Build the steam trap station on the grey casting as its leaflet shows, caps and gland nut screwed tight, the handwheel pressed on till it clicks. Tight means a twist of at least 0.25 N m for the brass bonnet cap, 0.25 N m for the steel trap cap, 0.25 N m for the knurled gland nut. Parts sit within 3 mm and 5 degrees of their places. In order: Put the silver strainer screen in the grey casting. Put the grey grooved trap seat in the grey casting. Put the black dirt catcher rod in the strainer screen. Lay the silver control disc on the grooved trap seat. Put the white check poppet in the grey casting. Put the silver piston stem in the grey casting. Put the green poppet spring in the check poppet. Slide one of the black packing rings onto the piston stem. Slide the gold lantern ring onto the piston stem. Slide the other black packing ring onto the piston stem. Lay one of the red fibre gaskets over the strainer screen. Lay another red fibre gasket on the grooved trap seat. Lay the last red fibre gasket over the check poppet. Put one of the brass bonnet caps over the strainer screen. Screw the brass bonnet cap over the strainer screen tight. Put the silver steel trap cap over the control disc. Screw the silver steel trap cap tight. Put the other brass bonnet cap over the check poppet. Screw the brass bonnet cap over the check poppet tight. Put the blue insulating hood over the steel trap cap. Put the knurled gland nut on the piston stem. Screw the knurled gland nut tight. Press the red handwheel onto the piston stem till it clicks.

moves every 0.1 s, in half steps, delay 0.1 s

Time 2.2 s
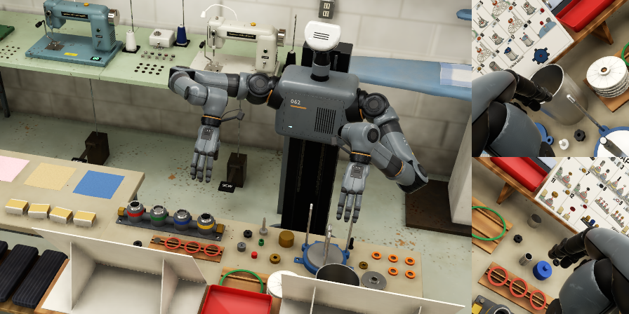C536 R484790638500600499472499404096t517487622i529606624m506607625r482607621e455766739 L589792599500600500528500596096t517513622i529394623m506393625r482393621e655806652

hold
R500496500 L500498500
R500490500e500490500 L500490500e500490500
R500480500e500480500 L500480500e500480500
R501472502e500470500 L501470502e500470500
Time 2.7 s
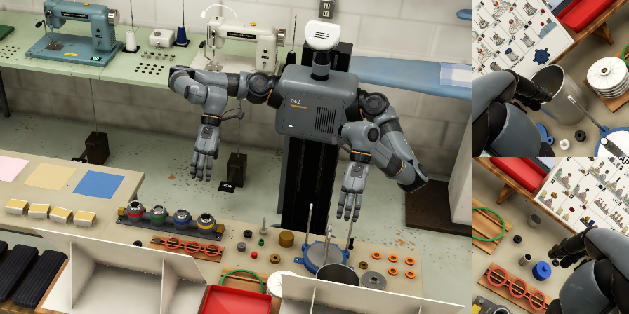C536 R484788638500600499472499404096t517487622i529606624m506607625r482607621e455765739 L589791599500600500528500596096t517513622i529394623m506393625r482393621e655805652

R501462502e500464500 L501462502e500464500
R500454500e500458500 L500454500e499456498
R500450500e501458497 L500450500e497454497
R500452500e499458498 L500452500e497456499
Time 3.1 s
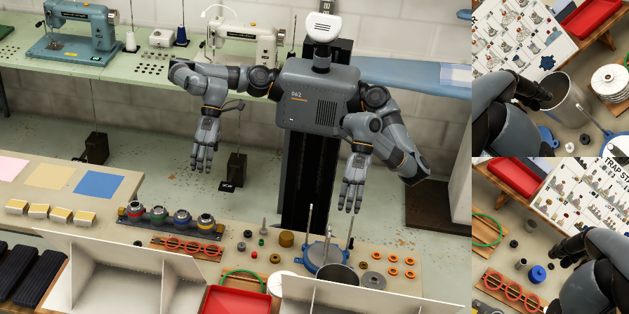C536 R484778638500600499472499404096t517487622i529606624m506607625r482607621e455755739 L589780599500600500528500596096t517513622i529394623m506393625r482393621e654795651

R500454500e500456500 L500454500e500456500
R500458500e500456500 L500458500e502456499
R501462502e500460500 L503462501e503462501
R500460500e500462500 L502460499e500462500
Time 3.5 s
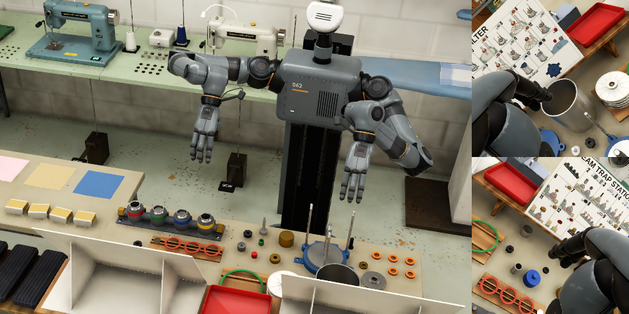C536 R484769638500600499472499404096t517487622i529606624m506607625r482607621e455748739 L589772599500600500528500596096t517513622i529394623m506393625r482393621e654788651

R500460500e500462500 L500460500e500462500
R500462500e500462500 L500462500e500462500
R500464500e500462500 L500464500e501464502
R500460500e500460500 L500460500e500460500
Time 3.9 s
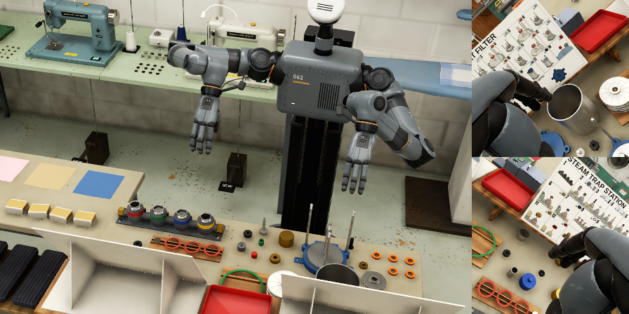C536 R484761638500600499472499404096t517487622i529606624m506607625r482607621e455740739 L589764599500600500528500596096t517513622i529394623m506393625r482393621e654779651

R501460502e500460500 L501460502e500460500
R501462502e501460502 L501462502e501462502
R500460500e500458500 L500460500e500460500
R500458500e500460500 L500458500e500458500
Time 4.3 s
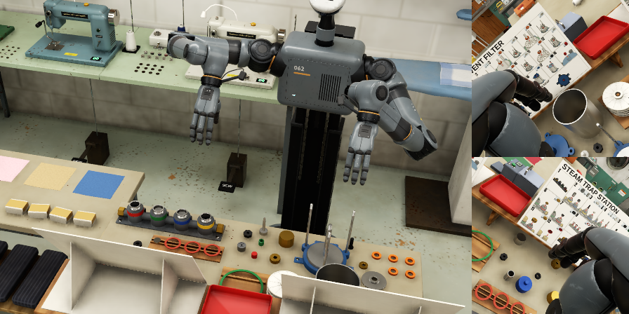C536 R484752638500600499472499404096t517487622i529606624m506607625r482607621e455731739 L589755599500600500528500596096t517513622i529394623m506393625r482393621e654771651

R500458500e500458500 L500458500e500458500
R500460500e500458500 L500460500e500458500
R500458500e500458500 L500458500e500458500
R500458500e500458500 L500458500e500458500
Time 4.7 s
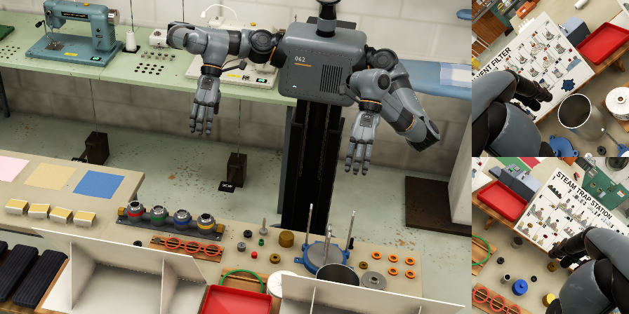C536 R484743638500600499472499404096t517487622i529606624m506607625r482607621e455722739 L589746599500600500528500596096t517513622i529394623m506393625r482393621e654762651

R501458502e500458500 L501458502e500458500
R501458502e500458500 L501458502e500458500
R500458500e500458500 L500458500e500458500
R500464500e500458500 L500464500e501462502
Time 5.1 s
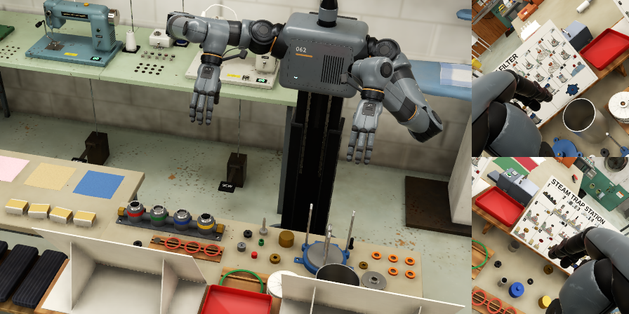C536 R484734638500600499472499404096t517487622i529606624m506607625r482607621e455713739 L589737599500600500528500596096t517513622i529394623m506393625r482393621e654753651

R500472500e499462503 L500474500e504468505
R500482500e499474503 L500482500e503478503
hold
hold
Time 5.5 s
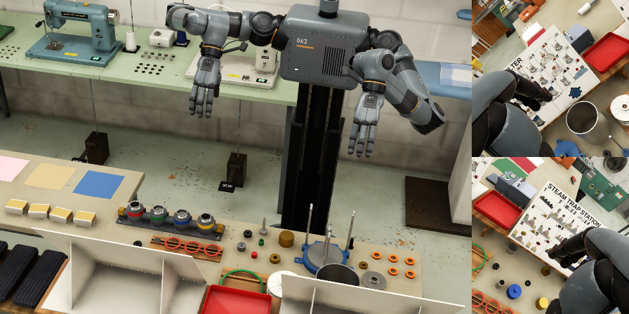C536 R484729638500600499472499404096t517487622i529606623m506607625r482607621e455705739 L589732599500600500528500596096t517513622i529394623m506393625r482393621e655746652

hold
hold
hold
hold
B499500495
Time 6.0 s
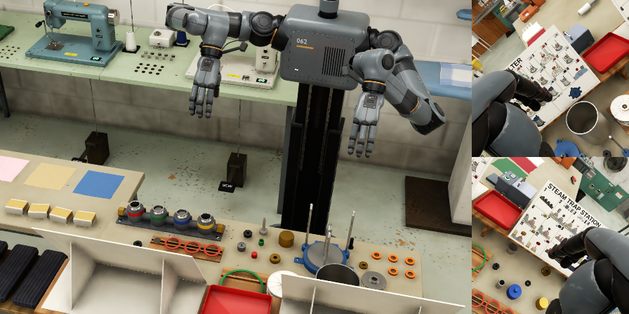C536 R484729638500600499472499404096t517487622i529606623m506607625r482607621e455705739 L589732599500600500528500596096t517513622i529394623m506393625r482393621e655746652

B498500486
B496500474
R497498503 B494500462
R494498507 L495498504 B492500452
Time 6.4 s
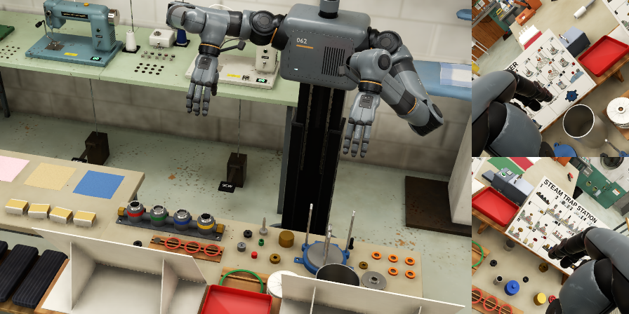C536 R479729644500600499468499405096t517487622i529606623m506607625r482607621e455705750 L582732600500600500532500595096t517513622i529394623m506393625r482393621e649746649

L494496505 B491500444
B489501437
B488501431
B488501426
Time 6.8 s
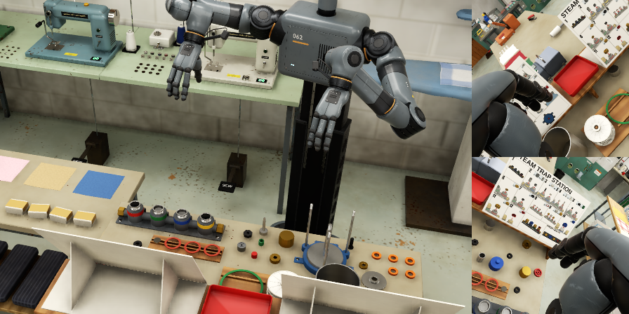C536 R463729669500600499452499412096t517487622i529606623m506607625r482607621e458705778 L556731607500600500548500588096t517513622i529394623m506393625r482393621e630745643

L501500502 B487501423
R500500503 B487501421
B487501420
B487501420
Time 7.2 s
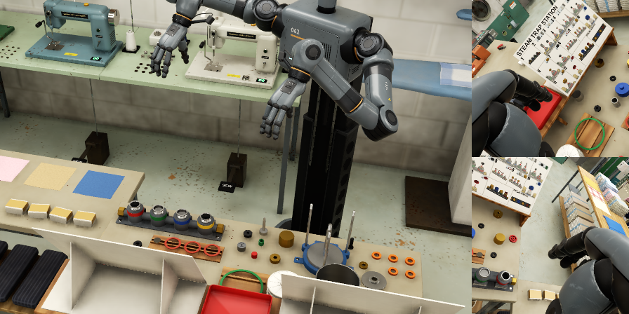C536 R449729705500600499433499426096t517487622i529606623m506607625r482607621e471705813 L526732623500600500567500574096t517513622i529394623m506393625r482393621e606745641

B487501424
B488501428
R504498498 B489501434
B490501441
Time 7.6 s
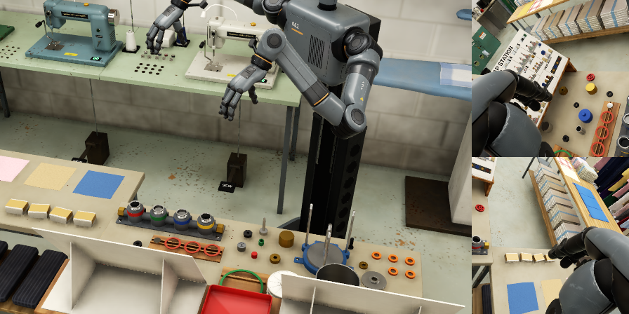C536 R444729742500600499418499443096t517487622i529606623m506607625r482607621e489705841 L501731645500600500582500557096t517513622i529394623m506393625r482393621e583745644

L502500496 B491501450
B493501459
R500500496 B495500469
L501500496 B497500479
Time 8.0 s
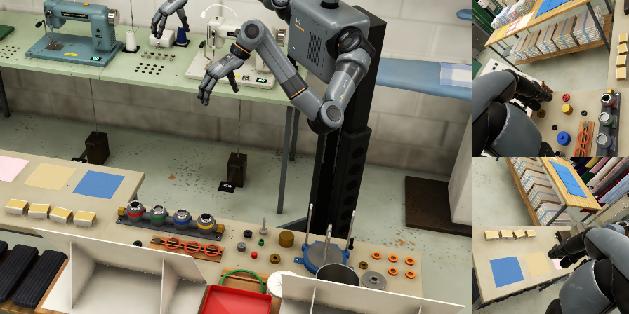C536 R446729764500600499411499454096t517487622i529606623m506607625r482607621e500705854 L489731660500600500589500546096t517513622i529394623m506393625r482393621e572745647

R500500494 B498500490
L502502494 B503500498
B512500501
B522500501
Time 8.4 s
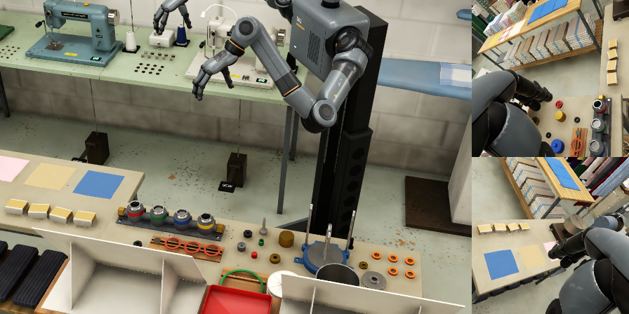C536 R446728769499600499409499458096t517487622i529606623m506607625r482607621e502705856 L486731664500600500591500542096t517513622i529394623m506393625r482393621e567746648

B532500500
R487506495 B542500499
B549500499
B555500499
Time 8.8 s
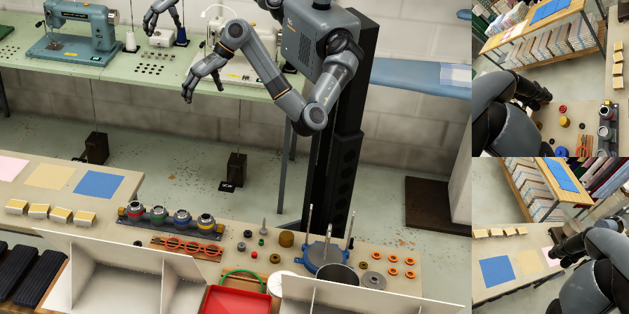C536 R435728763499600499409499458096t517487622i529606623m506607625r482607621e492705851 L475731658500600500591500542096t517513622i529394623m506393625r482393621e557746643

B559500500
B561500500
B560500501
B559500501
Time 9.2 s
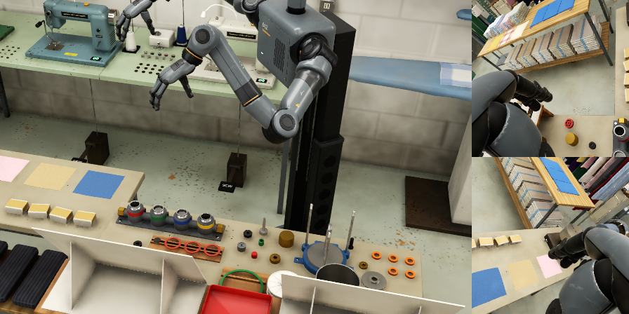C536 R409729751499600499409499458096t517487622i529606623m506607625r482607621e463705838 L448731646500600500591500542096t517513622i529394623m506393625r482393621e528746629

B555500501
L502498501 B549500500
B542500500
B533500500
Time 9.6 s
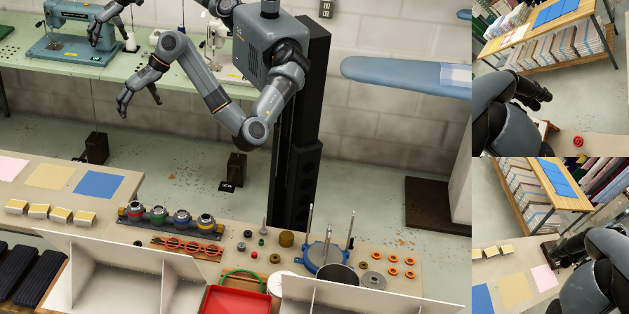C536 R389729742500600500409500458096t517487622i529606623m506607625r482607621e447705830 L429732637500600500591500542096t517513622i529394623m506393625r482393621e513746622

B523500500
B512500500
B504500503
B501500510
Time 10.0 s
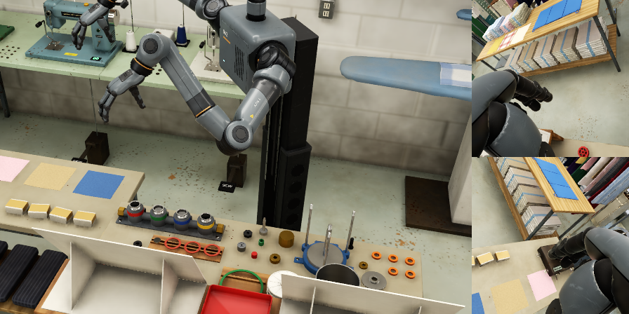C536 R379729737500600500409500458096t517487622i529606623m506607625r482607621e437705826 L419732632500600500591500542096t517513622i529394623m506393625r482393621e503746618

B502500520
B505500531
R495502492 L497504492 B507500540
R494502489 B508501549
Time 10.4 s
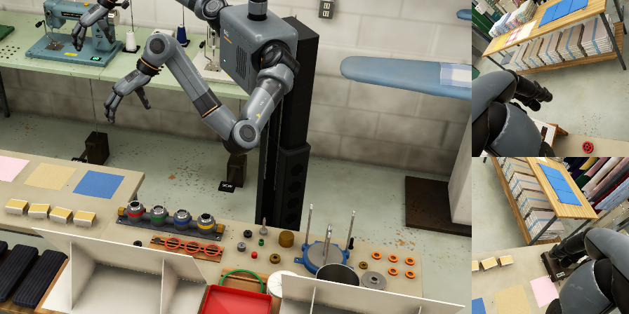C536 R380728728499600499412499452096t517487622i529606623m506607625r482607621e428705817 L426731626500600500588500548096t517513622i529394623m506393625r482393621e511746615

L499502493 B510501556
B511501562
B512501566
R504498500 B513501572
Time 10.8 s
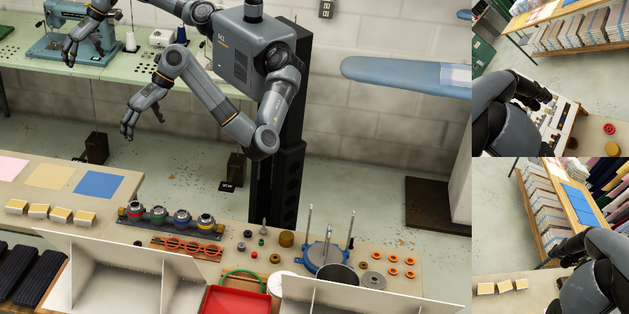C536 R378729702500600499421499439096t517487622i529606623m506607625r482607621e415705801 L440732608500600500579500561096t517513622i529394623m506393625r482393621e524746611

R501500498 L503500500 B514501576
B514501579
B514501580
B514501581
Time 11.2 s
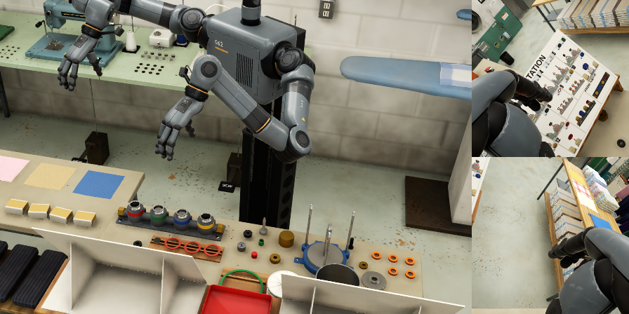C536 R385729665500600499436499423096t517487622i529606623m506607625r482607621e398705769 L466731588500600500564500577096t517513622i529394623m506393625r482393621e548746610

B514501580
B514501578
B513501573
B512501568
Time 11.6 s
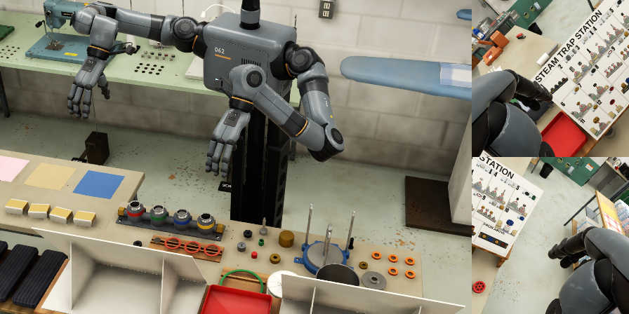C536 R403729624500600499459499409096t517487622i529606623m506607625r482607621e388705724 L503731572500600500541500591096t517513622i529394623m506393625r482393621e577746616

B511501563
B510501556
L499498503 B509501548
B508501539
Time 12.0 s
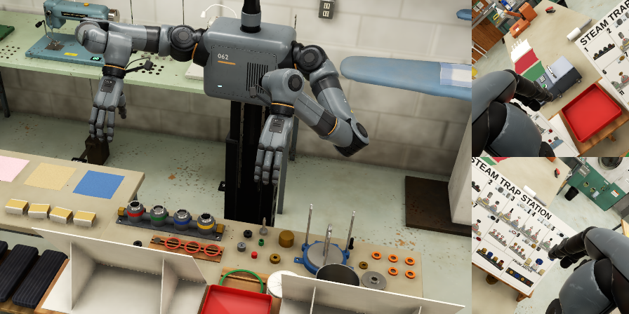C536 R422729600500600499477499403096t517487622i529606623m506607625r482607621e388705697 L529732566500600500523500597096t517513622i529394623m506393625r482393621e593746623

B506501530
R497500503 L496500501 B503501521
B501501511
R496498507 L495498505
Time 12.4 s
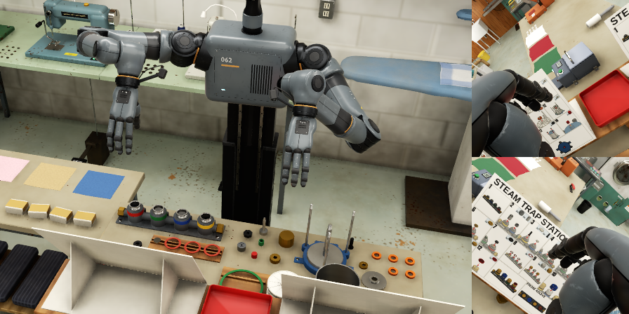C536 R431729590500600500485500401096t517487622i529606623m506607625r482607621e389705687 L541732565500600500515500599096t517513622i529394623m506393625r482393621e599746627

hold
hold
hold
hold
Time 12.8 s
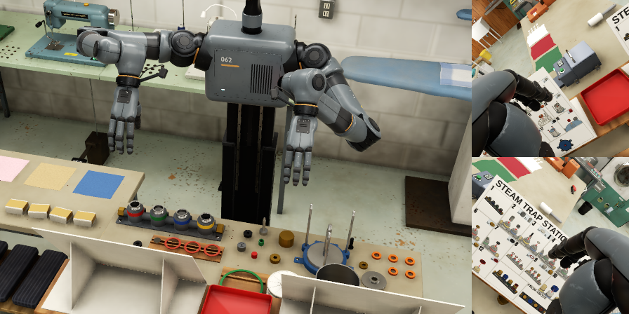C536 R431729591500600499485499401096t517487622i529606623m506607625r482607621e389705688 L540731566500600500515500599096t517513622i529394623m506393625r482393621e599746627

hold
R500500500
hold
hold
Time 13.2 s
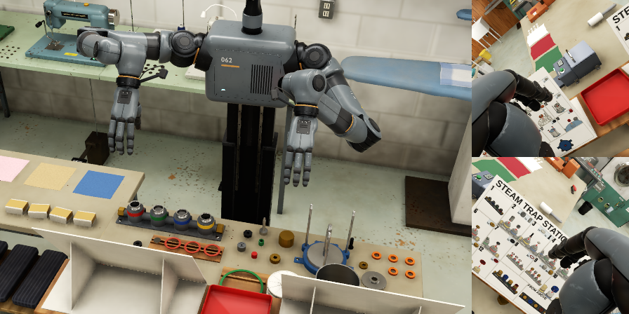C536 R431729591500600499485499401096t517487622i529606623m506607625r482607621e389705688 L541732566500600500515500599096t517513622i529394623m506393625r482393621e599746627

hold
R502500500 B500500500
R508504500501500496500
R519512501501502489500
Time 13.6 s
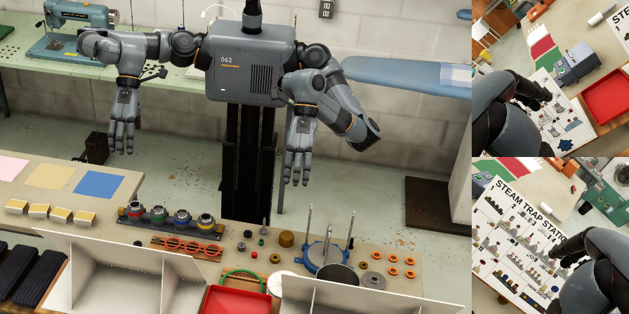C536 R431729591501600499485499401096t517487622i529606623m506607625r482607621e389705688 L540731566500600500515500599096t517513622i529394623m506393625r482393621e599746627

R531520501500504482500
R546526503501508471500e499508502
R559532506503510462500e499510502
R570536507507512455500e498514500
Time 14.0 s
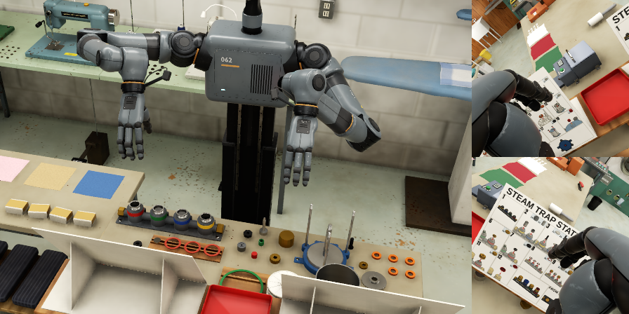C536 R440733591518598500481503402096t517487622i529606623m506607625r482607621e389707687 L540731566500600500515500599096t517513622i529394623m506393625r482393621e599746627

R581536511511516446500e497518503
R591534517515522436500e497520505
R596528520520528429500e496524507
R596520521528532421500e496528507
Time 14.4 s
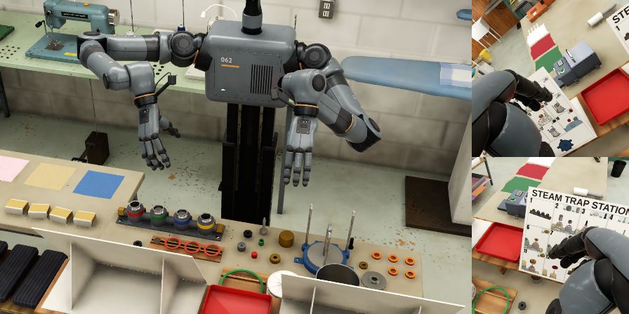C536 R460741594557582503473522406096t517487622i529606623m506607625r482607621e389710688 L541732566500600500515500599096t517513622i529394623m506393625r482393621e599746627

R596508521534538411500e498528509
R593498518544544405500e498532507
R583484510553548398500e499540504
R567472498561552390500e501548504
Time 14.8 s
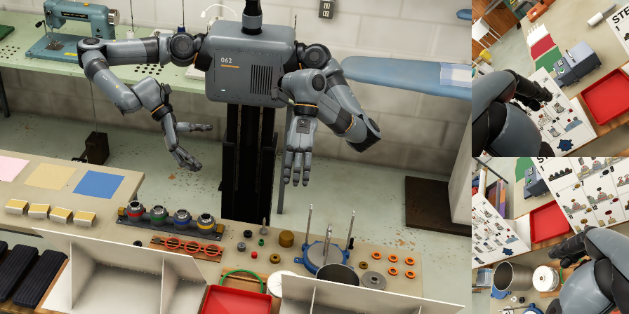C536 R482740598596528495477565428096t517487622i529606623m506607625r482607621e388717689 L540731566500600500515500599096t517513622i529394623m506393625r482393621e599746627

R547462482570558382500
R520460466574560376500
R494466452576558374500
R469476442576558374500
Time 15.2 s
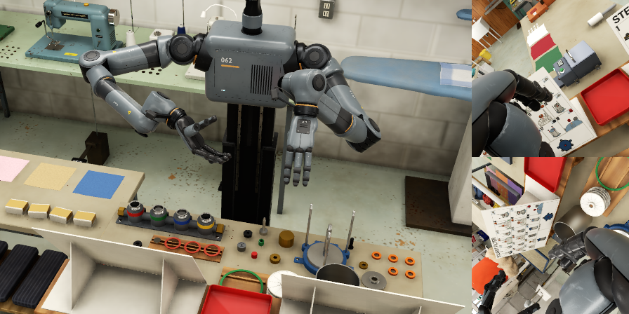C536 R490729591576459450530591472096t517487622i529606623m506607625r482607621e389728689 L541731566500600500515500599096t517513622i529394623m506393625r482393621e599746627

R450496438573558379500
R437522444573558381500
R431550455572556385500
R433578469571556390500e548588511
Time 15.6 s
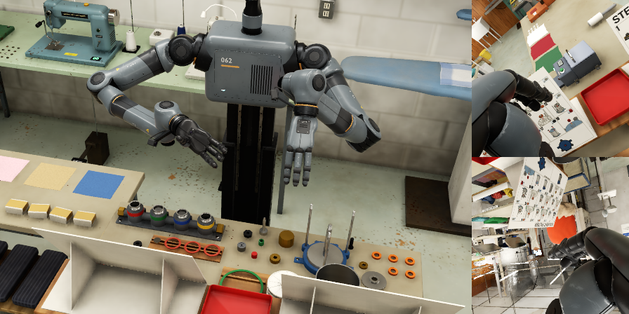C536 R473732576495470405592535484096t517487622i529606623m506607625r482607621e396752690 L541732566500600500515500599096t517513622i529394623m506393625r482393621e599746627

R443602485572554393500
R458614504572552402500
R475622523572550410500
R493620539568548417500
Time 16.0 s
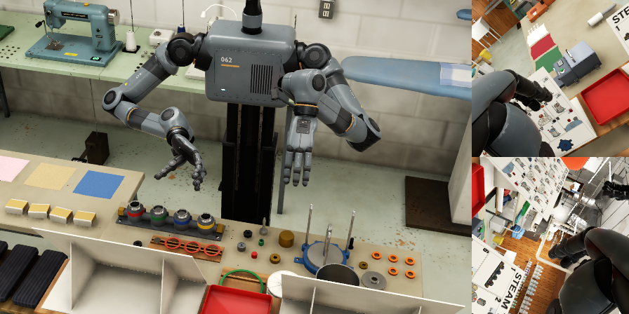C536 R463755575462532413589486456096t517487622i529606623m506607625r482607621e405764692 L540732566500600500515500599096t517513622i529394623m506393625r482393621e599746627

R506614550566546426500
R518602557562540435500
R526588562558536444500
R530572563552532454500
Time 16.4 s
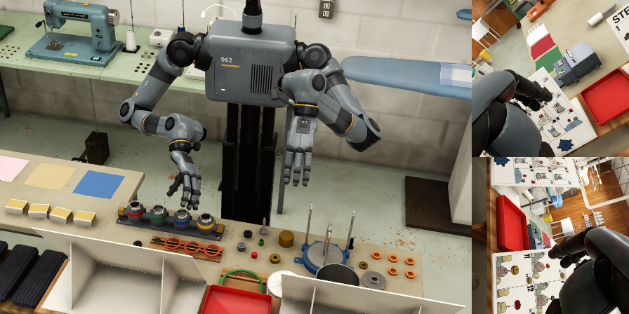C536 R466784590475588459553477419096t517487622i529606623m506607625r482607621e420779698 L541731566500600500515500599096t517513622i529394623m506393625r482393621e599746627

R531558560548526461500
R530544552539522468500
R525532543533518475500
R519522534527512483500
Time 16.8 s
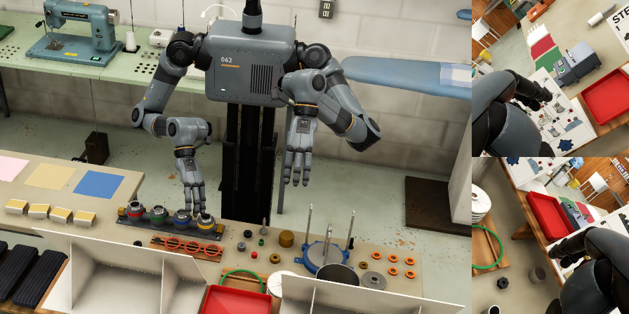C536 R473795603495599491534493406096t517487622i529606623m506607625r482607621e428784701 L541731566500600500515500599096t517513622i529394623m506393625r482393621e599746627

R514514523517508487500
R507508513509504494500
hold
R500500502502500500500
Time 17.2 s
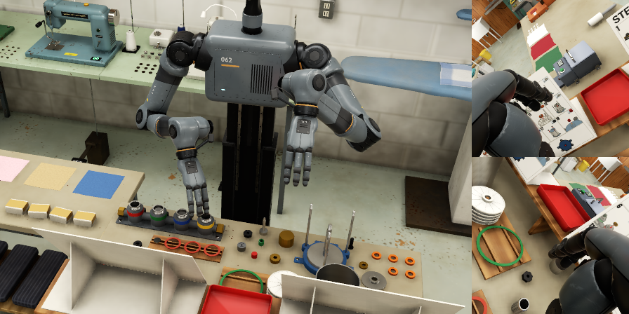C536 R475797606500600499530499405096t517487622i529606623m506607625r482607621e430785702 L541731566500600500515500599096t517513622i529394623m506393625r482393621e599746627

hold
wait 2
Rr500498500
Rr502475501
Rr505446485
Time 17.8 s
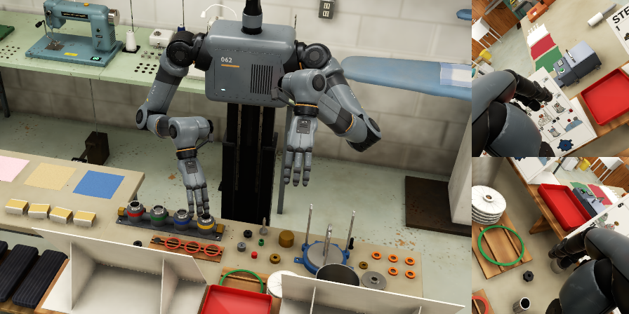C536 R475797606501600500530499405096t517487622i529606623m506607625r483599622e430785701 L541731566500600500515500599096t517513622i529394623m506393625r482393621e599746627

Rr504442459
Rr502463447
Rr500487467
hold
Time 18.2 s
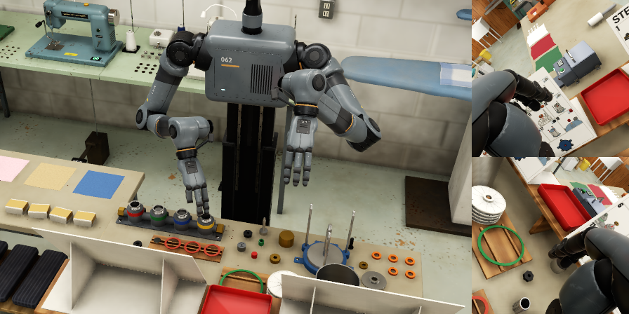C536 R475797606501600500530499405096t517487622i529606623m506607625r487540575e430785701 L541731566500600500515500599096t517513622i529394623m506393625r482393621e599746627

Rr500500495
R500504498t500503501i500497501m500497500
R499516494500498500500t500508502i499492501m500491500
R495534487500494500500t500512502i499489501m500488500
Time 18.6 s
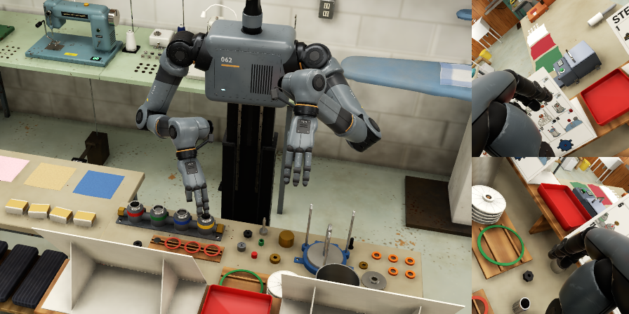C536 R475797606501600500530499405096t517489622i529604624m506605625r487540567e430785701 L541731566500600500515500599096t517513622i529394623m506393625r482393621e599746627

R489562474500488500500t500510501i499488500m500488500
R485590463500484500500t500511500i499489500m500488500
R480610453498480500500t500509500i499489500m500488500
R477618450498480500500t500510500i499488500m500488500
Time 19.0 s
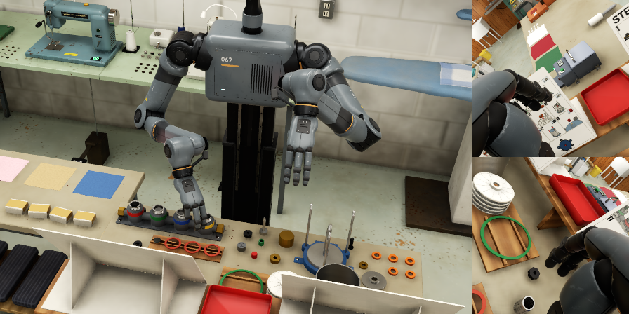C536 R473813600500600500540500408069t517503624i527588625m506589625r487540567e428784701 L541731566500600500515500599096t517513622i529394623m506393625r482393621e599746627

R478612454498482499500t500510500i500496500m500495500
R484598461498482499500t500508500i500495500m500495500
R491568473498488500500t500502500
R496538484498494500500t501513498i499490499m500490498r500500498
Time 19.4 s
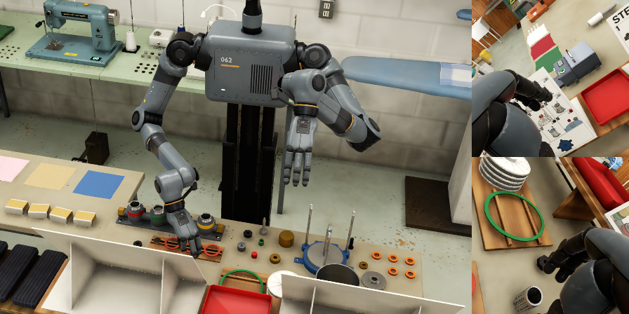C536 R468837590500600500552500415048t517514624i526579625m506579625r487540567e427783694 L540732566500600500515500599096t517513622i529394623m506393625r482393621e599746627

R499516494t500499500i500499500m500499500r500501500
R500504500500498500500t500511498i500496499m500496499r500500499
Rt499496500i500504500m500504501r500500501
hold
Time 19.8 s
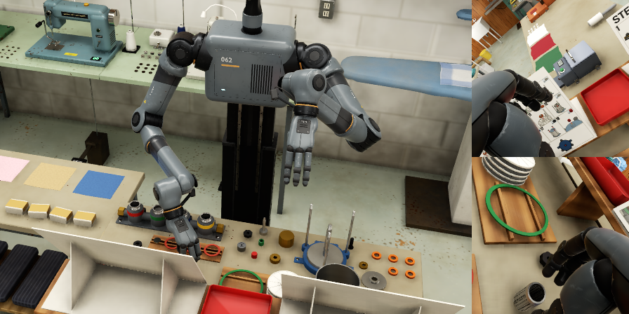C536 R468839589500600500554499416037t517521623i526575624m506575624r487540566e427782693 L541731566500600500515500599096t517513622i529394623m506393625r482393621e599746627

R500502500t500498501i500501501m500501501
R503506497t500505500i500496500m500497500r500500499
R507512494t500502500i500498500m500497500r500500501
R511522493t500503500i500498500r500501500
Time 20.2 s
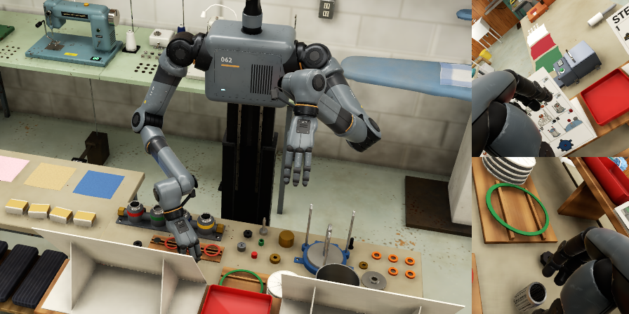C536 R469840588500600500554500416038t517520624i526575625m506575625r487540566e428783692 L540731566500600500515500599096t517513622i529394623m506393625r482393621e599746627

R511530493t500502500i500497500m500497500r500500501
R507526496t500508500i499491500m500492500
R504518499t500504500i499494500m500494500
Rt500504499i500498499m500498499r500500499
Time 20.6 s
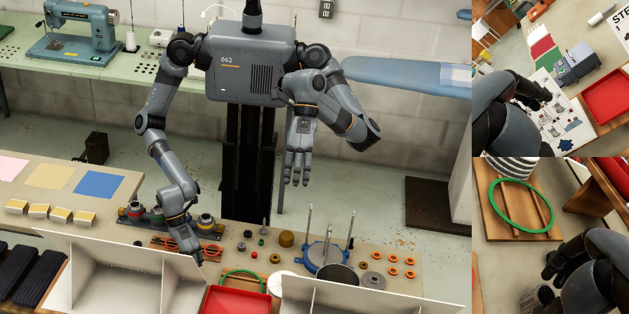C536 R470846587500600500554500416026t517526624i525568625m506569625r487540567e430783690 L541732566500600500515500599096t517513622i529394623m506393625r482393621e599746627

Rt501508498i500497499m500497499r500500497
Rt501510498i500496499m500496499
Rt500506499m500497499r500500497
Rt500506499i500495499r500500497
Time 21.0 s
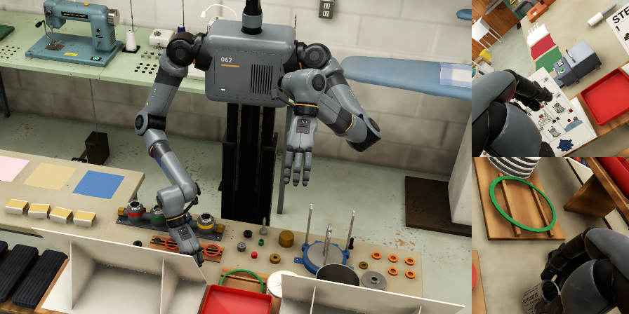C536 R471846587500600500554499416022t517529623i525568624m506567624r487540564e430784691 L541731566500600500515500599096t517513622i529394623m506393625r482393621e599746627

Rt500504499r500500497
R498496500r500500497
R498490500r500500497
R500472500t501505499
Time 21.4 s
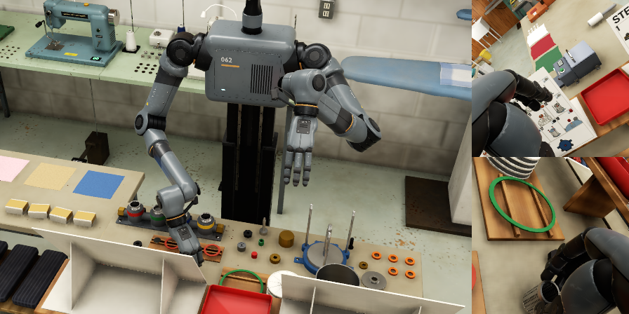C536 R470845587500600499554499416023t517528623i525568624m506567623r487540560e430783691 L541731566500600500515500599096t517513622i529394623m506393625r482393621e599746627

R500458500m500499500r500501498
R498456500
R498464500
R500480500m500498500r500501499
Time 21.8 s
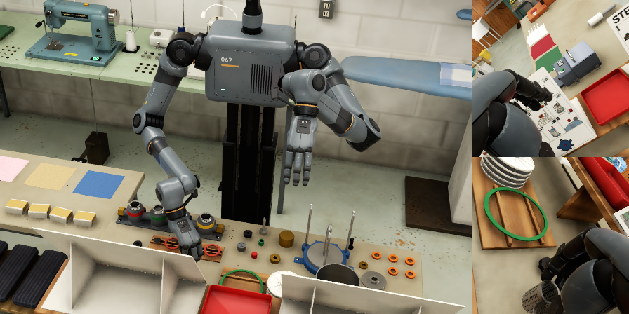C536 R470837587500600499554499416023t517528623i525568624m506567624r487541558e428783691 L541731566500600500515500599096t517513622i529394623m506393625r482393621e599746627

hold
hold
R503494512500496500500
R506486525500492500500
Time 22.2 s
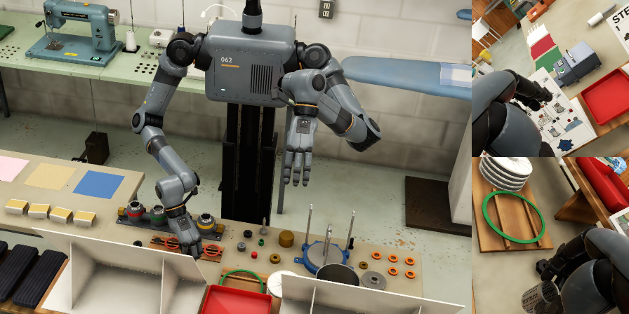C536 R471835588500600499555499416023t517528623i525568624m506566624r487542557e427782691 L541732566500600500515500599096t517513622i529394623m506393625r482393621e599746627

R510472549500484500500
R513460571500478500500
R516456591500472500500
R517458603502466500500t501507499i500495499m500498499r500501499
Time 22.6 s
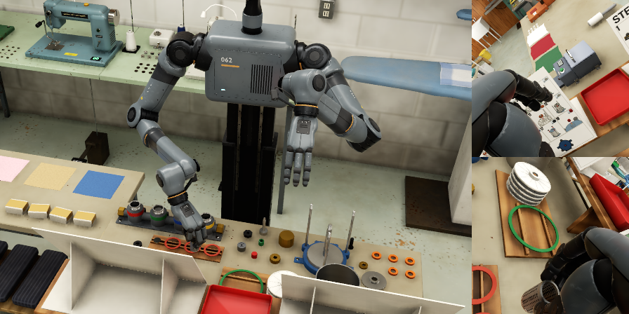C536 R473828602500600499567499426023t517528623i525568624m506566624r487542557e421780701 L541732566500600500515500599096t517513622i529394623m506393625r482393621e599746627

R519472611502464500500t501508498m500497499
R522488614502464500500t501509498i500494499
R520502604502468500500m500497499e474474560
R516510589502474500500e481478550
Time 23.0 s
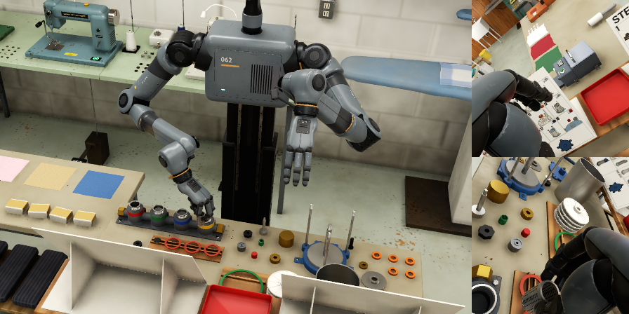C536 R477824623500600499582499443022t517528623i525567624m506566624r486543557e414775711 L540731566500600500515500599096t517513622i529394623m506393625r482393621e599746627

R513510563502480500500e486484534
R510506539502488500500
R504502517
hold
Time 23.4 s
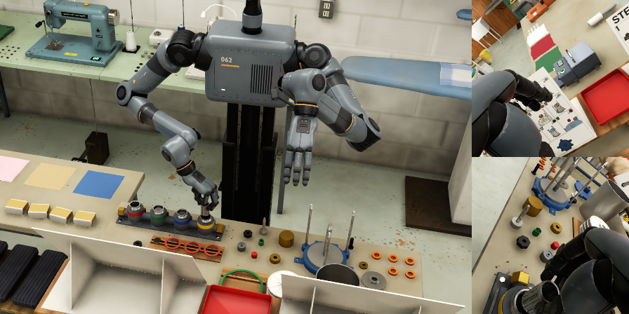C536 R480826635501600500588499453022t517528623i525567625m506566624r486543557e411772719 L541731566500600500515500599096t517513622i529394623m506393625r482393621e599746627

hold
hold
R501508498
R503518495
R503532495
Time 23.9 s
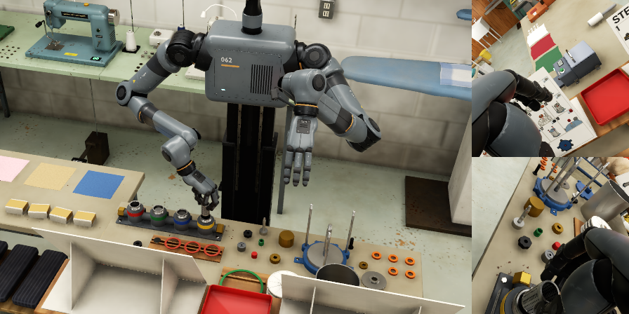C536 R480827635501600500588500453022t517528623i525567625m506566624r486543557e411772719 L541731566500600500515500599096t517513622i529394623m506393625r482393621e599746627

R499540496
R498534499
R500522502
R500510502
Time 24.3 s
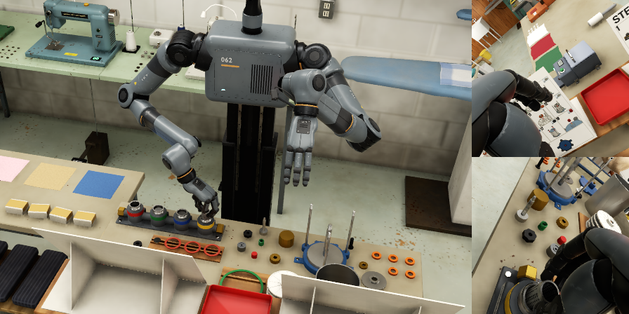C536 R480834634501600500588500453022t517528623i525567625m506566624r486543557e413773719 L541731566500600500515500599096t517513622i529394623m506393625r482393621e599746627

hold
R500500500
hold
R500500500500498500500t500506499i500496499
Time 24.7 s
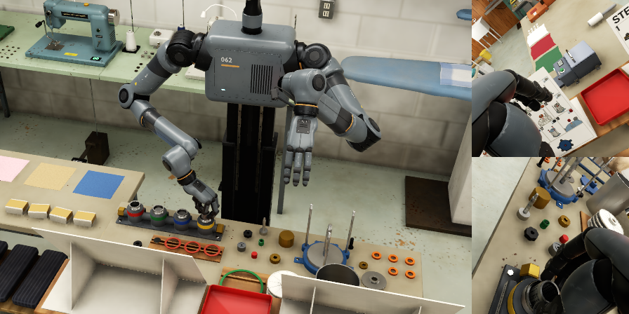C536 R480835635501600500588500453022t517528623i525567625m506566624r486543557e413773719 L541731566500600500515500599096t517513622i529394623m506393625r482393621e599746627

Rt500502500i500499500m500499500
R500500500500498500500t500499500i500501500m500501500
Rt500499500m500502500
R500498498t500498500i500502500m500502500
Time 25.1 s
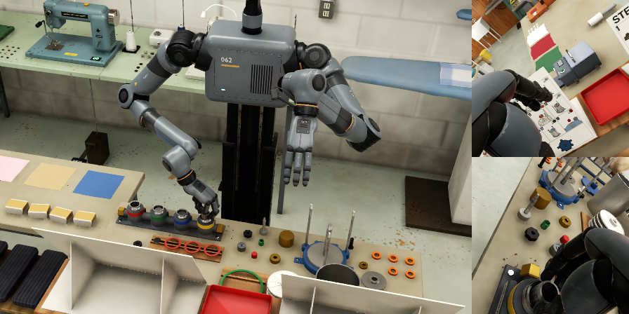C536 R480835635501600500589499454024t517527623i525568625m506567624r486543557e413773718 L541731566500600500515500599096t517513622i529394623m506393625r482393621e599746627

R500488498t500498500i500503500m500503500
R503476495t500494500i501506500m500506500r500499502
R518472483500494500500t500491500i501508500m500509500r500499505
R539472468500486500500t500492500r500499505
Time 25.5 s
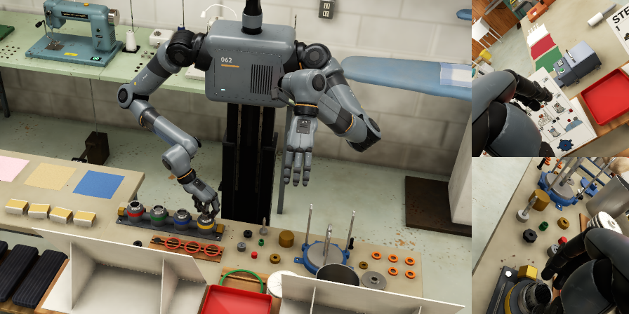C536 R481832634501600500589499455033t517523623i526573625m506572624r487542558e412773716 L540731566500600500515500599096t517513622i529394623m506393625r482393621e599746627

R564482451500474500500r500499505
R581496437500466500500t500497500r500499505
R585524436500460500500r500499504e552522384
R578550441500458498500r500499503e560516392
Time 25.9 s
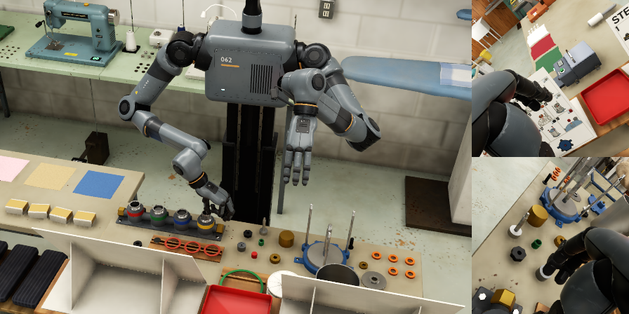C536 R495830622500600500597500475045t517516623i526578625m506578624r487541565e420778693 L540731566500600500515500599096t517513622i529394623m506393625r482393621e599746627

R566560451500464498500
R552558460500470498500
R533542473500480498500
R518526483500488500500
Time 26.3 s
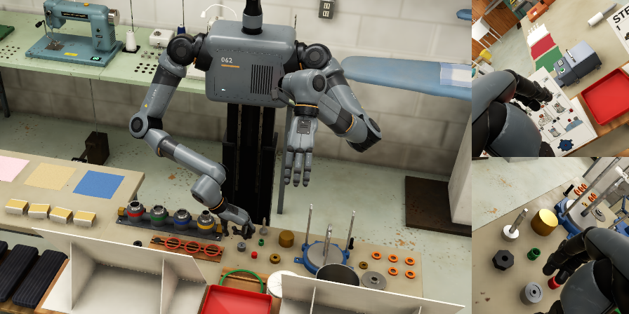C536 R508841613501600501600499499046t517515623i526578625m506578624r487540567e429779679 L541732566500600500515500599096t517513622i529394623m506393625r482393621e599746627

R506512492
R502504500
R498500500498500499500
hold
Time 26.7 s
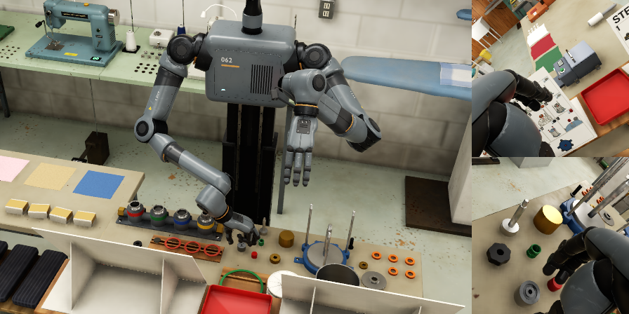C536 R510844610501600501600499504046t517515623i526578625m506578624r487540567e433779674 L541732566500600500515500599096t517513622i529394623m506393625r482393621e599746627

hold
R503506505t500503500i500497500m500498500
R507514511i500498500m500499500
R508524517t501508500i500497500m500497500r500500498
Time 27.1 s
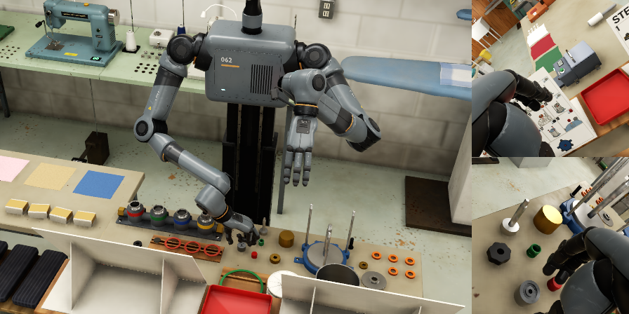C536 R510845611501600500600499504043t517517623i526577625m506577624r487540567e433779675 L540732566500600500515500599096t517513622i529394623m506393625r482393621e599746627

R508530517t500504500i500496500m500496500r500501500
R505528511t500508500i499491500m500491500r500500501
R501520504t500509500i499489500m500489500r500500501
R500510500t500502500i500499500m500499500
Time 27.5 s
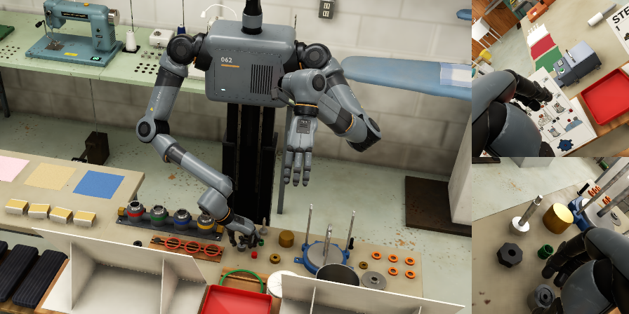C536 R512850614501600500600499504033t517523624i526572625m506572624r487541566e434781677 L541731566500600500515500599096t517513622i529394623m506393625r482393621e599746627

Rt500506498i500498499m500499499r500500498
Rt501509498i500496499m500498499r500500497
R498500500t501509498r500500497
Ri500495499m500496499r500500497
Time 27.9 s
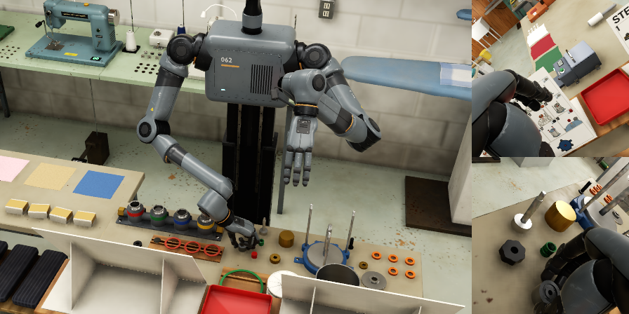C536 R512852614501600500600499504023t517528623i525568624m506568624r487540565e435781677 L540732566500600500515500599096t517513622i529394623m506393625r482393621e599746627

Rt501509498i500494499m500495499r500500497
R498496500r500500497
R498490500r500500497
R500474500r500500497
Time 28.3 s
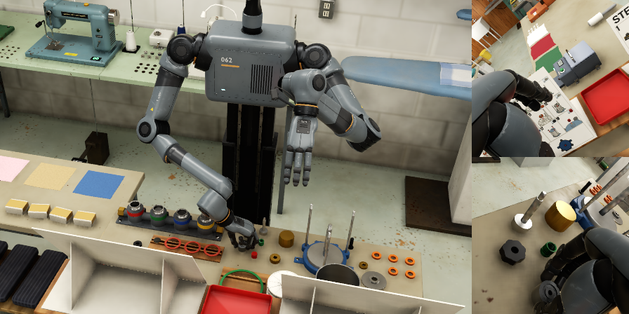C536 R511852614501600500600499504022t517528623i525567625m506567624r487540561e434781677 L541731566500600500515500599096t517513622i529394623m506393625r482393621e599746627

R500460500
R500456500r500501498
R499462502
R500476500
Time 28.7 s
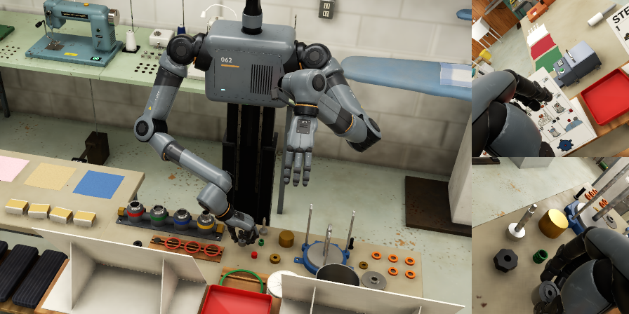C536 R511845614501600500600499504022t517528623i525567625m506567624r487541558e432780677 L541731566500600500515500599096t517513622i529394623m506393625r482393621e599746627

R500492500r500501499
hold
hold
R490494500500502500500
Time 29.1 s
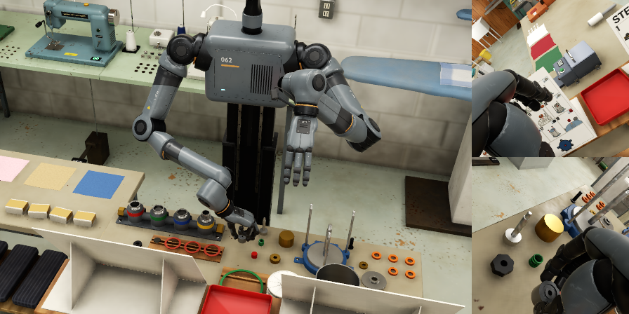C536 R511842614501600500600499504022t517528623i525567625m506567624r487542557e431779677 L541732566500600500515500599096t517513622i529394623m506393625r482393621e599746627

R473486499500506500500
R448476498500512500500
R427466497500518500500
R405458499500522500500
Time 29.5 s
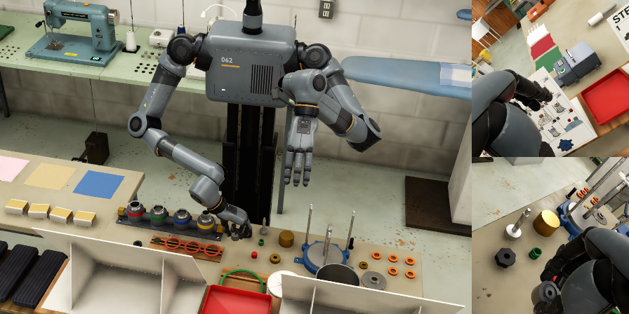C536 R501837613501600500600499495022t517528623i525567625m506567624r487542557e424778682 L541732566500600500515500599096t517513622i529394623m506393625r482393621e599746627

R392454504502526500500
R390462521502528500500e438474575
R397474542500528500500e445472592
R412492567500528502500e453470609
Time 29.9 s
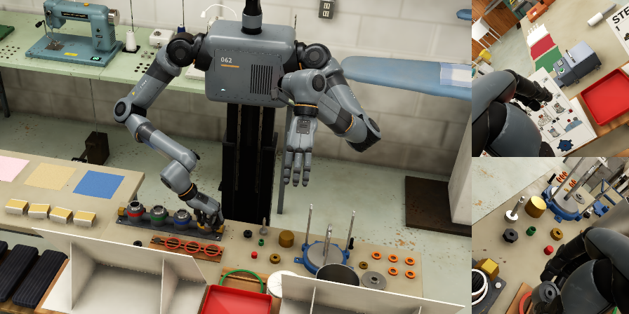C536 R477829618502600500597498475022t517528623i525567625m506567624r487542557e410772698 L540732566500600500515500599096t517513622i529394623m506393625r482393621e599746627

R426506582500526502500
R438512583500524500500
R448512573502520500500
R462510553502514501500
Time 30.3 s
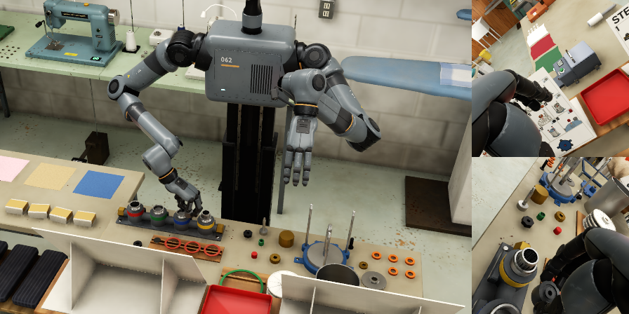C536 R465830633502600499591498460022t517528623i525567625m506567624r487542557e405766717 L540731566500600500515500599096t517513622i529394623m506393625r482393621e599746627

R477506532500508502500
R489502515
hold
R500500500
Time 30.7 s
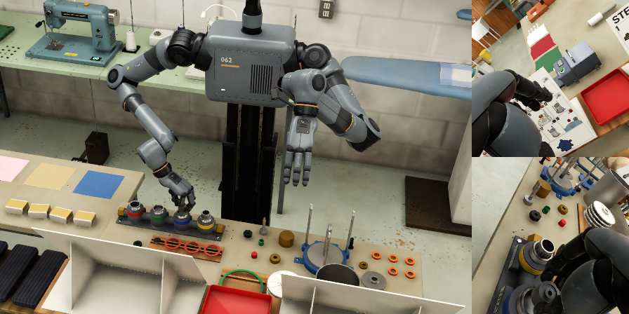C536 R460831639501600500589499455022t517528623i525567625m506567624r487542557e403760727 L541732566500600500515500599096t517513622i529394623m506393625r482393621e599746627

hold
R500502500
R499508502
R497516503
R499520502
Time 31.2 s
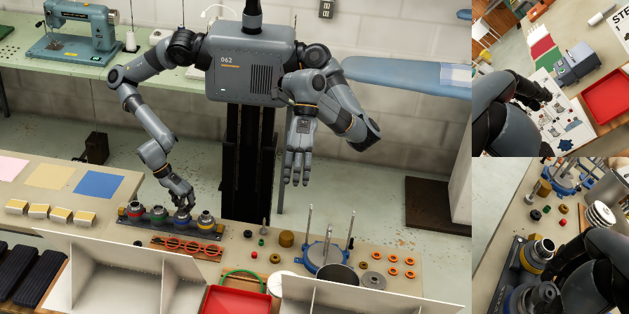C536 R460832639501600500589499455022t517528623i525567625m506567624r487542557e403760726 L541731566500600500515500599096t517513622i529394623m506393625r482393621e599746627

R500520502
R500514502
hold
hold
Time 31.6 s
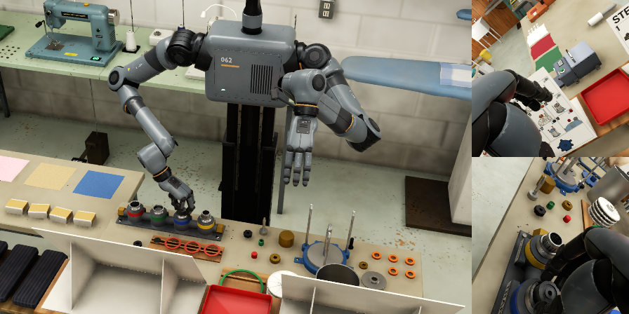C536 R460836640501600500589499455022t517528623i525567625m506567624r487542557e404762726 L541731566500600500515500599096t517513622i529394623m506393625r482393621e599746627

hold
Lr501508501
Lr503537497
Lr505562472
Lr504553453
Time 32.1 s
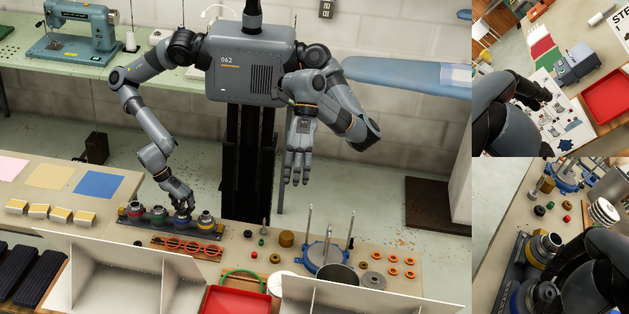C536 R460836640501600500589499455022t517528623i525567625m506567624r487542557e404762726 L541731566500600500515500599096t517513622i529394623m506393625r483408622e599746627

Lr501526453
hold
Lr500500491
Lr500500497
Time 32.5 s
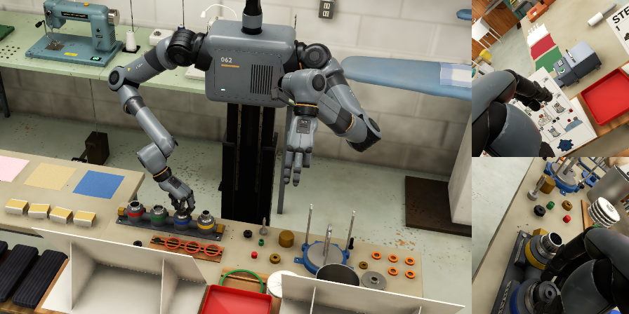C536 R460836640501600500589499455022t517528623i525567625m506567624r487542557e404762726 L541731566500600500515500599096t517513622i529394623m506393625r487460570e599746627

Rt500504499i500497499m500498499 L504506501500502500500t500495501i499505501m500506500e512498505
R500500500500498500500t500499500i500499500m500499500 L512516505500504500500t500489502i499511501m500511500e533496517
Ri500501500m500501500 L528534512500510500500t500486502i499511501m500512500e561496536
Rt500499500i500502500m500502500 L544556518500516500500t500489501i499512500m500512500e577508559
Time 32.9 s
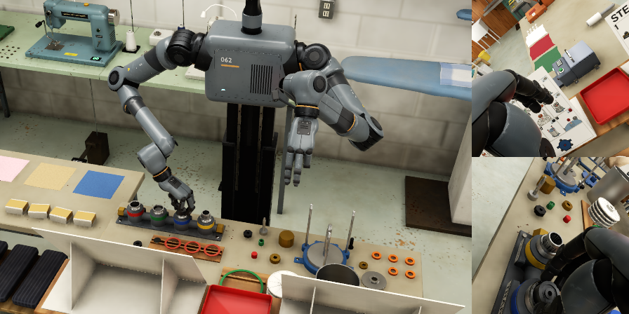C536 R460836640501600500590499456024t517526623i525567625m506567624r487542557e404761726 L542734567500600500517500598088t517506623i528403625m506401625r487460567e606745631

R500492500500502500500t500499500i500503500m500503500 L560576524498520500500i499511500m500512500e576530580
R500480500t500498500i500503500m500504500 L568590526499522502500i499511500m500512500
R484470502500510500500t500492500i501509500m500508500r500499504 L575594527500522502500t500497498i499511500m500512500
R456464505500524500500t500490500i501509500m500508501r500499505 L577592528500518500500t500492499i499511500m500512500
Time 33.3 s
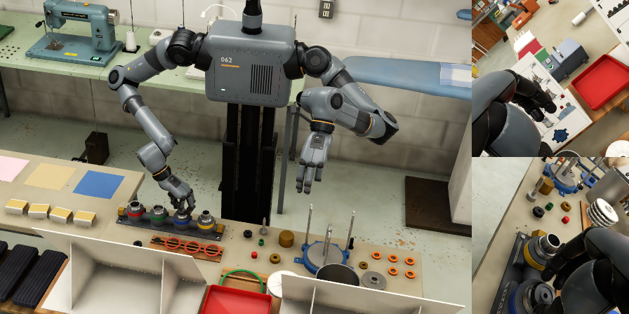C536 R460834640501600500589499455028t517525623i526570625m506570624r487542557e403761727 L553749571500600499530501595065t517497624i527415625m506415625r487460567e618751644

R429460505500540500500r500499505e497462556 L578590530498514500500t500490500i499512500m500512500
R407458509502550500500r500499505e507460568 L579586530498512500500t500488500i499505500m500505500
R393456510500556500500m500501500r500499505e514460573 L581588529500510500500t500489500i500505500m500505500
R389456509500558502500e521468569 L581590529t500489500
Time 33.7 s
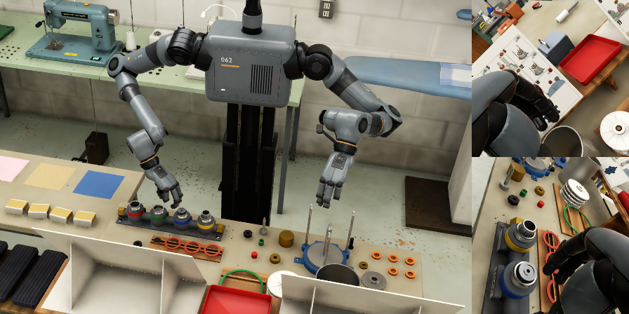C536 R443824641502600500570499429046t517516623i526578625m506578625r487540564e404751742 L573770578499600498542503591040t517485624i526428625m506428625r487460567e627759673

R388456507500560502500 L580592532t500498499i500504499m500503499r500500499
R385454508500560500500 L581588536498496499500t501488498i499508498m500507498r500500498
R383456509500558502500 L580584538498490499500t500497500i500499500m500499500r500499500
R387460510500558502500 L577584543500484500500t500494500i500501500m500502500r500500499
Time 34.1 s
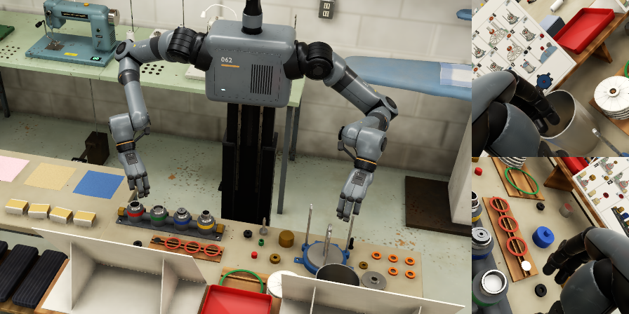C536 R421815643502600499538498408047t516515623i526579625m506578625r487540566e408747751 L588788584499600497543503590027t517477623i525434624m506433624r487460566e628762688

R386460508500560502500 L573586546500476500500t499502501i500496501m500497501r500500501
R384456506502560500500 L568586549498468500500
R384454506502560500500 L559586555498456500500
R386454508500558502500 L547586565498444499500e416546587
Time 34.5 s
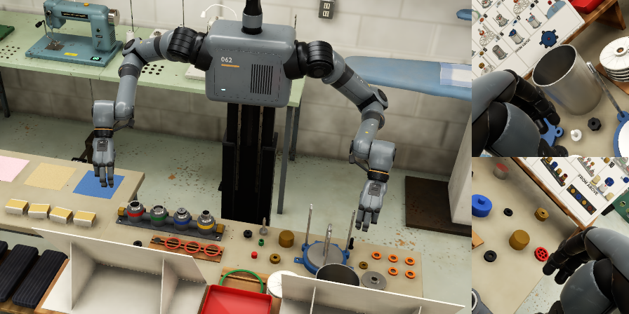C536 R397806645501600499495499400047t517515623i526579625m506578625r487540566e414749756 L604806594498600496526504596026t517474623i525432625m506432624r487460567e623765707

R393460508500556502500 L527586574498434499500t500501500e382556583
R407466509500550500500 L505584577498428499500e353556574
R427476506500538502500 L485578574500432498500e356540558
R449486502500526502500 L467572566500440498500e388516546
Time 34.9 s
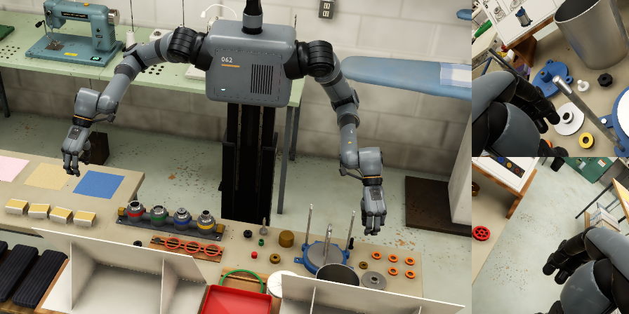C536 R373796647501600499453499412047t517515623i526579625m506578625r487540566e413753753 L611827611501600494473506596027t517475624i526431625m506431624r487460567e592777728

R473490498500516502500 L465558548500456498500e432502533
L474540529498472499500e469496518
R502498500 L487522516500486500500e492496508
R502498500 L495508505500494500500e499498502
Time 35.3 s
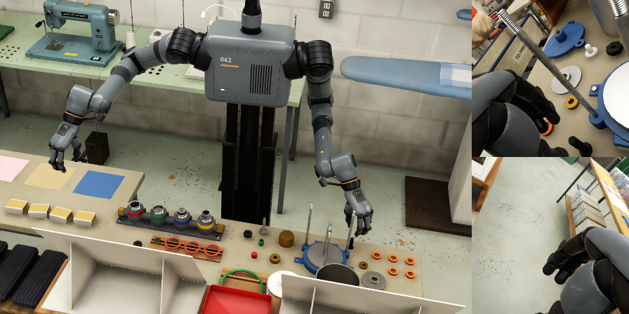C536 R367795647500600499444499417047t517515623i526579625m506578625r487540566e413754751 L605837620504600494448507585027t517475624i526431625m506431624r487460567e583777732

hold
hold
hold
L500506494t500499500i500501500
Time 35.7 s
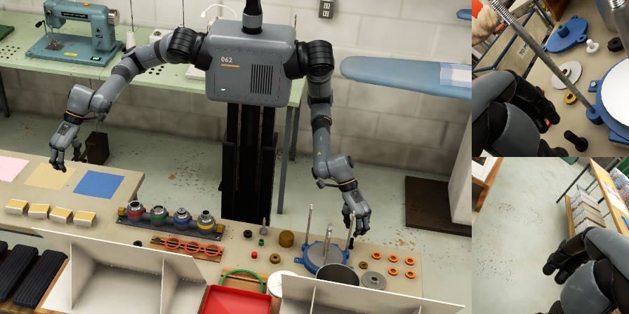C536 R367795647500600499445499417047t517515623i526579625m506578625r487540566e413754751 L605838621504600494446507584027t517475624i526431625m506431624r487460567e583777733

R502500500 L501512489t500495499i500503499m500502499r500500498e520504489
L502522485t500498500i500502500m500502500r500499500e531504484
L502528483t500498500i500501500m500501500r500499500e520508481
L499528488t501496499i500502500m500502500r500500498
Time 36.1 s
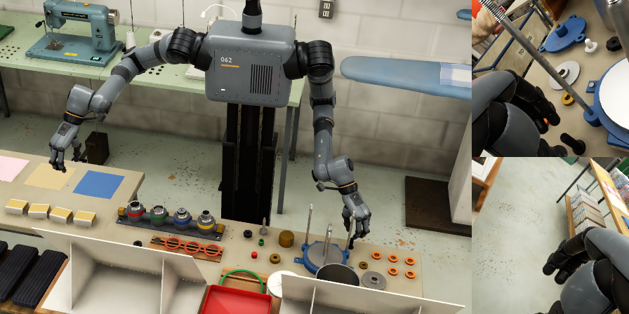C536 R368795647500600499445499417047t517515623i526579625m506578625r487540566e413754751 L605841619504600494446507584023t517472623i525433624m506433624r487460566e587778730

L499520494t500497500i500504500m500504500r500501500
L498512500t500497500i500504500e503500497
L500504502500498500500i500504500m500504500e510496500
L500500500t500497500i500505500m500504500e510496500
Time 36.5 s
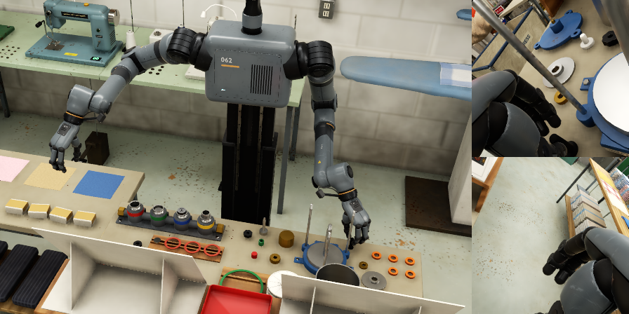C536 R368795647500600499445499417047t517515623i526579625m506578625r487540566e413754751 L605845617504600494446507584017t517470623i525436625m506436624r487460566e587779728

Lm500504500e504498501
L500500500500502500500t500497500i500505500m500504500
Lt500497500i500505500m500504500
Lt500497500i500505500m500504500
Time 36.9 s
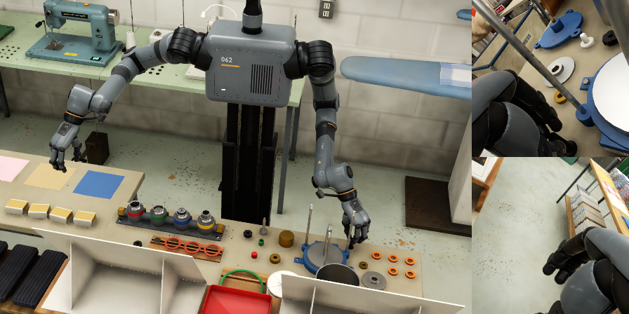C536 R368795647500600499445499417047t517515623i526579625m506578625r487540566e413754751 L605845618504600494446507584008t517466623i524442625m506442624r487460566e589778728

L500498500t500497500i499505500m500504500
Lt500501500i500500499m500505500
L500492500t500497499i500502499m500501499
L500476498t501492498i500503499m500501499r500499498
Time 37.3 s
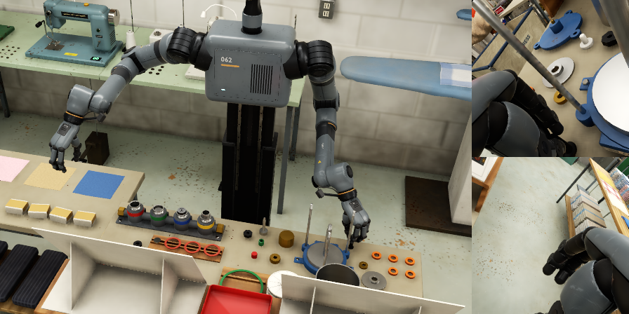C536 R368795647500600499445499417047t517515623i526579625m506578625r487540566e413754751 L605845618504600494446507584005t517467624i524445625m506445625r487460566e589778728

L500460498t501494498m500499499r500500497
L500456500m500501499r500500497
L502464501t500496499m500502499r500500497
L502480500
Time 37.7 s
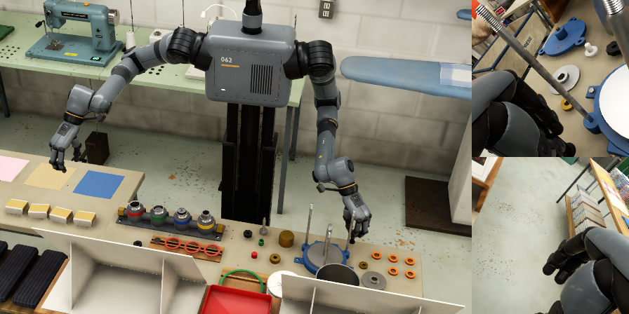C536 R368795647500600499445499417047t517515623i526579625m506578625r487540566e413754751 L604838617504600494446507584004t517465623i524445625m506444624r487460564e590777729

Lr500499498
hold
L500500500t501495499r500499498
L499498502500502500500
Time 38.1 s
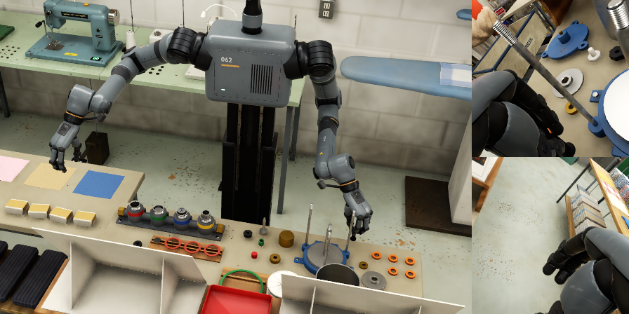C536 R368795647500600499445499417047t517515623i526579625m506578625r487540566e413754751 L605836617504600494446507584004t516465623i524446625m506444624r487459561e591777730

L488498509500504500500
L473498517500508500500
L453496526500518500500
L429492536500526500500
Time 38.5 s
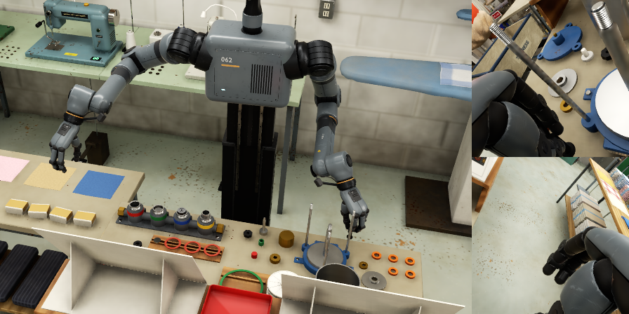C536 R368795647500600499445499417047t517515623i526579625m506578625r487540566e413754751 L601835620504600494450507586004t517465623i524446625m506444624r487459560e590776732

L408488545500532500500e505464544
L394484547500538500500i500503499m500503499
L384480541500542502500t501494499i500504499r500500499
L382476531500544502500
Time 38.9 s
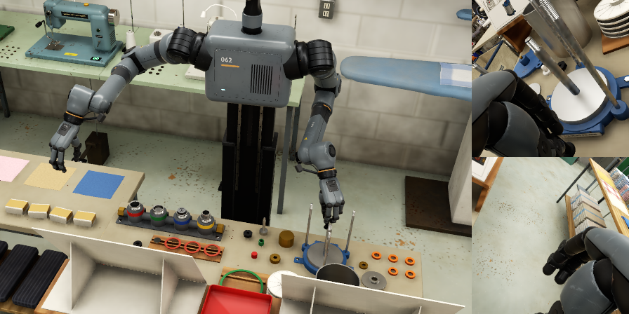C536 R368795647500600499445499417047t517515623i526579625m506578625r487540566e413754751 L580832629503600493474507596004t517465623i524446625m506444624r487459560e590769741

L382476521500546502500t501494498r500499499
L380478513500546502500e534504477
L382480507500548502500
L384482504500550502500
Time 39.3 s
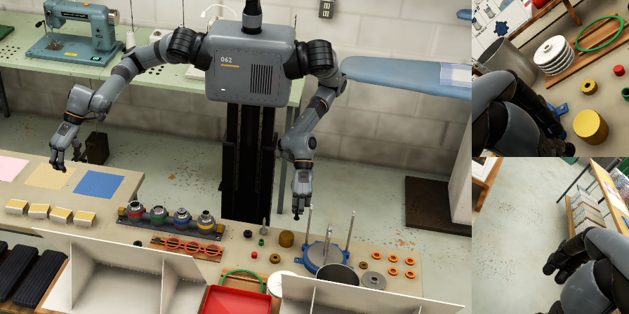C536 R368795647500600499445499417047t517515623i526579625m506578625r487540566e413754751 L554827634500600493507507599003t517465623i524446625m506444624r487458558e595766741

L381482503500552502500
L379480503500556500500
L382480505502560500500
L382482505502562501500
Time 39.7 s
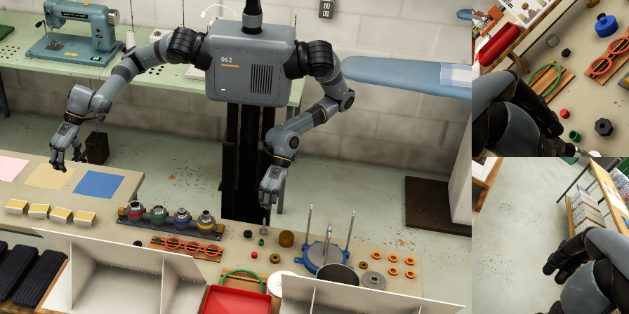C536 R368795647500600499445499417047t517515623i526579625m506578625r487540566e413754751 L528823635498600493545507589003t517465623i524446625m506444624r487458558e600774728

L380486507500566502500
L380490507500572502500
L384494506502574501500
L389496503502574501500
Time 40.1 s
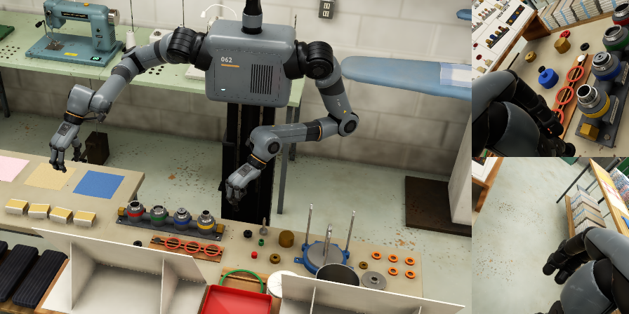C536 R368795647500600499445499417047t517515623i526579625m506578625r487540566e413754751 L503820637495600496583507556003t517465623i524446625m506444624r487458558e601783702

L404494495500568502500
L423492490500558502500
L449494492502542501500
L472496495500526500500
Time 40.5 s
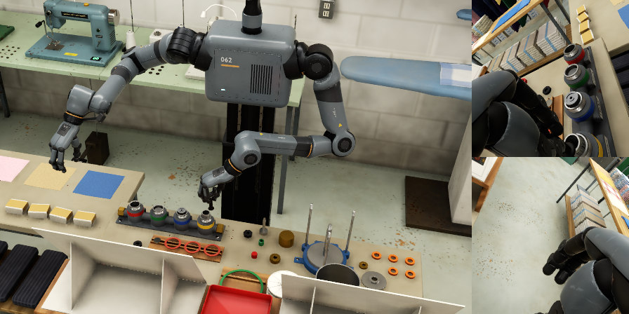C536 R367795647500600499445499417047t517515623i526579625m506578625r487540566e413754751 L483819636493600499599507513003t517465623i524446625m506444624r487458558e593785673

L487498497500512502500
L496498499500504502500
L500498500
hold
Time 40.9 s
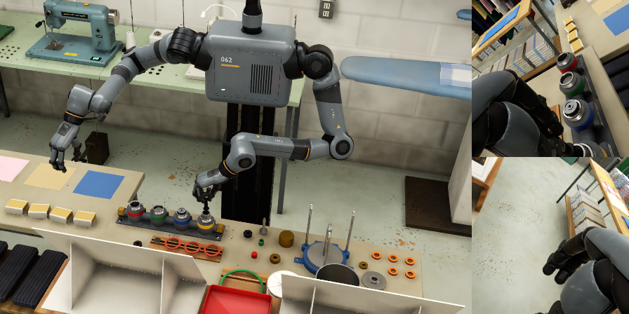C536 R368795647500600499445499417047t517515623i526579625m506578625r487540566e413754751 L481819636493600499600507504003t517465623i524446625m506444624r487458558e590784666

L500502500
L500508500
L500516502
L500526502
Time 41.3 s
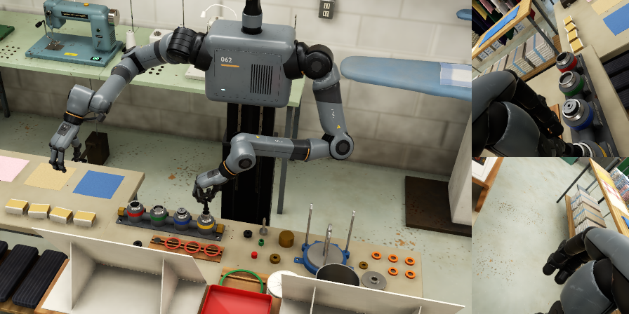C536 R368795647500600499445499417047t517515623i526579625m506578625r487540566e413754751 L481820636493600499600507504003t517465623i524446625m506444624r487458558e591784666

L500536502
L500540502
L499538502
L498530500
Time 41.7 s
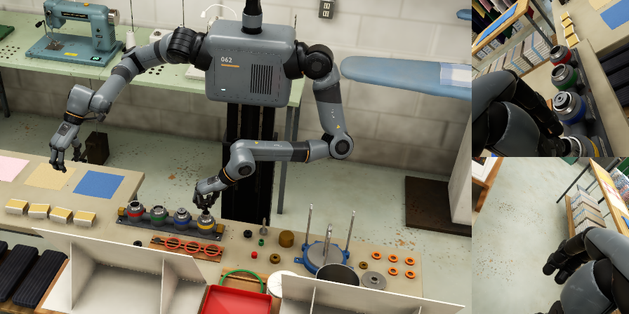C536 R368795647500600499445499417047t517515623i526579625m506578625r487540566e413754751 L481828636493600500600507504003t517465623i524446625m506444624r487458558e591785668

L500520500
L500510500
hold
hold
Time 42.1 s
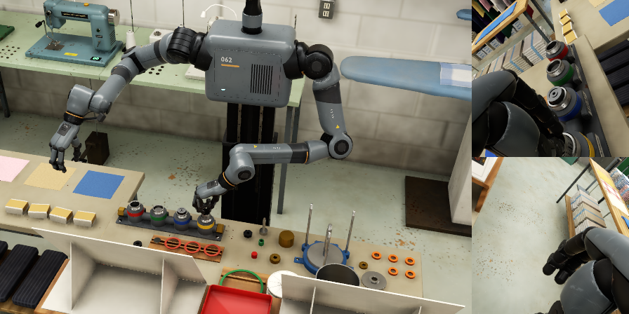C536 R368795647500600499445499417047t517515623i526579625m506578625r487540566e413754751 L480832636493600499600507504003t517465623i524446625m506444624r487458558e590785669

Rt500499500i500501500
Rt500493501i501508501m500490495
Rt500483501i501517501m500475480
Rt500477499i502521499m500469463
Rt501480498i502518498m500479460
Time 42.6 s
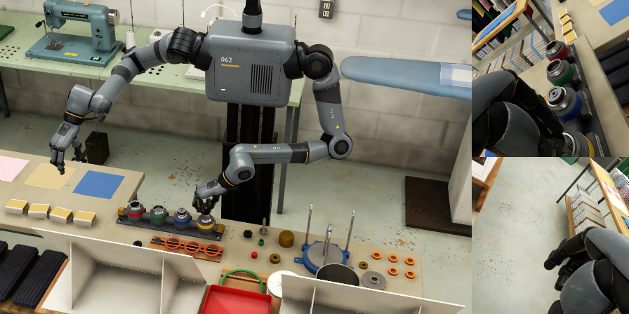C536 R368795647500600499445499417058t516499624i528595626m506552603r487540566e413754751 L480832636493600499600507504003t517465623i524446625m506444624r487458558e590785669

Rm500491473
Rm500499489
Rm500499496
Rt500499500
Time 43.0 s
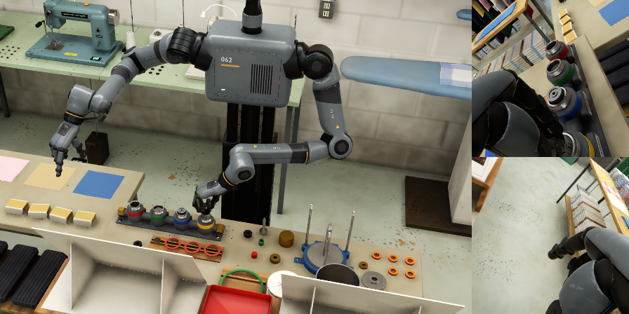C536 R368795647500600499445499417071t517487622i529605624m506544575r487540566e413754751 L480832636493600499600507504003t517465623i524446625m506444624r487458558e590785669

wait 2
R512506497t500505502i499490502 L500502500500498500500t501497499i500502499m500501499
R525514492500498500500t500511502i499484501 Lt500501500i500501500m500501500
R549526480t500512501i499485498 Li500499500m500499500
R573540470500498500500t499511499i499489492 L500500498t500502500i500498500m500498500
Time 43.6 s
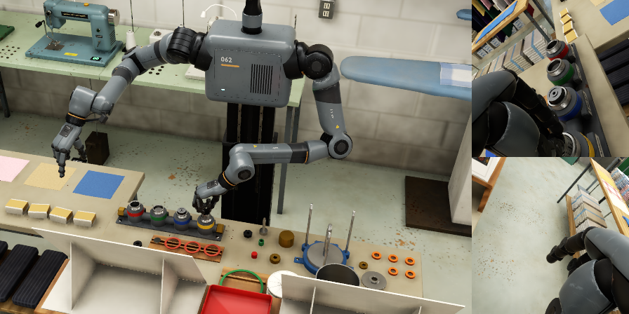C536 R370796646500600499445499416060t517492623i528595625m506543575r487540566e413755751 L480832636493600499600507505004t517465623i524446625m506444624r487458558e590785669

R590550463500496500500t500510494i500489486 L505490495t500502500i500497500m500497500
R598554461t500512486i499489487 L516478488500496500500t500503500i500497500m500497500
R600558463500496498500t500512485i499490492 L543468473500486500500t500507500i501489500m500492500r500501503
R602560464500496498500t500510490i500497498 L567462456500476500500t500505500r500501505
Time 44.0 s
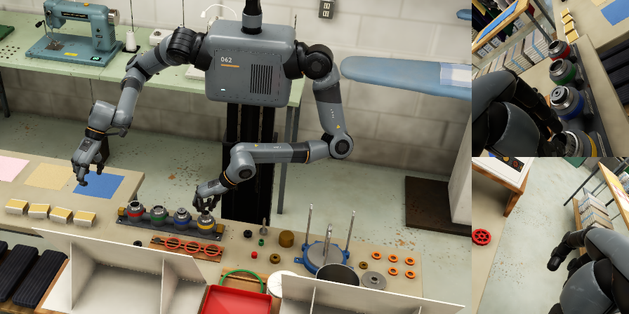C536 R388806639500600499447499415035t517509618i527578611m506543575r487540566e417762748 L482830635493600499600507506009t517468623i524443625m506441625r487458558e591785669

R602560464500496500500t500503496i500497500 L585456446501468498500t500503500i501493499r500502506e550488529
R604560464500496500500t500503499 L594454439501464498500r500501505
R604560462500496500500i500498499m500500499 L599454440501464498500
R602558462500494500500t500504499i500496498m500500498r500500498 L601454440500464498500
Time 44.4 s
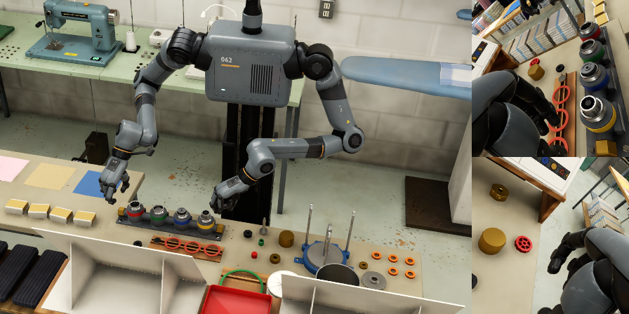C536 R413821630500600500449500414024t517518608i526572609m506543575r487540566e426775740 L502819622494600498595506531022t516473623i525433624m506434625r487460565e605781675

R600560465t500501500i500499500m500501500r500500501 L601454436500462498500i500501500r500500501
R595564466498496499500t500502500i500498500m500501500r500500501 L599454434501462498500
R576570473498496499500i500502501m500500501 L599452434501464498500
R551572481500496500500e523518476 L598452437501464498500
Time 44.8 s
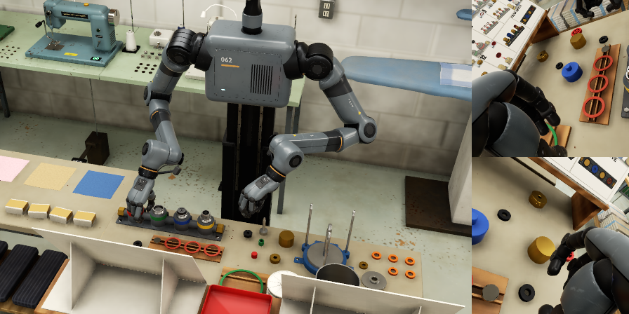C536 R432833623500600499452499412021t517520607i526570608m506544575r487540567e434781734 L521810610495600498584505554022t516473623i525434624m506434625r487460566e612776679

R525558492 L596452437500464498500e521484509
R506538499t500499500 L598452439500464498500e516486508
R499520502 L605458449501462498500
L612466462501460498500
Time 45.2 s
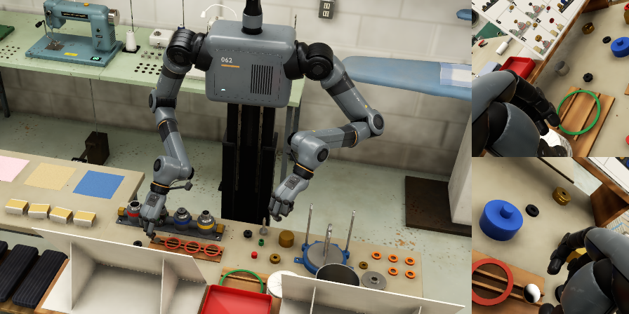C536 R439846620500600499454499411021t517521607i526572609m506544575r487540567e438784730 L545798595497600497564504577022t516473623i525434624m506434625r487460567e619771682

R500500502 L622478484501460498500
L629488503501462498500
L628496518501464498500
L628498526501464498500
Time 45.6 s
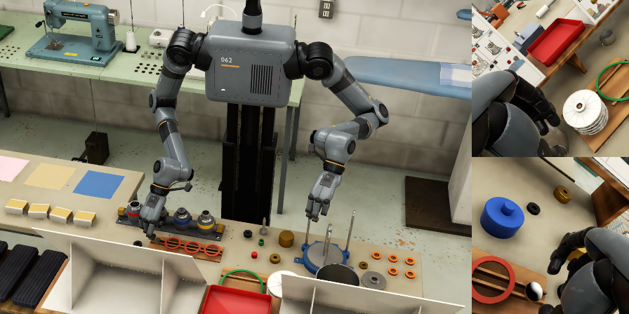C536 R439846620500600499454499411021t517520607i526572609m506544575r487540567e438784730 L572794592498600498539503592022t516473623i525434624m506434625r487460567e624767695

L627500528501462498500
L622502527501462498500
L622502527501464498500
L625500529502464500500
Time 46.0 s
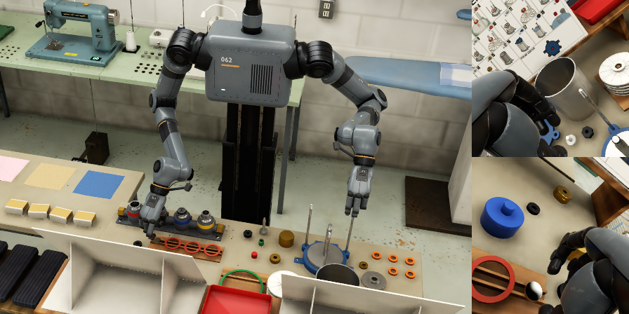C536 R439846621500600499454499411021t517520607i526572609m506544575r487540567e438784730 L596794598499600498516502599022t516473623i525434624m506434625r487460567e624765707

L627500528502464500500
L622502525501464498500
L613504523501466498500
L598504521502470500500
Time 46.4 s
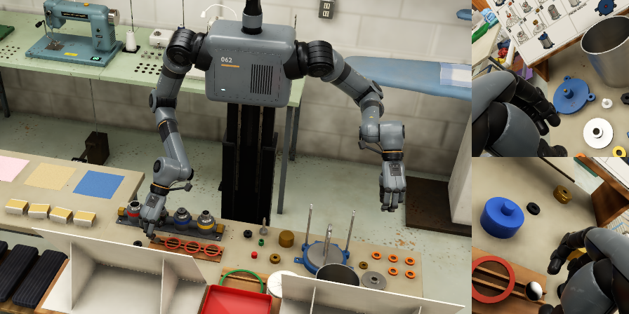C536 R439846621500600499454499411021t517520607i526572609m506544575r487540567e438784730 L623794603500600499489501599022t516473623i525434624m506434625r487460567e622763716

L571502513502478500500
L545502507502486500500
L519500503
L504500501
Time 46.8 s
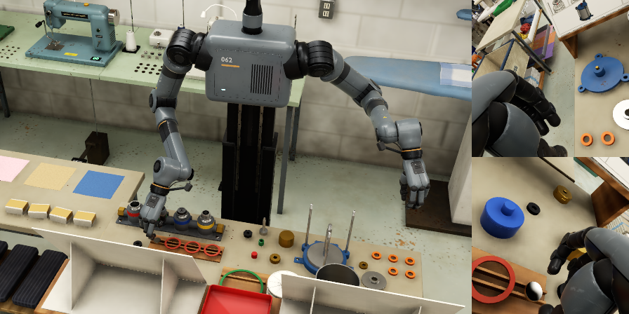C536 R439846621500600499454499411021t517520607i526572609m506544575r487540567e438784730 L639794607499600500472500596022t516473623i525434624m506434625r487460567e621763718

L498500500500500498500
hold
hold
R501506496t500502500i500497500
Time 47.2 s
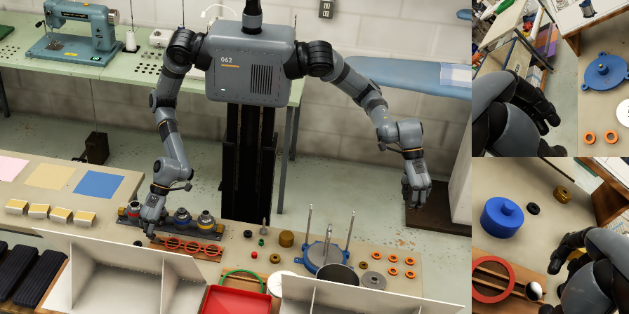C536 R439846621500600499454499411021t517520607i526572609m506544575r487540567e438784730 L640794607500600500472500596022t516473623i525434624m506434625r487460567e621763718

R500514490t500501500i500499500
R499526488t500504500i500497499m500500497r500500498
R500536492i500498500m500500499r500501500
R501532496t500501500i500498500r500500499
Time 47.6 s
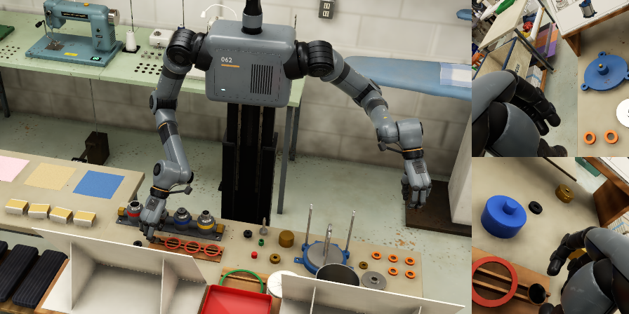C536 R439849619500600499454499411018t517522607i526570609m506544574r487540566e438785728 L640794607500600500472500596022t516473623i525434624m506434625r487460567e621763718

R500522500500498500500m500500502r500500501
R500510500t500505500i500495500
R500502500500498500500t500510500
Ri500495500
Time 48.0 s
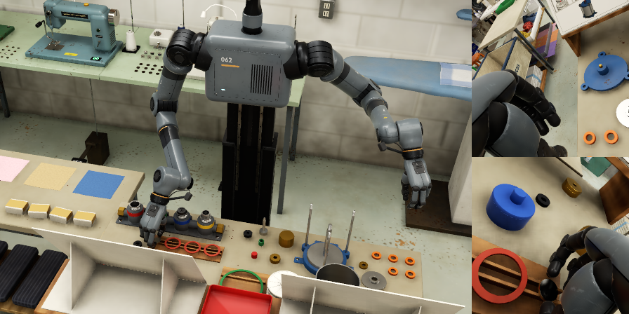C536 R439854618500600500454500411015t517524607i526567609m506544575r487540566e439786727 L640794607500600500472500596022t516473623i525434624m506434625r487460567e621763718

Rt500499500i500498500
R500502502500502500500t501497499i500497499m500500499r500500499
Rt501499499i500496498m500500497r500500497
hold
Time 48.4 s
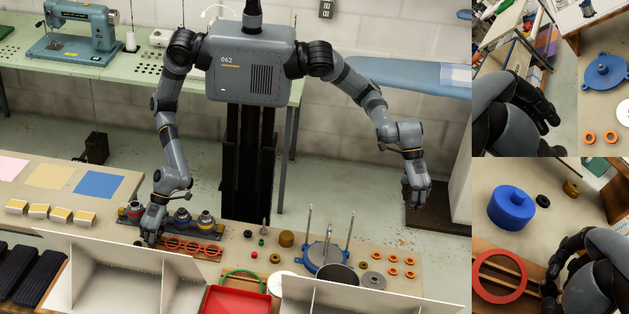C536 R439854618500600499454499411009t517528608i525564609m506544575r487540566e439786727 L640794607500600500472500596022t516473623i525434624m506434625r487460567e621763718

R500500500t500504499i500497499m500500497r500500497
R500496500m500500497r500500497
R500492500m500500497r500500497
R500488500i500496499m500500497r500500497
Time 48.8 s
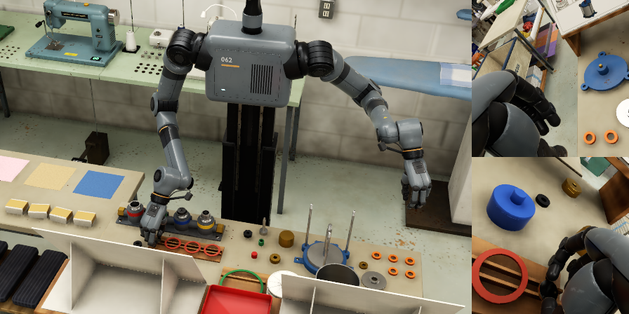C536 R439854619500600499454500411009t517528607i525563608m506544571r487540562e439786727 L640794607500600500472500596022t516473623i525434624m506434625r487460567e621763718

R500482500m500500497
R500472500
R500466500t501504499m500500497r500501498
R500468500
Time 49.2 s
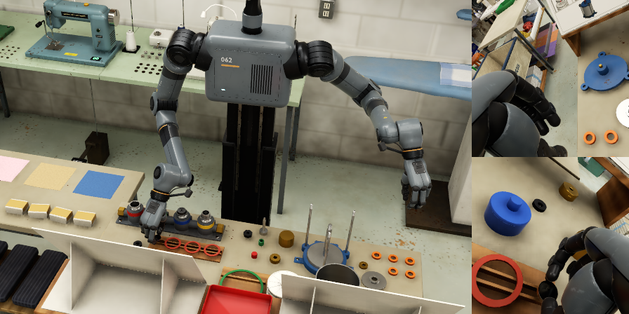C536 R439850619500600499454499411009t517528608i525563609m506544567r487540560e439785728 L640794607500600500472500596022t516473623i525434624m506434625r487460567e621763718

R498474500
R500486500
R500496500
hold
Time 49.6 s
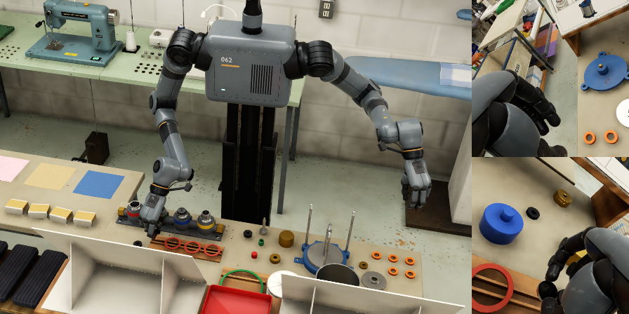C536 R439844619500600499454499411009t517528608i525563609m506544565r487541558e438785729 L640794607500600500472500596022t516473623i525434624m506434625r487460567e621763718

hold
R508492508500492500500
R522482521500484500500
R540468544500468500500e465470544
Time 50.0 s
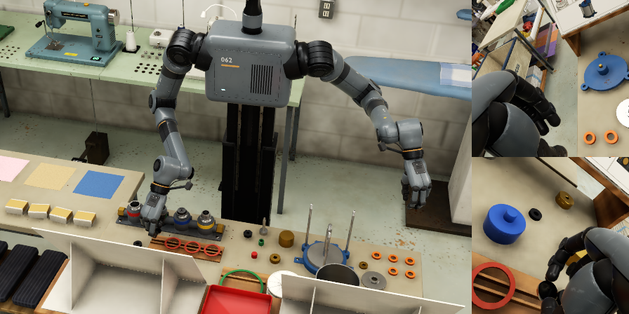C536 R440843620500600499458499409009t517528608i525563609m506544565r487541558e437784729 L640794607500600500472500596022t516473623i525434624m506434625r487460567e621763718

R555458563500454500500e450456556
R565462572500448498500e448448558
R567470570500450498500e454448546
R552484553500462498500e464460530
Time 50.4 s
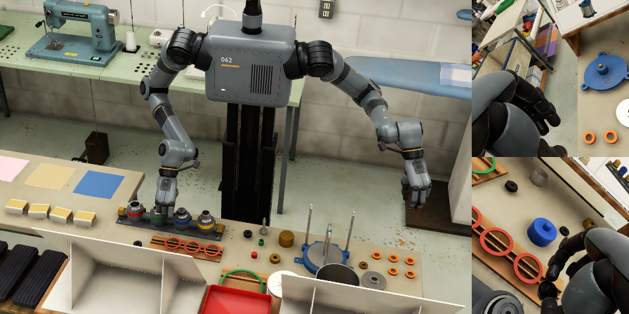C536 R454835635500600499494499400009t517528608i525563609m506544565r487541558e427773743 L640794607500600500472500596022t516473623i525434624m506434625r487460567e621763718

R533494533502478500500
R516500515502490500500
hold
hold
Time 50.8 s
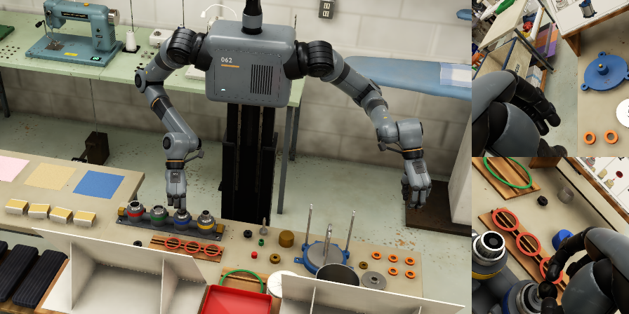C536 R459834639500600499504499400009t517528608i525563609m506544565r487541558e424770745 L640794607500600500472500596022t516473623i525434624m506434625r487460567e621763718

hold
R500506500
R500512500
R502516500
R501514498
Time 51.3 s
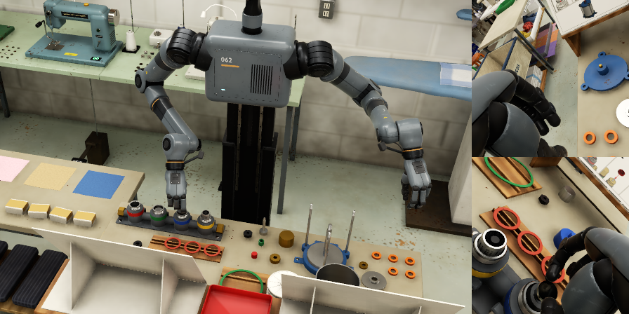C536 R459835639500600500504499400009t517528608i525563609m506544565r487541558e424771745 L640794607500600500472500596022t516473623i525434624m506434625r487460567e621763718

R500508500
hold
R498500500
hold
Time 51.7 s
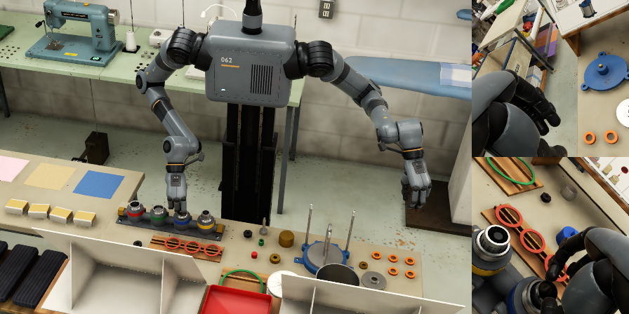C536 R459837639500600499504499400009t517528608i525563609m506544565r487541558e425771744 L640794607500600500472500596022t516473623i525434624m506434625r487460567e621763718

hold
hold
R500500500500498500500t501502499i500498499 L492510492500506500500t500503500i500497500m500497500
R500500500500496500500t501500500i500499500 L483524480500514500500
Rt500499500i500501500 L468542463498526500500
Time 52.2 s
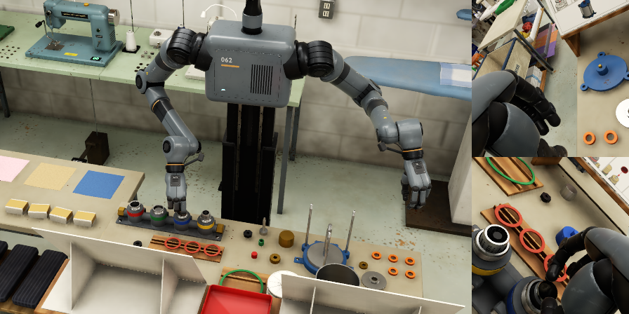C536 R459837639500600499505499400009t517528608i525563609m506544565r487541558e425771744 L639795606500600500473500596023t516473623i525434624m506434625r487460567e621763717

R500498498500500500500t499498500i500502500 L453560450496538499500
R500488498500502500500t499497500i500503500 L444574440496546499500
R496474501t500493501i501508500m500500504r500499504 L440580432496550501500
R480462503500506500500t501495500m500500506r500499505 L439584429496552501500
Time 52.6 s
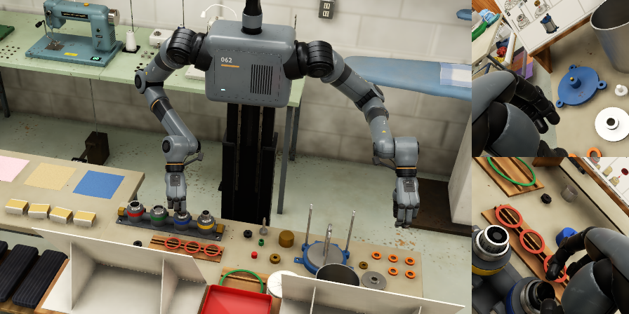C536 R459836639500600499505499400012t517526608i526564609m506544565r487541558e424771744 L630807596500600498499502600028t516476623i526431624m506431625r487460567e623765710

R462454505500510500500m500500507r500499506 L437586427496554501500
R430452507500514500500t500499499m500500505r500500505 L436588425494554501500e493516405
R402454510500518500500m500500504 L437586427494552501500e481520398
R389454511500520500500r500500502 L438580435496548501500
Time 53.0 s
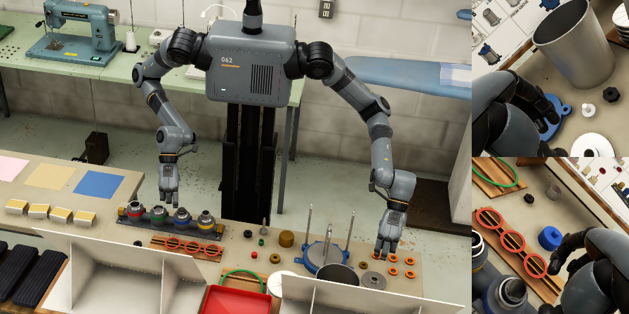C536 R450827640500600499498499400020t518521608i526571609m506544573r487540565e420765748 L617826580498600497538504592028t516476623i526431624m506431625r487460567e624767691

R387452511500522500500 L444568442496544501500
R387454510500524500500 L461548458497532503500
R389458509500524502500 L477528475499518502500
R389456509500522502500 L489514488498508500500
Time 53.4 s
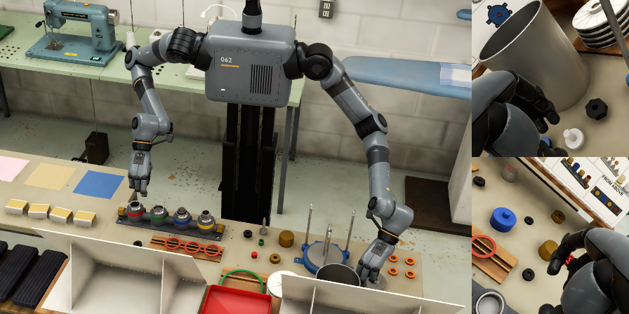C536 R426817642501600499482499402020t517521607i526571609m506544575r487540566e415753754 L605841568496600495565506576028t516476623i526431624m506431625r487460567e618770672

R389456509500522502500
R387458510500524500500
R385458510500524500500e484466504
R387456510500522502500e482466500
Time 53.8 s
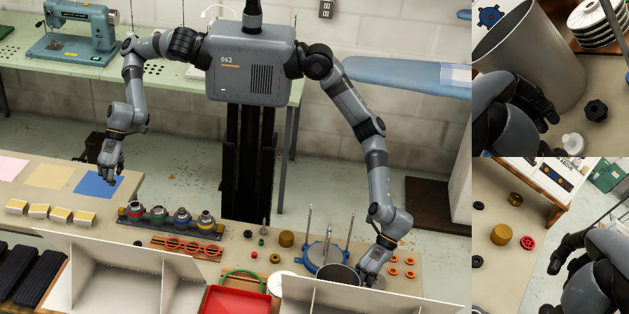C536 R401807644501600499465499406020t517521607i526571609m506544575r487540566e411745756 L604843567495600495567507574028t516476623i526431624m506431625r487460567e616770669

R389454509500522502500
R400458511500520502500
R412462510500518502500
R436474508500514502500
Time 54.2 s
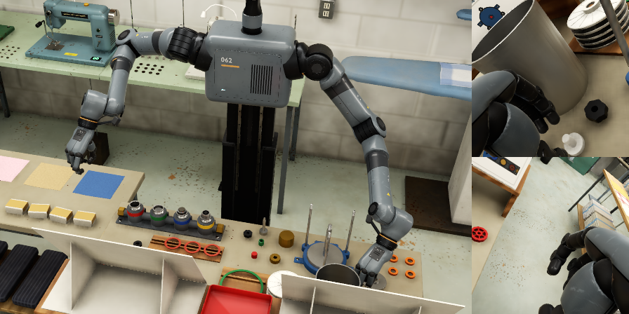C536 R375797647501600499449499414020t517521607i526571609m506544575r487540566e407739755 L604843566495600495567507574028t516476623i526431624m506431625r487460567e616770669

R462484505500508502500
R482492502
hold
hold
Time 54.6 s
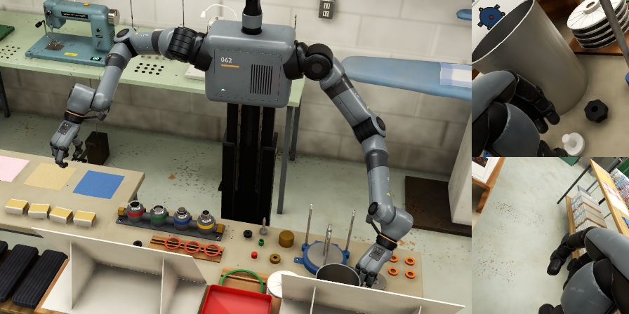C536 R368794648500600499445499416020t517521607i526571609m506544575r487540566e406738754 L604843566495600495567507574028t516476623i526431624m506431625r487460567e616770669

hold
L496504499t501499500i500499500
L491512498t501495499i500501500m500502499r500500499
L487524497t500498500m500502500r500501500
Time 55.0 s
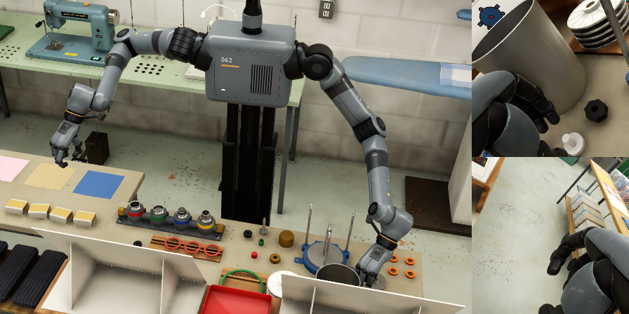C536 R368794648500600499445499416020t517521607i526571609m506544575r487540566e406738754 L604843566495600495567507574028t517476623i526431624m506431625r487460567e616771669

L485532498i500499500m500501500r500501500
L489530499t500497500i500501500m500502500r500500499
L498520499t500497500i500503500m500504500r500499500
L500510500m500505500
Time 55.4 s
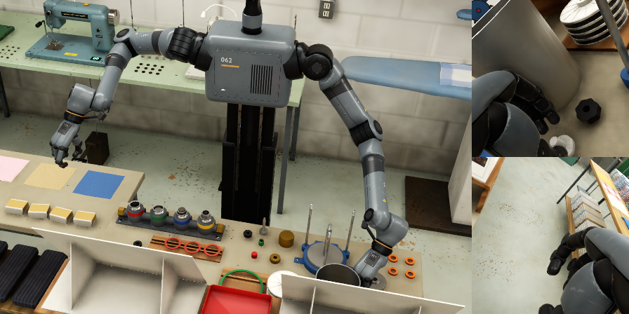C536 R368794647500600499445499416020t517521607i526571609m506544575r487540566e406738754 L601849566495600495567507574024t517473623i526431624m506433624r487460566e613772667

R500500502 L502502500500498500500t500498500i500504500m500504500r500500501
L502500501t500498500i500504500m500505500
L500500502500500500500t500498500m500505500
Lt500497500i500504500m500505500
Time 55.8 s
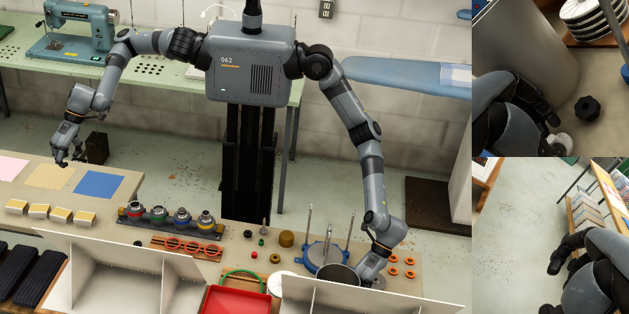C536 R368794648500600499445499416020t517521607i526571609m506544575r487540566e407738755 L601850566495600495567507574014t517469623i525437624m506440624r487460567e613773667

L502498500500502500500i500504500m500505500
Lt500497500i500504500m500505500
Lt500499500i500504500m500503500
L498498500t500502500i500504500m500499499
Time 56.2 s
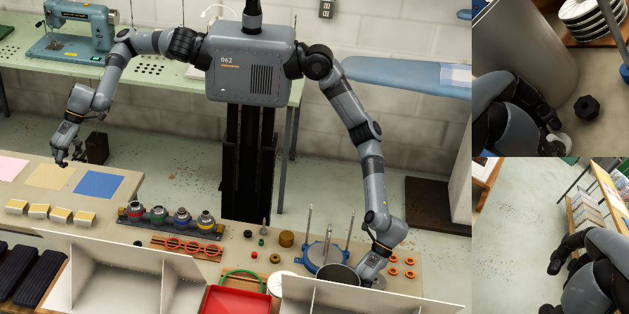C536 R368794648500600499445499416020t517521607i526571609m506544575r487540566e407738755 L601850566495600495567507573008t517468623i525441624m506445625r487460567e613772666

L498492500i500504500m500499499
L500474500i500504500
L500456498
L500456498t500495499i500501499m500502499r500500499
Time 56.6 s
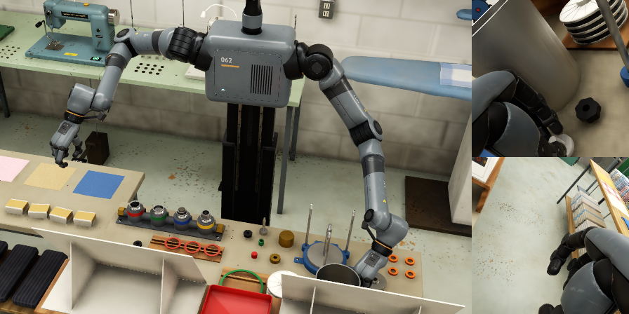C536 R368794648500600499445499416020t517521607i526571609m506544575r487540566e407738755 L601846566495600495567507574008t517469623i524446625m506444624r487460567e615771668

L502464500t500498500i500502500m500502500r500499500
L500480500t500496501m500504501r500500501
Lt500497501r500500501
L500500500t500495500m500503500
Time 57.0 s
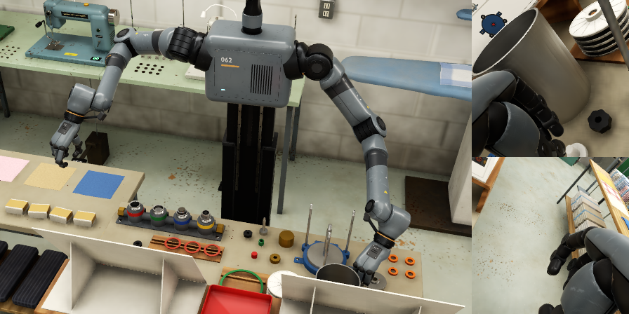C536 R368794648500600499445499416020t517521607i526571609m506544575r487540566e407738755 L601840566495600495567507574003t517467623i524448625m506446624r487459567e617770669

Lt500494500
Lt500499500i501494500m500495500
L506504500t500507500i501489500m500489500
L513508501t500513500i501485501m500484500
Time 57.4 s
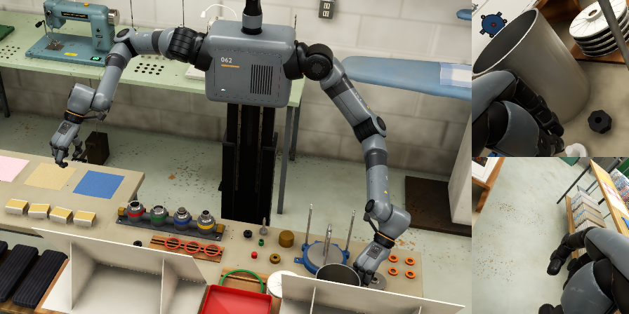C536 R368794648500600499445499416020t517521607i526571609m506544575r487540566e407738755 L601840566495600495567507573000t517462624i524446624m506446625r487460567e617770669

L515512501t500512500i501488500m500487500
L515512501
L508508500
hold
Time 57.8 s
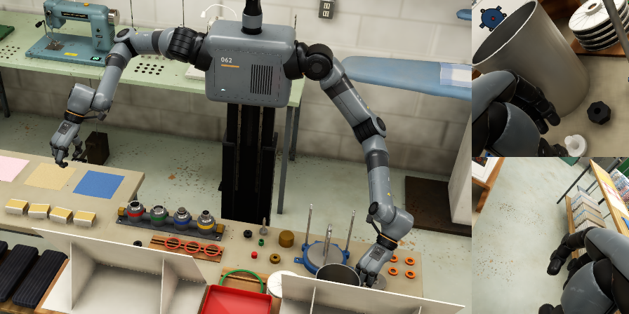C536 R368794648500600499445499416020t517521607i526571609m506544575r487540566e407738755 L604842566495600495567507573026t517474624i525432625m506432625r487460567e616770668

hold
hold
L496506501t500497500i500502500m500503500
L490514500t500495499i500501500m500502499r500500499
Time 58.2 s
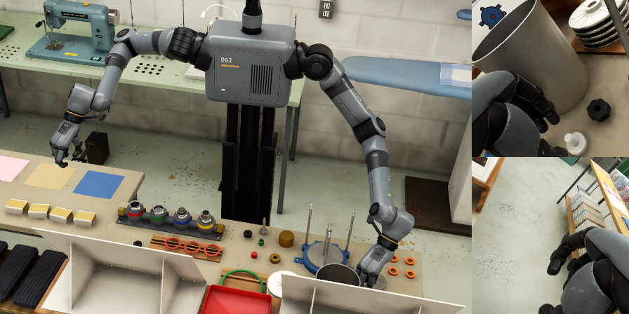C536 R368794648500600499445499416020t517521607i526571609m506544575r487540566e407738755 L604842566495600495567507573027t517475624i525431624m506431625r487460567e616770668

L486524501t500492498i500502499m500503499r500500497
L486532501t500497500i500504500m500504500r500500499
L492528500t500498501i500505501r500500501
L498518499t500499501i500503501m500504501
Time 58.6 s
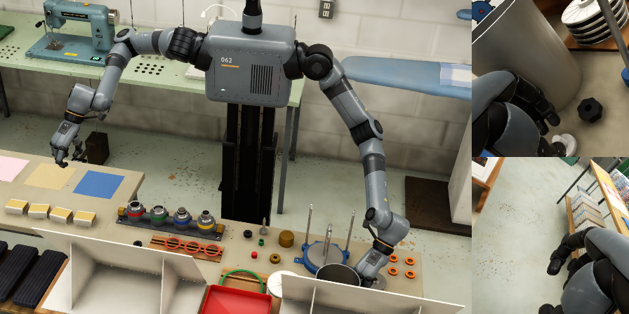C536 R368794648500600499445499416020t517521607i526571609m506544575r487540566e407738755 L602849566495600495567507573017t517469623i525436625m506436624r487460566e613772667

L500510500500498500500t500497500i500505500m500504500
Lt500495500i499506500m500505500
Li499506500m500505500
Lt500496500i499506500m500505500
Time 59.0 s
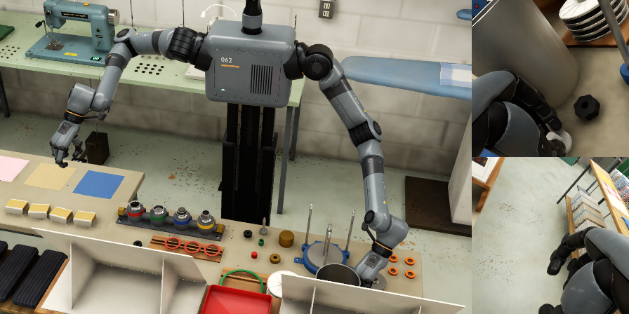C536 R368794648500600499445499416020t517521607i526571609m506544575r487540566e407738755 L602850566495600495567507574008t517466624i525441625m506441625r487460567e613773667

Lt500495500i499507500m500505500
L502500501500502500500t500497499i500502499m500501499
Lt501493497i500503498m500502498r500500498
Lt501492497r500500497
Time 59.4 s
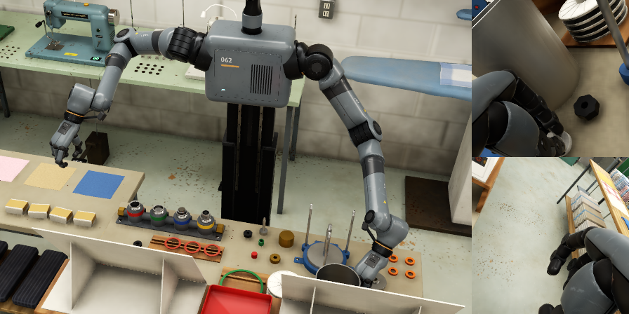C536 R368794648500600499445499416020t517521607i526571609m506544575r487540566e407738755 L602850566495600495567507573004t517465624i524445626m506443625r487460567e613773667

L498496500t501492498i500504499m500504499r500500497
L498490500i500505499m500505499r500500497
L498474500r500500497
L498458500
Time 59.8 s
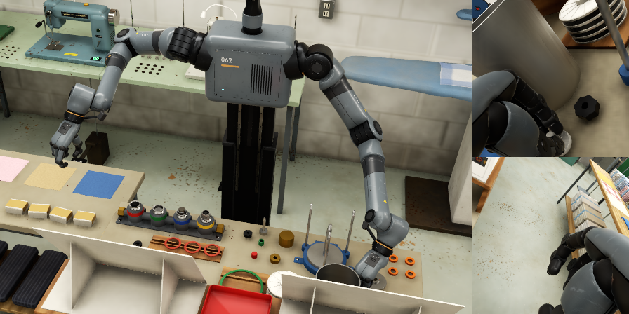C536 R368794648500600499445499416020t517521607i526571609m506544575r487540566e407738755 L602848566495600495567507573003t517464624i524445625m506443625r487459563e613772667

L500456500r500500497
L502464500
L500480500
Lr500499498
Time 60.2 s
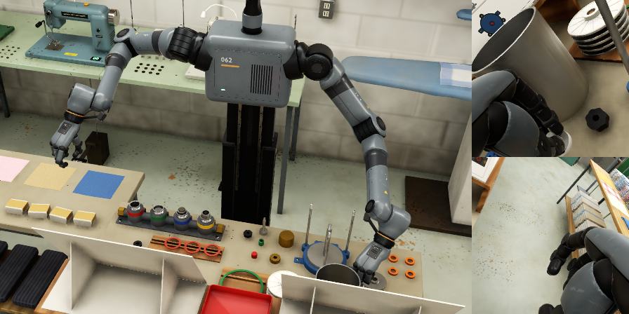C536 R368794648500600499445499416020t517521607i526571609m506544575r487540566e407738755 L602840566495600495567507573003t517464624i524445625m506443625r487459560e617771669

hold
hold
L502486500500502500500
L502468500500504500500
L500438500500508500500
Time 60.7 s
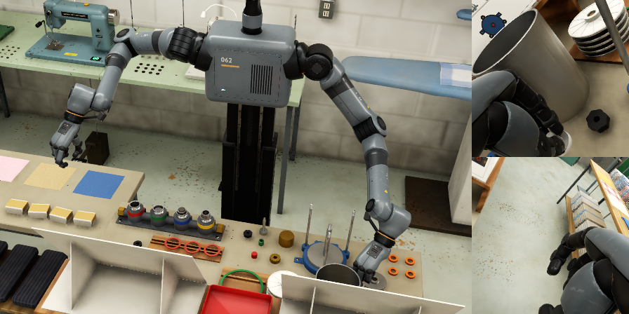C536 R368794648500600499445499416020t517521607i526571609m506544575r487540566e407738755 L602839566495600495568507573003t517464624i524445625m506443625r487459558e617770670

L499412502500512500500
L500390502500514500500
L500380502500514500500
L500376500500516500500
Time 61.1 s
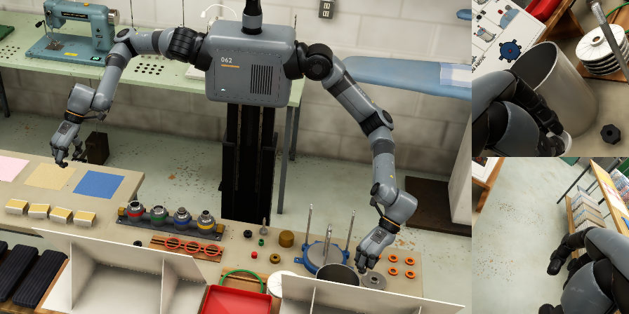C536 R368794648500600499445499416020t517521607i526571609m506544575r487540566e407738755 L602818566495600495574507567003t517464624i524445625m506443625r487459558e625763671

L496378501502518501500
L474398511502518501500
L448420523500518502500
L417452541500518500500
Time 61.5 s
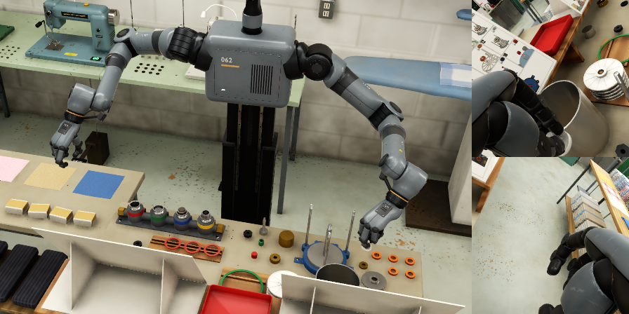C536 R368794648500600499445499416020t517521607i526571609m506544575r487540566e407738755 L600796567495600496581507558003t517464624i524445625m506443625r487459558e628757669

L397478550500516500500
L388492555502516501500
L388498555502516501500
L386498555500516500500
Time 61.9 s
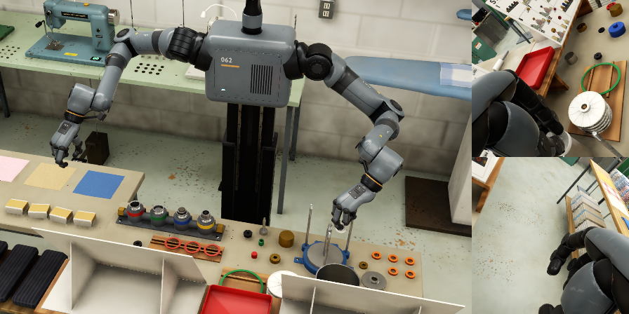C536 R368794648500600499445499416020t517521607i526571609m506544575r487540566e407738755 L579789578494600496588507547003t517464624i524445625m506443625r487459558e629757672

L386498555500516500500
L388500555500516502500
L385502553500516502500
L385506553500518502500
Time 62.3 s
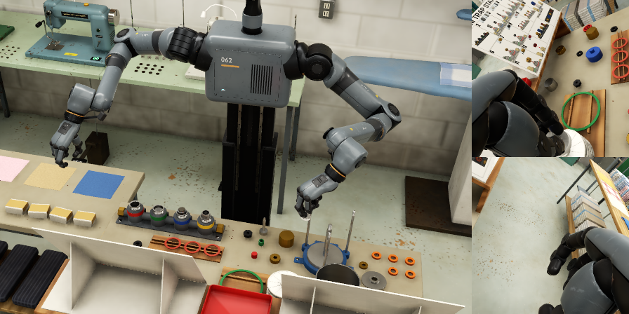C536 R368794648500600499445499416020t517521607i526571609m506544575r487540566e407738755 L554789590494600497593506537002t517464624i524445625m506443625r487459558e626760671

L389512550500518502500
L391526550500516502500
L393536549500516500500
L393542551498516500500
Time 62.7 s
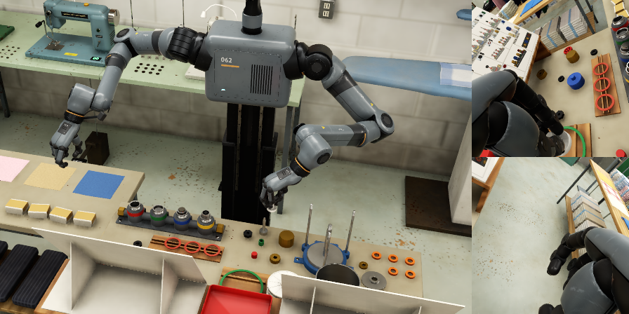C536 R368794648500600499445499416020t517521607i526571609m506544575r487540566e407738755 L527794602494600499597506523002t517464624i524446625m506443625r487459558e617767663

L395544551499516502500
L395542551500516502500
L393542551500516500500
L393542549500516500500e424536486
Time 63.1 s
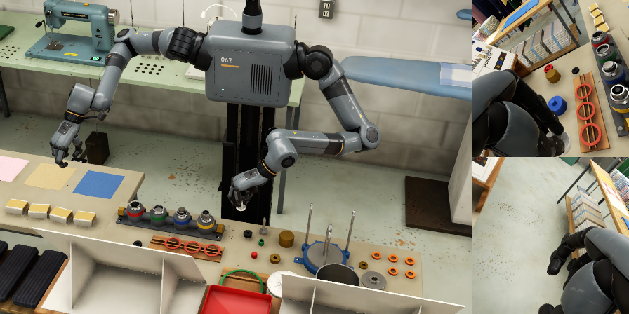C536 R368794648500600499445499416020t517521607i526571609m506544575r487540566e407738755 L507802612493600499599507513002t517464624i524446625m506443625r487459558e608773659

L395542549500516502500
L395540549499516502500
L395542549499516502500
L395544549500514502500
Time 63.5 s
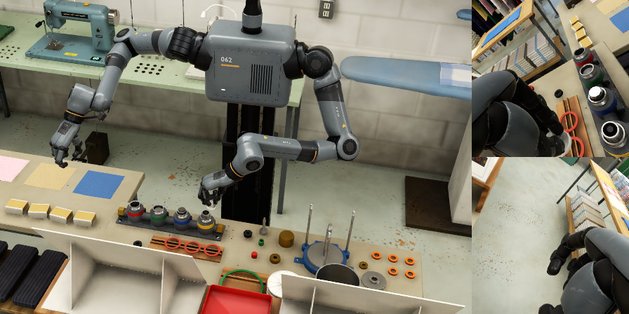C536 R368794648500600499445499416020t517521607i526571609m506544575r487540566e407738755 L480812624493600500600507499002t517464624i524446625m506443625r487459558e586780655

L393548551500514500500
L393548551500516500500
L393546549499516502500
L402540545499514502500
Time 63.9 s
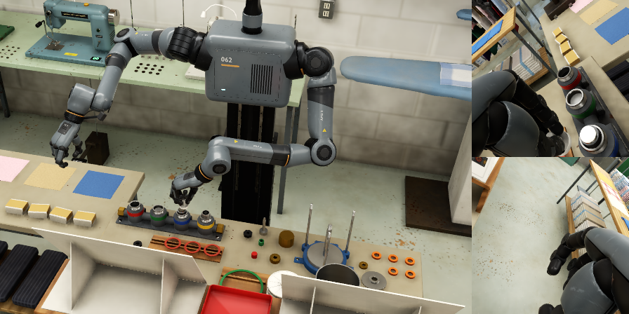C536 R368794648500600499445499416020t517521607i526571609m506544575r487540566e407738755 L457822635494600501599506487002t517464624i524446625m506443625r487459558e566782653

L417532539500512502500
L443522527500508502500
L465514517500504502500
L485508506
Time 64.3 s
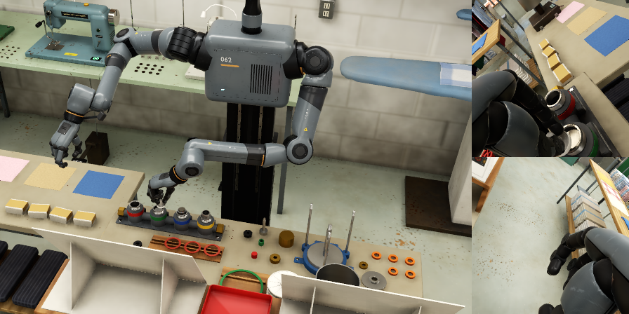C536 R368794648500600499445499416020t517521607i526571609m506544575r487540566e407738755 L442828643494600501598506479002t517463624i524446625m506443625r487459558e555780653

hold
hold
L502500500
hold
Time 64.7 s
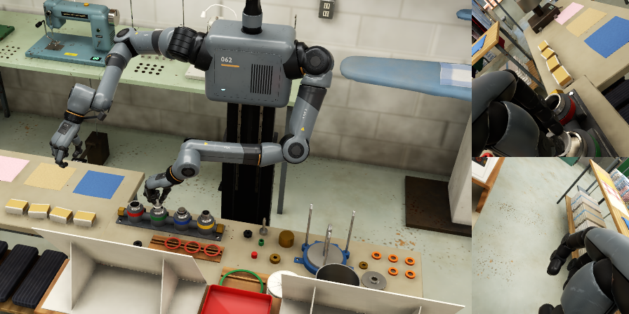C536 R368794648500600499445499416020t517521607i526571609m506544575r487540566e407738755 L440829644493600501597507478002t517463624i524446625m506443625r487459558e553780654

L500504500
L500510500
L500518502
L500524502
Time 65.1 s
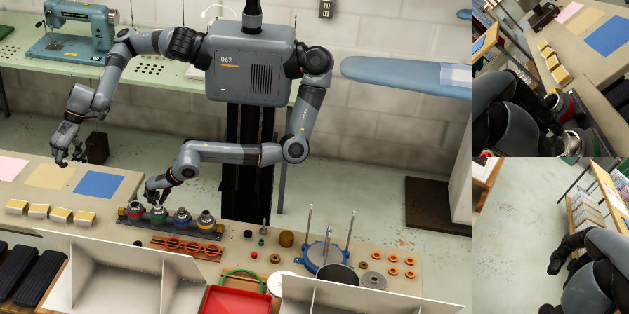C536 R368794648500600499445499416020t517521607i526571609m506544575r487540566e407738755 L440831644493600501597507479002t517463624i524446625m506443625r487459558e552780654

L498520500
L500514498
L500508498e500498492
hold
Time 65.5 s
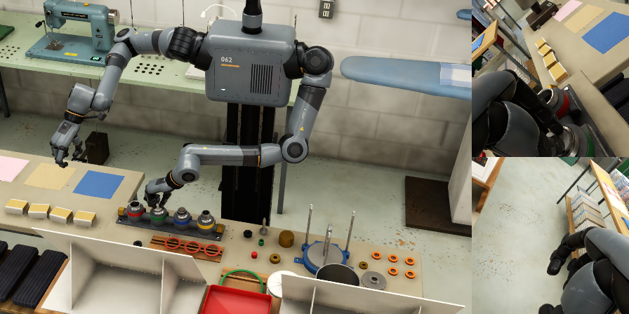C536 R368794648500600499445499416020t517521607i526571609m506544575r487540566e407738755 L439835644493600501597507479002t517464624i524446625m506443625r487459558e552780654

Lt500493498i500502499m500505497r500499500
hold
L500500500
Rt500498504i500504505m500500504
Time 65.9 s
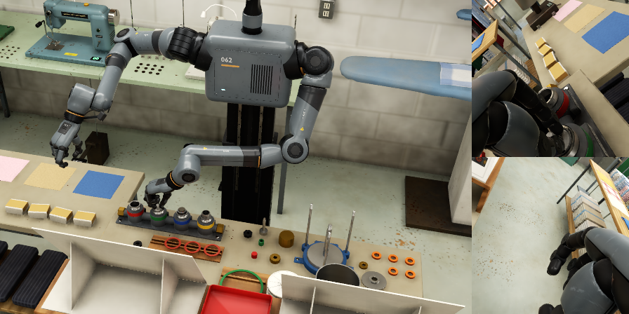C536 R368794648500600499445499416020t517521607i526571609m506544575r487540566e407738755 L439835644493600501597507479002t517464624i524446625m506444625r487458558e552780654

Rt500490512i501515514m500505522
Rt499477515i502527514m500527542
Rt500473510i502528507m500552542
Rt500478502m500552524
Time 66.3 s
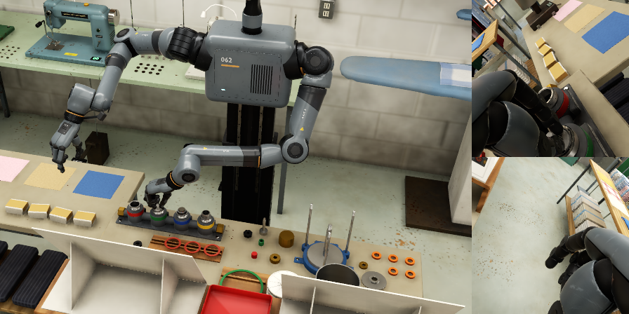C536 R368794648500600499445499416069t516499623i528600625m506569618r487540566e407738755 L439835644493600501597507479002t517464624i524446625m506444625r487458558e552780654

Rm500537507
Rt500495499m500517500
hold
hold
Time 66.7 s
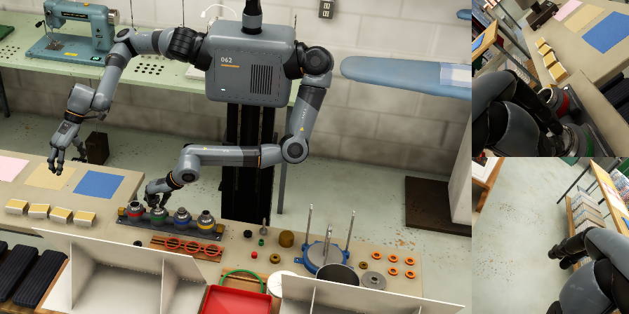C536 R368794648500600499445499416096t517487622i529606624m506606625r487540566e407738755 L439835644493600501597507479002t517464624i524446625m506444625r487458558e552780654

Rm500501500
Lt500495498m500504498
Lt500498500i500501500m500501500
L500500500500498500500t500501500i500499500m500499500
Lt500501500i500498500m500499500
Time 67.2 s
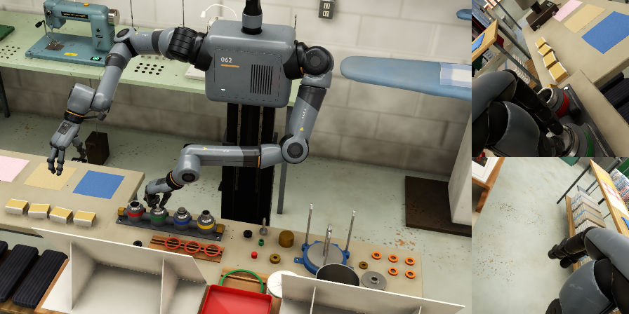C536 R368794648500600499445499416096t517487622i529606624m506607625r487540566e407738755 L439835644493600501598507479004t517465624i524445625m506443625r487458558e552780654

L500498500500500500500t500502500i500498500m500498500
L500486500500502500500t500503500i500497500m500497500
L503470495t500505500i501493500m500494500r500501501
L519454479500492500500t500510500i501488500m500490500r500501505
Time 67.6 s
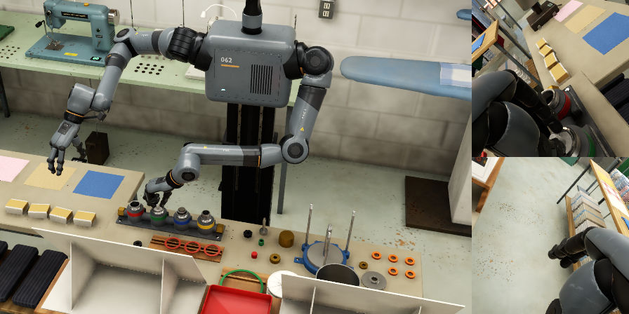C536 R368794648500600499445499416096t517487622i529606624m506607625r487540566e407738755 L439833644493600501597507479009t517467624i524443625m506440625r487458558e552780653

R504500499t500503501i500497501m500497500 L539444457500482500500t500508500r500502506
R516502496500494500500t500508502i499492501m500492500 L554436437500474500500r500501505
R531506492500486500500t500512502i499488501m500488500 L564432424500470498500r500501504e558492475
R558514486500474500500t500510501i499488500m500488500 L569428419500468498500e559482463
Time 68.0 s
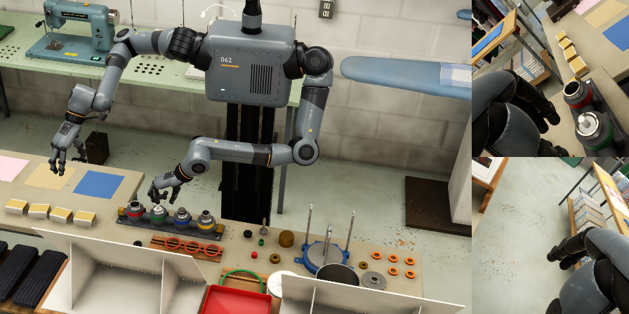C536 R370794647500600499448499415091t517493623i528599625m506601625r487540566e407738755 L448820633493600500600507493027t517475624i525432625m506431625r487460564e560781651

R585522477498462500500t500511500i499490500m500488500 L568426417500468498500r500500502e552482470
R604526470498454500500t500509500i499489500m500488500 L569426419501468498500
R614528468498450500500t500509500i499489500m500488500e481486482 L571428422501468498500
R619530466498446499500t500510500i499490500m500488500 L579438427500466498500
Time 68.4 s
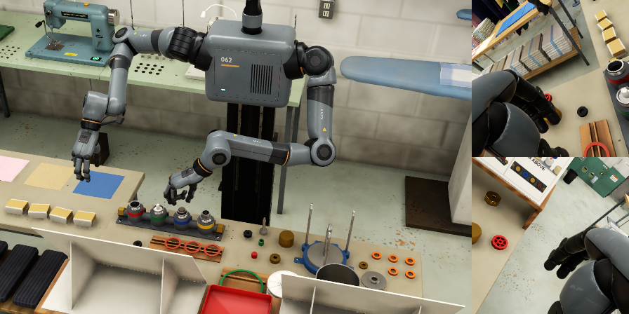C536 R389799642500600498475498403062t517506624i527584625m506585625r487540567e406737754 L463804616494600499598506517028t517476624i525431625m506431625r487460567e572777646

R621532466498446499500t500509500i499489500m500488500 L590450432500466498500
R621532464498446499500t500509500i499493500m500489500 L606470447501466498500
R623530463498446499500t500509500i499494500m500495500 L622484461501466498500
R623526465498446499500t500502500i500498500m500499500 L630494474501466498500e575512562
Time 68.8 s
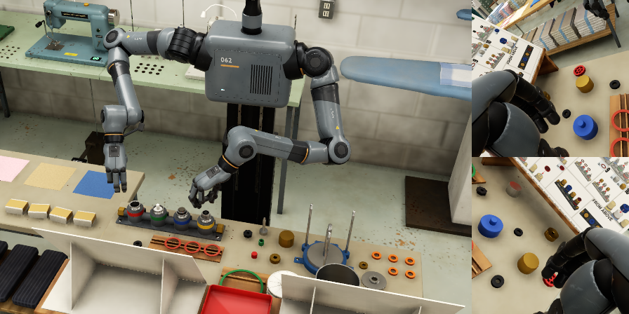C536 R415807634501600497515497401038t517517624i526573625m506571625r487540567e400735746 L484795603495600498591505542028t517476624i525431625m506431625r487460567e584777647

R622526468498446499500t500503499i500495499m500496499r500500499 L631496480501468498500e571510569
R616528471498446499500i500498500m500498500r500500501 L629500480501468498500
R614530476500446498500t500503500i500498500m500499500r500500501 L626500477501468498500
R616528486499446496500t500506499i500498499m500499499r500500499e498548424 L626502475501468498500
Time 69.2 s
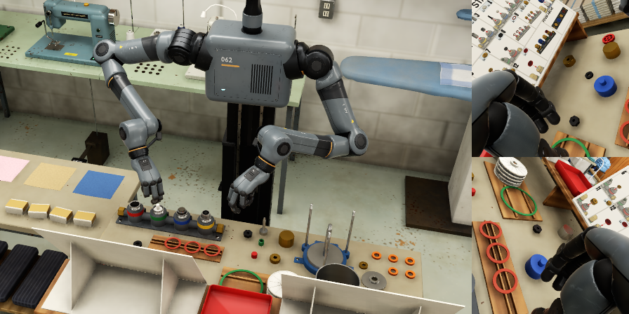C536 R444813627502600497557496418031t517521623i525569625m506568625r487540567e392740724 L516794597497600497576504565028t517476624i525431625m506431625r487460567e604777663

R621526497499446496500t500500501i500500499m500501500r500500499 L628504474501468498500
R627528504499446496500t500502500i500501500 L628504474500466498500
R628528507500446498500r500500501 L626502475500468498500
R626528508500446498500t500501500 L626500475501468498500
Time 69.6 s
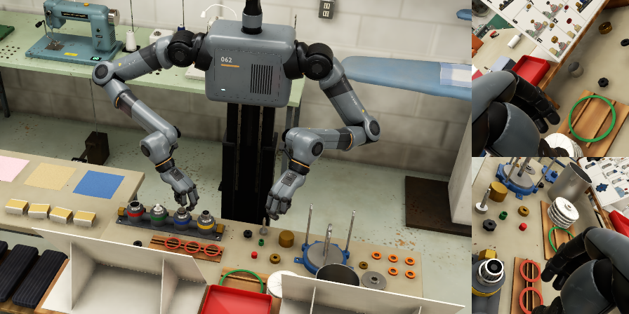C536 R467819627505600497582495443029t517524624i525569624m506569624r487540566e394750713 L540794592498600497560504580028t517476624i525431625m506431625r487460567e613774674

R625526506499446496500 L625498473501468498500
R625526506499446496500 L628500474501468498500
R624526508500446498500 L628502476502468500500e514492542
R626526510500446498500 L629502478502466500500
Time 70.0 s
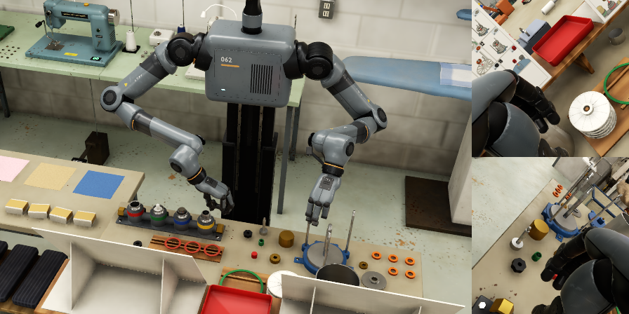C536 R495825628507600499598493480028t517524624i526569624m506569625r487540567e403763694 L568794587499600498539502592028t517476624i525431625m506431625r487460567e620770684

R626526508500448498500 L630502482501466498500
R617524506501452498500 L627500497501466498500
R601520508501458498500 L623498515500466498500
R572512509500470498500 L616498537500468498500
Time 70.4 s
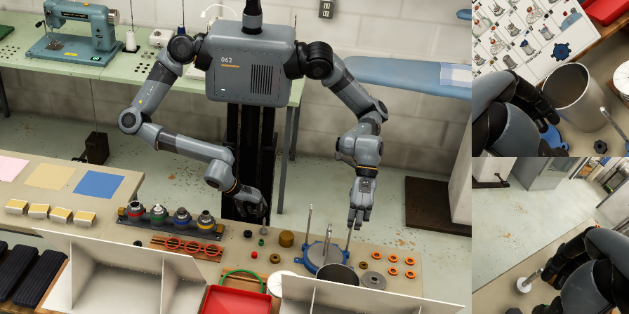C536 R523831630507600503597492522028t517524624i526569624m506569625r487540567e424771669 L599794585499600499511501599028t517476624i525431625m506431625r487460567e623768695

R543508508500482498500 L614498554502468500500
R518504506500492498500 L612498563502466500500
L612502563501468498500
L605502558501470498500
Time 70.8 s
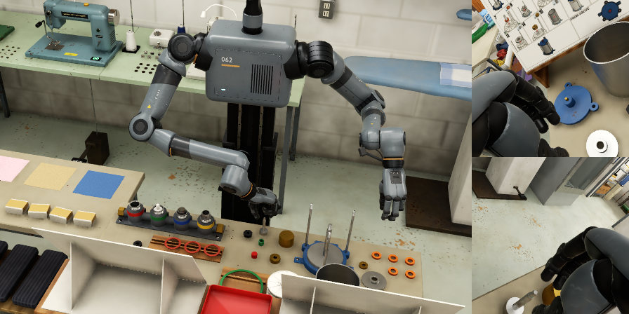C536 R529833631508600503595492530028t517524624i526569624m506569625r487540567e430772666 L624794598500600499487501599028t517476624i525431625m506431625r487460567e622766709

L591502550502474500500
L564502536502480500500
L541502523502488500500
L517500510
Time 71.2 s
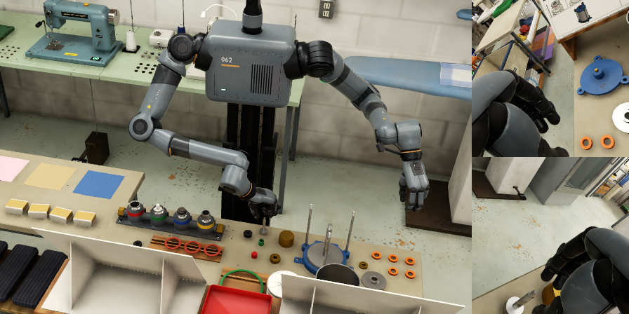C536 R529833631508600503595492530028t517524624i526569624m506569625r487540567e429772666 L639794605499600500473500596028t517476624i525431625m506431625r487460567e620765715

hold
L498500500500500498500
hold
hold
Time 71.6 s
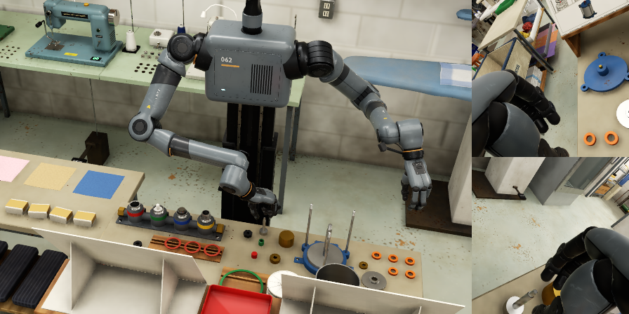C536 R529833631508600503595492530028t517524624i526569624m506569625r487540567e429772666 L640794606500600500472500596028t517476624i525431625m506431625r487460567e620765716

R505504505t500503500i500498500m500497500
R509510510i500499500m500499500
R509522512t500508498i500497499m500497499r500500498 L500500498
R507532513t500501500i500499500m500499500r500500499
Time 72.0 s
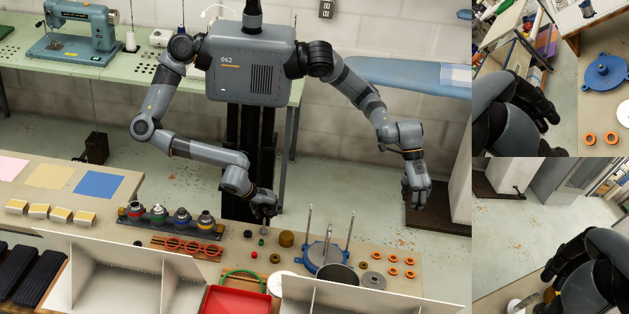C536 R530834632508600503595492530024t517527624i525568624m506568625r487540567e430773666 L640794606500600500472500596028t517476624i525431625m506431625r487460567e620765716

R504538509t500505499i500498500m500497499 L500500500
R501538504t500499501i500500501m500499501r500500501
R500530500t500503500i500496500m500496500
R500520500i500496500m500496500
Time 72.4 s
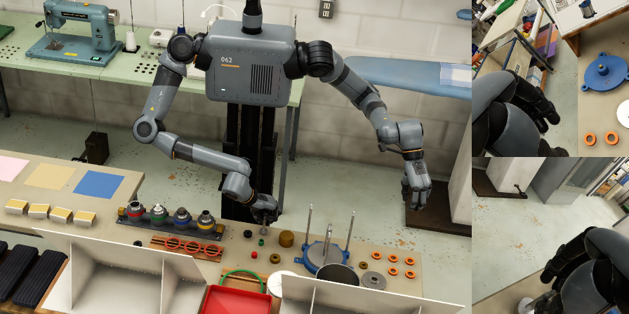C536 R531842634508600503595492530019t517530623i525566625m506565624r487540566e432775668 L640794606500600500472500596028t517476624i525431625m506431625r487460567e620765716

R500510500500498500500t500504500i500495500m500495500
R500504498t500503500i500496500m500496500
Rt500503500i500495500m500496500
Rt500504500i500495500m500495500
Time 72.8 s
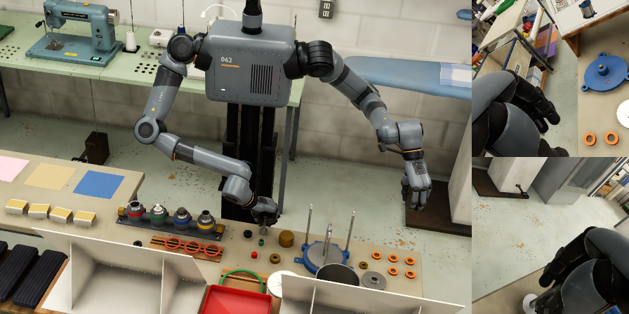C536 R531844633508600503595492531009t517534623i525559625m506559624r487540567e434775668 L640794606500600500472500596028t517476624i525431625m506431625r487460567e620765716

Rt500504500i500495500m500495500
R500498500500502500500t500504500i500495500m500495500
Rt500500499i500497500m500498500
Rt501506498i500497499m500498499r500500499
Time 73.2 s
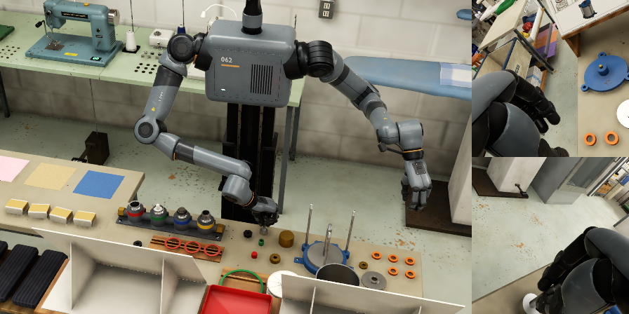C536 R531844633508600503595492530003t517535624i524555625m506554625r487540567e433775668 L640794606500600500472500596028t517476624i525431625m506431625r487460567e620765716

Rt501512495i500495497m500496497r500500497
Rt502516495i499493497m500495497
R498496500m500495497r500500497
R498492500r500500497
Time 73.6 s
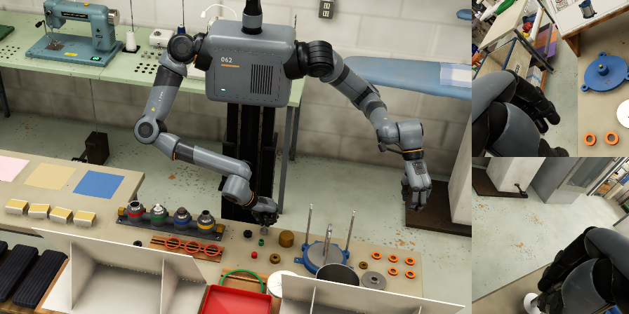C536 R531844633508600503595492530000t517539623i524555625m506553624r487540564e433775668 L640794606500600500472500596028t517476624i525431625m506431625r487460567e620765716

R500476500i499491497r500500497
R500458502r500500497
R500454502r500500497
R500464500
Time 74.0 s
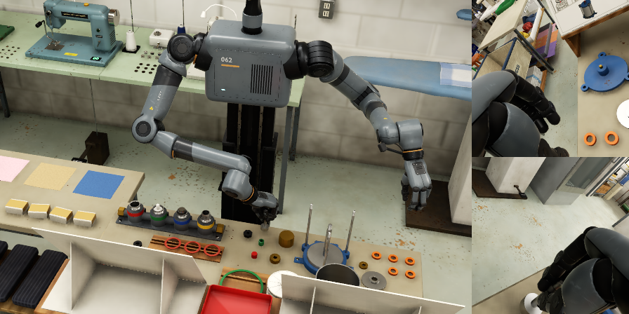C536 R531838634508600503595492530000t517539623i524555625m506553624r487540560e432774667 L640794606500600500472500596028t517476624i525431625m506431625r487460567e620765716

R500478500i499491496r500501498
hold
hold
Rr500501499
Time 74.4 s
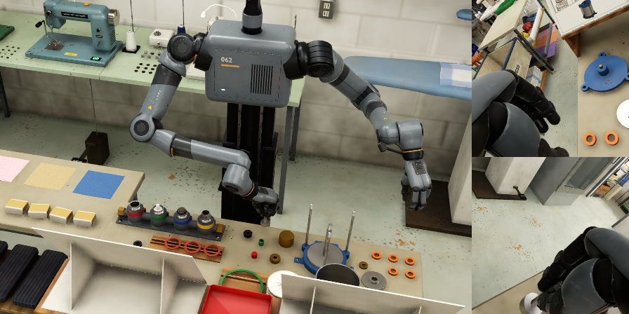C536 R531834634508600503595492530000t517539623i524555625m506553623r487541558e430773667 L640794606500600500472500596028t517476624i525431625m506431625r487460567e620765716

R498500500
R488496503500502498500
R474490504500506498500
R448480507500510500500
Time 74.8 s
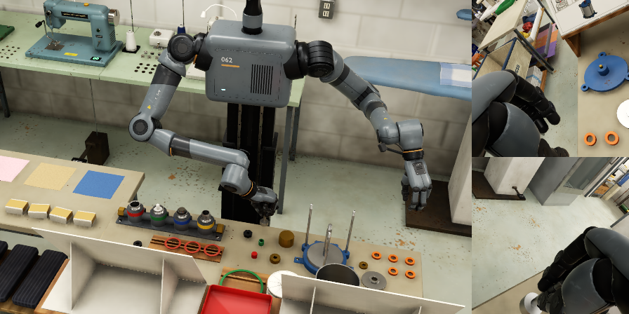C536 R529833634509600503596491528000t517539623i524555625m506553623r487542557e428773669 L640795606500600500472500596028t517476624i525431625m506431625r487460567e620765716

R426470510500514500500
R404462513500520500500e418474561
R395460516500522500500
R390458515500522502500
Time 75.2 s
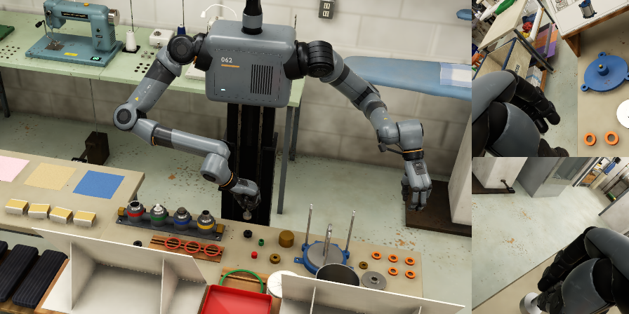C536 R509825636509600501599491515000t517539623i524555624m506553623r487542557e411767681 L640794606500600500472500596028t517476624i525431625m506431625r487460567e620765716

R390460513502522501500
R388466515502524500500
R386472516500524500500
R382482515500522502500
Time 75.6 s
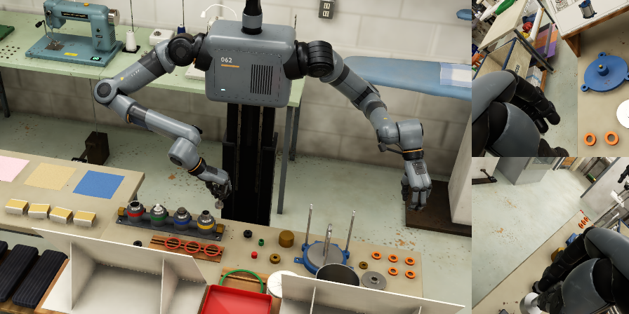C536 R488818639509600500600491499000t517539623i524555624m506553623r487542557e398756693 L640794606500600500472500596028t517476624i525431625m506431625r487460567e620765716

R382490515502522501500
R383498517502522500500
R381502517500522500500
R381504517500524500500
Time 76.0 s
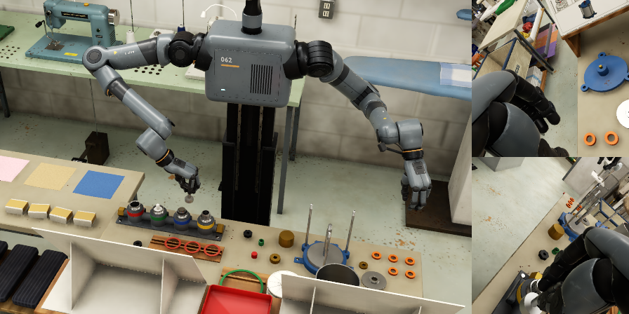C536 R462817643509600499598491482000t517539623i524555624m506553623r487542557e388734708 L640794606500600500472500596028t517476624i525431625m506431625r487460567e620765716

R383506517500524502500
R384514514502522501500
R384522514502522500500
R394526512500520500500
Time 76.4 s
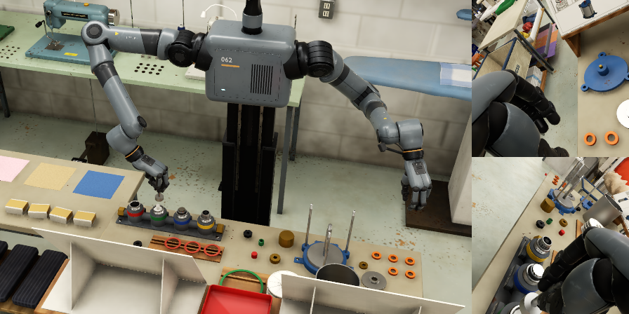C536 R437819646508600497593491466000t517539623i524555624m506553623r487542557e387714714 L640794606500600500472500596028t517476624i525431625m506431625r487460567e620765716

R412526510500518500500
R440520509500512500500
R465512507500506500500
R484504504
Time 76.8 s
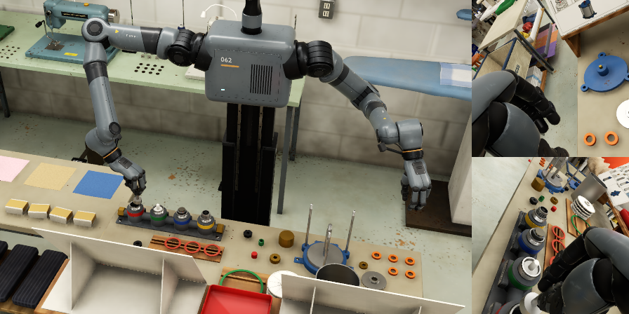C536 R420824648508600496589491455000t517539623i524555624m506553623r487542557e388712717 L640794606500600500472500596028t517476624i525431625m506431625r487460567e620765716

R496500501502502501500
hold
hold
R498506500
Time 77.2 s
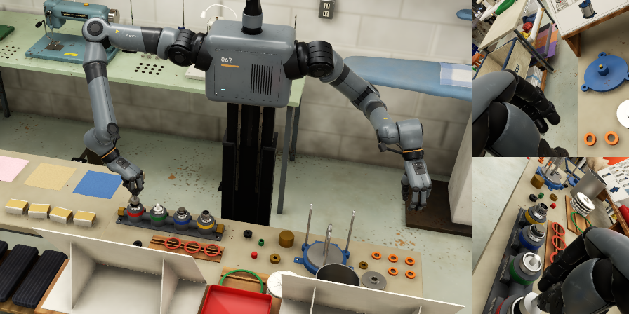C536 R419824649508600497588492454000t517539623i524555624m506553623r487542557e388712717 L640794606500600500472500596028t517476624i525431625m506431625r487460567e620765716

R499514502
R499522502t501512496m500496499r500501499
R498530500
R498536500
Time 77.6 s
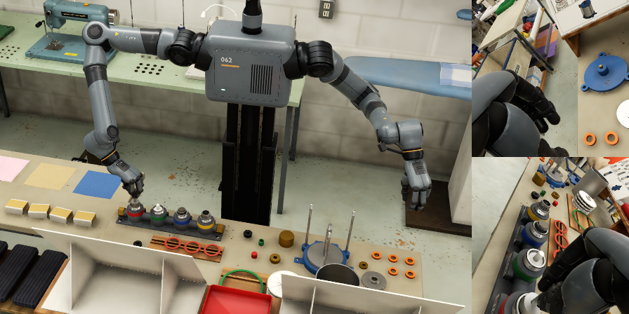C536 R418829649508600497588492454000t517539623i524555624m506553624r486543556e388717718 L640794606500600500472500596028t517476624i525431625m506431625r487460567e620765716

R500534502
R500526502
R500516500
R502508500
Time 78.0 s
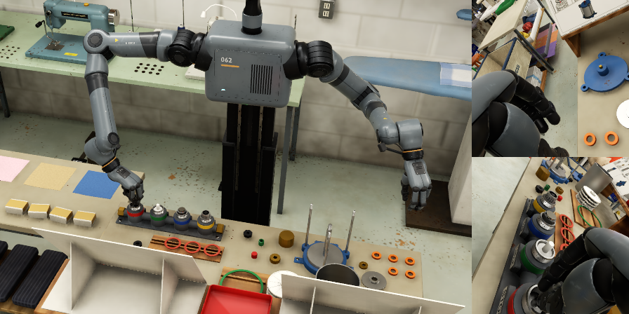C536 R418835649508600497588492454000t517539623i524555624m506553624r486543556e388723718 L640794606500600500472500596028t517476624i525431625m506431625r487460567e620765716

hold
hold
hold
R500500500500498500500t501506498i500495498m500498499
Rt501500500i500499500m500499500
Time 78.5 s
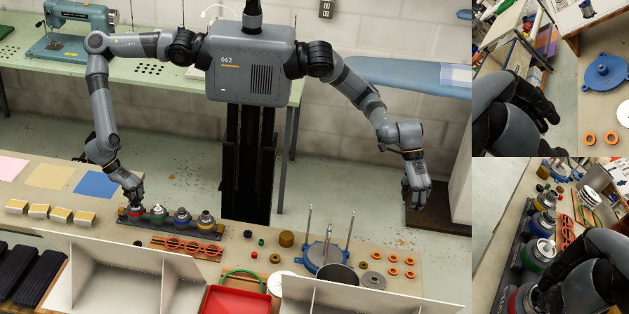C536 R418835649508600497588492454000t517539623i524555624m506553624r486543556e388724718 L640794606500600500472500596028t517476624i525431625m506431625r487460567e620765716

Rt500499500i500501500m500501500
R500498502t500499500i500502500m500502500
R500486502t500499500i500502500m500503500
R500470500500502500500t500501500i500499500m500501500
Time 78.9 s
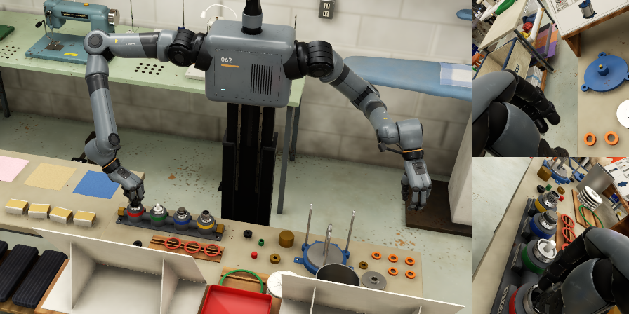C536 R418834649508600497589492455004t517536623i524557625m506555624r486543556e388723718 L640794606500600500472500596028t517476624i525431625m506431625r487460567e620765716

R504454499t500495500i500505500m500506500r500500501e498446490 Le500500500
R514444497t500487500i501511500m500514500r500499505
R540448486500496500500t500485500i501514500m500516500r500497506
R569460479500494500500t500490500i501510500r500498507
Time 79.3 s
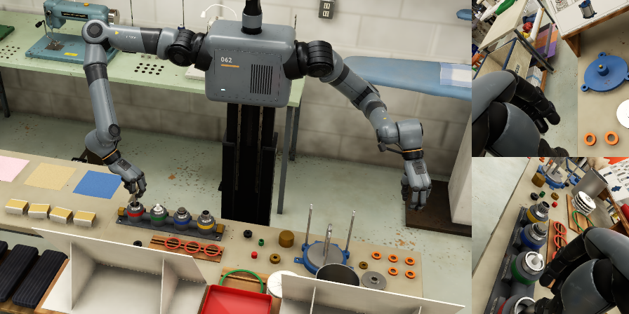C536 R422823648508600497589492455025t517525623i525567625m506568624r487541560e388712716 L640794606500600500472500596028t517476624i525431625m506431625r487460567e620765716

R594468471500494500500t500496500m500504500r500499505
R609472467500492500500r500500504
R619482464500492500500
R621492464500492500500
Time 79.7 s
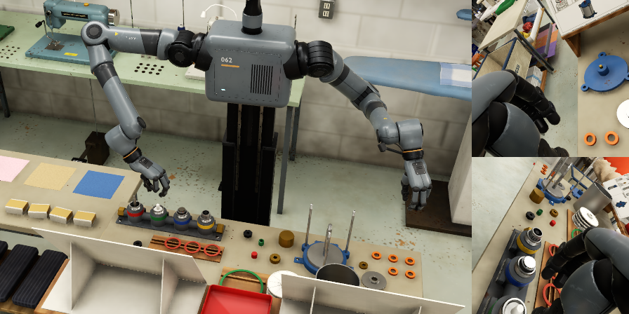C536 R445818641507600498591493460034t517521623i526572625m506572624r487540566e387718713 L640794606500600500472500596028t517476624i525431625m506431625r487460567e620765716

R623496465500492500500r500500501
R621498466498494500500
R619502466498494500500
R621508466498494500500
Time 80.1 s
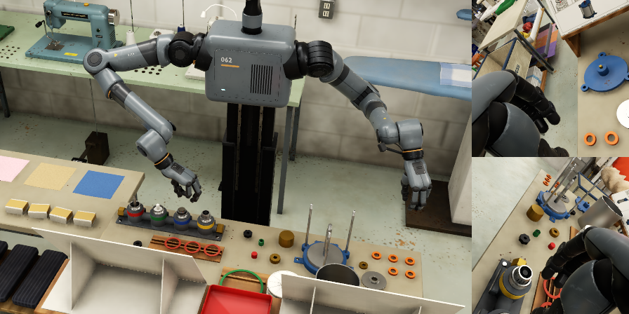C536 R471818634507600499594493465034t517521623i526572625m506572624r487540567e390742705 L640794606500600500472500596028t517476624i525431625m506431625r487460567e620765716

R617524465498492500500
R611540466498492500500
R607554467500492500500
R604562470500492500500
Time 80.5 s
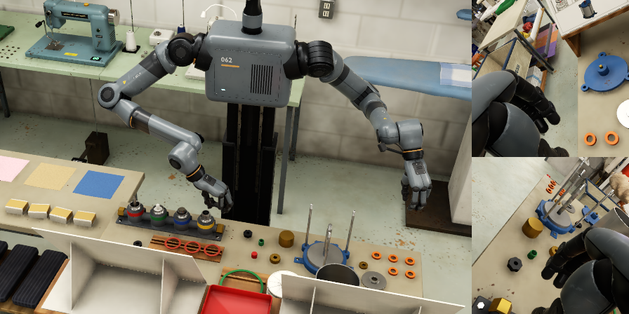C536 R493824627506600499595494470034t517521623i526572625m506572624r487540567e401760694 L640794606500600500472500596028t517476624i525431625m506431625r487460567e620765716

R602568473498492500500
R599566473498494500500
R589560476498494500500
R577552477500494498500
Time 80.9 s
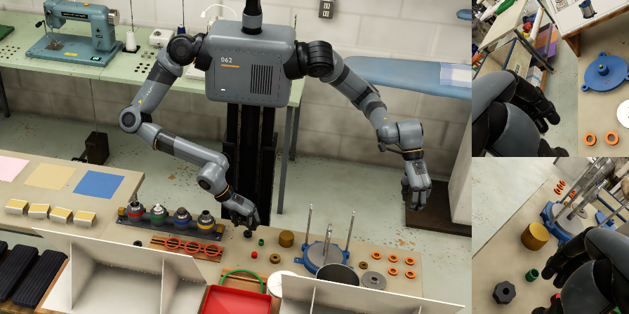C536 R515838621506600499597494476034t517521623i526572625m506572624r487540567e419774682 L640794606500600500472500596028t517476624i525431625m506431625r487460567e620765716

R553538483500496498500
R529524491
R510512498498500500500
hold
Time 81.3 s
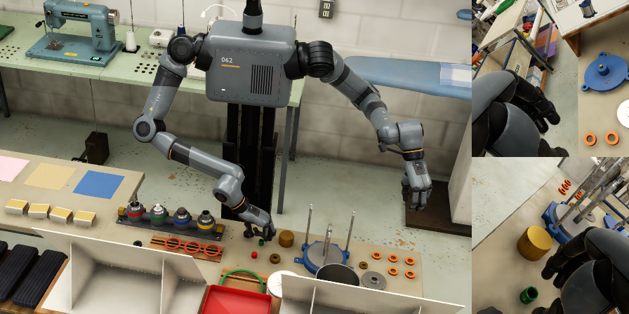C536 R526845618506600500597494478034t517521623i526572625m506572624r487540567e431778675 L640795606500600500472500596028t517476624i525431625m506431625r487460567e620765716

hold
hold
R502506501t500503500i500497500m500498500
R507514504i500498500m500499500
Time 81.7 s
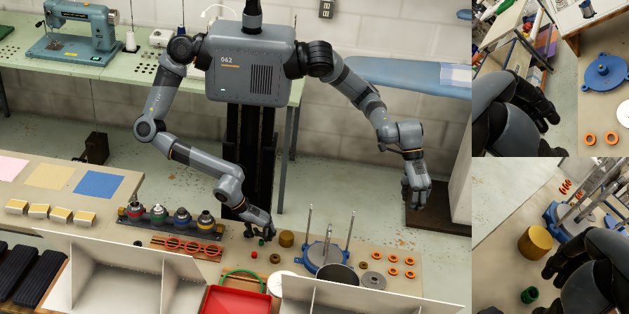C536 R526845618506600499597494479034t517522623i526572625m506572624r487540567e432779675 L640794606500600500472500596028t517476624i525431625m506431625r487460567e620765716

R511524510t500507499i500497499m500497499r500500497
R511530512t500503500i500497500m500496500r500499500
R506528507t500508500i499492500m500491500r500500501
R500520500m500492501
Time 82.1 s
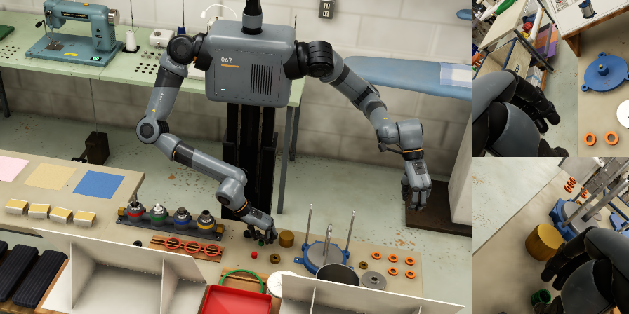C536 R528851620506600499597494478022t517528623i525566625m506566624r487540566e435780676 L640794606500600500472500596028t517476624i525431625m506431625r487460567e620765716

R500510500500498500500t500503500i500499500m500499500r500501499
Ri500498500m500499500r500501500
Ri500499500m500499500r500499500
Rt500504499i500497499m500496499r500500499
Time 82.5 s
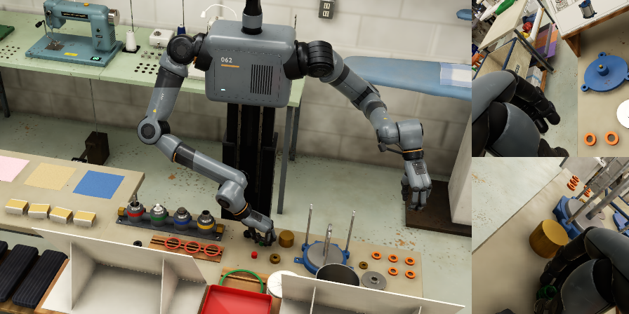C536 R528852620506600499598494479015t517531623i525563625m506563624r487541566e435781676 L640794606500600500472500596028t517476624i525431625m506431625r487460567e620765716

Rt501506499i500497499m500496499r500500497
R500498500500502500500
R500496500r500500497
R500492500t500505499i500497500m500497499r500500497
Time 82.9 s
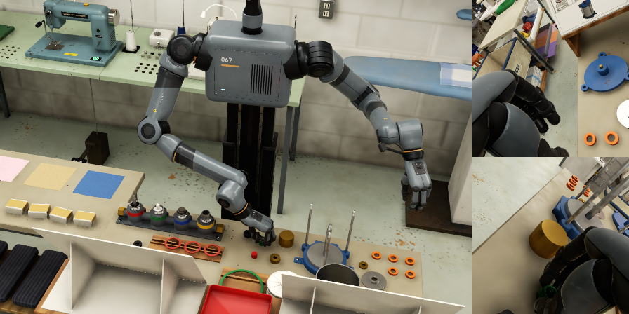C536 R528852620506600499597494478012t517533623i525561624m506561624r487541564e435781676 L640794606500600500472500596028t517476624i525431625m506431625r487460567e620765716

R498476500r500500497
R500458500i500496499m500496499r500500497
R500456498
R500464498
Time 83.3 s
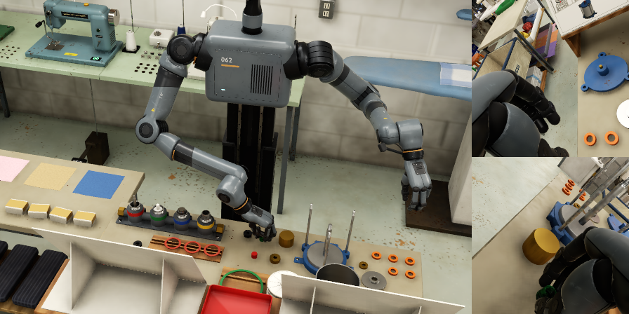C536 R528846620506600499597494478012t517532623i525560624m506561625r487541560e433780676 L640794606500600500472500596028t517476624i525431625m506431625r487460567e620765716

R500478500t500506498r500501499
hold
hold
hold
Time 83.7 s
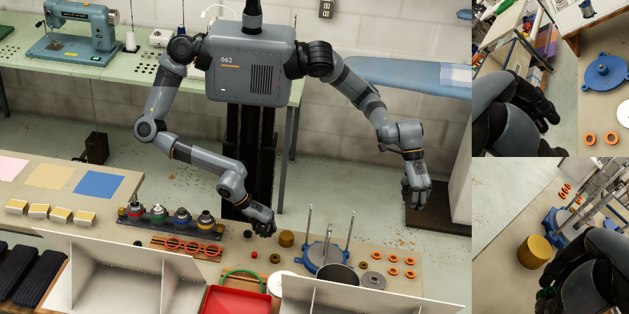C536 R528842620506600499597494478012t516532623i525560624m506560625r487542559e432779676 L640794606500600500472500596028t517476624i525431625m506431625r487460567e620765716

R488496503
R473490509
R444482516
R421474522
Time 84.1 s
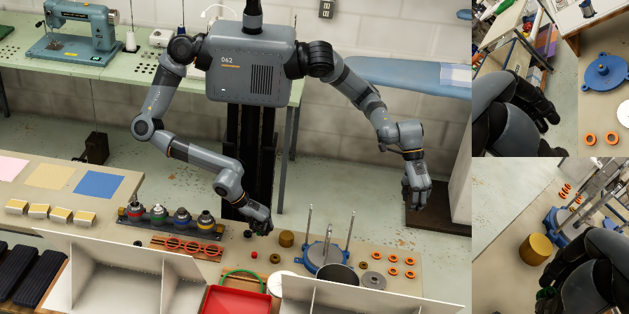C536 R524841621506600499597494479011t516532623i525560624m506560625r487542559e429778677 L640795606500600500472500596028t517476624i525431625m506431625r487460567e620765716

R397466526
R386460530
R384460531
R385462528
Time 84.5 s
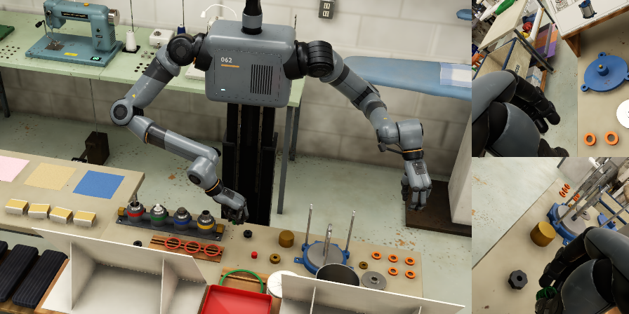C536 R502833627506600498597494478011t516532623i525560624m506560625r487542559e412770686 L640794606500600500472500596028t517476624i525431625m506431625r487460567e620765716

R385470528
R385478528
R382486531
R380494532502500500500
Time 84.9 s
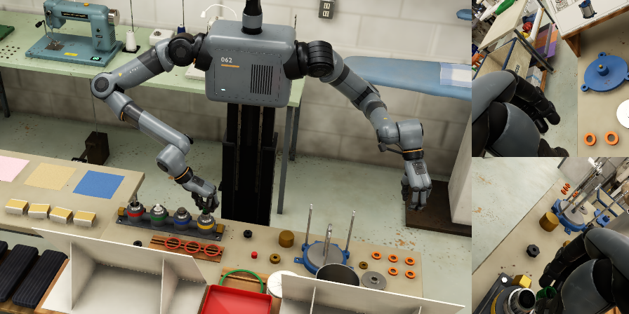C536 R477827633506600498597494478011t516532623i525560624m506560625r487542559e395752696 L640794606500600500472500596028t517476624i525431625m506431625r487460567e620765716

R380500532
R380502530
R390502531
R408500529
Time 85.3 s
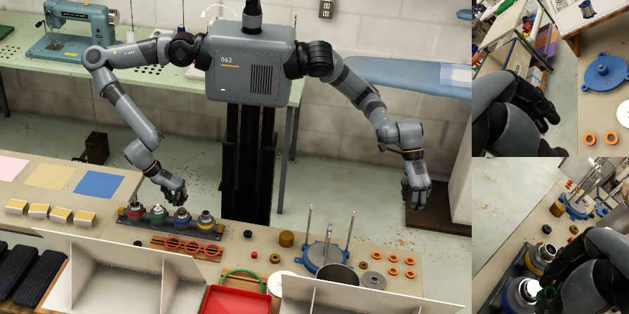C536 R451826640506600499597494478011t516532623i525560624m506560625r487542559e388732706 L640794606500600500472500596028t517476624i525431625m506431625r487460567e620765716

R435500520
R460502512
R481502507
hold
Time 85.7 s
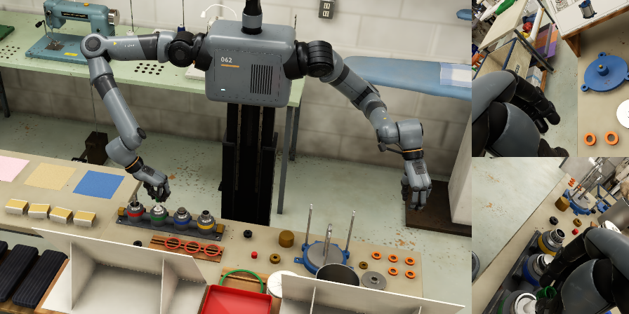C536 R439827644506600499597494478011t516532623i525560624m506560625r487542559e387723710 L640794606500600500472500596028t517476624i525431625m506431625r487460567e620765716

hold
R500500500
hold
R500508500
R500516500
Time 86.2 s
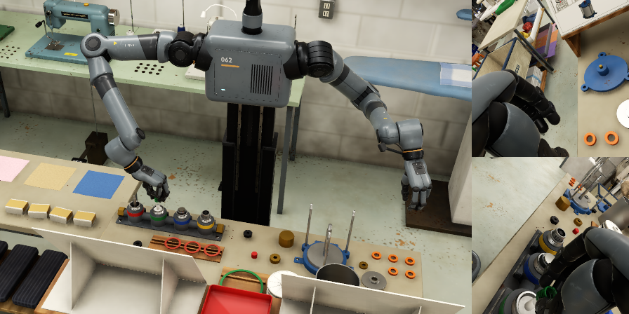C536 R438827644506600499597494478011t516532623i525560624m506560625r487542559e387723710 L640794606500600500472500596028t517476624i525431625m506431625r487460567e620765716

R500526500t502506499i500499500r500501499
R500534500
R500532500
R500520500
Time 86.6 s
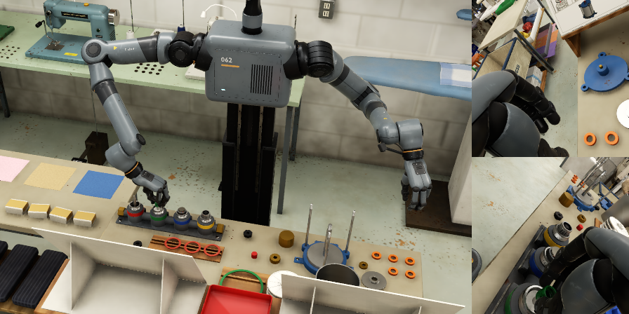C536 R438834644506600499597494478011t518533623i525561625m506560625r486543558e387729709 L640794606500600500472500596028t517476624i525431625m506431625r487460567e620765716

R500510500
hold
Rt499506498i500497499
hold
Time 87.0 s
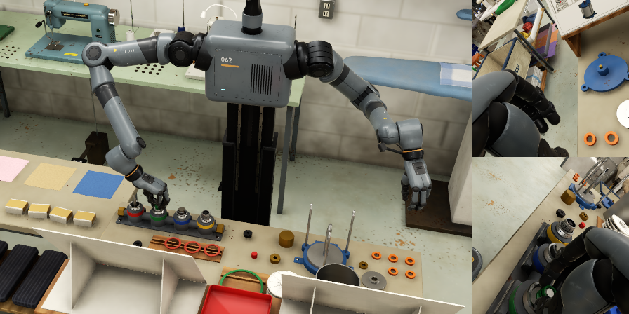C536 R438835644506600499597494478011t518533623i525561625m506560625r486543558e388730709 L640794606500600500472500596028t517476624i525431625m506431625r487460567e620765716

Rt499504499i500498499m500497499
R500498500500498500500t501501500i500499500m500499500
Rt501500500i500501500m500501500
Rt501499500i500502500
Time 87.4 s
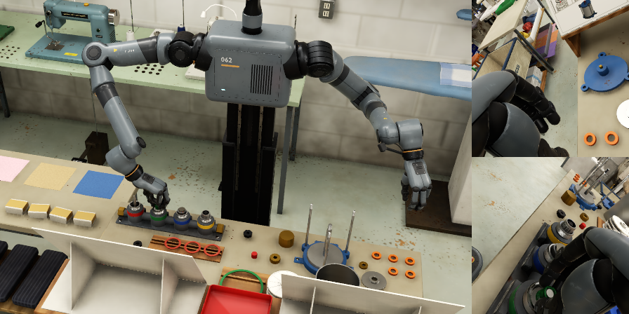C536 R438835644506600499598494479013t517532624i525561625m506561625r486543558e388730709 L640794606500600500472500596028t517476624i525431625m506431625r487460567e620765716

R498498500t500498500i500503500m500502500
R498492500t500498500i500503500m500503500
R500482500500502500500t500495500i501506500m500506500r500499501
R500466500t500492500i501509500m500509500r500499505
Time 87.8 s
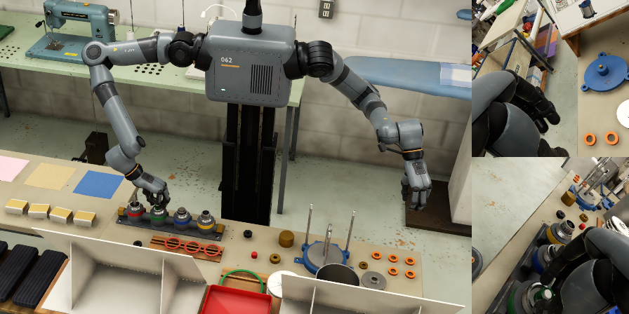C536 R438834644506600499598494479018t518530624i525564625m506564625r486543558e388730709 L640794606500600500472500596028t517476624i525431625m506431625r487460567e620765716

R500458502r500499505
R500464500t499495500r500499505
R500476500i500501500r500499504
R500488500r500499503
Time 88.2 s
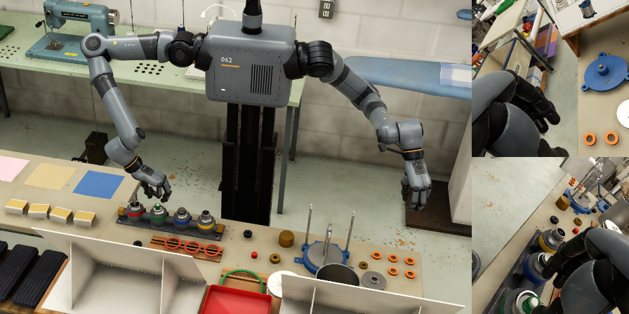C536 R438826644506600499597494478034t517522624i526572625m506572625r487541564e387723710 L640794606500600500472500596028t517476624i525431625m506431625r487460567e620765716

Rr500500502
R500500500
Rr500500501
hold
Rt500497501i500505502m500496497
Rt500486501i502515502m500483487
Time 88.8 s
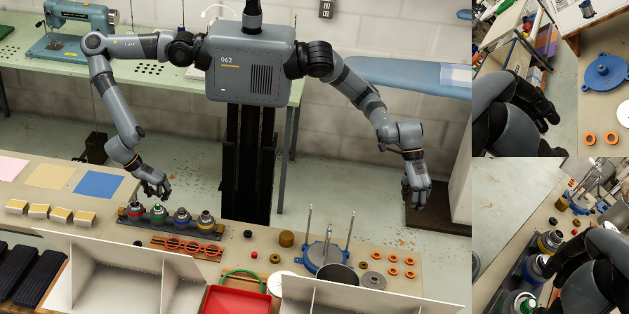C536 R438825644506600499597494478035t517521624i526573625m506572625r487540567e387721710 L640794606500600500472500596028t517476624i525431625m506431625r487460567e620765716

Rt500475500i502525500m500474469
Rt500473498i502525498m500479460
Rt500479497i502517497m500490467
Rm500497485
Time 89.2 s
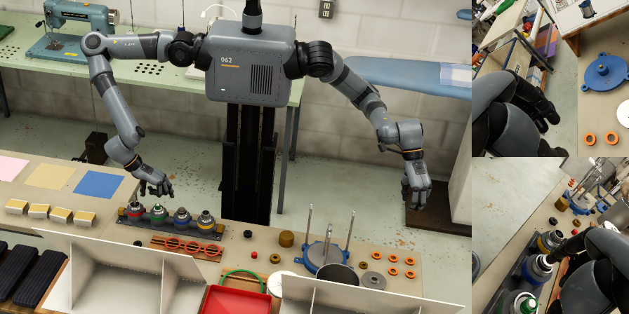C536 R438825644506600499597494478065t517492623i529603625m506544582r487540567e387722710 L640794606500600500472500596028t517476624i525431625m506431625r487460567e620765716

Rm500499494
Rm500500497
R500500498500498500500t500502501i499493501
R496506491500492500500t500508502i499487502
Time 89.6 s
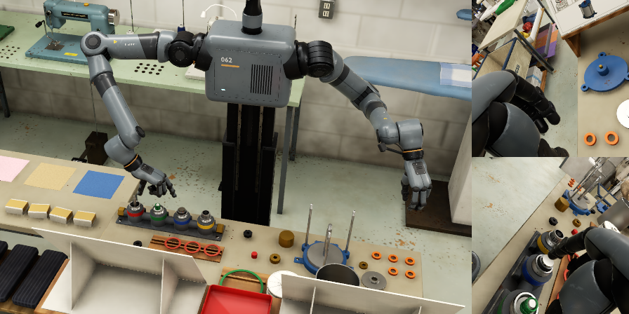C536 R438825644506600499598494479069t517487622i529603624m506543575r487540567e387722710 L640794606500600500472500596028t517476624i525431625m506431625r487460567e620765716

R491512482500484500500t500511502i498485499
R484526467500470502500t500511501i499488494
R478538452499456502500t500511497i499490488
R472548439499442504500t500510492i499489486
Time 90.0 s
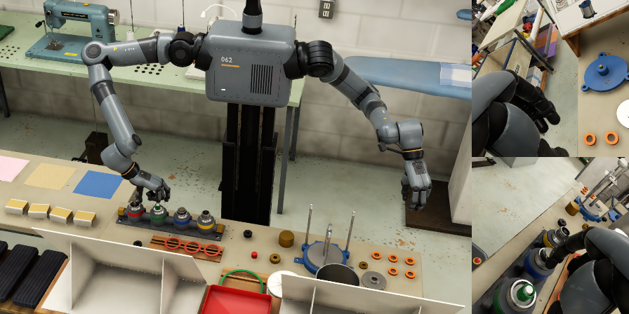C536 R436829639505600500600495496048t517500624i527585621m506544575r487540567e387729707 L640794606500600500472500596028t517476624i525431625m506431625r487460567e620765716

R471556431499434504500t500511486i499490490
R469556425499430504500t501511487i500497496
R470556427499430504500t500509491i500497499
R471548435499436504500t500503502i499494499m500500499r500500499
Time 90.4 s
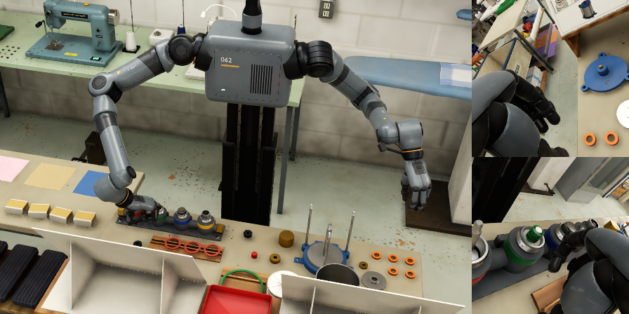C536 R429841624504600501590496544028t518515610i527575609m506544575r487540567e395749689 L640794606500600500472500596028t517476624i525431625m506431625r487460567e620765716

R474538447497448505500t500499500i500498500r500499500
R481526464497464505500t500502498i500499500r500500501
R488516478499476504500t501510495i500494498m500500498r500500499
R493508489t500498499i500501500m500500501r500501500
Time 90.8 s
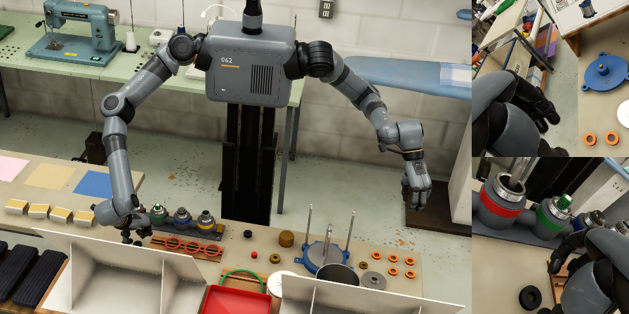C536 R425849613501600502568498573020t518520608i526570608m506544574r487540567e409756668 L640794606500600500472500596028t517476624i525431625m506431625r487460567e620765716

Rt499500500m500500501
Rt499497500
hold
Rt501502500i500498500
R501506504t501501500i500499500
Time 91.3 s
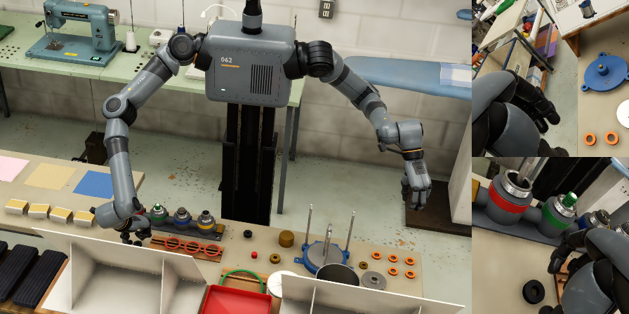C536 R424849613501600501568499574023t517519607i526573609m506544575r487541567e409757667 L640794606500600500472500596028t517476624i525431625m506431625r487460567e620765716

R504512509t501504500i500497499m500500497r500500497
R505524511t500501500i500500501m500501500r500499500
R502532510t500501500i500498500m500501500r500499500
R501530506i500499500m500500502r500500502
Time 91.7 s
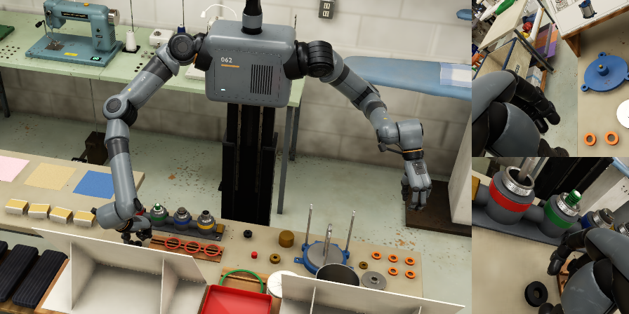C536 R425853615501600501568499574019t518522607i526571609m506544574r487540566e411759668 L640794606500600500472500596028t517476624i525431625m506431625r487460567e620765716

R500522502t500501500i500498499m500499500r500501500
R500512500498498500500t500503499i500496499m500499497r500500498
R498504500498496500500t500504500i500496500m500500501r500500501
R500500500500498500500t500504501i500496501m500500501r500500501
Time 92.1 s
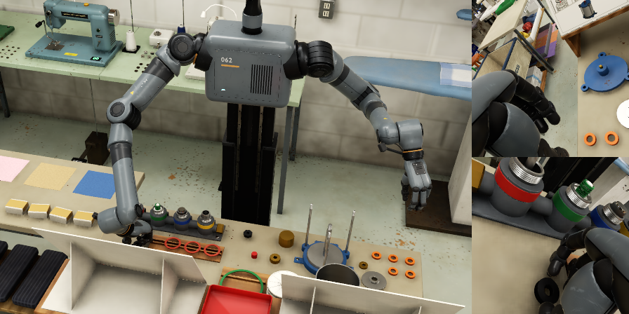C536 R425857615500600501567499574015t518523607i526567608m506543573r487540565e413760667 L640794606500600500472500596028t517476624i525431625m506431625r487460567e620765716

R500498500i500496501
R500498500500502500500i500500501
Rt500500499i500499499r500500499
Rt500502498i500497498m500500497r500500497
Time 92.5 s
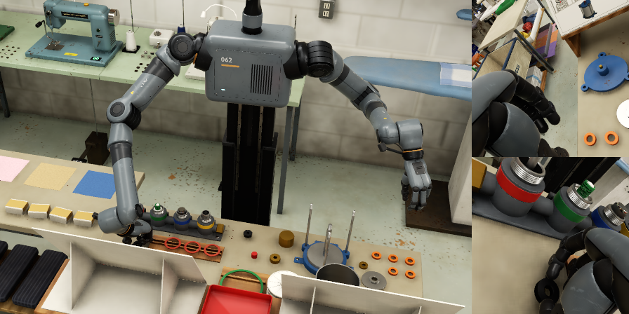C536 R425857615500600501567499574012t518526608i526565610m506544575r487540567e413760667 L640794606500600500472500596028t517476624i525431625m506431625r487460567e620765716

hold
R500496500t500503499i500496499m500500497r500500497
R502492500t500503499m500500497r500500497
R500486500i500495498m500500497r500500497e490488500
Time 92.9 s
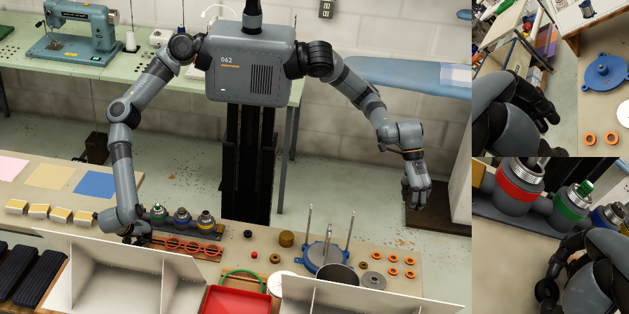C536 R425856615500600501567499574012t518526607i526565609m506544572r487540564e412760667 L640794606500600500472500596028t517476624i525431625m506431625r487460567e620765716

R500482500m500500497r500500497
R500474500m500500497r500500497
R500466500
R498466500m500501498r500501499
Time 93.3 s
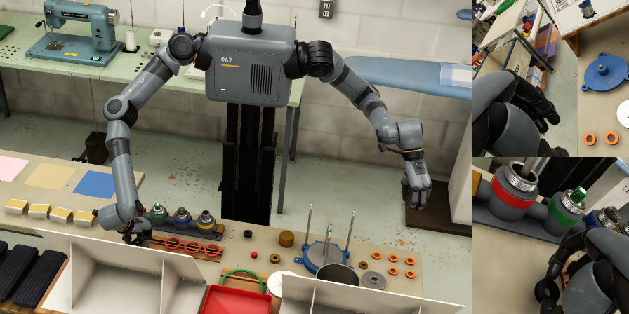C536 R425852615500600501567499574011t517526608i526565609m506544568r487541560e410757668 L640794606500600500472500596028t517476624i525431625m506431625r487460567e620765716

R500472500
R500484500
hold
hold
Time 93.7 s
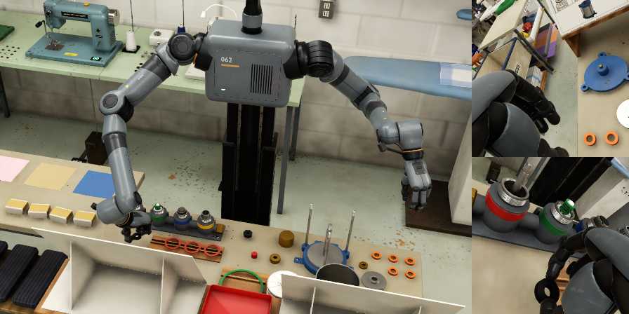C536 R425847615500600501567499574012t517526608i526565609m506545566r487541559e406755670 L640794606500600500472500596028t517476624i525431625m506431625r487460567e620765716

hold
R500488508500508500500
R497472521500516500500
R491450537500530500500
R488430550500544500500
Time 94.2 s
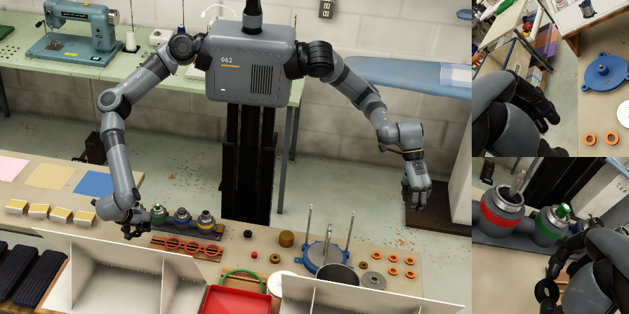C536 R425844617500600501571499570012t517526608i526565609m506545566r487541559e403753674 L640795606500600500472500596028t517476624i525431625m506431625r487460567e620765716

R482420570500558498500e431422604
R480424585501566498500e439400618
R482452593501564498500e459400607
R487484590501556498500e478410586
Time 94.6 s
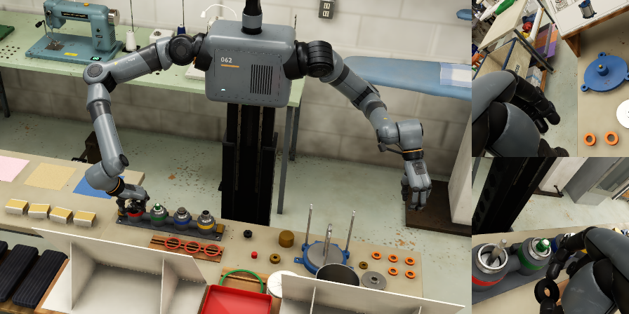C536 R420827634500600500595500530012t517526608i526565609m506545566r487541559e388732701 L640794606500600500472500596028t517476624i525431625m506431625r487460567e620765716

R490502568500540498500
R492506543500524500500
R497506519
R499502504501502498500
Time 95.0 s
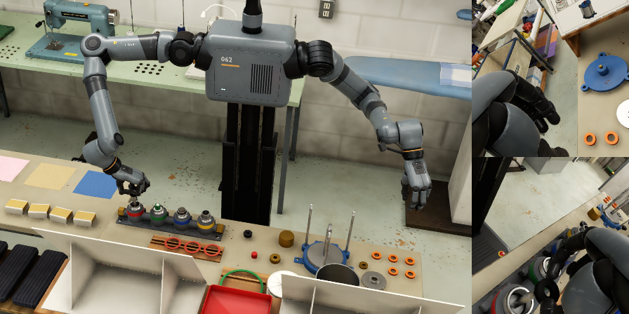C536 R419827647500600500600500505012t517526608i526565609m506545566r487541559e387722709 L640794606500600500472500596028t517476624i525431625m506431625r487460567e620765716

hold
hold
R500506502
R500516502
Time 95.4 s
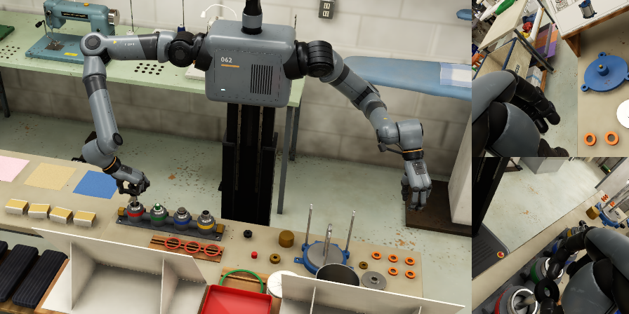C536 R419827647501600501600499505012t517526608i526565609m506545566r487541559e387722709 L640794606500600500472500596028t517476624i525431625m506431625r487460567e620765716

R500528502
R498536500
R500540500
R500540500
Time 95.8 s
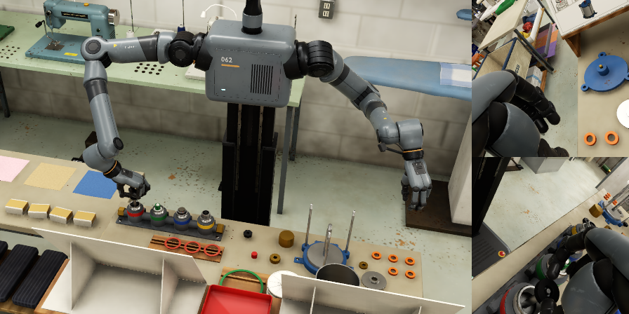C536 R419833647501600501600498505012t517526608i526565609m506545566r487541559e387729708 L640794606500600500472500596028t517476624i525431625m506431625r487460567e620765716

R502530501
R500518502
R500508500
hold
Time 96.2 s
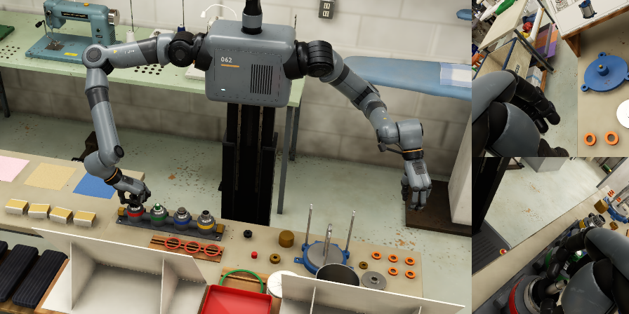C536 R419839647501600501600499505012t517526608i526565609m506545566r487541559e388733708 L640794606500600500472500596028t517476624i525431625m506431625r487460567e620765716

R500500500
hold
Ri500496499r500501499
Rt500501500i500499500r500500499
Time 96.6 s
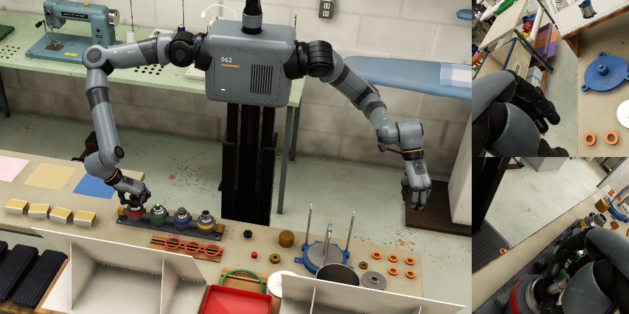C536 R419839647501600501600499505012t517526608i526565609m506545566r487541559e388733708 L640794606500600500472500596028t517476624i525431625m506431625r487460567e620765716

R500500500500498500500t500499500i500501500r500499500
Rt500498500r500499501
R500498500t500497500i500504500m500500501
R500486500500502500500t500494500i501508500m500499505r500500504
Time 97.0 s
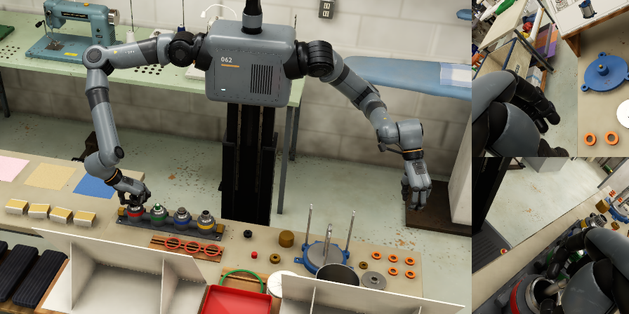C536 R419839647501600501600499506014t517525608i526566609m506545566r487541559e388733708 L640794606500600500472500596028t517476624i525431625m506431625r487460567e620765716

R500470502m500499507r500499506
R500450502r500499506
R500438502m500500504
R500444500500500500500r500500502
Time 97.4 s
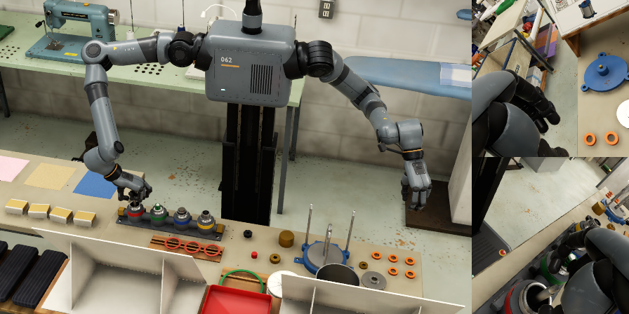C536 R419833648501600501600499505022t517520608i526573609m506544572r487540564e387727709 L640794606500600500472500596028t517476624i525431625m506431625r487460567e620765716

R500462500
R500482500m500500501
hold
hold
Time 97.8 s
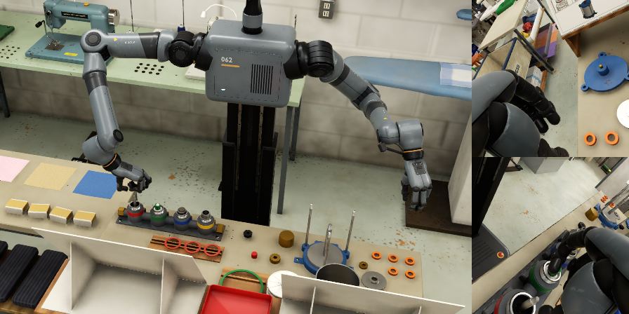C536 R419824648501600500600499505022t517520608i526573609m506544574r487540566e387720710 L640794606500600500472500596028t517476624i525431625m506431625r487460567e620765716

B500500499
B500500491
B500500477
R498500500 L498500499 B500500459
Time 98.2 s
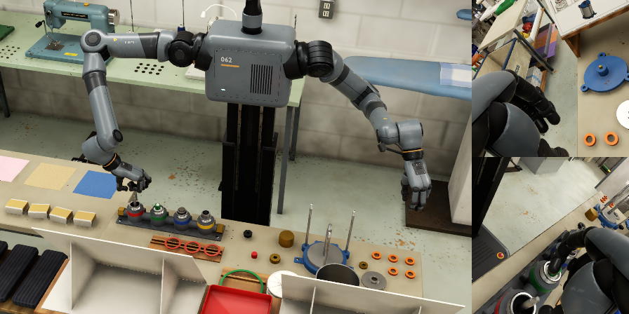C536 R418824648501600501600499504022t517519608i526573609m506544575r487540566e387720711 L639794605500600500472500596028t517476624i525431625m506431625r487460567e620765716

B500500445
R497500503 L496498499 B500500436
L497498499 B500500431
B500500430
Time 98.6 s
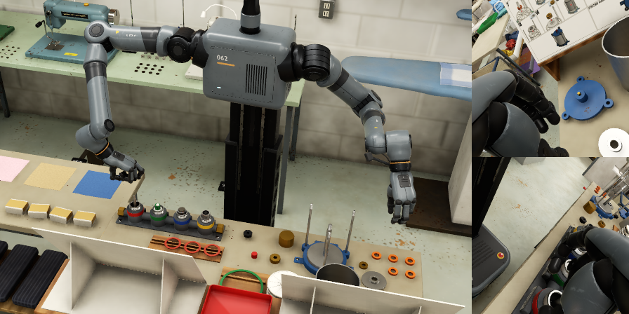C536 R409824664501600500599499489022t517519608i526573609m506544575r487540566e387719730 L621794588500600500487500599028t517476624i525431625m506431625r487460567e618765700

L500500500 B500500434
R500500500 B500500443
B500500455
L503500501 B500500470
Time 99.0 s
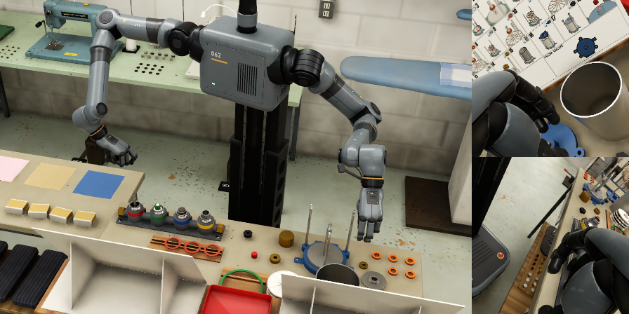C536 R401824686501600500595499470022t517519608i526573609m506544575r487540566e393719755 L594794570500600500507500600028t517476624i525431625m506431625r487460567e613765680

R500500497 B500500486
R502500496 L506500501
hold
hold
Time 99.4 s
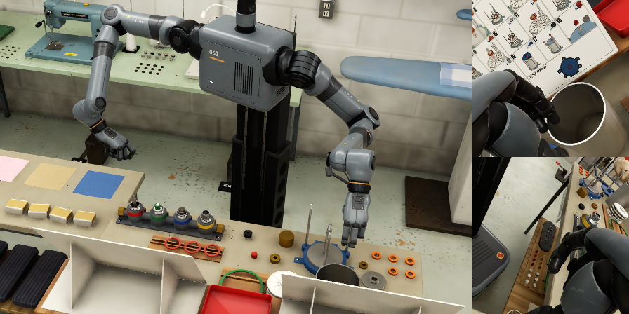C536 R399824693501600500593499464022t517519608i526573609m506544575r487540566e395720763 L585794566501600500513500599028t517476624i525431625m506431625r487460567e611765675

hold
L498500501
hold
hold
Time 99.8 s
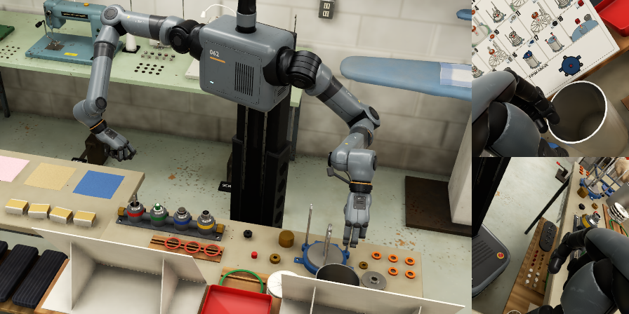C536 R400824692501600500593499464022t517519608i526573609m506544575r487540566e395720762 L586794566500600500512500599028t517476624i525431625m506431625r487460567e611765675

hold
Li500499500m500500499
Lt500506501i501491502m500505497
Lt500519501i502479502m500518482
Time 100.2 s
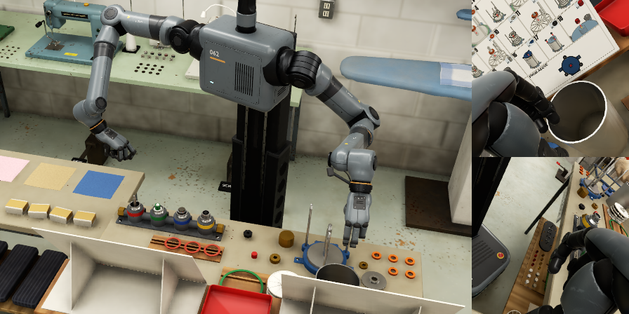C536 R400824692501600500593499464022t517519608i526573609m506544575r487540566e395720762 L586794566500600500512500599028t517476624i526430625m506431625r487460567e611765675

Lt500530499i503473500m500525463
Lt500529497i502474497m500518461
Lt500520497m500505472
Lm500500487
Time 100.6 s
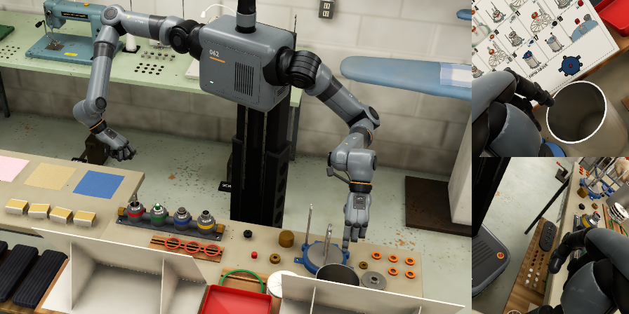C536 R400824692501600500593499464022t517519608i526573609m506544575r487540566e395720762 L586794566500600500512500599063t517507623i529399625m506457584r487460567e611765675

Lm500500494
hold
hold
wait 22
R494492495500508500500 L508510507500502500500t500494502i500504501
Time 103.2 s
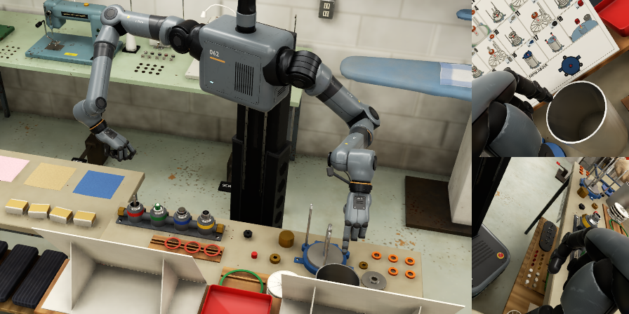C536 R400824692501600500593499464022t517519608i526573609m506544575r487540566e395720762 L586794566500600500513500599071t517513622i529395624m506456575r487460567e611765675

R483480491500518500500 L514524515500504500500t500487502i499510501
R467462483500534500500 L526546528500508500500t500484500i499515500
R451448475500550500500 L536568540500514500500t500487497i499512497
R435436464500562500500 L546584550500516500500t500490491i499511490
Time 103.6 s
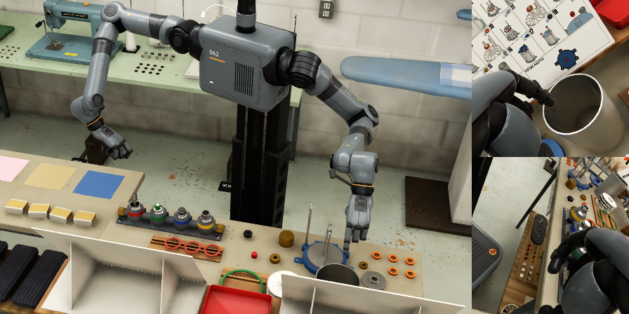C536 R396820690501600500588499452022t517519608i526573609m506544575r487540566e395716763 L589800569500600500516500599053t517501624i528406625m506456575r487460567e611765680

R426428456500570500500 L551592554500518500500t500489485i499512485
R423424456500574500500 L554598554500518500500t500489488i499511488
R426426459498574501500 L554600554500518500500t500495498i500501500
R429428464498574501500 L555600556500518500500t501492499i500507498m500500498r500500498
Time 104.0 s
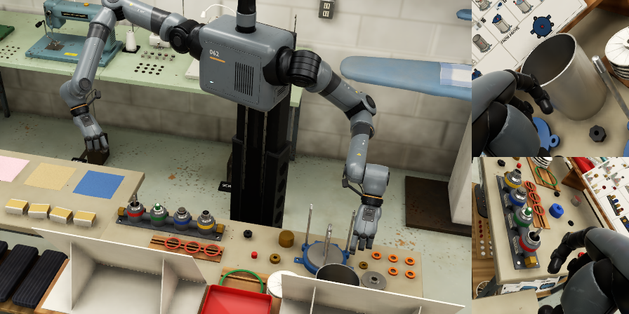C536 R380805682501600500553499415022t517519608i526573609m506544575r487540566e397703762 L600819581500600500529500596029t517486610i527423610m506456575r487460567e611762692

R434432473500572500500 L557596557500518500500t500498498i500502498m500499500r500500501
R444450495500568500500 L552588551500516500500t500501497i500501497m500500501r500500501
R455470520498566501500 L541576544500514500500t500501498i500499499m500500501r500500501
R463490551498568501500 L526552531500510500500
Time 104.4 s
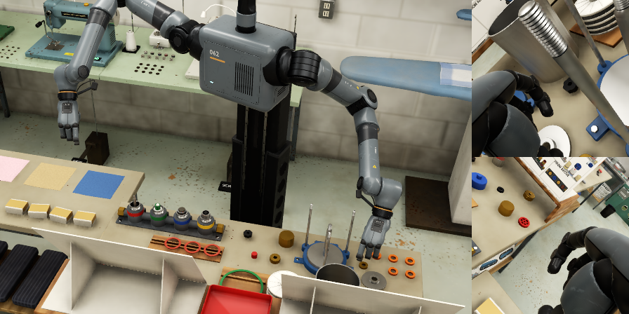C536 R365790678501600499495499400022t517519608i526573609m506544575r487540566e403685759 L612842594500600500542500591025t517482608i526426609m506456575r487460567e612759695

R467504578500572500500 L515530519500506500500
R469514597500572500500 L506514508
R471518603500572500500
R474518598500566500500
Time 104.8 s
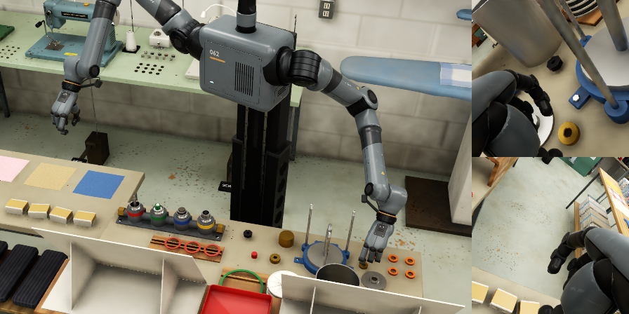C536 R358791692500600499451499413022t517519608i526573609m506544575r487540566e408672749 L615848597500600500546500589023t517481607i526426609m506456575r487460567e612759694

R477516585501558502500
R483512563501542502500
R489506539502524499500
R495502519502512499500
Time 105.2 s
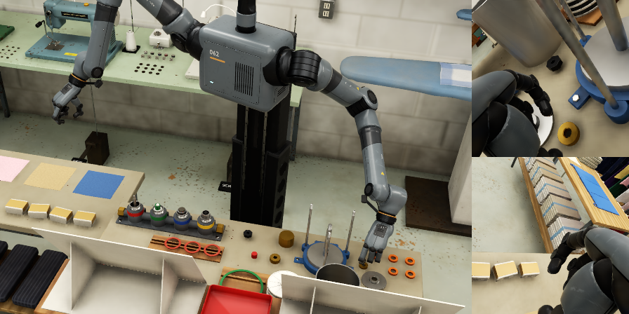C536 R354794710499600498419498441022t517519608i526573609m506544575r487540566e410667736 L615848597500600500546500589023t517481607i526426609m506456575r487460567e612759694

hold
hold
hold
L495506496t500499500
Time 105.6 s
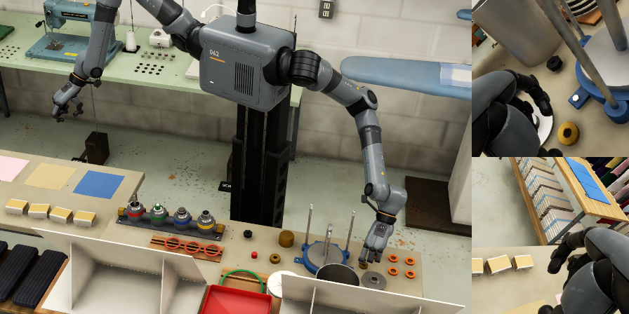C536 R353794712499600499416499446022t517519608i526573609m506544575r487540566e410667735 L615848597500600500546500589023t517481607i526426609m506456575r487460567e612759694

L490514493t500497500i500503500m500500499r500500499
L488526494t500498500i500502500m500501500r500500499
L491534494t500499500i500501500m500501500
L493530498t500497499i500503499m500500498r500500498
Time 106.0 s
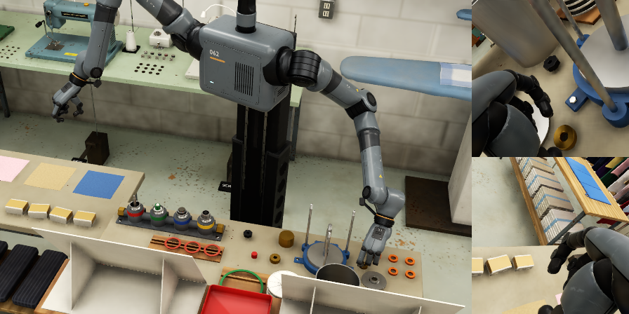C536 R353794713499600499416499446022t517519608i526573609m506544575r487540566e410667735 L614851596500600500546500589020t518479607i526428609m506456574r487460566e611761693

R500500500 L497522500t500497500i500505500m500499500r500500501
L500512500t500492500i499510500r500500501
L500504500500498500500t500500501i500500501
L498500501t500498499i500501499m500500498r500500498
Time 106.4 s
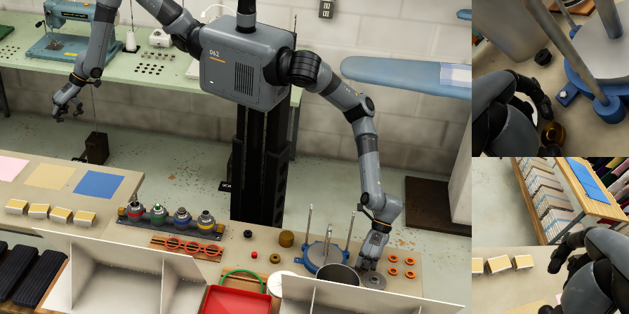C536 R353794712499600499416499446022t517519608i526573609m506544575r487540566e410667735 L613856596500600500545500589013t517475607i526435609m506456574r487460566e610764691

L498500501500500500500t500498499m500500497r500500497
L497500500500502500500t500497499i500503499m500500497r500500497
Lt500497500i500503500m500500497r500500497
L500500500500502500500t500498500i500502500m500500497r500500497
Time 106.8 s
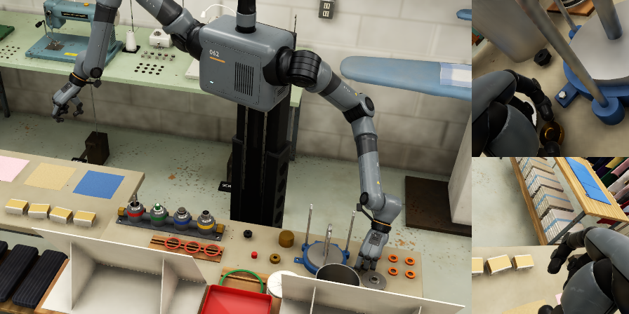C536 R353794713499600499416499446022t517519608i526573609m506544575r487540566e410667735 L612856596500600500545500589012t517474607i526434608m506456572r487460564e610764691

Lm500500497
L501496502r500499499
L500492500
L500488500i500502499
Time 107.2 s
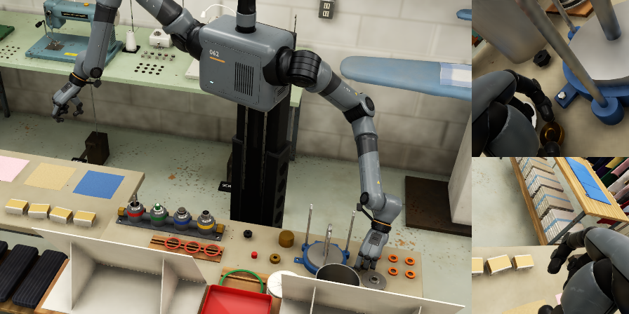C536 R353794713499600499416499446022t517519608i526573609m506544575r487540566e410667735 L612856596500600500546500589012t517473607i526434609m506456568r487459561e610763691

L501482502
L501472502
L502466499
L502468499
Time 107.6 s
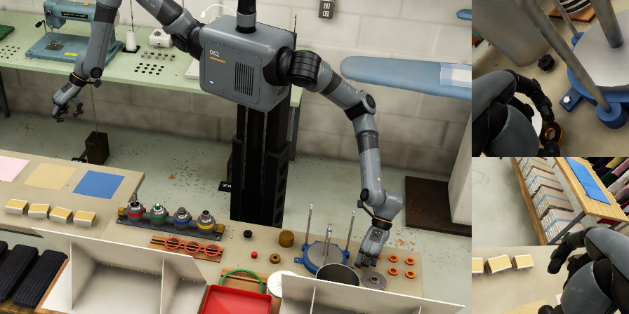C536 R353794712499600499416499446022t517519608i526573609m506544575r487540566e410667735 L612852596500600500546500589012t517474608i526434608m506456568r487459561e611762693

L500474500
L500484500
hold
hold
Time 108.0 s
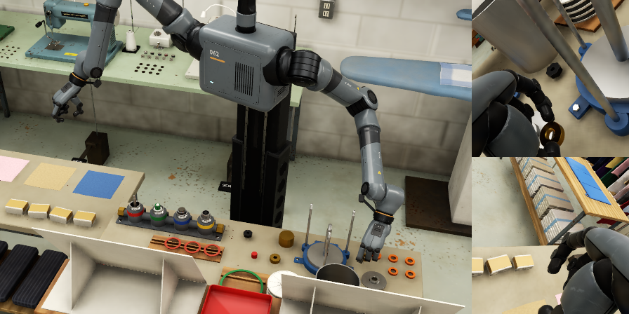C536 R353794713499600499416499446022t517519608i526573609m506544575r487540566e410667735 L613846596500600500546500589012t517474608i526434608m506456568r487459561e612759694

hold
L494490492500504500500
L484476482500508500500
L469454466500514500500
L455436451500520500500
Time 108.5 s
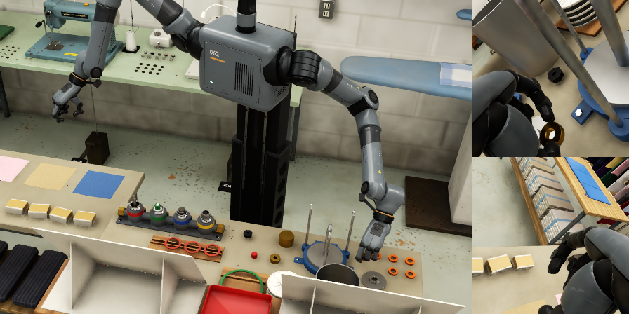C536 R353794713499600499416499446022t517519608i526573609m506544575r487540566e410667735 L610843593500600500550500587012t517474608i526434608m506456568r487459561e614758692

L442424444500528500500
L434418440500534500500
L425416442500540500500
L415418449501546502500
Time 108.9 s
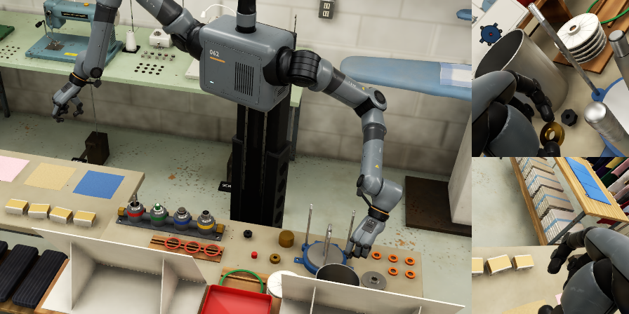C536 R353794713499600499416499446022t517519608i526573609m506544575r487540566e410667735 L597826581501600499568500573012t517474608i526434608m506456568r487459561e619754680

L405424462501552502500
L398430472500554500500
L389442484500556500500t501497499i500503499
L381456496501558502500
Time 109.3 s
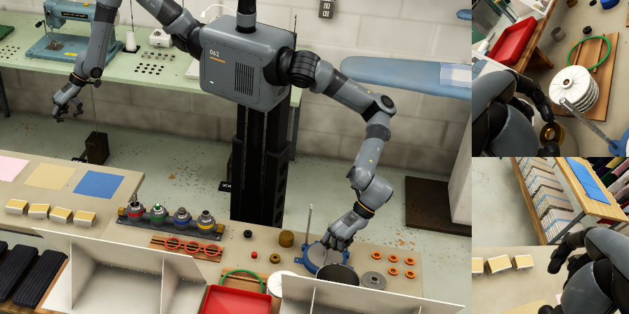C536 R353794712499600499416499446022t517519608i526573609m506544575r487540566e410667735 L576810573501600499591500542012t517474608i526434608m506456568r487459561e621750664

L379470507501558502500m500500499r500500499
L379480517501554502500t501496499i499504499m500500498r500499498
L377490526501548502500
L376496532498544501500
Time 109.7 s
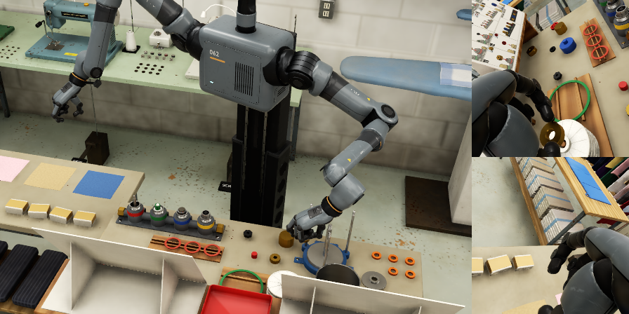C536 R353794712499600499416499446022t517519608i526573609m506544575r487540566e410667735 L553805575500600500600500505012t517473608i526435609m506456567r487458560e618750651

L375502538498540501500m500500499r500500499
L375506540501538502500
L374510543501536502500
L377514546500532503500
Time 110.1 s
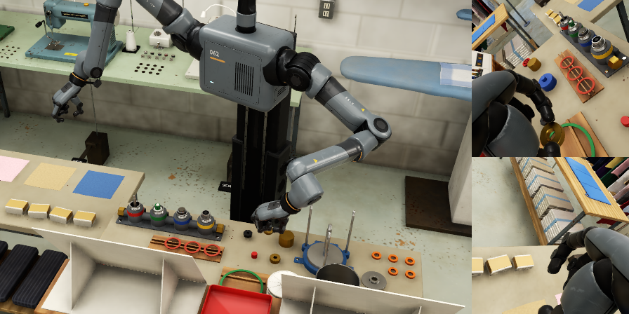C536 R353794713499600499416499446022t517519608i526573609m506544575r487540566e410667735 L526805583500600500597500474012t517474608i526435609m506456566r487458558e609754637

L382518553500528503500
L386518555500526500500
L386518555500526500500
L386518555500524503500
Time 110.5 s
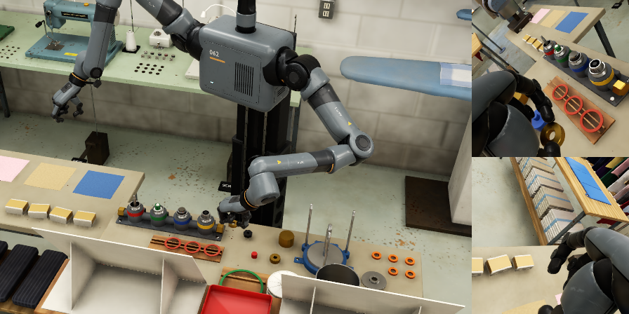C536 R353794712499600499416499446022t517519608i526573609m506544575r487540566e410667735 L497810595501600500587499451011t517474608i526435609m506456566r487458558e589763624

L389522555500520503500
L391524558500518503500
L391522561498516501500
L392522563500514500500
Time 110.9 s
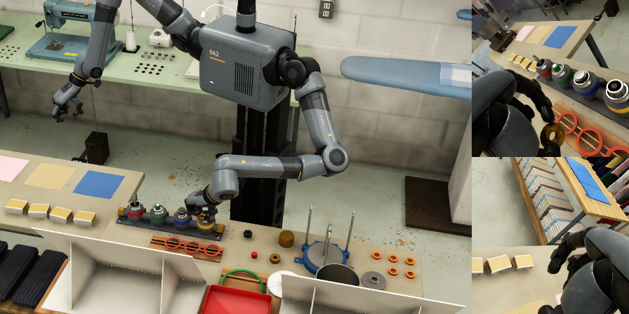C536 R353794712499600499416499446022t517519608i526573609m506544575r487540566e410667735 L475814606500600500579500439011t517474608i526435609m506456566r487458558e575768621

L393522564501512502500
L391522566500510503500
L392520570500508503500
L396520575
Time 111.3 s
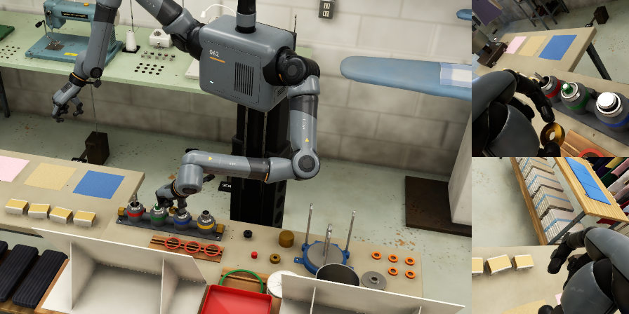C536 R353794713499600499416499446022t517519608i526573609m506544575r487540566e410667735 L452819620500600500573500431011t517474608i526435609m506456566r487458558e553772620

L401520578
L405520580e415496527
L416520574500496503500e425488520
L430520566500494503500
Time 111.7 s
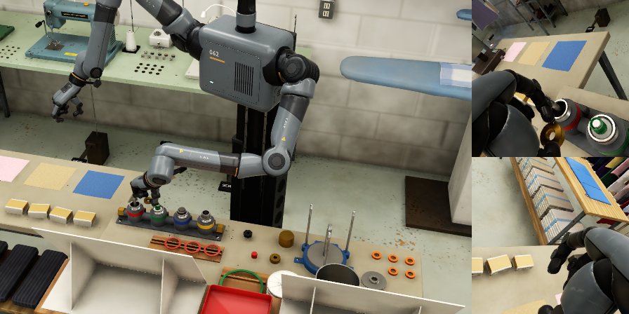C536 R353794713499600499416499446022t517519608i526573609m506544575r487540566e410667735 L430824636500600500571500430011t517474608i526435609m506456566r487458558e533772625

L454514548500494503500
L473508531
L488504514501496502500
Lt502497499i500503499
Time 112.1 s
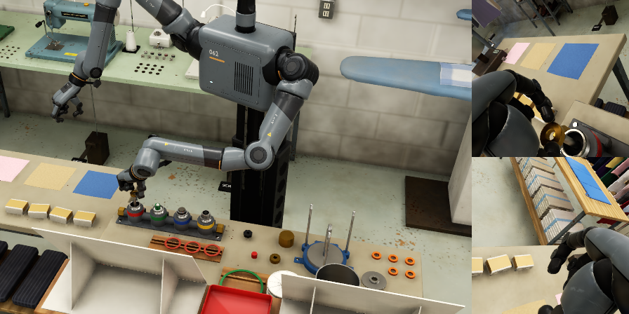C536 R353794713499600499416499446022t517519608i526573609m506544575r487540566e410667735 L418827648500600499573500432011t517474608i526435609m506456566r487458558e522771630

Li500502499m500500501r500500501
Lt501497499m500500502r500501502
L500502500
L500506500m500500502
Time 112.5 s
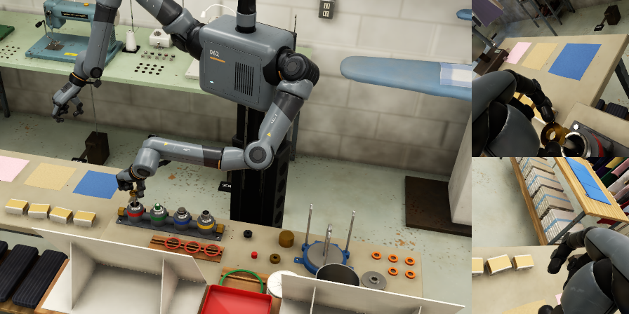C536 R353794712499600499416499446022t517519608i526573609m506544575r487540566e410667735 L418827648499600500574500433012t518474608i526435609m506456567r487459560e522771630

L498514501
L498526501
L501536502
L502540499
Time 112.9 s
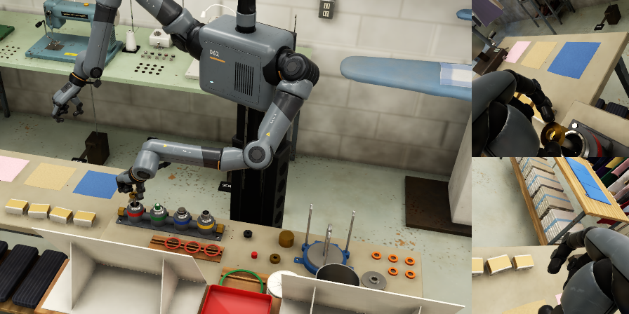C536 R353794713499600499416499446022t517519608i526573609m506544575r487540566e410667735 L417830648499600500574500432012t518473608i526435609m506456568r487459560e521771631

L500538497
L500528500
L500520500
hold
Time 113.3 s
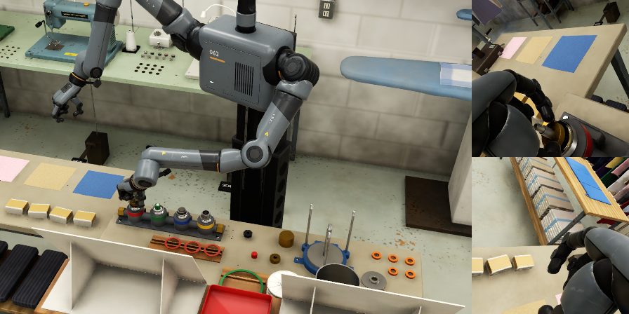C536 R353794713499600499416499446022t517519608i526573609m506544575r487540566e410667735 L418839648500600500574500433011t518473608i526435609m506456568r487459560e520772634

L500502500
hold
hold
R500486500e510492513
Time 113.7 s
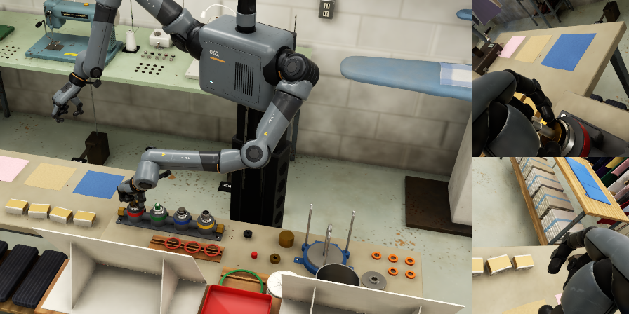C536 R353794712499600499416499446022t517519608i526573609m506544575r487540566e410667735 L418839648499600500574500433011t518473608i526435609m506456568r487459560e520772634

R500470500e519484525
R501464502e523480530
R500466503e522484529
R500480503e513492517
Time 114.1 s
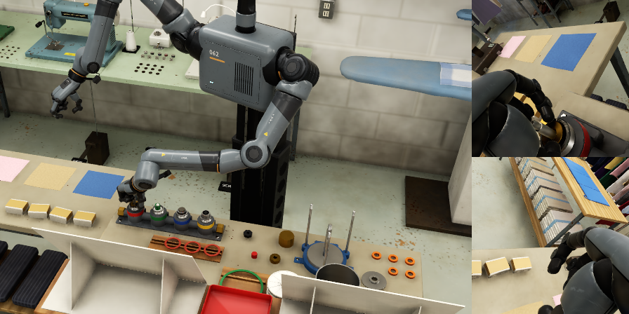C536 R353789713499600499416499446022t517519608i526573609m506544575r487540566e414664739 L417839648499600500574500433011t518473608i526435609m506456568r487459560e520772634

R500494500500498500500e505498506 L500500500
hold
hold
hold
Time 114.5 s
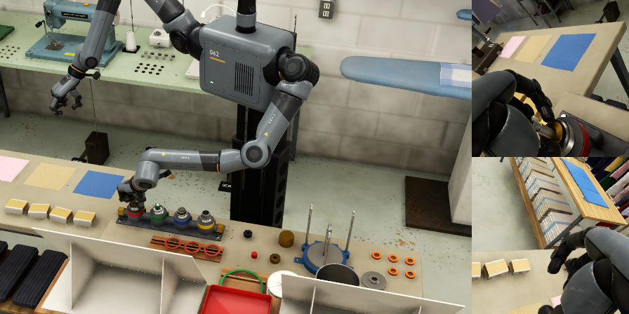C536 R353787713499600499417499445022t517519608i526573609m506544575r487540566e415663742 L417840648499600500574500433011t518473608i526435609m506456568r487459560e520772634

hold
L500498500500498500500t500499500i500501500
Lt500501500i500501500
Li500499500
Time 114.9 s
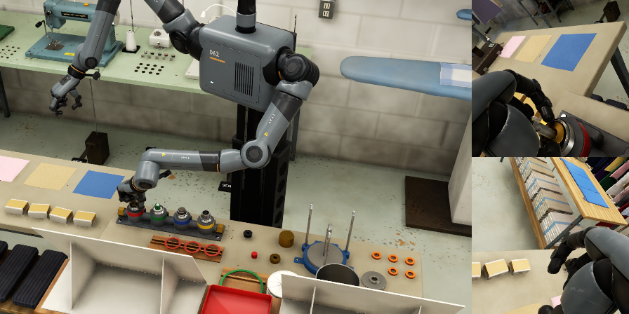C536 R353787713499600499417499445022t517519608i526573609m506544575r487540566e415663742 L417839648499600500574500433011t518473608i526435609m506456568r487459560e520772634

L500498500t500503500i500496500m500500501r500500501
L500484503t500507501i501492500m500500504r500501504
L500466503500502500500m500500505r500501505
L501444502t500504500m500500504
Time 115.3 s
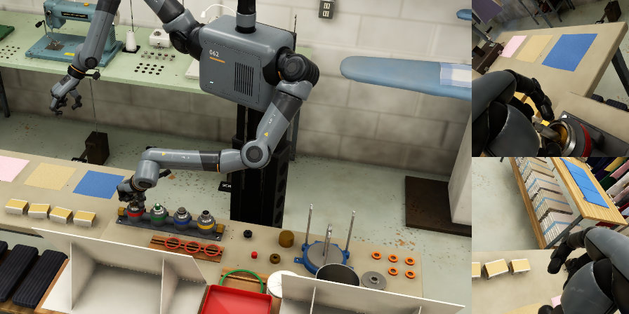C536 R353787713499600499417499445022t517519608i526573609m506544575r487540566e415663742 L417838648499600500574500433016t518476608i526431609m506456570r487459562e520772634

L503428500r500500503
L500416500m500500502
L499408498m500500501
L500390500e496468462
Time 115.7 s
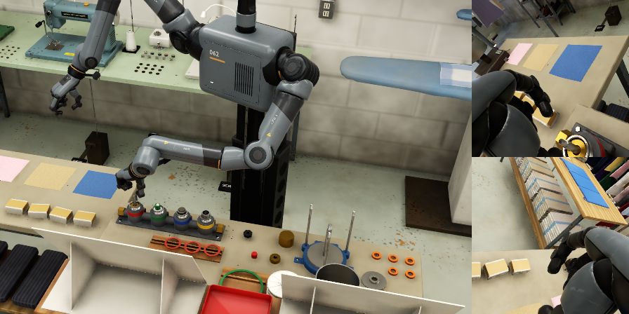C536 R353787713499600499417499445022t517519608i526573609m506544575r487540566e415663742 L417821648499600500574501433022t518480608i526427609m506456574r487460566e522770628

L500376500e493448445
L501378502e488432439
L501392502e488440454
L501420502
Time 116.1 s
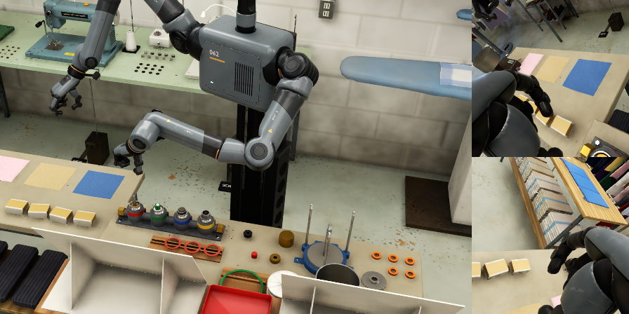C536 R353787713499600499417499445022t517519608i526573609m506544575r487540566e415663742 L417798649499600500574500433022t518480608i526427609m506456575r487460567e521761619

L501452502
L500478500
hold
hold
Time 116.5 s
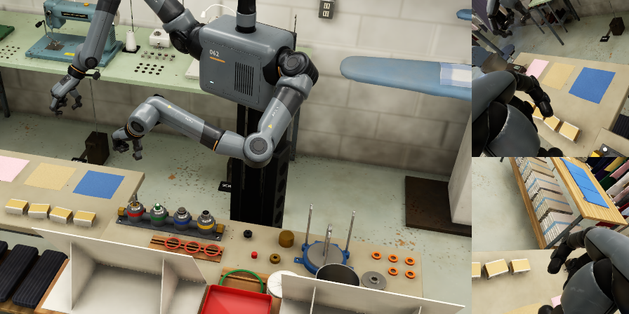C536 R353787713499600499417499445022t517519608i526573609m506544575r487540566e415663741 L418786649499600500574500433022t518480608i526427609m506456575r487460567e520755616

hold
R500502500 L500504500
R500514500e500514500 L501514502e500514500
R500528500e501530502 L501528502e500530500
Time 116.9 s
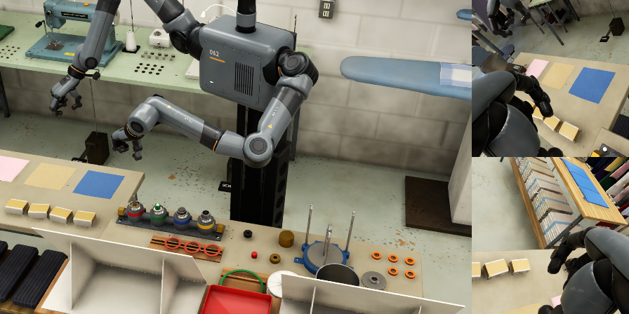C536 R353787713499600499417498445022t517519608i526573609m506544575r487540566e415663741 L417787649499600500574500433022t518480608i526427609m506456575r487460567e520755616

R500540500e500540500 L500540500e500540500
R500550500e493546498 L499550498e501544502
R500552500e493546498 L500550500e501544502
R500544500e497542500 L500544500e500542500
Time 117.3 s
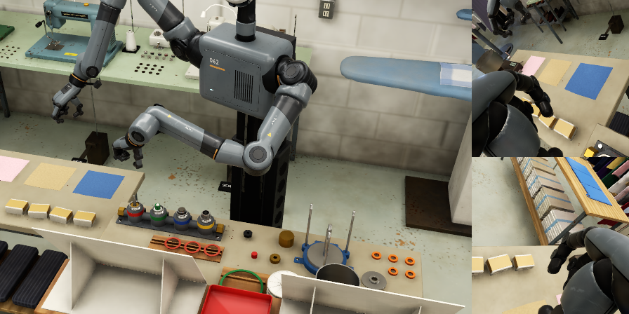C536 R353797713499600499417499445022t517519608i526573609m506544575r487540566e414671741 L418797649500600500574500433022t518480608i526427609m506456575r487460567e520763616

R502538499e501540502 L502538499e500540500
R503538500e503538500 L503538500e500540500
R502540499e500540500 L501540502e500540500
R500538500e502540499 L500538500e497538500
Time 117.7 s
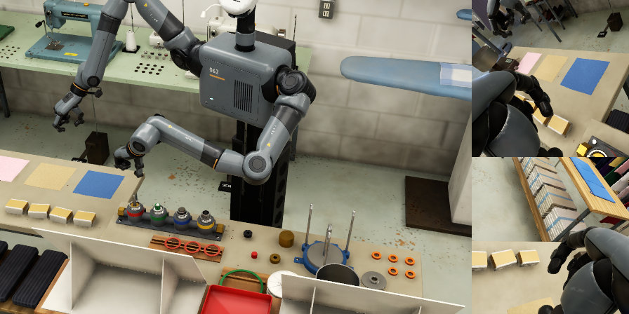C536 R353806713499600499417498445022t517519608i526573609m506544575r487540566e414681741 L418805649499600500574500432022t518480608i526427609m506456575r487460567e520772616

R500538500e503540500 L499538498e499540498
R500540500e501540502 L500540500e500542500
R500536500e503538500 L502536499e500540500
R500524500e508530501 L500524500e498532497
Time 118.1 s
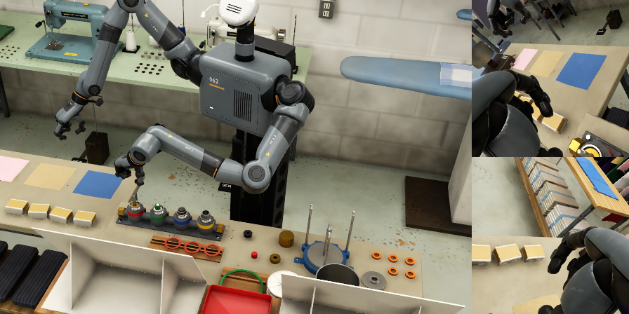C536 R353815713499600499417499445022t517519608i526573609m506544575r487540566e414689741 L418814649500600500574500433022t518480608i526427609m506456575r487460567e520781616

Le499516498
hold
hold
R501502502 L501502502
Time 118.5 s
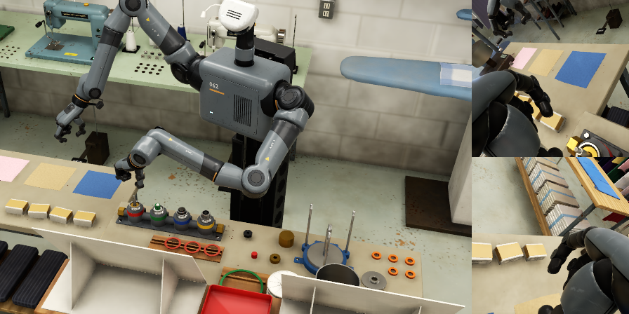C536 R353817713499600499417499445022t517519608i526573609m506544575r487540566e415693741 L418816649499600500574500433022t518480608i526427609m506456575r487460567e520785616

hold
B500500502
B500500510
B500500525
L503500498 B500500542
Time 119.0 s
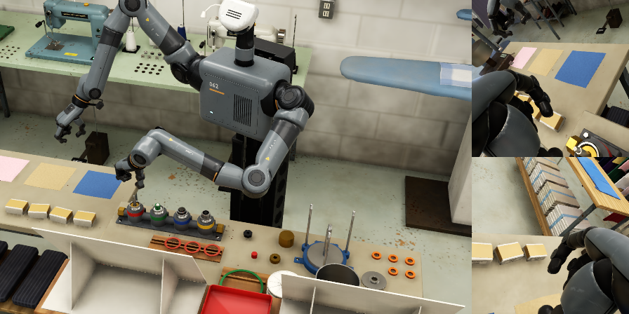C536 R353817712499600499417499444022t517519608i526573609m506544575r487540566e415693741 L418816648500600500574500433022t518480608i526427609m506456575r487460567e520785616

R503498493 B500500556
B500500565
R502498496500500500500 L502500496 B500500569
L502500499 B500500571
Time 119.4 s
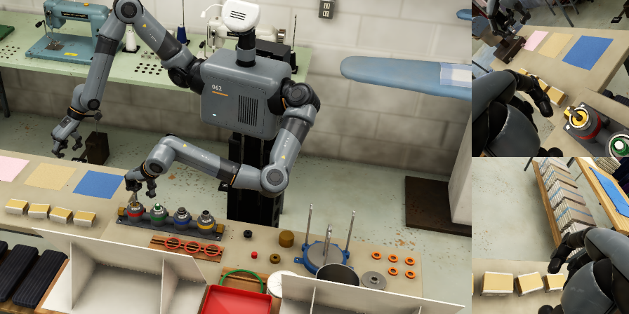C536 R355817686499600498427499432022t517519608i526573609m506544575r487540566e412693725 L430816633500600500584500445022t518480608i526427609m506456575r487460567e536785617

B500500568
B500500560
B500500548
B500500535
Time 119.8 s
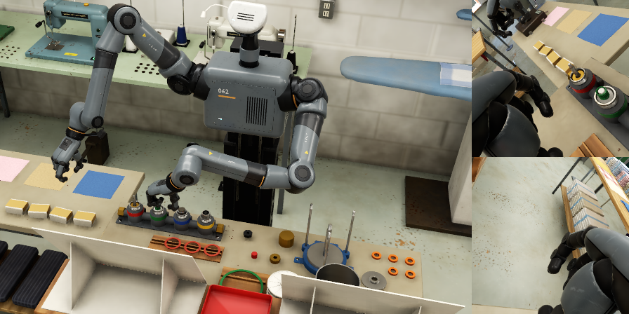C536 R366817651500600498443499418022t517519608i526573609m506544575r487540566e413693700 L450816616499600500594501465022t518480608i526427609m506456575r487460567e558786625

R497502503 B500500519
R497502505 L497500503
R497500505
R498500502 L497500503
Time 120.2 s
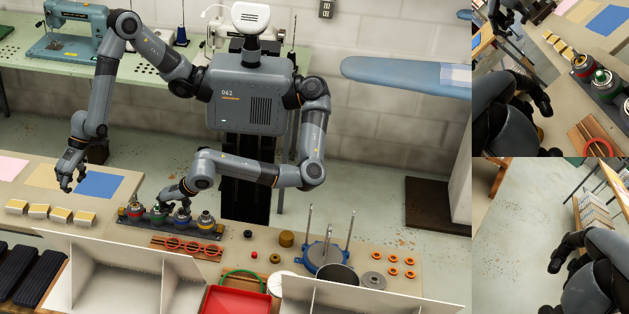C536 R369817643500600498448499415022t517519608i526573609m506544575r487540566e414693696 L455816613499600500595501470022t518480608i526427609m506456575r487460567e562786626

hold
hold
hold
R493498489500492500500 L513496495500496500500
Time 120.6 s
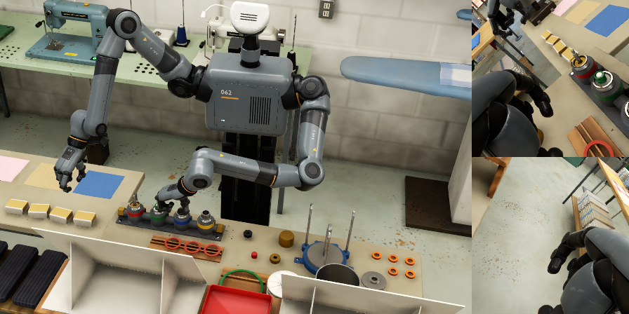C536 R369817644500600498447498415022t517519608i526573609m506544575r487540566e413693697 L455816613499600500595500469022t518480608i526427609m506456575r487460567e561785626

R483496477498480500500 L530492489500490500500
R475494463498468500500 L551490482500482500500
R470492449498458500500 L566488477500476500500
R476490432496448501500 L584482471500472500500
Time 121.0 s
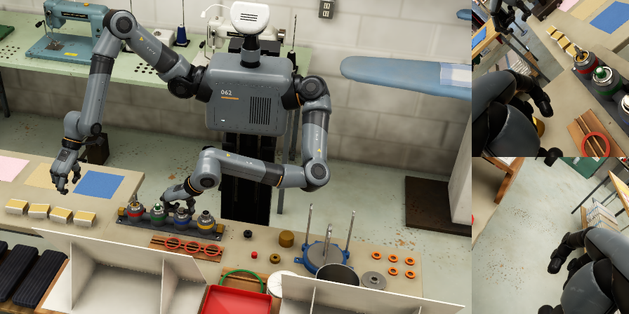C536 R366816640500600498459498409022t517519608i526573609m506544575r487540566e408697703 L461815611499600500597500477022t518480608i526427609m506456575r487460567e567787626

R494490411496436501500 L599478465500466500500
R522490397494432501500 L610476459502462500500
R550492394494436499500 L616476453502460498500
R574496401494446499500 L620474450502460498500
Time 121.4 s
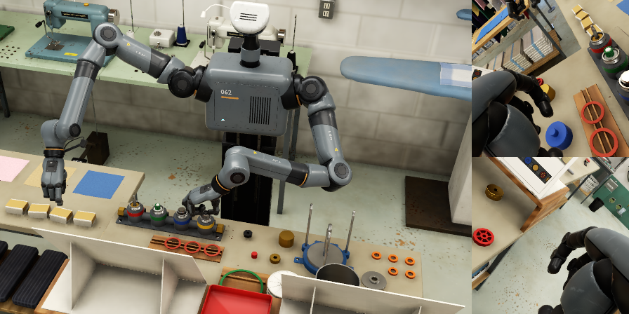C536 R364814621501600495504495400022t517519608i526573609m506544575r487540566e394717712 L481810604499600499600501502022t518480608i526427609m506456575r487460567e586789630

R588502408494458499500 L620470452500460500500
R594508417494470499500 L619470455500460500500
R601516428496480499500 L619470455502460498500
R606526435495488497500 L619472455502460498500
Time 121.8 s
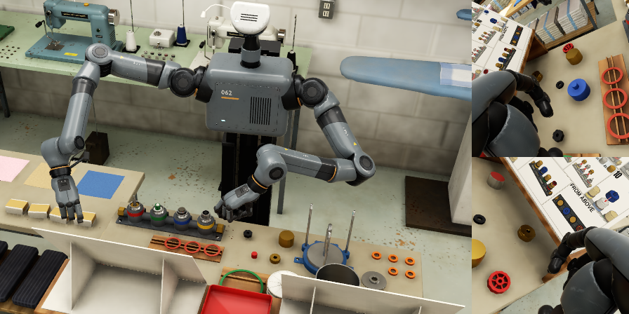C536 R382815601504600493536492407022t517519608i526573609m506544575r487540566e389732704 L507804593499600499595502531022t518480608i526427609m506456575r487460567e605787639

R609534438493494497500 L619470457500460500500
R608542445494502499500 L622472458500458500500
R608548451494508499500 L623474462502458498500e550482548
R604556460493512497500 L621478475502460498500
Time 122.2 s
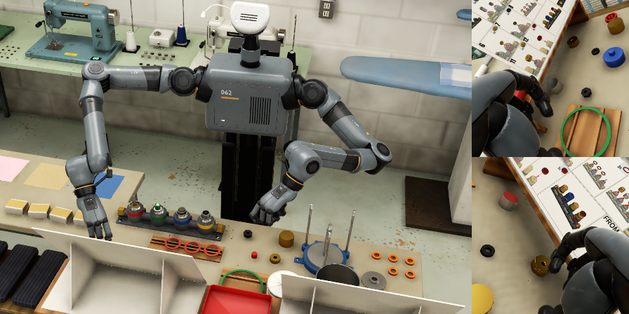C536 R405822587506599490541489410022t517519608i526573609m506544575r487540566e387743695 L533798584499600499581501559022t518480608i526427609m506456575r487460567e620782649

R599566465493514497500 L620484497500460498500
R588574472493514497500 L619490518500460498500
R572578475493512497500 L618498533500460500500
R553576482493508497500 L619502539502460500500e529506602
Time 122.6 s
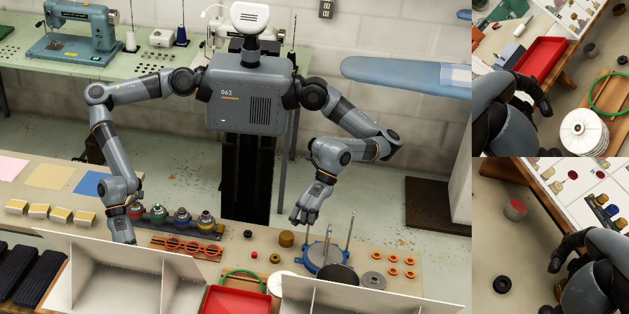C536 R426836578506599486533485407022t517519608i526573609m506544575r487540566e390761688 L559794582500600499560501580022t518480608i526427609m506456575r487460567e631779664

R530558489 L623502538502460498500e514516599
R513538495 L625500537502458498500
R504518499498500498500 L625500537502458500500
R500506502 L628502539502460500500
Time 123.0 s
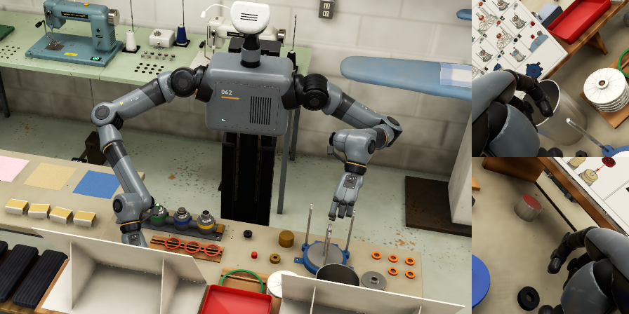C536 R434848575506598483530482406022t517519608i526573609m506544575r487540566e395776685 L586794590500600499533501594022t518480608i526427609m506456575r487460567e635781686

L628500541502460498500
L629500543502458498500
L627500543502458500500
L622500542502460500500
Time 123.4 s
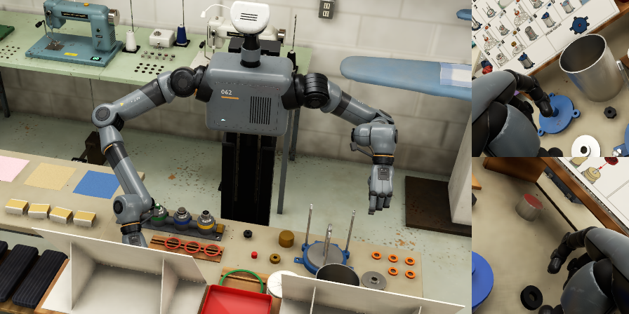C536 R435848575507598482530481406022t517519608i526573609m506544575r487540566e395777686 L613793599500600499503501600022t518480608i526427609m506456575r487460567e632785703

L611500536502462498500
L595502530502468498500
L566502522502478500500
L542502513500486500500
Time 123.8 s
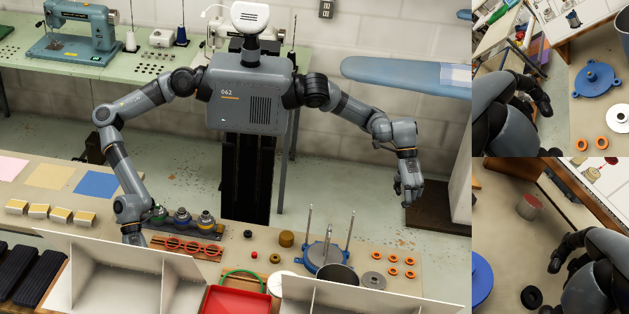C536 R435848575507598482530481406022t517519608i526573609m506544575r487540566e395777686 L638793608500600499474501597022t518480608i526427609m506456575r487460567e629787711

hold
L504502501
hold
hold
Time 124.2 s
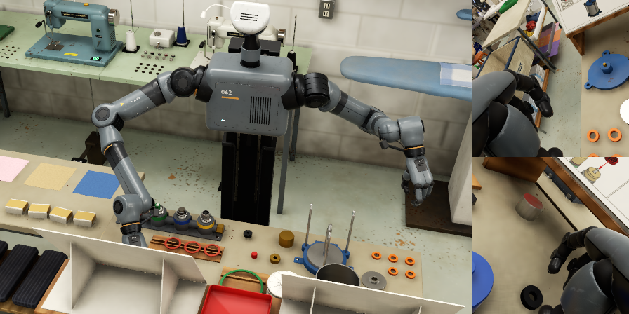C536 R434848575507598482530481406022t517519608i526573609m506544575r487540566e395777686 L642793609500600499470501595022t518480608i526427609m506456575r487460567e628788711

R503506495t500503500i500497500
R506514492i500498499m500500499
R506526492t500502500i500498500m500501500
R505534495i500499500m500500499
R502532498t500502499i500497499m500500497r500501498
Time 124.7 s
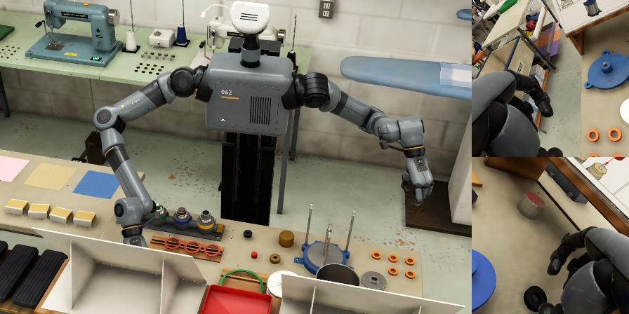C536 R436853574507598482530481406019t517522608i526571609m506544574r487540566e397780684 L642793608500600499470501595022t518480608i526427609m506456575r487460567e628788711

R500522500t500503500i500497500m500500501r500500501
R500510500500498500500t500508500i500496500r500500501
Rt500503500i500496501m500500502
Rt500502500i500496500
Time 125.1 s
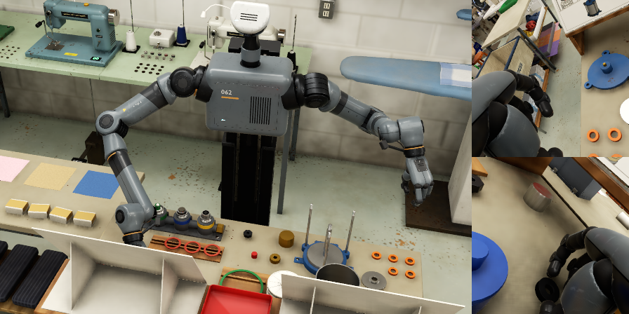C536 R436857574507598483530481407014t517526608i526568609m506544575r487540566e398782683 L642793609500600499470501595022t518480608i526427609m506456575r487460567e628788711

Ri500495500
Rt500502500
R498500500500502500500t500503500
Rt500499500
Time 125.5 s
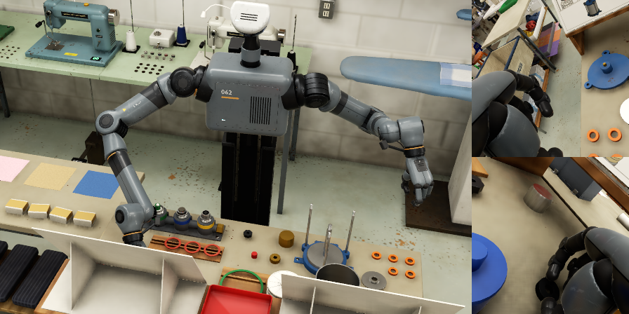C536 R436856574507598482531481407009t517528608i525562609m506544575r487540567e398782683 L642793608500600499470501595022t518480608i526427609m506456575r487460567e628788711

Rt500501499i500497499m500500498r500500499
R500496500t500502499m500500497r500500497
R500492500i500497499m500500497
R500486500t500503499m500500497r500500497
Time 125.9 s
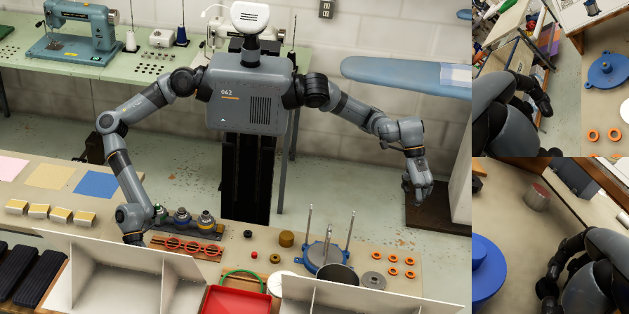C536 R436856574507598483530481406006t517530607i525560608m506544573r487540565e398782684 L642793608500600499470501595022t518480608i526427609m506456575r487460567e628788711

R500480500t500501501i500502501m500500503r500500503
R500472500r500500503
R498470500m500500503
R500480500
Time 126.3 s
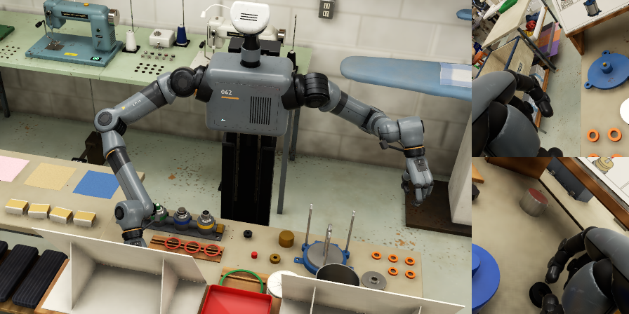C536 R436851574507598482530481406004t517531608i525561609m506544575r487540566e396778684 L642793608500600499470501595022t518480608i526427609m506456575r487460567e628788711

hold
hold
hold
R497498503509500504500t500495500i501506500
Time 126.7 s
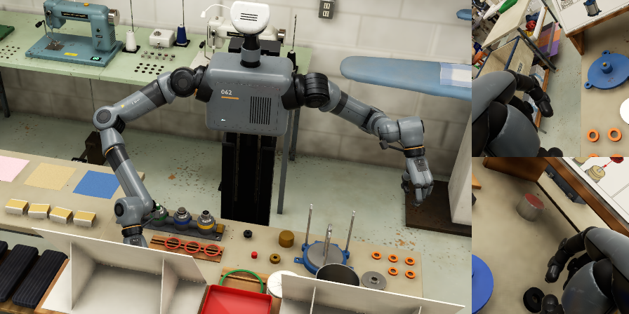C536 R436850574507598482530481406004t517531608i525561609m506544575r487540566e396778684 L642793608500600499470501595022t518480608i526427609m506456575r487460567e628788711

R495494505518500508500t500489500i501511500
R495492505522500507500t500489501i501511500
R495496507522500507500t500492501
R497496505513500505500t500497499
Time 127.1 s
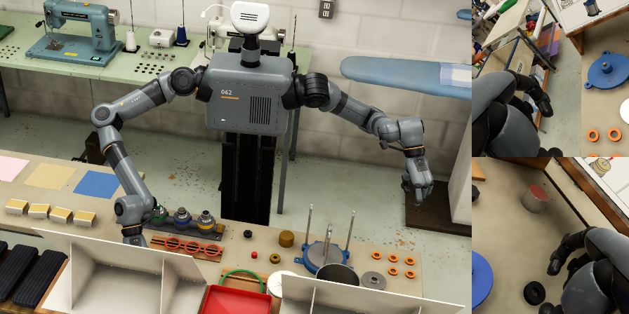C536 R434849575502600495530495405020t517521608i526572609m506544575r487540566e395773680 L642793608500600499470501595022t518480608i526427609m506456575r487460567e628788711

R498498502t500499499
hold
hold
R505504493t500503500i500497500
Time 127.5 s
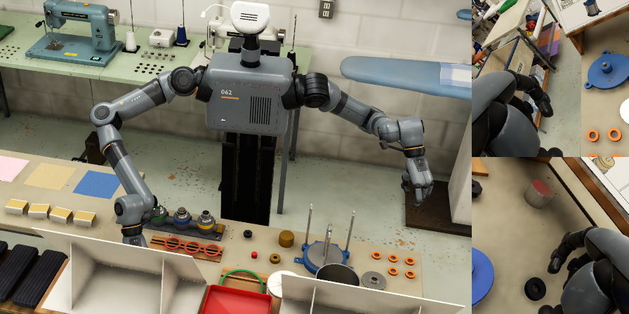C536 R434848576501600499530499405023t517519608i526573609m506544575r487540566e395771678 L642793609500600499470501595022t518480608i526427609m506456575r487460567e628788711

R507512486t500502500i500498500
R509524484t500504499i500497499m500500497r500500497
R507532486t500499500i500499500m500500501r500500501
R505532493t500501500i500498500m500500499r500500499
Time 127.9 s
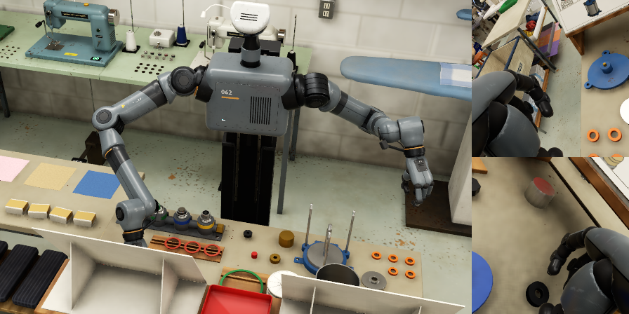C536 R436852573501600499530499405018t517522607i526570608m506544573r487540565e397773676 L642793608500600499470501595022t518480608i526427609m506456575r487460567e628788711

R502524500i500499501m500500501r500500502
R500512502t500506500i500496500r500500501
R500504500500498500500t500504500i500495500m500500501
Rt500504500i500495500
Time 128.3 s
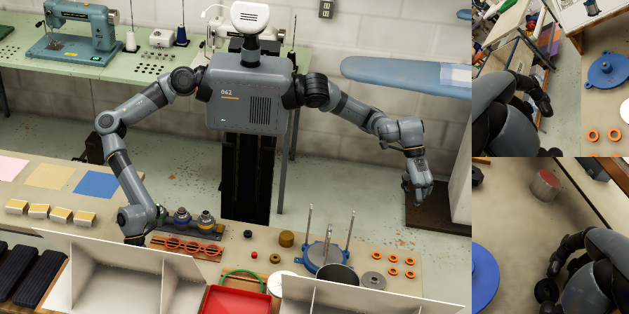C536 R436856573501600499530499405014t517525607i526568609m506544574r487540567e399777675 L642793609500600499470501595022t518480608i526427609m506456575r487460567e628788711

Ri500495500
R500500500500502500500t500498500i500499500
Rt501501499i500498499m500500498r500500498
Rt501502499m500500497r500500497
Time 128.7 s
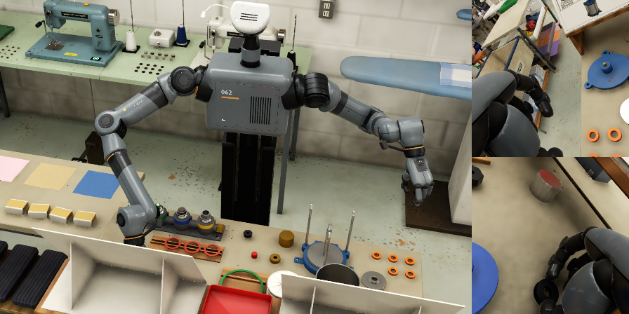C536 R436856573501600499530499405012t517525608i526564609m506544574r487540566e399777674 L642793608500600499470501595022t518480608i526427609m506456575r487460567e628788711

Rt500504499i499496499m500500497r500500497
R500496500m500500497r500500497
R500492500m500500497r500500497
R500488498m500500497r500500497
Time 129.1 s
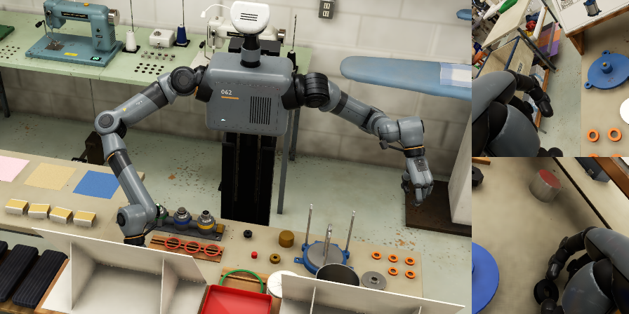C536 R436856573501600499530499405011t517526608i526564609m506544571r487540563e399777675 L642793609500600499470501595022t518480608i526427609m506456575r487460567e628788711

R500482498m500500497r500500497
R500472500
R500468502m500500497r500501498
R500480502
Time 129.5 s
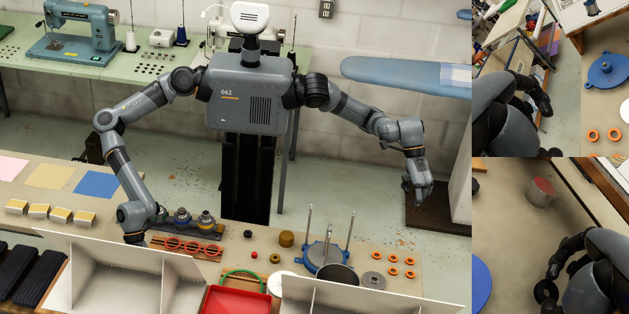C536 R436851573501600499530499405011t517526608i526564609m506544567r487540559e398775675 L642793608500600499470501595022t518480608i526427609m506456575r487460567e628788711

R500494500
hold
hold
R496492511500494500500
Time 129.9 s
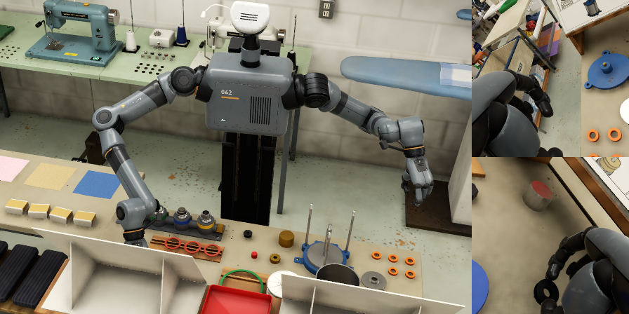C536 R436850573501600499530499405011t517526608i526564609m506544565r487541558e397773675 L642793608500600499470501595022t518480608i526427609m506456575r487460567e628788711

R494480528500486500500
R487464550500474500500
R481450572500462500500
R479436587502452500500
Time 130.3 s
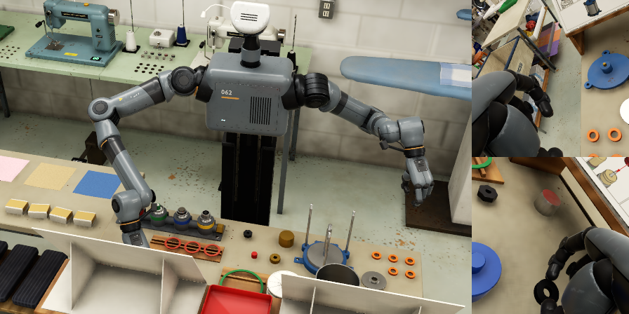C536 R433842583501600499547499412011t517527608i525564609m506544565r487541558e391762682 L642794608500600499470501595022t518480608i526427609m506456575r487460567e628788711

R477430599502446500500
R479430605502442500500
R480436611502440500500
R479452616503440497500
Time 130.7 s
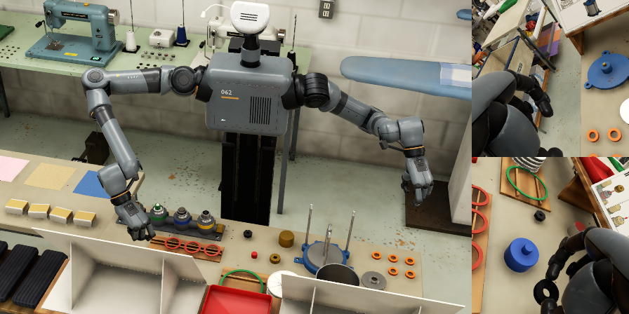C536 R429830602500600499575499434011t517527608i525564609m506544565r487541558e388746692 L642793608500600499470501595022t518480608i526427609m506456575r487460567e628788711

R476468620503440497500
R475488625504440499500
R473502625504442499500
R475508614503448497500
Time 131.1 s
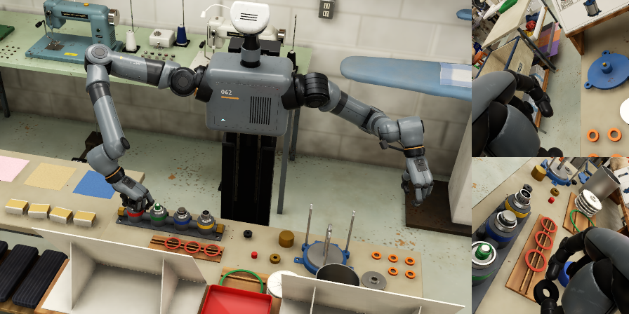C536 R423825631500600499597499478011t517527608i525564610m506544565r487541558e390727706 L642793609500600499470501595022t518480608i526427609m506456575r487460567e628788711

R477510598502454498500
R483508569502466500500
R489504541502478500500
R494502520
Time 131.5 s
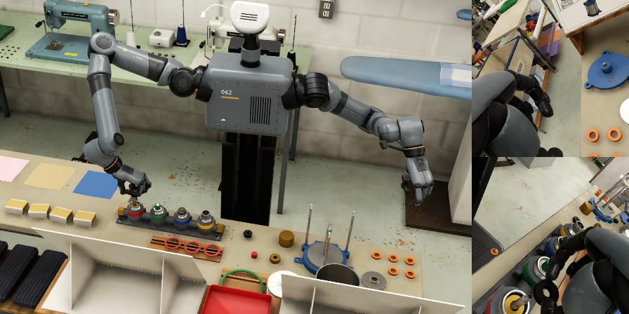C536 R420826646501600499600499502011t517527608i525564610m506544565r487541558e392722709 L642793609500600499470501595022t518480608i526427609m506456575r487460567e628788711

R497502507
R500502502502500502500
hold
R500500500
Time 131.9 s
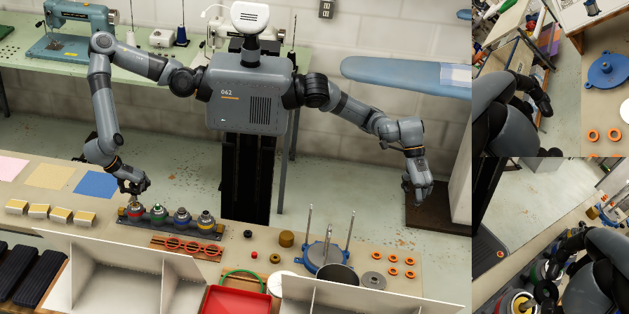C536 R419826647501600501600499504011t517527608i525564610m506544565r487541558e392722710 L642793609500600499470501595022t518480608i526427609m506456575r487460567e628788711

Rt502503499i500495497r500501499
R498506500
R498516498
R498528498
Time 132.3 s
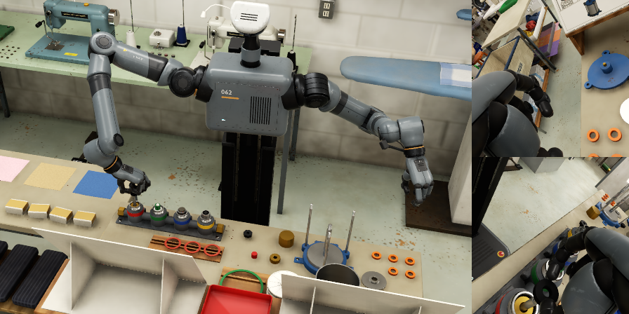C536 R419828647501600501600499504011t518526608i525564609m506544565r487542558e391723709 L642793609500600499470501595022t518480608i526427609m506456575r487460567e628788711

R498536498
R500540498
R500540500
R500530502
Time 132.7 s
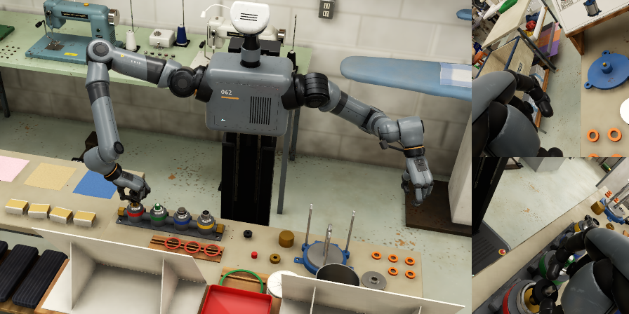C536 R419835647501600501600499504011t518526608i525564609m506544565r487542558e390727707 L642793608500600499470501595022t518480608i526427609m506456575r487460567e628788711

R500520500
R500510500
hold
hold
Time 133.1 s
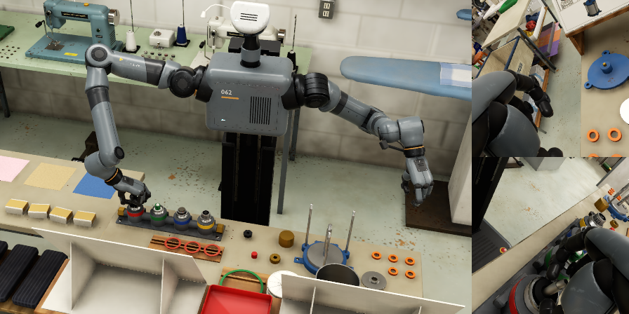C536 R419839647501600501600499504011t518526608i525564609m506544565r487542558e389731706 L642793608500600499470501595022t518480608i526427609m506456575r487460567e628788711

R500500500500498500500t500502499i500498499
Rt501500500i500499500
R500498500t500499500i500501500
R500496500t500498500i500502500
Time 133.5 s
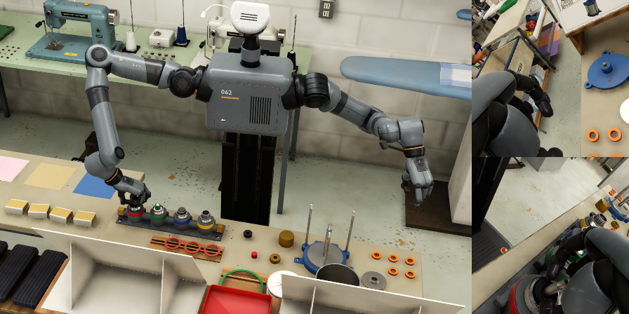C536 R419839647501600501600499505012t518526608i525564609m506544565r487542558e389731706 L642793608500600499470501595022t518480608i526427609m506456575r487460567e628788711

R500486500t500497500i500503500
R500472500500502500500t500493501i501508500m500500504r500499504
R500450500t500495500m500500506r500499505
R502434500t499497499m500500506r500499505
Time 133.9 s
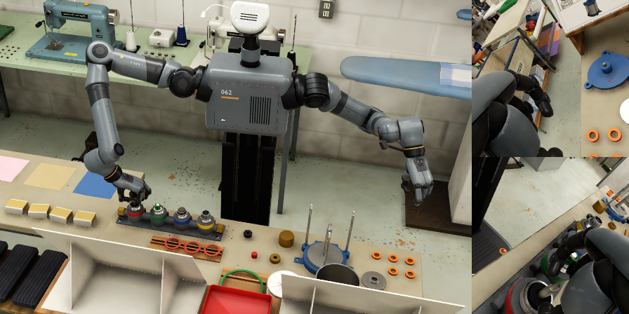C536 R419833647501600501600499504021t518520609i526571609m506544569r487541561e390726708 L642793608500600499470501595022t518480608i526427609m506456575r487460567e628788711

R500442500i500502500m500500505r500499505
R500464502r500499504
R500484500m500500502
hold
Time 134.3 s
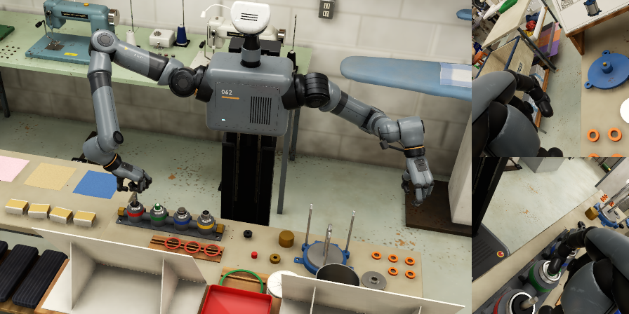C536 R419824647501600501600499504023t517519608i526573609m506544574r487540566e393720710 L642794609500600499470501595022t518480608i526427609m506456575r487460567e628788711

Rm500500501
hold
hold
Rt510506503i501510505m500500506r500500502
Rt531521504i503534507m500510530r500499517
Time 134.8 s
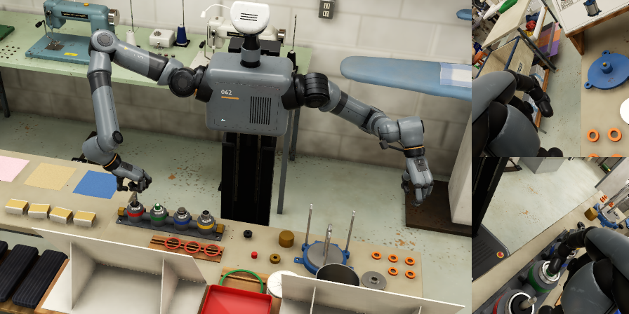C536 R419824647501600501600499504023t517519608i526573609m506544575r487540566e393720710 L642793609500600499470501595022t518480608i526427609m506456575r487460567e628788711

Rt547541495i506558494m500552549r499526547
Rt541557478i506556481m500602522r494577545
R500498500t522545477i504535478m500599488r491603507
Rt505525484i502515486m500555476r492579479
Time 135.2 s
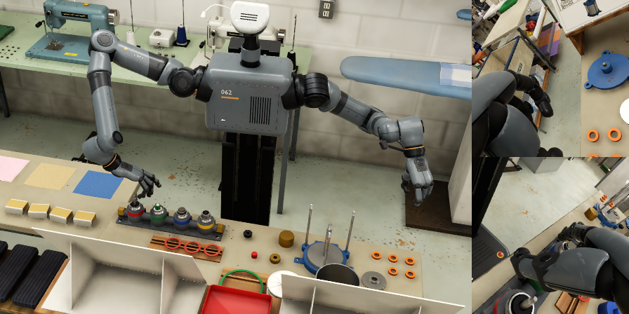C536 R419824647501600501600499504048t573574594i533640599m506638615r482612618e393720710 L642793608500600499470501595022t518480608i526427609m506456575r487460567e628788711

Rt498512492m500516485r497533479
Rm500506494r499510489
Rt498504497
R500500498t499502499
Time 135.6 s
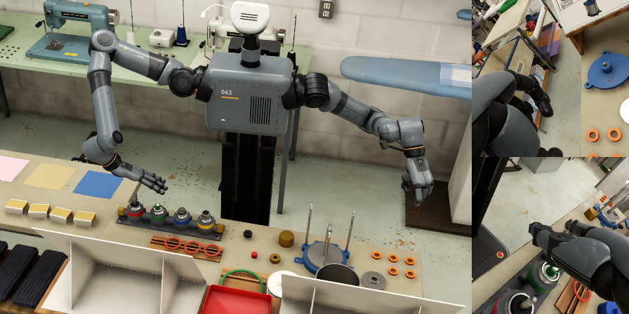C536 R419824647501600501600499504048t572586587i534646593m506656598r478647594e393720710 L642793608500600499470501595022t518480608i526427609m506456575r487460567e628788711

R506498490500508498500
R516496478500516498500
R529494456499528496500
R543494437499540494500
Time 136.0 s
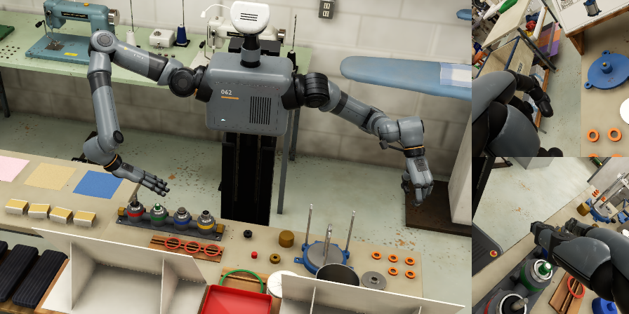C536 R422823642502600500600498492048t571587586i534646593m506657597r478648593e392721709 L642793609500600499470501595022t518480608i526427609m506456575r487460567e628788711

R556496420499548494500
R563498408498552492500
R569504404496550493500
R569512408494544493500
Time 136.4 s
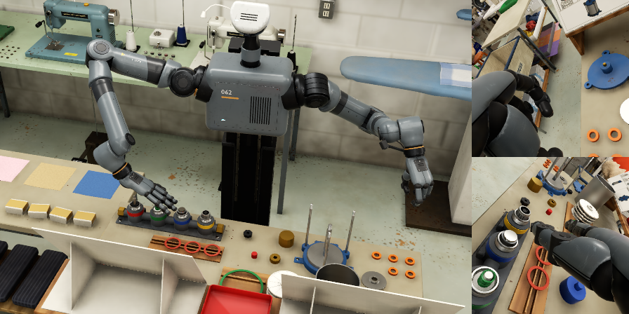C536 R433823626506600499592494461048t571587586i534646593m506657597r478648593e390727706 L642793609500600499470501595022t518480608i526427609m506456575r487460567e628788711

R569518415492538492500e489560459
R564520420492534492500e494558454
R561526425492532494500e496564456
R556534430490530494500e502588463 Le500502498
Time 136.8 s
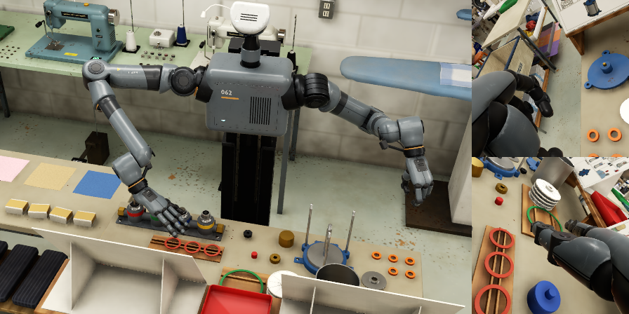C536 R449828606511599493575487435048t571587586i534646593m506657597r478648593e387745695 L642793608500600499470501595022t518480608i526427609m506456575r487460567e628788711

R552542431488532492500e512626479
R541558429488538492500e530664495
R529572430486544493500
R513578442484548493500
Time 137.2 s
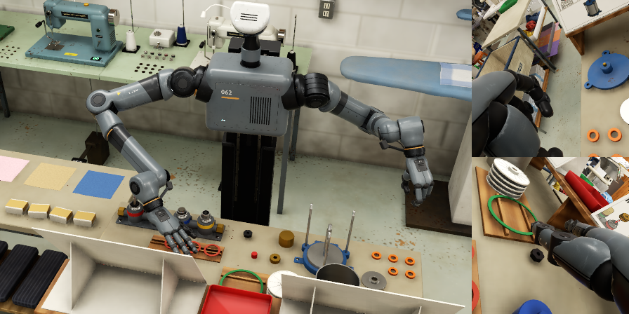C536 R458840590513598482553478418048t571587586i534646593m506657597r478648593e393776691 L642793609500600499470501595022t518480608i526427609m506456575r487460567e628788711

R500576457485544495500
R495562477489534498500
R494542491494522499500
R495522497496512501500
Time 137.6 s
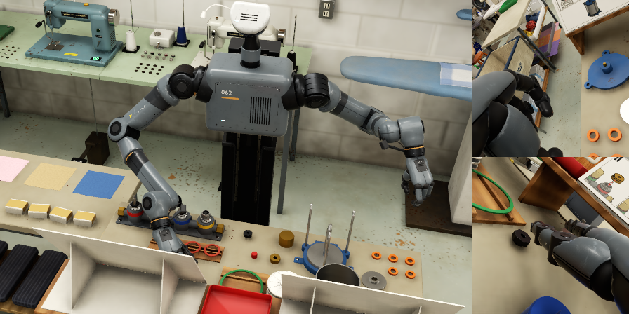C536 R458851583511596473532471410048t571587586i534646593m506656597r478648593e405796696 L642793608500600499470501595022t518480608i526427609m506456575r487460567e628788711

hold
hold
hold
R503504493
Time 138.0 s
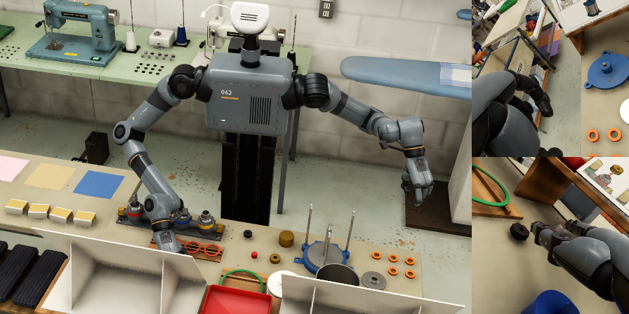C536 R457853583509595472529470409048t571587586i534646593m506656597r478648593e409801699 L642793608500600499470501595022t518480608i526427609m506456575r487460567e628788711

R507508484
R511512469
R515514456
R519510447
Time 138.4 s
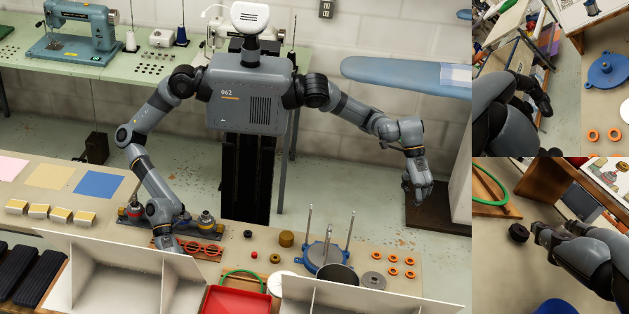C536 R460856577509595472529470409048t571587586i534646593m506656597r478648593e413803693 L642793609500600499470501595022t518480608i526427609m506456575r487460567e628788711

R520506442
R519502440
R519504440
R519502438
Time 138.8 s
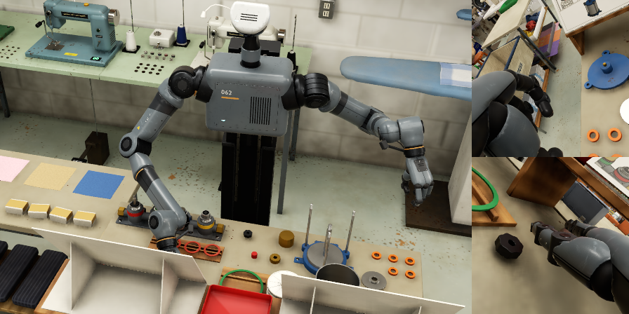C536 R463857565509596472529470409048t571587586i534646593m506656597r478648593e417804683 L642793608500600499470501595022t518480608i526427609m506456575r487460567e628788711

R518502436
R519502440
R517500449i500498503m500497503r500497504
R510500465i499493508m500492509r501491510
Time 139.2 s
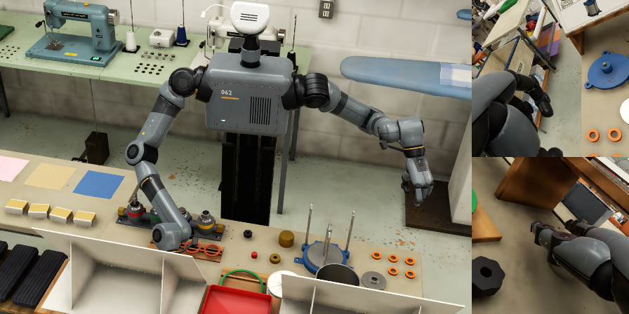C536 R468858552509596472529471409048t571587586i534646593m506656597r478648593e424803671 L642793608500600499470501595022t518480608i526427609m506456575r487460567e628788711

R506500480i499490511m500487514r501488513
R502500491i499490509m500485514r501487512
Ri499487510m500483514r502483513
R500500500i498483512m500480512r502481512
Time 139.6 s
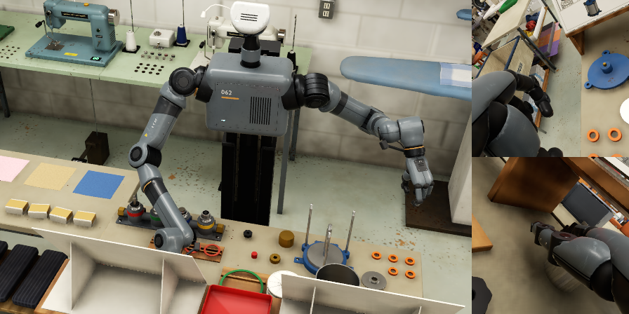C536 R469858548509595472529470409031t571587586i532632607m506638616r480630610e427801665 L642793609500600499470501595022t518480608i526427609m506456575r487460567e628788711

Ri500498502m500499501r500498501
Rt498501499i500496503m500498501r500497501
Rt496503499i499495503m500495503r500495503
Rt495504498i499488506m500485507r501486507
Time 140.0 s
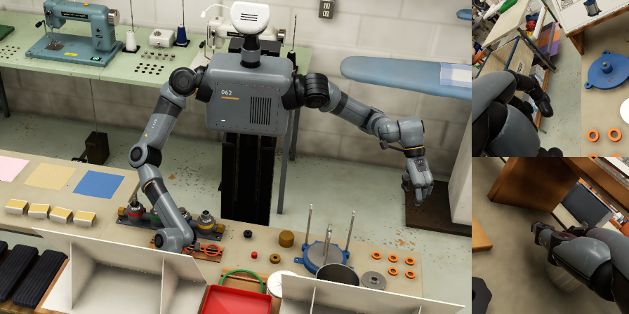C536 R469858548509595472529470409022t569588586i531623614m506631620r481621616e428802665 L642794608500600499470501595022t518480608i526427609m506456575r487460567e628788711

R498500502t495504498i499492504r501489505
R496502509t496503499i499491504m500488505r501490504
R494504518500500500500t505496502i500500499m500499500r500504498
R489506531i500502499r499507497
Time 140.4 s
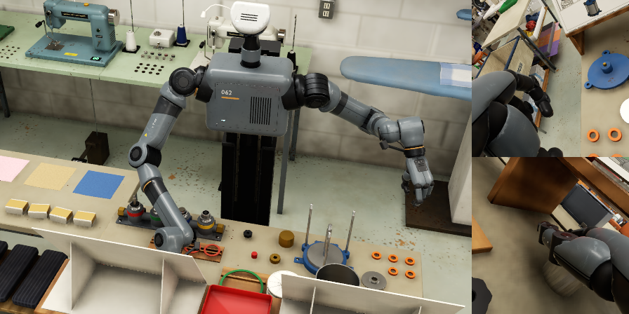C536 R469857549509595471529470409009t565592584i530613618m506622624r482609621e427802666 L642794608500600499470501595022t518480608i526427609m506456575r487460567e628788711

R483504545m500502499
R483502551r500502499
R483502553m500499501
R483502553m500498502
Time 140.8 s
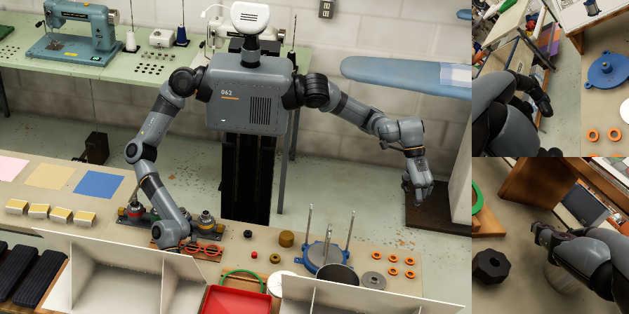C536 R466857558509595471529469409017t571587586i530616617m506625622r481616618e423804674 L642793609500600499470501595022t518480608i526427609m506456575r487460567e628788711

R483500551e469498546
R481500551m500496502
R479502554
R479504552m500496502
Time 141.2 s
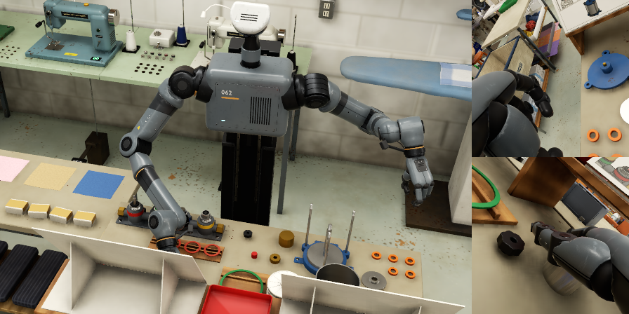C536 R461857571509595471529469409017t571587586i530616617m506624623r481616618e415804687 L642794608500600499470501595022t518480608i526427609m506456575r487460567e628788711

R484504547i501507496m500505498r499507497
R488504536i502515491m500517490r498516491
R493504522m500517488
R498500509m500513490
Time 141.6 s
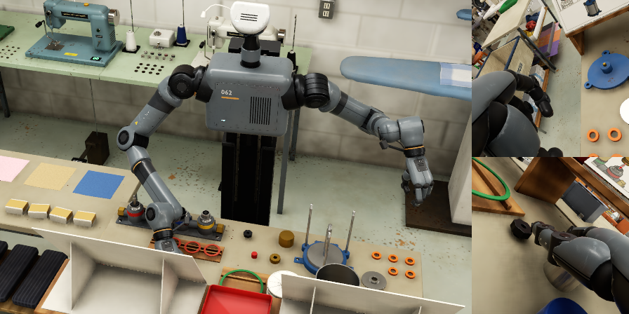C536 R459858578509595471529469409030t571587586i532629609m506639615r480630611e413804695 L642793609500600499470501595022t518480608i526427609m506456575r487460567e628788711

R500496502m500503498
R500480500m500498502
R500462500
R500442500
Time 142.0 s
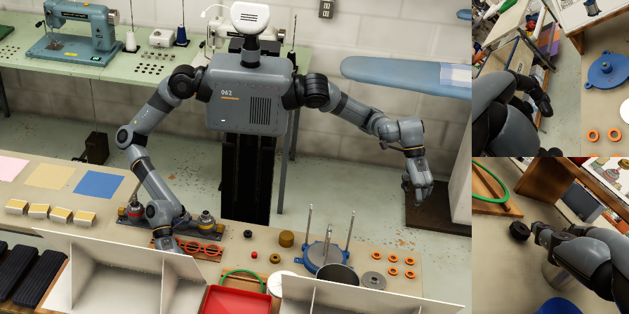C536 R459854579509595471529470409032t571587586i532631608m506641613r480632609e411802695 L642793608500600499470501595022t518480608i526427609m506456575r487460567e628788711

R500430500
R500436500
R500454500
R502478500
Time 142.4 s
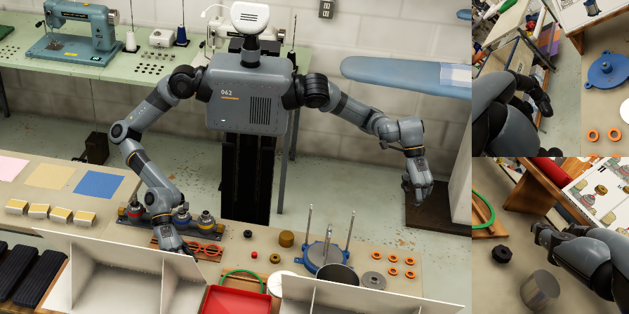C536 R459842579509595471529470409032t571587586i532631608m506641614r480632609e407798694 L642793609500600499470501595022t518480608i526427609m506456575r487460567e628788711

R500494500
hold
hold
R489504505500504500500i500504497m500503497r500504497
R474510510502510500500i501509492m500509491r499510491
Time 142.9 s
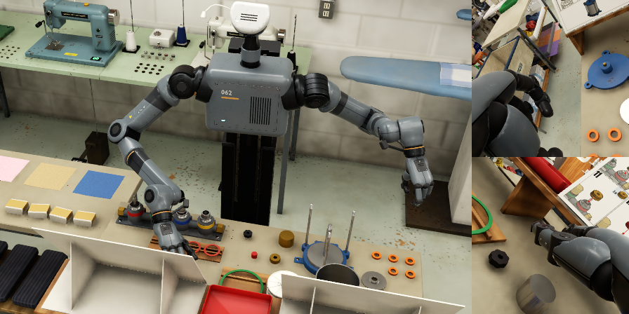C536 R458840579509595471528470409033t571587586i532632607m506641613r479633608e406797694 L642793608500600499470501595022t518480608i526427609m506456575r487460567e628788711

R451518519504518501500i502513487m500514486r498514486
R429526529504526501500i501511488m500512487r499511487
R408534535504534501500e505508558
R396536540504538501500r500502497e505506560
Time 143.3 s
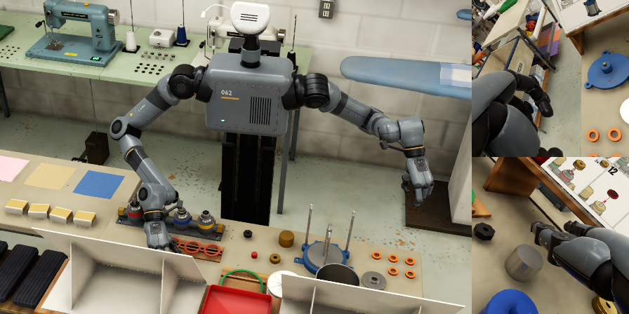C536 R446845584505596473514472405046t571587586i534645594m506655599r478646595e406798701 L642794608500600499470501595022t518480608i526427609m506456575r487460567e628788711

R400534539504536501500e508506554
R415530534506530501500e512508542
R439522522504522501500e510506526
R464514512502514502500
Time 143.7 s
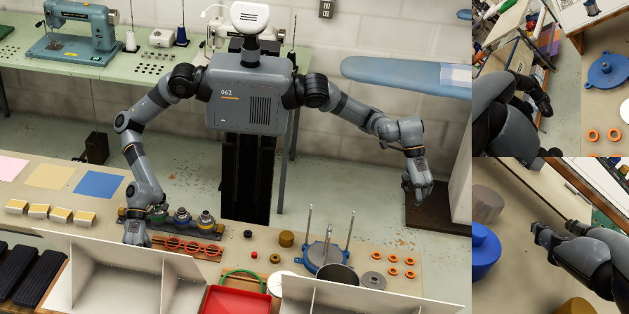C536 R425852592498597476488476404047t571587586i534646593m506654600r478648593e408800713 L642793609500600499470501595022t518480608i526427609m506456575r487460567e628788711

R485506505
hold
hold
R500504492
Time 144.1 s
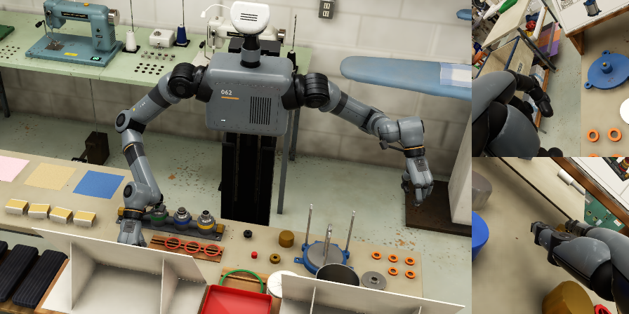C536 R423853593497597477486477404047t571587586i534646593m506654600r478648593e409800714 L642793608500600499470501595022t518480608i526427609m506456575r487460567e628788711

R498510480
R495514460
R493516442
R491510432
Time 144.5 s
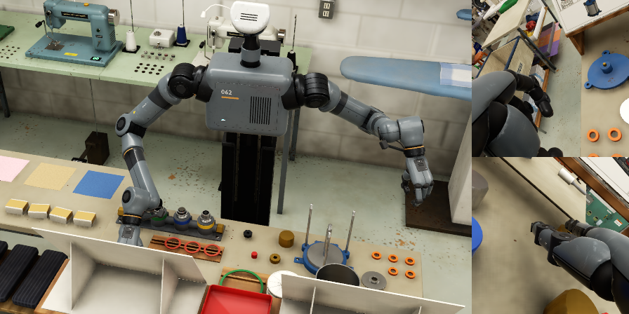C536 R422855587497597477486477404047t571587586i534646593m506654600r478648593e410801710 L642793609500600499470501595022t518480608i526427609m506456575r487460567e628788711

R492504430
R492502430
R489502433
R489502435
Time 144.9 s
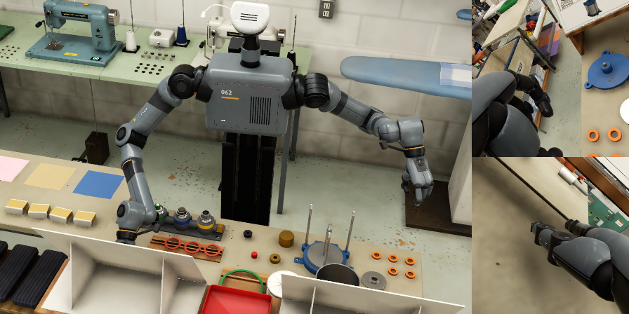C536 R420857572497597477486477404047t571587586i534646593m506654600r478648593e412802695 L642793608500600499470501595022t518480608i526427609m506456575r487460567e628788711

R491502441i500498503m500499500r500496505
R494502454i499492509m500494506r501491511
R495502470i499489511m500491509r502487514
Ri499490509m500493506r501487512
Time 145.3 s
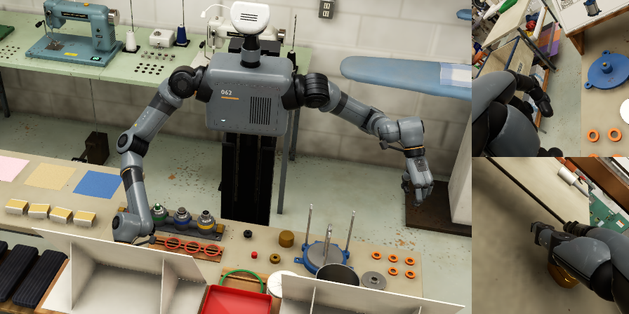C536 R418857560497597477486477404041t571587586i533641599m506648607r478641601e415802683 L642794608500600499470501595022t518480608i526427609m506456575r487460567e628788711

R500500498i499488510m500494504r502486511
Ri498481513m500495503r502482511
Ri499491507m500495503r501491505
Ri499490505m500494503r501492504
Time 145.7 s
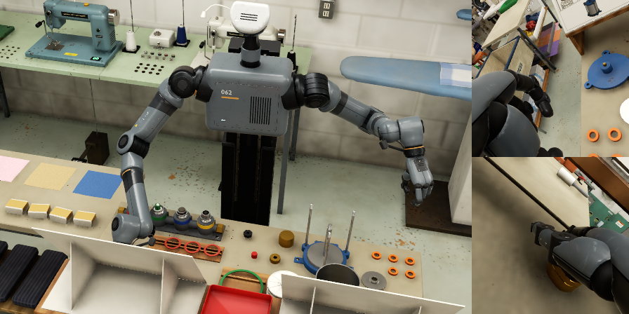C536 R418857559497597477486477404025t571587586i531622614m506636618r481621616e415801681 L642793609500600499470501595022t518480608i526427609m506456575r487460567e628788711

Rm500493502
Rt500501500i500499500m500511491r500498501
Rt498502499i500498501m500508493r500495502
R502500508t497502499i499489505m500491504r501490504
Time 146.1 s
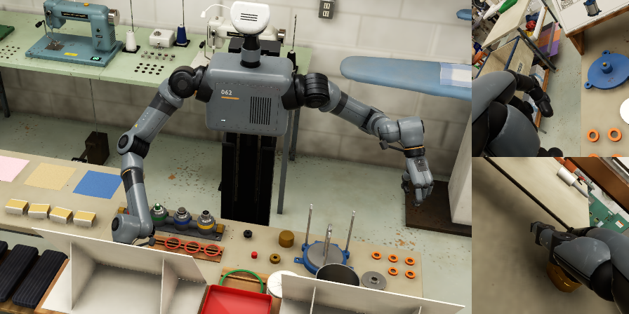C536 R418857559497597477486477404024t571588586i530618616m506639615r481616618e415802681 L642793609500600499470501595022t518480608i526427609m506456575r487460567e628788711

R501500514t499501500i499489505m500485508r501490504
R504502528t497502499i499492503m500490506r501490503
R505504540t502498500i501507497m500497501r499507497
R507504548i501509496r499510496e487502542
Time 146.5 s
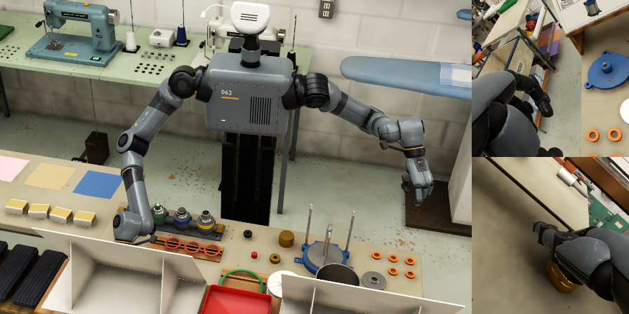C536 R419857564497597476486476404011t568590585i530610619m506625623r482609621e414803687 L642794608500600499470501595022t518480608i526427609m506456575r487460567e628788711

R507502550i501509496r499510495e485500544
R507500550i500502499m500498501r500503499e490502545
R509500547i500499500m500497501r500499501e492502545
R507500550i500498501m500497502
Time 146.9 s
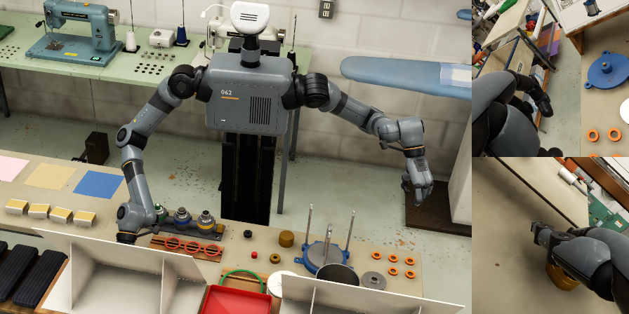C536 R421857575497597476486476404018t571587586i530617616m506625623r481618617e412803697 L642793608500600499470501595022t518480608i526427609m506456575r487460567e628788711

R505500550m500497502
R507500548m500497502r500499500
R505500542i501507497m500505497r499507496
R505502530i502515491m500517490r498516490
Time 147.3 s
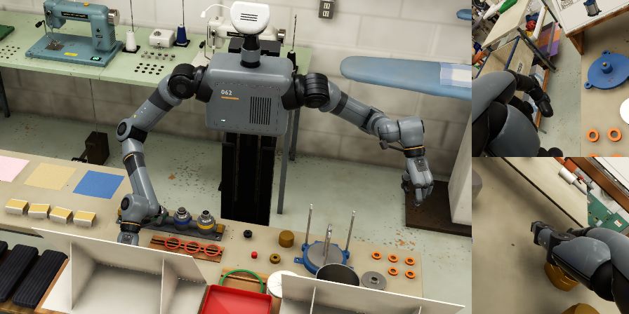C536 R422857584497597476486476404017t571587586i530617616m506625623r481617618e411803704 L642793609500600499470501595022t518480608i526427609m506456575r487460567e628788711

R502502520m500518488
Rm500511492r499508495
R500496502m500502498
R500482500m500498501
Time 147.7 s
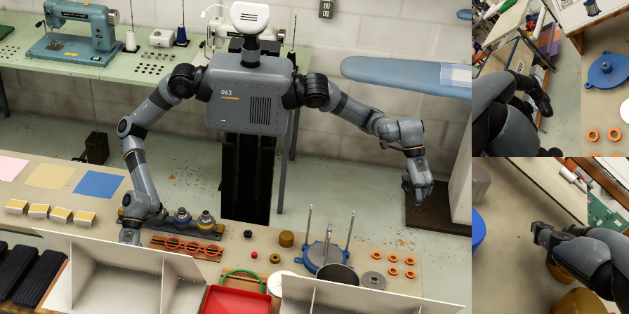C536 R422857587497597477486476404033t571587586i532631608m506642612r479632609e411802709 L642793608500600499470501595022t518480608i526427609m506456575r487460567e628788711

R500464500m500498502
R502442500
R502430500
R502438500
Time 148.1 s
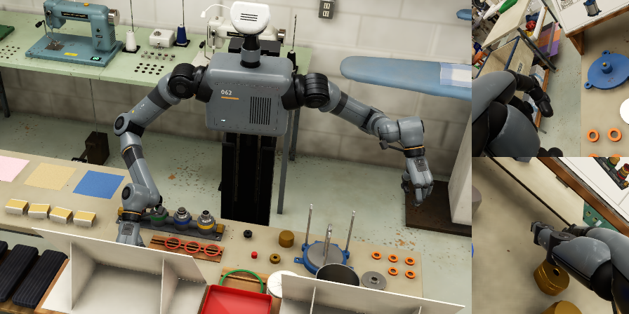C536 R423848587497597476486476404032t571587586i532631608m506641614r479632609e408800709 L642793608500600499470501595022t518480608i526427609m506456575r487460567e628788711

R502456498e480478494
R500476498
hold
hold
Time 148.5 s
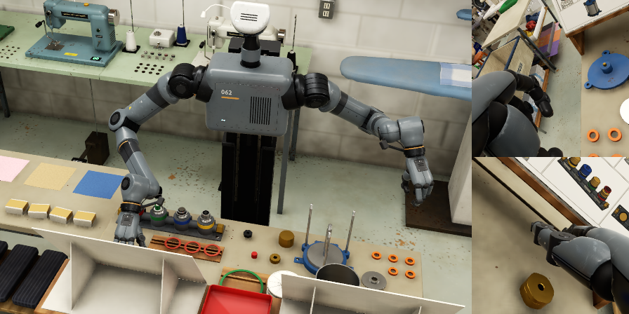C536 R423840587497597477486476404032t571587586i532631608m506640614r479632609e404796708 L642793608500600499470501595022t518480608i526427609m506456575r487460567e628788711

hold
R500496500 L500496500e504490501
R500486500e500488500 L500486500e504480501
R500470500e502472500 L500472500e500470500
R500458500e500460500 L500458500e500460498
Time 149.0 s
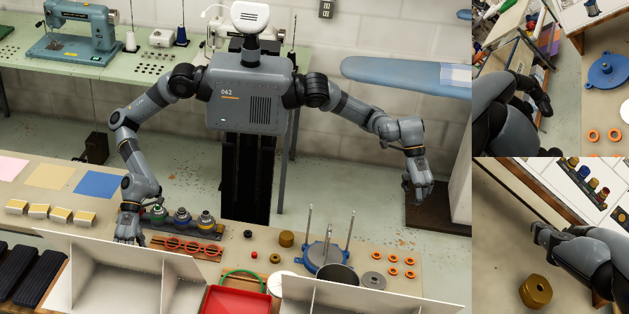C536 R423838587497597477486477404032t571587586i532631608m506640614r479632609e404793708 L642791608500600499470501595022t518480608i526427609m506456575r487460567e629784711

R500450502e498454500 L500448502e503454497
R500450502e498456500 L500450502e503456497
R500456500e500458500 L500456500e502460498
R500458498e500458498 L500458500e502458498
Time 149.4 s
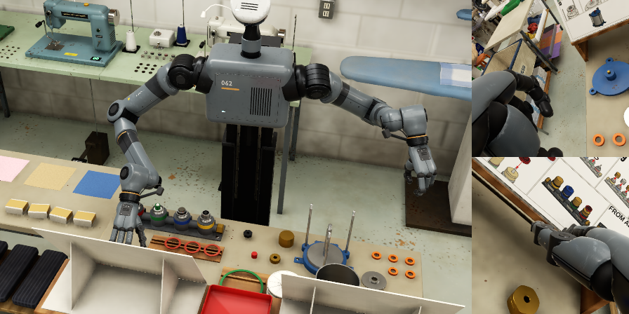C536 R423827587497597477486476404032t571587586i532631608m506640614r479632609e404783708 L642781609500600499470501595022t518480608i526427609m506456575r487460567e629775711

R500460500e500460498 L500460500e500458500
R500462500e500460500 L500462500e500460500
R500462500e500460500 L500460500e500460498
R500460500e500460500 L500460500e500460498
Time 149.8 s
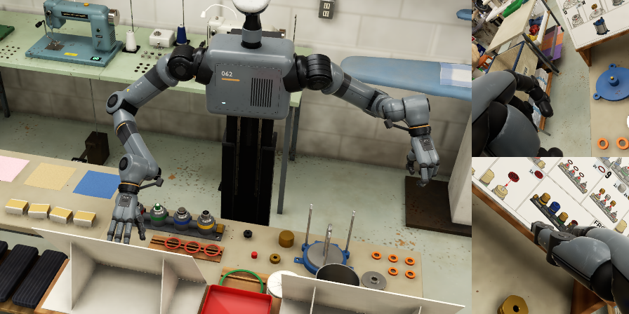C536 R423819587497597477486477404032t571587586i532631608m506640614r479632609e404776708 L642773608500600499470501595022t518480608i526427609m506456575r487460567e629768711

R500460500e500460500 L500460500e500460500
R500466500e502462502 L500466500e498462502
R500476500e504468501 L500476500e495466505
hold
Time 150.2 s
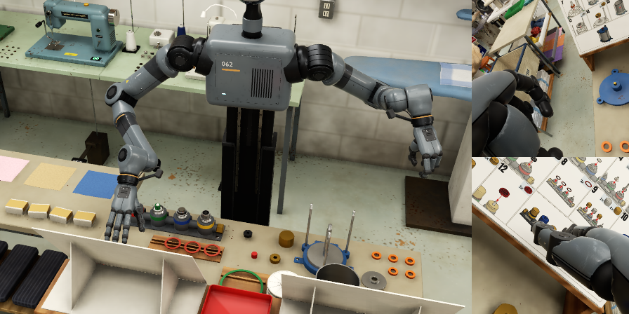C536 R423810587497597477486476404032t571587586i532631608m506640614r479632609e404766708 L642764608500600499470501595022t518480608i526427609m506456575r487460567e629758711

hold
hold
hold
hold
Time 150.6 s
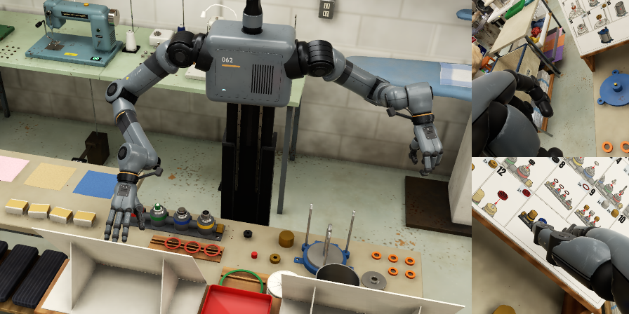C536 R423810587497597477486477404032t571587586i532631608m506640614r479632609e404766708 L642764608500600499470501595022t518480608i526427609m506456575r487460567e629757712

Rt500500501
Rt505489508i500496504m500497502r500497502
Rt501458526i499488509m500489506r502476510
Rt476427536i498482512m500477509r506429503
Rt450420528i498481511m500476508r507415467
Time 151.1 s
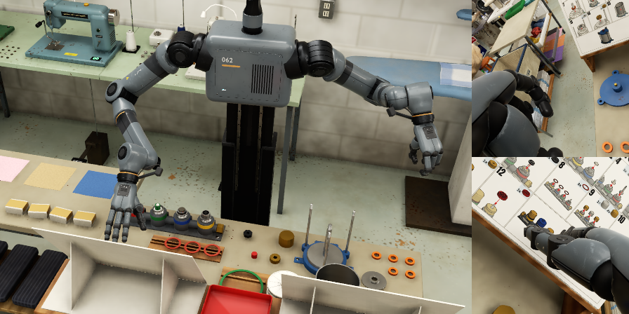C536 R423810587497597477486476404042t575573596i531627612m506636617r480625614e404766708 L642763608500600499470501595022t518480608i526427609m506456575r487460567e629757712

Rt448442511i498486507m500479504r504442450
Rt468468498r501480461
Rt485486496
Rt494494498m500499500r500499494
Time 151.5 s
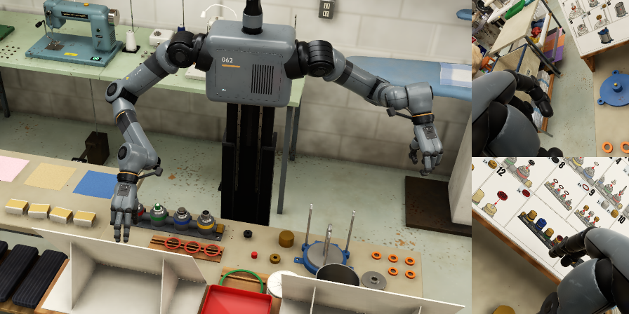C536 R423810587497597477486477404096t523493624i529607623m506608624r487541574e404766708 L642763608500600499470501595022t518480608i526427609m506456575r487460567e629757712

Rr500500495
hold
hold
R512506506502502500500t500503501i499492501m500496500
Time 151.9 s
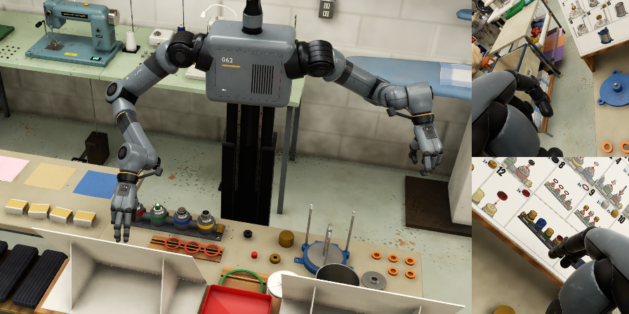C536 R423810587497597477486477404096t517487622i529606623m506607624r487540567e404766708 L642763608500600499470501595022t518480608i526427609m506456575r487460567e629757712

R529516512504502499500t500509502i499487501m500490500
R558530520506502499500t500512502i499487501m500487501
R582542528508502498500t500508501i499494500m500489500
R601554537510504500500t500504500i500497500m500495500
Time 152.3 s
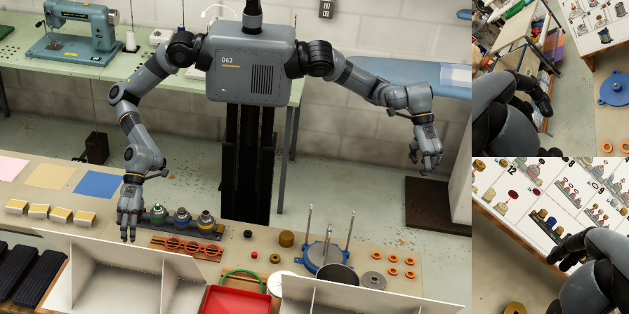C536 R429814590497598479485479403084t517495624i528594625m506598625r487540566e407769709 L642763608500600499470501595022t518480608i526427609m506456575r487460567e629757712

R605558540510504500500t500503500m500497500
R609560539512504497500t500503500e555540498
R609562539512504497500t500501500i500499500e556538493
R609564537512504497500t500507501i500496501m500496500r500500498e562536494 L498500500
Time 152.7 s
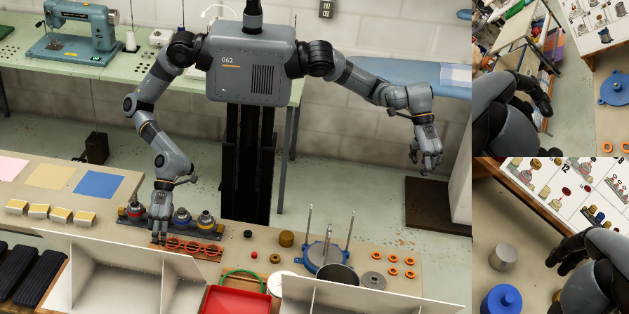C536 R452826598498599487482487403074t517500624i528591625m506591625r487540566e419779709 L642763608500600499470501595022t518480608i526427609m506456575r487460567e629757712

R607564537512502497500t499500500i500499500m500499500r500500501e565534496
R602558534510502498500t500505500i500498500m500497500r500500499e562528494
R591552533510502498500t500499499i500502500m500502500r500500501e556524493
R567536524508502498500e542514495
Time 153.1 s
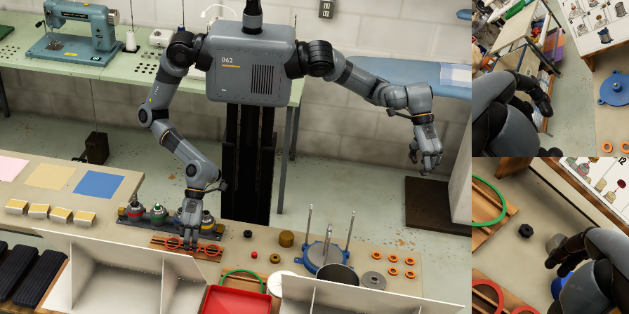C536 R475839606499600495479495402069t517504624i527589625m506589625r487540566e433786708 L642763608500600499470501595022t518480608i526427609m506456575r487460567e629757712

R540520515i500502500
R518508508
hold
hold
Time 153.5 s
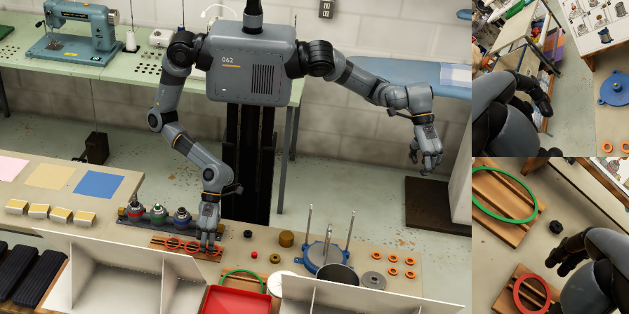C536 R486845610500600499478499402071t517503624i528591625m506591625r487540567e439788708 L642763608500600499470501595022t518480608i526427609m506456575r487460567e629757712

hold
R501504496t500503500i500498500m500497500
R505510493t500504500i500499500m500499500
R506522488t500506500i500498500m500497499r500500498
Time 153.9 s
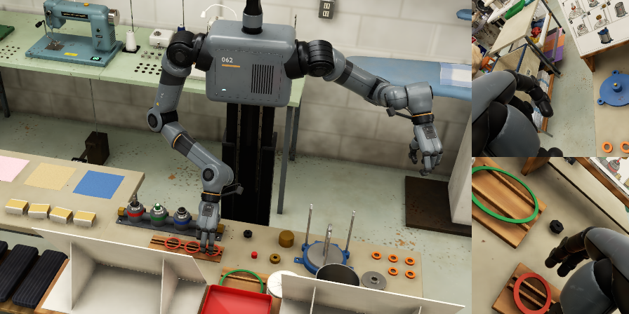C536 R486845610500600499478499402069t517504623i527590625m506590625r487540567e440788707 L642763608500600499470501595022t518480608i526427609m506456575r487460567e629757712

R505530487t500503500i500496500m500496500r500500501
R502526489t500507500i499491500m500491500r500500501
R501518496t500505500i499489500m500489500
Rt500504500i500495500m500495500
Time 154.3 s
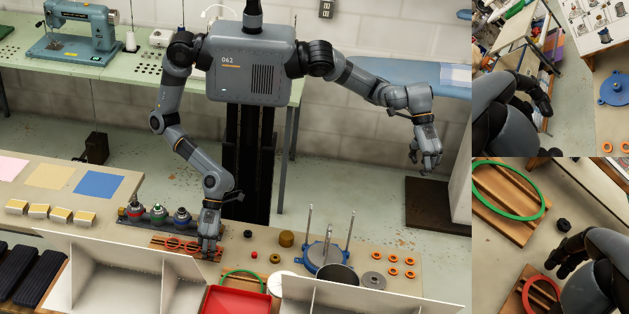C536 R487850607500600499478499402059t517509624i527585625m506585625r487540567e441789705 L642763608500600499470501595022t518480608i526427609m506456575r487460567e629757712

R498502502t500504500i500495500m500495500
Rt500503500i500499500m500499500r500500499
Rt500505500i500498500r500500497
R500500500
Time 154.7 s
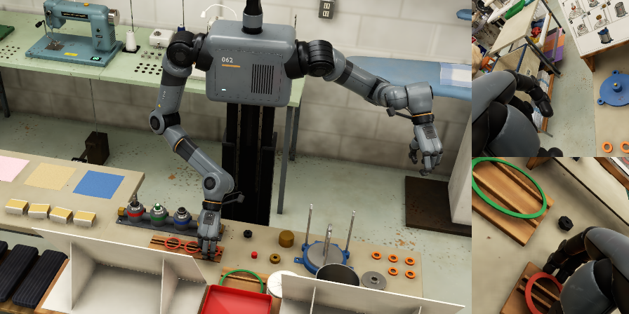C536 R486851608500600499478499402051t517512624i526579625m506579625r487540566e441789705 L642763609500600499470501595022t518480608i526427609m506456575r487460567e629757712

Rt500506500i500497500m500497500r500500497
Rm500496499r500500497
hold
R500498500r500501498
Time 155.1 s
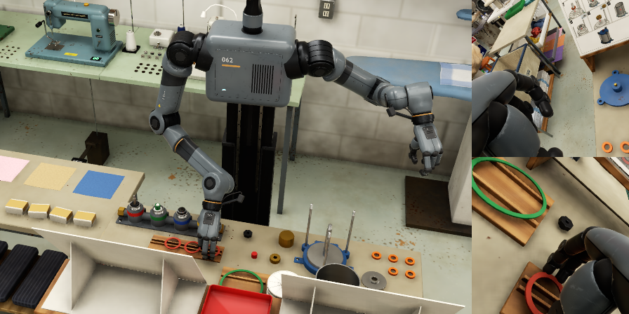C536 R487851608500600499478499402050t517513624i526579625m506579625r487540563e441789705 L642763608500600499470501595022t518480608i526427609m506456575r487460567e629757712

R500492502
R500474502
R500460500r500501498
R500458500502500500500
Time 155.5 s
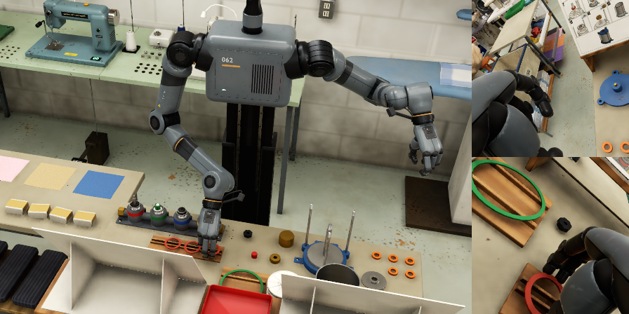C536 R487848608500600499478499402050t517512624i526578625m506579624r487541561e441789706 L642763608500600499470501595022t518480608i526427609m506456575r487460567e629757712

R500466502
R498480500
R498494500
hold
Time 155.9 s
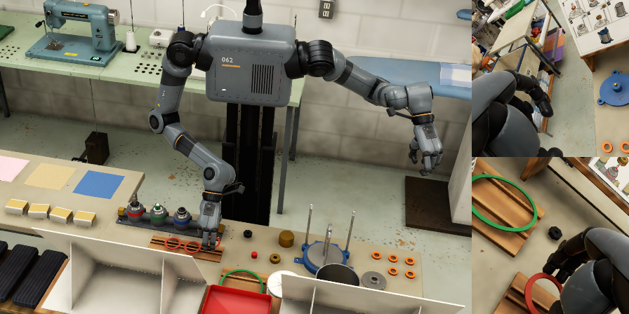C536 R487842608500600499478499402050t517512624i526578625m506579624r487542559e441789706 L642763608500600499470501595022t518480608i526427609m506456575r487460567e629757712

hold
R499490506500496500500e486496501
R497476515500488500500
R494458530500478500500
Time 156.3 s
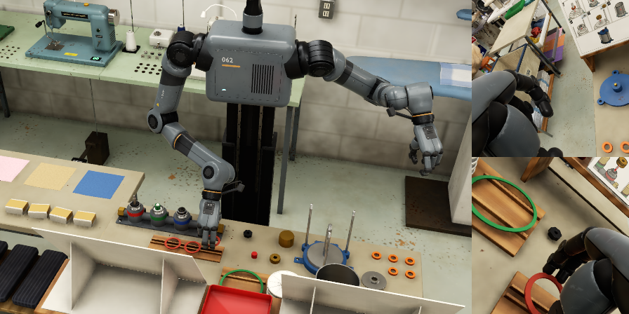C536 R486840609500600499481499402050t517512624i526578625m506579624r487542559e439788706 L642763608500600499470501595022t518480608i526427609m506456575r487460567e629757712

R492444545500468500500
R483442561500460500500
R478454573500458500500
R478480577500462500500
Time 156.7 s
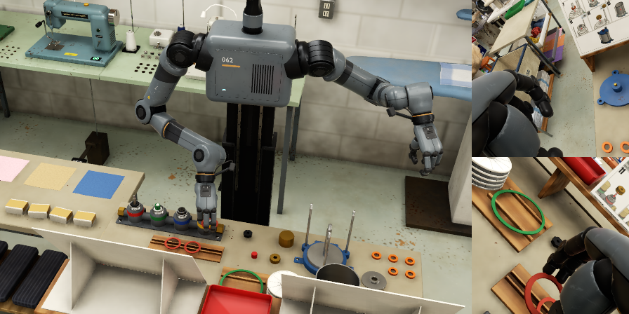C536 R483828622500600499510499400050t517512624i526578625m506579624r487542559e424781716 L642763608500600499470501595022t518480608i526427609m506456575r487460567e629757712

R481506572502466500500
R488518554502474500500e451458529
R493516532500484500500
R495510515502492500500
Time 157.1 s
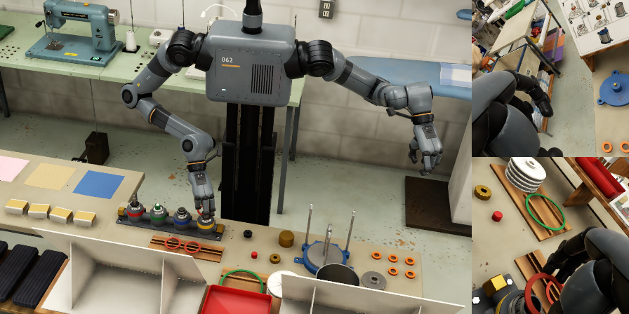C536 R480830633500600499528499404050t517512624i526578625m506579624r487542559e415773723 L642763609500600499470501595022t518480608i526427609m506456575r487460567e629757712

hold
hold
hold
R502508502
R504520501
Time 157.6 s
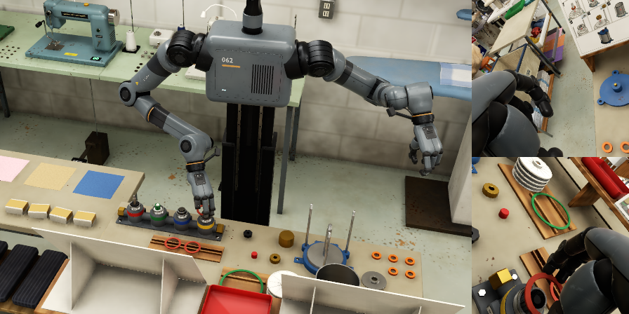C536 R480830634500600500530500405050t517512624i526578625m506579624r487542559e413772723 L642763608500600499470501595022t518480608i526427609m506456575r487460567e629757712

R504532501
R502540502
R502536502
R500524502
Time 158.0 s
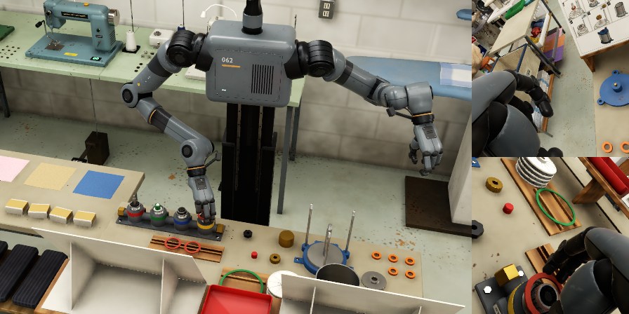C536 R481838634500600500530500405050t517512624i526578625m506579624r487542559e416774724 L642763608500600499470501595022t518480608i526427609m506456575r487460567e629757712

R500512502
Rt501507499m500498500
hold
hold
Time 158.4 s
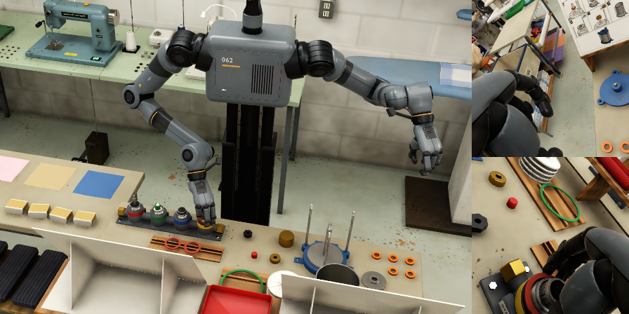C536 R481840635500600500530500405049t517513624i526578625m506579625r487542559e416774724 L642763608500600499470501595022t518480608i526427609m506456575r487460567e629757712

Rt500503500i500499500m500499500
R500500500498498500500t500500501i500499500
Rt500499500i500501500m500501500
R498498500500500500500t500499500i500502500m500502500
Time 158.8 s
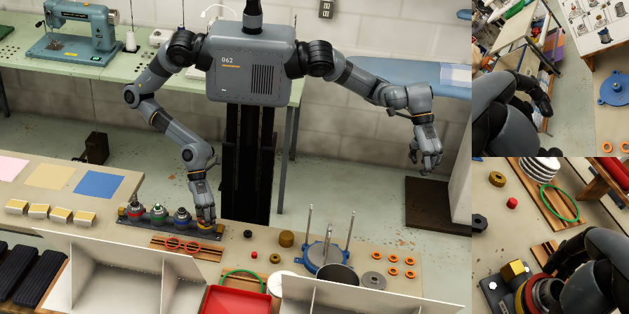C536 R481840635500600499530499405051t517512624i526579625m506579625r487542559e416774724 L642763608500600499470501595022t518480608i526427609m506456575r487460567e629757712

R498488500t500498500i500503500m500503500
R500474500500502500500t500497500i500503500m500503500
R500458498t500492500i501509500m500508500r500499503
R495450495i501510500m500509500r500499505
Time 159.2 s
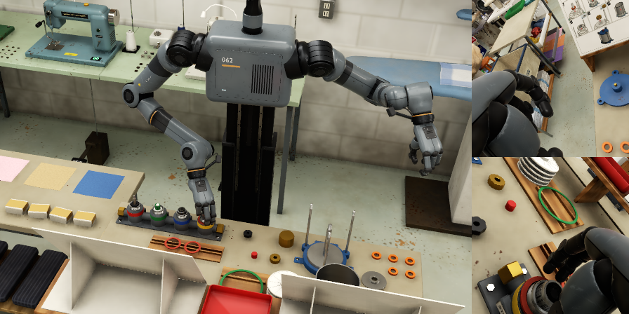C536 R481837635500600499530499405056t517510624i527581625m506582625r487542559e416774725 L642763608500600499470501595022t518480608i526427609m506456575r487460567e629757712

R484464477r500499505
R473486455r500499504
R463516435
R458542423r500500502e489502443
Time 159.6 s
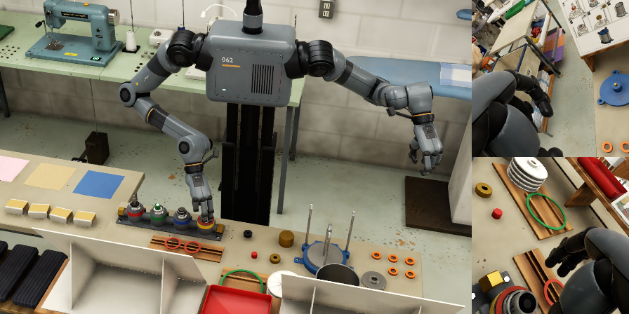C536 R477830628500600499530499405072t517503624i528591625m506591625r487540565e412772718 L642763609500600499470501595022t518480608i526427609m506456575r487460567e629757712

R459554427
R466554442
R478540464
R487524480
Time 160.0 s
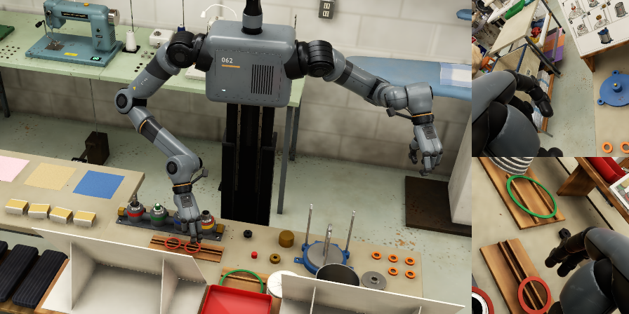C536 R469840615500600500530500405072t517503624i528591625m506591625r487540567e412773710 L642763608500600499470501595022t518480608i526427609m506456575r487460567e629757712

R494512491
hold
hold
hold
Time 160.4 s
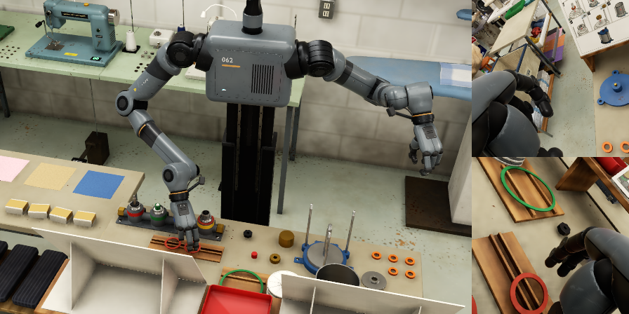C536 R467844612500600499530499405072t517503624i528591625m506591625r487540567e412774708 L642763608500600499470501595022t518480608i526427609m506456575r487460567e629757712

R504506501t500503500i500497500m500497500
R510514500
R514524499
R514530497t500503500i500501500m500498500r500500499
R510528498t500501500i500500499m500498500r500499500
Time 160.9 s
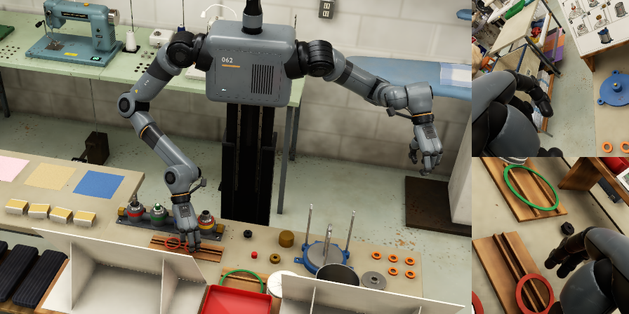C536 R470848612500600499530499405067t517505624i527589625m506588625r487540567e416777707 L642763608500600499470501595022t518480608i526427609m506456575r487460567e629757712

R504522499t500506500i499494500m500493500r500500501
Rt500511500i499489500m500489500r500500501
Ri499489500m500495500
R500500500t500503500i500496500m500495500
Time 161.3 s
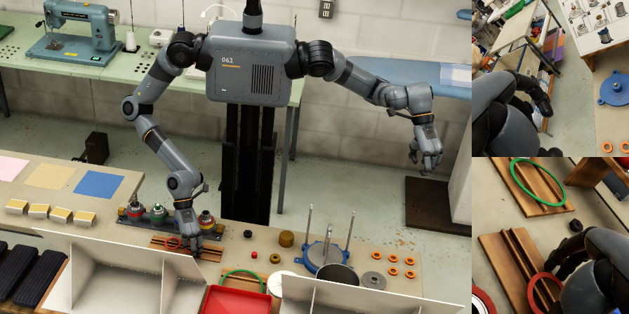C536 R471851611500600499530499405054t517511624i527583625m506581625r487540567e417778707 L642763608500600499470501595022t518480608i526427609m506456575r487460567e629757712

Rt500499500m500498500
Rt500504500i500498500m500496499r500500498
Rm500497499r500500497
Rt501506499i500497499r500500497
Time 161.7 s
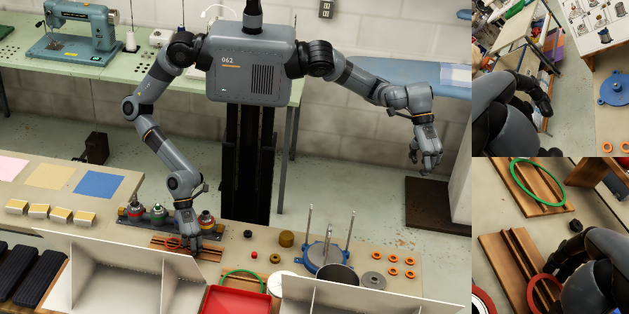C536 R471852611500600499530499405050t517512624i526579625m506579625r487540566e417778707 L642763608500600499470501595022t518480608i526427609m506456575r487460567e629757712

R500498500r500500497
R500496500m500497499r500500497
R500492500i500498500r500500497
R500476500r500501498
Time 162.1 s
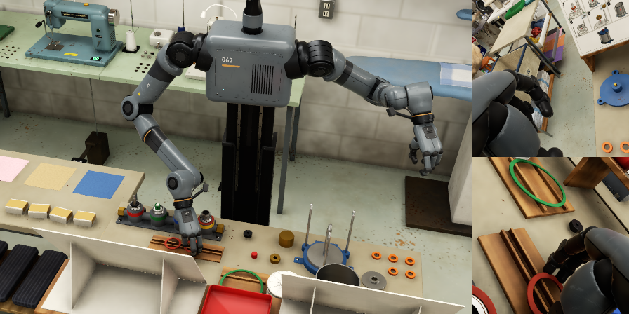C536 R471851611500600499530499405050t517512623i526578624m506579624r487540562e417778707 L642763608500600499470501595022t518480608i526427609m506456575r487460567e629757712

R498458500
R498456500
R500464500
R500480500
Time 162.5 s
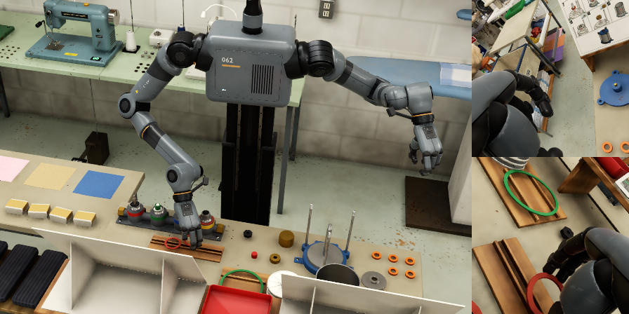C536 R470843611500600499530499405050t517513623i526578624m506579624r487541561e415776707 L642763608500600499470501595022t518480608i526427609m506456575r487460567e629757712

hold
R500500500
hold
R500498502
R498492509
R494484518
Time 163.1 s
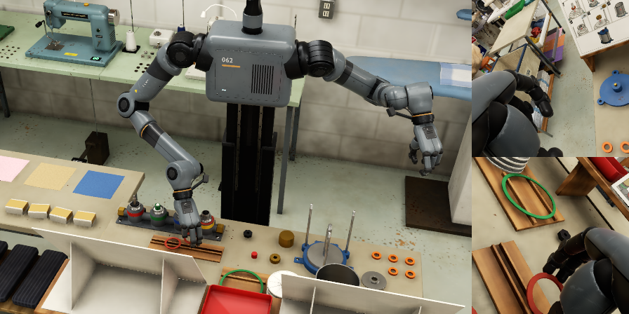C536 R471841612500600499530499405050t517513623i526578624m506579624r487541561e413775708 L642763608500600499470501595022t518480608i526427609m506456575r487460567e629757712

R489470531
R482456547
R474450567
R470456583t499505500m500497500r500501499
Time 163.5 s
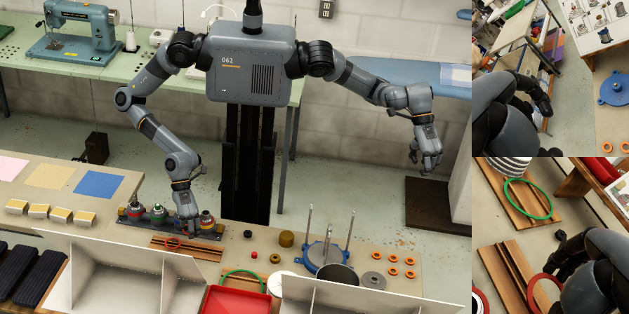C536 R468835618500600499530499405050t517513623i526578624m506579624r487541561e410771713 L642764608500600499470501595022t518480608i526427609m506456575r487460567e629757712

R469476581e468440569
R471498572
R479508552
R487508532
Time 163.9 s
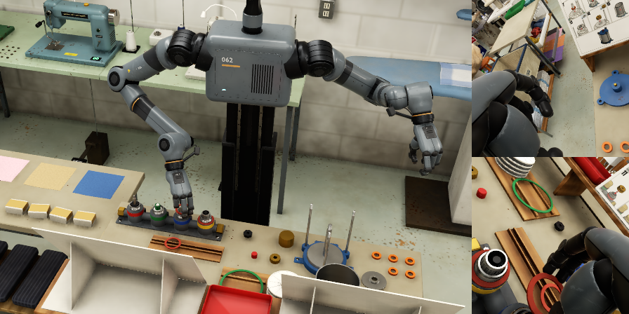C536 R461829636500600499530499405050t516512623i526578624m506579625r487542560e403757731 L642763609500600499470501595022t518480608i526427609m506456575r487460567e629757712

R495506513
R499502504
hold
hold
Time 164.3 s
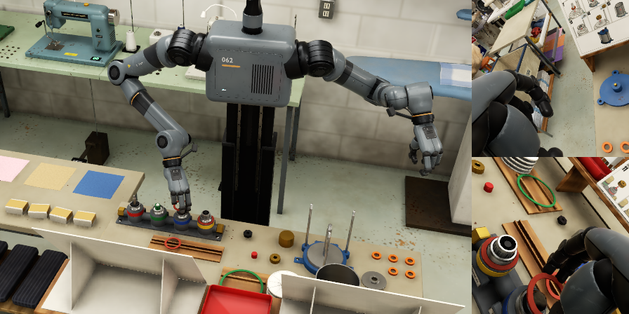C536 R460830639500600499530499405050t516512623i526578624m506579625r487542560e403756732 L642763608500600499470501595022t518480608i526427609m506456575r487460567e629757712

R500510500
R500522502t501506500
R500534502
R502542500
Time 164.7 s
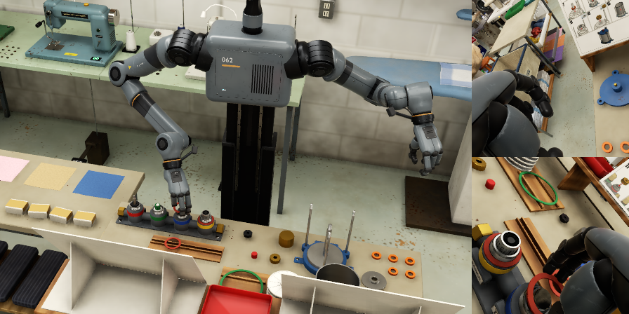C536 R460835639500600499530499405049t516513624i526578625m506579625r487542560e405758733 L642763608500600499470501595022t518480608i526427609m506456575r487460567e629757712

R502536500
R500524500
R500512500
R500504500
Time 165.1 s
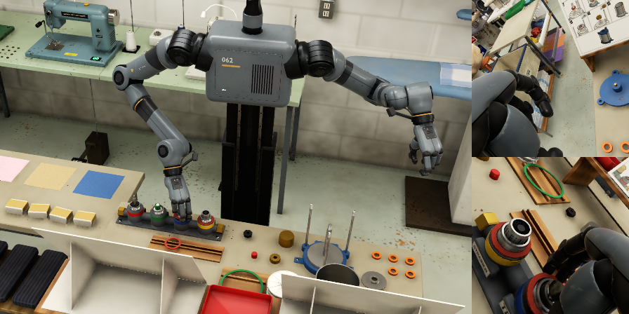C536 R460840639500600499530499405049t516513624i526578625m506579625r487542560e407761733 L642763608500600499470501595022t518480608i526427609m506456575r487460567e629757712

hold
hold
R500500500500498500500t501503500i500499500m500498500
Rt501500500i500499500m500499500
Rt500499500i500501500m500501500
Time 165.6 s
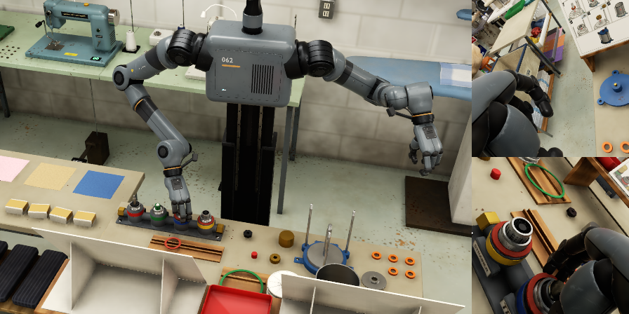C536 R460840639500600499531499405050t517512624i526578625m506579625r487542560e407761732 L642763608500600499470501595022t518480608i526427609m506456575r487460567e629757712

R498498500t499498500i500502500m500502500
R498488500t499498500i500503500m500503500
R500474500500502500500t500497500i500503500m500503500
R500458500t500492500i501509500m500508500r500499503
R499450496i501510500m500509500r500499504
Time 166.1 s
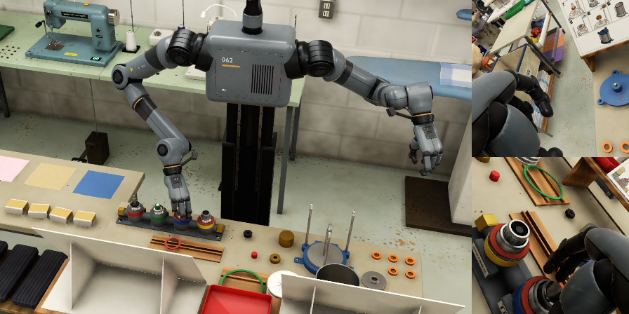C536 R460837639500600499530499405057t516509624i527582625m506583625r487542560e405759733 L642763608500600499470501595022t518480608i526427609m506456575r487460567e629757712

R491460477r500499505
R480482455r500499504
R470514433
R466542424
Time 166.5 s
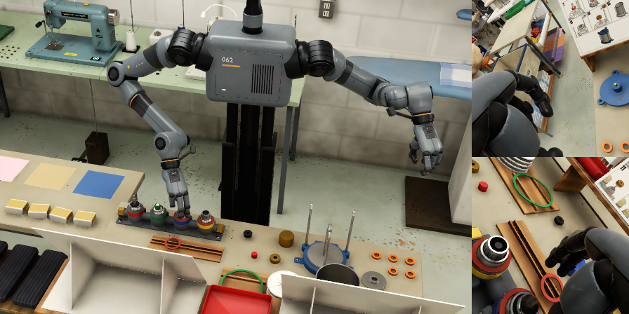C536 R457830633500600499530499405072t516503624i528591625m506591625r487540565e402758725 L642763609500600499470501595022t518480608i526427609m506456575r487460567e629757712

R471554429r500500501
R477554444
R485542462
R491526477
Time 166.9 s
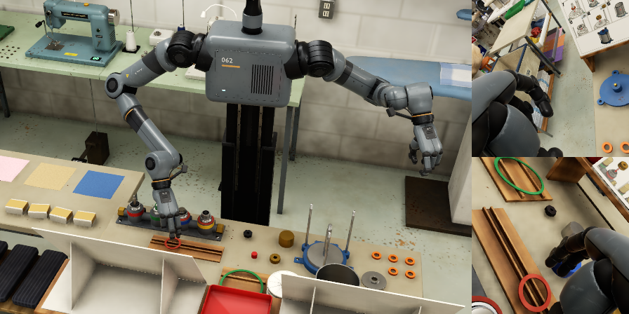C536 R452840620500600500530500405072t516502624i528591625m506591625r487540567e403763717 L642763608500600499470501595022t518480608i526427609m506456575r487460567e629757712

R496512491
hold
hold
R503504497t501502500i500497500m500498500
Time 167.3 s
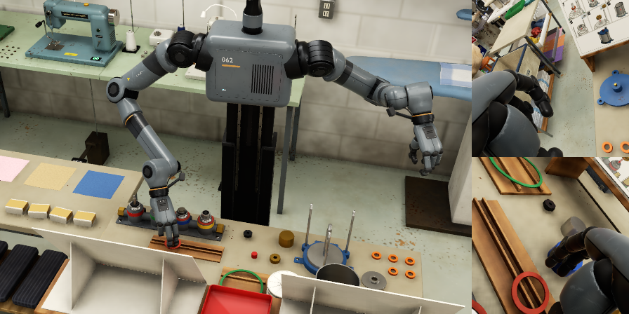C536 R451844617500600499530499405072t516502624i528591625m506591625r487540567e404765714 L642763608500600499470501595022t518480608i526427609m506456575r487460567e629757712

R509512496i500498500m500499499
R513524493t501505500i500497500m500497499r500500497
R515532493t500504500i500496500m500496500r500500501
R509530496t500508500i499491500m500491500r500500501
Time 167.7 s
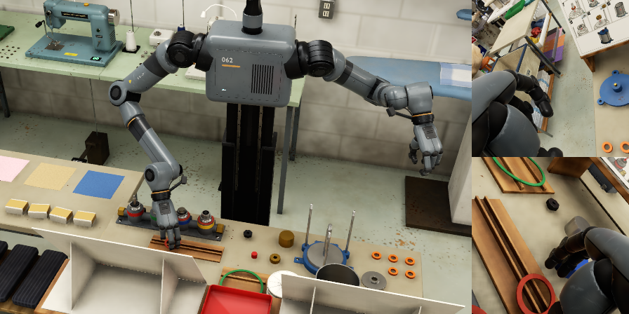C536 R453849615500600499530499405065t517506624i527587625m506588624r487540565e407769712 L642763608500600499470501595022t518480608i526427609m506456575r487460567e629757712

R504520499m500492500
R502510500t500504500i500498500m500499500r500500499
Rt499500500i500498500m500499500r500500499
Rt500503500i500495500m500495500
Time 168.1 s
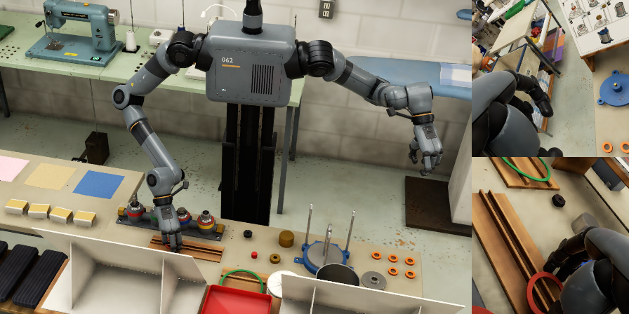C536 R454852615500600499530499405053t517512624i527581625m506582624r487540566e409770712 L642763608500600499470501595022t518480608i526427609m506456575r487460567e629757712

Rt500504500m500495500r500500501
Rt501500500i500499500m500499500
Rt500505500r500500499
Rt500506500i500499500m500499500r500500497
Ri500498500
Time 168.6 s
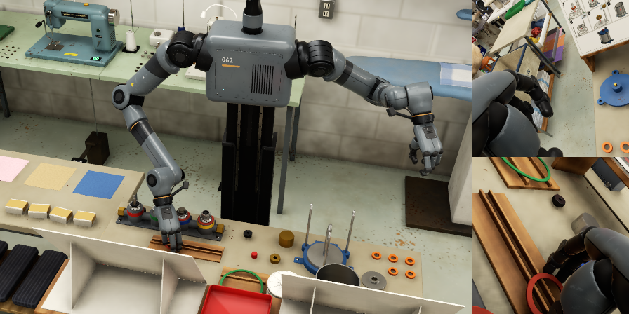C536 R454852615500600499530499405051t517512624i526579625m506580625r487540567e409770712 L642763608500600499470501595022t518480608i526427609m506456575r487460567e629757712

R500498500i500496500m500497500r500500497
R500492500t500505499m500496499r500500497
R500476500r500500497e483484496
R498460500r500501498e476476495
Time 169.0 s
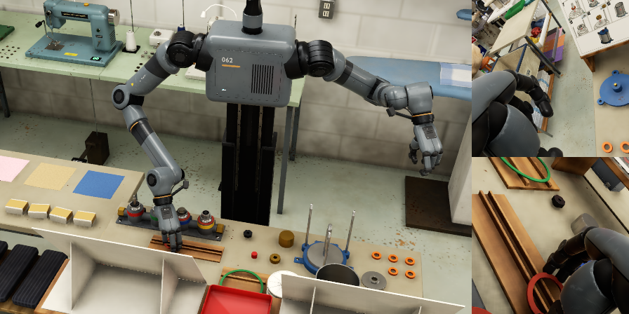C536 R454851615500600499530499405049t516513624i526578625m506580625r487540562e409770712 L642763608500600499470501595022t518480608i526427609m506456575r487460567e629757712

R498458498e481478498
R500466500e486484501
R500480500e492490500
Re498496500
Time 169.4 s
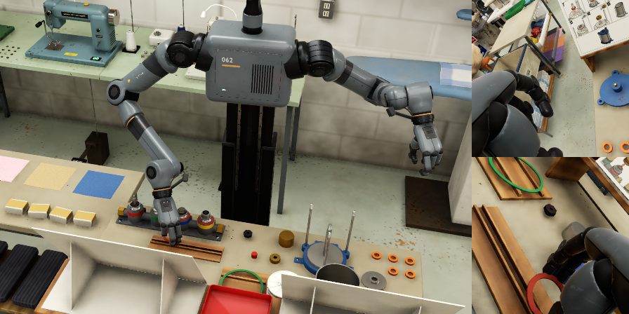C536 R453843615500600499530499405049t516513623i526578625m506579624r487541560e404766712 L642763608500600499470501595022t518480608i526427609m506456575r487460567e629757712

hold
hold
R498490509500502498500
R492476518500504498500
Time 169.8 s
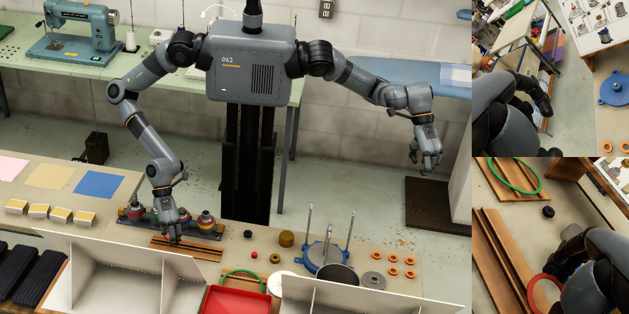C536 R453842615500600499530499405049t516513623i526578625m506579624r487541560e404765712 L642763608500600499470501595022t518480608i526427609m506456575r487460567e629757712

R483458533500510500500
R475444551500516500500
R463442572500520500500
R455452584502522502500
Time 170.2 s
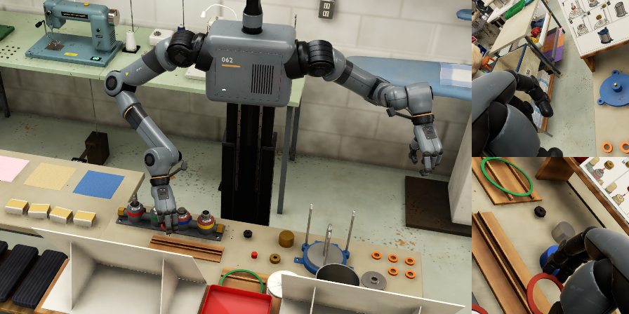C536 R450833622501600499523499403049t516513623i526578625m506579624r487541560e402760720 L642764608500600499470501595022t518480608i526427609m506456575r487460567e629757712

R457482583502520502500
R461510574500518500500
R473520553500514500500
R485518534
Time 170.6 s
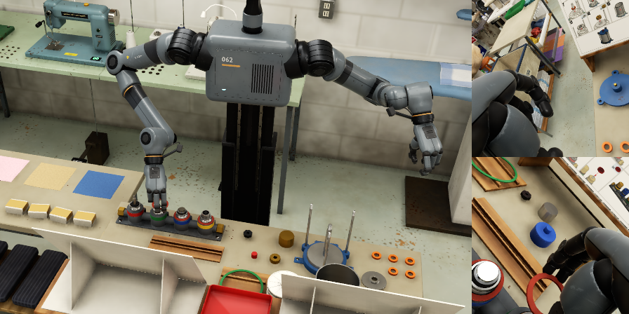C536 R441828639501600499508499400049t516513623i526578625m506579624r487541560e402749739 L642763609500600499470501595022t518480608i526427609m506456575r487460567e629757712

R493510516500502502500
hold
L500500500
hold
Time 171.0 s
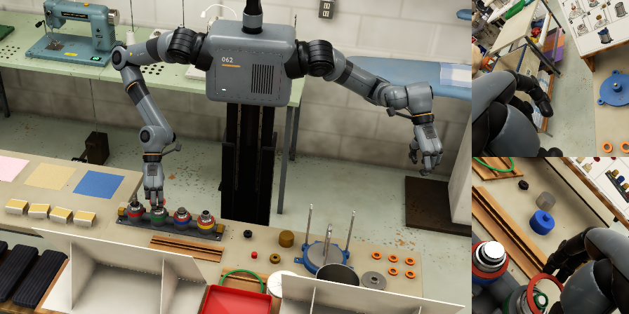C536 R439831644500600499505499400049t516513623i526578625m506579624r487541560e405748744 L642763608500600499470501595022t518480608i526427609m506456575r487460567e629757712

R500502500
R500510500t501506500m500498500r500500499
R500520500
R500532500
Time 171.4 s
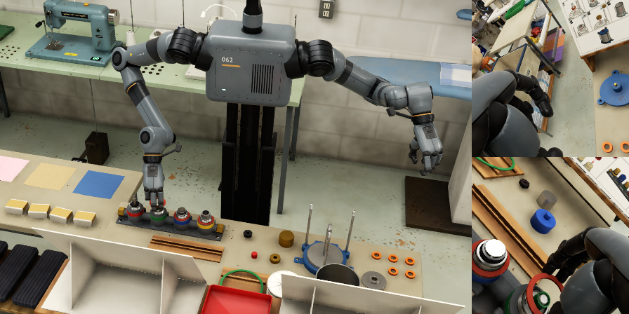C536 R439832644500600499505499400049t516513623i526578625m506579625r487541560e405749744 L642763609500600499470501595022t518480608i526427609m506456575r487460567e629757712

R502540502
R501536504
R500524502
hold
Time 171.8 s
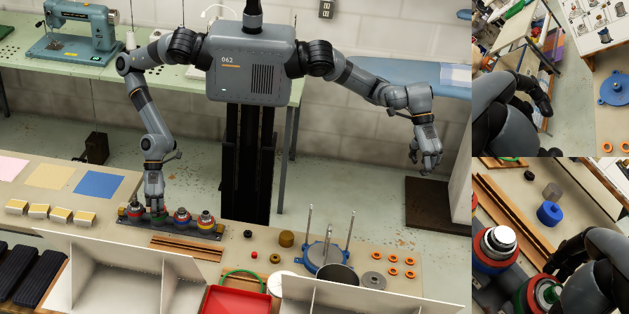C536 R439840644500600499505499400049t517513624i526578625m506579625r487541560e408754744 L642763609500600499470501595022t518480608i526427609m506456575r487460567e629757712

R500504500
hold
hold
Rt501504500i500498500
R500500500500498500500t500501500i500499500m500499500
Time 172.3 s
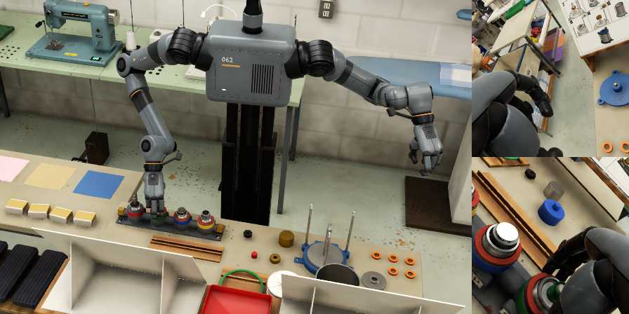C536 R440841644500600499505499400049t517513624i526578625m506579625r487541560e409755744 L642763609500600499470501595022t518480608i526427609m506456575r487460567e629757712

Rt500499500i500501500m500501500
R500498500t500499500i500501500m500502500
R500486500500502500500t500498500i500502500m500502500
R500472500t500498500i500503500m500503500
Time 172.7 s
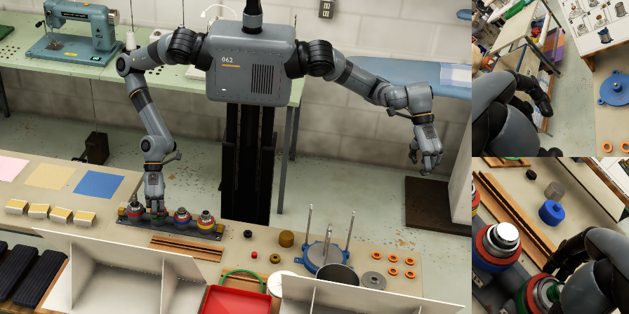C536 R440840644500600499506499400052t517511624i526579625m506581625r487541560e409755744 L642763609500600499470501595022t518480608i526427609m506456575r487460567e629757712

R502456500500502500500t500495500i501507500m500506500r500500501
R507446496500498500500t500491500i501511500m500509500r500499504
R529458493502486500500t500493500i501508500r500499505e468474476
R559478489502470500500r500499505e466488457
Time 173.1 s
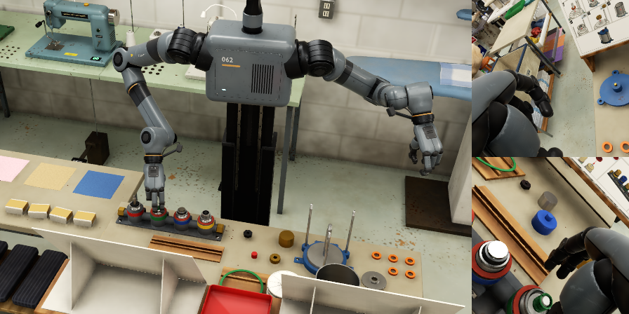C536 R442830643500600499509499400070t517503624i527590625m506590625r487540563e404749742 L642763609500600499470501595022t518480608i526427609m506456575r487460567e629757712

R588488480500458500500r500500503e469508435
R607488474500450500500r500500502e475522417
R617490475500444498500
R620492477500442498500
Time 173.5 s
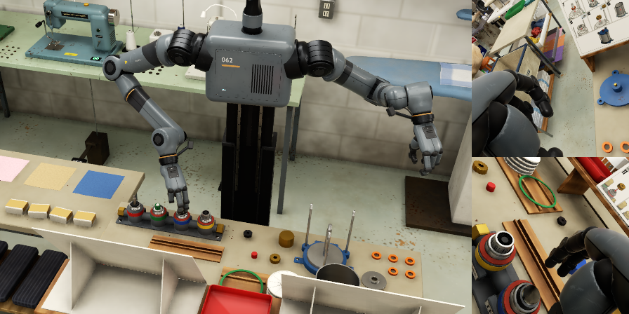C536 R461828639500600499538499408072t517502624i528591625m506591625r487540566e400751731 L642763608501600499470501595022t518480608i526427609m506456575r487460567e629757712

R619492475500444498500
R619492475502444498500
R621498473502442500500
R620506471500442500500
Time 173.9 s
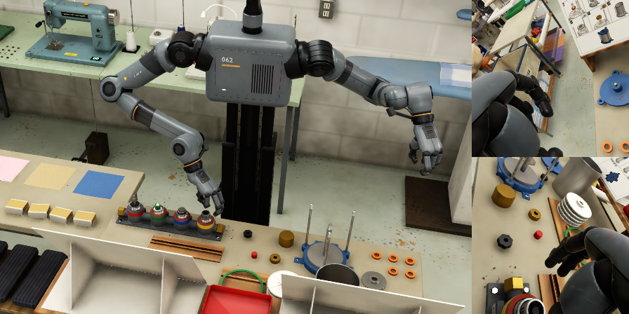C536 R486827634500600500573500432072t517502624i528591625m506591625r487540566e400760709 L642763609501600499470501595022t518480608i526427609m506456575r487460567e629757712

R617516473502442498500
R616524476502442498500
R617530475500444498500
R617534475500444498500
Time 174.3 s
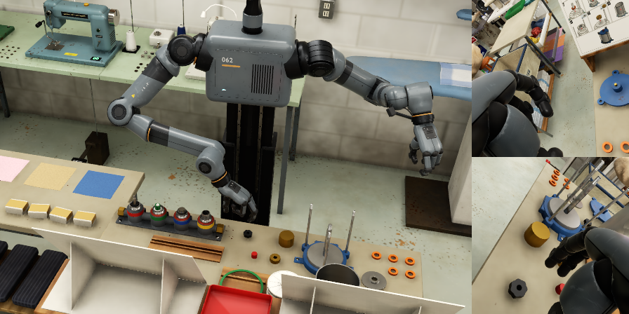C536 R514832627500600500596500473072t517502624i528591625m506591625r487540566e415767674 L642763608501600499470501595022t518480608i526427609m506456575r487460567e629757712

R617534475500442498500
R617532475500444498500
R608528478502450498500
R592524481502458498500
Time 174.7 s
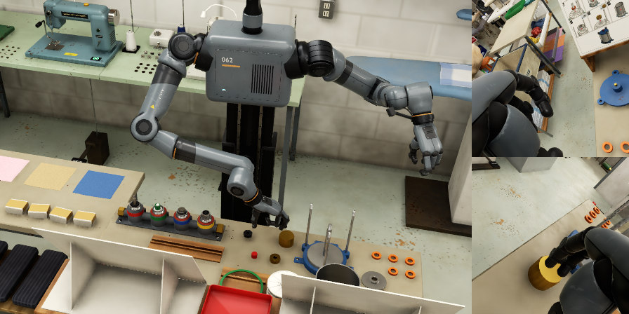C536 R536839623500600501600500510072t517502624i528591625m506591625r487540566e432766656 L642763608501600499470501595022t518480608i526427609m506456575r487460567e629757712

R564518485500470498500
R537510492498482498500
R515502495498492498500
R504500499
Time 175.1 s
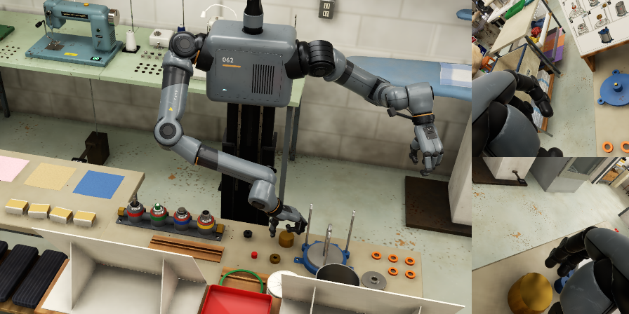C536 R549842620500600501595499530072t517502624i528591625m506591625r487540566e451764647 L642764609500600499470501595022t518480608i526427609m506456575r487460567e629757712

hold
hold
R503504505t500503500i500499500m500497500
R505512511t500505500i500497500m500496500
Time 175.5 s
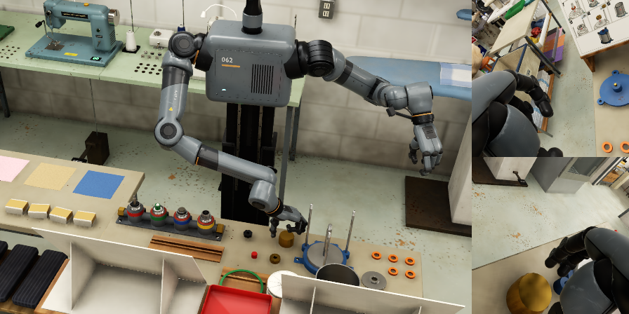C536 R549842620501600500596499530072t517502624i528591625m506591625r487540566e451765647 L642763608500600499470501595022t518480608i526427609m506456575r487460567e629757712

R507524513
R507534511t500505500i499495500m500495500
R503532505t500509500i499490500m500491500
R500522502t500511500i499490500m500488500
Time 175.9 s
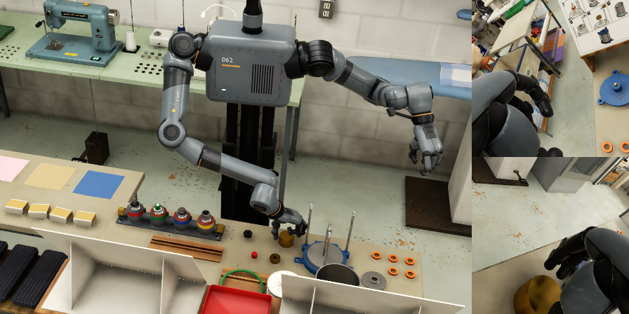C536 R550848622501600500596499530061t517508624i527586625m506585625r487540566e453767649 L642763609500600499470501595022t518480608i526427609m506456575r487460567e629757712

R500510502t500510500i499490500m500495500
Rt500497500i500495500m500495500
Rt501502499i500499499m500498499
Rt501511499i500496499m500494499r500500498
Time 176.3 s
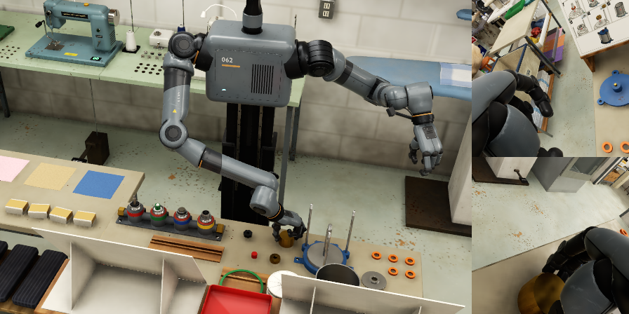C536 R550850623501600500596499530048t516511624i526576625m506576625r487540566e455768650 L642763608500600499470501595022t518480608i526427609m506456575r487460567e629757712

R500498500t502520498i500493499m500493498r500500497
R500492500t502521497i499492499m500492498r500500497
R500474500t502522496i499490498m500489497r500500497
R500456498i499489498r500500497
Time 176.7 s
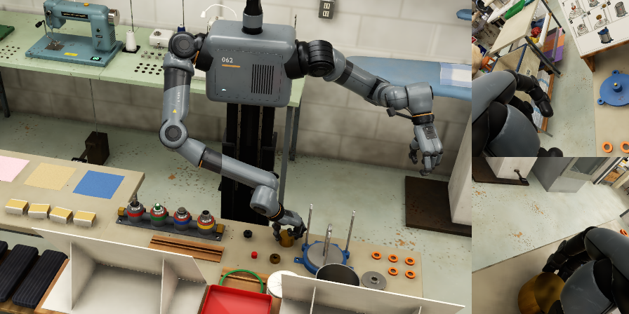C536 R550849623500600500596499530045t517515624i526577625m506576625r487540563e455767650 L642764608500600499470501595022t518480608i526427609m506456575r487460567e629757712

R500454498m500488497r500500497
R500460500500498500500r500500497
R500476500
Rr500501498
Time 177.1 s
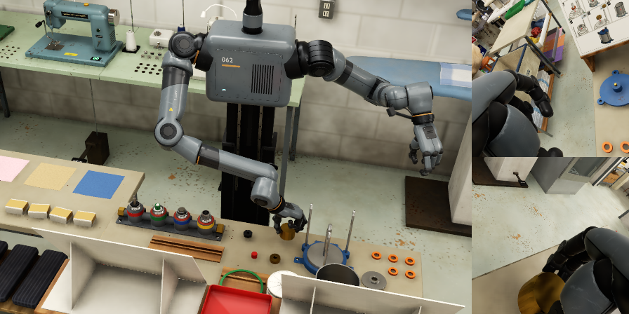C536 R550840622501600500595499530045t517515623i526576625m506576625r487540559e451765648 L642763608500600499470501595022t518480608i526427609m506456575r487460567e629757712

R500498500
hold
R498496500r500501499
R486492503500494500500
R468484505500486500500
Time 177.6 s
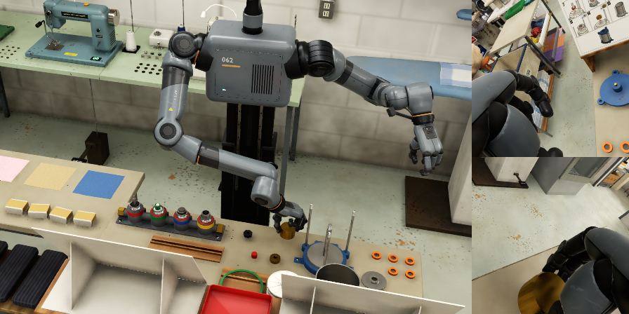C536 R550840622501600500595499531045t517515623i526576625m506576625r487542558e451765648 L642763608500600499470501595022t518480608i526427609m506456575r487460567e629757712

R441468511500474500500r500501499
R418454517500462500500
R400444519502454500500
R389442519502448502500
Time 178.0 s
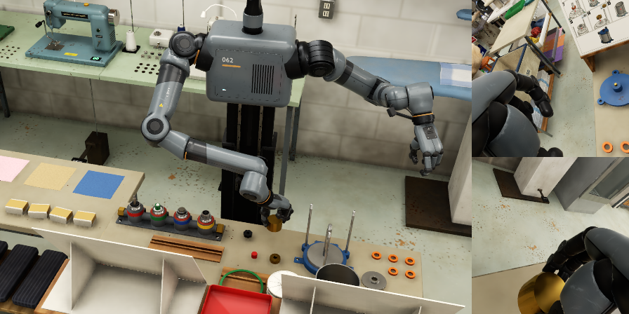C536 R536832625501600500586499551045t517515623i526576625m506576625r486543557e441761647 L642764608500600499470501595022t518480608i526427609m506456575r487460567e629757712

R380450521500446502500
R376462522500446502500
R372486523502444502500e440462514
R372502523502444502500e446466516
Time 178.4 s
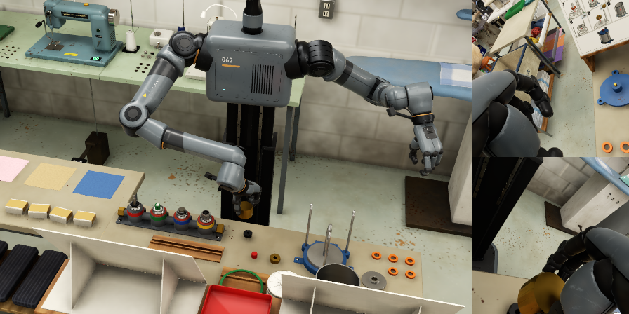C536 R510823630501600500559500581045t517515623i526576625m506576625r486543557e425752648 L642763608500600499470501595022t518480608i526427609m506456575r487460567e629757712

R378510524502450502500e452472521
R390508521502456502500e456474522
R420506516502468502500e469480517
R449502510500480502500t501520496
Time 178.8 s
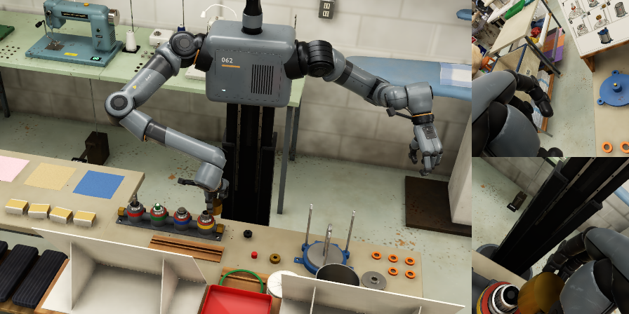C536 R486825634501600501528499596045t517515623i526576625m506576625r486543557e414745653 L642763608500600499470501595022t518480608i526427609m506456575r487460567e629757712

R477502505501490504500
R494500501
hold
hold
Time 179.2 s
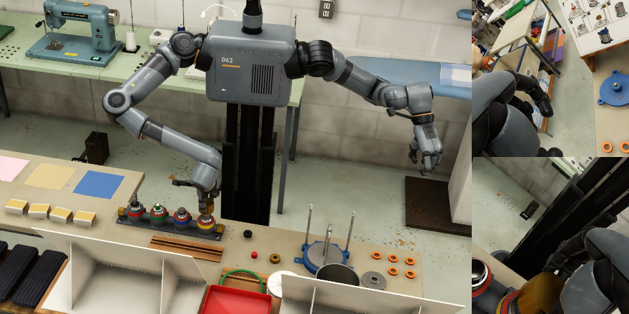C536 R481825635499600501522499598045t516515623i526576625m506576625r486543557e412744654 L642763608500600499470501595022t518480608i526427609m506456575r487460567e629757712

R498504498
R498510498
R498518498
R500524498
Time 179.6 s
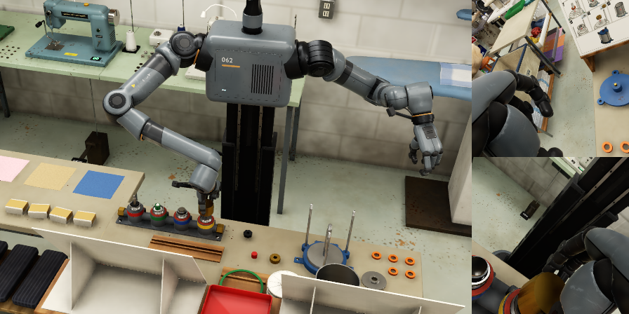C536 R481828635499600501522499598045t516515623i526576625m506576625r486543557e412745654 L642763609500600499470501595022t518480608i526427609m506456575r487460567e629757712

R500526500
R500524502
R500518502
R500512500
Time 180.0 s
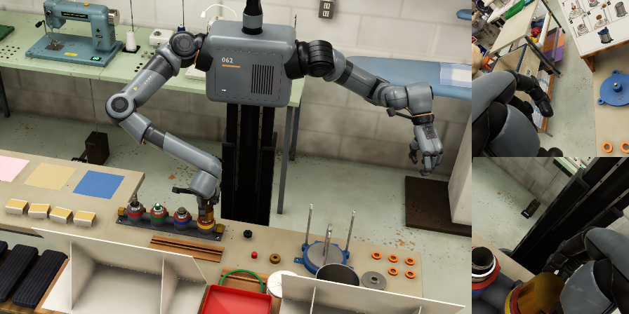C536 R481833635499600501522499598045t516514623i526576625m506576625r486543557e414747654 L642763608500600499470501595022t518480608i526427609m506456575r487460567e629757712

R500506500
hold
hold
hold
R500502500500520498500t501511499i500495500m500494499
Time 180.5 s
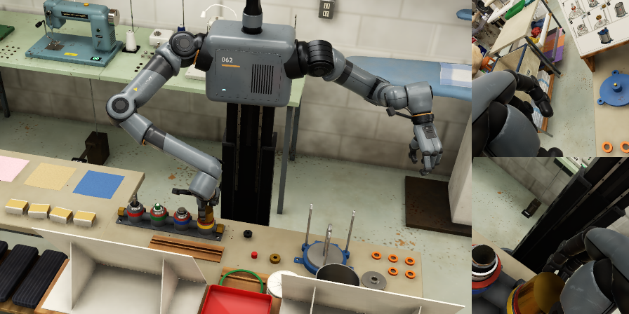C536 R481834635499600501522499598045t516514623i526576624m506576624r486543557e414748654 L642763609500600499470501595022t518480608i526427609m506456575r487460567e629757712

R500502500500544498500t500499500i500499500m500499500
R500502502500576500500t500501500i500499500m500499500
R502504500500604500500t500501500m500499500e443490566
R500502500500618500500t501503500i500499500r500497510
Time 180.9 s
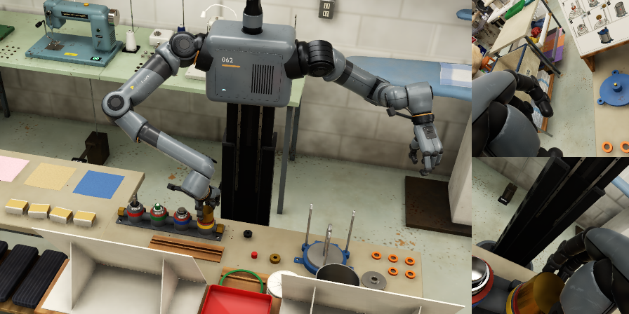C536 R481834635500600501559499580048t516512623i526576625m506576625r486543557e406747664 L642764609500600499470501595022t518480608i526427609m506456575r487460567e629757712

R498500498498618500500t501508500i500497500m500497499r500498509
R498500498498612500500t501512499i500495499m500495498r500499504
R500500498500604498500t501514499i499493499m500493498r500500497
R502500500500600498500t501512499r500500497
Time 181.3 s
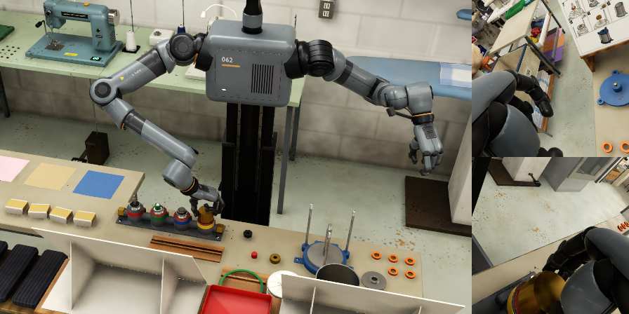C536 R481834635499600501600500509046t516514623i526576625m506577624r487541564e396745681 L642763609500600499470501595022t518480608i526427609m506456575r487460567e629757712

R502498500498594498500r500500497
R502498500498592498500t501510499i500495499m500494499r500500497e519576629
R504500499498598498500
R504498499498606500500t502510499m500496499r500501498
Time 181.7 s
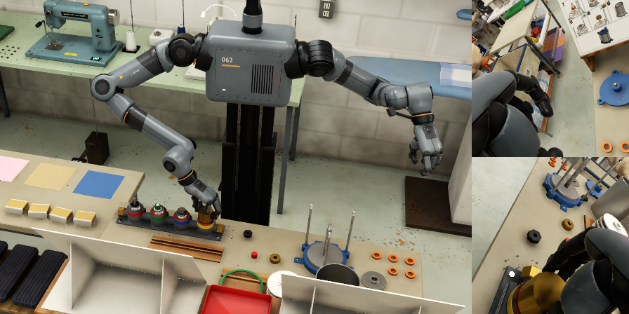C536 R481834634501600501587500450046t516514624i526576624m506576624r487540560e396754699 L642763608500600499470501595022t518480608i526427609m506456575r487460567e629757712

R502498498498614500500t502510499i500497500r500501498
R500498498498618500500
R500498500498622502500r500501499e674576596
R500500498498620502500t502509500r500501499
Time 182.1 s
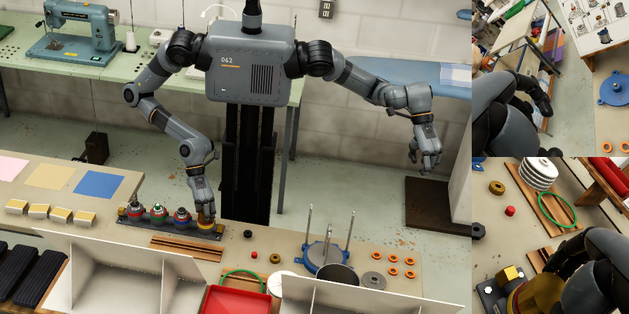C536 R480834635502600500511500401046t516514623i526576625m506576624r487541557e430780733 L642763609500600499470501595022t518480608i526427609m506456575r487460567e629757712

R500498498498600502500t501503500i500498500m500498500
R500498500498570502500t500499500i500501500m500500501r500499501
R500498500498522502500t500499500m500501500r500499501
R500500500500474502500t500498500i500502500m500501499e463494498
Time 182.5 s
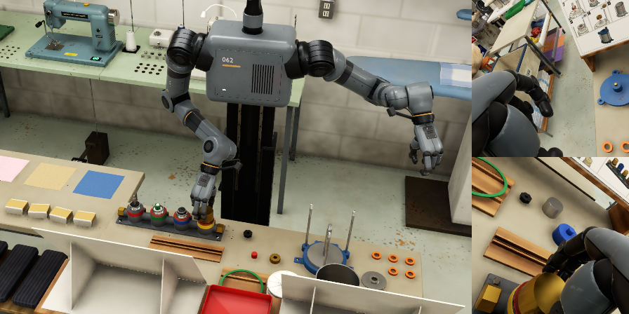C536 R481834634501600499450499413048t515512624i526577625m506578625r487542557e451784736 L642764608500600499470501595022t518480608i526427609m506456575r487460567e629757712

R500500502500434500500t500497500i500502500m500502499
R498500502502408500500t500495500i500505500m500505500e370468478
R498500500502396500500t501496500i501506500m500506500r500499504
R500500500502392500500t501499500r500499505
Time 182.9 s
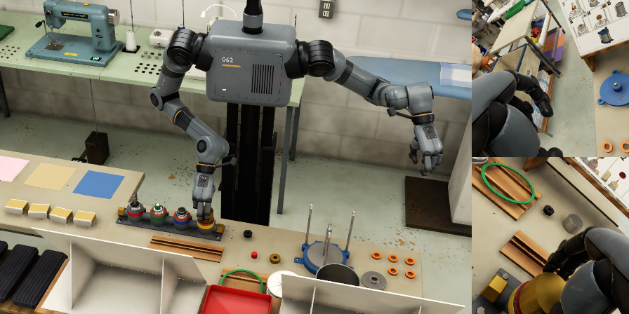C536 R481834635500600500501500400056t516509624i527580625m506581624r487541558e427778731 L642763609500600499470501595022t518480608i526427609m506456575r487460567e629757712

R502498500502392498500t501501500m500502500r500499506e353422396
R502498500502394498500r500500505
R500498500504394499500r500500504
R496498501504396501500
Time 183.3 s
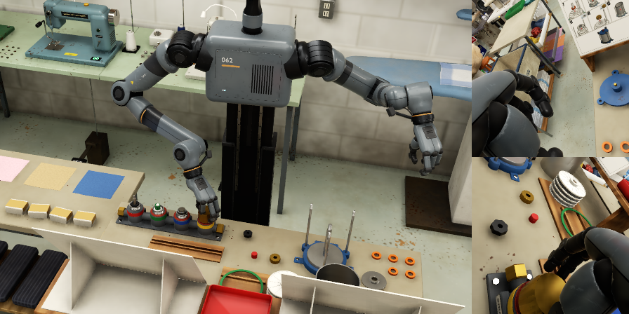C536 R481834635499600500565501424059t517508624i527584625m506584624r487540564e405766714 L642763609500600499470501595022t518480608i526427609m506456575r487460567e629757712

R494498499502400502500
R496498501502400500500e493432379
R498498502502398500500
R503498503502394502500
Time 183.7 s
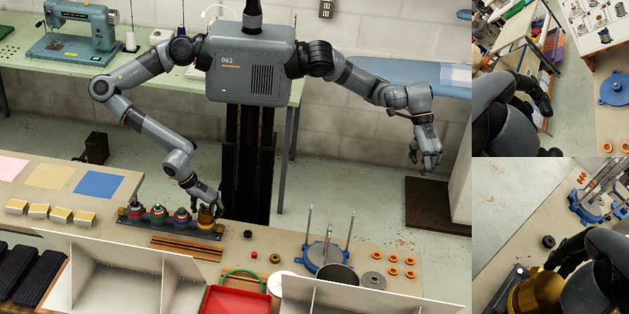C536 R480835634497600500599503490059t517509624i527584625m506584624r487540566e395747685 L642763608501600499470501595022t518480608i526427609m506456575r487460567e629757712

R502498502502392502500
R500496502502392502500t500501500
R500498500502392502500t500505500i500495500m500495500
R500500500500392502500
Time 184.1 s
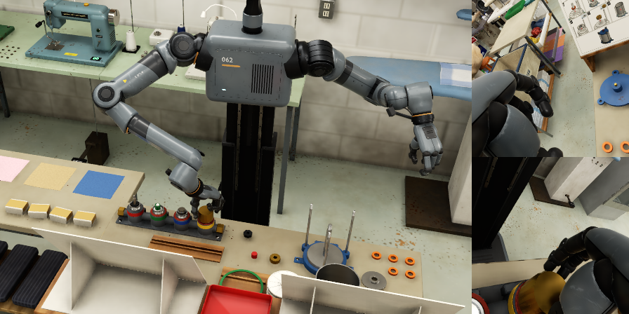C536 R480834635497600497570504571058t517509624i527584625m506584624r487540566e406746663 L642763608500600499470501595022t518480608i526427609m506456575r487460567e629757712

R500498500500406502500t500505500i500495500m500495500
R500498500500426502500t500504500i500495500m500495500
R500498500500468502500t500499500i500495500m500495500
R500500502500516502500t500507499m500497499
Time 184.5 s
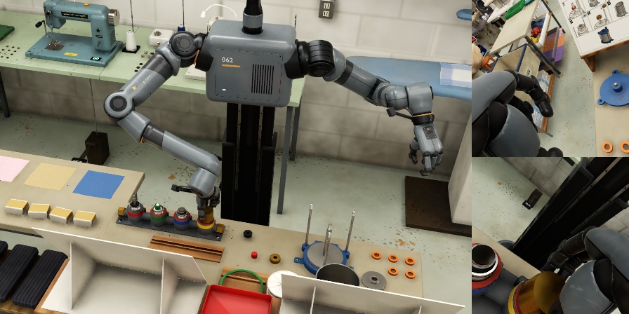C536 R481834635499600495519505598048t517514624i526579625m506578624r487540566e413747655 L642764608500600499470501595022t518480608i526427609m506456575r487460567e629757712

R500500500500560500500t501522496i499490498m500492497r500500498
R500500500500592500500t503535492i499484497m500486496r500500497e454496549
R500500500500606500500t503529493i499486497m500489497r500500497
R502500502500610498500t504522496i499489498m500491498r500500497
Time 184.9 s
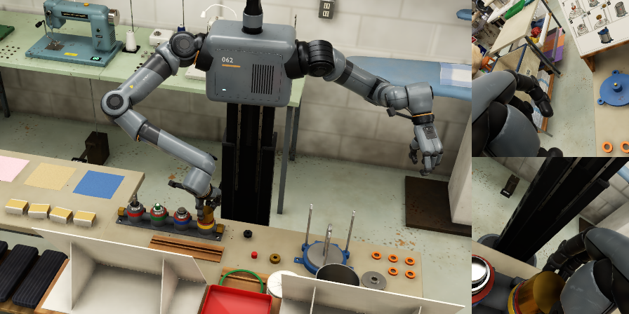C536 R481834634497600496553505585044t515516623i526577625m506576624r487540565e408747660 L642764608500600499470501595022t518480608i526427609m506456575r487460567e629757712

R502500502500610498500t504516498i499492499m500494499r500500497
R502500500500610500500t503511498i500494499m500496499r500500497
R502502500500610500500t502508499i500496499m500498499r500500497
R502500502498606498500t501505500i500497500m500499500
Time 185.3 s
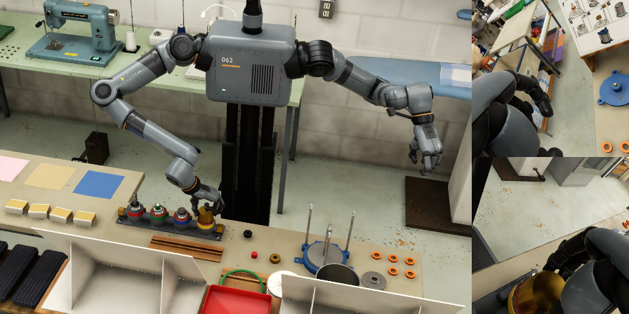C536 R480834634494600501600505508045t517516623i526578625m506577624r487540560e396746681 L642763609500600499470501595022t518480608i526427609m506456575r487460567e629757712

R502500502498606498500r500501498
R504500501498608498500t501509499i500495500m500497500r500501498
R504500501498610500500t502511498i500494499
R502500500498610500500t503514498i499493499m500495499r500501499
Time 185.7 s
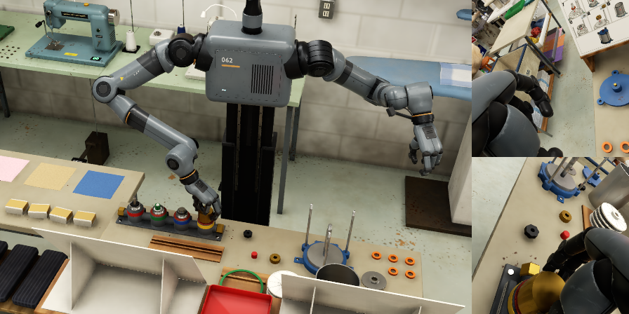C536 R481834634497600504582505442046t516514624i526577625m506577624r487541558e398756699 L642763608500600499470501595022t518480608i526427609m506456575r487460567e629757712

R502500498498612500500
R502500498498612502500t503512499r500501499
R502500498498612502500m500496500r500501499
R500500498498612502500t502511499
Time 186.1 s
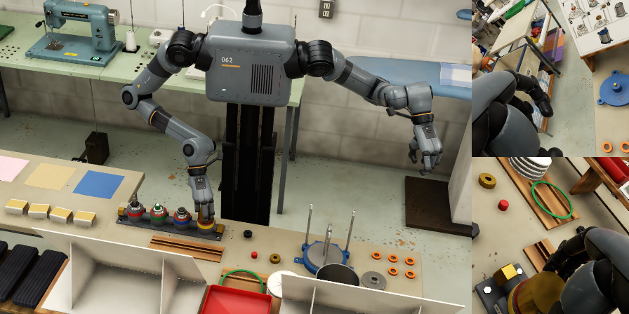C536 R480834635501600505513505401045t516515623i526577625m506576624r487542557e419776724 L642763609500600499470501595022t518480608i526427609m506456575r487460567e629757712

R500500500498600502500i500495500m500497500e628544520
R502500500500578502500t502510499
R502500498500548502500
R502500498500522500500t503508499m500498499
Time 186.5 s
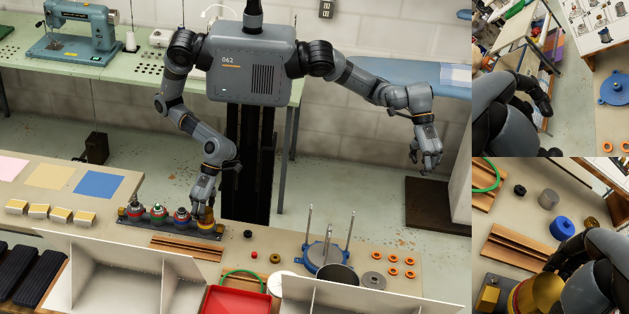C536 R480834635503600503441505419046t516514623i526577625m506576625r486543556e447786730 L642763609500600499470501595022t518480608i526427609m506456575r487460567e629757712

R502500498500506500500i500496499r500500501
Rt503507500
Rt502508500m500498500
R502500498500496500500t501504500i500498500m500499500
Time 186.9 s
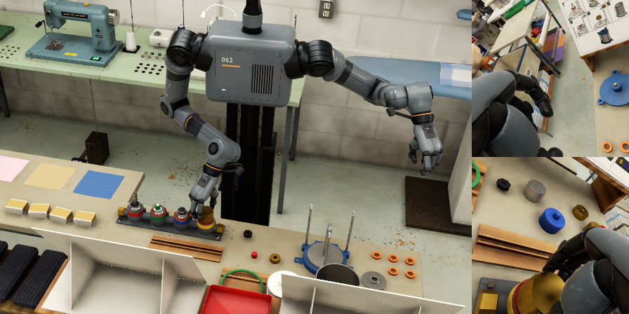C536 R480834635503600503437504423046t517514623i526577625m506576624r486543557e449787730 L642763609500600499470501595022t518480608i526427609m506456575r487460567e629757712

R502500498500488500500t500500499i500500501m500500501r500500499
R502500498500466500500t500499500i500501500m500501500
R502500500500436500500t500499500i500501500m500502500
R502500500500408500500t500498500i500502500m500502499e384464487
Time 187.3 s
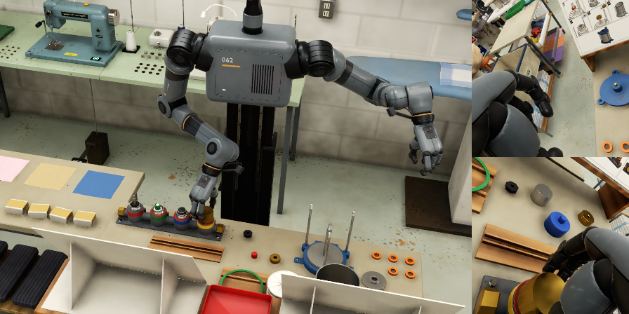C536 R480834634503600503447504416049t517512623i526578625m506577625r486543556e445786730 L642763609500600499470501595022t518480608i526427609m506456575r487460567e629757712

R500500502500392500500t500498500i500503500m500503500
R500498502500384500500t500496500i501506500m500505500r500499504e355430441
R502498502502382498500t500498500m500505500r500499505
R502500500502380498500r500500506
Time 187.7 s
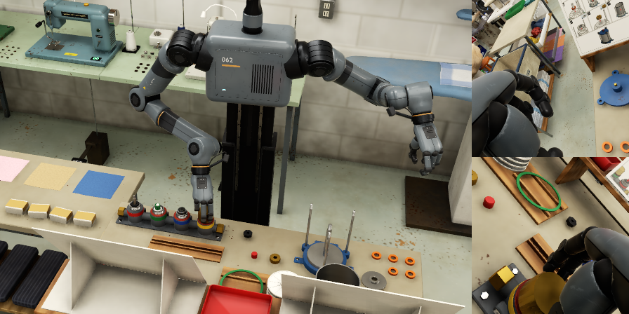C536 R481835635499600504520504402055t517510623i527581625m506581624r486542557e418775723 L642763609500600499470501595022t518480608i526427609m506456575r487460567e629757712

R500500500502382498500r500499505
R498498500502386498500r500499505
R496498501502392498500r500499504
R496498499502396500500r500499502e491426377
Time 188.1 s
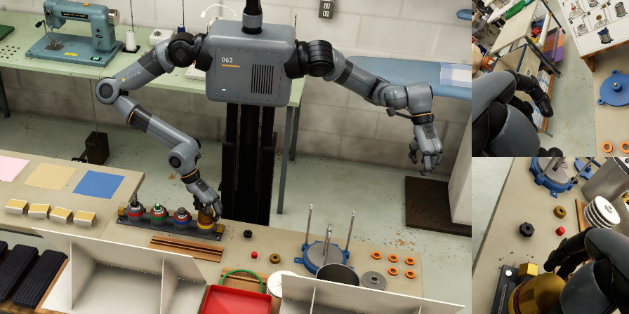C536 R481835635495600502592505462059t517509623i527584625m506584624r487541565e395750689 L642763608500600499470501595022t518480608i526427609m506456575r487460567e629757712

R498498500502396500500
R500498502502392500500t500501500
R500498502502386500500
R500498502504384499500t500504500i500498499m500497500
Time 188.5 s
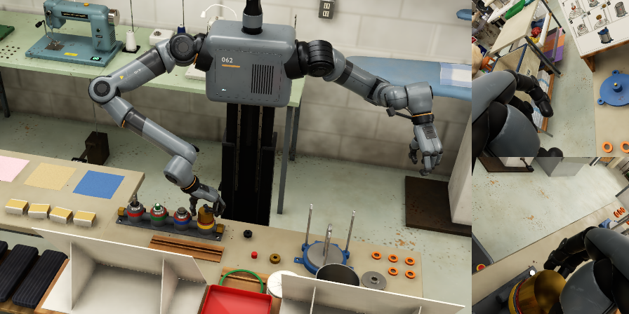C536 R480835634495600497592505539059t517509623i527584625m506584624r487540566e401744669 L642763609500600499470501595022t518480608i526427609m506456575r487460567e629757712

R500498502502382502500t500506500i499493499m500495500
R500498500502384502500i500495500
R500498500502406502500t500505500i499495500m500495500
R500498500502436502500t500504500i500495500m500495500
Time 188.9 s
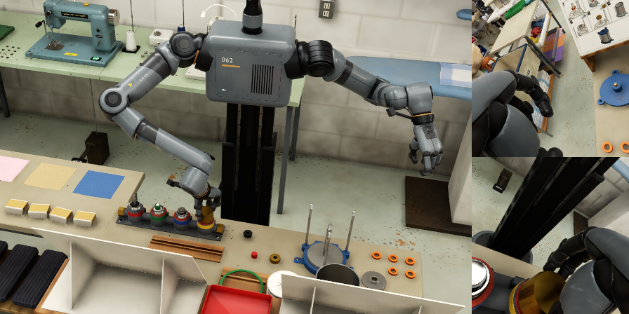C536 R480835634499600495541505591049t517514623i527579624m506580624r487540566e410745657 L642763608500600499470501595022t518480608i526427609m506456575r487460567e629757712

R500498500500488502500t500499500i500500501m500500501
R500500502500536502500t501513499i500494500m500495499r500500499
R500500502500574500500t502527495i499487498m500488497r500500497e463496537
R500500502500598500500t503534491i499483496m500484495
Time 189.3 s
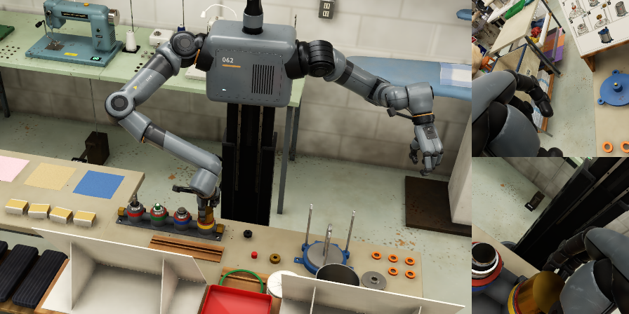C536 R481834634498600496528504596047t517514623i526578625m506578625r487540566e412746655 L642764608500600499470501595022t518480608i526427609m506456575r487460567e629757712

R502500502500608500500t503527494i499487497m500488496r500500497
R502500502500610500500t503522496i499488498m500489497r500500497
R502500500500610500500t503517497i499491499m500491498r500500497
R502500498498610498500t502513498i499493499m500493499r500500497
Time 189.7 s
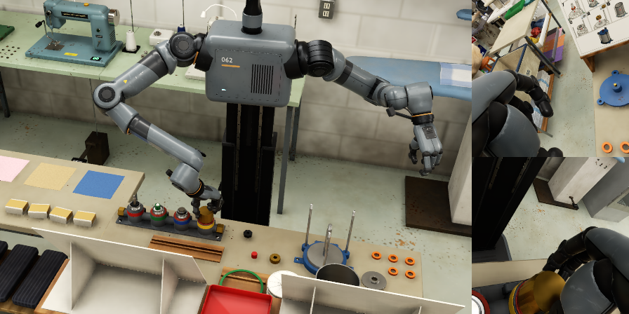C536 R480834634495600499587505549045t516516624i526577625m506577624r487540562e401744668 L642763608500600499470501595022t518480608i526427609m506456575r487460567e629757712

R502500498498606498500t502510499i500494499m500495499r500500497
R503500497500602498500t501507500i500496500m500496500
R504500499500602498500m500497500r500501499
R504500499498604500500t501509499r500502499
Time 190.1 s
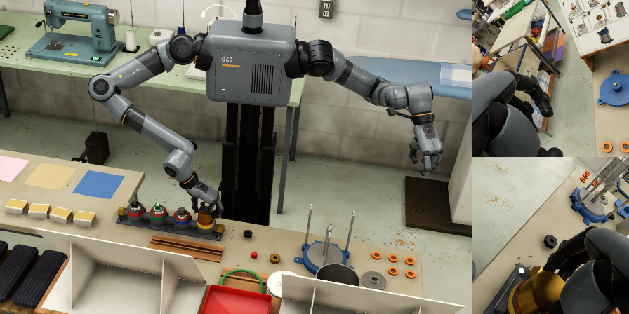C536 R481834634496600503593505464046t517514624i526577625m506577625r487540558e396751693 L642763609500600499470501595022t518480608i526427609m506456575r487460567e629757712

R502502500498606500500t501510499
R502500498496610501500m500497499
R500500498497612503500t502509499
R500502498498612502500
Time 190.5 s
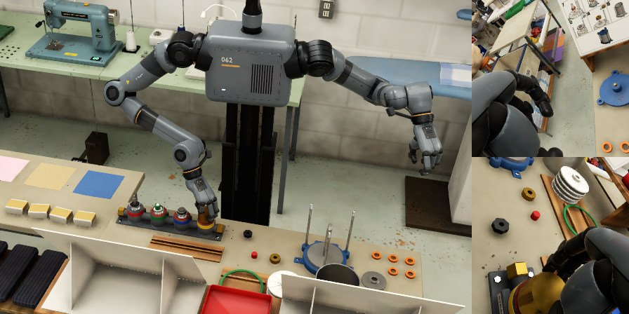C536 R481834635499600505539505408046t516514624i526577625m506577625r487542558e412772719 L641763609500600499470501595022t518480608i526427609m506456575r487460567e629757712

R499502496498612502500
R497500497498612502500e638562538
R498500498500596502500t501504500i500499500m500499500
R500500498500572502500t500501500i500501500m500501500
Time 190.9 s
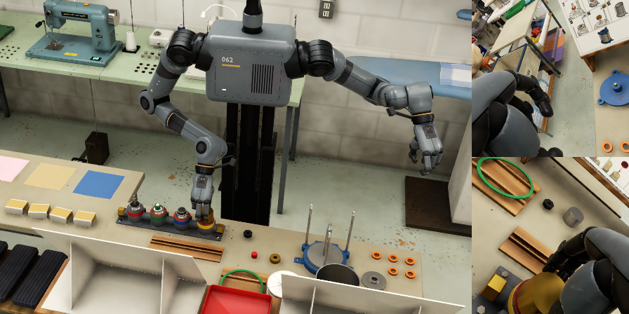C536 R480834635503600504460505409047t516514624i526577625m506577624r487542558e439785728 L642763609500600499470501595022t518480608i526427609m506456575r487460567e629757712

R500500500500526502500t500499500
R500500500500478502500t500499500i500502500m500502500
R500500500500436500500t500498500i500503500m500502500e419476494
R500502500500406500500t500496500i500505500m500504500
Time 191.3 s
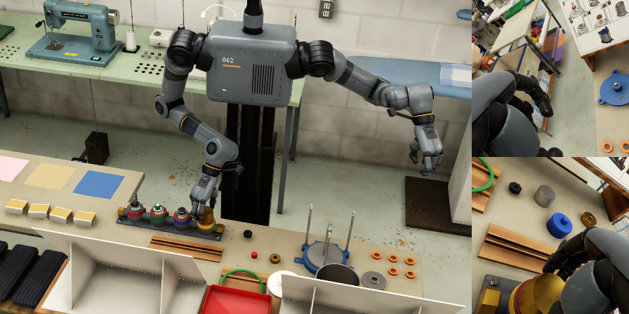C536 R481835634503600504454505411050t516512624i526578625m506579625r487542558e436784728 L642764608500600499470501595022t518480608i526427609m506456575r487460567e629757712

R500500500500392500500t500495500i501506500m500505500r500499504e367444465
R500500502500390498500t500498500r500498506
R502498502500390498500i500502500r500498506
R504498501500388498500r500500505
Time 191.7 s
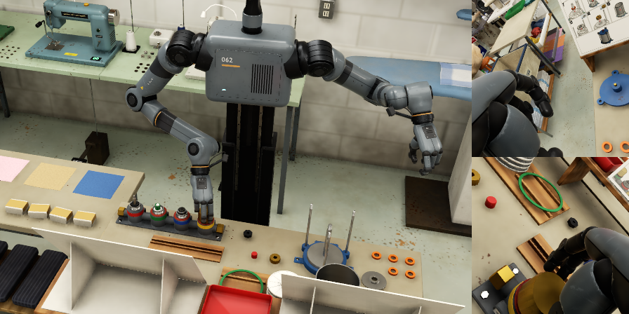C536 R480835635499600505521505402059t516508624i527584625m506584625r487541561e416774721 L642763609500600499470501595022t518480608i526427609m506456575r487460567e629757712

R502500502502390500500r500500503
R498498500502390500500
R496498501502394498500r500500501
R496498499502398498500
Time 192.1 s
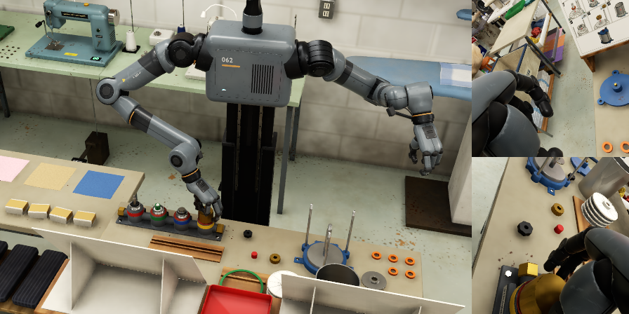C536 R481835635495600502586505450059t516509624i527585625m506584625r487540566e397755697 L642763609500600499470501595022t518480608i526427609m506456575r487460567e629757712

R498498500502398500500
R500498500502396500500
R500498502504394499500
R500498502504392499500
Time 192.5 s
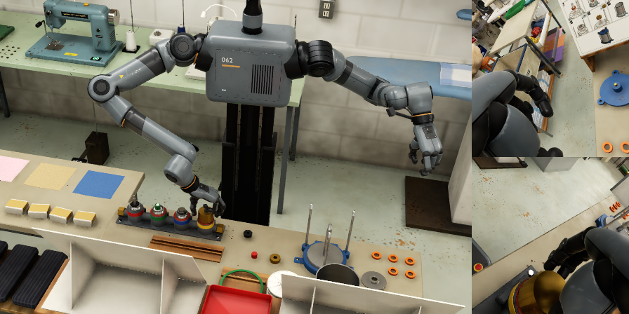C536 R480835634495600498594505532059t516509624i527585625m506584625r487540567e400741668 L642763608500600499470501595022t518480608i526427609m506456575r487460567e629757712

R501498504502388500500t500505500i500496500m500495500
R500498502502388502500t500510500i499490500
R500498500502400502500t500505500i499494500m500495500
R500500500502420502500t500499500i500495500m500495500
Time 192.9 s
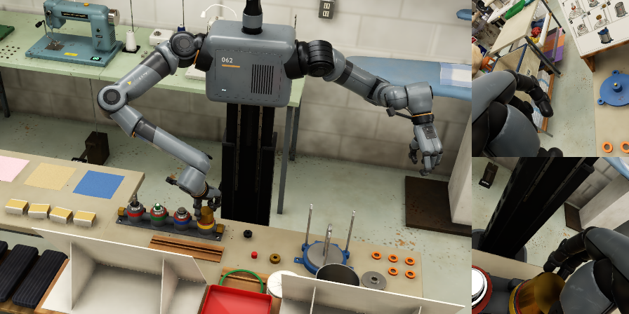C536 R480835635498600496550505586051t516513624i527580625m506581625r487540567e408743657 L642763608501600499470501595022t518480608i526427609m506456575r487460567e629757712

R500500500500456502500t500503499m500498499
R500500500500508502500t501518497i499491498m500493498r500500498
R500500500500552500500t503532493i499485497m500487497r500500497e473496525
R500498502500586500500t503535491i499482496m500485496r500500497
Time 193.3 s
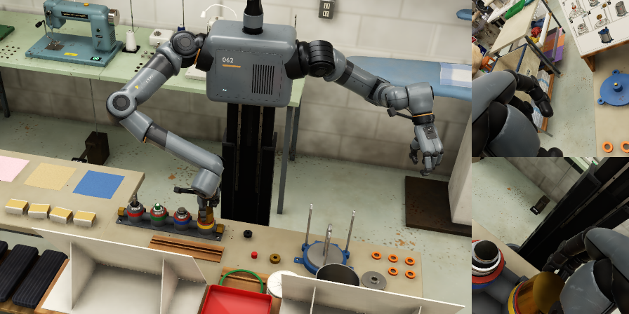C536 R481835635498600496527504596045t516515623i526577625m506578624r487540565e411744654 L642764609500600499470501595022t518480608i526427609m506456575r487460567e629757712

R502498502500604500500t503530493i499483497r500500497
R502498502500610500500t503523496i499487498m500489498r500500497
R502498502498608500500t503516498i499490499m500492499r500500497e450486569
R502500500498604500500t503512498i499493499m500494499r500500497
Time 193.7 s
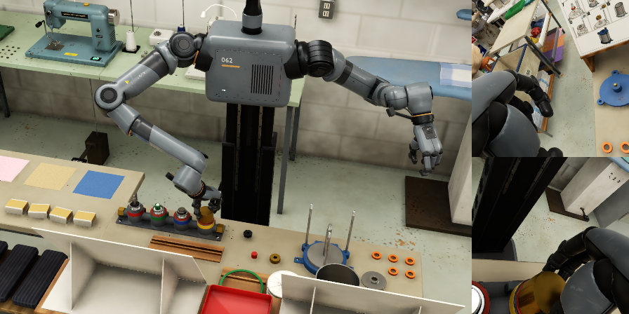C536 R481835635496600498580505560044t515516623i526577625m506577624r487540562e403743664 L642763608500600499470501595022t518480608i526427609m506456575r487460567e629757712

R500500500500600498500t503508499i500494499m500496499
R500500500500598498500t502506499i500496499m500497499r500501498
R502498500498596498500t502505500m500498500
R502498502498598500500t501506500r500501500
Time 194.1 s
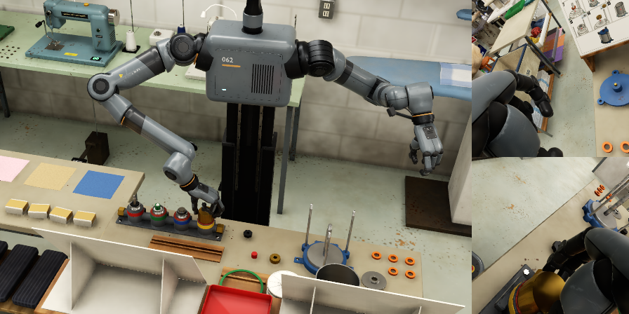C536 R481835634495600502599505488046t517515623i526577625m506578624r487541559e395743680 L642764608500600499470501595022t518480608i526427609m506456575r487460567e629757712

R502500500498602500500t501510499i499494499m500496499e528594631
R502500500498608500500t501512499m500495499r500501499
R500500500498612500500
R500500498498612500500r500501498
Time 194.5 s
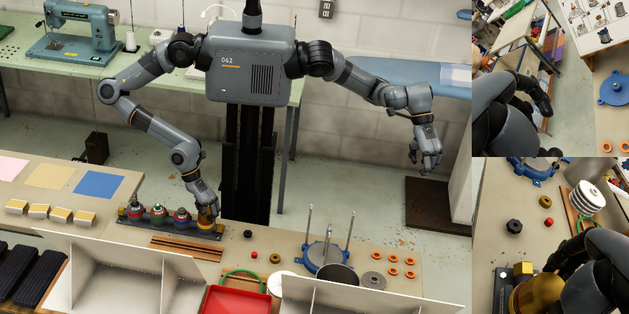C536 R481835635498600505555505417046t516515624i526577624m506577624r487542558e405767712 L642763609500600499470501595022t518480608i526427609m506456575r487460567e629757712

R500500498498612502500t503511499e620586586
R500500498498612502500
R500500498498610502500t502510499m500496499e633564535
R500500498498592502500
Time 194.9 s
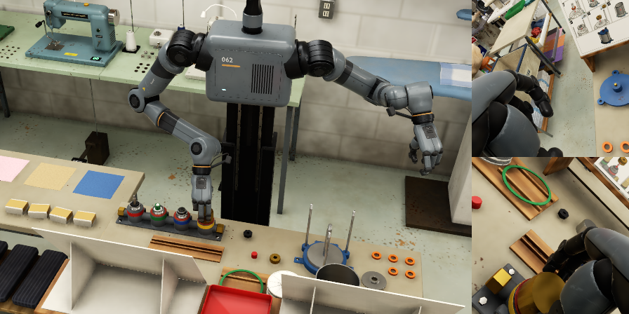C536 R480835635503600505476505403046t516515624i526577624m506577624r486543557e432783726 L642763609500600499470501595022t518480608i526427609m506456575r487460567e629757712

R500500498500570502500t502509499m500497499
R500498498500542502500i500495500
hold
Rt502511499
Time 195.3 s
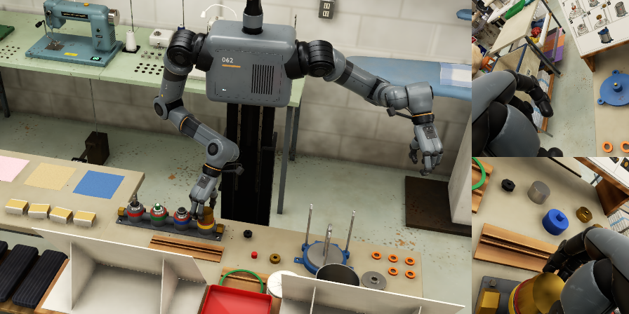C536 R480835635504600503438505422046t516514624i526576624m506577624r486543557e443786727 L642763609500600499470501595022t518480608i526427609m506456575r487460567e629757712

hold
Rt502509499
R500500498500494500500t501504500i500498500m500499500
R502500500500486500500t500499500i500501500m500501500
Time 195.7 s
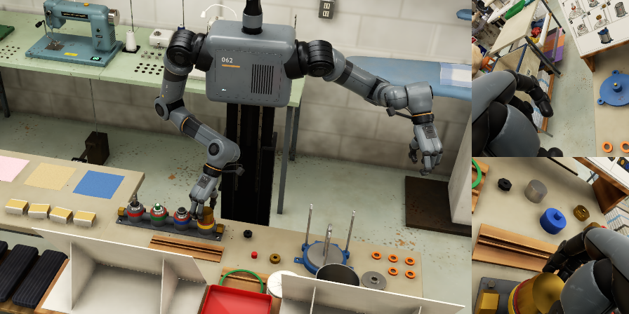C536 R480835635503600503438504422046t516514624i526576625m506577624r486543557e443786727 L642763609500600499470501595022t518480608i526427609m506456575r487460567e629757712

R502500500500458500500t500499500e446484498
R502500500500426500500t500498500i500502500m500502500
R500502500500402500500t500498500i500503500m500502500e381450480
R498500502500388500500t500496500i501505500m500505500
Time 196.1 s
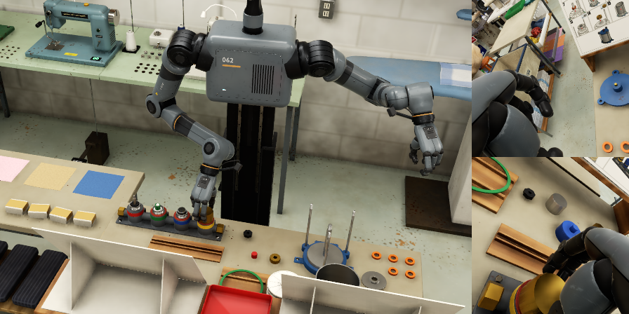C536 R481835634501600504473504404051t517511624i526578625m506579624r486543557e426780725 L642764608500600499470501595022t518480608i526427609m506456575r487460567e629757712

R500500502502384498500i501506500m500505500r500499505
R502500502502382498500t500498500i500504500r500497506e376408405
R502498502502384498500r500498507
R498498500502386500500t500501500r500499505
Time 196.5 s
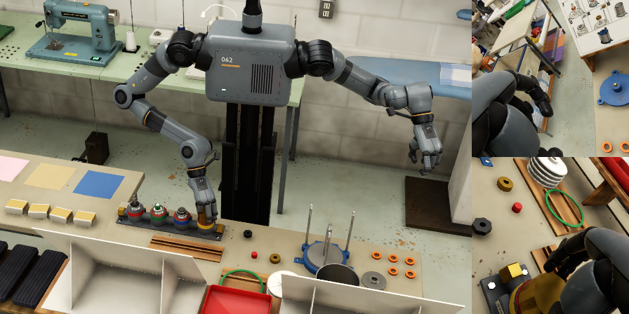C536 R481835635497600504556505417059t517508624i527584625m506584624r487541562e401762706 L642763609500600499470501595022t518480608i526427609m506456575r487460567e629757712

R496498499502392498500r500500504
R494500501502398498500
R496498501502400500500
R498498500502402500500e521450395
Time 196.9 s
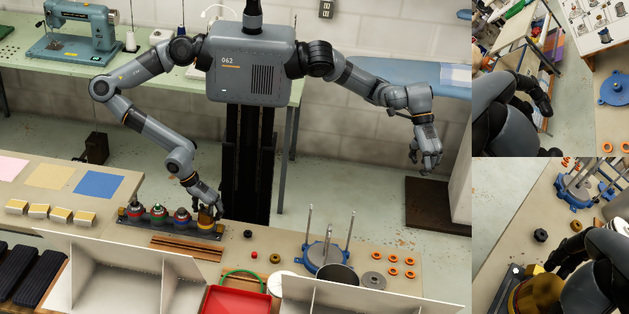C536 R481835635495600501596505474058t517509624i527584625m506584624r487540566e395746685 L642763608501600499470501595022t518480608i526427609m506456575r487460567e629757712

R500498500502402500500
R500498502502394500500
R498496502502384500500t500501500i500498500m500498500
R498498502504382501500t500507500i500495500m500495500
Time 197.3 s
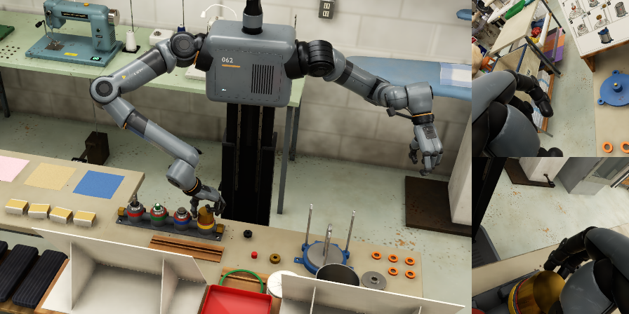C536 R481835634496600496583505556058t517509624i527584625m506584624r487540566e404740662 L642763608500600499470501595022t518480608i526427609m506456575r487460567e629757712

R498498502502384502500t500510500
R500498500502404502500t500504500i500495500m500495500
R500498500502434502500t500498500i500495500m500495500e542500460
R500500502500482502500t500503500i500498500m500498500
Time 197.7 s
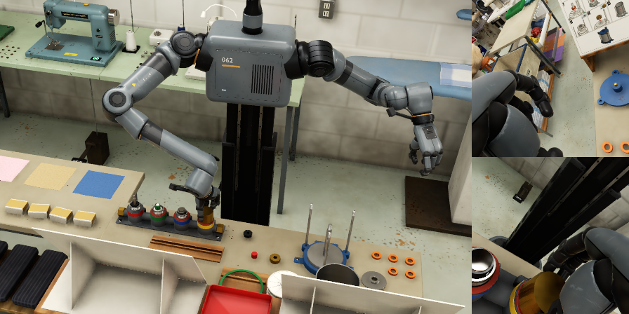C536 R481835634499600496521504598048t517514624i527579625m506579624r487540566e414742650 L642764608500600499470501595022t518480608i526427609m506456575r487460567e629757712

R498500500500530502500t501519497i499492499m500494499r500500498
R498500500500572500500t502532492i499485497m500487496r500500497
R498500502500598500500t504533491i499483497m500485496r500500497
R501500504500608500500t504525494i499487498m500489497r500500497e442488562
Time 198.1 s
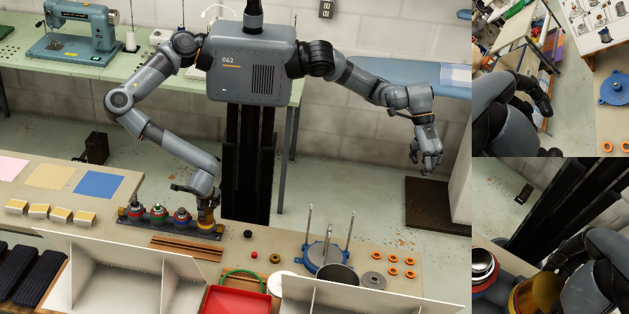C536 R481835634498600496541505591044t516517624i526578625m506577624r487540565e411742654 L642764608500600499470501595022t518480608i526427609m506456575r487460567e629757712

R501500504500610500500t504517497i499491499m500493498r500500497
R500500502500610500500t504511498i500494499m500496499r500500497 L500500502500498500500
R502500502500608500500t503507499i500496499m500498499r500500497e456512588
R500500502500602498500t502504500i500498500m500499500e467532600
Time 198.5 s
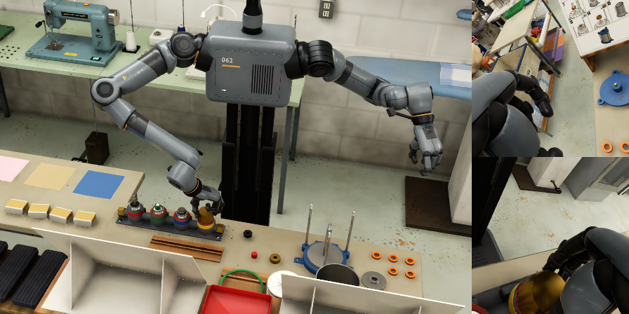C536 R480835634495600500597505523045t516516623i526578625m506577624r487540560e397741672 L642764608500600499469501595022t518480608i526427609m506456575r487460567e629757712

R500500502498598498500i500497500r500501498
R502500502498598500500t502508500i500496500m500498500 L500498502
R504500501498602500500t502510499i499494499m500496499r500501499
R504500501498606498500t502511498r500501499
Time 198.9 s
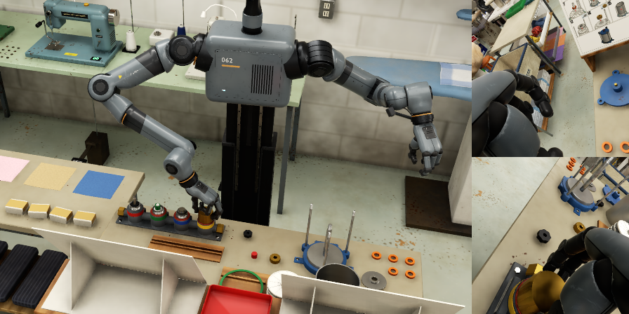C536 R480835634496600503592505460046t517515624i526578625m506578624r487541558e395749689 L641763608500600499469501595022t518480608i526427609m506456575r487460567e629757712

R504500499498610498500r500501499
R502500500498612500500t503511499i500496500r500501499
R502500498498612502500
R502500498498612502500
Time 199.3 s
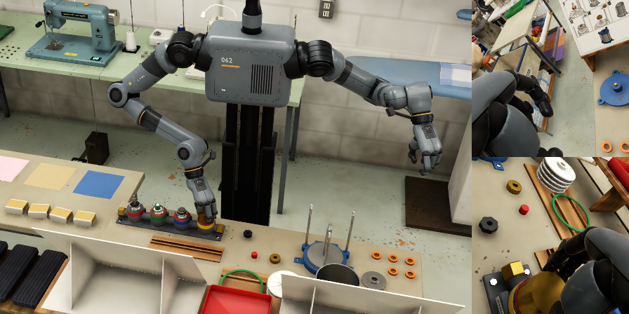C536 R480835635500600505525505403046t516515623i526578625m506577624r486542557e415774720 L641763609500600499469501595022t518480608i526427609m506456575r487460567e629757712

R502498498498612502500
R502498498498602502500t501506500i500498500m500499500e625552525
R502498498498580502500t500501500i500499500m500499500
R502500498500542500500t500499500i500501500m500501500
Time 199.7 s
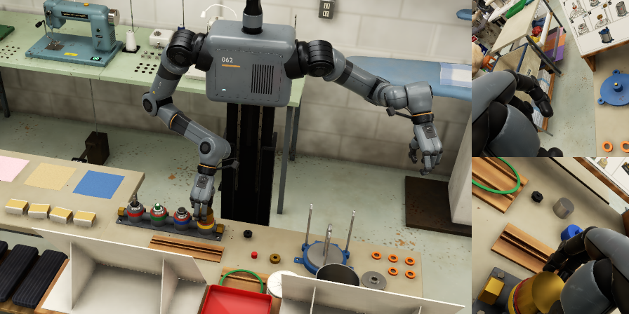C536 R480835635503600504451505413046t516514624i526578625m506577624r486543557e440785727 L642763609500600499469501595022t518480608i526427609m506456575r487460567e629757712

R502500498500492500500t501499500i500502500m500502500
R502500498500446500500t501498500i500503500m500502500
R500500500500410500500t501498500i500503500m500503500e390460484
R500500502500390500500t500496500i500504500m500505500r500499503
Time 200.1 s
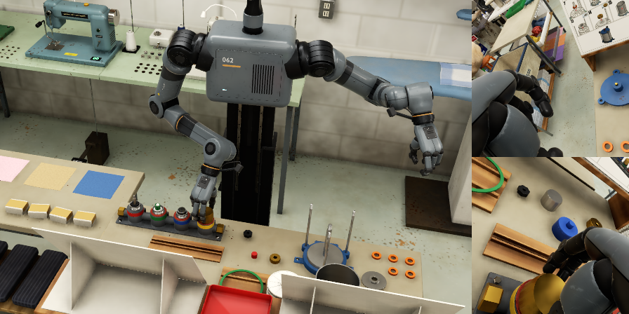C536 R481835634502600504458505410051t516512624i527580625m506579624r486543557e436784727 L642764609500600499469501595022t518480608i526427609m506456575r487460567e629757712

R498500502500382500500r500499505e364424443
R500500502500382498500t500499500r500499505 L500500498
R500500500502382498500i500501500r500499505
R502498502502384498500r500499505
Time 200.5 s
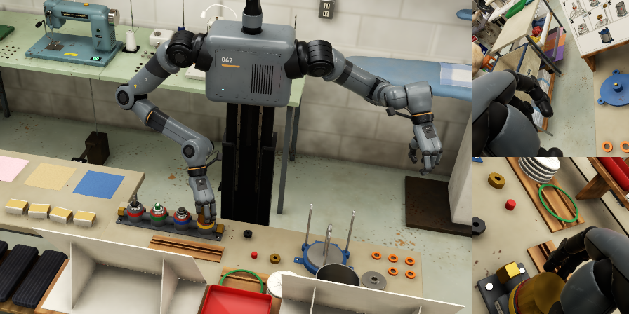C536 R481835635498600504540504409058t516509624i527583625m506584624r487541561e408769715 L642763609500600499469501595022t518480608i526427609m506456575r487460567e629757712

R498498500502392498500
R496498501502398500500
R496498501502400500500
R498498500502402500500
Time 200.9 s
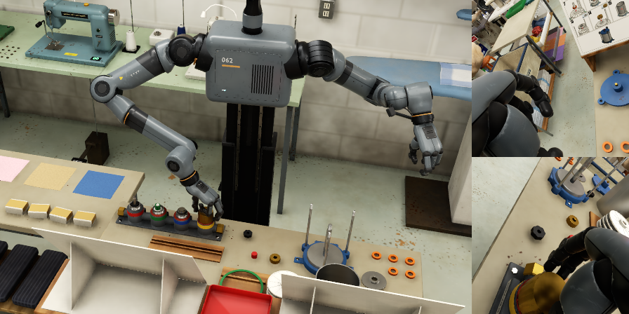C536 R481835635495600501597505476058t516509624i527584625m506584624r487540566e395744681 L642763608501600499469501595022t518480608i526427609m506456575r487460567e629757712

R498498500502396500500
R500498502504388499500t501501500i500499500m500499501
R500496502504382499500t501505500i500495500m500495501
R500498502502380500500m500495500
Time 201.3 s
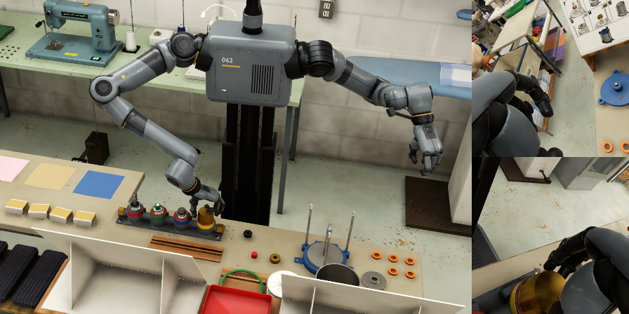C536 R480835635496600497585505553057t517510624i527583625m506583625r487540566e403740662 L642763608500600499469501595022t518480608i526427609m506456575r487460567e629757712

R500498500502398502500t500504500i500495500m500495500
R500498500502426502500t500504500i500495500m500495500
R500500500502474502500i500499500m500499500
R500500500500522502500t500502500i500499500m500498500
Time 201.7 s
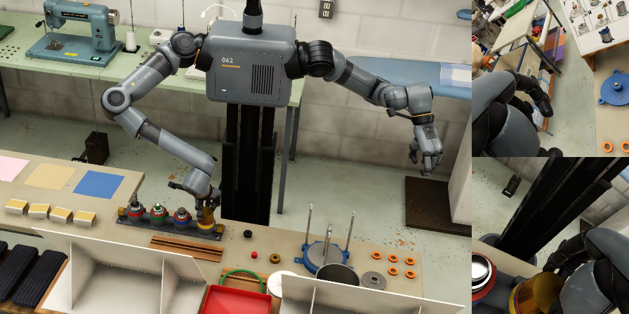C536 R481835635498600496536505593048t517514624i526578625m506578625r487540566e411742653 L642764608500600500469501595022t518480608i526427609m506456575r487460567e629757712

R498500500500564500500t500516498i499492499m500492498r500500498
R500500502500590500500t502529493i499485497m500485495r500500497e453494554
R500500502500604500500t503529493i499484497
R500500500500608500500t504522495i499489498m500489497r500500497
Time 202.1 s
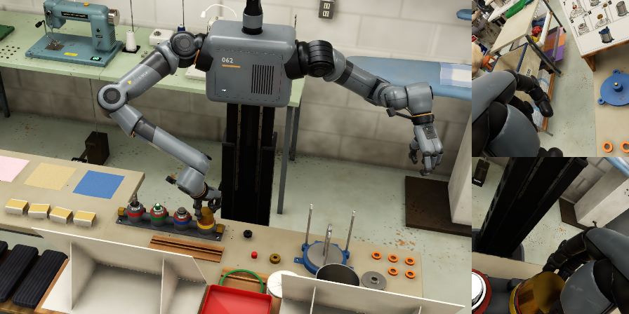C536 R481835635496600498577505564044t516516623i526577625m506577624r487541564e402741664 L642763608500600499469501595022t518480608i526427609m506456575r487460567e629757712

R502500500500606498500t503516497i499492499m500492498r500500497
R502500500498600498500t503511499i499494500m500494499e465520590
R502500500498598498500t501507499i500496499m500496499r500500497
R502500500500598498500t501505500i500497500m500498500
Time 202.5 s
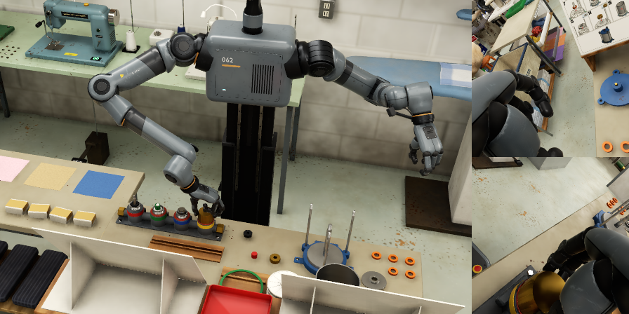C536 R481835634495600501600505501045t517516623i526578625m506577624r487541561e396742676 L642763609500600499469501595022t518480608i526427609m506456575r487460567e629757712

R502500500500598500500t501504500r500501497e512580624
R502500500498602500500t501506500
R502500498498608500500t501510499i500496499m500497499r500501499
R500500498498610500500t502511499m500496499r500501499
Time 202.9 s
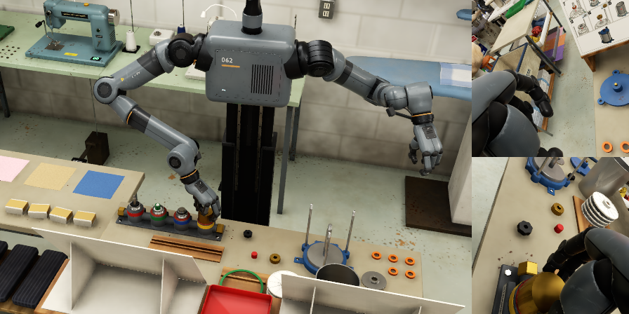C536 R480835634498600505567505426047t516514624i526578625m506577625r487541558e402763708 L642763608500600500469501595022t518480608i526427609m506456575r487460567e629757712

R502500498498608502500t504510499m500497499r500501499
R502500498498610502500e621582579
R500500498498606502500t506510499
R502498498498592502500t505511499
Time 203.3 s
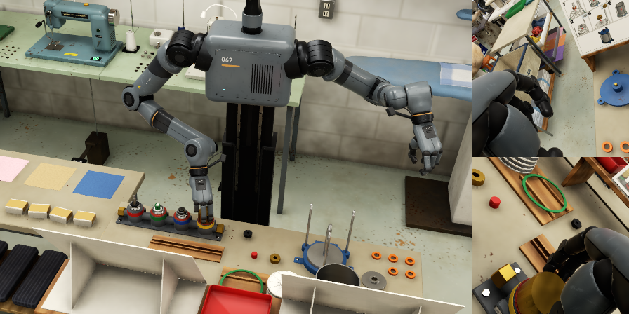C536 R480835635502600505494505400046t515514624i526577624m506576624r486543557e426780726 L642763609500600499469501595022t518480608i526427609m506456575r487460567e629757712

R502498498498574502500t506518498i499493500m500494499r500500501
R500500498498556502500t505529493i499487498m500488497e568524503
R500500498500542502500t506537490i499483497m500485496
R500500498500530502500t508536490
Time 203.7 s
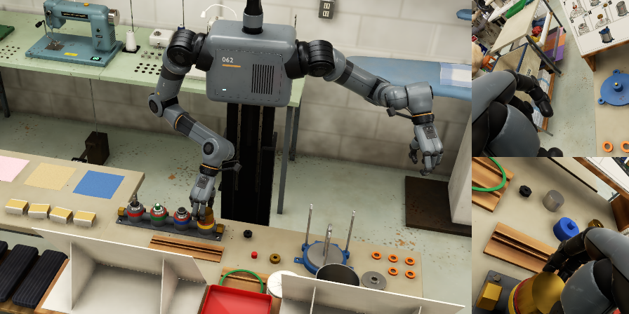C536 R480835635503600503447504415044t514516623i526576624m506576624r486543557e441786728 L642763609500600499469501595022t518480608i526427609m506456575r487460567e629757712

R500500498500522500500t510537489i498482496m500483495r500500499
Rt511535491i498483497m500484496
Rt512532492i499485497m500485496
Rt512529494i499486498m500487497
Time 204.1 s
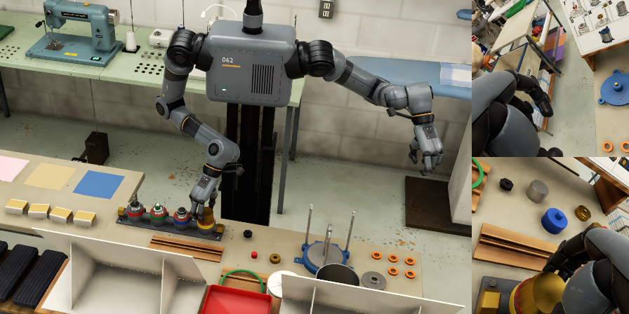C536 R481835635504600503438504422043t512516623i526576624m506576624r486543557e444786728 L642763609500600499469501595022t518480608i526427609m506456575r487460567e629757712

Rt512526495i499488498m500489497
R500500498t507516498i499493499m500493499
R500500498500502502500t501503500i500499500m500499500
Rt499500500i500501500m500501500
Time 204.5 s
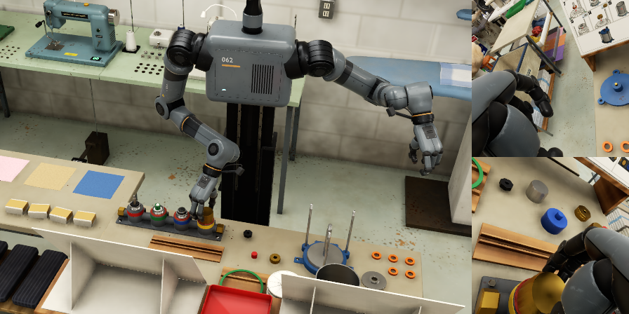C536 R480835635503600503438504421045t513515623i526576625m506576624r486543557e444786728 L642763609500600499469501595022t518480608i526427609m506456575r487460567e629757712

Rt500499500i500502500m500502500
Rt500499500i500502500m500502500
Rt501499500i500503500m500503500
R500494500500502500500t502494500i501507500m500507500r500499503
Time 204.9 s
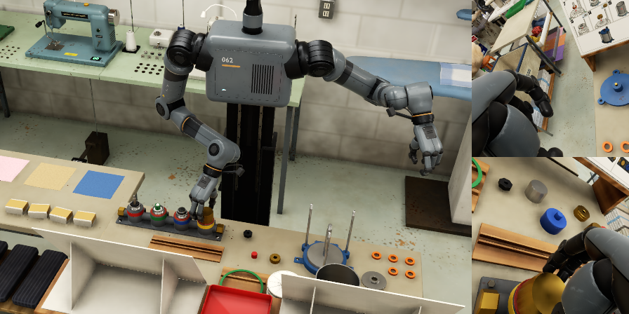C536 R480835635503600503438504422049t512512623i526578625m506578625r486543557e445786727 L642763609500600499469501595022t518480608i526427609m506456575r487460567e629757712

R502480500t504490500i501509500m500509500r500498506
R501468494500498500500t504496500i500504500m500504500r500498506
R493464479500490500500t502496500i501506500m500506500r500499506
R484468455500476500500t501498500i500504500r500500504e471502463
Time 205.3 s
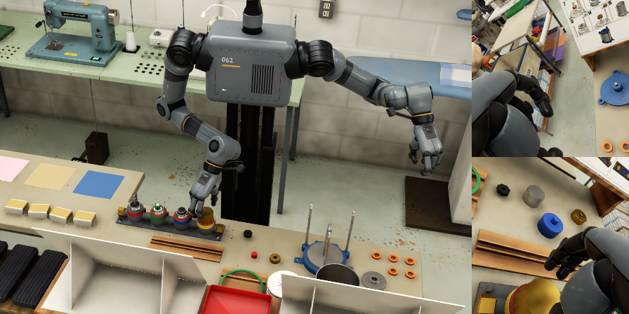C536 R480829633503600503440504420065t516505624i527587625m506586625r487540563e445787726 L642763609500600499469501595022t518480608i526427609m506456575r487460567e629757712

R472476422500460500500r500500503e450500442
R465484399498448500500e440496427
R460490388498442500500e432486419
R459500384498438500500
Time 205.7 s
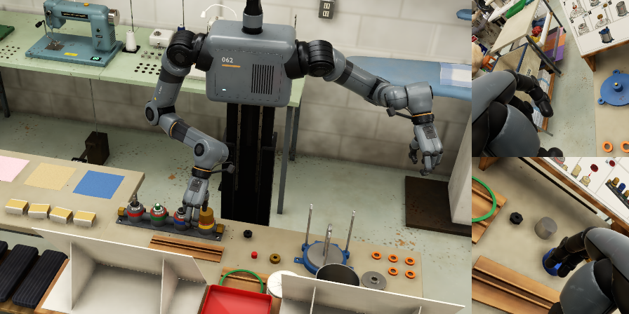C536 R474826616501600503466503406070t516503624i527590625m506590625r487540566e436787716 L642763609500600499469501595022t518480608i526427609m506456575r487460567e629757712

R459518384496434499500
R460534386496436499500
R459546384496438499500
R461550390497440497500
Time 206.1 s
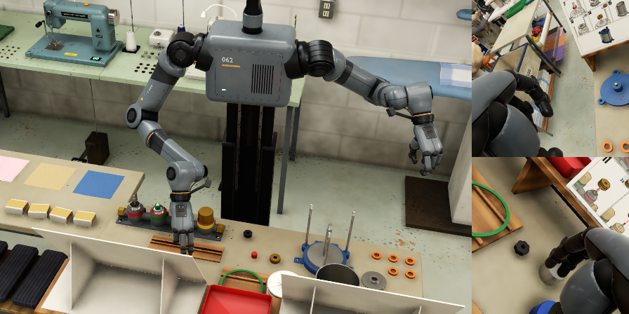C536 R465832588499600502519502402070t516503624i527590625m506590625r487540566e420778690 L642763609500600499469501595022t518480608i526427609m506456575r487460567e629757712

R461548402497444497500
R467540419495454497500
R477528444496470499500
R487516470498484498500
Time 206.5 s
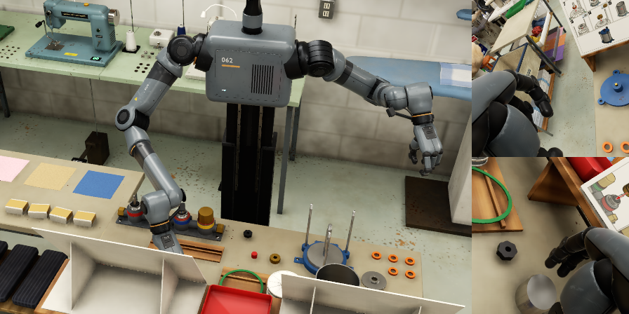C536 R458840571500600500549500413070t516503624i527590625m506590625r487540566e418770675 L642763608500600499469501595022t518480608i526427609m506456575r487460567e629757712

R495506489
R498500498498498500500
hold
R498502500500500500500
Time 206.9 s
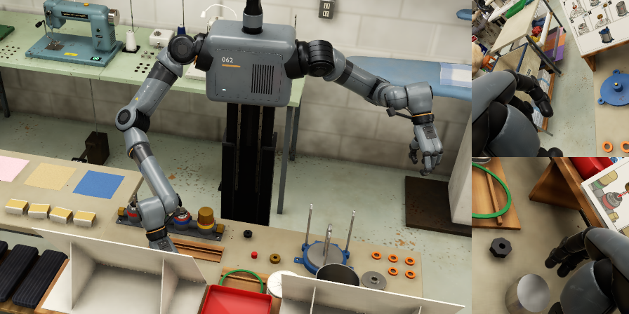C536 R457841568501600499554499416070t516503624i527590625m506590625r487540566e419768670 L642763609500600499469501595022t518480608i526427609m506456575r487460567e629757712

R500502500
hold
R502502502t500504500i500497500m500497500
R508506500t501505500i500498500m500498500
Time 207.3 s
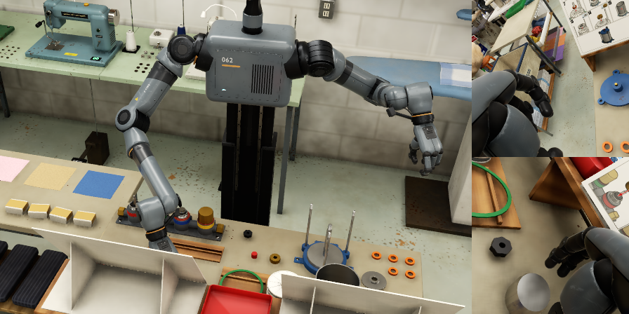C536 R457842568501600500554499416070t516503624i527590625m506590625r487540566e419768670 L642763608500600499469501595022t518480608i526427609m506456575r487460567e629757712

R512516499t500501500i500499500m500499500
R512528497t500503500i500498500m500498500
R510534498t500509500i500495500m500495500r500500498
R506528499t500503500i500497500m500496500r500500501
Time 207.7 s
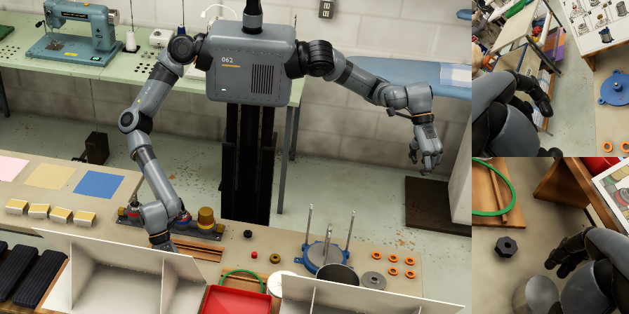C536 R460846568501600500554499416063t517507624i527587625m506587625r487540566e421769669 L642763609500600499469501595022t518480608i526427609m506456575r487460567e629757712

R502518502t500506500i499493500m500493500r500500501
R500508502i499489500m500489500
Ri499494500m500495500
Rt500498500i500495500
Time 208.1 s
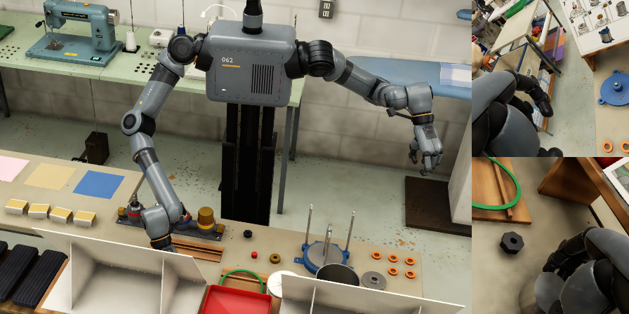C536 R460850568501600500554499416048t517513624i526577625m506578625r487540567e424770668 L642763608500600499469501595022t518480608i526427609m506456575r487460567e629757712

R500498500t500506499i500498499m500497499r500500499
R500496500t501514498i500494499m500493498r500500497
R498490500t502521497i499492499m500490498
R500476500i499491499m500491498r500500497
R500466500t501520496i499489498m500489497r500500497
R500466500m500488497r500500497
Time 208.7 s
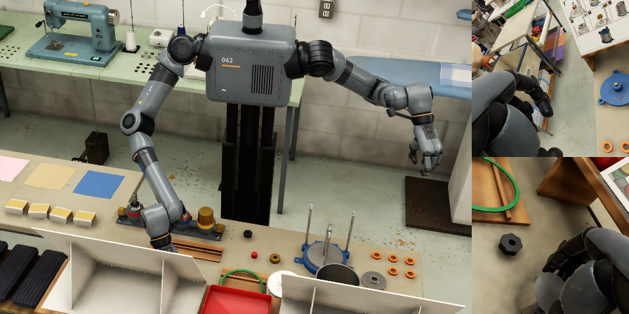C536 R460848568501600500554499416045t517516623i526577625m506577625r487540564e423770668 L642763608500600500469501595022t518480608i526427609m506456575r487460567e629757712

R500474500r500500497
Rt502520497r500500497
hold
R500498500r500501498
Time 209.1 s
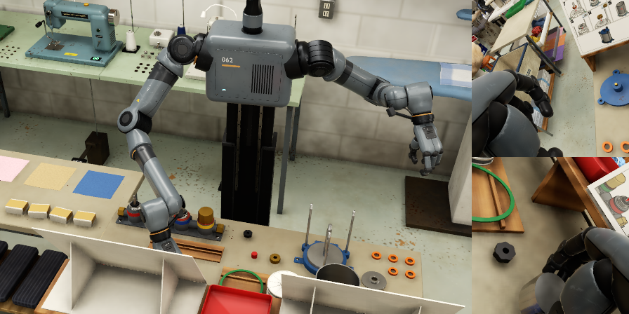C536 R460843568501600500554499416045t516515623i526576624m506577625r487540559e421769669 L642763608500600499469501595022t518480608i526427609m506456575r487460567e629757712

hold
R501494506500496500500
R500490516500488500500r500501499
R500484535500476500500
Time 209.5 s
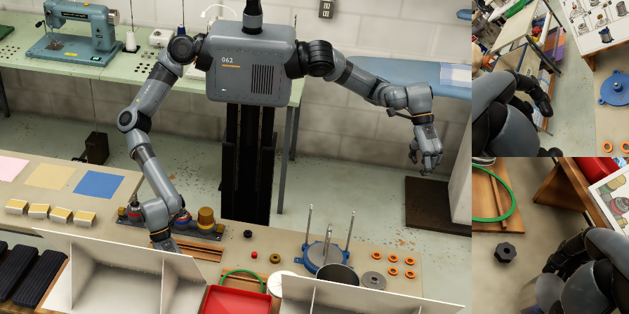C536 R460842569501600500556499417045t516515623i526576624m506577625r487541558e420769669 L642763608500600500469501595022t518480608i526427609m506456575r487460567e629757712

R499472558500456500500
R498460580500440500500
R497452595502428500500
R498450601502422500500
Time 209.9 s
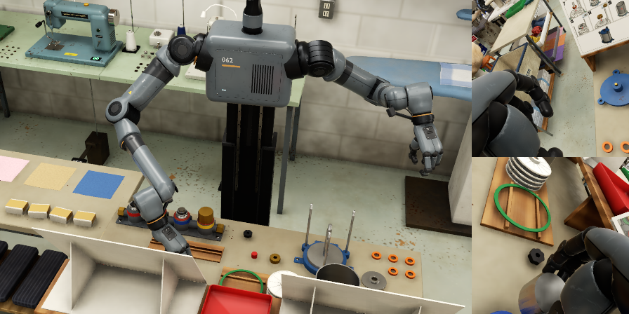C536 R460836582500600499581499441045t516515624i526576624m506577625r487542557e411763674 L642763608500600500469501595022t518480608i526427609m506456575r487460567e629757712

R499450603502420500500
R500456607502420500500
R502468606504420499500
R502480608504420499500
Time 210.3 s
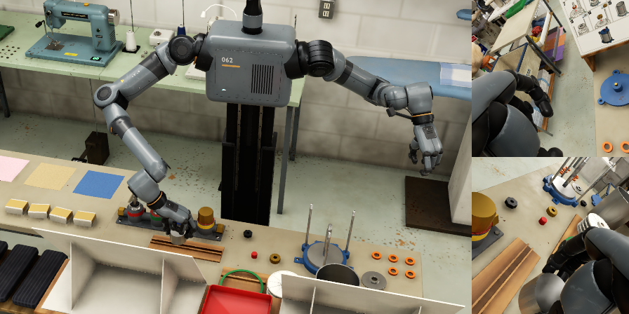C536 R460826604500600499600500496044t516515624i526576624m506577625r487542557e401754679 L642763608500600500469501595022t518480608i526427609m506456575r487460567e629757712

R499492613504418499500
R497498612502422500500
R498498601502428500500e488482509
R499500584502440502500
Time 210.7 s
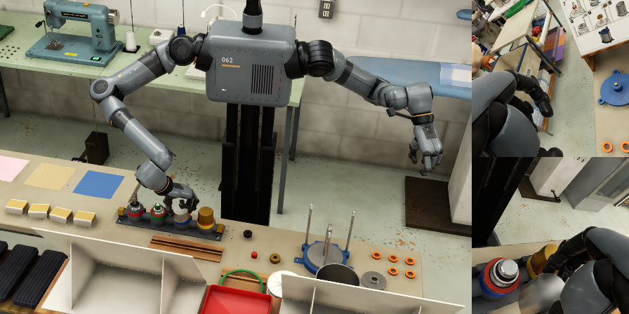C536 R460825628501600500585500552044t516515624i526576624m506577625r487542557e397749683 L642763608500600500469501595022t518480608i526427609m506456575r487460567e629757712

R499498560502458502500
R500498535502476500500
R500498516502488500500
R499500504
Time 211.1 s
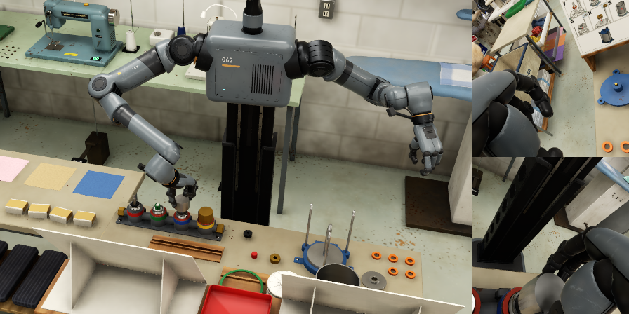C536 R460825639500600500568500573044t516515624i526576624m506577625r487542557e396747684 L642763608500600499469501595022t518480608i526427609m506456575r487460567e629757712

hold
hold
R500504502
R500510502
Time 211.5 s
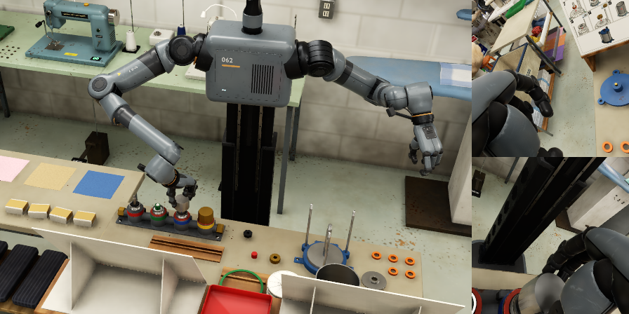C536 R460825639500600501567499574044t516515624i526576624m506577625r487542557e396747684 L642763608500600499469501595022t518480608i526427609m506456575r487460567e629757712

R500518502
R500522502
R500524502
R500524502
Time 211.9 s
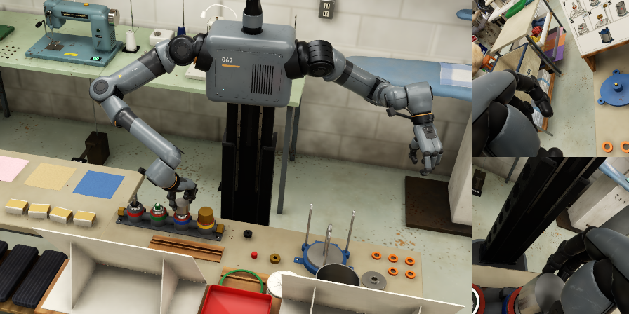C536 R460830639500600501567499574044t516515624i526576624m506577625r487542557e397749684 L642763608500600499469501595022t518480608i526427609m506456575r487460567e629757712

R500518502
R500512502
hold
hold
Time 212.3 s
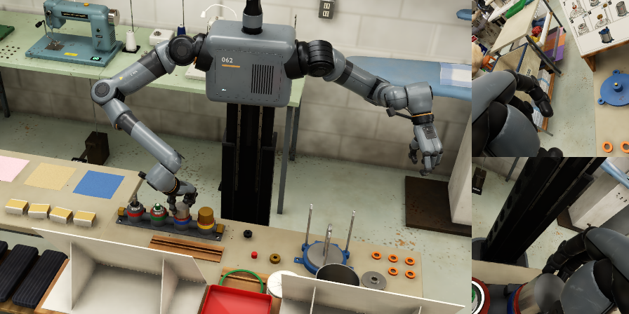C536 R460834640500600501567499574044t517515624i526575624m506576624r487542557e398751684 L642763608500600499469501595022t518480608i526427609m506456575r487460567e629757712

R502502500500520500500t502516497i500494499m500493498r500501499
R502502500500544500500t501505500i500498500m500497500r500501500
R502502502500572500500t499500500i500499500m500499500r500499500
R502502502500596500500t500501500i500499500m500499500r500499501
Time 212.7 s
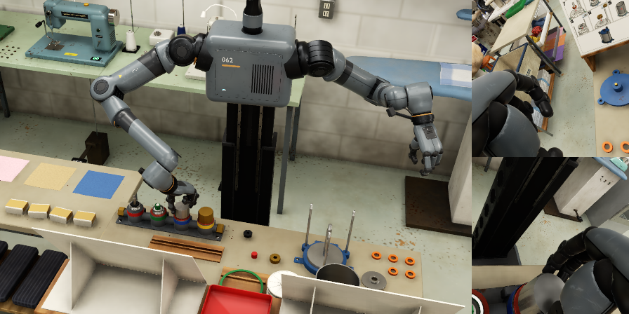C536 R460834640500600501587499550046t517513624i526575624m506576625r486543557e395750691 L642764608500600499469501595022t518480608i526427609m506456575r487460567e629757712

R500502500500608500500t500502500
R500502498498608500500t501506500r500498509
R498502498498602500500t501510499i500497500m500496499r500499507
R500500498498596498500t502513498i500495499m500493498r500500502
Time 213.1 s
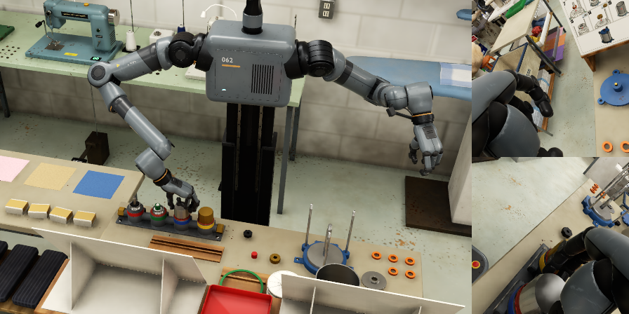C536 R460834640500600501599500483046t516514624i526576624m506577625r487540562e392745703 L642763609500600499469501595022t518480608i526427609m506456575r487460567e629757712

R502500500498592498500i499494499m500492498r500500497
R504498499498592498500t501510499m500493499r500500497e568580630
R502498500498596500500t501510499i500496500m500494499r500500497
R500498500498602500500m500495499
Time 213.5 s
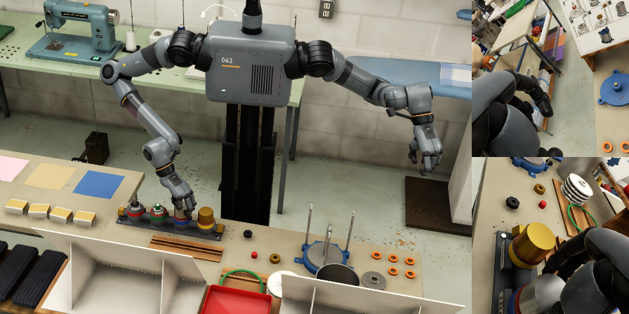C536 R460834639502600500565499424045t516514623i526575624m506576624r487541561e398753725 L641763608500600500469501595022t518480608i526427609m506456575r487460567e629757712

R498498500498604502500t501508500i500497500m500496499r500501497
R498498498500604502500
R498498498500606502500t501506500i500497500m500496499r500501499
R496500501500608502500t502505499e685532511
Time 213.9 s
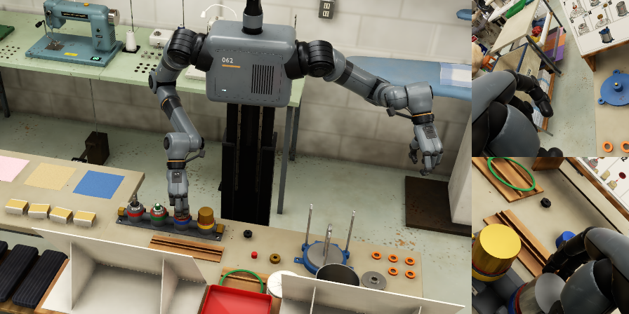C536 R460834639502600499485500401046t516514624i526576625m506578625r487542557e447776751 L642763609500600499469501595022t518480608i526427609m506456575r487460567e629757712

R496500501501604504500t501503500i500498500m500497500e609522482
R498500500501586504500t500501500i500499500m500499500e559520470
R496500501498556502500t499499500i500500499m500500499
R497500503500508500500t499499500i500501500m500501500
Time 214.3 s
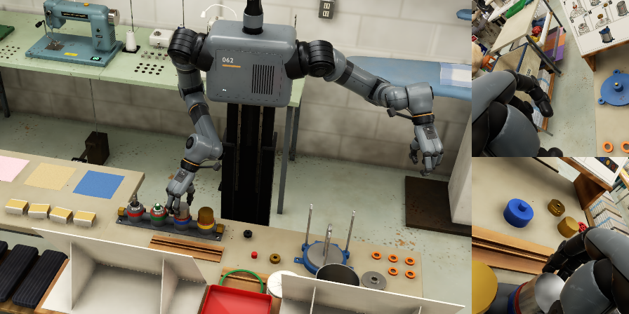C536 R460834639500600499433499426047t517514624i526577625m506578625r487542558e463779747 L642764608500600500469501595022t518480608i526427609m506456575r487460567e629757712

R498500502500460500500t499498500i500502500m500502500
R498500502500420500500t500498500i500502500m500503500e379480519
R498500502502396500500t500494500i501506500m500505500r500499502
R500498500502388500500t500497500i501506500r500499505e308448478
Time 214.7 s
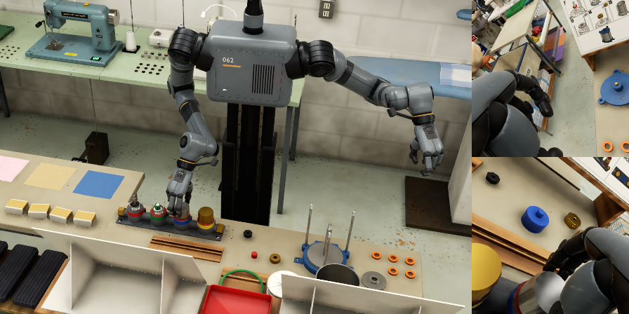C536 R460834640500600500474500403054t516510624i527581625m506582625r487542558e443776749 L642764609500600499469501595022t518480608i526427609m506456575r487460567e629757712

R502498498502388498500r500499505
R504498499502388498500t501500500i500501500r500499506
R504498501502388500500
R500498502502396500500r500500503
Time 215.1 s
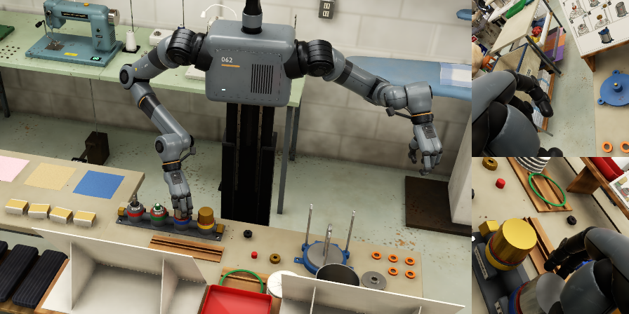C536 R461834640499600501546501411059t517509624i527585625m506584625r487540564e412763738 L641763609500600499469501595022t518480608i526427609m506456575r487460567e629757712

R496498501502404500500
R492498500502410500500
R492498500502412500500t500501500e474438387
R496496501502412500500e495476415
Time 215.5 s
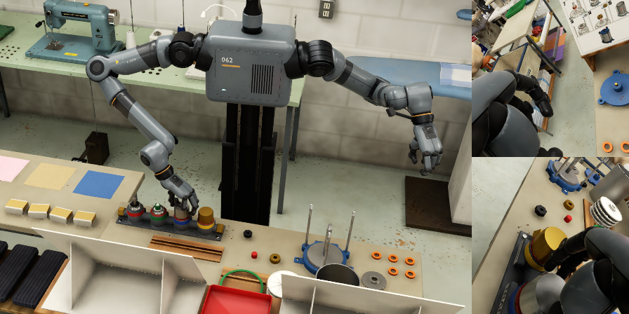C536 R460834640497600500593503463059t517509624i527585625m506584625r487540566e390741708 L642763608501600499469501595022t518480608i526427609m506456575r487460567e629757712

R500496502502400500500
R500498502502390502500
R502498500502384502500
R502498500502382502500t500501500i500499500m500498500
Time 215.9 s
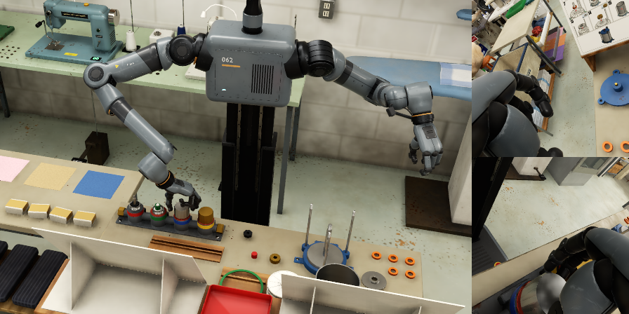C536 R460834640496600498593504536058t517509624i527584625m506584625r487540566e391740691 L642763609500600499469501595022t518480608i526427609m506456575r487460567e629757712

R500498500500384502500t500507500i499493500m500495500
R500500500500386502500t500505500i499490500m500495500
R500500500500404502500t500504500i500495500m500495500
R502498500500430502500t499499500i500496500m500495500
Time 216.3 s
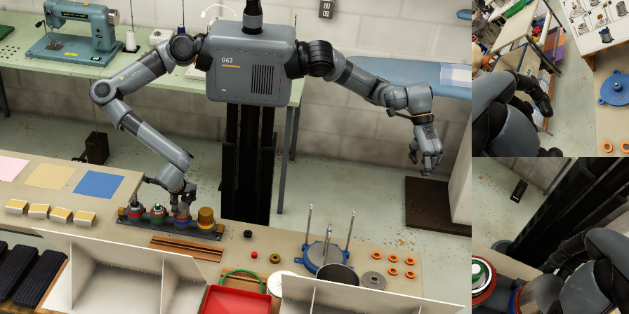C536 R460834640499600496528505596049t517512624i526577625m506579625r487540566e400747673 L642763608500600499469501595022t518480608i526427609m506456575r487460567e629757712

R502498500500478502500t500510499i500496499m500495499r500500499
R502500502500526500500t501525496i499489498m500490497r500500497
R500500502500568500500t502537490i499484496m500486495
R503500503500596500500t503532492i499485497m500487496r500500497e468482550
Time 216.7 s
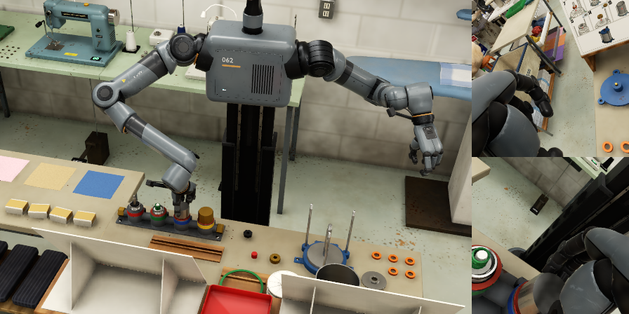C536 R460834640498600495531505595045t517514624i526575625m506576624r487540564e400747672 L642764608500600500469501595022t518480608i526427609m506456575r487460567e629757712

R503500503500608500500t503527495i499487498m500488497r500500497
R502500502500610498500t503519497i499490499m500491498r500500497
R502500502500610498500t502514498i499493499m500494499r500500497
R502500500500610500500t502510499i500495499m500495499r500500497
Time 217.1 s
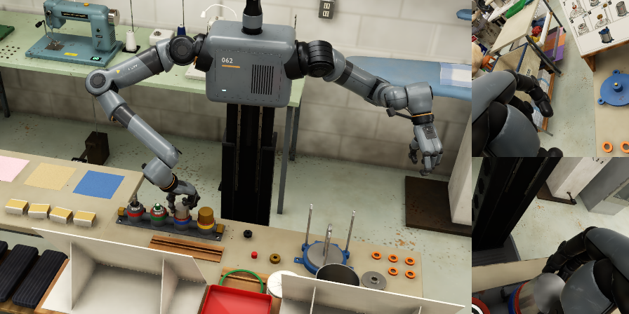C536 R460834640495600499594505534045t516514624i526575625m506576624r487540560e392742689 L642763608500600499469501595022t518480608i526427609m506456575r487460567e629757712

R500500500500604500500t502508499i500496499m500496499
R500500500498596500500t502506500m500497500r500501498
R500500500498592500500t502504500i500497500m500497500r500502500
R500500500498592498500t502505500r500501501
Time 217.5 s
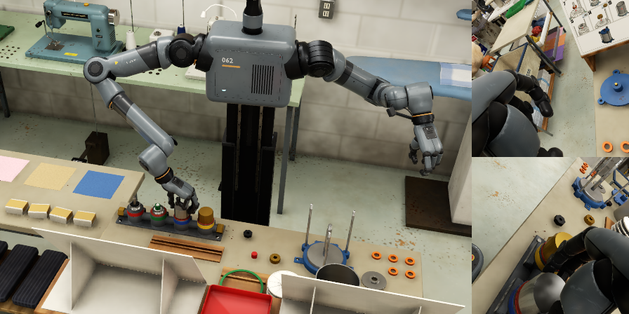C536 R460834639495600503592505462046t517514624i526576625m506577625r487541558e390739703 L642764608500600500469501595022t518480608i526427609m506456575r487460567e629757712

R502500502498592498500t502506499i500495499m500496499r500500502e537572619
R502500502498600500500t501507499r500500501
R500500500498608502500
R496500501498612502500t502508499i500496500m500496499
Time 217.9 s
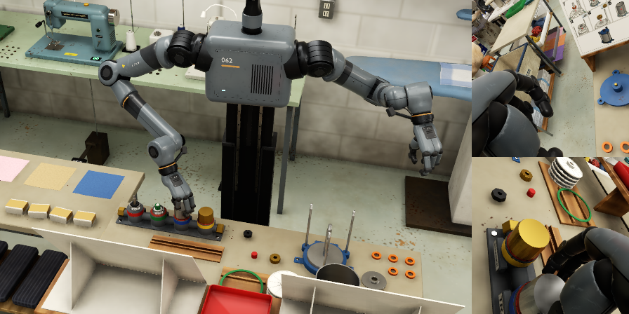C536 R460834639499600505552505414046t517514623i526575624m506577625r487542559e397752723 L641763608500600500469501595022t518480608i526427609m506456575r487460567e629757712

R496500501498612502500t502509499m500495499r500500499
R496500501500612502500i499494500m500494499r500501498
R496500501500608502500e662566529
R497500503501590504500m500495499r500501498
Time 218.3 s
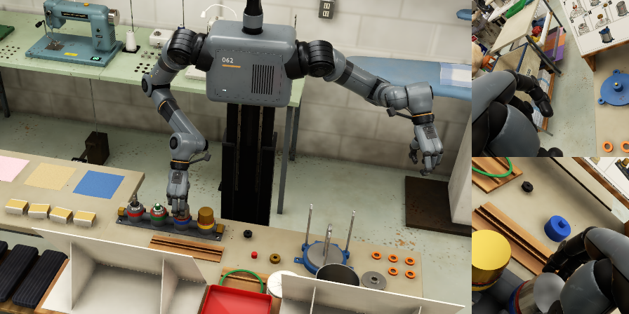C536 R460834639503600504472505404045t518515623i526576625m506578625r487542558e430774744 L642763609500600499469501595022t518480608i526427609m506456575r487460567e629757712

R497500503501566504500t500507500i499495499r500500499
R498500502500536502500t499506500m500496499
Rt499505500i500496499r500499501
Rr500499502
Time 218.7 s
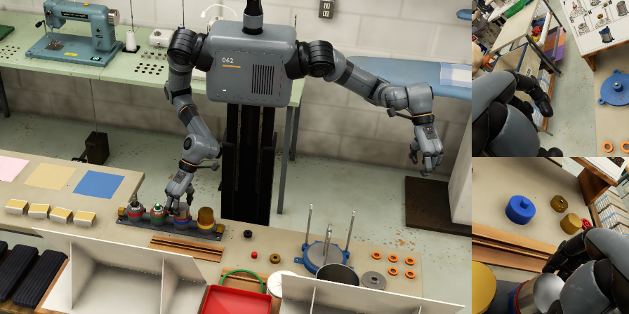C536 R460834639503600503436504423046t518514624i526576625m506577625r486543557e450781744 L642764608500600500469501595022t518480608i526427609m506456575r487460567e629757712

Rt500506499i500495499
Rt500505499i500496499
R498498502500492500500t500502500i500499500m500499500r500500499
R498498502500480500500t500499500i500501500m500501500
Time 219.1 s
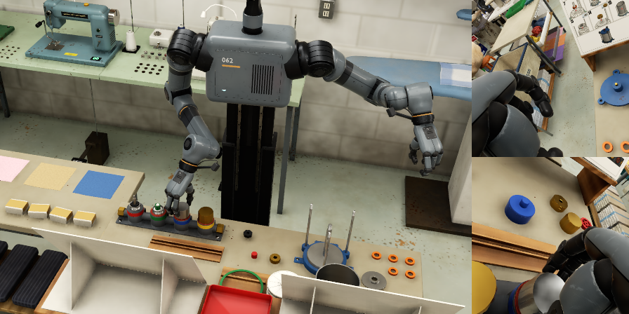C536 R460834639503600503438504422046t518514623i526576624m506577625r487542558e450780744 L642764608500600500469501595022t518480608i526427609m506456575r487460567e629757712

R501500504500450500500t500499500i500501500m500502500e430480506
R500500502500420500500t499498500i500502500m500502500
R500498502500398500500t499497500i500502500m500502500
R502498502500386500500t499495500i500505500m500505500r500500501e329420453
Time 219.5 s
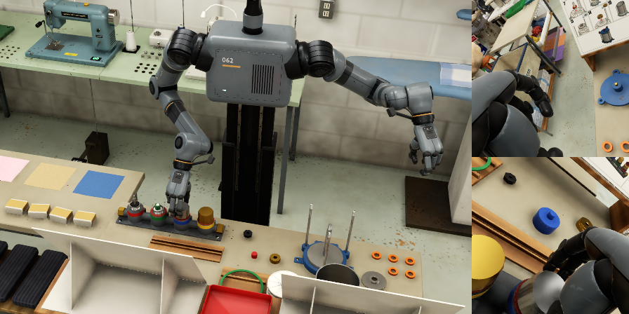C536 R460834640501600504486504401052t518512624i527580625m506580625r487542557e429773744 L642763609500600499469501595022t518480608i526427609m506456575r487460567e629757711

R504498499500380498500t499497500i501505500m500505500r500499505
R504498499502380498500m500503500r500499505
R502498500502390498500i500501500r500499506
R498498500502398498500r500499505
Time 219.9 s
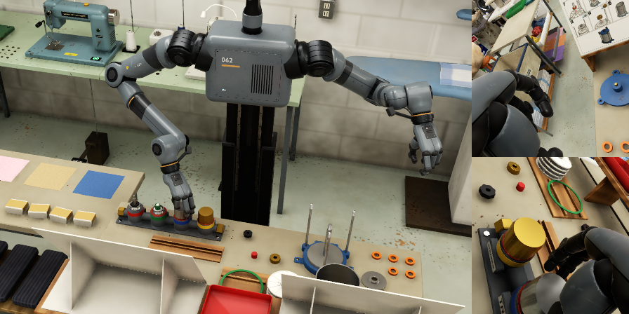C536 R461834640497600504566505425059t517509624i527585625m506584625r487541563e396751720 L642763609500600499469501595022t518480608i526427609m506456575r487460567e629757712

R494496501500402500500
R494496501500408500500e478438394
R496498501502408500500
R498500502502398498500
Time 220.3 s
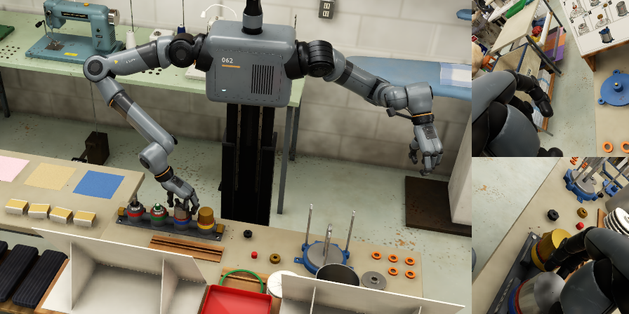C536 R460834640494600501597506477059t517509624i527585625m506584625r487540566e389738701 L642763608500600499469501595022t518480608i526427609m506456575r487460567e629757712

R500498502502390498500
R502498502502384500500
R500498500502382500500t500503500i500498500m500498500
R500498500502380500500t500508500i499492500m500495500
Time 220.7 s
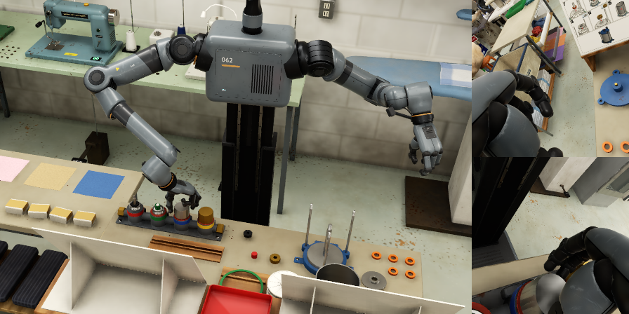C536 R460834640496600497583505556059t517509624i527585625m506584625r487540566e393740685 L642763608501600499469501595022t518480608i526427609m506456575r487460567e629757712

R500498500502382502500t500505500i500495500m500495500
R500500500502404502500t500499500i500495500m500495500
R502500500500434502500t499499500i500496500m500494500
R502500502500482502500t499507500m500497499
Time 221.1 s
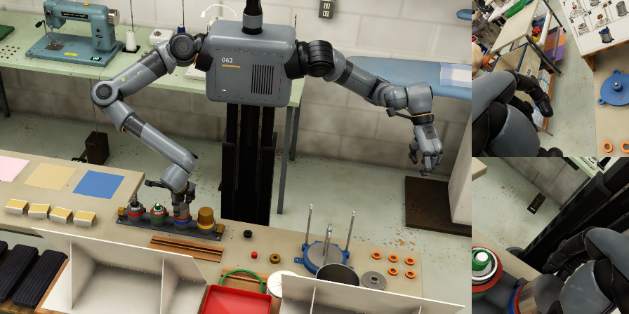C536 R460834640499600496521504598050t518511624i526578625m506578625r487540566e400746672 L642764608500600500469501595022t518480608i526427609m506456575r487460567e629757712

R502500502500530502500t501521497i499491498m500492497r500501498
R500500502500570500500t502534492i499486497m500487495r500500497e477486534
R500500502500598498500t503534492i499485497m500486496r500500497
R500498502500608500500t503526494i499489498m500490497r500500497
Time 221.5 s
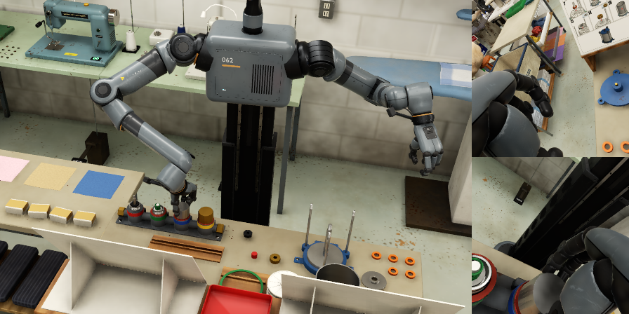C536 R460834640497600497558505581044t516515623i526575624m506576624r487540564e397744676 L642763608500600500469501595022t518480608i526427609m506456575r487460567e629757712

R502498502500610500500t503519497i499492499m500493499r500500497
R500498502500610500500t504513498i500495499m500495499r500500497
R500498502498612498500t503508500i500497500m500497500r500500497
R500500500498602500500t503505500i500498500m500498500
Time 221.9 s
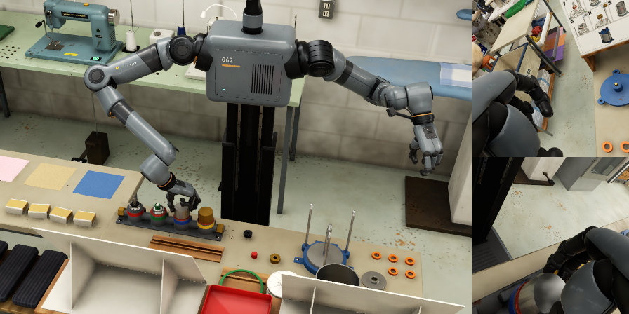C536 R460834639495600500597505523045t516515623i526577624m506577624r487540560e392740688 L642764608500600500469501595022t518480608i526427609m506456575r487460567e629757712

R498500502500594500500t502503500i500498500m500499500r500501498
R500500502500590498500
R502500502498588498500t501504499i500496499m500497499r500502499
R502500502498588500500t501507499i499494499m500494499
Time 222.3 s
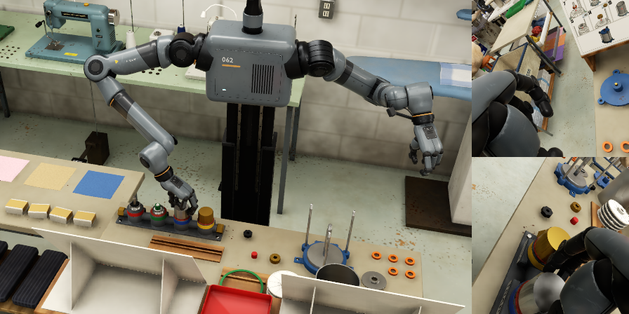C536 R460834639496600503589505454047t517514624i526577625m506579625r487541558e390738703 L642764608500600500469501595022t518480608i526427609m506456575r487460567e629757712

R502500502498596500500t502510499i499494499m500494499r500501499
R502500500498606500500t503512499i499493499m500493499
R498500500498612502500m500494499
R496500501498612502500t503511499i499494500m500495499
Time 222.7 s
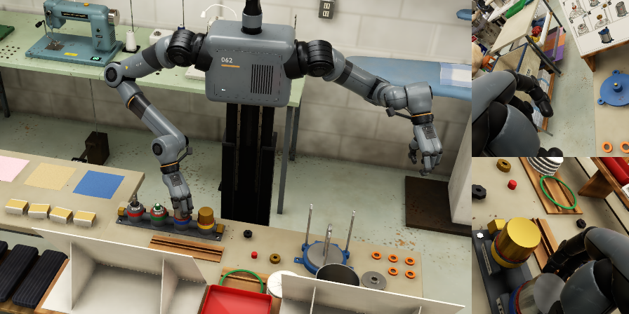C536 R460834639500600505535504406046t517515623i526576624m506577624r486543557e401756727 L641763608500600500469501595022t518480608i526427609m506456575r487460567e629757712

R496500501500612502500t502509499
R496500501500610502500t501507499i499495499m500496499
R498500502501592504500t500502500i500498500m500498500
R498500502500566502500t499500500i500500499m500501500e589532496
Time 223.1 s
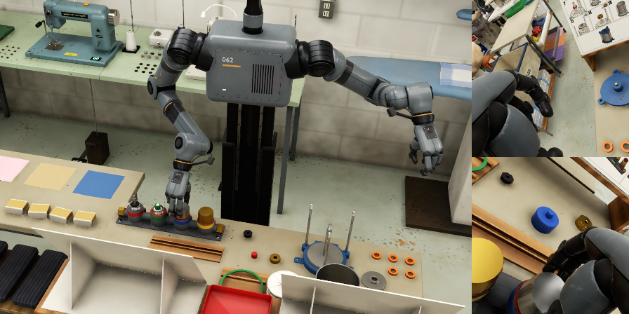C536 R460834639503600503450505414046t519515624i526578625m506578625r486543557e442778744 L642764608500600499469501595022t518480608i526427609m506456575r487460567e629757712

R500500502500516502500t499499500i500501500m500501500
R500500502500468502500t500498500i500501500m500502500
R500500502500428500500t500497500i500502500m500502500
R500500502500402500500t500495500i500505500m500505500r500500501e361444484
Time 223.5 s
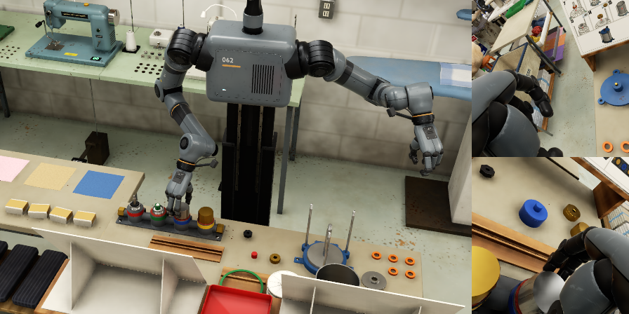C536 R460834640502600504456504410050t518513624i527580625m506580625r486543557e442778744 L642764608500600499469501595022t518480608i526427609m506456575r487460567e629757712

R502498500500392500500i500505500r500499505
R502498500500390498500t499498500i500504500r500499505
R504500499502388498500i500501500r500499505
R502500502502388498500r500499505
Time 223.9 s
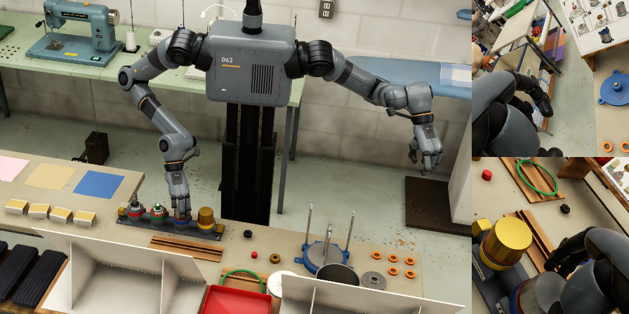C536 R460835640498600504534504406059t517509624i527585625m506585625r487542562e411764736 L642763609500600499469501595022t518480608i526427609m506456575r487460567e629757712

R498498500502398498500r500499504
R496496499500408498500
R496498501500412498500
R496498501502412500500r500500501
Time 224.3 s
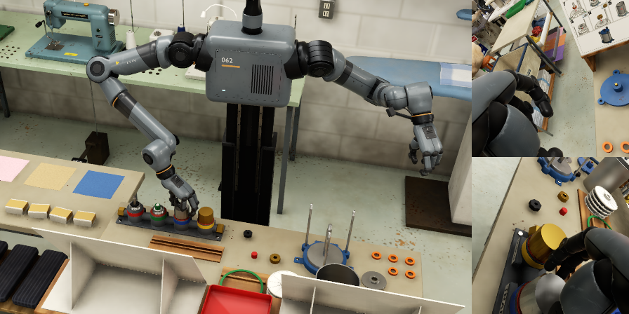C536 R460835640496600501592505462059t517509624i527585625m506585625r487540566e389738702 L642763608501600499469501595022t518480608i526427609m506456575r487460567e629757712

R496498501502412500500
R500498502502402500500
R503498503502394500500
R502498502502388500500
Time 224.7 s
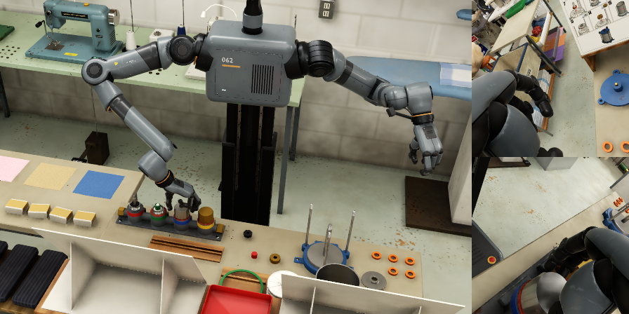C536 R459835640495600498597505522059t517509624i527585625m506585625r487540567e390736690 L642763609500600499469501595022t518480608i526427609m506456575r487460567e629757712

R500500500504388499500t500502500i500498500m500498500
R500500498502388502500t500505500i499492500m500492500
R500500498502390502500i500495500m500495500
R500498500502408502500t500504500i500495500m500495500
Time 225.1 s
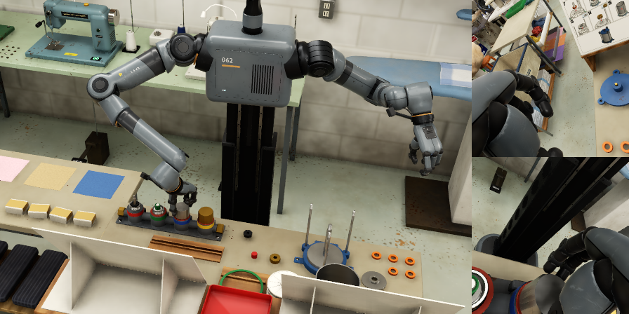C536 R459835640498600496541505591050t517512624i526579625m506579625r487540567e398743672 L642763608500600499469501595022t518480608i526427609m506456575r487460567e629757712

R502498500500434502500t500502500i500499500m500499500
R502498502500482500500t500513499i500494500m500494499r500500498
R502498502500530500500t501526495i499488498m500488496r500500497
R503500503500572500500t503537490i499483496m500483494r500500497
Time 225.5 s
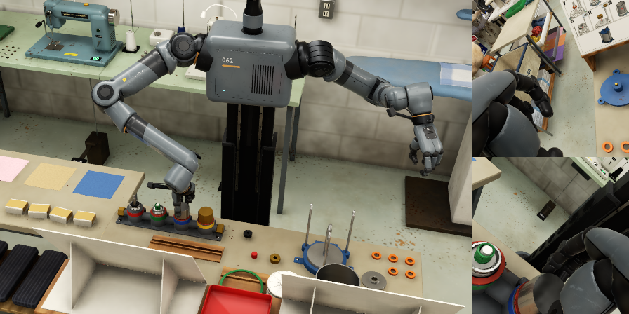C536 R460834640499600496526504597045t517514624i526576625m506576624r487540565e400744670 L642764608500600500469501595022t518480608i526427609m506456575r487460567e629757712

R503500503500598500500t503532492i499486497m500486496r500500497
R503498503500610500500t503527494i499487498m500487497r500500497e465476563
R503498503500610500500t502521496i499490498m500490498r500500497
R502498502500610500500t502515498i499493499m500493499r500500497
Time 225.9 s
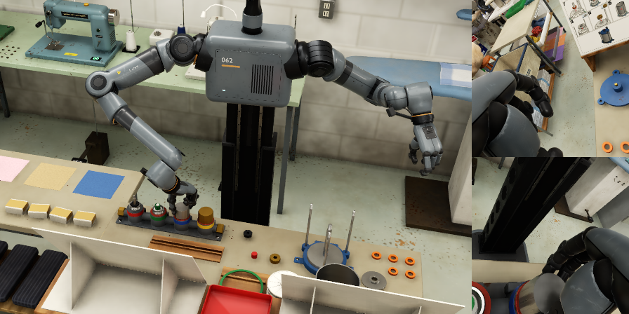C536 R460834640496600498580505560044t516515624i526576625m506576624r487541562e395741679 L642763608500600499469501595022t518480608i526427609m506456575r487460567e629757712

R502500500500610500500t502511499i500495499m500494499r500500497
R500500500500602500500t503508499i500496499m500495499
R498500500498594500500t502506500i500497500m500496500r500501498e491500576
R500500500498590498500t502505500m500496500r500502499
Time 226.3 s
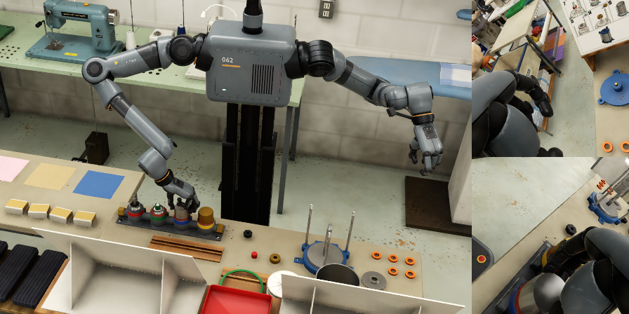C536 R460834639495600502599505486046t517515624i526577624m506577625r487541558e390736693 L642763609500600499469501595022t518480608i526427609m506456575r487460567e629757712

R500500500498588498500t501507500i500495500r500501500
R502500500498588500500t501508499m500494499e532572614
R502500500498598500500t502509499
R500502500498608500500m500495499r500501499
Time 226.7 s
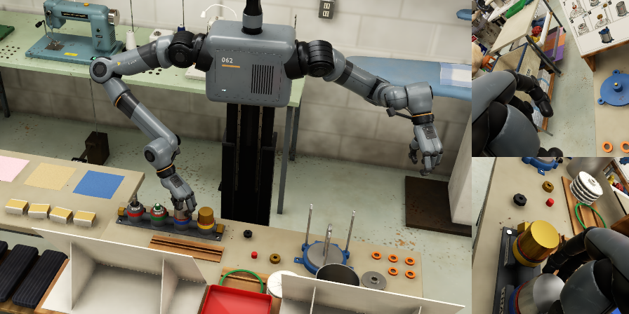C536 R460834639498600504562504421046t517514624i526576625m506577625r487542558e396750721 L642763608500600500469501595022t518480608i526427609m506456575r487460567e629757712

R496500501498612502500t502509499m500496499
R497500503500612502500t502508499
R497502503500612502500
R497500503500610502500t501506499r500499501e662572537
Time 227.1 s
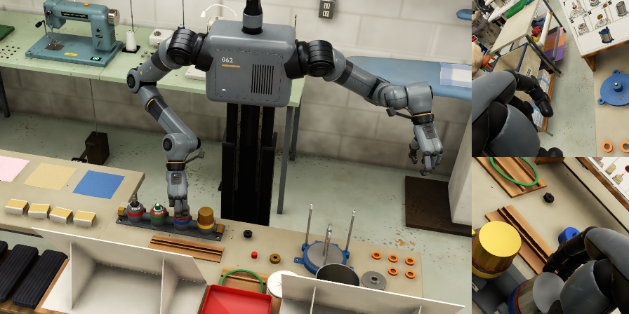C536 R460834639503600504484505401046t518515624i526578625m506577625r486543557e427773743 L642763608500600499469501595022t518480608i526427609m506456575r487460567e629757712

R498500502501592504500t501507499i499494499m500494499
R498500502501568504500t500508499i499493499
R498500502500538502500t500509499r500501499
hold
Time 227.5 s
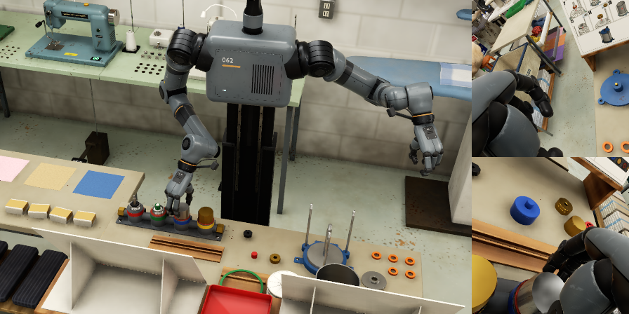C536 R460834639503600503439504421046t518515623i526577625m506577625r487542558e446780744 L642764608500600500469501595022t518480608i526427609m506456575r487460567e629757712

hold
R500500502500494500500t500507500i499495500m500496499
R500500502500480500500t500503500i500498500m500498500
R500500502502450500500t500499500i500501500m500501500e431478503
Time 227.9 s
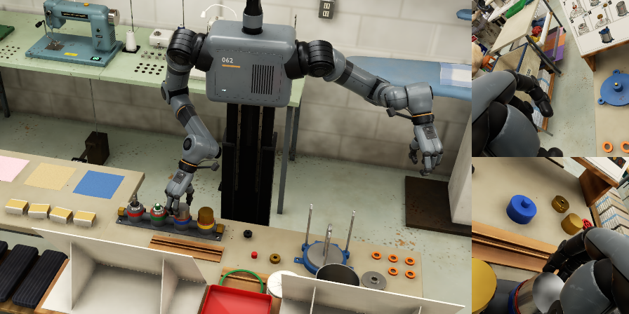C536 R460834639503600503442504419047t518514624i526578625m506577625r486543557e446780744 L642764608500600499469501595022t518480608i526427609m506456575r487460567e629757712

R500500502502422500500i500501500m500501500
R500500502500398500500t500498500i500501500m500502500e354440480
R502500502500386498500t500497500i500502500m500502500
R504498501500382498500t500495500i500505500m500505500r500499501
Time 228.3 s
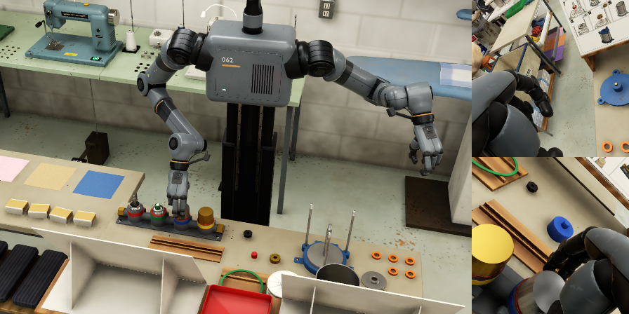C536 R460835640500600504497504400050t518513624i527580625m506580625r486543557e426772742 L642764609500600499469501595022t518480608i526427609m506456575r487460567e629757712

R504498501500382498500t499496500i500505500m500506500r500499505
R502498502502390498500t499498500i500503500m500504499r500498506
R498496500502400500500m500501500r500498506
R494496499500408500500i500499500m500499500r500499505
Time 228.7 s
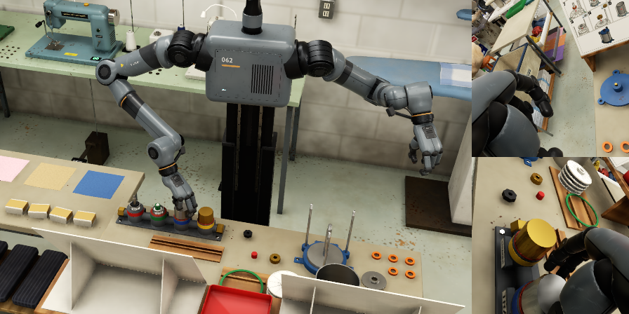C536 R460835640496600503573505432060t517509624i527585625m506586625r487541562e396750720 L642763609500600499469501595022t518480608i526427609m506456575r487460567e629757712

R494498499502412498500m500499500
R496498501502412500500
R500498500502402500500r500500501
R502498502502392498500
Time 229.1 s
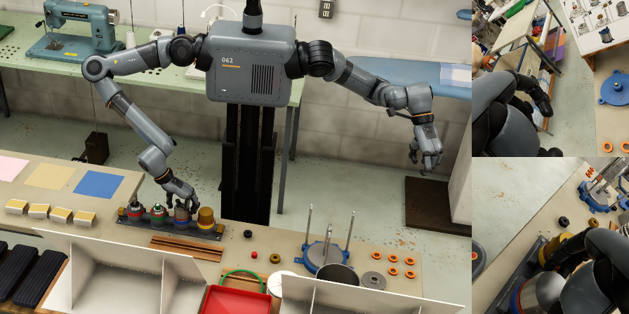C536 R459835640494600500599506492059t517509624i527584625m506585625r487540566e389735696 L642763608500600499469501595022t518480608i526427609m506456575r487460567e629757712

R502496502502386498500
R502498500502382500500t500501500m500499500
R500498500502380502500t500505500i499495500m500495500
R500498500502380502500i499490500
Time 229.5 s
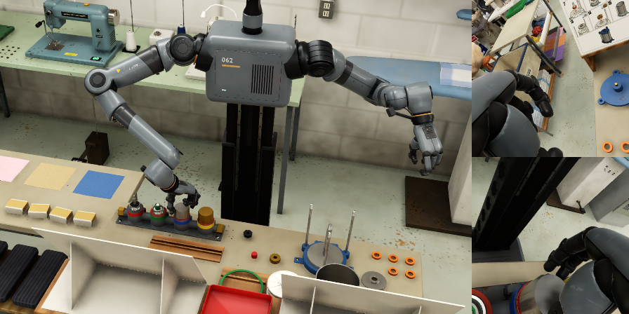C536 R460835640497600496572505569058t517509624i527584625m506584625r487540567e394740681 L642763608500600499469501595022t518480608i526427609m506456575r487460567e629757712

R500498498502398502500t500505500i500496500m500495500
R502498498500426500500t499500500i500495500m500495500
R502500500500472502500t499501500i500498500m500499500
R502500502500520502500t500511499i499493499m500496499r500500499
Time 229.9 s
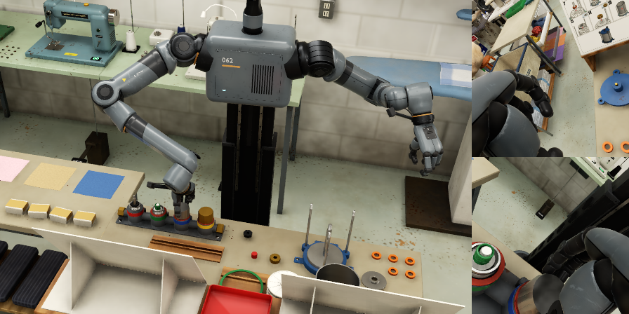C536 R460834640500600495516505599049t517512624i526576625m506577625r487540567e401744669 L642764608500600500469501595022t518480608i526427609m506456575r487460567e629757712

R500500502500564500500t501524496i499488497m500491497r500500497
R500500502500594500500t503534492i499483496m500486496
R500500502500606500500t503527495i499487497m500490497r500500497
R502500500500610500500t503520497i499490498m500493498r500500497e466472565
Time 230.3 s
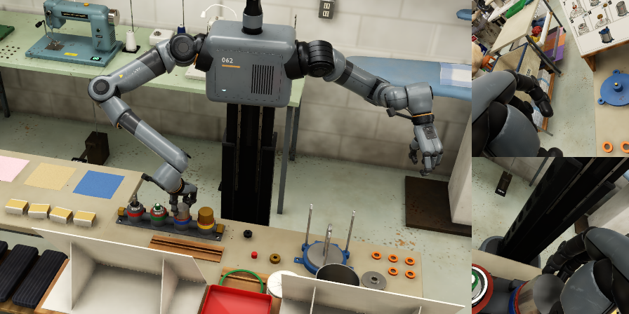C536 R460835640496600497563505577044t516514623i526574625m506576624r487540564e397743675 L642763608500600500469501595022t518480608i526427609m506456575r487460567e629757712

R500500500500610500500t504514498i499493499m500495499r500500497
R500500500498610498500t504510499i500495499m500497499r500500497
R500500500498604500500t503506500i500496500m500499500r500500497
R498500500500596500500t502504500i500497500m500499500e489498578
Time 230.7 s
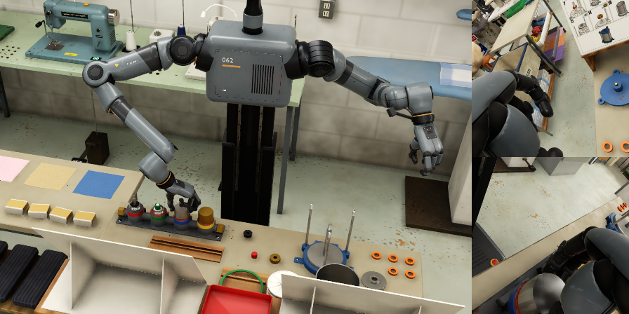C536 R460835639495600500600505507046t517514623i526576625m506577624r487540560e391737689 L642764608500600499469501595022t518480608i526427609m506456575r487460567e629757712

R498500500500590498500t502503500r500501498
R500500502498588498500t502504500i500495499
R502502502498588500500t501505500m500497500r500501499e527566611
R502502500498594500500t501506499i499494499m500496499r500501499
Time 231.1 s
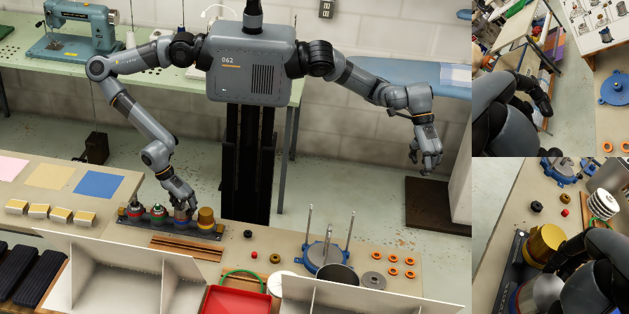C536 R460835640497600504577505437046t517514624i526575625m506578624r487541558e392744712 L642764608500600500469501595022t518480608i526427609m506456575r487460567e629757712

R500500498498604502500t501508499r500501499
R496500501498610502500
R494500501498614502500t502511499i499493499m500494499
R496500501499612504500t502510499
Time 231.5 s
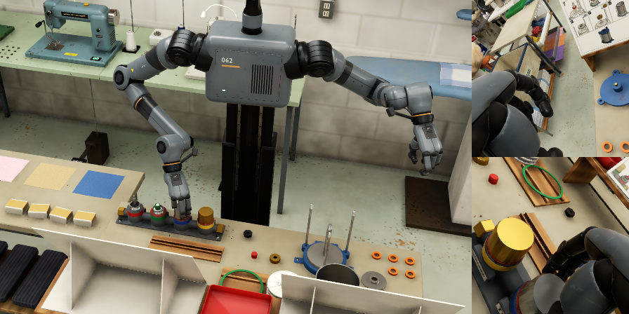C536 R460835639501600505519505402046t518515623i526576625m506578624r486542557e408762733 L642763608500600499469501595022t518480608i526427609m506456575r487460567e629757712

R497500503501612504500t501508499
R497500503500596502500t500503500i500497500m500497500
R497500505500572502500t499500500i500501500m500501500
R497500505500528502500t499499500
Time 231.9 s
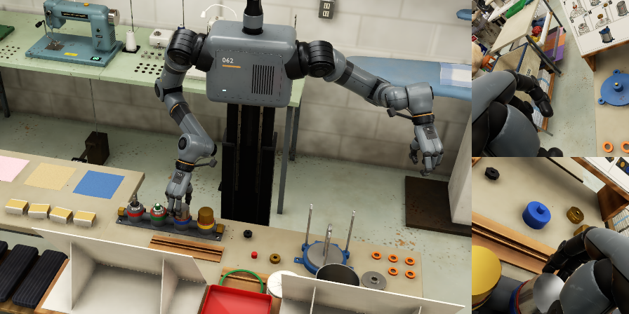C536 R460835639504600503447505415046t518514624i526577625m506578625r486542557e442778744 L642764608500600500469501595022t518480608i526427609m506456575r487460567e629757712

R499500504500478502500t499498500i500501500m500502500e466490502
R498502502500432502500t500497500i500501500m500502500
R500502502500400500500t500496500i500503500m500504500e357446485
R502500502500384500500t500496500i501506500m500504500r500499504
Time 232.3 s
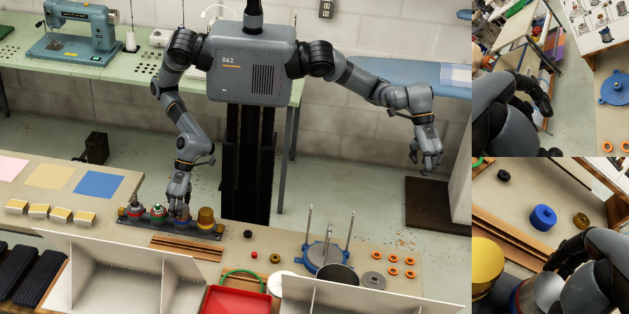C536 R460835640502600504470504405052t518512624i527580625m506581625r486542557e438777744 L642764609500600499469501595022t518480608i526427609m506456575r487460567e629757712

R504498499500380500500m500502500r500498506
R504498499500384500500t499499500i500503500r500498507
R502496500502392498500i500500499r500499505
R498498500502398498500i500499500r500500504
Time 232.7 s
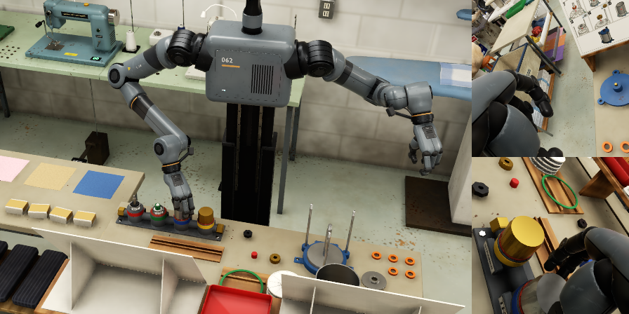C536 R461835640497600504554505416059t517509624i527585625m506584625r487540563e404759730 L642763609500600499469501595022t518480608i526427609m506456575r487460567e629757712

R494498501500406498500
R492498500500412500500
R494498501502412500500
R498498502502408500500
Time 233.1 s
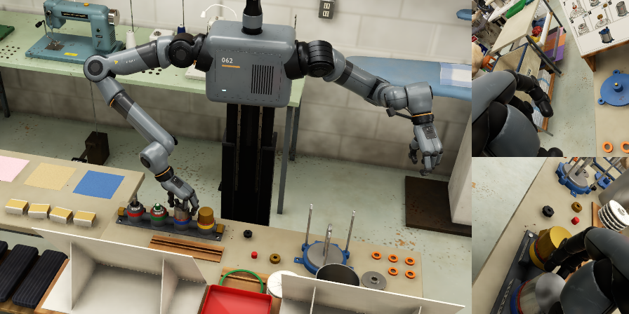C536 R460835640495600501595505469058t517509624i527584625m506584625r487540566e389738703 L642763608501600499469501595022t518480608i526427609m506456575r487460567e629757712

R502496502502400500500
R502498500502390500500
R502498500502384500500t500504500i500497500m500496500
R500498500502380500500t500505500i499491500m500495500
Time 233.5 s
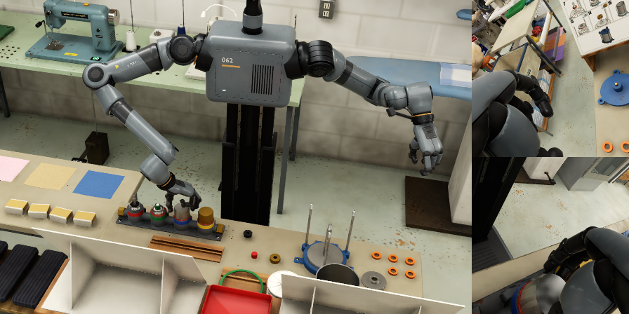C536 R460835640496600497585505553057t517510624i527584625m506583625r487540566e393739682 L642763609500600499469501595022t518480608i526427609m506456575r487460567e629757712

R500500500502388500500t500505500i500496500m500495500
R502500500502410502500t500499500i500495500m500495500
R502500500502446502500t500501500i500499500m500499500
R502498500500496500500t500511499i500494499m500496499r500500499
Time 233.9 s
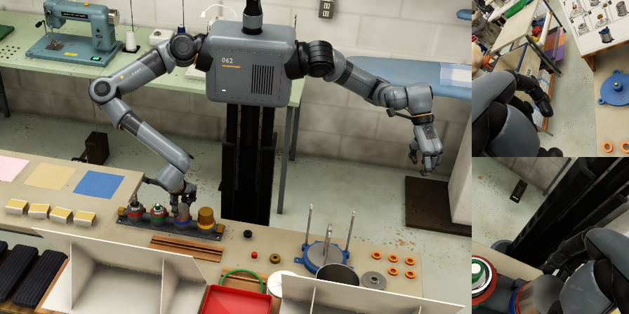C536 R460835640498600496537504593050t517511624i526577625m506577625r487540566e399744671 L642764608500600500469501595022t518480608i526427609m506456575r487460567e629757712

R502498500500542500500t501525496i499489498m500491497r500500497
R502500502500578500500t502537491i499483496m500485495
R502500502500598500500t503532493i499485497m500487496r500500497
R502498502500606500500t503527495i499486498m500488498r500500497
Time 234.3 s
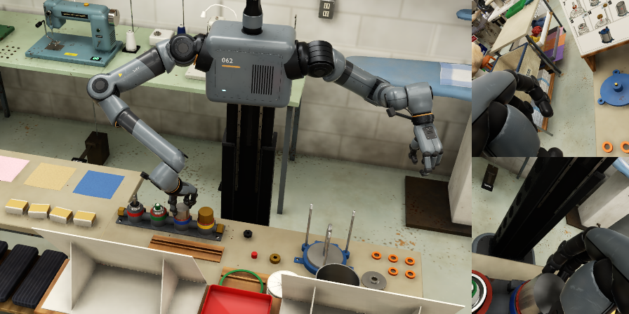C536 R460835640497600497571504571044t516515623i526575624m506576624r487540564e396743677 L642763608500600500469501595022t518480608i526427609m506456575r487460567e629757712

R502498502500606500500t504520497i499490499m500491499r500500497
R502500500498604500500t504515498i499492499m500493499r500500497e476466565
R500500500498602500500t503510499i500495499m500496499r500500497
R500500500500596500500t502507499i500496499m500497499
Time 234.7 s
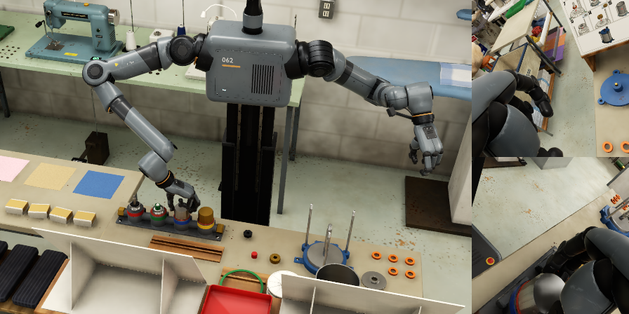C536 R460835640495600501599505490045t517514624i526576625m506577625r487541559e390736694 L642763608500600499469501595022t518480608i526427609m506456575r487460567e629757712

R500500500500588500500t502505499m500497499r500501499
R502500502498588500500t502504500i500496500m500498500e515552603
R504500501498592500500t501505500i499495500m500496500r500501501
R502500500498598500500t501510499i499494499m500495499
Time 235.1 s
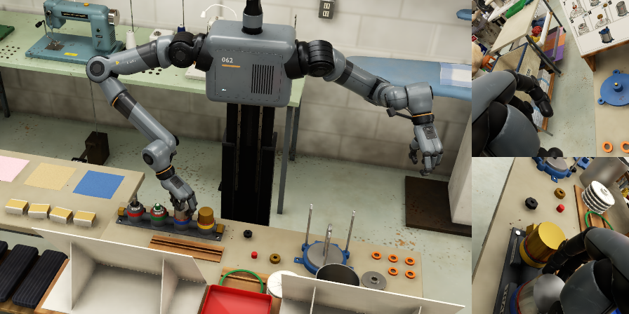C536 R460835640497600505577505437046t518514624i526575625m506577624r487541558e390741707 L642763608500600500469501595022t518480608i526427609m506456575r487460567e629757712

R498500498497604503500t501509499i500496499r500501499
R494500499497610503500t502508499m500496499
R492500500498612502500t503506500i500497500
R490500500501606504500m500495499
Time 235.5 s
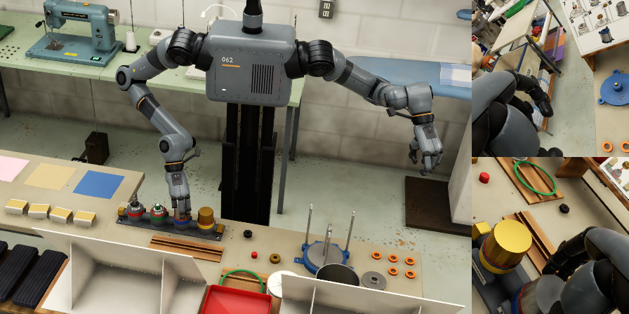C536 R461835640502600504511504401046t516515623i526576625m506579625r487542558e409763734 L642763609500600499469501595022t518480608i526427609m506456575r487460567e629757712

R490502502501590504500t502506500i499494500m500493499
R494502501501574504500t501513498i499490498m500489498r500500501e603546512
R495502503501556504500t502526494i499484496m500483495
R495502505501540504500t505536490i498480495m500480494
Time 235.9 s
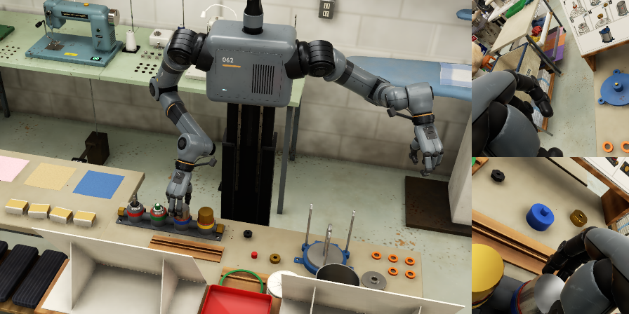C536 R461835639504600503452505412045t515515624i526576625m506578625r487542558e437777743 L642764608500600500469501595022t518480608i526427609m506456575r487460567e629757712

R494502508502530502500t508536490r500500499
R492502508502520502500t509535491
R492502508502512502500t509532492i498483496m500481495r500500498
Rt508529493i499485497m500483495
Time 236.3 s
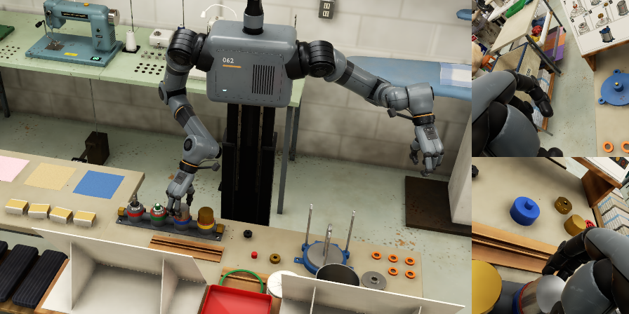C536 R461835639504600503438505422043t514516623i526574625m506578625r486542557e446780742 L642764608500600500469500595022t518480608i526427609m506456575r487460567e629757712

R490502510t509526494i499486497m500486496 L495496503
Rt508523495i499488497
Rt504513498i499493499m500492498
R494502508500502502500t498501500i500499500m500499500 L499498504
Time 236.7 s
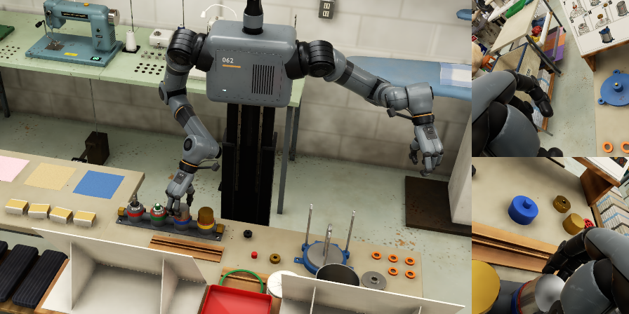C536 R461835639504600503438505422044t517516623i526575625m506578624r486542556e446780742 L642764608500600500469500595022t518480608i526427609m506456575r487460567e629757712

Rt497499500i500499500m500501500
R495500505t497499500i500501500m500502500
R497500503502502502500t498499500m500502500
Rt499498500i500501500m500503500
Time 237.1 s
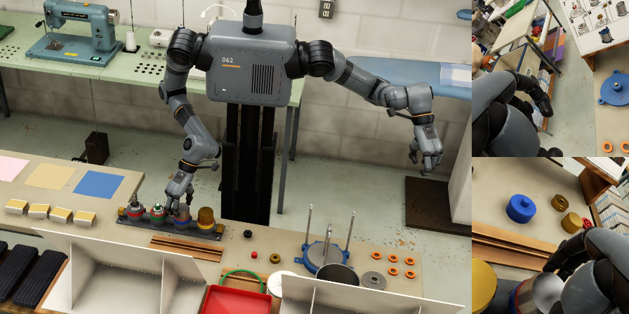C536 R460835640504600503437504422049t515513624i526578625m506579625r486542556e446780743 L642763608500600499469501595022t518480608i526427609m506456575r487460567e629757712

R500494500500502500500t501493500i501506500m500507500r500499503
R500482500t501492500i501510500m500508500r500499505
R495472497500496500500t502497500i501506500m500504500r500499505 L500500502
R490464490500484502500t501495500i501506500m500506500r500499506
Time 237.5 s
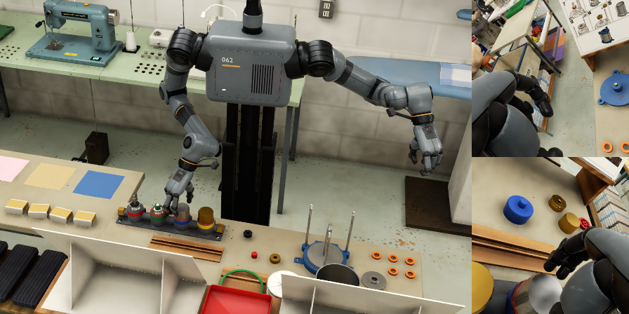C536 R460832640504600503437504423063t515507624i527586625m506587625r487541560e446780743 L642763608500600499469501595022t518480608i526427609m506456575r487460567e629757712

R476464477500468502500m500503500r500499505
R461474462500450500500e417484478
R450480450500436498500t500499500r500500502e390470468 L497498497
R446478445498428500500e380456458
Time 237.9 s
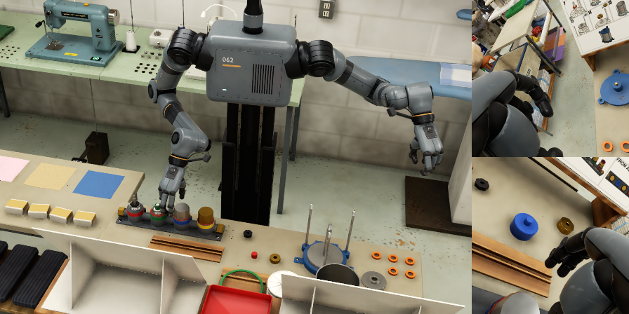C536 R453826634502600504462504408070t516503624i527590625m506590625r487540566e436778740 L642764609500600499469501595022t518480608i526427609m506456575r487460567e629757712

R446480443498426500500 L498500498
R446486443498426498500
R448494444498426498500
R446502444498426498500
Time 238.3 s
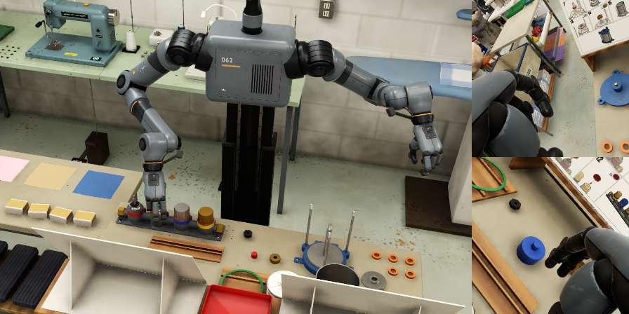C536 R442823621500600503516503401070t516503624i528590625m506590625r487540566e410767729 L642763609500600499469501595022t518480608i526427609m506456575r487460567e629757712

R444512445498428498500
R443524447499428496500e449432403
R443534447500428498500e480470404
R445538447498428498500e507510404
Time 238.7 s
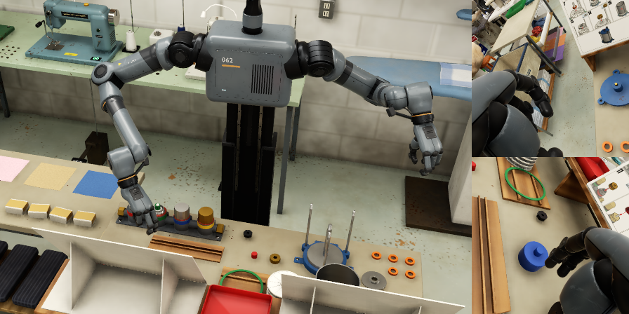C536 R430827610499600502566502425070t516503624i528590625m506590625r487540566e394749709 L642763609500600499469501595022t518480608i526427609m506456575r487460567e629757712

R451542447499428496500
R456544449499426496500
R458542452500428498500
R462538457500436500500
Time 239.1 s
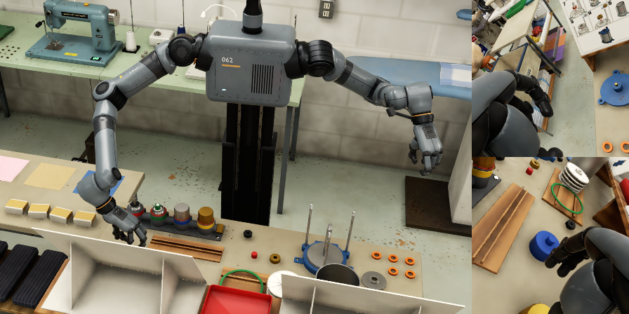C536 R419836598501600501595500470070t516503624i528590625m506590625r487540566e399754687 L642763609500600499469501595022t518480608i526427609m506456575r487460567e629757712

R470528468500450500500
R479518480500466500500
R488510491500482502500
R493504497498492502500
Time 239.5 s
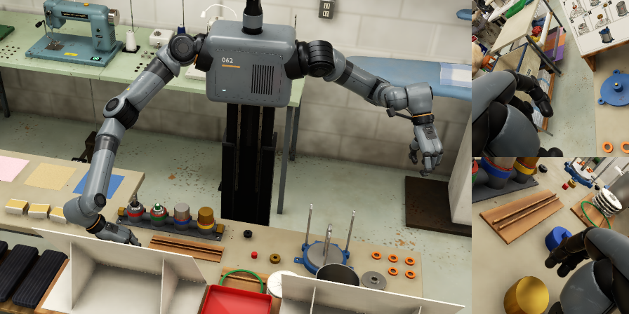C536 R414841591502600501600498503070t516503624i528590625m506590625r487540566e412756663 L642764608500600500469501595022t518480608i526427609m506456575r487460567e629757712

hold
R496502501500500502500
R498502500
hold
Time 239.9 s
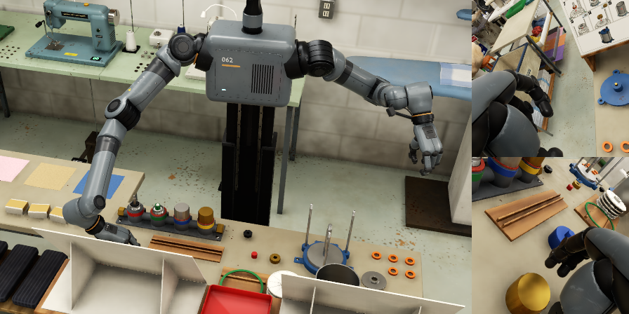C536 R414842592501600501600499505070t516503624i528590625m506590625r487540566e413756662 L642763609500600499469501595022t518480608i526427609m506456575r487460567e629757712

R503502503t501504500i500496500m500496500
R506506509i500499500m500498500
R509516512t500501500
R509530510t500502500i500499500m500498500
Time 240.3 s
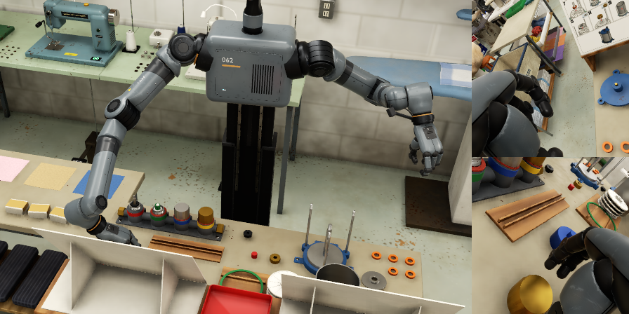C536 R415843593501600501600499505065t517506624i527588625m506588625r487540566e412757664 L642764608500600499469501595022t518480608i526427609m506456575r487460567e629757712

R506536507t500508500i500496500m500495500r500500498
R505530503t500504500i500497500m500496500r500500501
R502516500t500507500i499493500m500492500r500500501
R500506500t500509500i499489500m500490500
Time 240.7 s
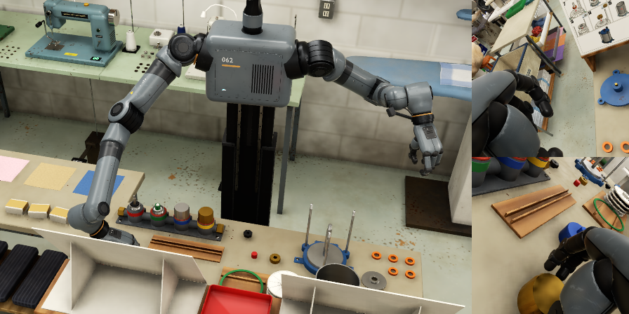C536 R416849594501600501600499505057t517511624i527585625m506584625r487540566e415759663 L642763608500600499469501595022t518480608i526427609m506456575r487460567e629757712

Ri499489500m500495500
Rt500497500i500495500
R500498500t500502499i500498499m500497499
R500496500t501511498i500495499m500493498r500500497
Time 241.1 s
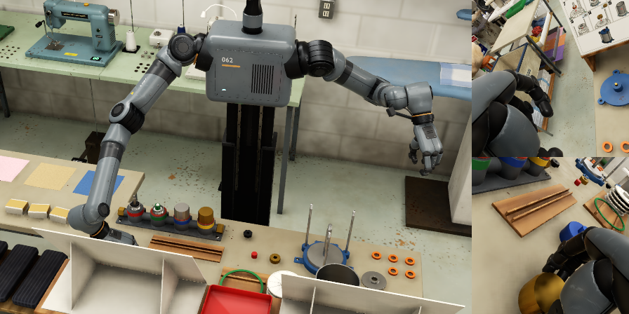C536 R416850594501600501600499505048t517513624i526577625m506578625r487540567e416759662 L642763609500600499469501595022t518480608i526427609m506456575r487460567e629757712

R498486500t501520497i499492499m500491498
R500466498t501520497i499491499m500491498r500500497
R500454500t501521496i499489498m500489497r500500497
R500454502m500488497r500500497
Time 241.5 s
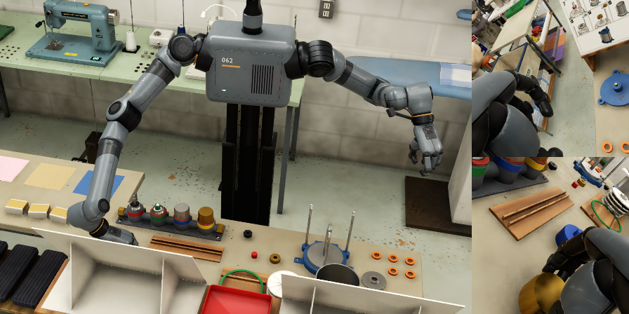C536 R416845594501600501600499505045t516515623i526576625m506577625r487540564e413759664 L642764608500600500469501595022t518480608i526427609m506456575r487460567e629757712

R500466502t502520497r500500497
R500482502r500500497
hold
Rr500501497
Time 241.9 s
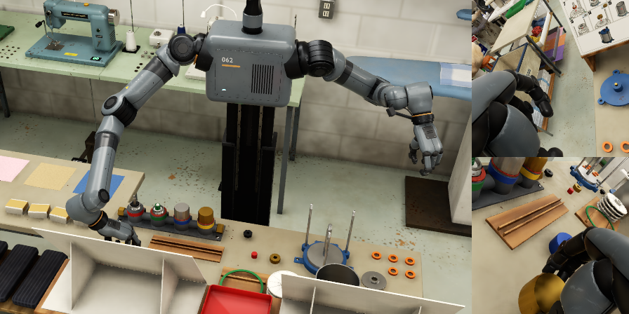C536 R415839594501600501600499505044t516515624i526576625m506577625r487540560e409757668 L642763608500600499469501595022t518480608i526427609m506456575r487460567e629757712

hold
R503494505500498500500
R508486517500490500500t503521496r500501499e484490512
R514472534500478500500
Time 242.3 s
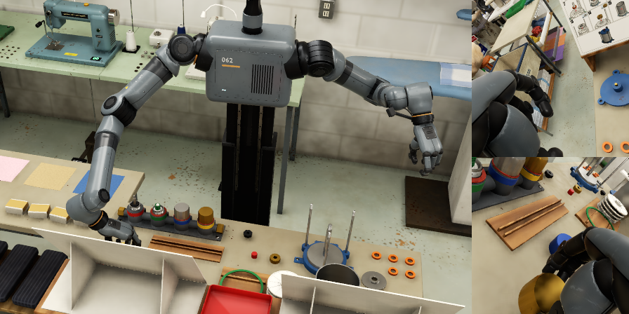C536 R416839595501600501600499506044t516515624i526575625m506576625r487541557e409757668 L642763608500600500469501595022t518480608i526427609m506456575r487460567e629757712

R522454561500462500500
R533442583500448500500
R539436600500438500500
R544448611502434500500
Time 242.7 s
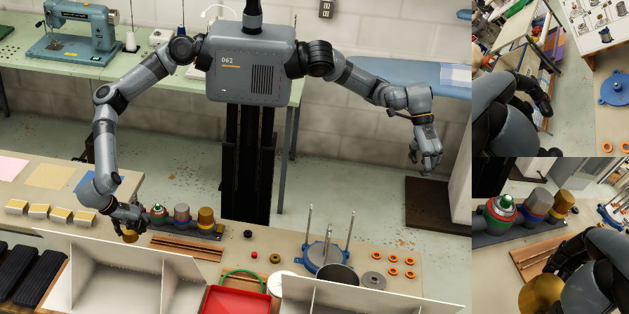C536 R422829609500600500593500537044t517515624i526576625m506576625r486542557e401753678 L642763608500600500469501595022t518480608i526427609m506456575r487460567e629757712

R549468618502432500500
R553490615502434498500e477474542
R551504607502440498500
R543508589502450500500
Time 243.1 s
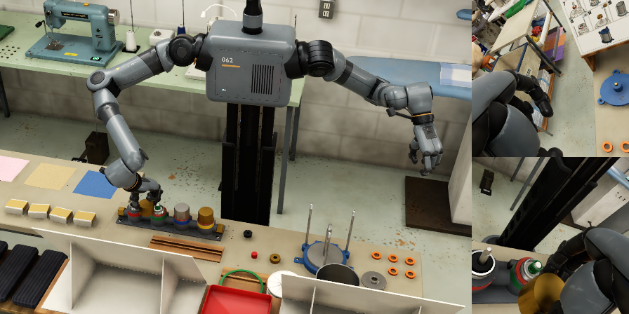C536 R432824633500600500565500576044t517515623i526576625m506576625r486542557e394746690 L642764608500600500469501595022t518480608i526427609m506456575r487460567e629757712

R530506559502466500500
R515502531502482500500
hold
hold
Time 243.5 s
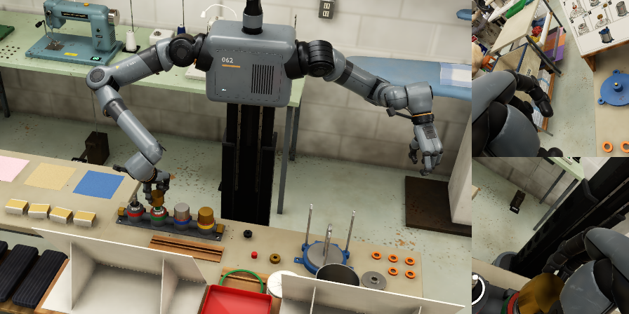C536 R438825645500600500546500589044t517515623i526576625m506576625r486542557e393745693 L642763609500600499469501595022t518480608i526427609m506456575r487460567e629757712

R502498500502500500500
hold
hold
R500502500
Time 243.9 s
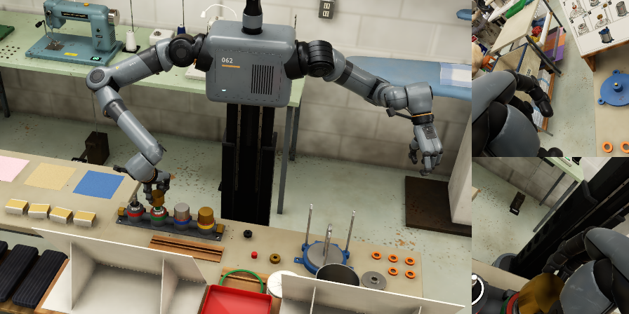C536 R438825644500600501546499589044t517515623i526576625m506576625r486542557e393745693 L642763608500600499469501595022t518480608i526427609m506456575r487460567e629757712

R502510500
R502518502
R502522502
R502524500
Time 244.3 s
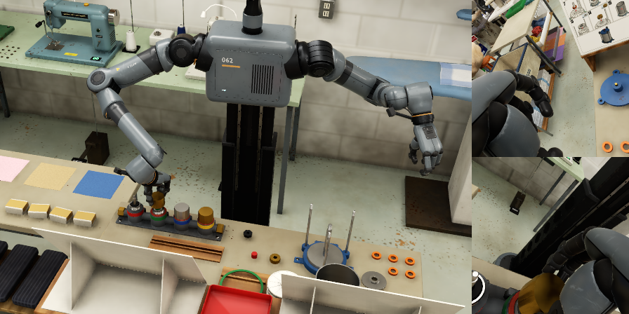C536 R438828645500600502546499589044t517515623i526576625m506576625r486542557e393747693 L642763608500600499469501595022t518480608i526427609m506456575r487460567e629757712

R502524500
R502518500
R502512502
hold
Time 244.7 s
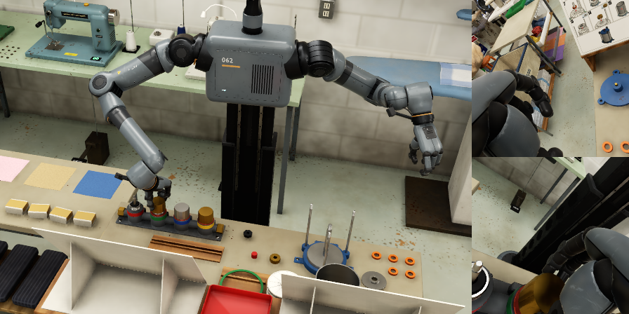C536 R439833644500600501546499589044t517515623i526575625m506576625r486542557e395750692 L642763608500600499469501595022t518480608i526427609m506456575r487460567e629757712

hold
hold
R501500504500520500500t501516498i500493499m500492498
R503500503500544500500t500505500i500498500m500497500
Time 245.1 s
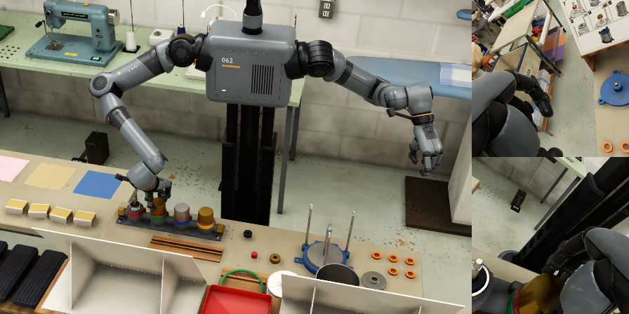C536 R439834644500600501548499588044t517515623i526575624m506576625r486542557e395750692 L642764608500600500469501595022t518480608i526427609m506456575r487460567e629757712

R503500503500576500500t501500500i500501500m500500501
R502500502500602500500t500501500i500501500m500500499
R502500502500616500500i500499500m500500499
R502500502498618500500i500499500m500498499r500498510
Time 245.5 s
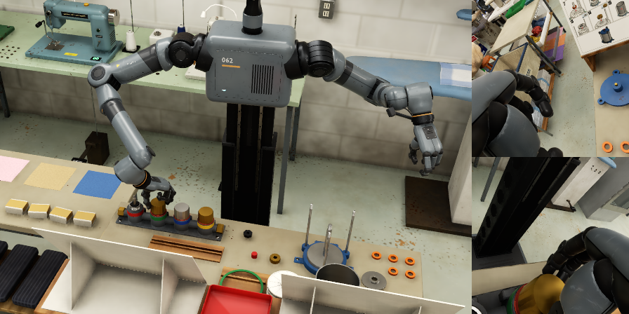C536 R439834644500600502590499544048t516512624i526576625m506577625r486542557e392746702 L642763608500600499469501595022t518480608i526427609m506456575r487460567e629757712

R500500500498618500500t501507500i500498500m500495500r500498509
R500502498498614500500t502512499i500495500m500492499r500499504
R500502498498600498500t502516498i499493499m500490498r500500497e504470565
R500502498498588498500t502513498i500494499m500491498r500500497e522510579
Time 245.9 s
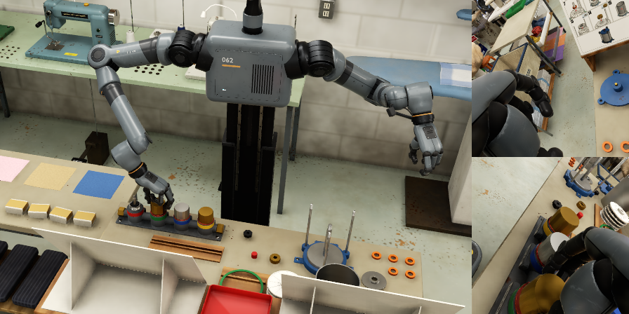C536 R439834644500600501592500461046t516514624i526575625m506577625r487540564e390737718 L642763609500600499469501595022t518480608i526427609m506456575r487460567e629757712

R502500500498584498500t501510499i500496499m500493499r500500497e551556607
R502500500498584500500t501508499i500497499m500495499r500500497
R498500500498588502500t501507499e615602618
R498500500498592502500i500498500r500501498e624590593
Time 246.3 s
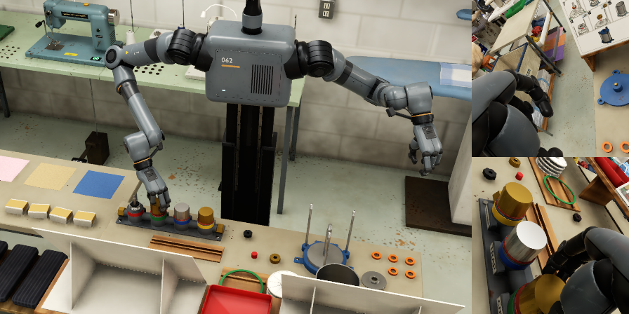C536 R440834644502600500544499410046t517514623i526576624m506578625r487540559e407752744 L641763609500600499469501595022t518480608i526427609m506456575r487460567e629757712

R498500500500600502500i500497500m500494499e626578566
R498500500500606502500t500508500i500495500m500492499r500501499e622570542
R498500500498610502500m500492498r500501499e643576523
R498500502498608502500t500506500i500496500m500494499
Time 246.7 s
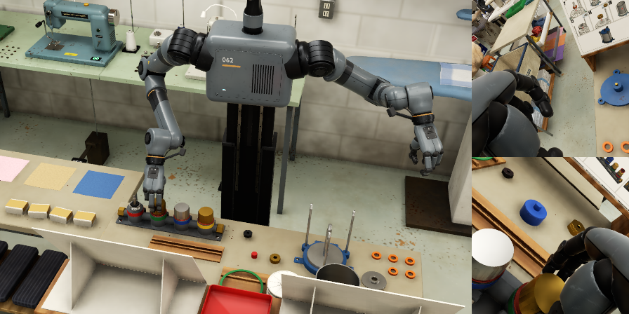C536 R439834644501600499469499405046t517514624i526576625m506578625r487542558e434768754 L642764608500600500469501595022t518480608i526427609m506456575r487460567e629757712

R498500502500590502500t500502500i500499500m500499500e644560482
R498500502502562502500t500500499i500501500m500501500r500499501
R498500502500512502500t500498500i500501500m500501500
R498500502500464502500t500498500i500502500m500501500
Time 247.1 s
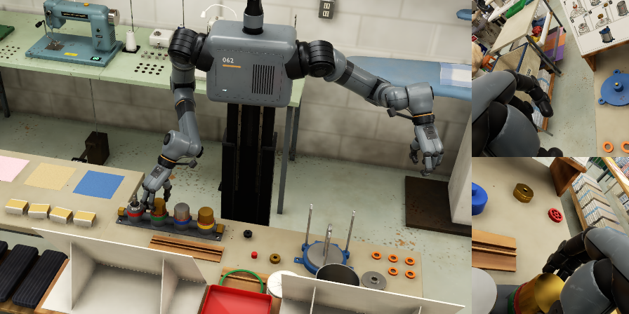C536 R440834644500600499432499427049t517514623i526578625m506580625r487541558e454776752 L642764608500600500469500595022t518480608i526427609m506456575r487460567e629757712

R498502502502426500500t500497500i500502500m500502500e383456518
R498500502502402498500t500495500i501506500m500505500r500500501
R498500502502392498500t500497500r500499504e348424491
R500498500502390500500m500502499r500499506e374428471
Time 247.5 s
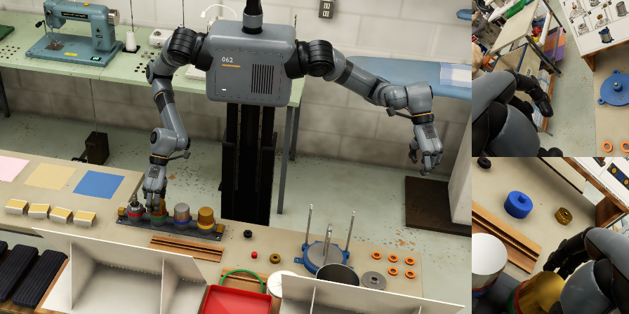C536 R439834645500600500481500402056t517510624i527582625m506583625r487541559e433767754 L642763609500600499469501595022t518480608i526427609m506456575r487460567e629757712

R502496498500394500500r500500506e384432450
R503496497500400500500r500500504e387428427
R504498499502404498500e380408396
R498498500502404500500r500500501e391398373
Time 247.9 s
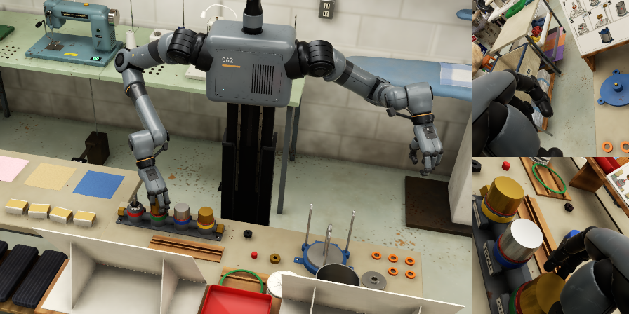C536 R440834644499600501556501417058t517509624i527584625m506584625r487540566e407752744 L642763608500600499469501595022t518480608i526427609m506456575r487460567e629757712

R492500502502404502500e428426381
R496498499502396502500e465476399
R500496500502388500500
R502496502502384500500
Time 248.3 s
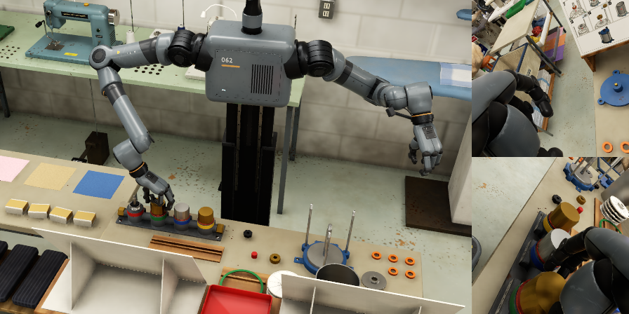C536 R439834644497600500599503488058t517509624i527584625m506584624r487540566e391740716 L642763608500600499469501595022t518480608i526427609m506456575r487460567e629757712

R502498502502384500500
R500498500502384500500
R498498498500384502500t500503500i500498500m500497500
R500500498500384502500t500505500i499493500m500495500
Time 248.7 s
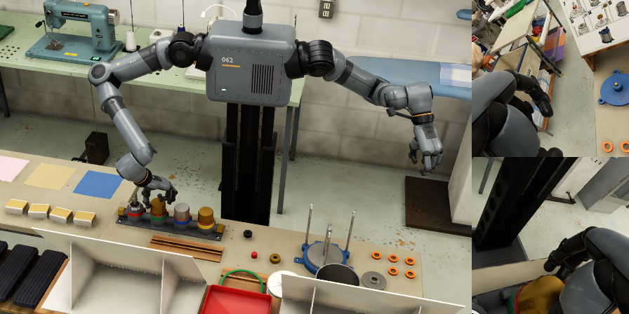C536 R439834645497600498581504559058t517509624i527584625m506584624r487540566e392746704 L642763609500600499469501595022t518480608i526427609m506456575r487460567e629757712

R500500498500388502500t500505500i499491500m500495500
R500498498500408502500t500499500i500495500m500495500
R502498500500438502500t500499500i500496500m500495500
R502498500500488502500t500513499i499493499m500495499r500500499
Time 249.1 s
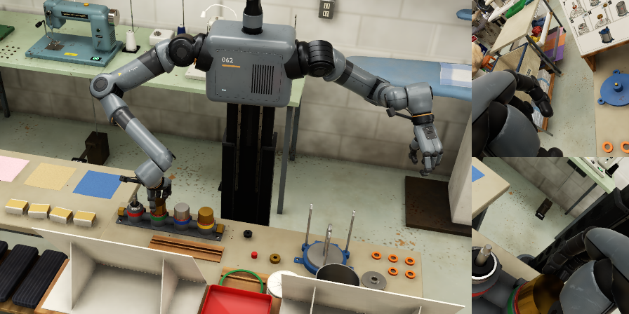C536 R439834644499600496521504598049t517511624i526577625m506578625r487540566e396750692 L642764608500600500469501595022t518480608i526427609m506456575r487460567e629757712

R500498500500536500500t501527495i499487497m500490497r500500497
R500500500500574500500t503537491i499482496m500485495
R502500502500598500500t503530493i499485496m500487496r500500497
R502500502500608500500t503522497i499489498m500492498r500500497
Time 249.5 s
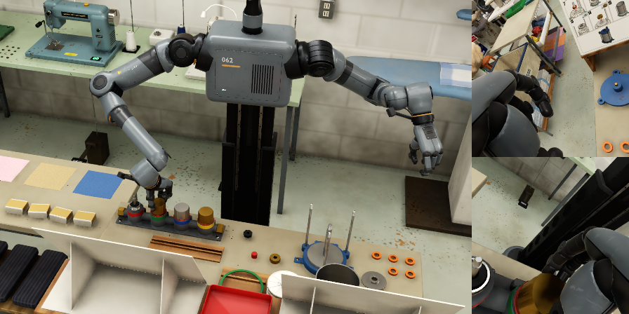C536 R439834644497600497552504586044t516515623i526575625m506576624r487540564e395750694 L642763608500600500469501595022t518480608i526427609m506456575r487460567e629757712

R502500502500610500500t503515498i499493499m500495499r500500497
R502500502500610500500t503510499i500495499m500497499r500500497
R502500500500610500500t503507499i500497499m500499499r500500497
R502500500500610500500t503504500i500498500m500499500
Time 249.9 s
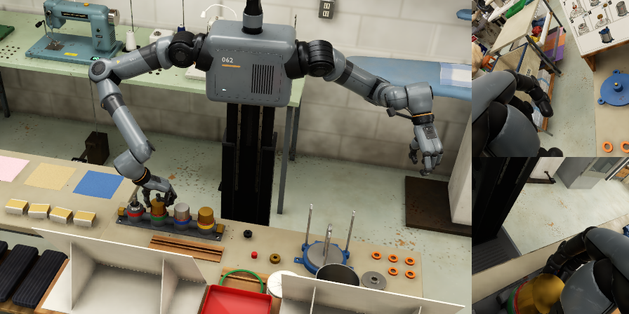C536 R439834644495600500598505520046t516514623i526575625m506577624r487540560e392745708 L642763608500600499469501595022t518480608i526427609m506456575r487460567e629757712

R500500500498610500500t502503500m500499500r500501499
R502500502498606500500t502506500i500495500m500497500e515492585
R504500501498606498500t501508499i499493499m500495499r500501499e548542610
R502500500498606498500r500501499e589588630
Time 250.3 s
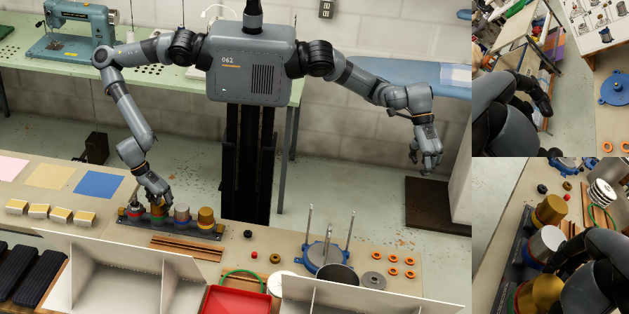C536 R439834644496600504582505443047t517513624i526576625m506577624r487541558e392740724 L642764608500600500469501595022t518480608i526427609m506456575r487460567e629757712

R500500502498604500500t502511499i499493499m500494499e624606624
R498500502500608502500i499494499m500495499r500501499e630592596
R498500502501612504500t503509499e632578566
R498500502499612504500i499494499m500495499e656582545
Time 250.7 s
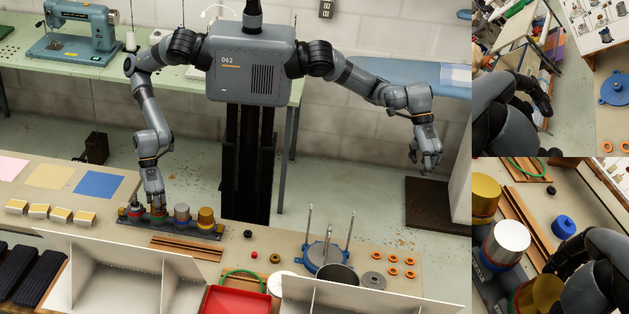C536 R439834644501600505507505400046t517515623i526576625m506577624r486543557e421762750 L642763608500600499469501595022t518480608i526427609m506456575r487460567e629757712

R498500500498610502500t502507499
R500500502500592502500t501507500
R500500502500568502500i499493499
R500500502500540502500i499492499m500494499
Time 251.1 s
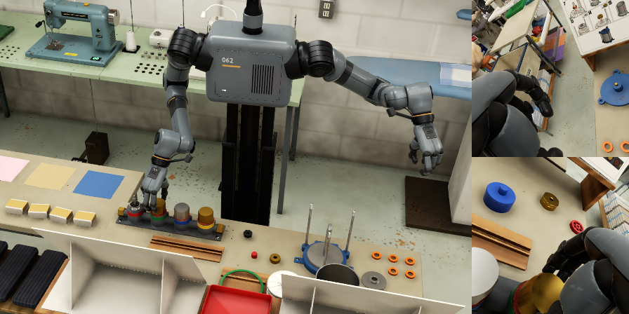C536 R439834644503600503447504415046t518515624i526576625m506578624r486543557e448774752 L642763608500600499469501595022t518480608i526427609m506456575r487460567e629757712

R500500502502516502500
hold
R503500503500500500500i499494499m500495499
hold
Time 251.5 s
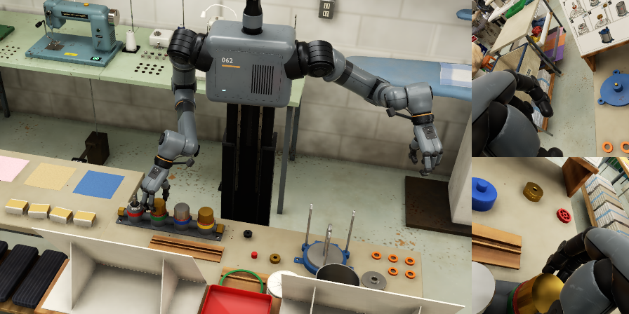C536 R439834644503600503437504423046t518514624i526576625m506577624r486543557e456777750 L642763608500600499469501595022t518480608i526427609m506456575r487460567e629757712

hold
R502500502500492500500t500506499i499495499m500496499
R502500502500480500500t500502500i500498500m500498500
R503500503502450502500t500499500i500501500m500501500
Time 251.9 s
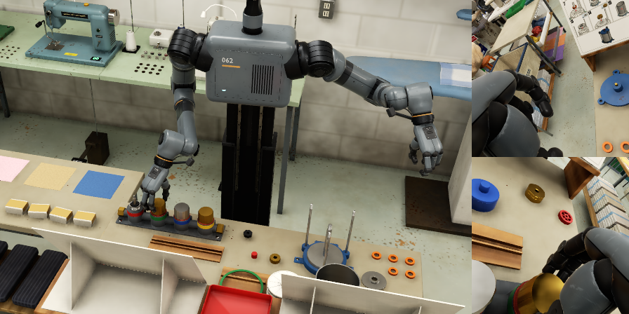C536 R439834644503600503440504420046t518514624i526576625m506577625r486543557e455777751 L642764608500600500469501595022t518480608i526427609m506456575r487460567e629757712

R503500503502420502500t500499500i500501500m500501500e370452513
R503502503500400500500t500498500i500501500m500501500e338432500
R500500502500390498500t500497500i500501500m500502500e356432481
R500498502502388498500t500495500i500504500m500504500e388444466
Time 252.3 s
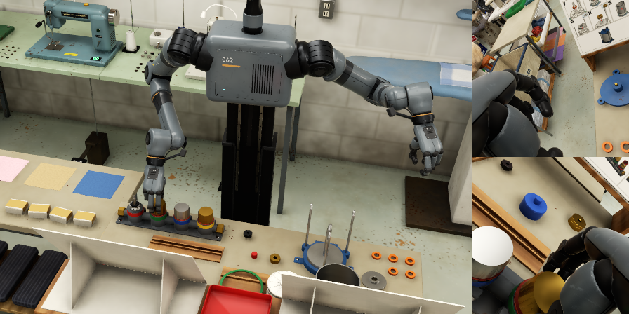C536 R439834644500600505496505400051t518513624i527580625m506580625r486543557e432768753 L642764609500600499469501595022t518480608i526427609m506456575r487460567e629757712

R506498501500390498500t500497500i501505500m500505500r500499505e382436441
R508498500500390498500t499498500i501505500m500503500e364412406
R500498500500388500500i500502500r500499505e376406380
R494498499500386500500t499500500r500499505e418434381
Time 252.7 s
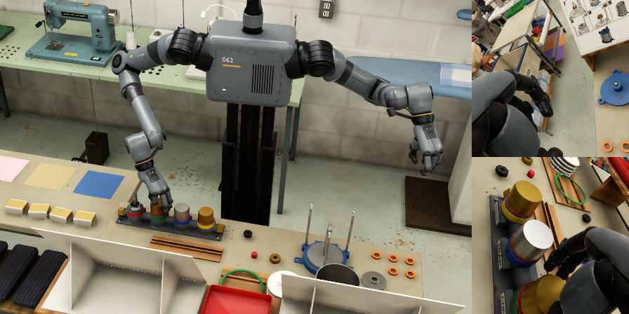C536 R440834645496600504571505430059t517509624i527585625m506584625r487542561e405753740 L642763609500600499469501595022t518480608i526427609m506456575r487460567e629757712

R496498499502384498500i500499500r500499505
R500498500502382498500
R500496502502380498500
R501498504502380500500
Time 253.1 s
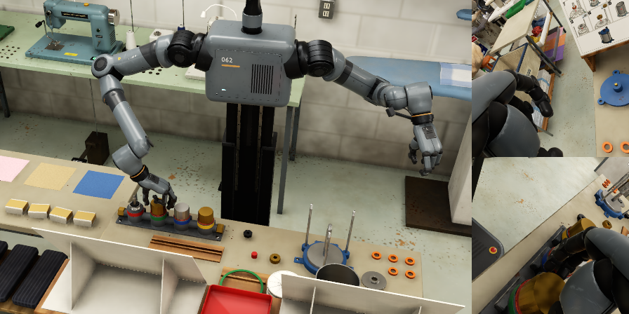C536 R439834644495600500600505508059t517509624i527585625m506584625r487540566e393745717 L642763608501600499469501595022t518480608i526427609m506456575r487460567e629757712

R500498502500380500500m500499500
R498500500502380500500t500506500i500495500m500495500
R496500499502380500500t500510500i499490500
R498498498500394500500t500499500i500496500m500495500
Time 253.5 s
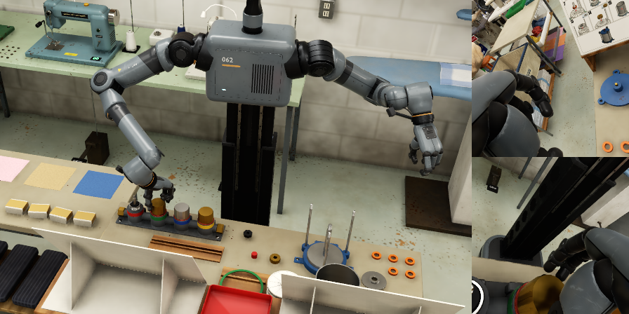C536 R439834644497600496557505582054t517511624i527582625m506582625r487540567e395751700 L642763608500600499469501595022t518480608i526427609m506456575r487460567e629757712

R500498500500420502500t500497500i500495500m500495500
R502498502500466502500t500501500i500498500m500499500
R502498500500518502500t501517498i499491498m500494498r500500498
R502500500500560500500t502531494i499486497m500489496r500500497
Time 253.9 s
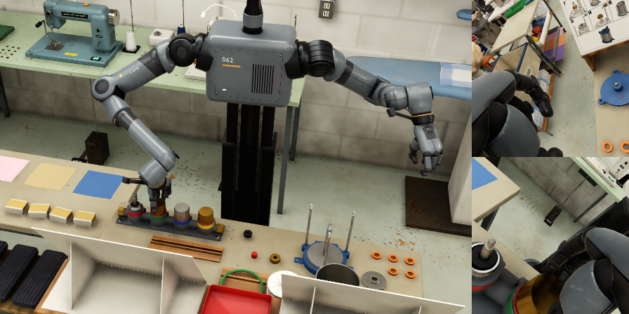C536 R439834644499600495519505598049t517511624i526576625m506577625r487540566e397753692 L642764608500600499469501595022t518480608i526427609m506456575r487460567e629757712

R500502502500590500500t503538490i499482495m500485495
R500500502500606500500t503530493i499486497m500490497r500500497
R503500503500610500500t503522496i499489498m500493498r500500497
R503500503500610498500t504516498i499492499m500495499r500500497
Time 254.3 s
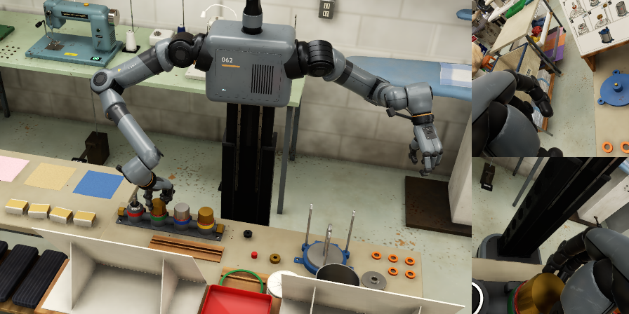C536 R439834644496600498577505564044t515515623i526576624m506576624r487541563e395751700 L642763608500600500469501595022t518480608i526427609m506456575r487460567e629757712

R502500502500608498500t504511499i499494499m500497500r500500497
R502500502500608500500t504508499i500496499m500499500
R500500502500610500500t503506500i500497500m500500501r500501497e505478585
R500500502498610500500t502505500r500501498
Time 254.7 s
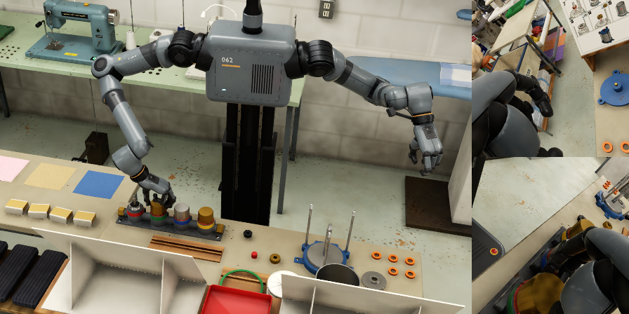C536 R439834644495600502599505487046t516513623i526576624m506577624r487541559e393745716 L642763608500600500469501595022t518480608i526427609m506456575r487460567e629757712

R502500502498610500500t502507500i499495500m500498500r500501499e537516598
R504502501498608500500t502508499i499493499m500497499r500501499e575558612
R504500501498606500500
R500500500498606502500t502510499i499493499m500495499r500501499e661608605
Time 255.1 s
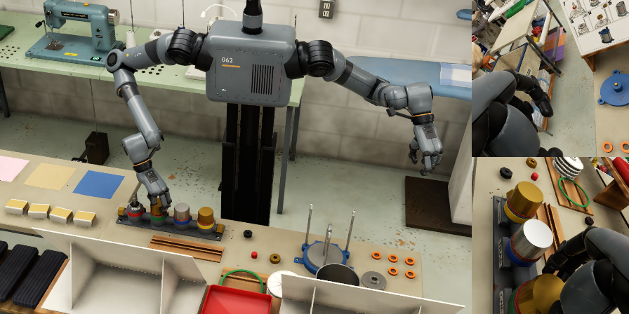C536 R440834644499600505551504414046t517514624i526575625m506577624r487542557e408755743 L642763608500600499469501595022t518480608i526427609m506456575r487460567e629757712

R498500498498606502500t502509499
R496500499500608502500
R496500501500608502500e701568510
R497500503501600504500t500504500i500496500m500497500e645542490
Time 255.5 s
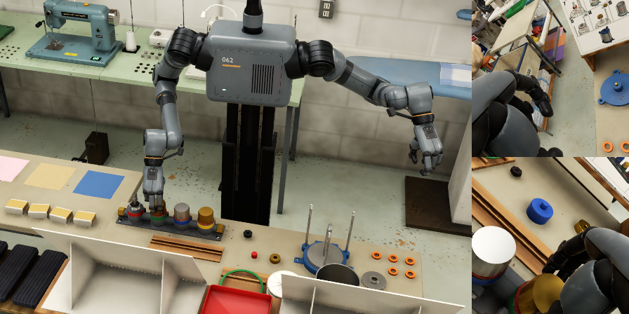C536 R439834644503600504474504404045t518515623i526576625m506577624r486543556e449774753 L642764608500600499469501595022t518480608i526427609m506456575r487460567e629757712

R498500502501580504500t499500500i500499500m500499500e574522483
R498500502500540502500t500499500i500501500m500501500e512508489
R498500502500492502500t500498500i500501500m500501500
R498500502500446502500t500498500i500502500m500502500
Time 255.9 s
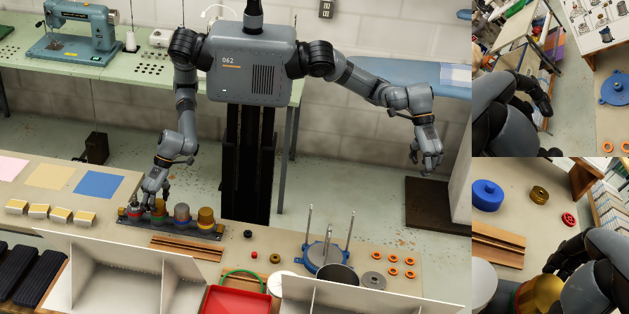C536 R439834644503600503443504418048t518514624i526577625m506579625r486543556e457776751 L642764608500600500469501595022t518480608i526427609m506456575r487460567e629757712

R500500502500414500500t500497500i500502500m500503500e351450511
R502500502500396500500t500496500i501506500m500505500r500499503
R502500502502392500500t499497500i501506500r500498506e333420468
R500498500502394498500i500504500r500497507e368428452
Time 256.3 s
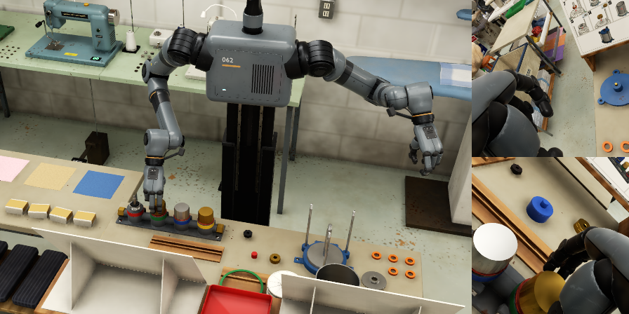C536 R439834645499600505513505401058t518509624i527584625m506583625r487542559e421762750 L642763609500600499469501595022t518480608i526427609m506456575r487460567e629757712

R504498499500396498500t499500500i500501500r500499506e370416425
R506496499498398498500i500499500r500500504e367396393
R500498500500396500500e390400375
R496498501502396500500e433436384
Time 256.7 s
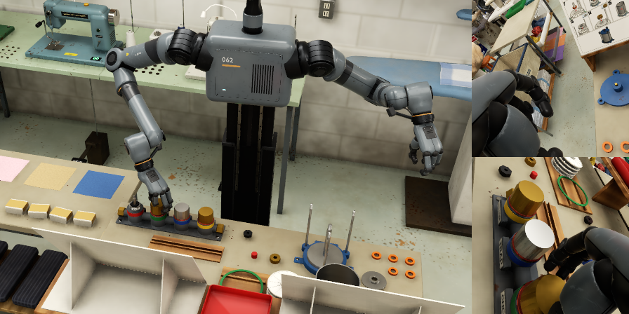C536 R440834645496600503572505431058t517509624i527585625m506584625r487540566e401748737 L642763609500600499469501595022t518480608i526427609m506456575r487460567e629757712

R496498499502394498500r500500501
R500498500502390498500
R502496502502388498500
R500496502502388498500
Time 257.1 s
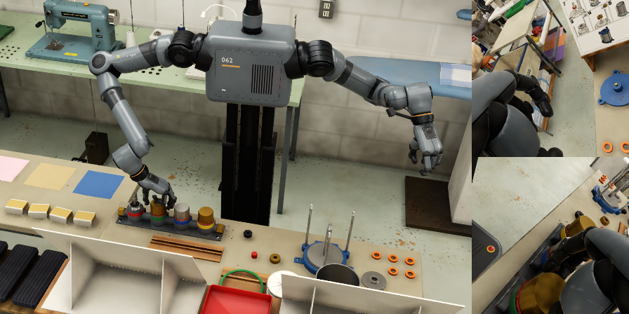C536 R439834644495600500600505503058t517509624i527584625m506584625r487540567e391742715 L642763608500600499469501595022t518480608i526427609m506456575r487460567e629757712

R500498500502388498500
R500500498500388500500t500503500i500498500m500497500
R500500498500388502500t500505500i499493500m500495500
R500498500500392502500t500505500i499494500m500495500
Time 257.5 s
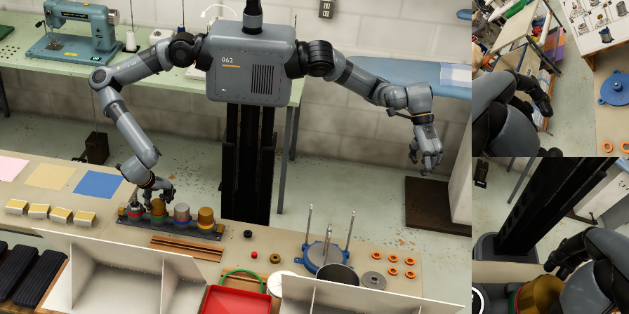C536 R439834644497600496557505582054t517511624i527581625m506582625r487540567e394750697 L642763608500600499469501595022t518480608i526427609m506456575r487460567e629757712

R500498500502410500500t500499500i500495500m500494500
R502500500502438500500t499500500i500499500m500499500
R502500500500488502500t500509499i500496499m500497499r500500499
R502500502500536502500t501525496i499488498m500490497r500500497
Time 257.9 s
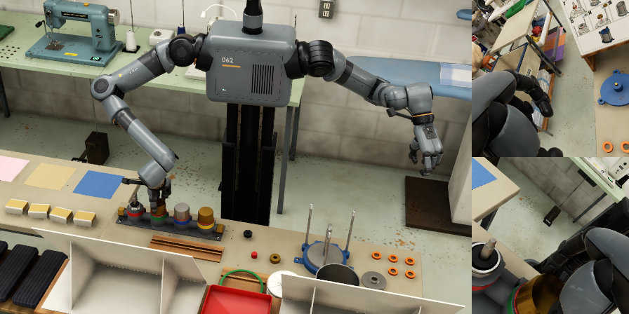C536 R439834644499600496516504599050t517511624i526577625m506578625r487540567e396751690 L642764608500600499469501595022t518480608i526427609m506456575r487460567e629757712

R500500502500574500500t503537491i499483496m500484495
R500500502500598500500t503533492r500500497
R503500503500608500500t504525495i499489498m500490497r500500497
R503500503500610500500t504519497i499492499m500493498r500500497
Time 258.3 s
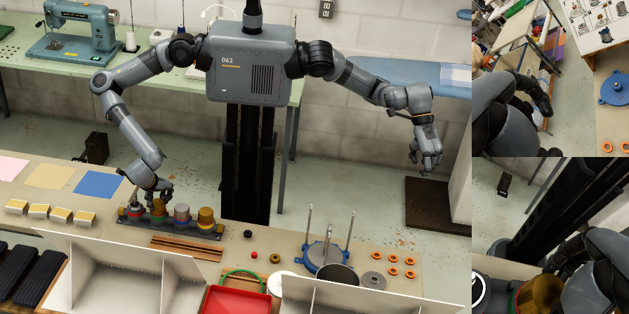C536 R439834644496600497568505573044t515515623i526575624m506576624r487541563e394750697 L642763608500600500469501595022t518480608i526427609m506456575r487460567e629757712

R502500502500610498500t504513498i500495499m500495499r500500497
R502500502498610498500t504509499i500496499m500497499r500500497
R500500502498610500500t503507500i500498500m500498500
R500500502500610500500t502505500m500498500r500501498
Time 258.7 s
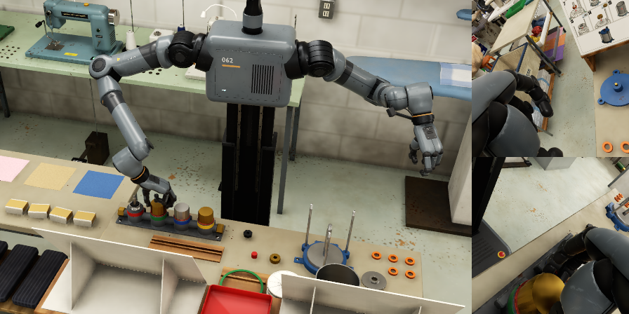C536 R439834644495600500600505500046t516514623i526576624m506577624r487541559e392744712 L642764608500600500469501595022t518480608i526427609m506456575r487460567e629757712

R502500502500608500500t502506500i500496500e523504591
R504502501498604500500t502507499m500495499r500501499e554550613
R502500502498604500500t502508499r500501499e592584627
R502500502498606500500t502510499i499494499m500494499r500501499
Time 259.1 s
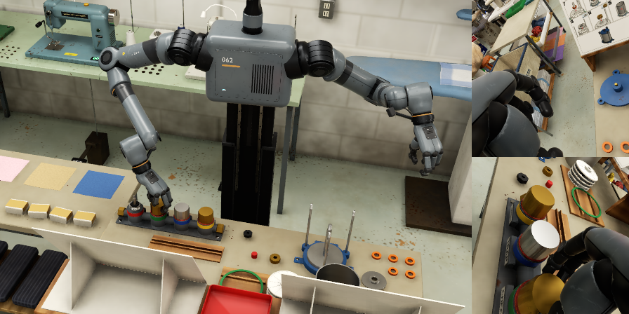C536 R439834644497600504570505429046t516514623i526576625m506577624r487542557e397745731 L642763608500600500469501595022t518480608i526427609m506456575r487460567e629757712

R500500502498608500500
R498500502500606502500e682598571
R498500502500608502500
R500500502500610502500e696566507
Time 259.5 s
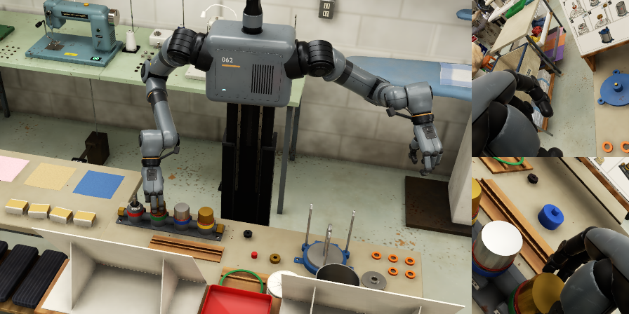C536 R439834644501600505499505400046t517515623i526577625m506578625r486543557e429766752 L642764608500600500469501595022t518480608i526427609m506456575r487460567e629757712

R500500502500594502500e637540488
R500500502500572502500e565522481
R500500502500544502500e524510486
hold
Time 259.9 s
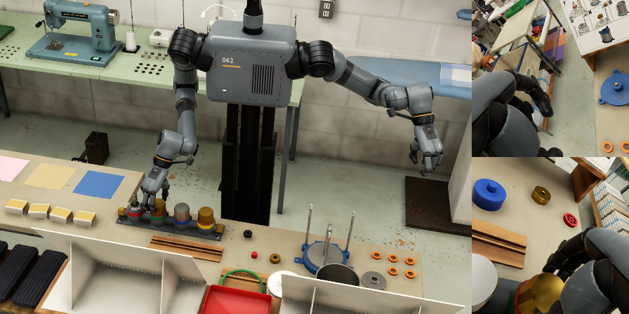C536 R439834644503600503438504422046t517515623i526577625m506578625r486543557e458777751 L642763608500600500469501595022t518480608i526427609m506456575r487460567e629757712

hold
hold
R502500502500492500500t501507500m500494499
R502500502500480500500t500503500i500497500m500497500
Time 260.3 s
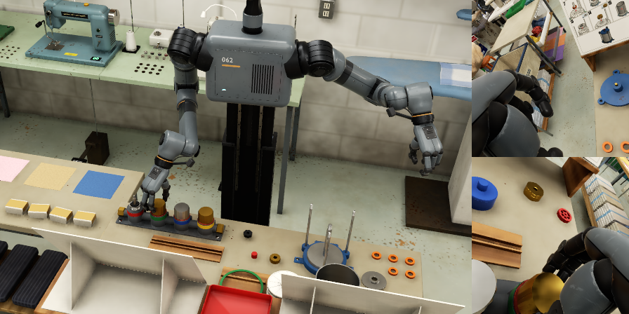C536 R439834644503600503437504422046t518515623i526577625m506578625r486543557e458777751 L642764608500600499469501595022t518480608i526427609m506456575r487460567e629757712

R502500502502450500500t499500500i500501500m500501500
R503500503502420500500t500499500i500501500
R503500503500400500500t500498500i500501500m500502500
R500500502500390500500t500497500i500502500m500502500e351436485
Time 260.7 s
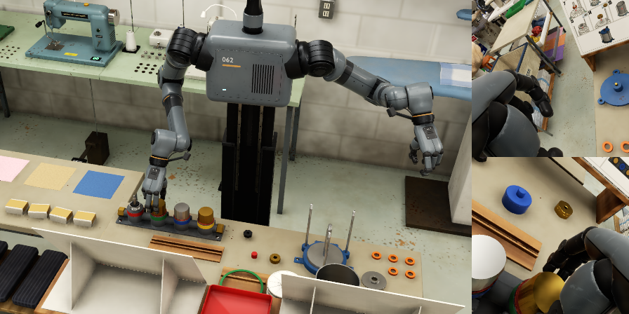C536 R439834644500600505486505401050t518514624i527580625m506580625r486543557e434768753 L642764608500600499469501595022t518480608i526427609m506456575r487460567e629757712

R500500502502388498500t500496500i500503500m500503500e384448467
R504498501500386498500t500496500i500504500m500505500r500499504e376436440
R506496501500384498500r500498506e357412405
R500496500500382498500t499499500m500501500r500498507e374412381
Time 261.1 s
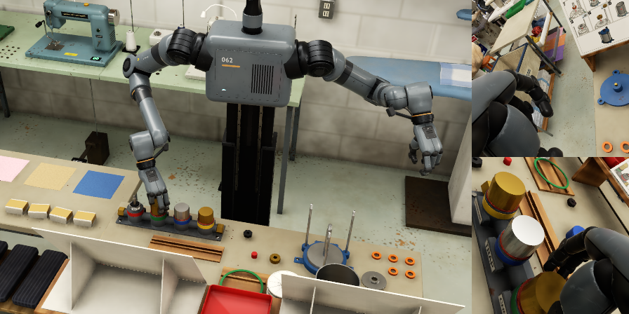C536 R440835645497600504556505417058t517510624i527584625m506584625r487542559e414759746 L642763609500600499469501595022t518480608i526427609m506456575r487460567e629757712

R496498499500382498500r500499505
R496498499502382498500i500499500r500500504e455480393
R498496500502380498500
R500496502502380498500
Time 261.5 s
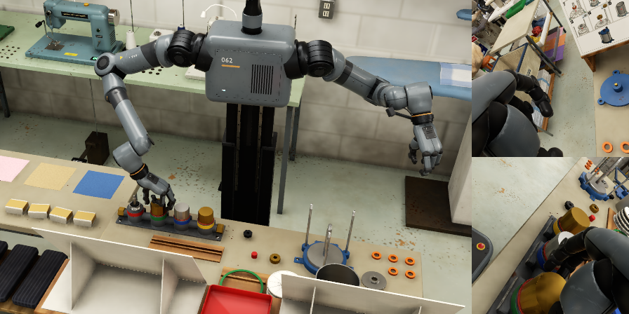C536 R439835644495600500600505501059t517509624i527584625m506585625r487540566e394748717 L642763608501600499469501595022t518480608i526427609m506456575r487460567e629757712

R500496502500380500500
R502498500500380500500t500501500i500499500m500498500
R500500498502380500500t500505500i500495500m500495500
R498500498502382500500m500495500
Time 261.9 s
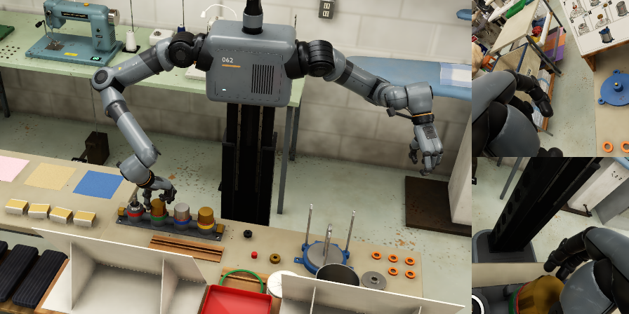C536 R439834645497600496570505571057t517510624i527583625m506583625r487541566e395751704 L642763609500600499469501595022t518480608i526427609m506456575r487460567e629757712

R498498498502402500500t500499500i500495500m500494500
R500498500500430502500t500498500i500495500m500494500
R502498502500476502500t500503500i500499500m500499499
R502498500500526500500t501516498i500494499m500495498r500500498
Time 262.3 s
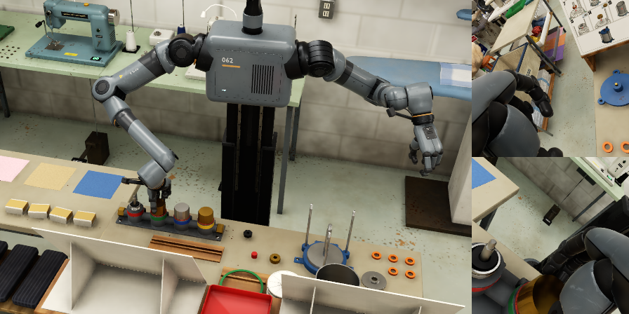C536 R439834645499600496516504599050t517510624i526577625m506576625r487541566e397754692 L642764608500600500469501595022t518480608i526427609m506456575r487460567e629757712

R502500500500568500500t502530495i499488498m500489497r500500497
R500500502500594500500t503536491i499484497m500485496
R503500503500608500500t503529494i499488498m500488497r500500497
R503500503500610500500t503521497i499492499m500491498r500500497
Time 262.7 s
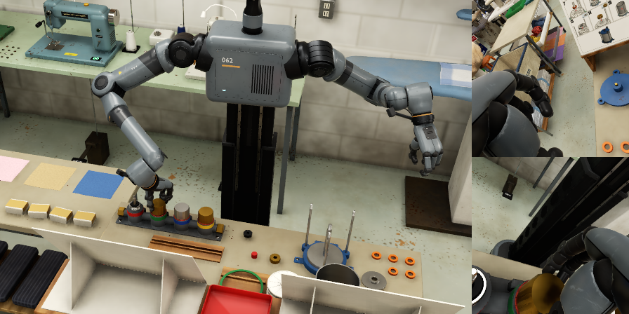C536 R439834644496600497564505576044t515515623i526575625m506576624r487541564e396753698 L642764608500600500469501595022t518480608i526427609m506456575r487460567e629757712

R503500503500612498500t503515498i500495499m500494499
R502500502500612498500t503510499i500497499m500496499r500500497
R502500502500610500500t503507500i500499500m500498500e501478588
R500502502500610500500t503505500i500499500m500499500r500501497
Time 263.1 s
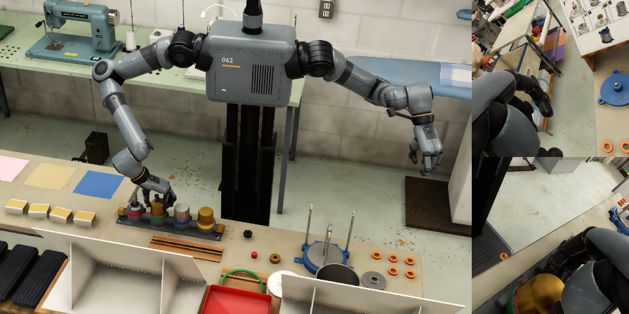C536 R439834644496600501600504504046t516514624i526576624m506577624r487541560e394748714 L642764608500600500469501595022t518480608i526427609m506456575r487460567e629757712

R500502502498610500500t502504500i500499500m500498500e523494591
R500502502498610500500m500497499r500501499e548522602
R502502502498608500500t501506500i500497500m500495499r500501500e587562612
R500502500500606500500t501507499i500496500r500501500
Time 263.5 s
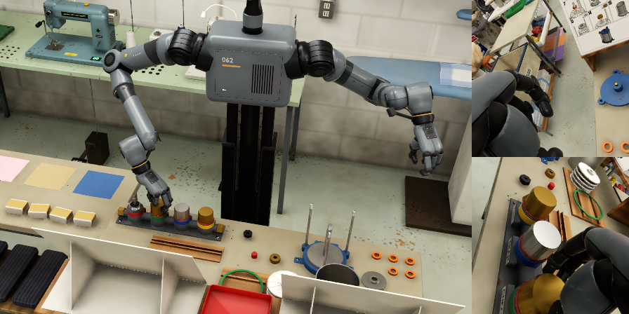C536 R439834644498600504571505430047t517514624i526577625m506578624r487542558e399748733 L642763608500600499469501595022t518480608i526427609m506456575r487460567e629757712

R498500500500606500500t502508499m500494499r500501499
R498500500498606502500e698596568
R498500500501608504500t501506499
R496500501502610502500t500505499m500495499e699560502
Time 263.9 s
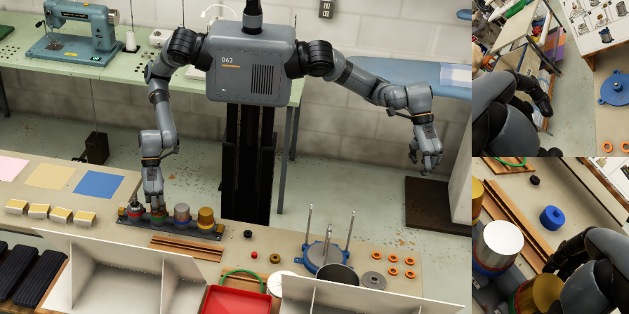C536 R439834644501600504501504400046t518515624i526577625m506578624r486543557e432768753 L642763608500600499469501595022t518480608i526427609m506456575r487460567e629757712

R498500502500598502500t500502500i500498500m500497500e632534484
R498500502501574504500t500500501i500499500m500499500e563518482
R498500500500532502500t500499500i500501500m500501500e488504494
R498502502500484500500t500498500i500502500m500501500
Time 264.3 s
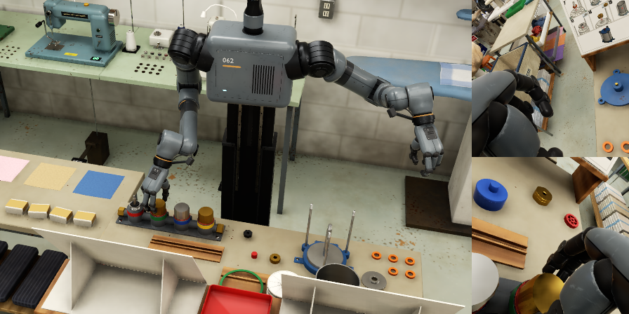C536 R439834644503600503442504419048t518514624i526577625m506579625r486543557e460777751 L642764608500600500469500595022t518480608i526427609m506456575r487460567e629757712

R498502502500438500500t500498500i500503500m500502500e385468518
R500500502500406500500t500497500i500503500m500503500
R502498502500392500500t500496500i501506500m500505500r500499504e344438492
R500500500502388500500t499497500i501506500r500498506e379448474
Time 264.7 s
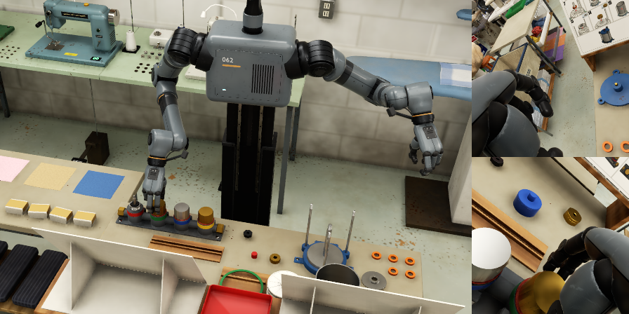C536 R439835645500600505489505401054t518511624i527581625m506582625r486543557e438770753 L642763609500600499469501595022t518480608i526427609m506456575r487460567e629757712

R502498498500388498500i500503500r500498507e383446453
R504496499499386496500i500500499r500499505e361422421
R502496502500386498500r500499504
R498496500500386498500i500499500r500500502e398428384
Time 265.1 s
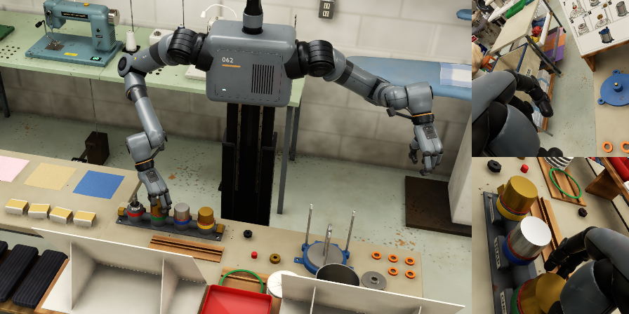C536 R440835645497600504567505426059t517509624i527585625m506585625r487540565e410757743 L642763609500600499469501595022t518480608i526427609m506456575r487460567e629757712

R496498499502384498500
R500496500502382498500e471500398
R502496500502380498500
R502498502502380498500
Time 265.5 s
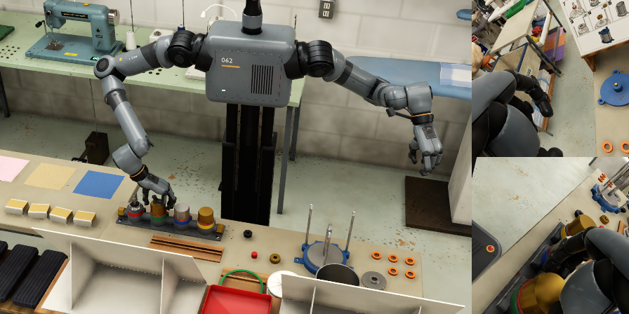C536 R439835645495600500599505514059t517509624i527584625m506585625r487540566e394749715 L642763608500600499469501595022t518480608i526427609m506456575r487460567e629757712

R500498500500382498500t500504500i500496500m500495500
R500498498500382500500t500509500i499490500
R500500498502390502500t500509500i500495500m500495500
R500500500502414502500t500498500i500495500m500495500
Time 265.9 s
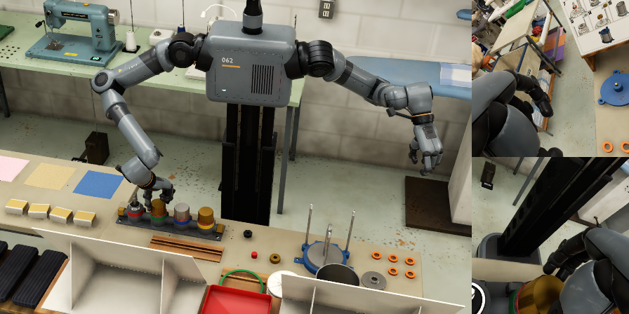C536 R439835644497600496562505579050t517513624i526578625m506580625r487540566e395752702 L642763608501600499469501595022t518480608i526427609m506456575r487460567e629757712

R504500501502452500500t499499500i500499500m500498500
R506498501500502500500t499507499i500495499m500497499
R504498499500546500500t501523496i499489498m500491497r500500498
R502500502500580500500t502536491i499483496m500485495r500500497
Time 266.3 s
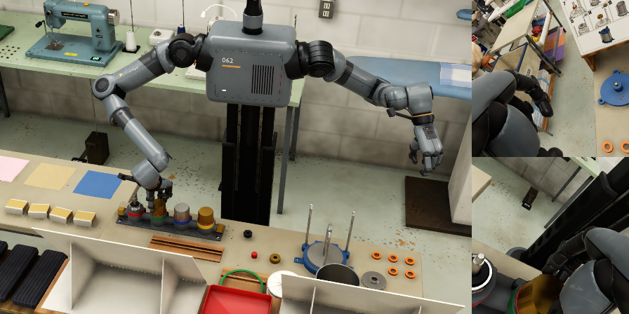C536 R439835644497600496550505586046t516513624i526575625m506576624r487540566e396754697 L642764608500600500469501595022t518480608i526427609m506456575r487460567e629757712

R502498502500600500500t503532493i499485497m500488497r500500497
R504498501500606500500t503524495i499489498m500491498r500500497
R504498499498608500500t504517498i499492499m500494499r500500497
R502498500498608500500t504511498i500495499m500497499r500500497
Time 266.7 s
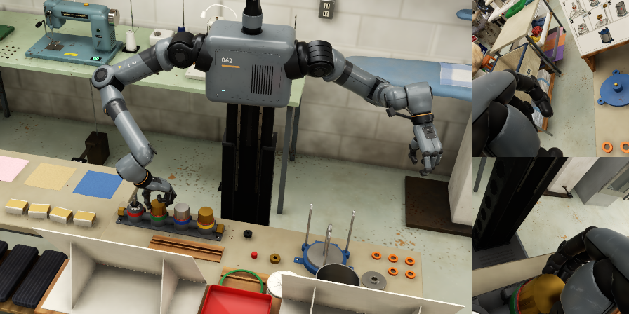C536 R439835644495600500596505526045t516514624i526575625m506576624r487541562e394750711 L642763608500600499469501595022t518480608i526427609m506456575r487460567e629757712

R500498500498608500500t503507500i500496500m500499500r500500497e505478587
R500500500498608500500t502505500i500497500m500499500
R500500500498606500500t501503500i500497500m500499500r500501498e529502592
R500500500498606500500i500496499e558534602
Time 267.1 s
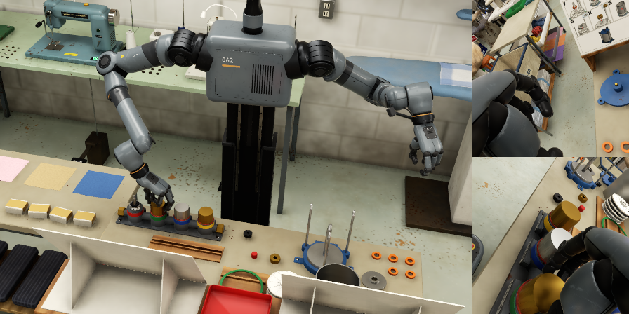C536 R439835644496600503590505457046t517515624i526577625m506578624r487541559e395747725 L642763608500600499469501595022t518480608i526427609m506456575r487460567e629757712

R500500498498606500500t501504499m500497499r500501500e601572610
R498500498498608500500t501505499i499495499m500496499r500501500
R498500498498608502500t501508499i499494499m500495499r500501499
R496500499499610504500t501510499i499492499m500494499
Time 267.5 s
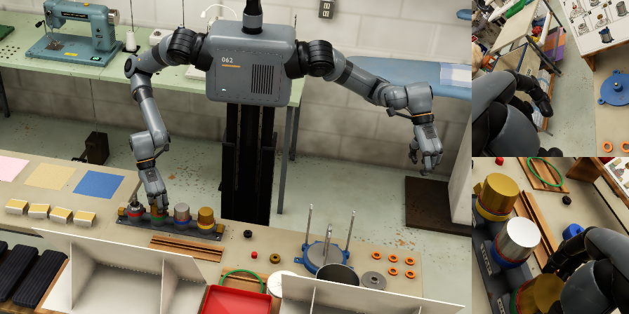C536 R439835644500600505533504406046t517515623i526576625m506578624r487542558e415760747 L642763609500600499469501595022t518480608i526427609m506456575r487460567e629757712

R496500499501604504500
R494500501500592502500e669546495
R494500501500574502500t504517498i499489499m500490498e606524486
R493502504500556502500t505528494i499483497m500484496e550512487
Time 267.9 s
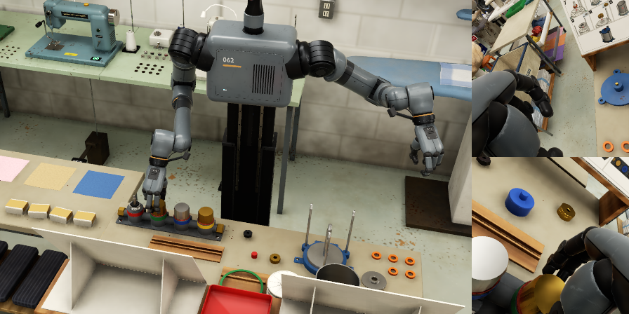C536 R440834644503600503463504407045t516515623i526576625m506578624r486542557e455775753 L643764608500600500469501595022t518480608i526427609m506456575r487460567e629757712

R495502503500540502500t505533491i498481495m500482494e524508488
R493502506502530502500i499483496m500483495e512506491
R493502506502520502500t508531492i499484496e509504494
R492502508502512502500t509529493i499486496m500484495e506502499 L496498501
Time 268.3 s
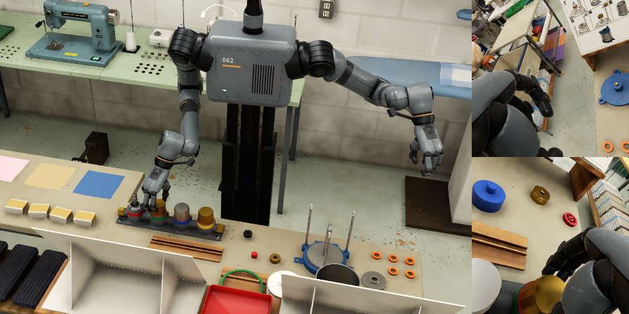C536 R440834643504600503440504420043t513516623i526574624m506578624r486542557e462777750 L642764608500600500469501595022t518480608i526427609m506456575r487460567e629757712

Rt510526494i499487497m500485496
Rt510524496i499489498m500487497
Rt510522496
Rt506514498i499493499m500492498
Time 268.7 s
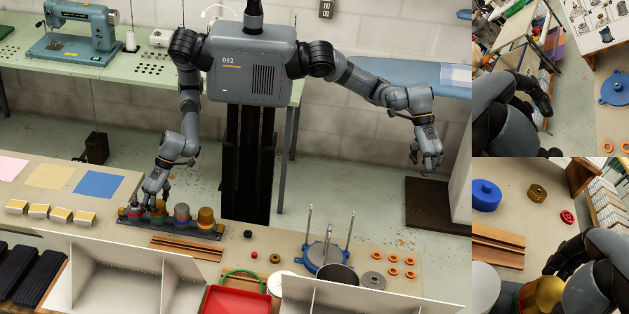C536 R440834643504600503438504421044t514516623i526574624m506578624r486542557e462777750 L642764608500600500469500595022t518480608i526427609m506456575r487460567e629757712

R492502508500502502500t500502500i500498500m500498500e488498503
R493502506t499499500i500501500m500501500e478498503 L499498504
Rt499499500m500501500e478498501
R497500505t499499500i500501500m500502500
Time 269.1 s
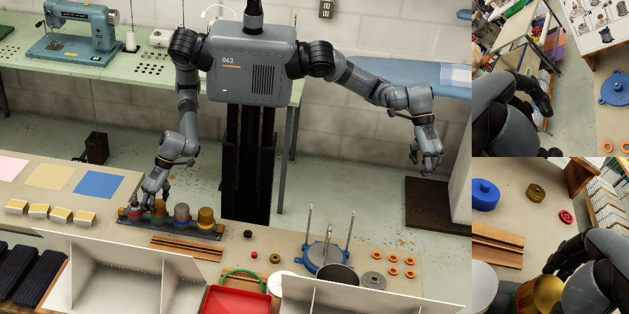C536 R439835644503600502438504422048t514514623i526577625m506580625r486542557e458777751 L642764608500600499469501595022t518480608i526427609m506456575r487460567e629757711

R499500504502502500500t499498500i500501500m500502500
R500494502t500493500i501506500m500507500r500499503
R500482500t502492500i501509500m500508500r500499505 L500500502
R503472493t502497500i501505500m500504500r500499505
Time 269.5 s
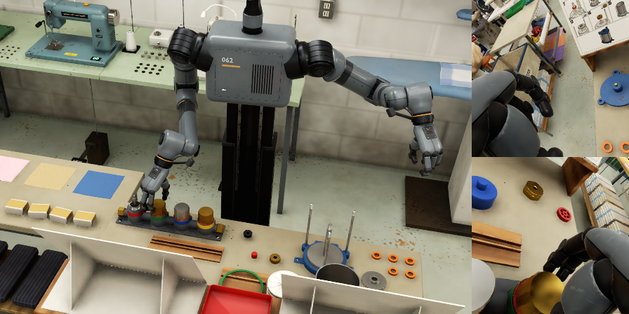C536 R439833644503600503437504423060t514508624i527584625m506586625r487541560e458777751 L642764608500600499469501595022t518480608i526427609m506456575r487460567e629757712

R504470483500498500500t502495500i501506500m500506500r500499505
R510472461498496500500t501493500i501507500m500508500r500499504e474520467
R517486430498492502500m500506500r500499503e464534441
R522502407498488502500t501496500m500502500r500500502e460542415
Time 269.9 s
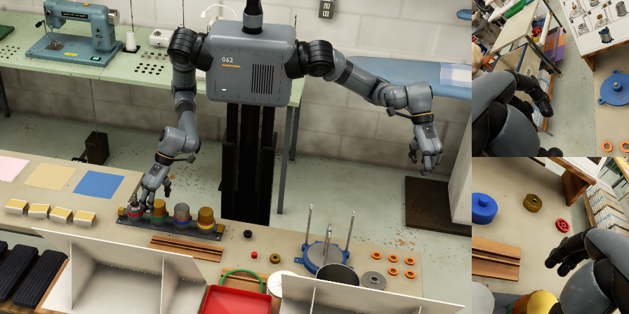C536 R441828638503600502438503421073t516502624i528591625m506593625r487540565e456779748 L642763609500600499469501595022t518480608i526427609m506456575r487460567e629757712

R525514394498488502500e467540401
R527522391498488502500e479534398
R529528393496486501500 L502500498
R530532397496486501500 L502500500
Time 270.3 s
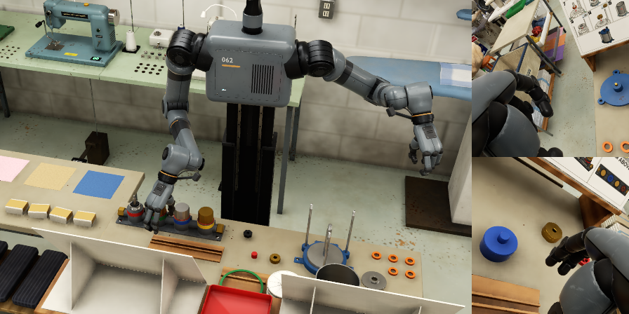C536 R446831615501600502446502416077t517500624i528593625m506594625r487540566e449787727 L642763609500600499469501595022t518480608i526427609m506456575r487460567e629757712

R526532408496488501500e489512414
R520526424496490501500e484504430
R512520446e485500450
R507512470498496498500e485496471
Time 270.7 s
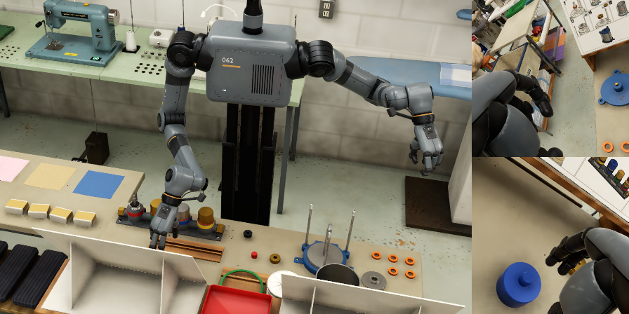C536 R451838597500600500453500412077t517500624i528593625m506593625r487540566e447790708 L642763608500600499469501595022t518480608i526427609m506456575r487460567e629757712

R504504489e489498488
R500500500498500500500e496498499
R500500502
hold
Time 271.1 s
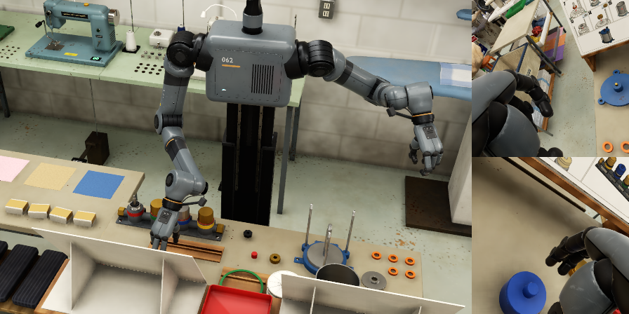C536 R452839594500600499454499411077t517500624i528593625m506593625r487540566e445790704 L642763609500600499469501595022t518480608i526427609m506456575r487460567e629757712

R502502498t500504500i500497500m500497500
R503506493t500505501i500499500m500498500
R503512487t500501500m500499500
R505522485t500502500i500499500m500499500
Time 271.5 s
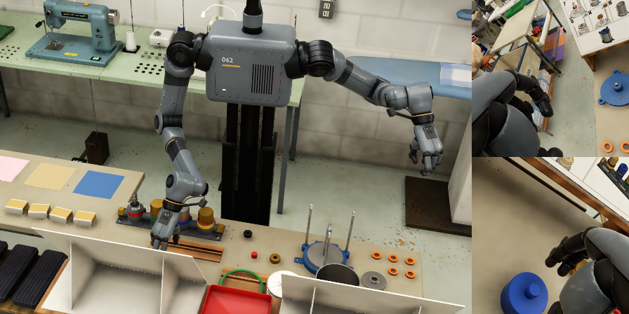C536 R452840593500600499454499411072t517503624i528592625m506592625r487540566e445790704 L642763608500600499469501595022t518480608i526427609m506456575r487460567e629757712

R505532485t500508500i500496500m500496500r500500498
R502536491t500499500i500501500m500499500r500500501
R500534498t500503500i500498500m500497500r500499500
R498528500t500498500i500499500m500499500r500500501
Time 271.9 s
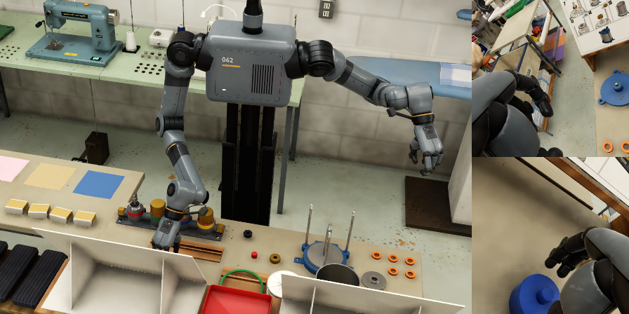C536 R453847590500600499454499411068t517505624i528591625m506589625r487540566e447790700 L642763608500600499469501595022t518480608i526427609m506456575r487460567e629757712

R498518502t500506500i499493500m500493500
Rt500510500i499489500m500489500
R500502502t500499500i500501500m500499500
Rt500505499i500499499m500498499r500500499
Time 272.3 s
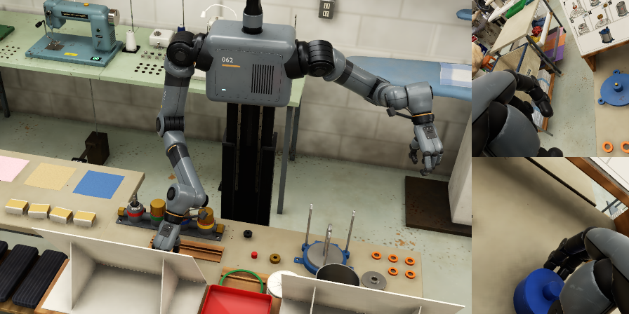C536 R453850591500600499454499411057t517510624i527583625m506583625r487540567e447790700 L642763608500600499469501595022t518480608i526427609m506456575r487460567e629757712

Rt501512499i500496500m500495499r500500497
R500498500t501515499i499492500m500492499
R500488500r500500497
R500470500t500515498i499491499m500490498r500500497
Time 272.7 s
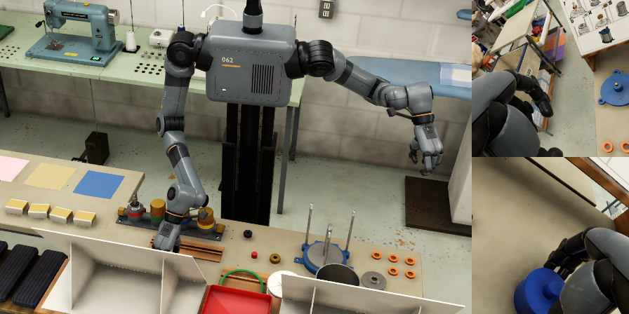C536 R453849591500600499454499411054t517512624i527583625m506583625r487540564e447790700 L642763608500600499469501595022t518480608i526427609m506456575r487460567e629757712

R500458500m500490498r500500497
R502456498t501516498r500500497
R500468498r500500497
R500484498
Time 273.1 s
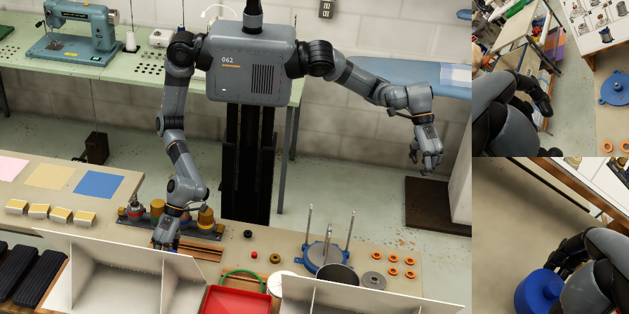C536 R453841590500600499454499411053t516512624i527582625m506582624r487540560e447790701 L642763608500600499469501595022t518480608i526427609m506456575r487460567e629757712

R500496500r500501498
hold
hold
R502490510500496500500r500501499
R503480524500492500500
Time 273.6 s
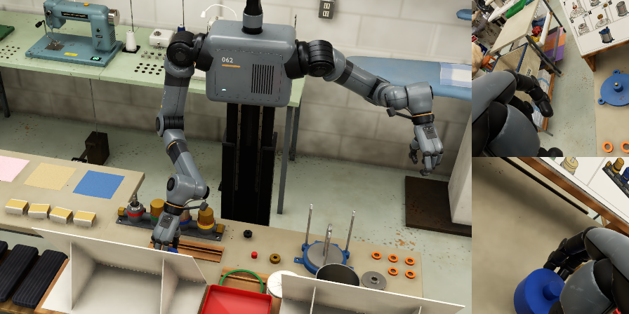C536 R453840591500600499454499411053t516512624i527582625m506582624r487541558e446790701 L642763608500600499469501595022t518480608i526427609m506456575r487460567e629757712

R506464546500484500500e475496545
R511448565500476500500e465492563
R513436583500472500500e460484579
R514432599502468500500
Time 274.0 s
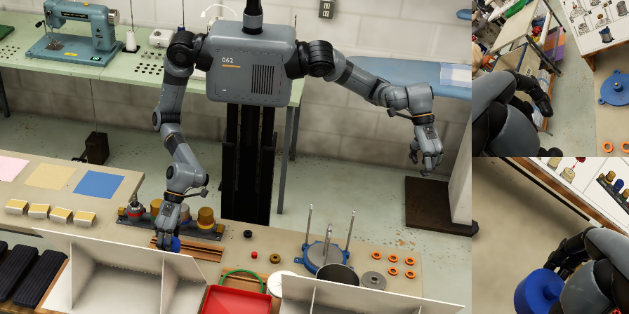C536 R455831602500600498467498406053t516512624i527582625m506582624r487542557e440788715 L642764608500600500469501595022t518480608i526427609m506456575r487460567e629757712

R515452611502466500500
R515476620502464500500
R514496614502468500500
R512506600502474498500
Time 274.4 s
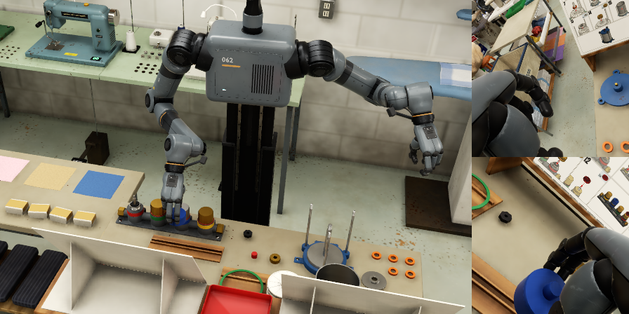C536 R457822623500600499489499401053t516512624i527582625m506582624r487542557e433781732 L642763608500600500469501595022t518480608i526427609m506456575r487460567e629757712

R510508572502480498500
R506506544500488500500
R502504518
R501502504
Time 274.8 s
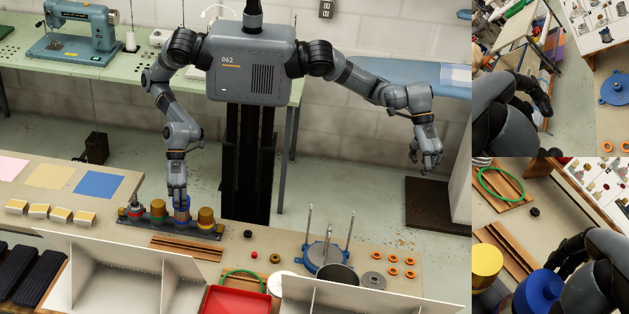C536 R460823639500600499504499400053t516512624i527582625m506582624r487542557e429770748 L642763609500600499469501595022t518480608i526427609m506456575r487460567e629757712

R500500500502500500500
hold
hold
hold
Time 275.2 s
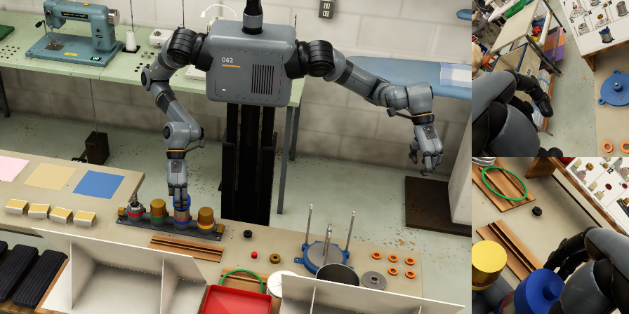C536 R460823639500600499504499400053t516512624i527582625m506582624r487542557e429770748 L642763608500600499469501595022t518480608i526427609m506456575r487460567e629757712

hold
R500508500
R500520498
R498532498
R498538500t503517498
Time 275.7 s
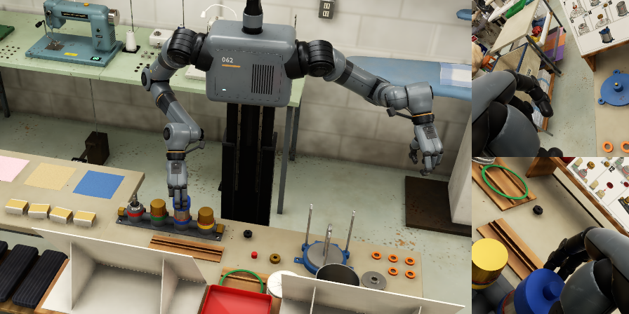C536 R460826639500600499504499400053t516512624i527582625m506582624r487542557e430771748 L642763608500600499469501595022t518480608i526427609m506456575r487460567e629757712

R500532502
R500522500
R500512500
hold
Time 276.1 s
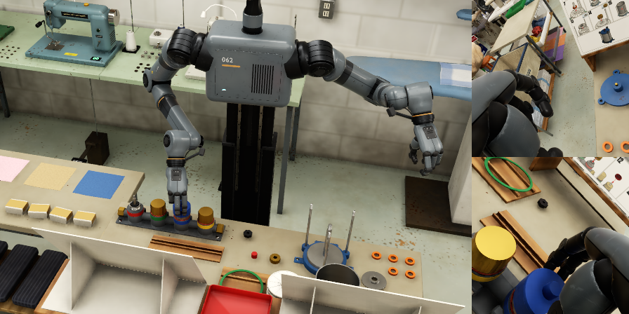C536 R459832639500600499504499400053t518512624i527582625m506582624r487542557e431771748 L642763608500600499469501595022t518480608i526427609m506456575r487460567e629757712

hold
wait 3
R498500500t500516498m500491499
hold
hold
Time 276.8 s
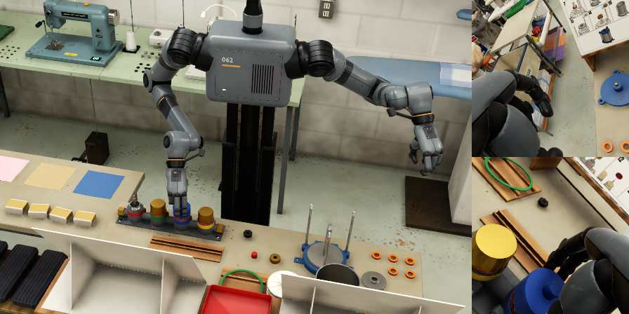C536 R459833639500600499504499400053t517512624i527582625m506582625r487542557e431771748 L642763608500600499469501595022t518480608i526427609m506456575r487460567e629757712

hold
R500498500500498500500t501508499i500496500m500495499
R500498502500496500500t501500500i500500501m500499500
Rt500499500i500501500m500501500
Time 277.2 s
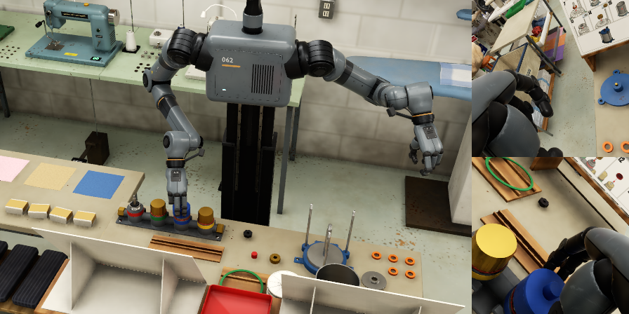C536 R459832640500600499506499400055t517511623i527582625m506582625r487542557e430771748 L642763608500600499469501595022t518480608i526427609m506456575r487460567e629757712

R498498500500502500500t500499500i500502500m500502500
R500486500t500499500i500502499m500502500
R500470500i500501500m500501500
R497460495t500494500i501505500m500506500r500499502
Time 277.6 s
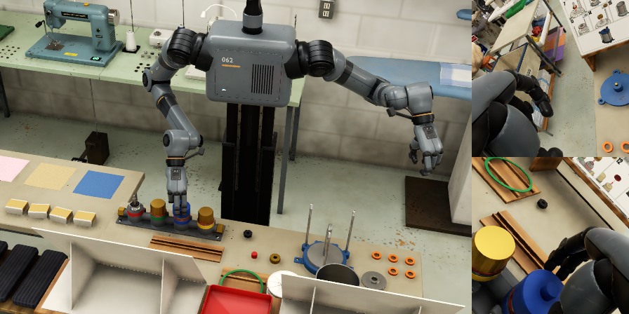C536 R459830640500600499505499400058t517509624i527584625m506584625r487542557e431771748 L642763608500600499469501595022t518480608i526427609m506456575r487460567e629757712

R488458484500498500500i501506500m500506500r500499505e472496484
R472470459500496500500i500504500r500498506
R454488434500492500500r500499506
R440500415500490500500r500500505
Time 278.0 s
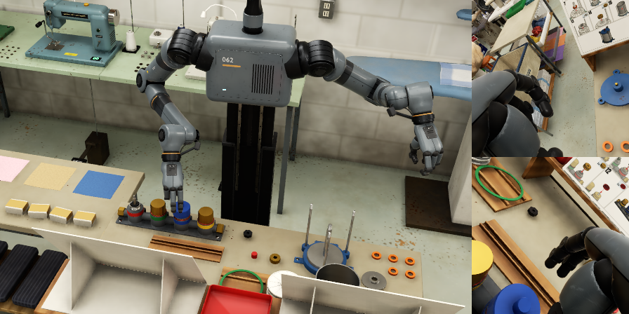C536 R455823634500600499507499400069t517504624i527590625m506590625r487540562e425771744 L642763609500600499469501595022t518480608i526427609m506456575r487460567e629757712

R431504405500490500500r500500503
R428512399500488500500
R430524401500488500500r500500501
R435538402500488500500
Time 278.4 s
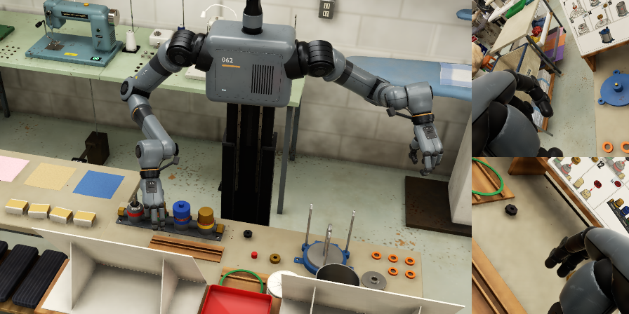C536 R439826610500600500517500401070t517503624i527590625m506590625r487540566e412771720 L642763608500600499469501595022t518480608i526427609m506456575r487460567e629757712

R437550404498488500500
R436554406498490500500
R437554410498490500500
R440550417498490500500
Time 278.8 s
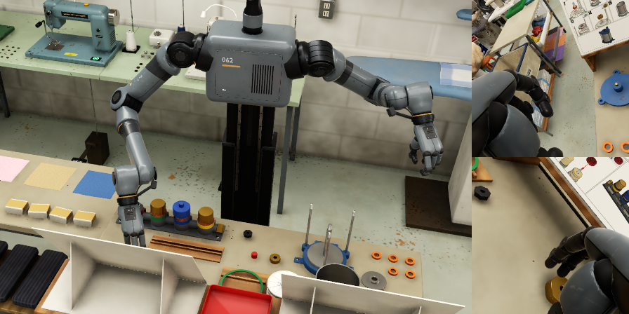C536 R426836592500600500524500403070t517503624i527590625m506590625r487540567e409771704 L642763608500600499469501595022t518480608i526427609m506456575r487460567e629757712

R449544428498490500500
R464532451
R479520472500496500500
R493510487
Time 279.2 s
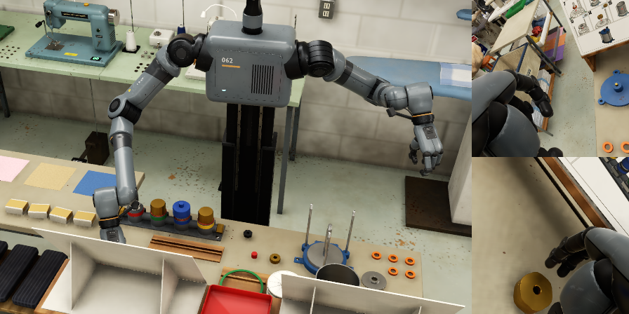C536 R416844578501600500529499404070t517503624i527590625m506590625r487540567e410768686 L642763608500600499469501595022t518480608i526427609m506456575r487460567e629757712

hold
hold
hold
hold
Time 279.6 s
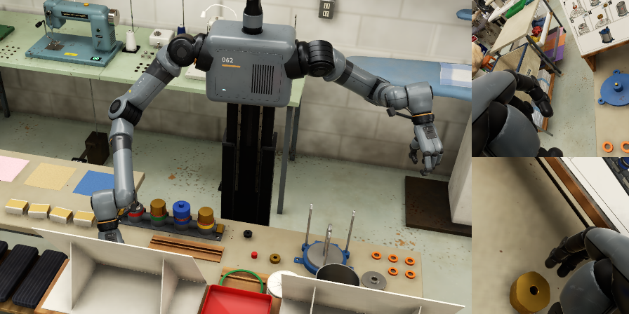C536 R416844577501600500530499405070t517503624i527590625m506590625r487540567e411768684 L642763608500600499469501595022t518480608i526427609m506456575r487460567e629757712

hold
R504506499t500501500
R509512496t500506500i500497500m500497499r500500499
R513522493t500503500i500498500m500498500r500499500
R513530493t500503500r500499500
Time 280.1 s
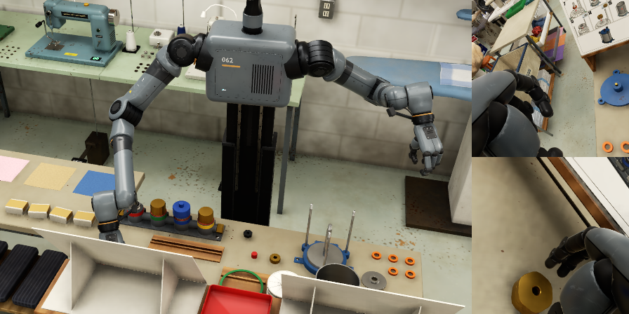C536 R417846577501600500530499405068t517505624i527589625m506589625r487540567e411769683 L642763608500600499469501595022t518480608i526427609m506456575r487460567e629757712

R507528496t500509500i500495500m500495500r500500499
R504520499t500505500r500501500
R502510500t500508500i499491500m500491500
Rt499508500i499489500m500488500r500500501
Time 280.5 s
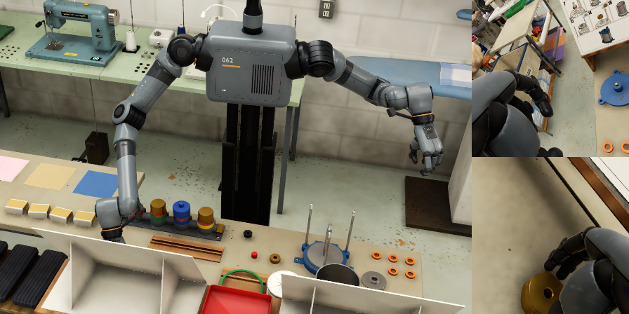C536 R419852576501600500530500405054t517513624i527583625m506583624r487540566e415771680 L642763608500600499469501595022t518480608i526427609m506456575r487460567e629757712

Rt500506500i500497500m500497500r500500499
R500500502t501513498i500496499m500497498r500500497
R500498502t502520497i500494499m500495498
R500492500t502518497r500500497
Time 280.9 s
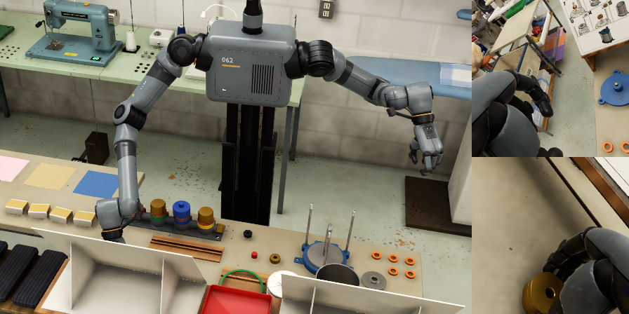C536 R419852576501600500530499405047t517516624i526579625m506579624r487540565e415771681 L642763608500600499469501595022t518480608i526427609m506456575r487460567e629757712

R500480498t501519496i499488498m500489498r500500497
R500468500r500500497
R500468500r500500497
R500474500t502520496i499489499r500500497
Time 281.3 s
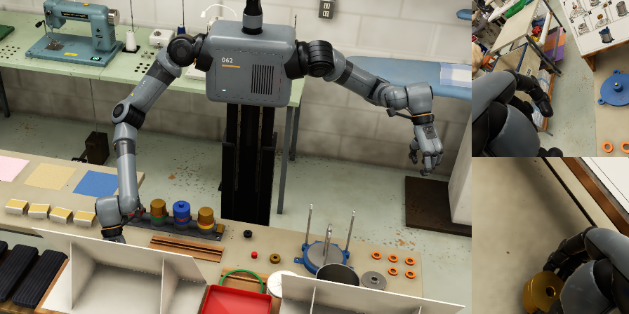C536 R419847576501600500530499405045t516517623i526579624m506578624r487541561e413770682 L642763608500600500469501595022t518480608i526427609m506456575r487460567e629757712

R500484500
Rr500501498
hold
hold
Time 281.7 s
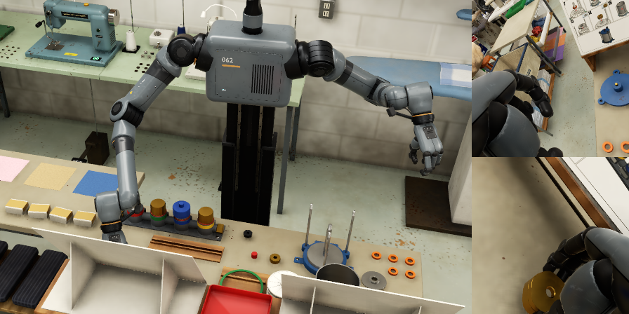C536 R419845576501600500530499405045t516517623i526579625m506578624r487541558e412769683 L642763608500600499469501595022t518480608i526427609m506456575r487460567e629757712

R498492511500492500500t503520496r500501499
R499482523500480500500
R497468542500462500500
R497454560500446500500
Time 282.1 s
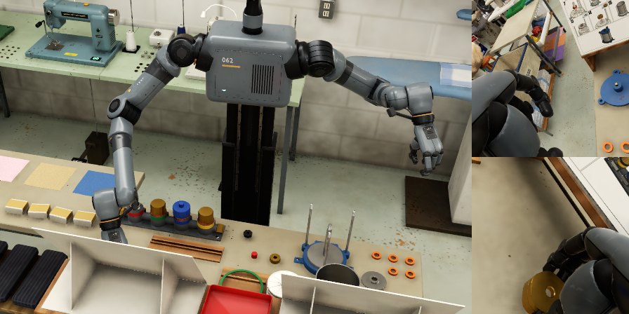C536 R419843579501600500540499408045t517517623i526579625m506578624r487542557e410768684 L642763608500600500469501595022t518480608i526427609m506456575r487460567e629757712

R498444574500432500500
R501440584500424498500
R501436588502420498500
R500438590502420500500
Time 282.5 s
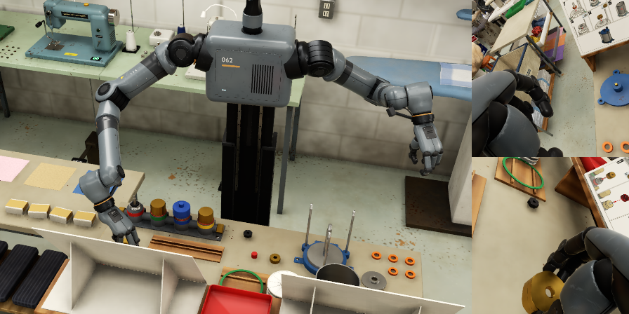C536 R418831595500600499580499440045t517517623i526579625m506578624r486542557e400758691 L642763608500600499469501595022t518480608i526427609m506456575r487460567e629757712

R498444591502420500500
R498456593503422497500
R499470595503422497500
R498484601502420500500
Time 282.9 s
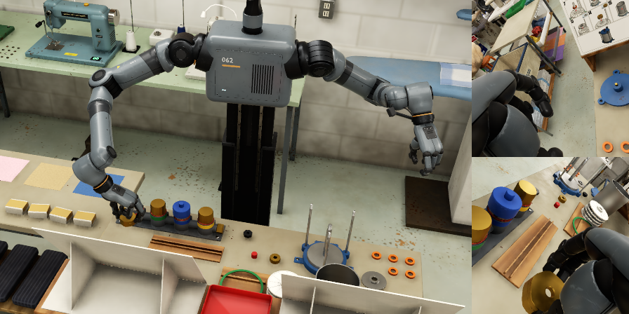C536 R418820615501600499600499494045t517517623i526579625m506578624r486542557e394749697 L642763608500600499469501595022t518480608i526427609m506456575r487460567e629757712

R499498605502420500500
R502508606502422500500
R502510598502428500500
R499508586502436502500
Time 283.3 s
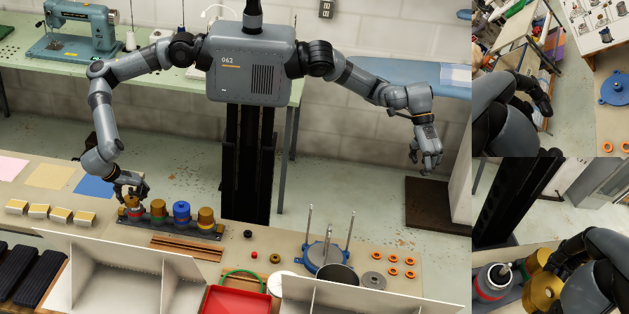C536 R418820637501600499587500550045t517517623i526579625m506578624r486542557e391743703 L642763608500600499469501595022t518480608i526427609m506456575r487460567e629757712

R498506564504454501500
R499504539502472500500
R498502517502486500500
R499500504
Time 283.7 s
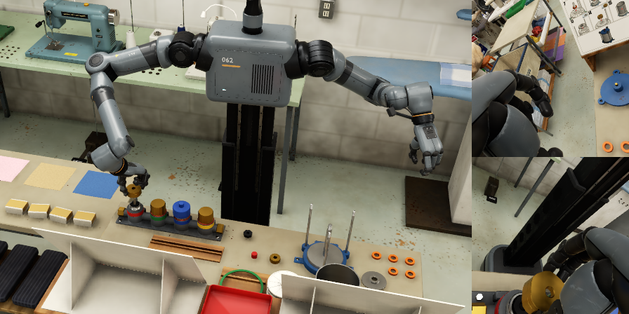C536 R418822648500600500568499574045t517517623i526579625m506578624r486542557e390739707 L642763608500600499469501595022t518480608i526427609m506456575r487460567e629757712

hold
hold
R502504500
R502512500
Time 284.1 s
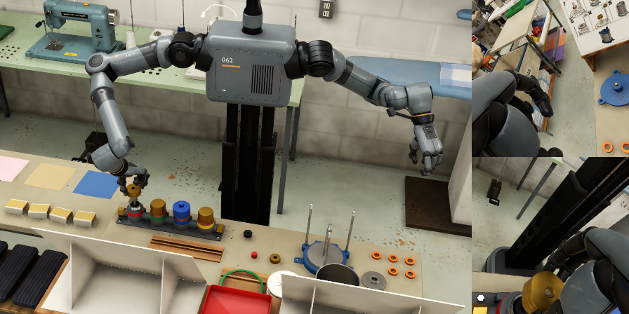C536 R418822648500600501567499574045t517517623i526579625m506578624r486542557e390740707 L642763608500600499469501595022t518480608i526427609m506456575r487460567e629757712

R502522500
R500528500
R498530500
R498528500
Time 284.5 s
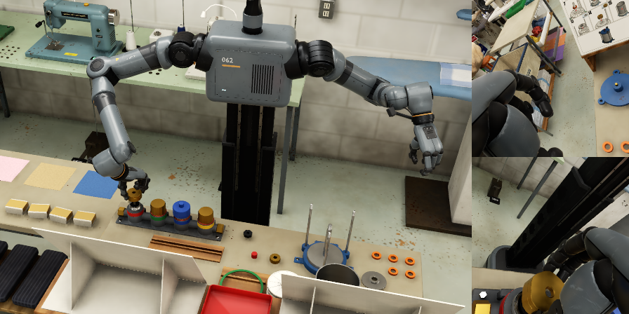C536 R418827648501600501567499574045t517517623i526579625m506578624r486542557e391743706 L642763608500600499469501595022t518480608i526427609m506456575r487460567e629757712

R498528500
R502528502
R502522500
R502516500t501520496m500491498
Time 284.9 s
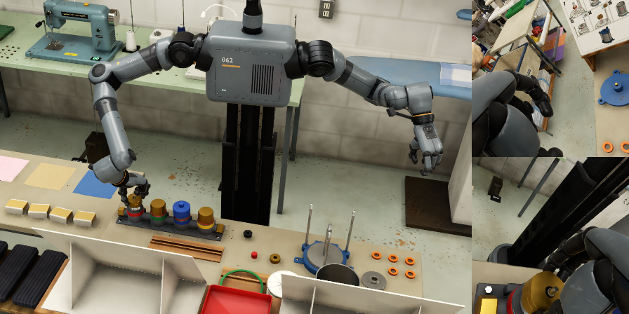C536 R418834648501600501567499574045t517517623i526579625m506578624r486542557e393747705 L642763608500600499469501595022t518480608i526427609m506456575r487460567e629757712

R500508502
hold
hold
R501500504500520500500
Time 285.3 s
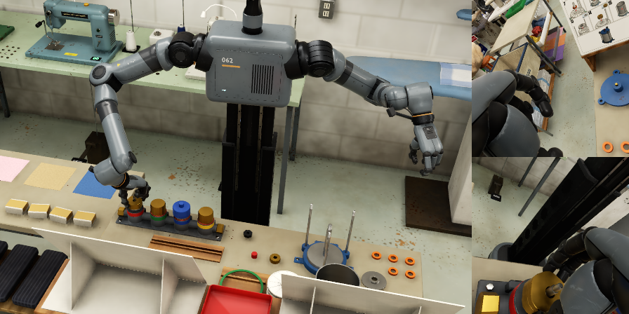C536 R418835648500600501567499574045t517517623i526578625m506578624r486542557e393748705 L642763608500600500469501595022t518480608i526427609m506456575r487460567e629757712

R501500506500544500500t501519497i499491499m500492499
R503500505500574500500t502518497m500493499e493478543
R505500503500598500500t502517497i499492499
R503500503500610500500t502516497i500493499
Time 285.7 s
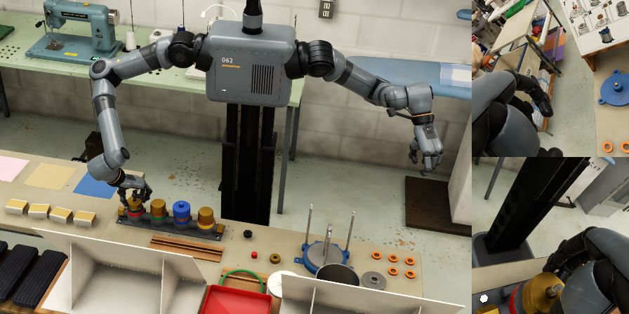C536 R418835648500600501591500541045t516516624i526578625m506578624r486542557e392746710 L642763608500600500469501595022t518480608i526427609m506456575r487460567e629757712

R502500502500612500500t502516498i500494499m500495499 L500500502
R502500502500612500500t503515498
R502500500498610500500e504450565
R502502500498594500500
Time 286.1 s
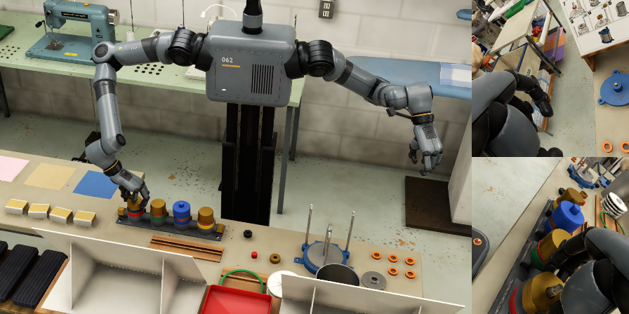C536 R418835649500600501592500460045t516516624i526578624m506578625r486542557e392738726 L642763608500600499469501595022t518480608i526427609m506456575r487460567e629757712

R502502500498576500500t502516498m500494499e507470539
R502502500498570498500e528514559
R504500499498570498500e559562589
R503500497498572500500e588594599
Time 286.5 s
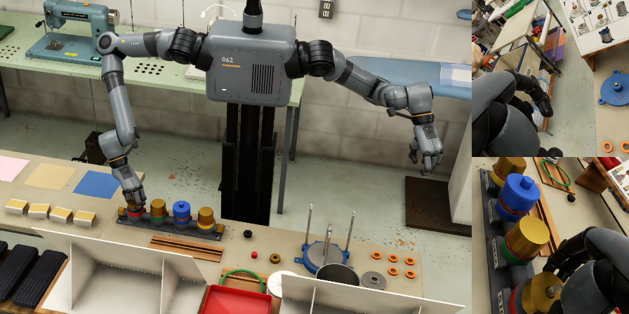C536 R418836649501600500555500416045t517516624i526578624m506577624r486542557e395733736 L642763608500600499469501595022t518480608i526427609m506456575r487460567e629757712

R502500498498574500500e606600587
R500500498500582500500e622600569
R500500498500592502500e634598549
R499500496498600502500e641592525 L500502498
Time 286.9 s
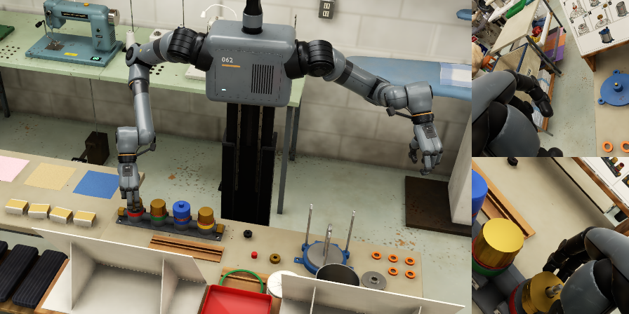C536 R418835649501600500500500400045t517516624i526578624m506578625r486542557e416753754 L642763609500600499469501595022t518480608i526427609m506456575r487460567e629757712

R497500497498606502500e658594499
R497500497498600502500t502510499i500496500m500496499
R497500497500580502500t500502500i500499500m500499500e625564462
R497500497500546502500t499500500i500501500m500501500e553530474
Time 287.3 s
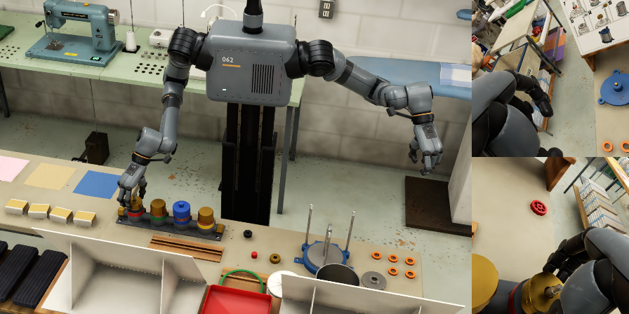C536 R418835649500600499433499426046t517516624i526578625m506578625r486542557e448772755 L642763609500600499469501595022t518480608i526427609m506456575r487460567e629757712

R497502497500498500500t499499500i500502500m500502500
R498502498500452500500t501499500i500503500m500503500
R498500500500418500500t501499500i500503500m500503500e366430534
R498500502500398500500t500495500i500505500m500505500r500499503e343410521
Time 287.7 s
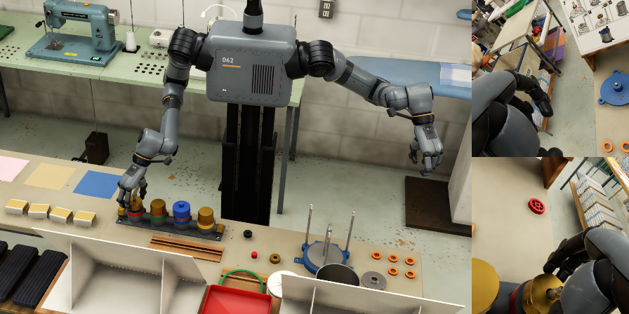C536 R418836648500600500450499413052t517512624i527581625m506581625r486542557e440768756 L642764609500600499469501595022t518480608i526427609m506456575r487460567e629757712

R498500502502394498500i500503500r500499505e356408496
R500498500502396498500r500499505e366408471
R502496498502404500500t500500499r500499506e373408447
R500498500502412500500t500501500r500499505e390414433
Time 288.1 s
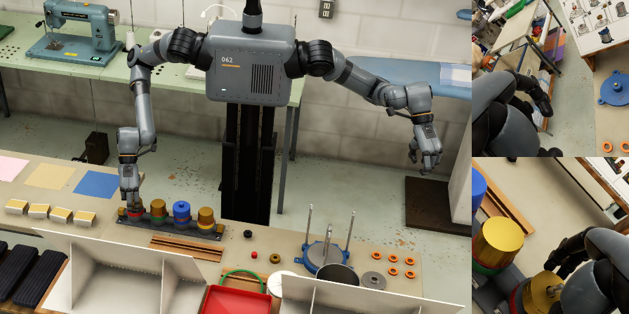C536 R418836649500600501516501401059t516508624i527584625m506584625r487541562e417754754 L642763609500600499469501595022t518480608i526427609m506456575r487460567e629757712

R500498500502414500500e402416413
R500498500500414500500e424434409
R498498500502412500500r500500501
R500496500502402500500
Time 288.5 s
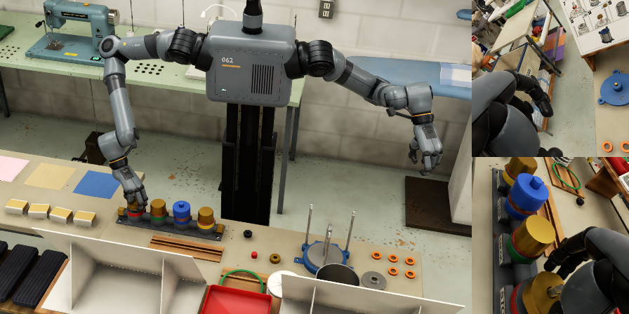C536 R418836649498600501572502431058t516509624i527584625m506584625r487540566e397737738 L642763609500600499469501595022t518480608i526427609m506456575r487460567e629757712

R502496500502392500500
R500496502502390500500
R500496500502390500500
R500498500502388500500
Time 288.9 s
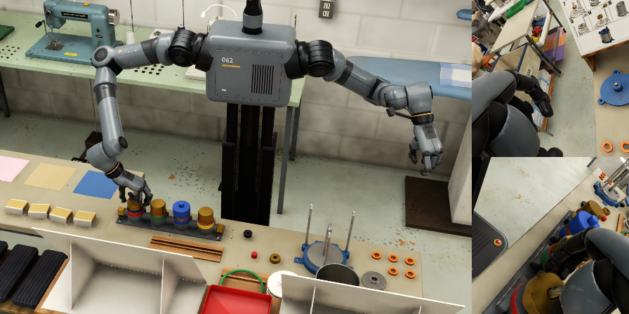C536 R418836649497600499599503512058t516509624i527584625m506584625r487540567e392742719 L642763609500600499469501595022t518480608i526427609m506456575r487460567e629757712

R498500500500388502500t500502500i500496500m500497500
R498500500500390502500t500507500i499491500m500491500
R498498500500394502500t501500500i500499500m500499500
R498498498500414502500t501510499i500496500m500496499r500500499
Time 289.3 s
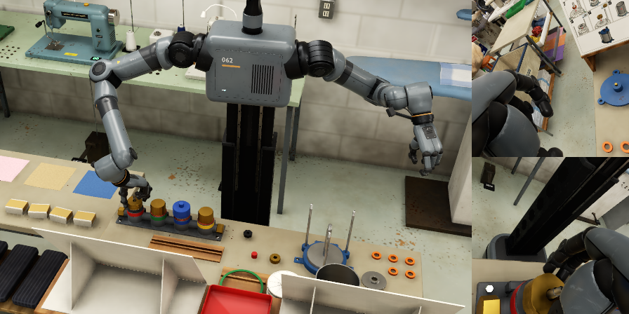C536 R418836649497600497567504574050t517513624i526578625m506579625r487540567e392746708 L642763608500600499469501595022t518480608i526427609m506456575r487460567e629757712

R500498500500444502500t502524495i499489498m500489497r500500497
R500498502500494500500t503536490i499482497m500482495
R502500502500540500500t502534490r500500497
R503500503500576500500t502536489i499482496m500481495r500500497
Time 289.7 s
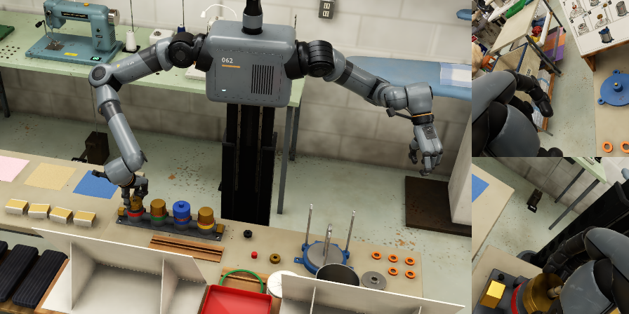C536 R418836648497600496552505585043t517517623i526576624m506578624r487540564e393747704 L642763608500600500469501595022t518480608i526427609m506456575r487460567e629757712

R504498501500596500500t502531492i499484497m500483496r500500497
R504500501500604500500t502525494i499487498m500487497r500500497
R504500499500608500500t502519496i499491499m500490498r500500497
R503500497500606500500t502514498i500494500m500493499
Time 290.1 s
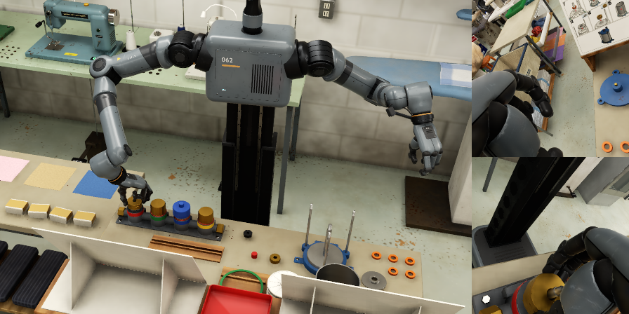C536 R418836649496600499593505535044t517516624i526576624m506577624r487540560e392745713 L642763609500600499469501595022t518480608i526427609m506456575r487460567e629757712

R502500498498604500500t501510499i500496500m500494499r500501498
R502500498498606500500t501508499i500497499m500496499r500501498
R499500496500606500500t500506499i500497499r500501499
R499500496500600500500t501507499r500501500e519484563
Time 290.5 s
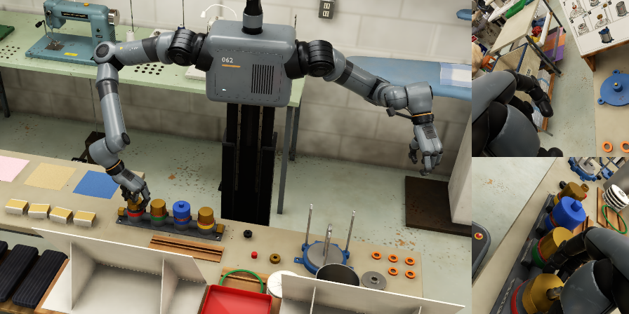C536 R418836649496600503590505458045t517515624i526577625m506578624r487541557e393739727 L642763609500600499469501595022t518480608i526427609m506456575r487460567e629757712

R499500496498594500500t501512499i500494500m500494499e543524581
R499500496498592500500t501517497i499491499m500491498r500501500e575568596
R497498497498592500500t500519497m500491498r500501499
R497500497498594502500t500518497
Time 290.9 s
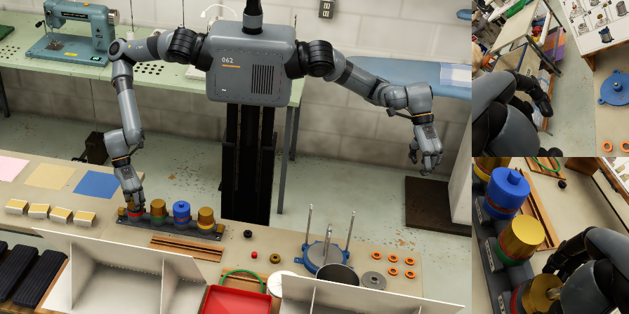C536 R419836649500600504533504406044t518516624i526576625m506577624r486543557e409749749 L642763609500600499469501595022t518480608i526427609m506456575r487460567e629757712

R497500497501596504500t500516498i499492499 L500500498
R495500497500590502500t500515498i500493499m500492499
R496500499500574502500t500514498m500493499
R496500499500552502500t500514498i500494499
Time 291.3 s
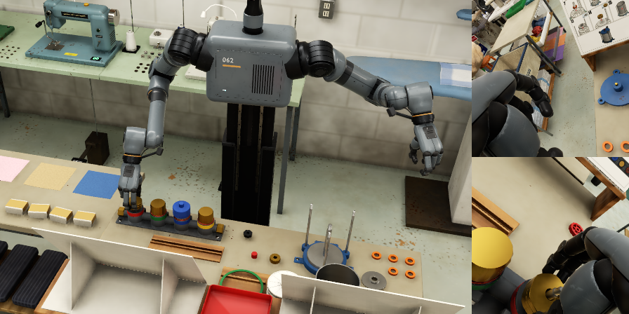C536 R419836648503600504469504405045t518515624i526576625m506577625r486543557e442770755 L642764608500600499469501595022t518480608i526427609m506456575r487460567e629757712

R496500501500526502500t500513498
R496500501t500512498i500495499m500494498
Rm500494499
hold
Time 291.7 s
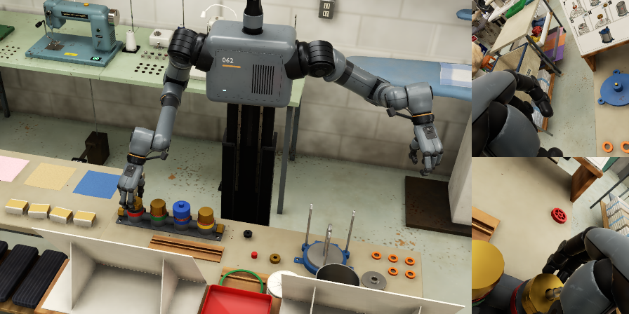C536 R419836648503600504457504410045t517515624i526576624m506577624r486543557e448773754 L642764608500600499469501595022t518480608i526427609m506456575r487460567e629757712

R496500501500496500500t500507500i500497500m500497500
R496500501500488500500t500501500i500499500m500499500
R496500501500470502500t500499500i500501500m500501500
R498500500500440502500t499499500i500501500m500502500
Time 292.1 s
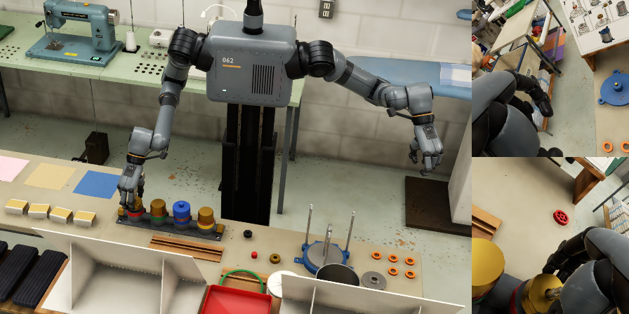C536 R418836648501600504467504406047t518513624i526577625m506578625r486543557e443771755 L642764608500600499469501595022t518480608i526427609m506456575r487460567e629757712

R498502502502414500500t499498500i500502500m500502500e362426498
R498502502502402498500t499498500i500503500m500503500e349410475
R502500500500398498500t500496500i501505500m500505500r500499503
R502498502500398498500i501506500r500499505e352386419
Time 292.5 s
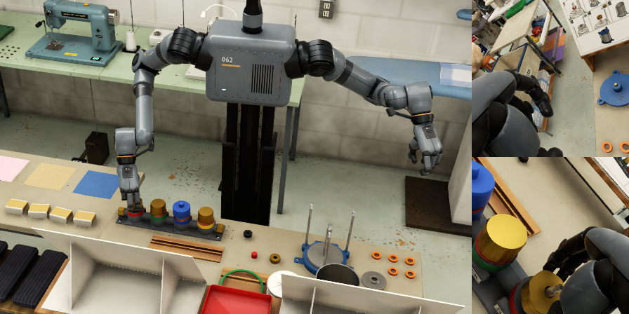C536 R418836649499600505523505403053t517511624i527580625m506581625r486543557e421759754 L641763609500600499469501595022t518480608i526427609m506456575r487460567e629757712

R502498502502396498500t499498500i500503500r500499505e388410404
R500498502502394500500r500499505
R500496502500388498500r500499505 L502500500
R501496504500382498500r500499504
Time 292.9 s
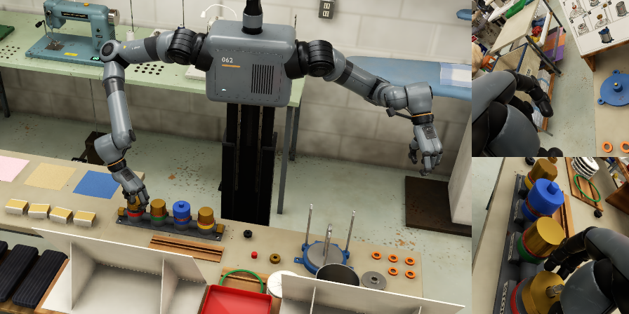C536 R418836649495600502590505457059t517509624i527584625m506584625r487541564e395741731 L642763608500600499469501595022t518480608i526427609m506456575r487460567e629757712

R500498502502382498500t500501500
R498498500502384498500
R498498500502384498500i500499500m500499500
R498498500502382500500t500506500i499493500m500493500
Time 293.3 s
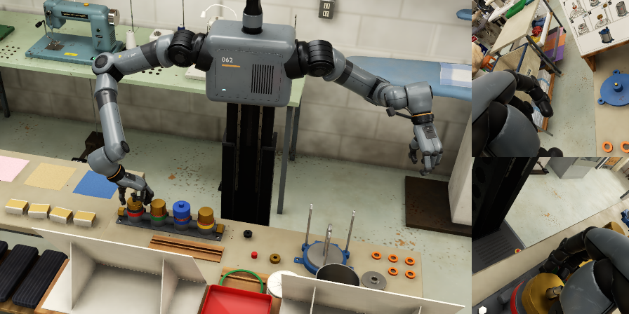C536 R418836649496600498595505531058t517509624i527584625m506584625r487540566e393745718 L642763609500600499469501595022t518480608i526427609m506456575r487460567e629757712

R498498500502384500500t500511500i499489500m500490500
R496498501500402500500t500506500i500497500m500497500
R497498503500426500500t501517497i500494499m500494498r500500498
R497498503502472502500t502529493i499487498m500487496r500500497
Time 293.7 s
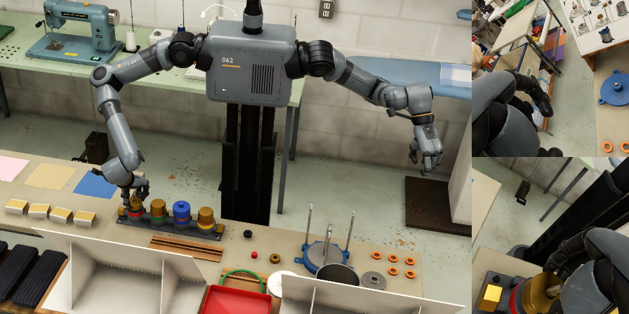C536 R418836648498600496546505588047t517514624i526579625m506578625r487540566e393749705 L642764608500600500469501595022t518480608i526427609m506456575r487460567e629757712

R498500502502522502500t503534491i499483497m500484495r500500497
R499500504500564500500t503532491r500500497
R501498504500592500500t504534490i499481496m500482495r500500497
R501498504500604500500t504527493i499485497m500485496r500500497
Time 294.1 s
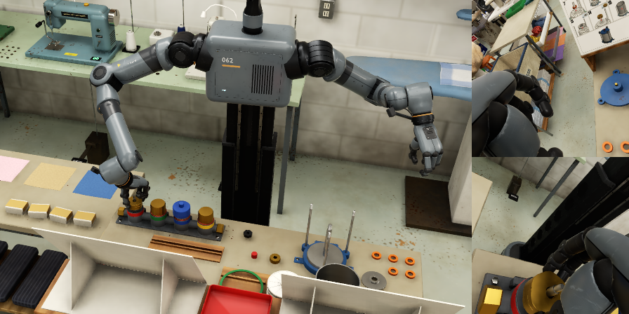C536 R418836648497600497566505575044t515517623i526578625m506577624r487540562e393748706 L642764608500600500469501595022t518480608i526427609m506456575r487460567e629757712

R502500502500608500500t504521496i499488498m500488497r500500497
R502500502500608500500t504516497i499491499m500491498
R502498502498608500500t503512499i499494500m500493499r500501497
R500500500498608500500t502509499i500495499m500495499
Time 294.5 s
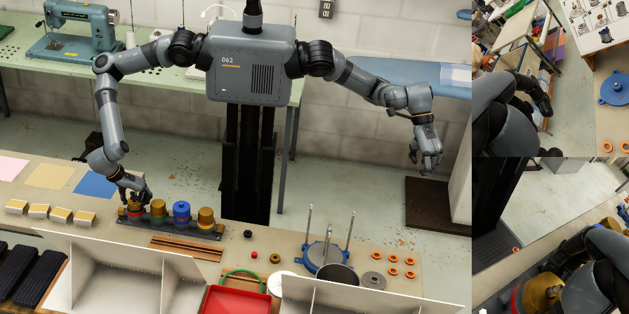C536 R418836648495600501600505505045t516516623i526577625m506577624r487540559e393745719 L642763608500600499469501595022t518480608i526427609m506456575r487460567e629757712

R500500500498608498500i500495499
R500500500498604500500r500501499
R500500500500600500500t502513499i499493500m500493499e531500573
R500500500500596498500t502517497i499491499m500491498e560540585
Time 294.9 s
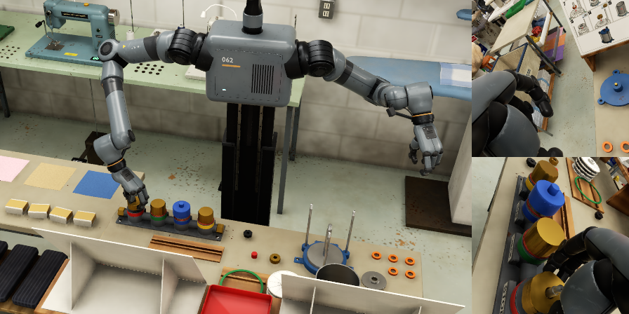C536 R418836649496600504574505433046t517515624i526578624m506577624r487542557e396740734 L642763609500600499469501595022t518480608i526427609m506456575r487460567e629757712

R500500500498594500500t502518497r500501500
R500500500498596502500t502517498
R500498498498598502500t502516498m500493499
R498498498498596502500t501511499i499494499m500494499
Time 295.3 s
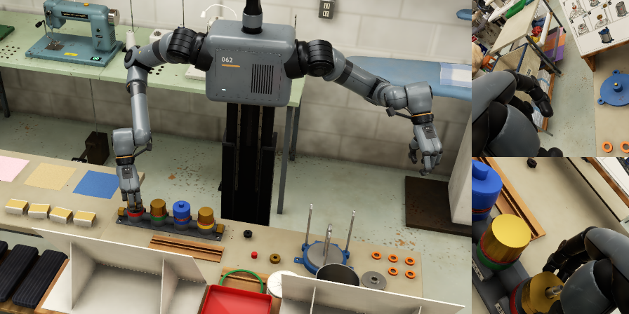C536 R418836649501600505503505400045t517515624i526577625m506577625r486543557e424760754 L642763609500600499469501595022t518480608i526427609m506456575r487460567e629757712

R498498498500580502500t500504500i500498500m500498500
R498500498500558500500t500499500i500501500m500501500
R500500500500512500500t500499500i500501500
R500500500500464502500t500499500i500502500m500502500
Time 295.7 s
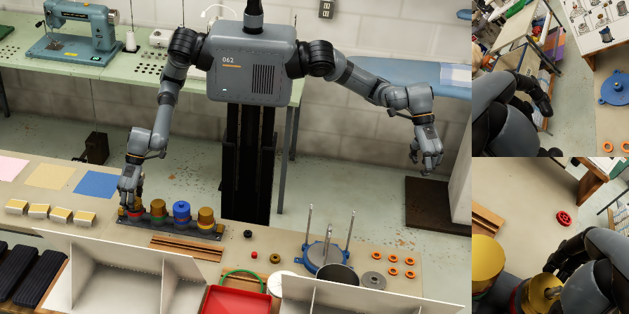C536 R418836649503600504463505407048t516513624i526578625m506578625r486543557e445772755 L642764608500600499469501595022t518480608i526427609m506456575r487460567e629757712

R500500500500428500500t500498500i500503500m500502500
R498502502500408500500t500495500i501505500m500506500r500499501e358424489
R498502502500396500500t500496500r500499505e363418464
R502500500500392498500t500498500r500499505e362408435
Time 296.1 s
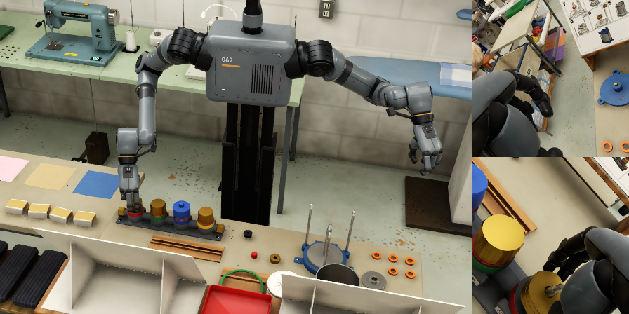C536 R418836649499600505517505402056t517510624i527583625m506582625r487542557e424761754 L641763609500600499469501595022t518480608i526427609m506456575r487460567e629757712

R502496500500392498500r500499505e378412413
R500498500502394498500r500499505e414444409
R498498500502392498500r500499504
R498496502500392498500r500499503
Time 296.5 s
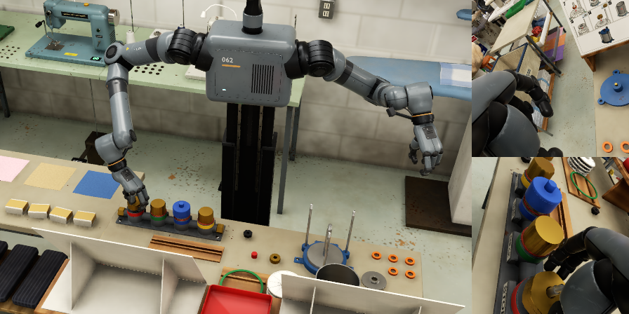C536 R418836649495600503588505453059t517509624i527584625m506584625r487541565e398744734 L642763608500600499469501595022t518480608i526427609m506456575r487460567e629757712

R500496502500392498500
R500498502502392498500
R500498500502392500500
R500498500502392500500t500501500i500498500m500497500
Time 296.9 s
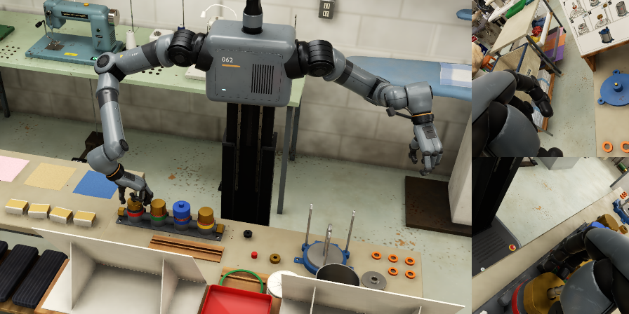C536 R418836649496600499598505521059t517509624i527584625m506584625r487540566e394746721 L642763609500600499469501595022t518480608i526427609m506456575r487460567e629757712

R498500500502392500500t500507500i499492500m500492500
R498500500502396500500t500506500i499494500m500496500
R500498500502412500500t501508499m500496499r500500499
R500498500500436502500t501519497i499492499m500491498r500500497
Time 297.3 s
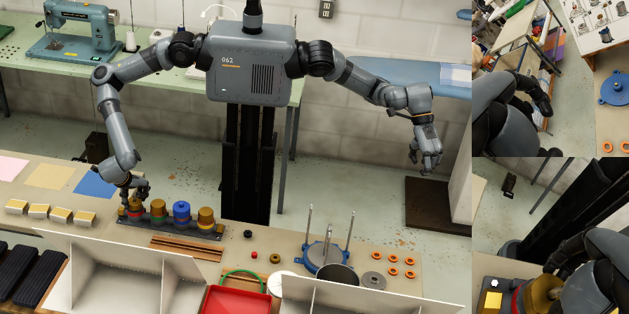C536 R418836649498600496550504587048t517514624i526578625m506579625r487540566e394750705 L642763608500600499469501595022t518480608i526427609m506456575r487460567e629757712

R502498500500482500500t502532492i499486497m500485495
R502498502500530500500t502534491i499485497m500484495r500500497
R505500503500570500500t502536489i499482496m500481494r500500497
R505498503500594500500t502532491i499484497m500483496r500500497
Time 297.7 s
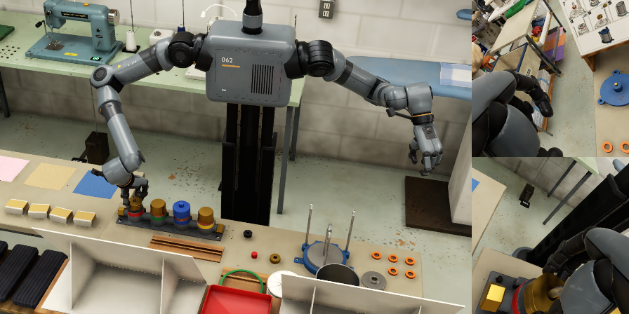C536 R418836649497600496555505583043t517517623i526576624m506577624r487540563e394750705 L642763608500600500469501595022t518480608i526427609m506456575r487460567e629757712

R504498501500604500500t502526494i499488498m500486497r500500497
R506500499500606500500t502520496i499491499m500489498r500500497
R505500497498606500500t502513498i500494499m500492498
R503500497498606500500t501510499i500496500m500494499r500501498
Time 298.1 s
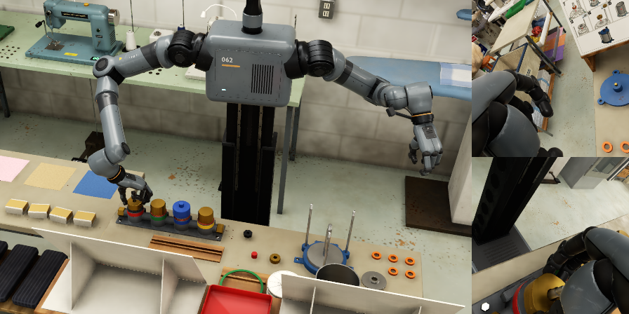C536 R418836649495600500598505520044t517516624i526576625m506577624r487540559e394747717 L642763609500600499469501595022t518480608i526427609m506456575r487460567e629757712

R502500498500606500500t500508499i500497500m500495499
R499500496500606500500t500507499r500501499
R497502497498606500500t500508499r500502499e532496579
R497502497498606500500t500510499i500495499m500493499e552520585
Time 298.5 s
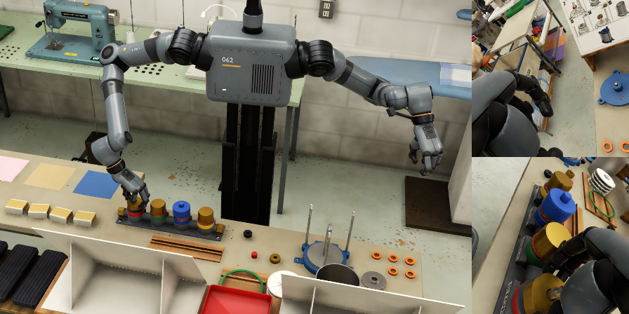C536 R419836649497600504583505444045t517515624i526576625m506578625r487541557e397743733 L642763609500600499469501595022t518480608i526427609m506456575r487460567e629757712

R497500497498604500500t500513499i500494499e583556588
R495500497498602500500t500514498m500492498
R495500497500602502500
R493502497500602502500t500512498e682612533
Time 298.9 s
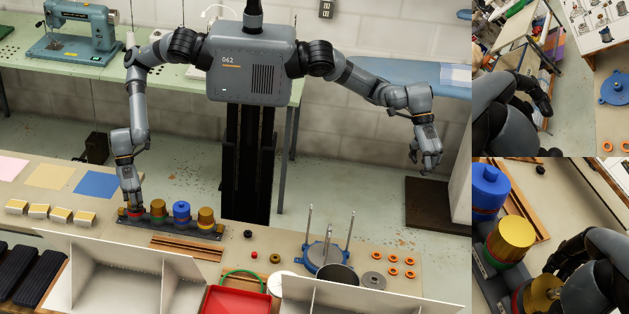C536 R419836649501600504520504402045t518516624i526577625m506578625r486543557e414754751 L642763609500600499469501595022t518480608i526427609m506456575r487460567e629757712

R494500499500588502500
R494500499501568504500 L498500498
R494502499501540504500
R494500501500516502500t499514498i500493499
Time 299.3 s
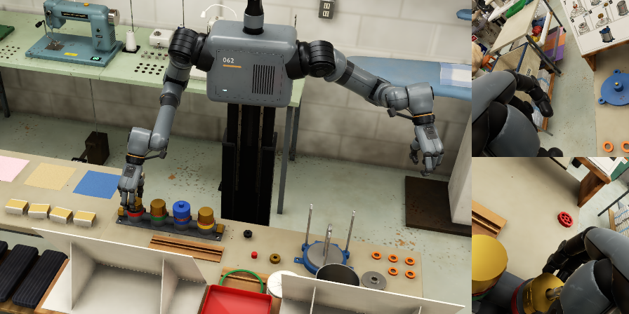C536 R419836648503600504461504408045t518515624i526576625m506577624r486543557e448773754 L642764608500600500469501595022t518480608i526427609m506456575r487460567e629757712

hold
hold
R496500501500490502500t499513498i500494499m500493499
R496500501500478502500t499506500i500497500m500497500
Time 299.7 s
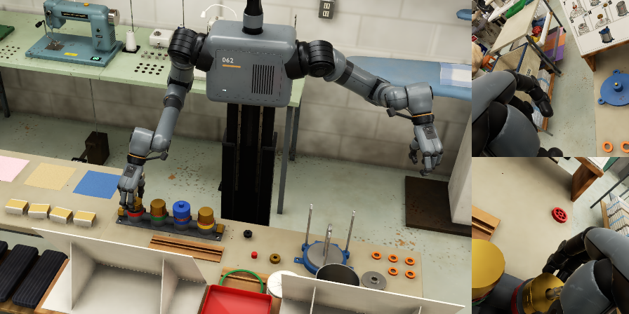C536 R419836648503600504458504409045t518515624i526576625m506577624r486543557e452774753 L642764608500600499469501595022t518480608i526427609m506456575r487460567e629757712

R496500501500448500500t500499500i500501500m500501500
R496500501500418500500i500501500e357434510
R496502501500402500500t500499500i500502500m500502500e344422490
R498500500500396498500t499498500i500502500m500502500e342408462
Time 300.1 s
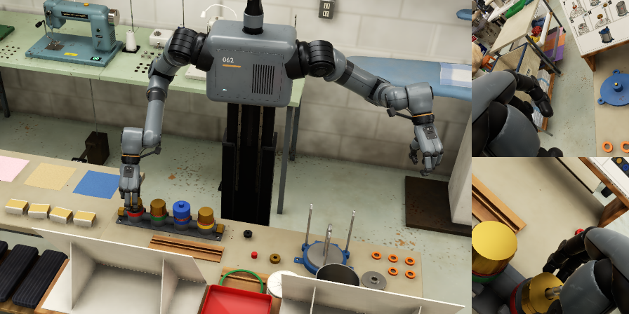C536 R418836649500600504500504400049t519513624i526579625m506578625r486543557e435767755 L642764608500600499469501595022t518480608i526427609m506456575r487460567e629757712

R504500501502390498500t500496500i500503500m500504500e343396433 L502500500
R504498501502388500500t499496500i500505500m500505500r500498504e373412412
R502498502500386500500i500504500r500499505
R502498502500384498500t499499500i500502500m500502500r500499505
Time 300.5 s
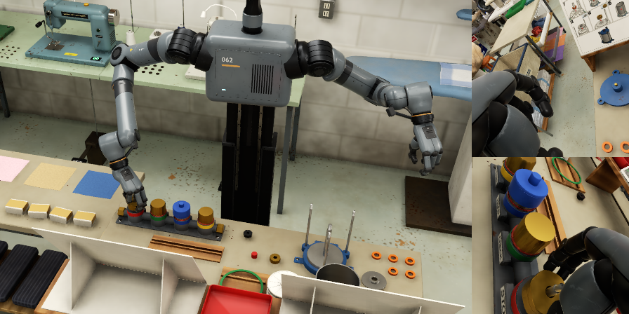C536 R418836649496600504572506431057t518510624i527584625m506583625r487542559e405748743 L642763608500600499469501595022t518480608i526427609m506456575r487460567e629757712

R500498502502382498500r500499505
R498496502502382498500r500499505
R498496502502384498500
R498496502502382500500t499501500i500499500m500499500r500500502 L500500500
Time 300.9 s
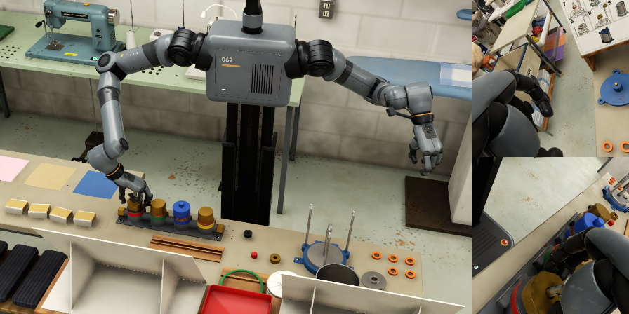C536 R418836649495600499598505520058t517509624i527584625m506584625r487540566e395748720 L642763609500600499469501595022t518480608i526427609m506456575r487460567e629757712

R498496502502382500500t499507500i499493500m500493500
R497498503502382500500t500506500
R496498501502400500500t501511499m500495499r500500499
R498498500502426500500t502522496i499491499m500491498r500500497
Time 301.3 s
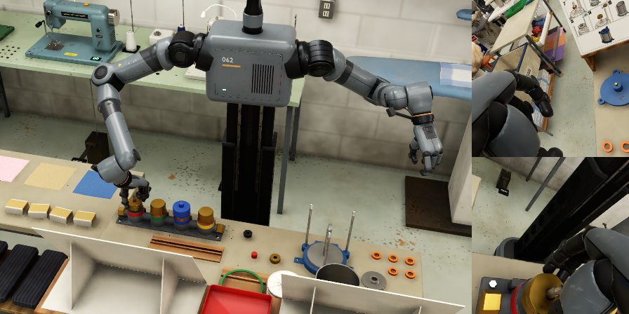C536 R418836649497600496558505581048t517513624i526578625m506578625r487540567e394750708 L642763609500600499469501595022t518480608i526427609m506456575r487460567e629757712

R498498502500472500500t502534491i499485497m500485495
R501498504500520500500t502534491i499484497m500484495r500500497
R503498505500562500500t502535489i499481496m500480494r500500497
R503498503500590500500t503534490i499483496m500482495r500500497
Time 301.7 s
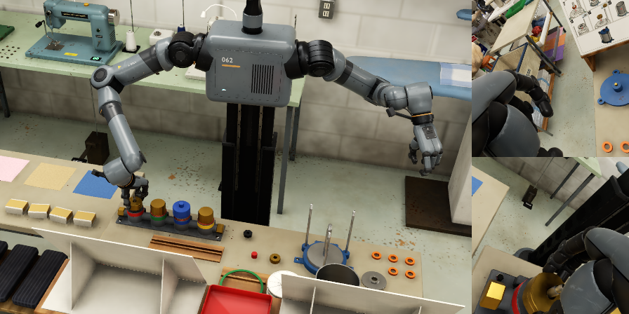C536 R418836648497600496552505585044t517517623i526577624m506578624r487540563e394750705 L642763608500600500469501595022t518480608i526427609m506456575r487460567e629757712

R504498501500604498500t502528493i499487498m500486497r500500497
R504498501500606498500t502522496i499491499m500489498r500500497
R504500499500606500500t502516497i500493499m500492498
R503500497500606500500t502511499i500495500m500494499r500501498e512488579
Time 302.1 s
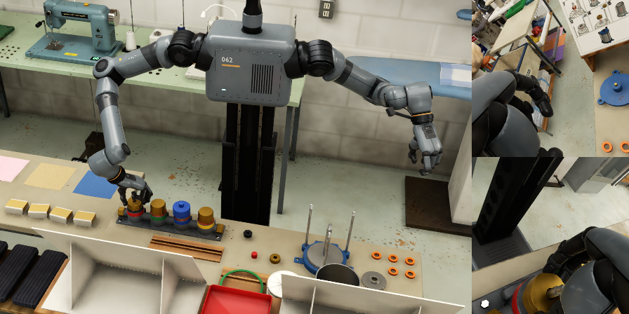C536 R418836649495600500599505515045t516516624i526577625m506578624r487541559e394747720 L641763609500600499469501595022t518480608i526427609m506456575r487460567e629757712

R502500498498606500500t501508499i500497499m500495499r500501498
R502500498498606500500
R499500496500606500500t500511499r500501499
R499500496500606500500t501515498i500494500m500492499e547512580
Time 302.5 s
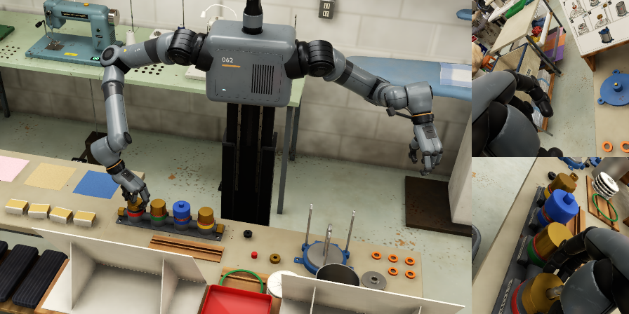C536 R418836649496600503585505447046t517515624i526577624m506578624r487542557e398745733 L642763609500600499469501595022t518480608i526427609m506456575r487460567e629757712

R499500496498606500500t501518497i499492499m500490498r500501500e582550588 L500500498
R499500496498606500500
R497500497498606500500m500491498e663610568
R497500497500606502500t501515498i500494499m500492498
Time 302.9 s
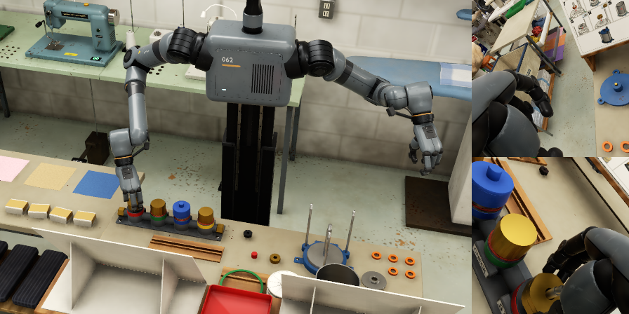C536 R418836649500600504522504403045t517516624i526577624m506577625r486543557e414754751 L642763609500600499469501595022t518480608i526427609m506456575r487460567e629757712

R497500497500592502500t500507499i500497500m500497499
R497500497500570502500t499500500i500499500m500501500
R498500498500526502500t500499500i500501500
R498500500500476502500t500499500i500502500m500502500
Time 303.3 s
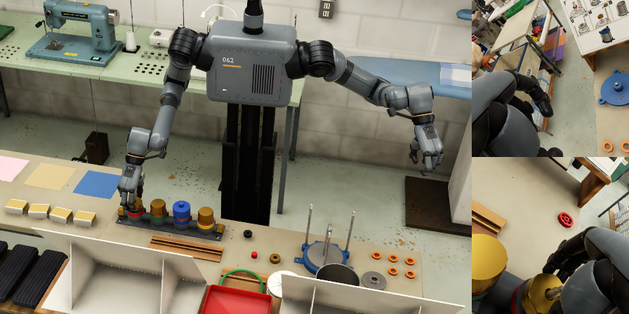C536 R419836648503600503463504407048t516514624i526577625m506578625r486543557e449773754 L642764608500600499469501595022t518480608i526427609m506456575r487460567e629757712

R498502500500436502500t501499500i500503500m500502500
R498502502500412500500t500497500i500504500m500504500
R500502502502400500500t500496500i500505500m500505500r500498504
R500500502502396500500r500498506e328382437
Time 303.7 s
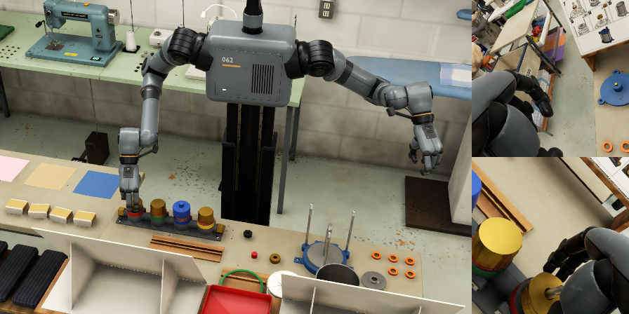C536 R418836649499600504512504401054t517511624i527581625m506582625r486543557e429764755 L642763609500600499469501595022t518480608i526427609m506456575r487460567e629757712

R502500502502396498500t500499500m500502500r500498507e361392413
R500500502502398498500r500499505
R498498502500398498500r500500504e441466413
R498498502500394498500
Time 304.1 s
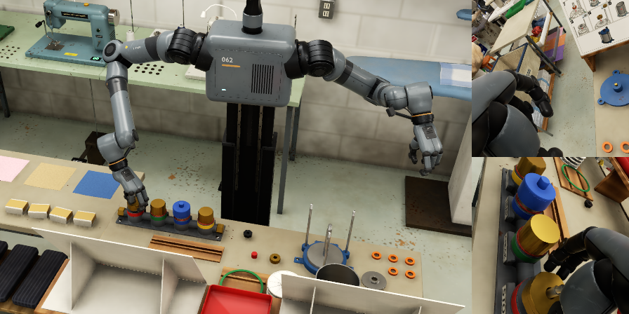C536 R418837649496600503577505437058t517509624i527584625m506584625r487540565e399742739 L642763608500600499469501595022t518480608i526427609m506456575r487460567e629757712

R500496502502392498500
R498496502502392500500
R498498502502392500500
R498500502502390500500
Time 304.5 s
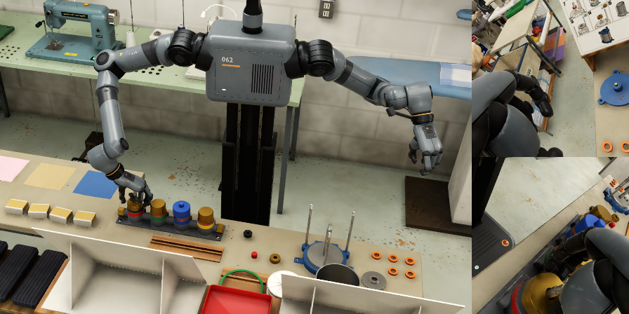C536 R418836649495600499599505511058t517509624i527584625m506584625r487540566e394744723 L642763609500600499469501595022t518480608i526427609m506456575r487460567e629757712

R498500500502392500500t500505500i499495500m500495500
R498498500502392500500t500510500m500489500
R498498502502402500500t500510500i500495500m500495500
R498498502502422502500t499498500i500495500m500495500
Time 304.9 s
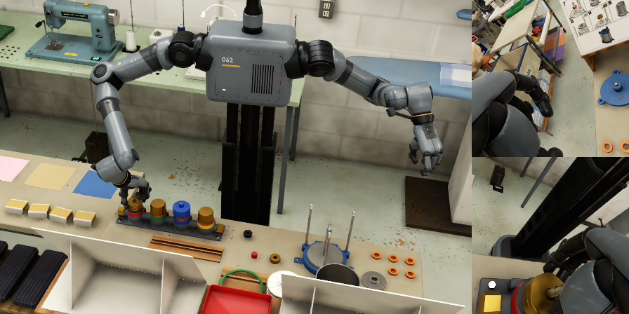C536 R418836648497600496562505578048t518514624i527579625m506578625r487540566e394748708 L642763608500600499469501595022t518480608i526427609m506456575r487460567e629757712

R498500502502458502500i500495500m500500499
R500500502502506500500t500506499i500498500m500497499
R500500500500552500500t501521497i499492499m500491498r500500498
R500500500500584500500t503534492i499486497m500485496r500500497
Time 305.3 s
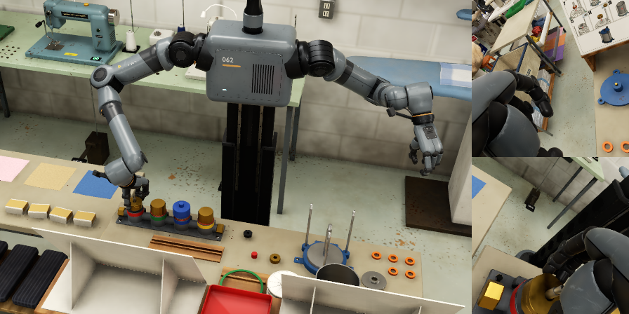C536 R419836649498600496549504587047t516513624i526577625m506577624r487540566e394749704 L642764609500600499469501595022t518480608i526427609m506456575r487460567e629757712

R500500502500602500500t503533492i499484497m500485496
R500500502500606500500t504529493i499485497r500500497
R500500502500608500500t504524495i499488498m500488497r500500497
R500500502500608500500t504519497i499491499m500490498r500500497
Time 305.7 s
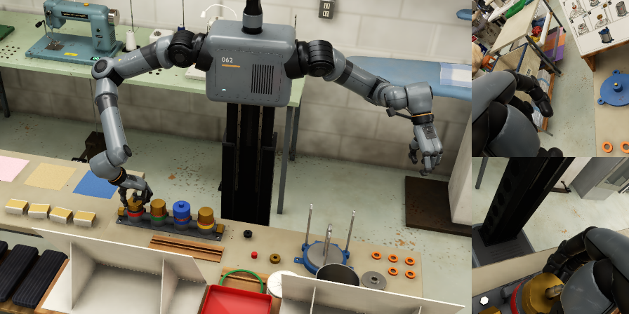C536 R418836648496600499595504531044t515516623i526576624m506576624r487540563e393747714 L642763608500600500469501595022t518480608i526427609m506456575r487460567e629757712

R500500500500608500500t503515498i499493499m500492498r500500497
R500500500498606500500t503512499i499494499m500494499
R498500500498604500500t502510499i500495499r500501497
R498500500500602500500t502509499m500495499
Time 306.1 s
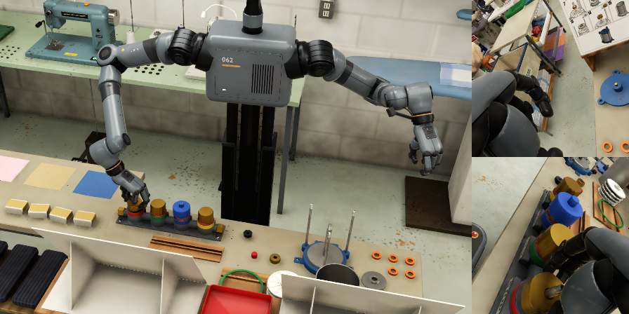C536 R418836648496600503584505445045t517515624i526577625m506577625r487541559e396741733 L642763608500600499469501595022t518480608i526427609m506456575r487460567e629757712

R498500500500600500500t502510499i499493499m500494499e548524577
R500500500498598500500t502512498i499492499m500492498r500501499e591572594
R500500500498598500500t501514498i499491499
R498500500498598502500t501515498r500501499e652608566
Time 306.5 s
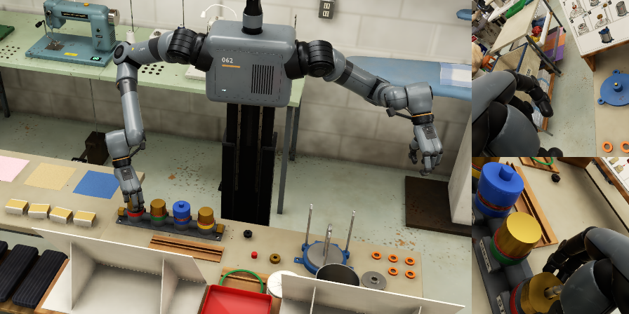C536 R418836648500600505534504406045t517515624i526577624m506576624r487542557e406748747 L642763608500600500469501595022t518480608i526427609m506456575r487460567e629757712

R498500500500598502500m500492498
R500500500500584502500
R500500500500566502500
R498500500500540502500
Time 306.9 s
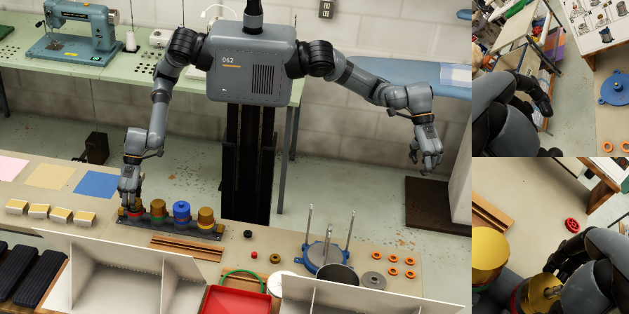C536 R418836649502600504469504405045t517515624i526577624m506576624r486543556e439769755 L642763608500600499469501595022t518480608i526427609m506456575r487460567e629757712

hold
hold
R500500500500492500500t501512499i499493499m500494499
R502500500500480500500t500505500i500497500m500497500
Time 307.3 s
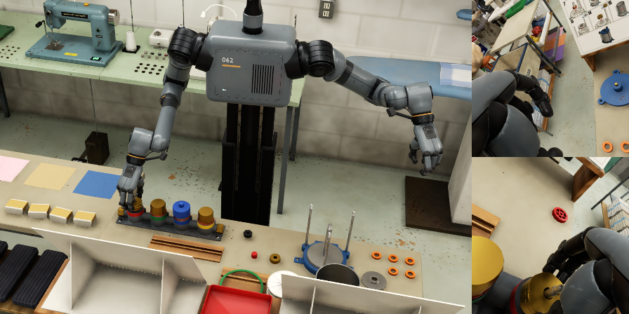C536 R418837649502600504459504409045t517515624i526577624m506576624r486543556e448773754 L642763609500600499469501595022t518480608i526427609m506456575r487460567e629757712

R502500500500452500500t499500500i500501500m500501500
R502500500500422500500t500499500e361430503
R500502502502402500500t500499500i500502500m500502500e359424485
R500500502502396500500t500498500i500502500m500502500e364420459
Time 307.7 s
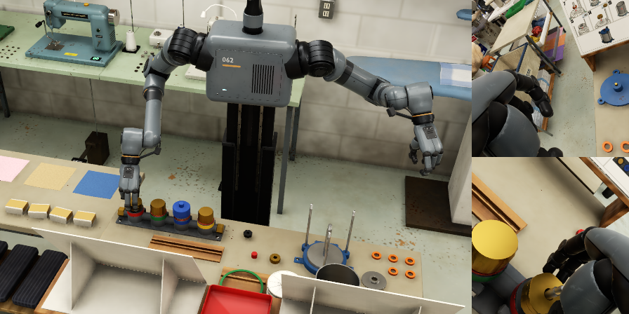C536 R418837649499600505501505400049t517513624i526579625m506578625r486543556e431765755 L642763609500600499469501595022t518480608i526427609m506456575r487460567e629757712

R504500501500392498500t500496500i500504500m500505500r500500501e362408433
R502498502500392498500i500505500m500506500r500499505e384420414
R498498500502394498500r500497506
R500498500502392498500m500502500r500498507
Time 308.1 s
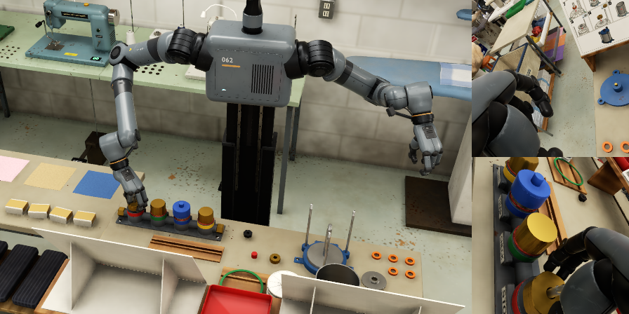C536 R418837649496600503573505432057t517510624i527583625m506584625r487542559e404748743 L642763609500600499469501595022t518480608i526427609m506456575r487460567e629757712

R500498500502392498500r500499505
R498498502502394498500r500500504
R498498502502392498500
R500498502502392498500t500503500i500497500m500497500
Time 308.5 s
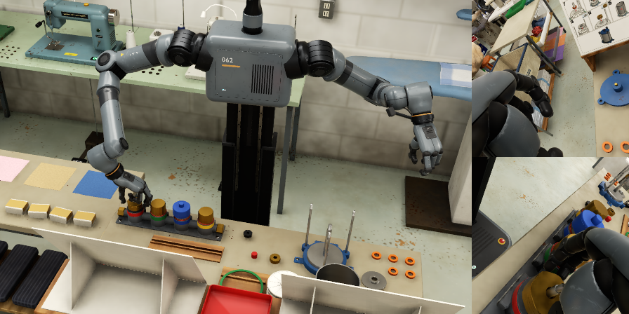C536 R418837649496600499599505515059t517509624i527584625m506584625r487540566e394747720 L642763609500600499469501595022t518480608i526427609m506456575r487460567e629757712

R500498500500392500500t500508500i499492500m500492500
R500500498500396502500t500503500i500498500m500499500
R498500498502414502500t501514498i499493499m500494498r500500498
R500500500502440500500t500499500i500496500m500499500r500500501
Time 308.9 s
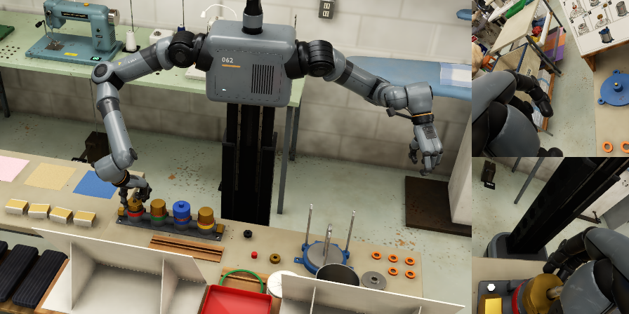C536 R418836649497600496563505577048t517515624i526579624m506580624r487540566e394749707 L642763608500600499469501595022t518480608i526427609m506456575r487460567e629757712

R502500502502488500500i500499500m500500501r500500501
R502500502500534500500t500513498i500494499m500494499r500501500
R502502500500572500500t502529494i499488498m500487497r500500497
R502500500500594500500t503537490i499485497m500484495
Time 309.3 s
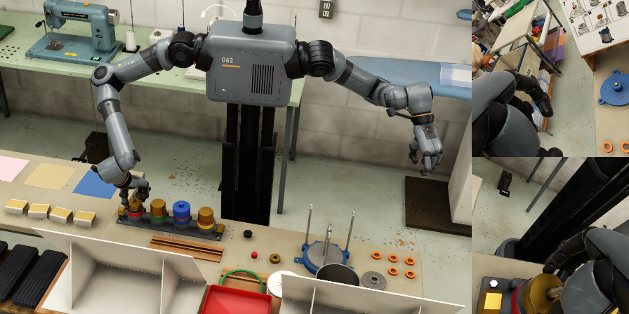C536 R418837649497600497570504571045t516515623i526577624m506578624r487541566e394750708 L642763608500600499469501595022t518480608i526427609m506456575r487460567e629757712

R502500500500602500500t503531492i499487498m500486496r500500497
R502500500500604500500t503527493r500500497
R503500497500604500500t503523495i499489498m500488497r500500497
R503500497498604500500t502518497i499490499m500490498r500500497
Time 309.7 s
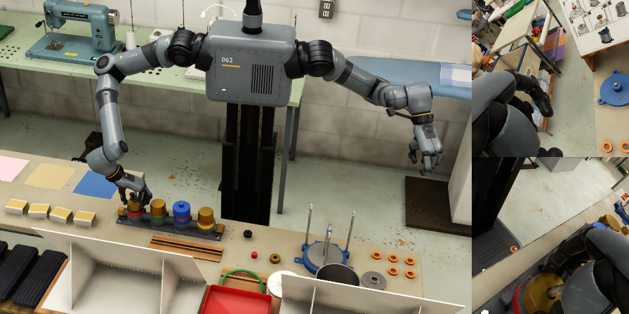C536 R418837649496600501600504493044t517517623i526577624m506578624r487540561e395746724 L642763609500600499469501595022t518480608i526427609m506456575r487460567e629757712

R501500496498604500500t502515498i499492500m500492499r500500497e522488577
R499500496500602500500t501513498i500494500m500494499
R499500496500602500500t501511498i500495499r500501498e544512578
R499500496498604502500t500510499m500495499e577548587
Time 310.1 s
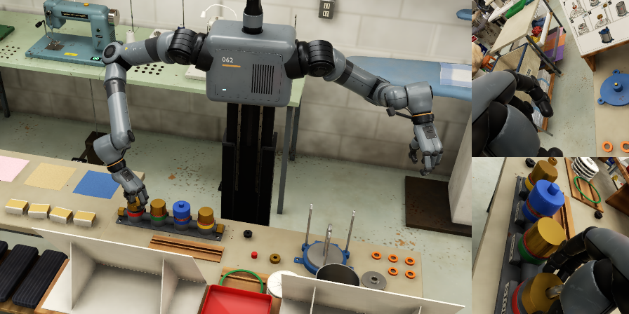C536 R418836649497600504573505432045t517516624i526577625m506578625r487540559e399744737 L642763609500600499469501595022t518480608i526427609m506456575r487460567e629757712

R499500496498604502500r500501499e620586588
R497500497498602500500t500514498i500494499m500493498r500501499
R495500497500592502500t501517497i499493499r500501499
R495500497500580502500t502521496i499491499m500490498
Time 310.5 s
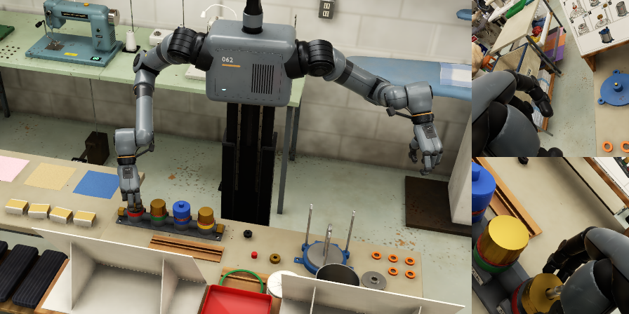C536 R419836649502600504498504400045t516516623i526577624m506578624r487542557e430764755 L642763609500600499469501595022t518480608i526427609m506456575r487460567e629757712

R496500499500560502500t504532492i499485498m500484496
R494500499500544502500t506537489i499483497m500482495
R494500499500532502500t508538488i499482496m500481494
R492500502500522502500t509538488
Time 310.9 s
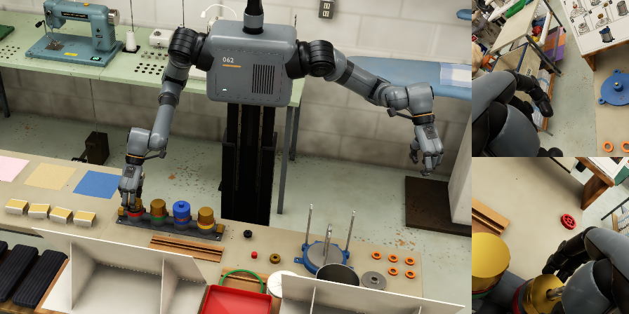C536 R419836648503600503465504406044t513516623i526575624m506578624r486542557e447772754 L642764608500600499469501595022t518480608i526427609m506456575r487460567e629757712

R492500502502512502500t510537489 L496498501
Rt510536490i499484497m500482495
Rt510533491i499485497m500483495r500501500 L496498499
Rt510531492i499487497m500484496
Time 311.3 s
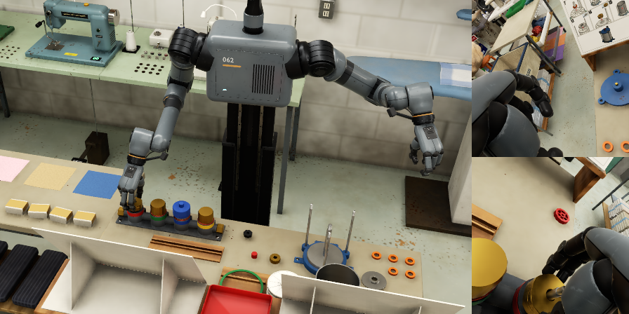C536 R419836648503600503459504409044t513516623i526575625m506578624r486543557e452774753 L642764608500600500469501595022t518480608i526427609m506456575r487460567e629757712

Rt508523495i499490498m500489497
R492500502500500502500t502508499i500497499m500496499r500499500
Rt499500500i500501500m500501500
Rt499499500i500501500m500501500
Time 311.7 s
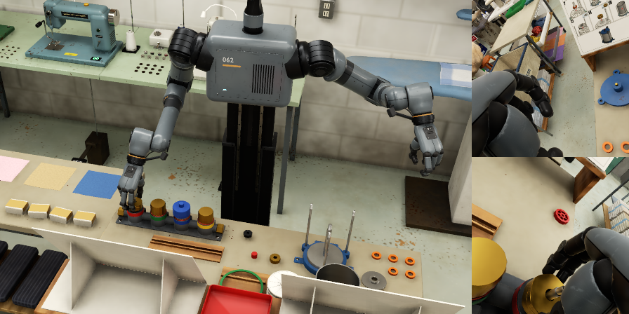C536 R419836648502600503459504409046t514515623i526576624m506578624r486543557e452774753 L642764608500600500469501595022t518480608i526427609m506456575r487460567e629757712

R496500499t499499500i500501500m500502500
Rt499499500i500501500m500503500 L498500502
R500498500t500495499i500504500m500506500r500500502 L500500502
R502484500t501490499i501511500m500510500r500499505
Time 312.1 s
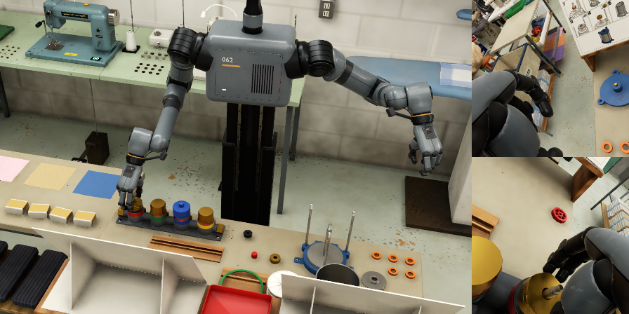C536 R418836649502600503458504409051t514512624i526579624m506581625r487542557e452774753 L642763608500600499469501595022t518480608i526427609m506456575r487460567e629757712

R502468500t502492500i501509500m500507500r500499505
R502450498t502497500i500504500m500502500r500499506
R498440492i500499500r500499505
R487456468500498500500t501502500
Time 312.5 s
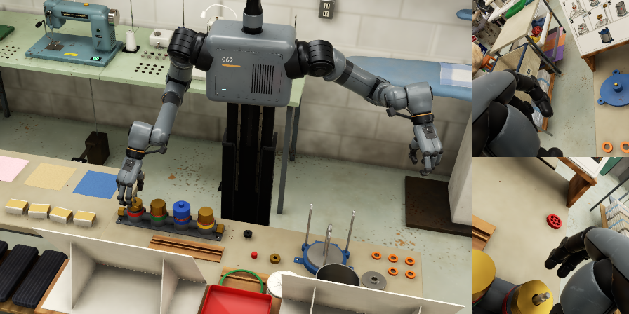C536 R418826648502600503459504409066t516505623i527588625m506588625r487541564e450773754 L642763608500600499469501595022t518480608i526427609m506456575r487460567e629757712

R474480440500494500500m500499500r500500502
R459500411498490500500
R451514392498490500500
R448530389498488500500
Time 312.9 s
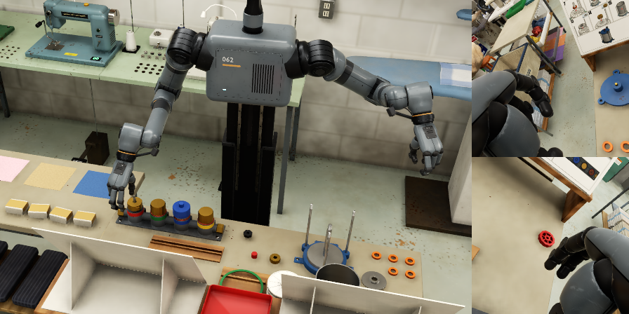C536 R410825630502600503464503407064t516506623i527587625m506587625r487540566e438780738 L642763609500600499469501595022t518480608i526427609m506456575r487460567e629757712

R449544393497488503500
R451556394495488503500
R454566398494488501500
R458564405496488501500 L500500500
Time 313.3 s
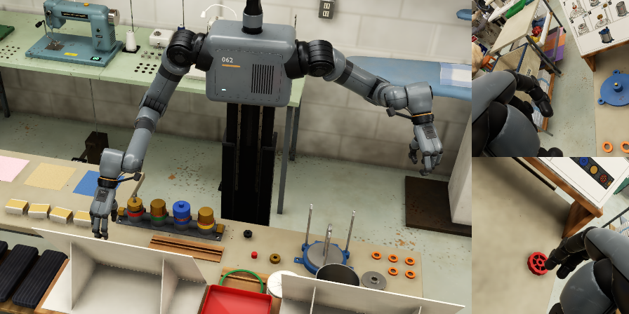C536 R399837607501600501473501404064t516506623i527587625m506587625r487541566e428783715 L642763609500600499469501595022t518480608i526427609m506456575r487460567e629757712

R465556418496490501500
R472540441497494503500
R484526465497496503500
R495512485
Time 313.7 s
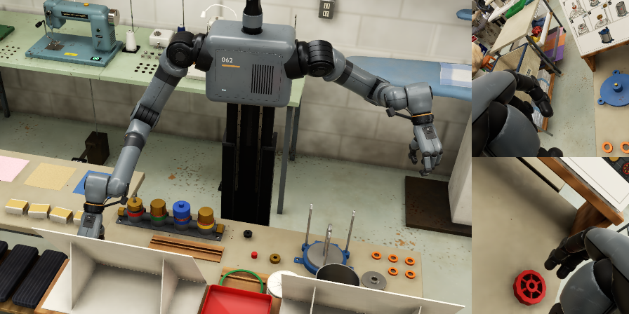C536 R393846593500600500478500402064t516506623i527587625m506587625r487541566e425782700 L642763608500600500469501595022t518480608i526427609m506456575r487460567e629757712

hold
R500502502500500500500
hold
R500500500
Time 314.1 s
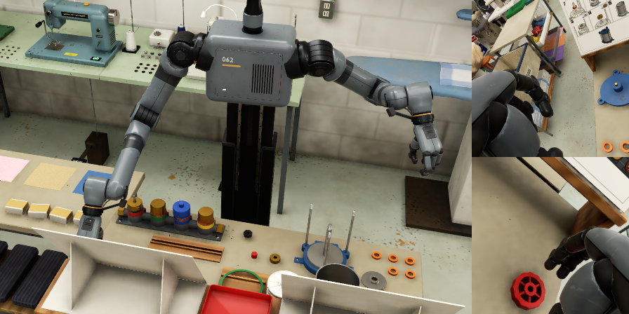C536 R393846593500600499479499402064t516506623i527587625m506587625r487541566e425782700 L642763609500600499469501595022t518480608i526427609m506456575r487460567e629757712

R502500500t501504500i500497500m500497500
R503506497i500498500m500499500
R506512492t501508500i500496500m500497499r500500498
R511522487t500502500i500499500m500499500r500500501
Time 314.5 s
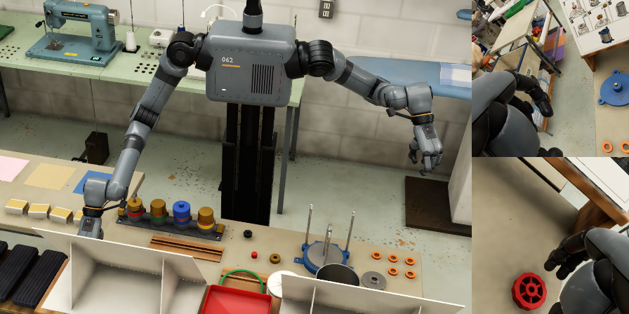C536 R393847592500600499479499402059t517509623i527585625m506586625r487541566e425782699 L642763608500600499469501595022t518480608i526427609m506456575r487460567e629757712

R511530485t500505500i500497500m500497500r500500499 L500500500
R506528490t500501500r500500501
R502520498t500507500i499492500m500493500
R500510500t500504500i499489500m500489500
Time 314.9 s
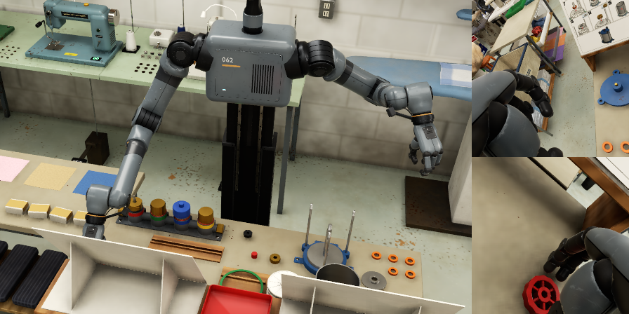C536 R395853590500600499479499402052t517514623i527581625m506582624r487540566e427783695 L642763608500600499469501595022t518480608i526427609m506456575r487460567e629757712

Rt500504500i500495500m500490500
Rt500498500i500501500m500495500
Rt500502500i500499500m500501500
Rt500507499i500496499m500499499r500500499
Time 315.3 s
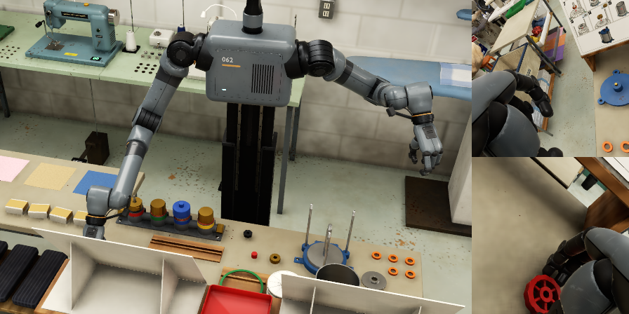C536 R395853590500600499479499402043t517515623i526576625m506575625r487541566e427783695 L642763609500600499469501595022t518480608i526427609m506456575r487460567e629757712

Rt501512499i499493499m500497499r500500497
R500500500t501512499m500495499
Rt501512499i499493500m500494499r500500497
R500498498i499493499r500500497
R500492498r500500497
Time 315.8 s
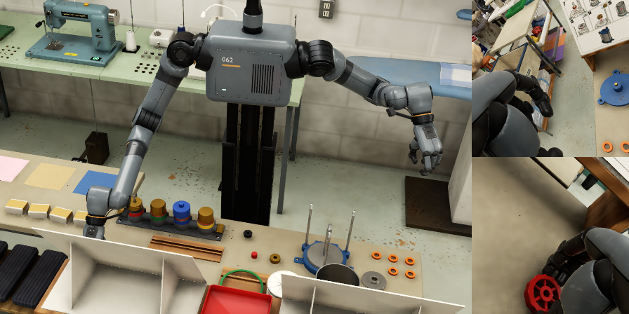C536 R395853590500600499479499402040t517518624i526575625m506574625r487541563e427783695 L642763609500600499469501595022t518480608i526427609m506456575r487460567e629757712

R500476500t501512498r500500497
R500460500
R498456500r500501497
R498462500
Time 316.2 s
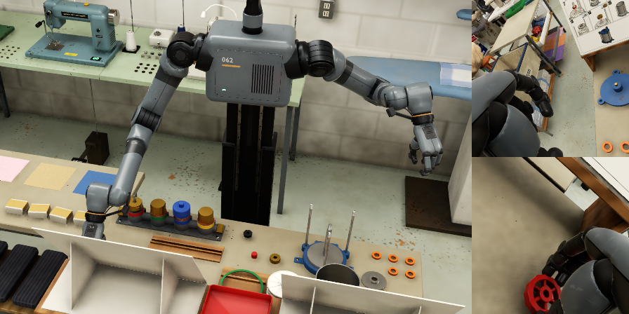C536 R395849590500600499479499402040t517517624i526575625m506573625r487541560e426782696 L642763608500600500469501595022t518480608i526427609m506456575r487460567e629757712

R500480502
R500494500r500501499
hold
hold
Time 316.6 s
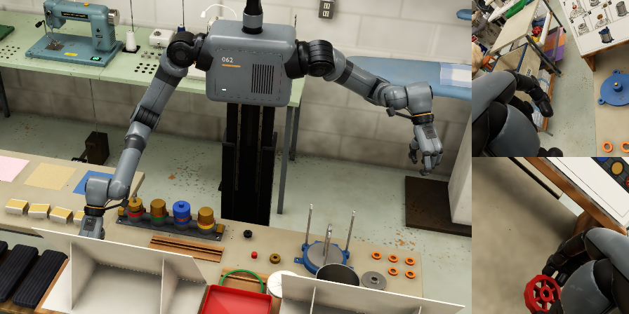C536 R395844590500600499479499402040t517517624i526575625m506573625r487542557e425782698 L642763609500600499469501595022t518480608i526427609m506456575r487460567e629757712

hold
hold
hold
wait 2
R507496513500492500500
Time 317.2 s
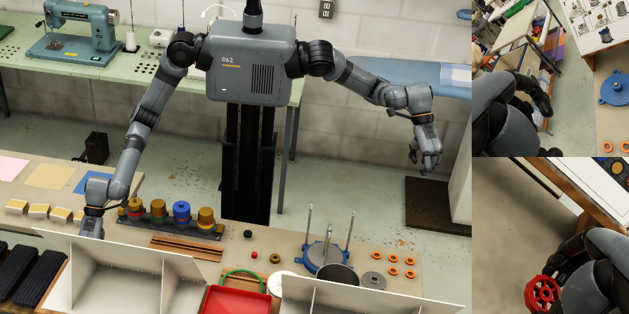C536 R395844590500600499479499402040t517517624i526575625m506573625r486542557e425782698 L642763609500600499469501595022t518480608i526427609m506456575r487460567e629757712

R512488528500482500500
R518476553500468500500
R527468576500454500500
R535460592500442498500
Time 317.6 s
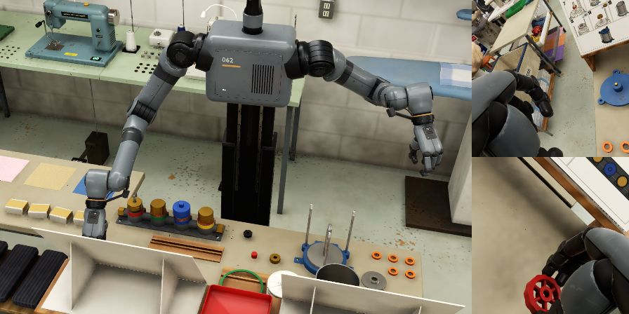C536 R399839600499600499501499400040t517517624i526575625m506573625r486542557e419779710 L642764608500600500469501595022t518480608i526427609m506456575r487460567e629757712

R539454602502434498500e447444590
R542452605502430498500e453438582
R542452603502430498500
R542450605502430498500
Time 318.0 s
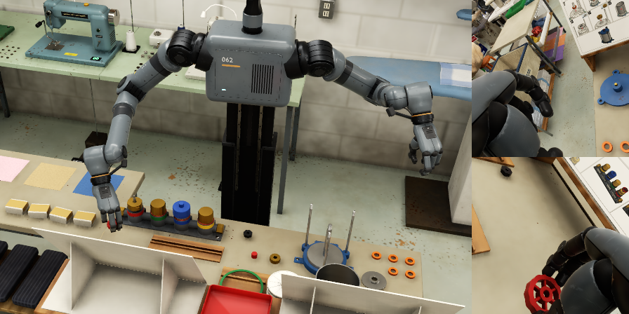C536 R408829622500600499549499413040t517517624i526575625m506573625r486542557e409766728 L642763609500600499469501595022t518480608i526427609m506456575r487460567e629757712

R543452607502430498500
R539454600502436498500
R532460585502446498500
R522472561502460498500
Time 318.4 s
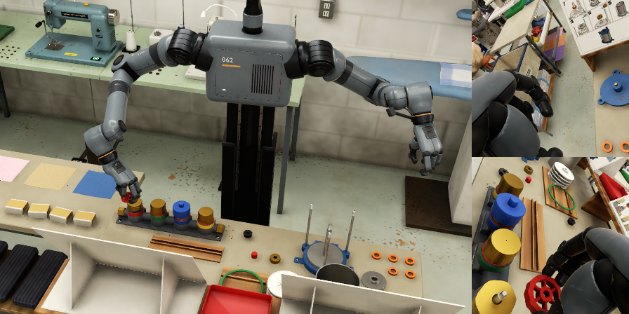C536 R416819643500600499583499444040t517517624i526575625m506574625r486542557e405753740 L642763609500600499469501595022t518480608i526427609m506456575r487460567e629757712

R513484538502476498500
R504492518502488500500
hold
hold
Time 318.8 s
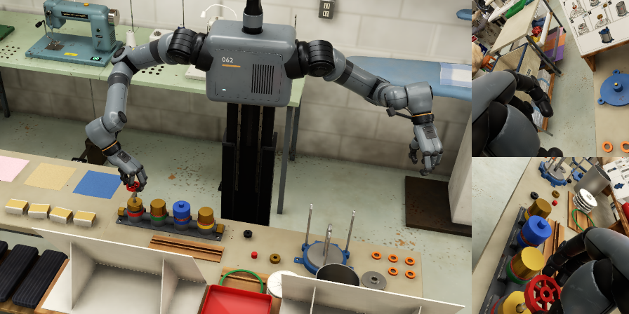C536 R418817648501600499589499455040t517517624i526575625m506574625r486542557e405750742 L642763608500600499469501595022t518480608i526427609m506456575r487460567e629757712

R500500500
hold
R500506500
R500514500
R500524500
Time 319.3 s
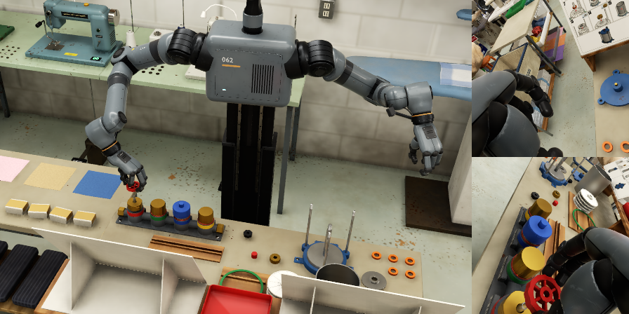C536 R418818648501600500589499454040t517517624i526575625m506574625r486542557e405751742 L642763609500600499469501595022t518480608i526427609m506456575r487460567e629757712

R500532500
R500534498
R500532500
R502524500
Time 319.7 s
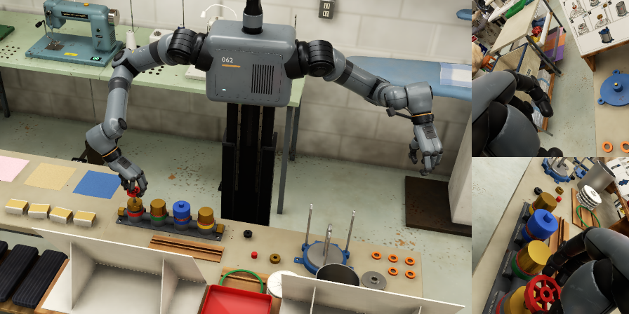C536 R418824648501600500589499454040t517517624i526575625m506574625r486542557e406753741 L642763609500600499469501595022t518480608i526427609m506456575r487460567e629757712

R502516500
R502508500
hold
hold
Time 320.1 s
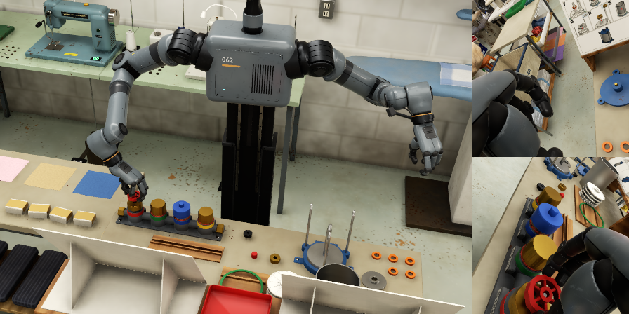C536 R418828648501600500589499454040t517517624i526575625m506573625r486542557e406754740 L642763609500600499469501595022t518480608i526427609m506456575r487460567e629757712

hold
R500502500t502519497i499490499m500492498
R500506500t502524495i499488498m500489497
R500508500
R500508500t503525494i499486497m500488496
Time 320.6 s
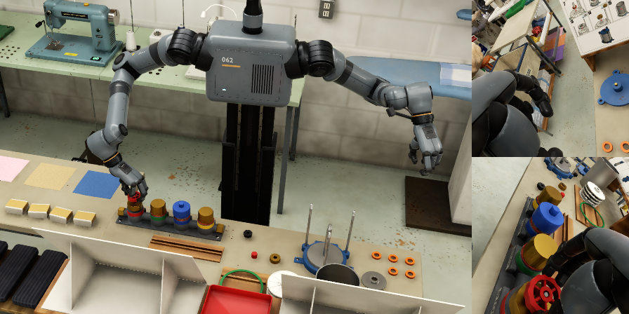C536 R418829648501600500589499454039t517518624i526574625m506573625r486542557e406755740 L642763609500600499469501595022t518480608i526427609m506456575r487460567e629757712

R500510500
R500510500
R500510500
hold
R500506500
R498504500
R498502500
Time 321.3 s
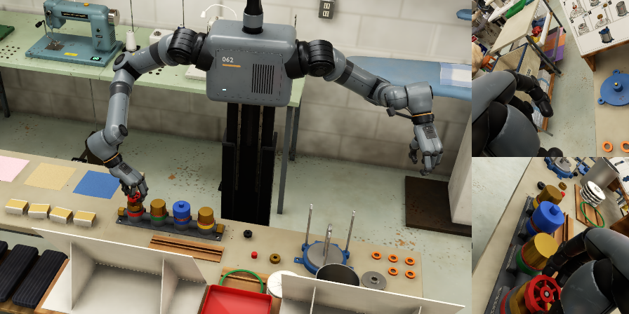C536 R418829648501600499589499454039t517517623i526574625m506572624r486542557e406755740 L642763609500600499469501595022t518480608i526427609m506456575r487460567e629757712

R498500500
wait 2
R500498500
R500494500
hold
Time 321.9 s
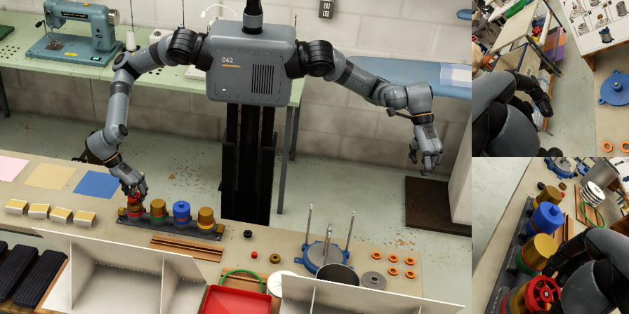C536 R418829648501600500589499454039t517518623i526574625m506572624r486542557e406755740 L642763609500600499469501595022t518480608i526427609m506456575r487460567e629757712

hold
hold
R500500500
R500502500t502520496i499490498m500492498
R500502500t501507499i500497499m500497499
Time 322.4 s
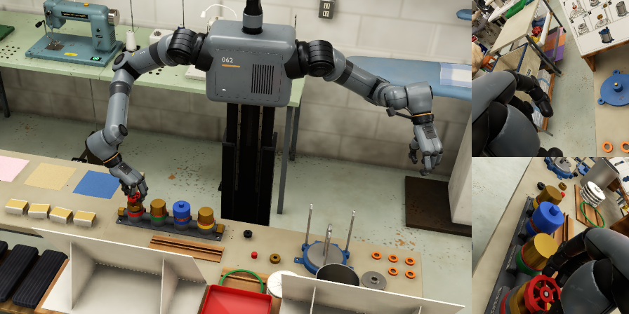C536 R418829648501600500589499454039t517518623i526574625m506572624r486542557e406755740 L642763609500600499469501595022t518480608i526427609m506456575r487460567e629757712

R500502500500498500500t500499500i500501500m500501500
Rt500499500i500501500m500501500
Rt500498500i500502500m500502500
R500490500500502500500t500498500i500502500m500502500
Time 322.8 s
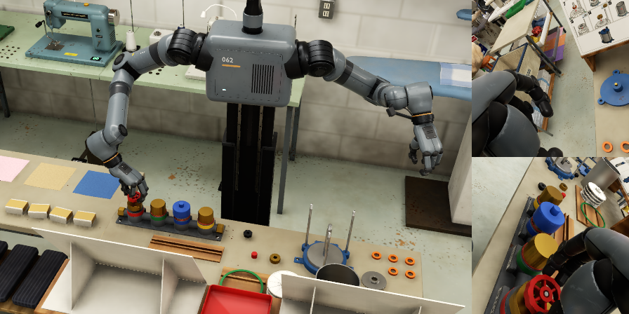C536 R418829648501600500589499455044t517515624i526576625m506575625r486542557e406755740 L642763608500600499469501595022t518480608i526427609m506456575r487460567e629757712

R498474498500504500500t500495500i500505500m500506500r500499501
R479458490500514500500t500491500i501510500m500511500r500499505
R457448481500528500500m500510500r500498506
R433442468502542500500t500496500r500499506
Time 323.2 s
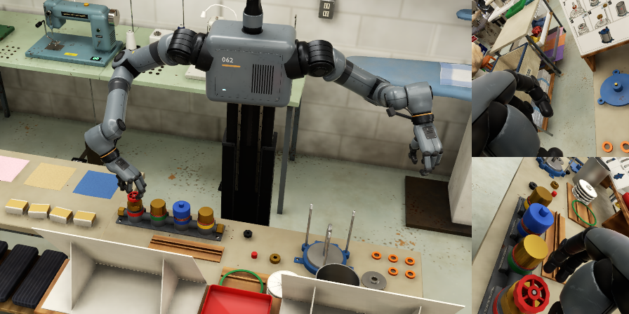C536 R415822647501600499586499448058t517509624i527584625m506583625r487541560e406753741 L642763609500600499469501595022t518480608i526427609m506456575r487460567e629757712

R415438458500552500500r500499505
R409434453500558500500
R411434452500558500500r500500502
R421440458500552500500
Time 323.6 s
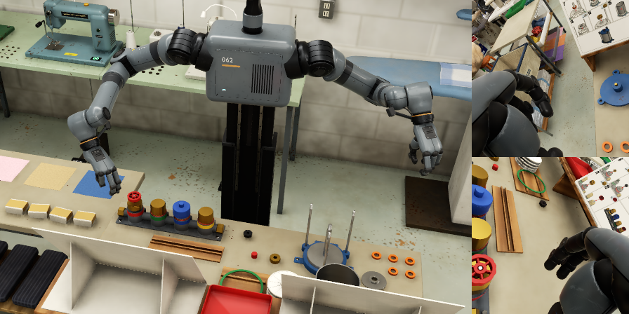C536 R394807637501600500554499416064t517506624i527587625m506587625r487540566e404751740 L642763609500600499469501595022t518480608i526427609m506456575r487460567e629757712

R435450466498544500500
R452466476498532500500
R470480486500520500500
R487490495500510502500
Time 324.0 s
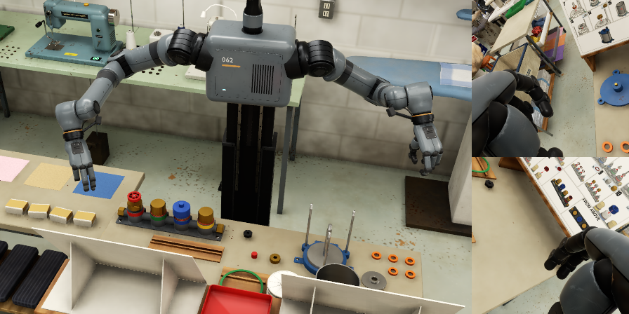C536 R384799631501600499533499406064t517506624i527587625m506587625r487540566e402751738 L642763608500600499469501595022t518480608i526427609m506456575r487460567e629757712

hold
hold
hold
hold
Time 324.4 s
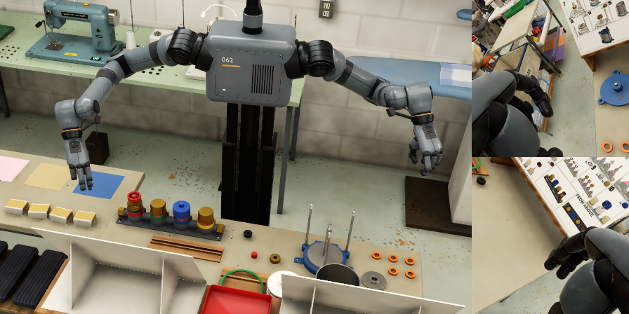C536 R383798631500600499530499405064t517506624i527587625m506587625r487540566e402750737 L642763609500600499469501595022t518480608i526427609m506456575r487460567e629757712

hold
hold
hold
hold
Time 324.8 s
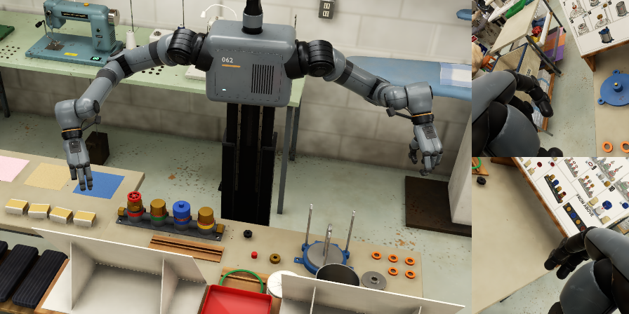C536 R383798631500600499530499405064t517506624i527587625m506587625r487540566e402750737 L642763608500600499469501595022t518480608i526427609m506456575r487460567e629757712

hold
hold
hold
hold
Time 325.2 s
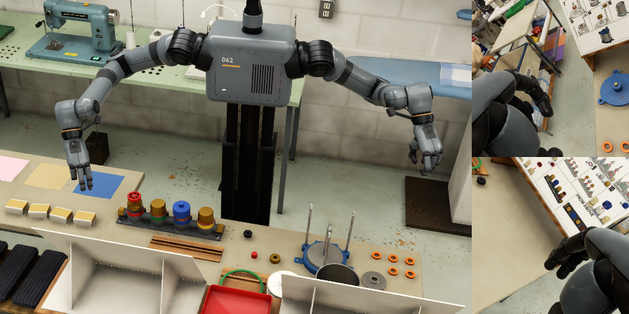C536 R383798631500600499530499405064t517506624i527587625m506587625r487540566e402750737 L642763609500600499469501595022t518480608i526427609m506456575r487460567e629757712

done
